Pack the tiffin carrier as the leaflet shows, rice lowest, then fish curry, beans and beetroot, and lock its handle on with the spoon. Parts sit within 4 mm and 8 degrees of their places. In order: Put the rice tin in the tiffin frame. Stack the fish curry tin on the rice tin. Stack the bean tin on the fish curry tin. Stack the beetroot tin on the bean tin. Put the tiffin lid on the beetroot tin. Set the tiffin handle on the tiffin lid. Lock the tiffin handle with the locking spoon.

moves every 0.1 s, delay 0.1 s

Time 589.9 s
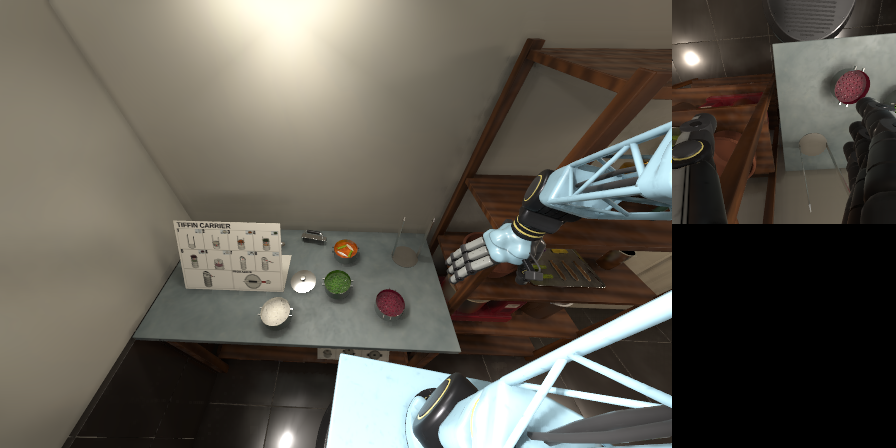C545 R607633336500600501402500517152t500408676i530590678m500590678r470590678e553500255

hold
R498500500
R495500500
R488500501
R481501502
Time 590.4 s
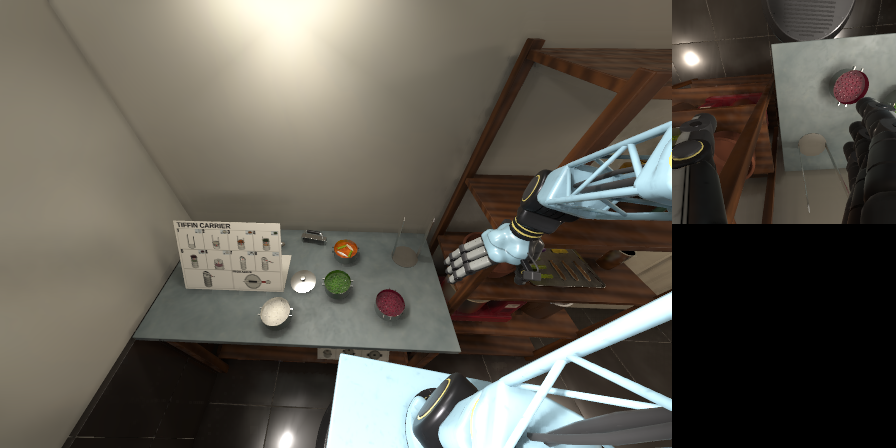C545 R606633336500600501402500518152t500408676i530590678m500590678r470590678e553500255

R474501503t500502501i500499500m500499500r500499500
R467501503t500505502i500497501m500497501r500497501
R461502502500502500500t500501500i500499500m500499500r500499500
R457502503500505501500t500503501i500499500m500499500r500499500
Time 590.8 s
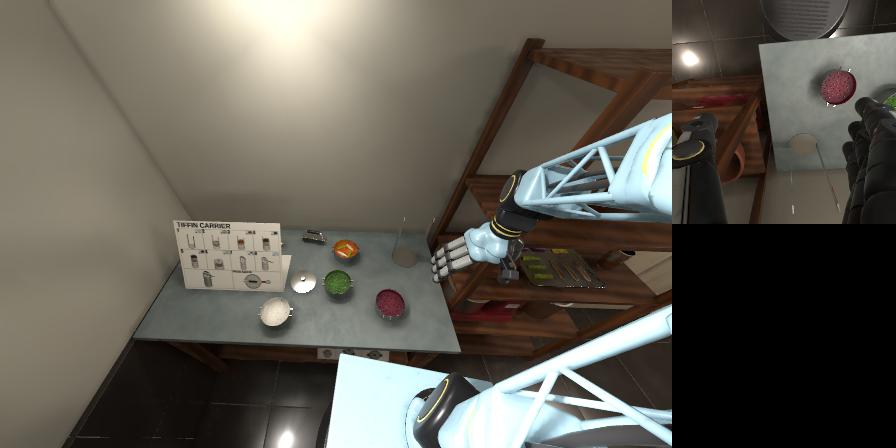C545 R594633337501600501402501518152t500410677i530589679m500589679r470589679e549500252

R452503504501508501500t500499498
R448503505501511501500t500501500
R446503505501512501500t500504502i500497501m500497501r500497501
R448503505500513502500t500501500i500500499m500500499r500500499e490501495
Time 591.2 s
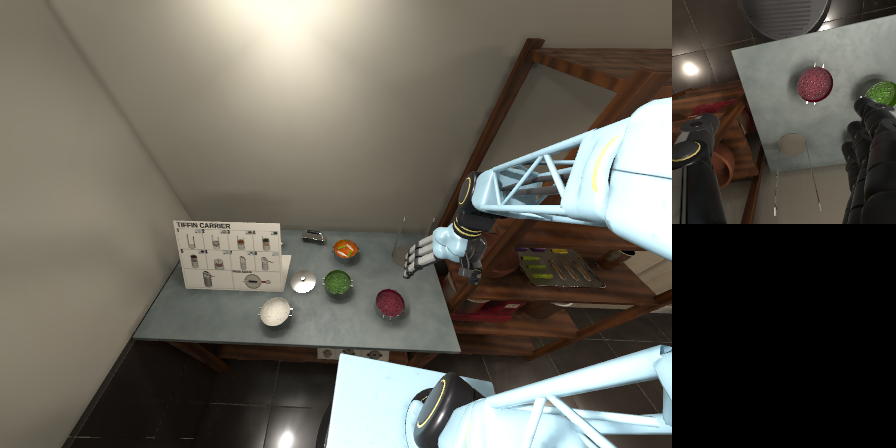C545 R574634339501600501405501531152t500411677i530588679m500588679r470588679e544500248

R450505505500513502500t500504501i500498500m500498500r500498500
R450507505501513502500t500498498i500501499m500501499r500501499
R449509503501513502500t500498499i500499500m500499500r500499500
R449509502501513502500t500502501i500498501m500498501r500498501
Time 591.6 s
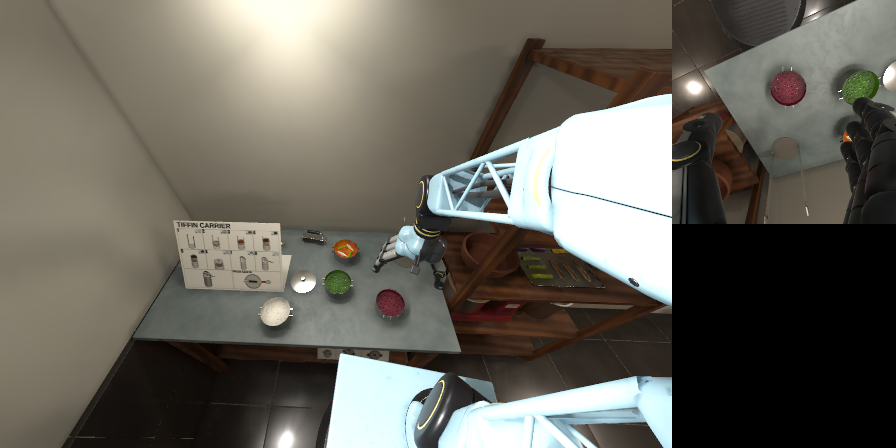C545 R552637341501600502412500548150t500413677i530586678m500586678r470586678e541501246

R448509501501513502500t500500499i500499500m500499500r500499500
R447509501501513502500t500502500i500499500m500499500r500499500e501499508
R448509500501513502500t500506502i500497501m500497501r500497501e503499512
R448509501501513501500t500499499i500501499m500501499r500501499e508499517
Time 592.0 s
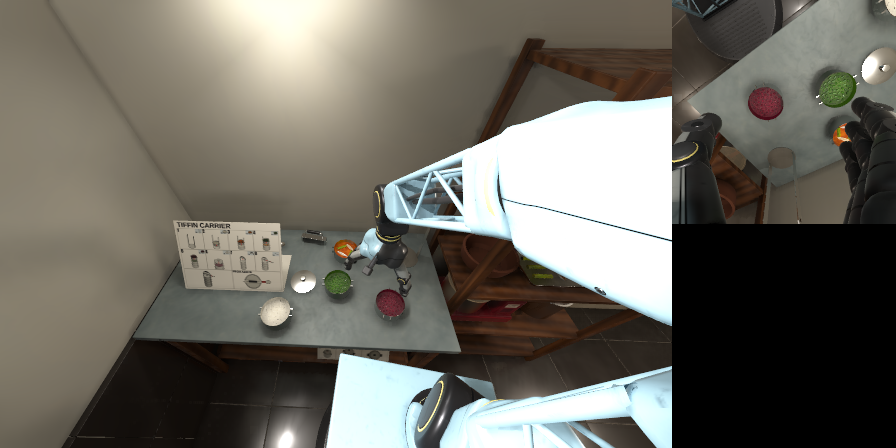C545 R531641341501600503423499564148t500414677i530585679m500585679r470585679e541501249

R452508500501512502500t500503500i500499500m500499500r500499500e514499522
R457508501501510502500t500498498i500501499m500501499r500501499e520499528
R461507502501509502500t500500499i500499500m500499500r500499500e528499537
R463508501500509502500t500498499i500500499m500500499r500500499e532502544
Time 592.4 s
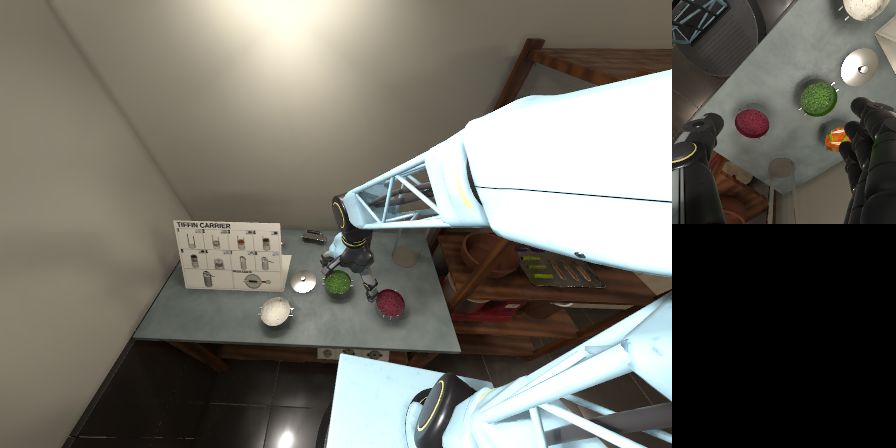C545 R511644342501600504435498576145t500416677i530584678m500584678r470584678e547500258

R463508501500509502500t500501500i500499500m500499500r500499500e531505549
R463508499501509501500t500506502i500497501m500497501r500497501e525509551
R464509499501509501500t500500499i500499500m500499500r500499500e519511551
R464510498501509501500t500503501i500498501m500498501r500498501e511513550
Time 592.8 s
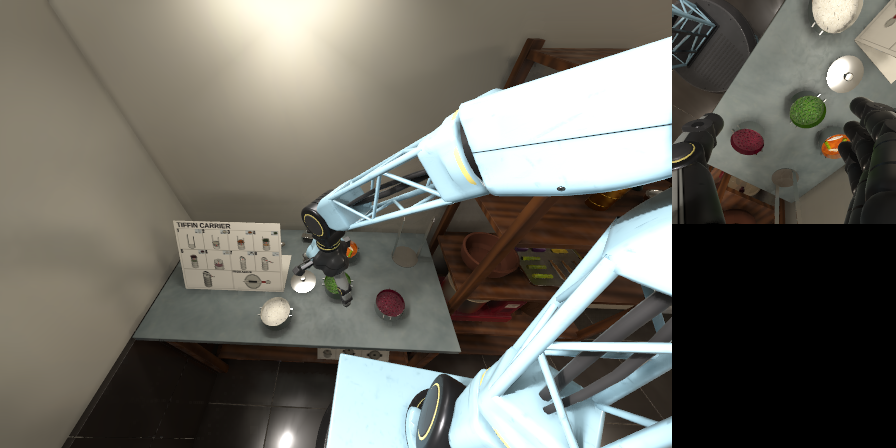C545 R496647342501600504446497584142t500417677i530582679m500582679r470582679e560502278

R464512498501510501500t500499499i500499499m500499499r500499499e503515550
R462514498501510501500t500501500i500499500m500499500r500499500e497518551
R461515498500510501500t500498499i500501499m500501499r500501499e492521552
R459518499501511501500t500499500i500501500m500501500r500501500e487525554
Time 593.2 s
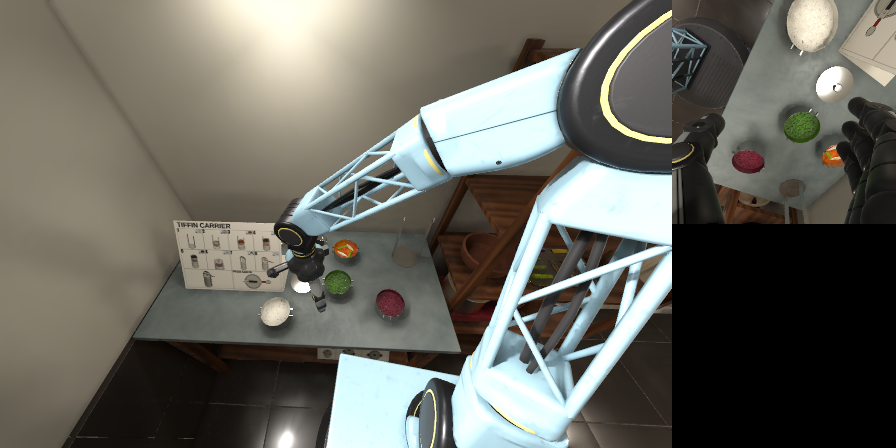C545 R481653341501600505458496591140t500418677i530581678m500581678r470581678e562509299

R457520499501512501500e482529556
R458523498501511501500t500501500i500499500m500499500r500499500e478532553
R462526498501509501500t500505501i500497501m500497501r500497501e470527540
R466529498501507501500t500502500i500498500m500498500r500498500e464522527
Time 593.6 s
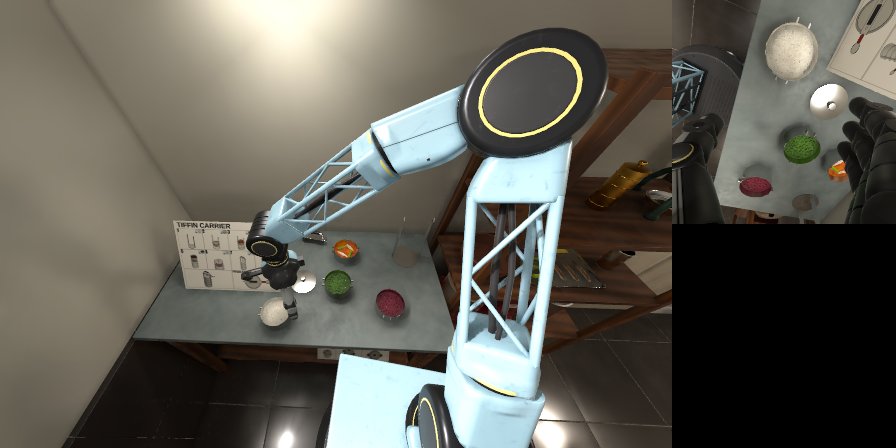C545 R463662340502600505474495596141t500417676i530581678m500581678r470581678e555521323

R467531498t500503500e463521522
R472533499t500498499i500501499m500501499r500501499e465522520
R480533500t500498500i500501500m500501500r500501500e470520517
R486531500t500503501i500498501m500498501r500498501e476517513
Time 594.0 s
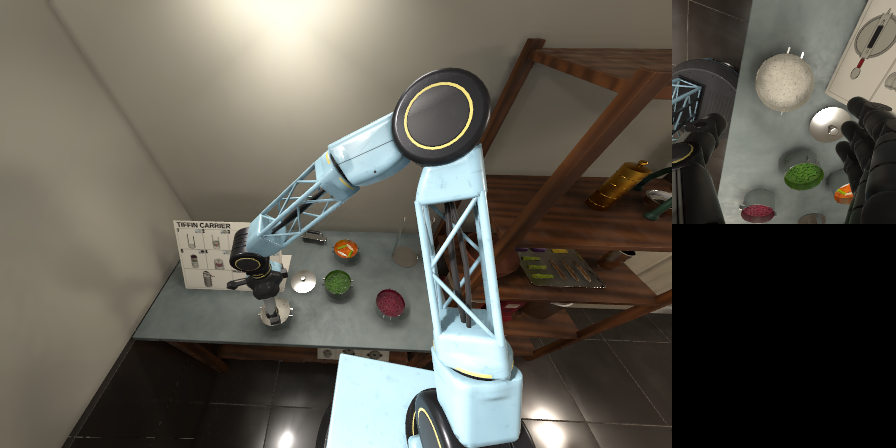C545 R450675340502600505478495597138t500419676i530580678m500580678r470580678e539531334

R492527499t500501500i500498500m500498500r500498500e481515510
R496522499t500505500i500497500m500497500r500497500e486511507
R498515500t500509502i500496501m500496501r500496501e491507505
R499509499t500498499i500501499m500501499r500501499
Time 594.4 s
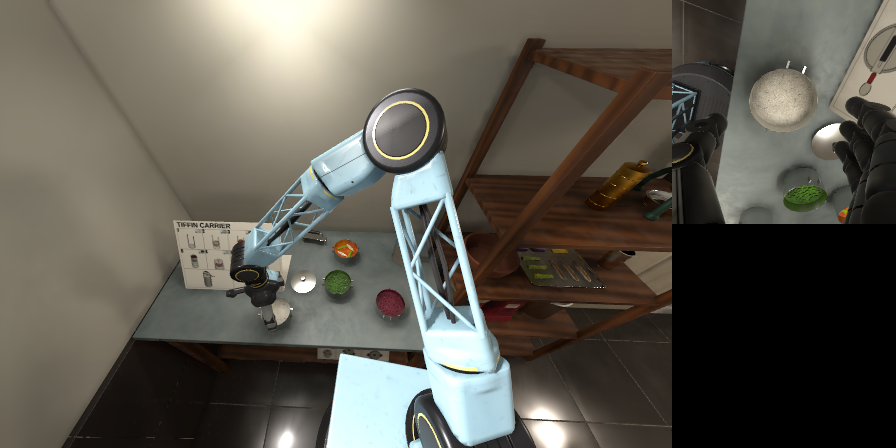C545 R447686340502600506478495597133t500422677i530578678m500578678r470578678e531538340

Rt500497499
Ri500502499m500502499r500502499
hold
hold
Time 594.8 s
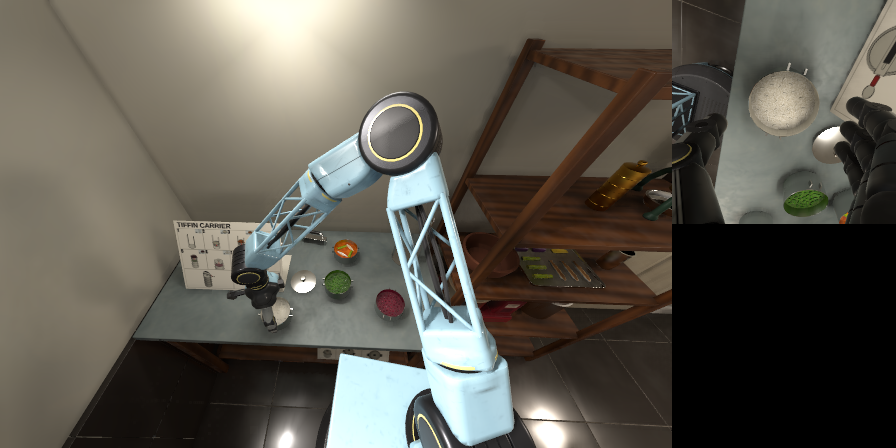C545 R446688340501600506478494597135t500420676i530578678m500578678r470578678e529539340

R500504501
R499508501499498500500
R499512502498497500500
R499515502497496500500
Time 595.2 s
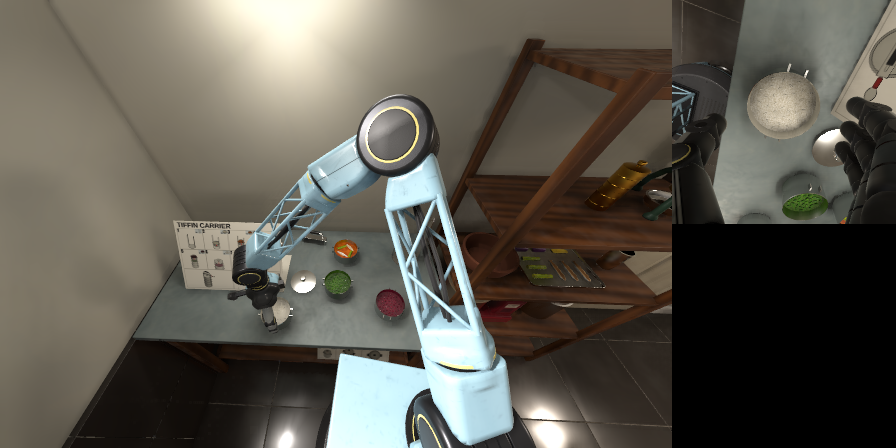C545 R446690340501600505476495597135t500420676i530579678m500578678r470578678e529540341

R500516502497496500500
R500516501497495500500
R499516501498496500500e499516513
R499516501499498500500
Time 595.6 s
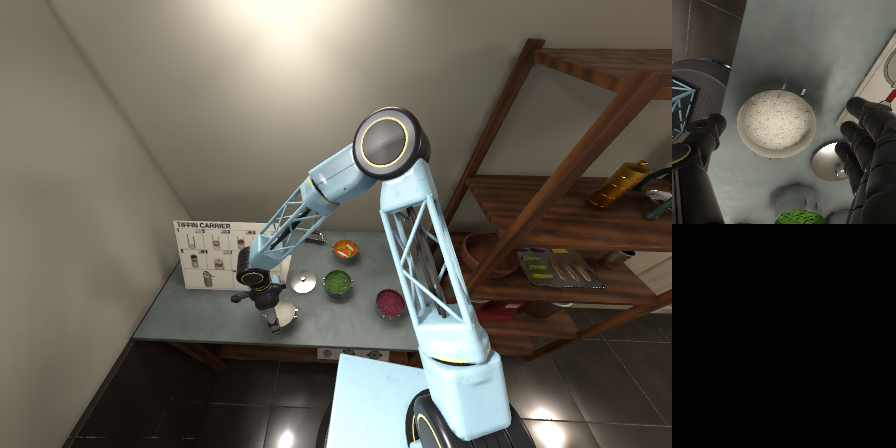C545 R446697341501600501470500595135t500420676i530579678m500578678r470578678e528546347

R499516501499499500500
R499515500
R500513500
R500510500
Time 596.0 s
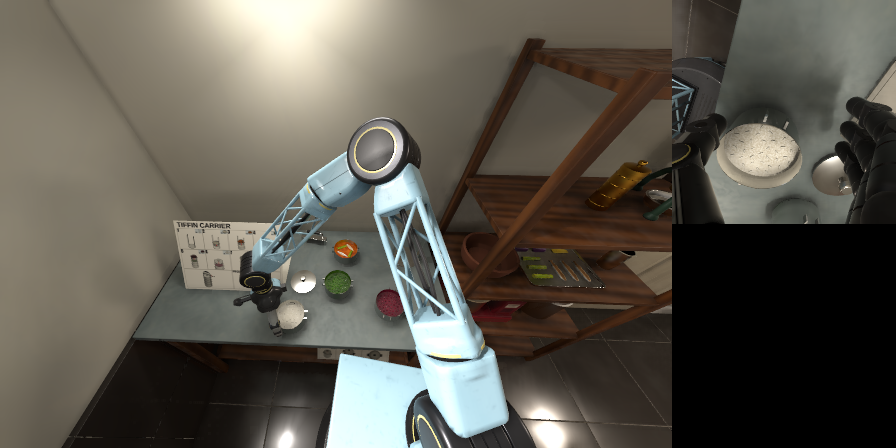C545 R445703341501600500469501595135t500420676i530579678m500578678r470578678e526552350

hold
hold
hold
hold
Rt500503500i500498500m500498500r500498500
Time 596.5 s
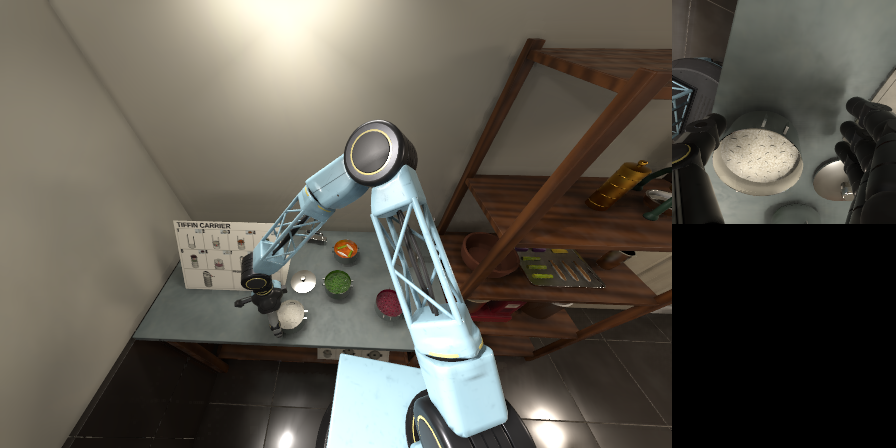C545 R445705341501600500469501595135t500420676i530579678m500578678r470578678e524553351

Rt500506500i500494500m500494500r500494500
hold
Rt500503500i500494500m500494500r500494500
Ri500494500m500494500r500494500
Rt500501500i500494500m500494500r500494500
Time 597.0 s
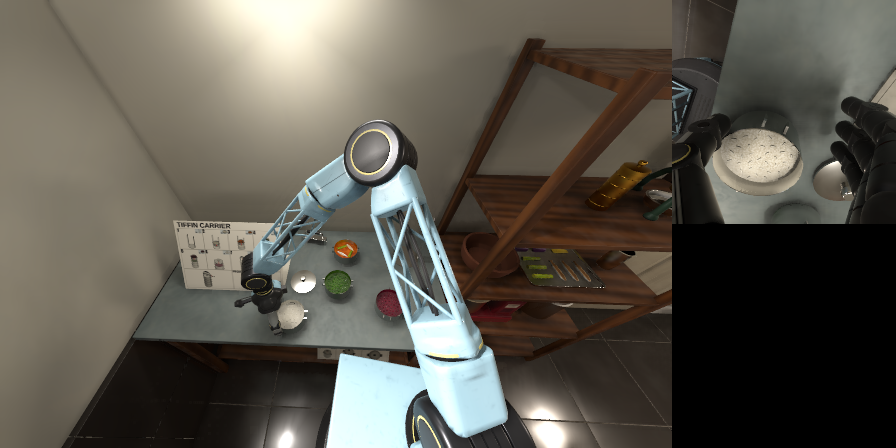C545 R445705341501600500469501595124t500425676i530573678m500573678r470573678e524553351

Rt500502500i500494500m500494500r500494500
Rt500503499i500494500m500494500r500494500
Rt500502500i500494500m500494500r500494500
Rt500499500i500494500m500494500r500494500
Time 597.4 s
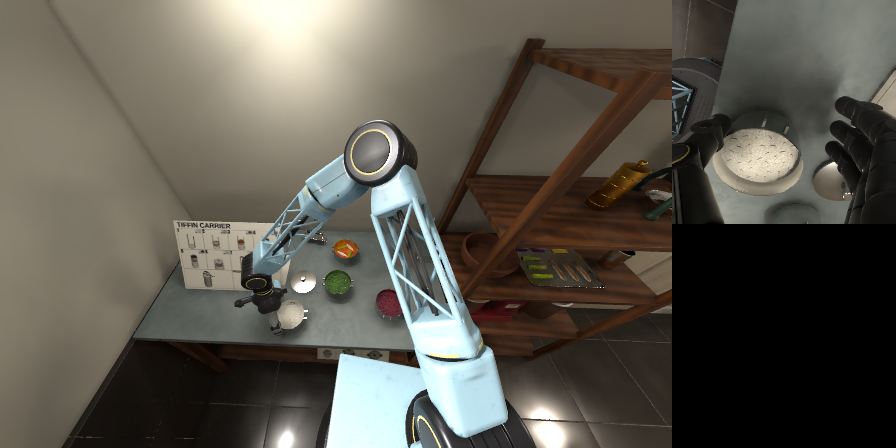C545 R445705341501600500469501595115t500427676i530565678m500565678r470565678e524553351

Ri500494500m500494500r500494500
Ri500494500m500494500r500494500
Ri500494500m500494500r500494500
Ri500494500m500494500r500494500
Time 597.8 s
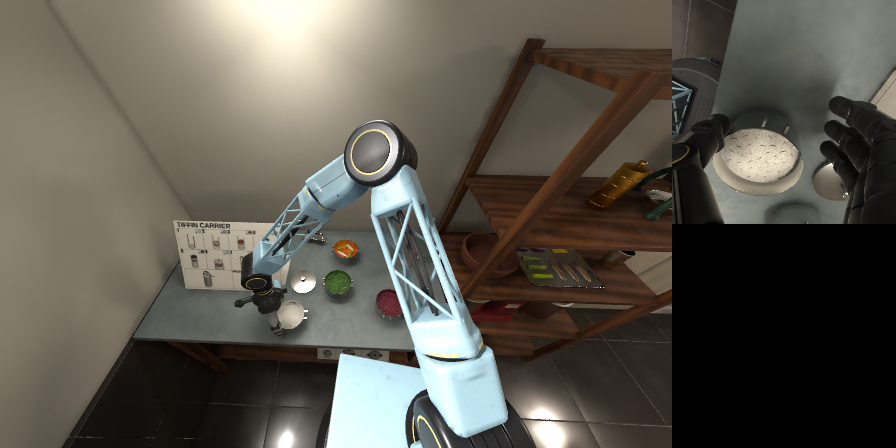C545 R445705341501600500469501595110t500425676i530558678m500558678r470558678e524553351

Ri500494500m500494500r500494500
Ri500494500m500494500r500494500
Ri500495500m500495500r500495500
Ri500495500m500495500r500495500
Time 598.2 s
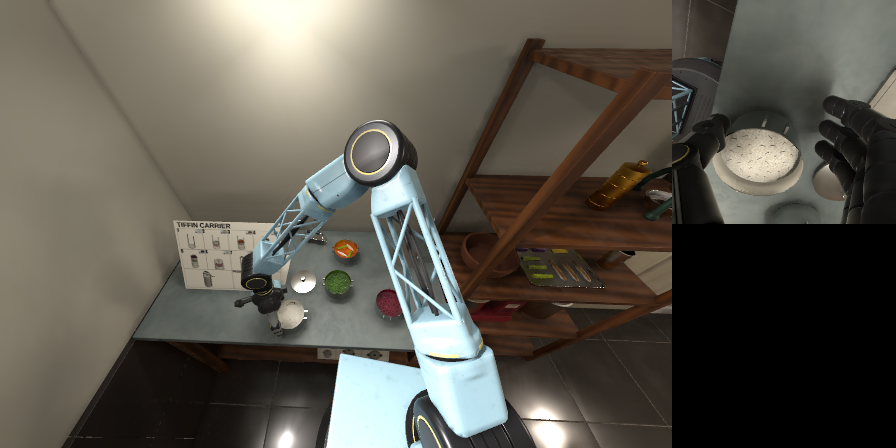C545 R445705341501600500469501595103t500424676i530551678m500551678r470551678e524553351

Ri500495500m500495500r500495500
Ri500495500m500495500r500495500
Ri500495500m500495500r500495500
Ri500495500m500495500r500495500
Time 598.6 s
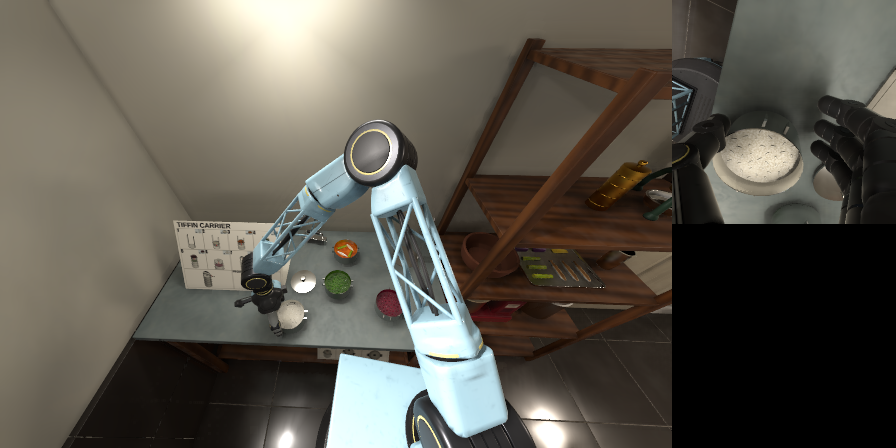C545 R445705341501600500469501595099t500424676i530546678m500546678r470546678e524553351

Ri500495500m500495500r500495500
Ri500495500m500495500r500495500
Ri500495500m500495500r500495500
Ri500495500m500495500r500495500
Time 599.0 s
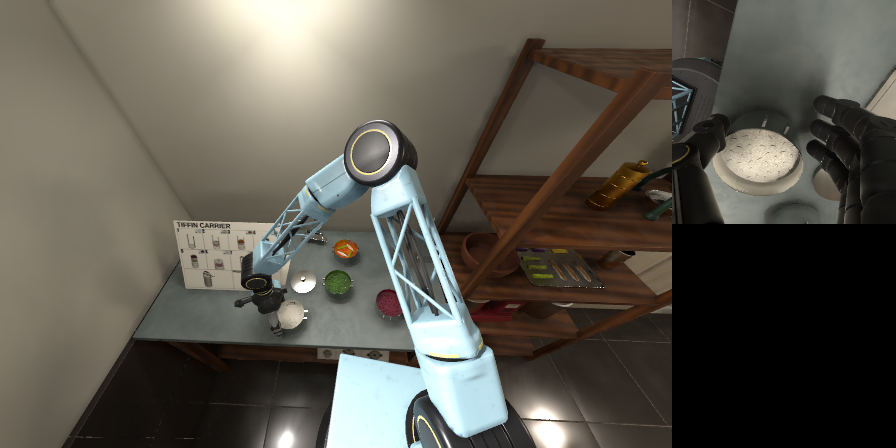C545 R445705341501600500469501595092t500424676i530540678m500540678r470540678e524553351

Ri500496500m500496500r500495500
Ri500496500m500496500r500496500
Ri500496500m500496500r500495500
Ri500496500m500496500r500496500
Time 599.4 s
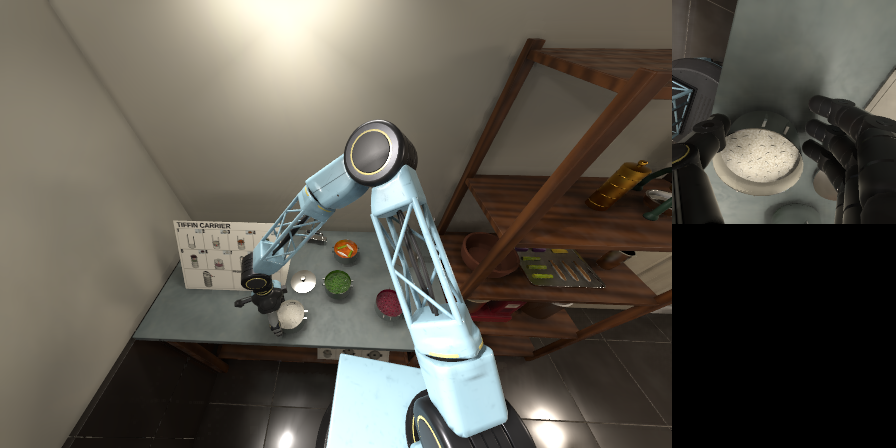C545 R445705341501600500469501595088t500424676i530535678m500535678r470535678e524553351

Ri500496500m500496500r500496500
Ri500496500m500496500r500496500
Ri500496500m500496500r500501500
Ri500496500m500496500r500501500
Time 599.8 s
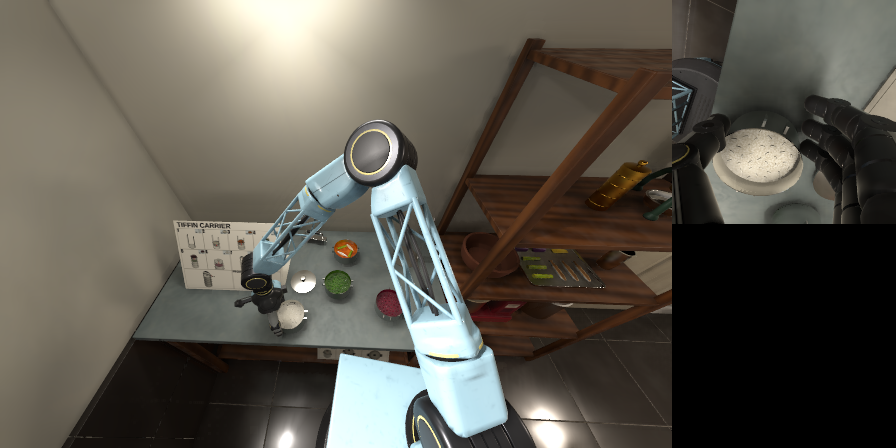C545 R445705341501600500469501595083t500424676i530531678m500531678r470532678e524553351

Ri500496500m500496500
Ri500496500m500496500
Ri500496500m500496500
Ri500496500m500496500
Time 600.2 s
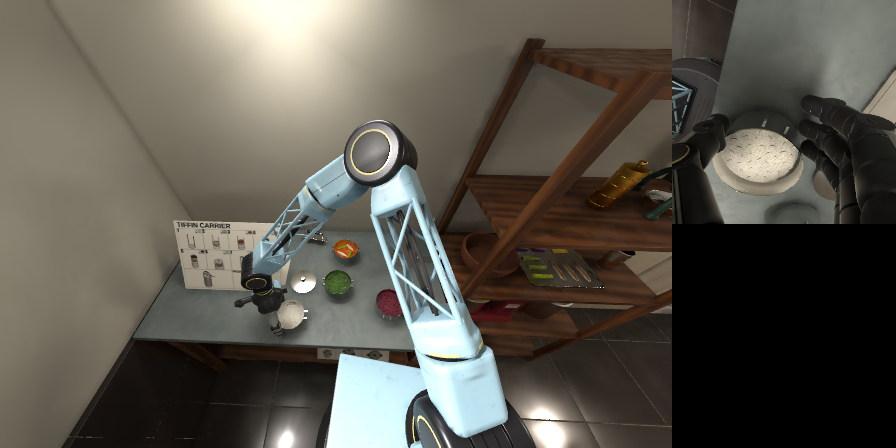C545 R445705341501600500469501595078t500424676i530526678m500526678r470533678e524553351

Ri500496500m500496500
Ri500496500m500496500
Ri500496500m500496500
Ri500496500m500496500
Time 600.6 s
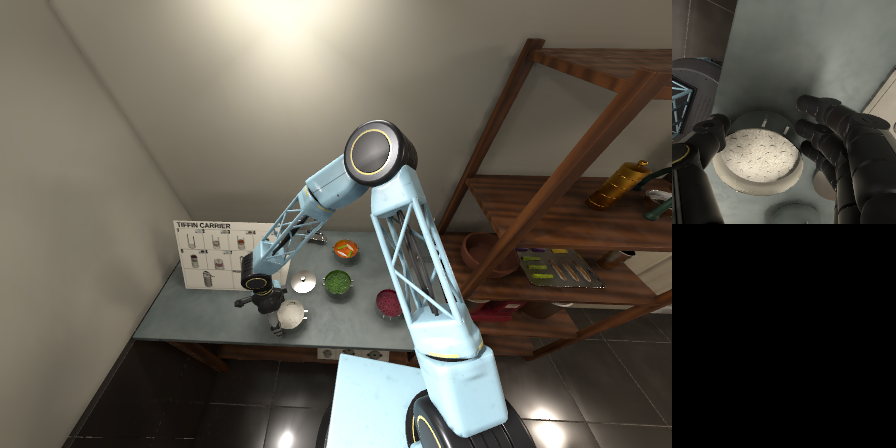C545 R445705341501600500469501595074t500424676i530521678m500521678r470533678e524553351

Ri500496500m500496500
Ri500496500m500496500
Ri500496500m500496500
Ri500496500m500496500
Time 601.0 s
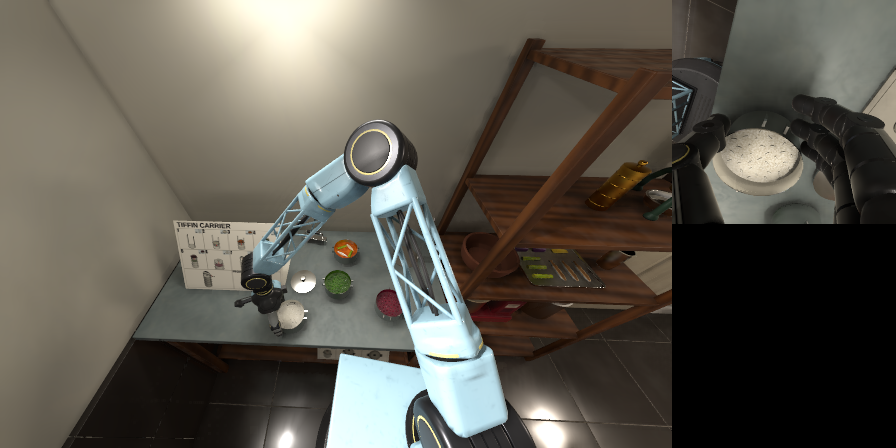C545 R445705341501600500469501595069t500424676i530517678m500517678r470533678e524553351

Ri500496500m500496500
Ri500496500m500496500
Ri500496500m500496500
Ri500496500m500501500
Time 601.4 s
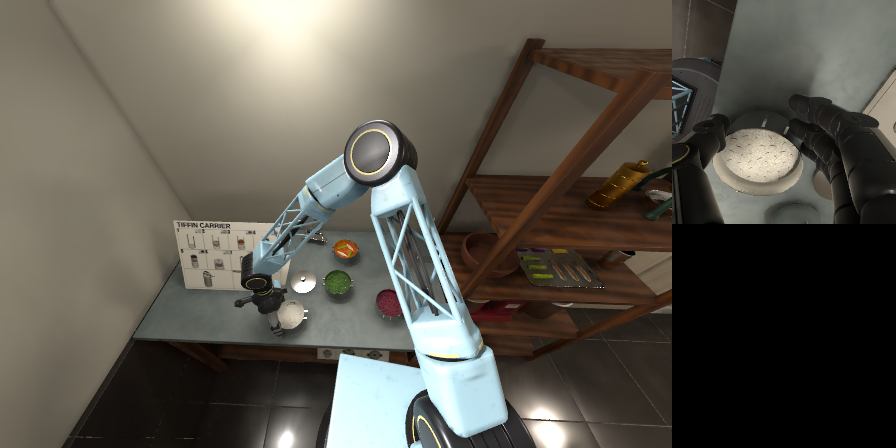C545 R445705341501600500469501595066t500424676i530513678m500514678r470533678e524553351

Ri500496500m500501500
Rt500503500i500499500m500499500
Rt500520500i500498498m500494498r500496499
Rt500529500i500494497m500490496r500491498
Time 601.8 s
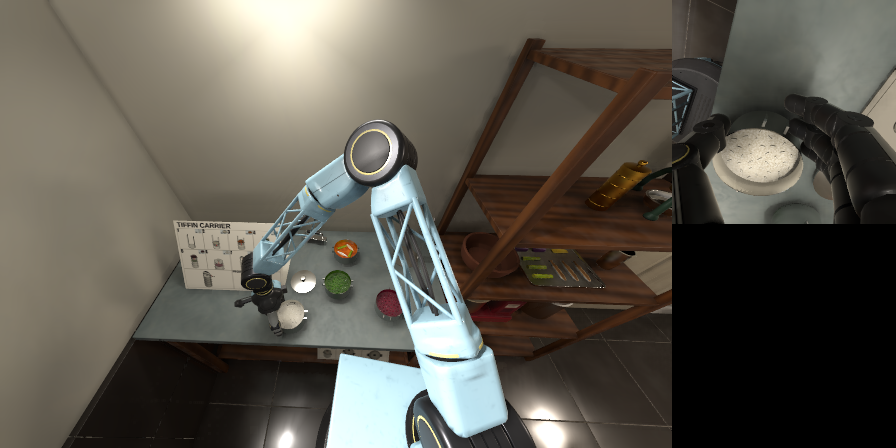C545 R445705341501600500469501595065t500426676i530509678m500514678r470533678e524553351

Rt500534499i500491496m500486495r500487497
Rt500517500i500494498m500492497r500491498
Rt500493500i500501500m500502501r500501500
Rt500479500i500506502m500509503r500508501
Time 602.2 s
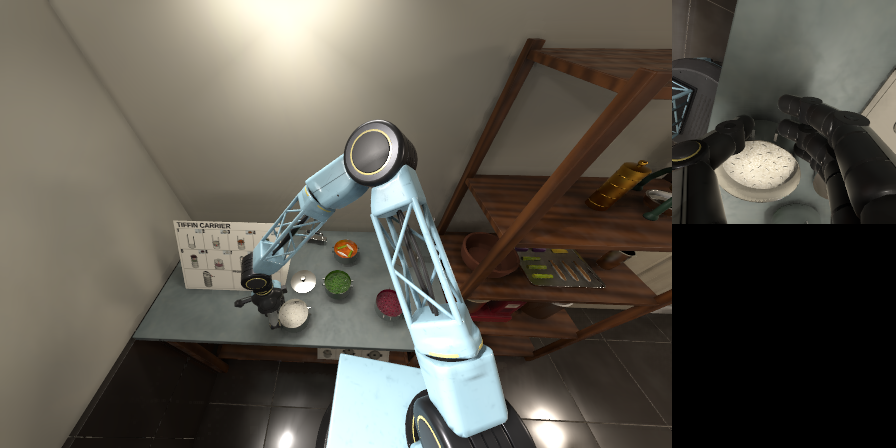C545 R445705341501600500469501595026t500453676i530502674m500503674r470524676e524553351

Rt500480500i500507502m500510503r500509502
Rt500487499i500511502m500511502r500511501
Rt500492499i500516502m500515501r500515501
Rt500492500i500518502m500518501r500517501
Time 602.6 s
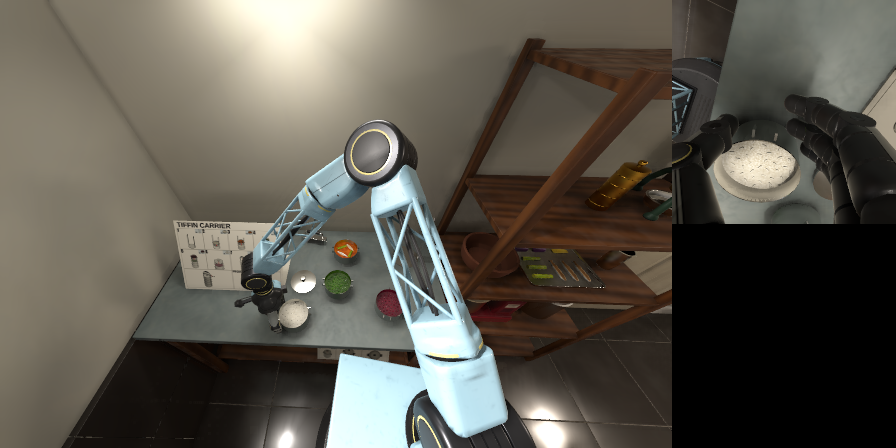C545 R446705341501600500469501595058t500433676i530511677m500514678r470535678e524553351

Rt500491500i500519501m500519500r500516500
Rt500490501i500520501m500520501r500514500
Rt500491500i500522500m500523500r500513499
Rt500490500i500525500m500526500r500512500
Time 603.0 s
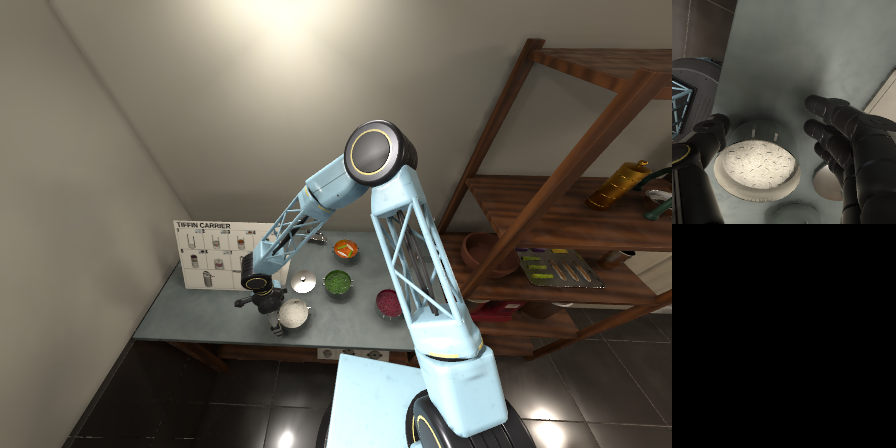C545 R445705341501600500469501595090t500423676i530534678m500537678r470553678e524553351

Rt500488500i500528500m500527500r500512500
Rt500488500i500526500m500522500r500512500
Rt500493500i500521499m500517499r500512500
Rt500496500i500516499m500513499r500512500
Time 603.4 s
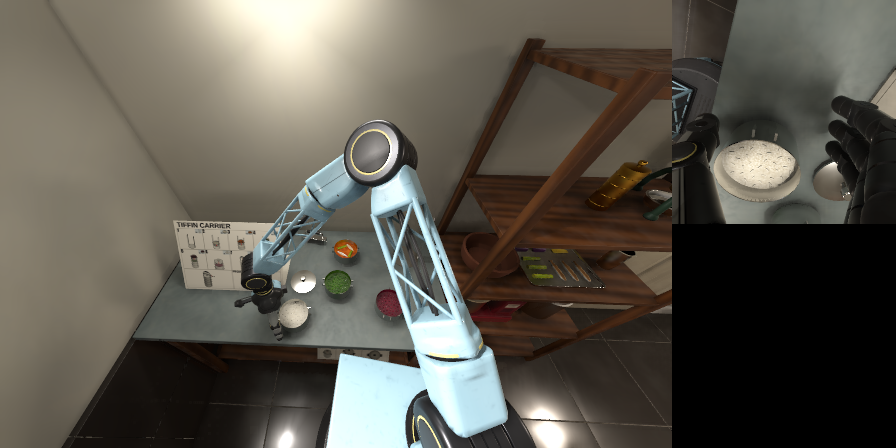C545 R445705341501600500469501595134t500409676i530565679m500567679r470568678e524553351

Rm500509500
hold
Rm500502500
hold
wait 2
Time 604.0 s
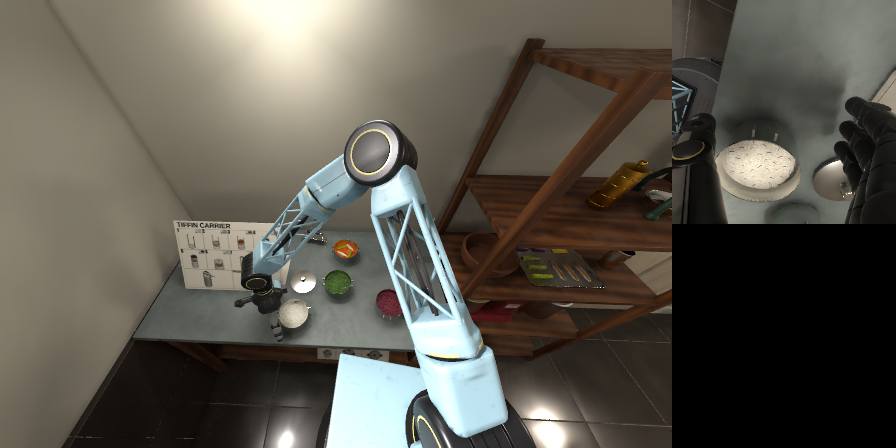C545 R445705341501600500469501595147t500407676i530578678m500578678r470578678e524553351

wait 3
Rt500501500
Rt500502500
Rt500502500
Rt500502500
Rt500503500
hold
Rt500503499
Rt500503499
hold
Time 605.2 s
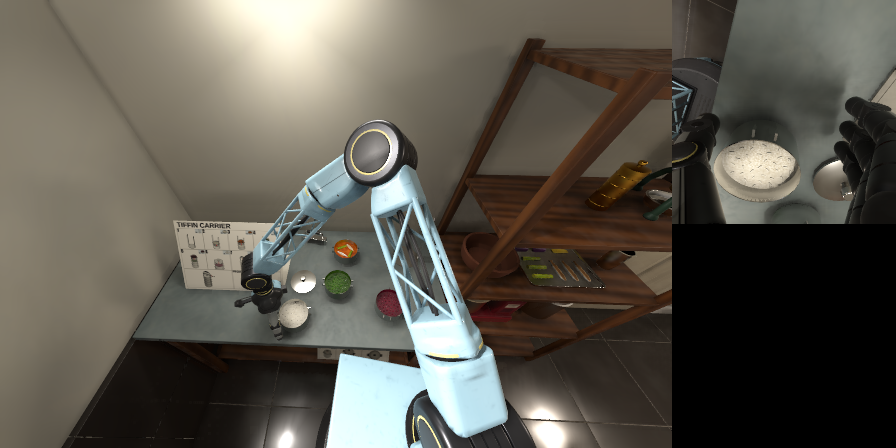C545 R445705341501600500469501595142t500412676i530578678m500578678r470578678e524553351

Rt500502500
R502500500t500502500
R504500499500499501500t500503500
R507500498500497501500t500503500
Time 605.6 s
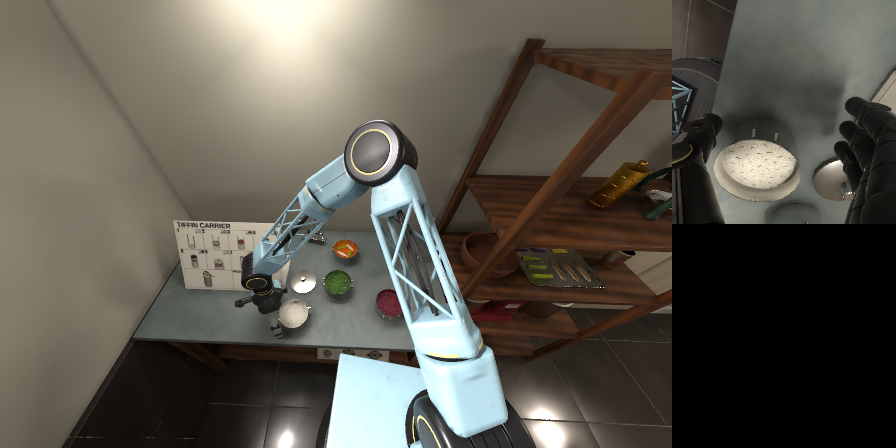C545 R446705341501600500469501595139t500416676i530578678m500578678r470578678e525553351

R511500498500496500500t500503500
R514501498500495500500t500503500
R515501498500495500500t500502500e510498502
R515500499500495500500e511498502
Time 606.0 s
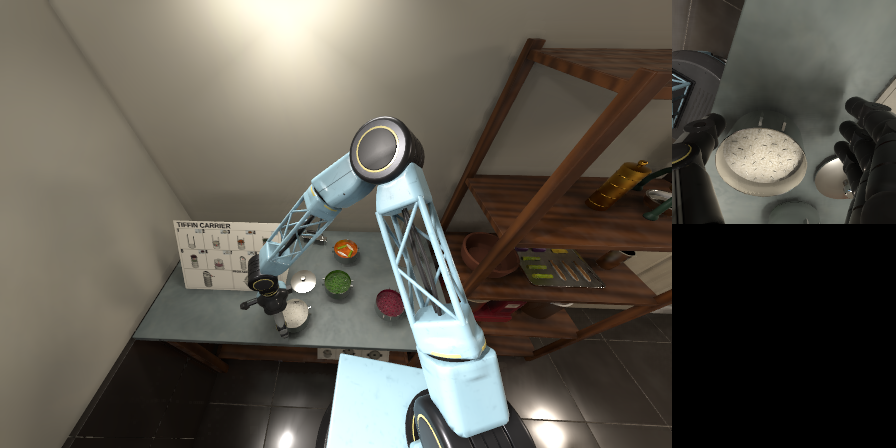C545 R451706340500600500463500593135t500419676i530578678m500578678r470578678e527551351

R515499499500495500500e511497501
R515499498500495500500e510496499
R515500498500495500500e510497500
R514500499500495500500
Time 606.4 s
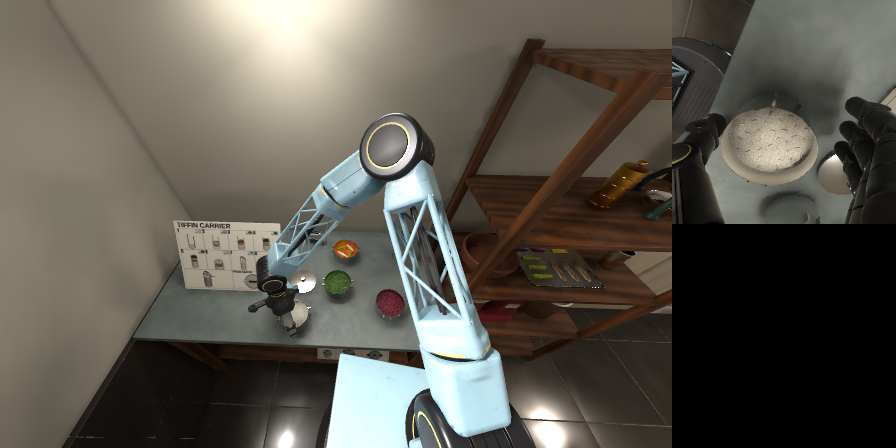C545 R457706340500600500456500590134t500420676i530578678m500578678r470578678e532550351

R514500498500495499500
R512500498500496499500
R509500499500497500500
R505500499
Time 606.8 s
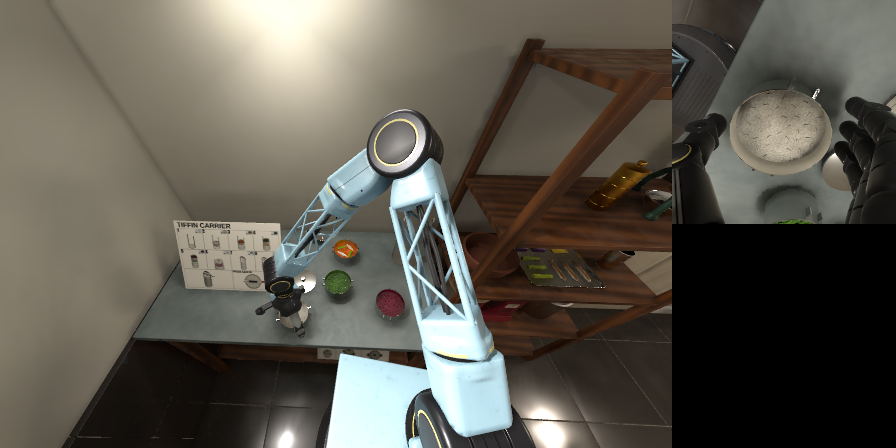C545 R462706339501600500450500587134t500420676i530578678m500578678r470578678e535549350

R503500499
hold
hold
Rt500501500i500498500m500499500r500499500
Rt500505500i500494500m500495500r500496500
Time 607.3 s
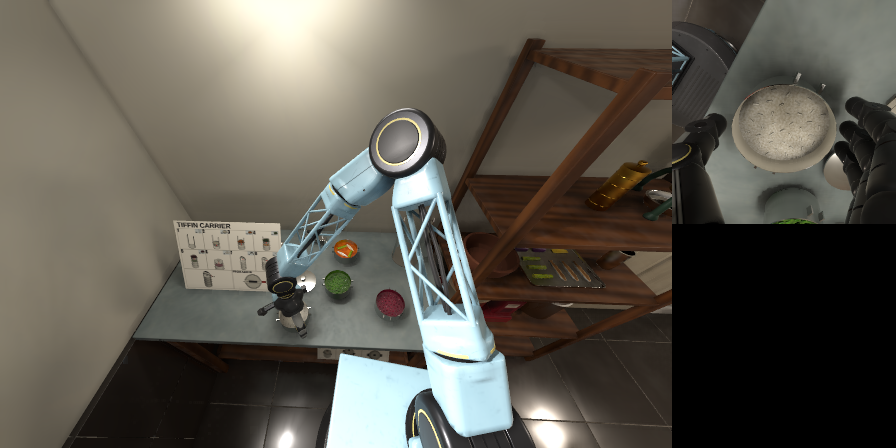C545 R463706339501600500449500586134t500420676i530578678m500578678r470578678e536548350

Rt500508500i500491500m500492500r500492500
Rt500510500i500489500m500490500r500490500
Rt500509500i500489500m500489500r500489500
Rt500507500i500489500m500489500r500489500
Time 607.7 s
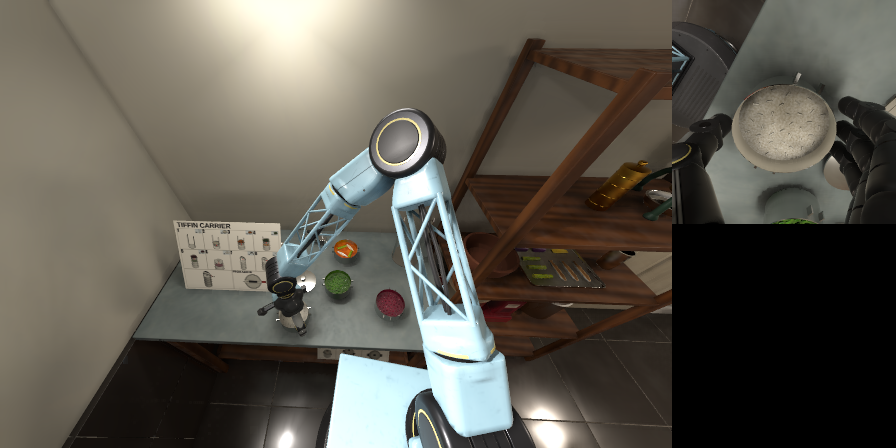C545 R463706339501600500449500586117t500428676i530567678m500569678r470569678e536548350

Rt500506500i500494500m500489500r500489500
Rt500506500i500494500m500501500r500496500
Rt500499500m500502500r500496500
Rt500504501i500495500m500495500
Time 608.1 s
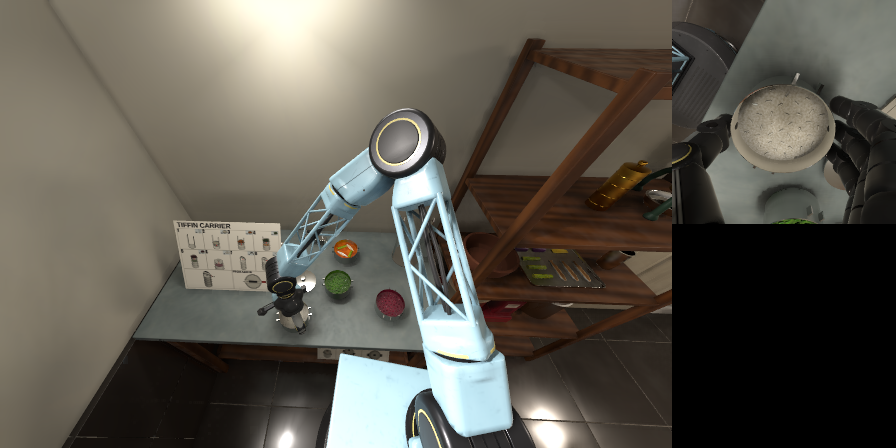C545 R463706339501600500450500586107t500433676i530559678m500564678r470559678e536548350

Rt500514501i500492500m500489500r500493500
Rt500526499i500485499m500481499r500486499
Ri500487500m500483500
Rt500525498i500486499m500481499r500487499
Rt500522499i500488500m500482500r500489500
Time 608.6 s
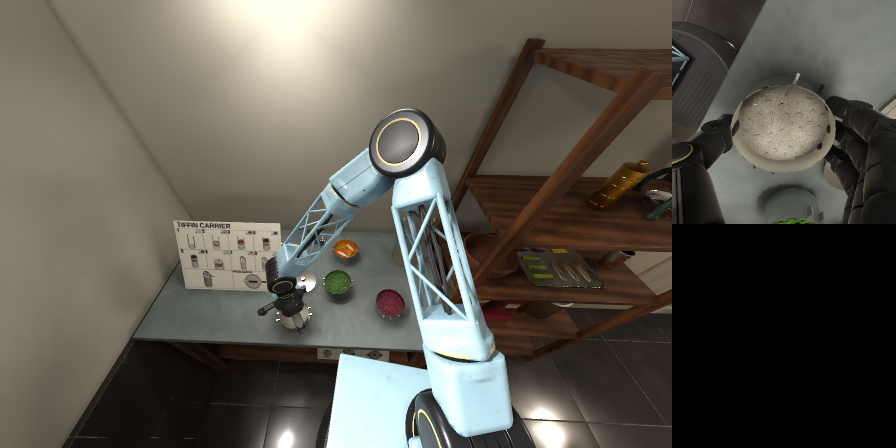C545 R463706339501600500449500586103t500435676i530554678m500562678r470554678e536548350

Rt500519500i500490500m500484500r500491500
Rt500516500i500492500m500486500r500493500
R500499500t500512500i500494500m500488500r500495500
R500497500t500511500m500489500
R500495500t500510500i500495500m500490500r500496500
R500490500t500510500
R500486500t500509501i500496500m500491500r500497500
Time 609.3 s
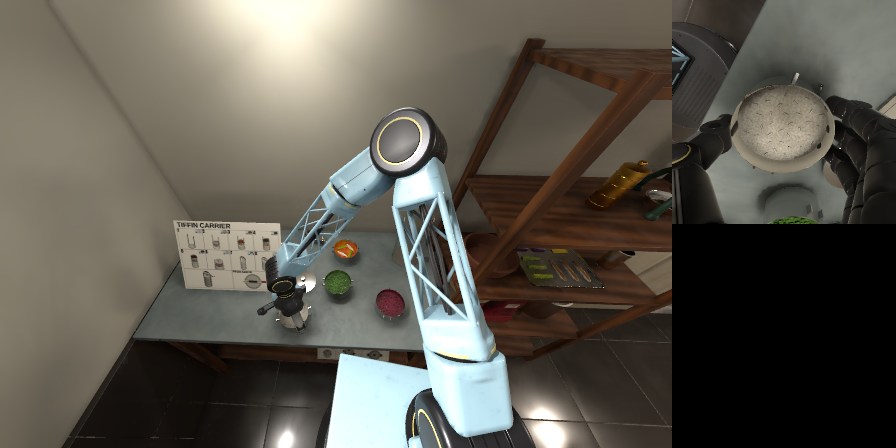C545 R463705339501600500450500586104t500434676i530554678m500561678r470555678e536548350

R501482500
R501478500e514490494
R502473501t500509501
R503470502
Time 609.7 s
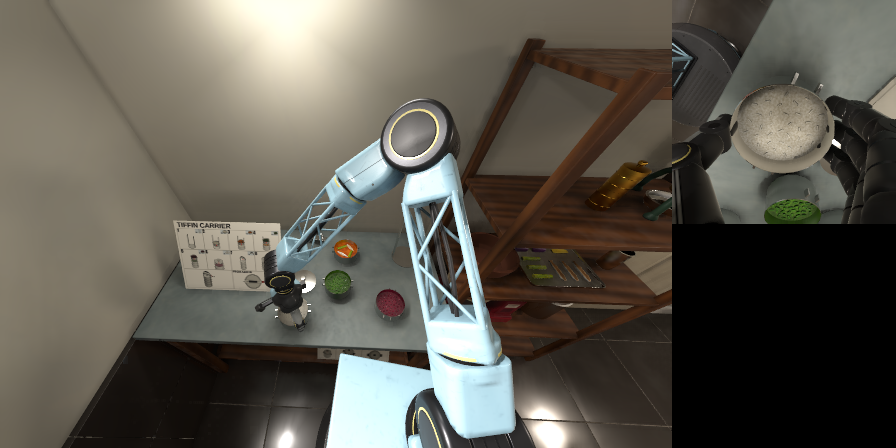C545 R463697339500600500449500586105t500433676i530554678m500561678r470555678e540544347

R504468502
R506466504e523484487
R509464505e526484486
R512463506e528483484
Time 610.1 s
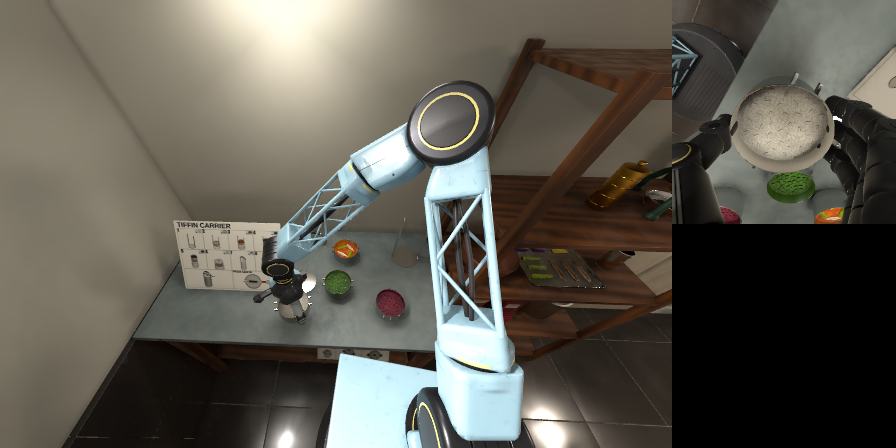C545 R465683340500600501449500586105t500433676i530554678m500561678r470554678e548536342

R513464507499501500500e527483482
R514465508499502500500e527485482
R516465510500502500500e528485480
R518465511500502499500
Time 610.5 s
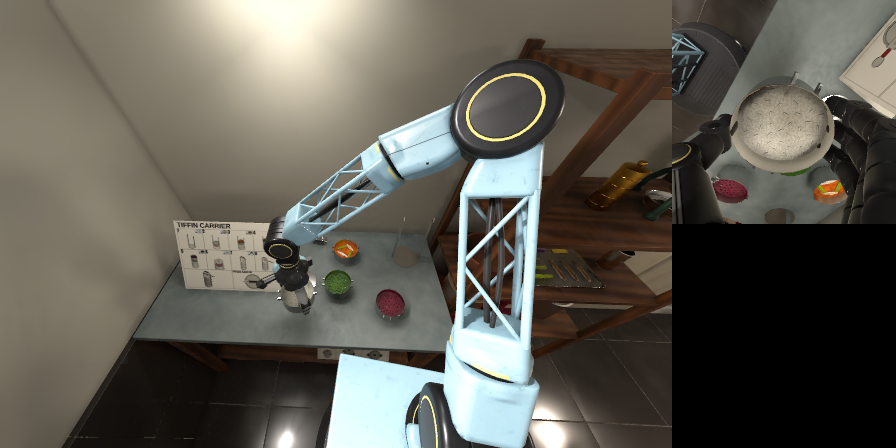C545 R471669343500600500451500587105t500433676i530554678m500561678r470554678e560529334

R520466513500502499500
R521468515499502500500
R523470515499502500500e528491482
R525470515500502499500e527492482
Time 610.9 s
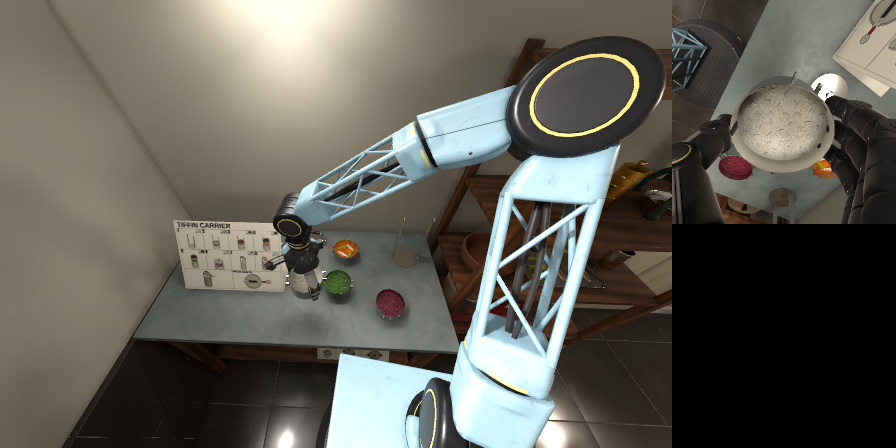C545 R479655349500600500453500588105t500433676i530554678m500561678r470554678e571523324

R525472516500502499500e525493482
R526474518500502499500
R528476519500503500500
R529478520
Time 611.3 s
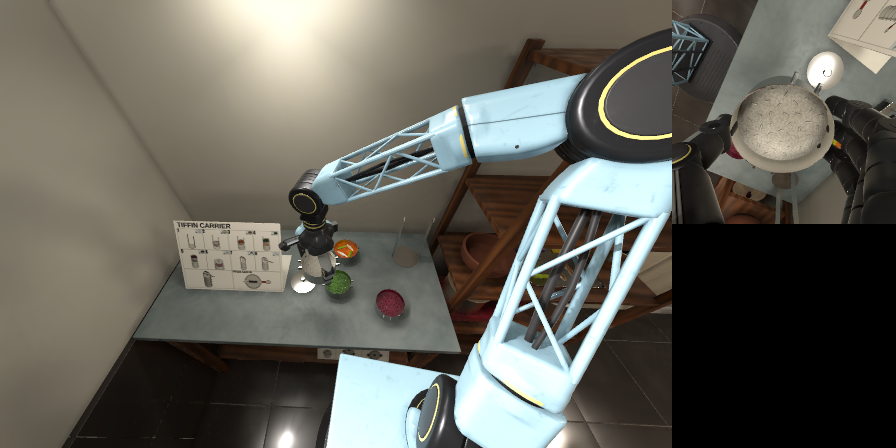C545 R490643356501600501456500590105t500433676i530554678m500561678r470554678e582520316

R531480519499502499500
R533482519499502499500e523501488
R533484517500502499500e523501488
R532485516500502500500
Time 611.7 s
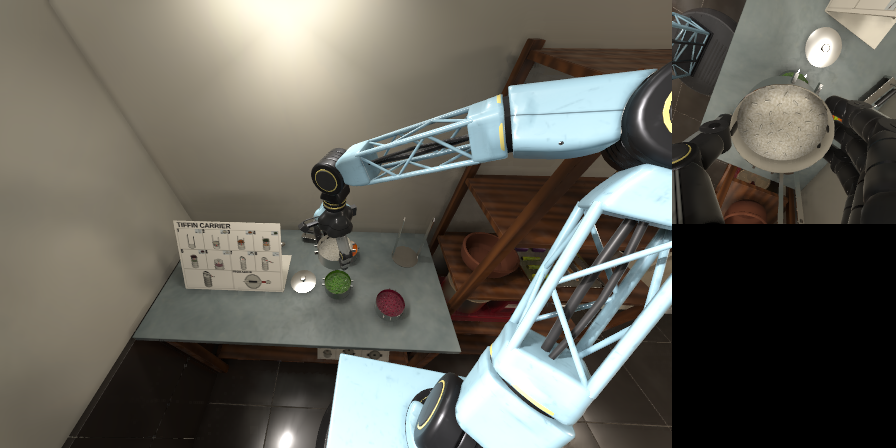C545 R504636363500600500459500591105t500433676i530554678m500561678r470554678e592518309

R532487517500502500500
R532488518500502499500
R534489519500503499500
R534490520e518505494
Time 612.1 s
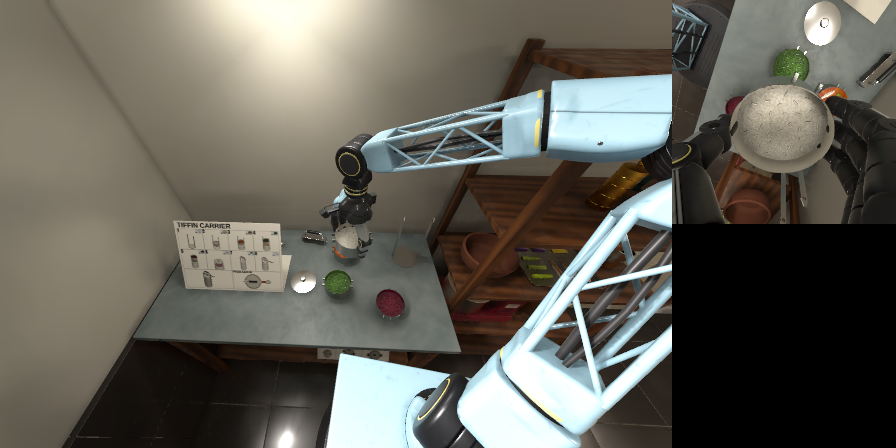C545 R517631371500600500461500592105t500433676i530554678m500561678r470554678e600519304

R535492521500502500500e519507496
R536493521500502499500e517507496
R536494520500502499500
R536496520500502499500
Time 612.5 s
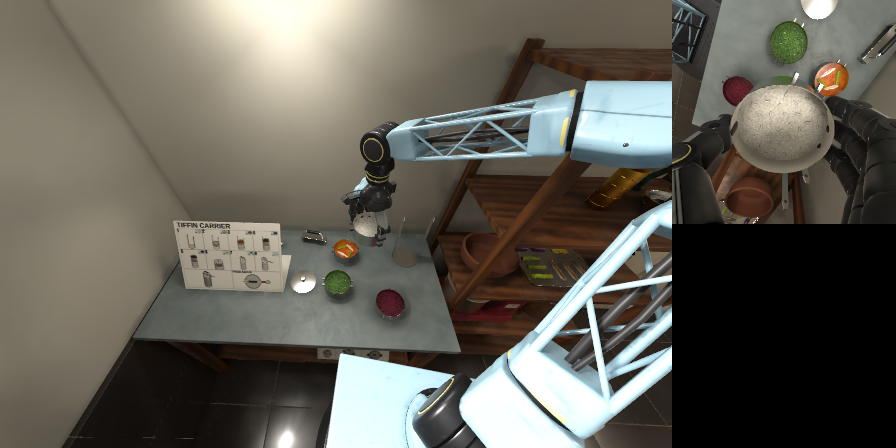C545 R532627379500600500464500593105t500433676i530554678m500561678r470554678e608522302

R536497521500502500500
R534498521500502500500
R532499520501502499500e513508501
R532500520501502499500
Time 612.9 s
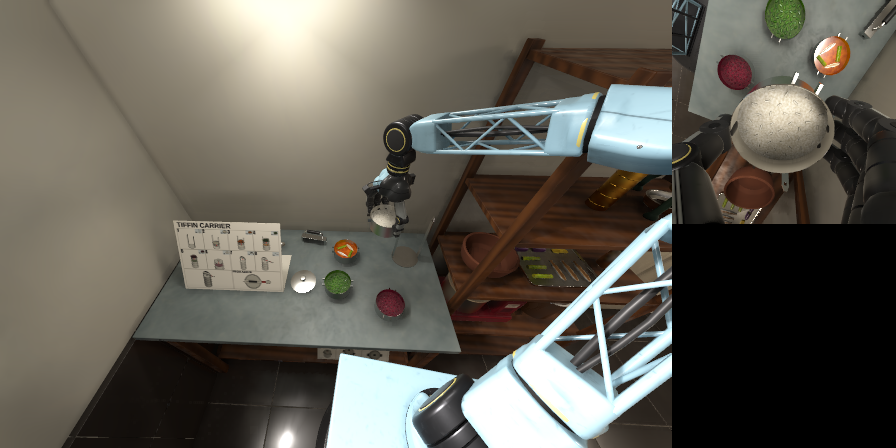C545 R547627388500600500467500594105t500433676i530554678m500561678r470554678e614525301

R534501520
R535501521500501500500
R534501522
R531502522e512512508
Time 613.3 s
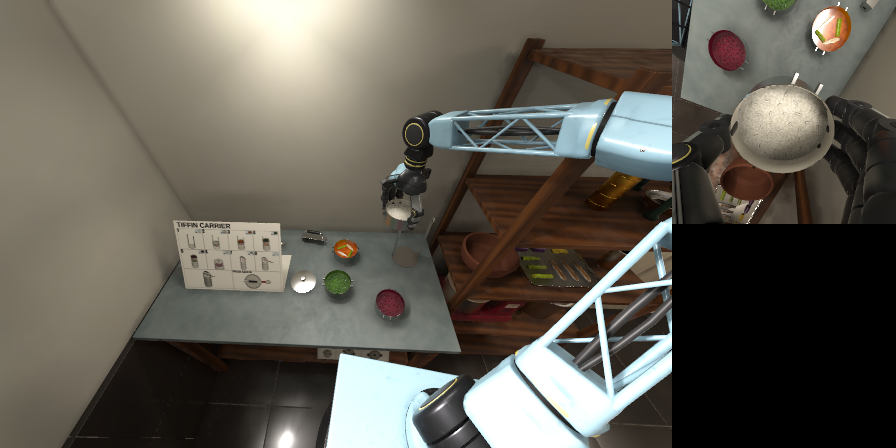C545 R561627396500600500469500595105t500433676i530554678m500561678r470554678e620529302

R530503520e512513508
R530504519e511512507
R528505517e509511506
R525507515e508510506
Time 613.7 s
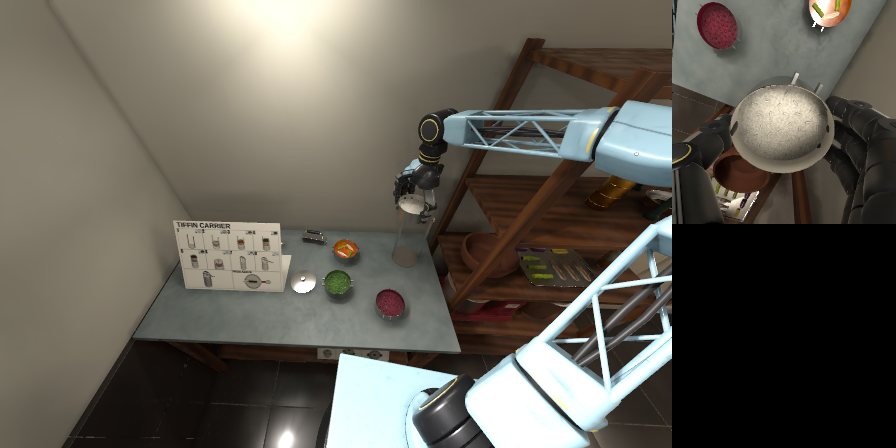C545 R574629405500600500469500595105t500433676i530554678m500561678r470554678e626534305

R521507512e507509505
R517506510e506507505
R513506507e505506504
R510506505
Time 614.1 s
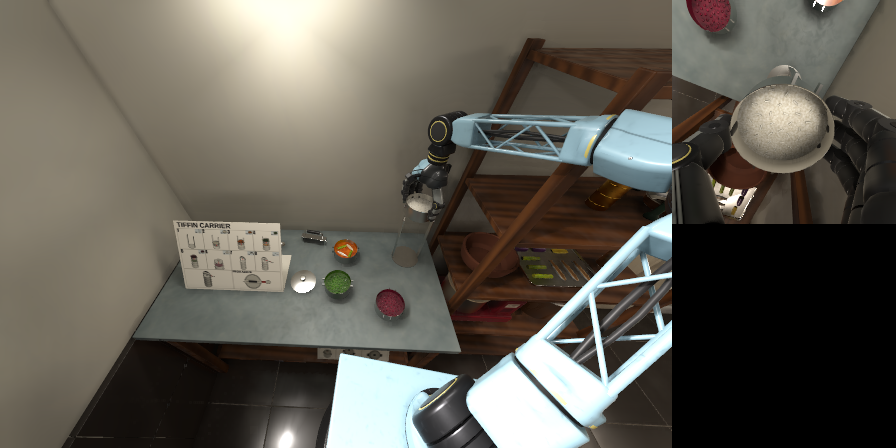C545 R582633410500600500469500595105t500433676i530554678m500561678r470555678e629539307

R508506503
R508505502
hold
hold
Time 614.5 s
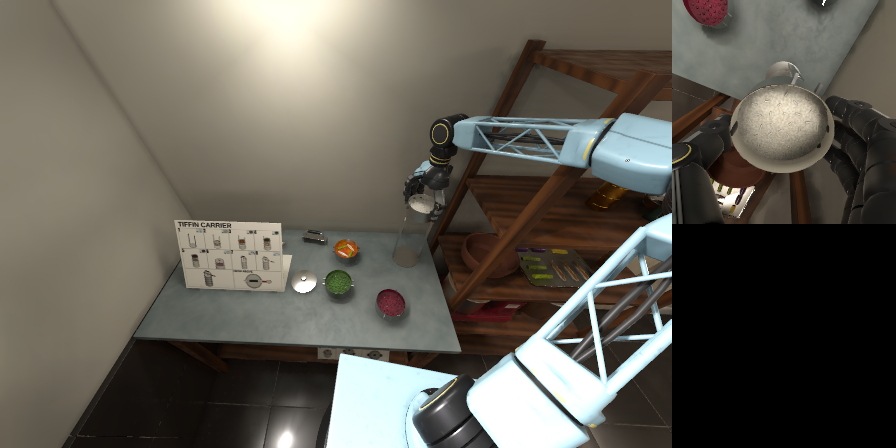C545 R585634411501600500468500595105t500433676i530554678m500561678r470554678e632540308

hold
Re495496499
Re486487498
Re478480497
Re475478497
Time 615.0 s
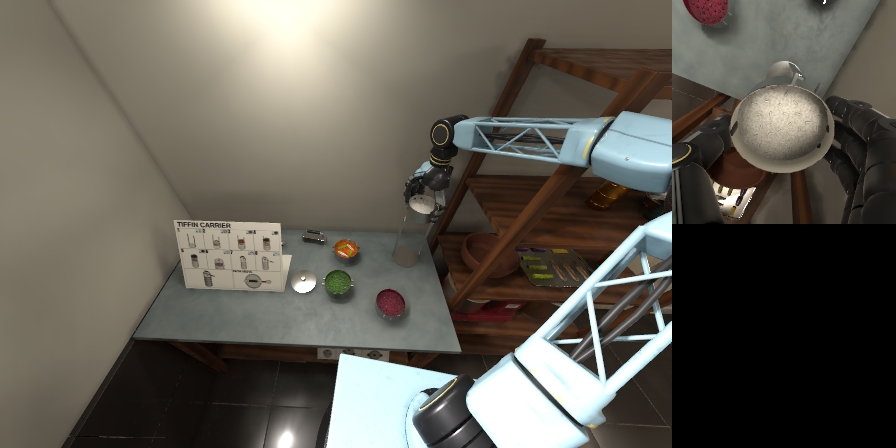C545 R585635411500600500468500595105t500433676i530554678m500561678r470554678e628538307

Re474480497
R499498500e473481498
R500499500e474483498
R500498500e475484498
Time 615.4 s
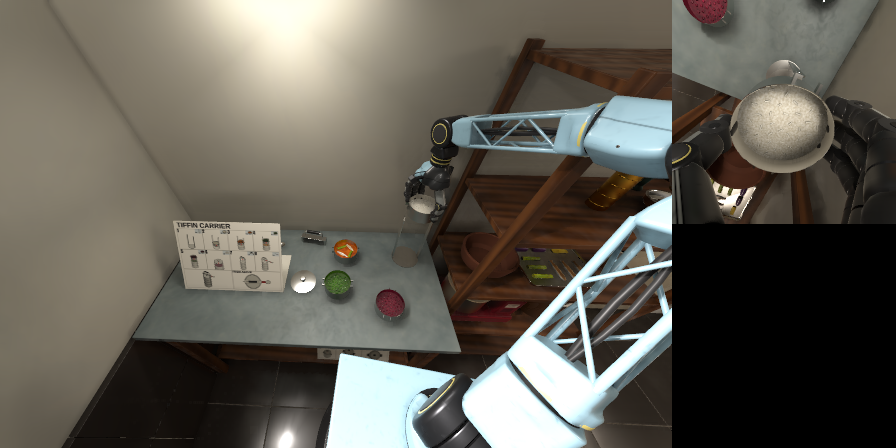C545 R585635411500600500468500595105t500433676i530554678m500561678r470554678e617529306

Re475485499
Re475486499
Re476488499
Re477490500
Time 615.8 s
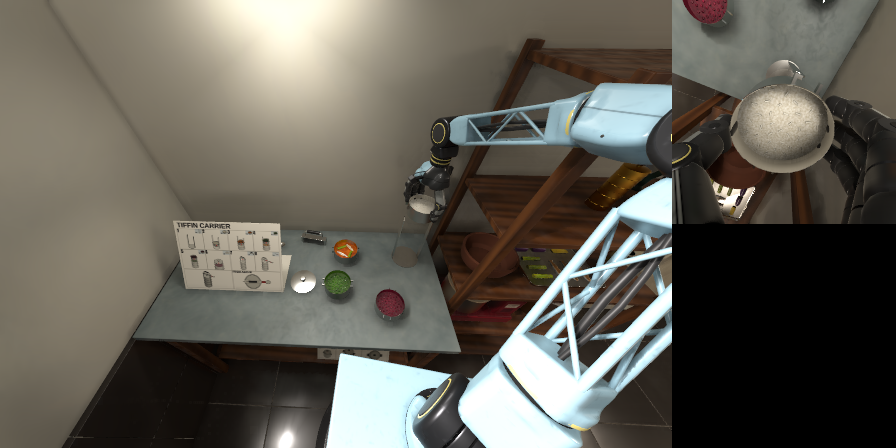C545 R585635411500600500469500595105t500433676i530554678m500561678r470555678e607523306

Re477490500
Re477491500
Re478492501
R500499499500500499500e479493501
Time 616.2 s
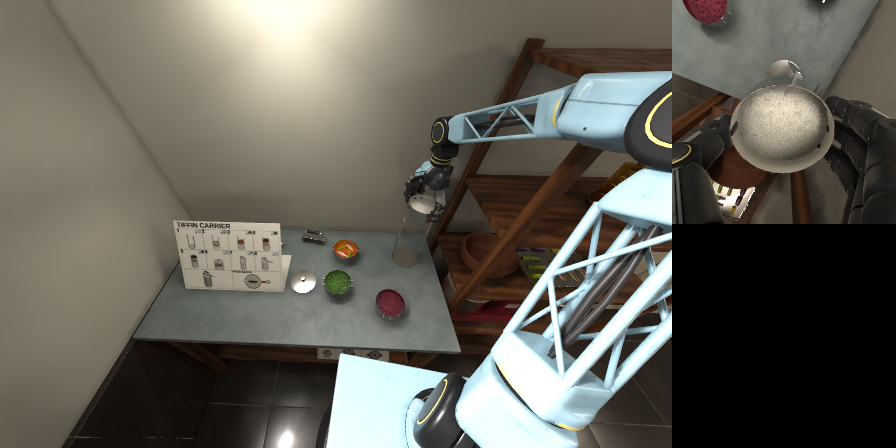C545 R585635411500600500469500595105t500433676i530554678m500561678r470554678e598519306

Re483494501
R500498500
hold
R501499500
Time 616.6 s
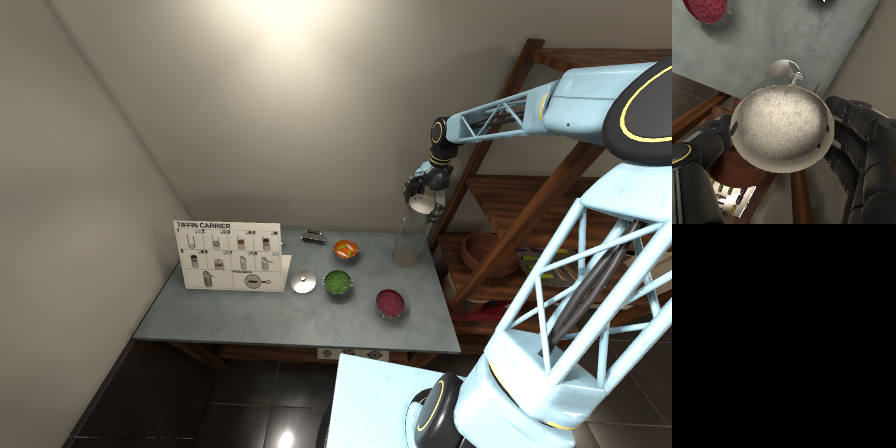C545 R585635411501600500469500595105t500433676i530554678m500561678r470554678e592517306

hold
hold
R500500500
R501503500
R501505500
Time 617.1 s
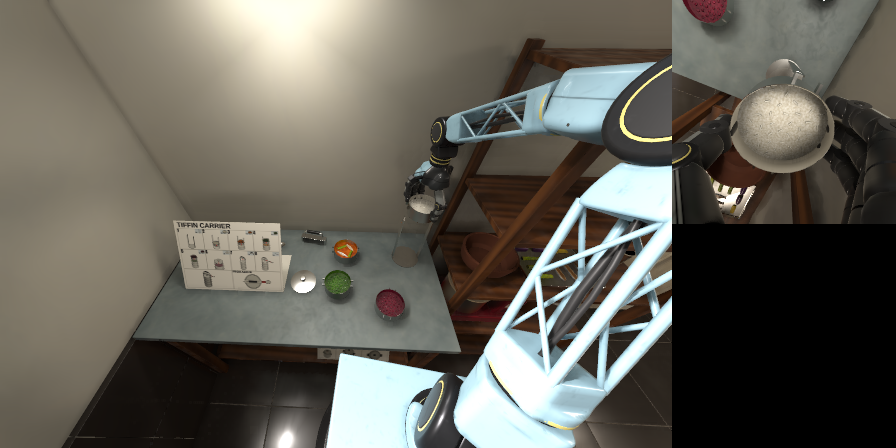C545 R585635411501600500469500595105t500433676i530554678m500561678r470554678e592517306

R501506500500501501500
R500505500
R500505500
R500504500
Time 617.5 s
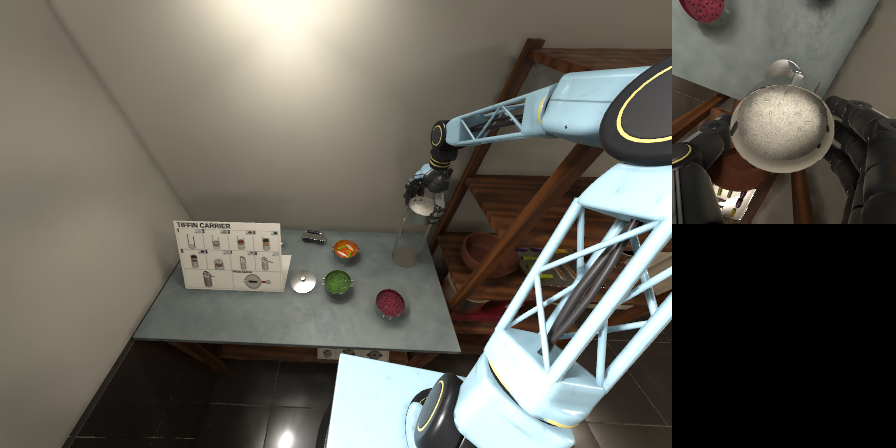C545 R585638411500600500469500595105t500433676i530554678m500561678r470554678e593518307

R500504500
hold
hold
hold
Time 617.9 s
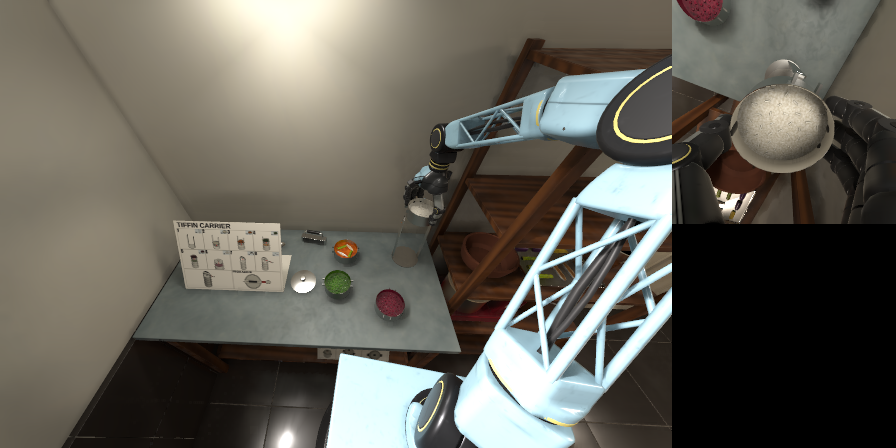C545 R586640411500600500469500595105t500433676i530554678m500561678r470554678e593519308

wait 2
R499499500
hold
R500500499
R500502499
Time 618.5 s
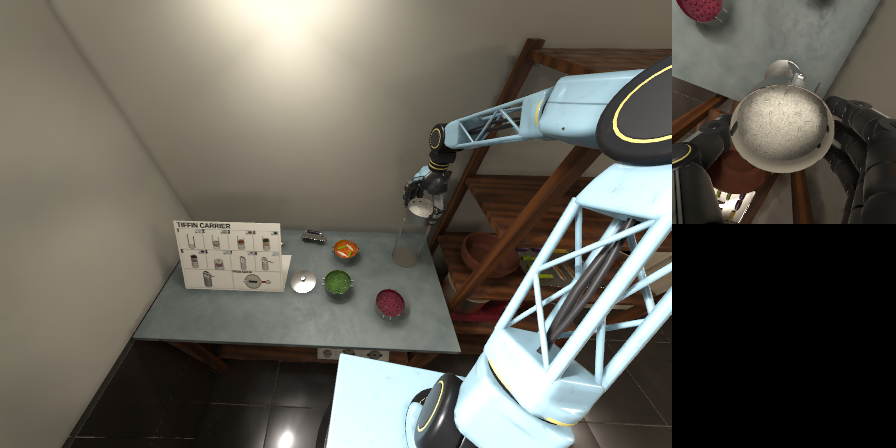C545 R585640411500600500469500595105t500433676i530554678m500561678r470555678e593519308

R500502499
R500502500
R500502500
hold
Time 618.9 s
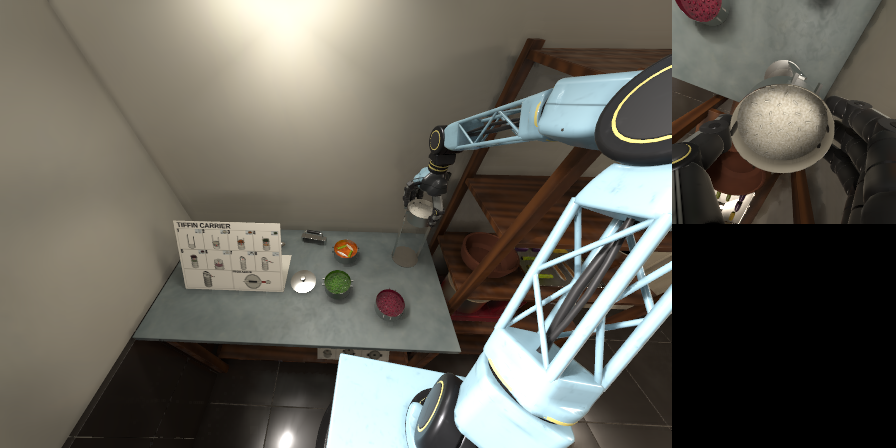C545 R585641411500600500469500595105t500433676i530554678m500561678r470554678e593519309

R499500499
hold
hold
hold
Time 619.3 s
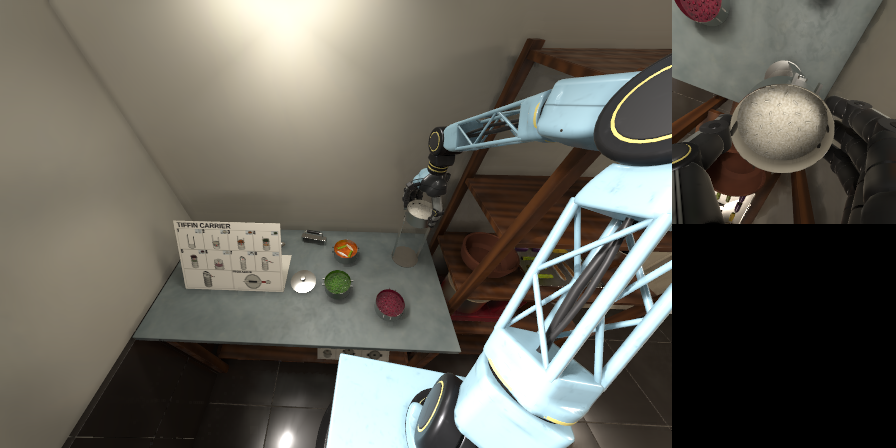C545 R585642411500600500469500595105t500433676i530554678m500561678r470554678e593519309

R501499501
R501500501499499500500
R501501501
R500502500
R500503499
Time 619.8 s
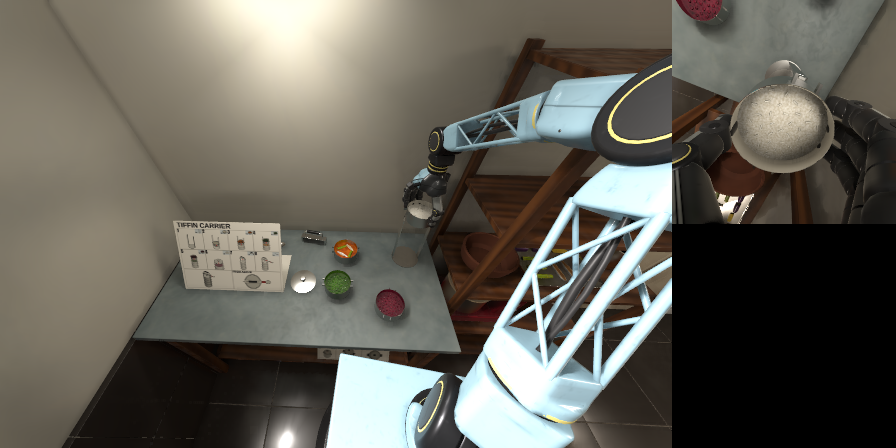C545 R585643411500600499469501595105t500433676i530554678m500561678r470554678e594520310

R501504499
R501507501
R500509501
R499510500
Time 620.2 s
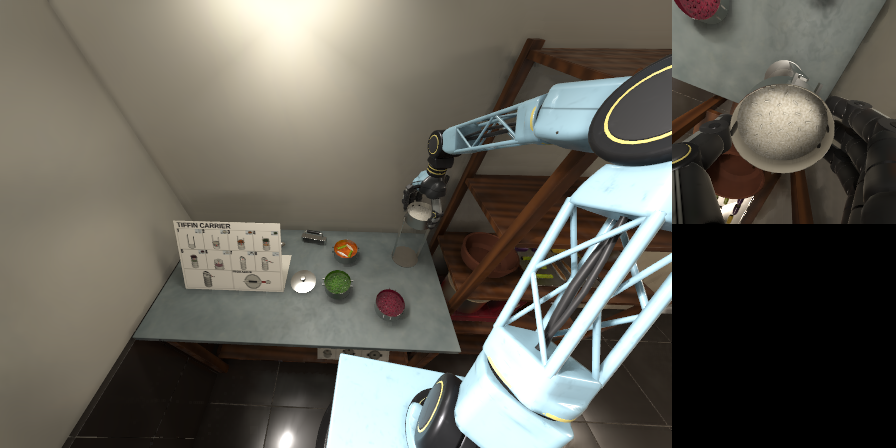C545 R585645411500600499469501595105t500433676i530554678m500561678r470554678e594520311

R499511500
R500511500t500510501
R500511500
R500510500
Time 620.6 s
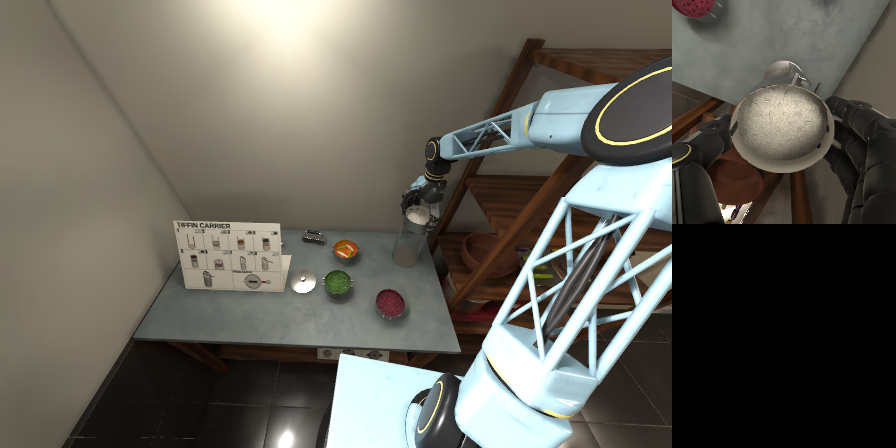C545 R585651411500600499469501595105t500433676i530554678m500561678r470555678e595522313

R500510500
R500511500
R499511500
R499511500
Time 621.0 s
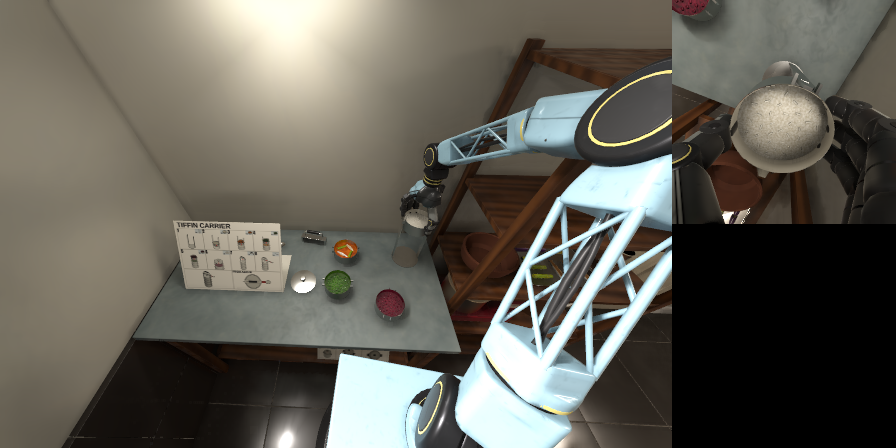C545 R585656411500600499469501595105t500433676i530554678m500561678r470554678e596524315

R500511499
R501511499
R501511500
R500511500
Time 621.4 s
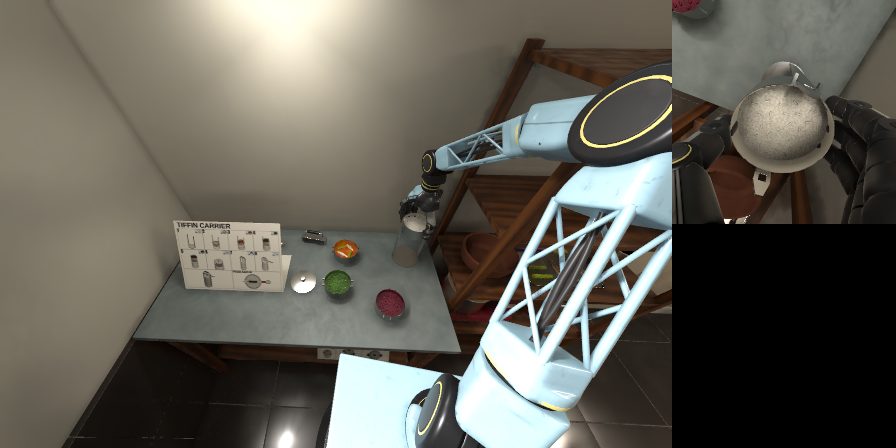C545 R585661411500600499469501595105t500433676i530554678m500561678r470555678e596525318

R500511499
R500511499
R501511499
R501511499
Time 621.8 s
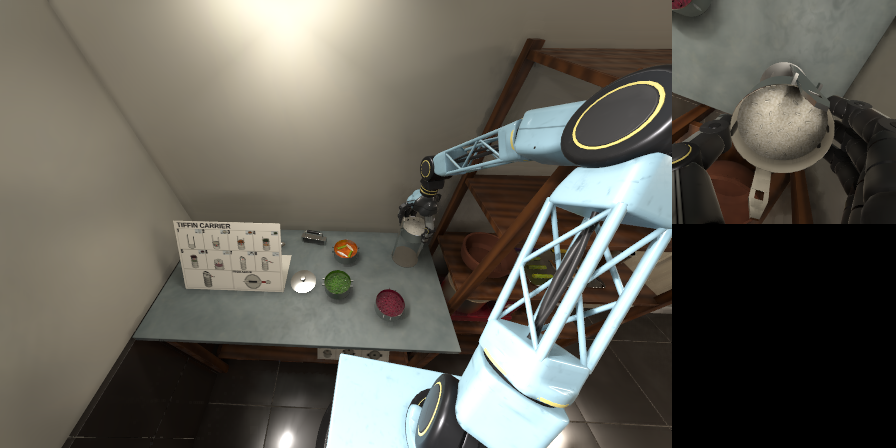C545 R585666411500600499469501595105t500433676i530554678m500561678r470555678e597527320

R500511499
R499510500
R500509501
R500507500
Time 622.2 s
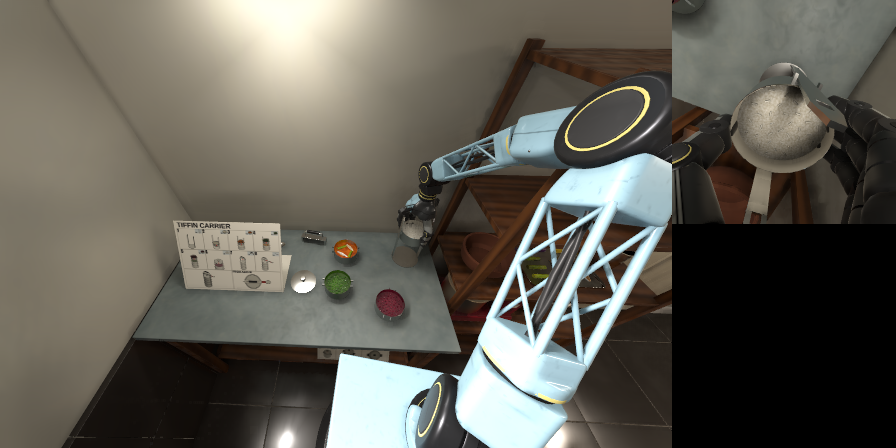C545 R585671411500600499469501595105t500433676i530554678m500561678r470555678e598529322

R501505499
R500503499
R500502500
hold
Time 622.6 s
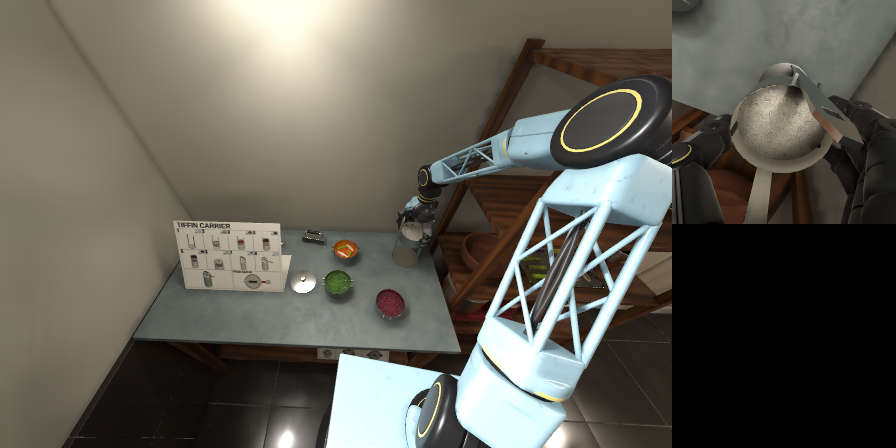C545 R585673411500600499469501595105t500433676i530554678m500561678r470555678e598530324

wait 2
R500500500
R500501500
R499502500
R499503499
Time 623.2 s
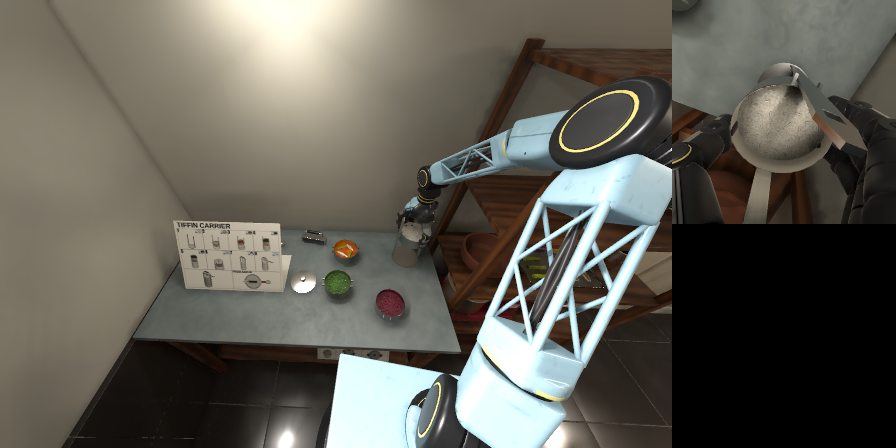C545 R585674411500600499469501595105t500433676i530554678m500561678r470555678e598531324

R500504499e503503502
R500505500e503503502
R500505500e502503502
R500505500e501502502
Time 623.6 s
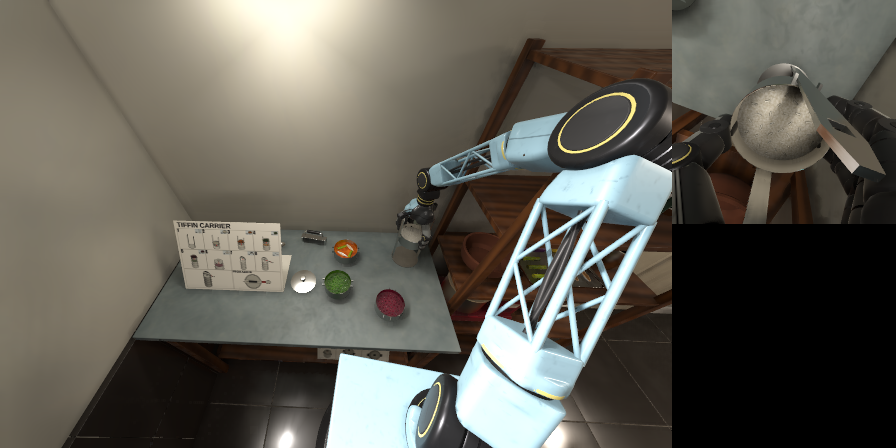C545 R585676411500600499468501595105t500433676i530554678m500561678r470555678e599532325

R500505499e500502503
R499506500e500503504
R499506500e500503504
R499506500e500503503
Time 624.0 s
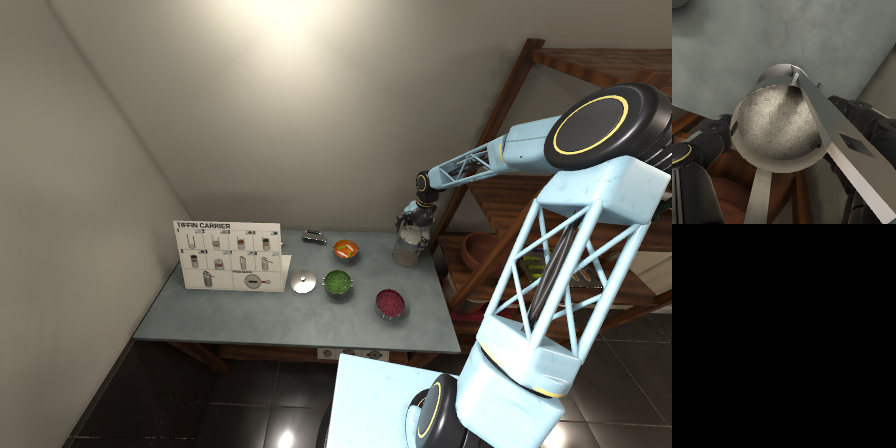C545 R585679411500600499469501595105t500433676i530554678m500561678r470555678e599533327

R500505500e501503503
R500505500e501503503
R500505500e500502503
R499506500e500503503
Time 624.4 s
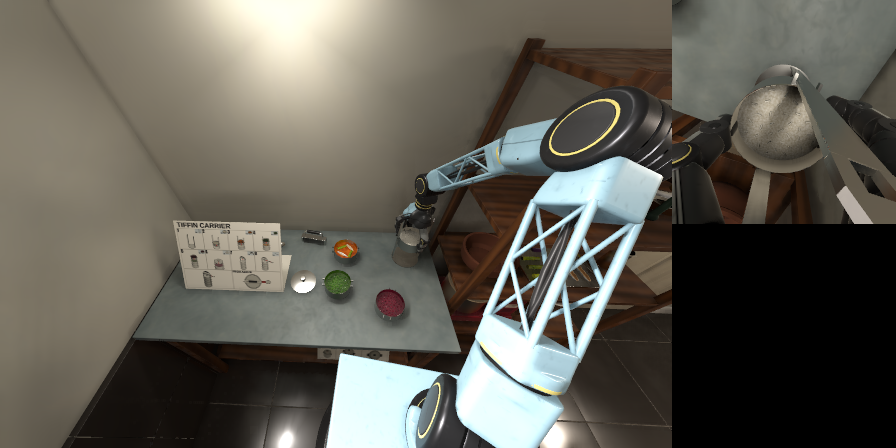C545 R585682411500600499469501595105t500433676i530554678m500561678r470555678e600535328

R499506500e500503503
R500506500e500503503
R500505499e500502502
R500504499e501501502
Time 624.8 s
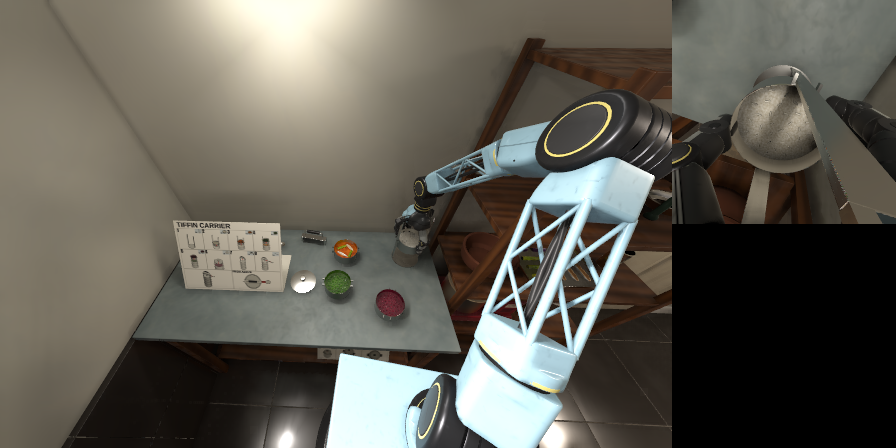C545 R585685411500600499468501595105t500433676i530554678m500561678r470555678e600536330

R500502499e501501501
hold
hold
R500499500
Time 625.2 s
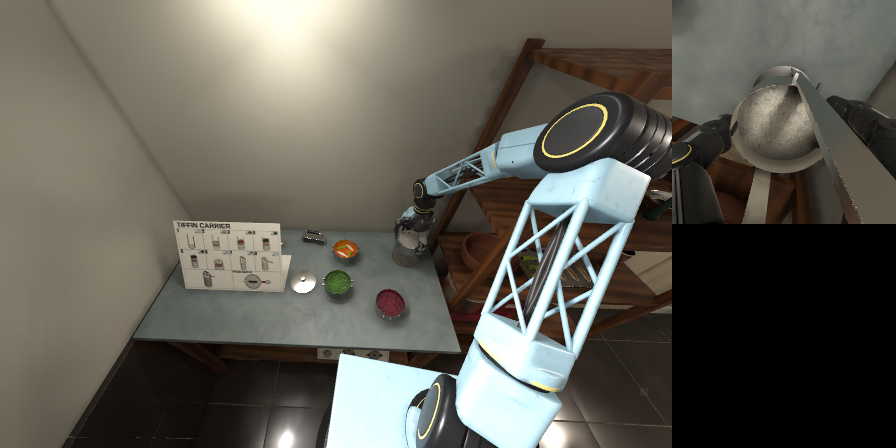C545 R585687411500600499469501595105t500433676i530554678m500561678r470555678e600537331

hold
hold
R501500500
R501501500
R501503499
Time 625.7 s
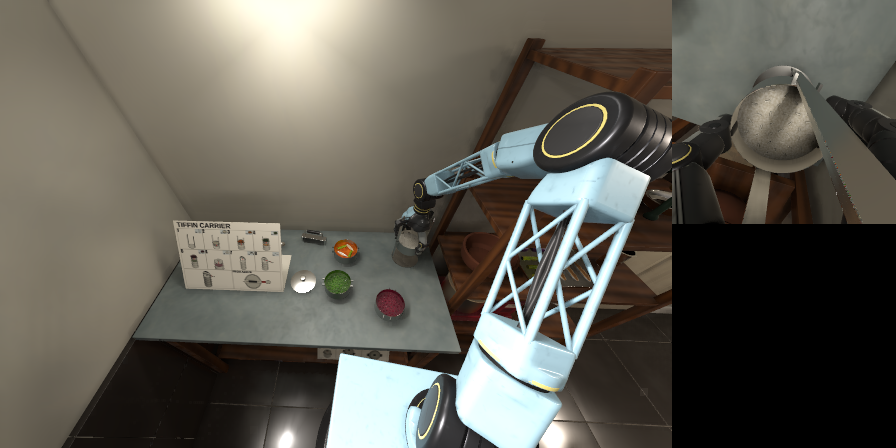C545 R585687411500600499469501595105t500433676i530554678m500561678r470555678e600537331

R500505499
R500507499
R500508500
R501508500
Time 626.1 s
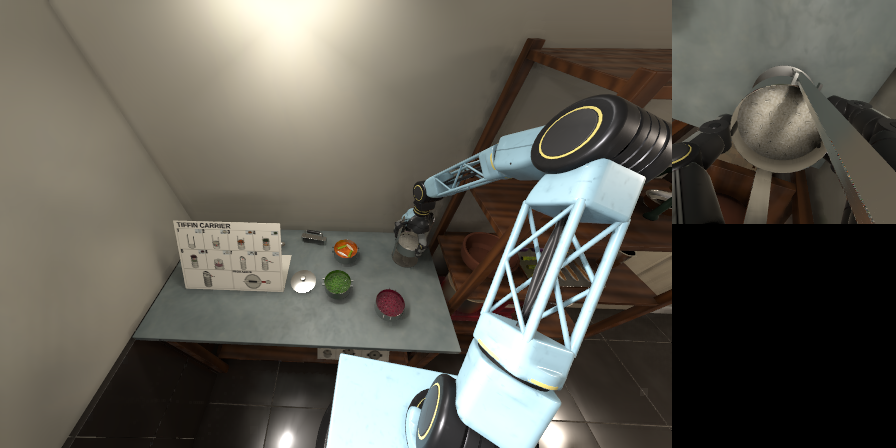C545 R585689411500600499469501595105t500433676i530554678m500561678r470555678e600538332

R501507500
R500508500
R499509500
R500509500
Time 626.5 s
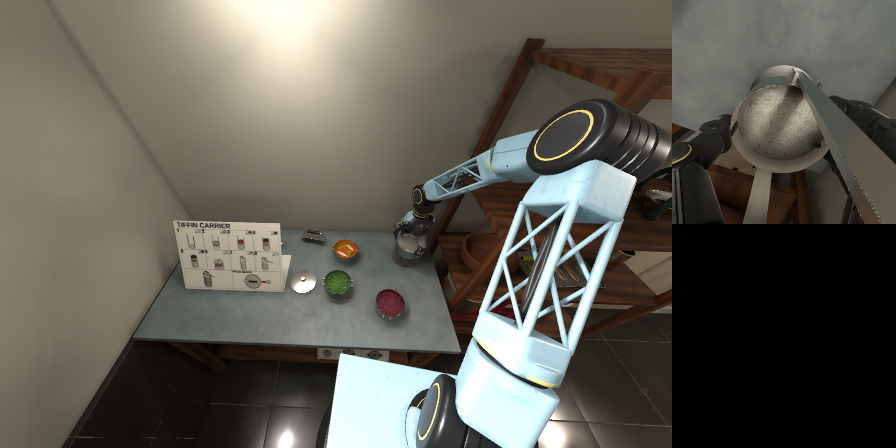C545 R586693411500600499469501595105t500433676i530554678m500561678r470555678e601540334

R501507500
R501508500
R500509500t500511501m500490501
R500510500
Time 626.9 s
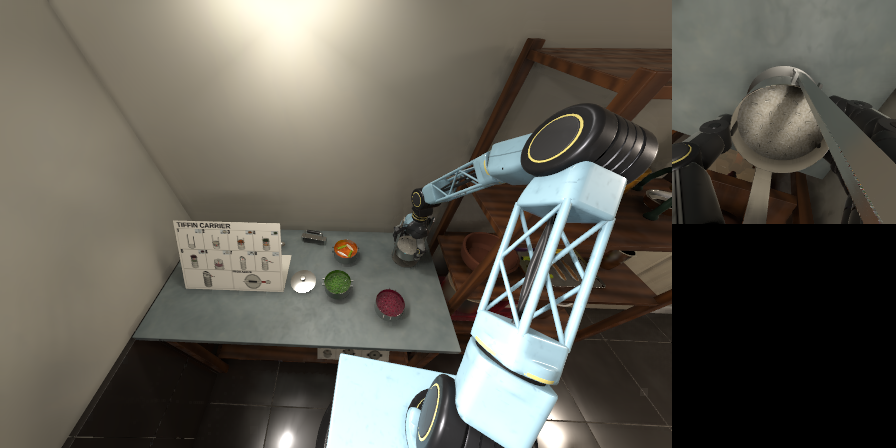C545 R586697411500600499469501595105t500433676i530554678m500561678r470555678e601542336

R500509499
R500508499r500496500
R500507500t500512500i500495499m500489500
R500506500
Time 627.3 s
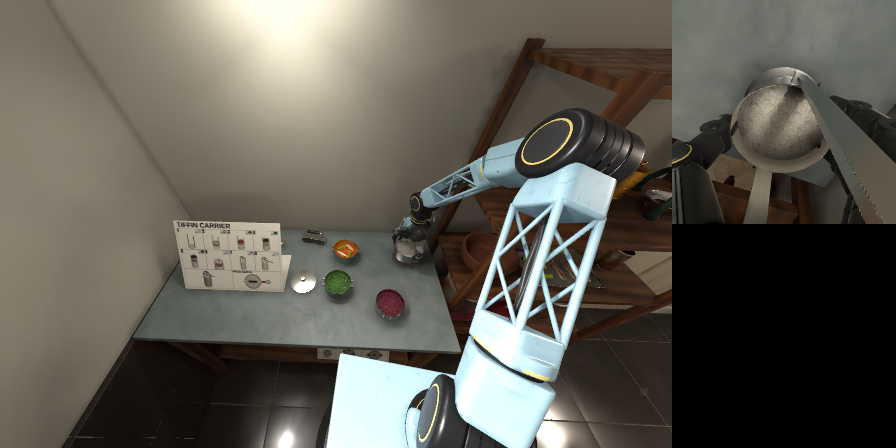C545 R586702411500600499469501595104t500434676i530554678m500561678r470555678e601545339

R500505500
R500504500
R500502500
R500500500
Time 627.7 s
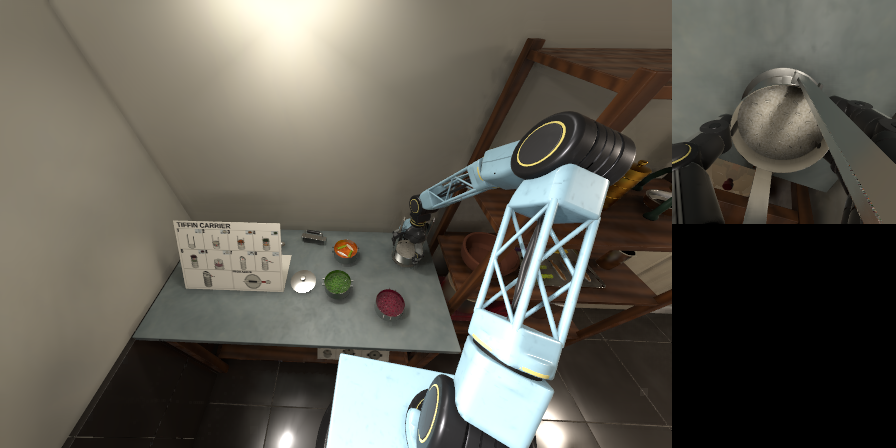C545 R586705411500600499469501595104t500434676i530554677m500561678r470555678e601546340

Rt500511501m500490500
Rt500510501i500496500r500497500
Rm500491500
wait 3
R499501499
hold
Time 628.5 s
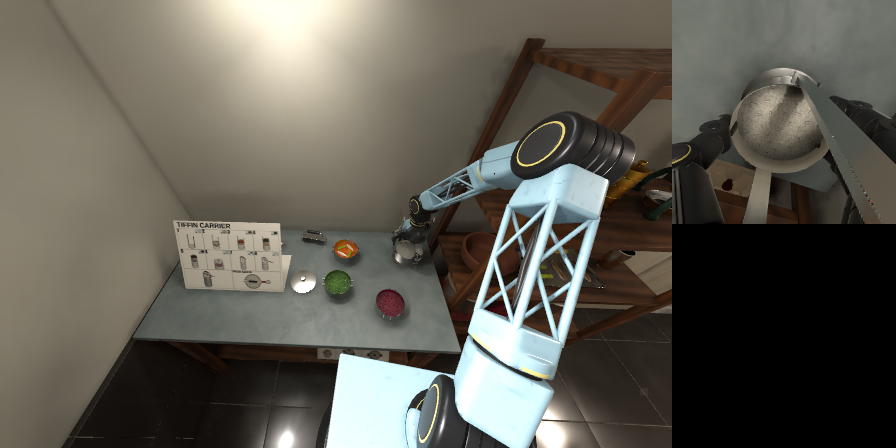C545 R586705411500600499469501595105t500433676i530554677m500561678r470554678e601546340

R500501499
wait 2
R500502500t500505500i500498500m500495500r500499500
Rt500499500i500499500m500499500r500499500
Ri500501500m500501500r500501500
hold
Rt500499500i500502500m500501500r500502500
Ri500502500m500501500r500502500
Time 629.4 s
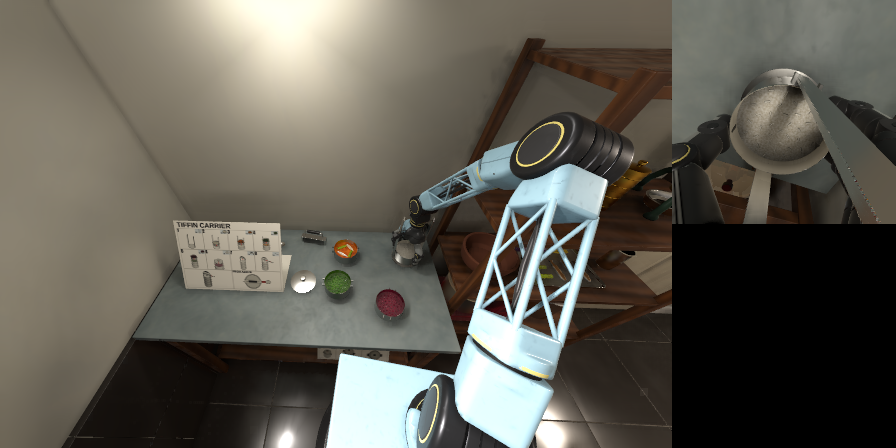C545 R586705411500600499469501595108t500431676i530555677m500562678r470555678e601547340

Rt500495500i500506500m500505500r500506500
Rt500494500i500512500m500509500r500511500
Rt500493500i500515500m500511500r500514500
Rt500491500i500514500m500511500r500514500
Rt500492500i500513500m500511500r500512500
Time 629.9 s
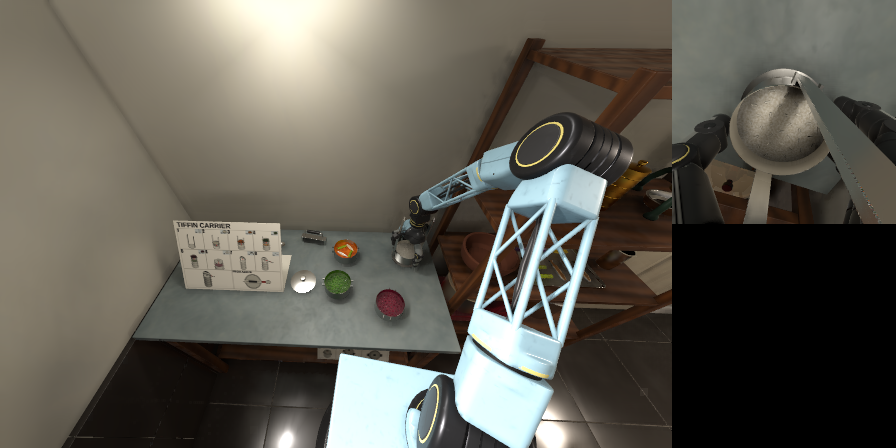C545 R586705411500600499469501595121t500426676i530566678m500571678r470566678e601547340

Rt500493500m500506500
Rt500497500m500502500
Rt500499500i500501500m500498500
Rt500501500
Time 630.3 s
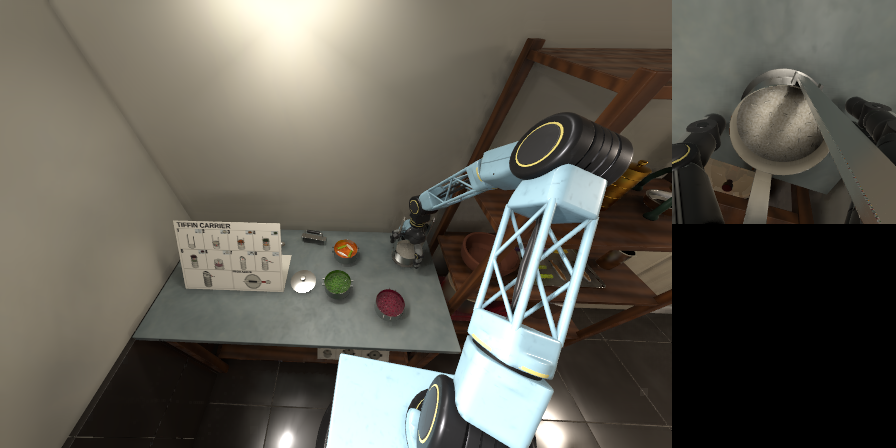C545 R586705411500600499469501595138t500418676i530578678m500580678r470577678e601547340

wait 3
R500499500
R499497500
R499495500
R500492500
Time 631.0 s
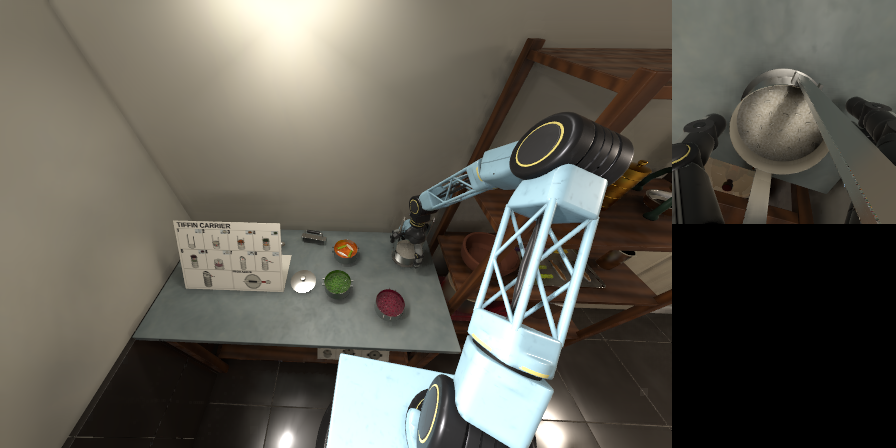C545 R586705411500600499469501595136t500419676i530578678m500578678r470577678e601546340

R500490500
R499488500
R499486499e501492492
R500484499e502491491
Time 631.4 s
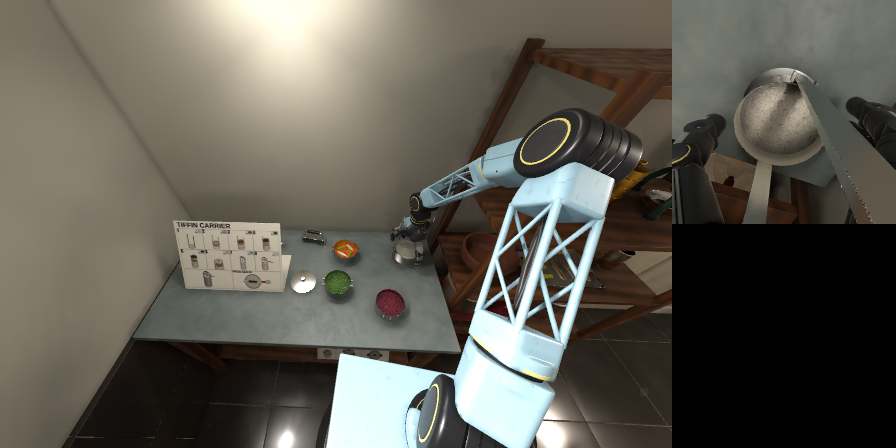C545 R585701411500600499469501595136t500419676i530578678m500578678r470577678e600544338

R501481499e501490490
R500479500e500489489
R500477500e499488488
R501475500e499488487
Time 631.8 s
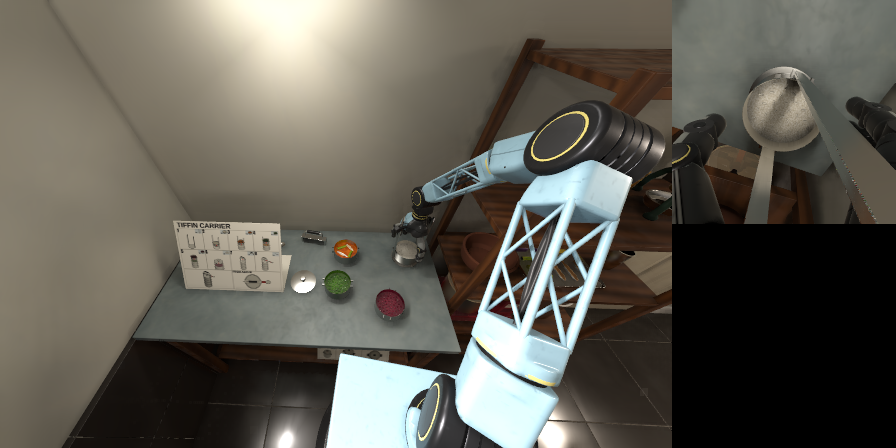C545 R585693411500600499469501595135t500419676i530578678m500578678r470577678e601540334

R500474499500500500500e498488486
R500473500e498487486
R500473500e498487487
R499472501e497488487
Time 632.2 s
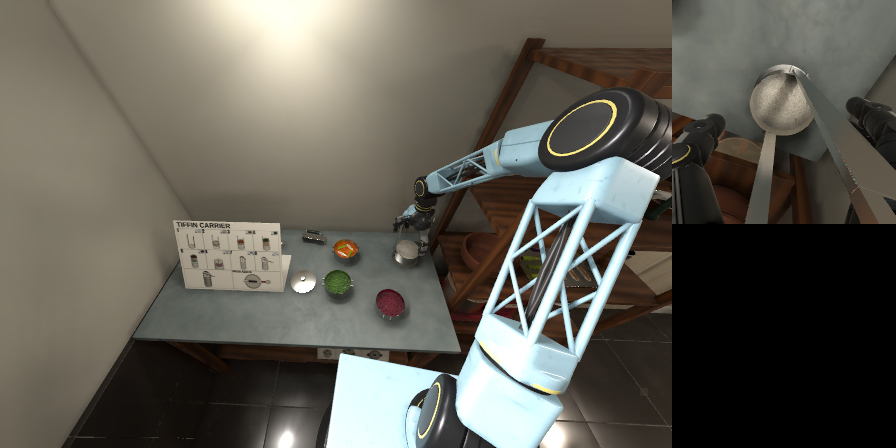C545 R585682411500600500469501595135t500419676i530578678m500578678r470577678e600534328

R499472501e497489487
R500471501e497489486
R501471500
R501471500
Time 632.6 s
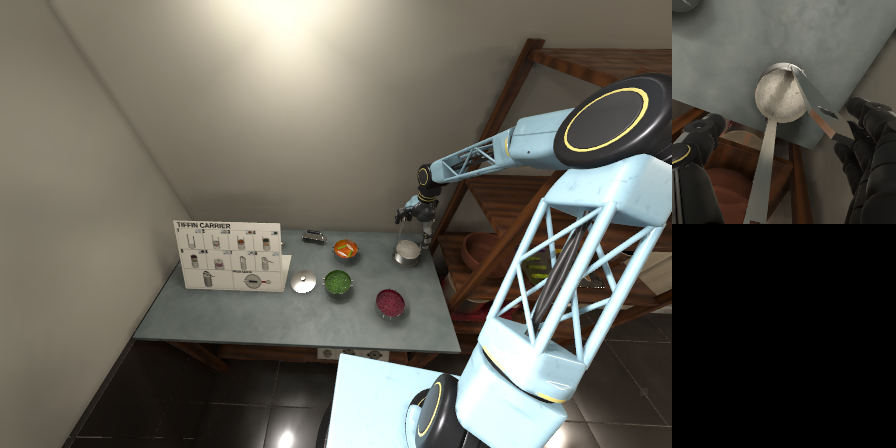C545 R585671411500600500469500595135t500419676i530578678m500578678r470577678e598529322

R500470500
R500470500
R500470500
R501471500
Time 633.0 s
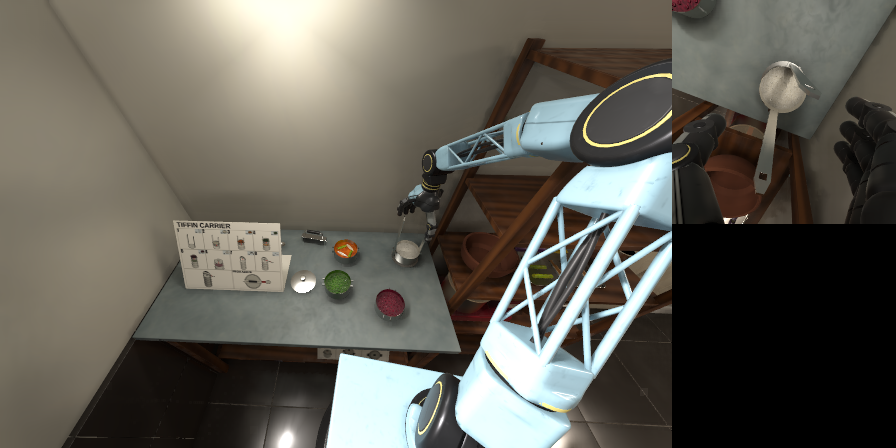C545 R585658411500600500469500595135t500419676i530578678m500578678r470577678e596524316

R500471500
R498471500
R494472500
R490474500
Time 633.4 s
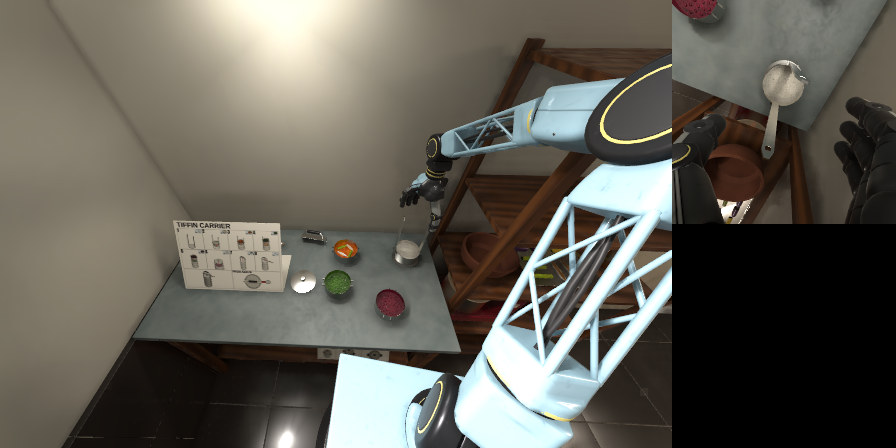C545 R585646411500600500469500595135t500419676i530578678m500578678r470577678e593520311

R483477501
R478482501e492495496
R473486501e492497499
R472490500
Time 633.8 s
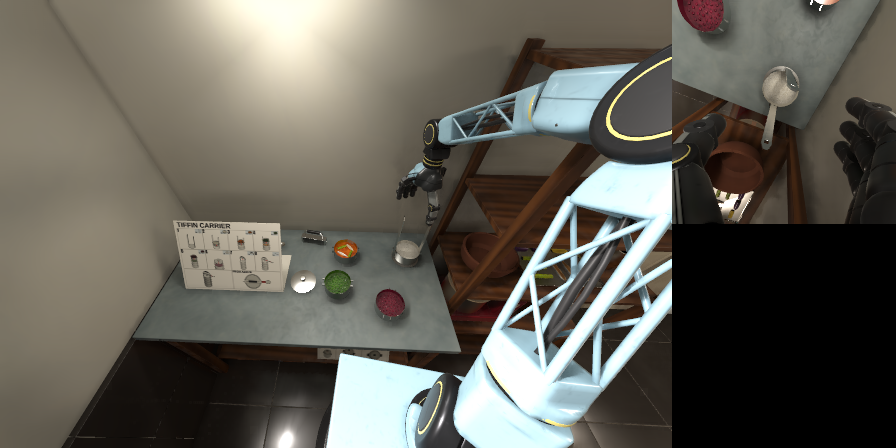C545 R579636411500600500469500595135t500419676i530578678m500578678r470577678e589517308

R471493500
R470495500
R469496500
R469497501
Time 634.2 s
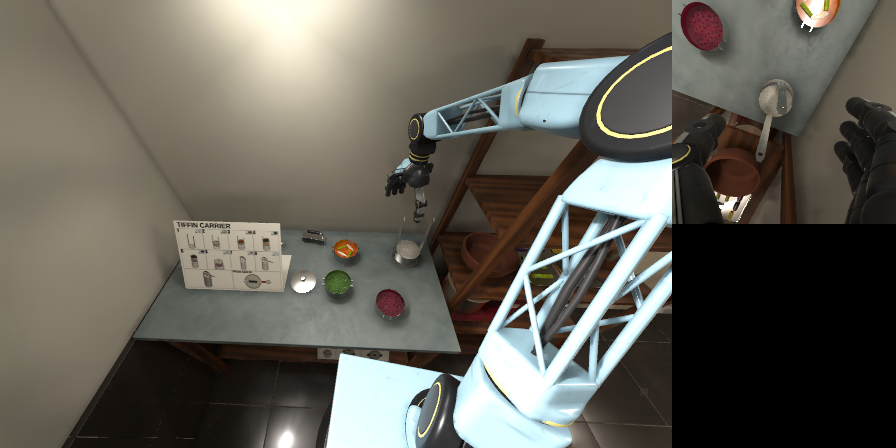C545 R567633412501600500469501595135t500419676i530578678m500578678r470577678e585516308

R470498502
R470500503500499500500
R470501502
R470502500
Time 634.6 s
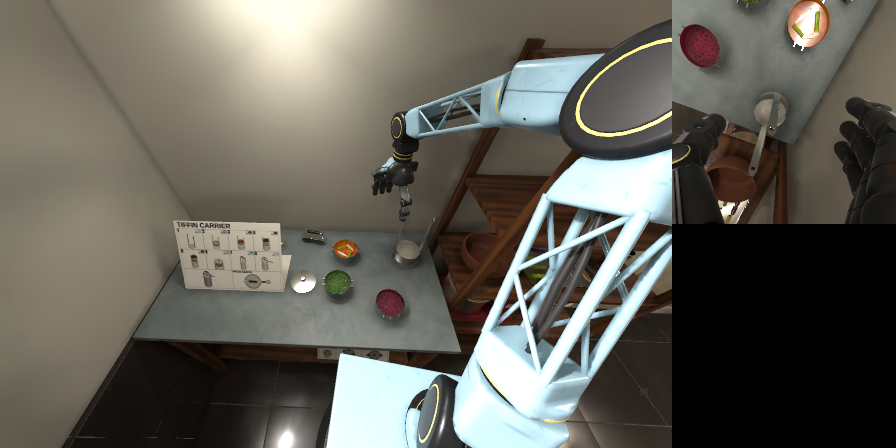C545 R554632412501600499468501595135t500419676i530578678m500578678r470577678e580516311

R471504498
R473506498e495503507
R473509500
R473511501
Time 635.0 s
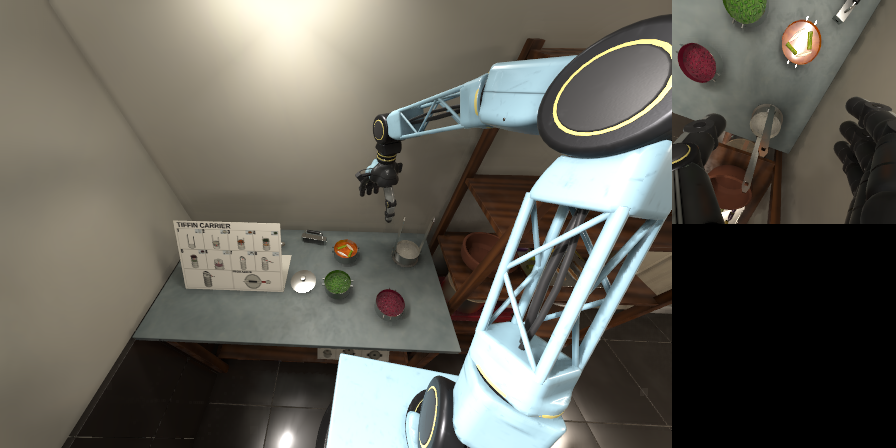C545 R542633412501600499468501595135t500419676i530578678m500578678r470577678e577517314

R474515501
R477518501
R480520502501499500500
R480521502
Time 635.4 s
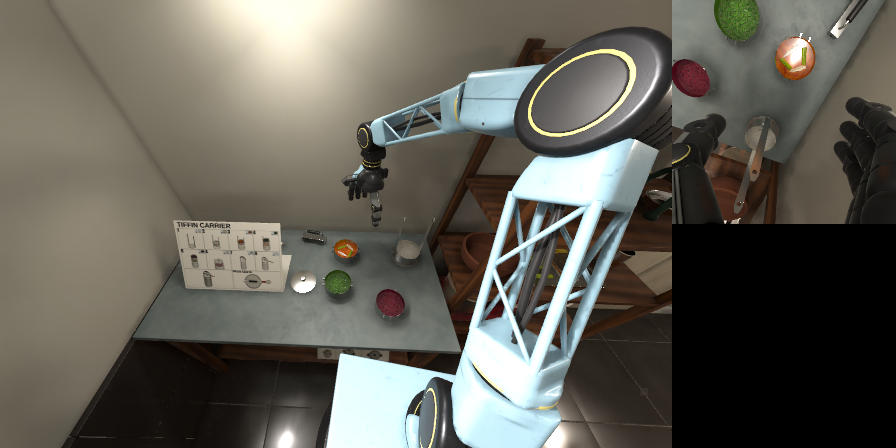C545 R531640413501600499468501595135t500419676i530578678m500578678r470577678e574520319

R481523501
R484525500
R487526499
R489527499
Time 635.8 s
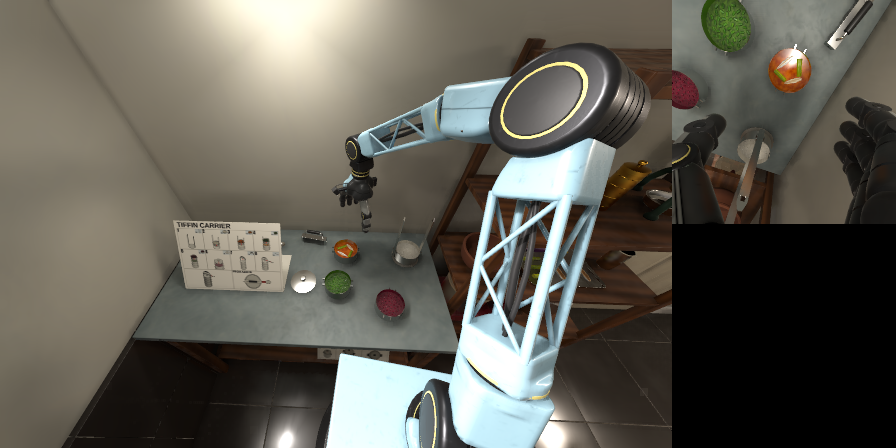C545 R523649414501600500467501594135t500419676i530578678m500578678r470577678e571523325

R490528500
R491529501
R491528501e498513517
R493528501
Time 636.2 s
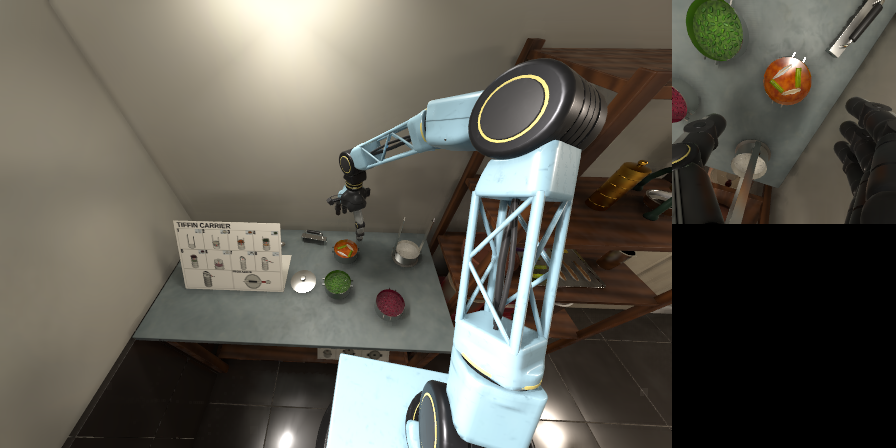C545 R519661414501600500467501594135t500419676i530578678m500578678r470577678e568528332

R495528501
R496528500
R497526499
R498524499
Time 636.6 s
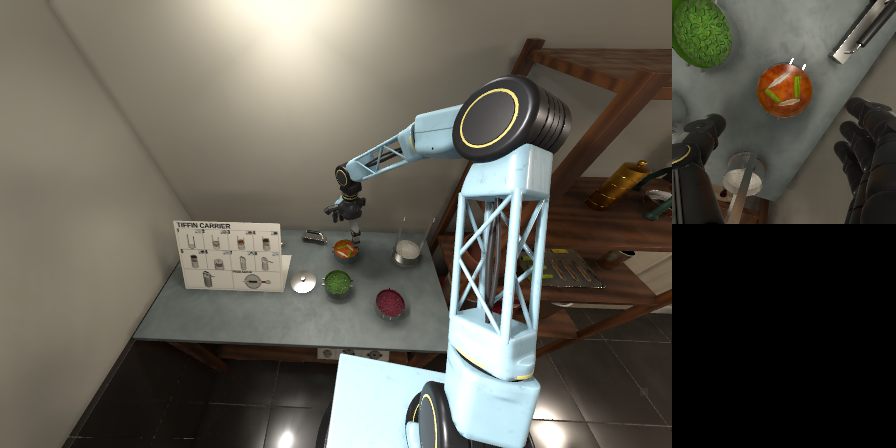C545 R516673414501600500467501594135t500419676i530578678m500578678r470577678e567534339

R498522499
R497522499
R498520499
R500518499
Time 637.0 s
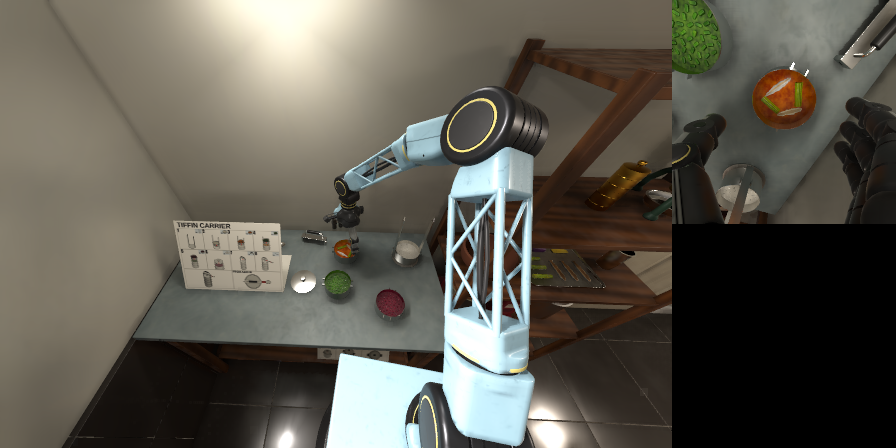C545 R515683414501600500467501594135t500419676i530578678m500578678r470577678e565538343

R501515499
R500512499
R500509500
R500508500
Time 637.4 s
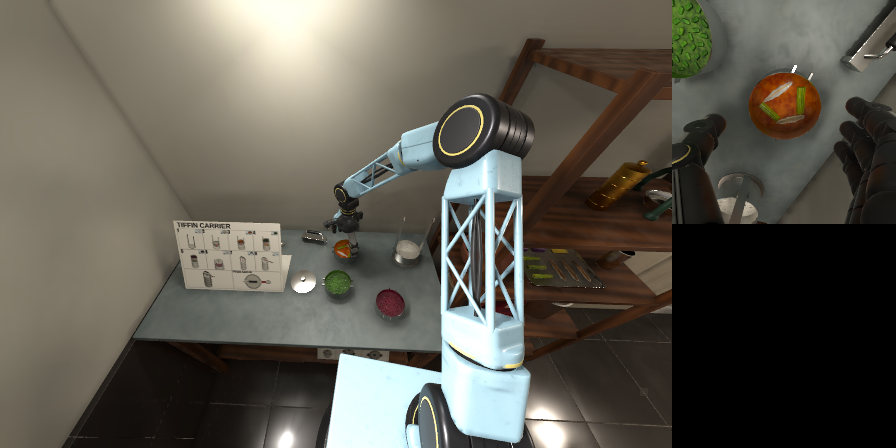C545 R515690413501600500467500594135t500419676i530578678m500578678r470577678e564541346

R501506500
R501504500
hold
hold
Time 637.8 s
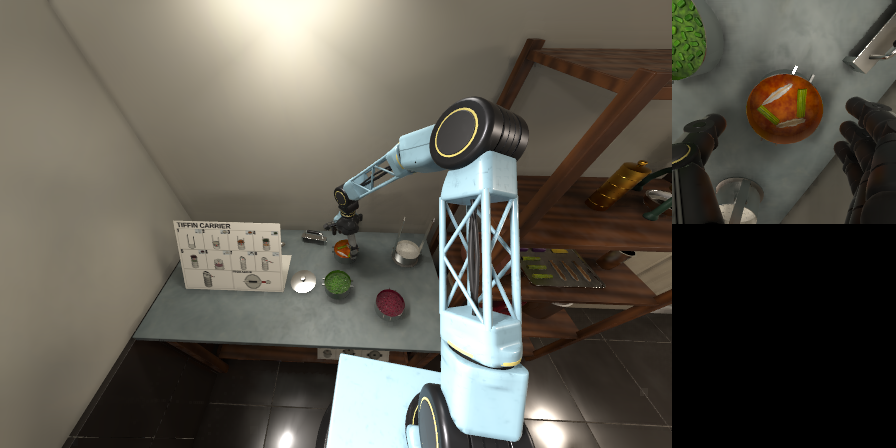C545 R515692414501600500467500594135t500419676i530578678m500578678r470577678e564542347

hold
R500503500
R499507500
R499511500
R499513499e501508507
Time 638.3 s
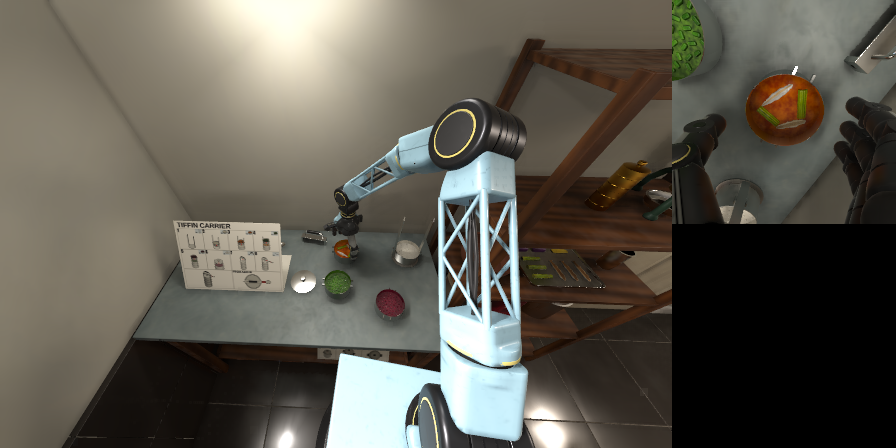C545 R515694414501600500467500594135t500419676i530578678m500578678r470577678e563543348

R499515499e501510508
R500516500e498510508
R500515501
R499513501
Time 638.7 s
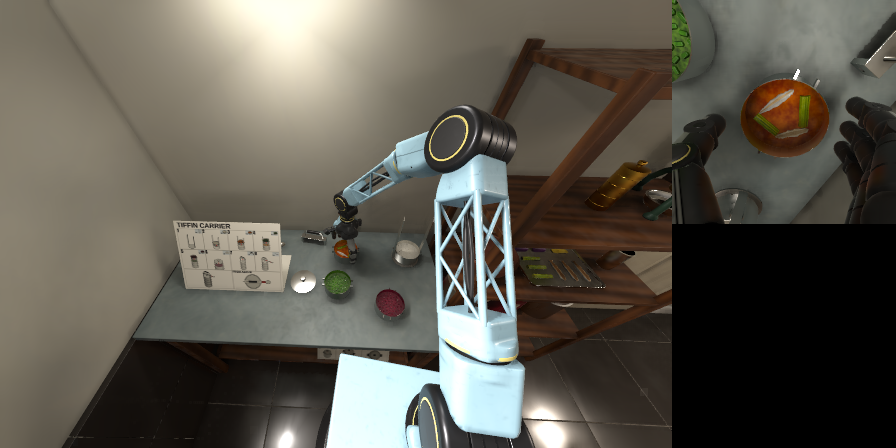C545 R515700413501600500467501594135t500419676i530578678m500578678r470577678e563547351

R500512500
R500509500
hold
hold
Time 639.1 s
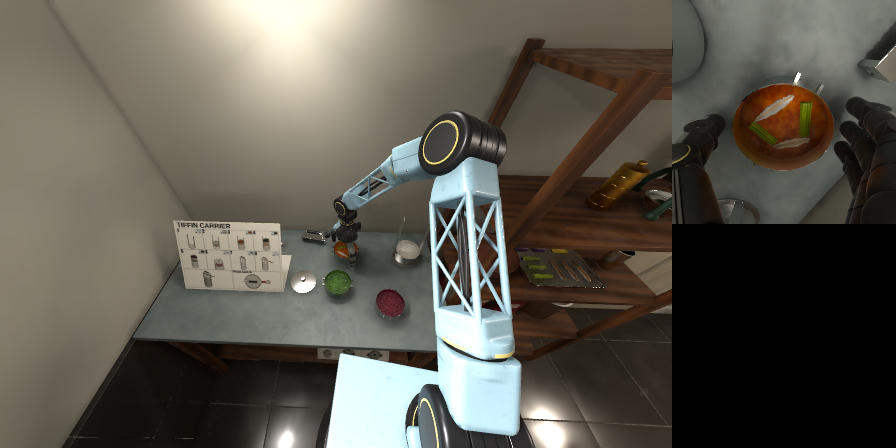C545 R515705414501600500467500594135t500419676i530578678m500578678r470577678e562550353

R500500499
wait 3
Rt500504500i500496500m500497500r500497500
Rt500507500i500492500m500493500r500494500
Rt500510500i500489500m500490500r500491500
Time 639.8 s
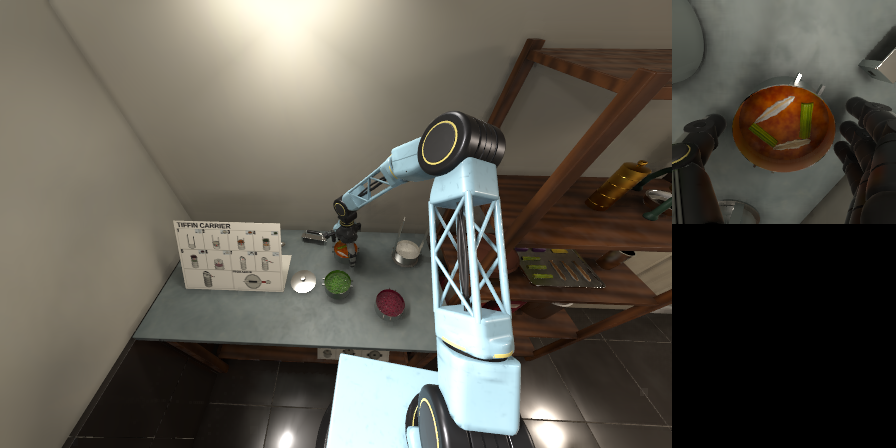C545 R514705414501600500467500594135t500419676i530578678m500578678r470577678e562550354

Rt500510500i500489500m500489500r500489500
Rt500508500i500489500m500489500r500489500
Rt500506500i500489500m500489500r500489500
Rt500506500i500494500m500495500r500496500
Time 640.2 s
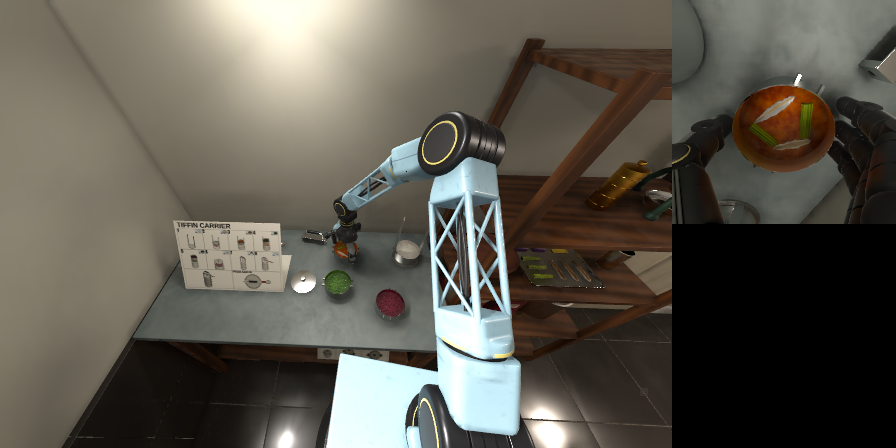C545 R514705414501600500467500594112t500430676i530564678m500565678r470565678e562550354

Rt500507500i500495500m500501500r500496500
Rt500500501m500497501r500499500
Rt500509501i500493500m500491500r500494500
Rt500518501i500489500m500485500r500489500
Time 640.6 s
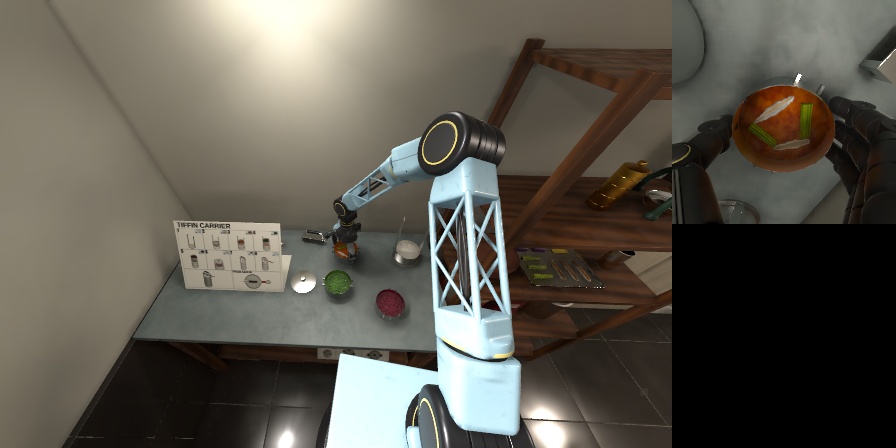C545 R514705414501600500467500594107t500434676i530557678m500564678r470559678e562550354

Rt500522500i500489500m500485500r500488500
Rt500525499i500486499m500480499r500486499
Rt500524499r500488499
Rt500521499i500488499m500482499r500489499
Rt500518500i500490500m500485500r500491500
Rt500515500i500492500m500487500r500493500
R501499500t500512500i500494500m500489500r500495500
R501498499t500510500i500495500m500490500r500496500
R501494500t500510500
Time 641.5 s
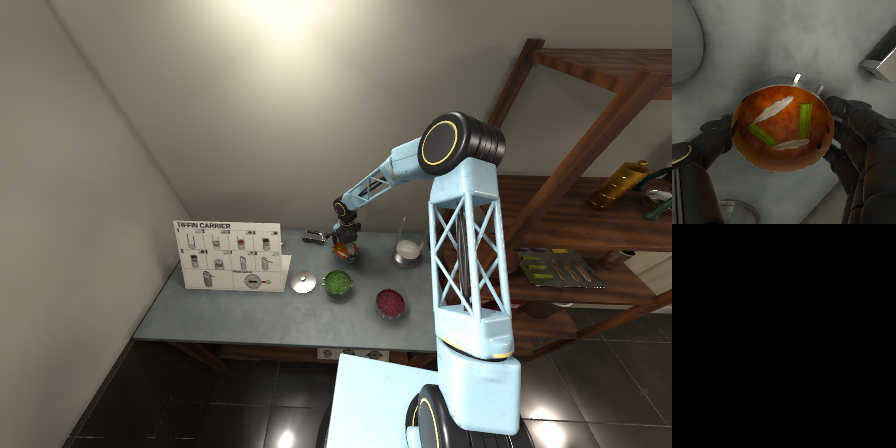C545 R515705414501600500467500594104t500434676i530553678m500561678r470555678e562550354

R501490500t500509501i500496500r500497500
R501485501
R501481500t500509501m500491500
R501477500t500509501i500497500r500498500
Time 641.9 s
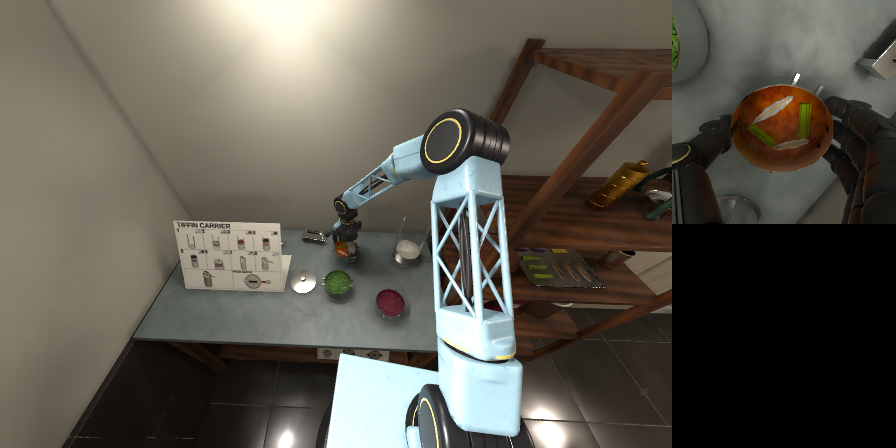C545 R515702414501600500467500594105t500433676i530553678m500561678r470555678e562548352

R500474499
R500472499
R501471499
R503470501
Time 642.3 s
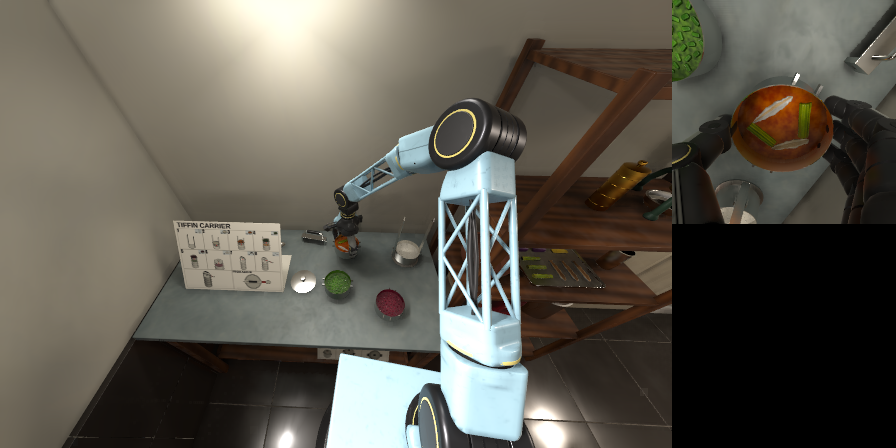C545 R515692413501600500467500594105t500433676i530553678m500561678r470555678e564542347

R503469500e509488487
R501468500e508488487
R501469499
R501468498
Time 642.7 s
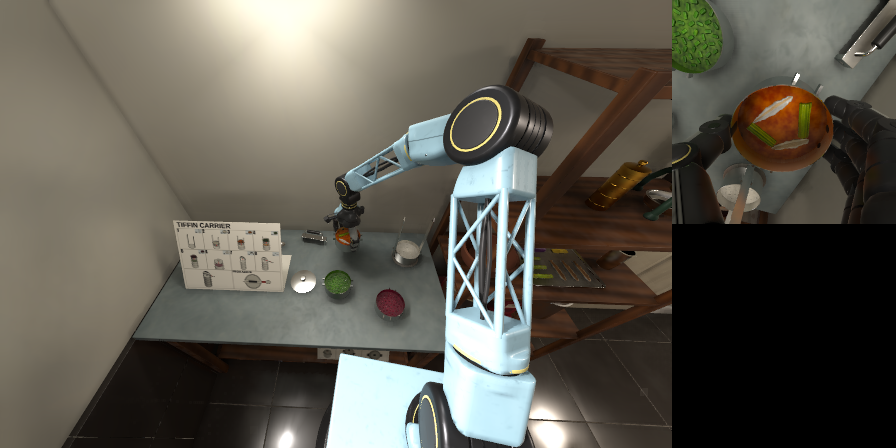C545 R516681413501600500467500594105t500433676i530553678m500561678r470555678e567536341

R502468498
R504468499
R505469500
R505468500
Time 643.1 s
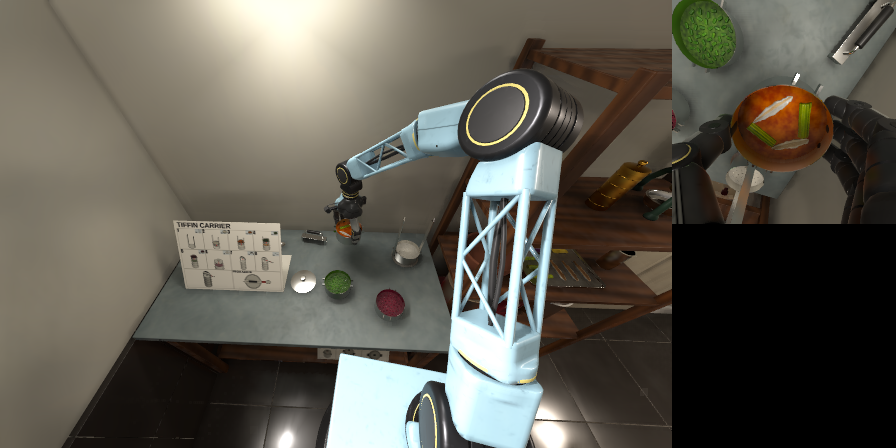C545 R517667413501600501467500594105t500433676i530553678m500561678r470555678e568530334

R504466500
R504465500
R505466500
R508468500
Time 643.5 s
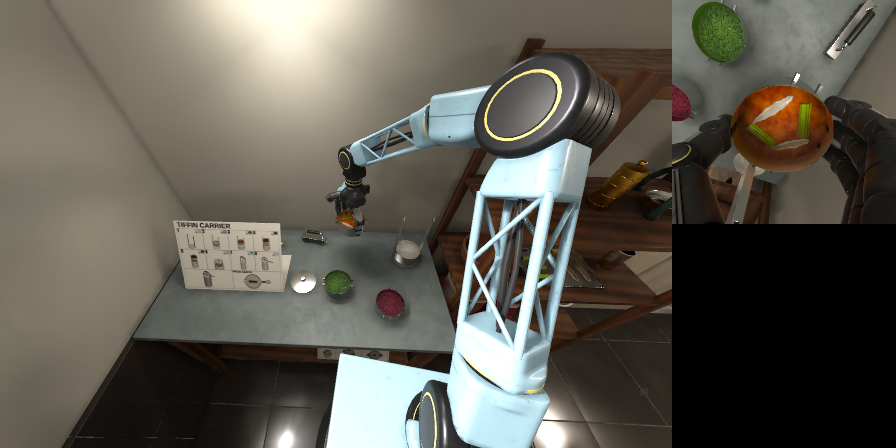C545 R519653413501600500467500594105t500433676i530553678m500561678r470555678e569525327

R510469500
R514471500e508493488
R518473501
R523476501
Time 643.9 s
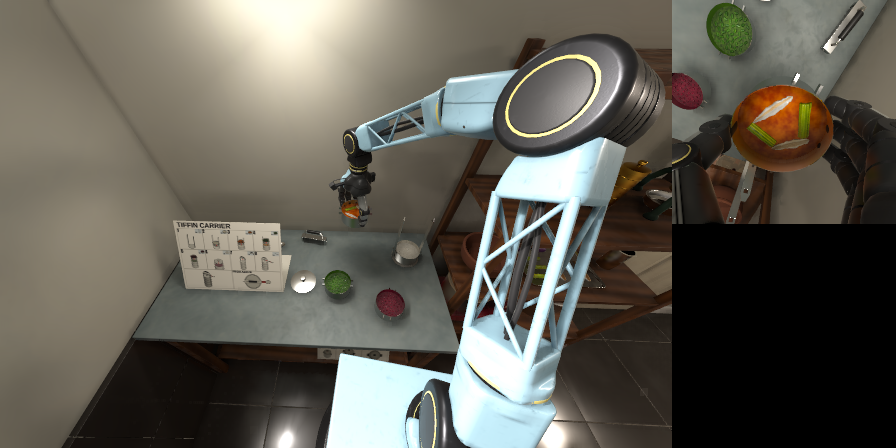C545 R522642413501600500467500594105t500433676i530553678m500561678r470555678e571520321

R526478501
R527481500
R529485499
R529487498
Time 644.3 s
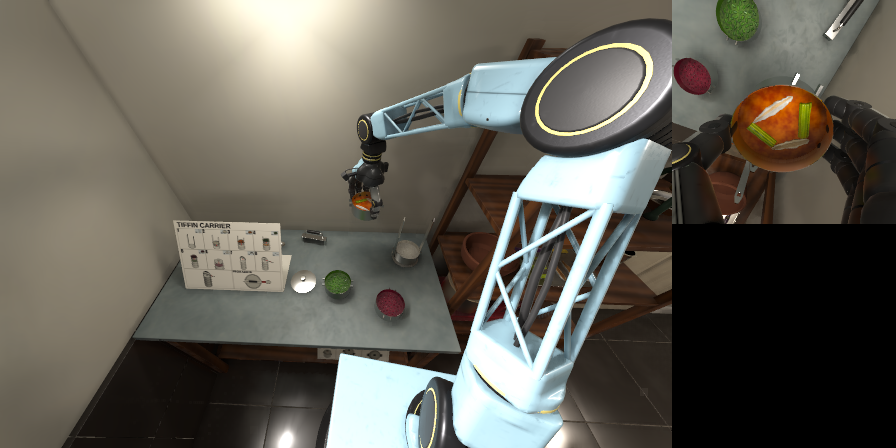C545 R533632413501600500467500594105t500433676i530553678m500561678r470555678e574517315

R529489498
R531491499
R531493499
R531495500
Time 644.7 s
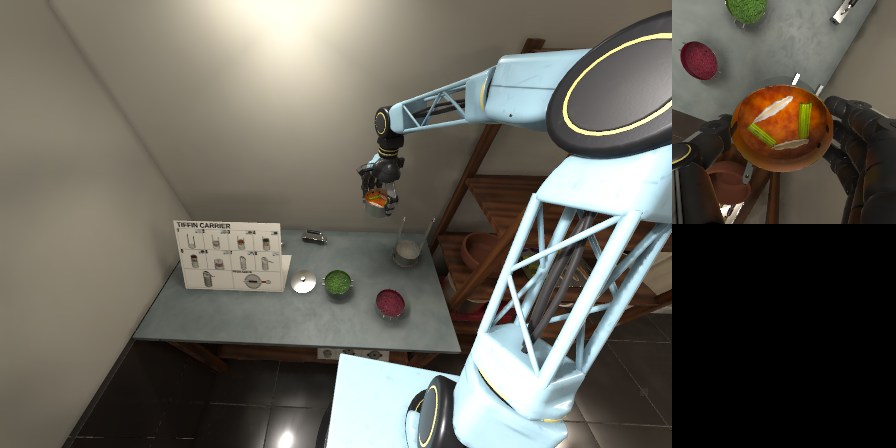C545 R545628412501600500467500594105t500433676i530553678m500561678r470555678e577515310

R530497500
R531499500
R532499499e513501496
R533499498
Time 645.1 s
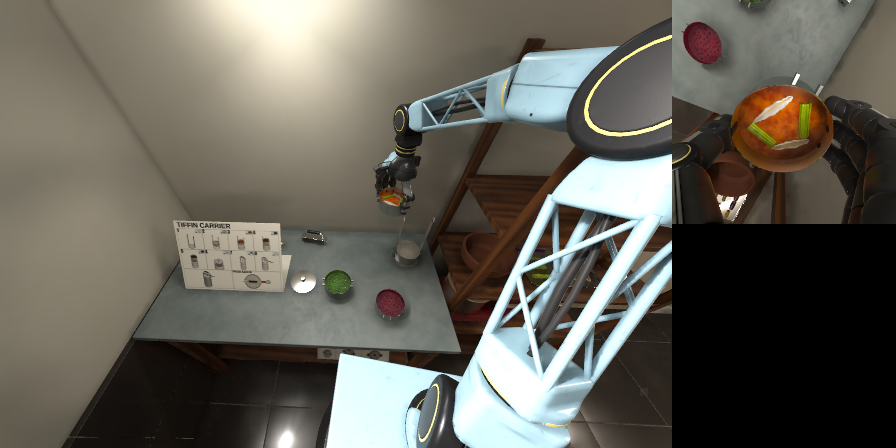C545 R558627412501600500467500594105t500433676i530553678m500561678r470555678e581515307

R533500498
R531502498
R530504499
R528507500
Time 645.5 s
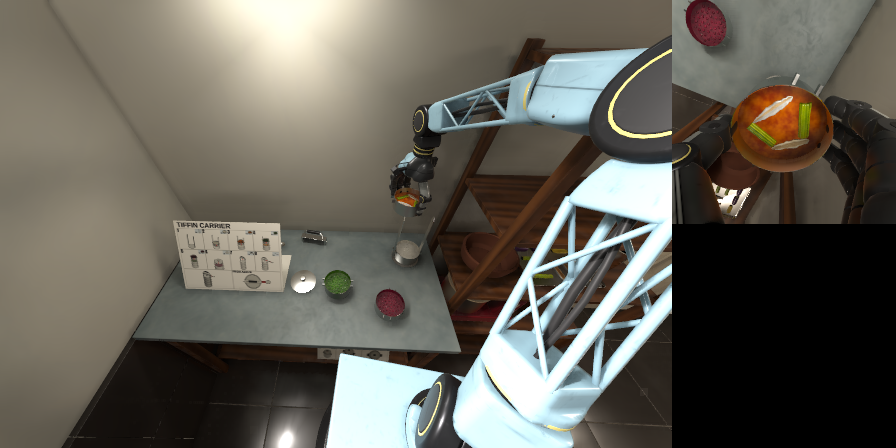C545 R572628412501600500467500594105t500433676i530553678m500561678r470555678e586515305

R525508500
R520509499
R516510498
R511512498
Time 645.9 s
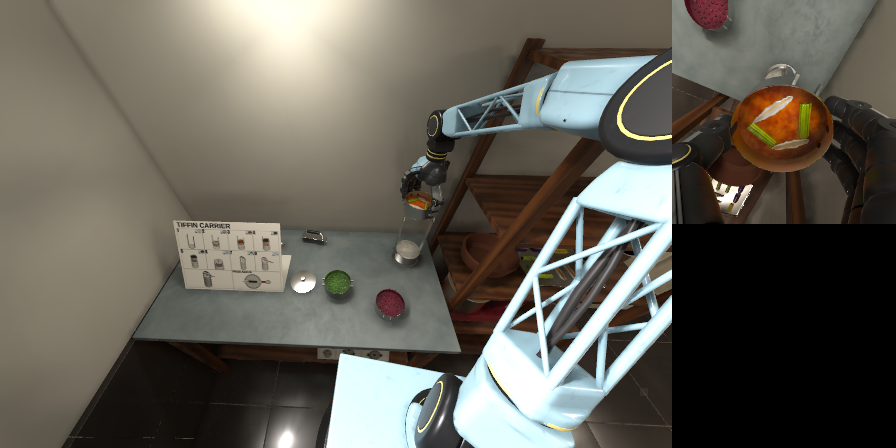C545 R582631411501600500467500594105t500433676i530553678m500561678r470555678e590516306

R506512500
R502509501
R501505500
hold
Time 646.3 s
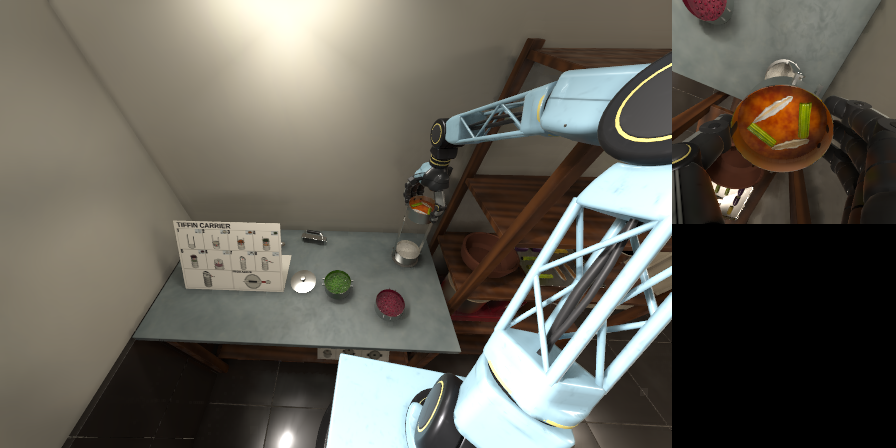C545 R585637411501600500467500594105t500433676i530553678m500561678r470555678e592518307

R500499500
hold
hold
hold
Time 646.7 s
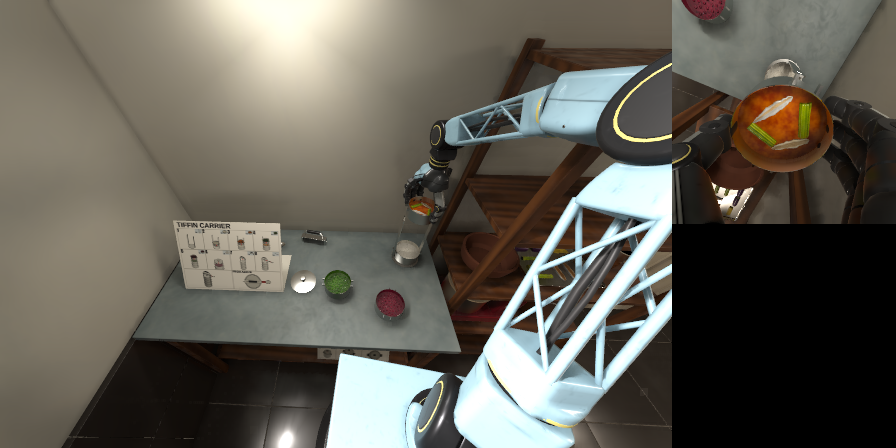C545 R585637411501600500467500594105t500433676i530553678m500561678r470555678e592518307

R500498499499500500500
hold
R500499499
R500500499
R500501499
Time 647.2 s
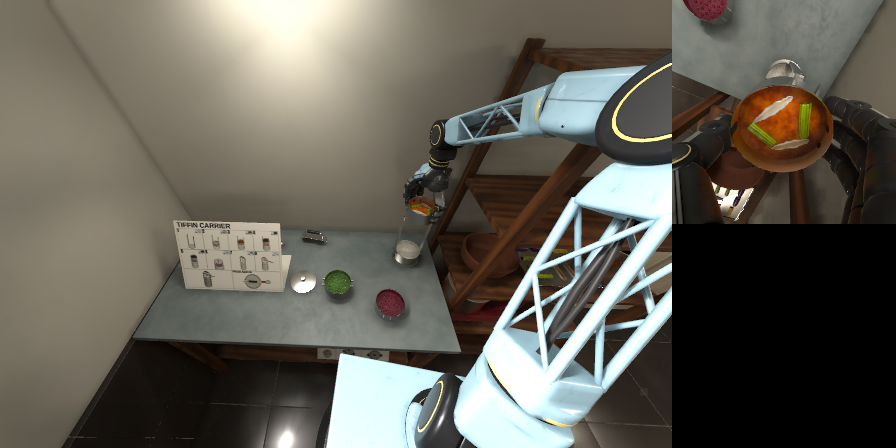C545 R585637411501600499467501594105t500433676i530553678m500561678r470555678e592518308

R500502500
R500503500
R500503499
R500503499
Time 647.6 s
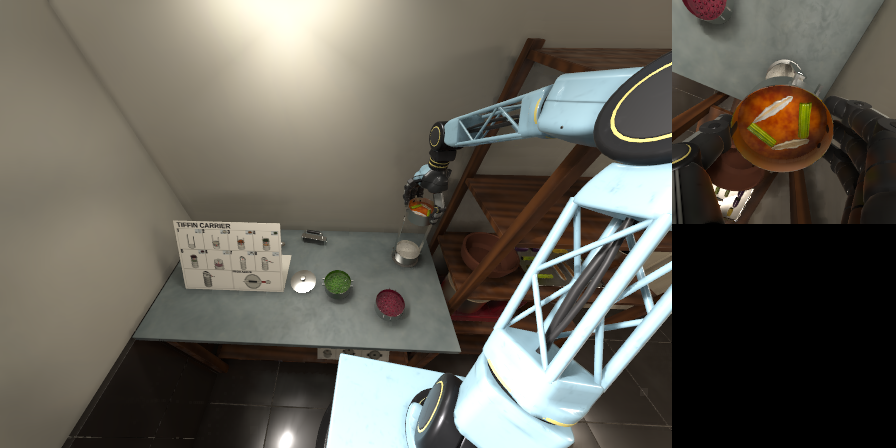C545 R585639411501600499467501594105t500433676i530553678m500561678r470555678e592518308

R500502500
R500502501
R500501500
R500500500
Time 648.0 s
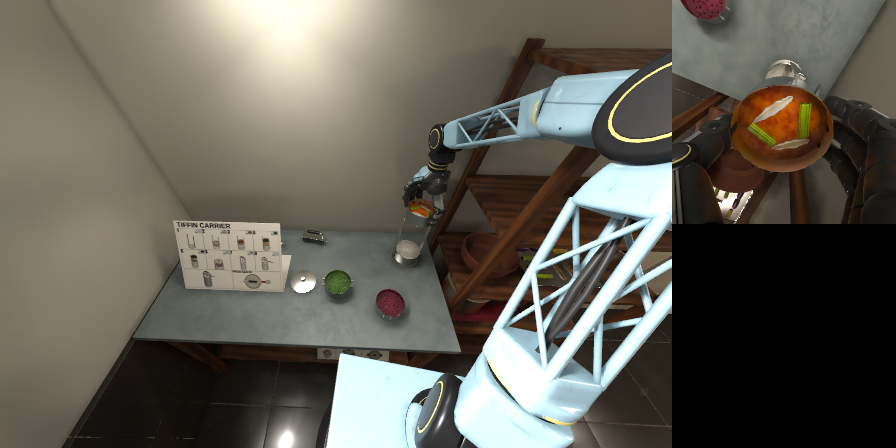C545 R585640411501600499467501594105t500433676i530553678m500561678r470555678e592519309

hold
hold
R499499500
R499500499
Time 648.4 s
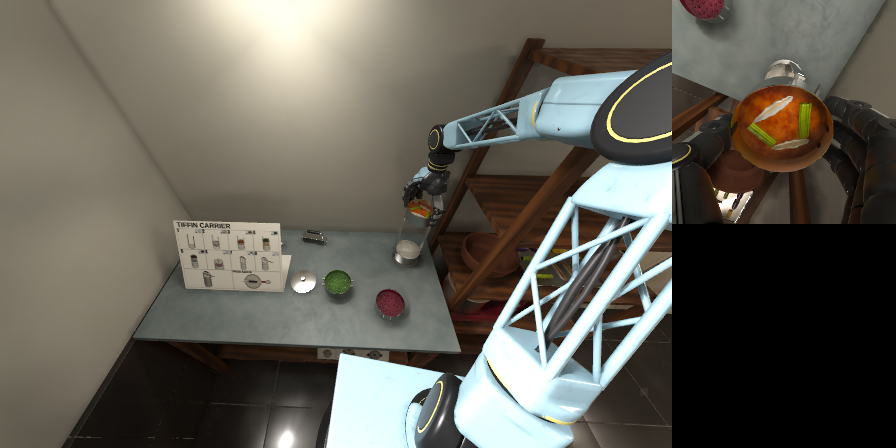C545 R585641411501600499467501594105t500433676i530553678m500561678r470555678e592519309

hold
R500501500
R500502501
R500504501
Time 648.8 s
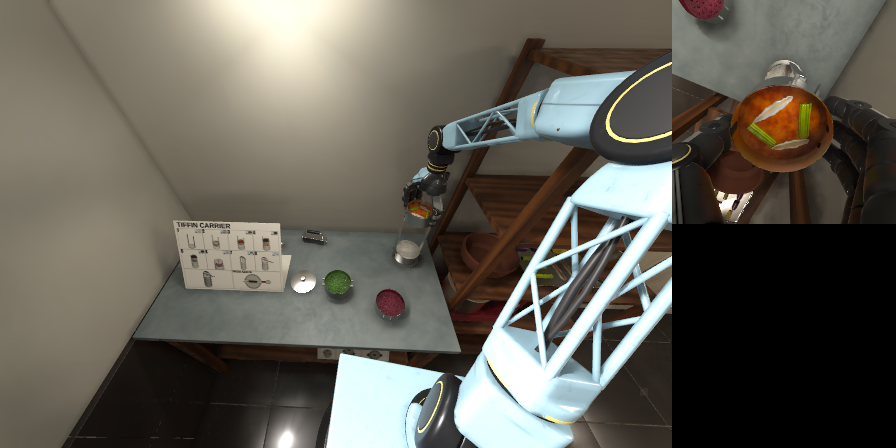C545 R585642411501600499467501594105t500433676i530553678m500561678r470555678e592519310

R500504500
R500505499
R500507499
R500509499
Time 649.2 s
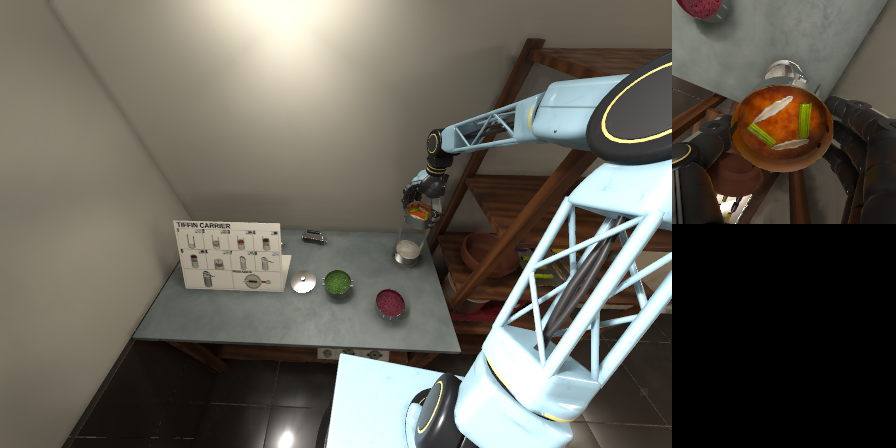C545 R585644411501600499467501594105t500433676i530553678m500561678r470555678e593520311

R500510499
R500510499
R499511500
R499512500e506505506
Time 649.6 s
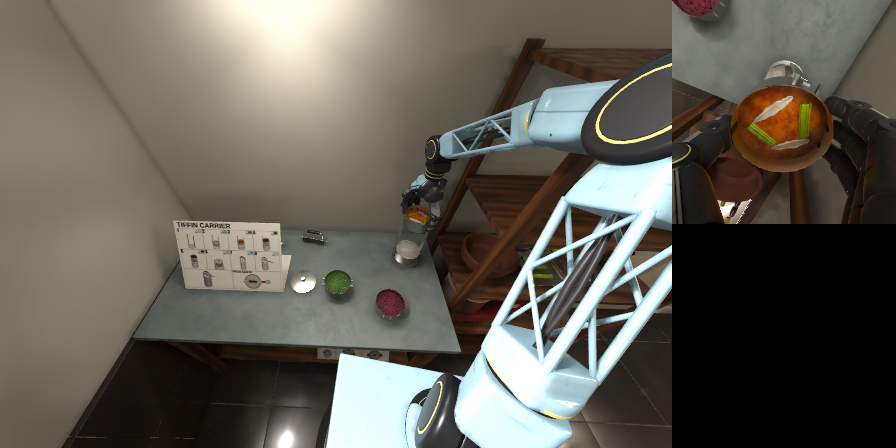C545 R585649411501600499467501594105t500433676i530553678m500561678r470555678e594521312

R499512500
R501512500
R500512501
R500512501
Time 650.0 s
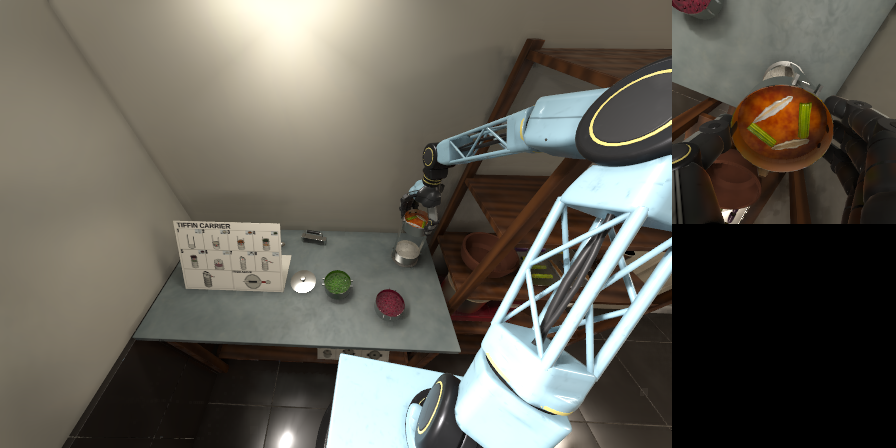C545 R585655411501600499467501594105t500433676i530553678m500561678r470555678e596523315

R500511499
R500511498
R500512498
R501512499
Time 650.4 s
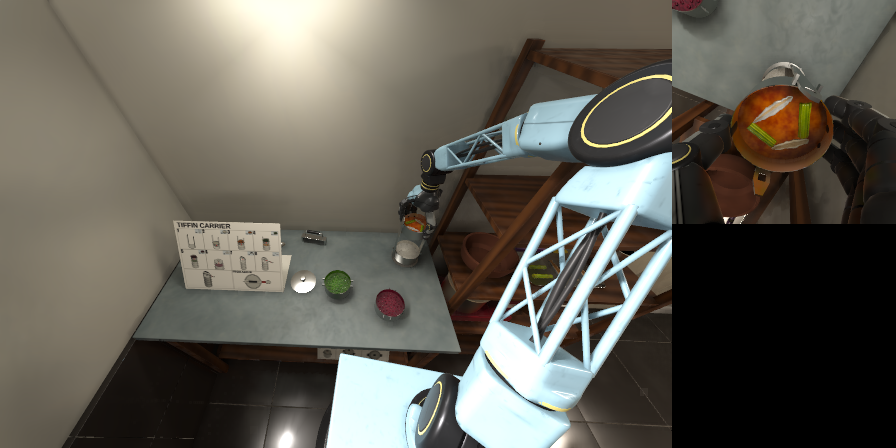C545 R585660411501600499467501594105t500433676i530553678m500561678r470555678e596525318

R501511499
R500511500
R499511500
R499510499
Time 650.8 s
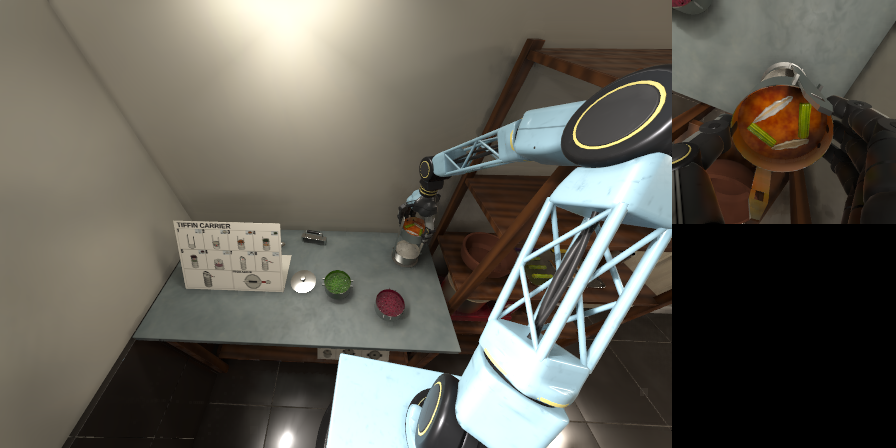C545 R585666411501600499467501594105t500433676i530553678m500561678r470555678e597527320

R500510499
R500510501
R500511501t500510500i500496500m500490500r500497500
R500511500
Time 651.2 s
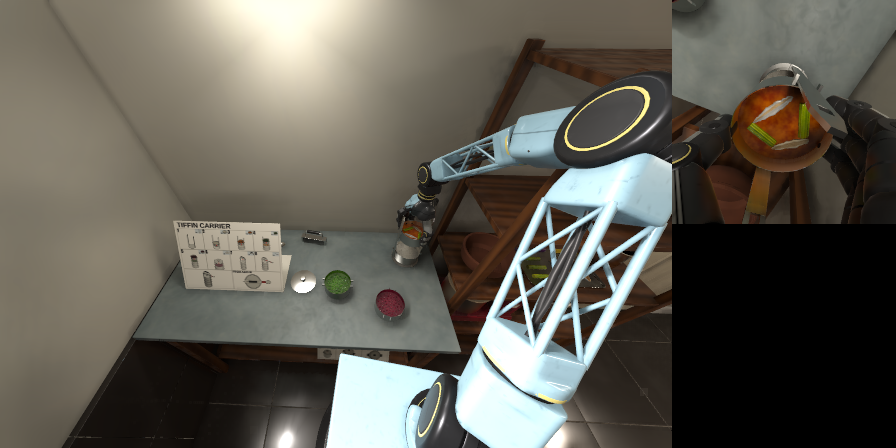C545 R585671411501600499467501594105t500433676i530553678m500561678r470555678e598529322

R501512500
R501512500
R500512500
R500511500
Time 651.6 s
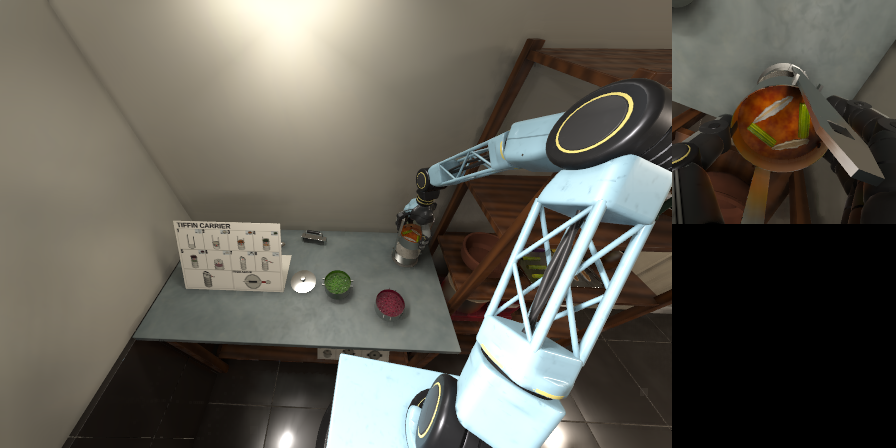C545 R585677411501600499467501594104t500433676i530553678m500561678r470555678e598532325

R499511500
R499511500
R499511500
R500511499t500509501m500491500
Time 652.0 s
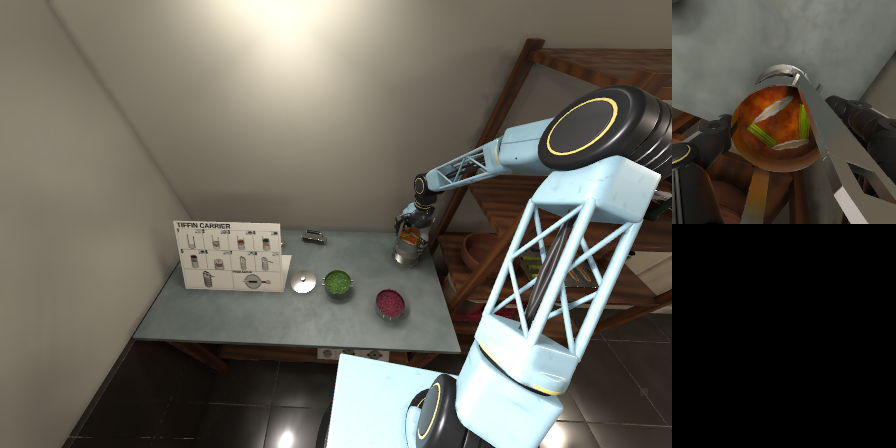C545 R585681411501600499467501594104t500433676i530553678m500561678r470555678e599534328

R501511499
R501510499
R500509499e505506504
R499508499500499500500e504506504
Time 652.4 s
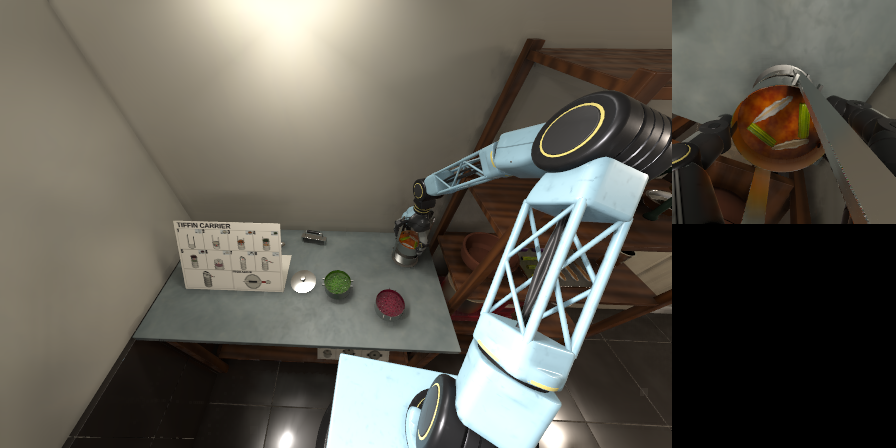C545 R585687411501600499467501594105t500433676i530553678m500561678r470555678e599536331

R500506499
R501503500
R500501500
R500501500
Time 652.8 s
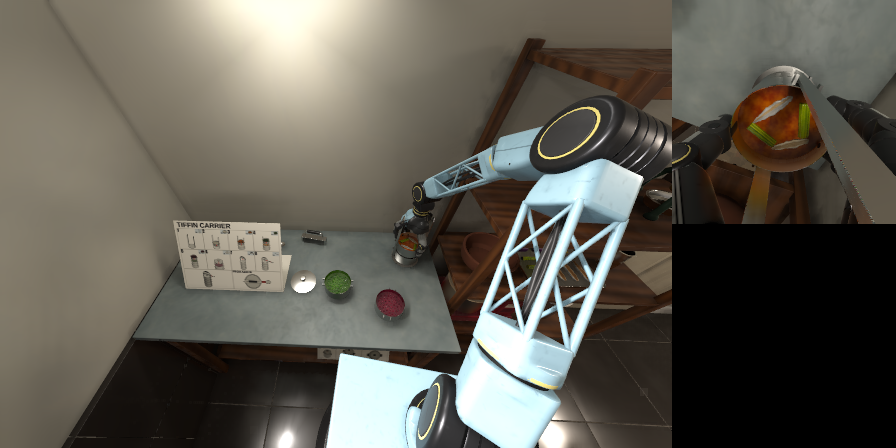C545 R585690411501600499466501594105t500433676i530553678m500561678r470555678e601538332

R499500500
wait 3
R500499500
R500500500
R500502499
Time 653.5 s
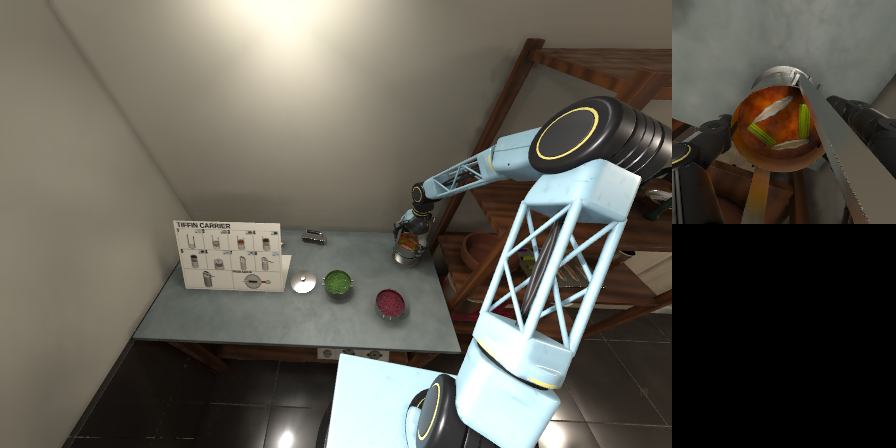C545 R585690411501600499466501594105t500433676i530553678m500561678r470555678e600539333

R500502499
R500502499
R500502500
R500502500
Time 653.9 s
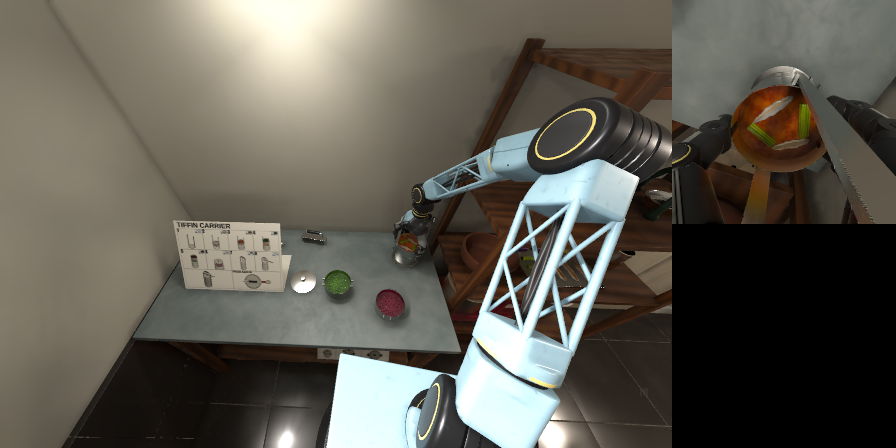C545 R585692411501600499466501594105t500433676i530553678m500561678r470555678e600539333

R500502500
hold
R500502500
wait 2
R500503500t500505500i500498500m500496500r500499500
Rt500501500i500500501m500500501r500500501
Rt500499500i500501500m500501500r500501500
Ri500501500r500501500
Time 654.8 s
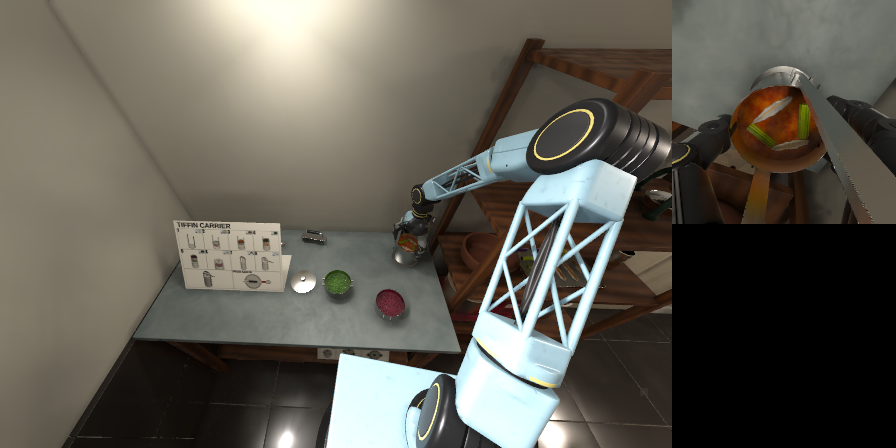C545 R585692411501600499466501594106t500432675i530553678m500561678r470555678e600540334

Rt500499501i500501500m500501500r500501500
Rt500499500i500502500r500502500
Rt500495500i500505500m500505500r500505500
Rt500493500i500512500m500507500r500511500
Rt500493500i500515500m500510500r500513500
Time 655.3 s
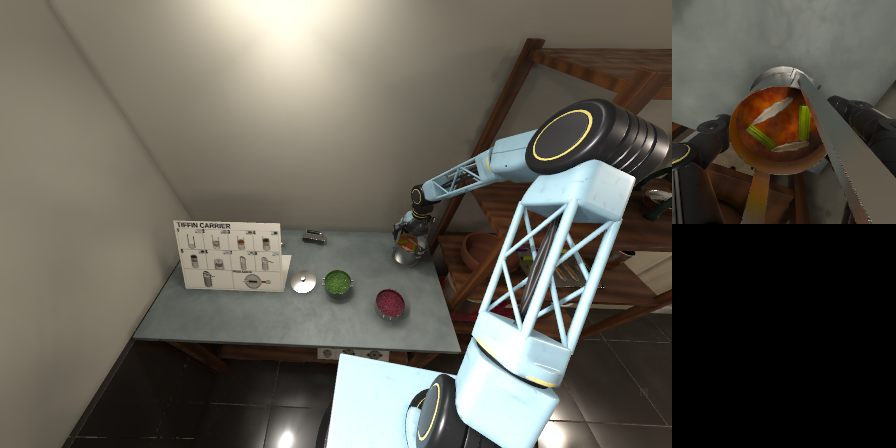C545 R585693411501600499466501594110t500430676i530556678m500564678r470558679e600540334

Rt500492500i500516500m500511500r500514500
Rt500494500i500514499m500511500r500512499
Rt500495500i500509500m500507500
Rt500498500m500503500
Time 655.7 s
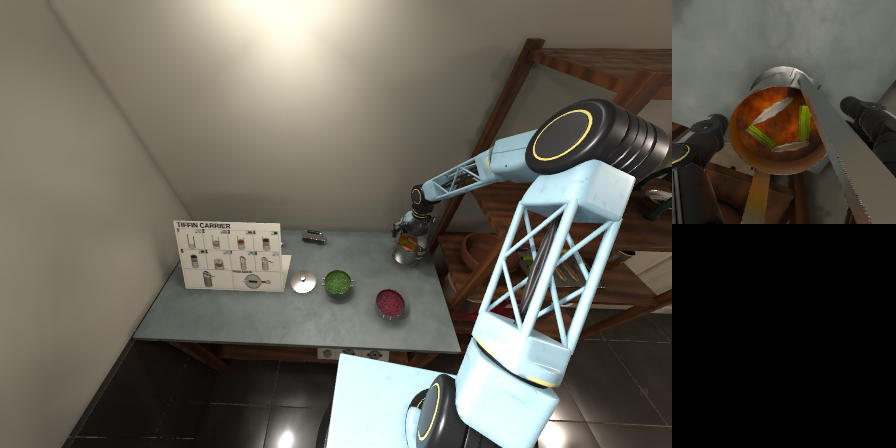C545 R585693411501600499466501594132t500421676i530574678m500576678r470573679e600540334

Rm500499500r500502500
hold
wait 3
R500499500
R500497500
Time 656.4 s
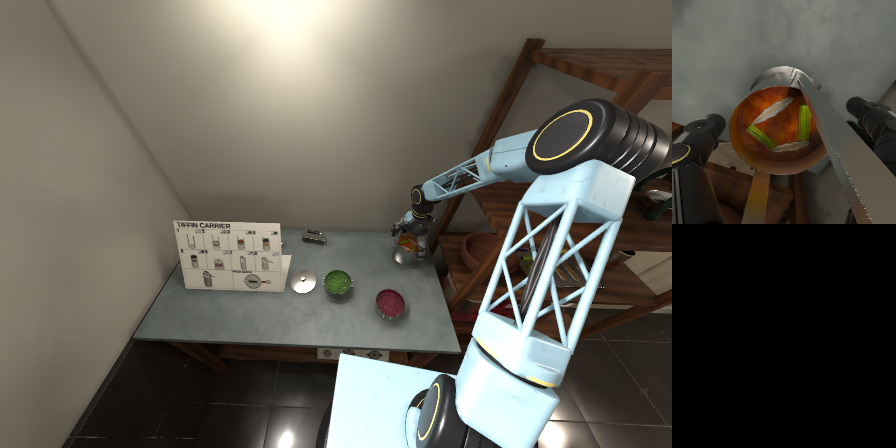C545 R585693411501600499466501594135t500419676i530578678m500578678r470578678e600540334

R500493499
R500491499
R500488499
R499485500
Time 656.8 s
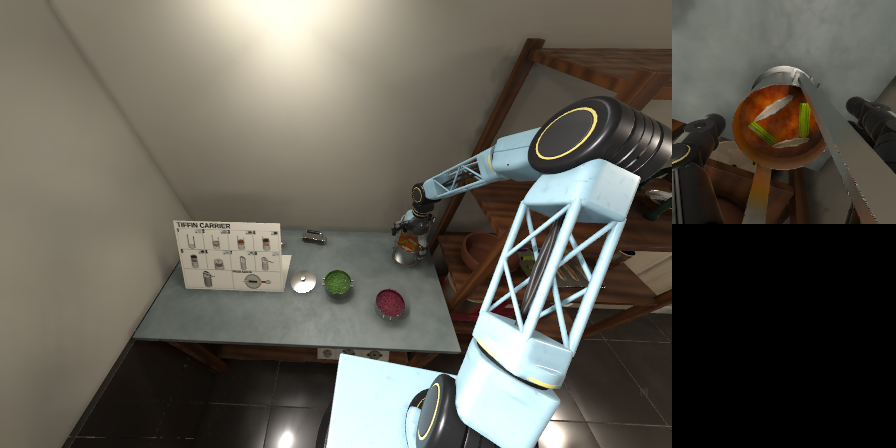C545 R585690411501600499466501594135t500419676i530578678m500578678r470578678e600538333

R500481500
R501479499
R501478499
R500476499
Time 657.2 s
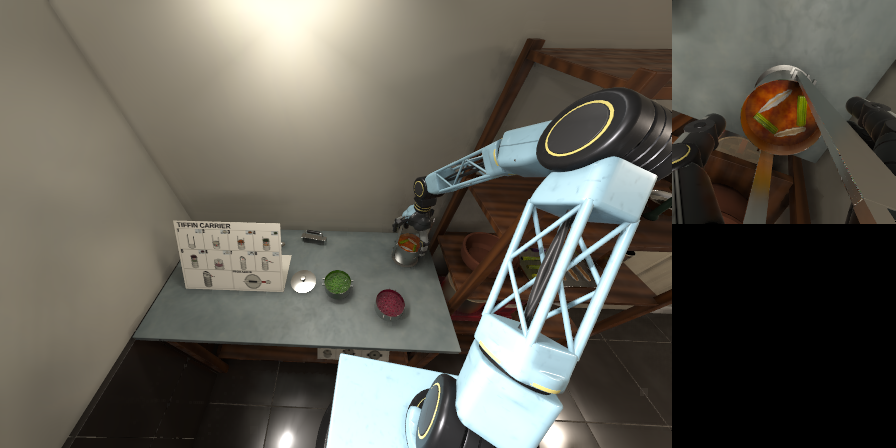C545 R585683411501600499466501594135t500419676i530578678m500578678r470578678e599535329

R499473499
R500470500
R500469500
R500469500e499489485
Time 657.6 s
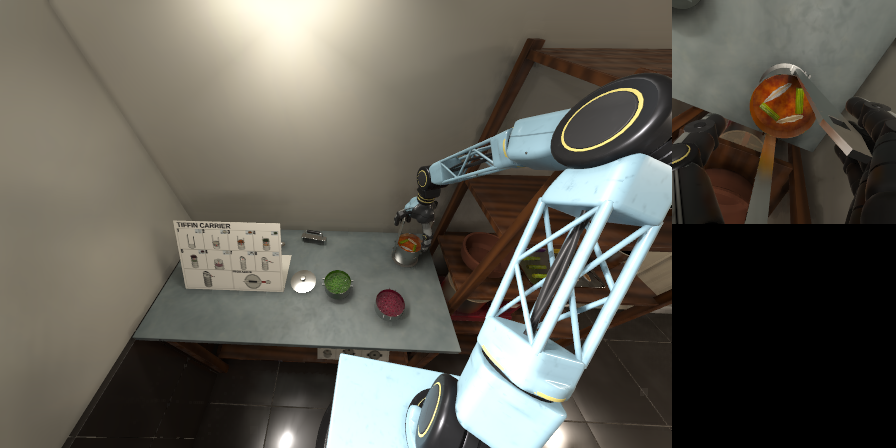C545 R585672410501600499466501594135t500419676i530578678m500578678r470578678e598529323

R499469500
R500468500
R500467500
R500467500
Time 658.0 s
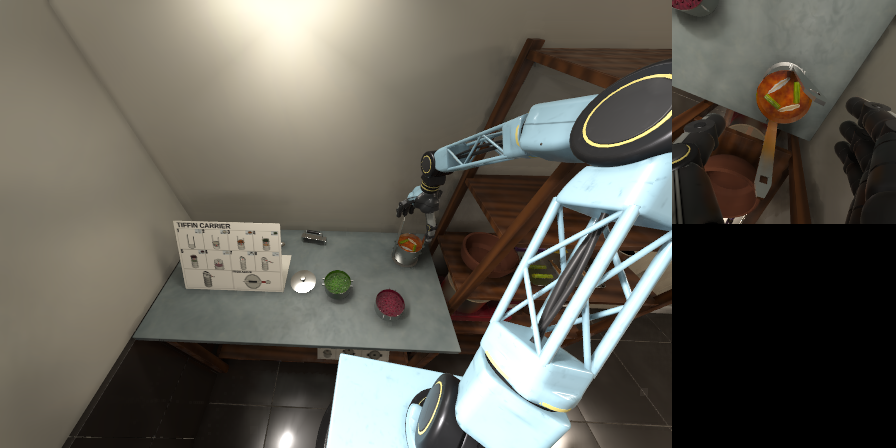C545 R585659410501600499466501594135t500419676i530578678m500578678r470578678e596524316

R500466501
R500466502
R494470498
R487476494
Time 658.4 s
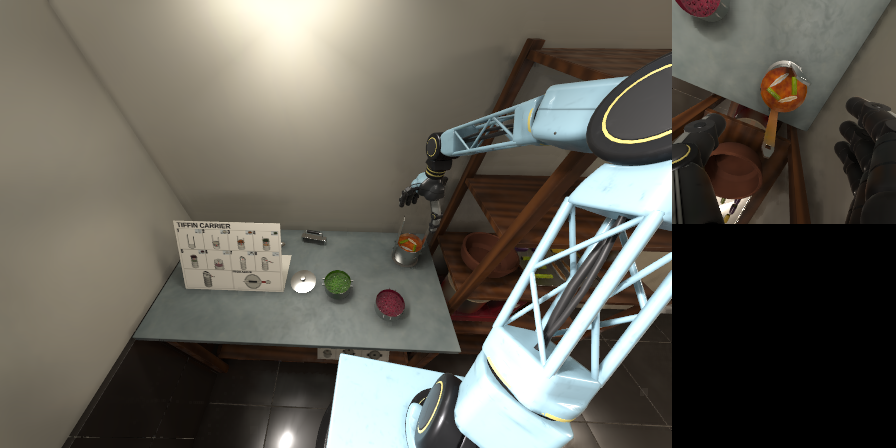C545 R585644411501600499466501594135t500419676i530578678m500578678r470578678e593520310

R480482490
R476485488
R473489486
R472492485
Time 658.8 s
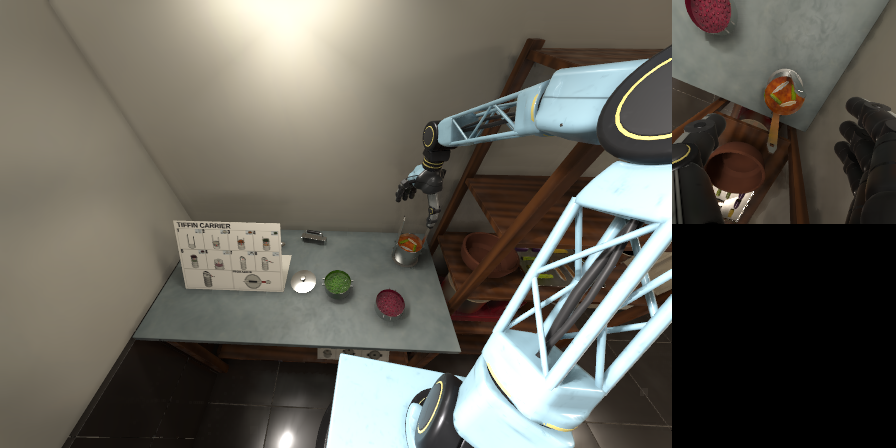C545 R578636407501600499466501594135t500419676i530578678m500578678r470578678e588515305

R472496484e490493489
R472498484
R472500484500501500500
R471501484
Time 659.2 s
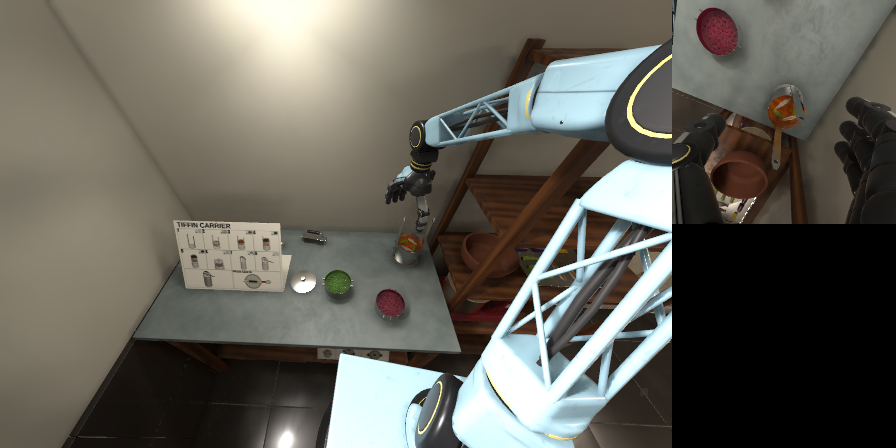C545 R566634401501600499466501594135t500419676i530578678m500578678r470578678e582512300

R469501484
R469501485
R470501486500501501500
R471501486
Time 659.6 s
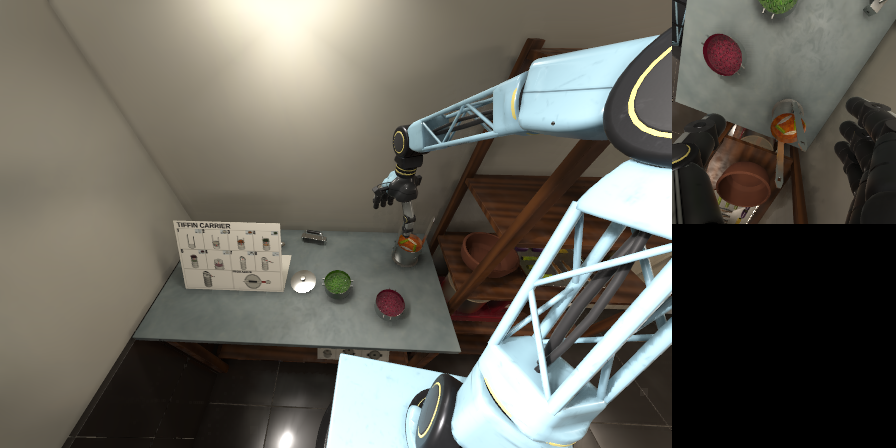C545 R553634394501600500467501594135t500419676i530578678m500578678r470578678e576509297

R472502485
R471503485
R470505485500501500500
R471507485
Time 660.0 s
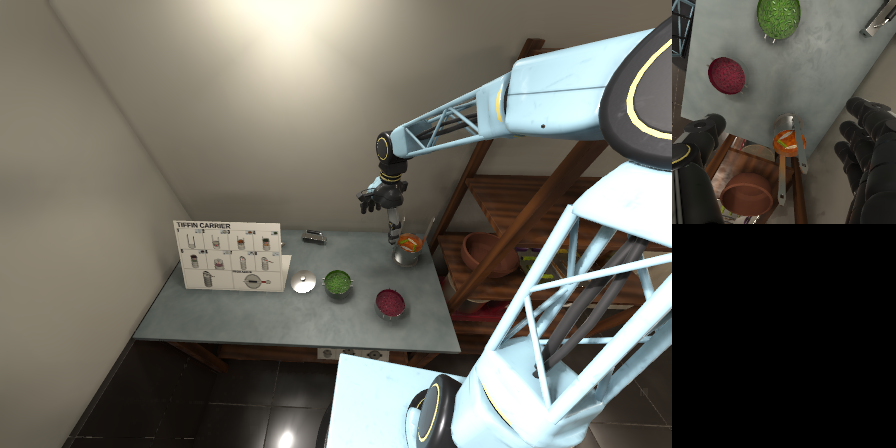C545 R541635388501600500468501595135t500419676i530578678m500578678r470578678e572508294

R472509485
R473512487
R473514489
R474516489500501501500
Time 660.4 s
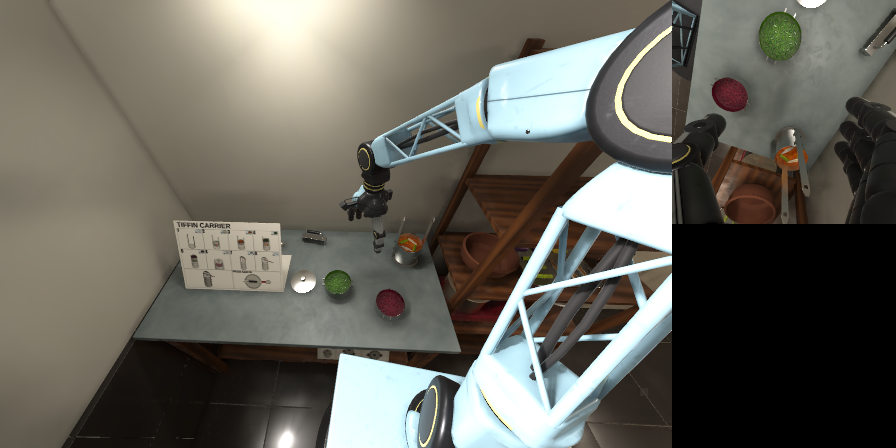C545 R529639383501600500469500595135t500419676i530578678m500578678r470578678e568507294

R476517488
R479519487e498504512
R481522488500500500500
R482524490500501500500
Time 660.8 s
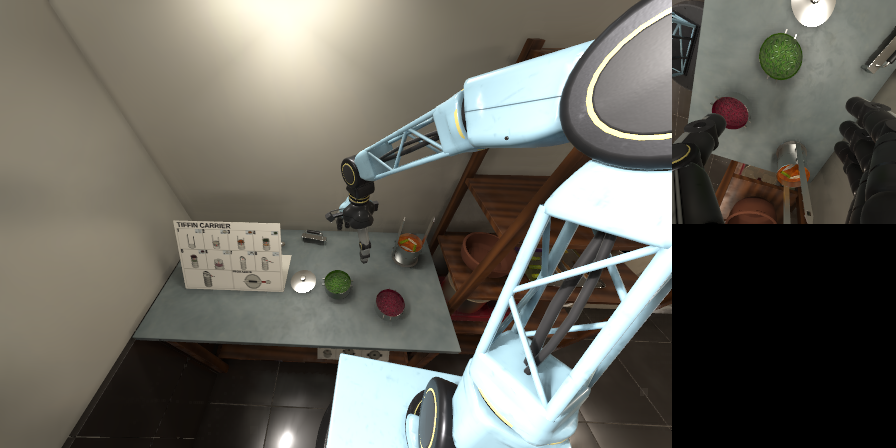C545 R519646378501600500470500595135t500419676i530578678m500578678r470578678e566508298

R483526490
R484527491
R487528492
R489529494
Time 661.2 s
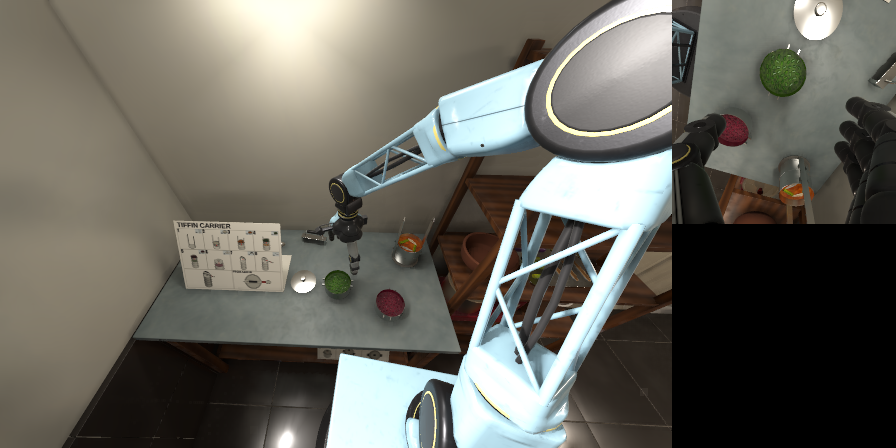C545 R511657374501600500471501596135t500419676i530578678m500578678r470578678e563511306

R490530495
R491530496
R494530496
R496529497
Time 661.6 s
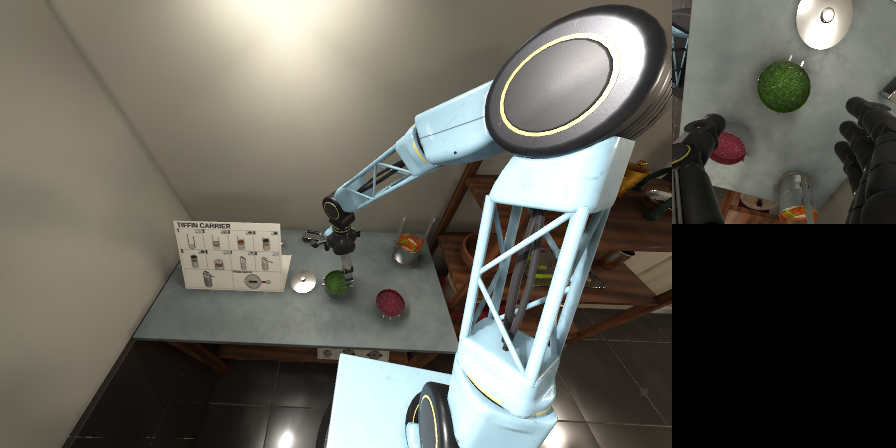C545 R507670372501600500471501596135t500419676i530578678m500578678r470578678e560516315

R497527498
R497524499e495512517
R498522499
R500520500
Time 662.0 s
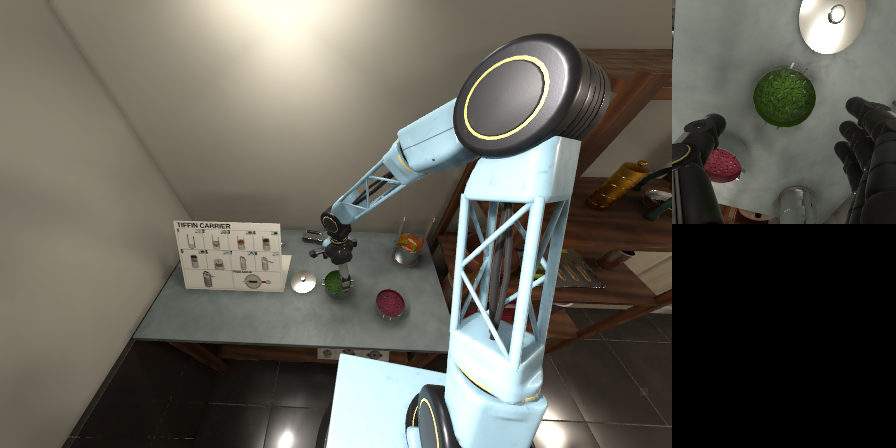C545 R505681371501600500471501596135t500419676i530578678m500578678r470578678e557521323

R500518501
R500516500
R499513499
R500510499
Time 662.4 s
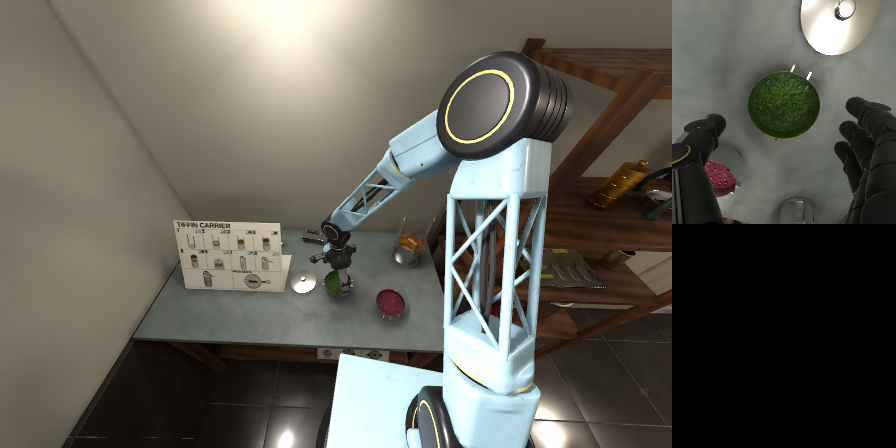C545 R505688371501600500471501596135t500419676i530578678m500578678r470578678e555525329

R500507500
R500504500
R500502500
hold
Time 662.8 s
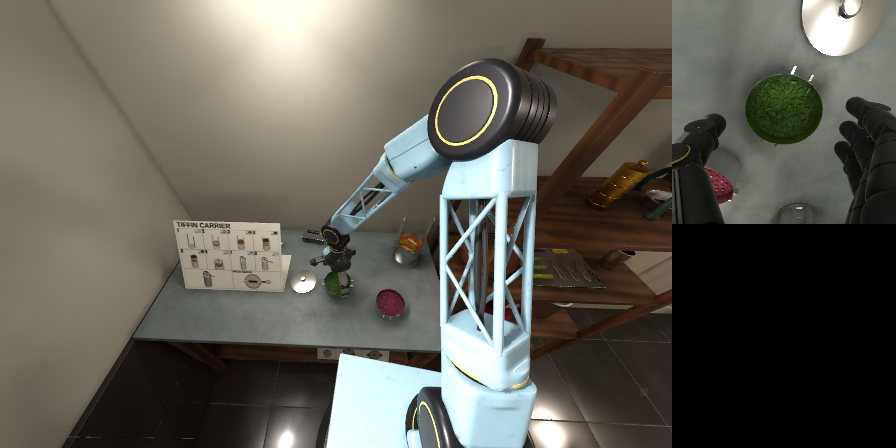C545 R505692371501600500471500596135t500419676i530578678m500578678r470578678e553527331

hold
hold
R500503499
R500507499
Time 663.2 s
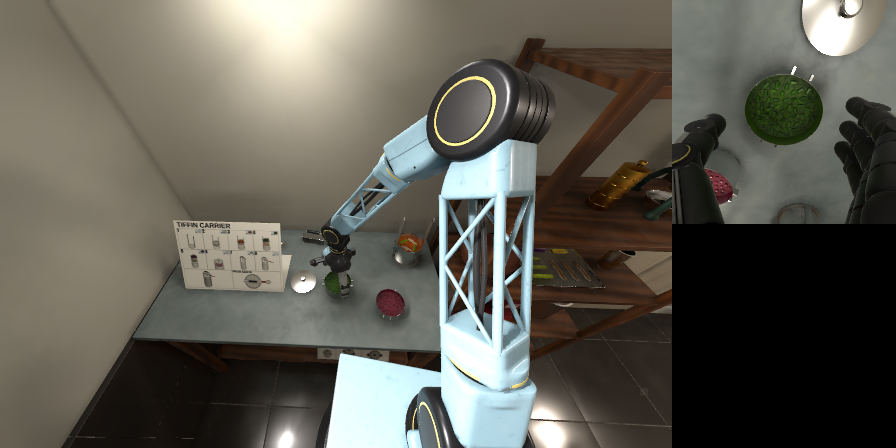C545 R505693371501600500471500596135t500419676i530578678m500578678r470578678e553527331

R500511499
R500513499
R499515499
R499515500
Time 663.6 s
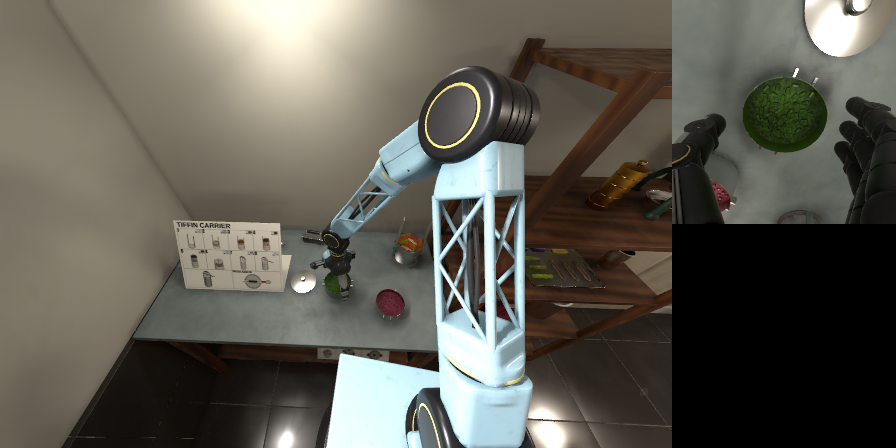C545 R505698370501600500471500596135t500419676i530578678m500578678r470578678e551529334

R499514501
R501514500
R500512500
R500508501
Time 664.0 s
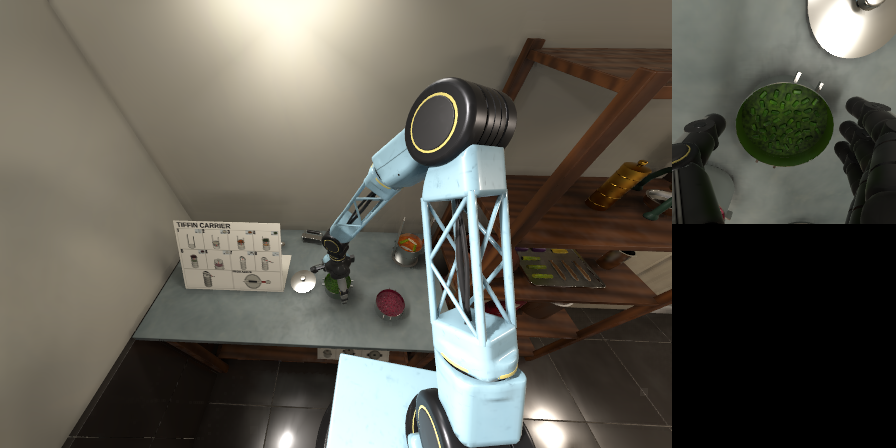C545 R504704370501600500471501596135t500419676i530578678m500578678r470578678e548533338

R500504501
hold
hold
hold
Rt500505500i500497500m500497500r500496500
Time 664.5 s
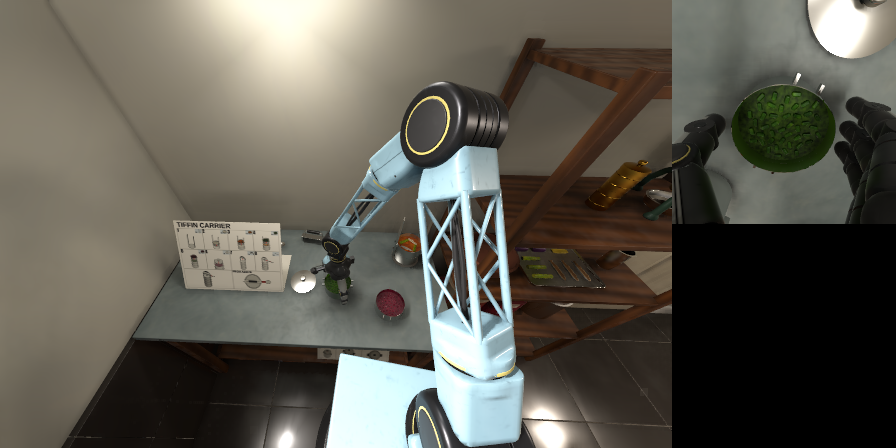C545 R504705371501600500471500596135t500419676i530578678m500578678r470578678e546534339

Rt500508500i500494500m500493500r500493500
Rt500511500i500491500m500490500r500490500
Rt500510500i500490500m500489500r500489500
Ri500489500m500489500r500489500
Rt500506500i500489500m500489500r500489500
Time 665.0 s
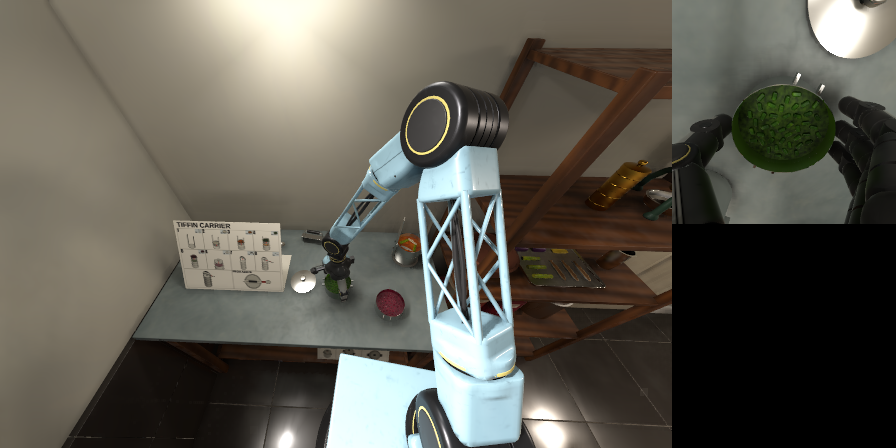C545 R504705371501600500471500596113t500430676i530568678m500567678r470566678e546534339

Rt500505500i500490500m500495500r500495500
Rt500507500i500496500m500501500r500495500
Rt500497500i500501500m500499500r500499500
Rt500505501i500498500m500494500r500495500
Rt500515501i500492500m500487500r500491500
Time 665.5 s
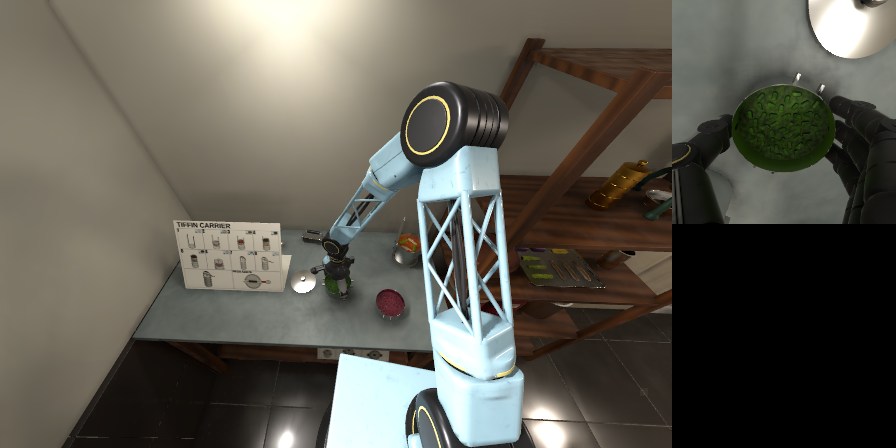C545 R504705371501600500471500596107t500434676i530559678m500564678r470558678e546534339

Rt500524500i500488500m500485500r500488500
hold
Rt500525498i500488499m500480499r500485499
Rt500523499i500490499m500481500r500486499
Rt500520499i500491499m500483500r500488499
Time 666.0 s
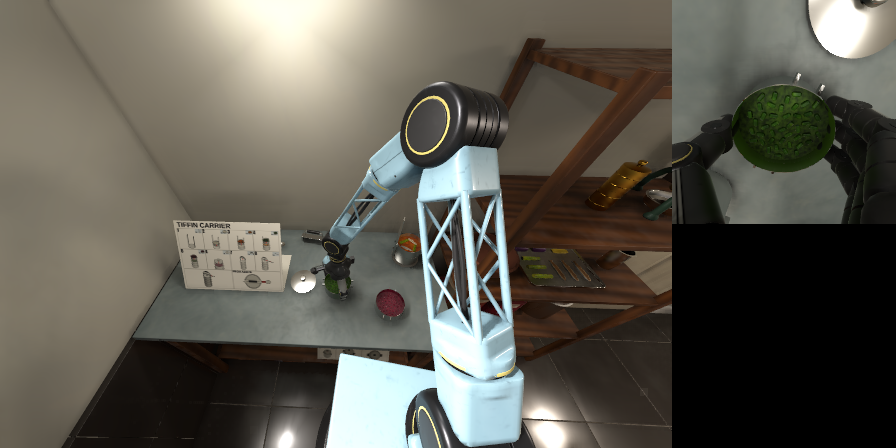C545 R504705371501600500471500596103t500435676i530554678m500562678r470554678e546534339

Rt500517500i500493500m500486500r500490500
R500499499t500513500i500496500m500488500r500492500
R500497499t500511500i500497500m500489500r500494500
R501494500t500510500i500497500m500490500
R501490500t500510501i500498500r500495500
R501487500t500509501
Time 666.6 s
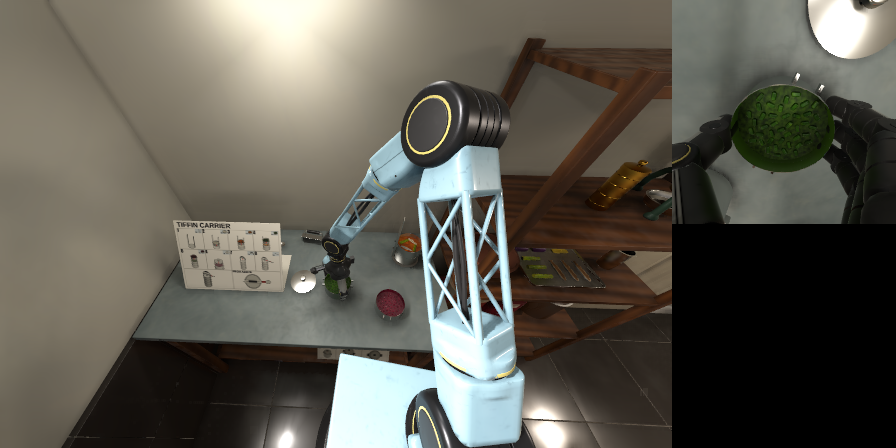C545 R505705371501600500471500596104t500434676i530554678m500561678r470554678e547533338

R501482500
R501478500i500499500r500496500e514489489
R501475499
R501474500
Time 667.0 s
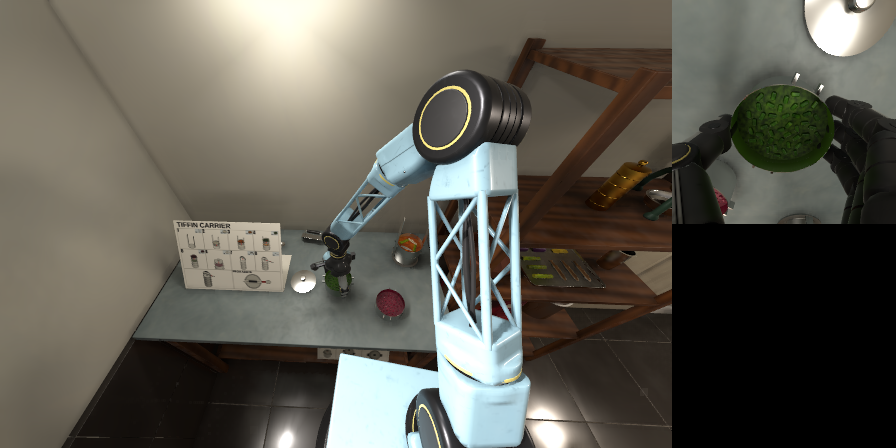C545 R505698371501600500471500596105t500433676i530554678m500561678r470554678e550529334

R501473500
R502471500
R502469501
R502467501
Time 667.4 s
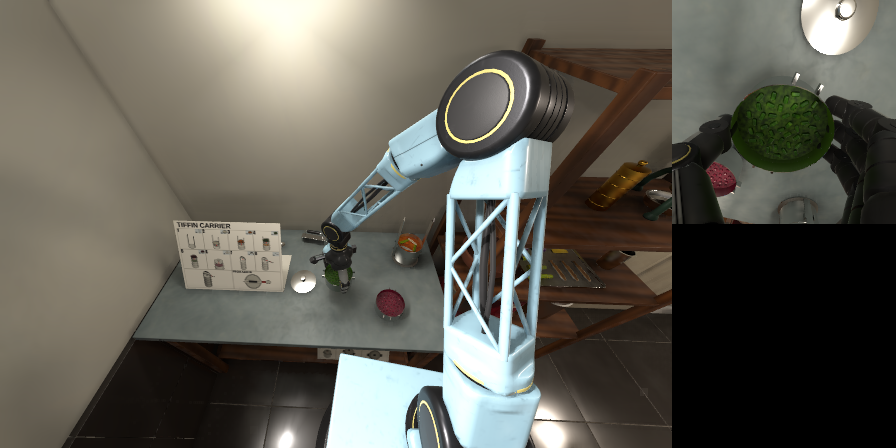C545 R505687371501600500471500596105t500433676i530554678m500561678r470554678e555524327

R501466502
R501465501
R503465501
R504466501
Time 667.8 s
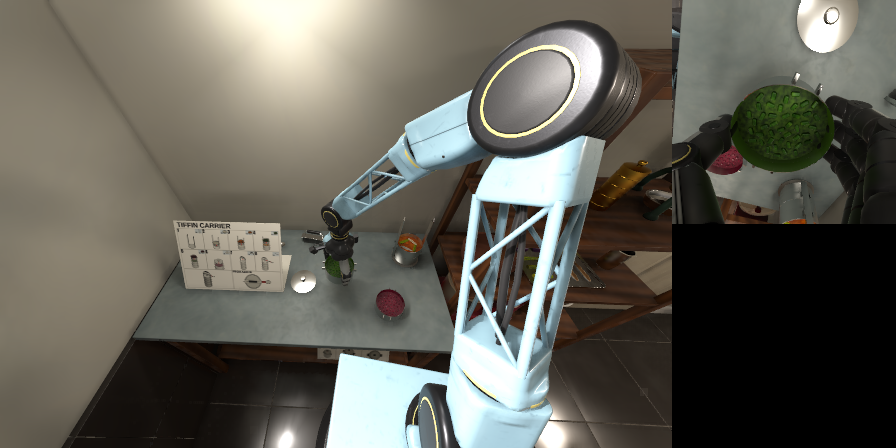C545 R506673371501600500471500596105t500433676i530554678m500561678r470554678e559517317

R505467500e510489478
R506467501e509490478
R507468503
R508468505
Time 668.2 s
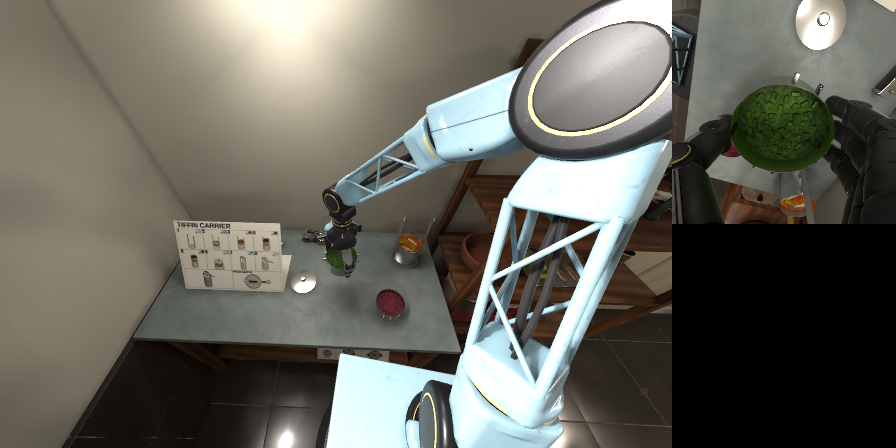C545 R508659371501600500471500596105t500433676i530554678m500561678r470554678e562512307

R509468506499499500500
R511469506
R513471507
R515473508
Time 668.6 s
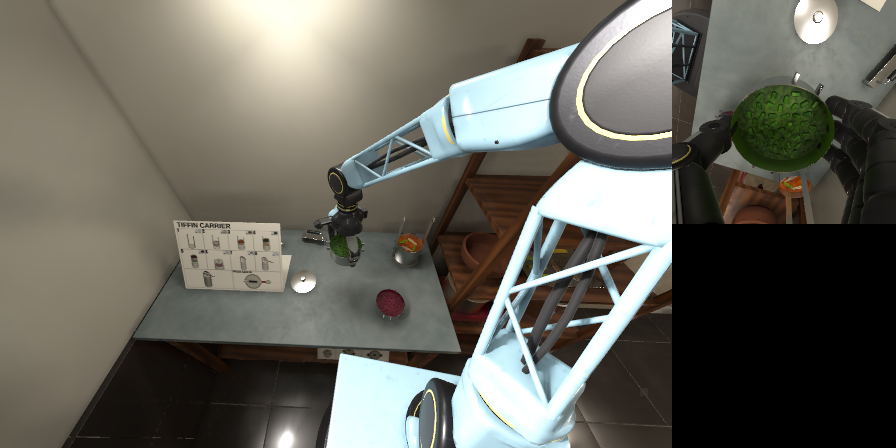C545 R511646373501600500470500595105t500433676i530554678m500561678r470554678e564508297

R519475510
R521477512
R524480514
R526483514
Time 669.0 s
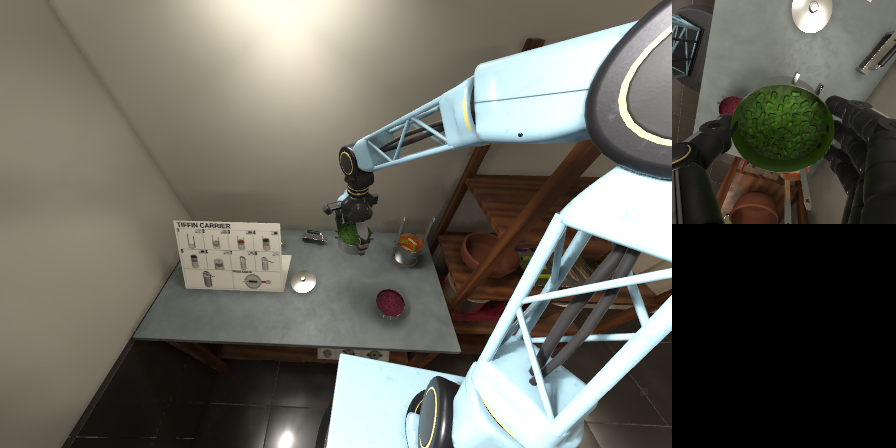C545 R519636377501600500470500595105t500433676i530554678m500561678r470554678e565506291

R527486513500499499500
R528488514
R529489515
R531491516500500500500
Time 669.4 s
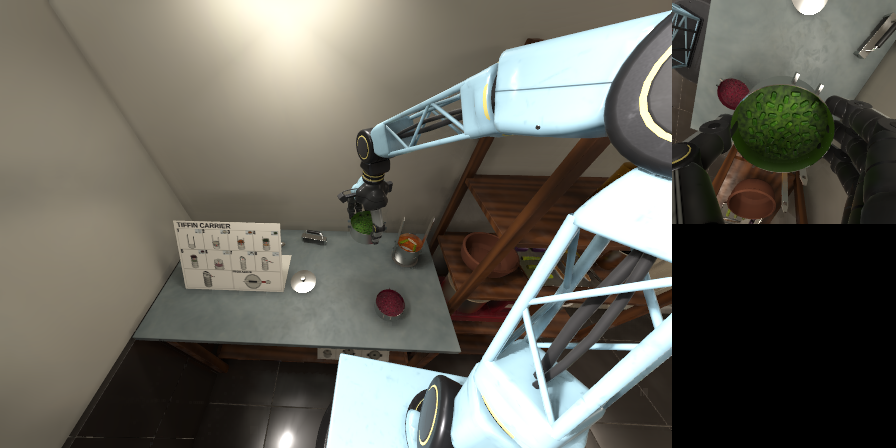C545 R530630383501600500469500595105t500433676i530554678m500561678r470554678e567505289

R531493516
R530495515
R528496514
R528497514
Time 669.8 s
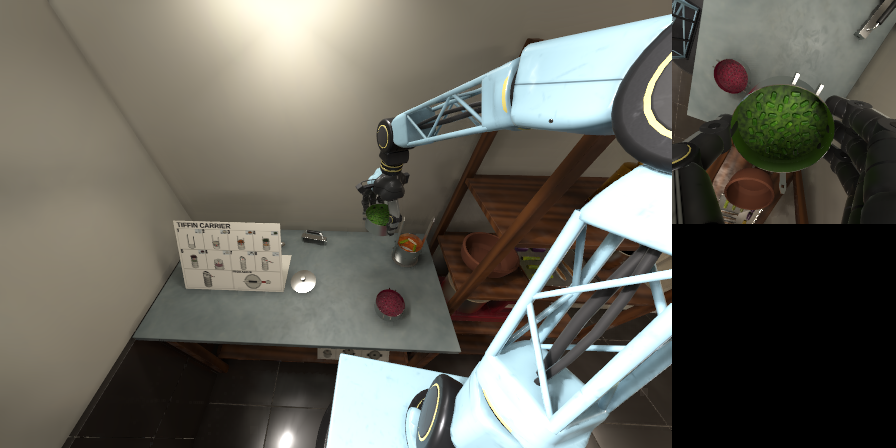C545 R543627390501600500469501595105t500433676i530554678m500561678r470554678e570506290

R528499514e514505508
R529500515
R529501515500499500500
R529501515
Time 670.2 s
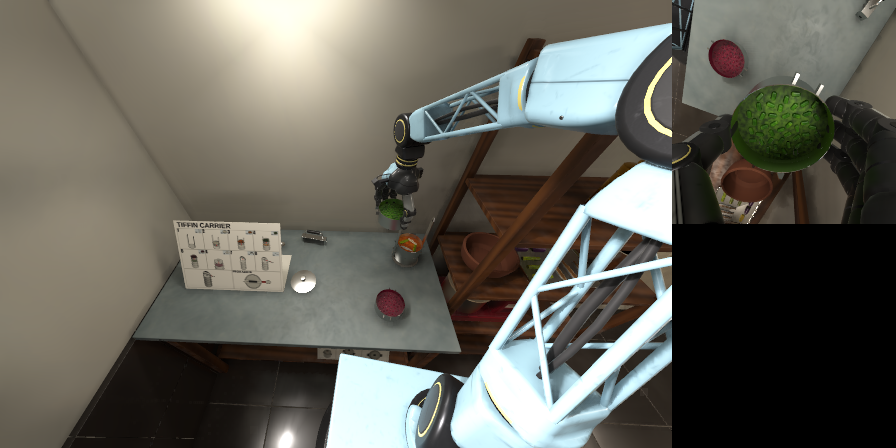C545 R555627395501600500469501595105t500433676i530554678m500561678r470554678e576508293

R530501516
R531500517
R530501515
R529504513
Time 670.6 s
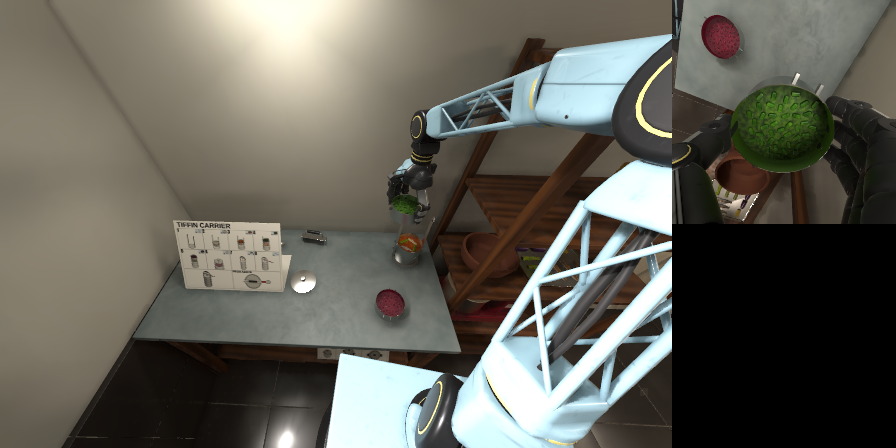C545 R567627402500600500468501595105t500433676i530554678m500561678r470554678e582511298

R527507511
R524507511
R522507510
R518507509
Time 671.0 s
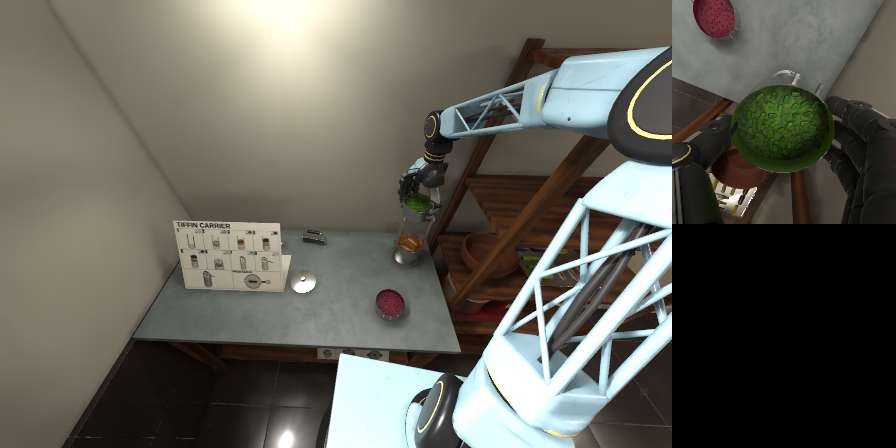C545 R579630407500600499468501595105t500433676i530554678m500561678r470554678e587514302

R514510507
R509511506
R506510504
R503508502
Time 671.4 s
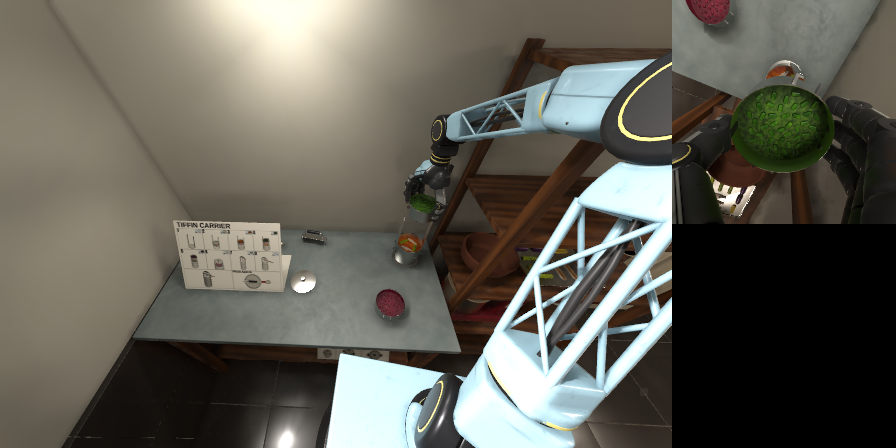C545 R585634411501600499468501595105t500433676i530554678m500561678r470554678e591517306

R501505500
R499502500
hold
R500499500
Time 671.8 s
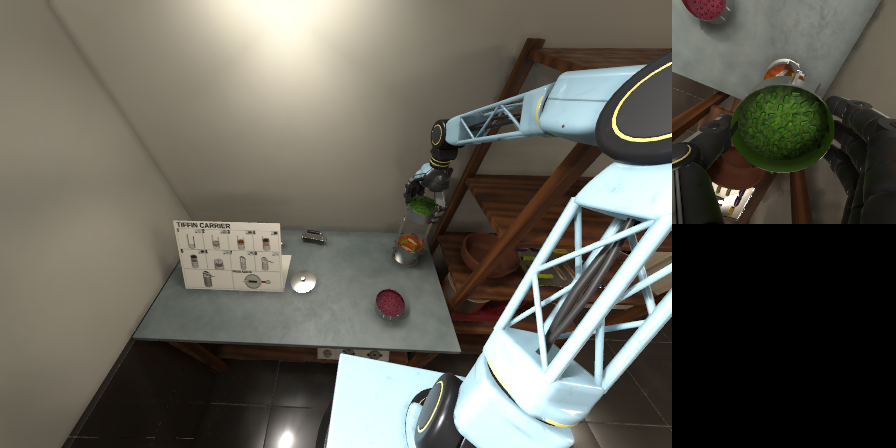C545 R586637411501600500468501595105t500433676i530554678m500561678r470554678e591518308

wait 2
R500499499
R499500499
R499501499
R500502500
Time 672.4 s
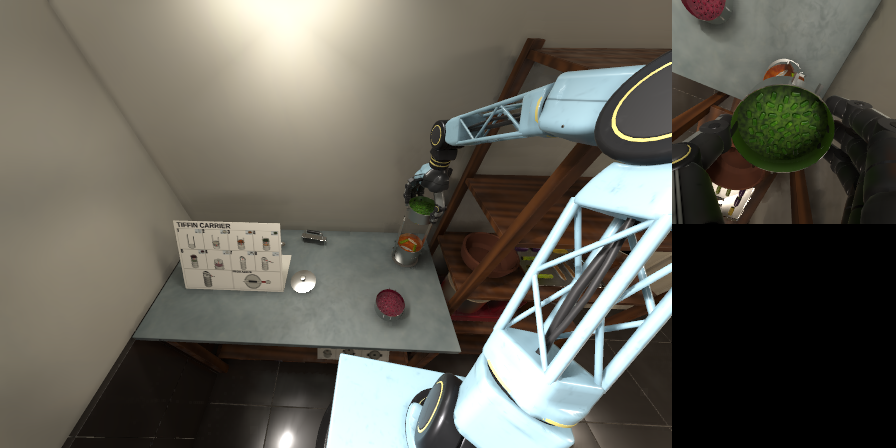C545 R585638411501600500468500595105t500433676i530554678m500561678r470554678e591518308

R500503500
R500503500
R500503499
R499503499
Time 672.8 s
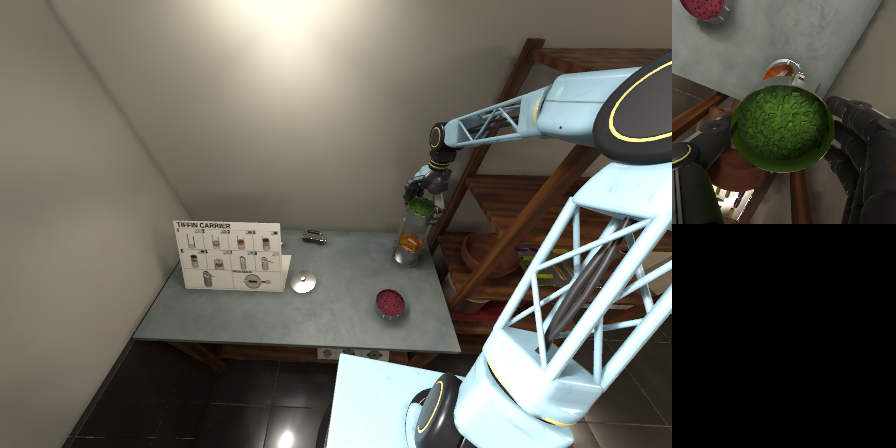C545 R586639411501600500468501595105t500433676i530554678m500561678r470554678e592518308

R499503500
R499503500
R499503500e505502502
Re505502501
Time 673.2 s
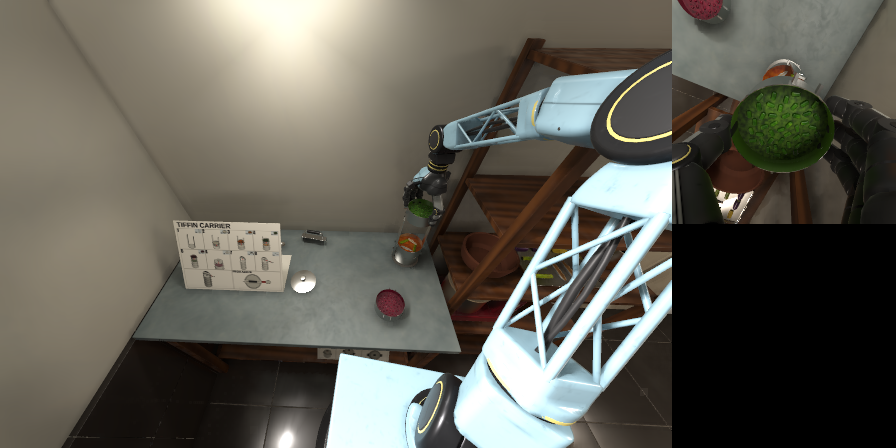C545 R585641411501600500468501595105t500433676i530554678m500561678r470554678e592518309

R501500500
hold
hold
R500500500
R500501500
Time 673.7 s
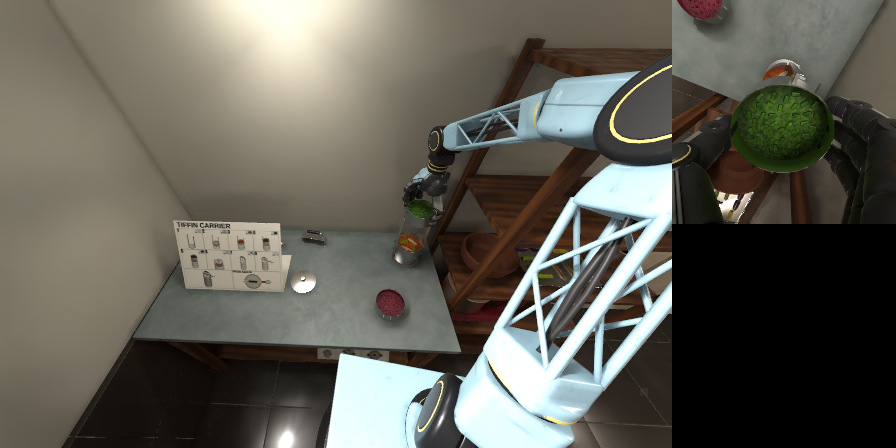C545 R585642411501600500468500595105t500433676i530554678m500561678r470554678e593519309

R499501499
R499501499
R500502499
R501504500
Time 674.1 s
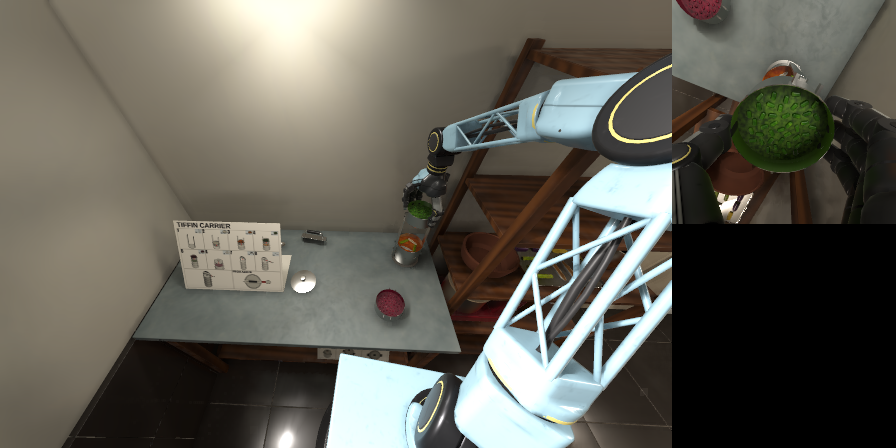C545 R585643411501600500468501595105t500433676i530554678m500561678r470554678e593519309

R501505500
R500507499
R500508499
R500509500
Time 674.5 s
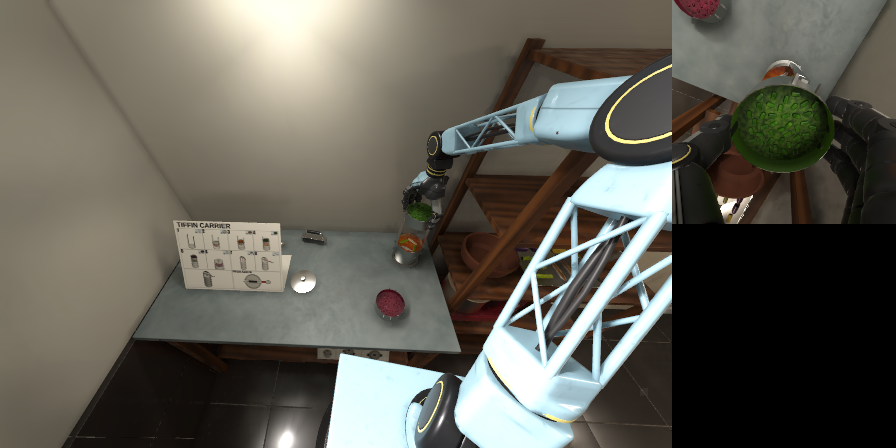C545 R585646411501600500468501595105t500433676i530554678m500561678r470554678e594520310

R500510500
R500511500
R500511500
R500510501
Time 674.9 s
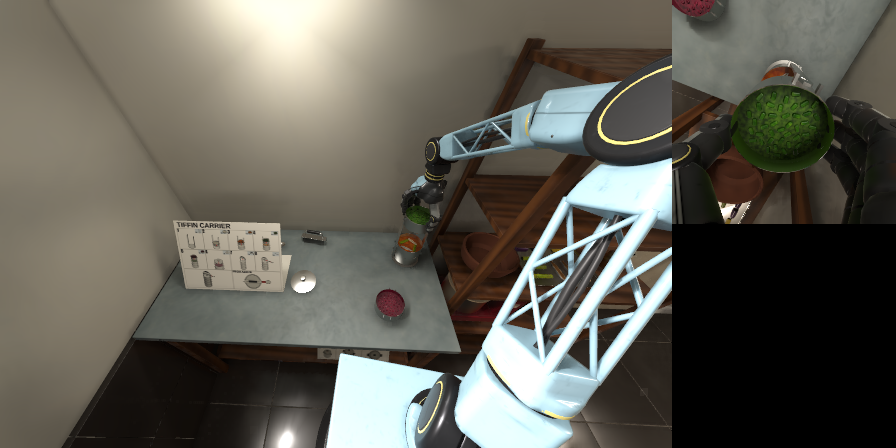C545 R585650411501600500468501595105t500433676i530554678m500561678r470554678e594521312

R500510501
R500510500
R500510500
R501510500
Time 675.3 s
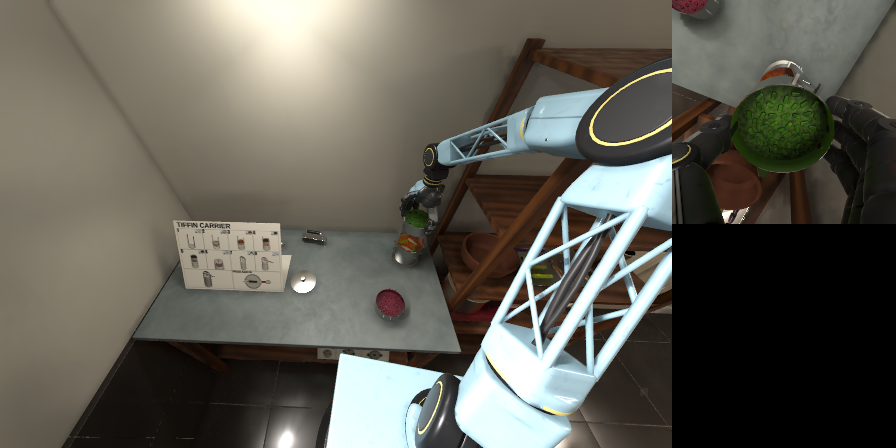C545 R585655411501600500468501595105t500433676i530554678m500561678r470554678e595523315

R500511500
R500511500
R499510500
R500510499
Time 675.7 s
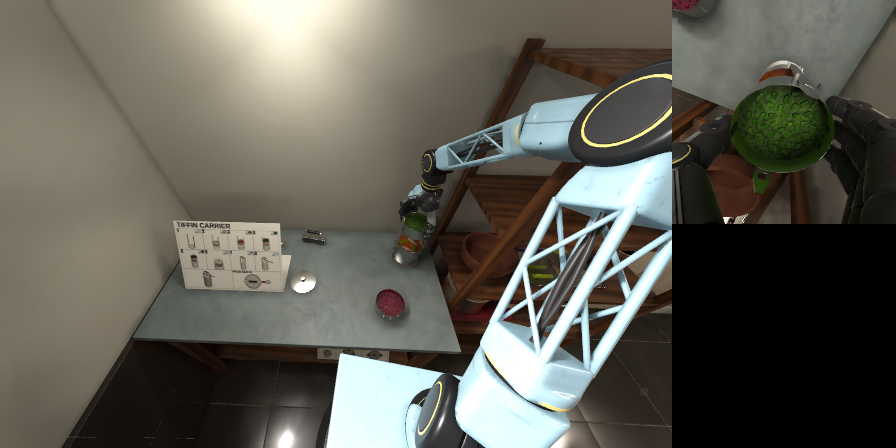C545 R585660411501600500468501595105t500433676i530554678m500561678r470554678e596525317

R500510498
R500510498
R499510499
R499511500
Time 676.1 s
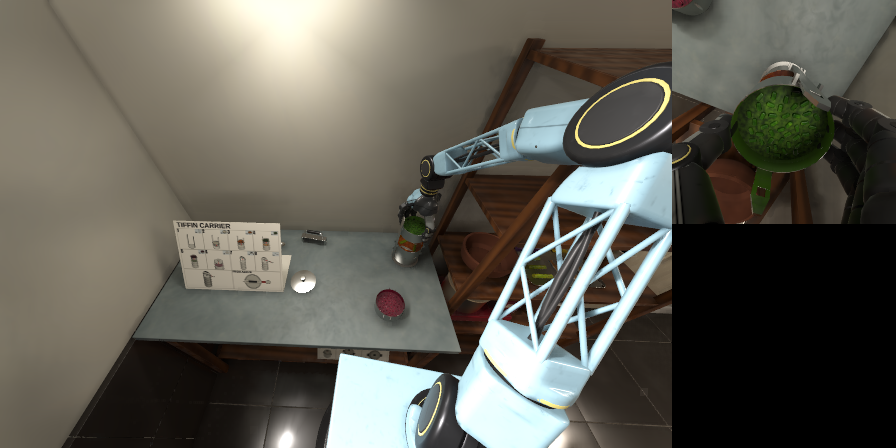C545 R585665411501600500468501595105t500433676i530554678m500561678r470554678e597526319

R500511500
R501511500
R500511500
R500511499
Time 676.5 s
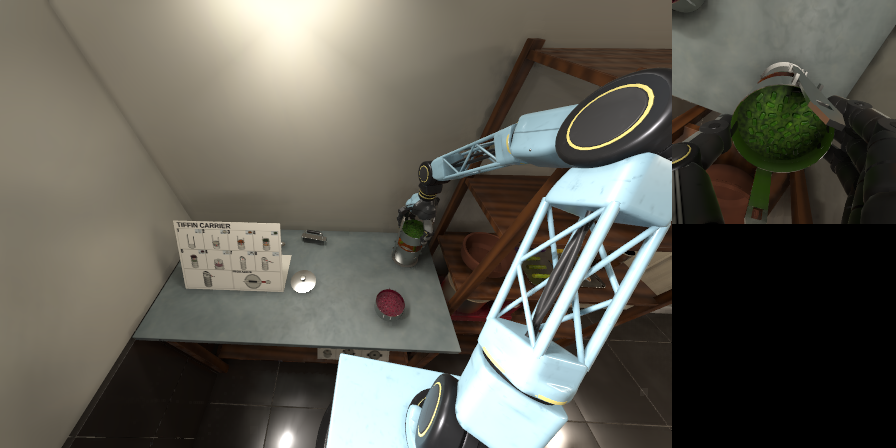C545 R585670411501600500468501595105t500433676i530554678m500561678r470554678e597528322

R500510500
R500510500
R500510501
R499510500
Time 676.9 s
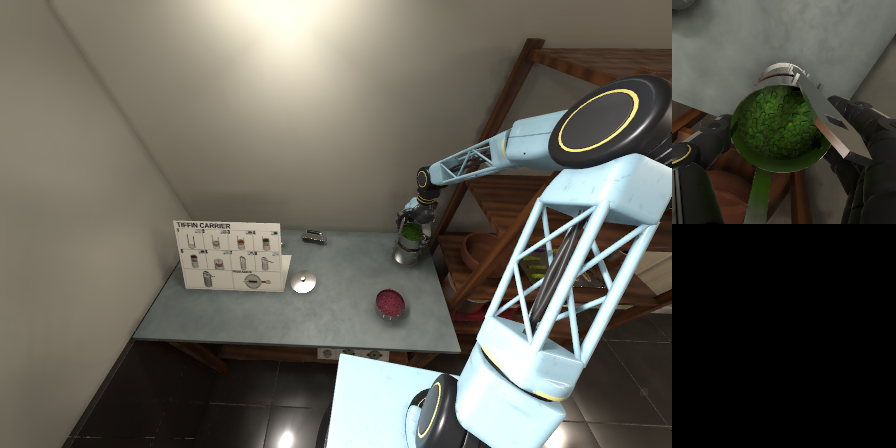C545 R585675411501600500468501595105t500433676i530554678m500561678r470554678e598530324

R499509500
R499507499
R501506500
R501504499
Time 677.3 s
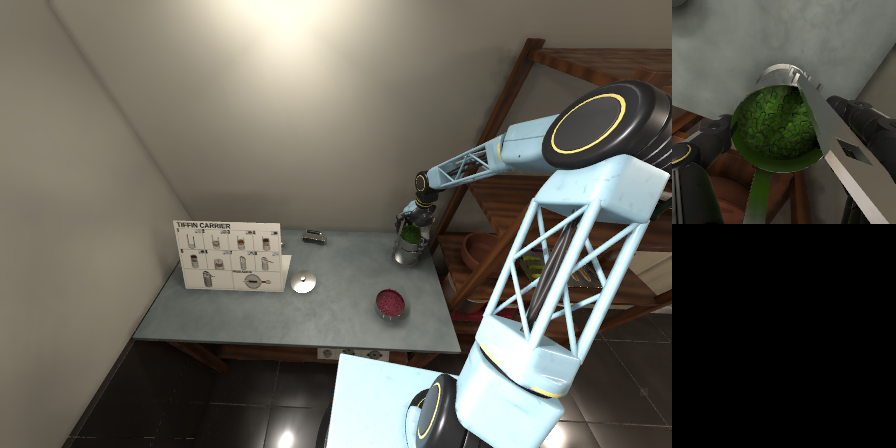C545 R585679411501600500468501595105t500433676i530554678m500561678r470554678e598532326

R501503500
hold
R500502500
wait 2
R500503499t500505501m500495501r500498500
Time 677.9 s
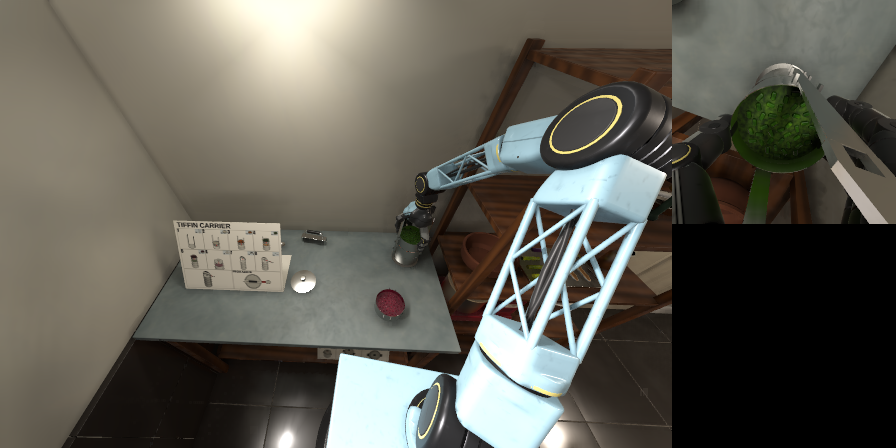C545 R585680411501600500468500595104t500433676i530554678m500561678r470554678e598533327

Rt500499500i500499500m500500501r500500501
Ri500501500m500501500r500501500
Rt500499500
Rt500499500i500502500m500501500r500501500
Rt500499500i500502500m500501500r500501500
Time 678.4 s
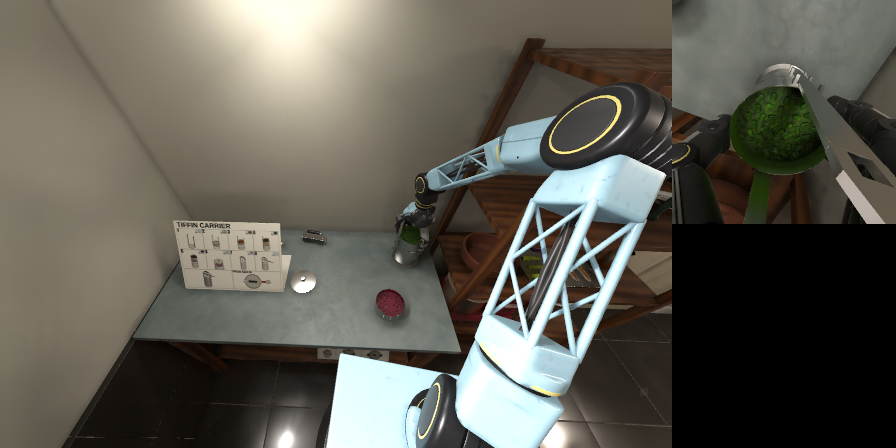C545 R585680411501600500468500595109t500432676i530556678m500563678r470556678e598533327

Rt500495500i500506500m500505500r500506500
Rt500494500i500512500m500507500r500513500
Rt500492500i500514500m500510500r500514500
Rt500490500i500514500m500510500r500513500
Ri500512500m500510500r500511500
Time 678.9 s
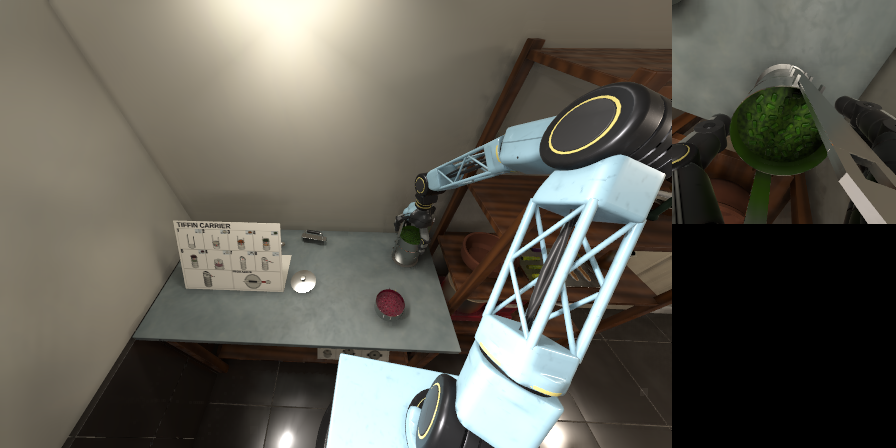C545 R585680411501600500468500595123t500425676i530568679m500572678r470569678e598533327

Rt500494500
Rt500498500m500502500
hold
Rt500501500
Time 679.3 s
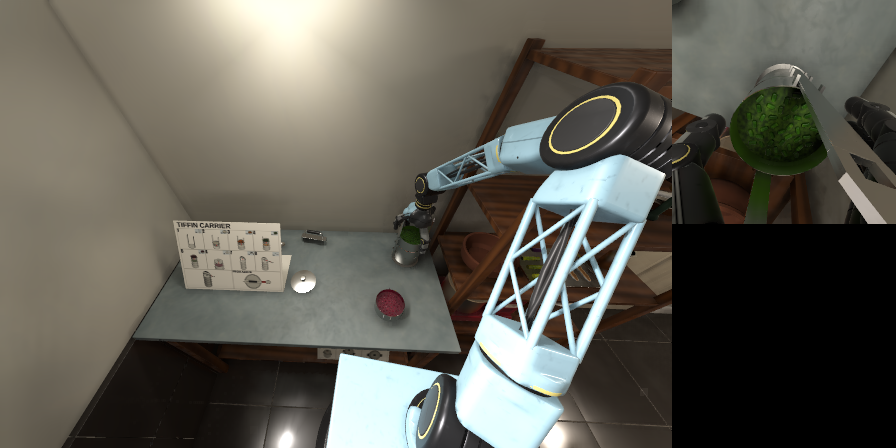C545 R585680411501600500468500595136t500419676i530577679m500579678r470578679e598533327

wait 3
R501498500
R501496500
R500493500e503499496
R499490500e503497495
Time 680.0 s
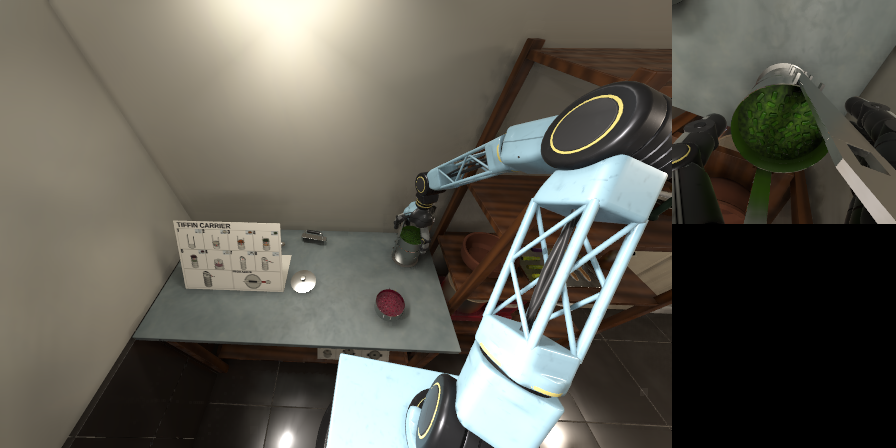C545 R585679411501600500468500595135t500420676i530577679m500578678r470578679e598533327

R500486500
R500482501
R501480500
R500479500
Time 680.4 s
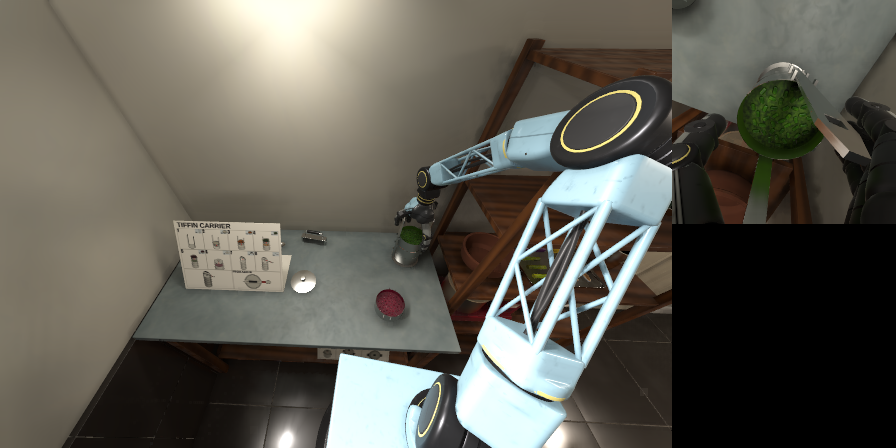C545 R585673411501600500468500595135t500420676i530577679m500578678r470578679e599531324

R500477500
R499474500
R500471500
R500468500
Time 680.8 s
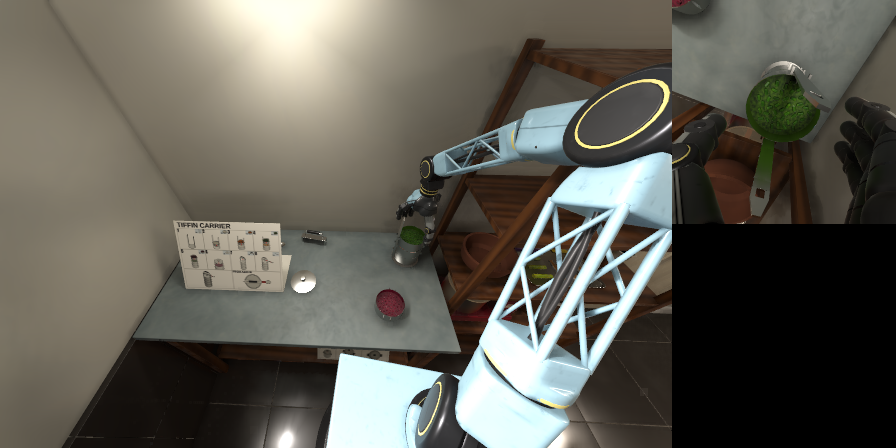C545 R585663411501600500468500595135t500420676i530577679m500578678r470578679e597526319

R500467500
R500467500
R500468501
R499468500
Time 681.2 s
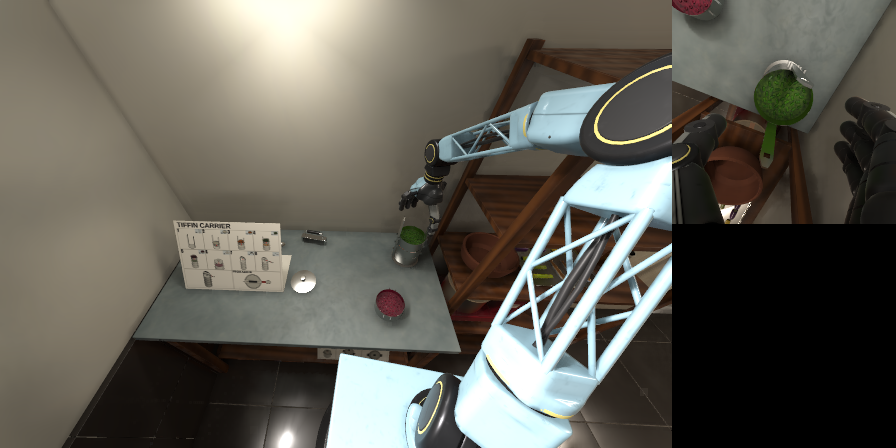C545 R585649411501600500468500595135t500420676i530577679m500578678r470578679e594522313

R496472493
R494475485
R491483476e492487477
R488489471499499500500
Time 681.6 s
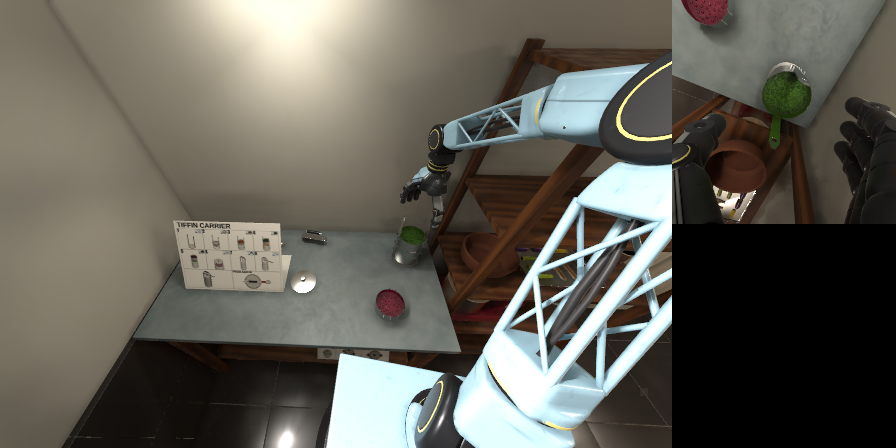C545 R583638407501600500468500595135t500420676i530577679m500578678r470578679e590517306

R487494470499496500500
R486496470499493500500
R486498471500491500500
R487498472500490501500
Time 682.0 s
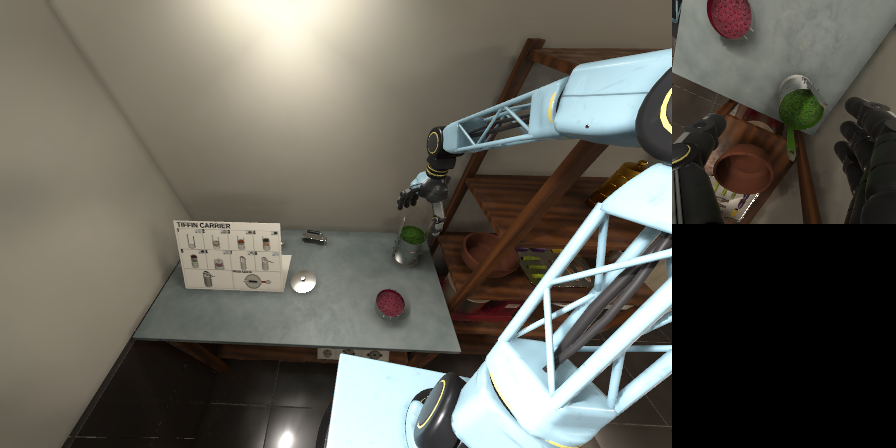C545 R578636395501600500461501592135t500420676i530577679m500578678r470578679e585511295

R486499471499489501500
R487500471499489500500
R486502470499489500500
R486503470500489500500
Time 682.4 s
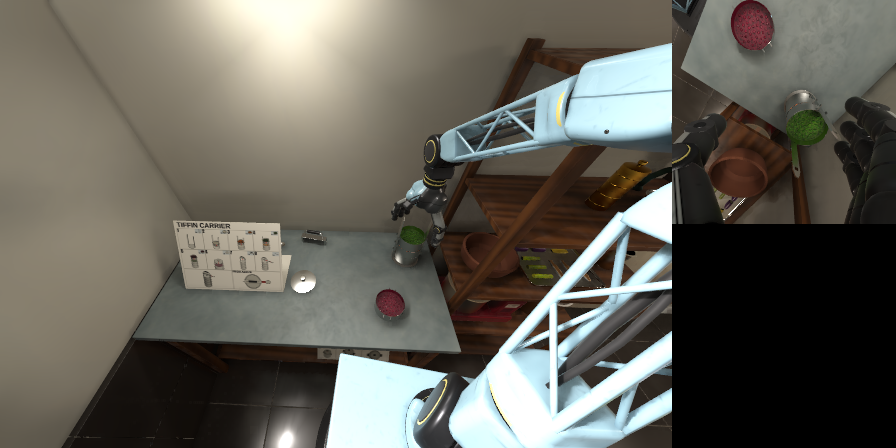C545 R572635384501600500449500586135t500420676i530577679m500578678r470578679e579506286

R487505470500489500500
R487506470499489500500
R488509472499489500500
R487512474499489501500
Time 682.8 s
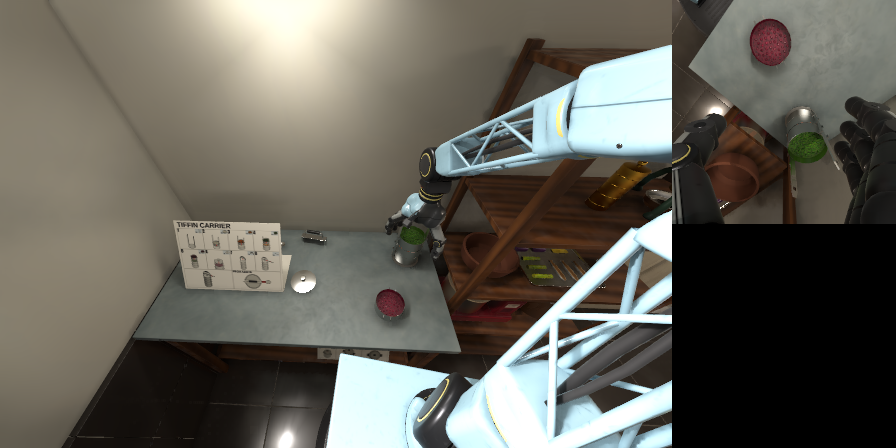C545 R566638370501600500434501575135t500420676i530577679m500578678r470578679e571503277

R488516475500489501500
R489519476500490500500
R490522478500490500500
R491523481500489500500
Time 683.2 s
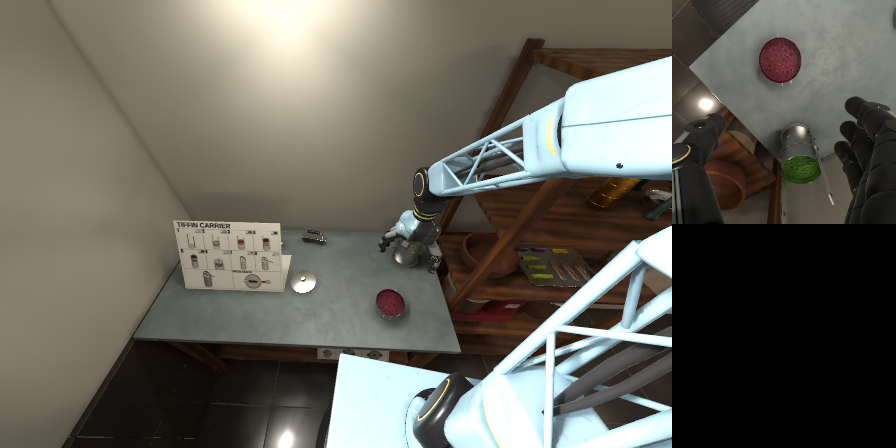C545 R561645360501600501423501564135t500420676i530577679m500578678r470578679e565501272

R493525484500489500500
R494526487500489500500
R494528489500489501500e520505518
R494530490500489501500
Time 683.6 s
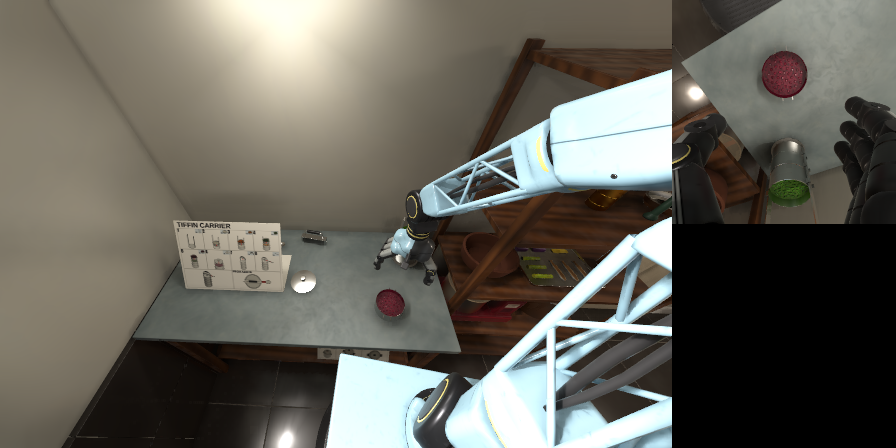C545 R558656354501600501414501550135t500420676i530577679m500578678r470578679e567502275

R495530491500489500500
R494531492500490500500
R495531494500493500500
R497531496500496500500
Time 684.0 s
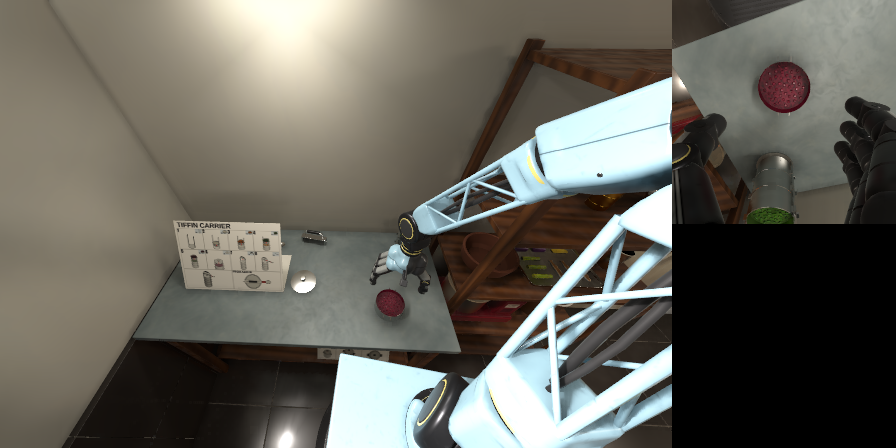C545 R555669350501600500407500537135t500420676i530577679m500578678r470578679e576505285

R499529497
R499528497
R499525498
R499523499
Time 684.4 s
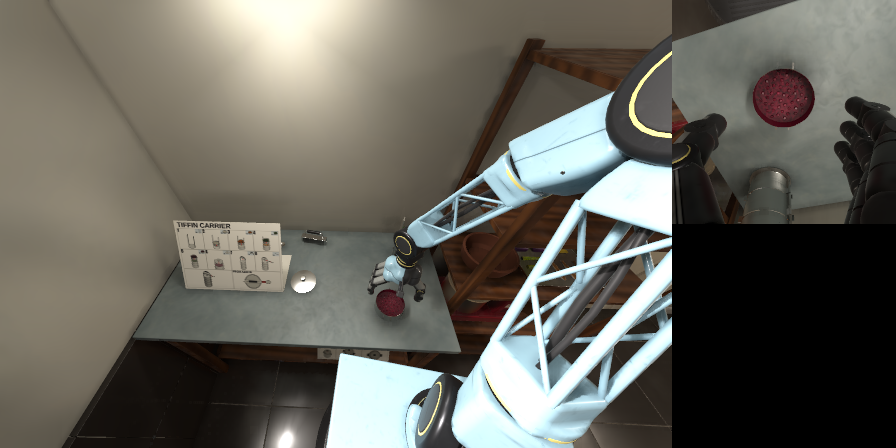C545 R555681349500600500406500535135t500420676i530577679m500578678r470578679e580511298

R499520499
R500517499
R500514499
R500511498
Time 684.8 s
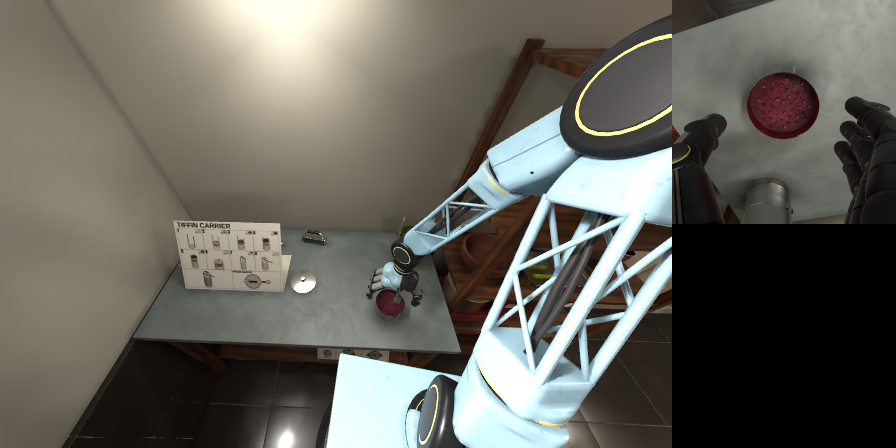C545 R554690349500600500406500535135t500420676i530577679m500578678r470578679e579515308

R500508498
R500505499
hold
hold
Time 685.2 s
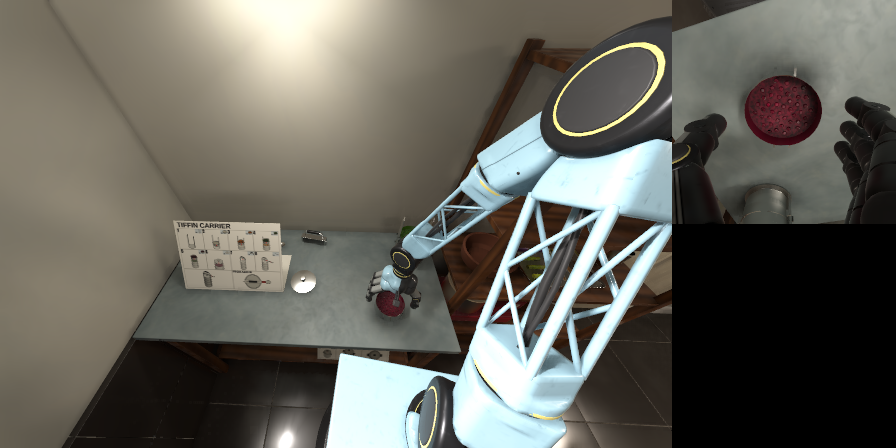C545 R554693348501600500406500535135t500420676i530577679m500578678r470578679e578517312

hold
R501502500
R501505500
R501509500
R500511499
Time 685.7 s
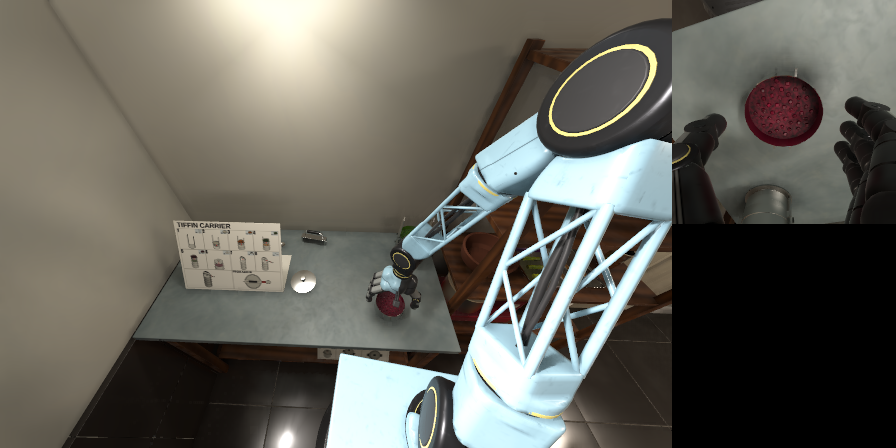C545 R555694348501600500406500535135t500420676i530577679m500578678r470578679e577517314

R500512499
R500511499
R500511500
R501512500
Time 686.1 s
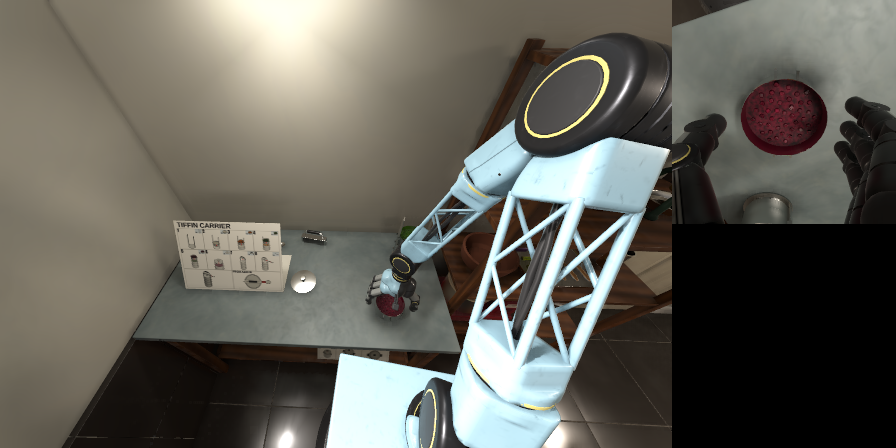C545 R555699348500600500406500535135t500420676i530577679m500578678r470578679e575520319

R501512500
R501511499
R500509500
R500507500
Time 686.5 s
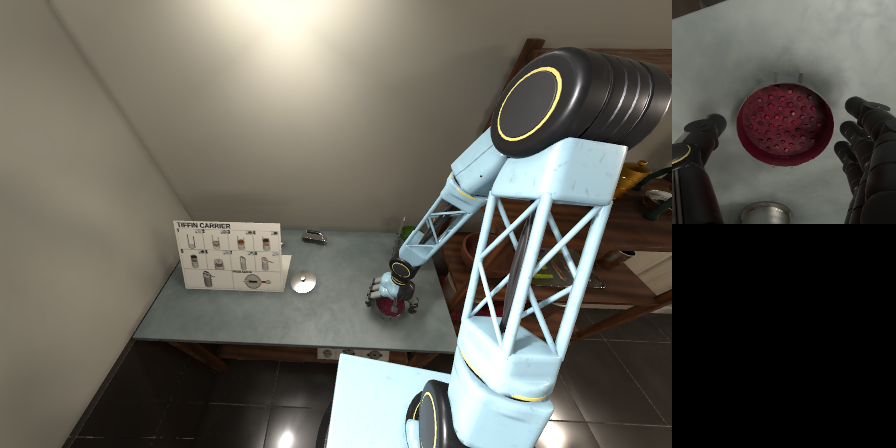C545 R555704348500600500406500535135t500420676i530577679m500578678r470578679e571523324

R500504500
hold
hold
Rt500502500i500500499m500498500r500500499
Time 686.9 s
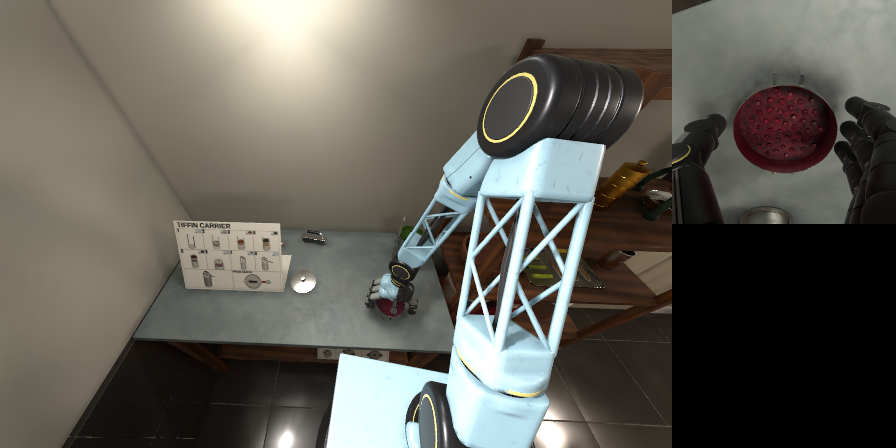C545 R555706348501600500406500535135t500420676i530577679m500578678r470578679e569524327

Rt500505500i500496499m500495500r500496499
Rt500509500i500493500m500492500r500493500
Rt500511500i500490500m500490500r500490500
Rt500509500i500489500m500489500r500489500
Rt500507500i500489500m500488500r500489500
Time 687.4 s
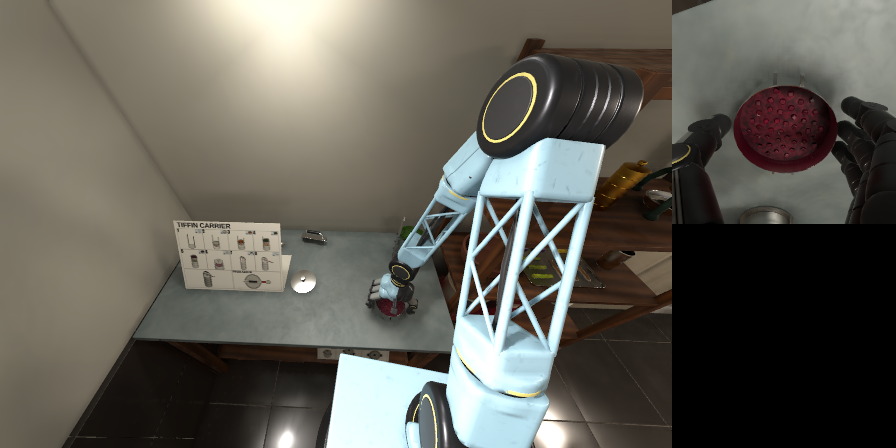C545 R555706348501600500406500535120t500427676i530571678m500571678r470571678e568524327

Rt500505500i500489500m500489500r500489500
Rt500506500i500495500m500501500r500495500
Rt500495500i500499500m500499500r500499500
Rt500504501i500497500m500494500r500497500
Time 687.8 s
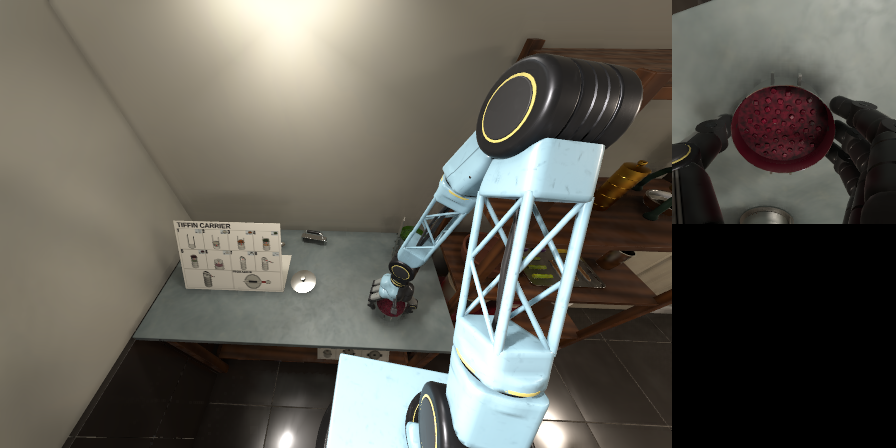C545 R555706348501600500406501535107t500433676i530559678m500563678r470559678e568524327

Rt500514501i500492500m500487500r500492500
Rt500524500i500488500m500485500r500488500
Rt500522500
Rt500526499i500487500m500480500r500486500
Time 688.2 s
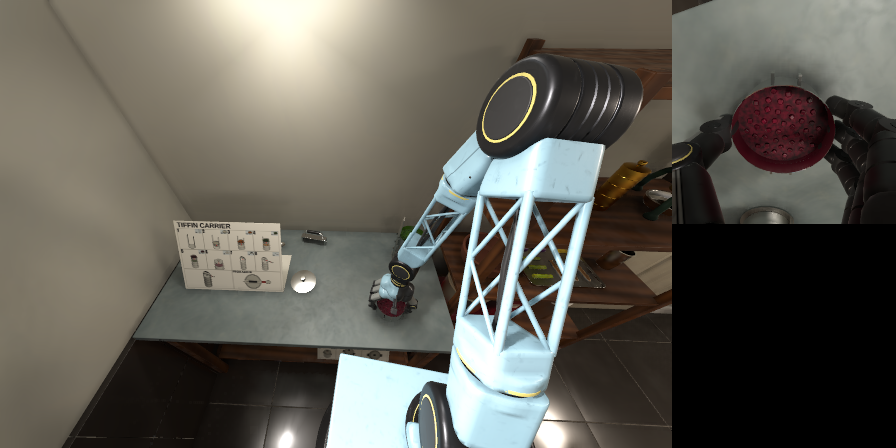C545 R555706348501600500406500535104t500435676i530554678m500562678r470555678e568524327

Rt500524499i500488500r500487500
Rt500522500i500490500m500482500r500488500
Rt500519500i500492500m500485500r500491500
Rt500515500i500494500m500487500r500493500
R500499501t500514500i500495500
R500497501t500513500r500494500
R500494501t500512500m500488500
R499490501i500496499
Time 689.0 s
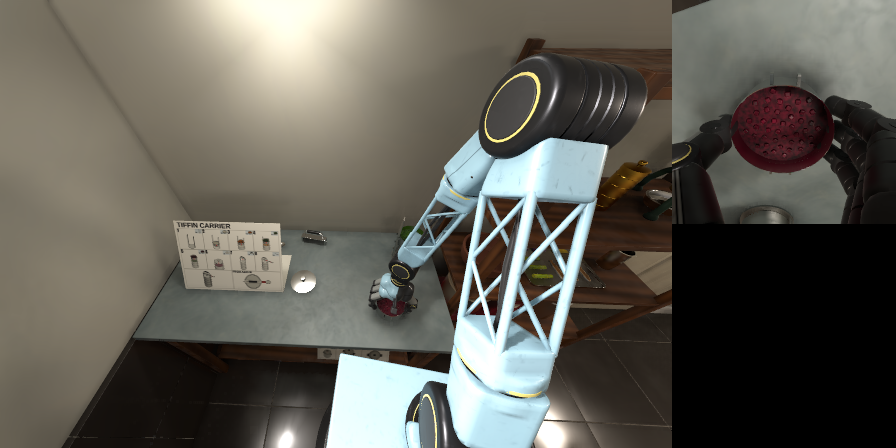C545 R555705348501600500406500535105t500434676i530554678m500561678r470555678e569524326

R499486500r500495500
R500482499t500512501i500497500
R500479499t500511501m500489500
R500477500
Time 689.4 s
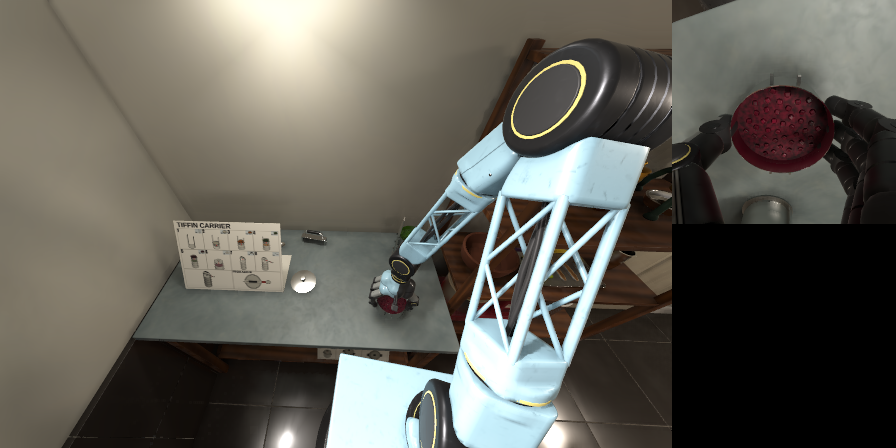C545 R555699348501600500406501535105t500433676i530554678m500561678r470555678e573521321

R500476501r500496500e518489474
R500475501
R501474501
R501473502
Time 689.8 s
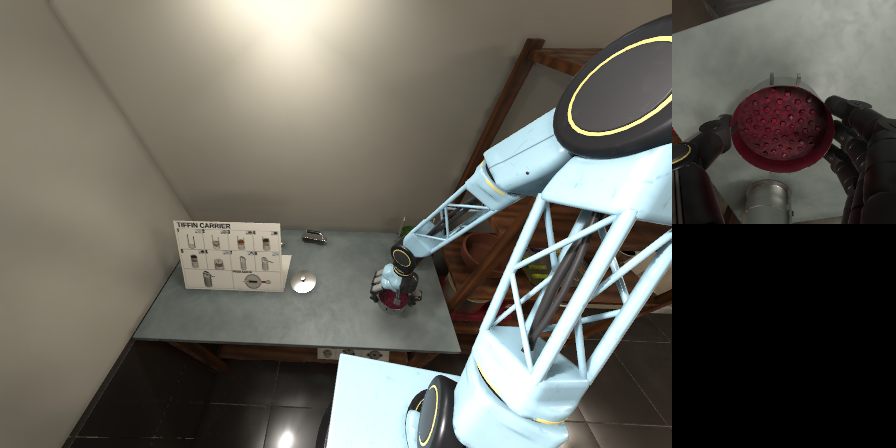C545 R554689348501600501406501535105t500433676i530554678m500561678r470555678e579515310

R501471503
R502470502500502500500
R502470501500507500500
R501471500500512500500
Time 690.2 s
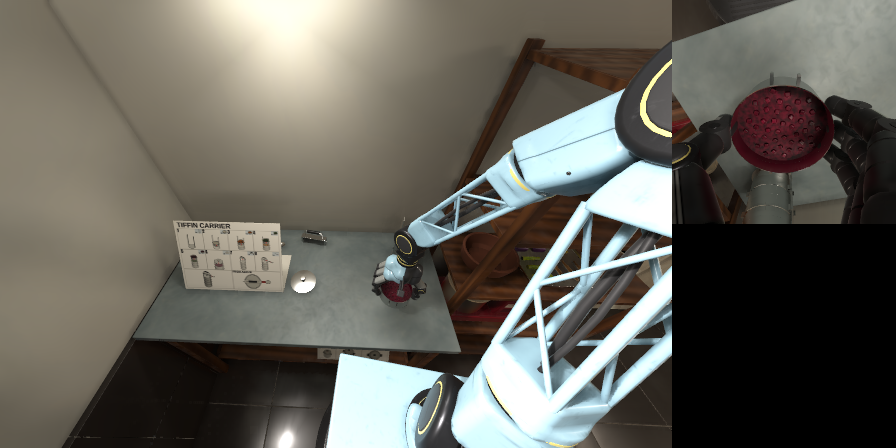C545 R555677349501600501407501537105t500433676i530554678m500561678r470555678e580510296

R501471501500514501500
R501470502500514501500
R501471503499514500500
R501472505499514500500
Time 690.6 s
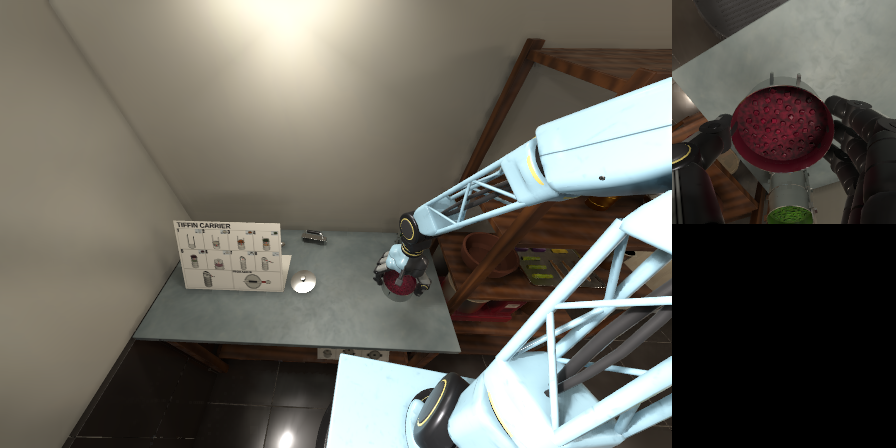C545 R556665349501600501416500554105t500433676i530554678m500561678r470555678e573504283

R501472506499514500500
R502472504500514500500
R503471504500514500500
R504470505500515500500
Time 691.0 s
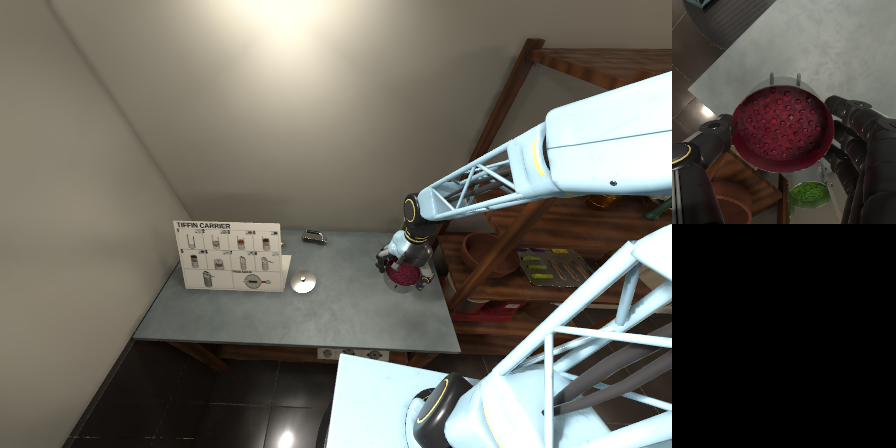C545 R556653351501600501429500571105t500433676i530554678m500561678r470555678e565501272

R505471508500515500500
R506472509499514500500
R506474512499514500500
R508475515500514500500
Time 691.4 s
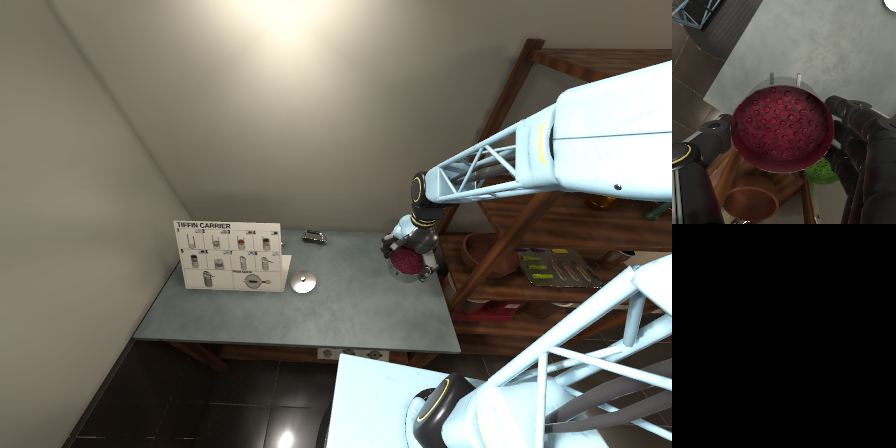C545 R558641354501600500446501584105t500433676i530554678m500561678r470555678e557500265

R509478518500514500500
R511480521500514500500
R511484524500514500500
R511487526500514500500
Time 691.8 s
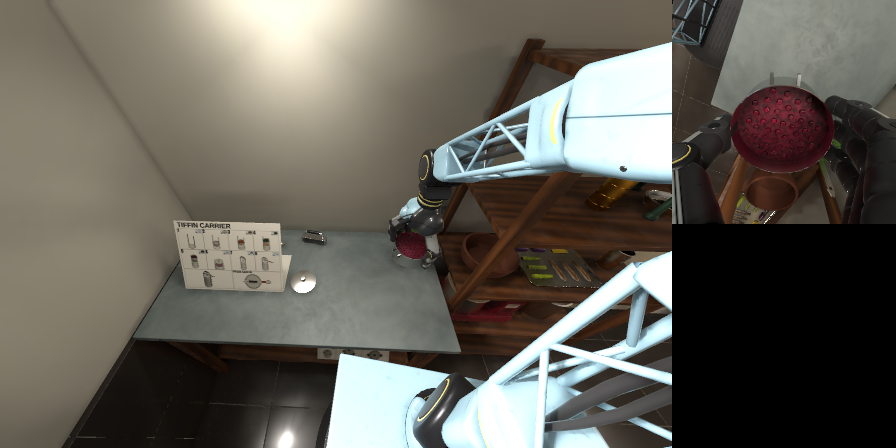C545 R562632362501600500464500593105t500433676i530554678m500561678r470555678e558500265

R511489526500514500500
R513490527500514500500
R514491527500514500500e524505520
R514494527500514499500
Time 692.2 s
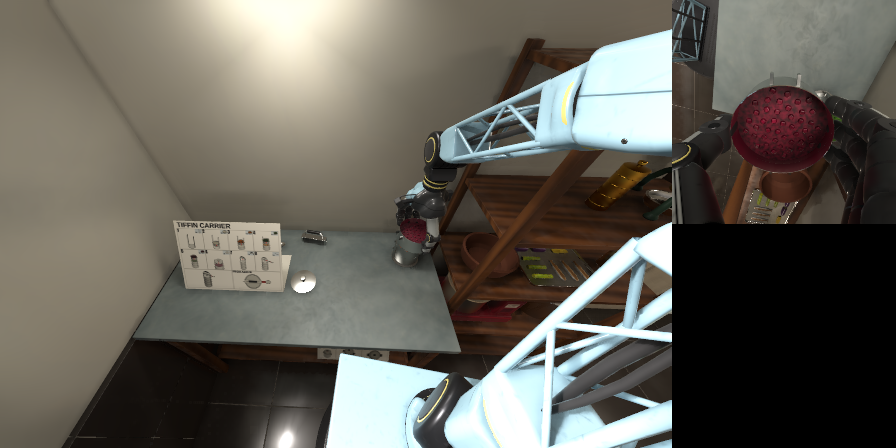C545 R567628373501600499485501599105t500433676i530554678m500561678r470555678e566502272

R514496526500514500500
R512497525501513500500
R511497526501508500500
R512498527
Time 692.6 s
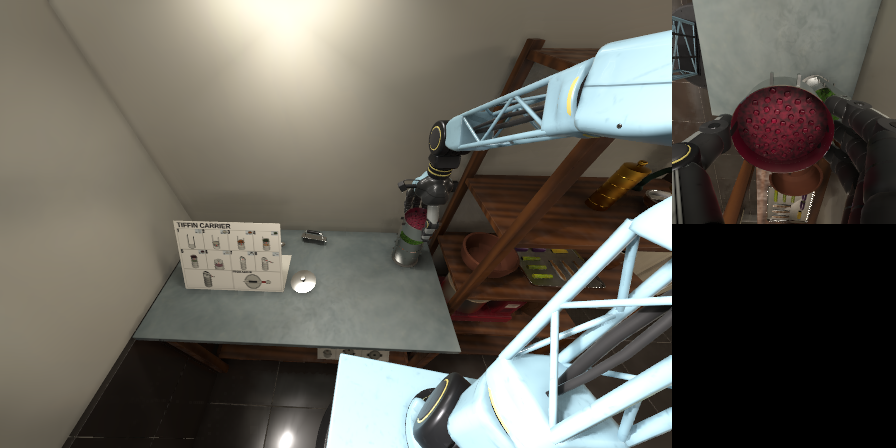C545 R573627384500600499504501600105t500433676i530554678m500561678r470555678e575504281

R512499528
R512501527
R511502526
R512503526
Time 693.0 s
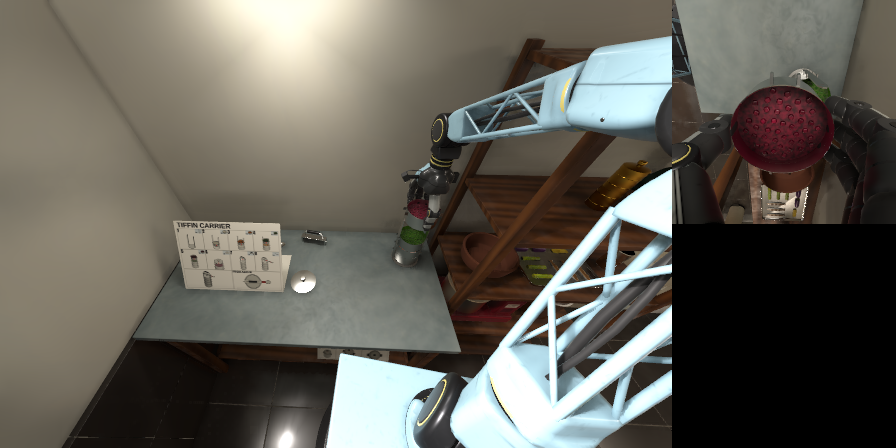C545 R578627396500600499505501600105t500433676i530554678m500561678r470555678e583508291

R511504525e517513521
R510506523
R509509519
R508511515
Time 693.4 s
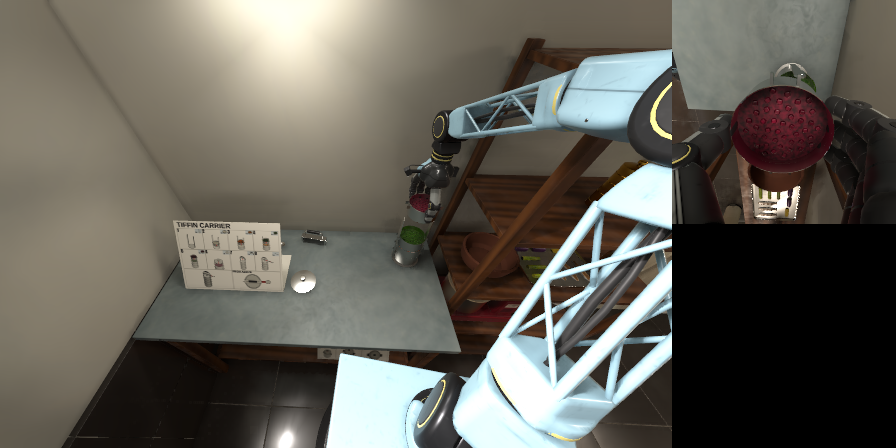C545 R583630406500600499505501600105t500433676i530554678m500561678r470555678e590514300

R506511512
R505511509
R503511505
R500509503
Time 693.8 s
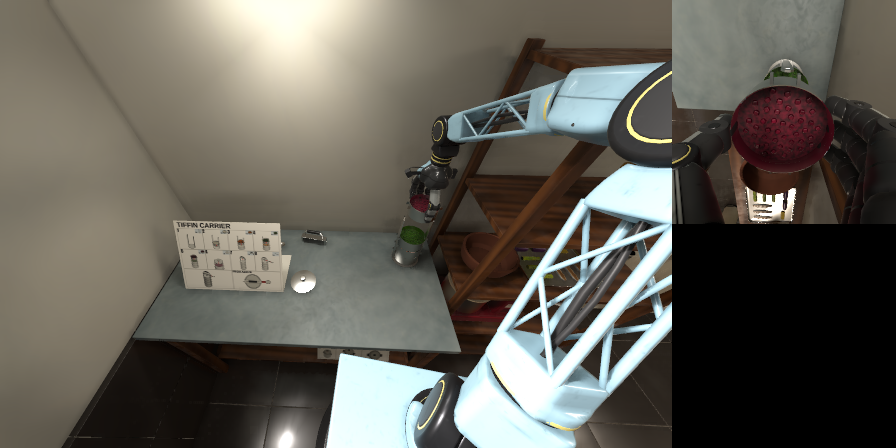C545 R585635410500600499505501600105t500433676i530554678m500561678r470555678e593517306

R499505501
R499503500
hold
hold
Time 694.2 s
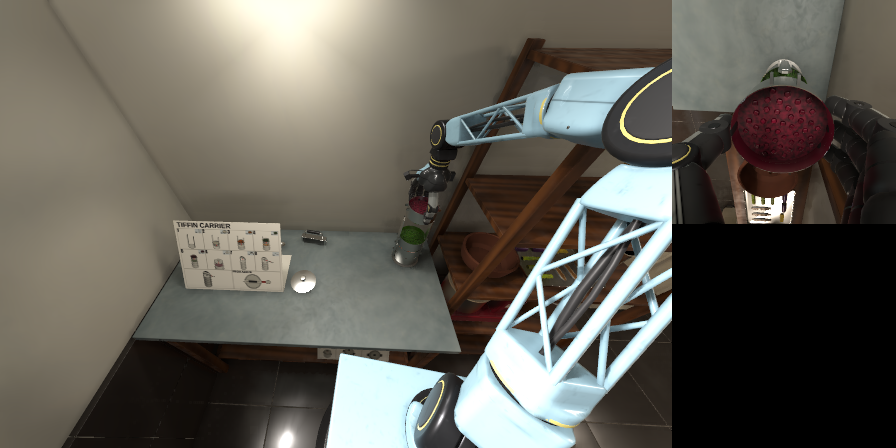C545 R585638411500600499505500600105t500433676i530554678m500561678r470555678e594518307

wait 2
R499500500499500500500
hold
R500501500
R501501500
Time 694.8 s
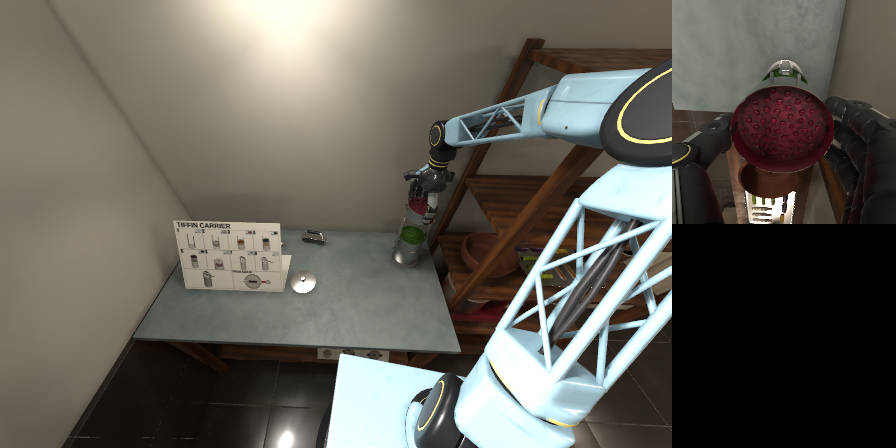C545 R585638411500600499505501600105t500433676i530554678m500561678r470555678e594519308

R501502499
R501503499
R500503499
R500504499
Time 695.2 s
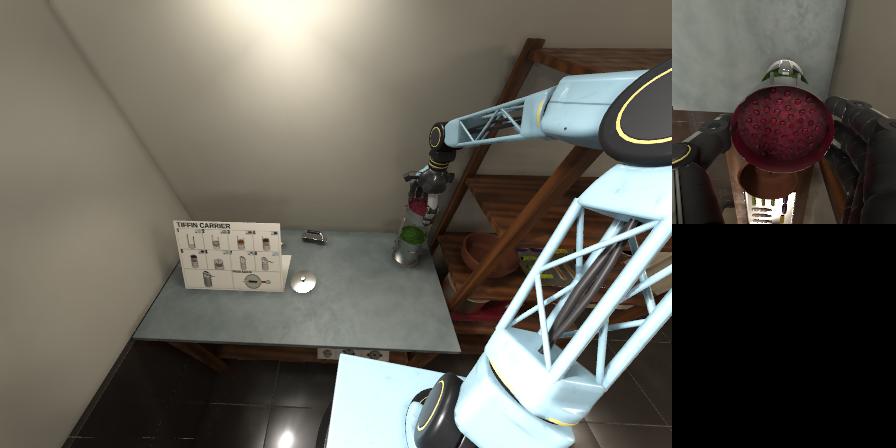C545 R585639411500600499505501600105t500433676i530554678m500561678r470555678e594519308

R499504500
R500503500
hold
hold
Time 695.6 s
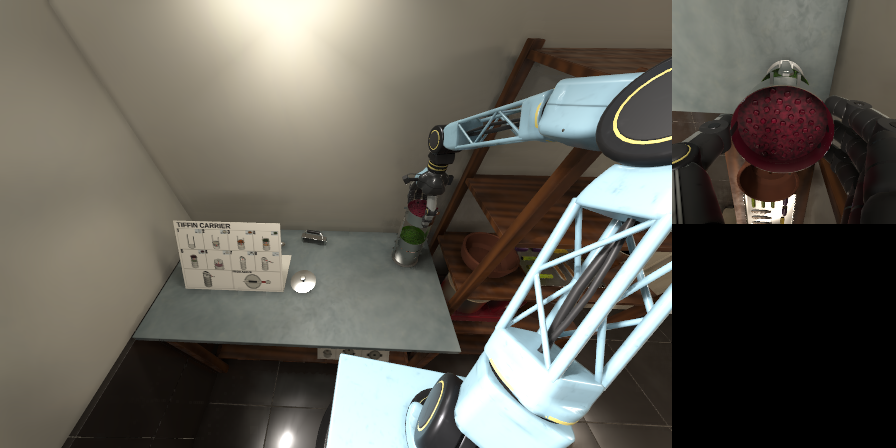C545 R585641411500600499505501600105t500433676i530554678m500561678r470555678e594520309

R500499500
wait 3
R501500500
R501501500
R500502500
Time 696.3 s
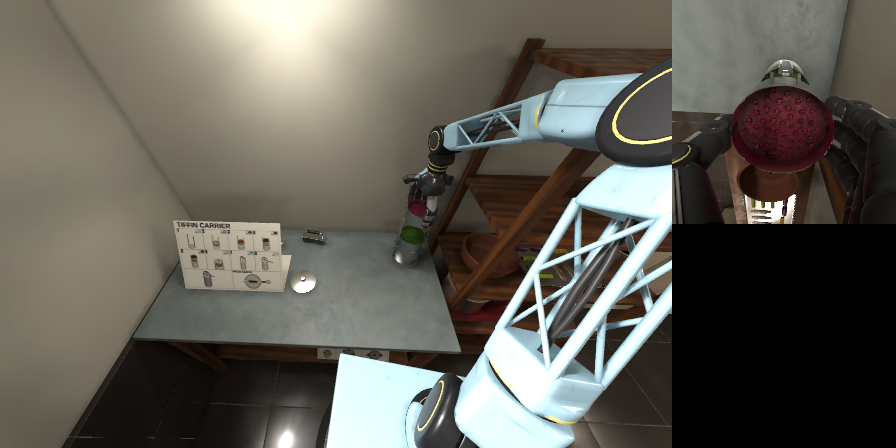C545 R585642411501600499505501600105t500433676i530554678m500561678r470555678e595520309

R499503500
R499505500
R499506500
R499507500
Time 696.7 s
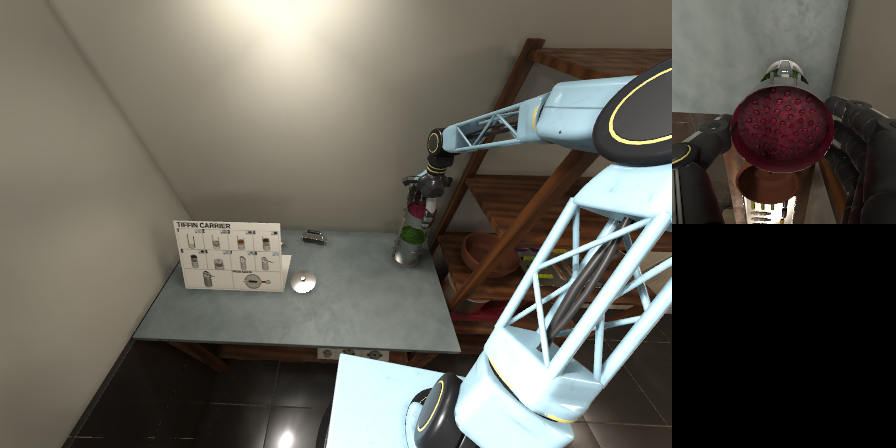C545 R585644411501600499505501600105t500433676i530554678m500561678r470555678e595520310

R499509500
R500510499
R501510499
R500509500
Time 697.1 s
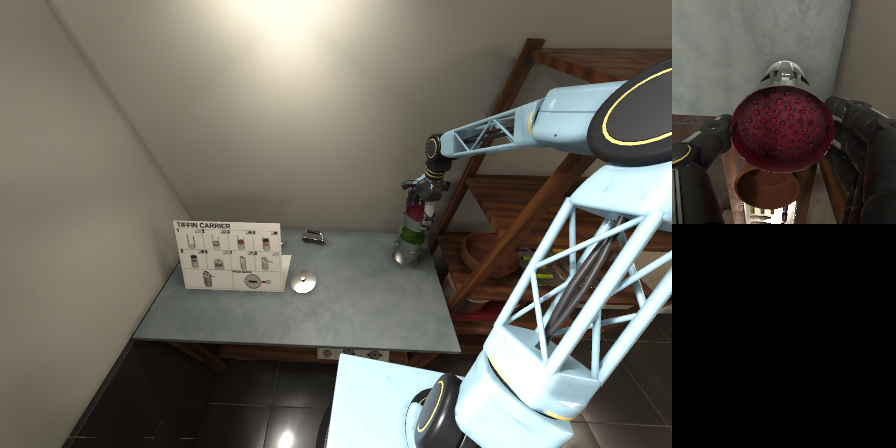C545 R585648411500600499505501600105t500433676i530554678m500561678r470555678e595521312

R500510500
R500510500
R501510499
R500509500
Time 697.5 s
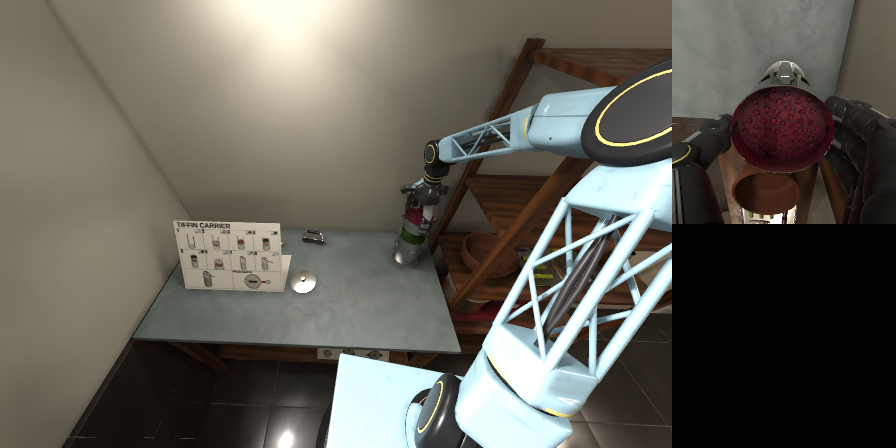C545 R585653411500600499505501600105t500433676i530554678m500561678r470555678e596523314

R499509500e504504505
R499509501e504505505
R500509500e503504504
R500509500
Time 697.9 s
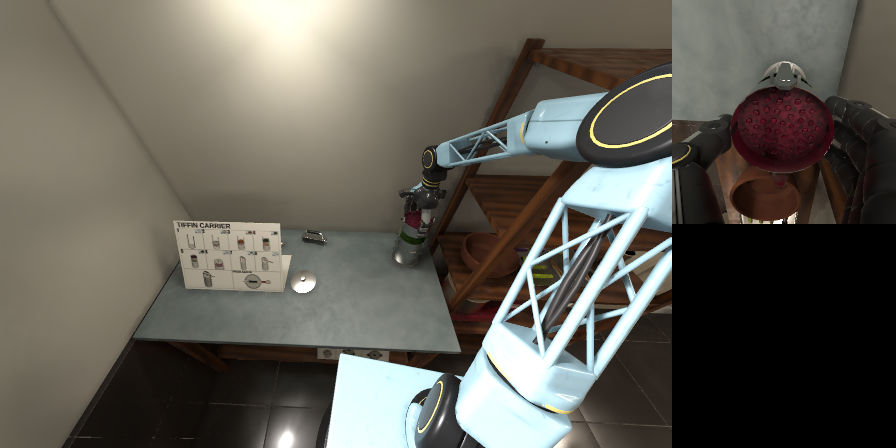C545 R585657411500600499505501600105t500433676i530554678m500561678r470555678e598525316

R500509500
R500510500
R500510500
R500509500
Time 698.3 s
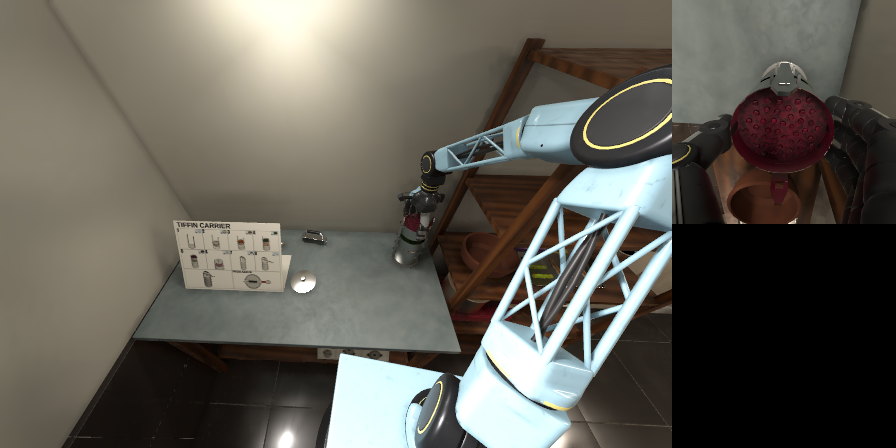C545 R585662411500600499505501600105t500433676i530554678m500561678r470555678e598526318

R500508500
R500508500
R499508500
R499507500
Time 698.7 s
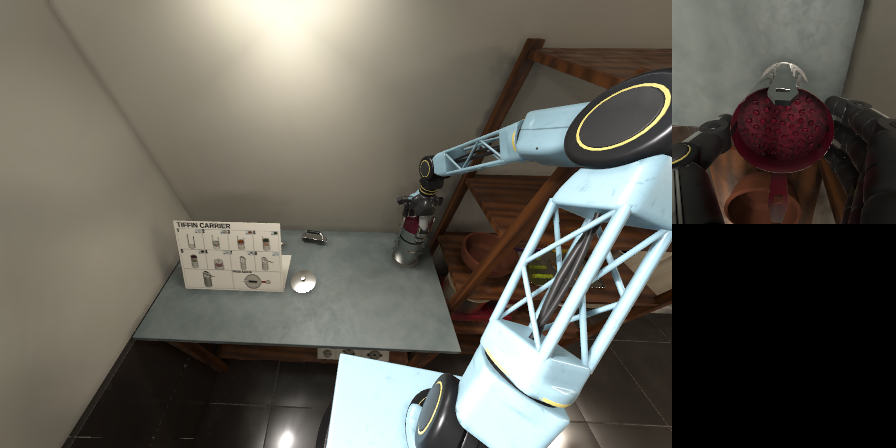C545 R585666411500600499505501600105t500433676i530554678m500561678r470555678e599528320

R500504500
R501502499
hold
hold
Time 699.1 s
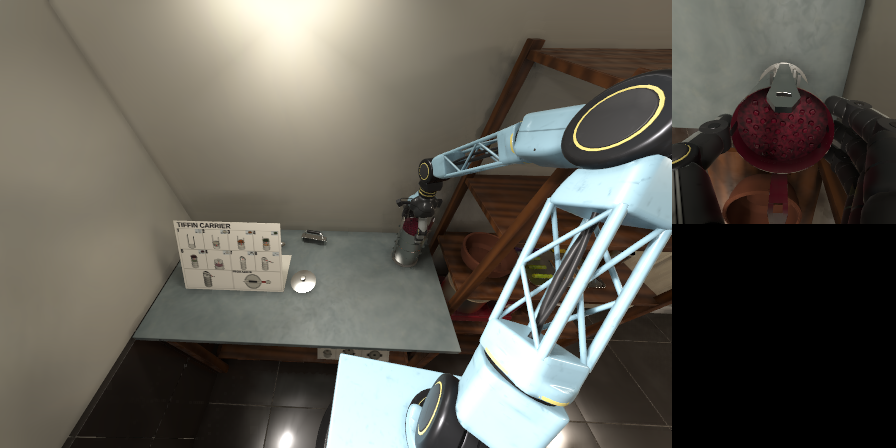C545 R585667412501600499505501600105t500433676i530554678m500561678r470555678e599529321

R501502500t500509501i500498500m500492501
Rt500503500i500499500m500497500r500499500
Rt500499500i500501500m500501500r500501500
hold
Rt500499500i500501500m500501500r500501500
Rt500499500i500501500m500501500r500501500
Rt500497500i500504500m500503500r500503500
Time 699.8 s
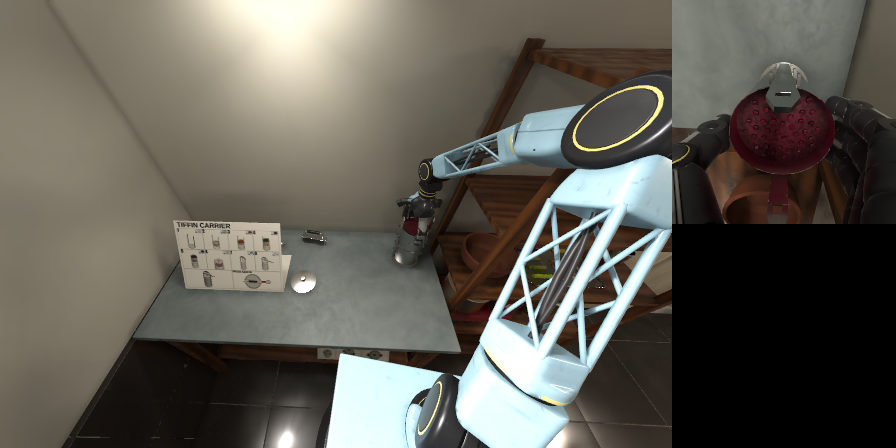C545 R585668411501600499505501600109t500431676i530555678m500563678r470556678e599529321

Rt500495500i500510500m500507500r500509500
Rt500493500i500514500m500509500r500513500
Rt500493500i500515500m500510500r500514500
Rt500491500i500513500m500510500r500513500
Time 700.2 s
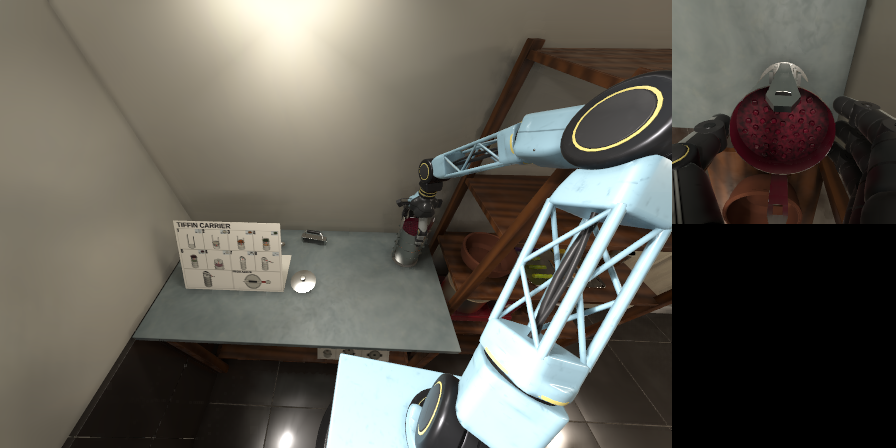C545 R585668411501600499505501600121t500426676i530566678m500570678r470566679e599529321

Rt500494500m500506500
Rt500497500m500502500
Rt500501500m500499500
hold
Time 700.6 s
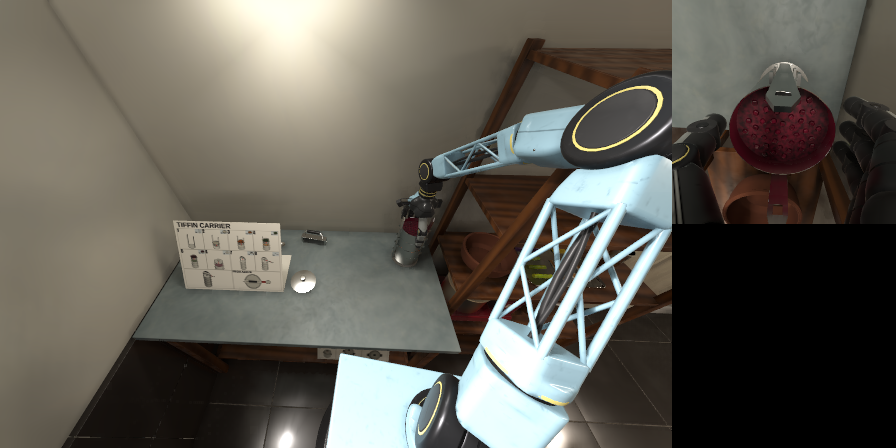C545 R585668411501600499505501600134t500420676i530576679m500577678r470576679e599529321

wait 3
R500499499
R500497499
R500493499
R500489500
R499485501
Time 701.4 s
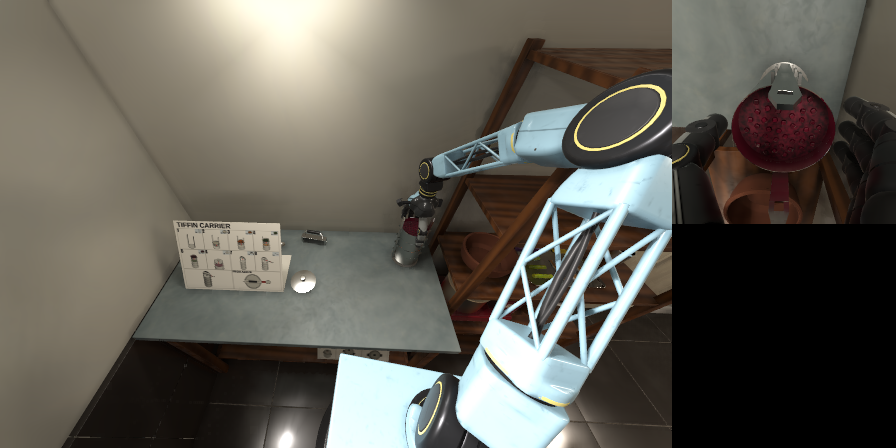C545 R585666411501600499505501600132t500421676i530576679m500576678r470576679e599528320

R499483501
R499479501
R499476500
R499473500e498492488
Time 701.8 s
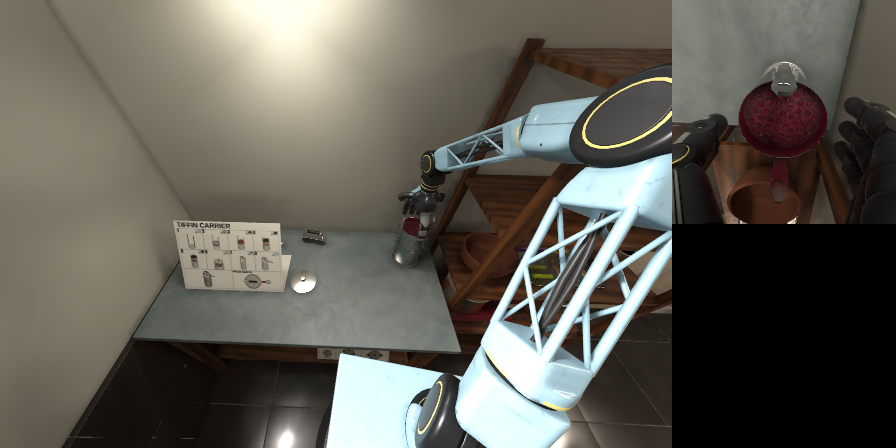C545 R585661411501600499505501600132t500421676i530576679m500576678r470576679e597525317

R500472500e498492488
R502470500e497491488
R500470500e495491488
R492472498e492491488
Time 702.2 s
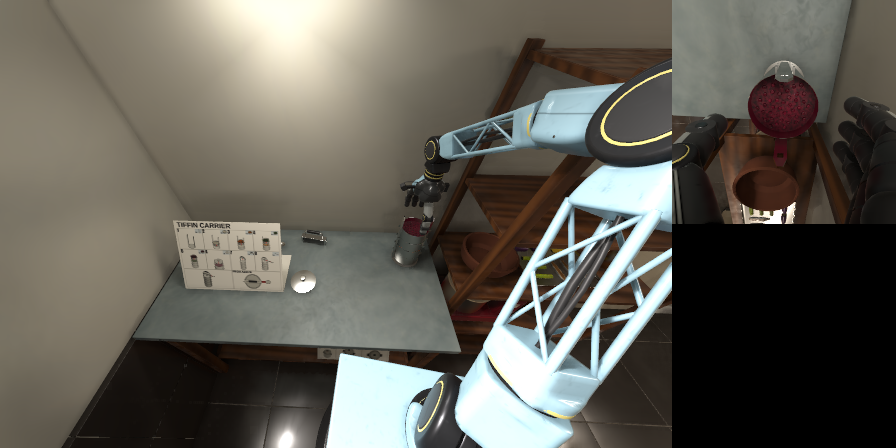C545 R585648411501600499505501600132t500421676i530576679m500576678r470576679e596522312

R483476495t500502500i500500499m500498500r500500499
R473483491i500501500m500499501r500501500
R467490489t500507501i500498500m500497500r500498500
R465494489t500503500m500497500
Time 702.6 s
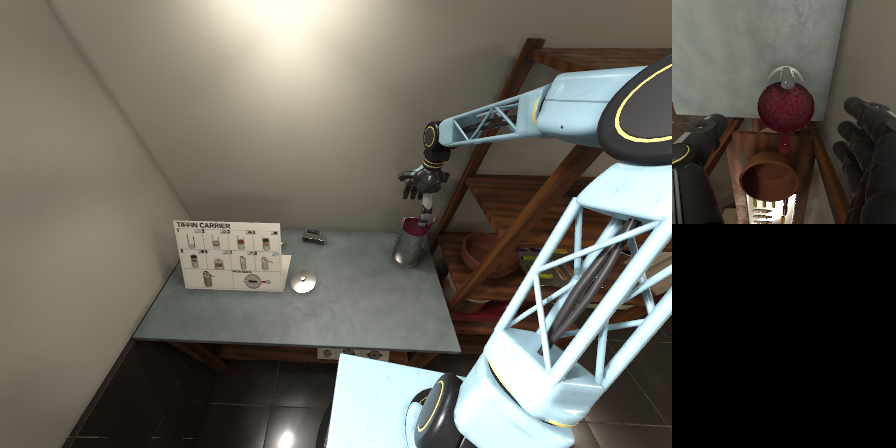C545 R579637410501600499505501600130t500422676i530576678m500575678r470576678e591517307

R466496490t500504500i500496500m500496500r500496500
R466498491i500496500m500496500r500496500
R466499492t500502500i500496500m500496500r500496500
R465499492500499500500i500495500m500496500r500496500
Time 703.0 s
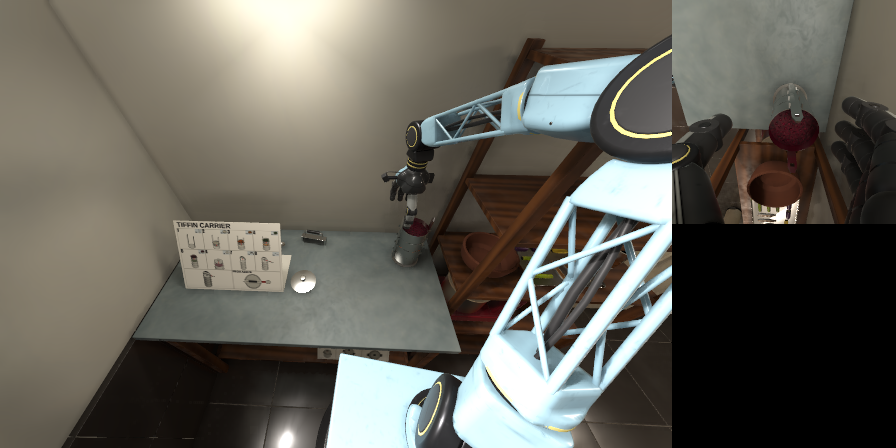C545 R564636405501600499505501600122t500427676i530573678m500572678r470573678e584514305

R465498492500498500500t500503500i500495500m500496500r500496500e491497500
R464499491500498500500i500495500m500495500r500496500e492498501
R464501491500498500500t500504500i500495500m500495500r500495500
R464502490500498501500t500507500i500495500m500495500r500495500
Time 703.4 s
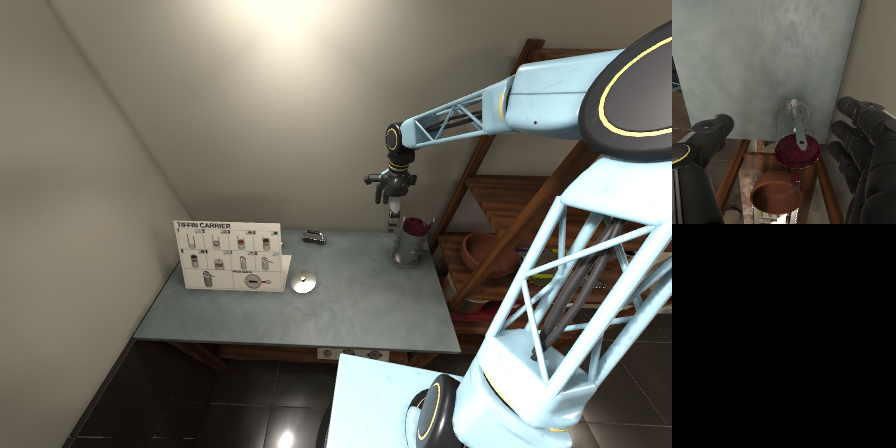C545 R549635402501600499503501600114t500429676i530568678m500567678r470569678e580513305

R466502490500498501500t500504500i500495500m500495500r500495500
R468503489500498500500t500506500i500495500m500495500r500495500
R468503489500498500500t500508500i500495500m500495500r500495500
R466502489500498500500t500509500i500495500m500495500r500495500
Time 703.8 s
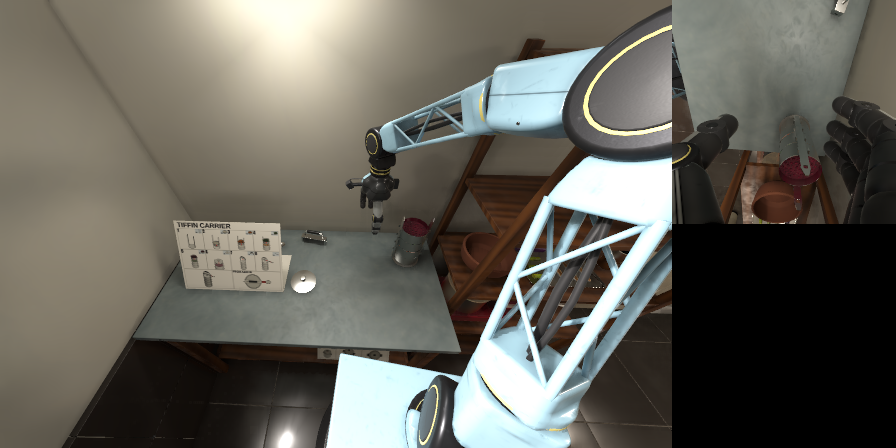C545 R535636398501600499500501600104t500434676i530562678m500561678r470563678e575513306

R466502489500498501500t500508500i500495500m500495500r500495500
R465503489500498501500t500506500i500495500m500495500r500495500
R465504489500498500500t500501500i500495500m500495500r500495500
R465506490500498500500t500503500i500495500m500495500r500495500
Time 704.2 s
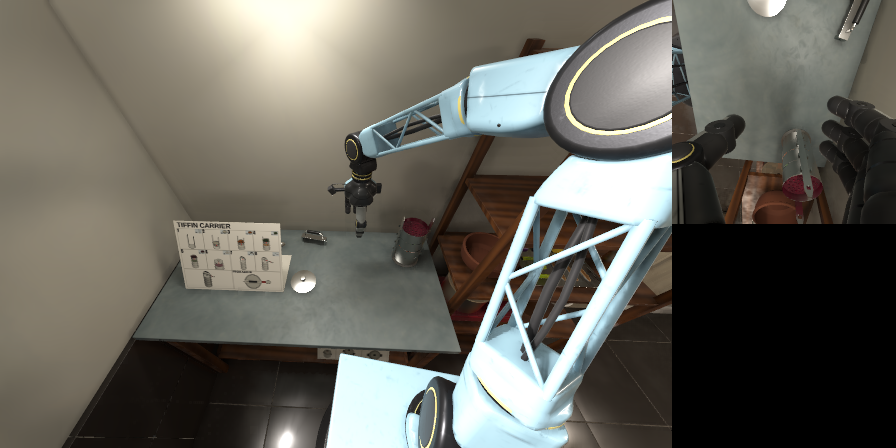C545 R522637394501600499498501600091t500442676i530557678m500556678r470558678e570512306

R466509490500497500500t500502500i500495500m500495500r500495500e492505510
R467511490t500506500i500495500m500495500r500495500e493506512
R468512489500498501500t500504500i500495500m500495500r500495500
R468513490500498501500t500504500i500495500m500495500r500495500
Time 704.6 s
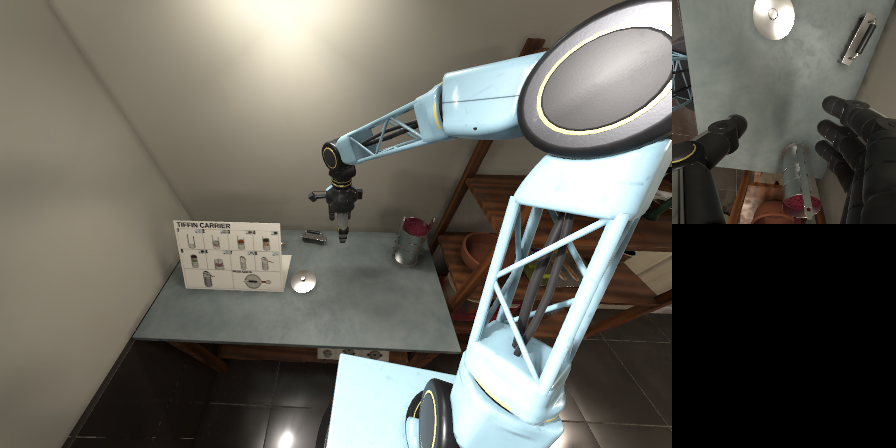C545 R506641390502600499494501600081t500445676i530551678m500550678r470552678e566514311

R469514492500498501500t500505500i500495500m500495500r500495500
R470516493500498500500i500495500m500495500r500495500
R471518491500498500500t500506500i500495500m500495500r500495500
R472521490500498500500t500505500i500495500m500495500r500495500
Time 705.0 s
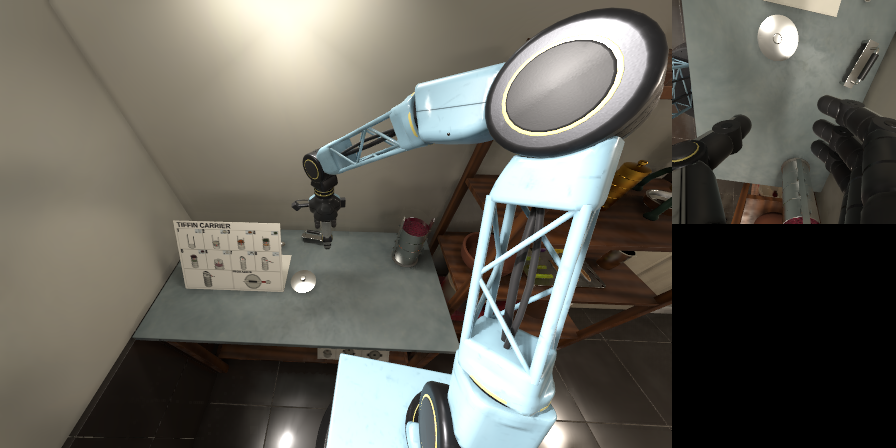C545 R493647386501600499491501600071t500450676i530545678m500544678r470546678e560517316

R474523491501498501500t500506500i500495500m500495500r500495500
R476526491501498501500t500505500i500495500m500495500r500495500
R478526492500498501500t500505500i500495500m500495500r500495500
R479528493500498500500t500505500i500496500m500497500r500495500
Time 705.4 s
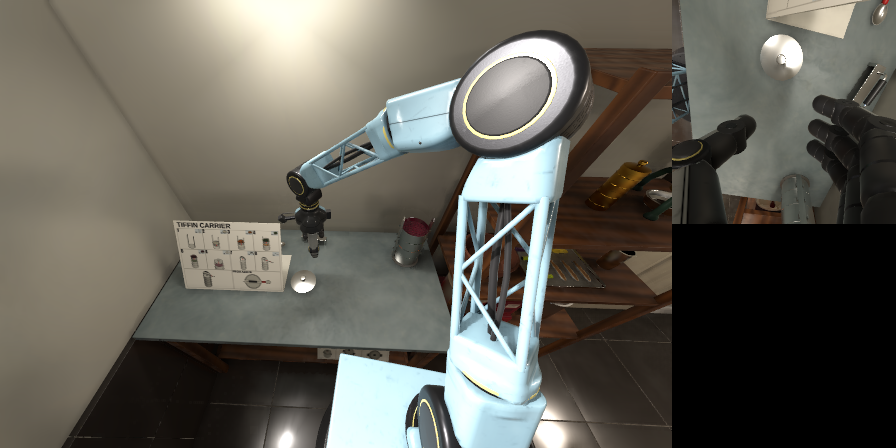C545 R482657382501600499488501599060t500456676i530540678m500539678r470540678e554521323

R481529494t500505500e486514519
R484532493t500505499i500497499m500497499
R487533494t500509498i500495499m500495499r500495499
R489532495t500501500i500499500m500499500r500499500
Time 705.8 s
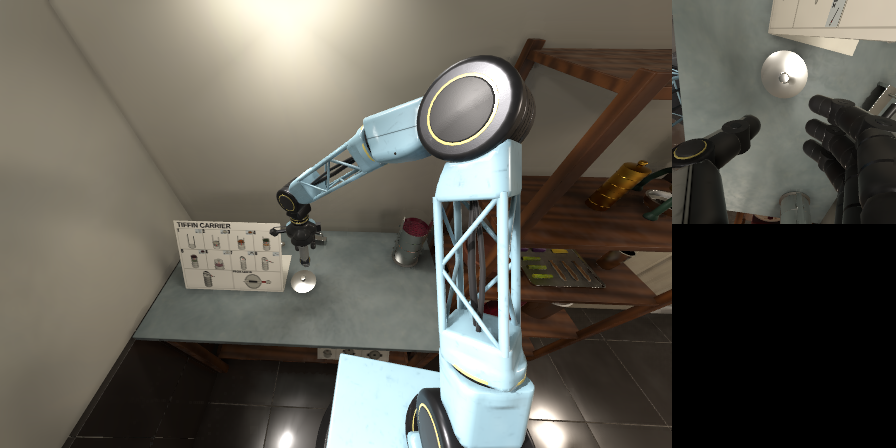C545 R474669380501600499487501599051t500461676i530536678m500536678r470536678e547527331

R490530496i500501500m500502500
R493529497i500502501
R495527498t500499500m500502500r500501500
R496526498
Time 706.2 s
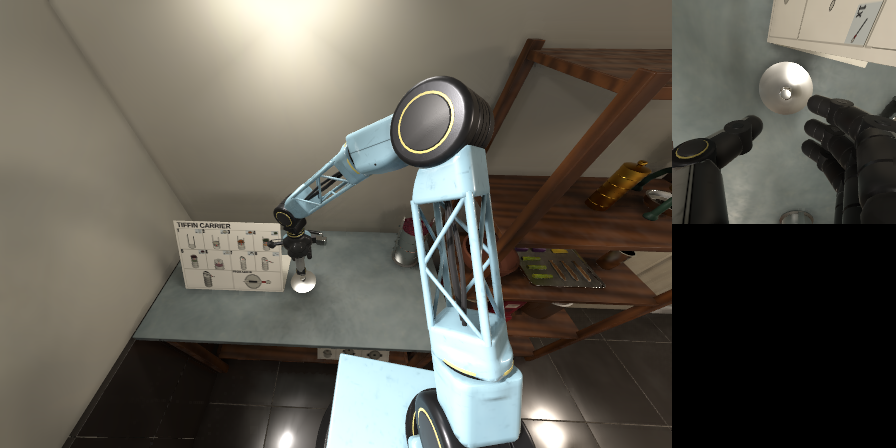C545 R469683378501600499486501599049t500463676i530535678m500535678r470535678e541533338

R497524499
R498522500e494513511
R499519501
R500515501
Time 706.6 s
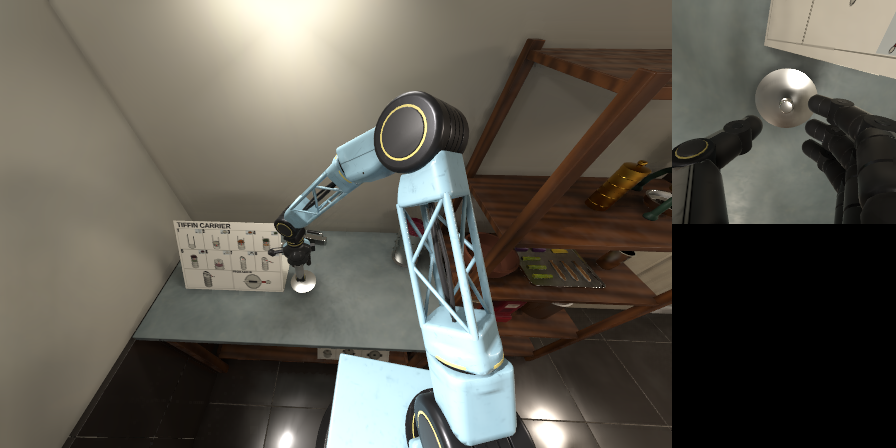C545 R468693378501600499486501599050t500463676i530535678m500535678r470535678e537539342

R499511500
R500508500
R501505500
hold
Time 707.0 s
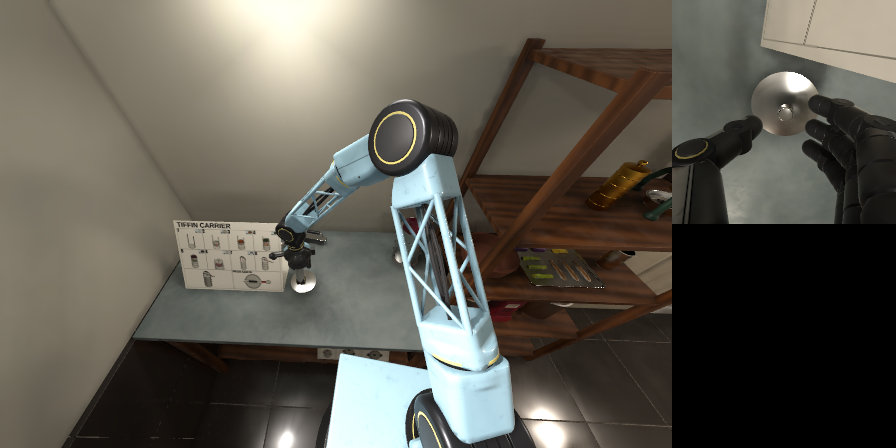C545 R468698378501600499486501599050t500463676i530535678m500535678r470535678e535542345

R500500500
hold
R500500500
Rm500499500
R500502500
R500505500t500501500i500498500r500499500
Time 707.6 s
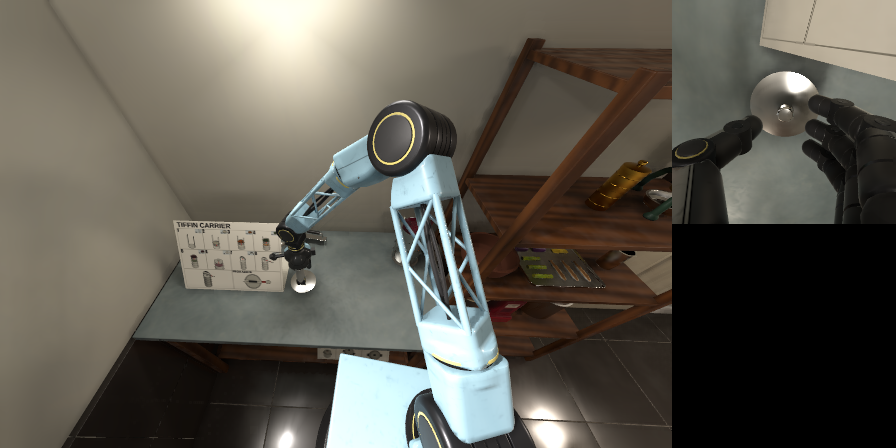C545 R468699378501600499486501599049t500463676i530535678m500535678r470535678e534542345

R500508500t500502500
R500509501t500505499i500497499m500498500r500497499
R500509501t500502500i500498500r500498500
R500510501t500503500i500497500r500498500
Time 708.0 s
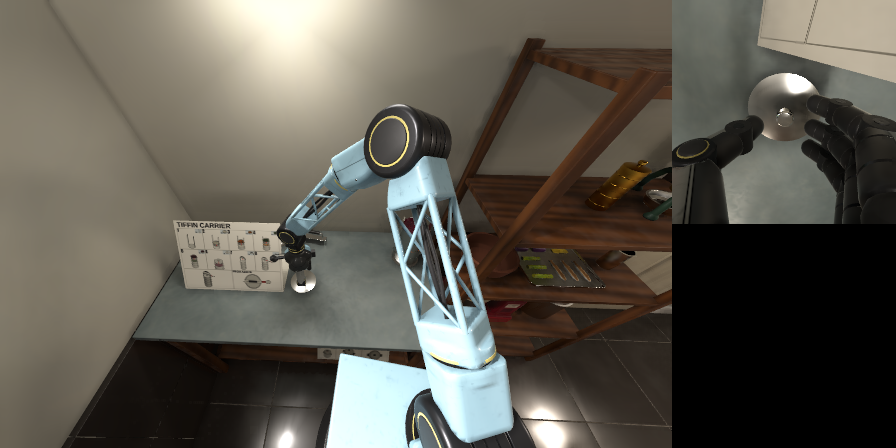C545 R468702378501600499487501599046t500465675i530533678m500534678r470534678e533544346

R500510500t500500501i500499500r500500501
R499510500m500501500
R499508500t500504500i500498500m500498500r500498500
R501506500t500501500i500499500m500500501r500498500
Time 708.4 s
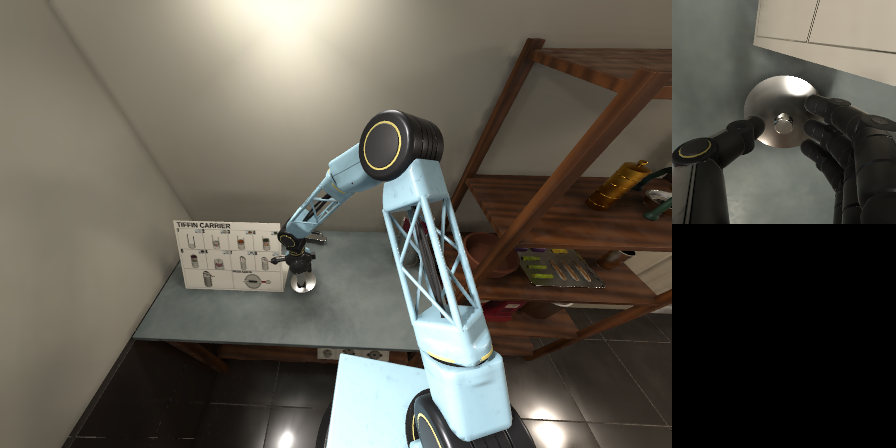C545 R467706379501600499486501599044t500466676i530532678m500533678r470533678e531547348

Rt500501500
R501501500m500498500r500499500
Rr500499500
hold
Rt500502500i500498500r500498500
Rt500505500i500495500m500495500r500495500
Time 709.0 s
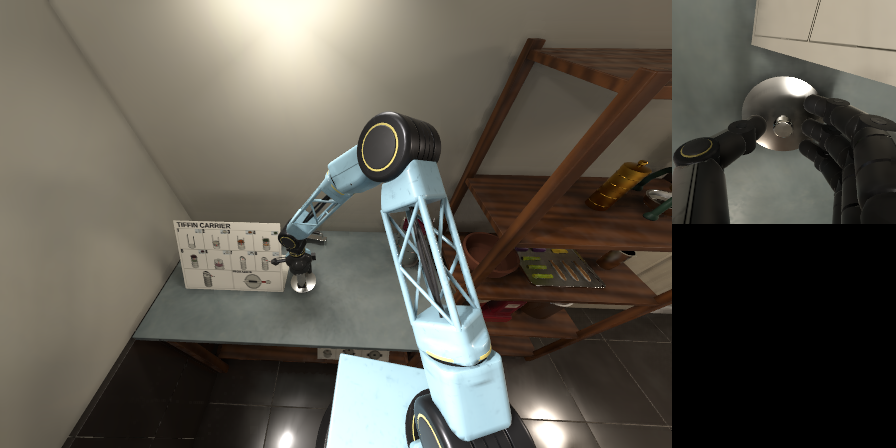C545 R467708379501600499486501599040t500467676i530531678m500531678r470531678e531547348

Rt500509500i500492500m500492500r500492500
Rt500511500i500489500m500489500r500489500
Rt500507500i500494500m500493500r500493500
Rt500506498i500497499m500497499r500496499
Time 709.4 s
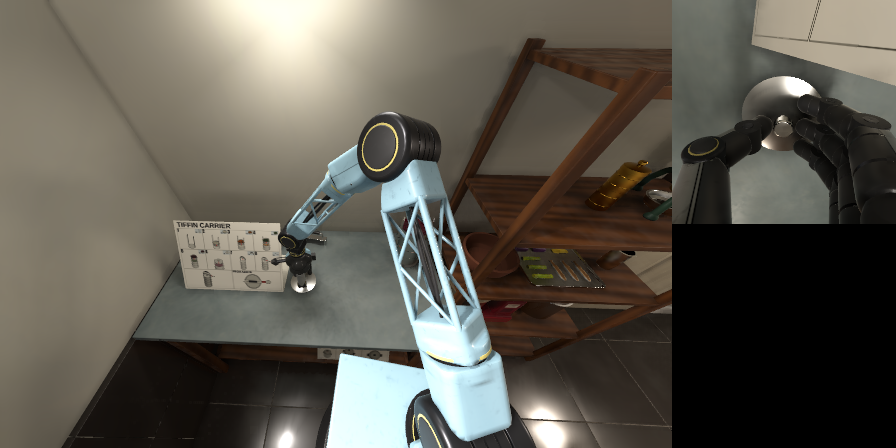C545 R467708379501600499486501599023t500476676i530522678m500523678r470522678e531547348

Rt500512495i500495498m500495498r500494498
Rt500520491i500491496m500490496r500491496
Rt500519492i500490497m500488496r500491497
Rt500517493i500492498m500485496r500492498
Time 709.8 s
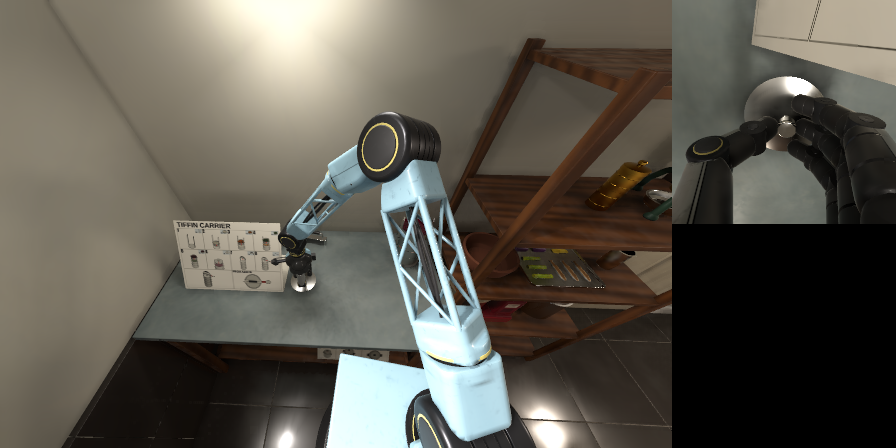C545 R467708379501600499486501599018t500481674i530517676m500523678r470516676e531547348

Rt500515494m500483495
Rm500482494
Rt500513495
Rt500511496m500482495r500501500
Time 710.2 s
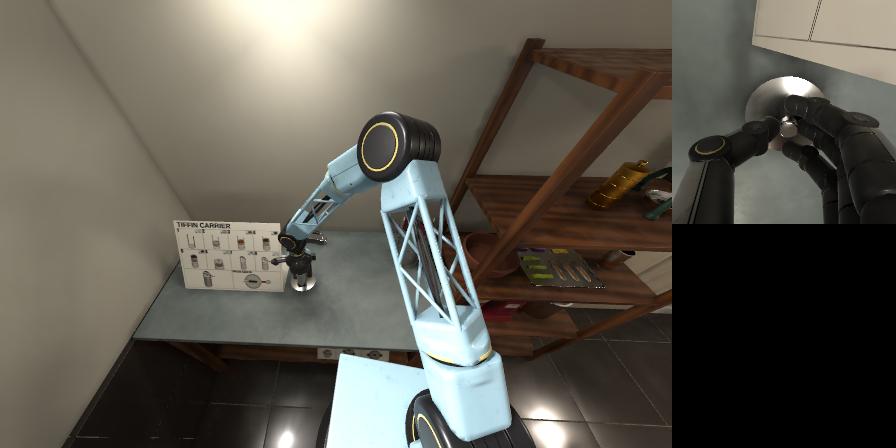C545 R467708379501600500486500599017t500484674i530509674m500524678r470508674e531547348

R501498499t500510497i500501501m500483496
R501495499t500509497m500484496r500502501
R500492499t500509497i500502501m500485496
R500490500t500508497m500487496
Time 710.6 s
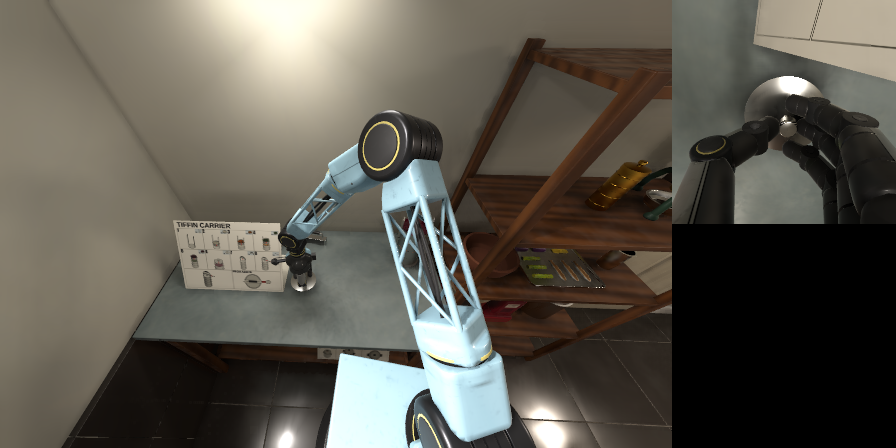C545 R468706378501600500486501599017t500483675i530510675m500524679r470510675e531547348

R500489500t500506498i500502501r500502501
R501489500t500505498i500502501m500488496
R500490500t500504499i500502501m500489497r500502501
R499490500t500503499i500502501r500502501
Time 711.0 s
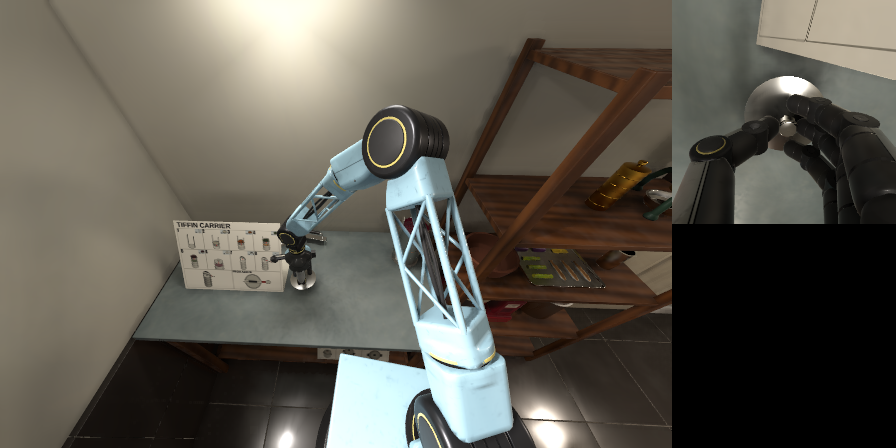C545 R468702378501600500487501599018t500483675i530512676m500524679r470511676e532544346

R499491500m500488497
R500492500t500503499m500490497r500502501
Rt500503499i500501500
Rt500503499i500502500
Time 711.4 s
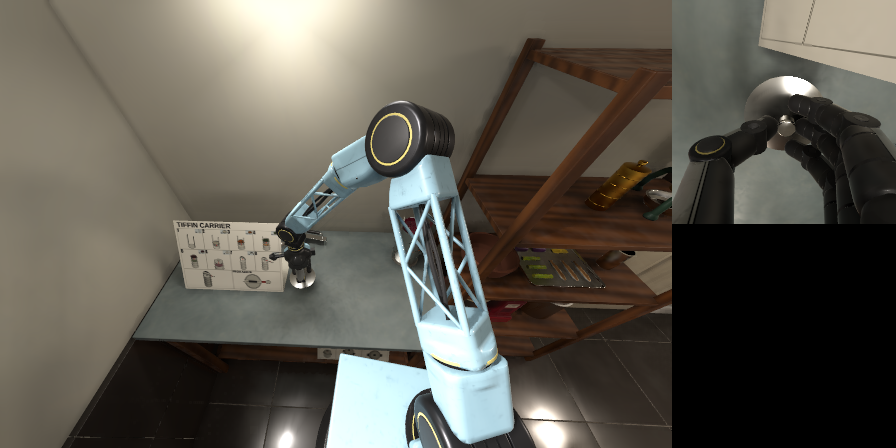C545 R468699378501600500486501599018t500481676i530513677m500523679r470513677e534542345

Rr500501500
Rt500503499i500501501
R500499500m500490497
R500498500t500504499
R500496501
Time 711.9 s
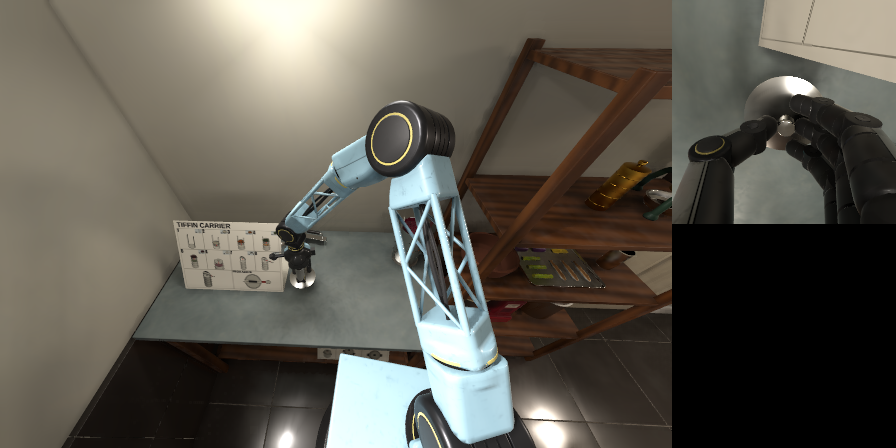C545 R468699378501600499486501599019t500480676i530515677m500522679r470514677e534542345

R500493500e506498500
R500490500m500492497e507496499
R501487500
R501484500m500493498
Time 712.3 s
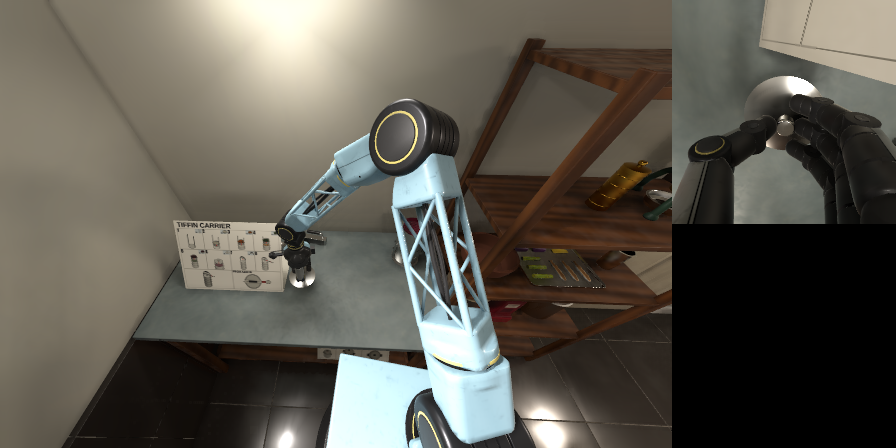C545 R467697379501600500486501599018t500480676i530515677m500522679r470514677e535541344

R501480500t500504499
R501476500
R501474500
R502472500
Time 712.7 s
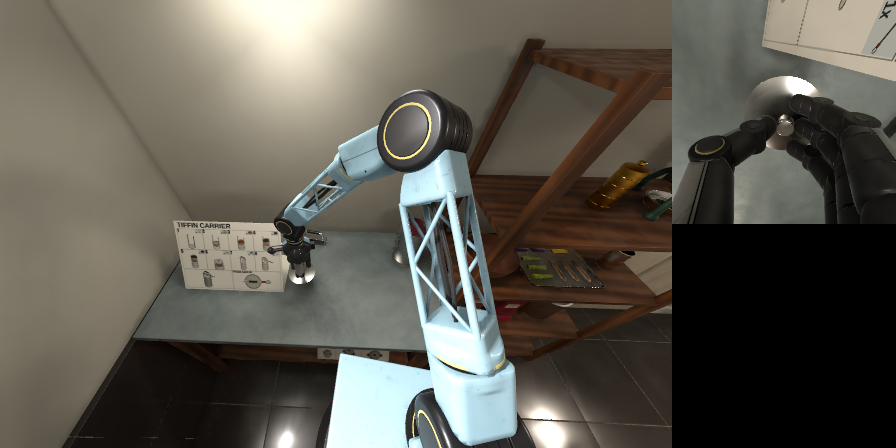C545 R468689379501600500486501599019t500480676i530515677m500522679r470514677e538537341

R502470500i500501500m500494498r500501501
R503468500t500503499
R504468501
R505467502e515487486
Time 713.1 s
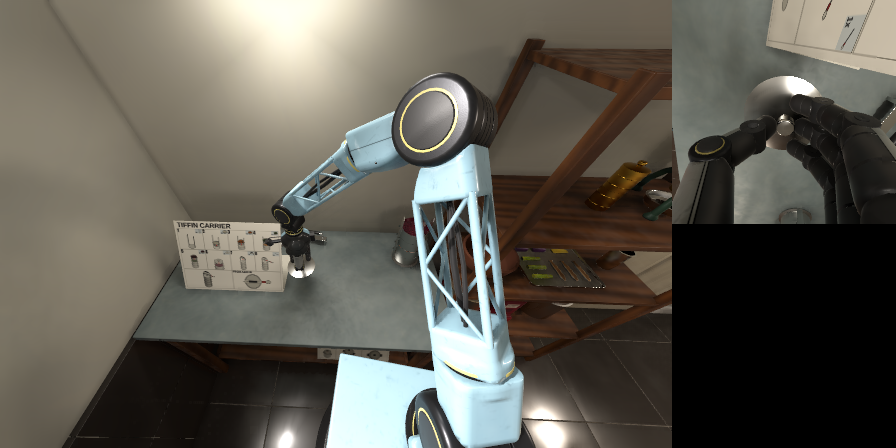C545 R469677379501600500487500599019t500480676i530515678m500522679r470515678e542531335

R507466502
R508466501
R509467501500501500500
R509468501500502500500
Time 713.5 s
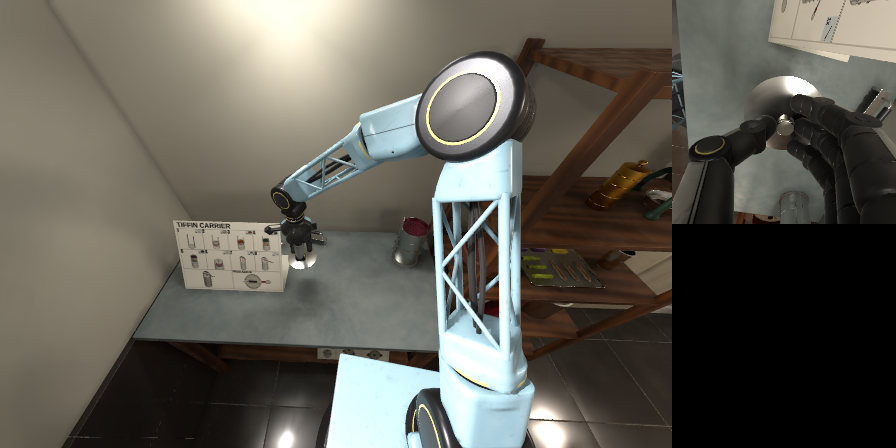C545 R471662379501600500486500599019t500480676i530515678m500522679r470515678e547524327

R511469502
R513469503499502500500
R515470505
R517471506500502500500e513490485
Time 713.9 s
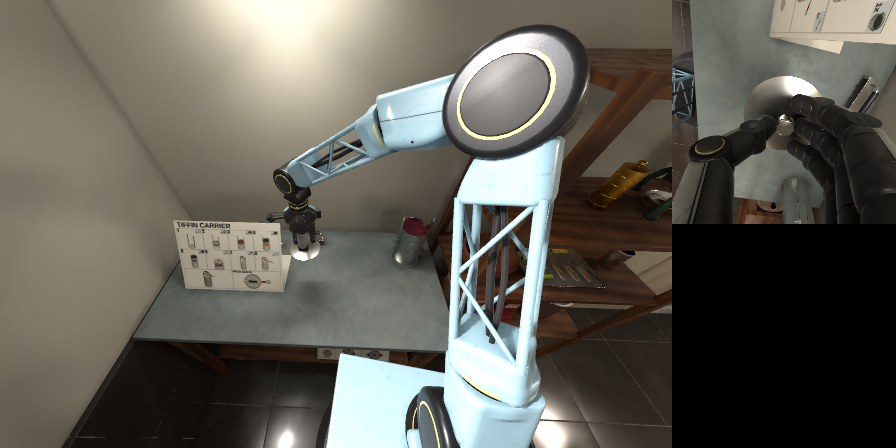C545 R476649380500600500489500599019t500479676i530515678m500522679r470515678e552518319

R520474507
R524477508500502499500
R527481509
R528483509500502500500
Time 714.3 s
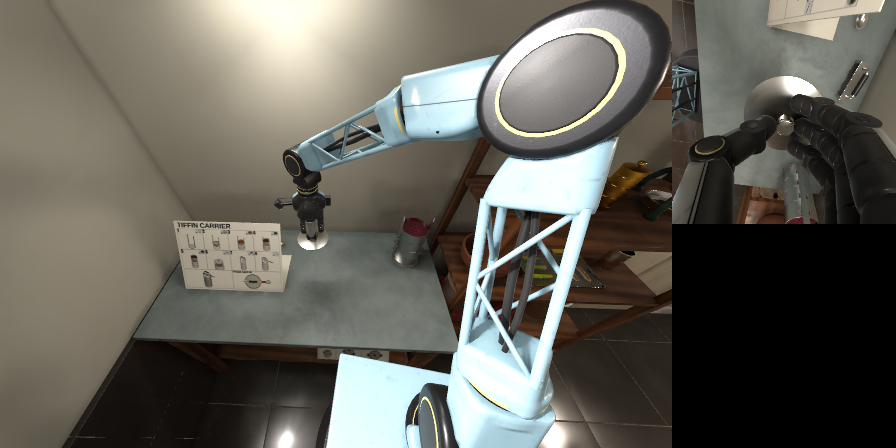C545 R484639383501600500491500600019t500479676i530515678m500522679r470515678e557514312

R530486509500502500500
R531487509500502500500
R532490508
R533492507500502500500
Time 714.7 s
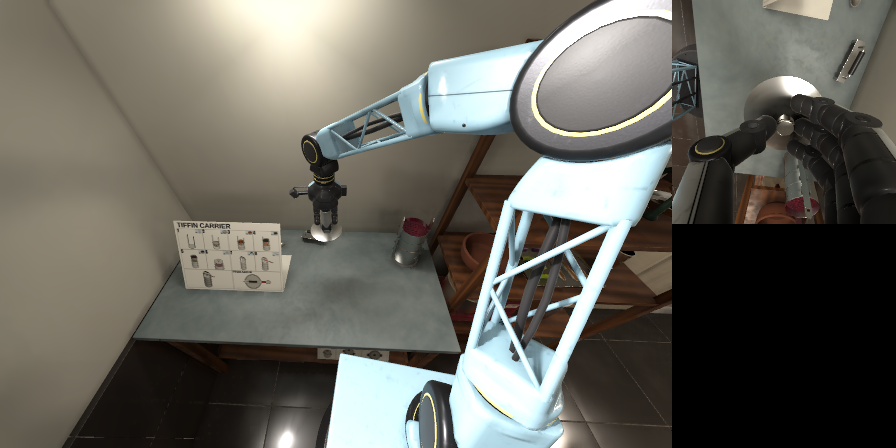C545 R496632387500600500494500600019t500479676i530515678m500522679r470515678e562512306

R533494507
R532495508500502499500
R531495508500502499500e510499494
R531496508
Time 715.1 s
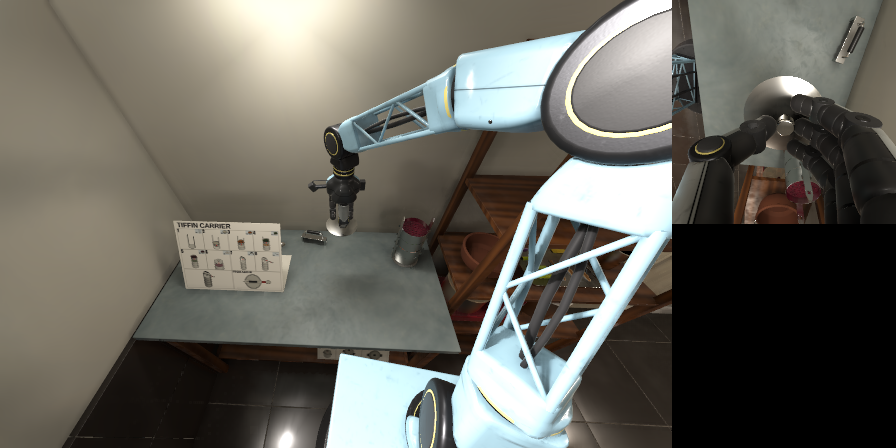C545 R510630389500600500496500600019t500480676i530515678m500522679r470515678e565510302

R533496509500502500500
R533496510500502500500
R533497509500502500500
R533498508500502499500
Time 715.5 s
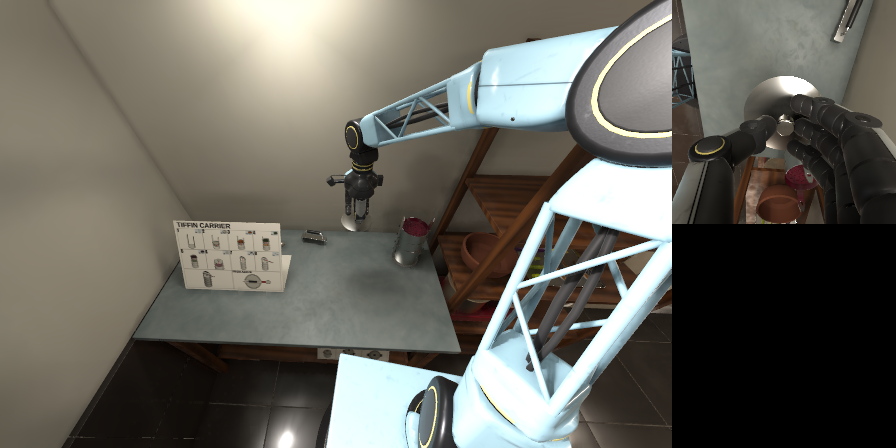C545 R523628393500600500499500600019t500480676i530515678m500522679r470515678e569509299

R534498508
R533498508501501499500
R533499507501502500500
R533499507500502500500
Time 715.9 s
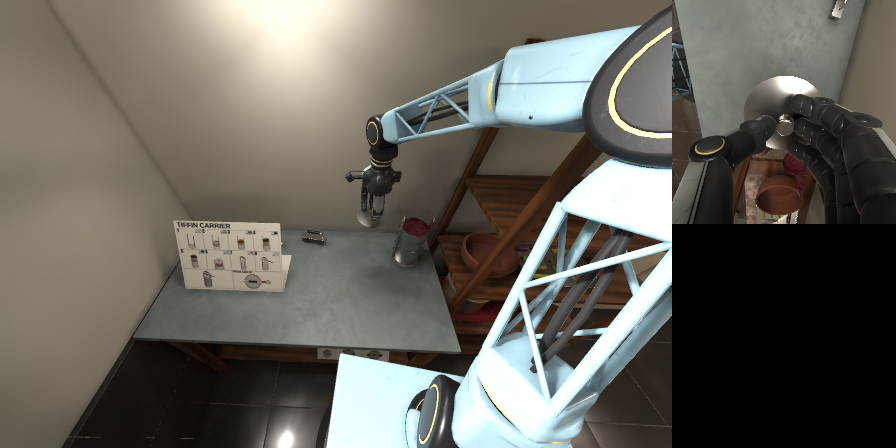C545 R537627396501600501501499600019t500480676i530515678m500522679r470515678e573509298

R533500508500502500500
R533501509e514503502
R533501510
R534501511500501499500
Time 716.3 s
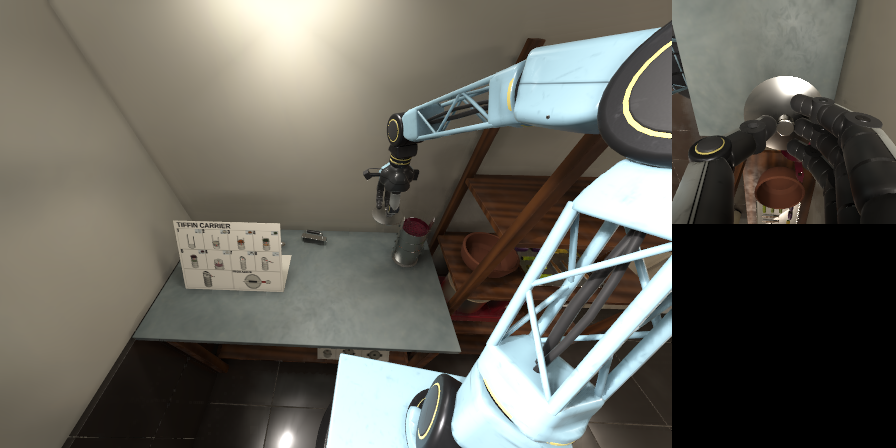C545 R551628400501600501504499600019t500480676i530515678m500522679r470515678e577510297

R533502511
R531502510
R531503510
R529505509
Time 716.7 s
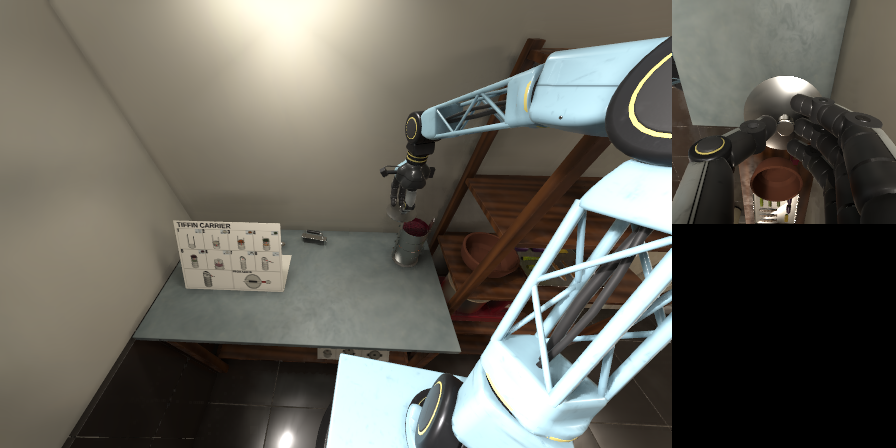C545 R565628404501600501505499600019t500480676i530515678m500522679r470515678e582511300

R527506508
R526505507501500500500
R525506506
R522508505
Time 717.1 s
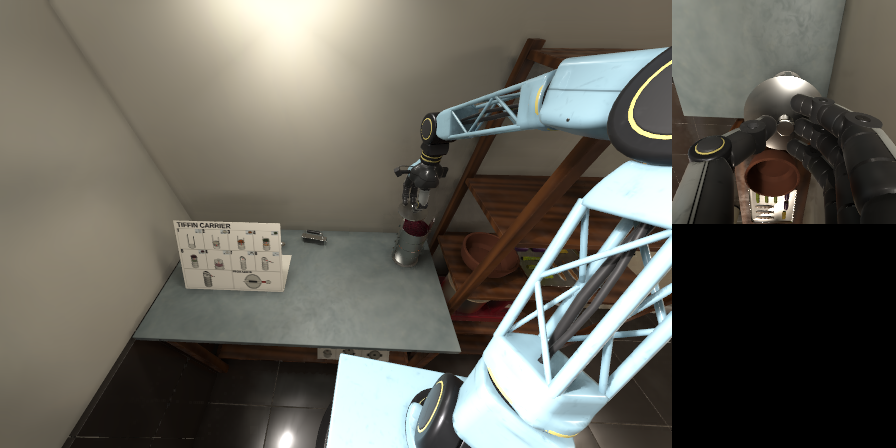C545 R575630407501600501505499600019t500480676i530515678m500522679r470515678e587514302

R517510504
R514510504
R509510503
R505509501
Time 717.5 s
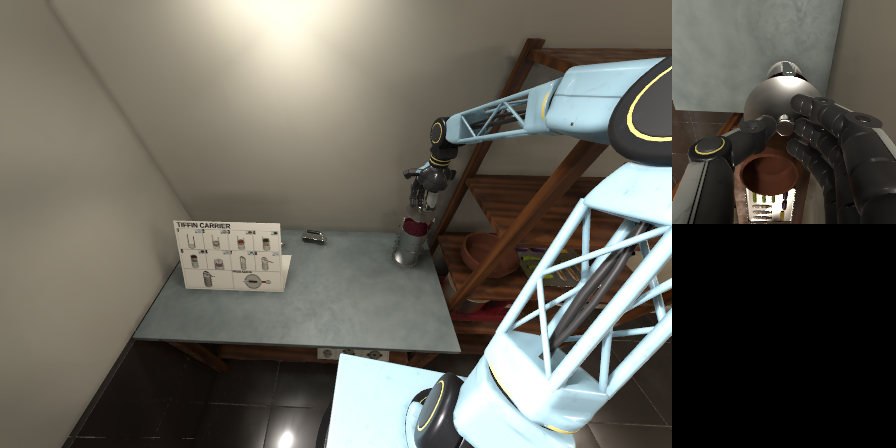C545 R584635409501600501505499600019t500480676i530515678m500522679r470515678e591516304

R501507500
R500505500
hold
hold
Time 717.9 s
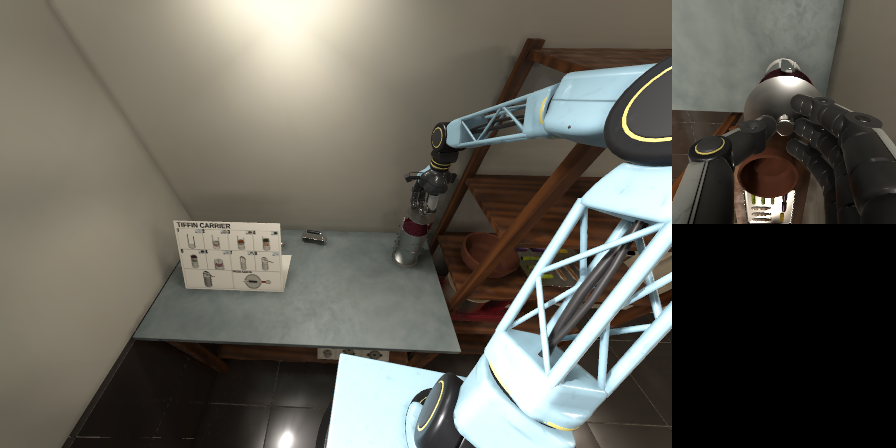C545 R586638410501600501505498600019t500480676i530515678m500522679r470515678e592517306

hold
hold
hold
R500500500501500501500e506501499
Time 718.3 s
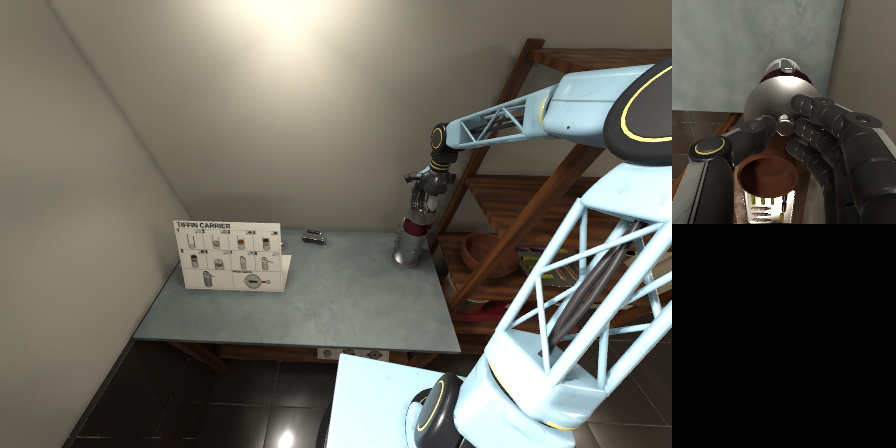C545 R586638410501600502505498600019t500480676i530515678m500522679r470515678e592517306

R500501500502500502500e507501497
Re504501498
R500501500
R500503500
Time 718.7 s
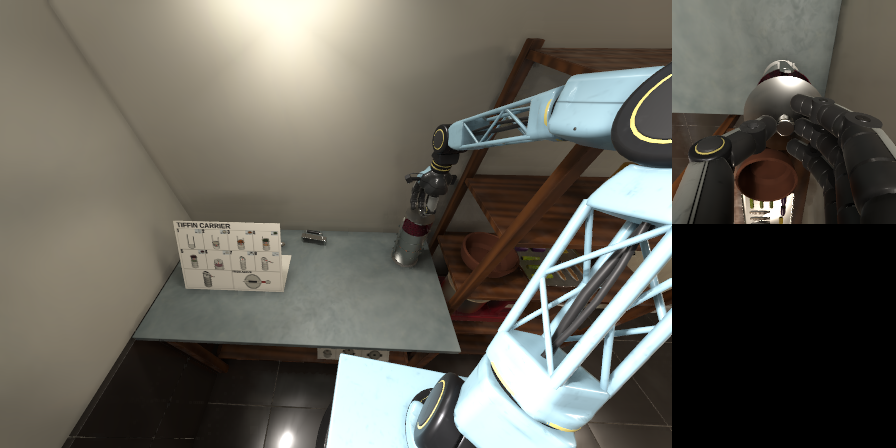C545 R585639410499600503505497600019t500480676i530515678m500522679r470515678e593517305

R501505499
R500504500
R499503500
R499503500
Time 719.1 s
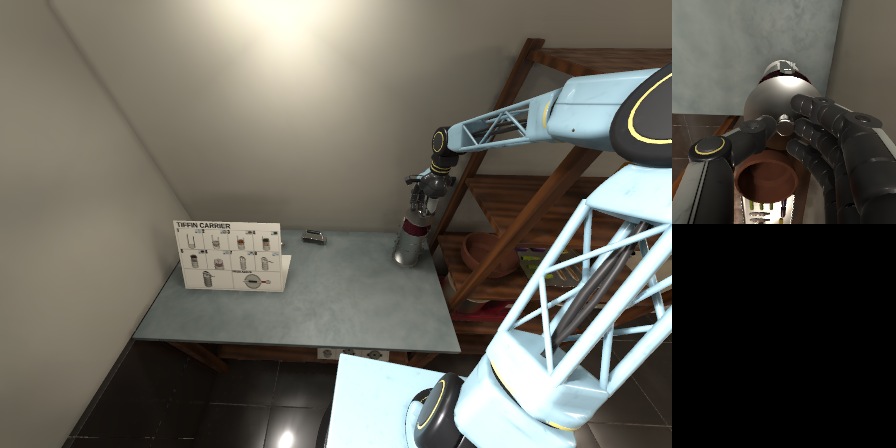C545 R586641410499600503505497600019t500480676i530515678m500522679r470515678e594518306

R500504500
R500504500
R499504500
R500503500
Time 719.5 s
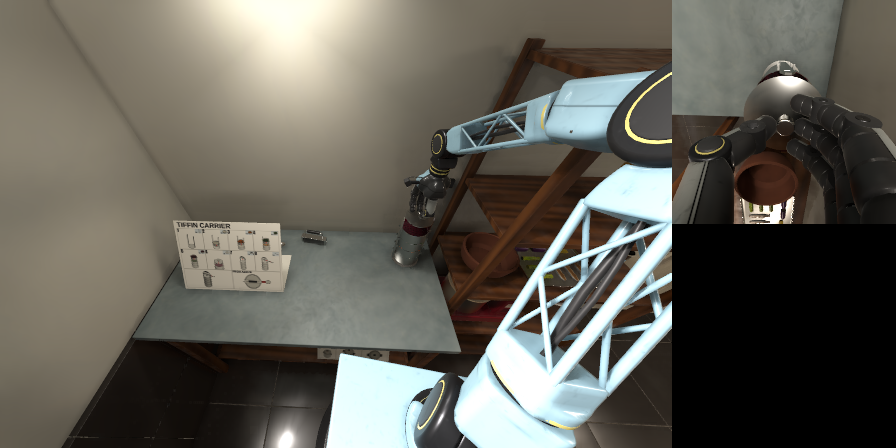C545 R586643410499600503505497600019t500480676i530515678m500522679r470515678e594518306

R500502500
hold
hold
hold
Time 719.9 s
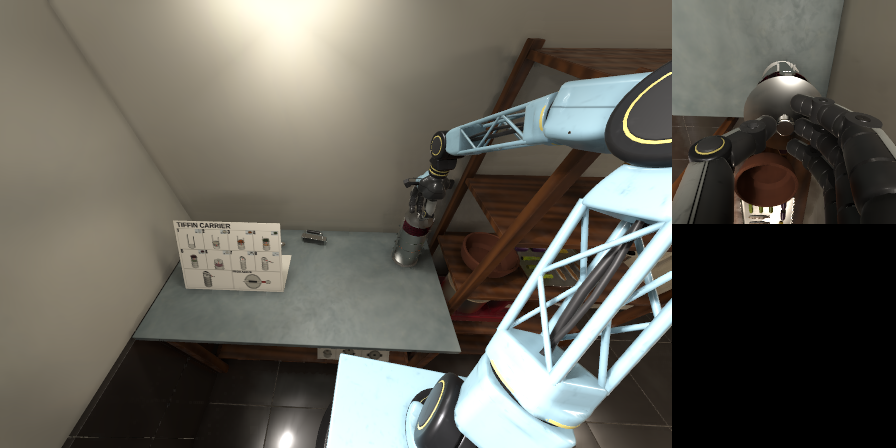C545 R585643410499600503505497600019t500480676i530515678m500522679r470515678e594518307

R501500500
R501501500
R501502500
R500502500
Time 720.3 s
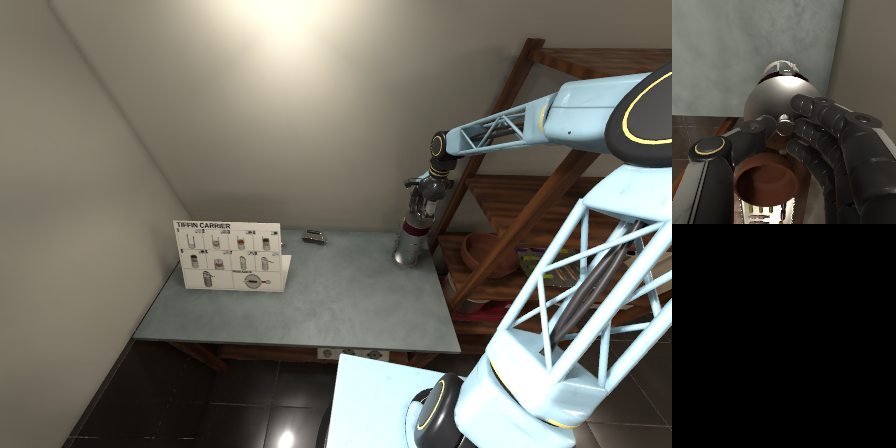C545 R586644410499600503505497600019t500480676i530515678m500522679r470515678e594518307

R500503500
R500505500
R500506500
R500507500
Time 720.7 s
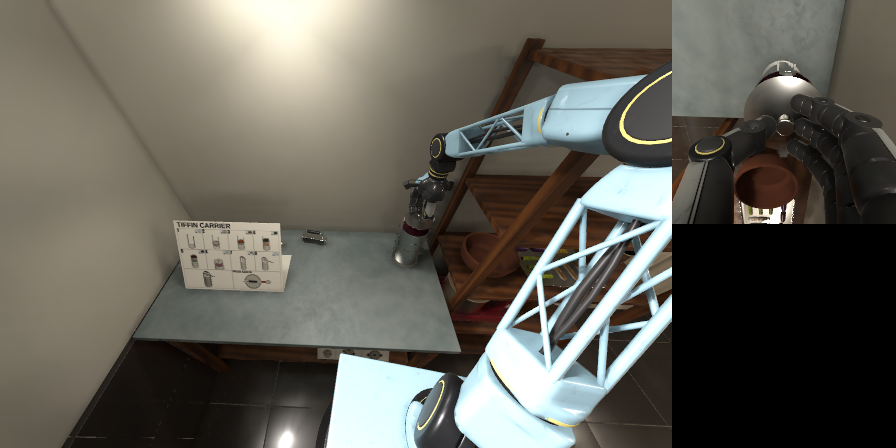C545 R586646410499600503505497600019t500480676i530515678m500522679r470515678e595519308

R500507499
R500507499
R500507499
R500507500
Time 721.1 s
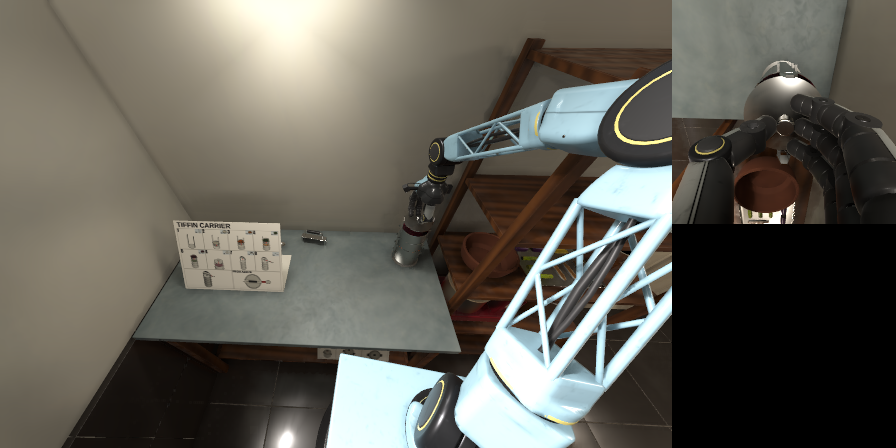C545 R586649410499600503505497600019t500480676i530515678m500522679r470515678e595520309

R500506500
R500506500
R499507500
R499507500
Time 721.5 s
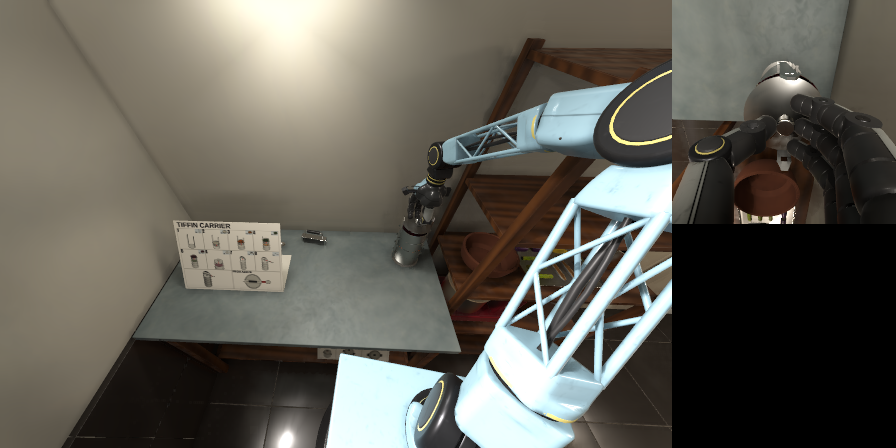C545 R586652410499600503505497600019t500480676i530515678m500522679r470515678e596521310

R500506500
R500505499
R500506500
R500506500
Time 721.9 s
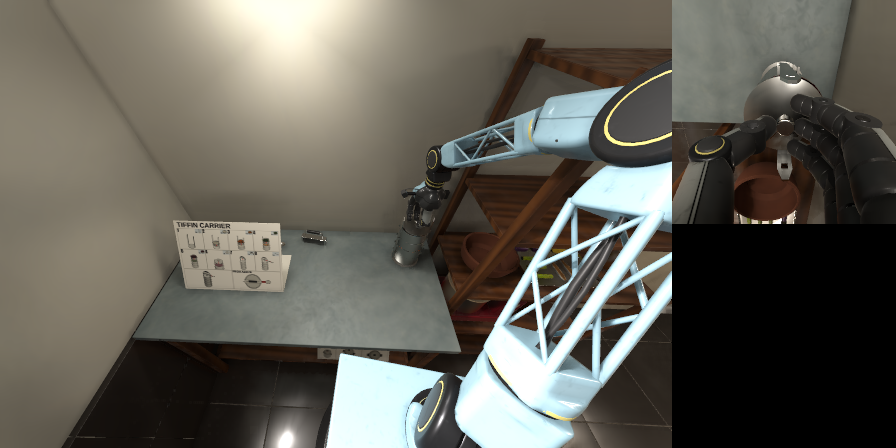C545 R585655410499600503505497600019t500479676i530515678m500522679r470515678e596522312

R501504500
R501503499
hold
hold
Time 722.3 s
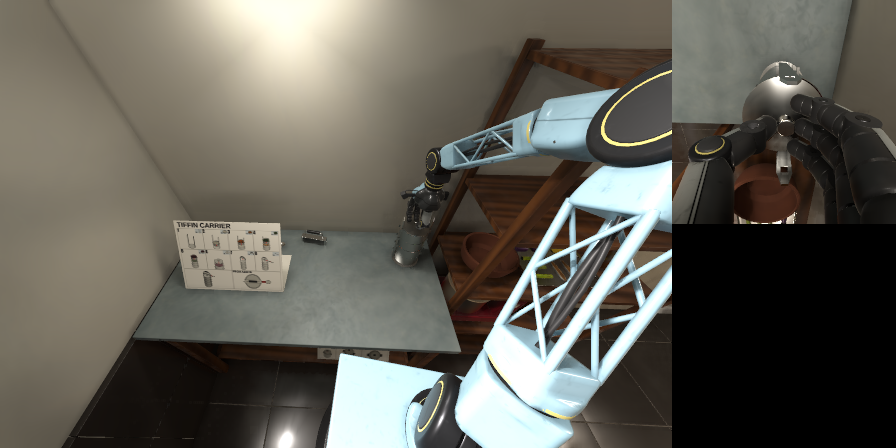C545 R586656410499600503505497600019t500480676i530515678m500522679r470515678e597522313

Rt500503499
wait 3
R501502499501500501500t500504499
R501503499
R501503499501500500500
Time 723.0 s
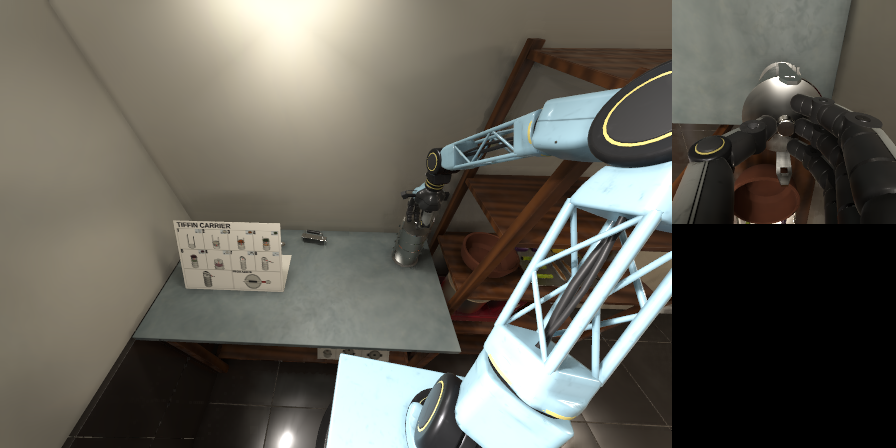C545 R586656410499600504505496600019t500480676i530515678m500522679r470515678e597522312

R501503500501500500500m500493498
R501503500502500501500
hold
R501503500501500500500
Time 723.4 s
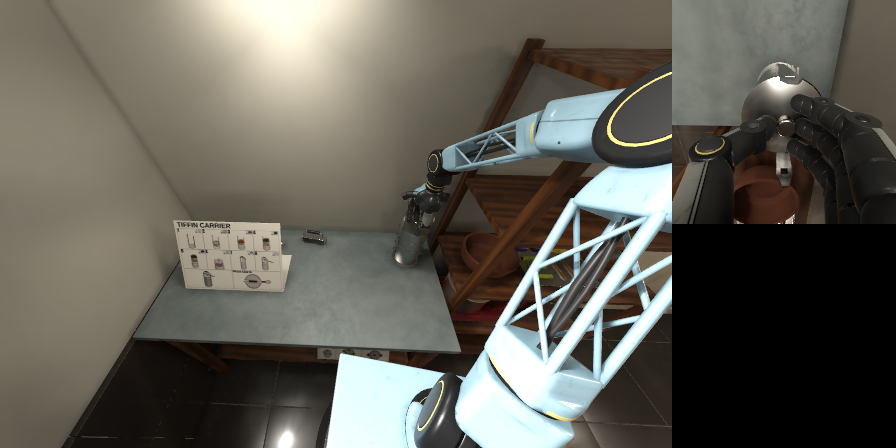C545 R586657410498600507505494600019t500480676i530515678m500522679r470515678e597522312

hold
hold
R501502500
R501500500
R501499500
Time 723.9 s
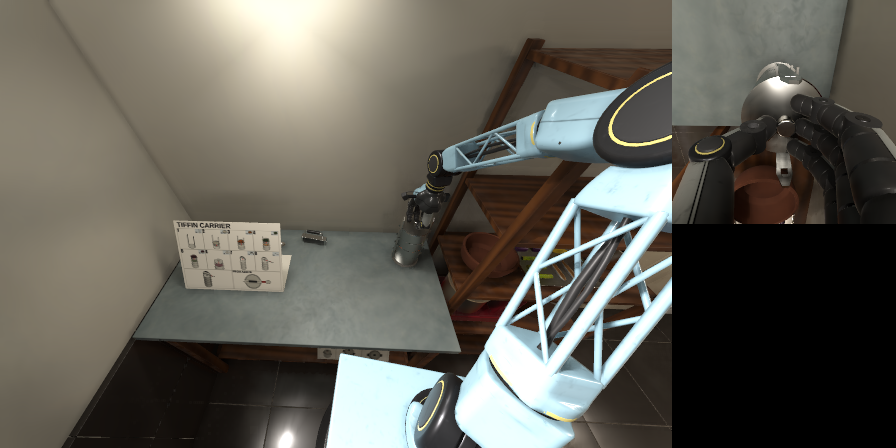C545 R586657410498600507505493600019t500480676i530515678m500522679r470515678e597521311

R501499501
R500498501
R500498500
R500498500
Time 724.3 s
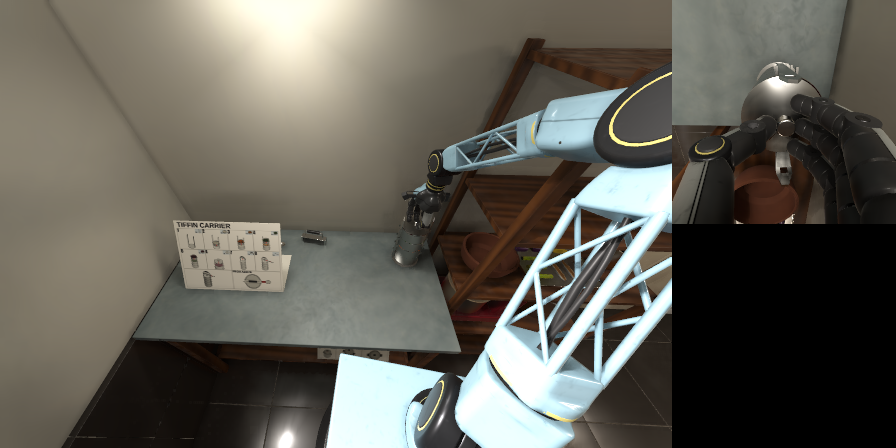C545 R586656410498600507505493600019t500480677i530515678m500522679r470515678e597521311

Rt500503499
Rm500494498
hold
hold
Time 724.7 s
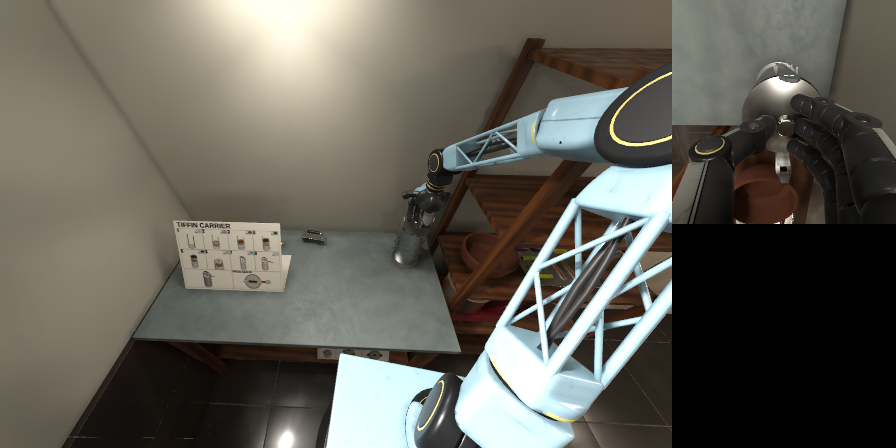C545 R586656410498600507505493600019t500479677i530515678m500522679r470515678e597521311

R500499500501500501500
R499499500501500502500
R499500499501500502500
R499501500
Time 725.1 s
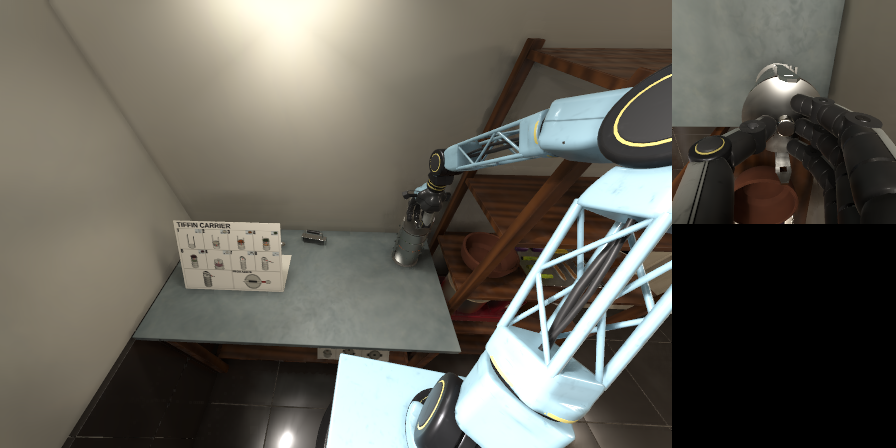C545 R586656410497600508505492600019t500479677i530515678m500522679r470515678e597521310

R500502500
R500502500
R500502500
R500501500
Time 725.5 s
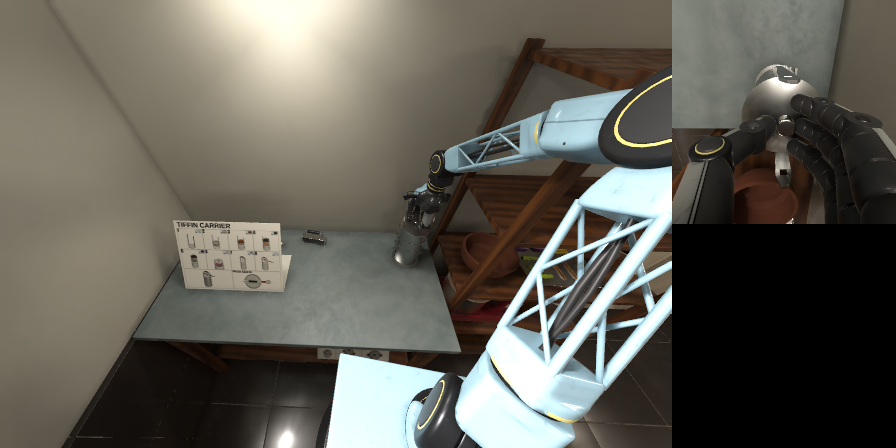C545 R586657410496600508505492600019t500479677i530515678m500522679r470515678e598522310

R500501500
R500502500
hold
R500502500
Rt500504499
hold
Rm500493499
hold
R500502500t500503499m500495499
Rt500501500m500498499
Rt500499500m500500499
Ri500501500m500501500r500501500
Rt500499500i500502500m500501500r500502500
Rt500498500m500501500
Rt500496500i500504500m500503500r500504500
Rt500491500i500508500m500506499r500509500
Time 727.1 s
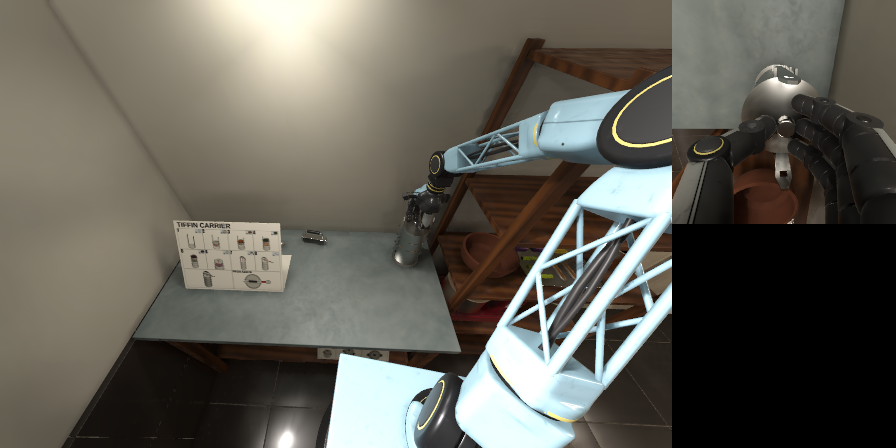C545 R586657410496600508505492600021t500479676i530517678m500523679r470516678e598522311

Rt500487499i500511500m500509499r500511500
Rt500484499i500512500m500509499r500512500
Rt500486499m500506500
Rm500502500
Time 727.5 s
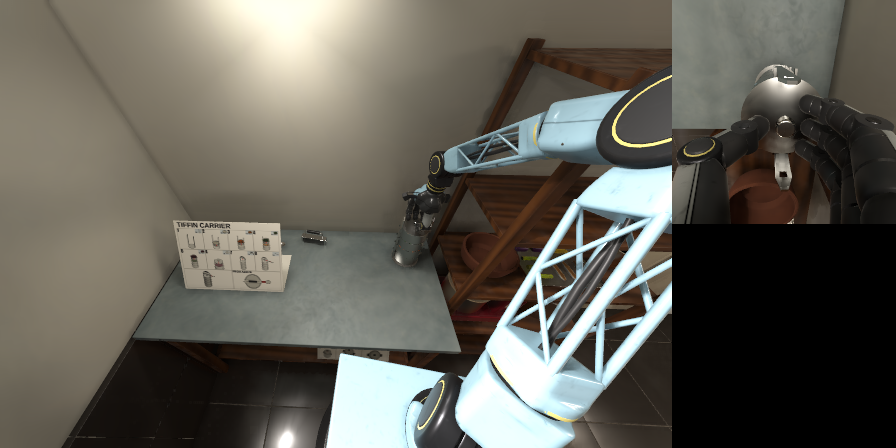C545 R586657410496600508505492600040t500468675i530527678m500531678r470527678e598522311

Rt500495500m500499500
Rt500503500m500498500
Rt500506501
hold
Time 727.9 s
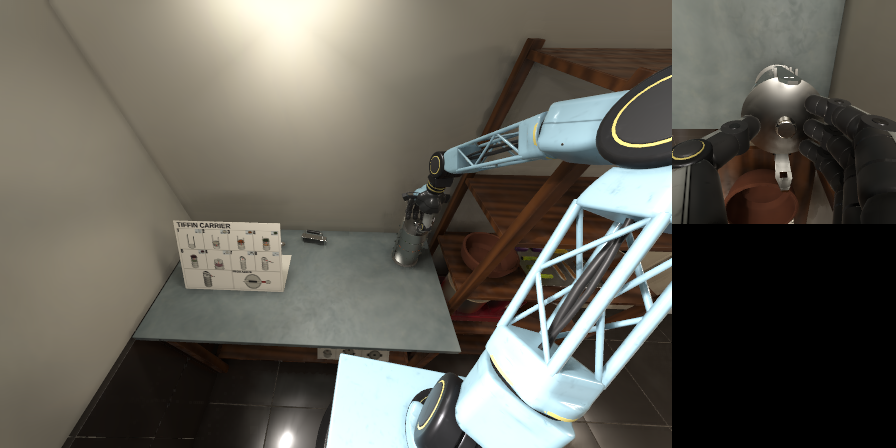C545 R586658410496600508505492600049t500460675i530531678m500533678r470531678e598522311

Rt500504501
Rt500503500
R500499500t500503500
R500497500
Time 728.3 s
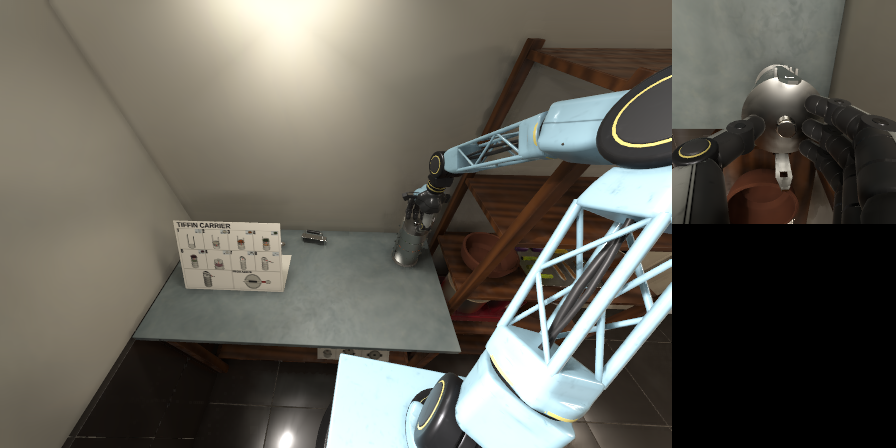C545 R586657410496600508505492600043t500466676i530532678m500532678r470531678e598522311

R500492500t500501500
R500488499
R500484500t500499500
R499481500
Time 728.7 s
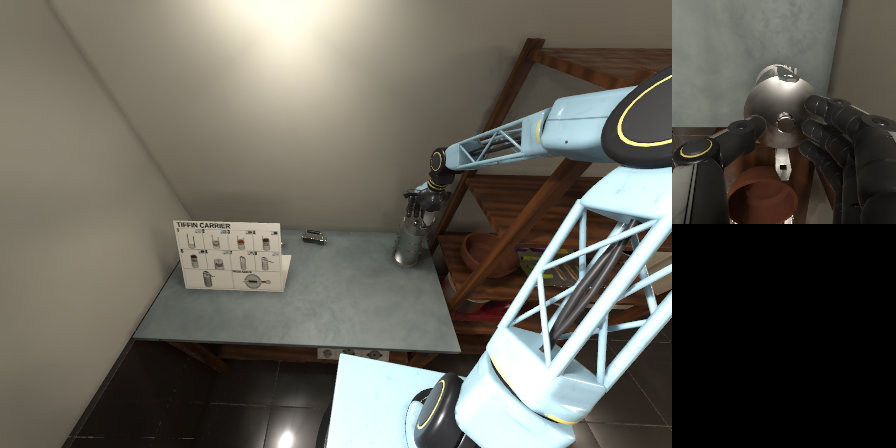C545 R586654410496600508505492600041t500467676i530532678m500532678r470531678e597521309

R500477500
R500474500e498493489
R498473500
R494474501
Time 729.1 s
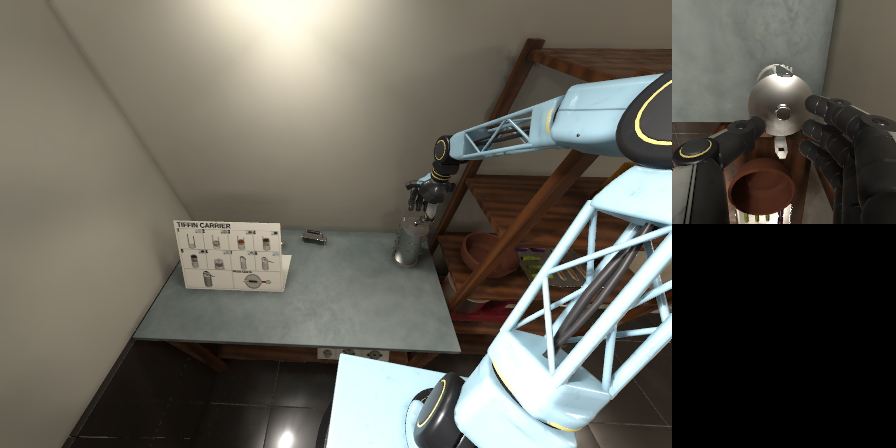C545 R585644410496600509505492600042t500466676i530532678m500532678r470531678e596518305

R482481503
R471489505
R466496505
R466497505500501500500
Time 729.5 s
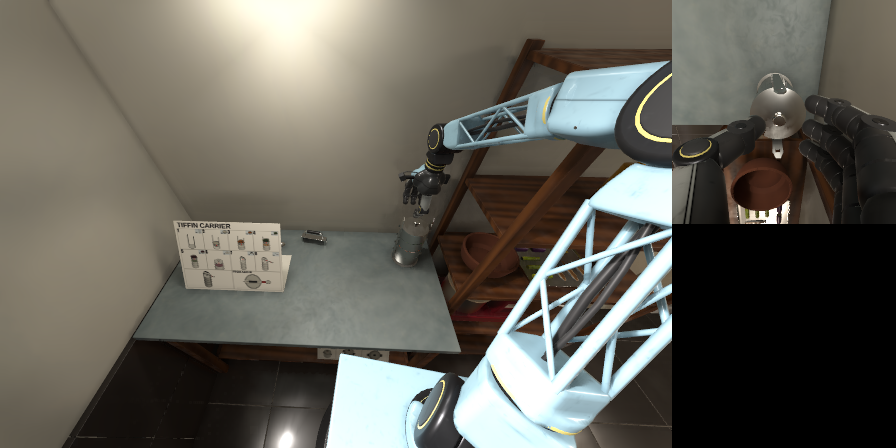C545 R577637412496600508505492600042t500466676i530532678m500532678r470531678e592516303

R465497505500502500500
R464498505501502499500
R463500506501502499500e488501508
R463500505501502499500m500499500
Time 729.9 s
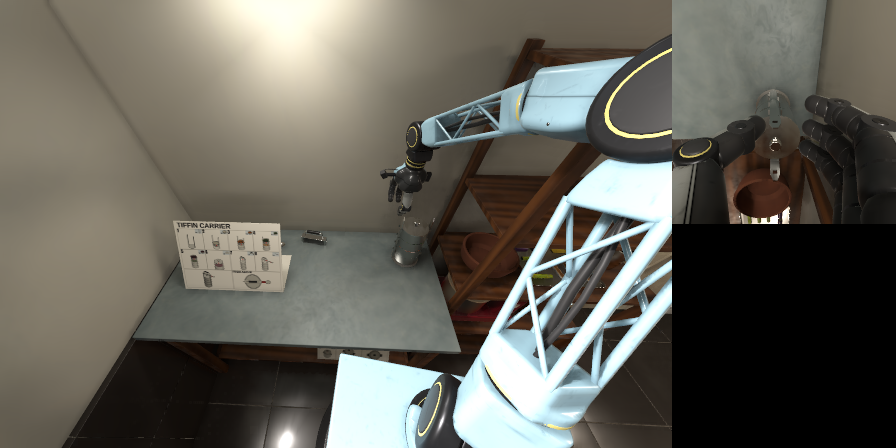C545 R562636414497600509507491599042t500466676i530532678m500532678r470531678e586515306

R464502505500503500500
R463502505501503500500t500501500i500499500r500499500
R463503505501502499500t500503499
R464502505501502499500t500501500
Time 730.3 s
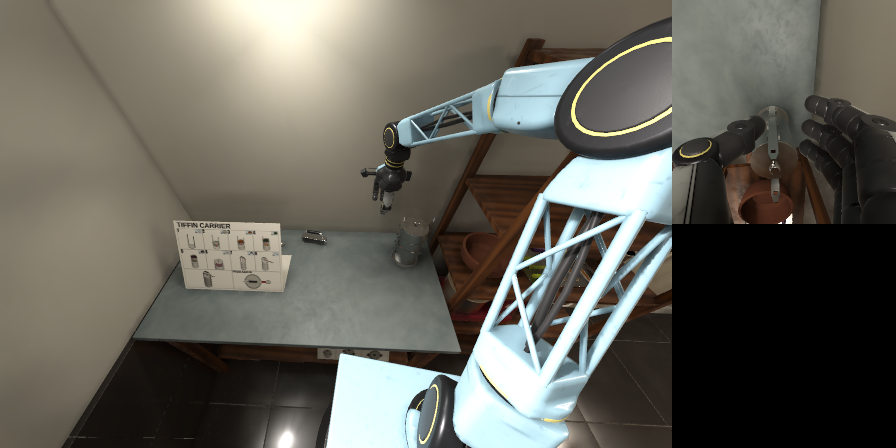C545 R547637416499600510511490599041t500467676i530531678m500531678r470531678e580516311

R465503505501502500500t500502500
R466504504501502500500t500500501
R465504504501503499500e487506513
R464504505m500499500r500499500
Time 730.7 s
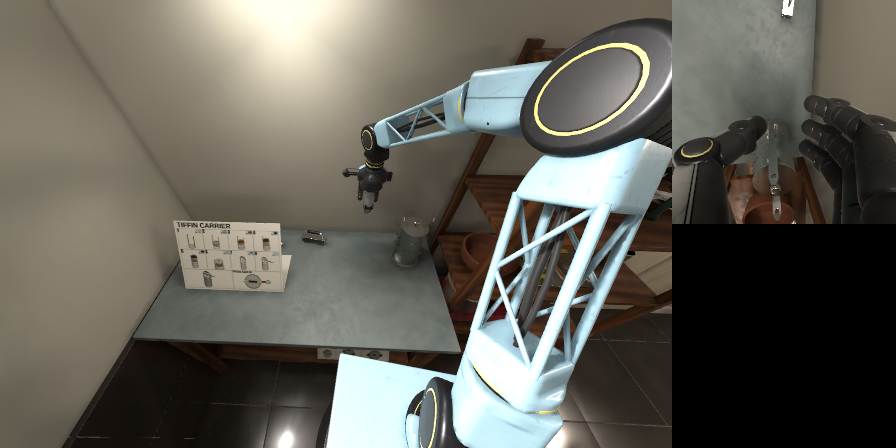C545 R532638419500599511514490598040t500468676i530531678m500531678r470531678e573518316

R465505505501502499500i500499500
R466507505501502500500
R465507505501503500500
R466507505t500501499r500499500
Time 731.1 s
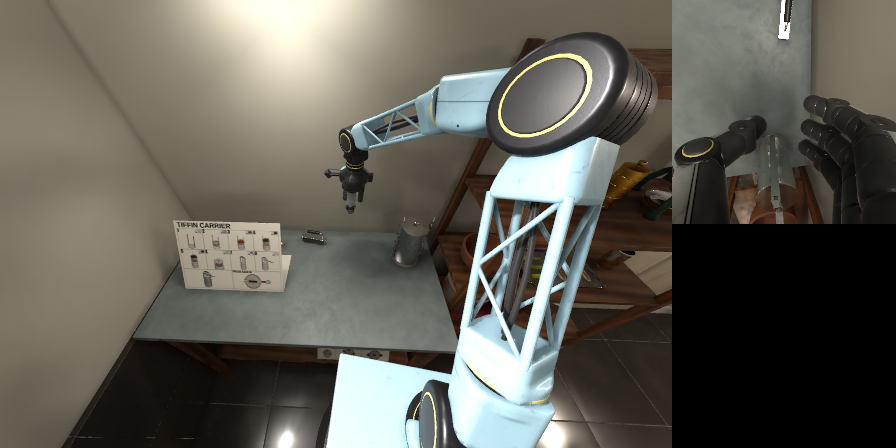C545 R517641421501599511517489598039t500468676i530530678m500530678r470530678e567520322

R466508506501502499500t500503499
R467510506501502499500t500506498i500499500m500499500r500498500
R468513506501503499500t500501500i500501500m500501500r500501500
R469515506t500502500i500499500m500499500r500499500
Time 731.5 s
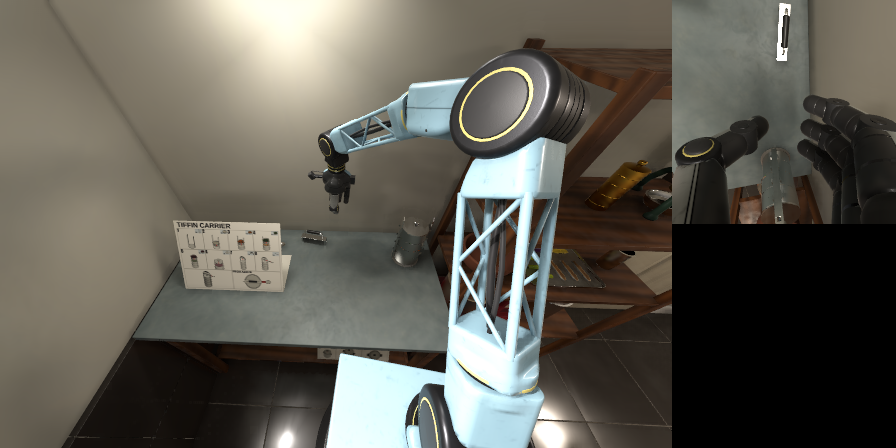C545 R503645424503599512521488597036t500471675i530530677m500530678r470529678e559524328

R470518507501502500500t500498501i500500501e484515518
R472520507t500501500m500500501
R474523507t500504499i500499500m500499500r500498500
R475524505t500499500i500498500m500498500r500499500
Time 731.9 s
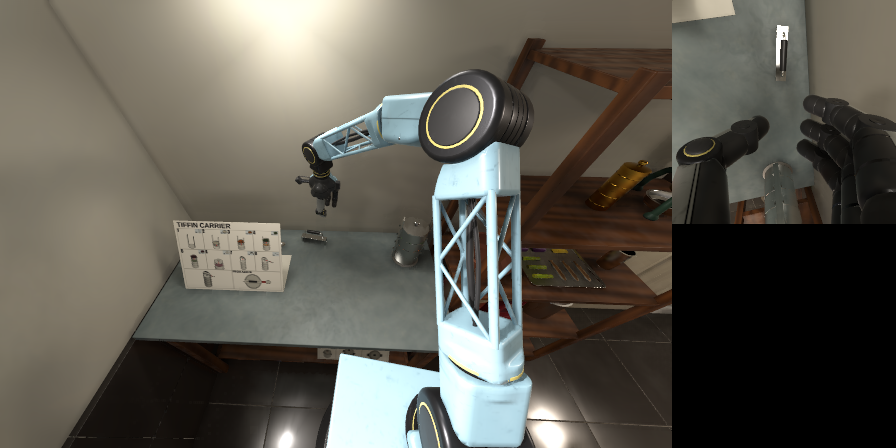C545 R491652427504599512523487596036t500471676i530530678m500530678r470528678e552531335

R476525505m500498500
R479526506t500498501
R482528506
R485531506
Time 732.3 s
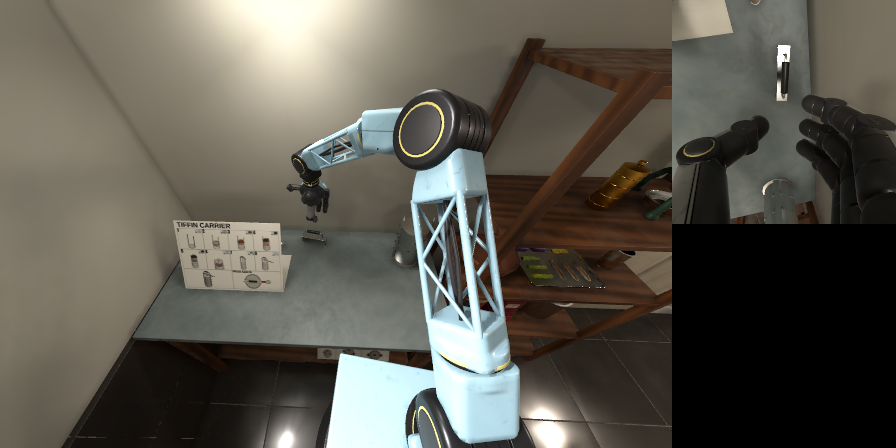C545 R482663429504599512523487596034t500470676i530528678m500528678r470527678e545538343

R489532506e490520516
R492531507e492520516
R495528506e493517513
R497526504e493514510
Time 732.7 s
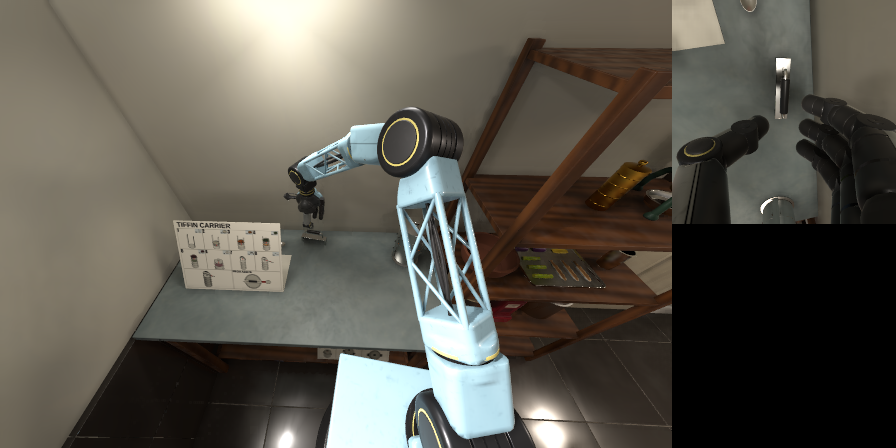C545 R477677432504599512523487596034t500470676i530528678m500528678r470527678e540546349

R497523502e494512509
R498520502e495511508
R499516502e496509506
R500512502e498507504
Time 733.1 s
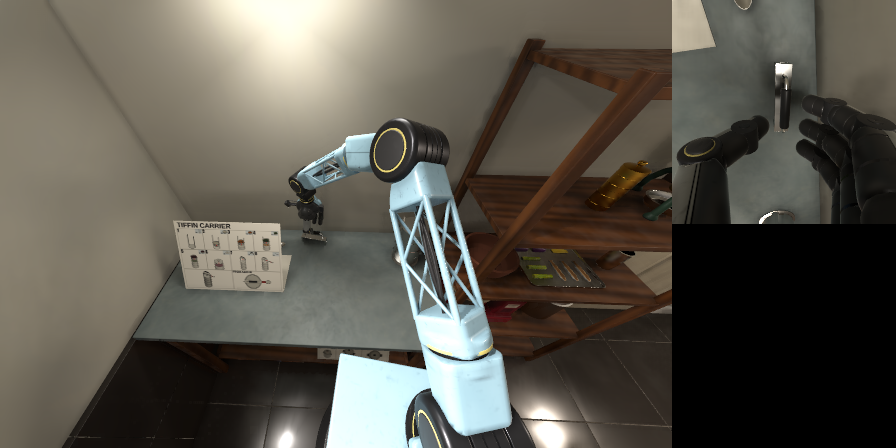C545 R476686433504599512523487596034t500470676i530528678m500528678r470527678e538552354

R501508502
R501505501
R500503500
hold
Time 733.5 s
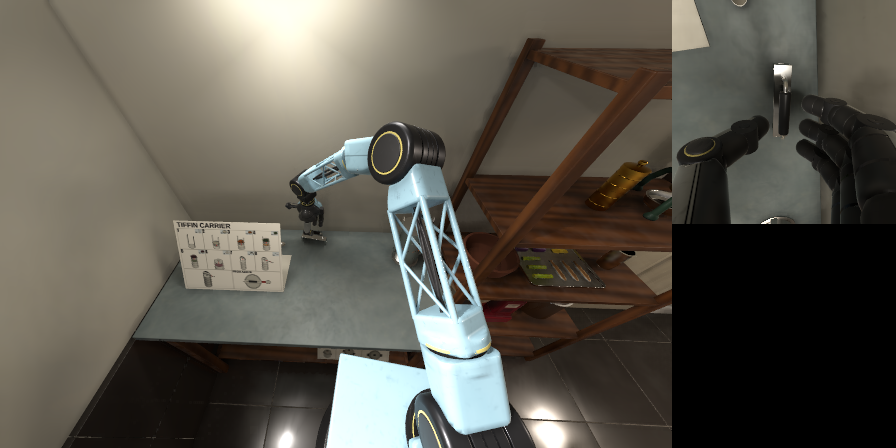C545 R476689434504599513523487596034t500470676i530528678m500528678r470527678e537554355

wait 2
R500501500m500499500
R500504500t500501500m500499500
R500507500i500499500
R501509501m500499500r500499500
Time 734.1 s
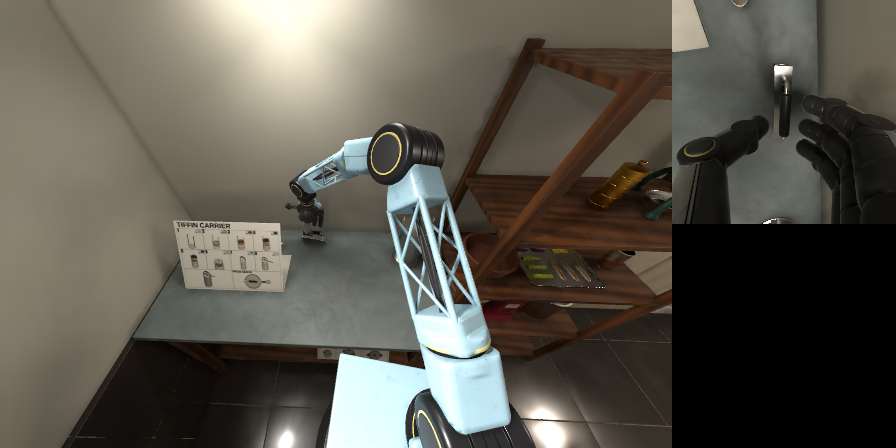C545 R476690434504599513523487596034t500470676i530528678m500527678r470527678e537555355

R501510501
R501509502t500501500i500499500m500499500
R501508501i500499500
R501508501
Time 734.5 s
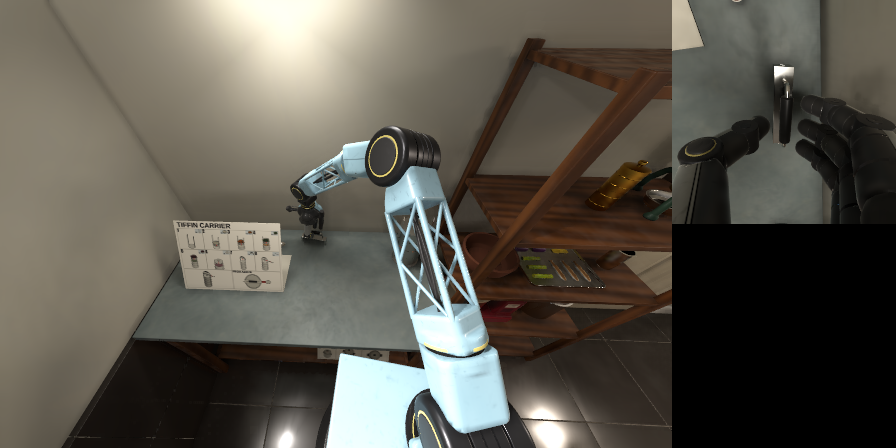C545 R476694434504599513523487596032t500471676i530527678m500527678r470526678e536557357

R501508500
R500506501
R500503500
hold
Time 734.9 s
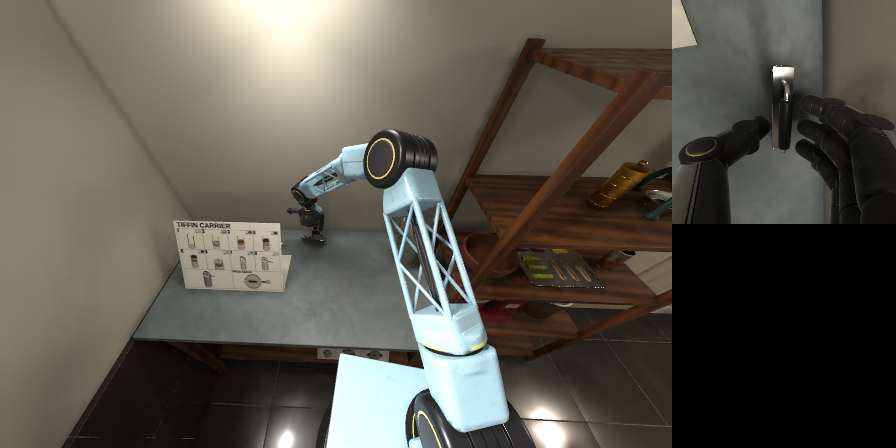C545 R476697435504599513523487596031t500472676i530526678m500526678r470526678e535559358

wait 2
Rt500502500i500498500m500498500r500498500
R500500500t500504499m500499500r500499500
Rt500502500i500499500
Rt500502499i500499500m500499500
R500500500t500505498i500497499m500497499r500498499
R500500501t500501500i500498500m500498500r500498500
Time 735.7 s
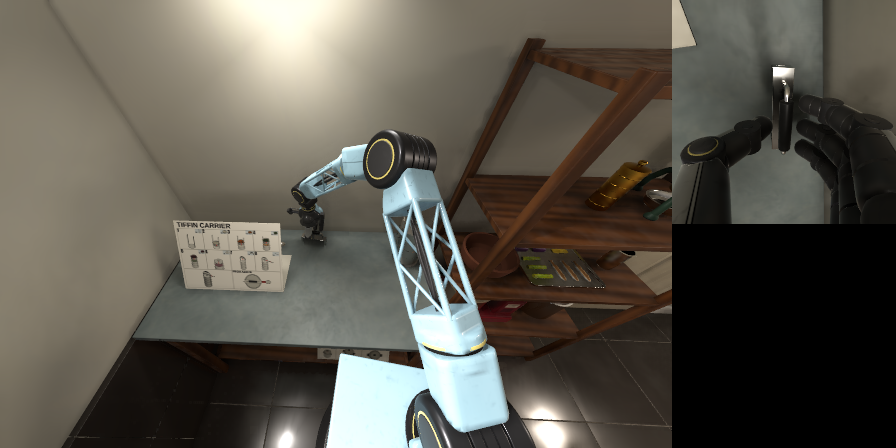C545 R476698435504599513523487596027t500475675i530525678m500525678r470525678e535559358

Rt500502500m500499500r500499500
Rt500506499i500497500m500497500r500497500
Rt500499501i500499501m500500501r500500501
Rt500502501i500496500m500497500r500497500
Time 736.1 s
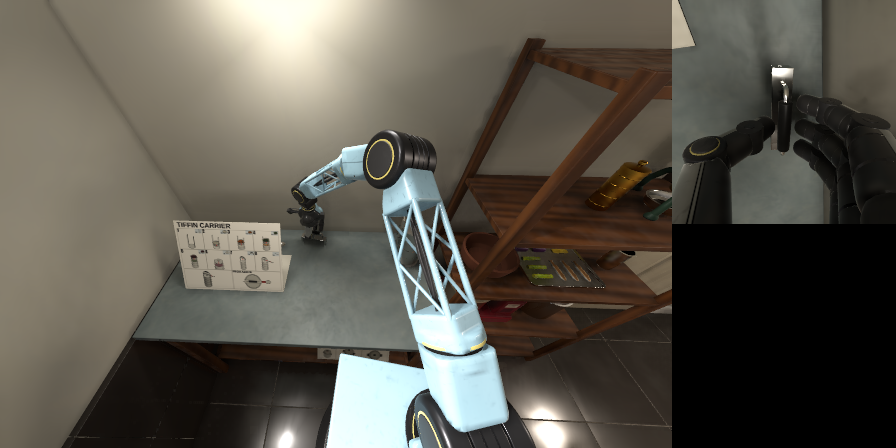C545 R476698435504599513523487596020t500478675i530522678m500522678r470523677e535559358

R500500500t500502501i500495500m500496500r500496500
Rt500504501i500494500m500495500r500495500
Rt500505500i500495500m500495500r500496500
Ri500499500m500495500r500496500
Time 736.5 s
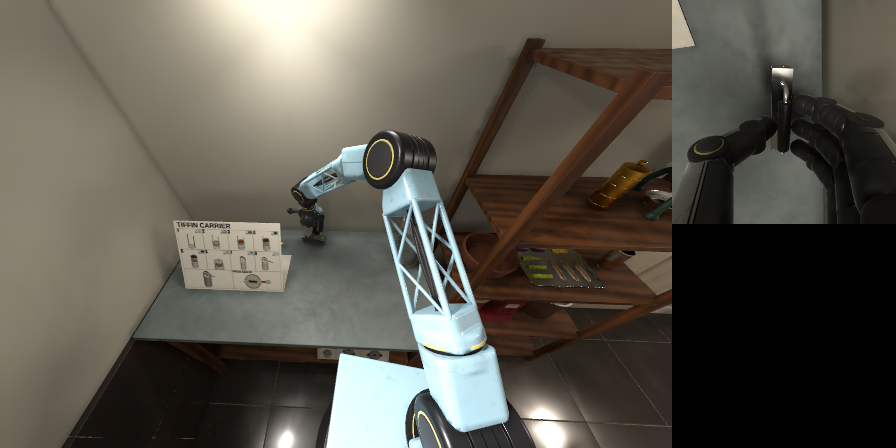C545 R476698435504599513523487596015t500480676i530518678m500518678r470519678e535559358

Rt500502499i500498499m500499500r500499500
Rt500509497i500494498m500496499r500497499
Rt500515494i500491497m500493497r500494498
Rt500515494i500491497
Ri500491497m500492497r500493498
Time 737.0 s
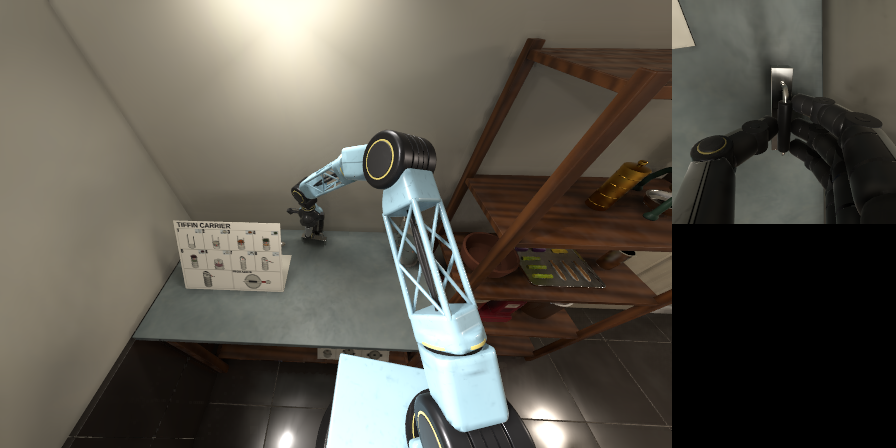C545 R476698435504599513523487596011t500483676i530516678m500517678r470518678e535559358

Rt500512495m500493498
Ri500493498m500494498r500494498
Rt500510496r500495498
R500498500
R500496500i500494498
R500493500m500495498
R499490500t500509496
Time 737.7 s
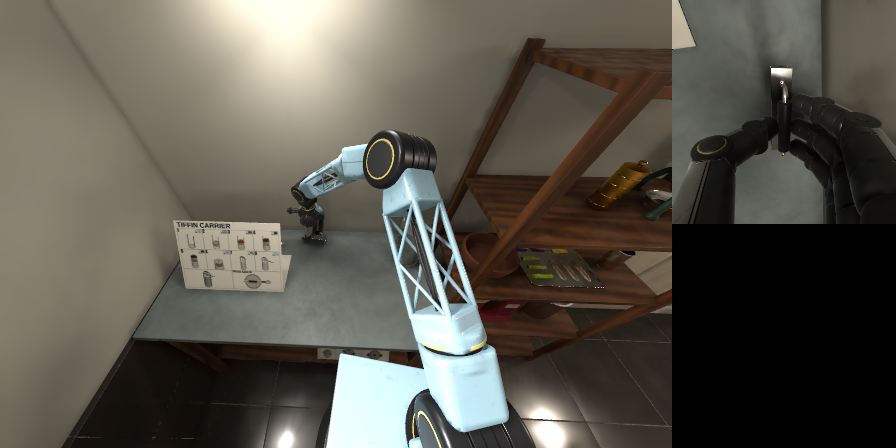C545 R476697435504599513523487596011t500483676i530516678m500517678r470517678e535559358

R500487500
R501483500
R502480500
R501477500t500511496i500493498m500494498e506491495
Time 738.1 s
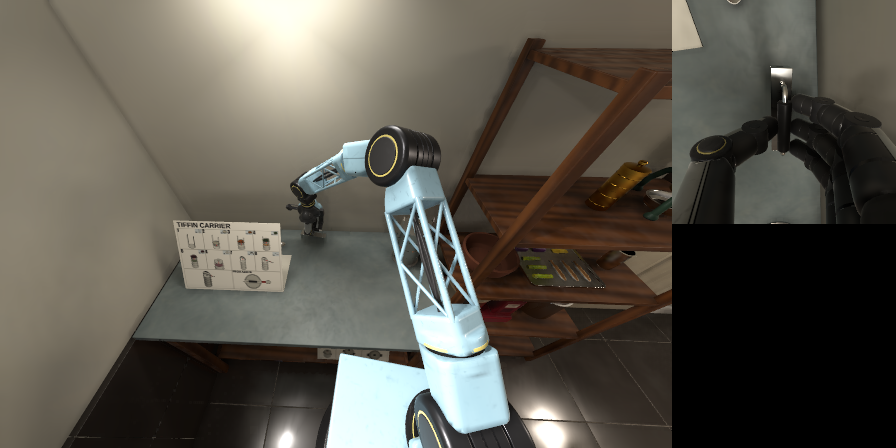C545 R476691435504599513523487596011t500482676i530516678m500517678r470517678e536556356

R501475500e507490495
R501473499
R502470499
R503468498
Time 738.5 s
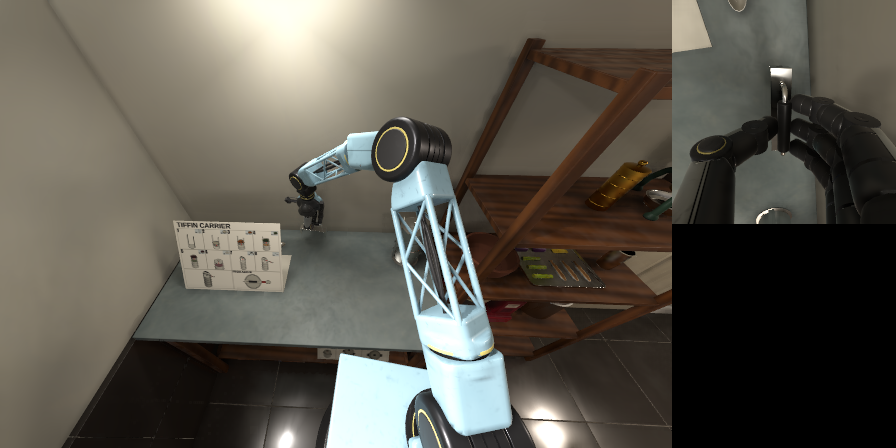C545 R476682435504599513523487596011t500482676i530516678m500517678r470517678e538552353

R504467497
R505466497
R505466497
R505465498e509486489
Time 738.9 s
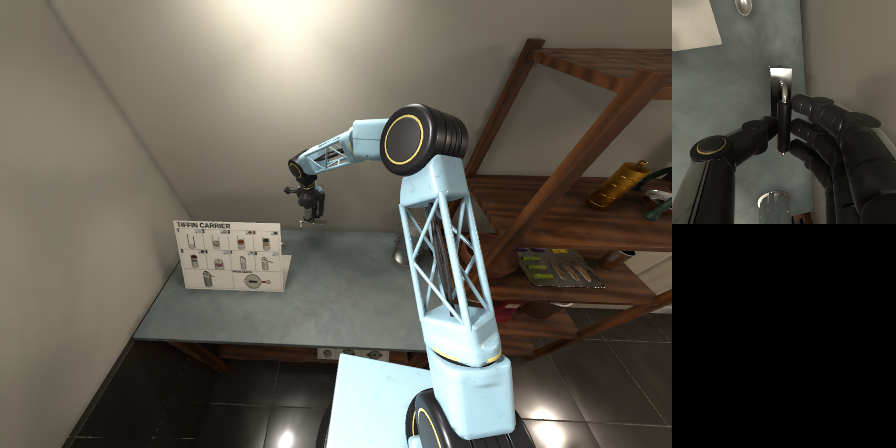C545 R478667434503599513523487596011t500482676i530516678m500516678r470517678e541544348

R506466498500499499500e510487490
R507467498499498499500e509487489
R509468497e509486488
R509468496499499500500
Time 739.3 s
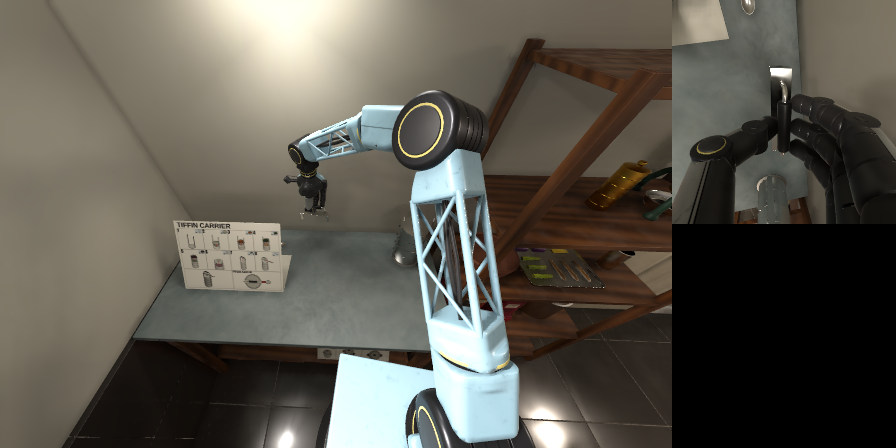C545 R481653433504599513521487597011t500482676i530516678m500516678r470517678e545538343

R509467494500498500500
R509467494
R511468494500499500500
R514470495499499500500
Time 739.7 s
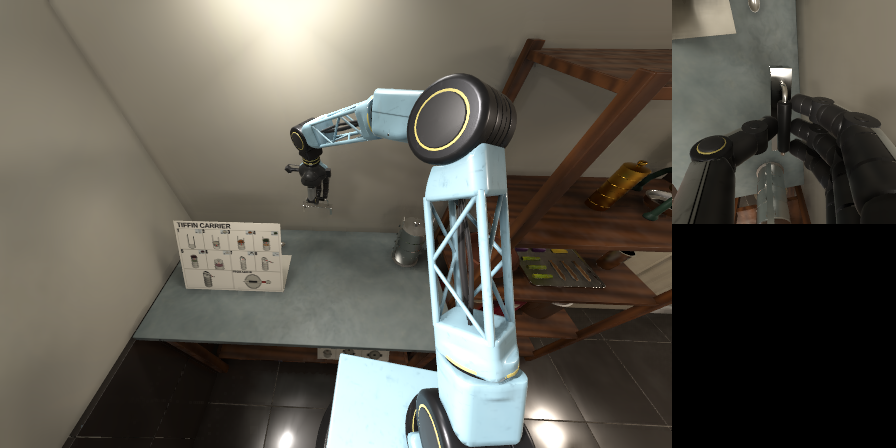C545 R484640431504599513519487597011t500482676i530515678m500516678r470517678e548532337

R518472495499498500500
R521474494
R525478493500499500500
R528481493500499500500
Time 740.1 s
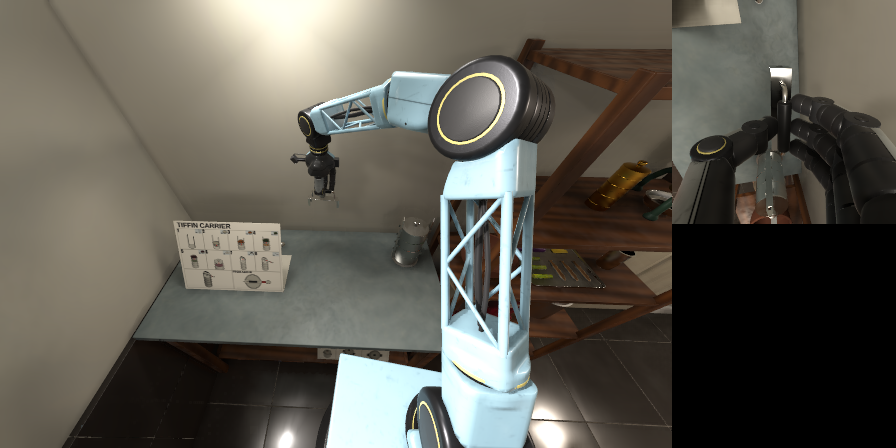C545 R492629428503599513517487598011t500482676i530515678m500516678r470517678e553526330

R530484494499498500500e518490485
R530486495e517492487
R531488495499499499500e516491486
R531489494500499499500
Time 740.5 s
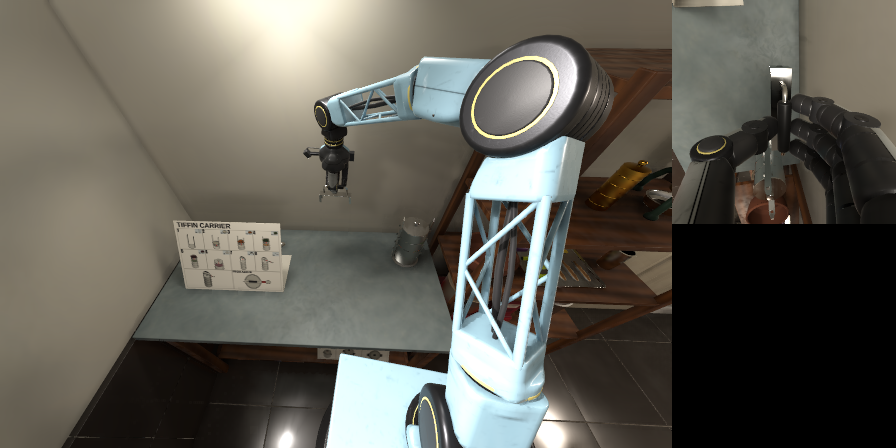C545 R504623426503599513515487598011t500482676i530515678m500516678r470517678e559521323

R532491493500498500500
R533493492
R534494492499499500500
R534494493499499500500
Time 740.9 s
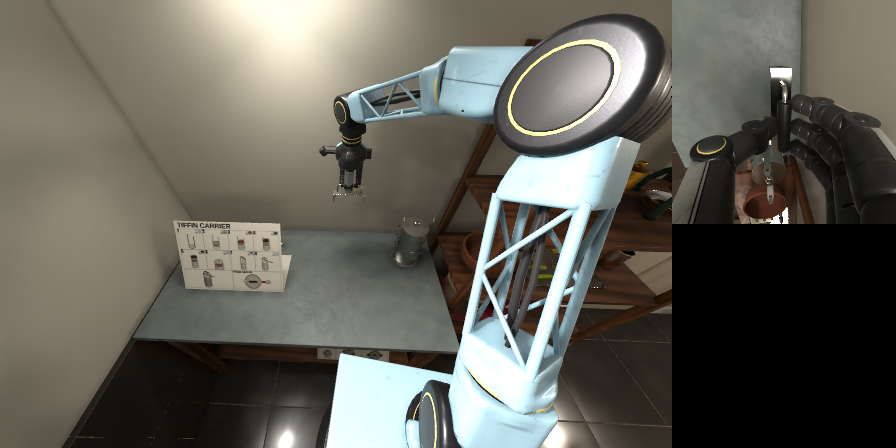C545 R518619423503599513513487598011t500482676i530515678m500516678r470517678e565517316

R534496494500498499500
R534498495
R534499495499499500500
R534499496499499500500
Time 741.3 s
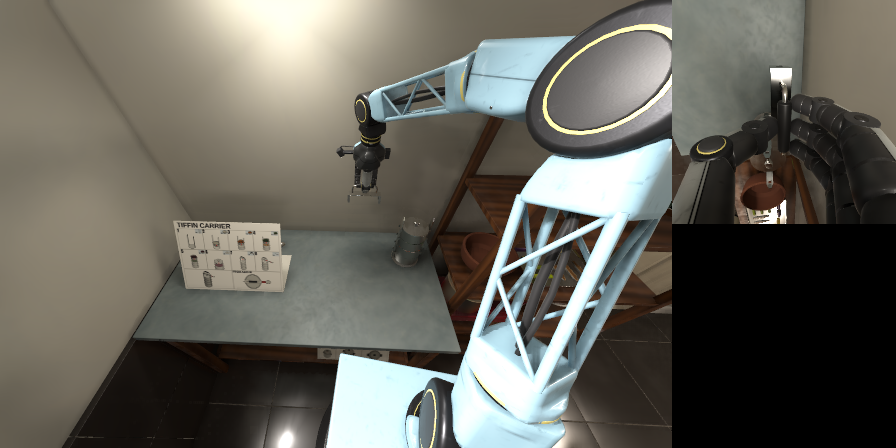C545 R532618420503599513511487599011t500482676i530515678m500516678r470517678e569514310

R535499495500498500500
R534499493e512497487
R533501492500499499500
R532502493499499499500
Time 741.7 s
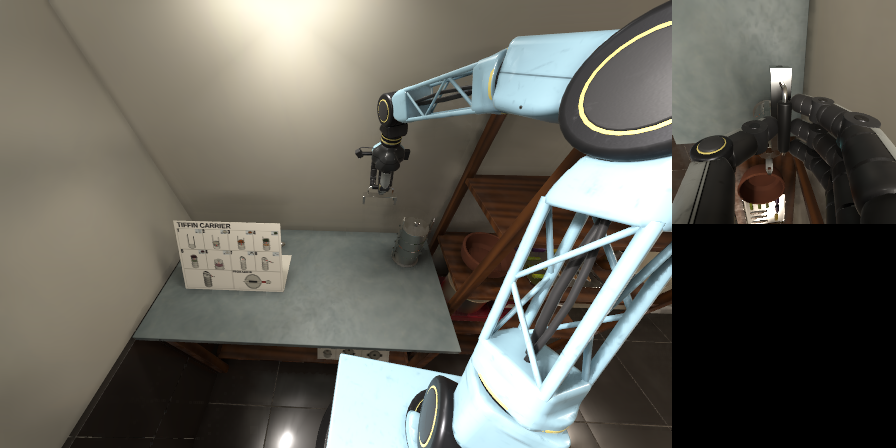C545 R546618418502599513509487599011t500482676i530515678m500516678r470517678e574512304

R532501493499499500500
R533501493
R534502494
R532503494
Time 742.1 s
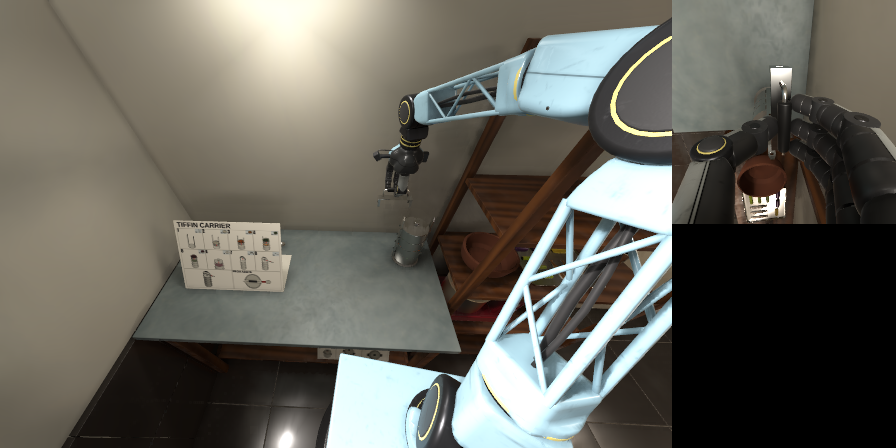C545 R560619415502599512508488599011t500482676i530515678m500516678r470517678e577511300

R531504494
R531504494
R530505495
R526506496
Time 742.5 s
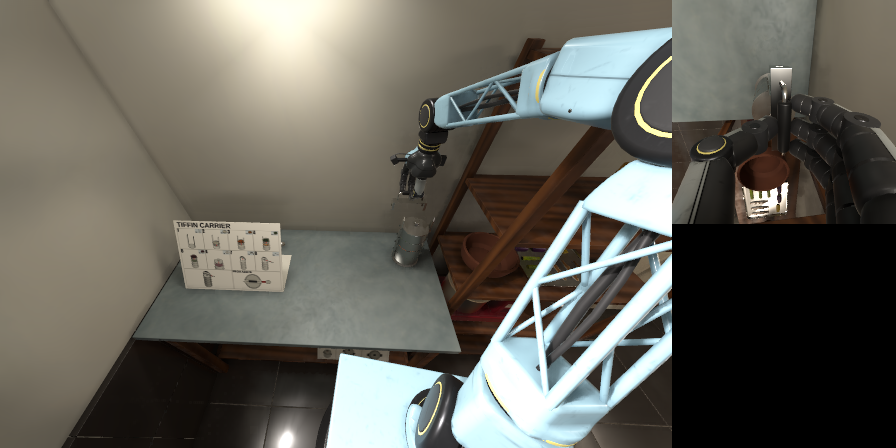C545 R573621412502599512508488599011t500482676i530515678m500516678r470517678e580510297

R522507497
R520508497e510501499
R517510497
R514510497
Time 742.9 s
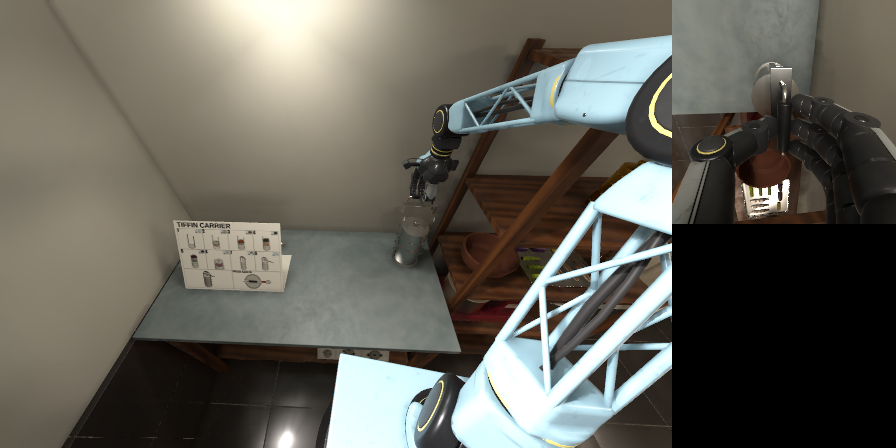C545 R582624411502599512508488599011t500482676i530515678m500516678r470517678e583510296

R508510498
R504508499
R502506500
R501504500
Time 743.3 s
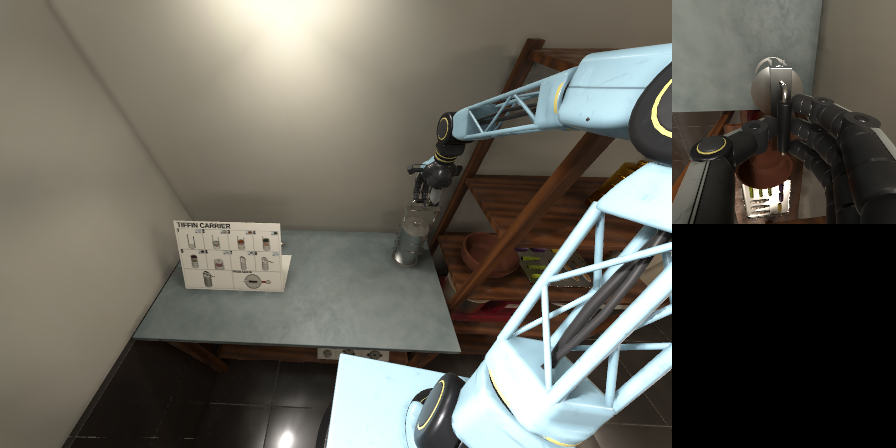C545 R586628410502599512508488599011t500482676i530515678m500516678r470517678e586511297

R500502500501499500500
hold
R500499499500500500500
R500499500
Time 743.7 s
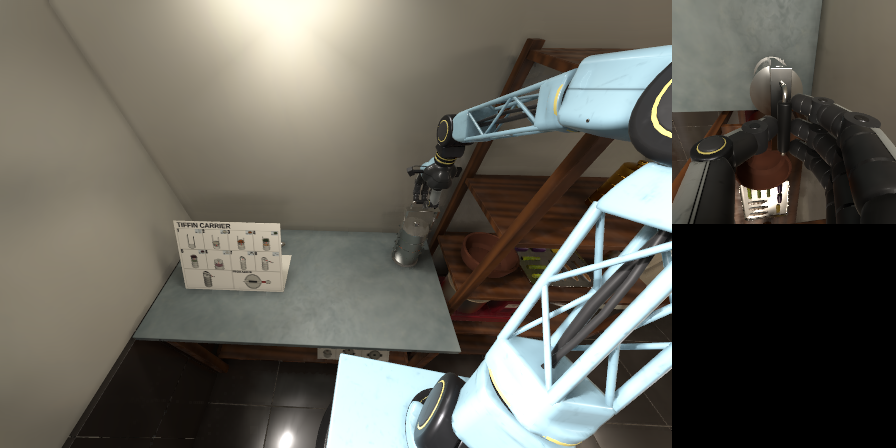C545 R586629410502599513507487599011t500482676i530515678m500516678r470517678e586511297

hold
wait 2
R500500499
R500501499501500501500
R501502500
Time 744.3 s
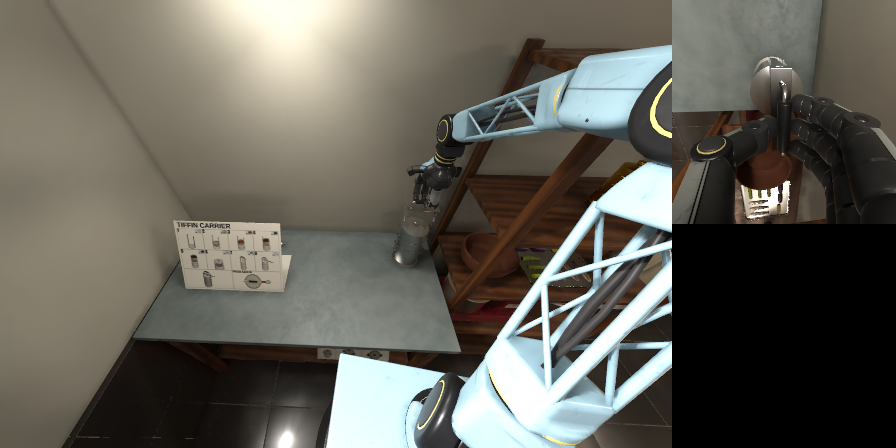C545 R586629410502599512507488599011t500482676i530515678m500516678r470517678e586511297

R501501500501500501500
R500500501
hold
hold
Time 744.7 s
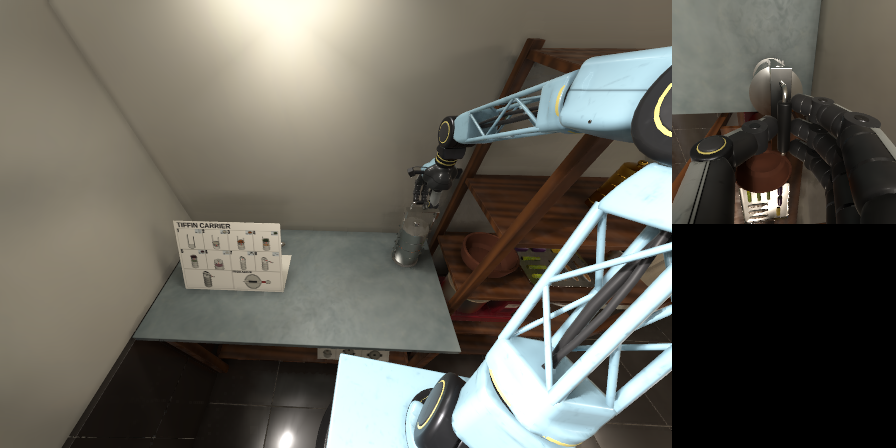C545 R586630410501599513507486599011t500482676i530515678m500516678r470517678e586511297

hold
R500500500501499500500
hold
R499500500
R499500500
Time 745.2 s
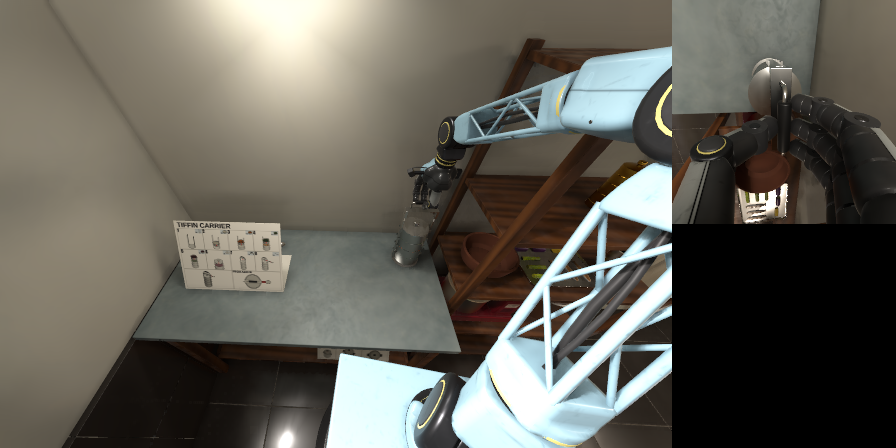C545 R586630410501599514506486599011t500482676i530515678m500516678r470517678e586511297

R499501500
R500502500
R501503500
R501503500
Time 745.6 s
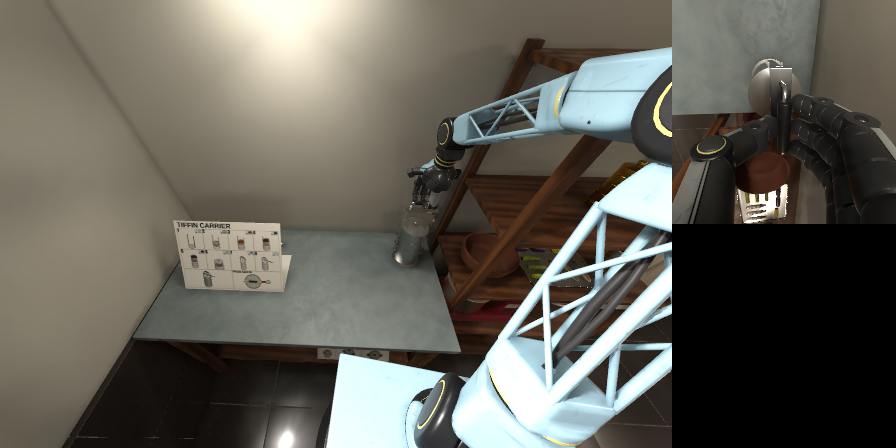C545 R585631410501599514506486599011t500482676i530515678m500516678r470517678e586511297

R500502500
R500502500
R500502500
R500502499
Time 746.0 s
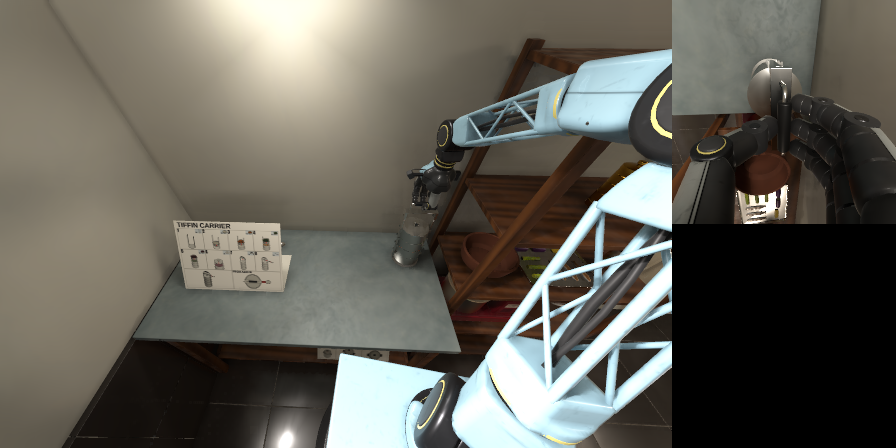C545 R586633411501599514507486599011t500482676i530515678m500516678r470517678e587512298

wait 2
R500499500
hold
Rt500510497i500493497r500496499
R499500500500500501500
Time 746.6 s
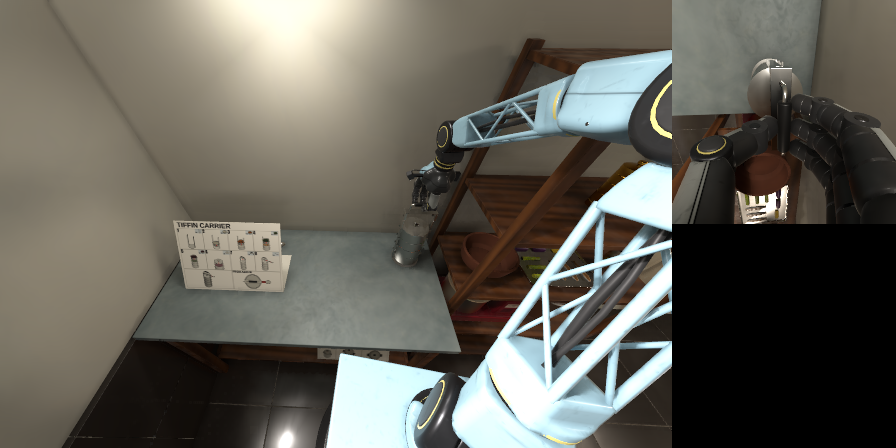C545 R586633410501599514507486599011t500482676i530515678m500516678r470517678e587512298

hold
R500501500
R501502499t500509497i500494498m500495498
R501503499r500496499
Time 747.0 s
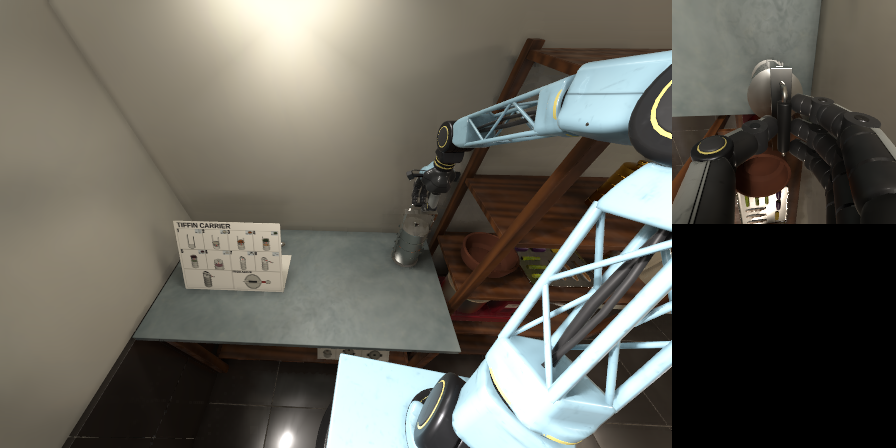C545 R585633410500599514507486599011t500482676i530515678m500516678r470517678e587512298

R501504500t500508497i500495498
R500505500m500496498
R500505500r500497499
R500505500
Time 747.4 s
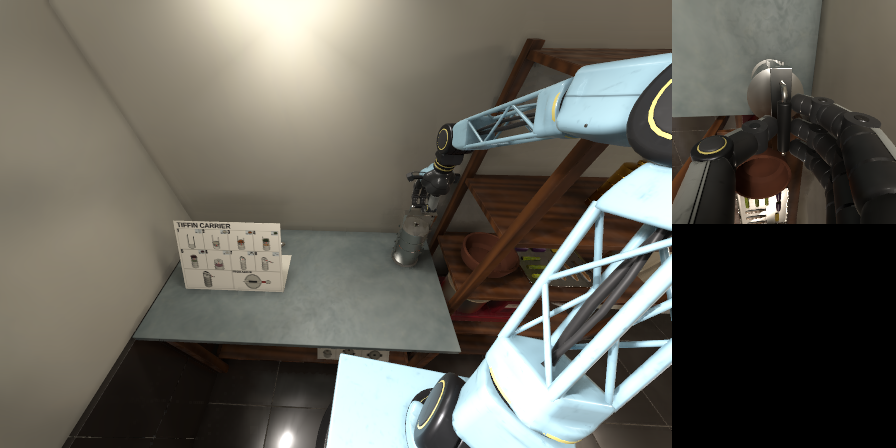C545 R586635410500599514507486599011t500482676i530515678m500516678r470517678e588512299

R500505501
R500505500
R500505500
R500504500
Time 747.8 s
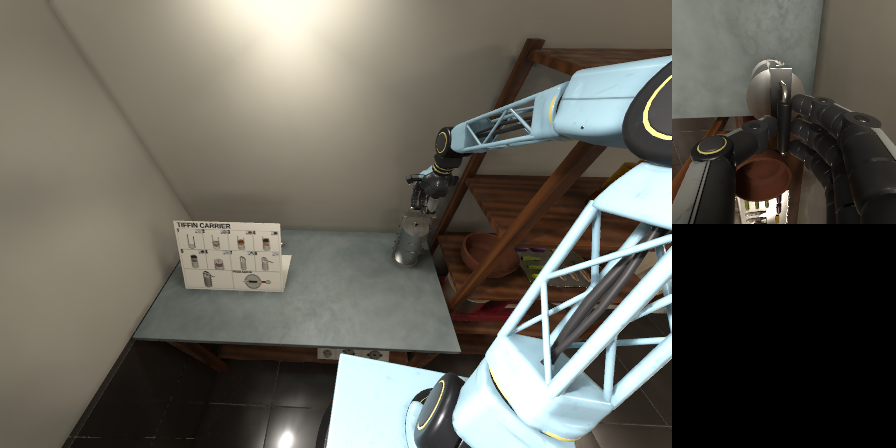C545 R586638410500599514507486599011t500482676i530516678m500517678r470518678e588513300

R500504500
R500503500
hold
R500500500
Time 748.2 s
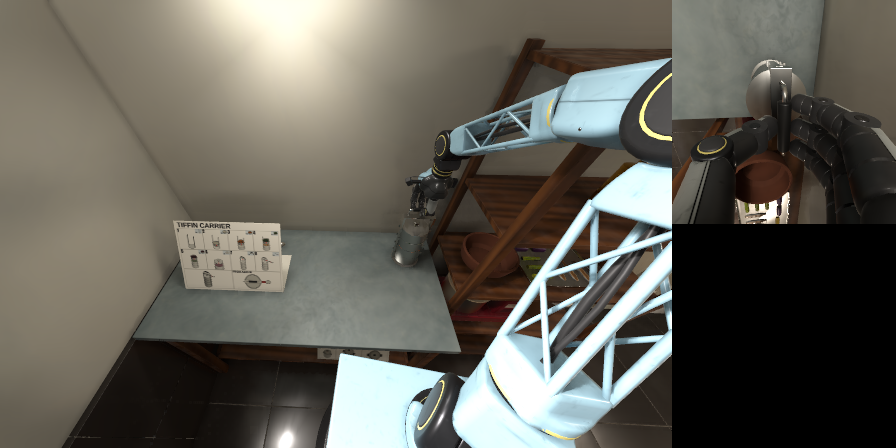C545 R586639410500599514507486599011t500482676i530516678m500517678r470518678e589514301

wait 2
R500501500t500504498i500497499m500498499r500498499
Rt500499500i500499500m500499500r500499500
Ri500501500m500501500r500501500
Rt500499500
Rt500499500i500502500m500502500r500502500
hold
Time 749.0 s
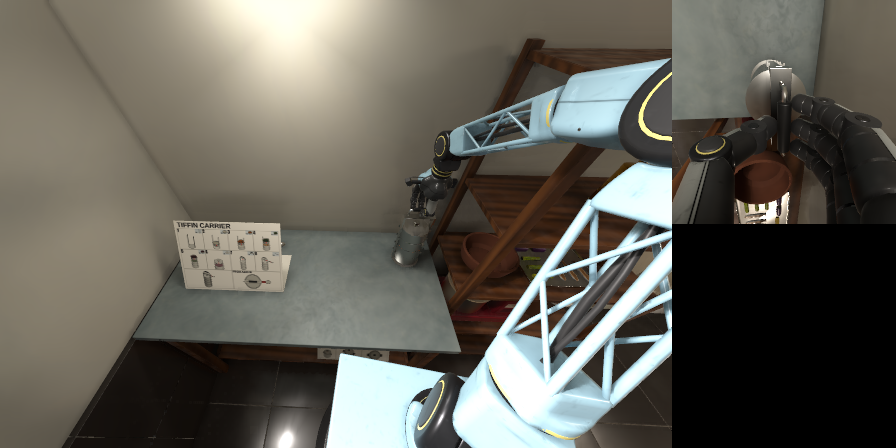C545 R586640411500599514507486599014t500481676i530516679m500518678r470518678e589514301

Rt500495500i500505500m500505500r500505500
Rt500492500i500508500m500508500r500508500
Rt500490500i500510500m500510500r500510500
Rm500507500r500506500
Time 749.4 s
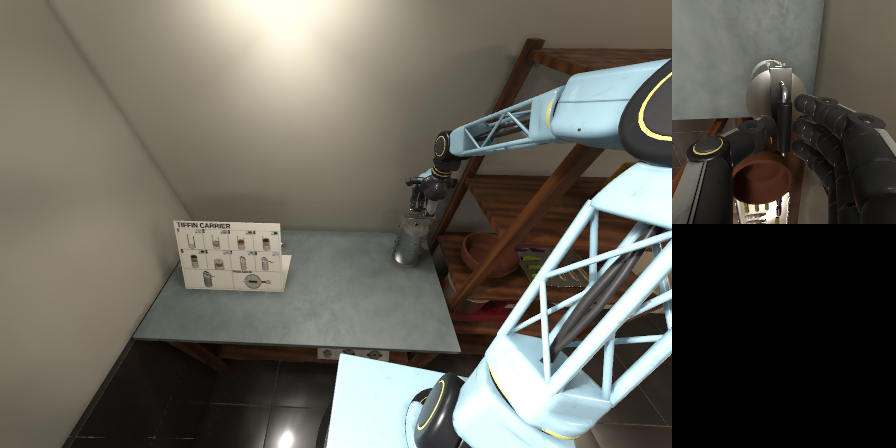C545 R586640411500599514507486599022t500477676i530521678m500522678r470523678e589514301

Rm500503500
hold
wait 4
Rt500497501i500505501m500503501r500505501
Rt500483505i500529504m500518505r500520504
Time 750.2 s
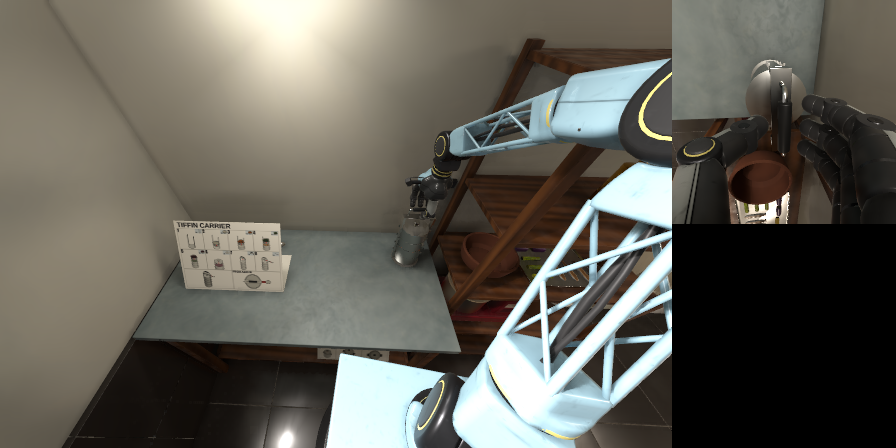C545 R586640411500599514507486599036t500469676i530528679m500529678r470529678e589514301

Rt500459505i500565497m500538505r500557500
Rt500445500i500578485m500553500r500581485
Rt500453495i500561480r500573476
Rt500471494i500533483m500528494
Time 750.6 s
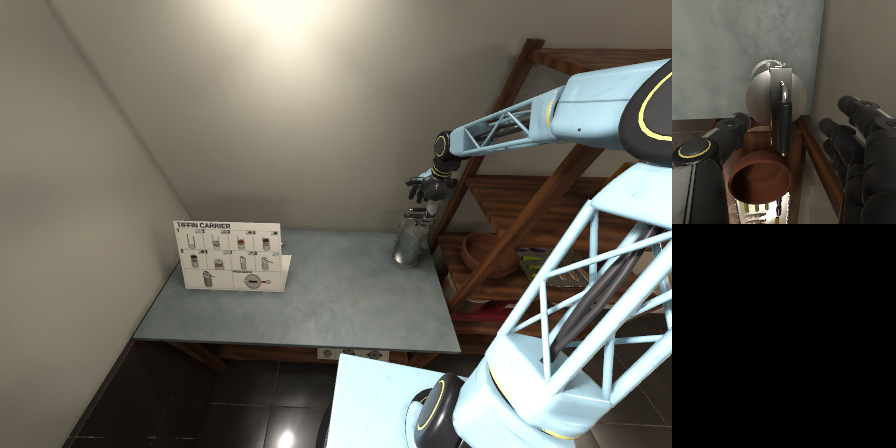C545 R586640411500599514507486599102t500438682i530585679m500563684r470580681e589514301

Rt500486495i500516489r500518486
Rt500493498i500510492m500506498
Ri500508494r500503497
R499499500t500499499r500505496
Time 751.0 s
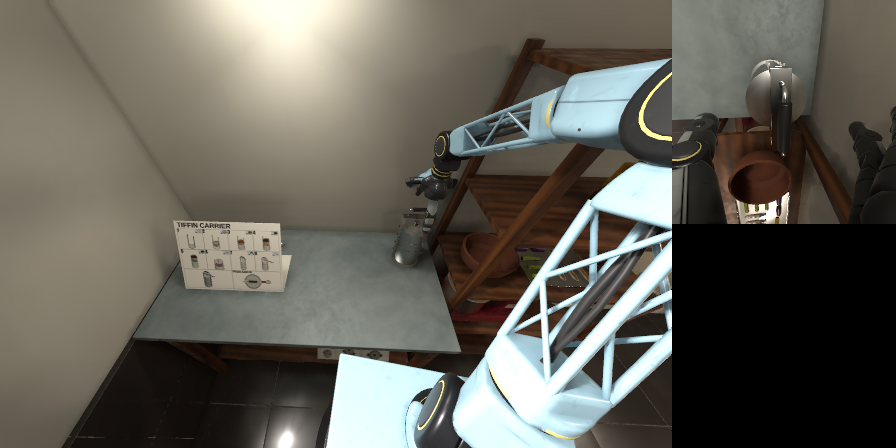C545 R586640411500599514507486599152t500410677i530618662m500589678r470622660e589514301

R498499500
R496498499m500499500r500503497
R494497499t500503502i500498501m500493503
R490495498t500501500i500499500m500499500
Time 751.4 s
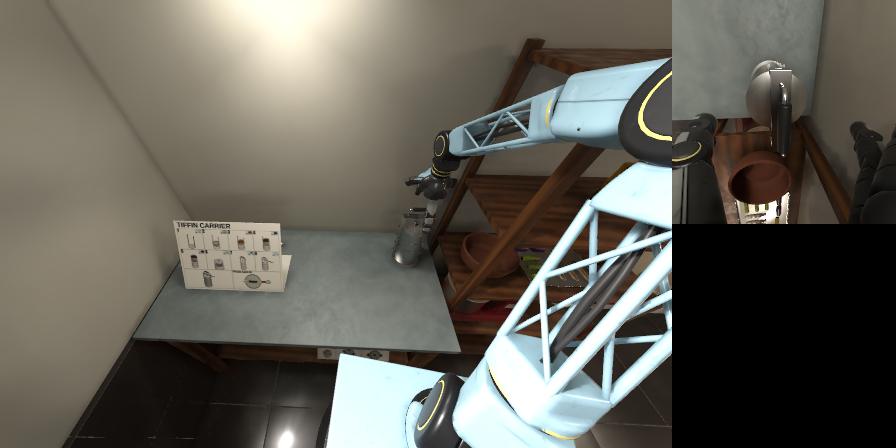C545 R585639410500599514507486599152t500409676i530625657m500590678r470625657e588513300

R487494498t500504500i500500499m500497500
R485493498m500498499
R484493498t500503499m500497499
R481493498t500503499i500501500m500497499
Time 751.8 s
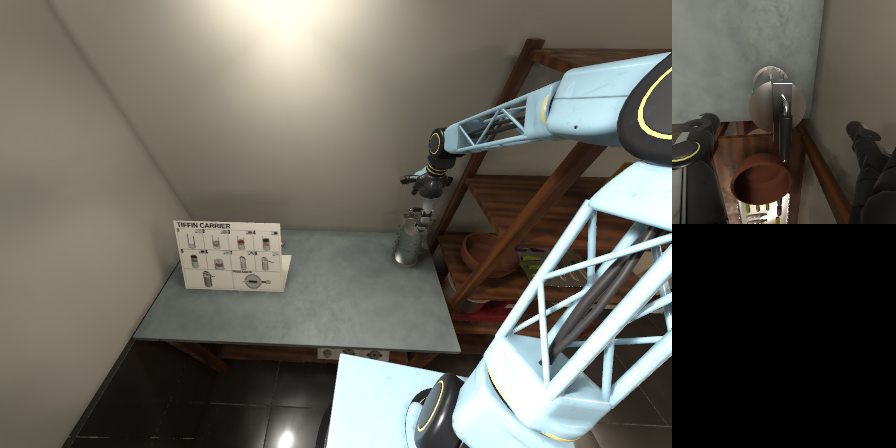C545 R581637410500599514507486599152t500412677i530624657m500587679r470624657e586512299

R478493498t500504499m500496499
R477494498500498500500t500506500m500494500
R477494499500495500500t500508500
R477495499500492499500t500510500m500493500e498500500
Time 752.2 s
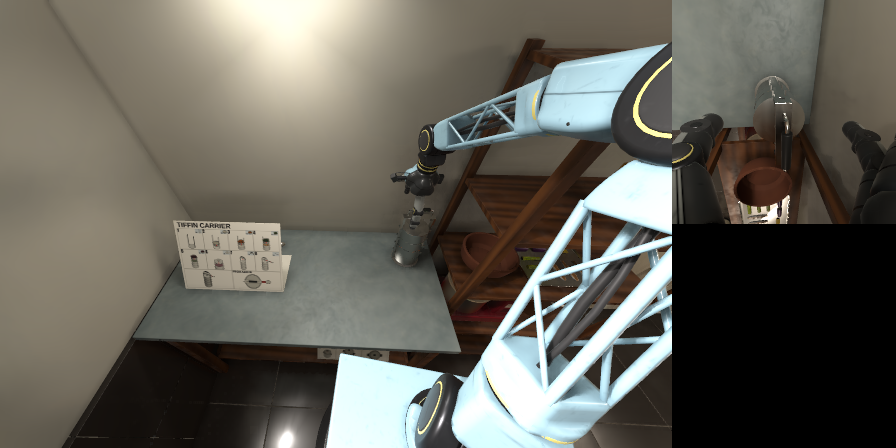C545 R571634409500599514506486599140t500417676i530625656m500580678r470624657e582511298

R476496499499487499500t500509500m500495500
R476498499499484499500t500507500m500493500
R475498500499484499500t500506500m500495500
R474499500499484499500t500506500m500493500
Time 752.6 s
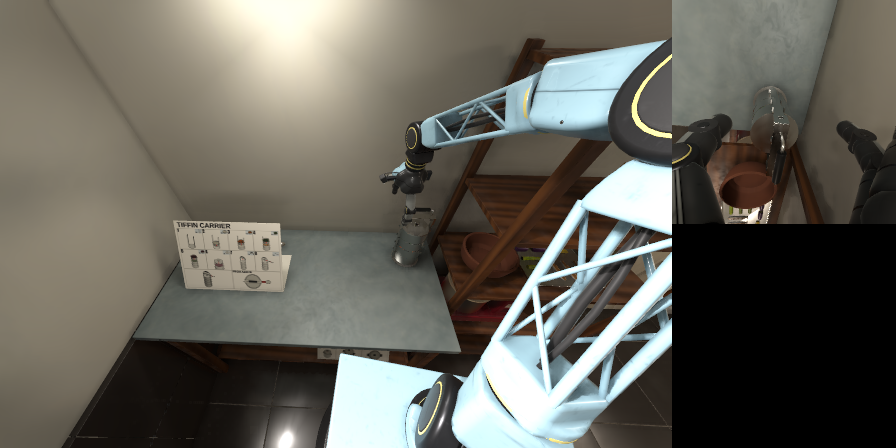C545 R561632409499599514489486598123t500427676i530625657m500574678r470624657e581511299

R475499500499483499500t500506500m500491500
R475500500499483499500t500506500m500489500
R475501500499484499500t500507500m500495500
R474503500499484499500t500507500m500495500
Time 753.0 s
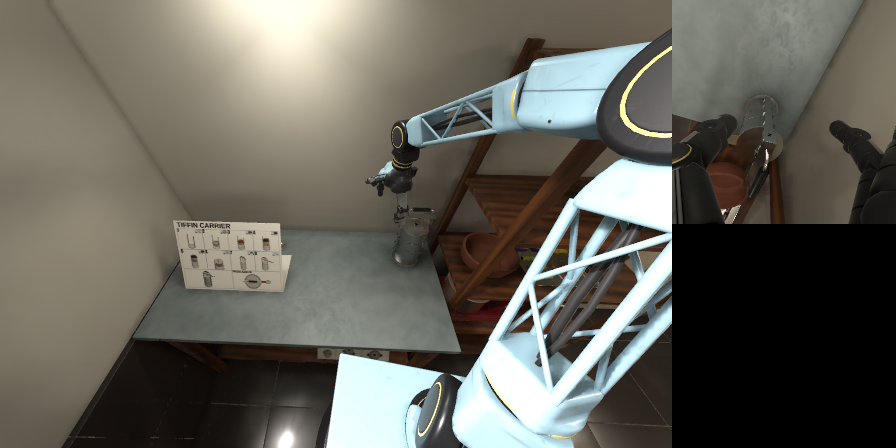C545 R551632409498599512465488593107t500433676i530625657m500564678r470624657e581512302

R474505500499483499500t500507500m500495500
R475506500499483499500t500507500m500491500
R476505501499484499500t500507500m500490500
R477506501499484499500t500507500m500489499
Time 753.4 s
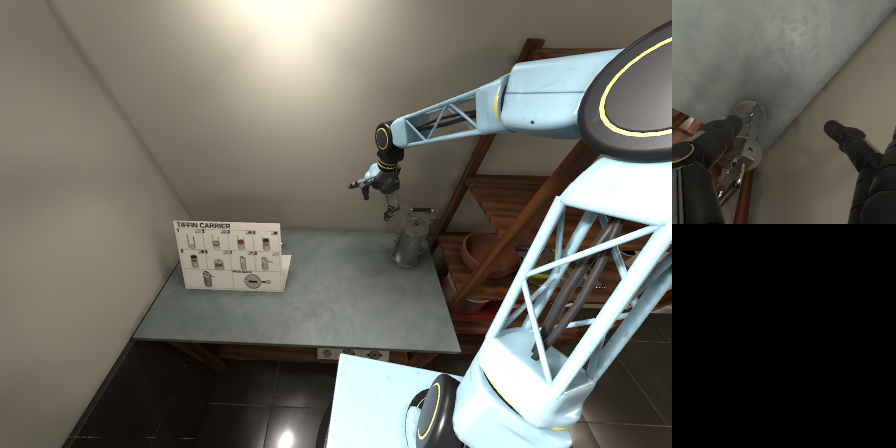C545 R540634409497599510443490582093t500441676i530625657m500557678r470624657e581514306

R478508501499484499500t500507500m500495500
R478509501499483499500t500507500m500495499e503510518
R477510501499483499500t500507496m500494494e503511519
R477510501499484499500t500509491m500493493e501511518
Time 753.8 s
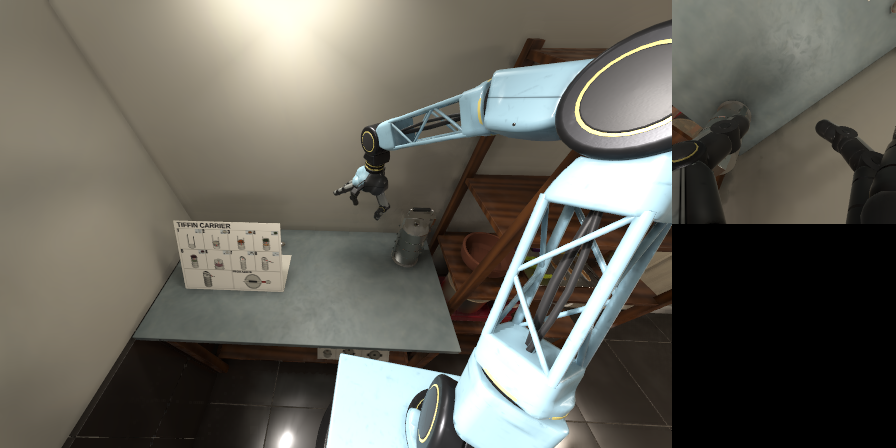C545 R530637410497600507425493566077t500448676i530625657m500548678r470624657e581518313

R477510501499484499500t500510486m500495492e498511518
R477510501499483499500t500511485m500495491e498511518
R478510502500483498500t500507491e498511518
R479511502500484499500t500504493m500494492e497512518
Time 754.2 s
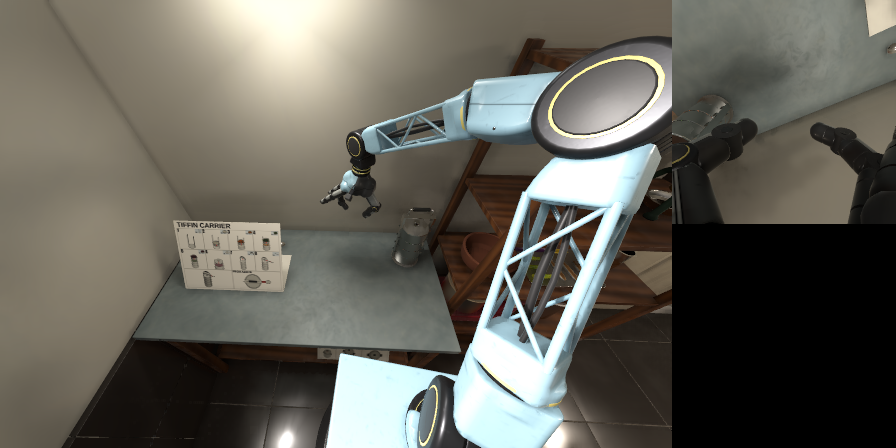C545 R521641411497600505411495546056t500460664i530625657m500539668r470624657e581522321

R479511502499484499500t500505497e497513518
R480511502499484499500t500504499m500493497
R479510502499484499500t500504500m500492499
R479510502499484499500t500504501m500494500
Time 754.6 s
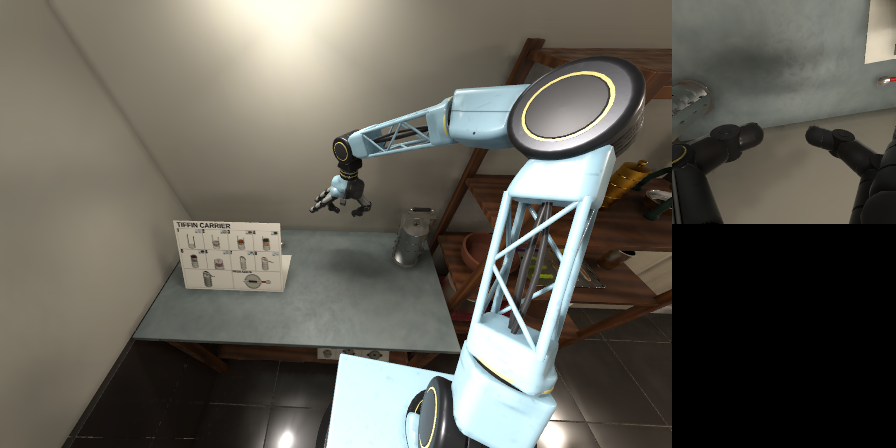C545 R512646412498600503403498523043t500467657i530625657m500533661r470624657e580528329

R480510502499485499500t500505501m500495500
R482509503500487499500t500505501m500496500
R483509502500488499500t500505499i500499501m500496498r500499501
R486509501500490499500t500499500i500499500m500499500r500501500
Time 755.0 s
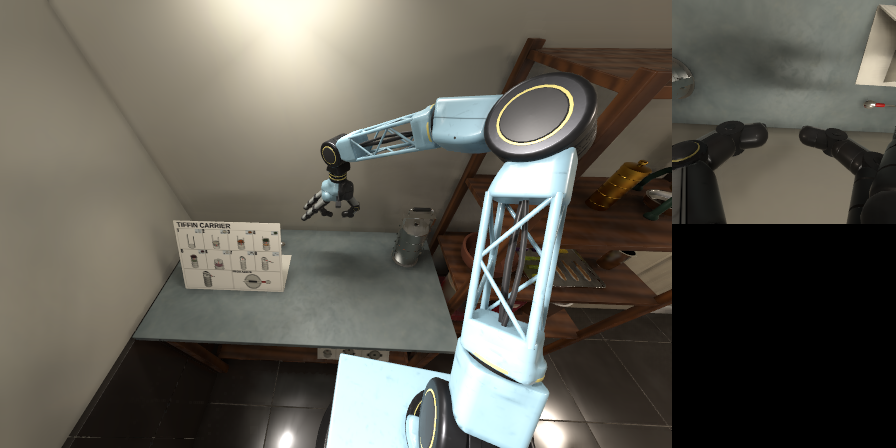C545 R503650413499600501400499502031t500472658i530625657m500526660r470624657e577533336

R489508500500492499500t500501500i500500499m500499500
R493505500500494500500t500501499i500499501m500494498r500497502
R496502500500496500500t500500501i500502499m500499500r500499500
R498501500500498500500t500501499i500500501m500498499r500501499
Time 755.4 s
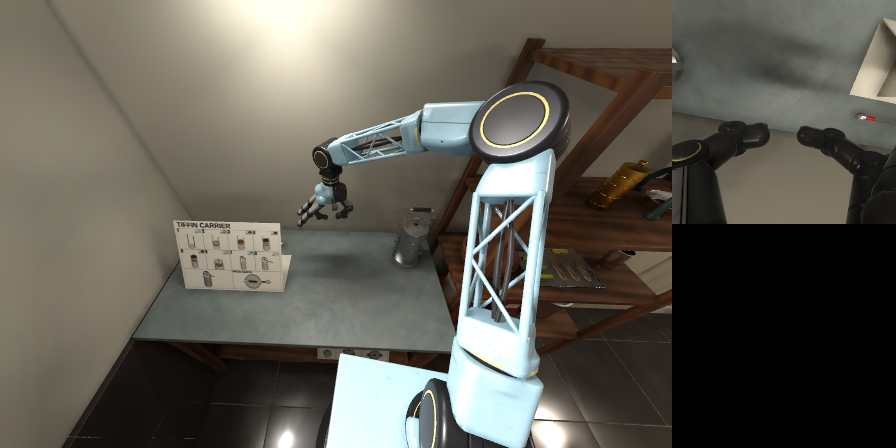C545 R498653413501600501401501489027t500473658i530624657m500523660r470624658e575536340

R499501500t500501501i500499500m500502502r500503497
Ri500499500m500502501r500503497
Ri500501499r500505496
Rr500505496
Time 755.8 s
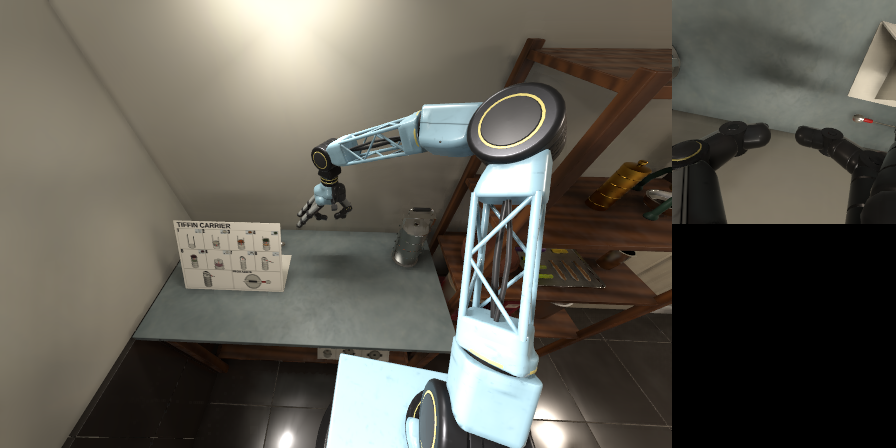C545 R498654413501600501401501487025t500474658i530623658m500522660r470619662e574537341

R500500500
R499501501500498500500r500504496
R497503502501497500500r500502498
R494504503501496500500
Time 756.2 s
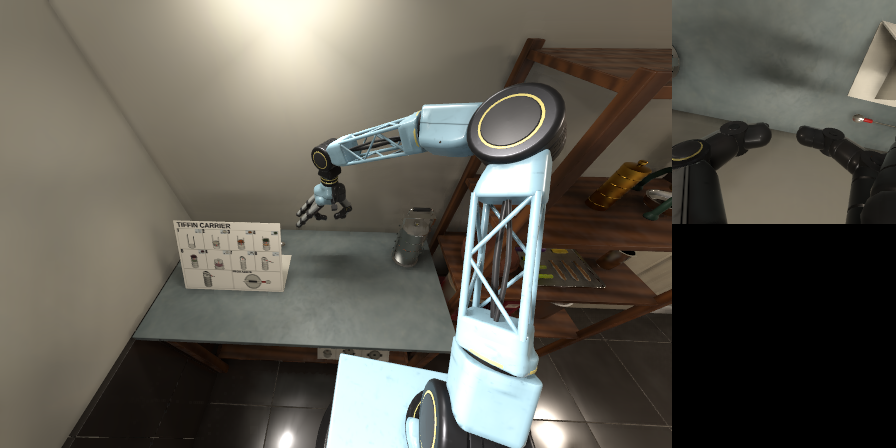C545 R498654413501600501401501486026t500474658i530625657m500523660r470624658e574537341

R492505504501494500500
R491506506502493500500
R489507508503491500500
R486508509503490500500e497511511
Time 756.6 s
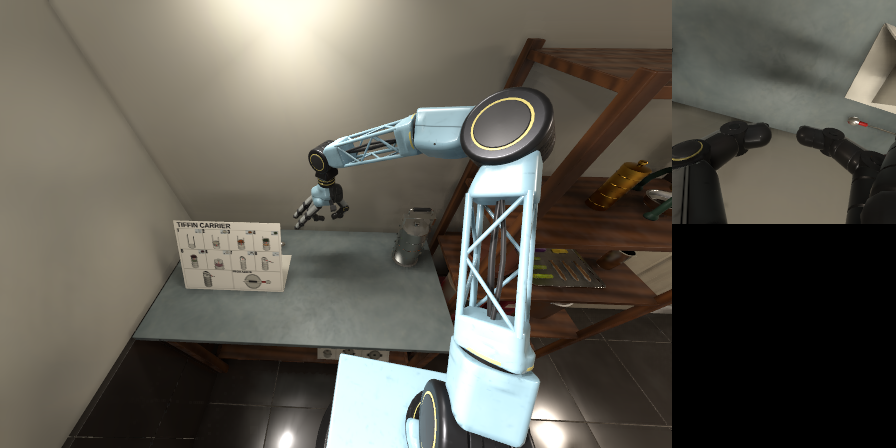C545 R495656415500600503402501478026t500474658i530625657m500524660r470625657e573539343

R484509510503488500500
R484510511503488500500
R482510510503487500500
R480510511504487500500
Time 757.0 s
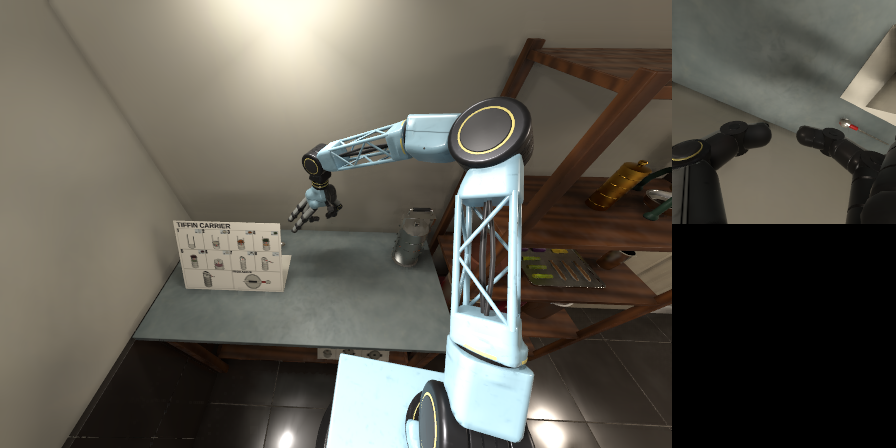C545 R488660419500600507407502463026t500474658i530625657m500524660r470625657e570545348

R481511511504487500500
R481510510504487500500
R481510510504487500500
R480510509504488499500
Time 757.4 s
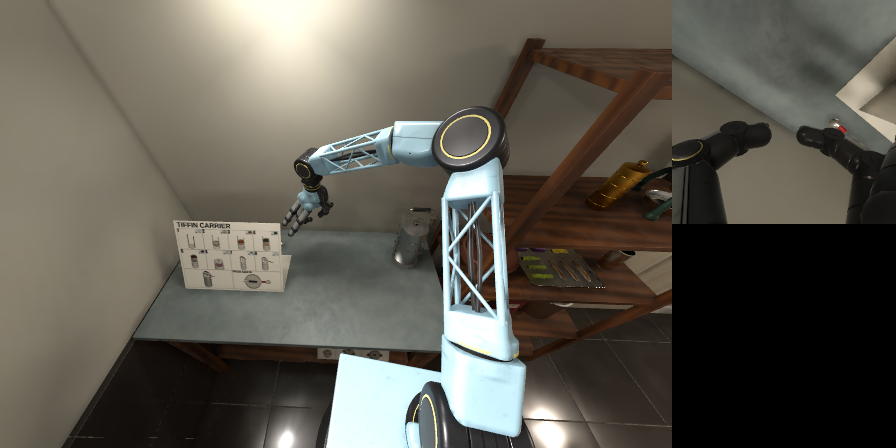C545 R480664424499599511416505446026t500474658i530625657m500524660r470625657e566550353

R480508509503488499500
R480507509503488499500
R481506509503488500500e491513509
R481506508504489500500e490512508
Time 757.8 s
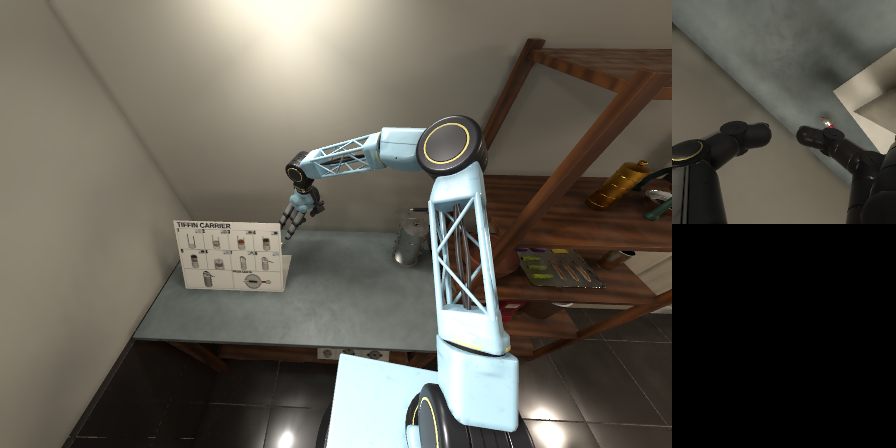C545 R472668428498599515427509432026t500474658i530625657m500524660r470625657e561555357

R480506507504490499500e488511507
R479506506503490499500
R478505505502490499500
R479503505503491499500
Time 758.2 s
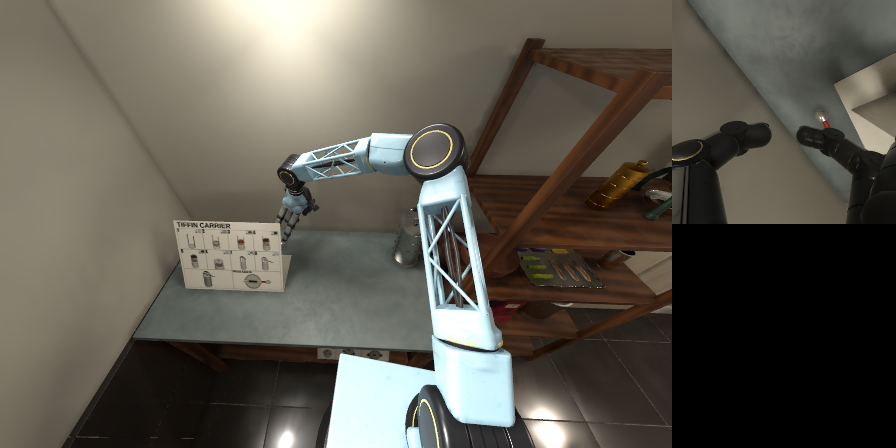C545 R463670432496598518439512422026t500474658i530625657m500524660r470625657e556560361

R478501504503492500500
R477501502502493500500
R478501502501493499500
R478501500501493499500
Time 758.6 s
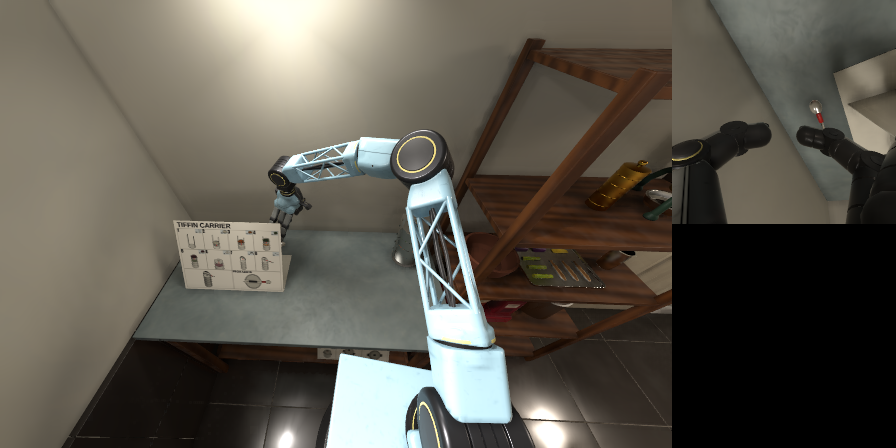C545 R454671434495598521449515415026t500474658i530625657m500524660r470625657e549564363

R479502500501493499500
R480504500500493500500
R481506499499492500500
R483507498499492499500e490515506
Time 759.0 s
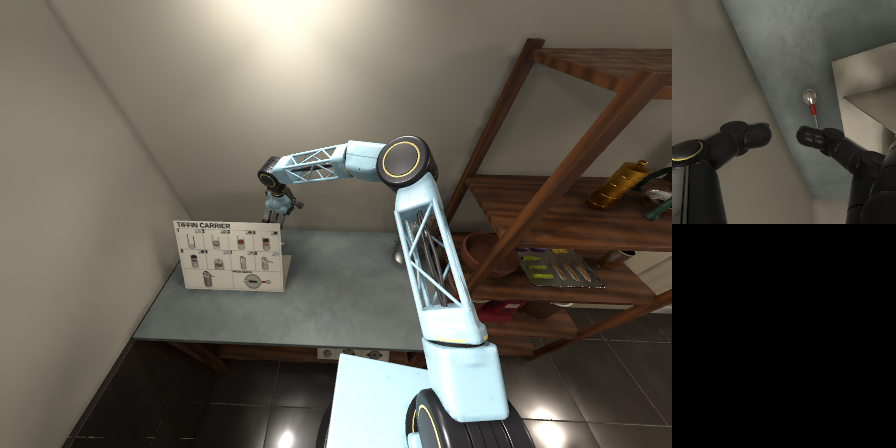C545 R445672434494598520458516411026t500474658i530625657m500524660r470625657e543568364

R485508498499493499500
R487508499498493500500
R489509498498493500500
R490509497498493499500
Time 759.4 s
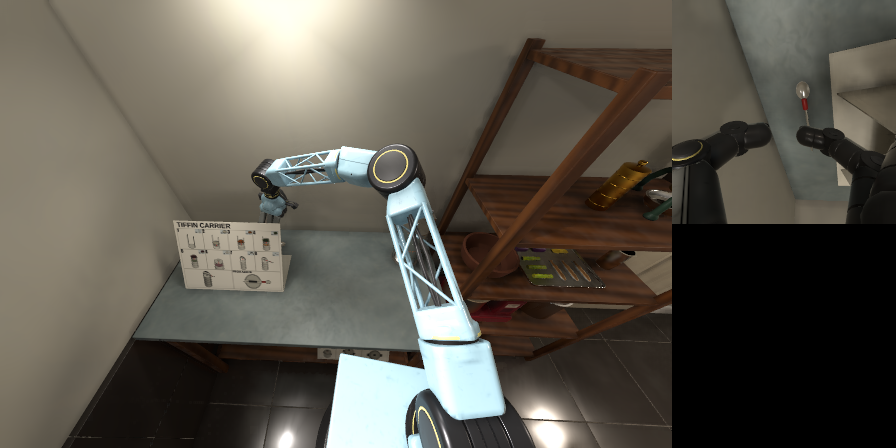C545 R438676433493598517469514406026t500474658i530625657m500524660r470625657e539574366

R491510496497493499500
R492512496497494499500
R494512498497494500500
R494512497497494500500
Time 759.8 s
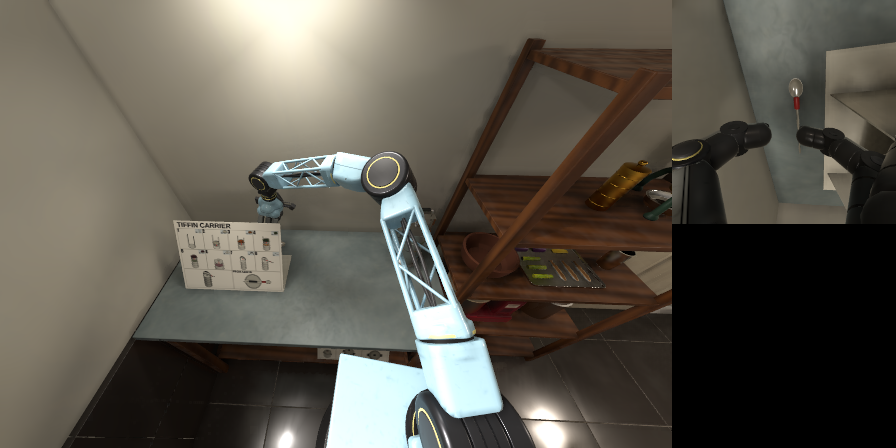C545 R434680432493599513478511403026t500474658i530625657m500524660r470625657e535579368

R495511499497495500500
R496511499498496500500
R497509500498497500500
R498505500499498500500
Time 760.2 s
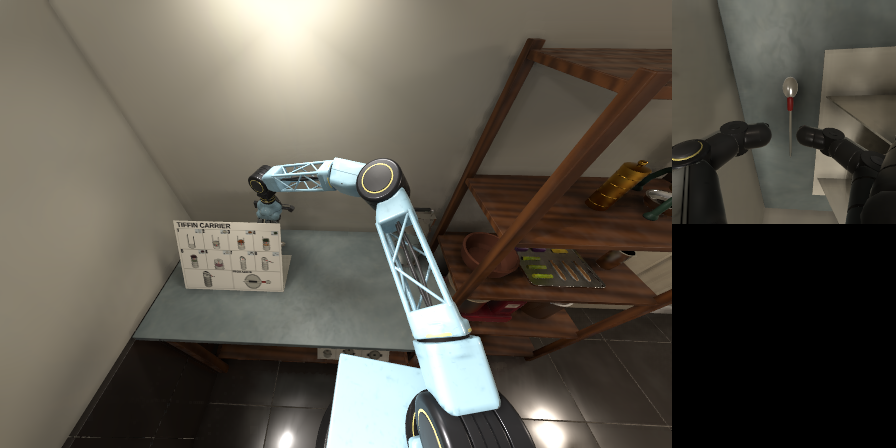C545 R432685431493599508486507401026t500474658i530625657m500524660r470625657e533585370

R498503499499499500500
hold
hold
hold
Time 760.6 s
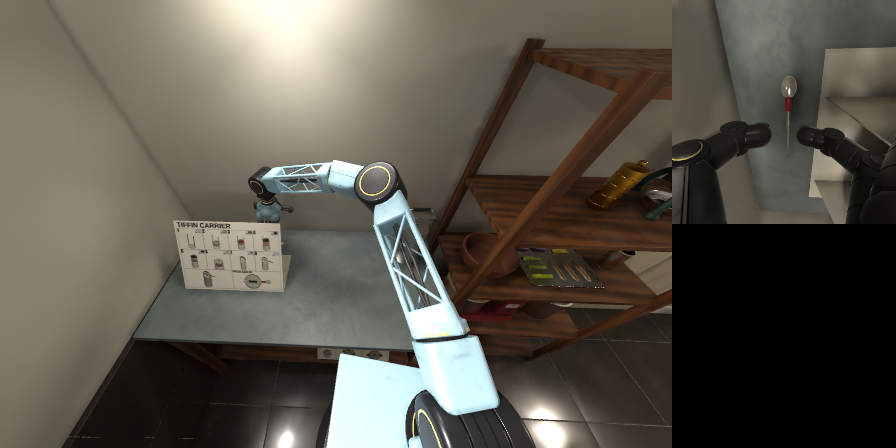C545 R431687431493600506488505401026t500474658i530625657m500524660r470625657e532587370

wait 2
R500502500
R499504500499499500500
R498507500
R497510500499498500500
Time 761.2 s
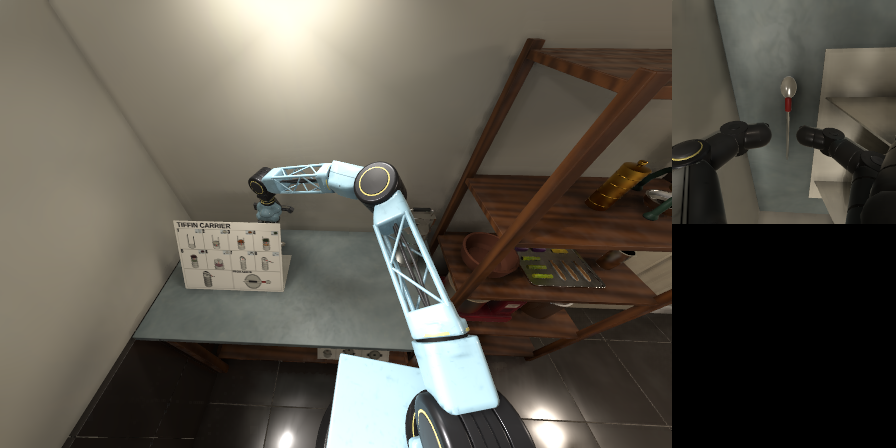C545 R431688431493600506488505401026t500474658i530625657m500524660r470625657e532588370

R496512500498498500500
R496513499497498500500
R496515499498498500500
R495514500498498500500e497516502
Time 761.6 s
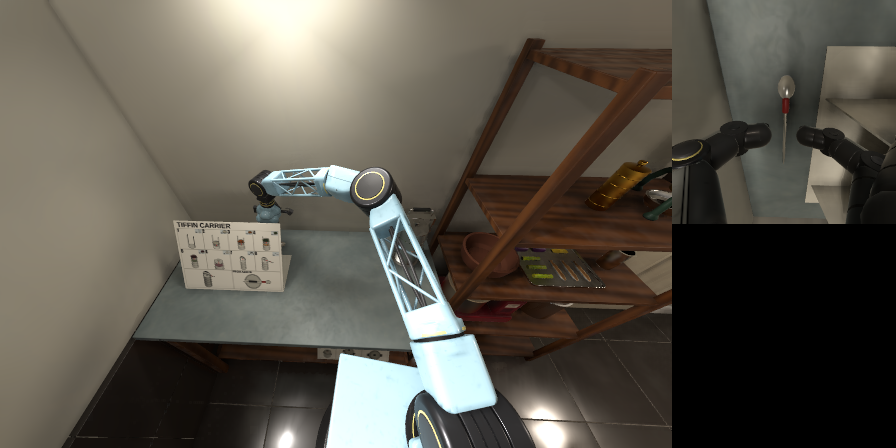C545 R429693431493600502491502400026t500474658i530625657m500524660r470625657e529592371

R495515499498498500500
R496515500498498500500
R497514499499498501500
R498513499499499501500
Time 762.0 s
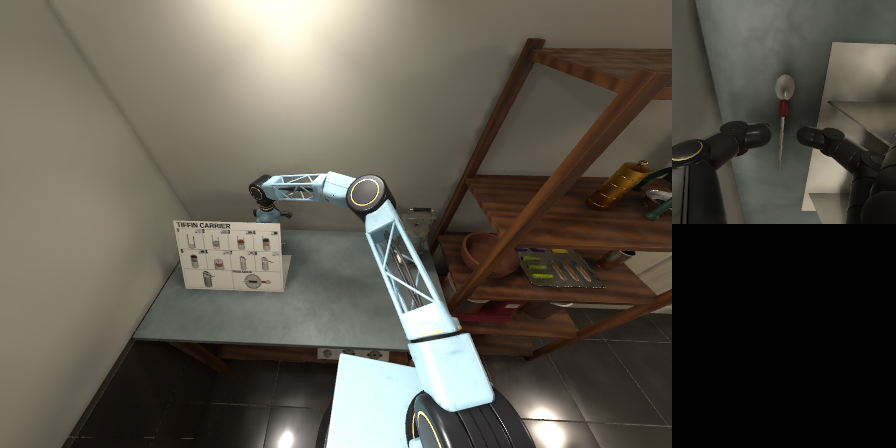C545 R427699430493600499494499400026t500474658i530625657m500524660r470625657e527599372

R499513499499499500500
R499513499499498500500
R499513500499498500500
R499511501
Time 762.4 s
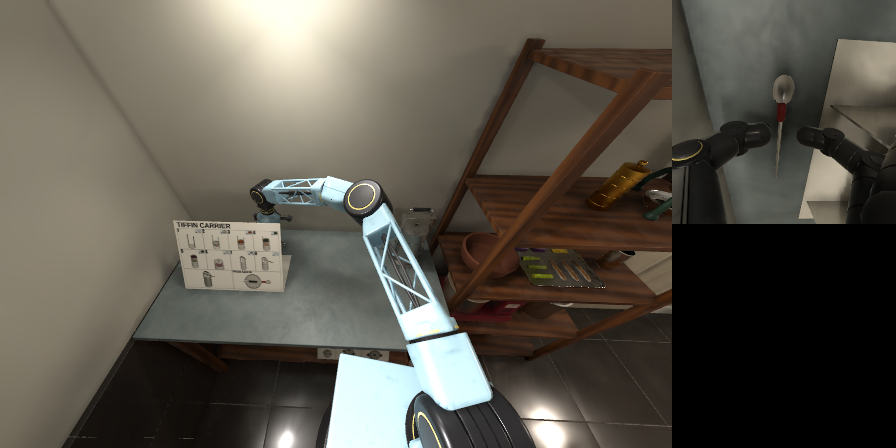C545 R426705430492600497496497400026t500474658i530625657m500524660r470625657e526603373

R498510501
R498510500
R499510500499499500500
R499509500
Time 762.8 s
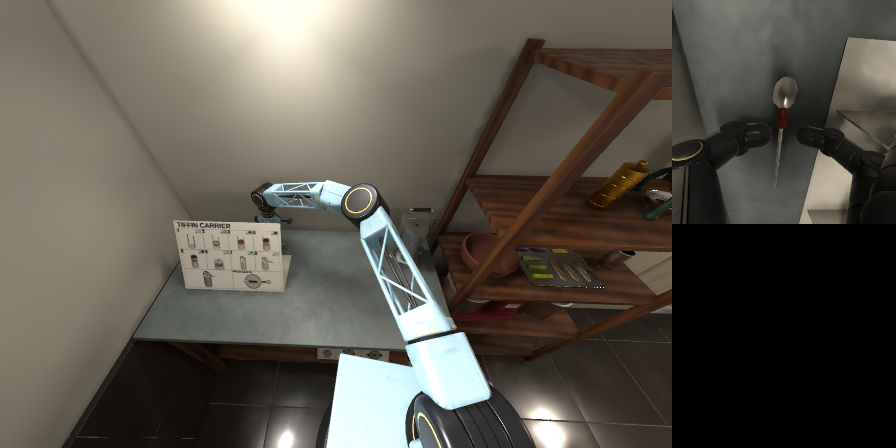C545 R426709430492600497497496400026t500474658i530625657m500524660r470625657e524606373

R500507501
R501507500
R501507500
R500507500
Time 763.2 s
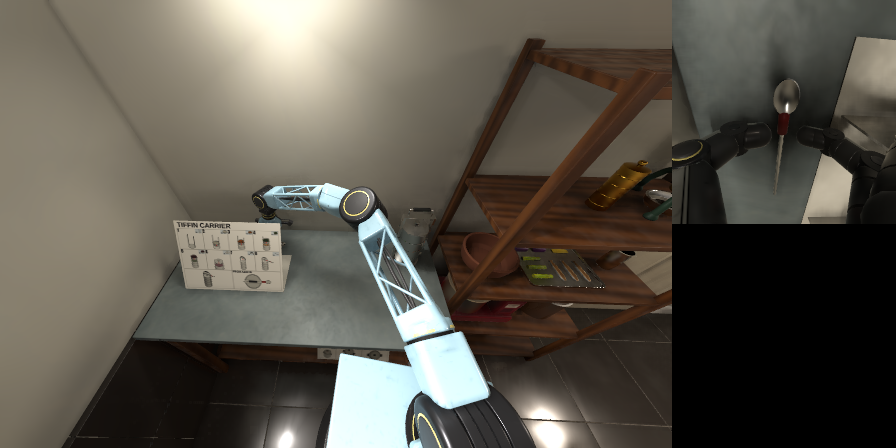C545 R426713431492600496498495400026t500474658i530625657m500524660r470625657e523609373

R500506500
R501505500
R501503501
hold
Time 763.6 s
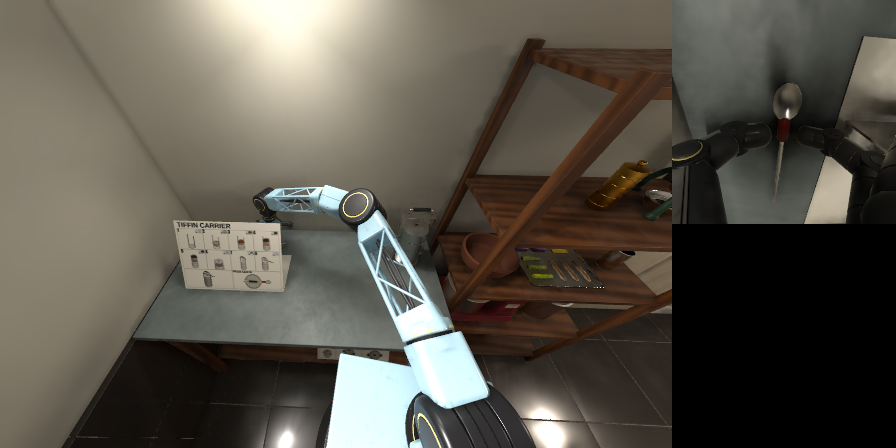C545 R426716431492600496498495400026t500474658i530625657m500524660r470625657e523610373

hold
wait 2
R501500499
R501500499501500500500
R501501499501501500500
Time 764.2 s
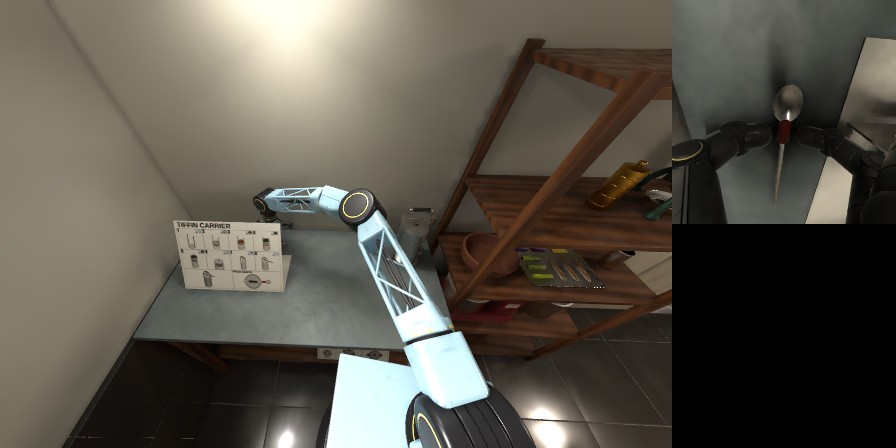C545 R426716431492600496498496400026t500474658i530625657m500524660r470625657e523610373

R501501499
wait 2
Rt500502500m500498500
Rt500505500m500495500
hold
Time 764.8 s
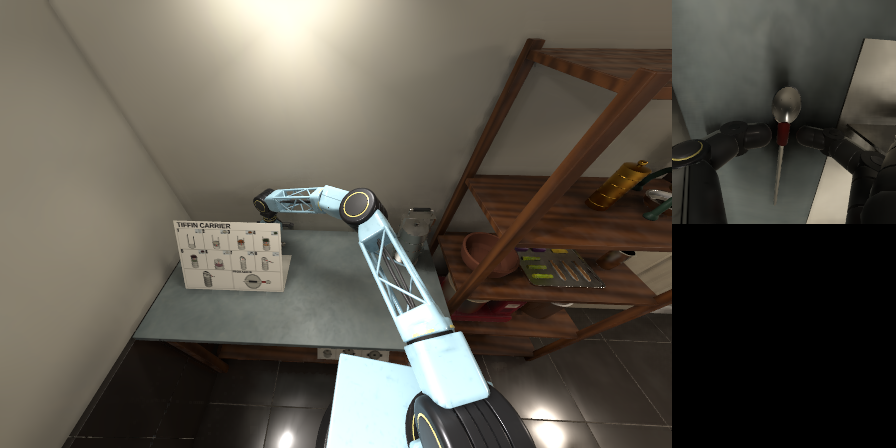C545 R426716431492600497497496400025t500475658i530625657m500523660r470625657e523610373

Rt500504500m500495500
Rt500503500m500495500
Rt500503500m500495500
Rt500503500m500495500
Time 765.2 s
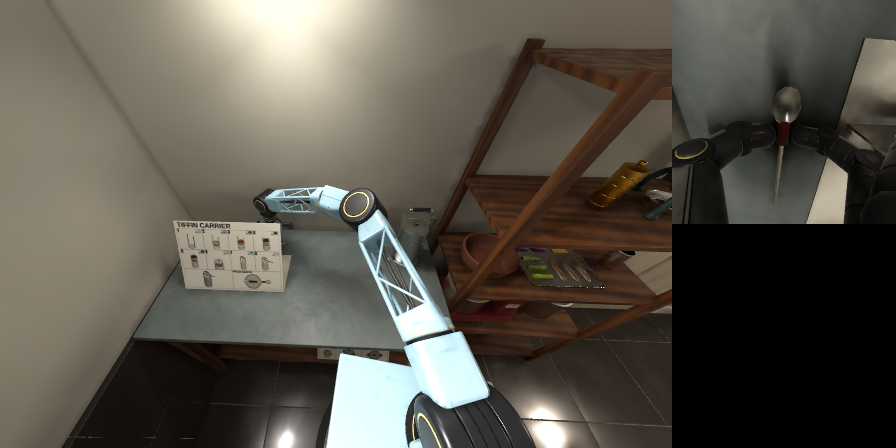C545 R426716431492600497497496400015t500479658i530625657m500517660r470625657e523610373

Rt500504500m500495500
Rt500504500m500495500
Rt500501499m500498499
Rt500503497i500495504m500493495r500495504
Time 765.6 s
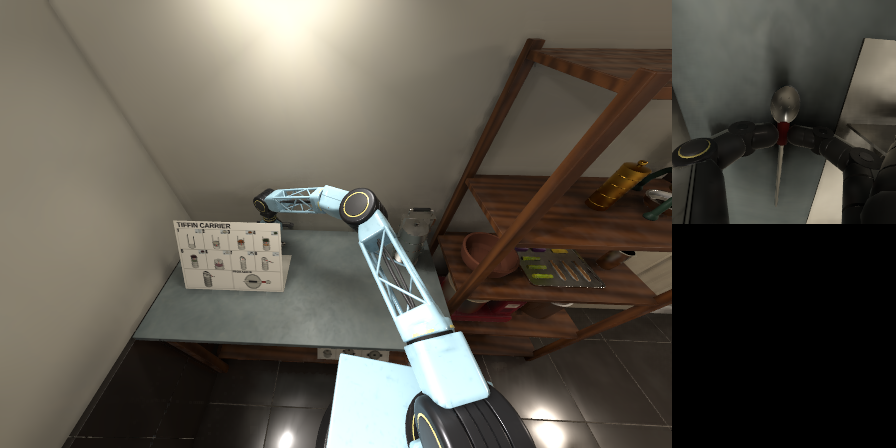C545 R426716431492600497497496400008t500482659i530625657m500513661r470625657e523610373

Rt500506495i500493506m500487492r500493506
Rt500508495i500493506m500487492r500493506
Rt500509495i500492506m500486493r500492506
Ri500492506r500492506
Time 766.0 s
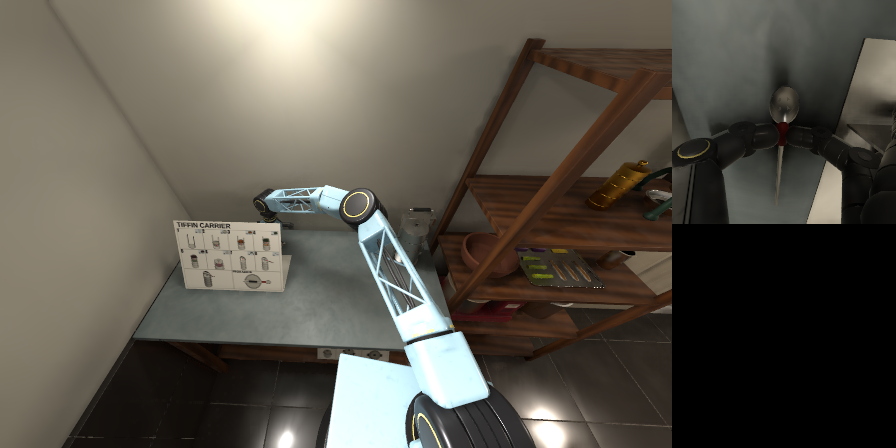C545 R426717430492600497497496400005t500483657i530619661m500511659r470619662e523610373

Ri500492506r500492506
Ri500492506r500492505
Rr500492505
Ri500492505r500492505
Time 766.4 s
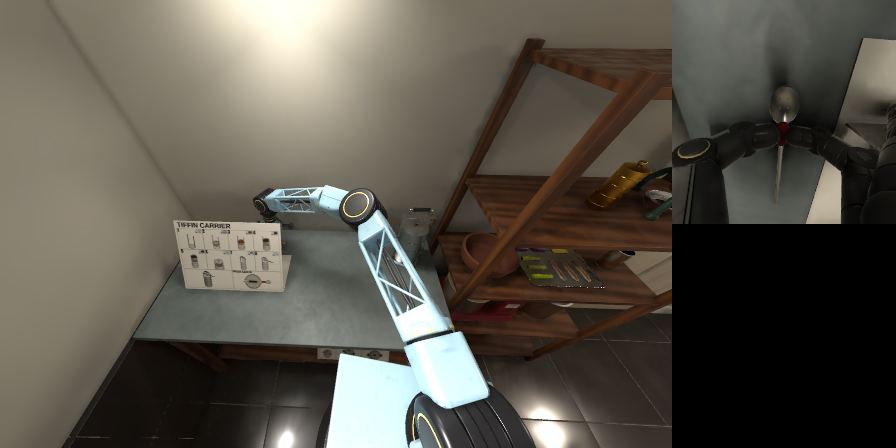C545 R426716430492600496497496400005t500483658i530616664m500511660r470611668e523610373

Ri500492505r500492505
R500499501
R500497501i500492505r500492505e504498500
R500494501i500492505r500493504e505496500
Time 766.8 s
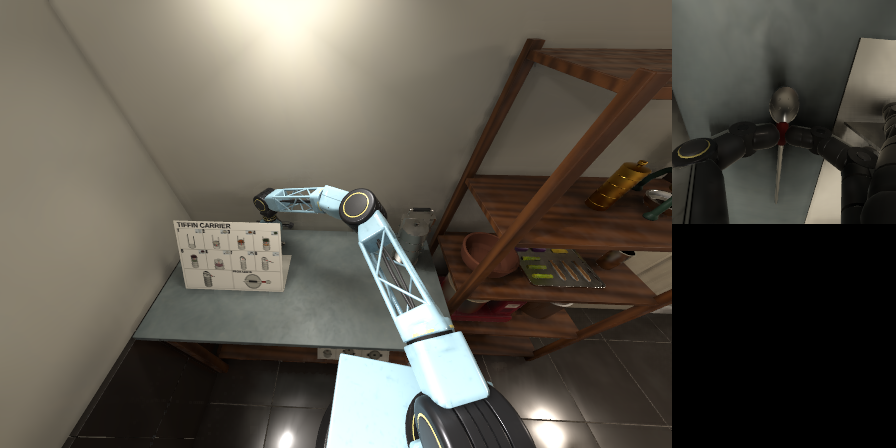C545 R426716430492600495497495400005t500483658i530612667m500511660r470607671e523610373

R500492500i500492505
R500489500i500492505
R500489500i500492504r500498501
R501489500
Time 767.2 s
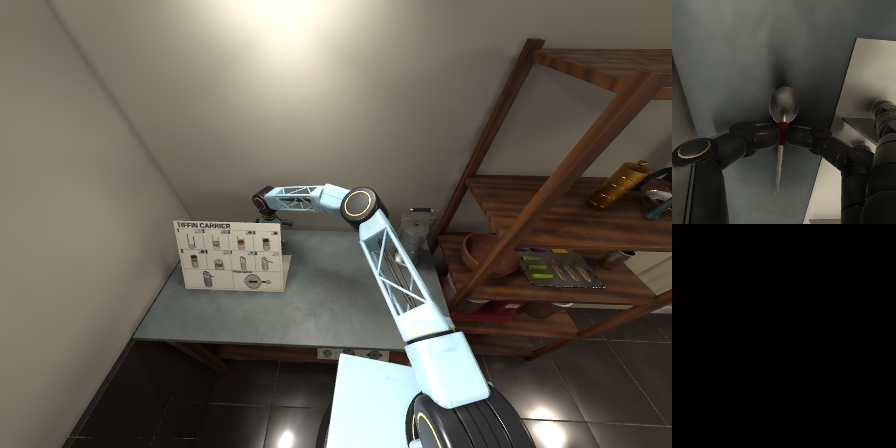C545 R426713430492600496497496400005t500483657i530603672m500511660r470600674e524609373

R500490500i500495502r500498501
R500491500i500496502
R500494500
R501497500
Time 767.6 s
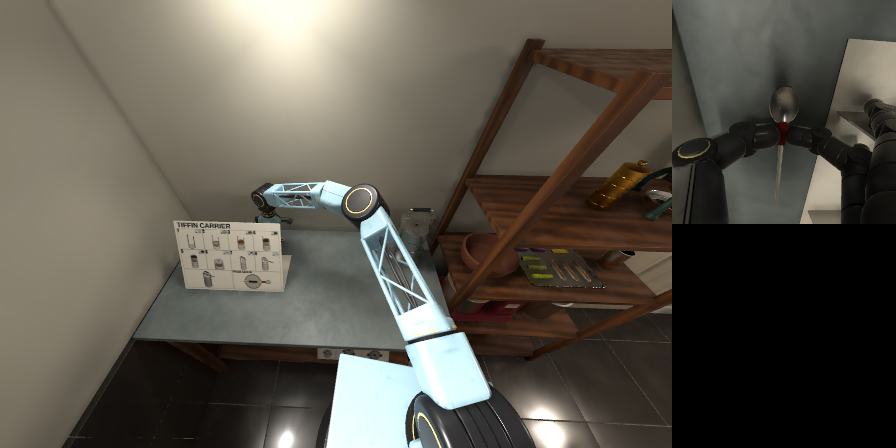C545 R426709431492600497497496400005t500483657i530597675m500511660r470598675e524606373

hold
hold
hold
R501498499
R502495499501501500500
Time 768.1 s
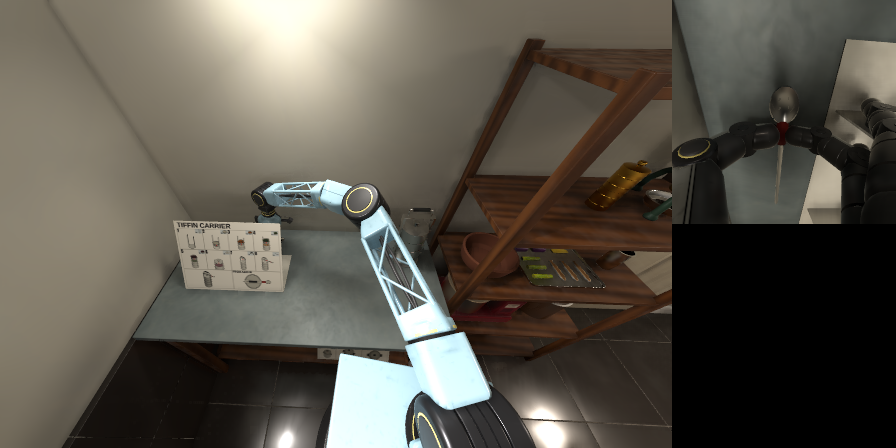C545 R426708431492600497497496400005t500483657i530595676m500511660r470598675e525605373

R503491500
R503488500501501500500
R503485501501502500500
R504482500501503500500
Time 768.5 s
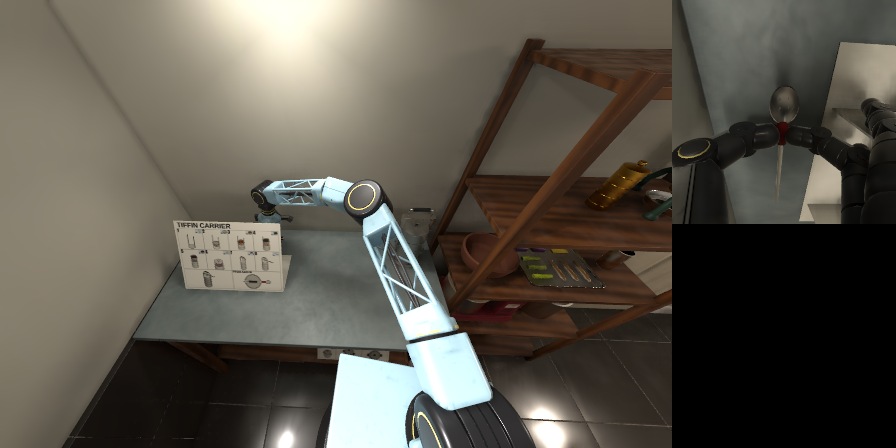C545 R427704430492600498496498400005t500483657i530595676m500511660r470598675e526602373

R506481500501503500500
R507481500502503500500e510485499
R507480500502504500500e510485499
R506479500502504500500e509484498
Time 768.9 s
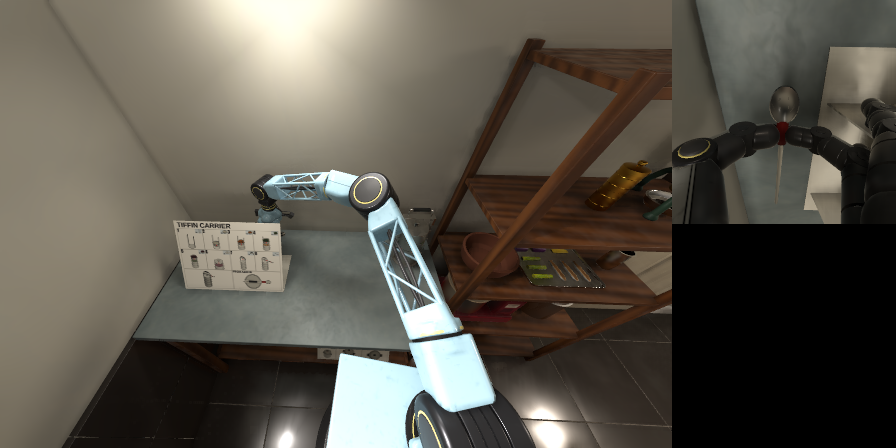C545 R430697431492600501491500400005t500483657i530595676m500511660r470598675e529596372

R507478501502504500500
R507480501502505500500
R507480501502505500500
R507480501502505500500
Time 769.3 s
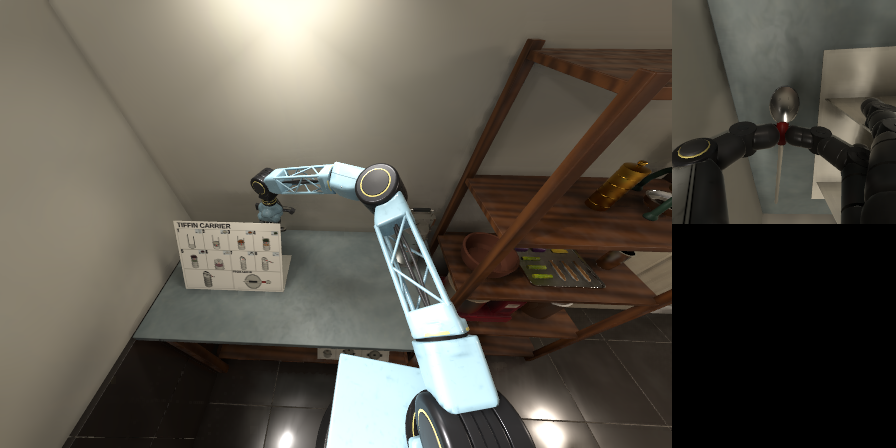C545 R432688431492600505484504401005t500483657i530595676m500511660r470598675e533589371

R507479503502506500500
R508480503503507500500
R510481504503507500500
R514482503503507500500
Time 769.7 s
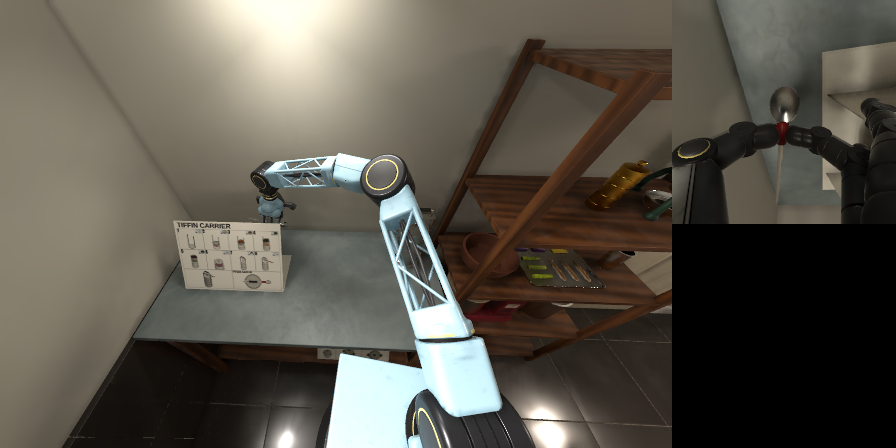C545 R436680432493599510475507403005t500483657i530595676m500511660r470598675e536581369

R519483502502506500500e518485496
R524486500501505500500e522485496
R528488499501505500500e524483495
R530490498500504500500
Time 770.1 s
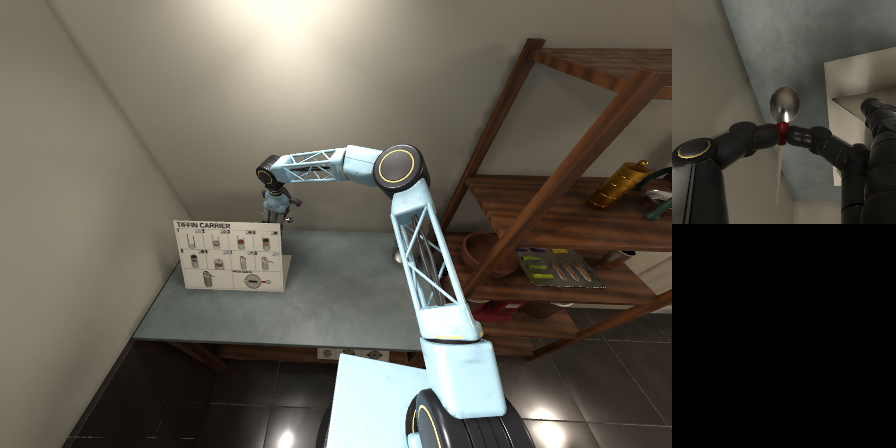C545 R444673433494599513467510406005t500483657i530595676m500511660r470598675e542574367

R532491498500502500500
R535492498499502499500
R537493496499502499500
R537495494498503499500
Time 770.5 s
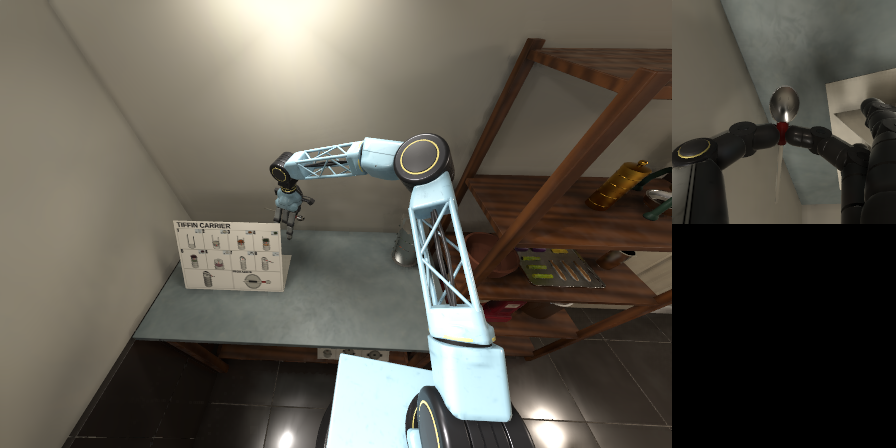C545 R458670432495599513463511408005t500483657i530595676m500511660r470598675e553566364

R536495491498505499500e528487492
R535493489498507499500t500508496m500486491r500499500
R532493487498509500500
R528494486498510500500
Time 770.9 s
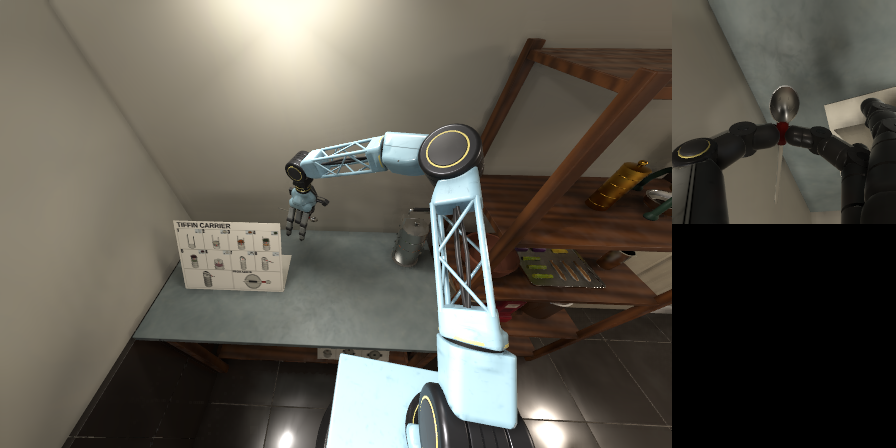C545 R471668428496599512457509410005t500483657i530595676m500511660r470598675e564560360

R524494486498512500500r500498501
R520494485498513500500
R518493483498514500500
R516493481498515500500
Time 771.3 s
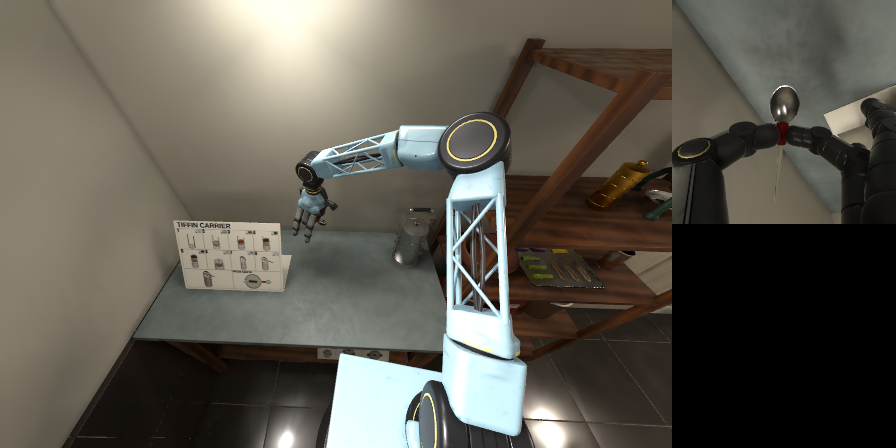C545 R482665421498599511441507420004t500483657i530595676m500511660r470596676e571552354

R514493481498516501500e508485487
R511494481498516501500e507486487
R512494482498517500500e504485487
R511494482498517500500
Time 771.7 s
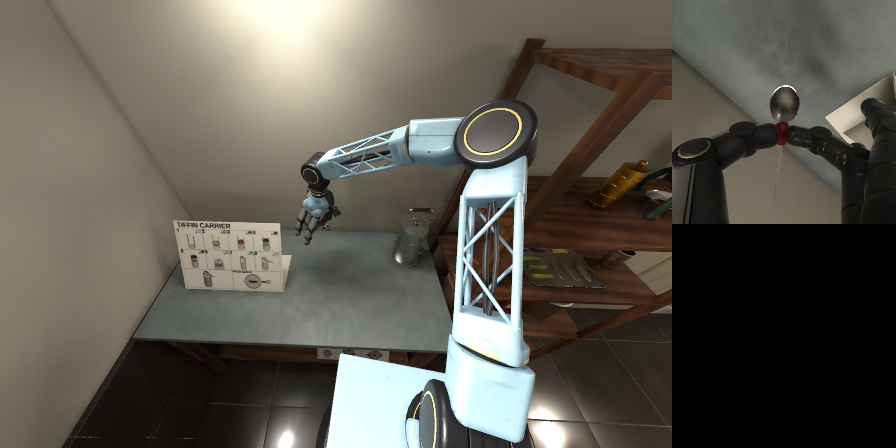C545 R488663414499600509424505436004t500483657i530595676m500511660r470595676e574545348

R511494485498517500500
R512495488498518500500
R511494491499518500500
R510495491499518500500
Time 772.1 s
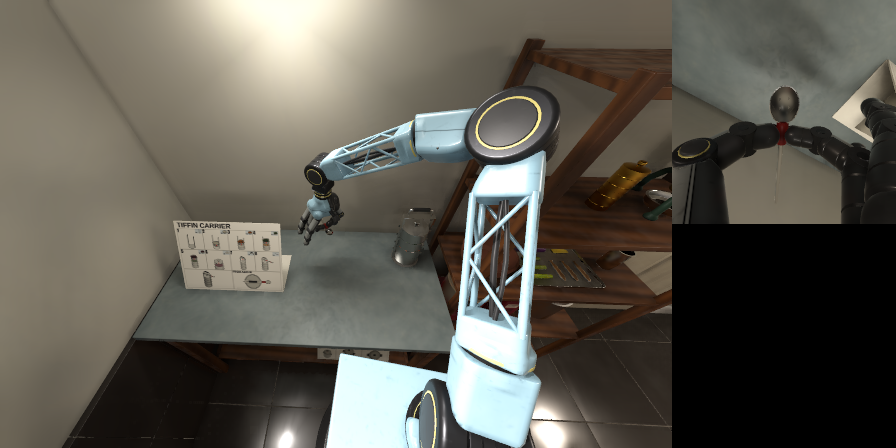C545 R493661407501600507410504457004t500483658i530595676m500511660r470595676e574538342

R510495492499518500500
R510496493499519500500
R511496493500519500500
R510496494500519500500
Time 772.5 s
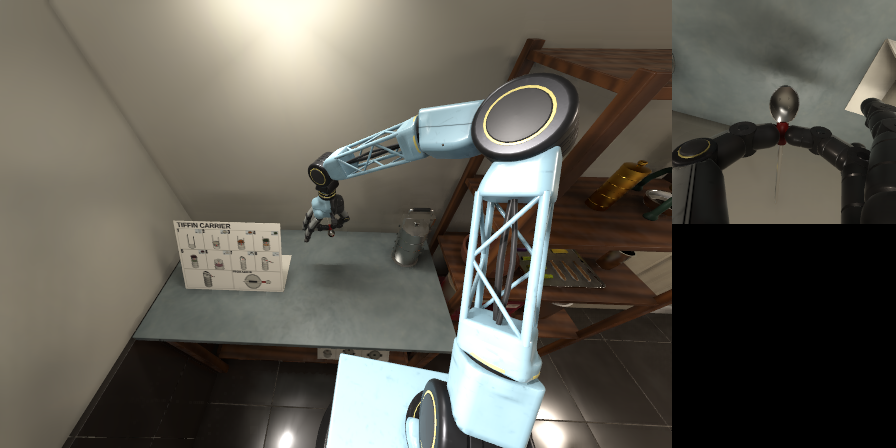C545 R497659404502600506401503483004t500483658i530595676m500511660r470595676e573533337

R510496496500519500500
R510497498499519500500e500494492
R509497499500518500500e499495493
R509498499500519500500
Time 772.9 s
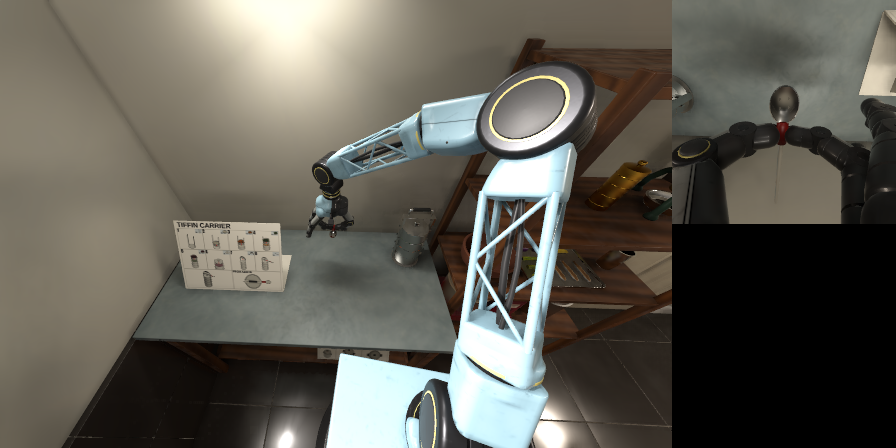C545 R501657403503600505401503511004t500483658i530595676m500511660r470595676e572529332

R508498499500519500500
R508498501500519500500
R509498502501519500500
R508498502501519500500
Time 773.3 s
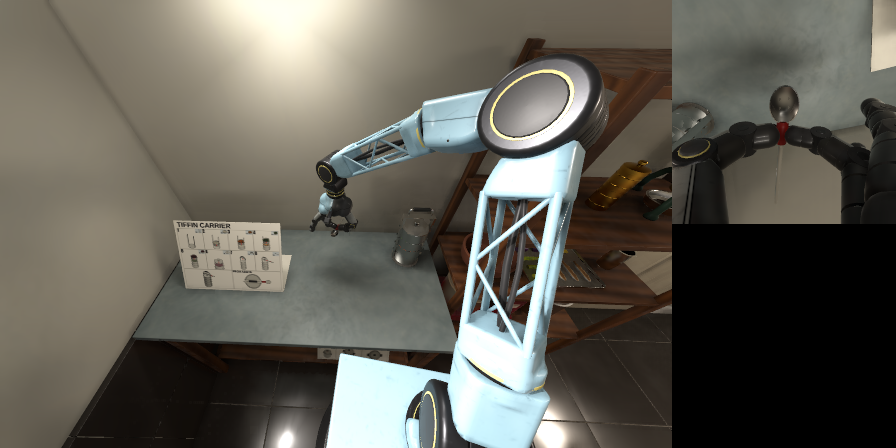C545 R504657403505600504406503535004t500483658i530595676m500511660r470595676e570526330

R509497501501519500500
R510497503501519500500
R510498503501519500500
R508499504501518499500
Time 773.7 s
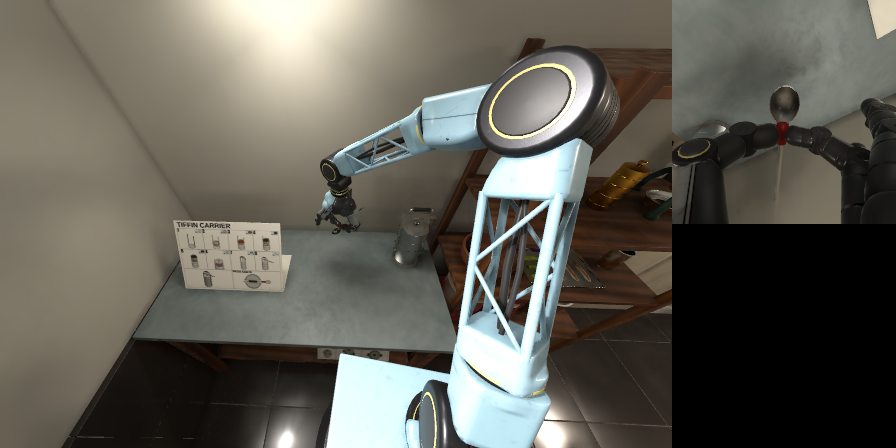C545 R509656404506600504422502563004t500483658i530595676m500511660r470595676e568524327

R507499504501518499500
R508499505501519500500e498499500
R508499506501519500500
R509500507501518500500
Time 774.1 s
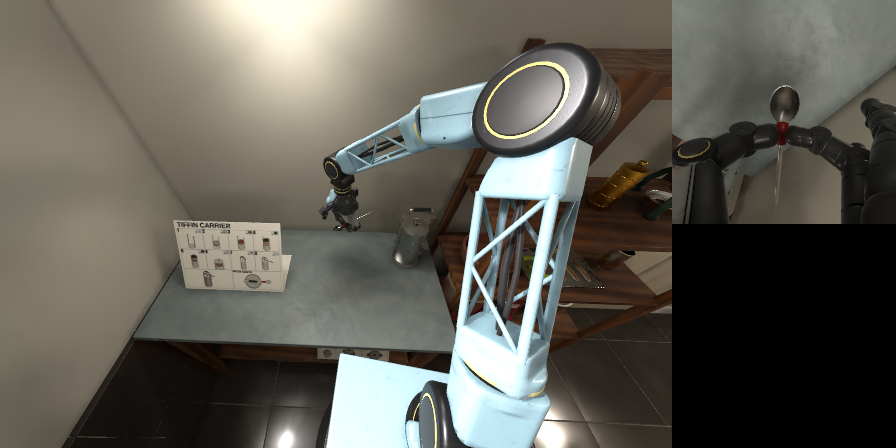C545 R512655405507600504442501582004t500483658i530595676m500511660r470595676e566523326

R508500508501518500500
R508500508502518500500
R509500508502517499500
R509500508501517499500
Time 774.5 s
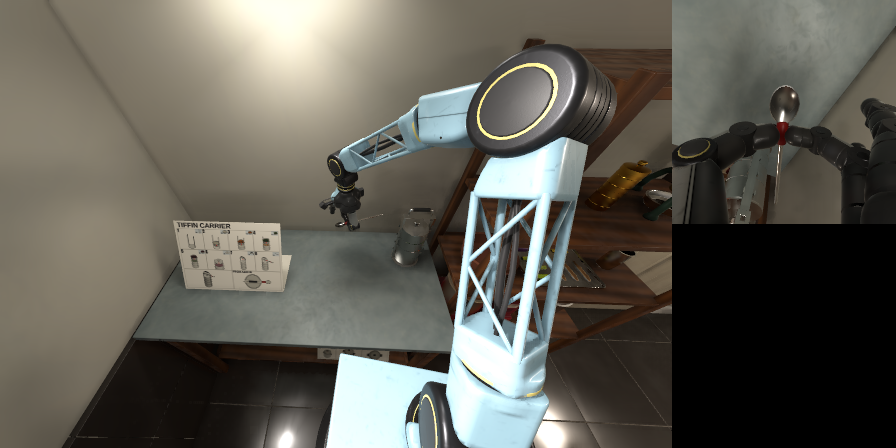C545 R516656409508600504466499594004t500483658i530595676m500511660r470595676e564523326

R508499508501516500500
R509500508502515500500
R510500506502513500500
R509500504501511500500
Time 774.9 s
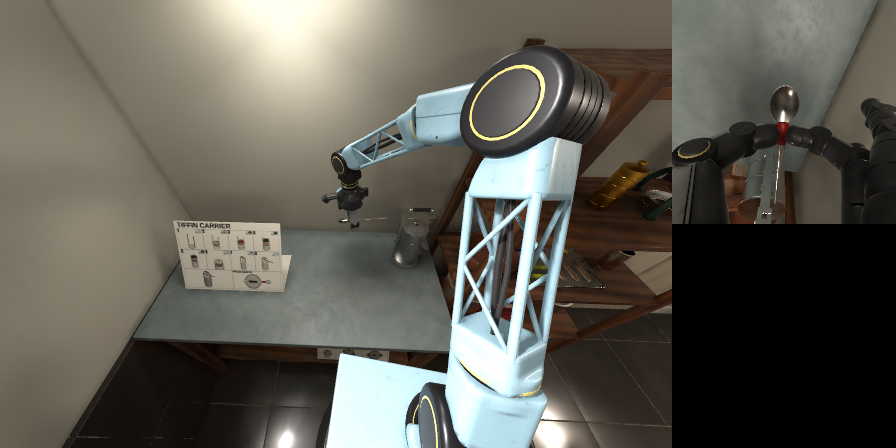C545 R519656412510599503488498599004t500483658i530595676m500511660r470595676e562523327

R508500503501510500500
R507501503501508500500
R507501502501507500500
R508500502500505500500
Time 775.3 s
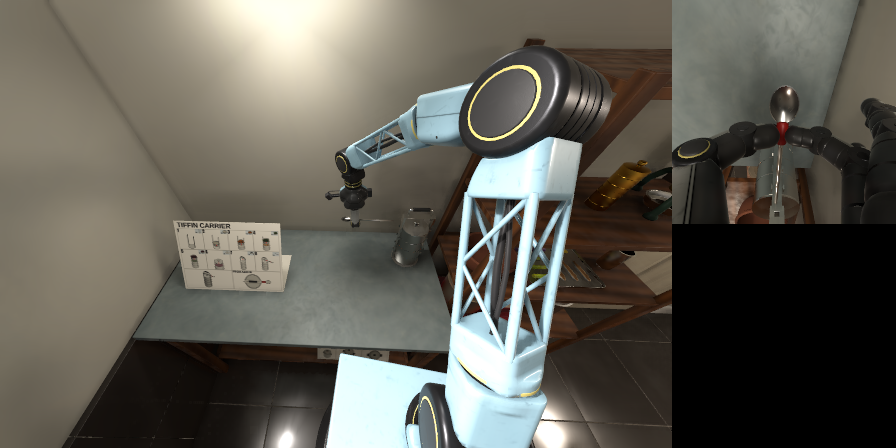C545 R523656413510599503502497600004t500483658i530595676m500511660r470595676e562523326

R507499501500504500500
R505500500
R502500500
hold
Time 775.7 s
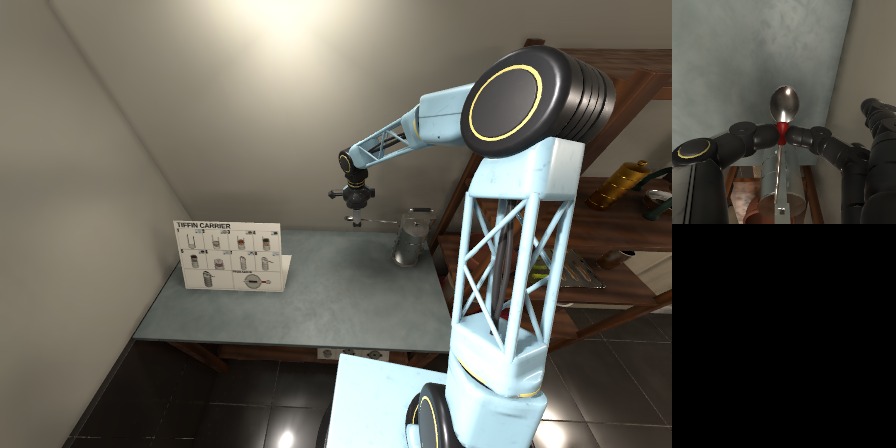C545 R525656413510599503507496600004t500483658i530595676m500511660r470595676e562523326

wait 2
R501500500
R502500500
R503500500499499499500
R504500500499498499500
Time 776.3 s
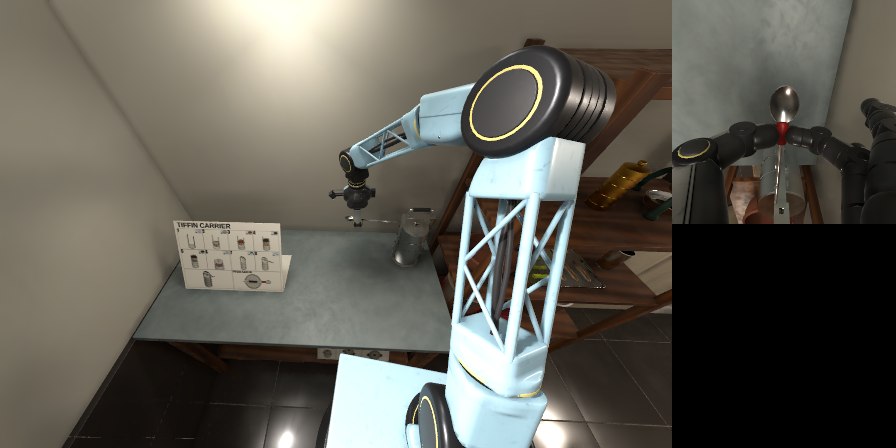C545 R526656414510599503506496600004t500483658i530595676m500511660r470595676e562523326

R504500501499498499500
R504500502499498499500
R504500502
R504500501499499499500
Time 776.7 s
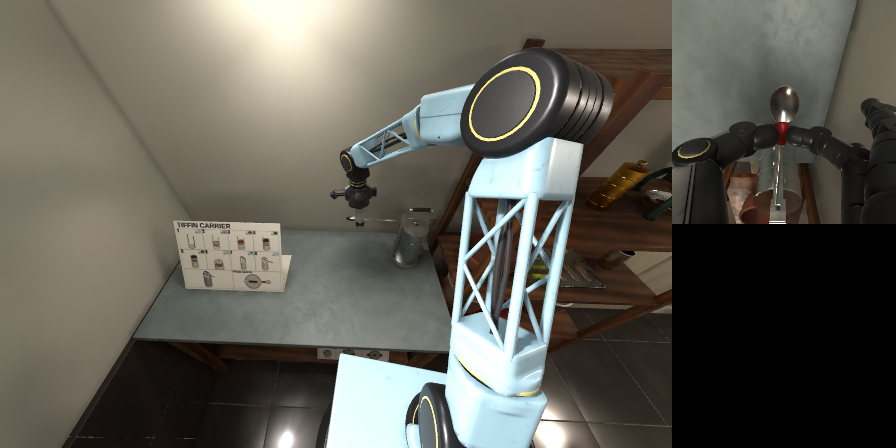C545 R527656414512599502503498600004t500483658i530595676m500511660r470595676e563524327

R504500500
R503500500500499500500
R503500500
hold
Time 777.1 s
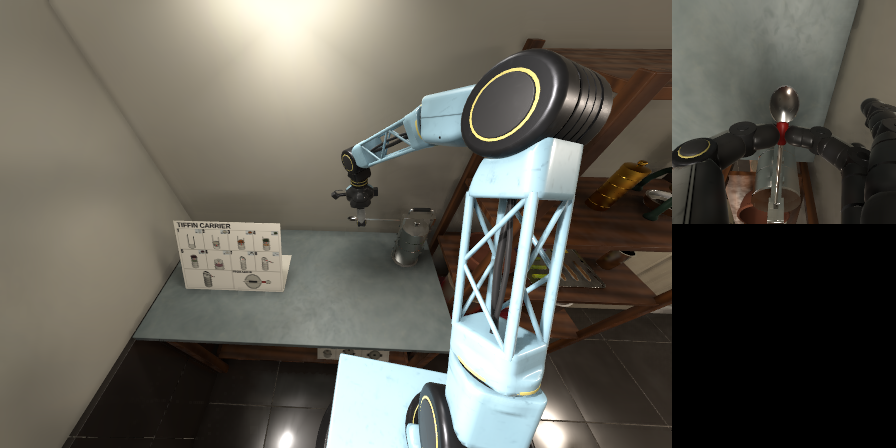C545 R529657414512599501502499600004t500483658i530595676m500511660r470595676e563524327

hold
R501500500
hold
hold
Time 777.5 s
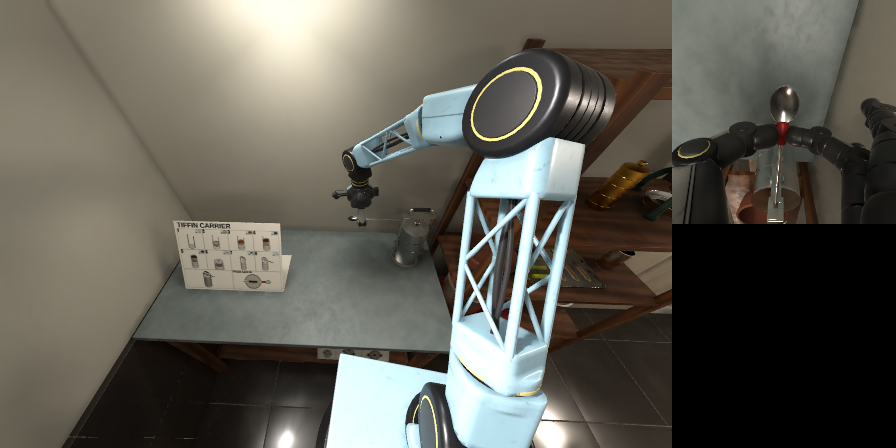C545 R529656414512599501502499600004t500483658i530595676m500511660r470595676e563524327

hold
R502500499
R503500499
R504500500e505501500
R504500500
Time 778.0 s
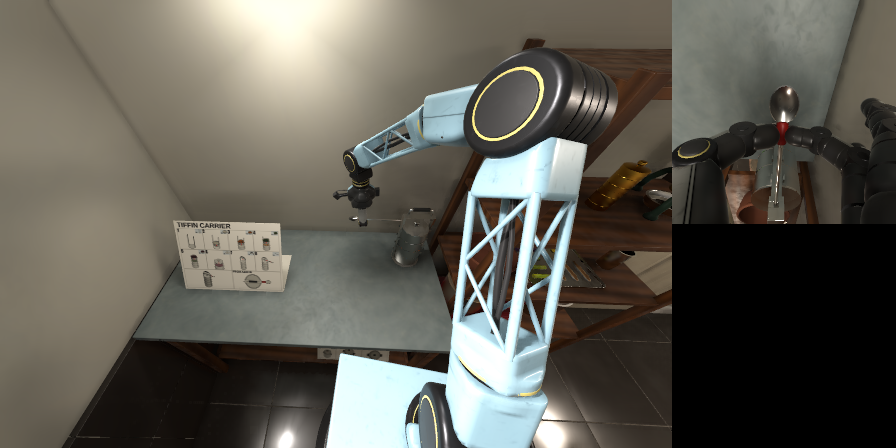C545 R530656414512599501502498600004t500483658i530595676m500511660r470595676e564524327

R505500500
R504499499
R504499500
R506499500
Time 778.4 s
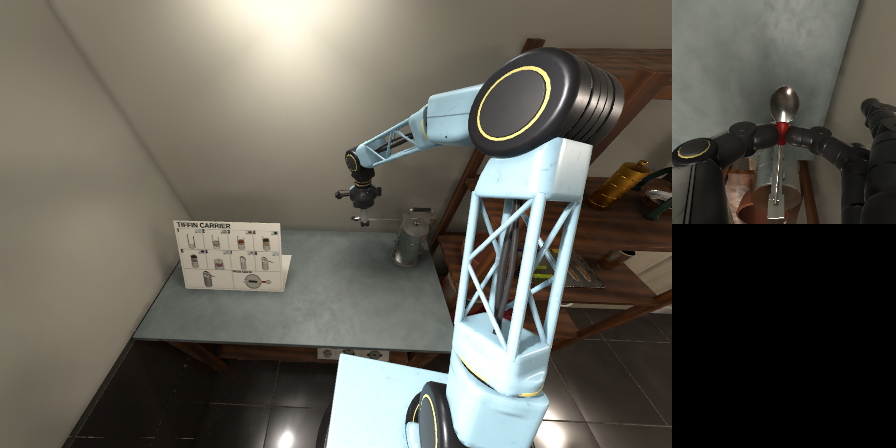C545 R532656414512599501502498600004t500483658i530595676m500511660r470595676e565524327

R507499500
R507499499
R507500499
R509500499
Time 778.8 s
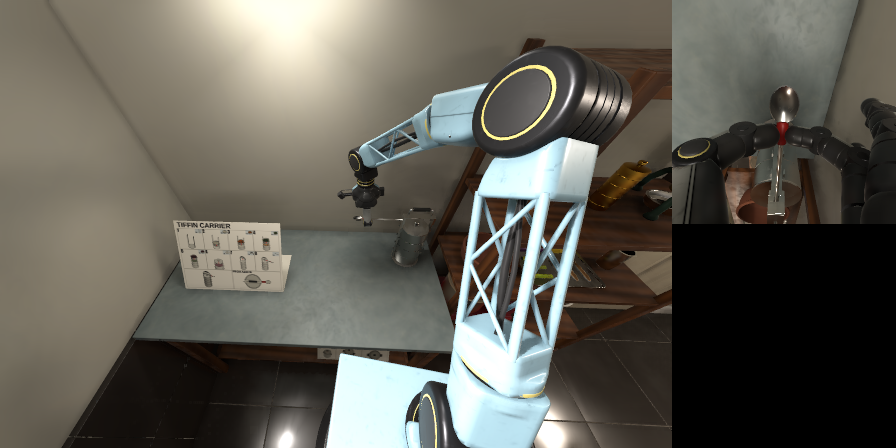C545 R534656414512599501502498600004t500483658i530595676m500511660r470595676e566523326

R510500500
R511499500
R511499500
R512500500
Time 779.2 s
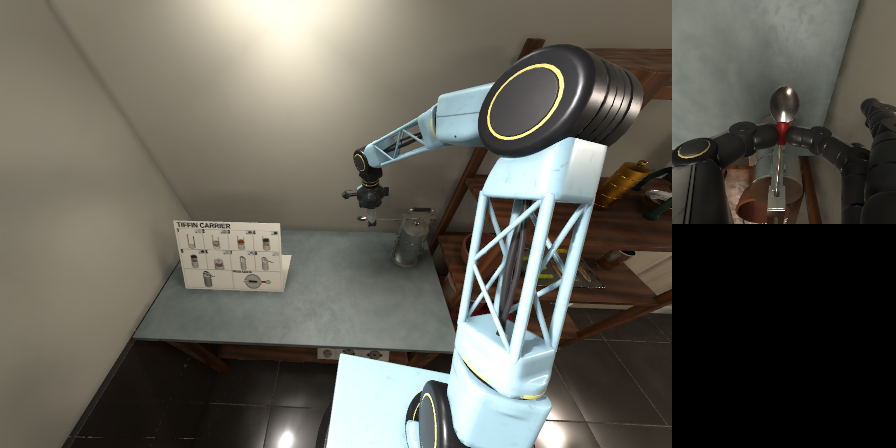C545 R539656414512599501502499600004t500483658i530595676m500511660r470595676e568523325

R512500499
R512500499
R513500499
R514500499
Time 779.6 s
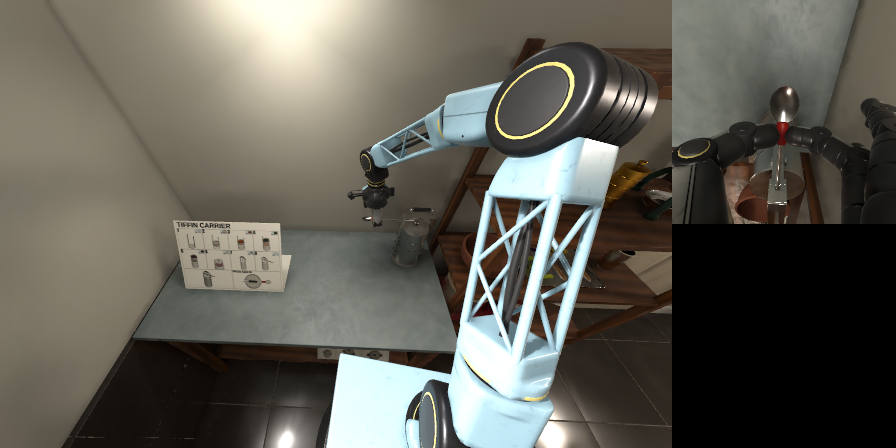C545 R544656413512599501502498600004t500483658i530595676m500511660r470595676e570522324

R514500499
R514500499
R514500499
R514500499
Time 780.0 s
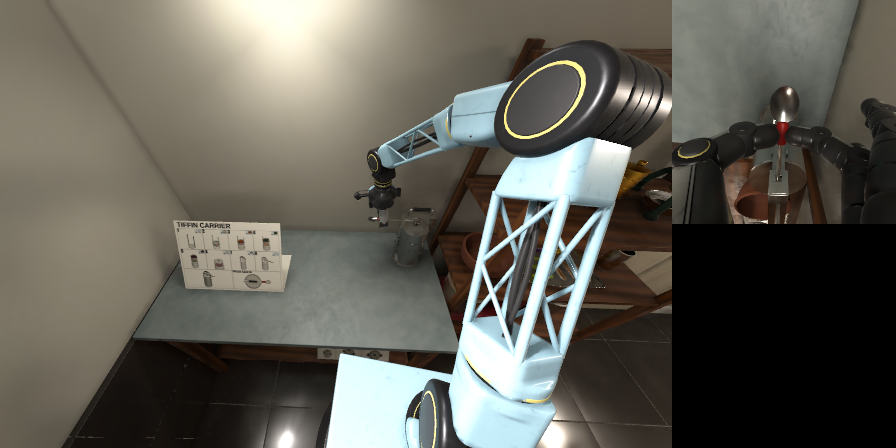C545 R550656413512599501502498600004t500483658i530595676m500511660r470595676e572522323

R513500499
R511500499
R510500500
R510500500
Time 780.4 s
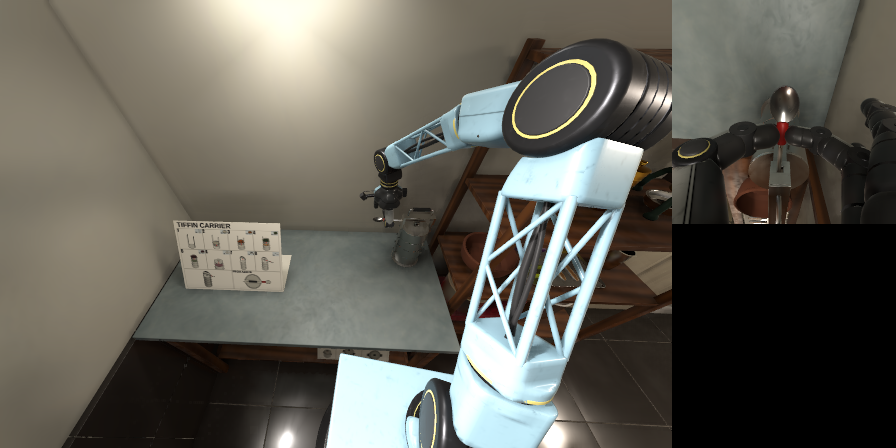C545 R555656413512599501502499600004t500483658i530595676m500511660r470595676e574521321

R509499500
R506499500
R504499500
hold
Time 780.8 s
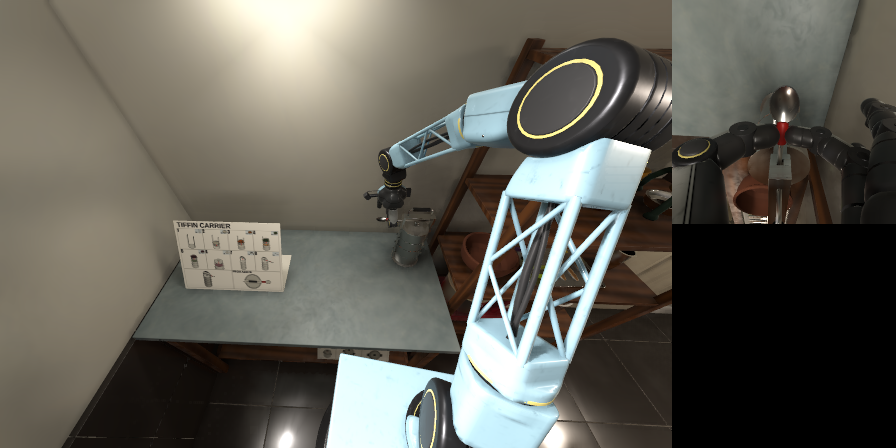C545 R558656413512599501502499600004t500483658i530595676m500511660r470595676e575521321

hold
hold
R501500500
R503499501
R504499500
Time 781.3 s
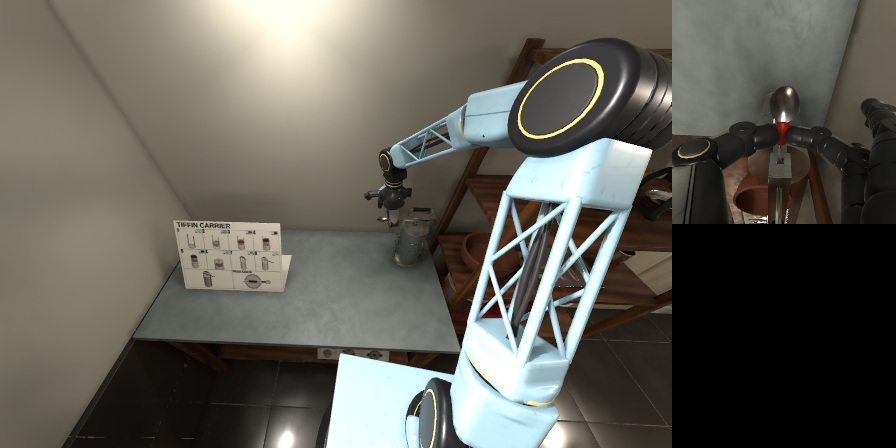C545 R558656413512599501502499600004t500483658i530595676m500511660r470595676e575521321

R503500500
R503500499
R504500499e505500500
R504500499e505501500
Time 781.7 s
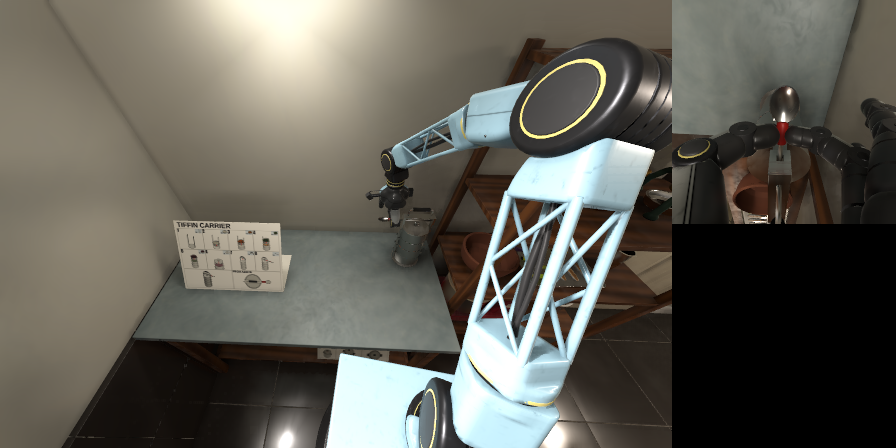C545 R560656413512599501502499600004t500483658i530595676m500511660r470595676e576521320

R504500500
R503500501
R504499500
R504500500
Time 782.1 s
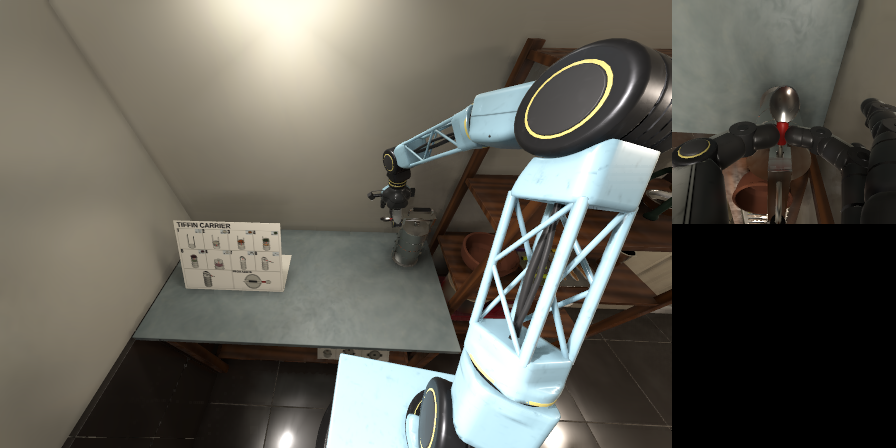C545 R562656413512599501502499600004t500483658i530595676m500511660r470595676e577521320

R504500499
R504499499
R505499499
R505499499
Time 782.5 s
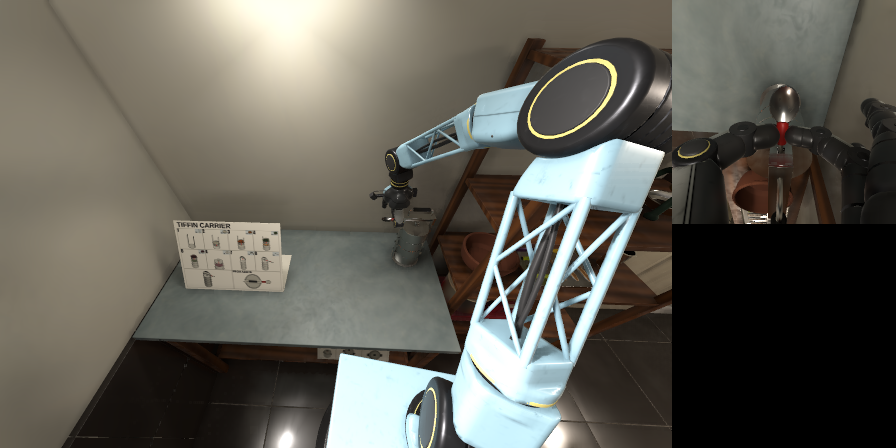C545 R563656412512599501502499600004t500483658i530595676m500511660r470595676e578521320

R505499499
R504499500t500507497m500485490r500499500
R504500500
R503500501
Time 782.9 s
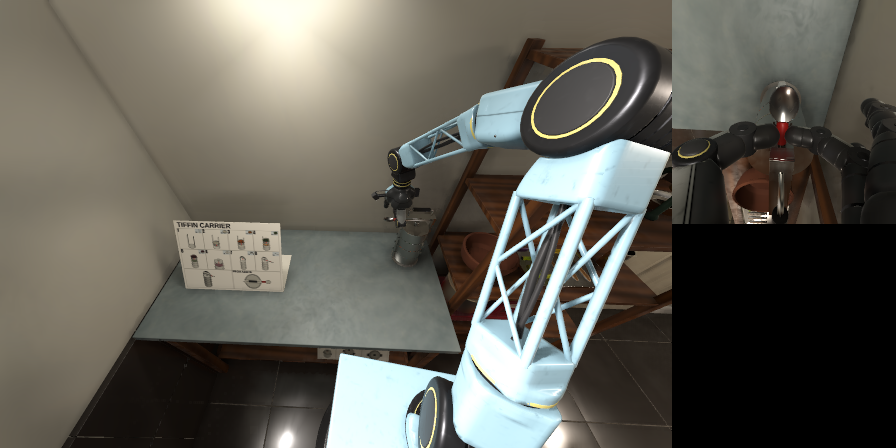C545 R565656412512599501502498600005t500483658i530595676m500511660r470594677e578521319

R502500500
R501499500
hold
hold
R500500500
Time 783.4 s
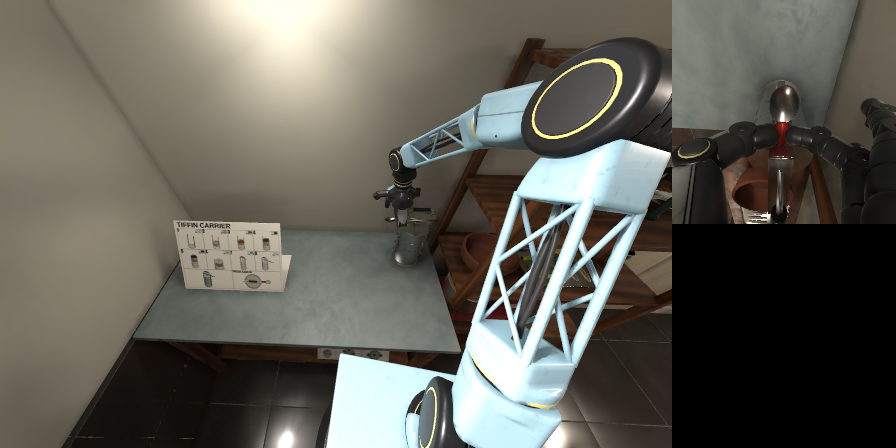C545 R566656412512599501502499600005t500483658i530595676m500511659r470594677e579521319

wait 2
R499500500
hold
R499500500
R499500500
hold
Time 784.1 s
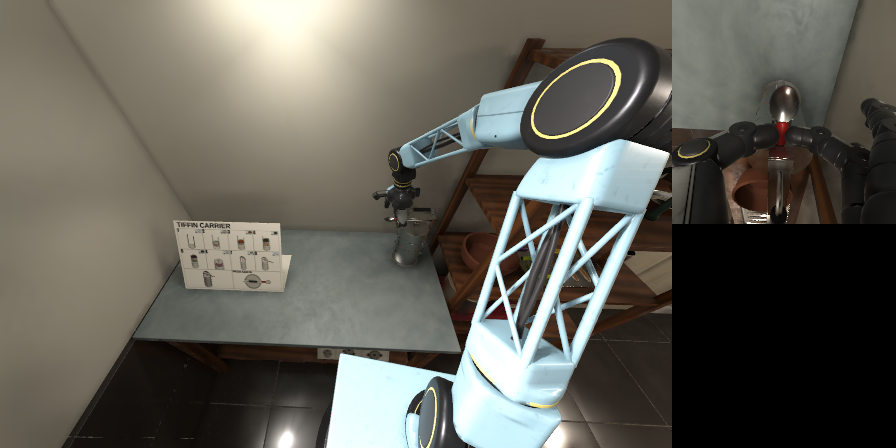C545 R565656412512599501502499600005t500483658i530595676m500511659r470594677e579521320

hold
hold
Rt500504498m500493495
Rt500499500m500499500
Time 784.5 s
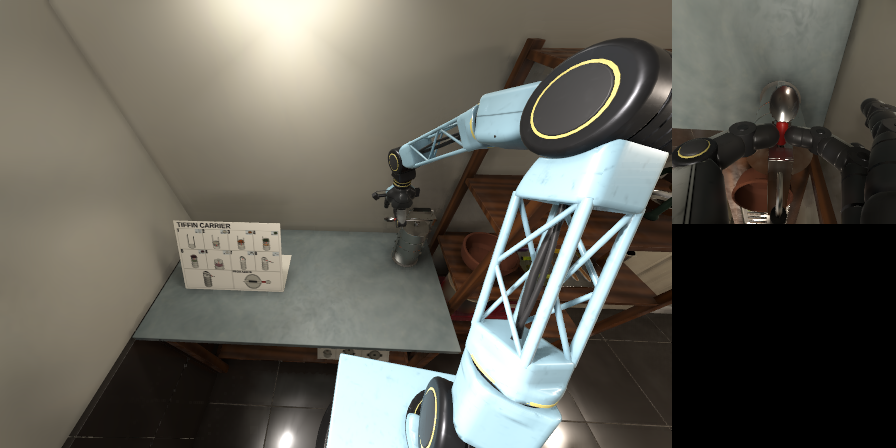C545 R565656412512599501502499600005t500483658i530595676m500511659r470594677e578521320

Rm500501500
Rt500499500
Rt500499500m500501500
Rt500498500m500502500
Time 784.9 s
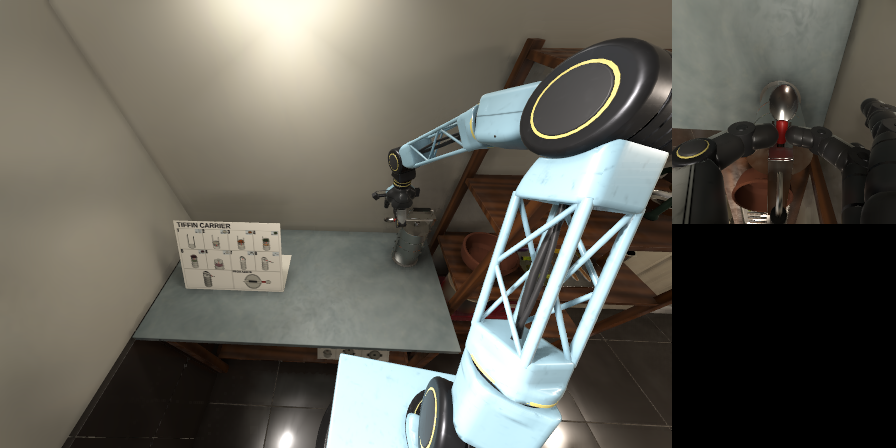C545 R565656412512599501502499600007t500482658i530595676m500512660r470594677e578521320

Rt500494500i500502499m500506500r500502499
Rt500492500i500516492m500510500r500515492
Rt500490500i500522487m500512500r500520489
Rt500494500i500522486r500522486
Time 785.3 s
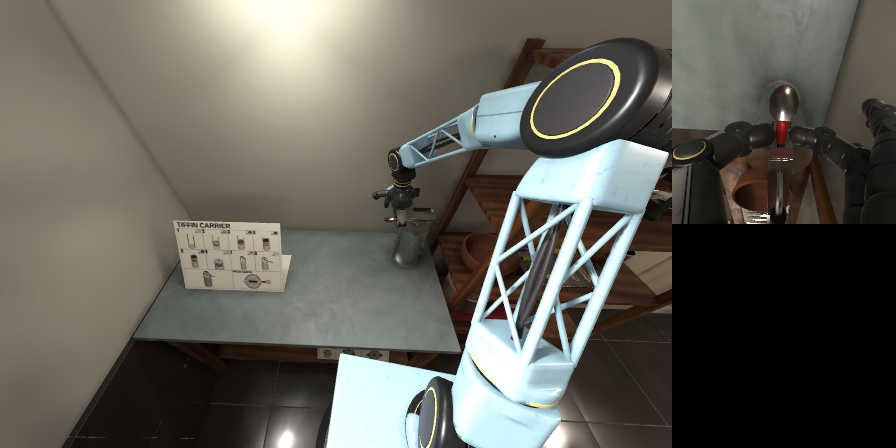C545 R565656412512599501502499600016t500477658i530599675m500517660r470597675e578521320

Rt500497500i500515488r500517488
Ri500509492r500511491
Ri500504496r500507494
Ri500503497
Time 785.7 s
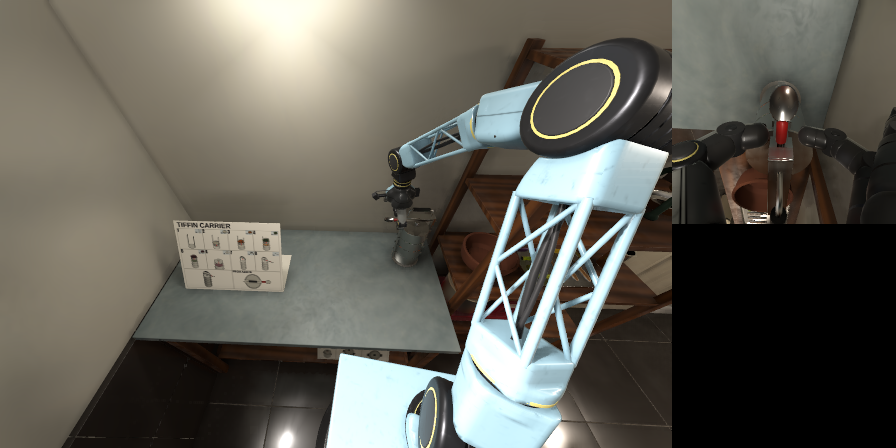C545 R565656412512599501502499600030t500472658i530620661m500525660r470619661e578521320

Ri500503497
Rt500501500
Ri500503497
hold
Ri500505496
Ri500506495
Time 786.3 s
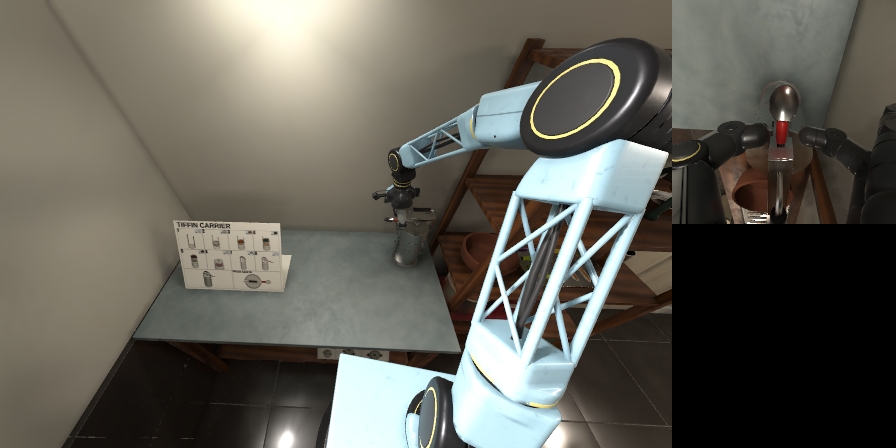C545 R565656412512599501502499600030t500472658i530615665m500526660r470624657e578521320

R500498500
R499496500i500505496
R499493500i500505496
R498491500i500505496
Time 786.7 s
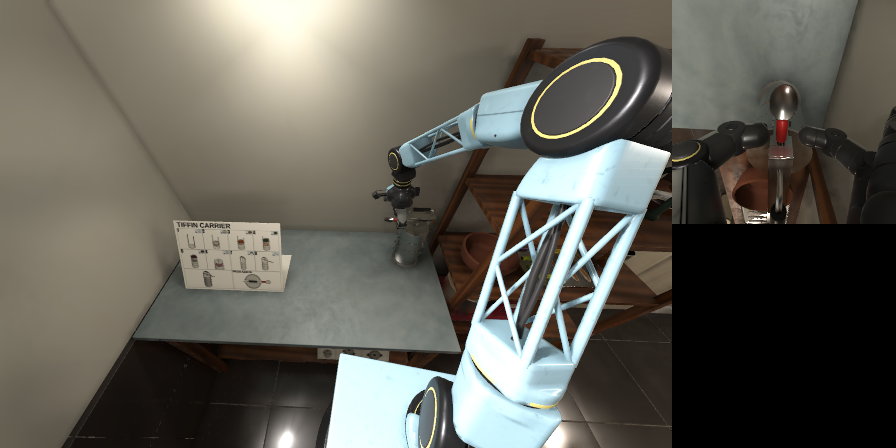C545 R565655412512599501502499600030t500472658i530620661m500526660r470624657e578521319

R498488500i500503497
R498486499t500497500m500503500
R498484499
R497484499t500497500m500503500
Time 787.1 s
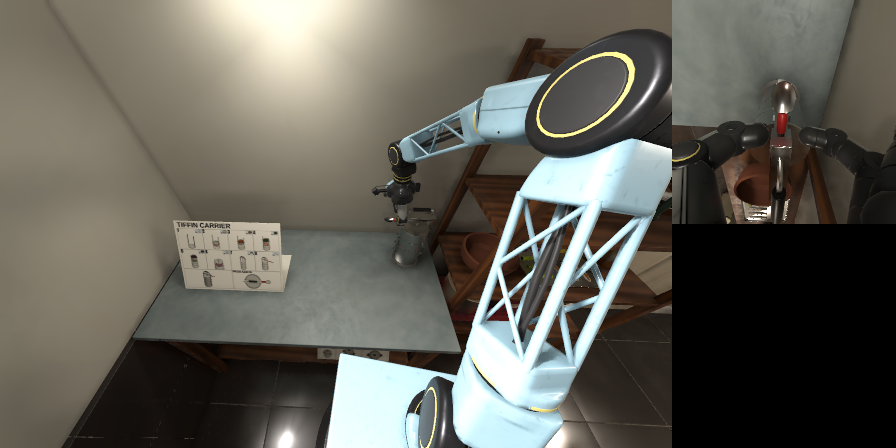C545 R564650412512599501502498600032t500471658i530624658m500527660r470624657e577519317

R496483500t500494500m500505500
R495482500t500497500m500502500
R494481500t500495500m500505500
R494482498t500499500m500501500
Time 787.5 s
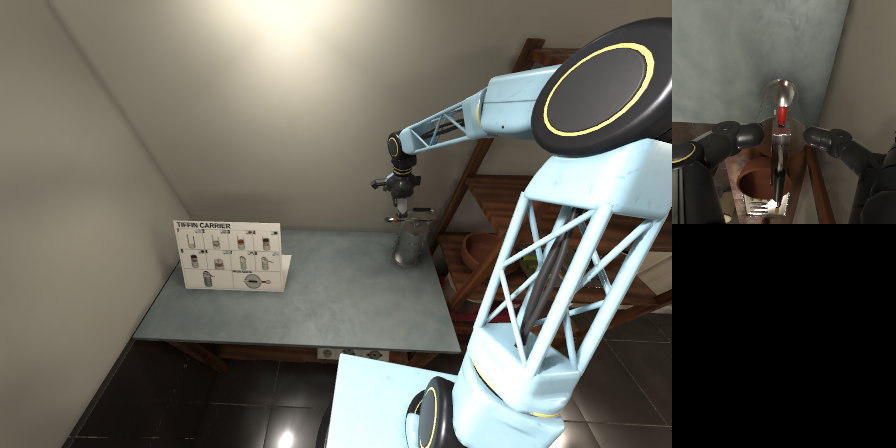C545 R562643412512599501502498600040t500467658i530624657m500531660r470624657e576517314

R493483497t500496501m500504501
R491486495t500498500m500501500
R488489494500500501500t500495504m500505504
R486491493499501502500t500498500m500501500
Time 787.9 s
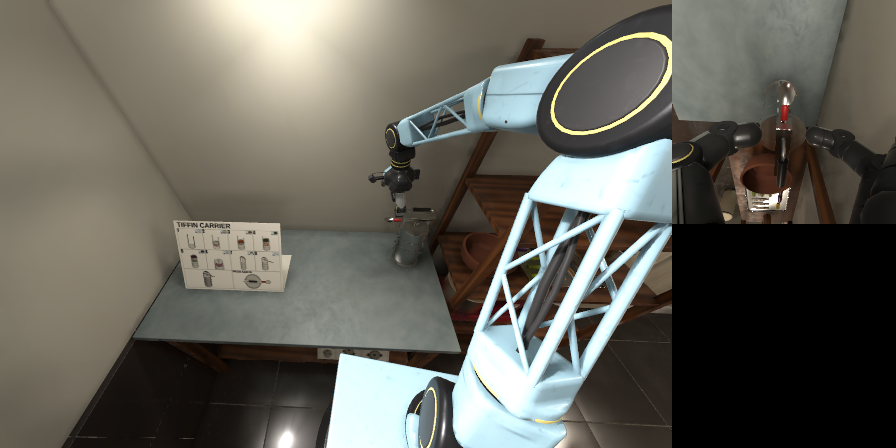C545 R559636411512599501502498600046t500464658i530624657m500534661r470624657e574515310

R486491493t500496505m500504505
R485492492500500501500m500503504
R484492491500500501500t500494509m500507509
R484492490500500502500t500498503m500501502
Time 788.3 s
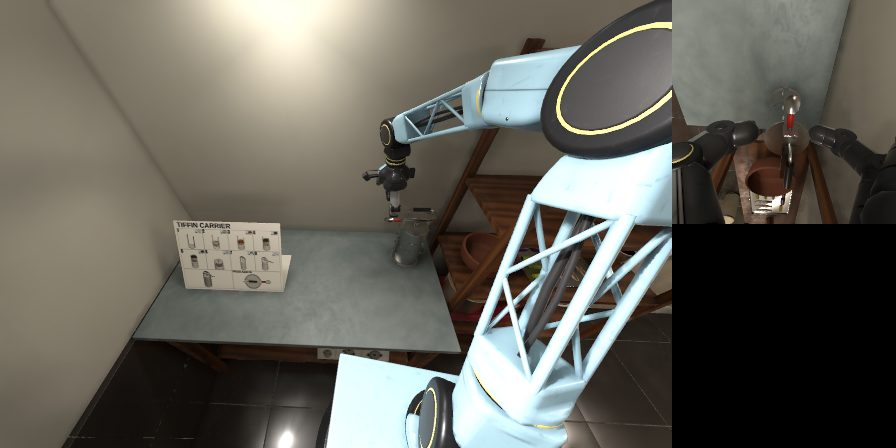C545 R553633408510599501503499600055t500460663i530624657m500538666r470624657e572513307

R485493491499500502500t500497505m500503505
R485494492t500498502m500500501
R484494492499501502500t500496506m500504507
R483494492t500499501m500501502e499497494
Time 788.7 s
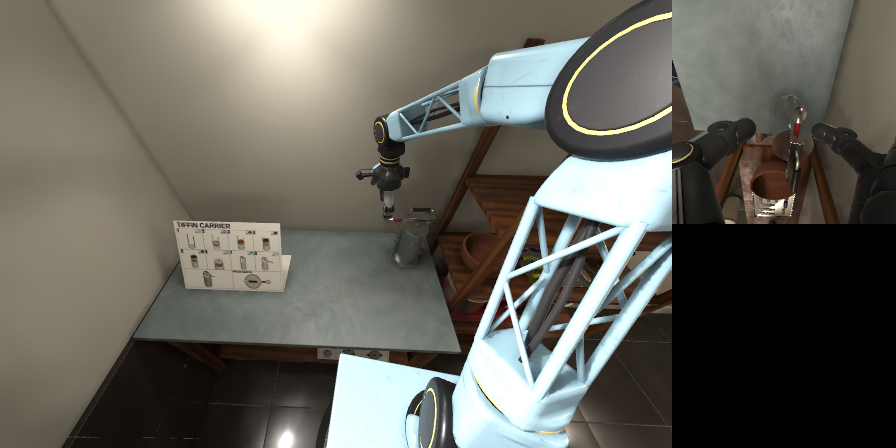C545 R546630404508600500503499600063t500456669i530624657m500542671r470624657e569511304

R484494491t500498505m500504506
R485496491500500501500t500500501m500501501
R484497491500500502500t500496504m500504504
R484497491t500499502m500501502
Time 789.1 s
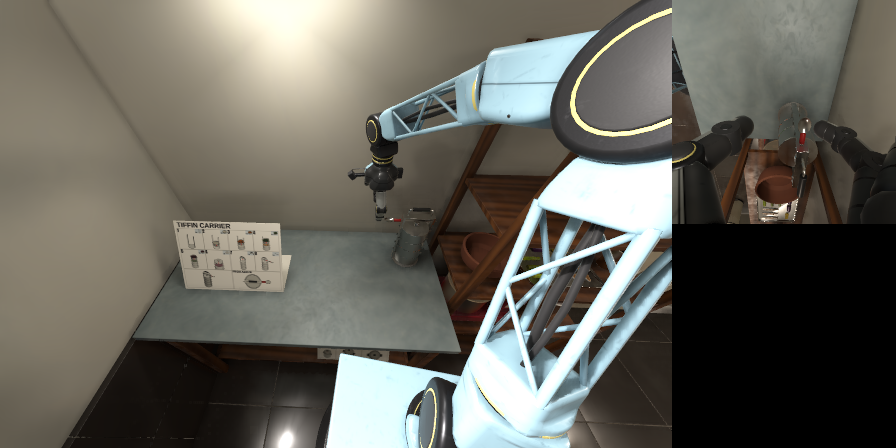C545 R539628400506600500504499600070t500453673i530624657m500545676r470624657e568510301

R485496490499500502500t500496502m500504502
R484495490t500498501m500501501
R484495490500500502500t500495500m500505500
R484496491t500498500m500502500
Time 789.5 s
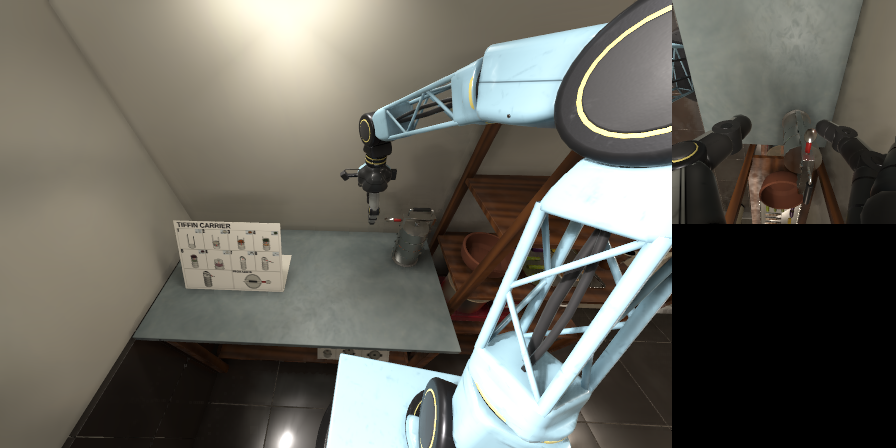C545 R532626397504600500504500600076t500449676i530624657m500549678r470624657e566509299

R485496492500501501500t500495500m500505500
R486496493499501501500t500493500m500507500
R487496493t500490500m500510500
R490497494500500501500t500488500m500511500
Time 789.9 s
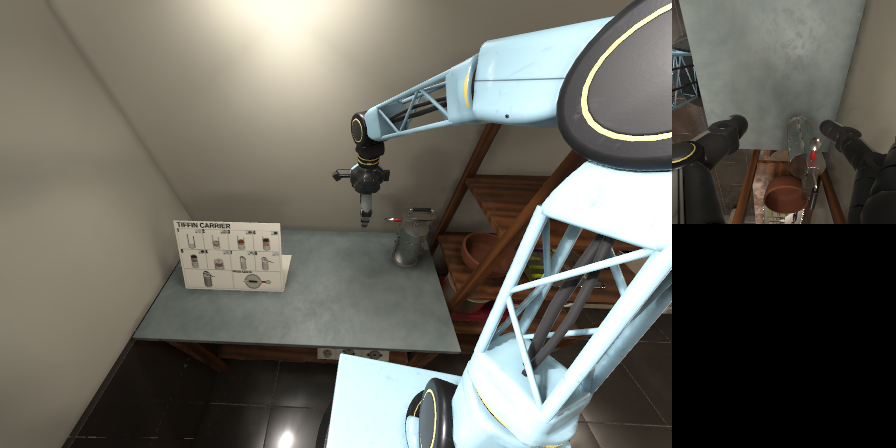C545 R526624393503600500505500600088t500444676i530624657m500555678r470624657e564507296

R492499495500500501500t500487500m500512500
R495500496t500486500m500512500
R496500498m500512500
R497499498500500501500t500489501m500511500
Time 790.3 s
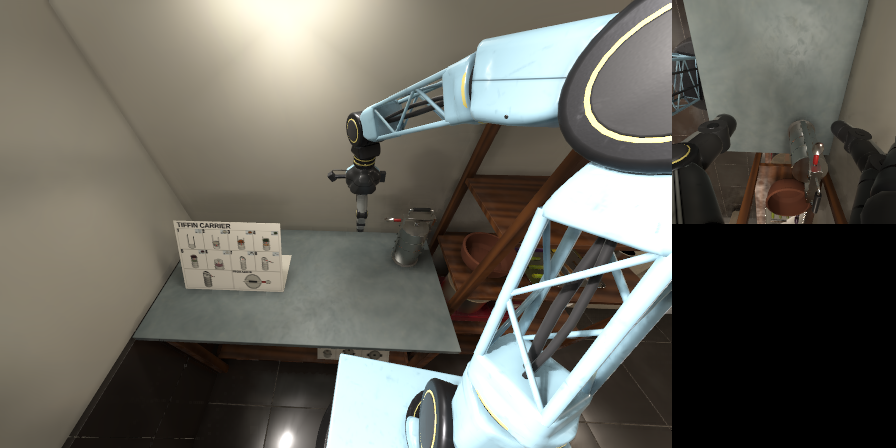C545 R523624391502600500505500600116t500430676i530624657m500569678r470624657e563507295

R499499499t500488500m500511500
Rt500486500m500511500
Rt500487500m500511500
Rt500490500m500509500
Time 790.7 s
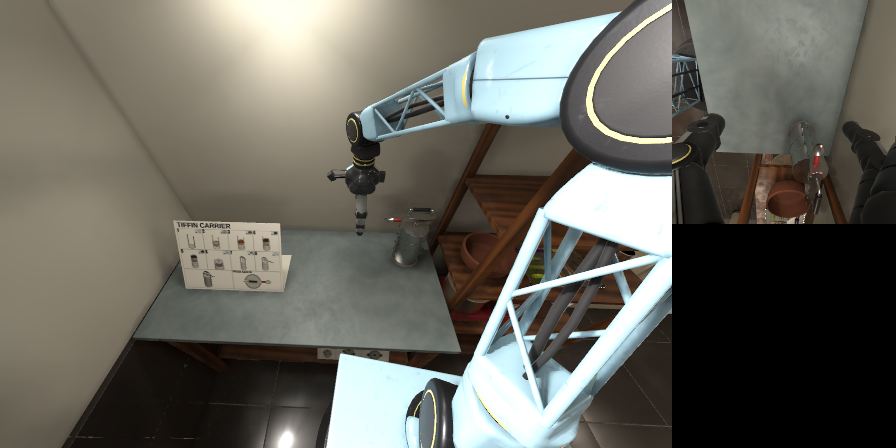C545 R522624391501600500505500600145t500416676i530624657m500583678r470624657e563507294

Rt500494500
hold
hold
hold
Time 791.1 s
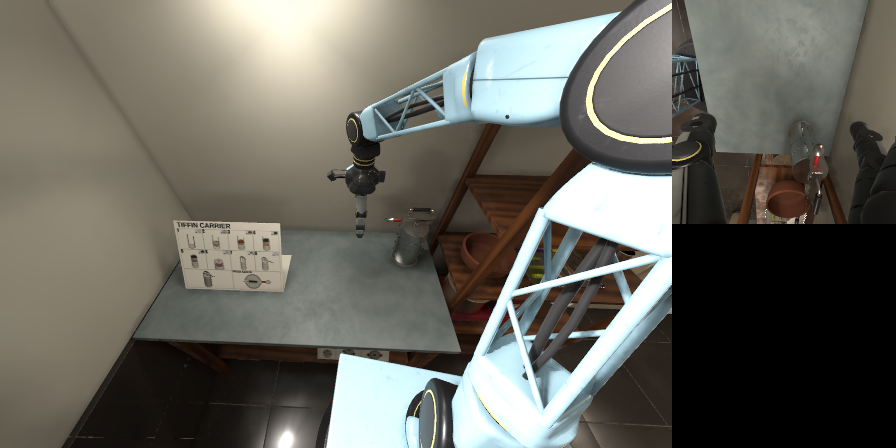C545 R522624391501600500505500600152t500408676i530624657m500591678r470624657e563507294

hold
hold
hold
hold
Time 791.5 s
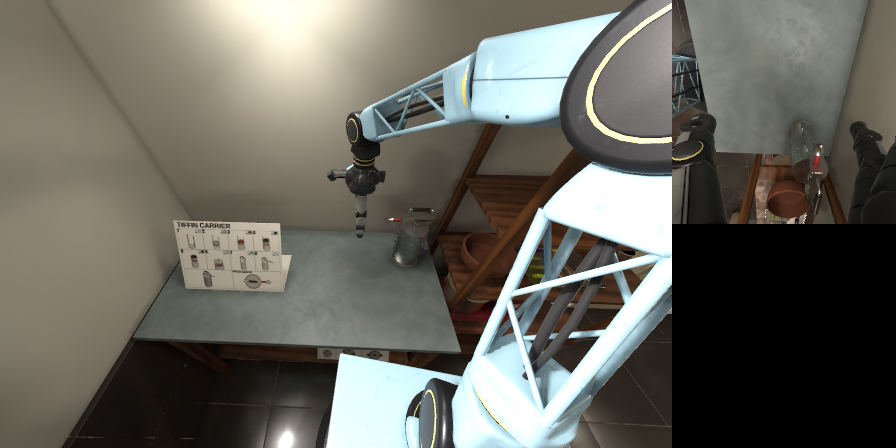C545 R522624391501600500505500600152t500407676i530624657m500591678r470624657e563507294

hold
hold
hold
hold
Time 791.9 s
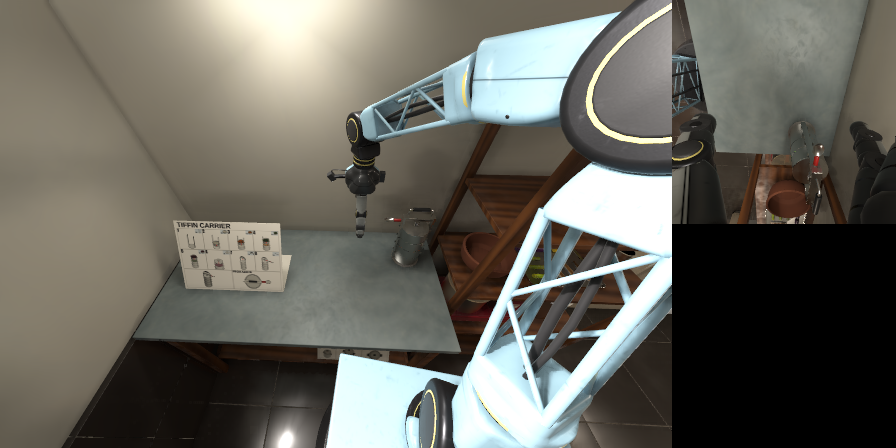C545 R522624391501600500505500600152t500407676i530624657m500591678r470624657e563507294

done
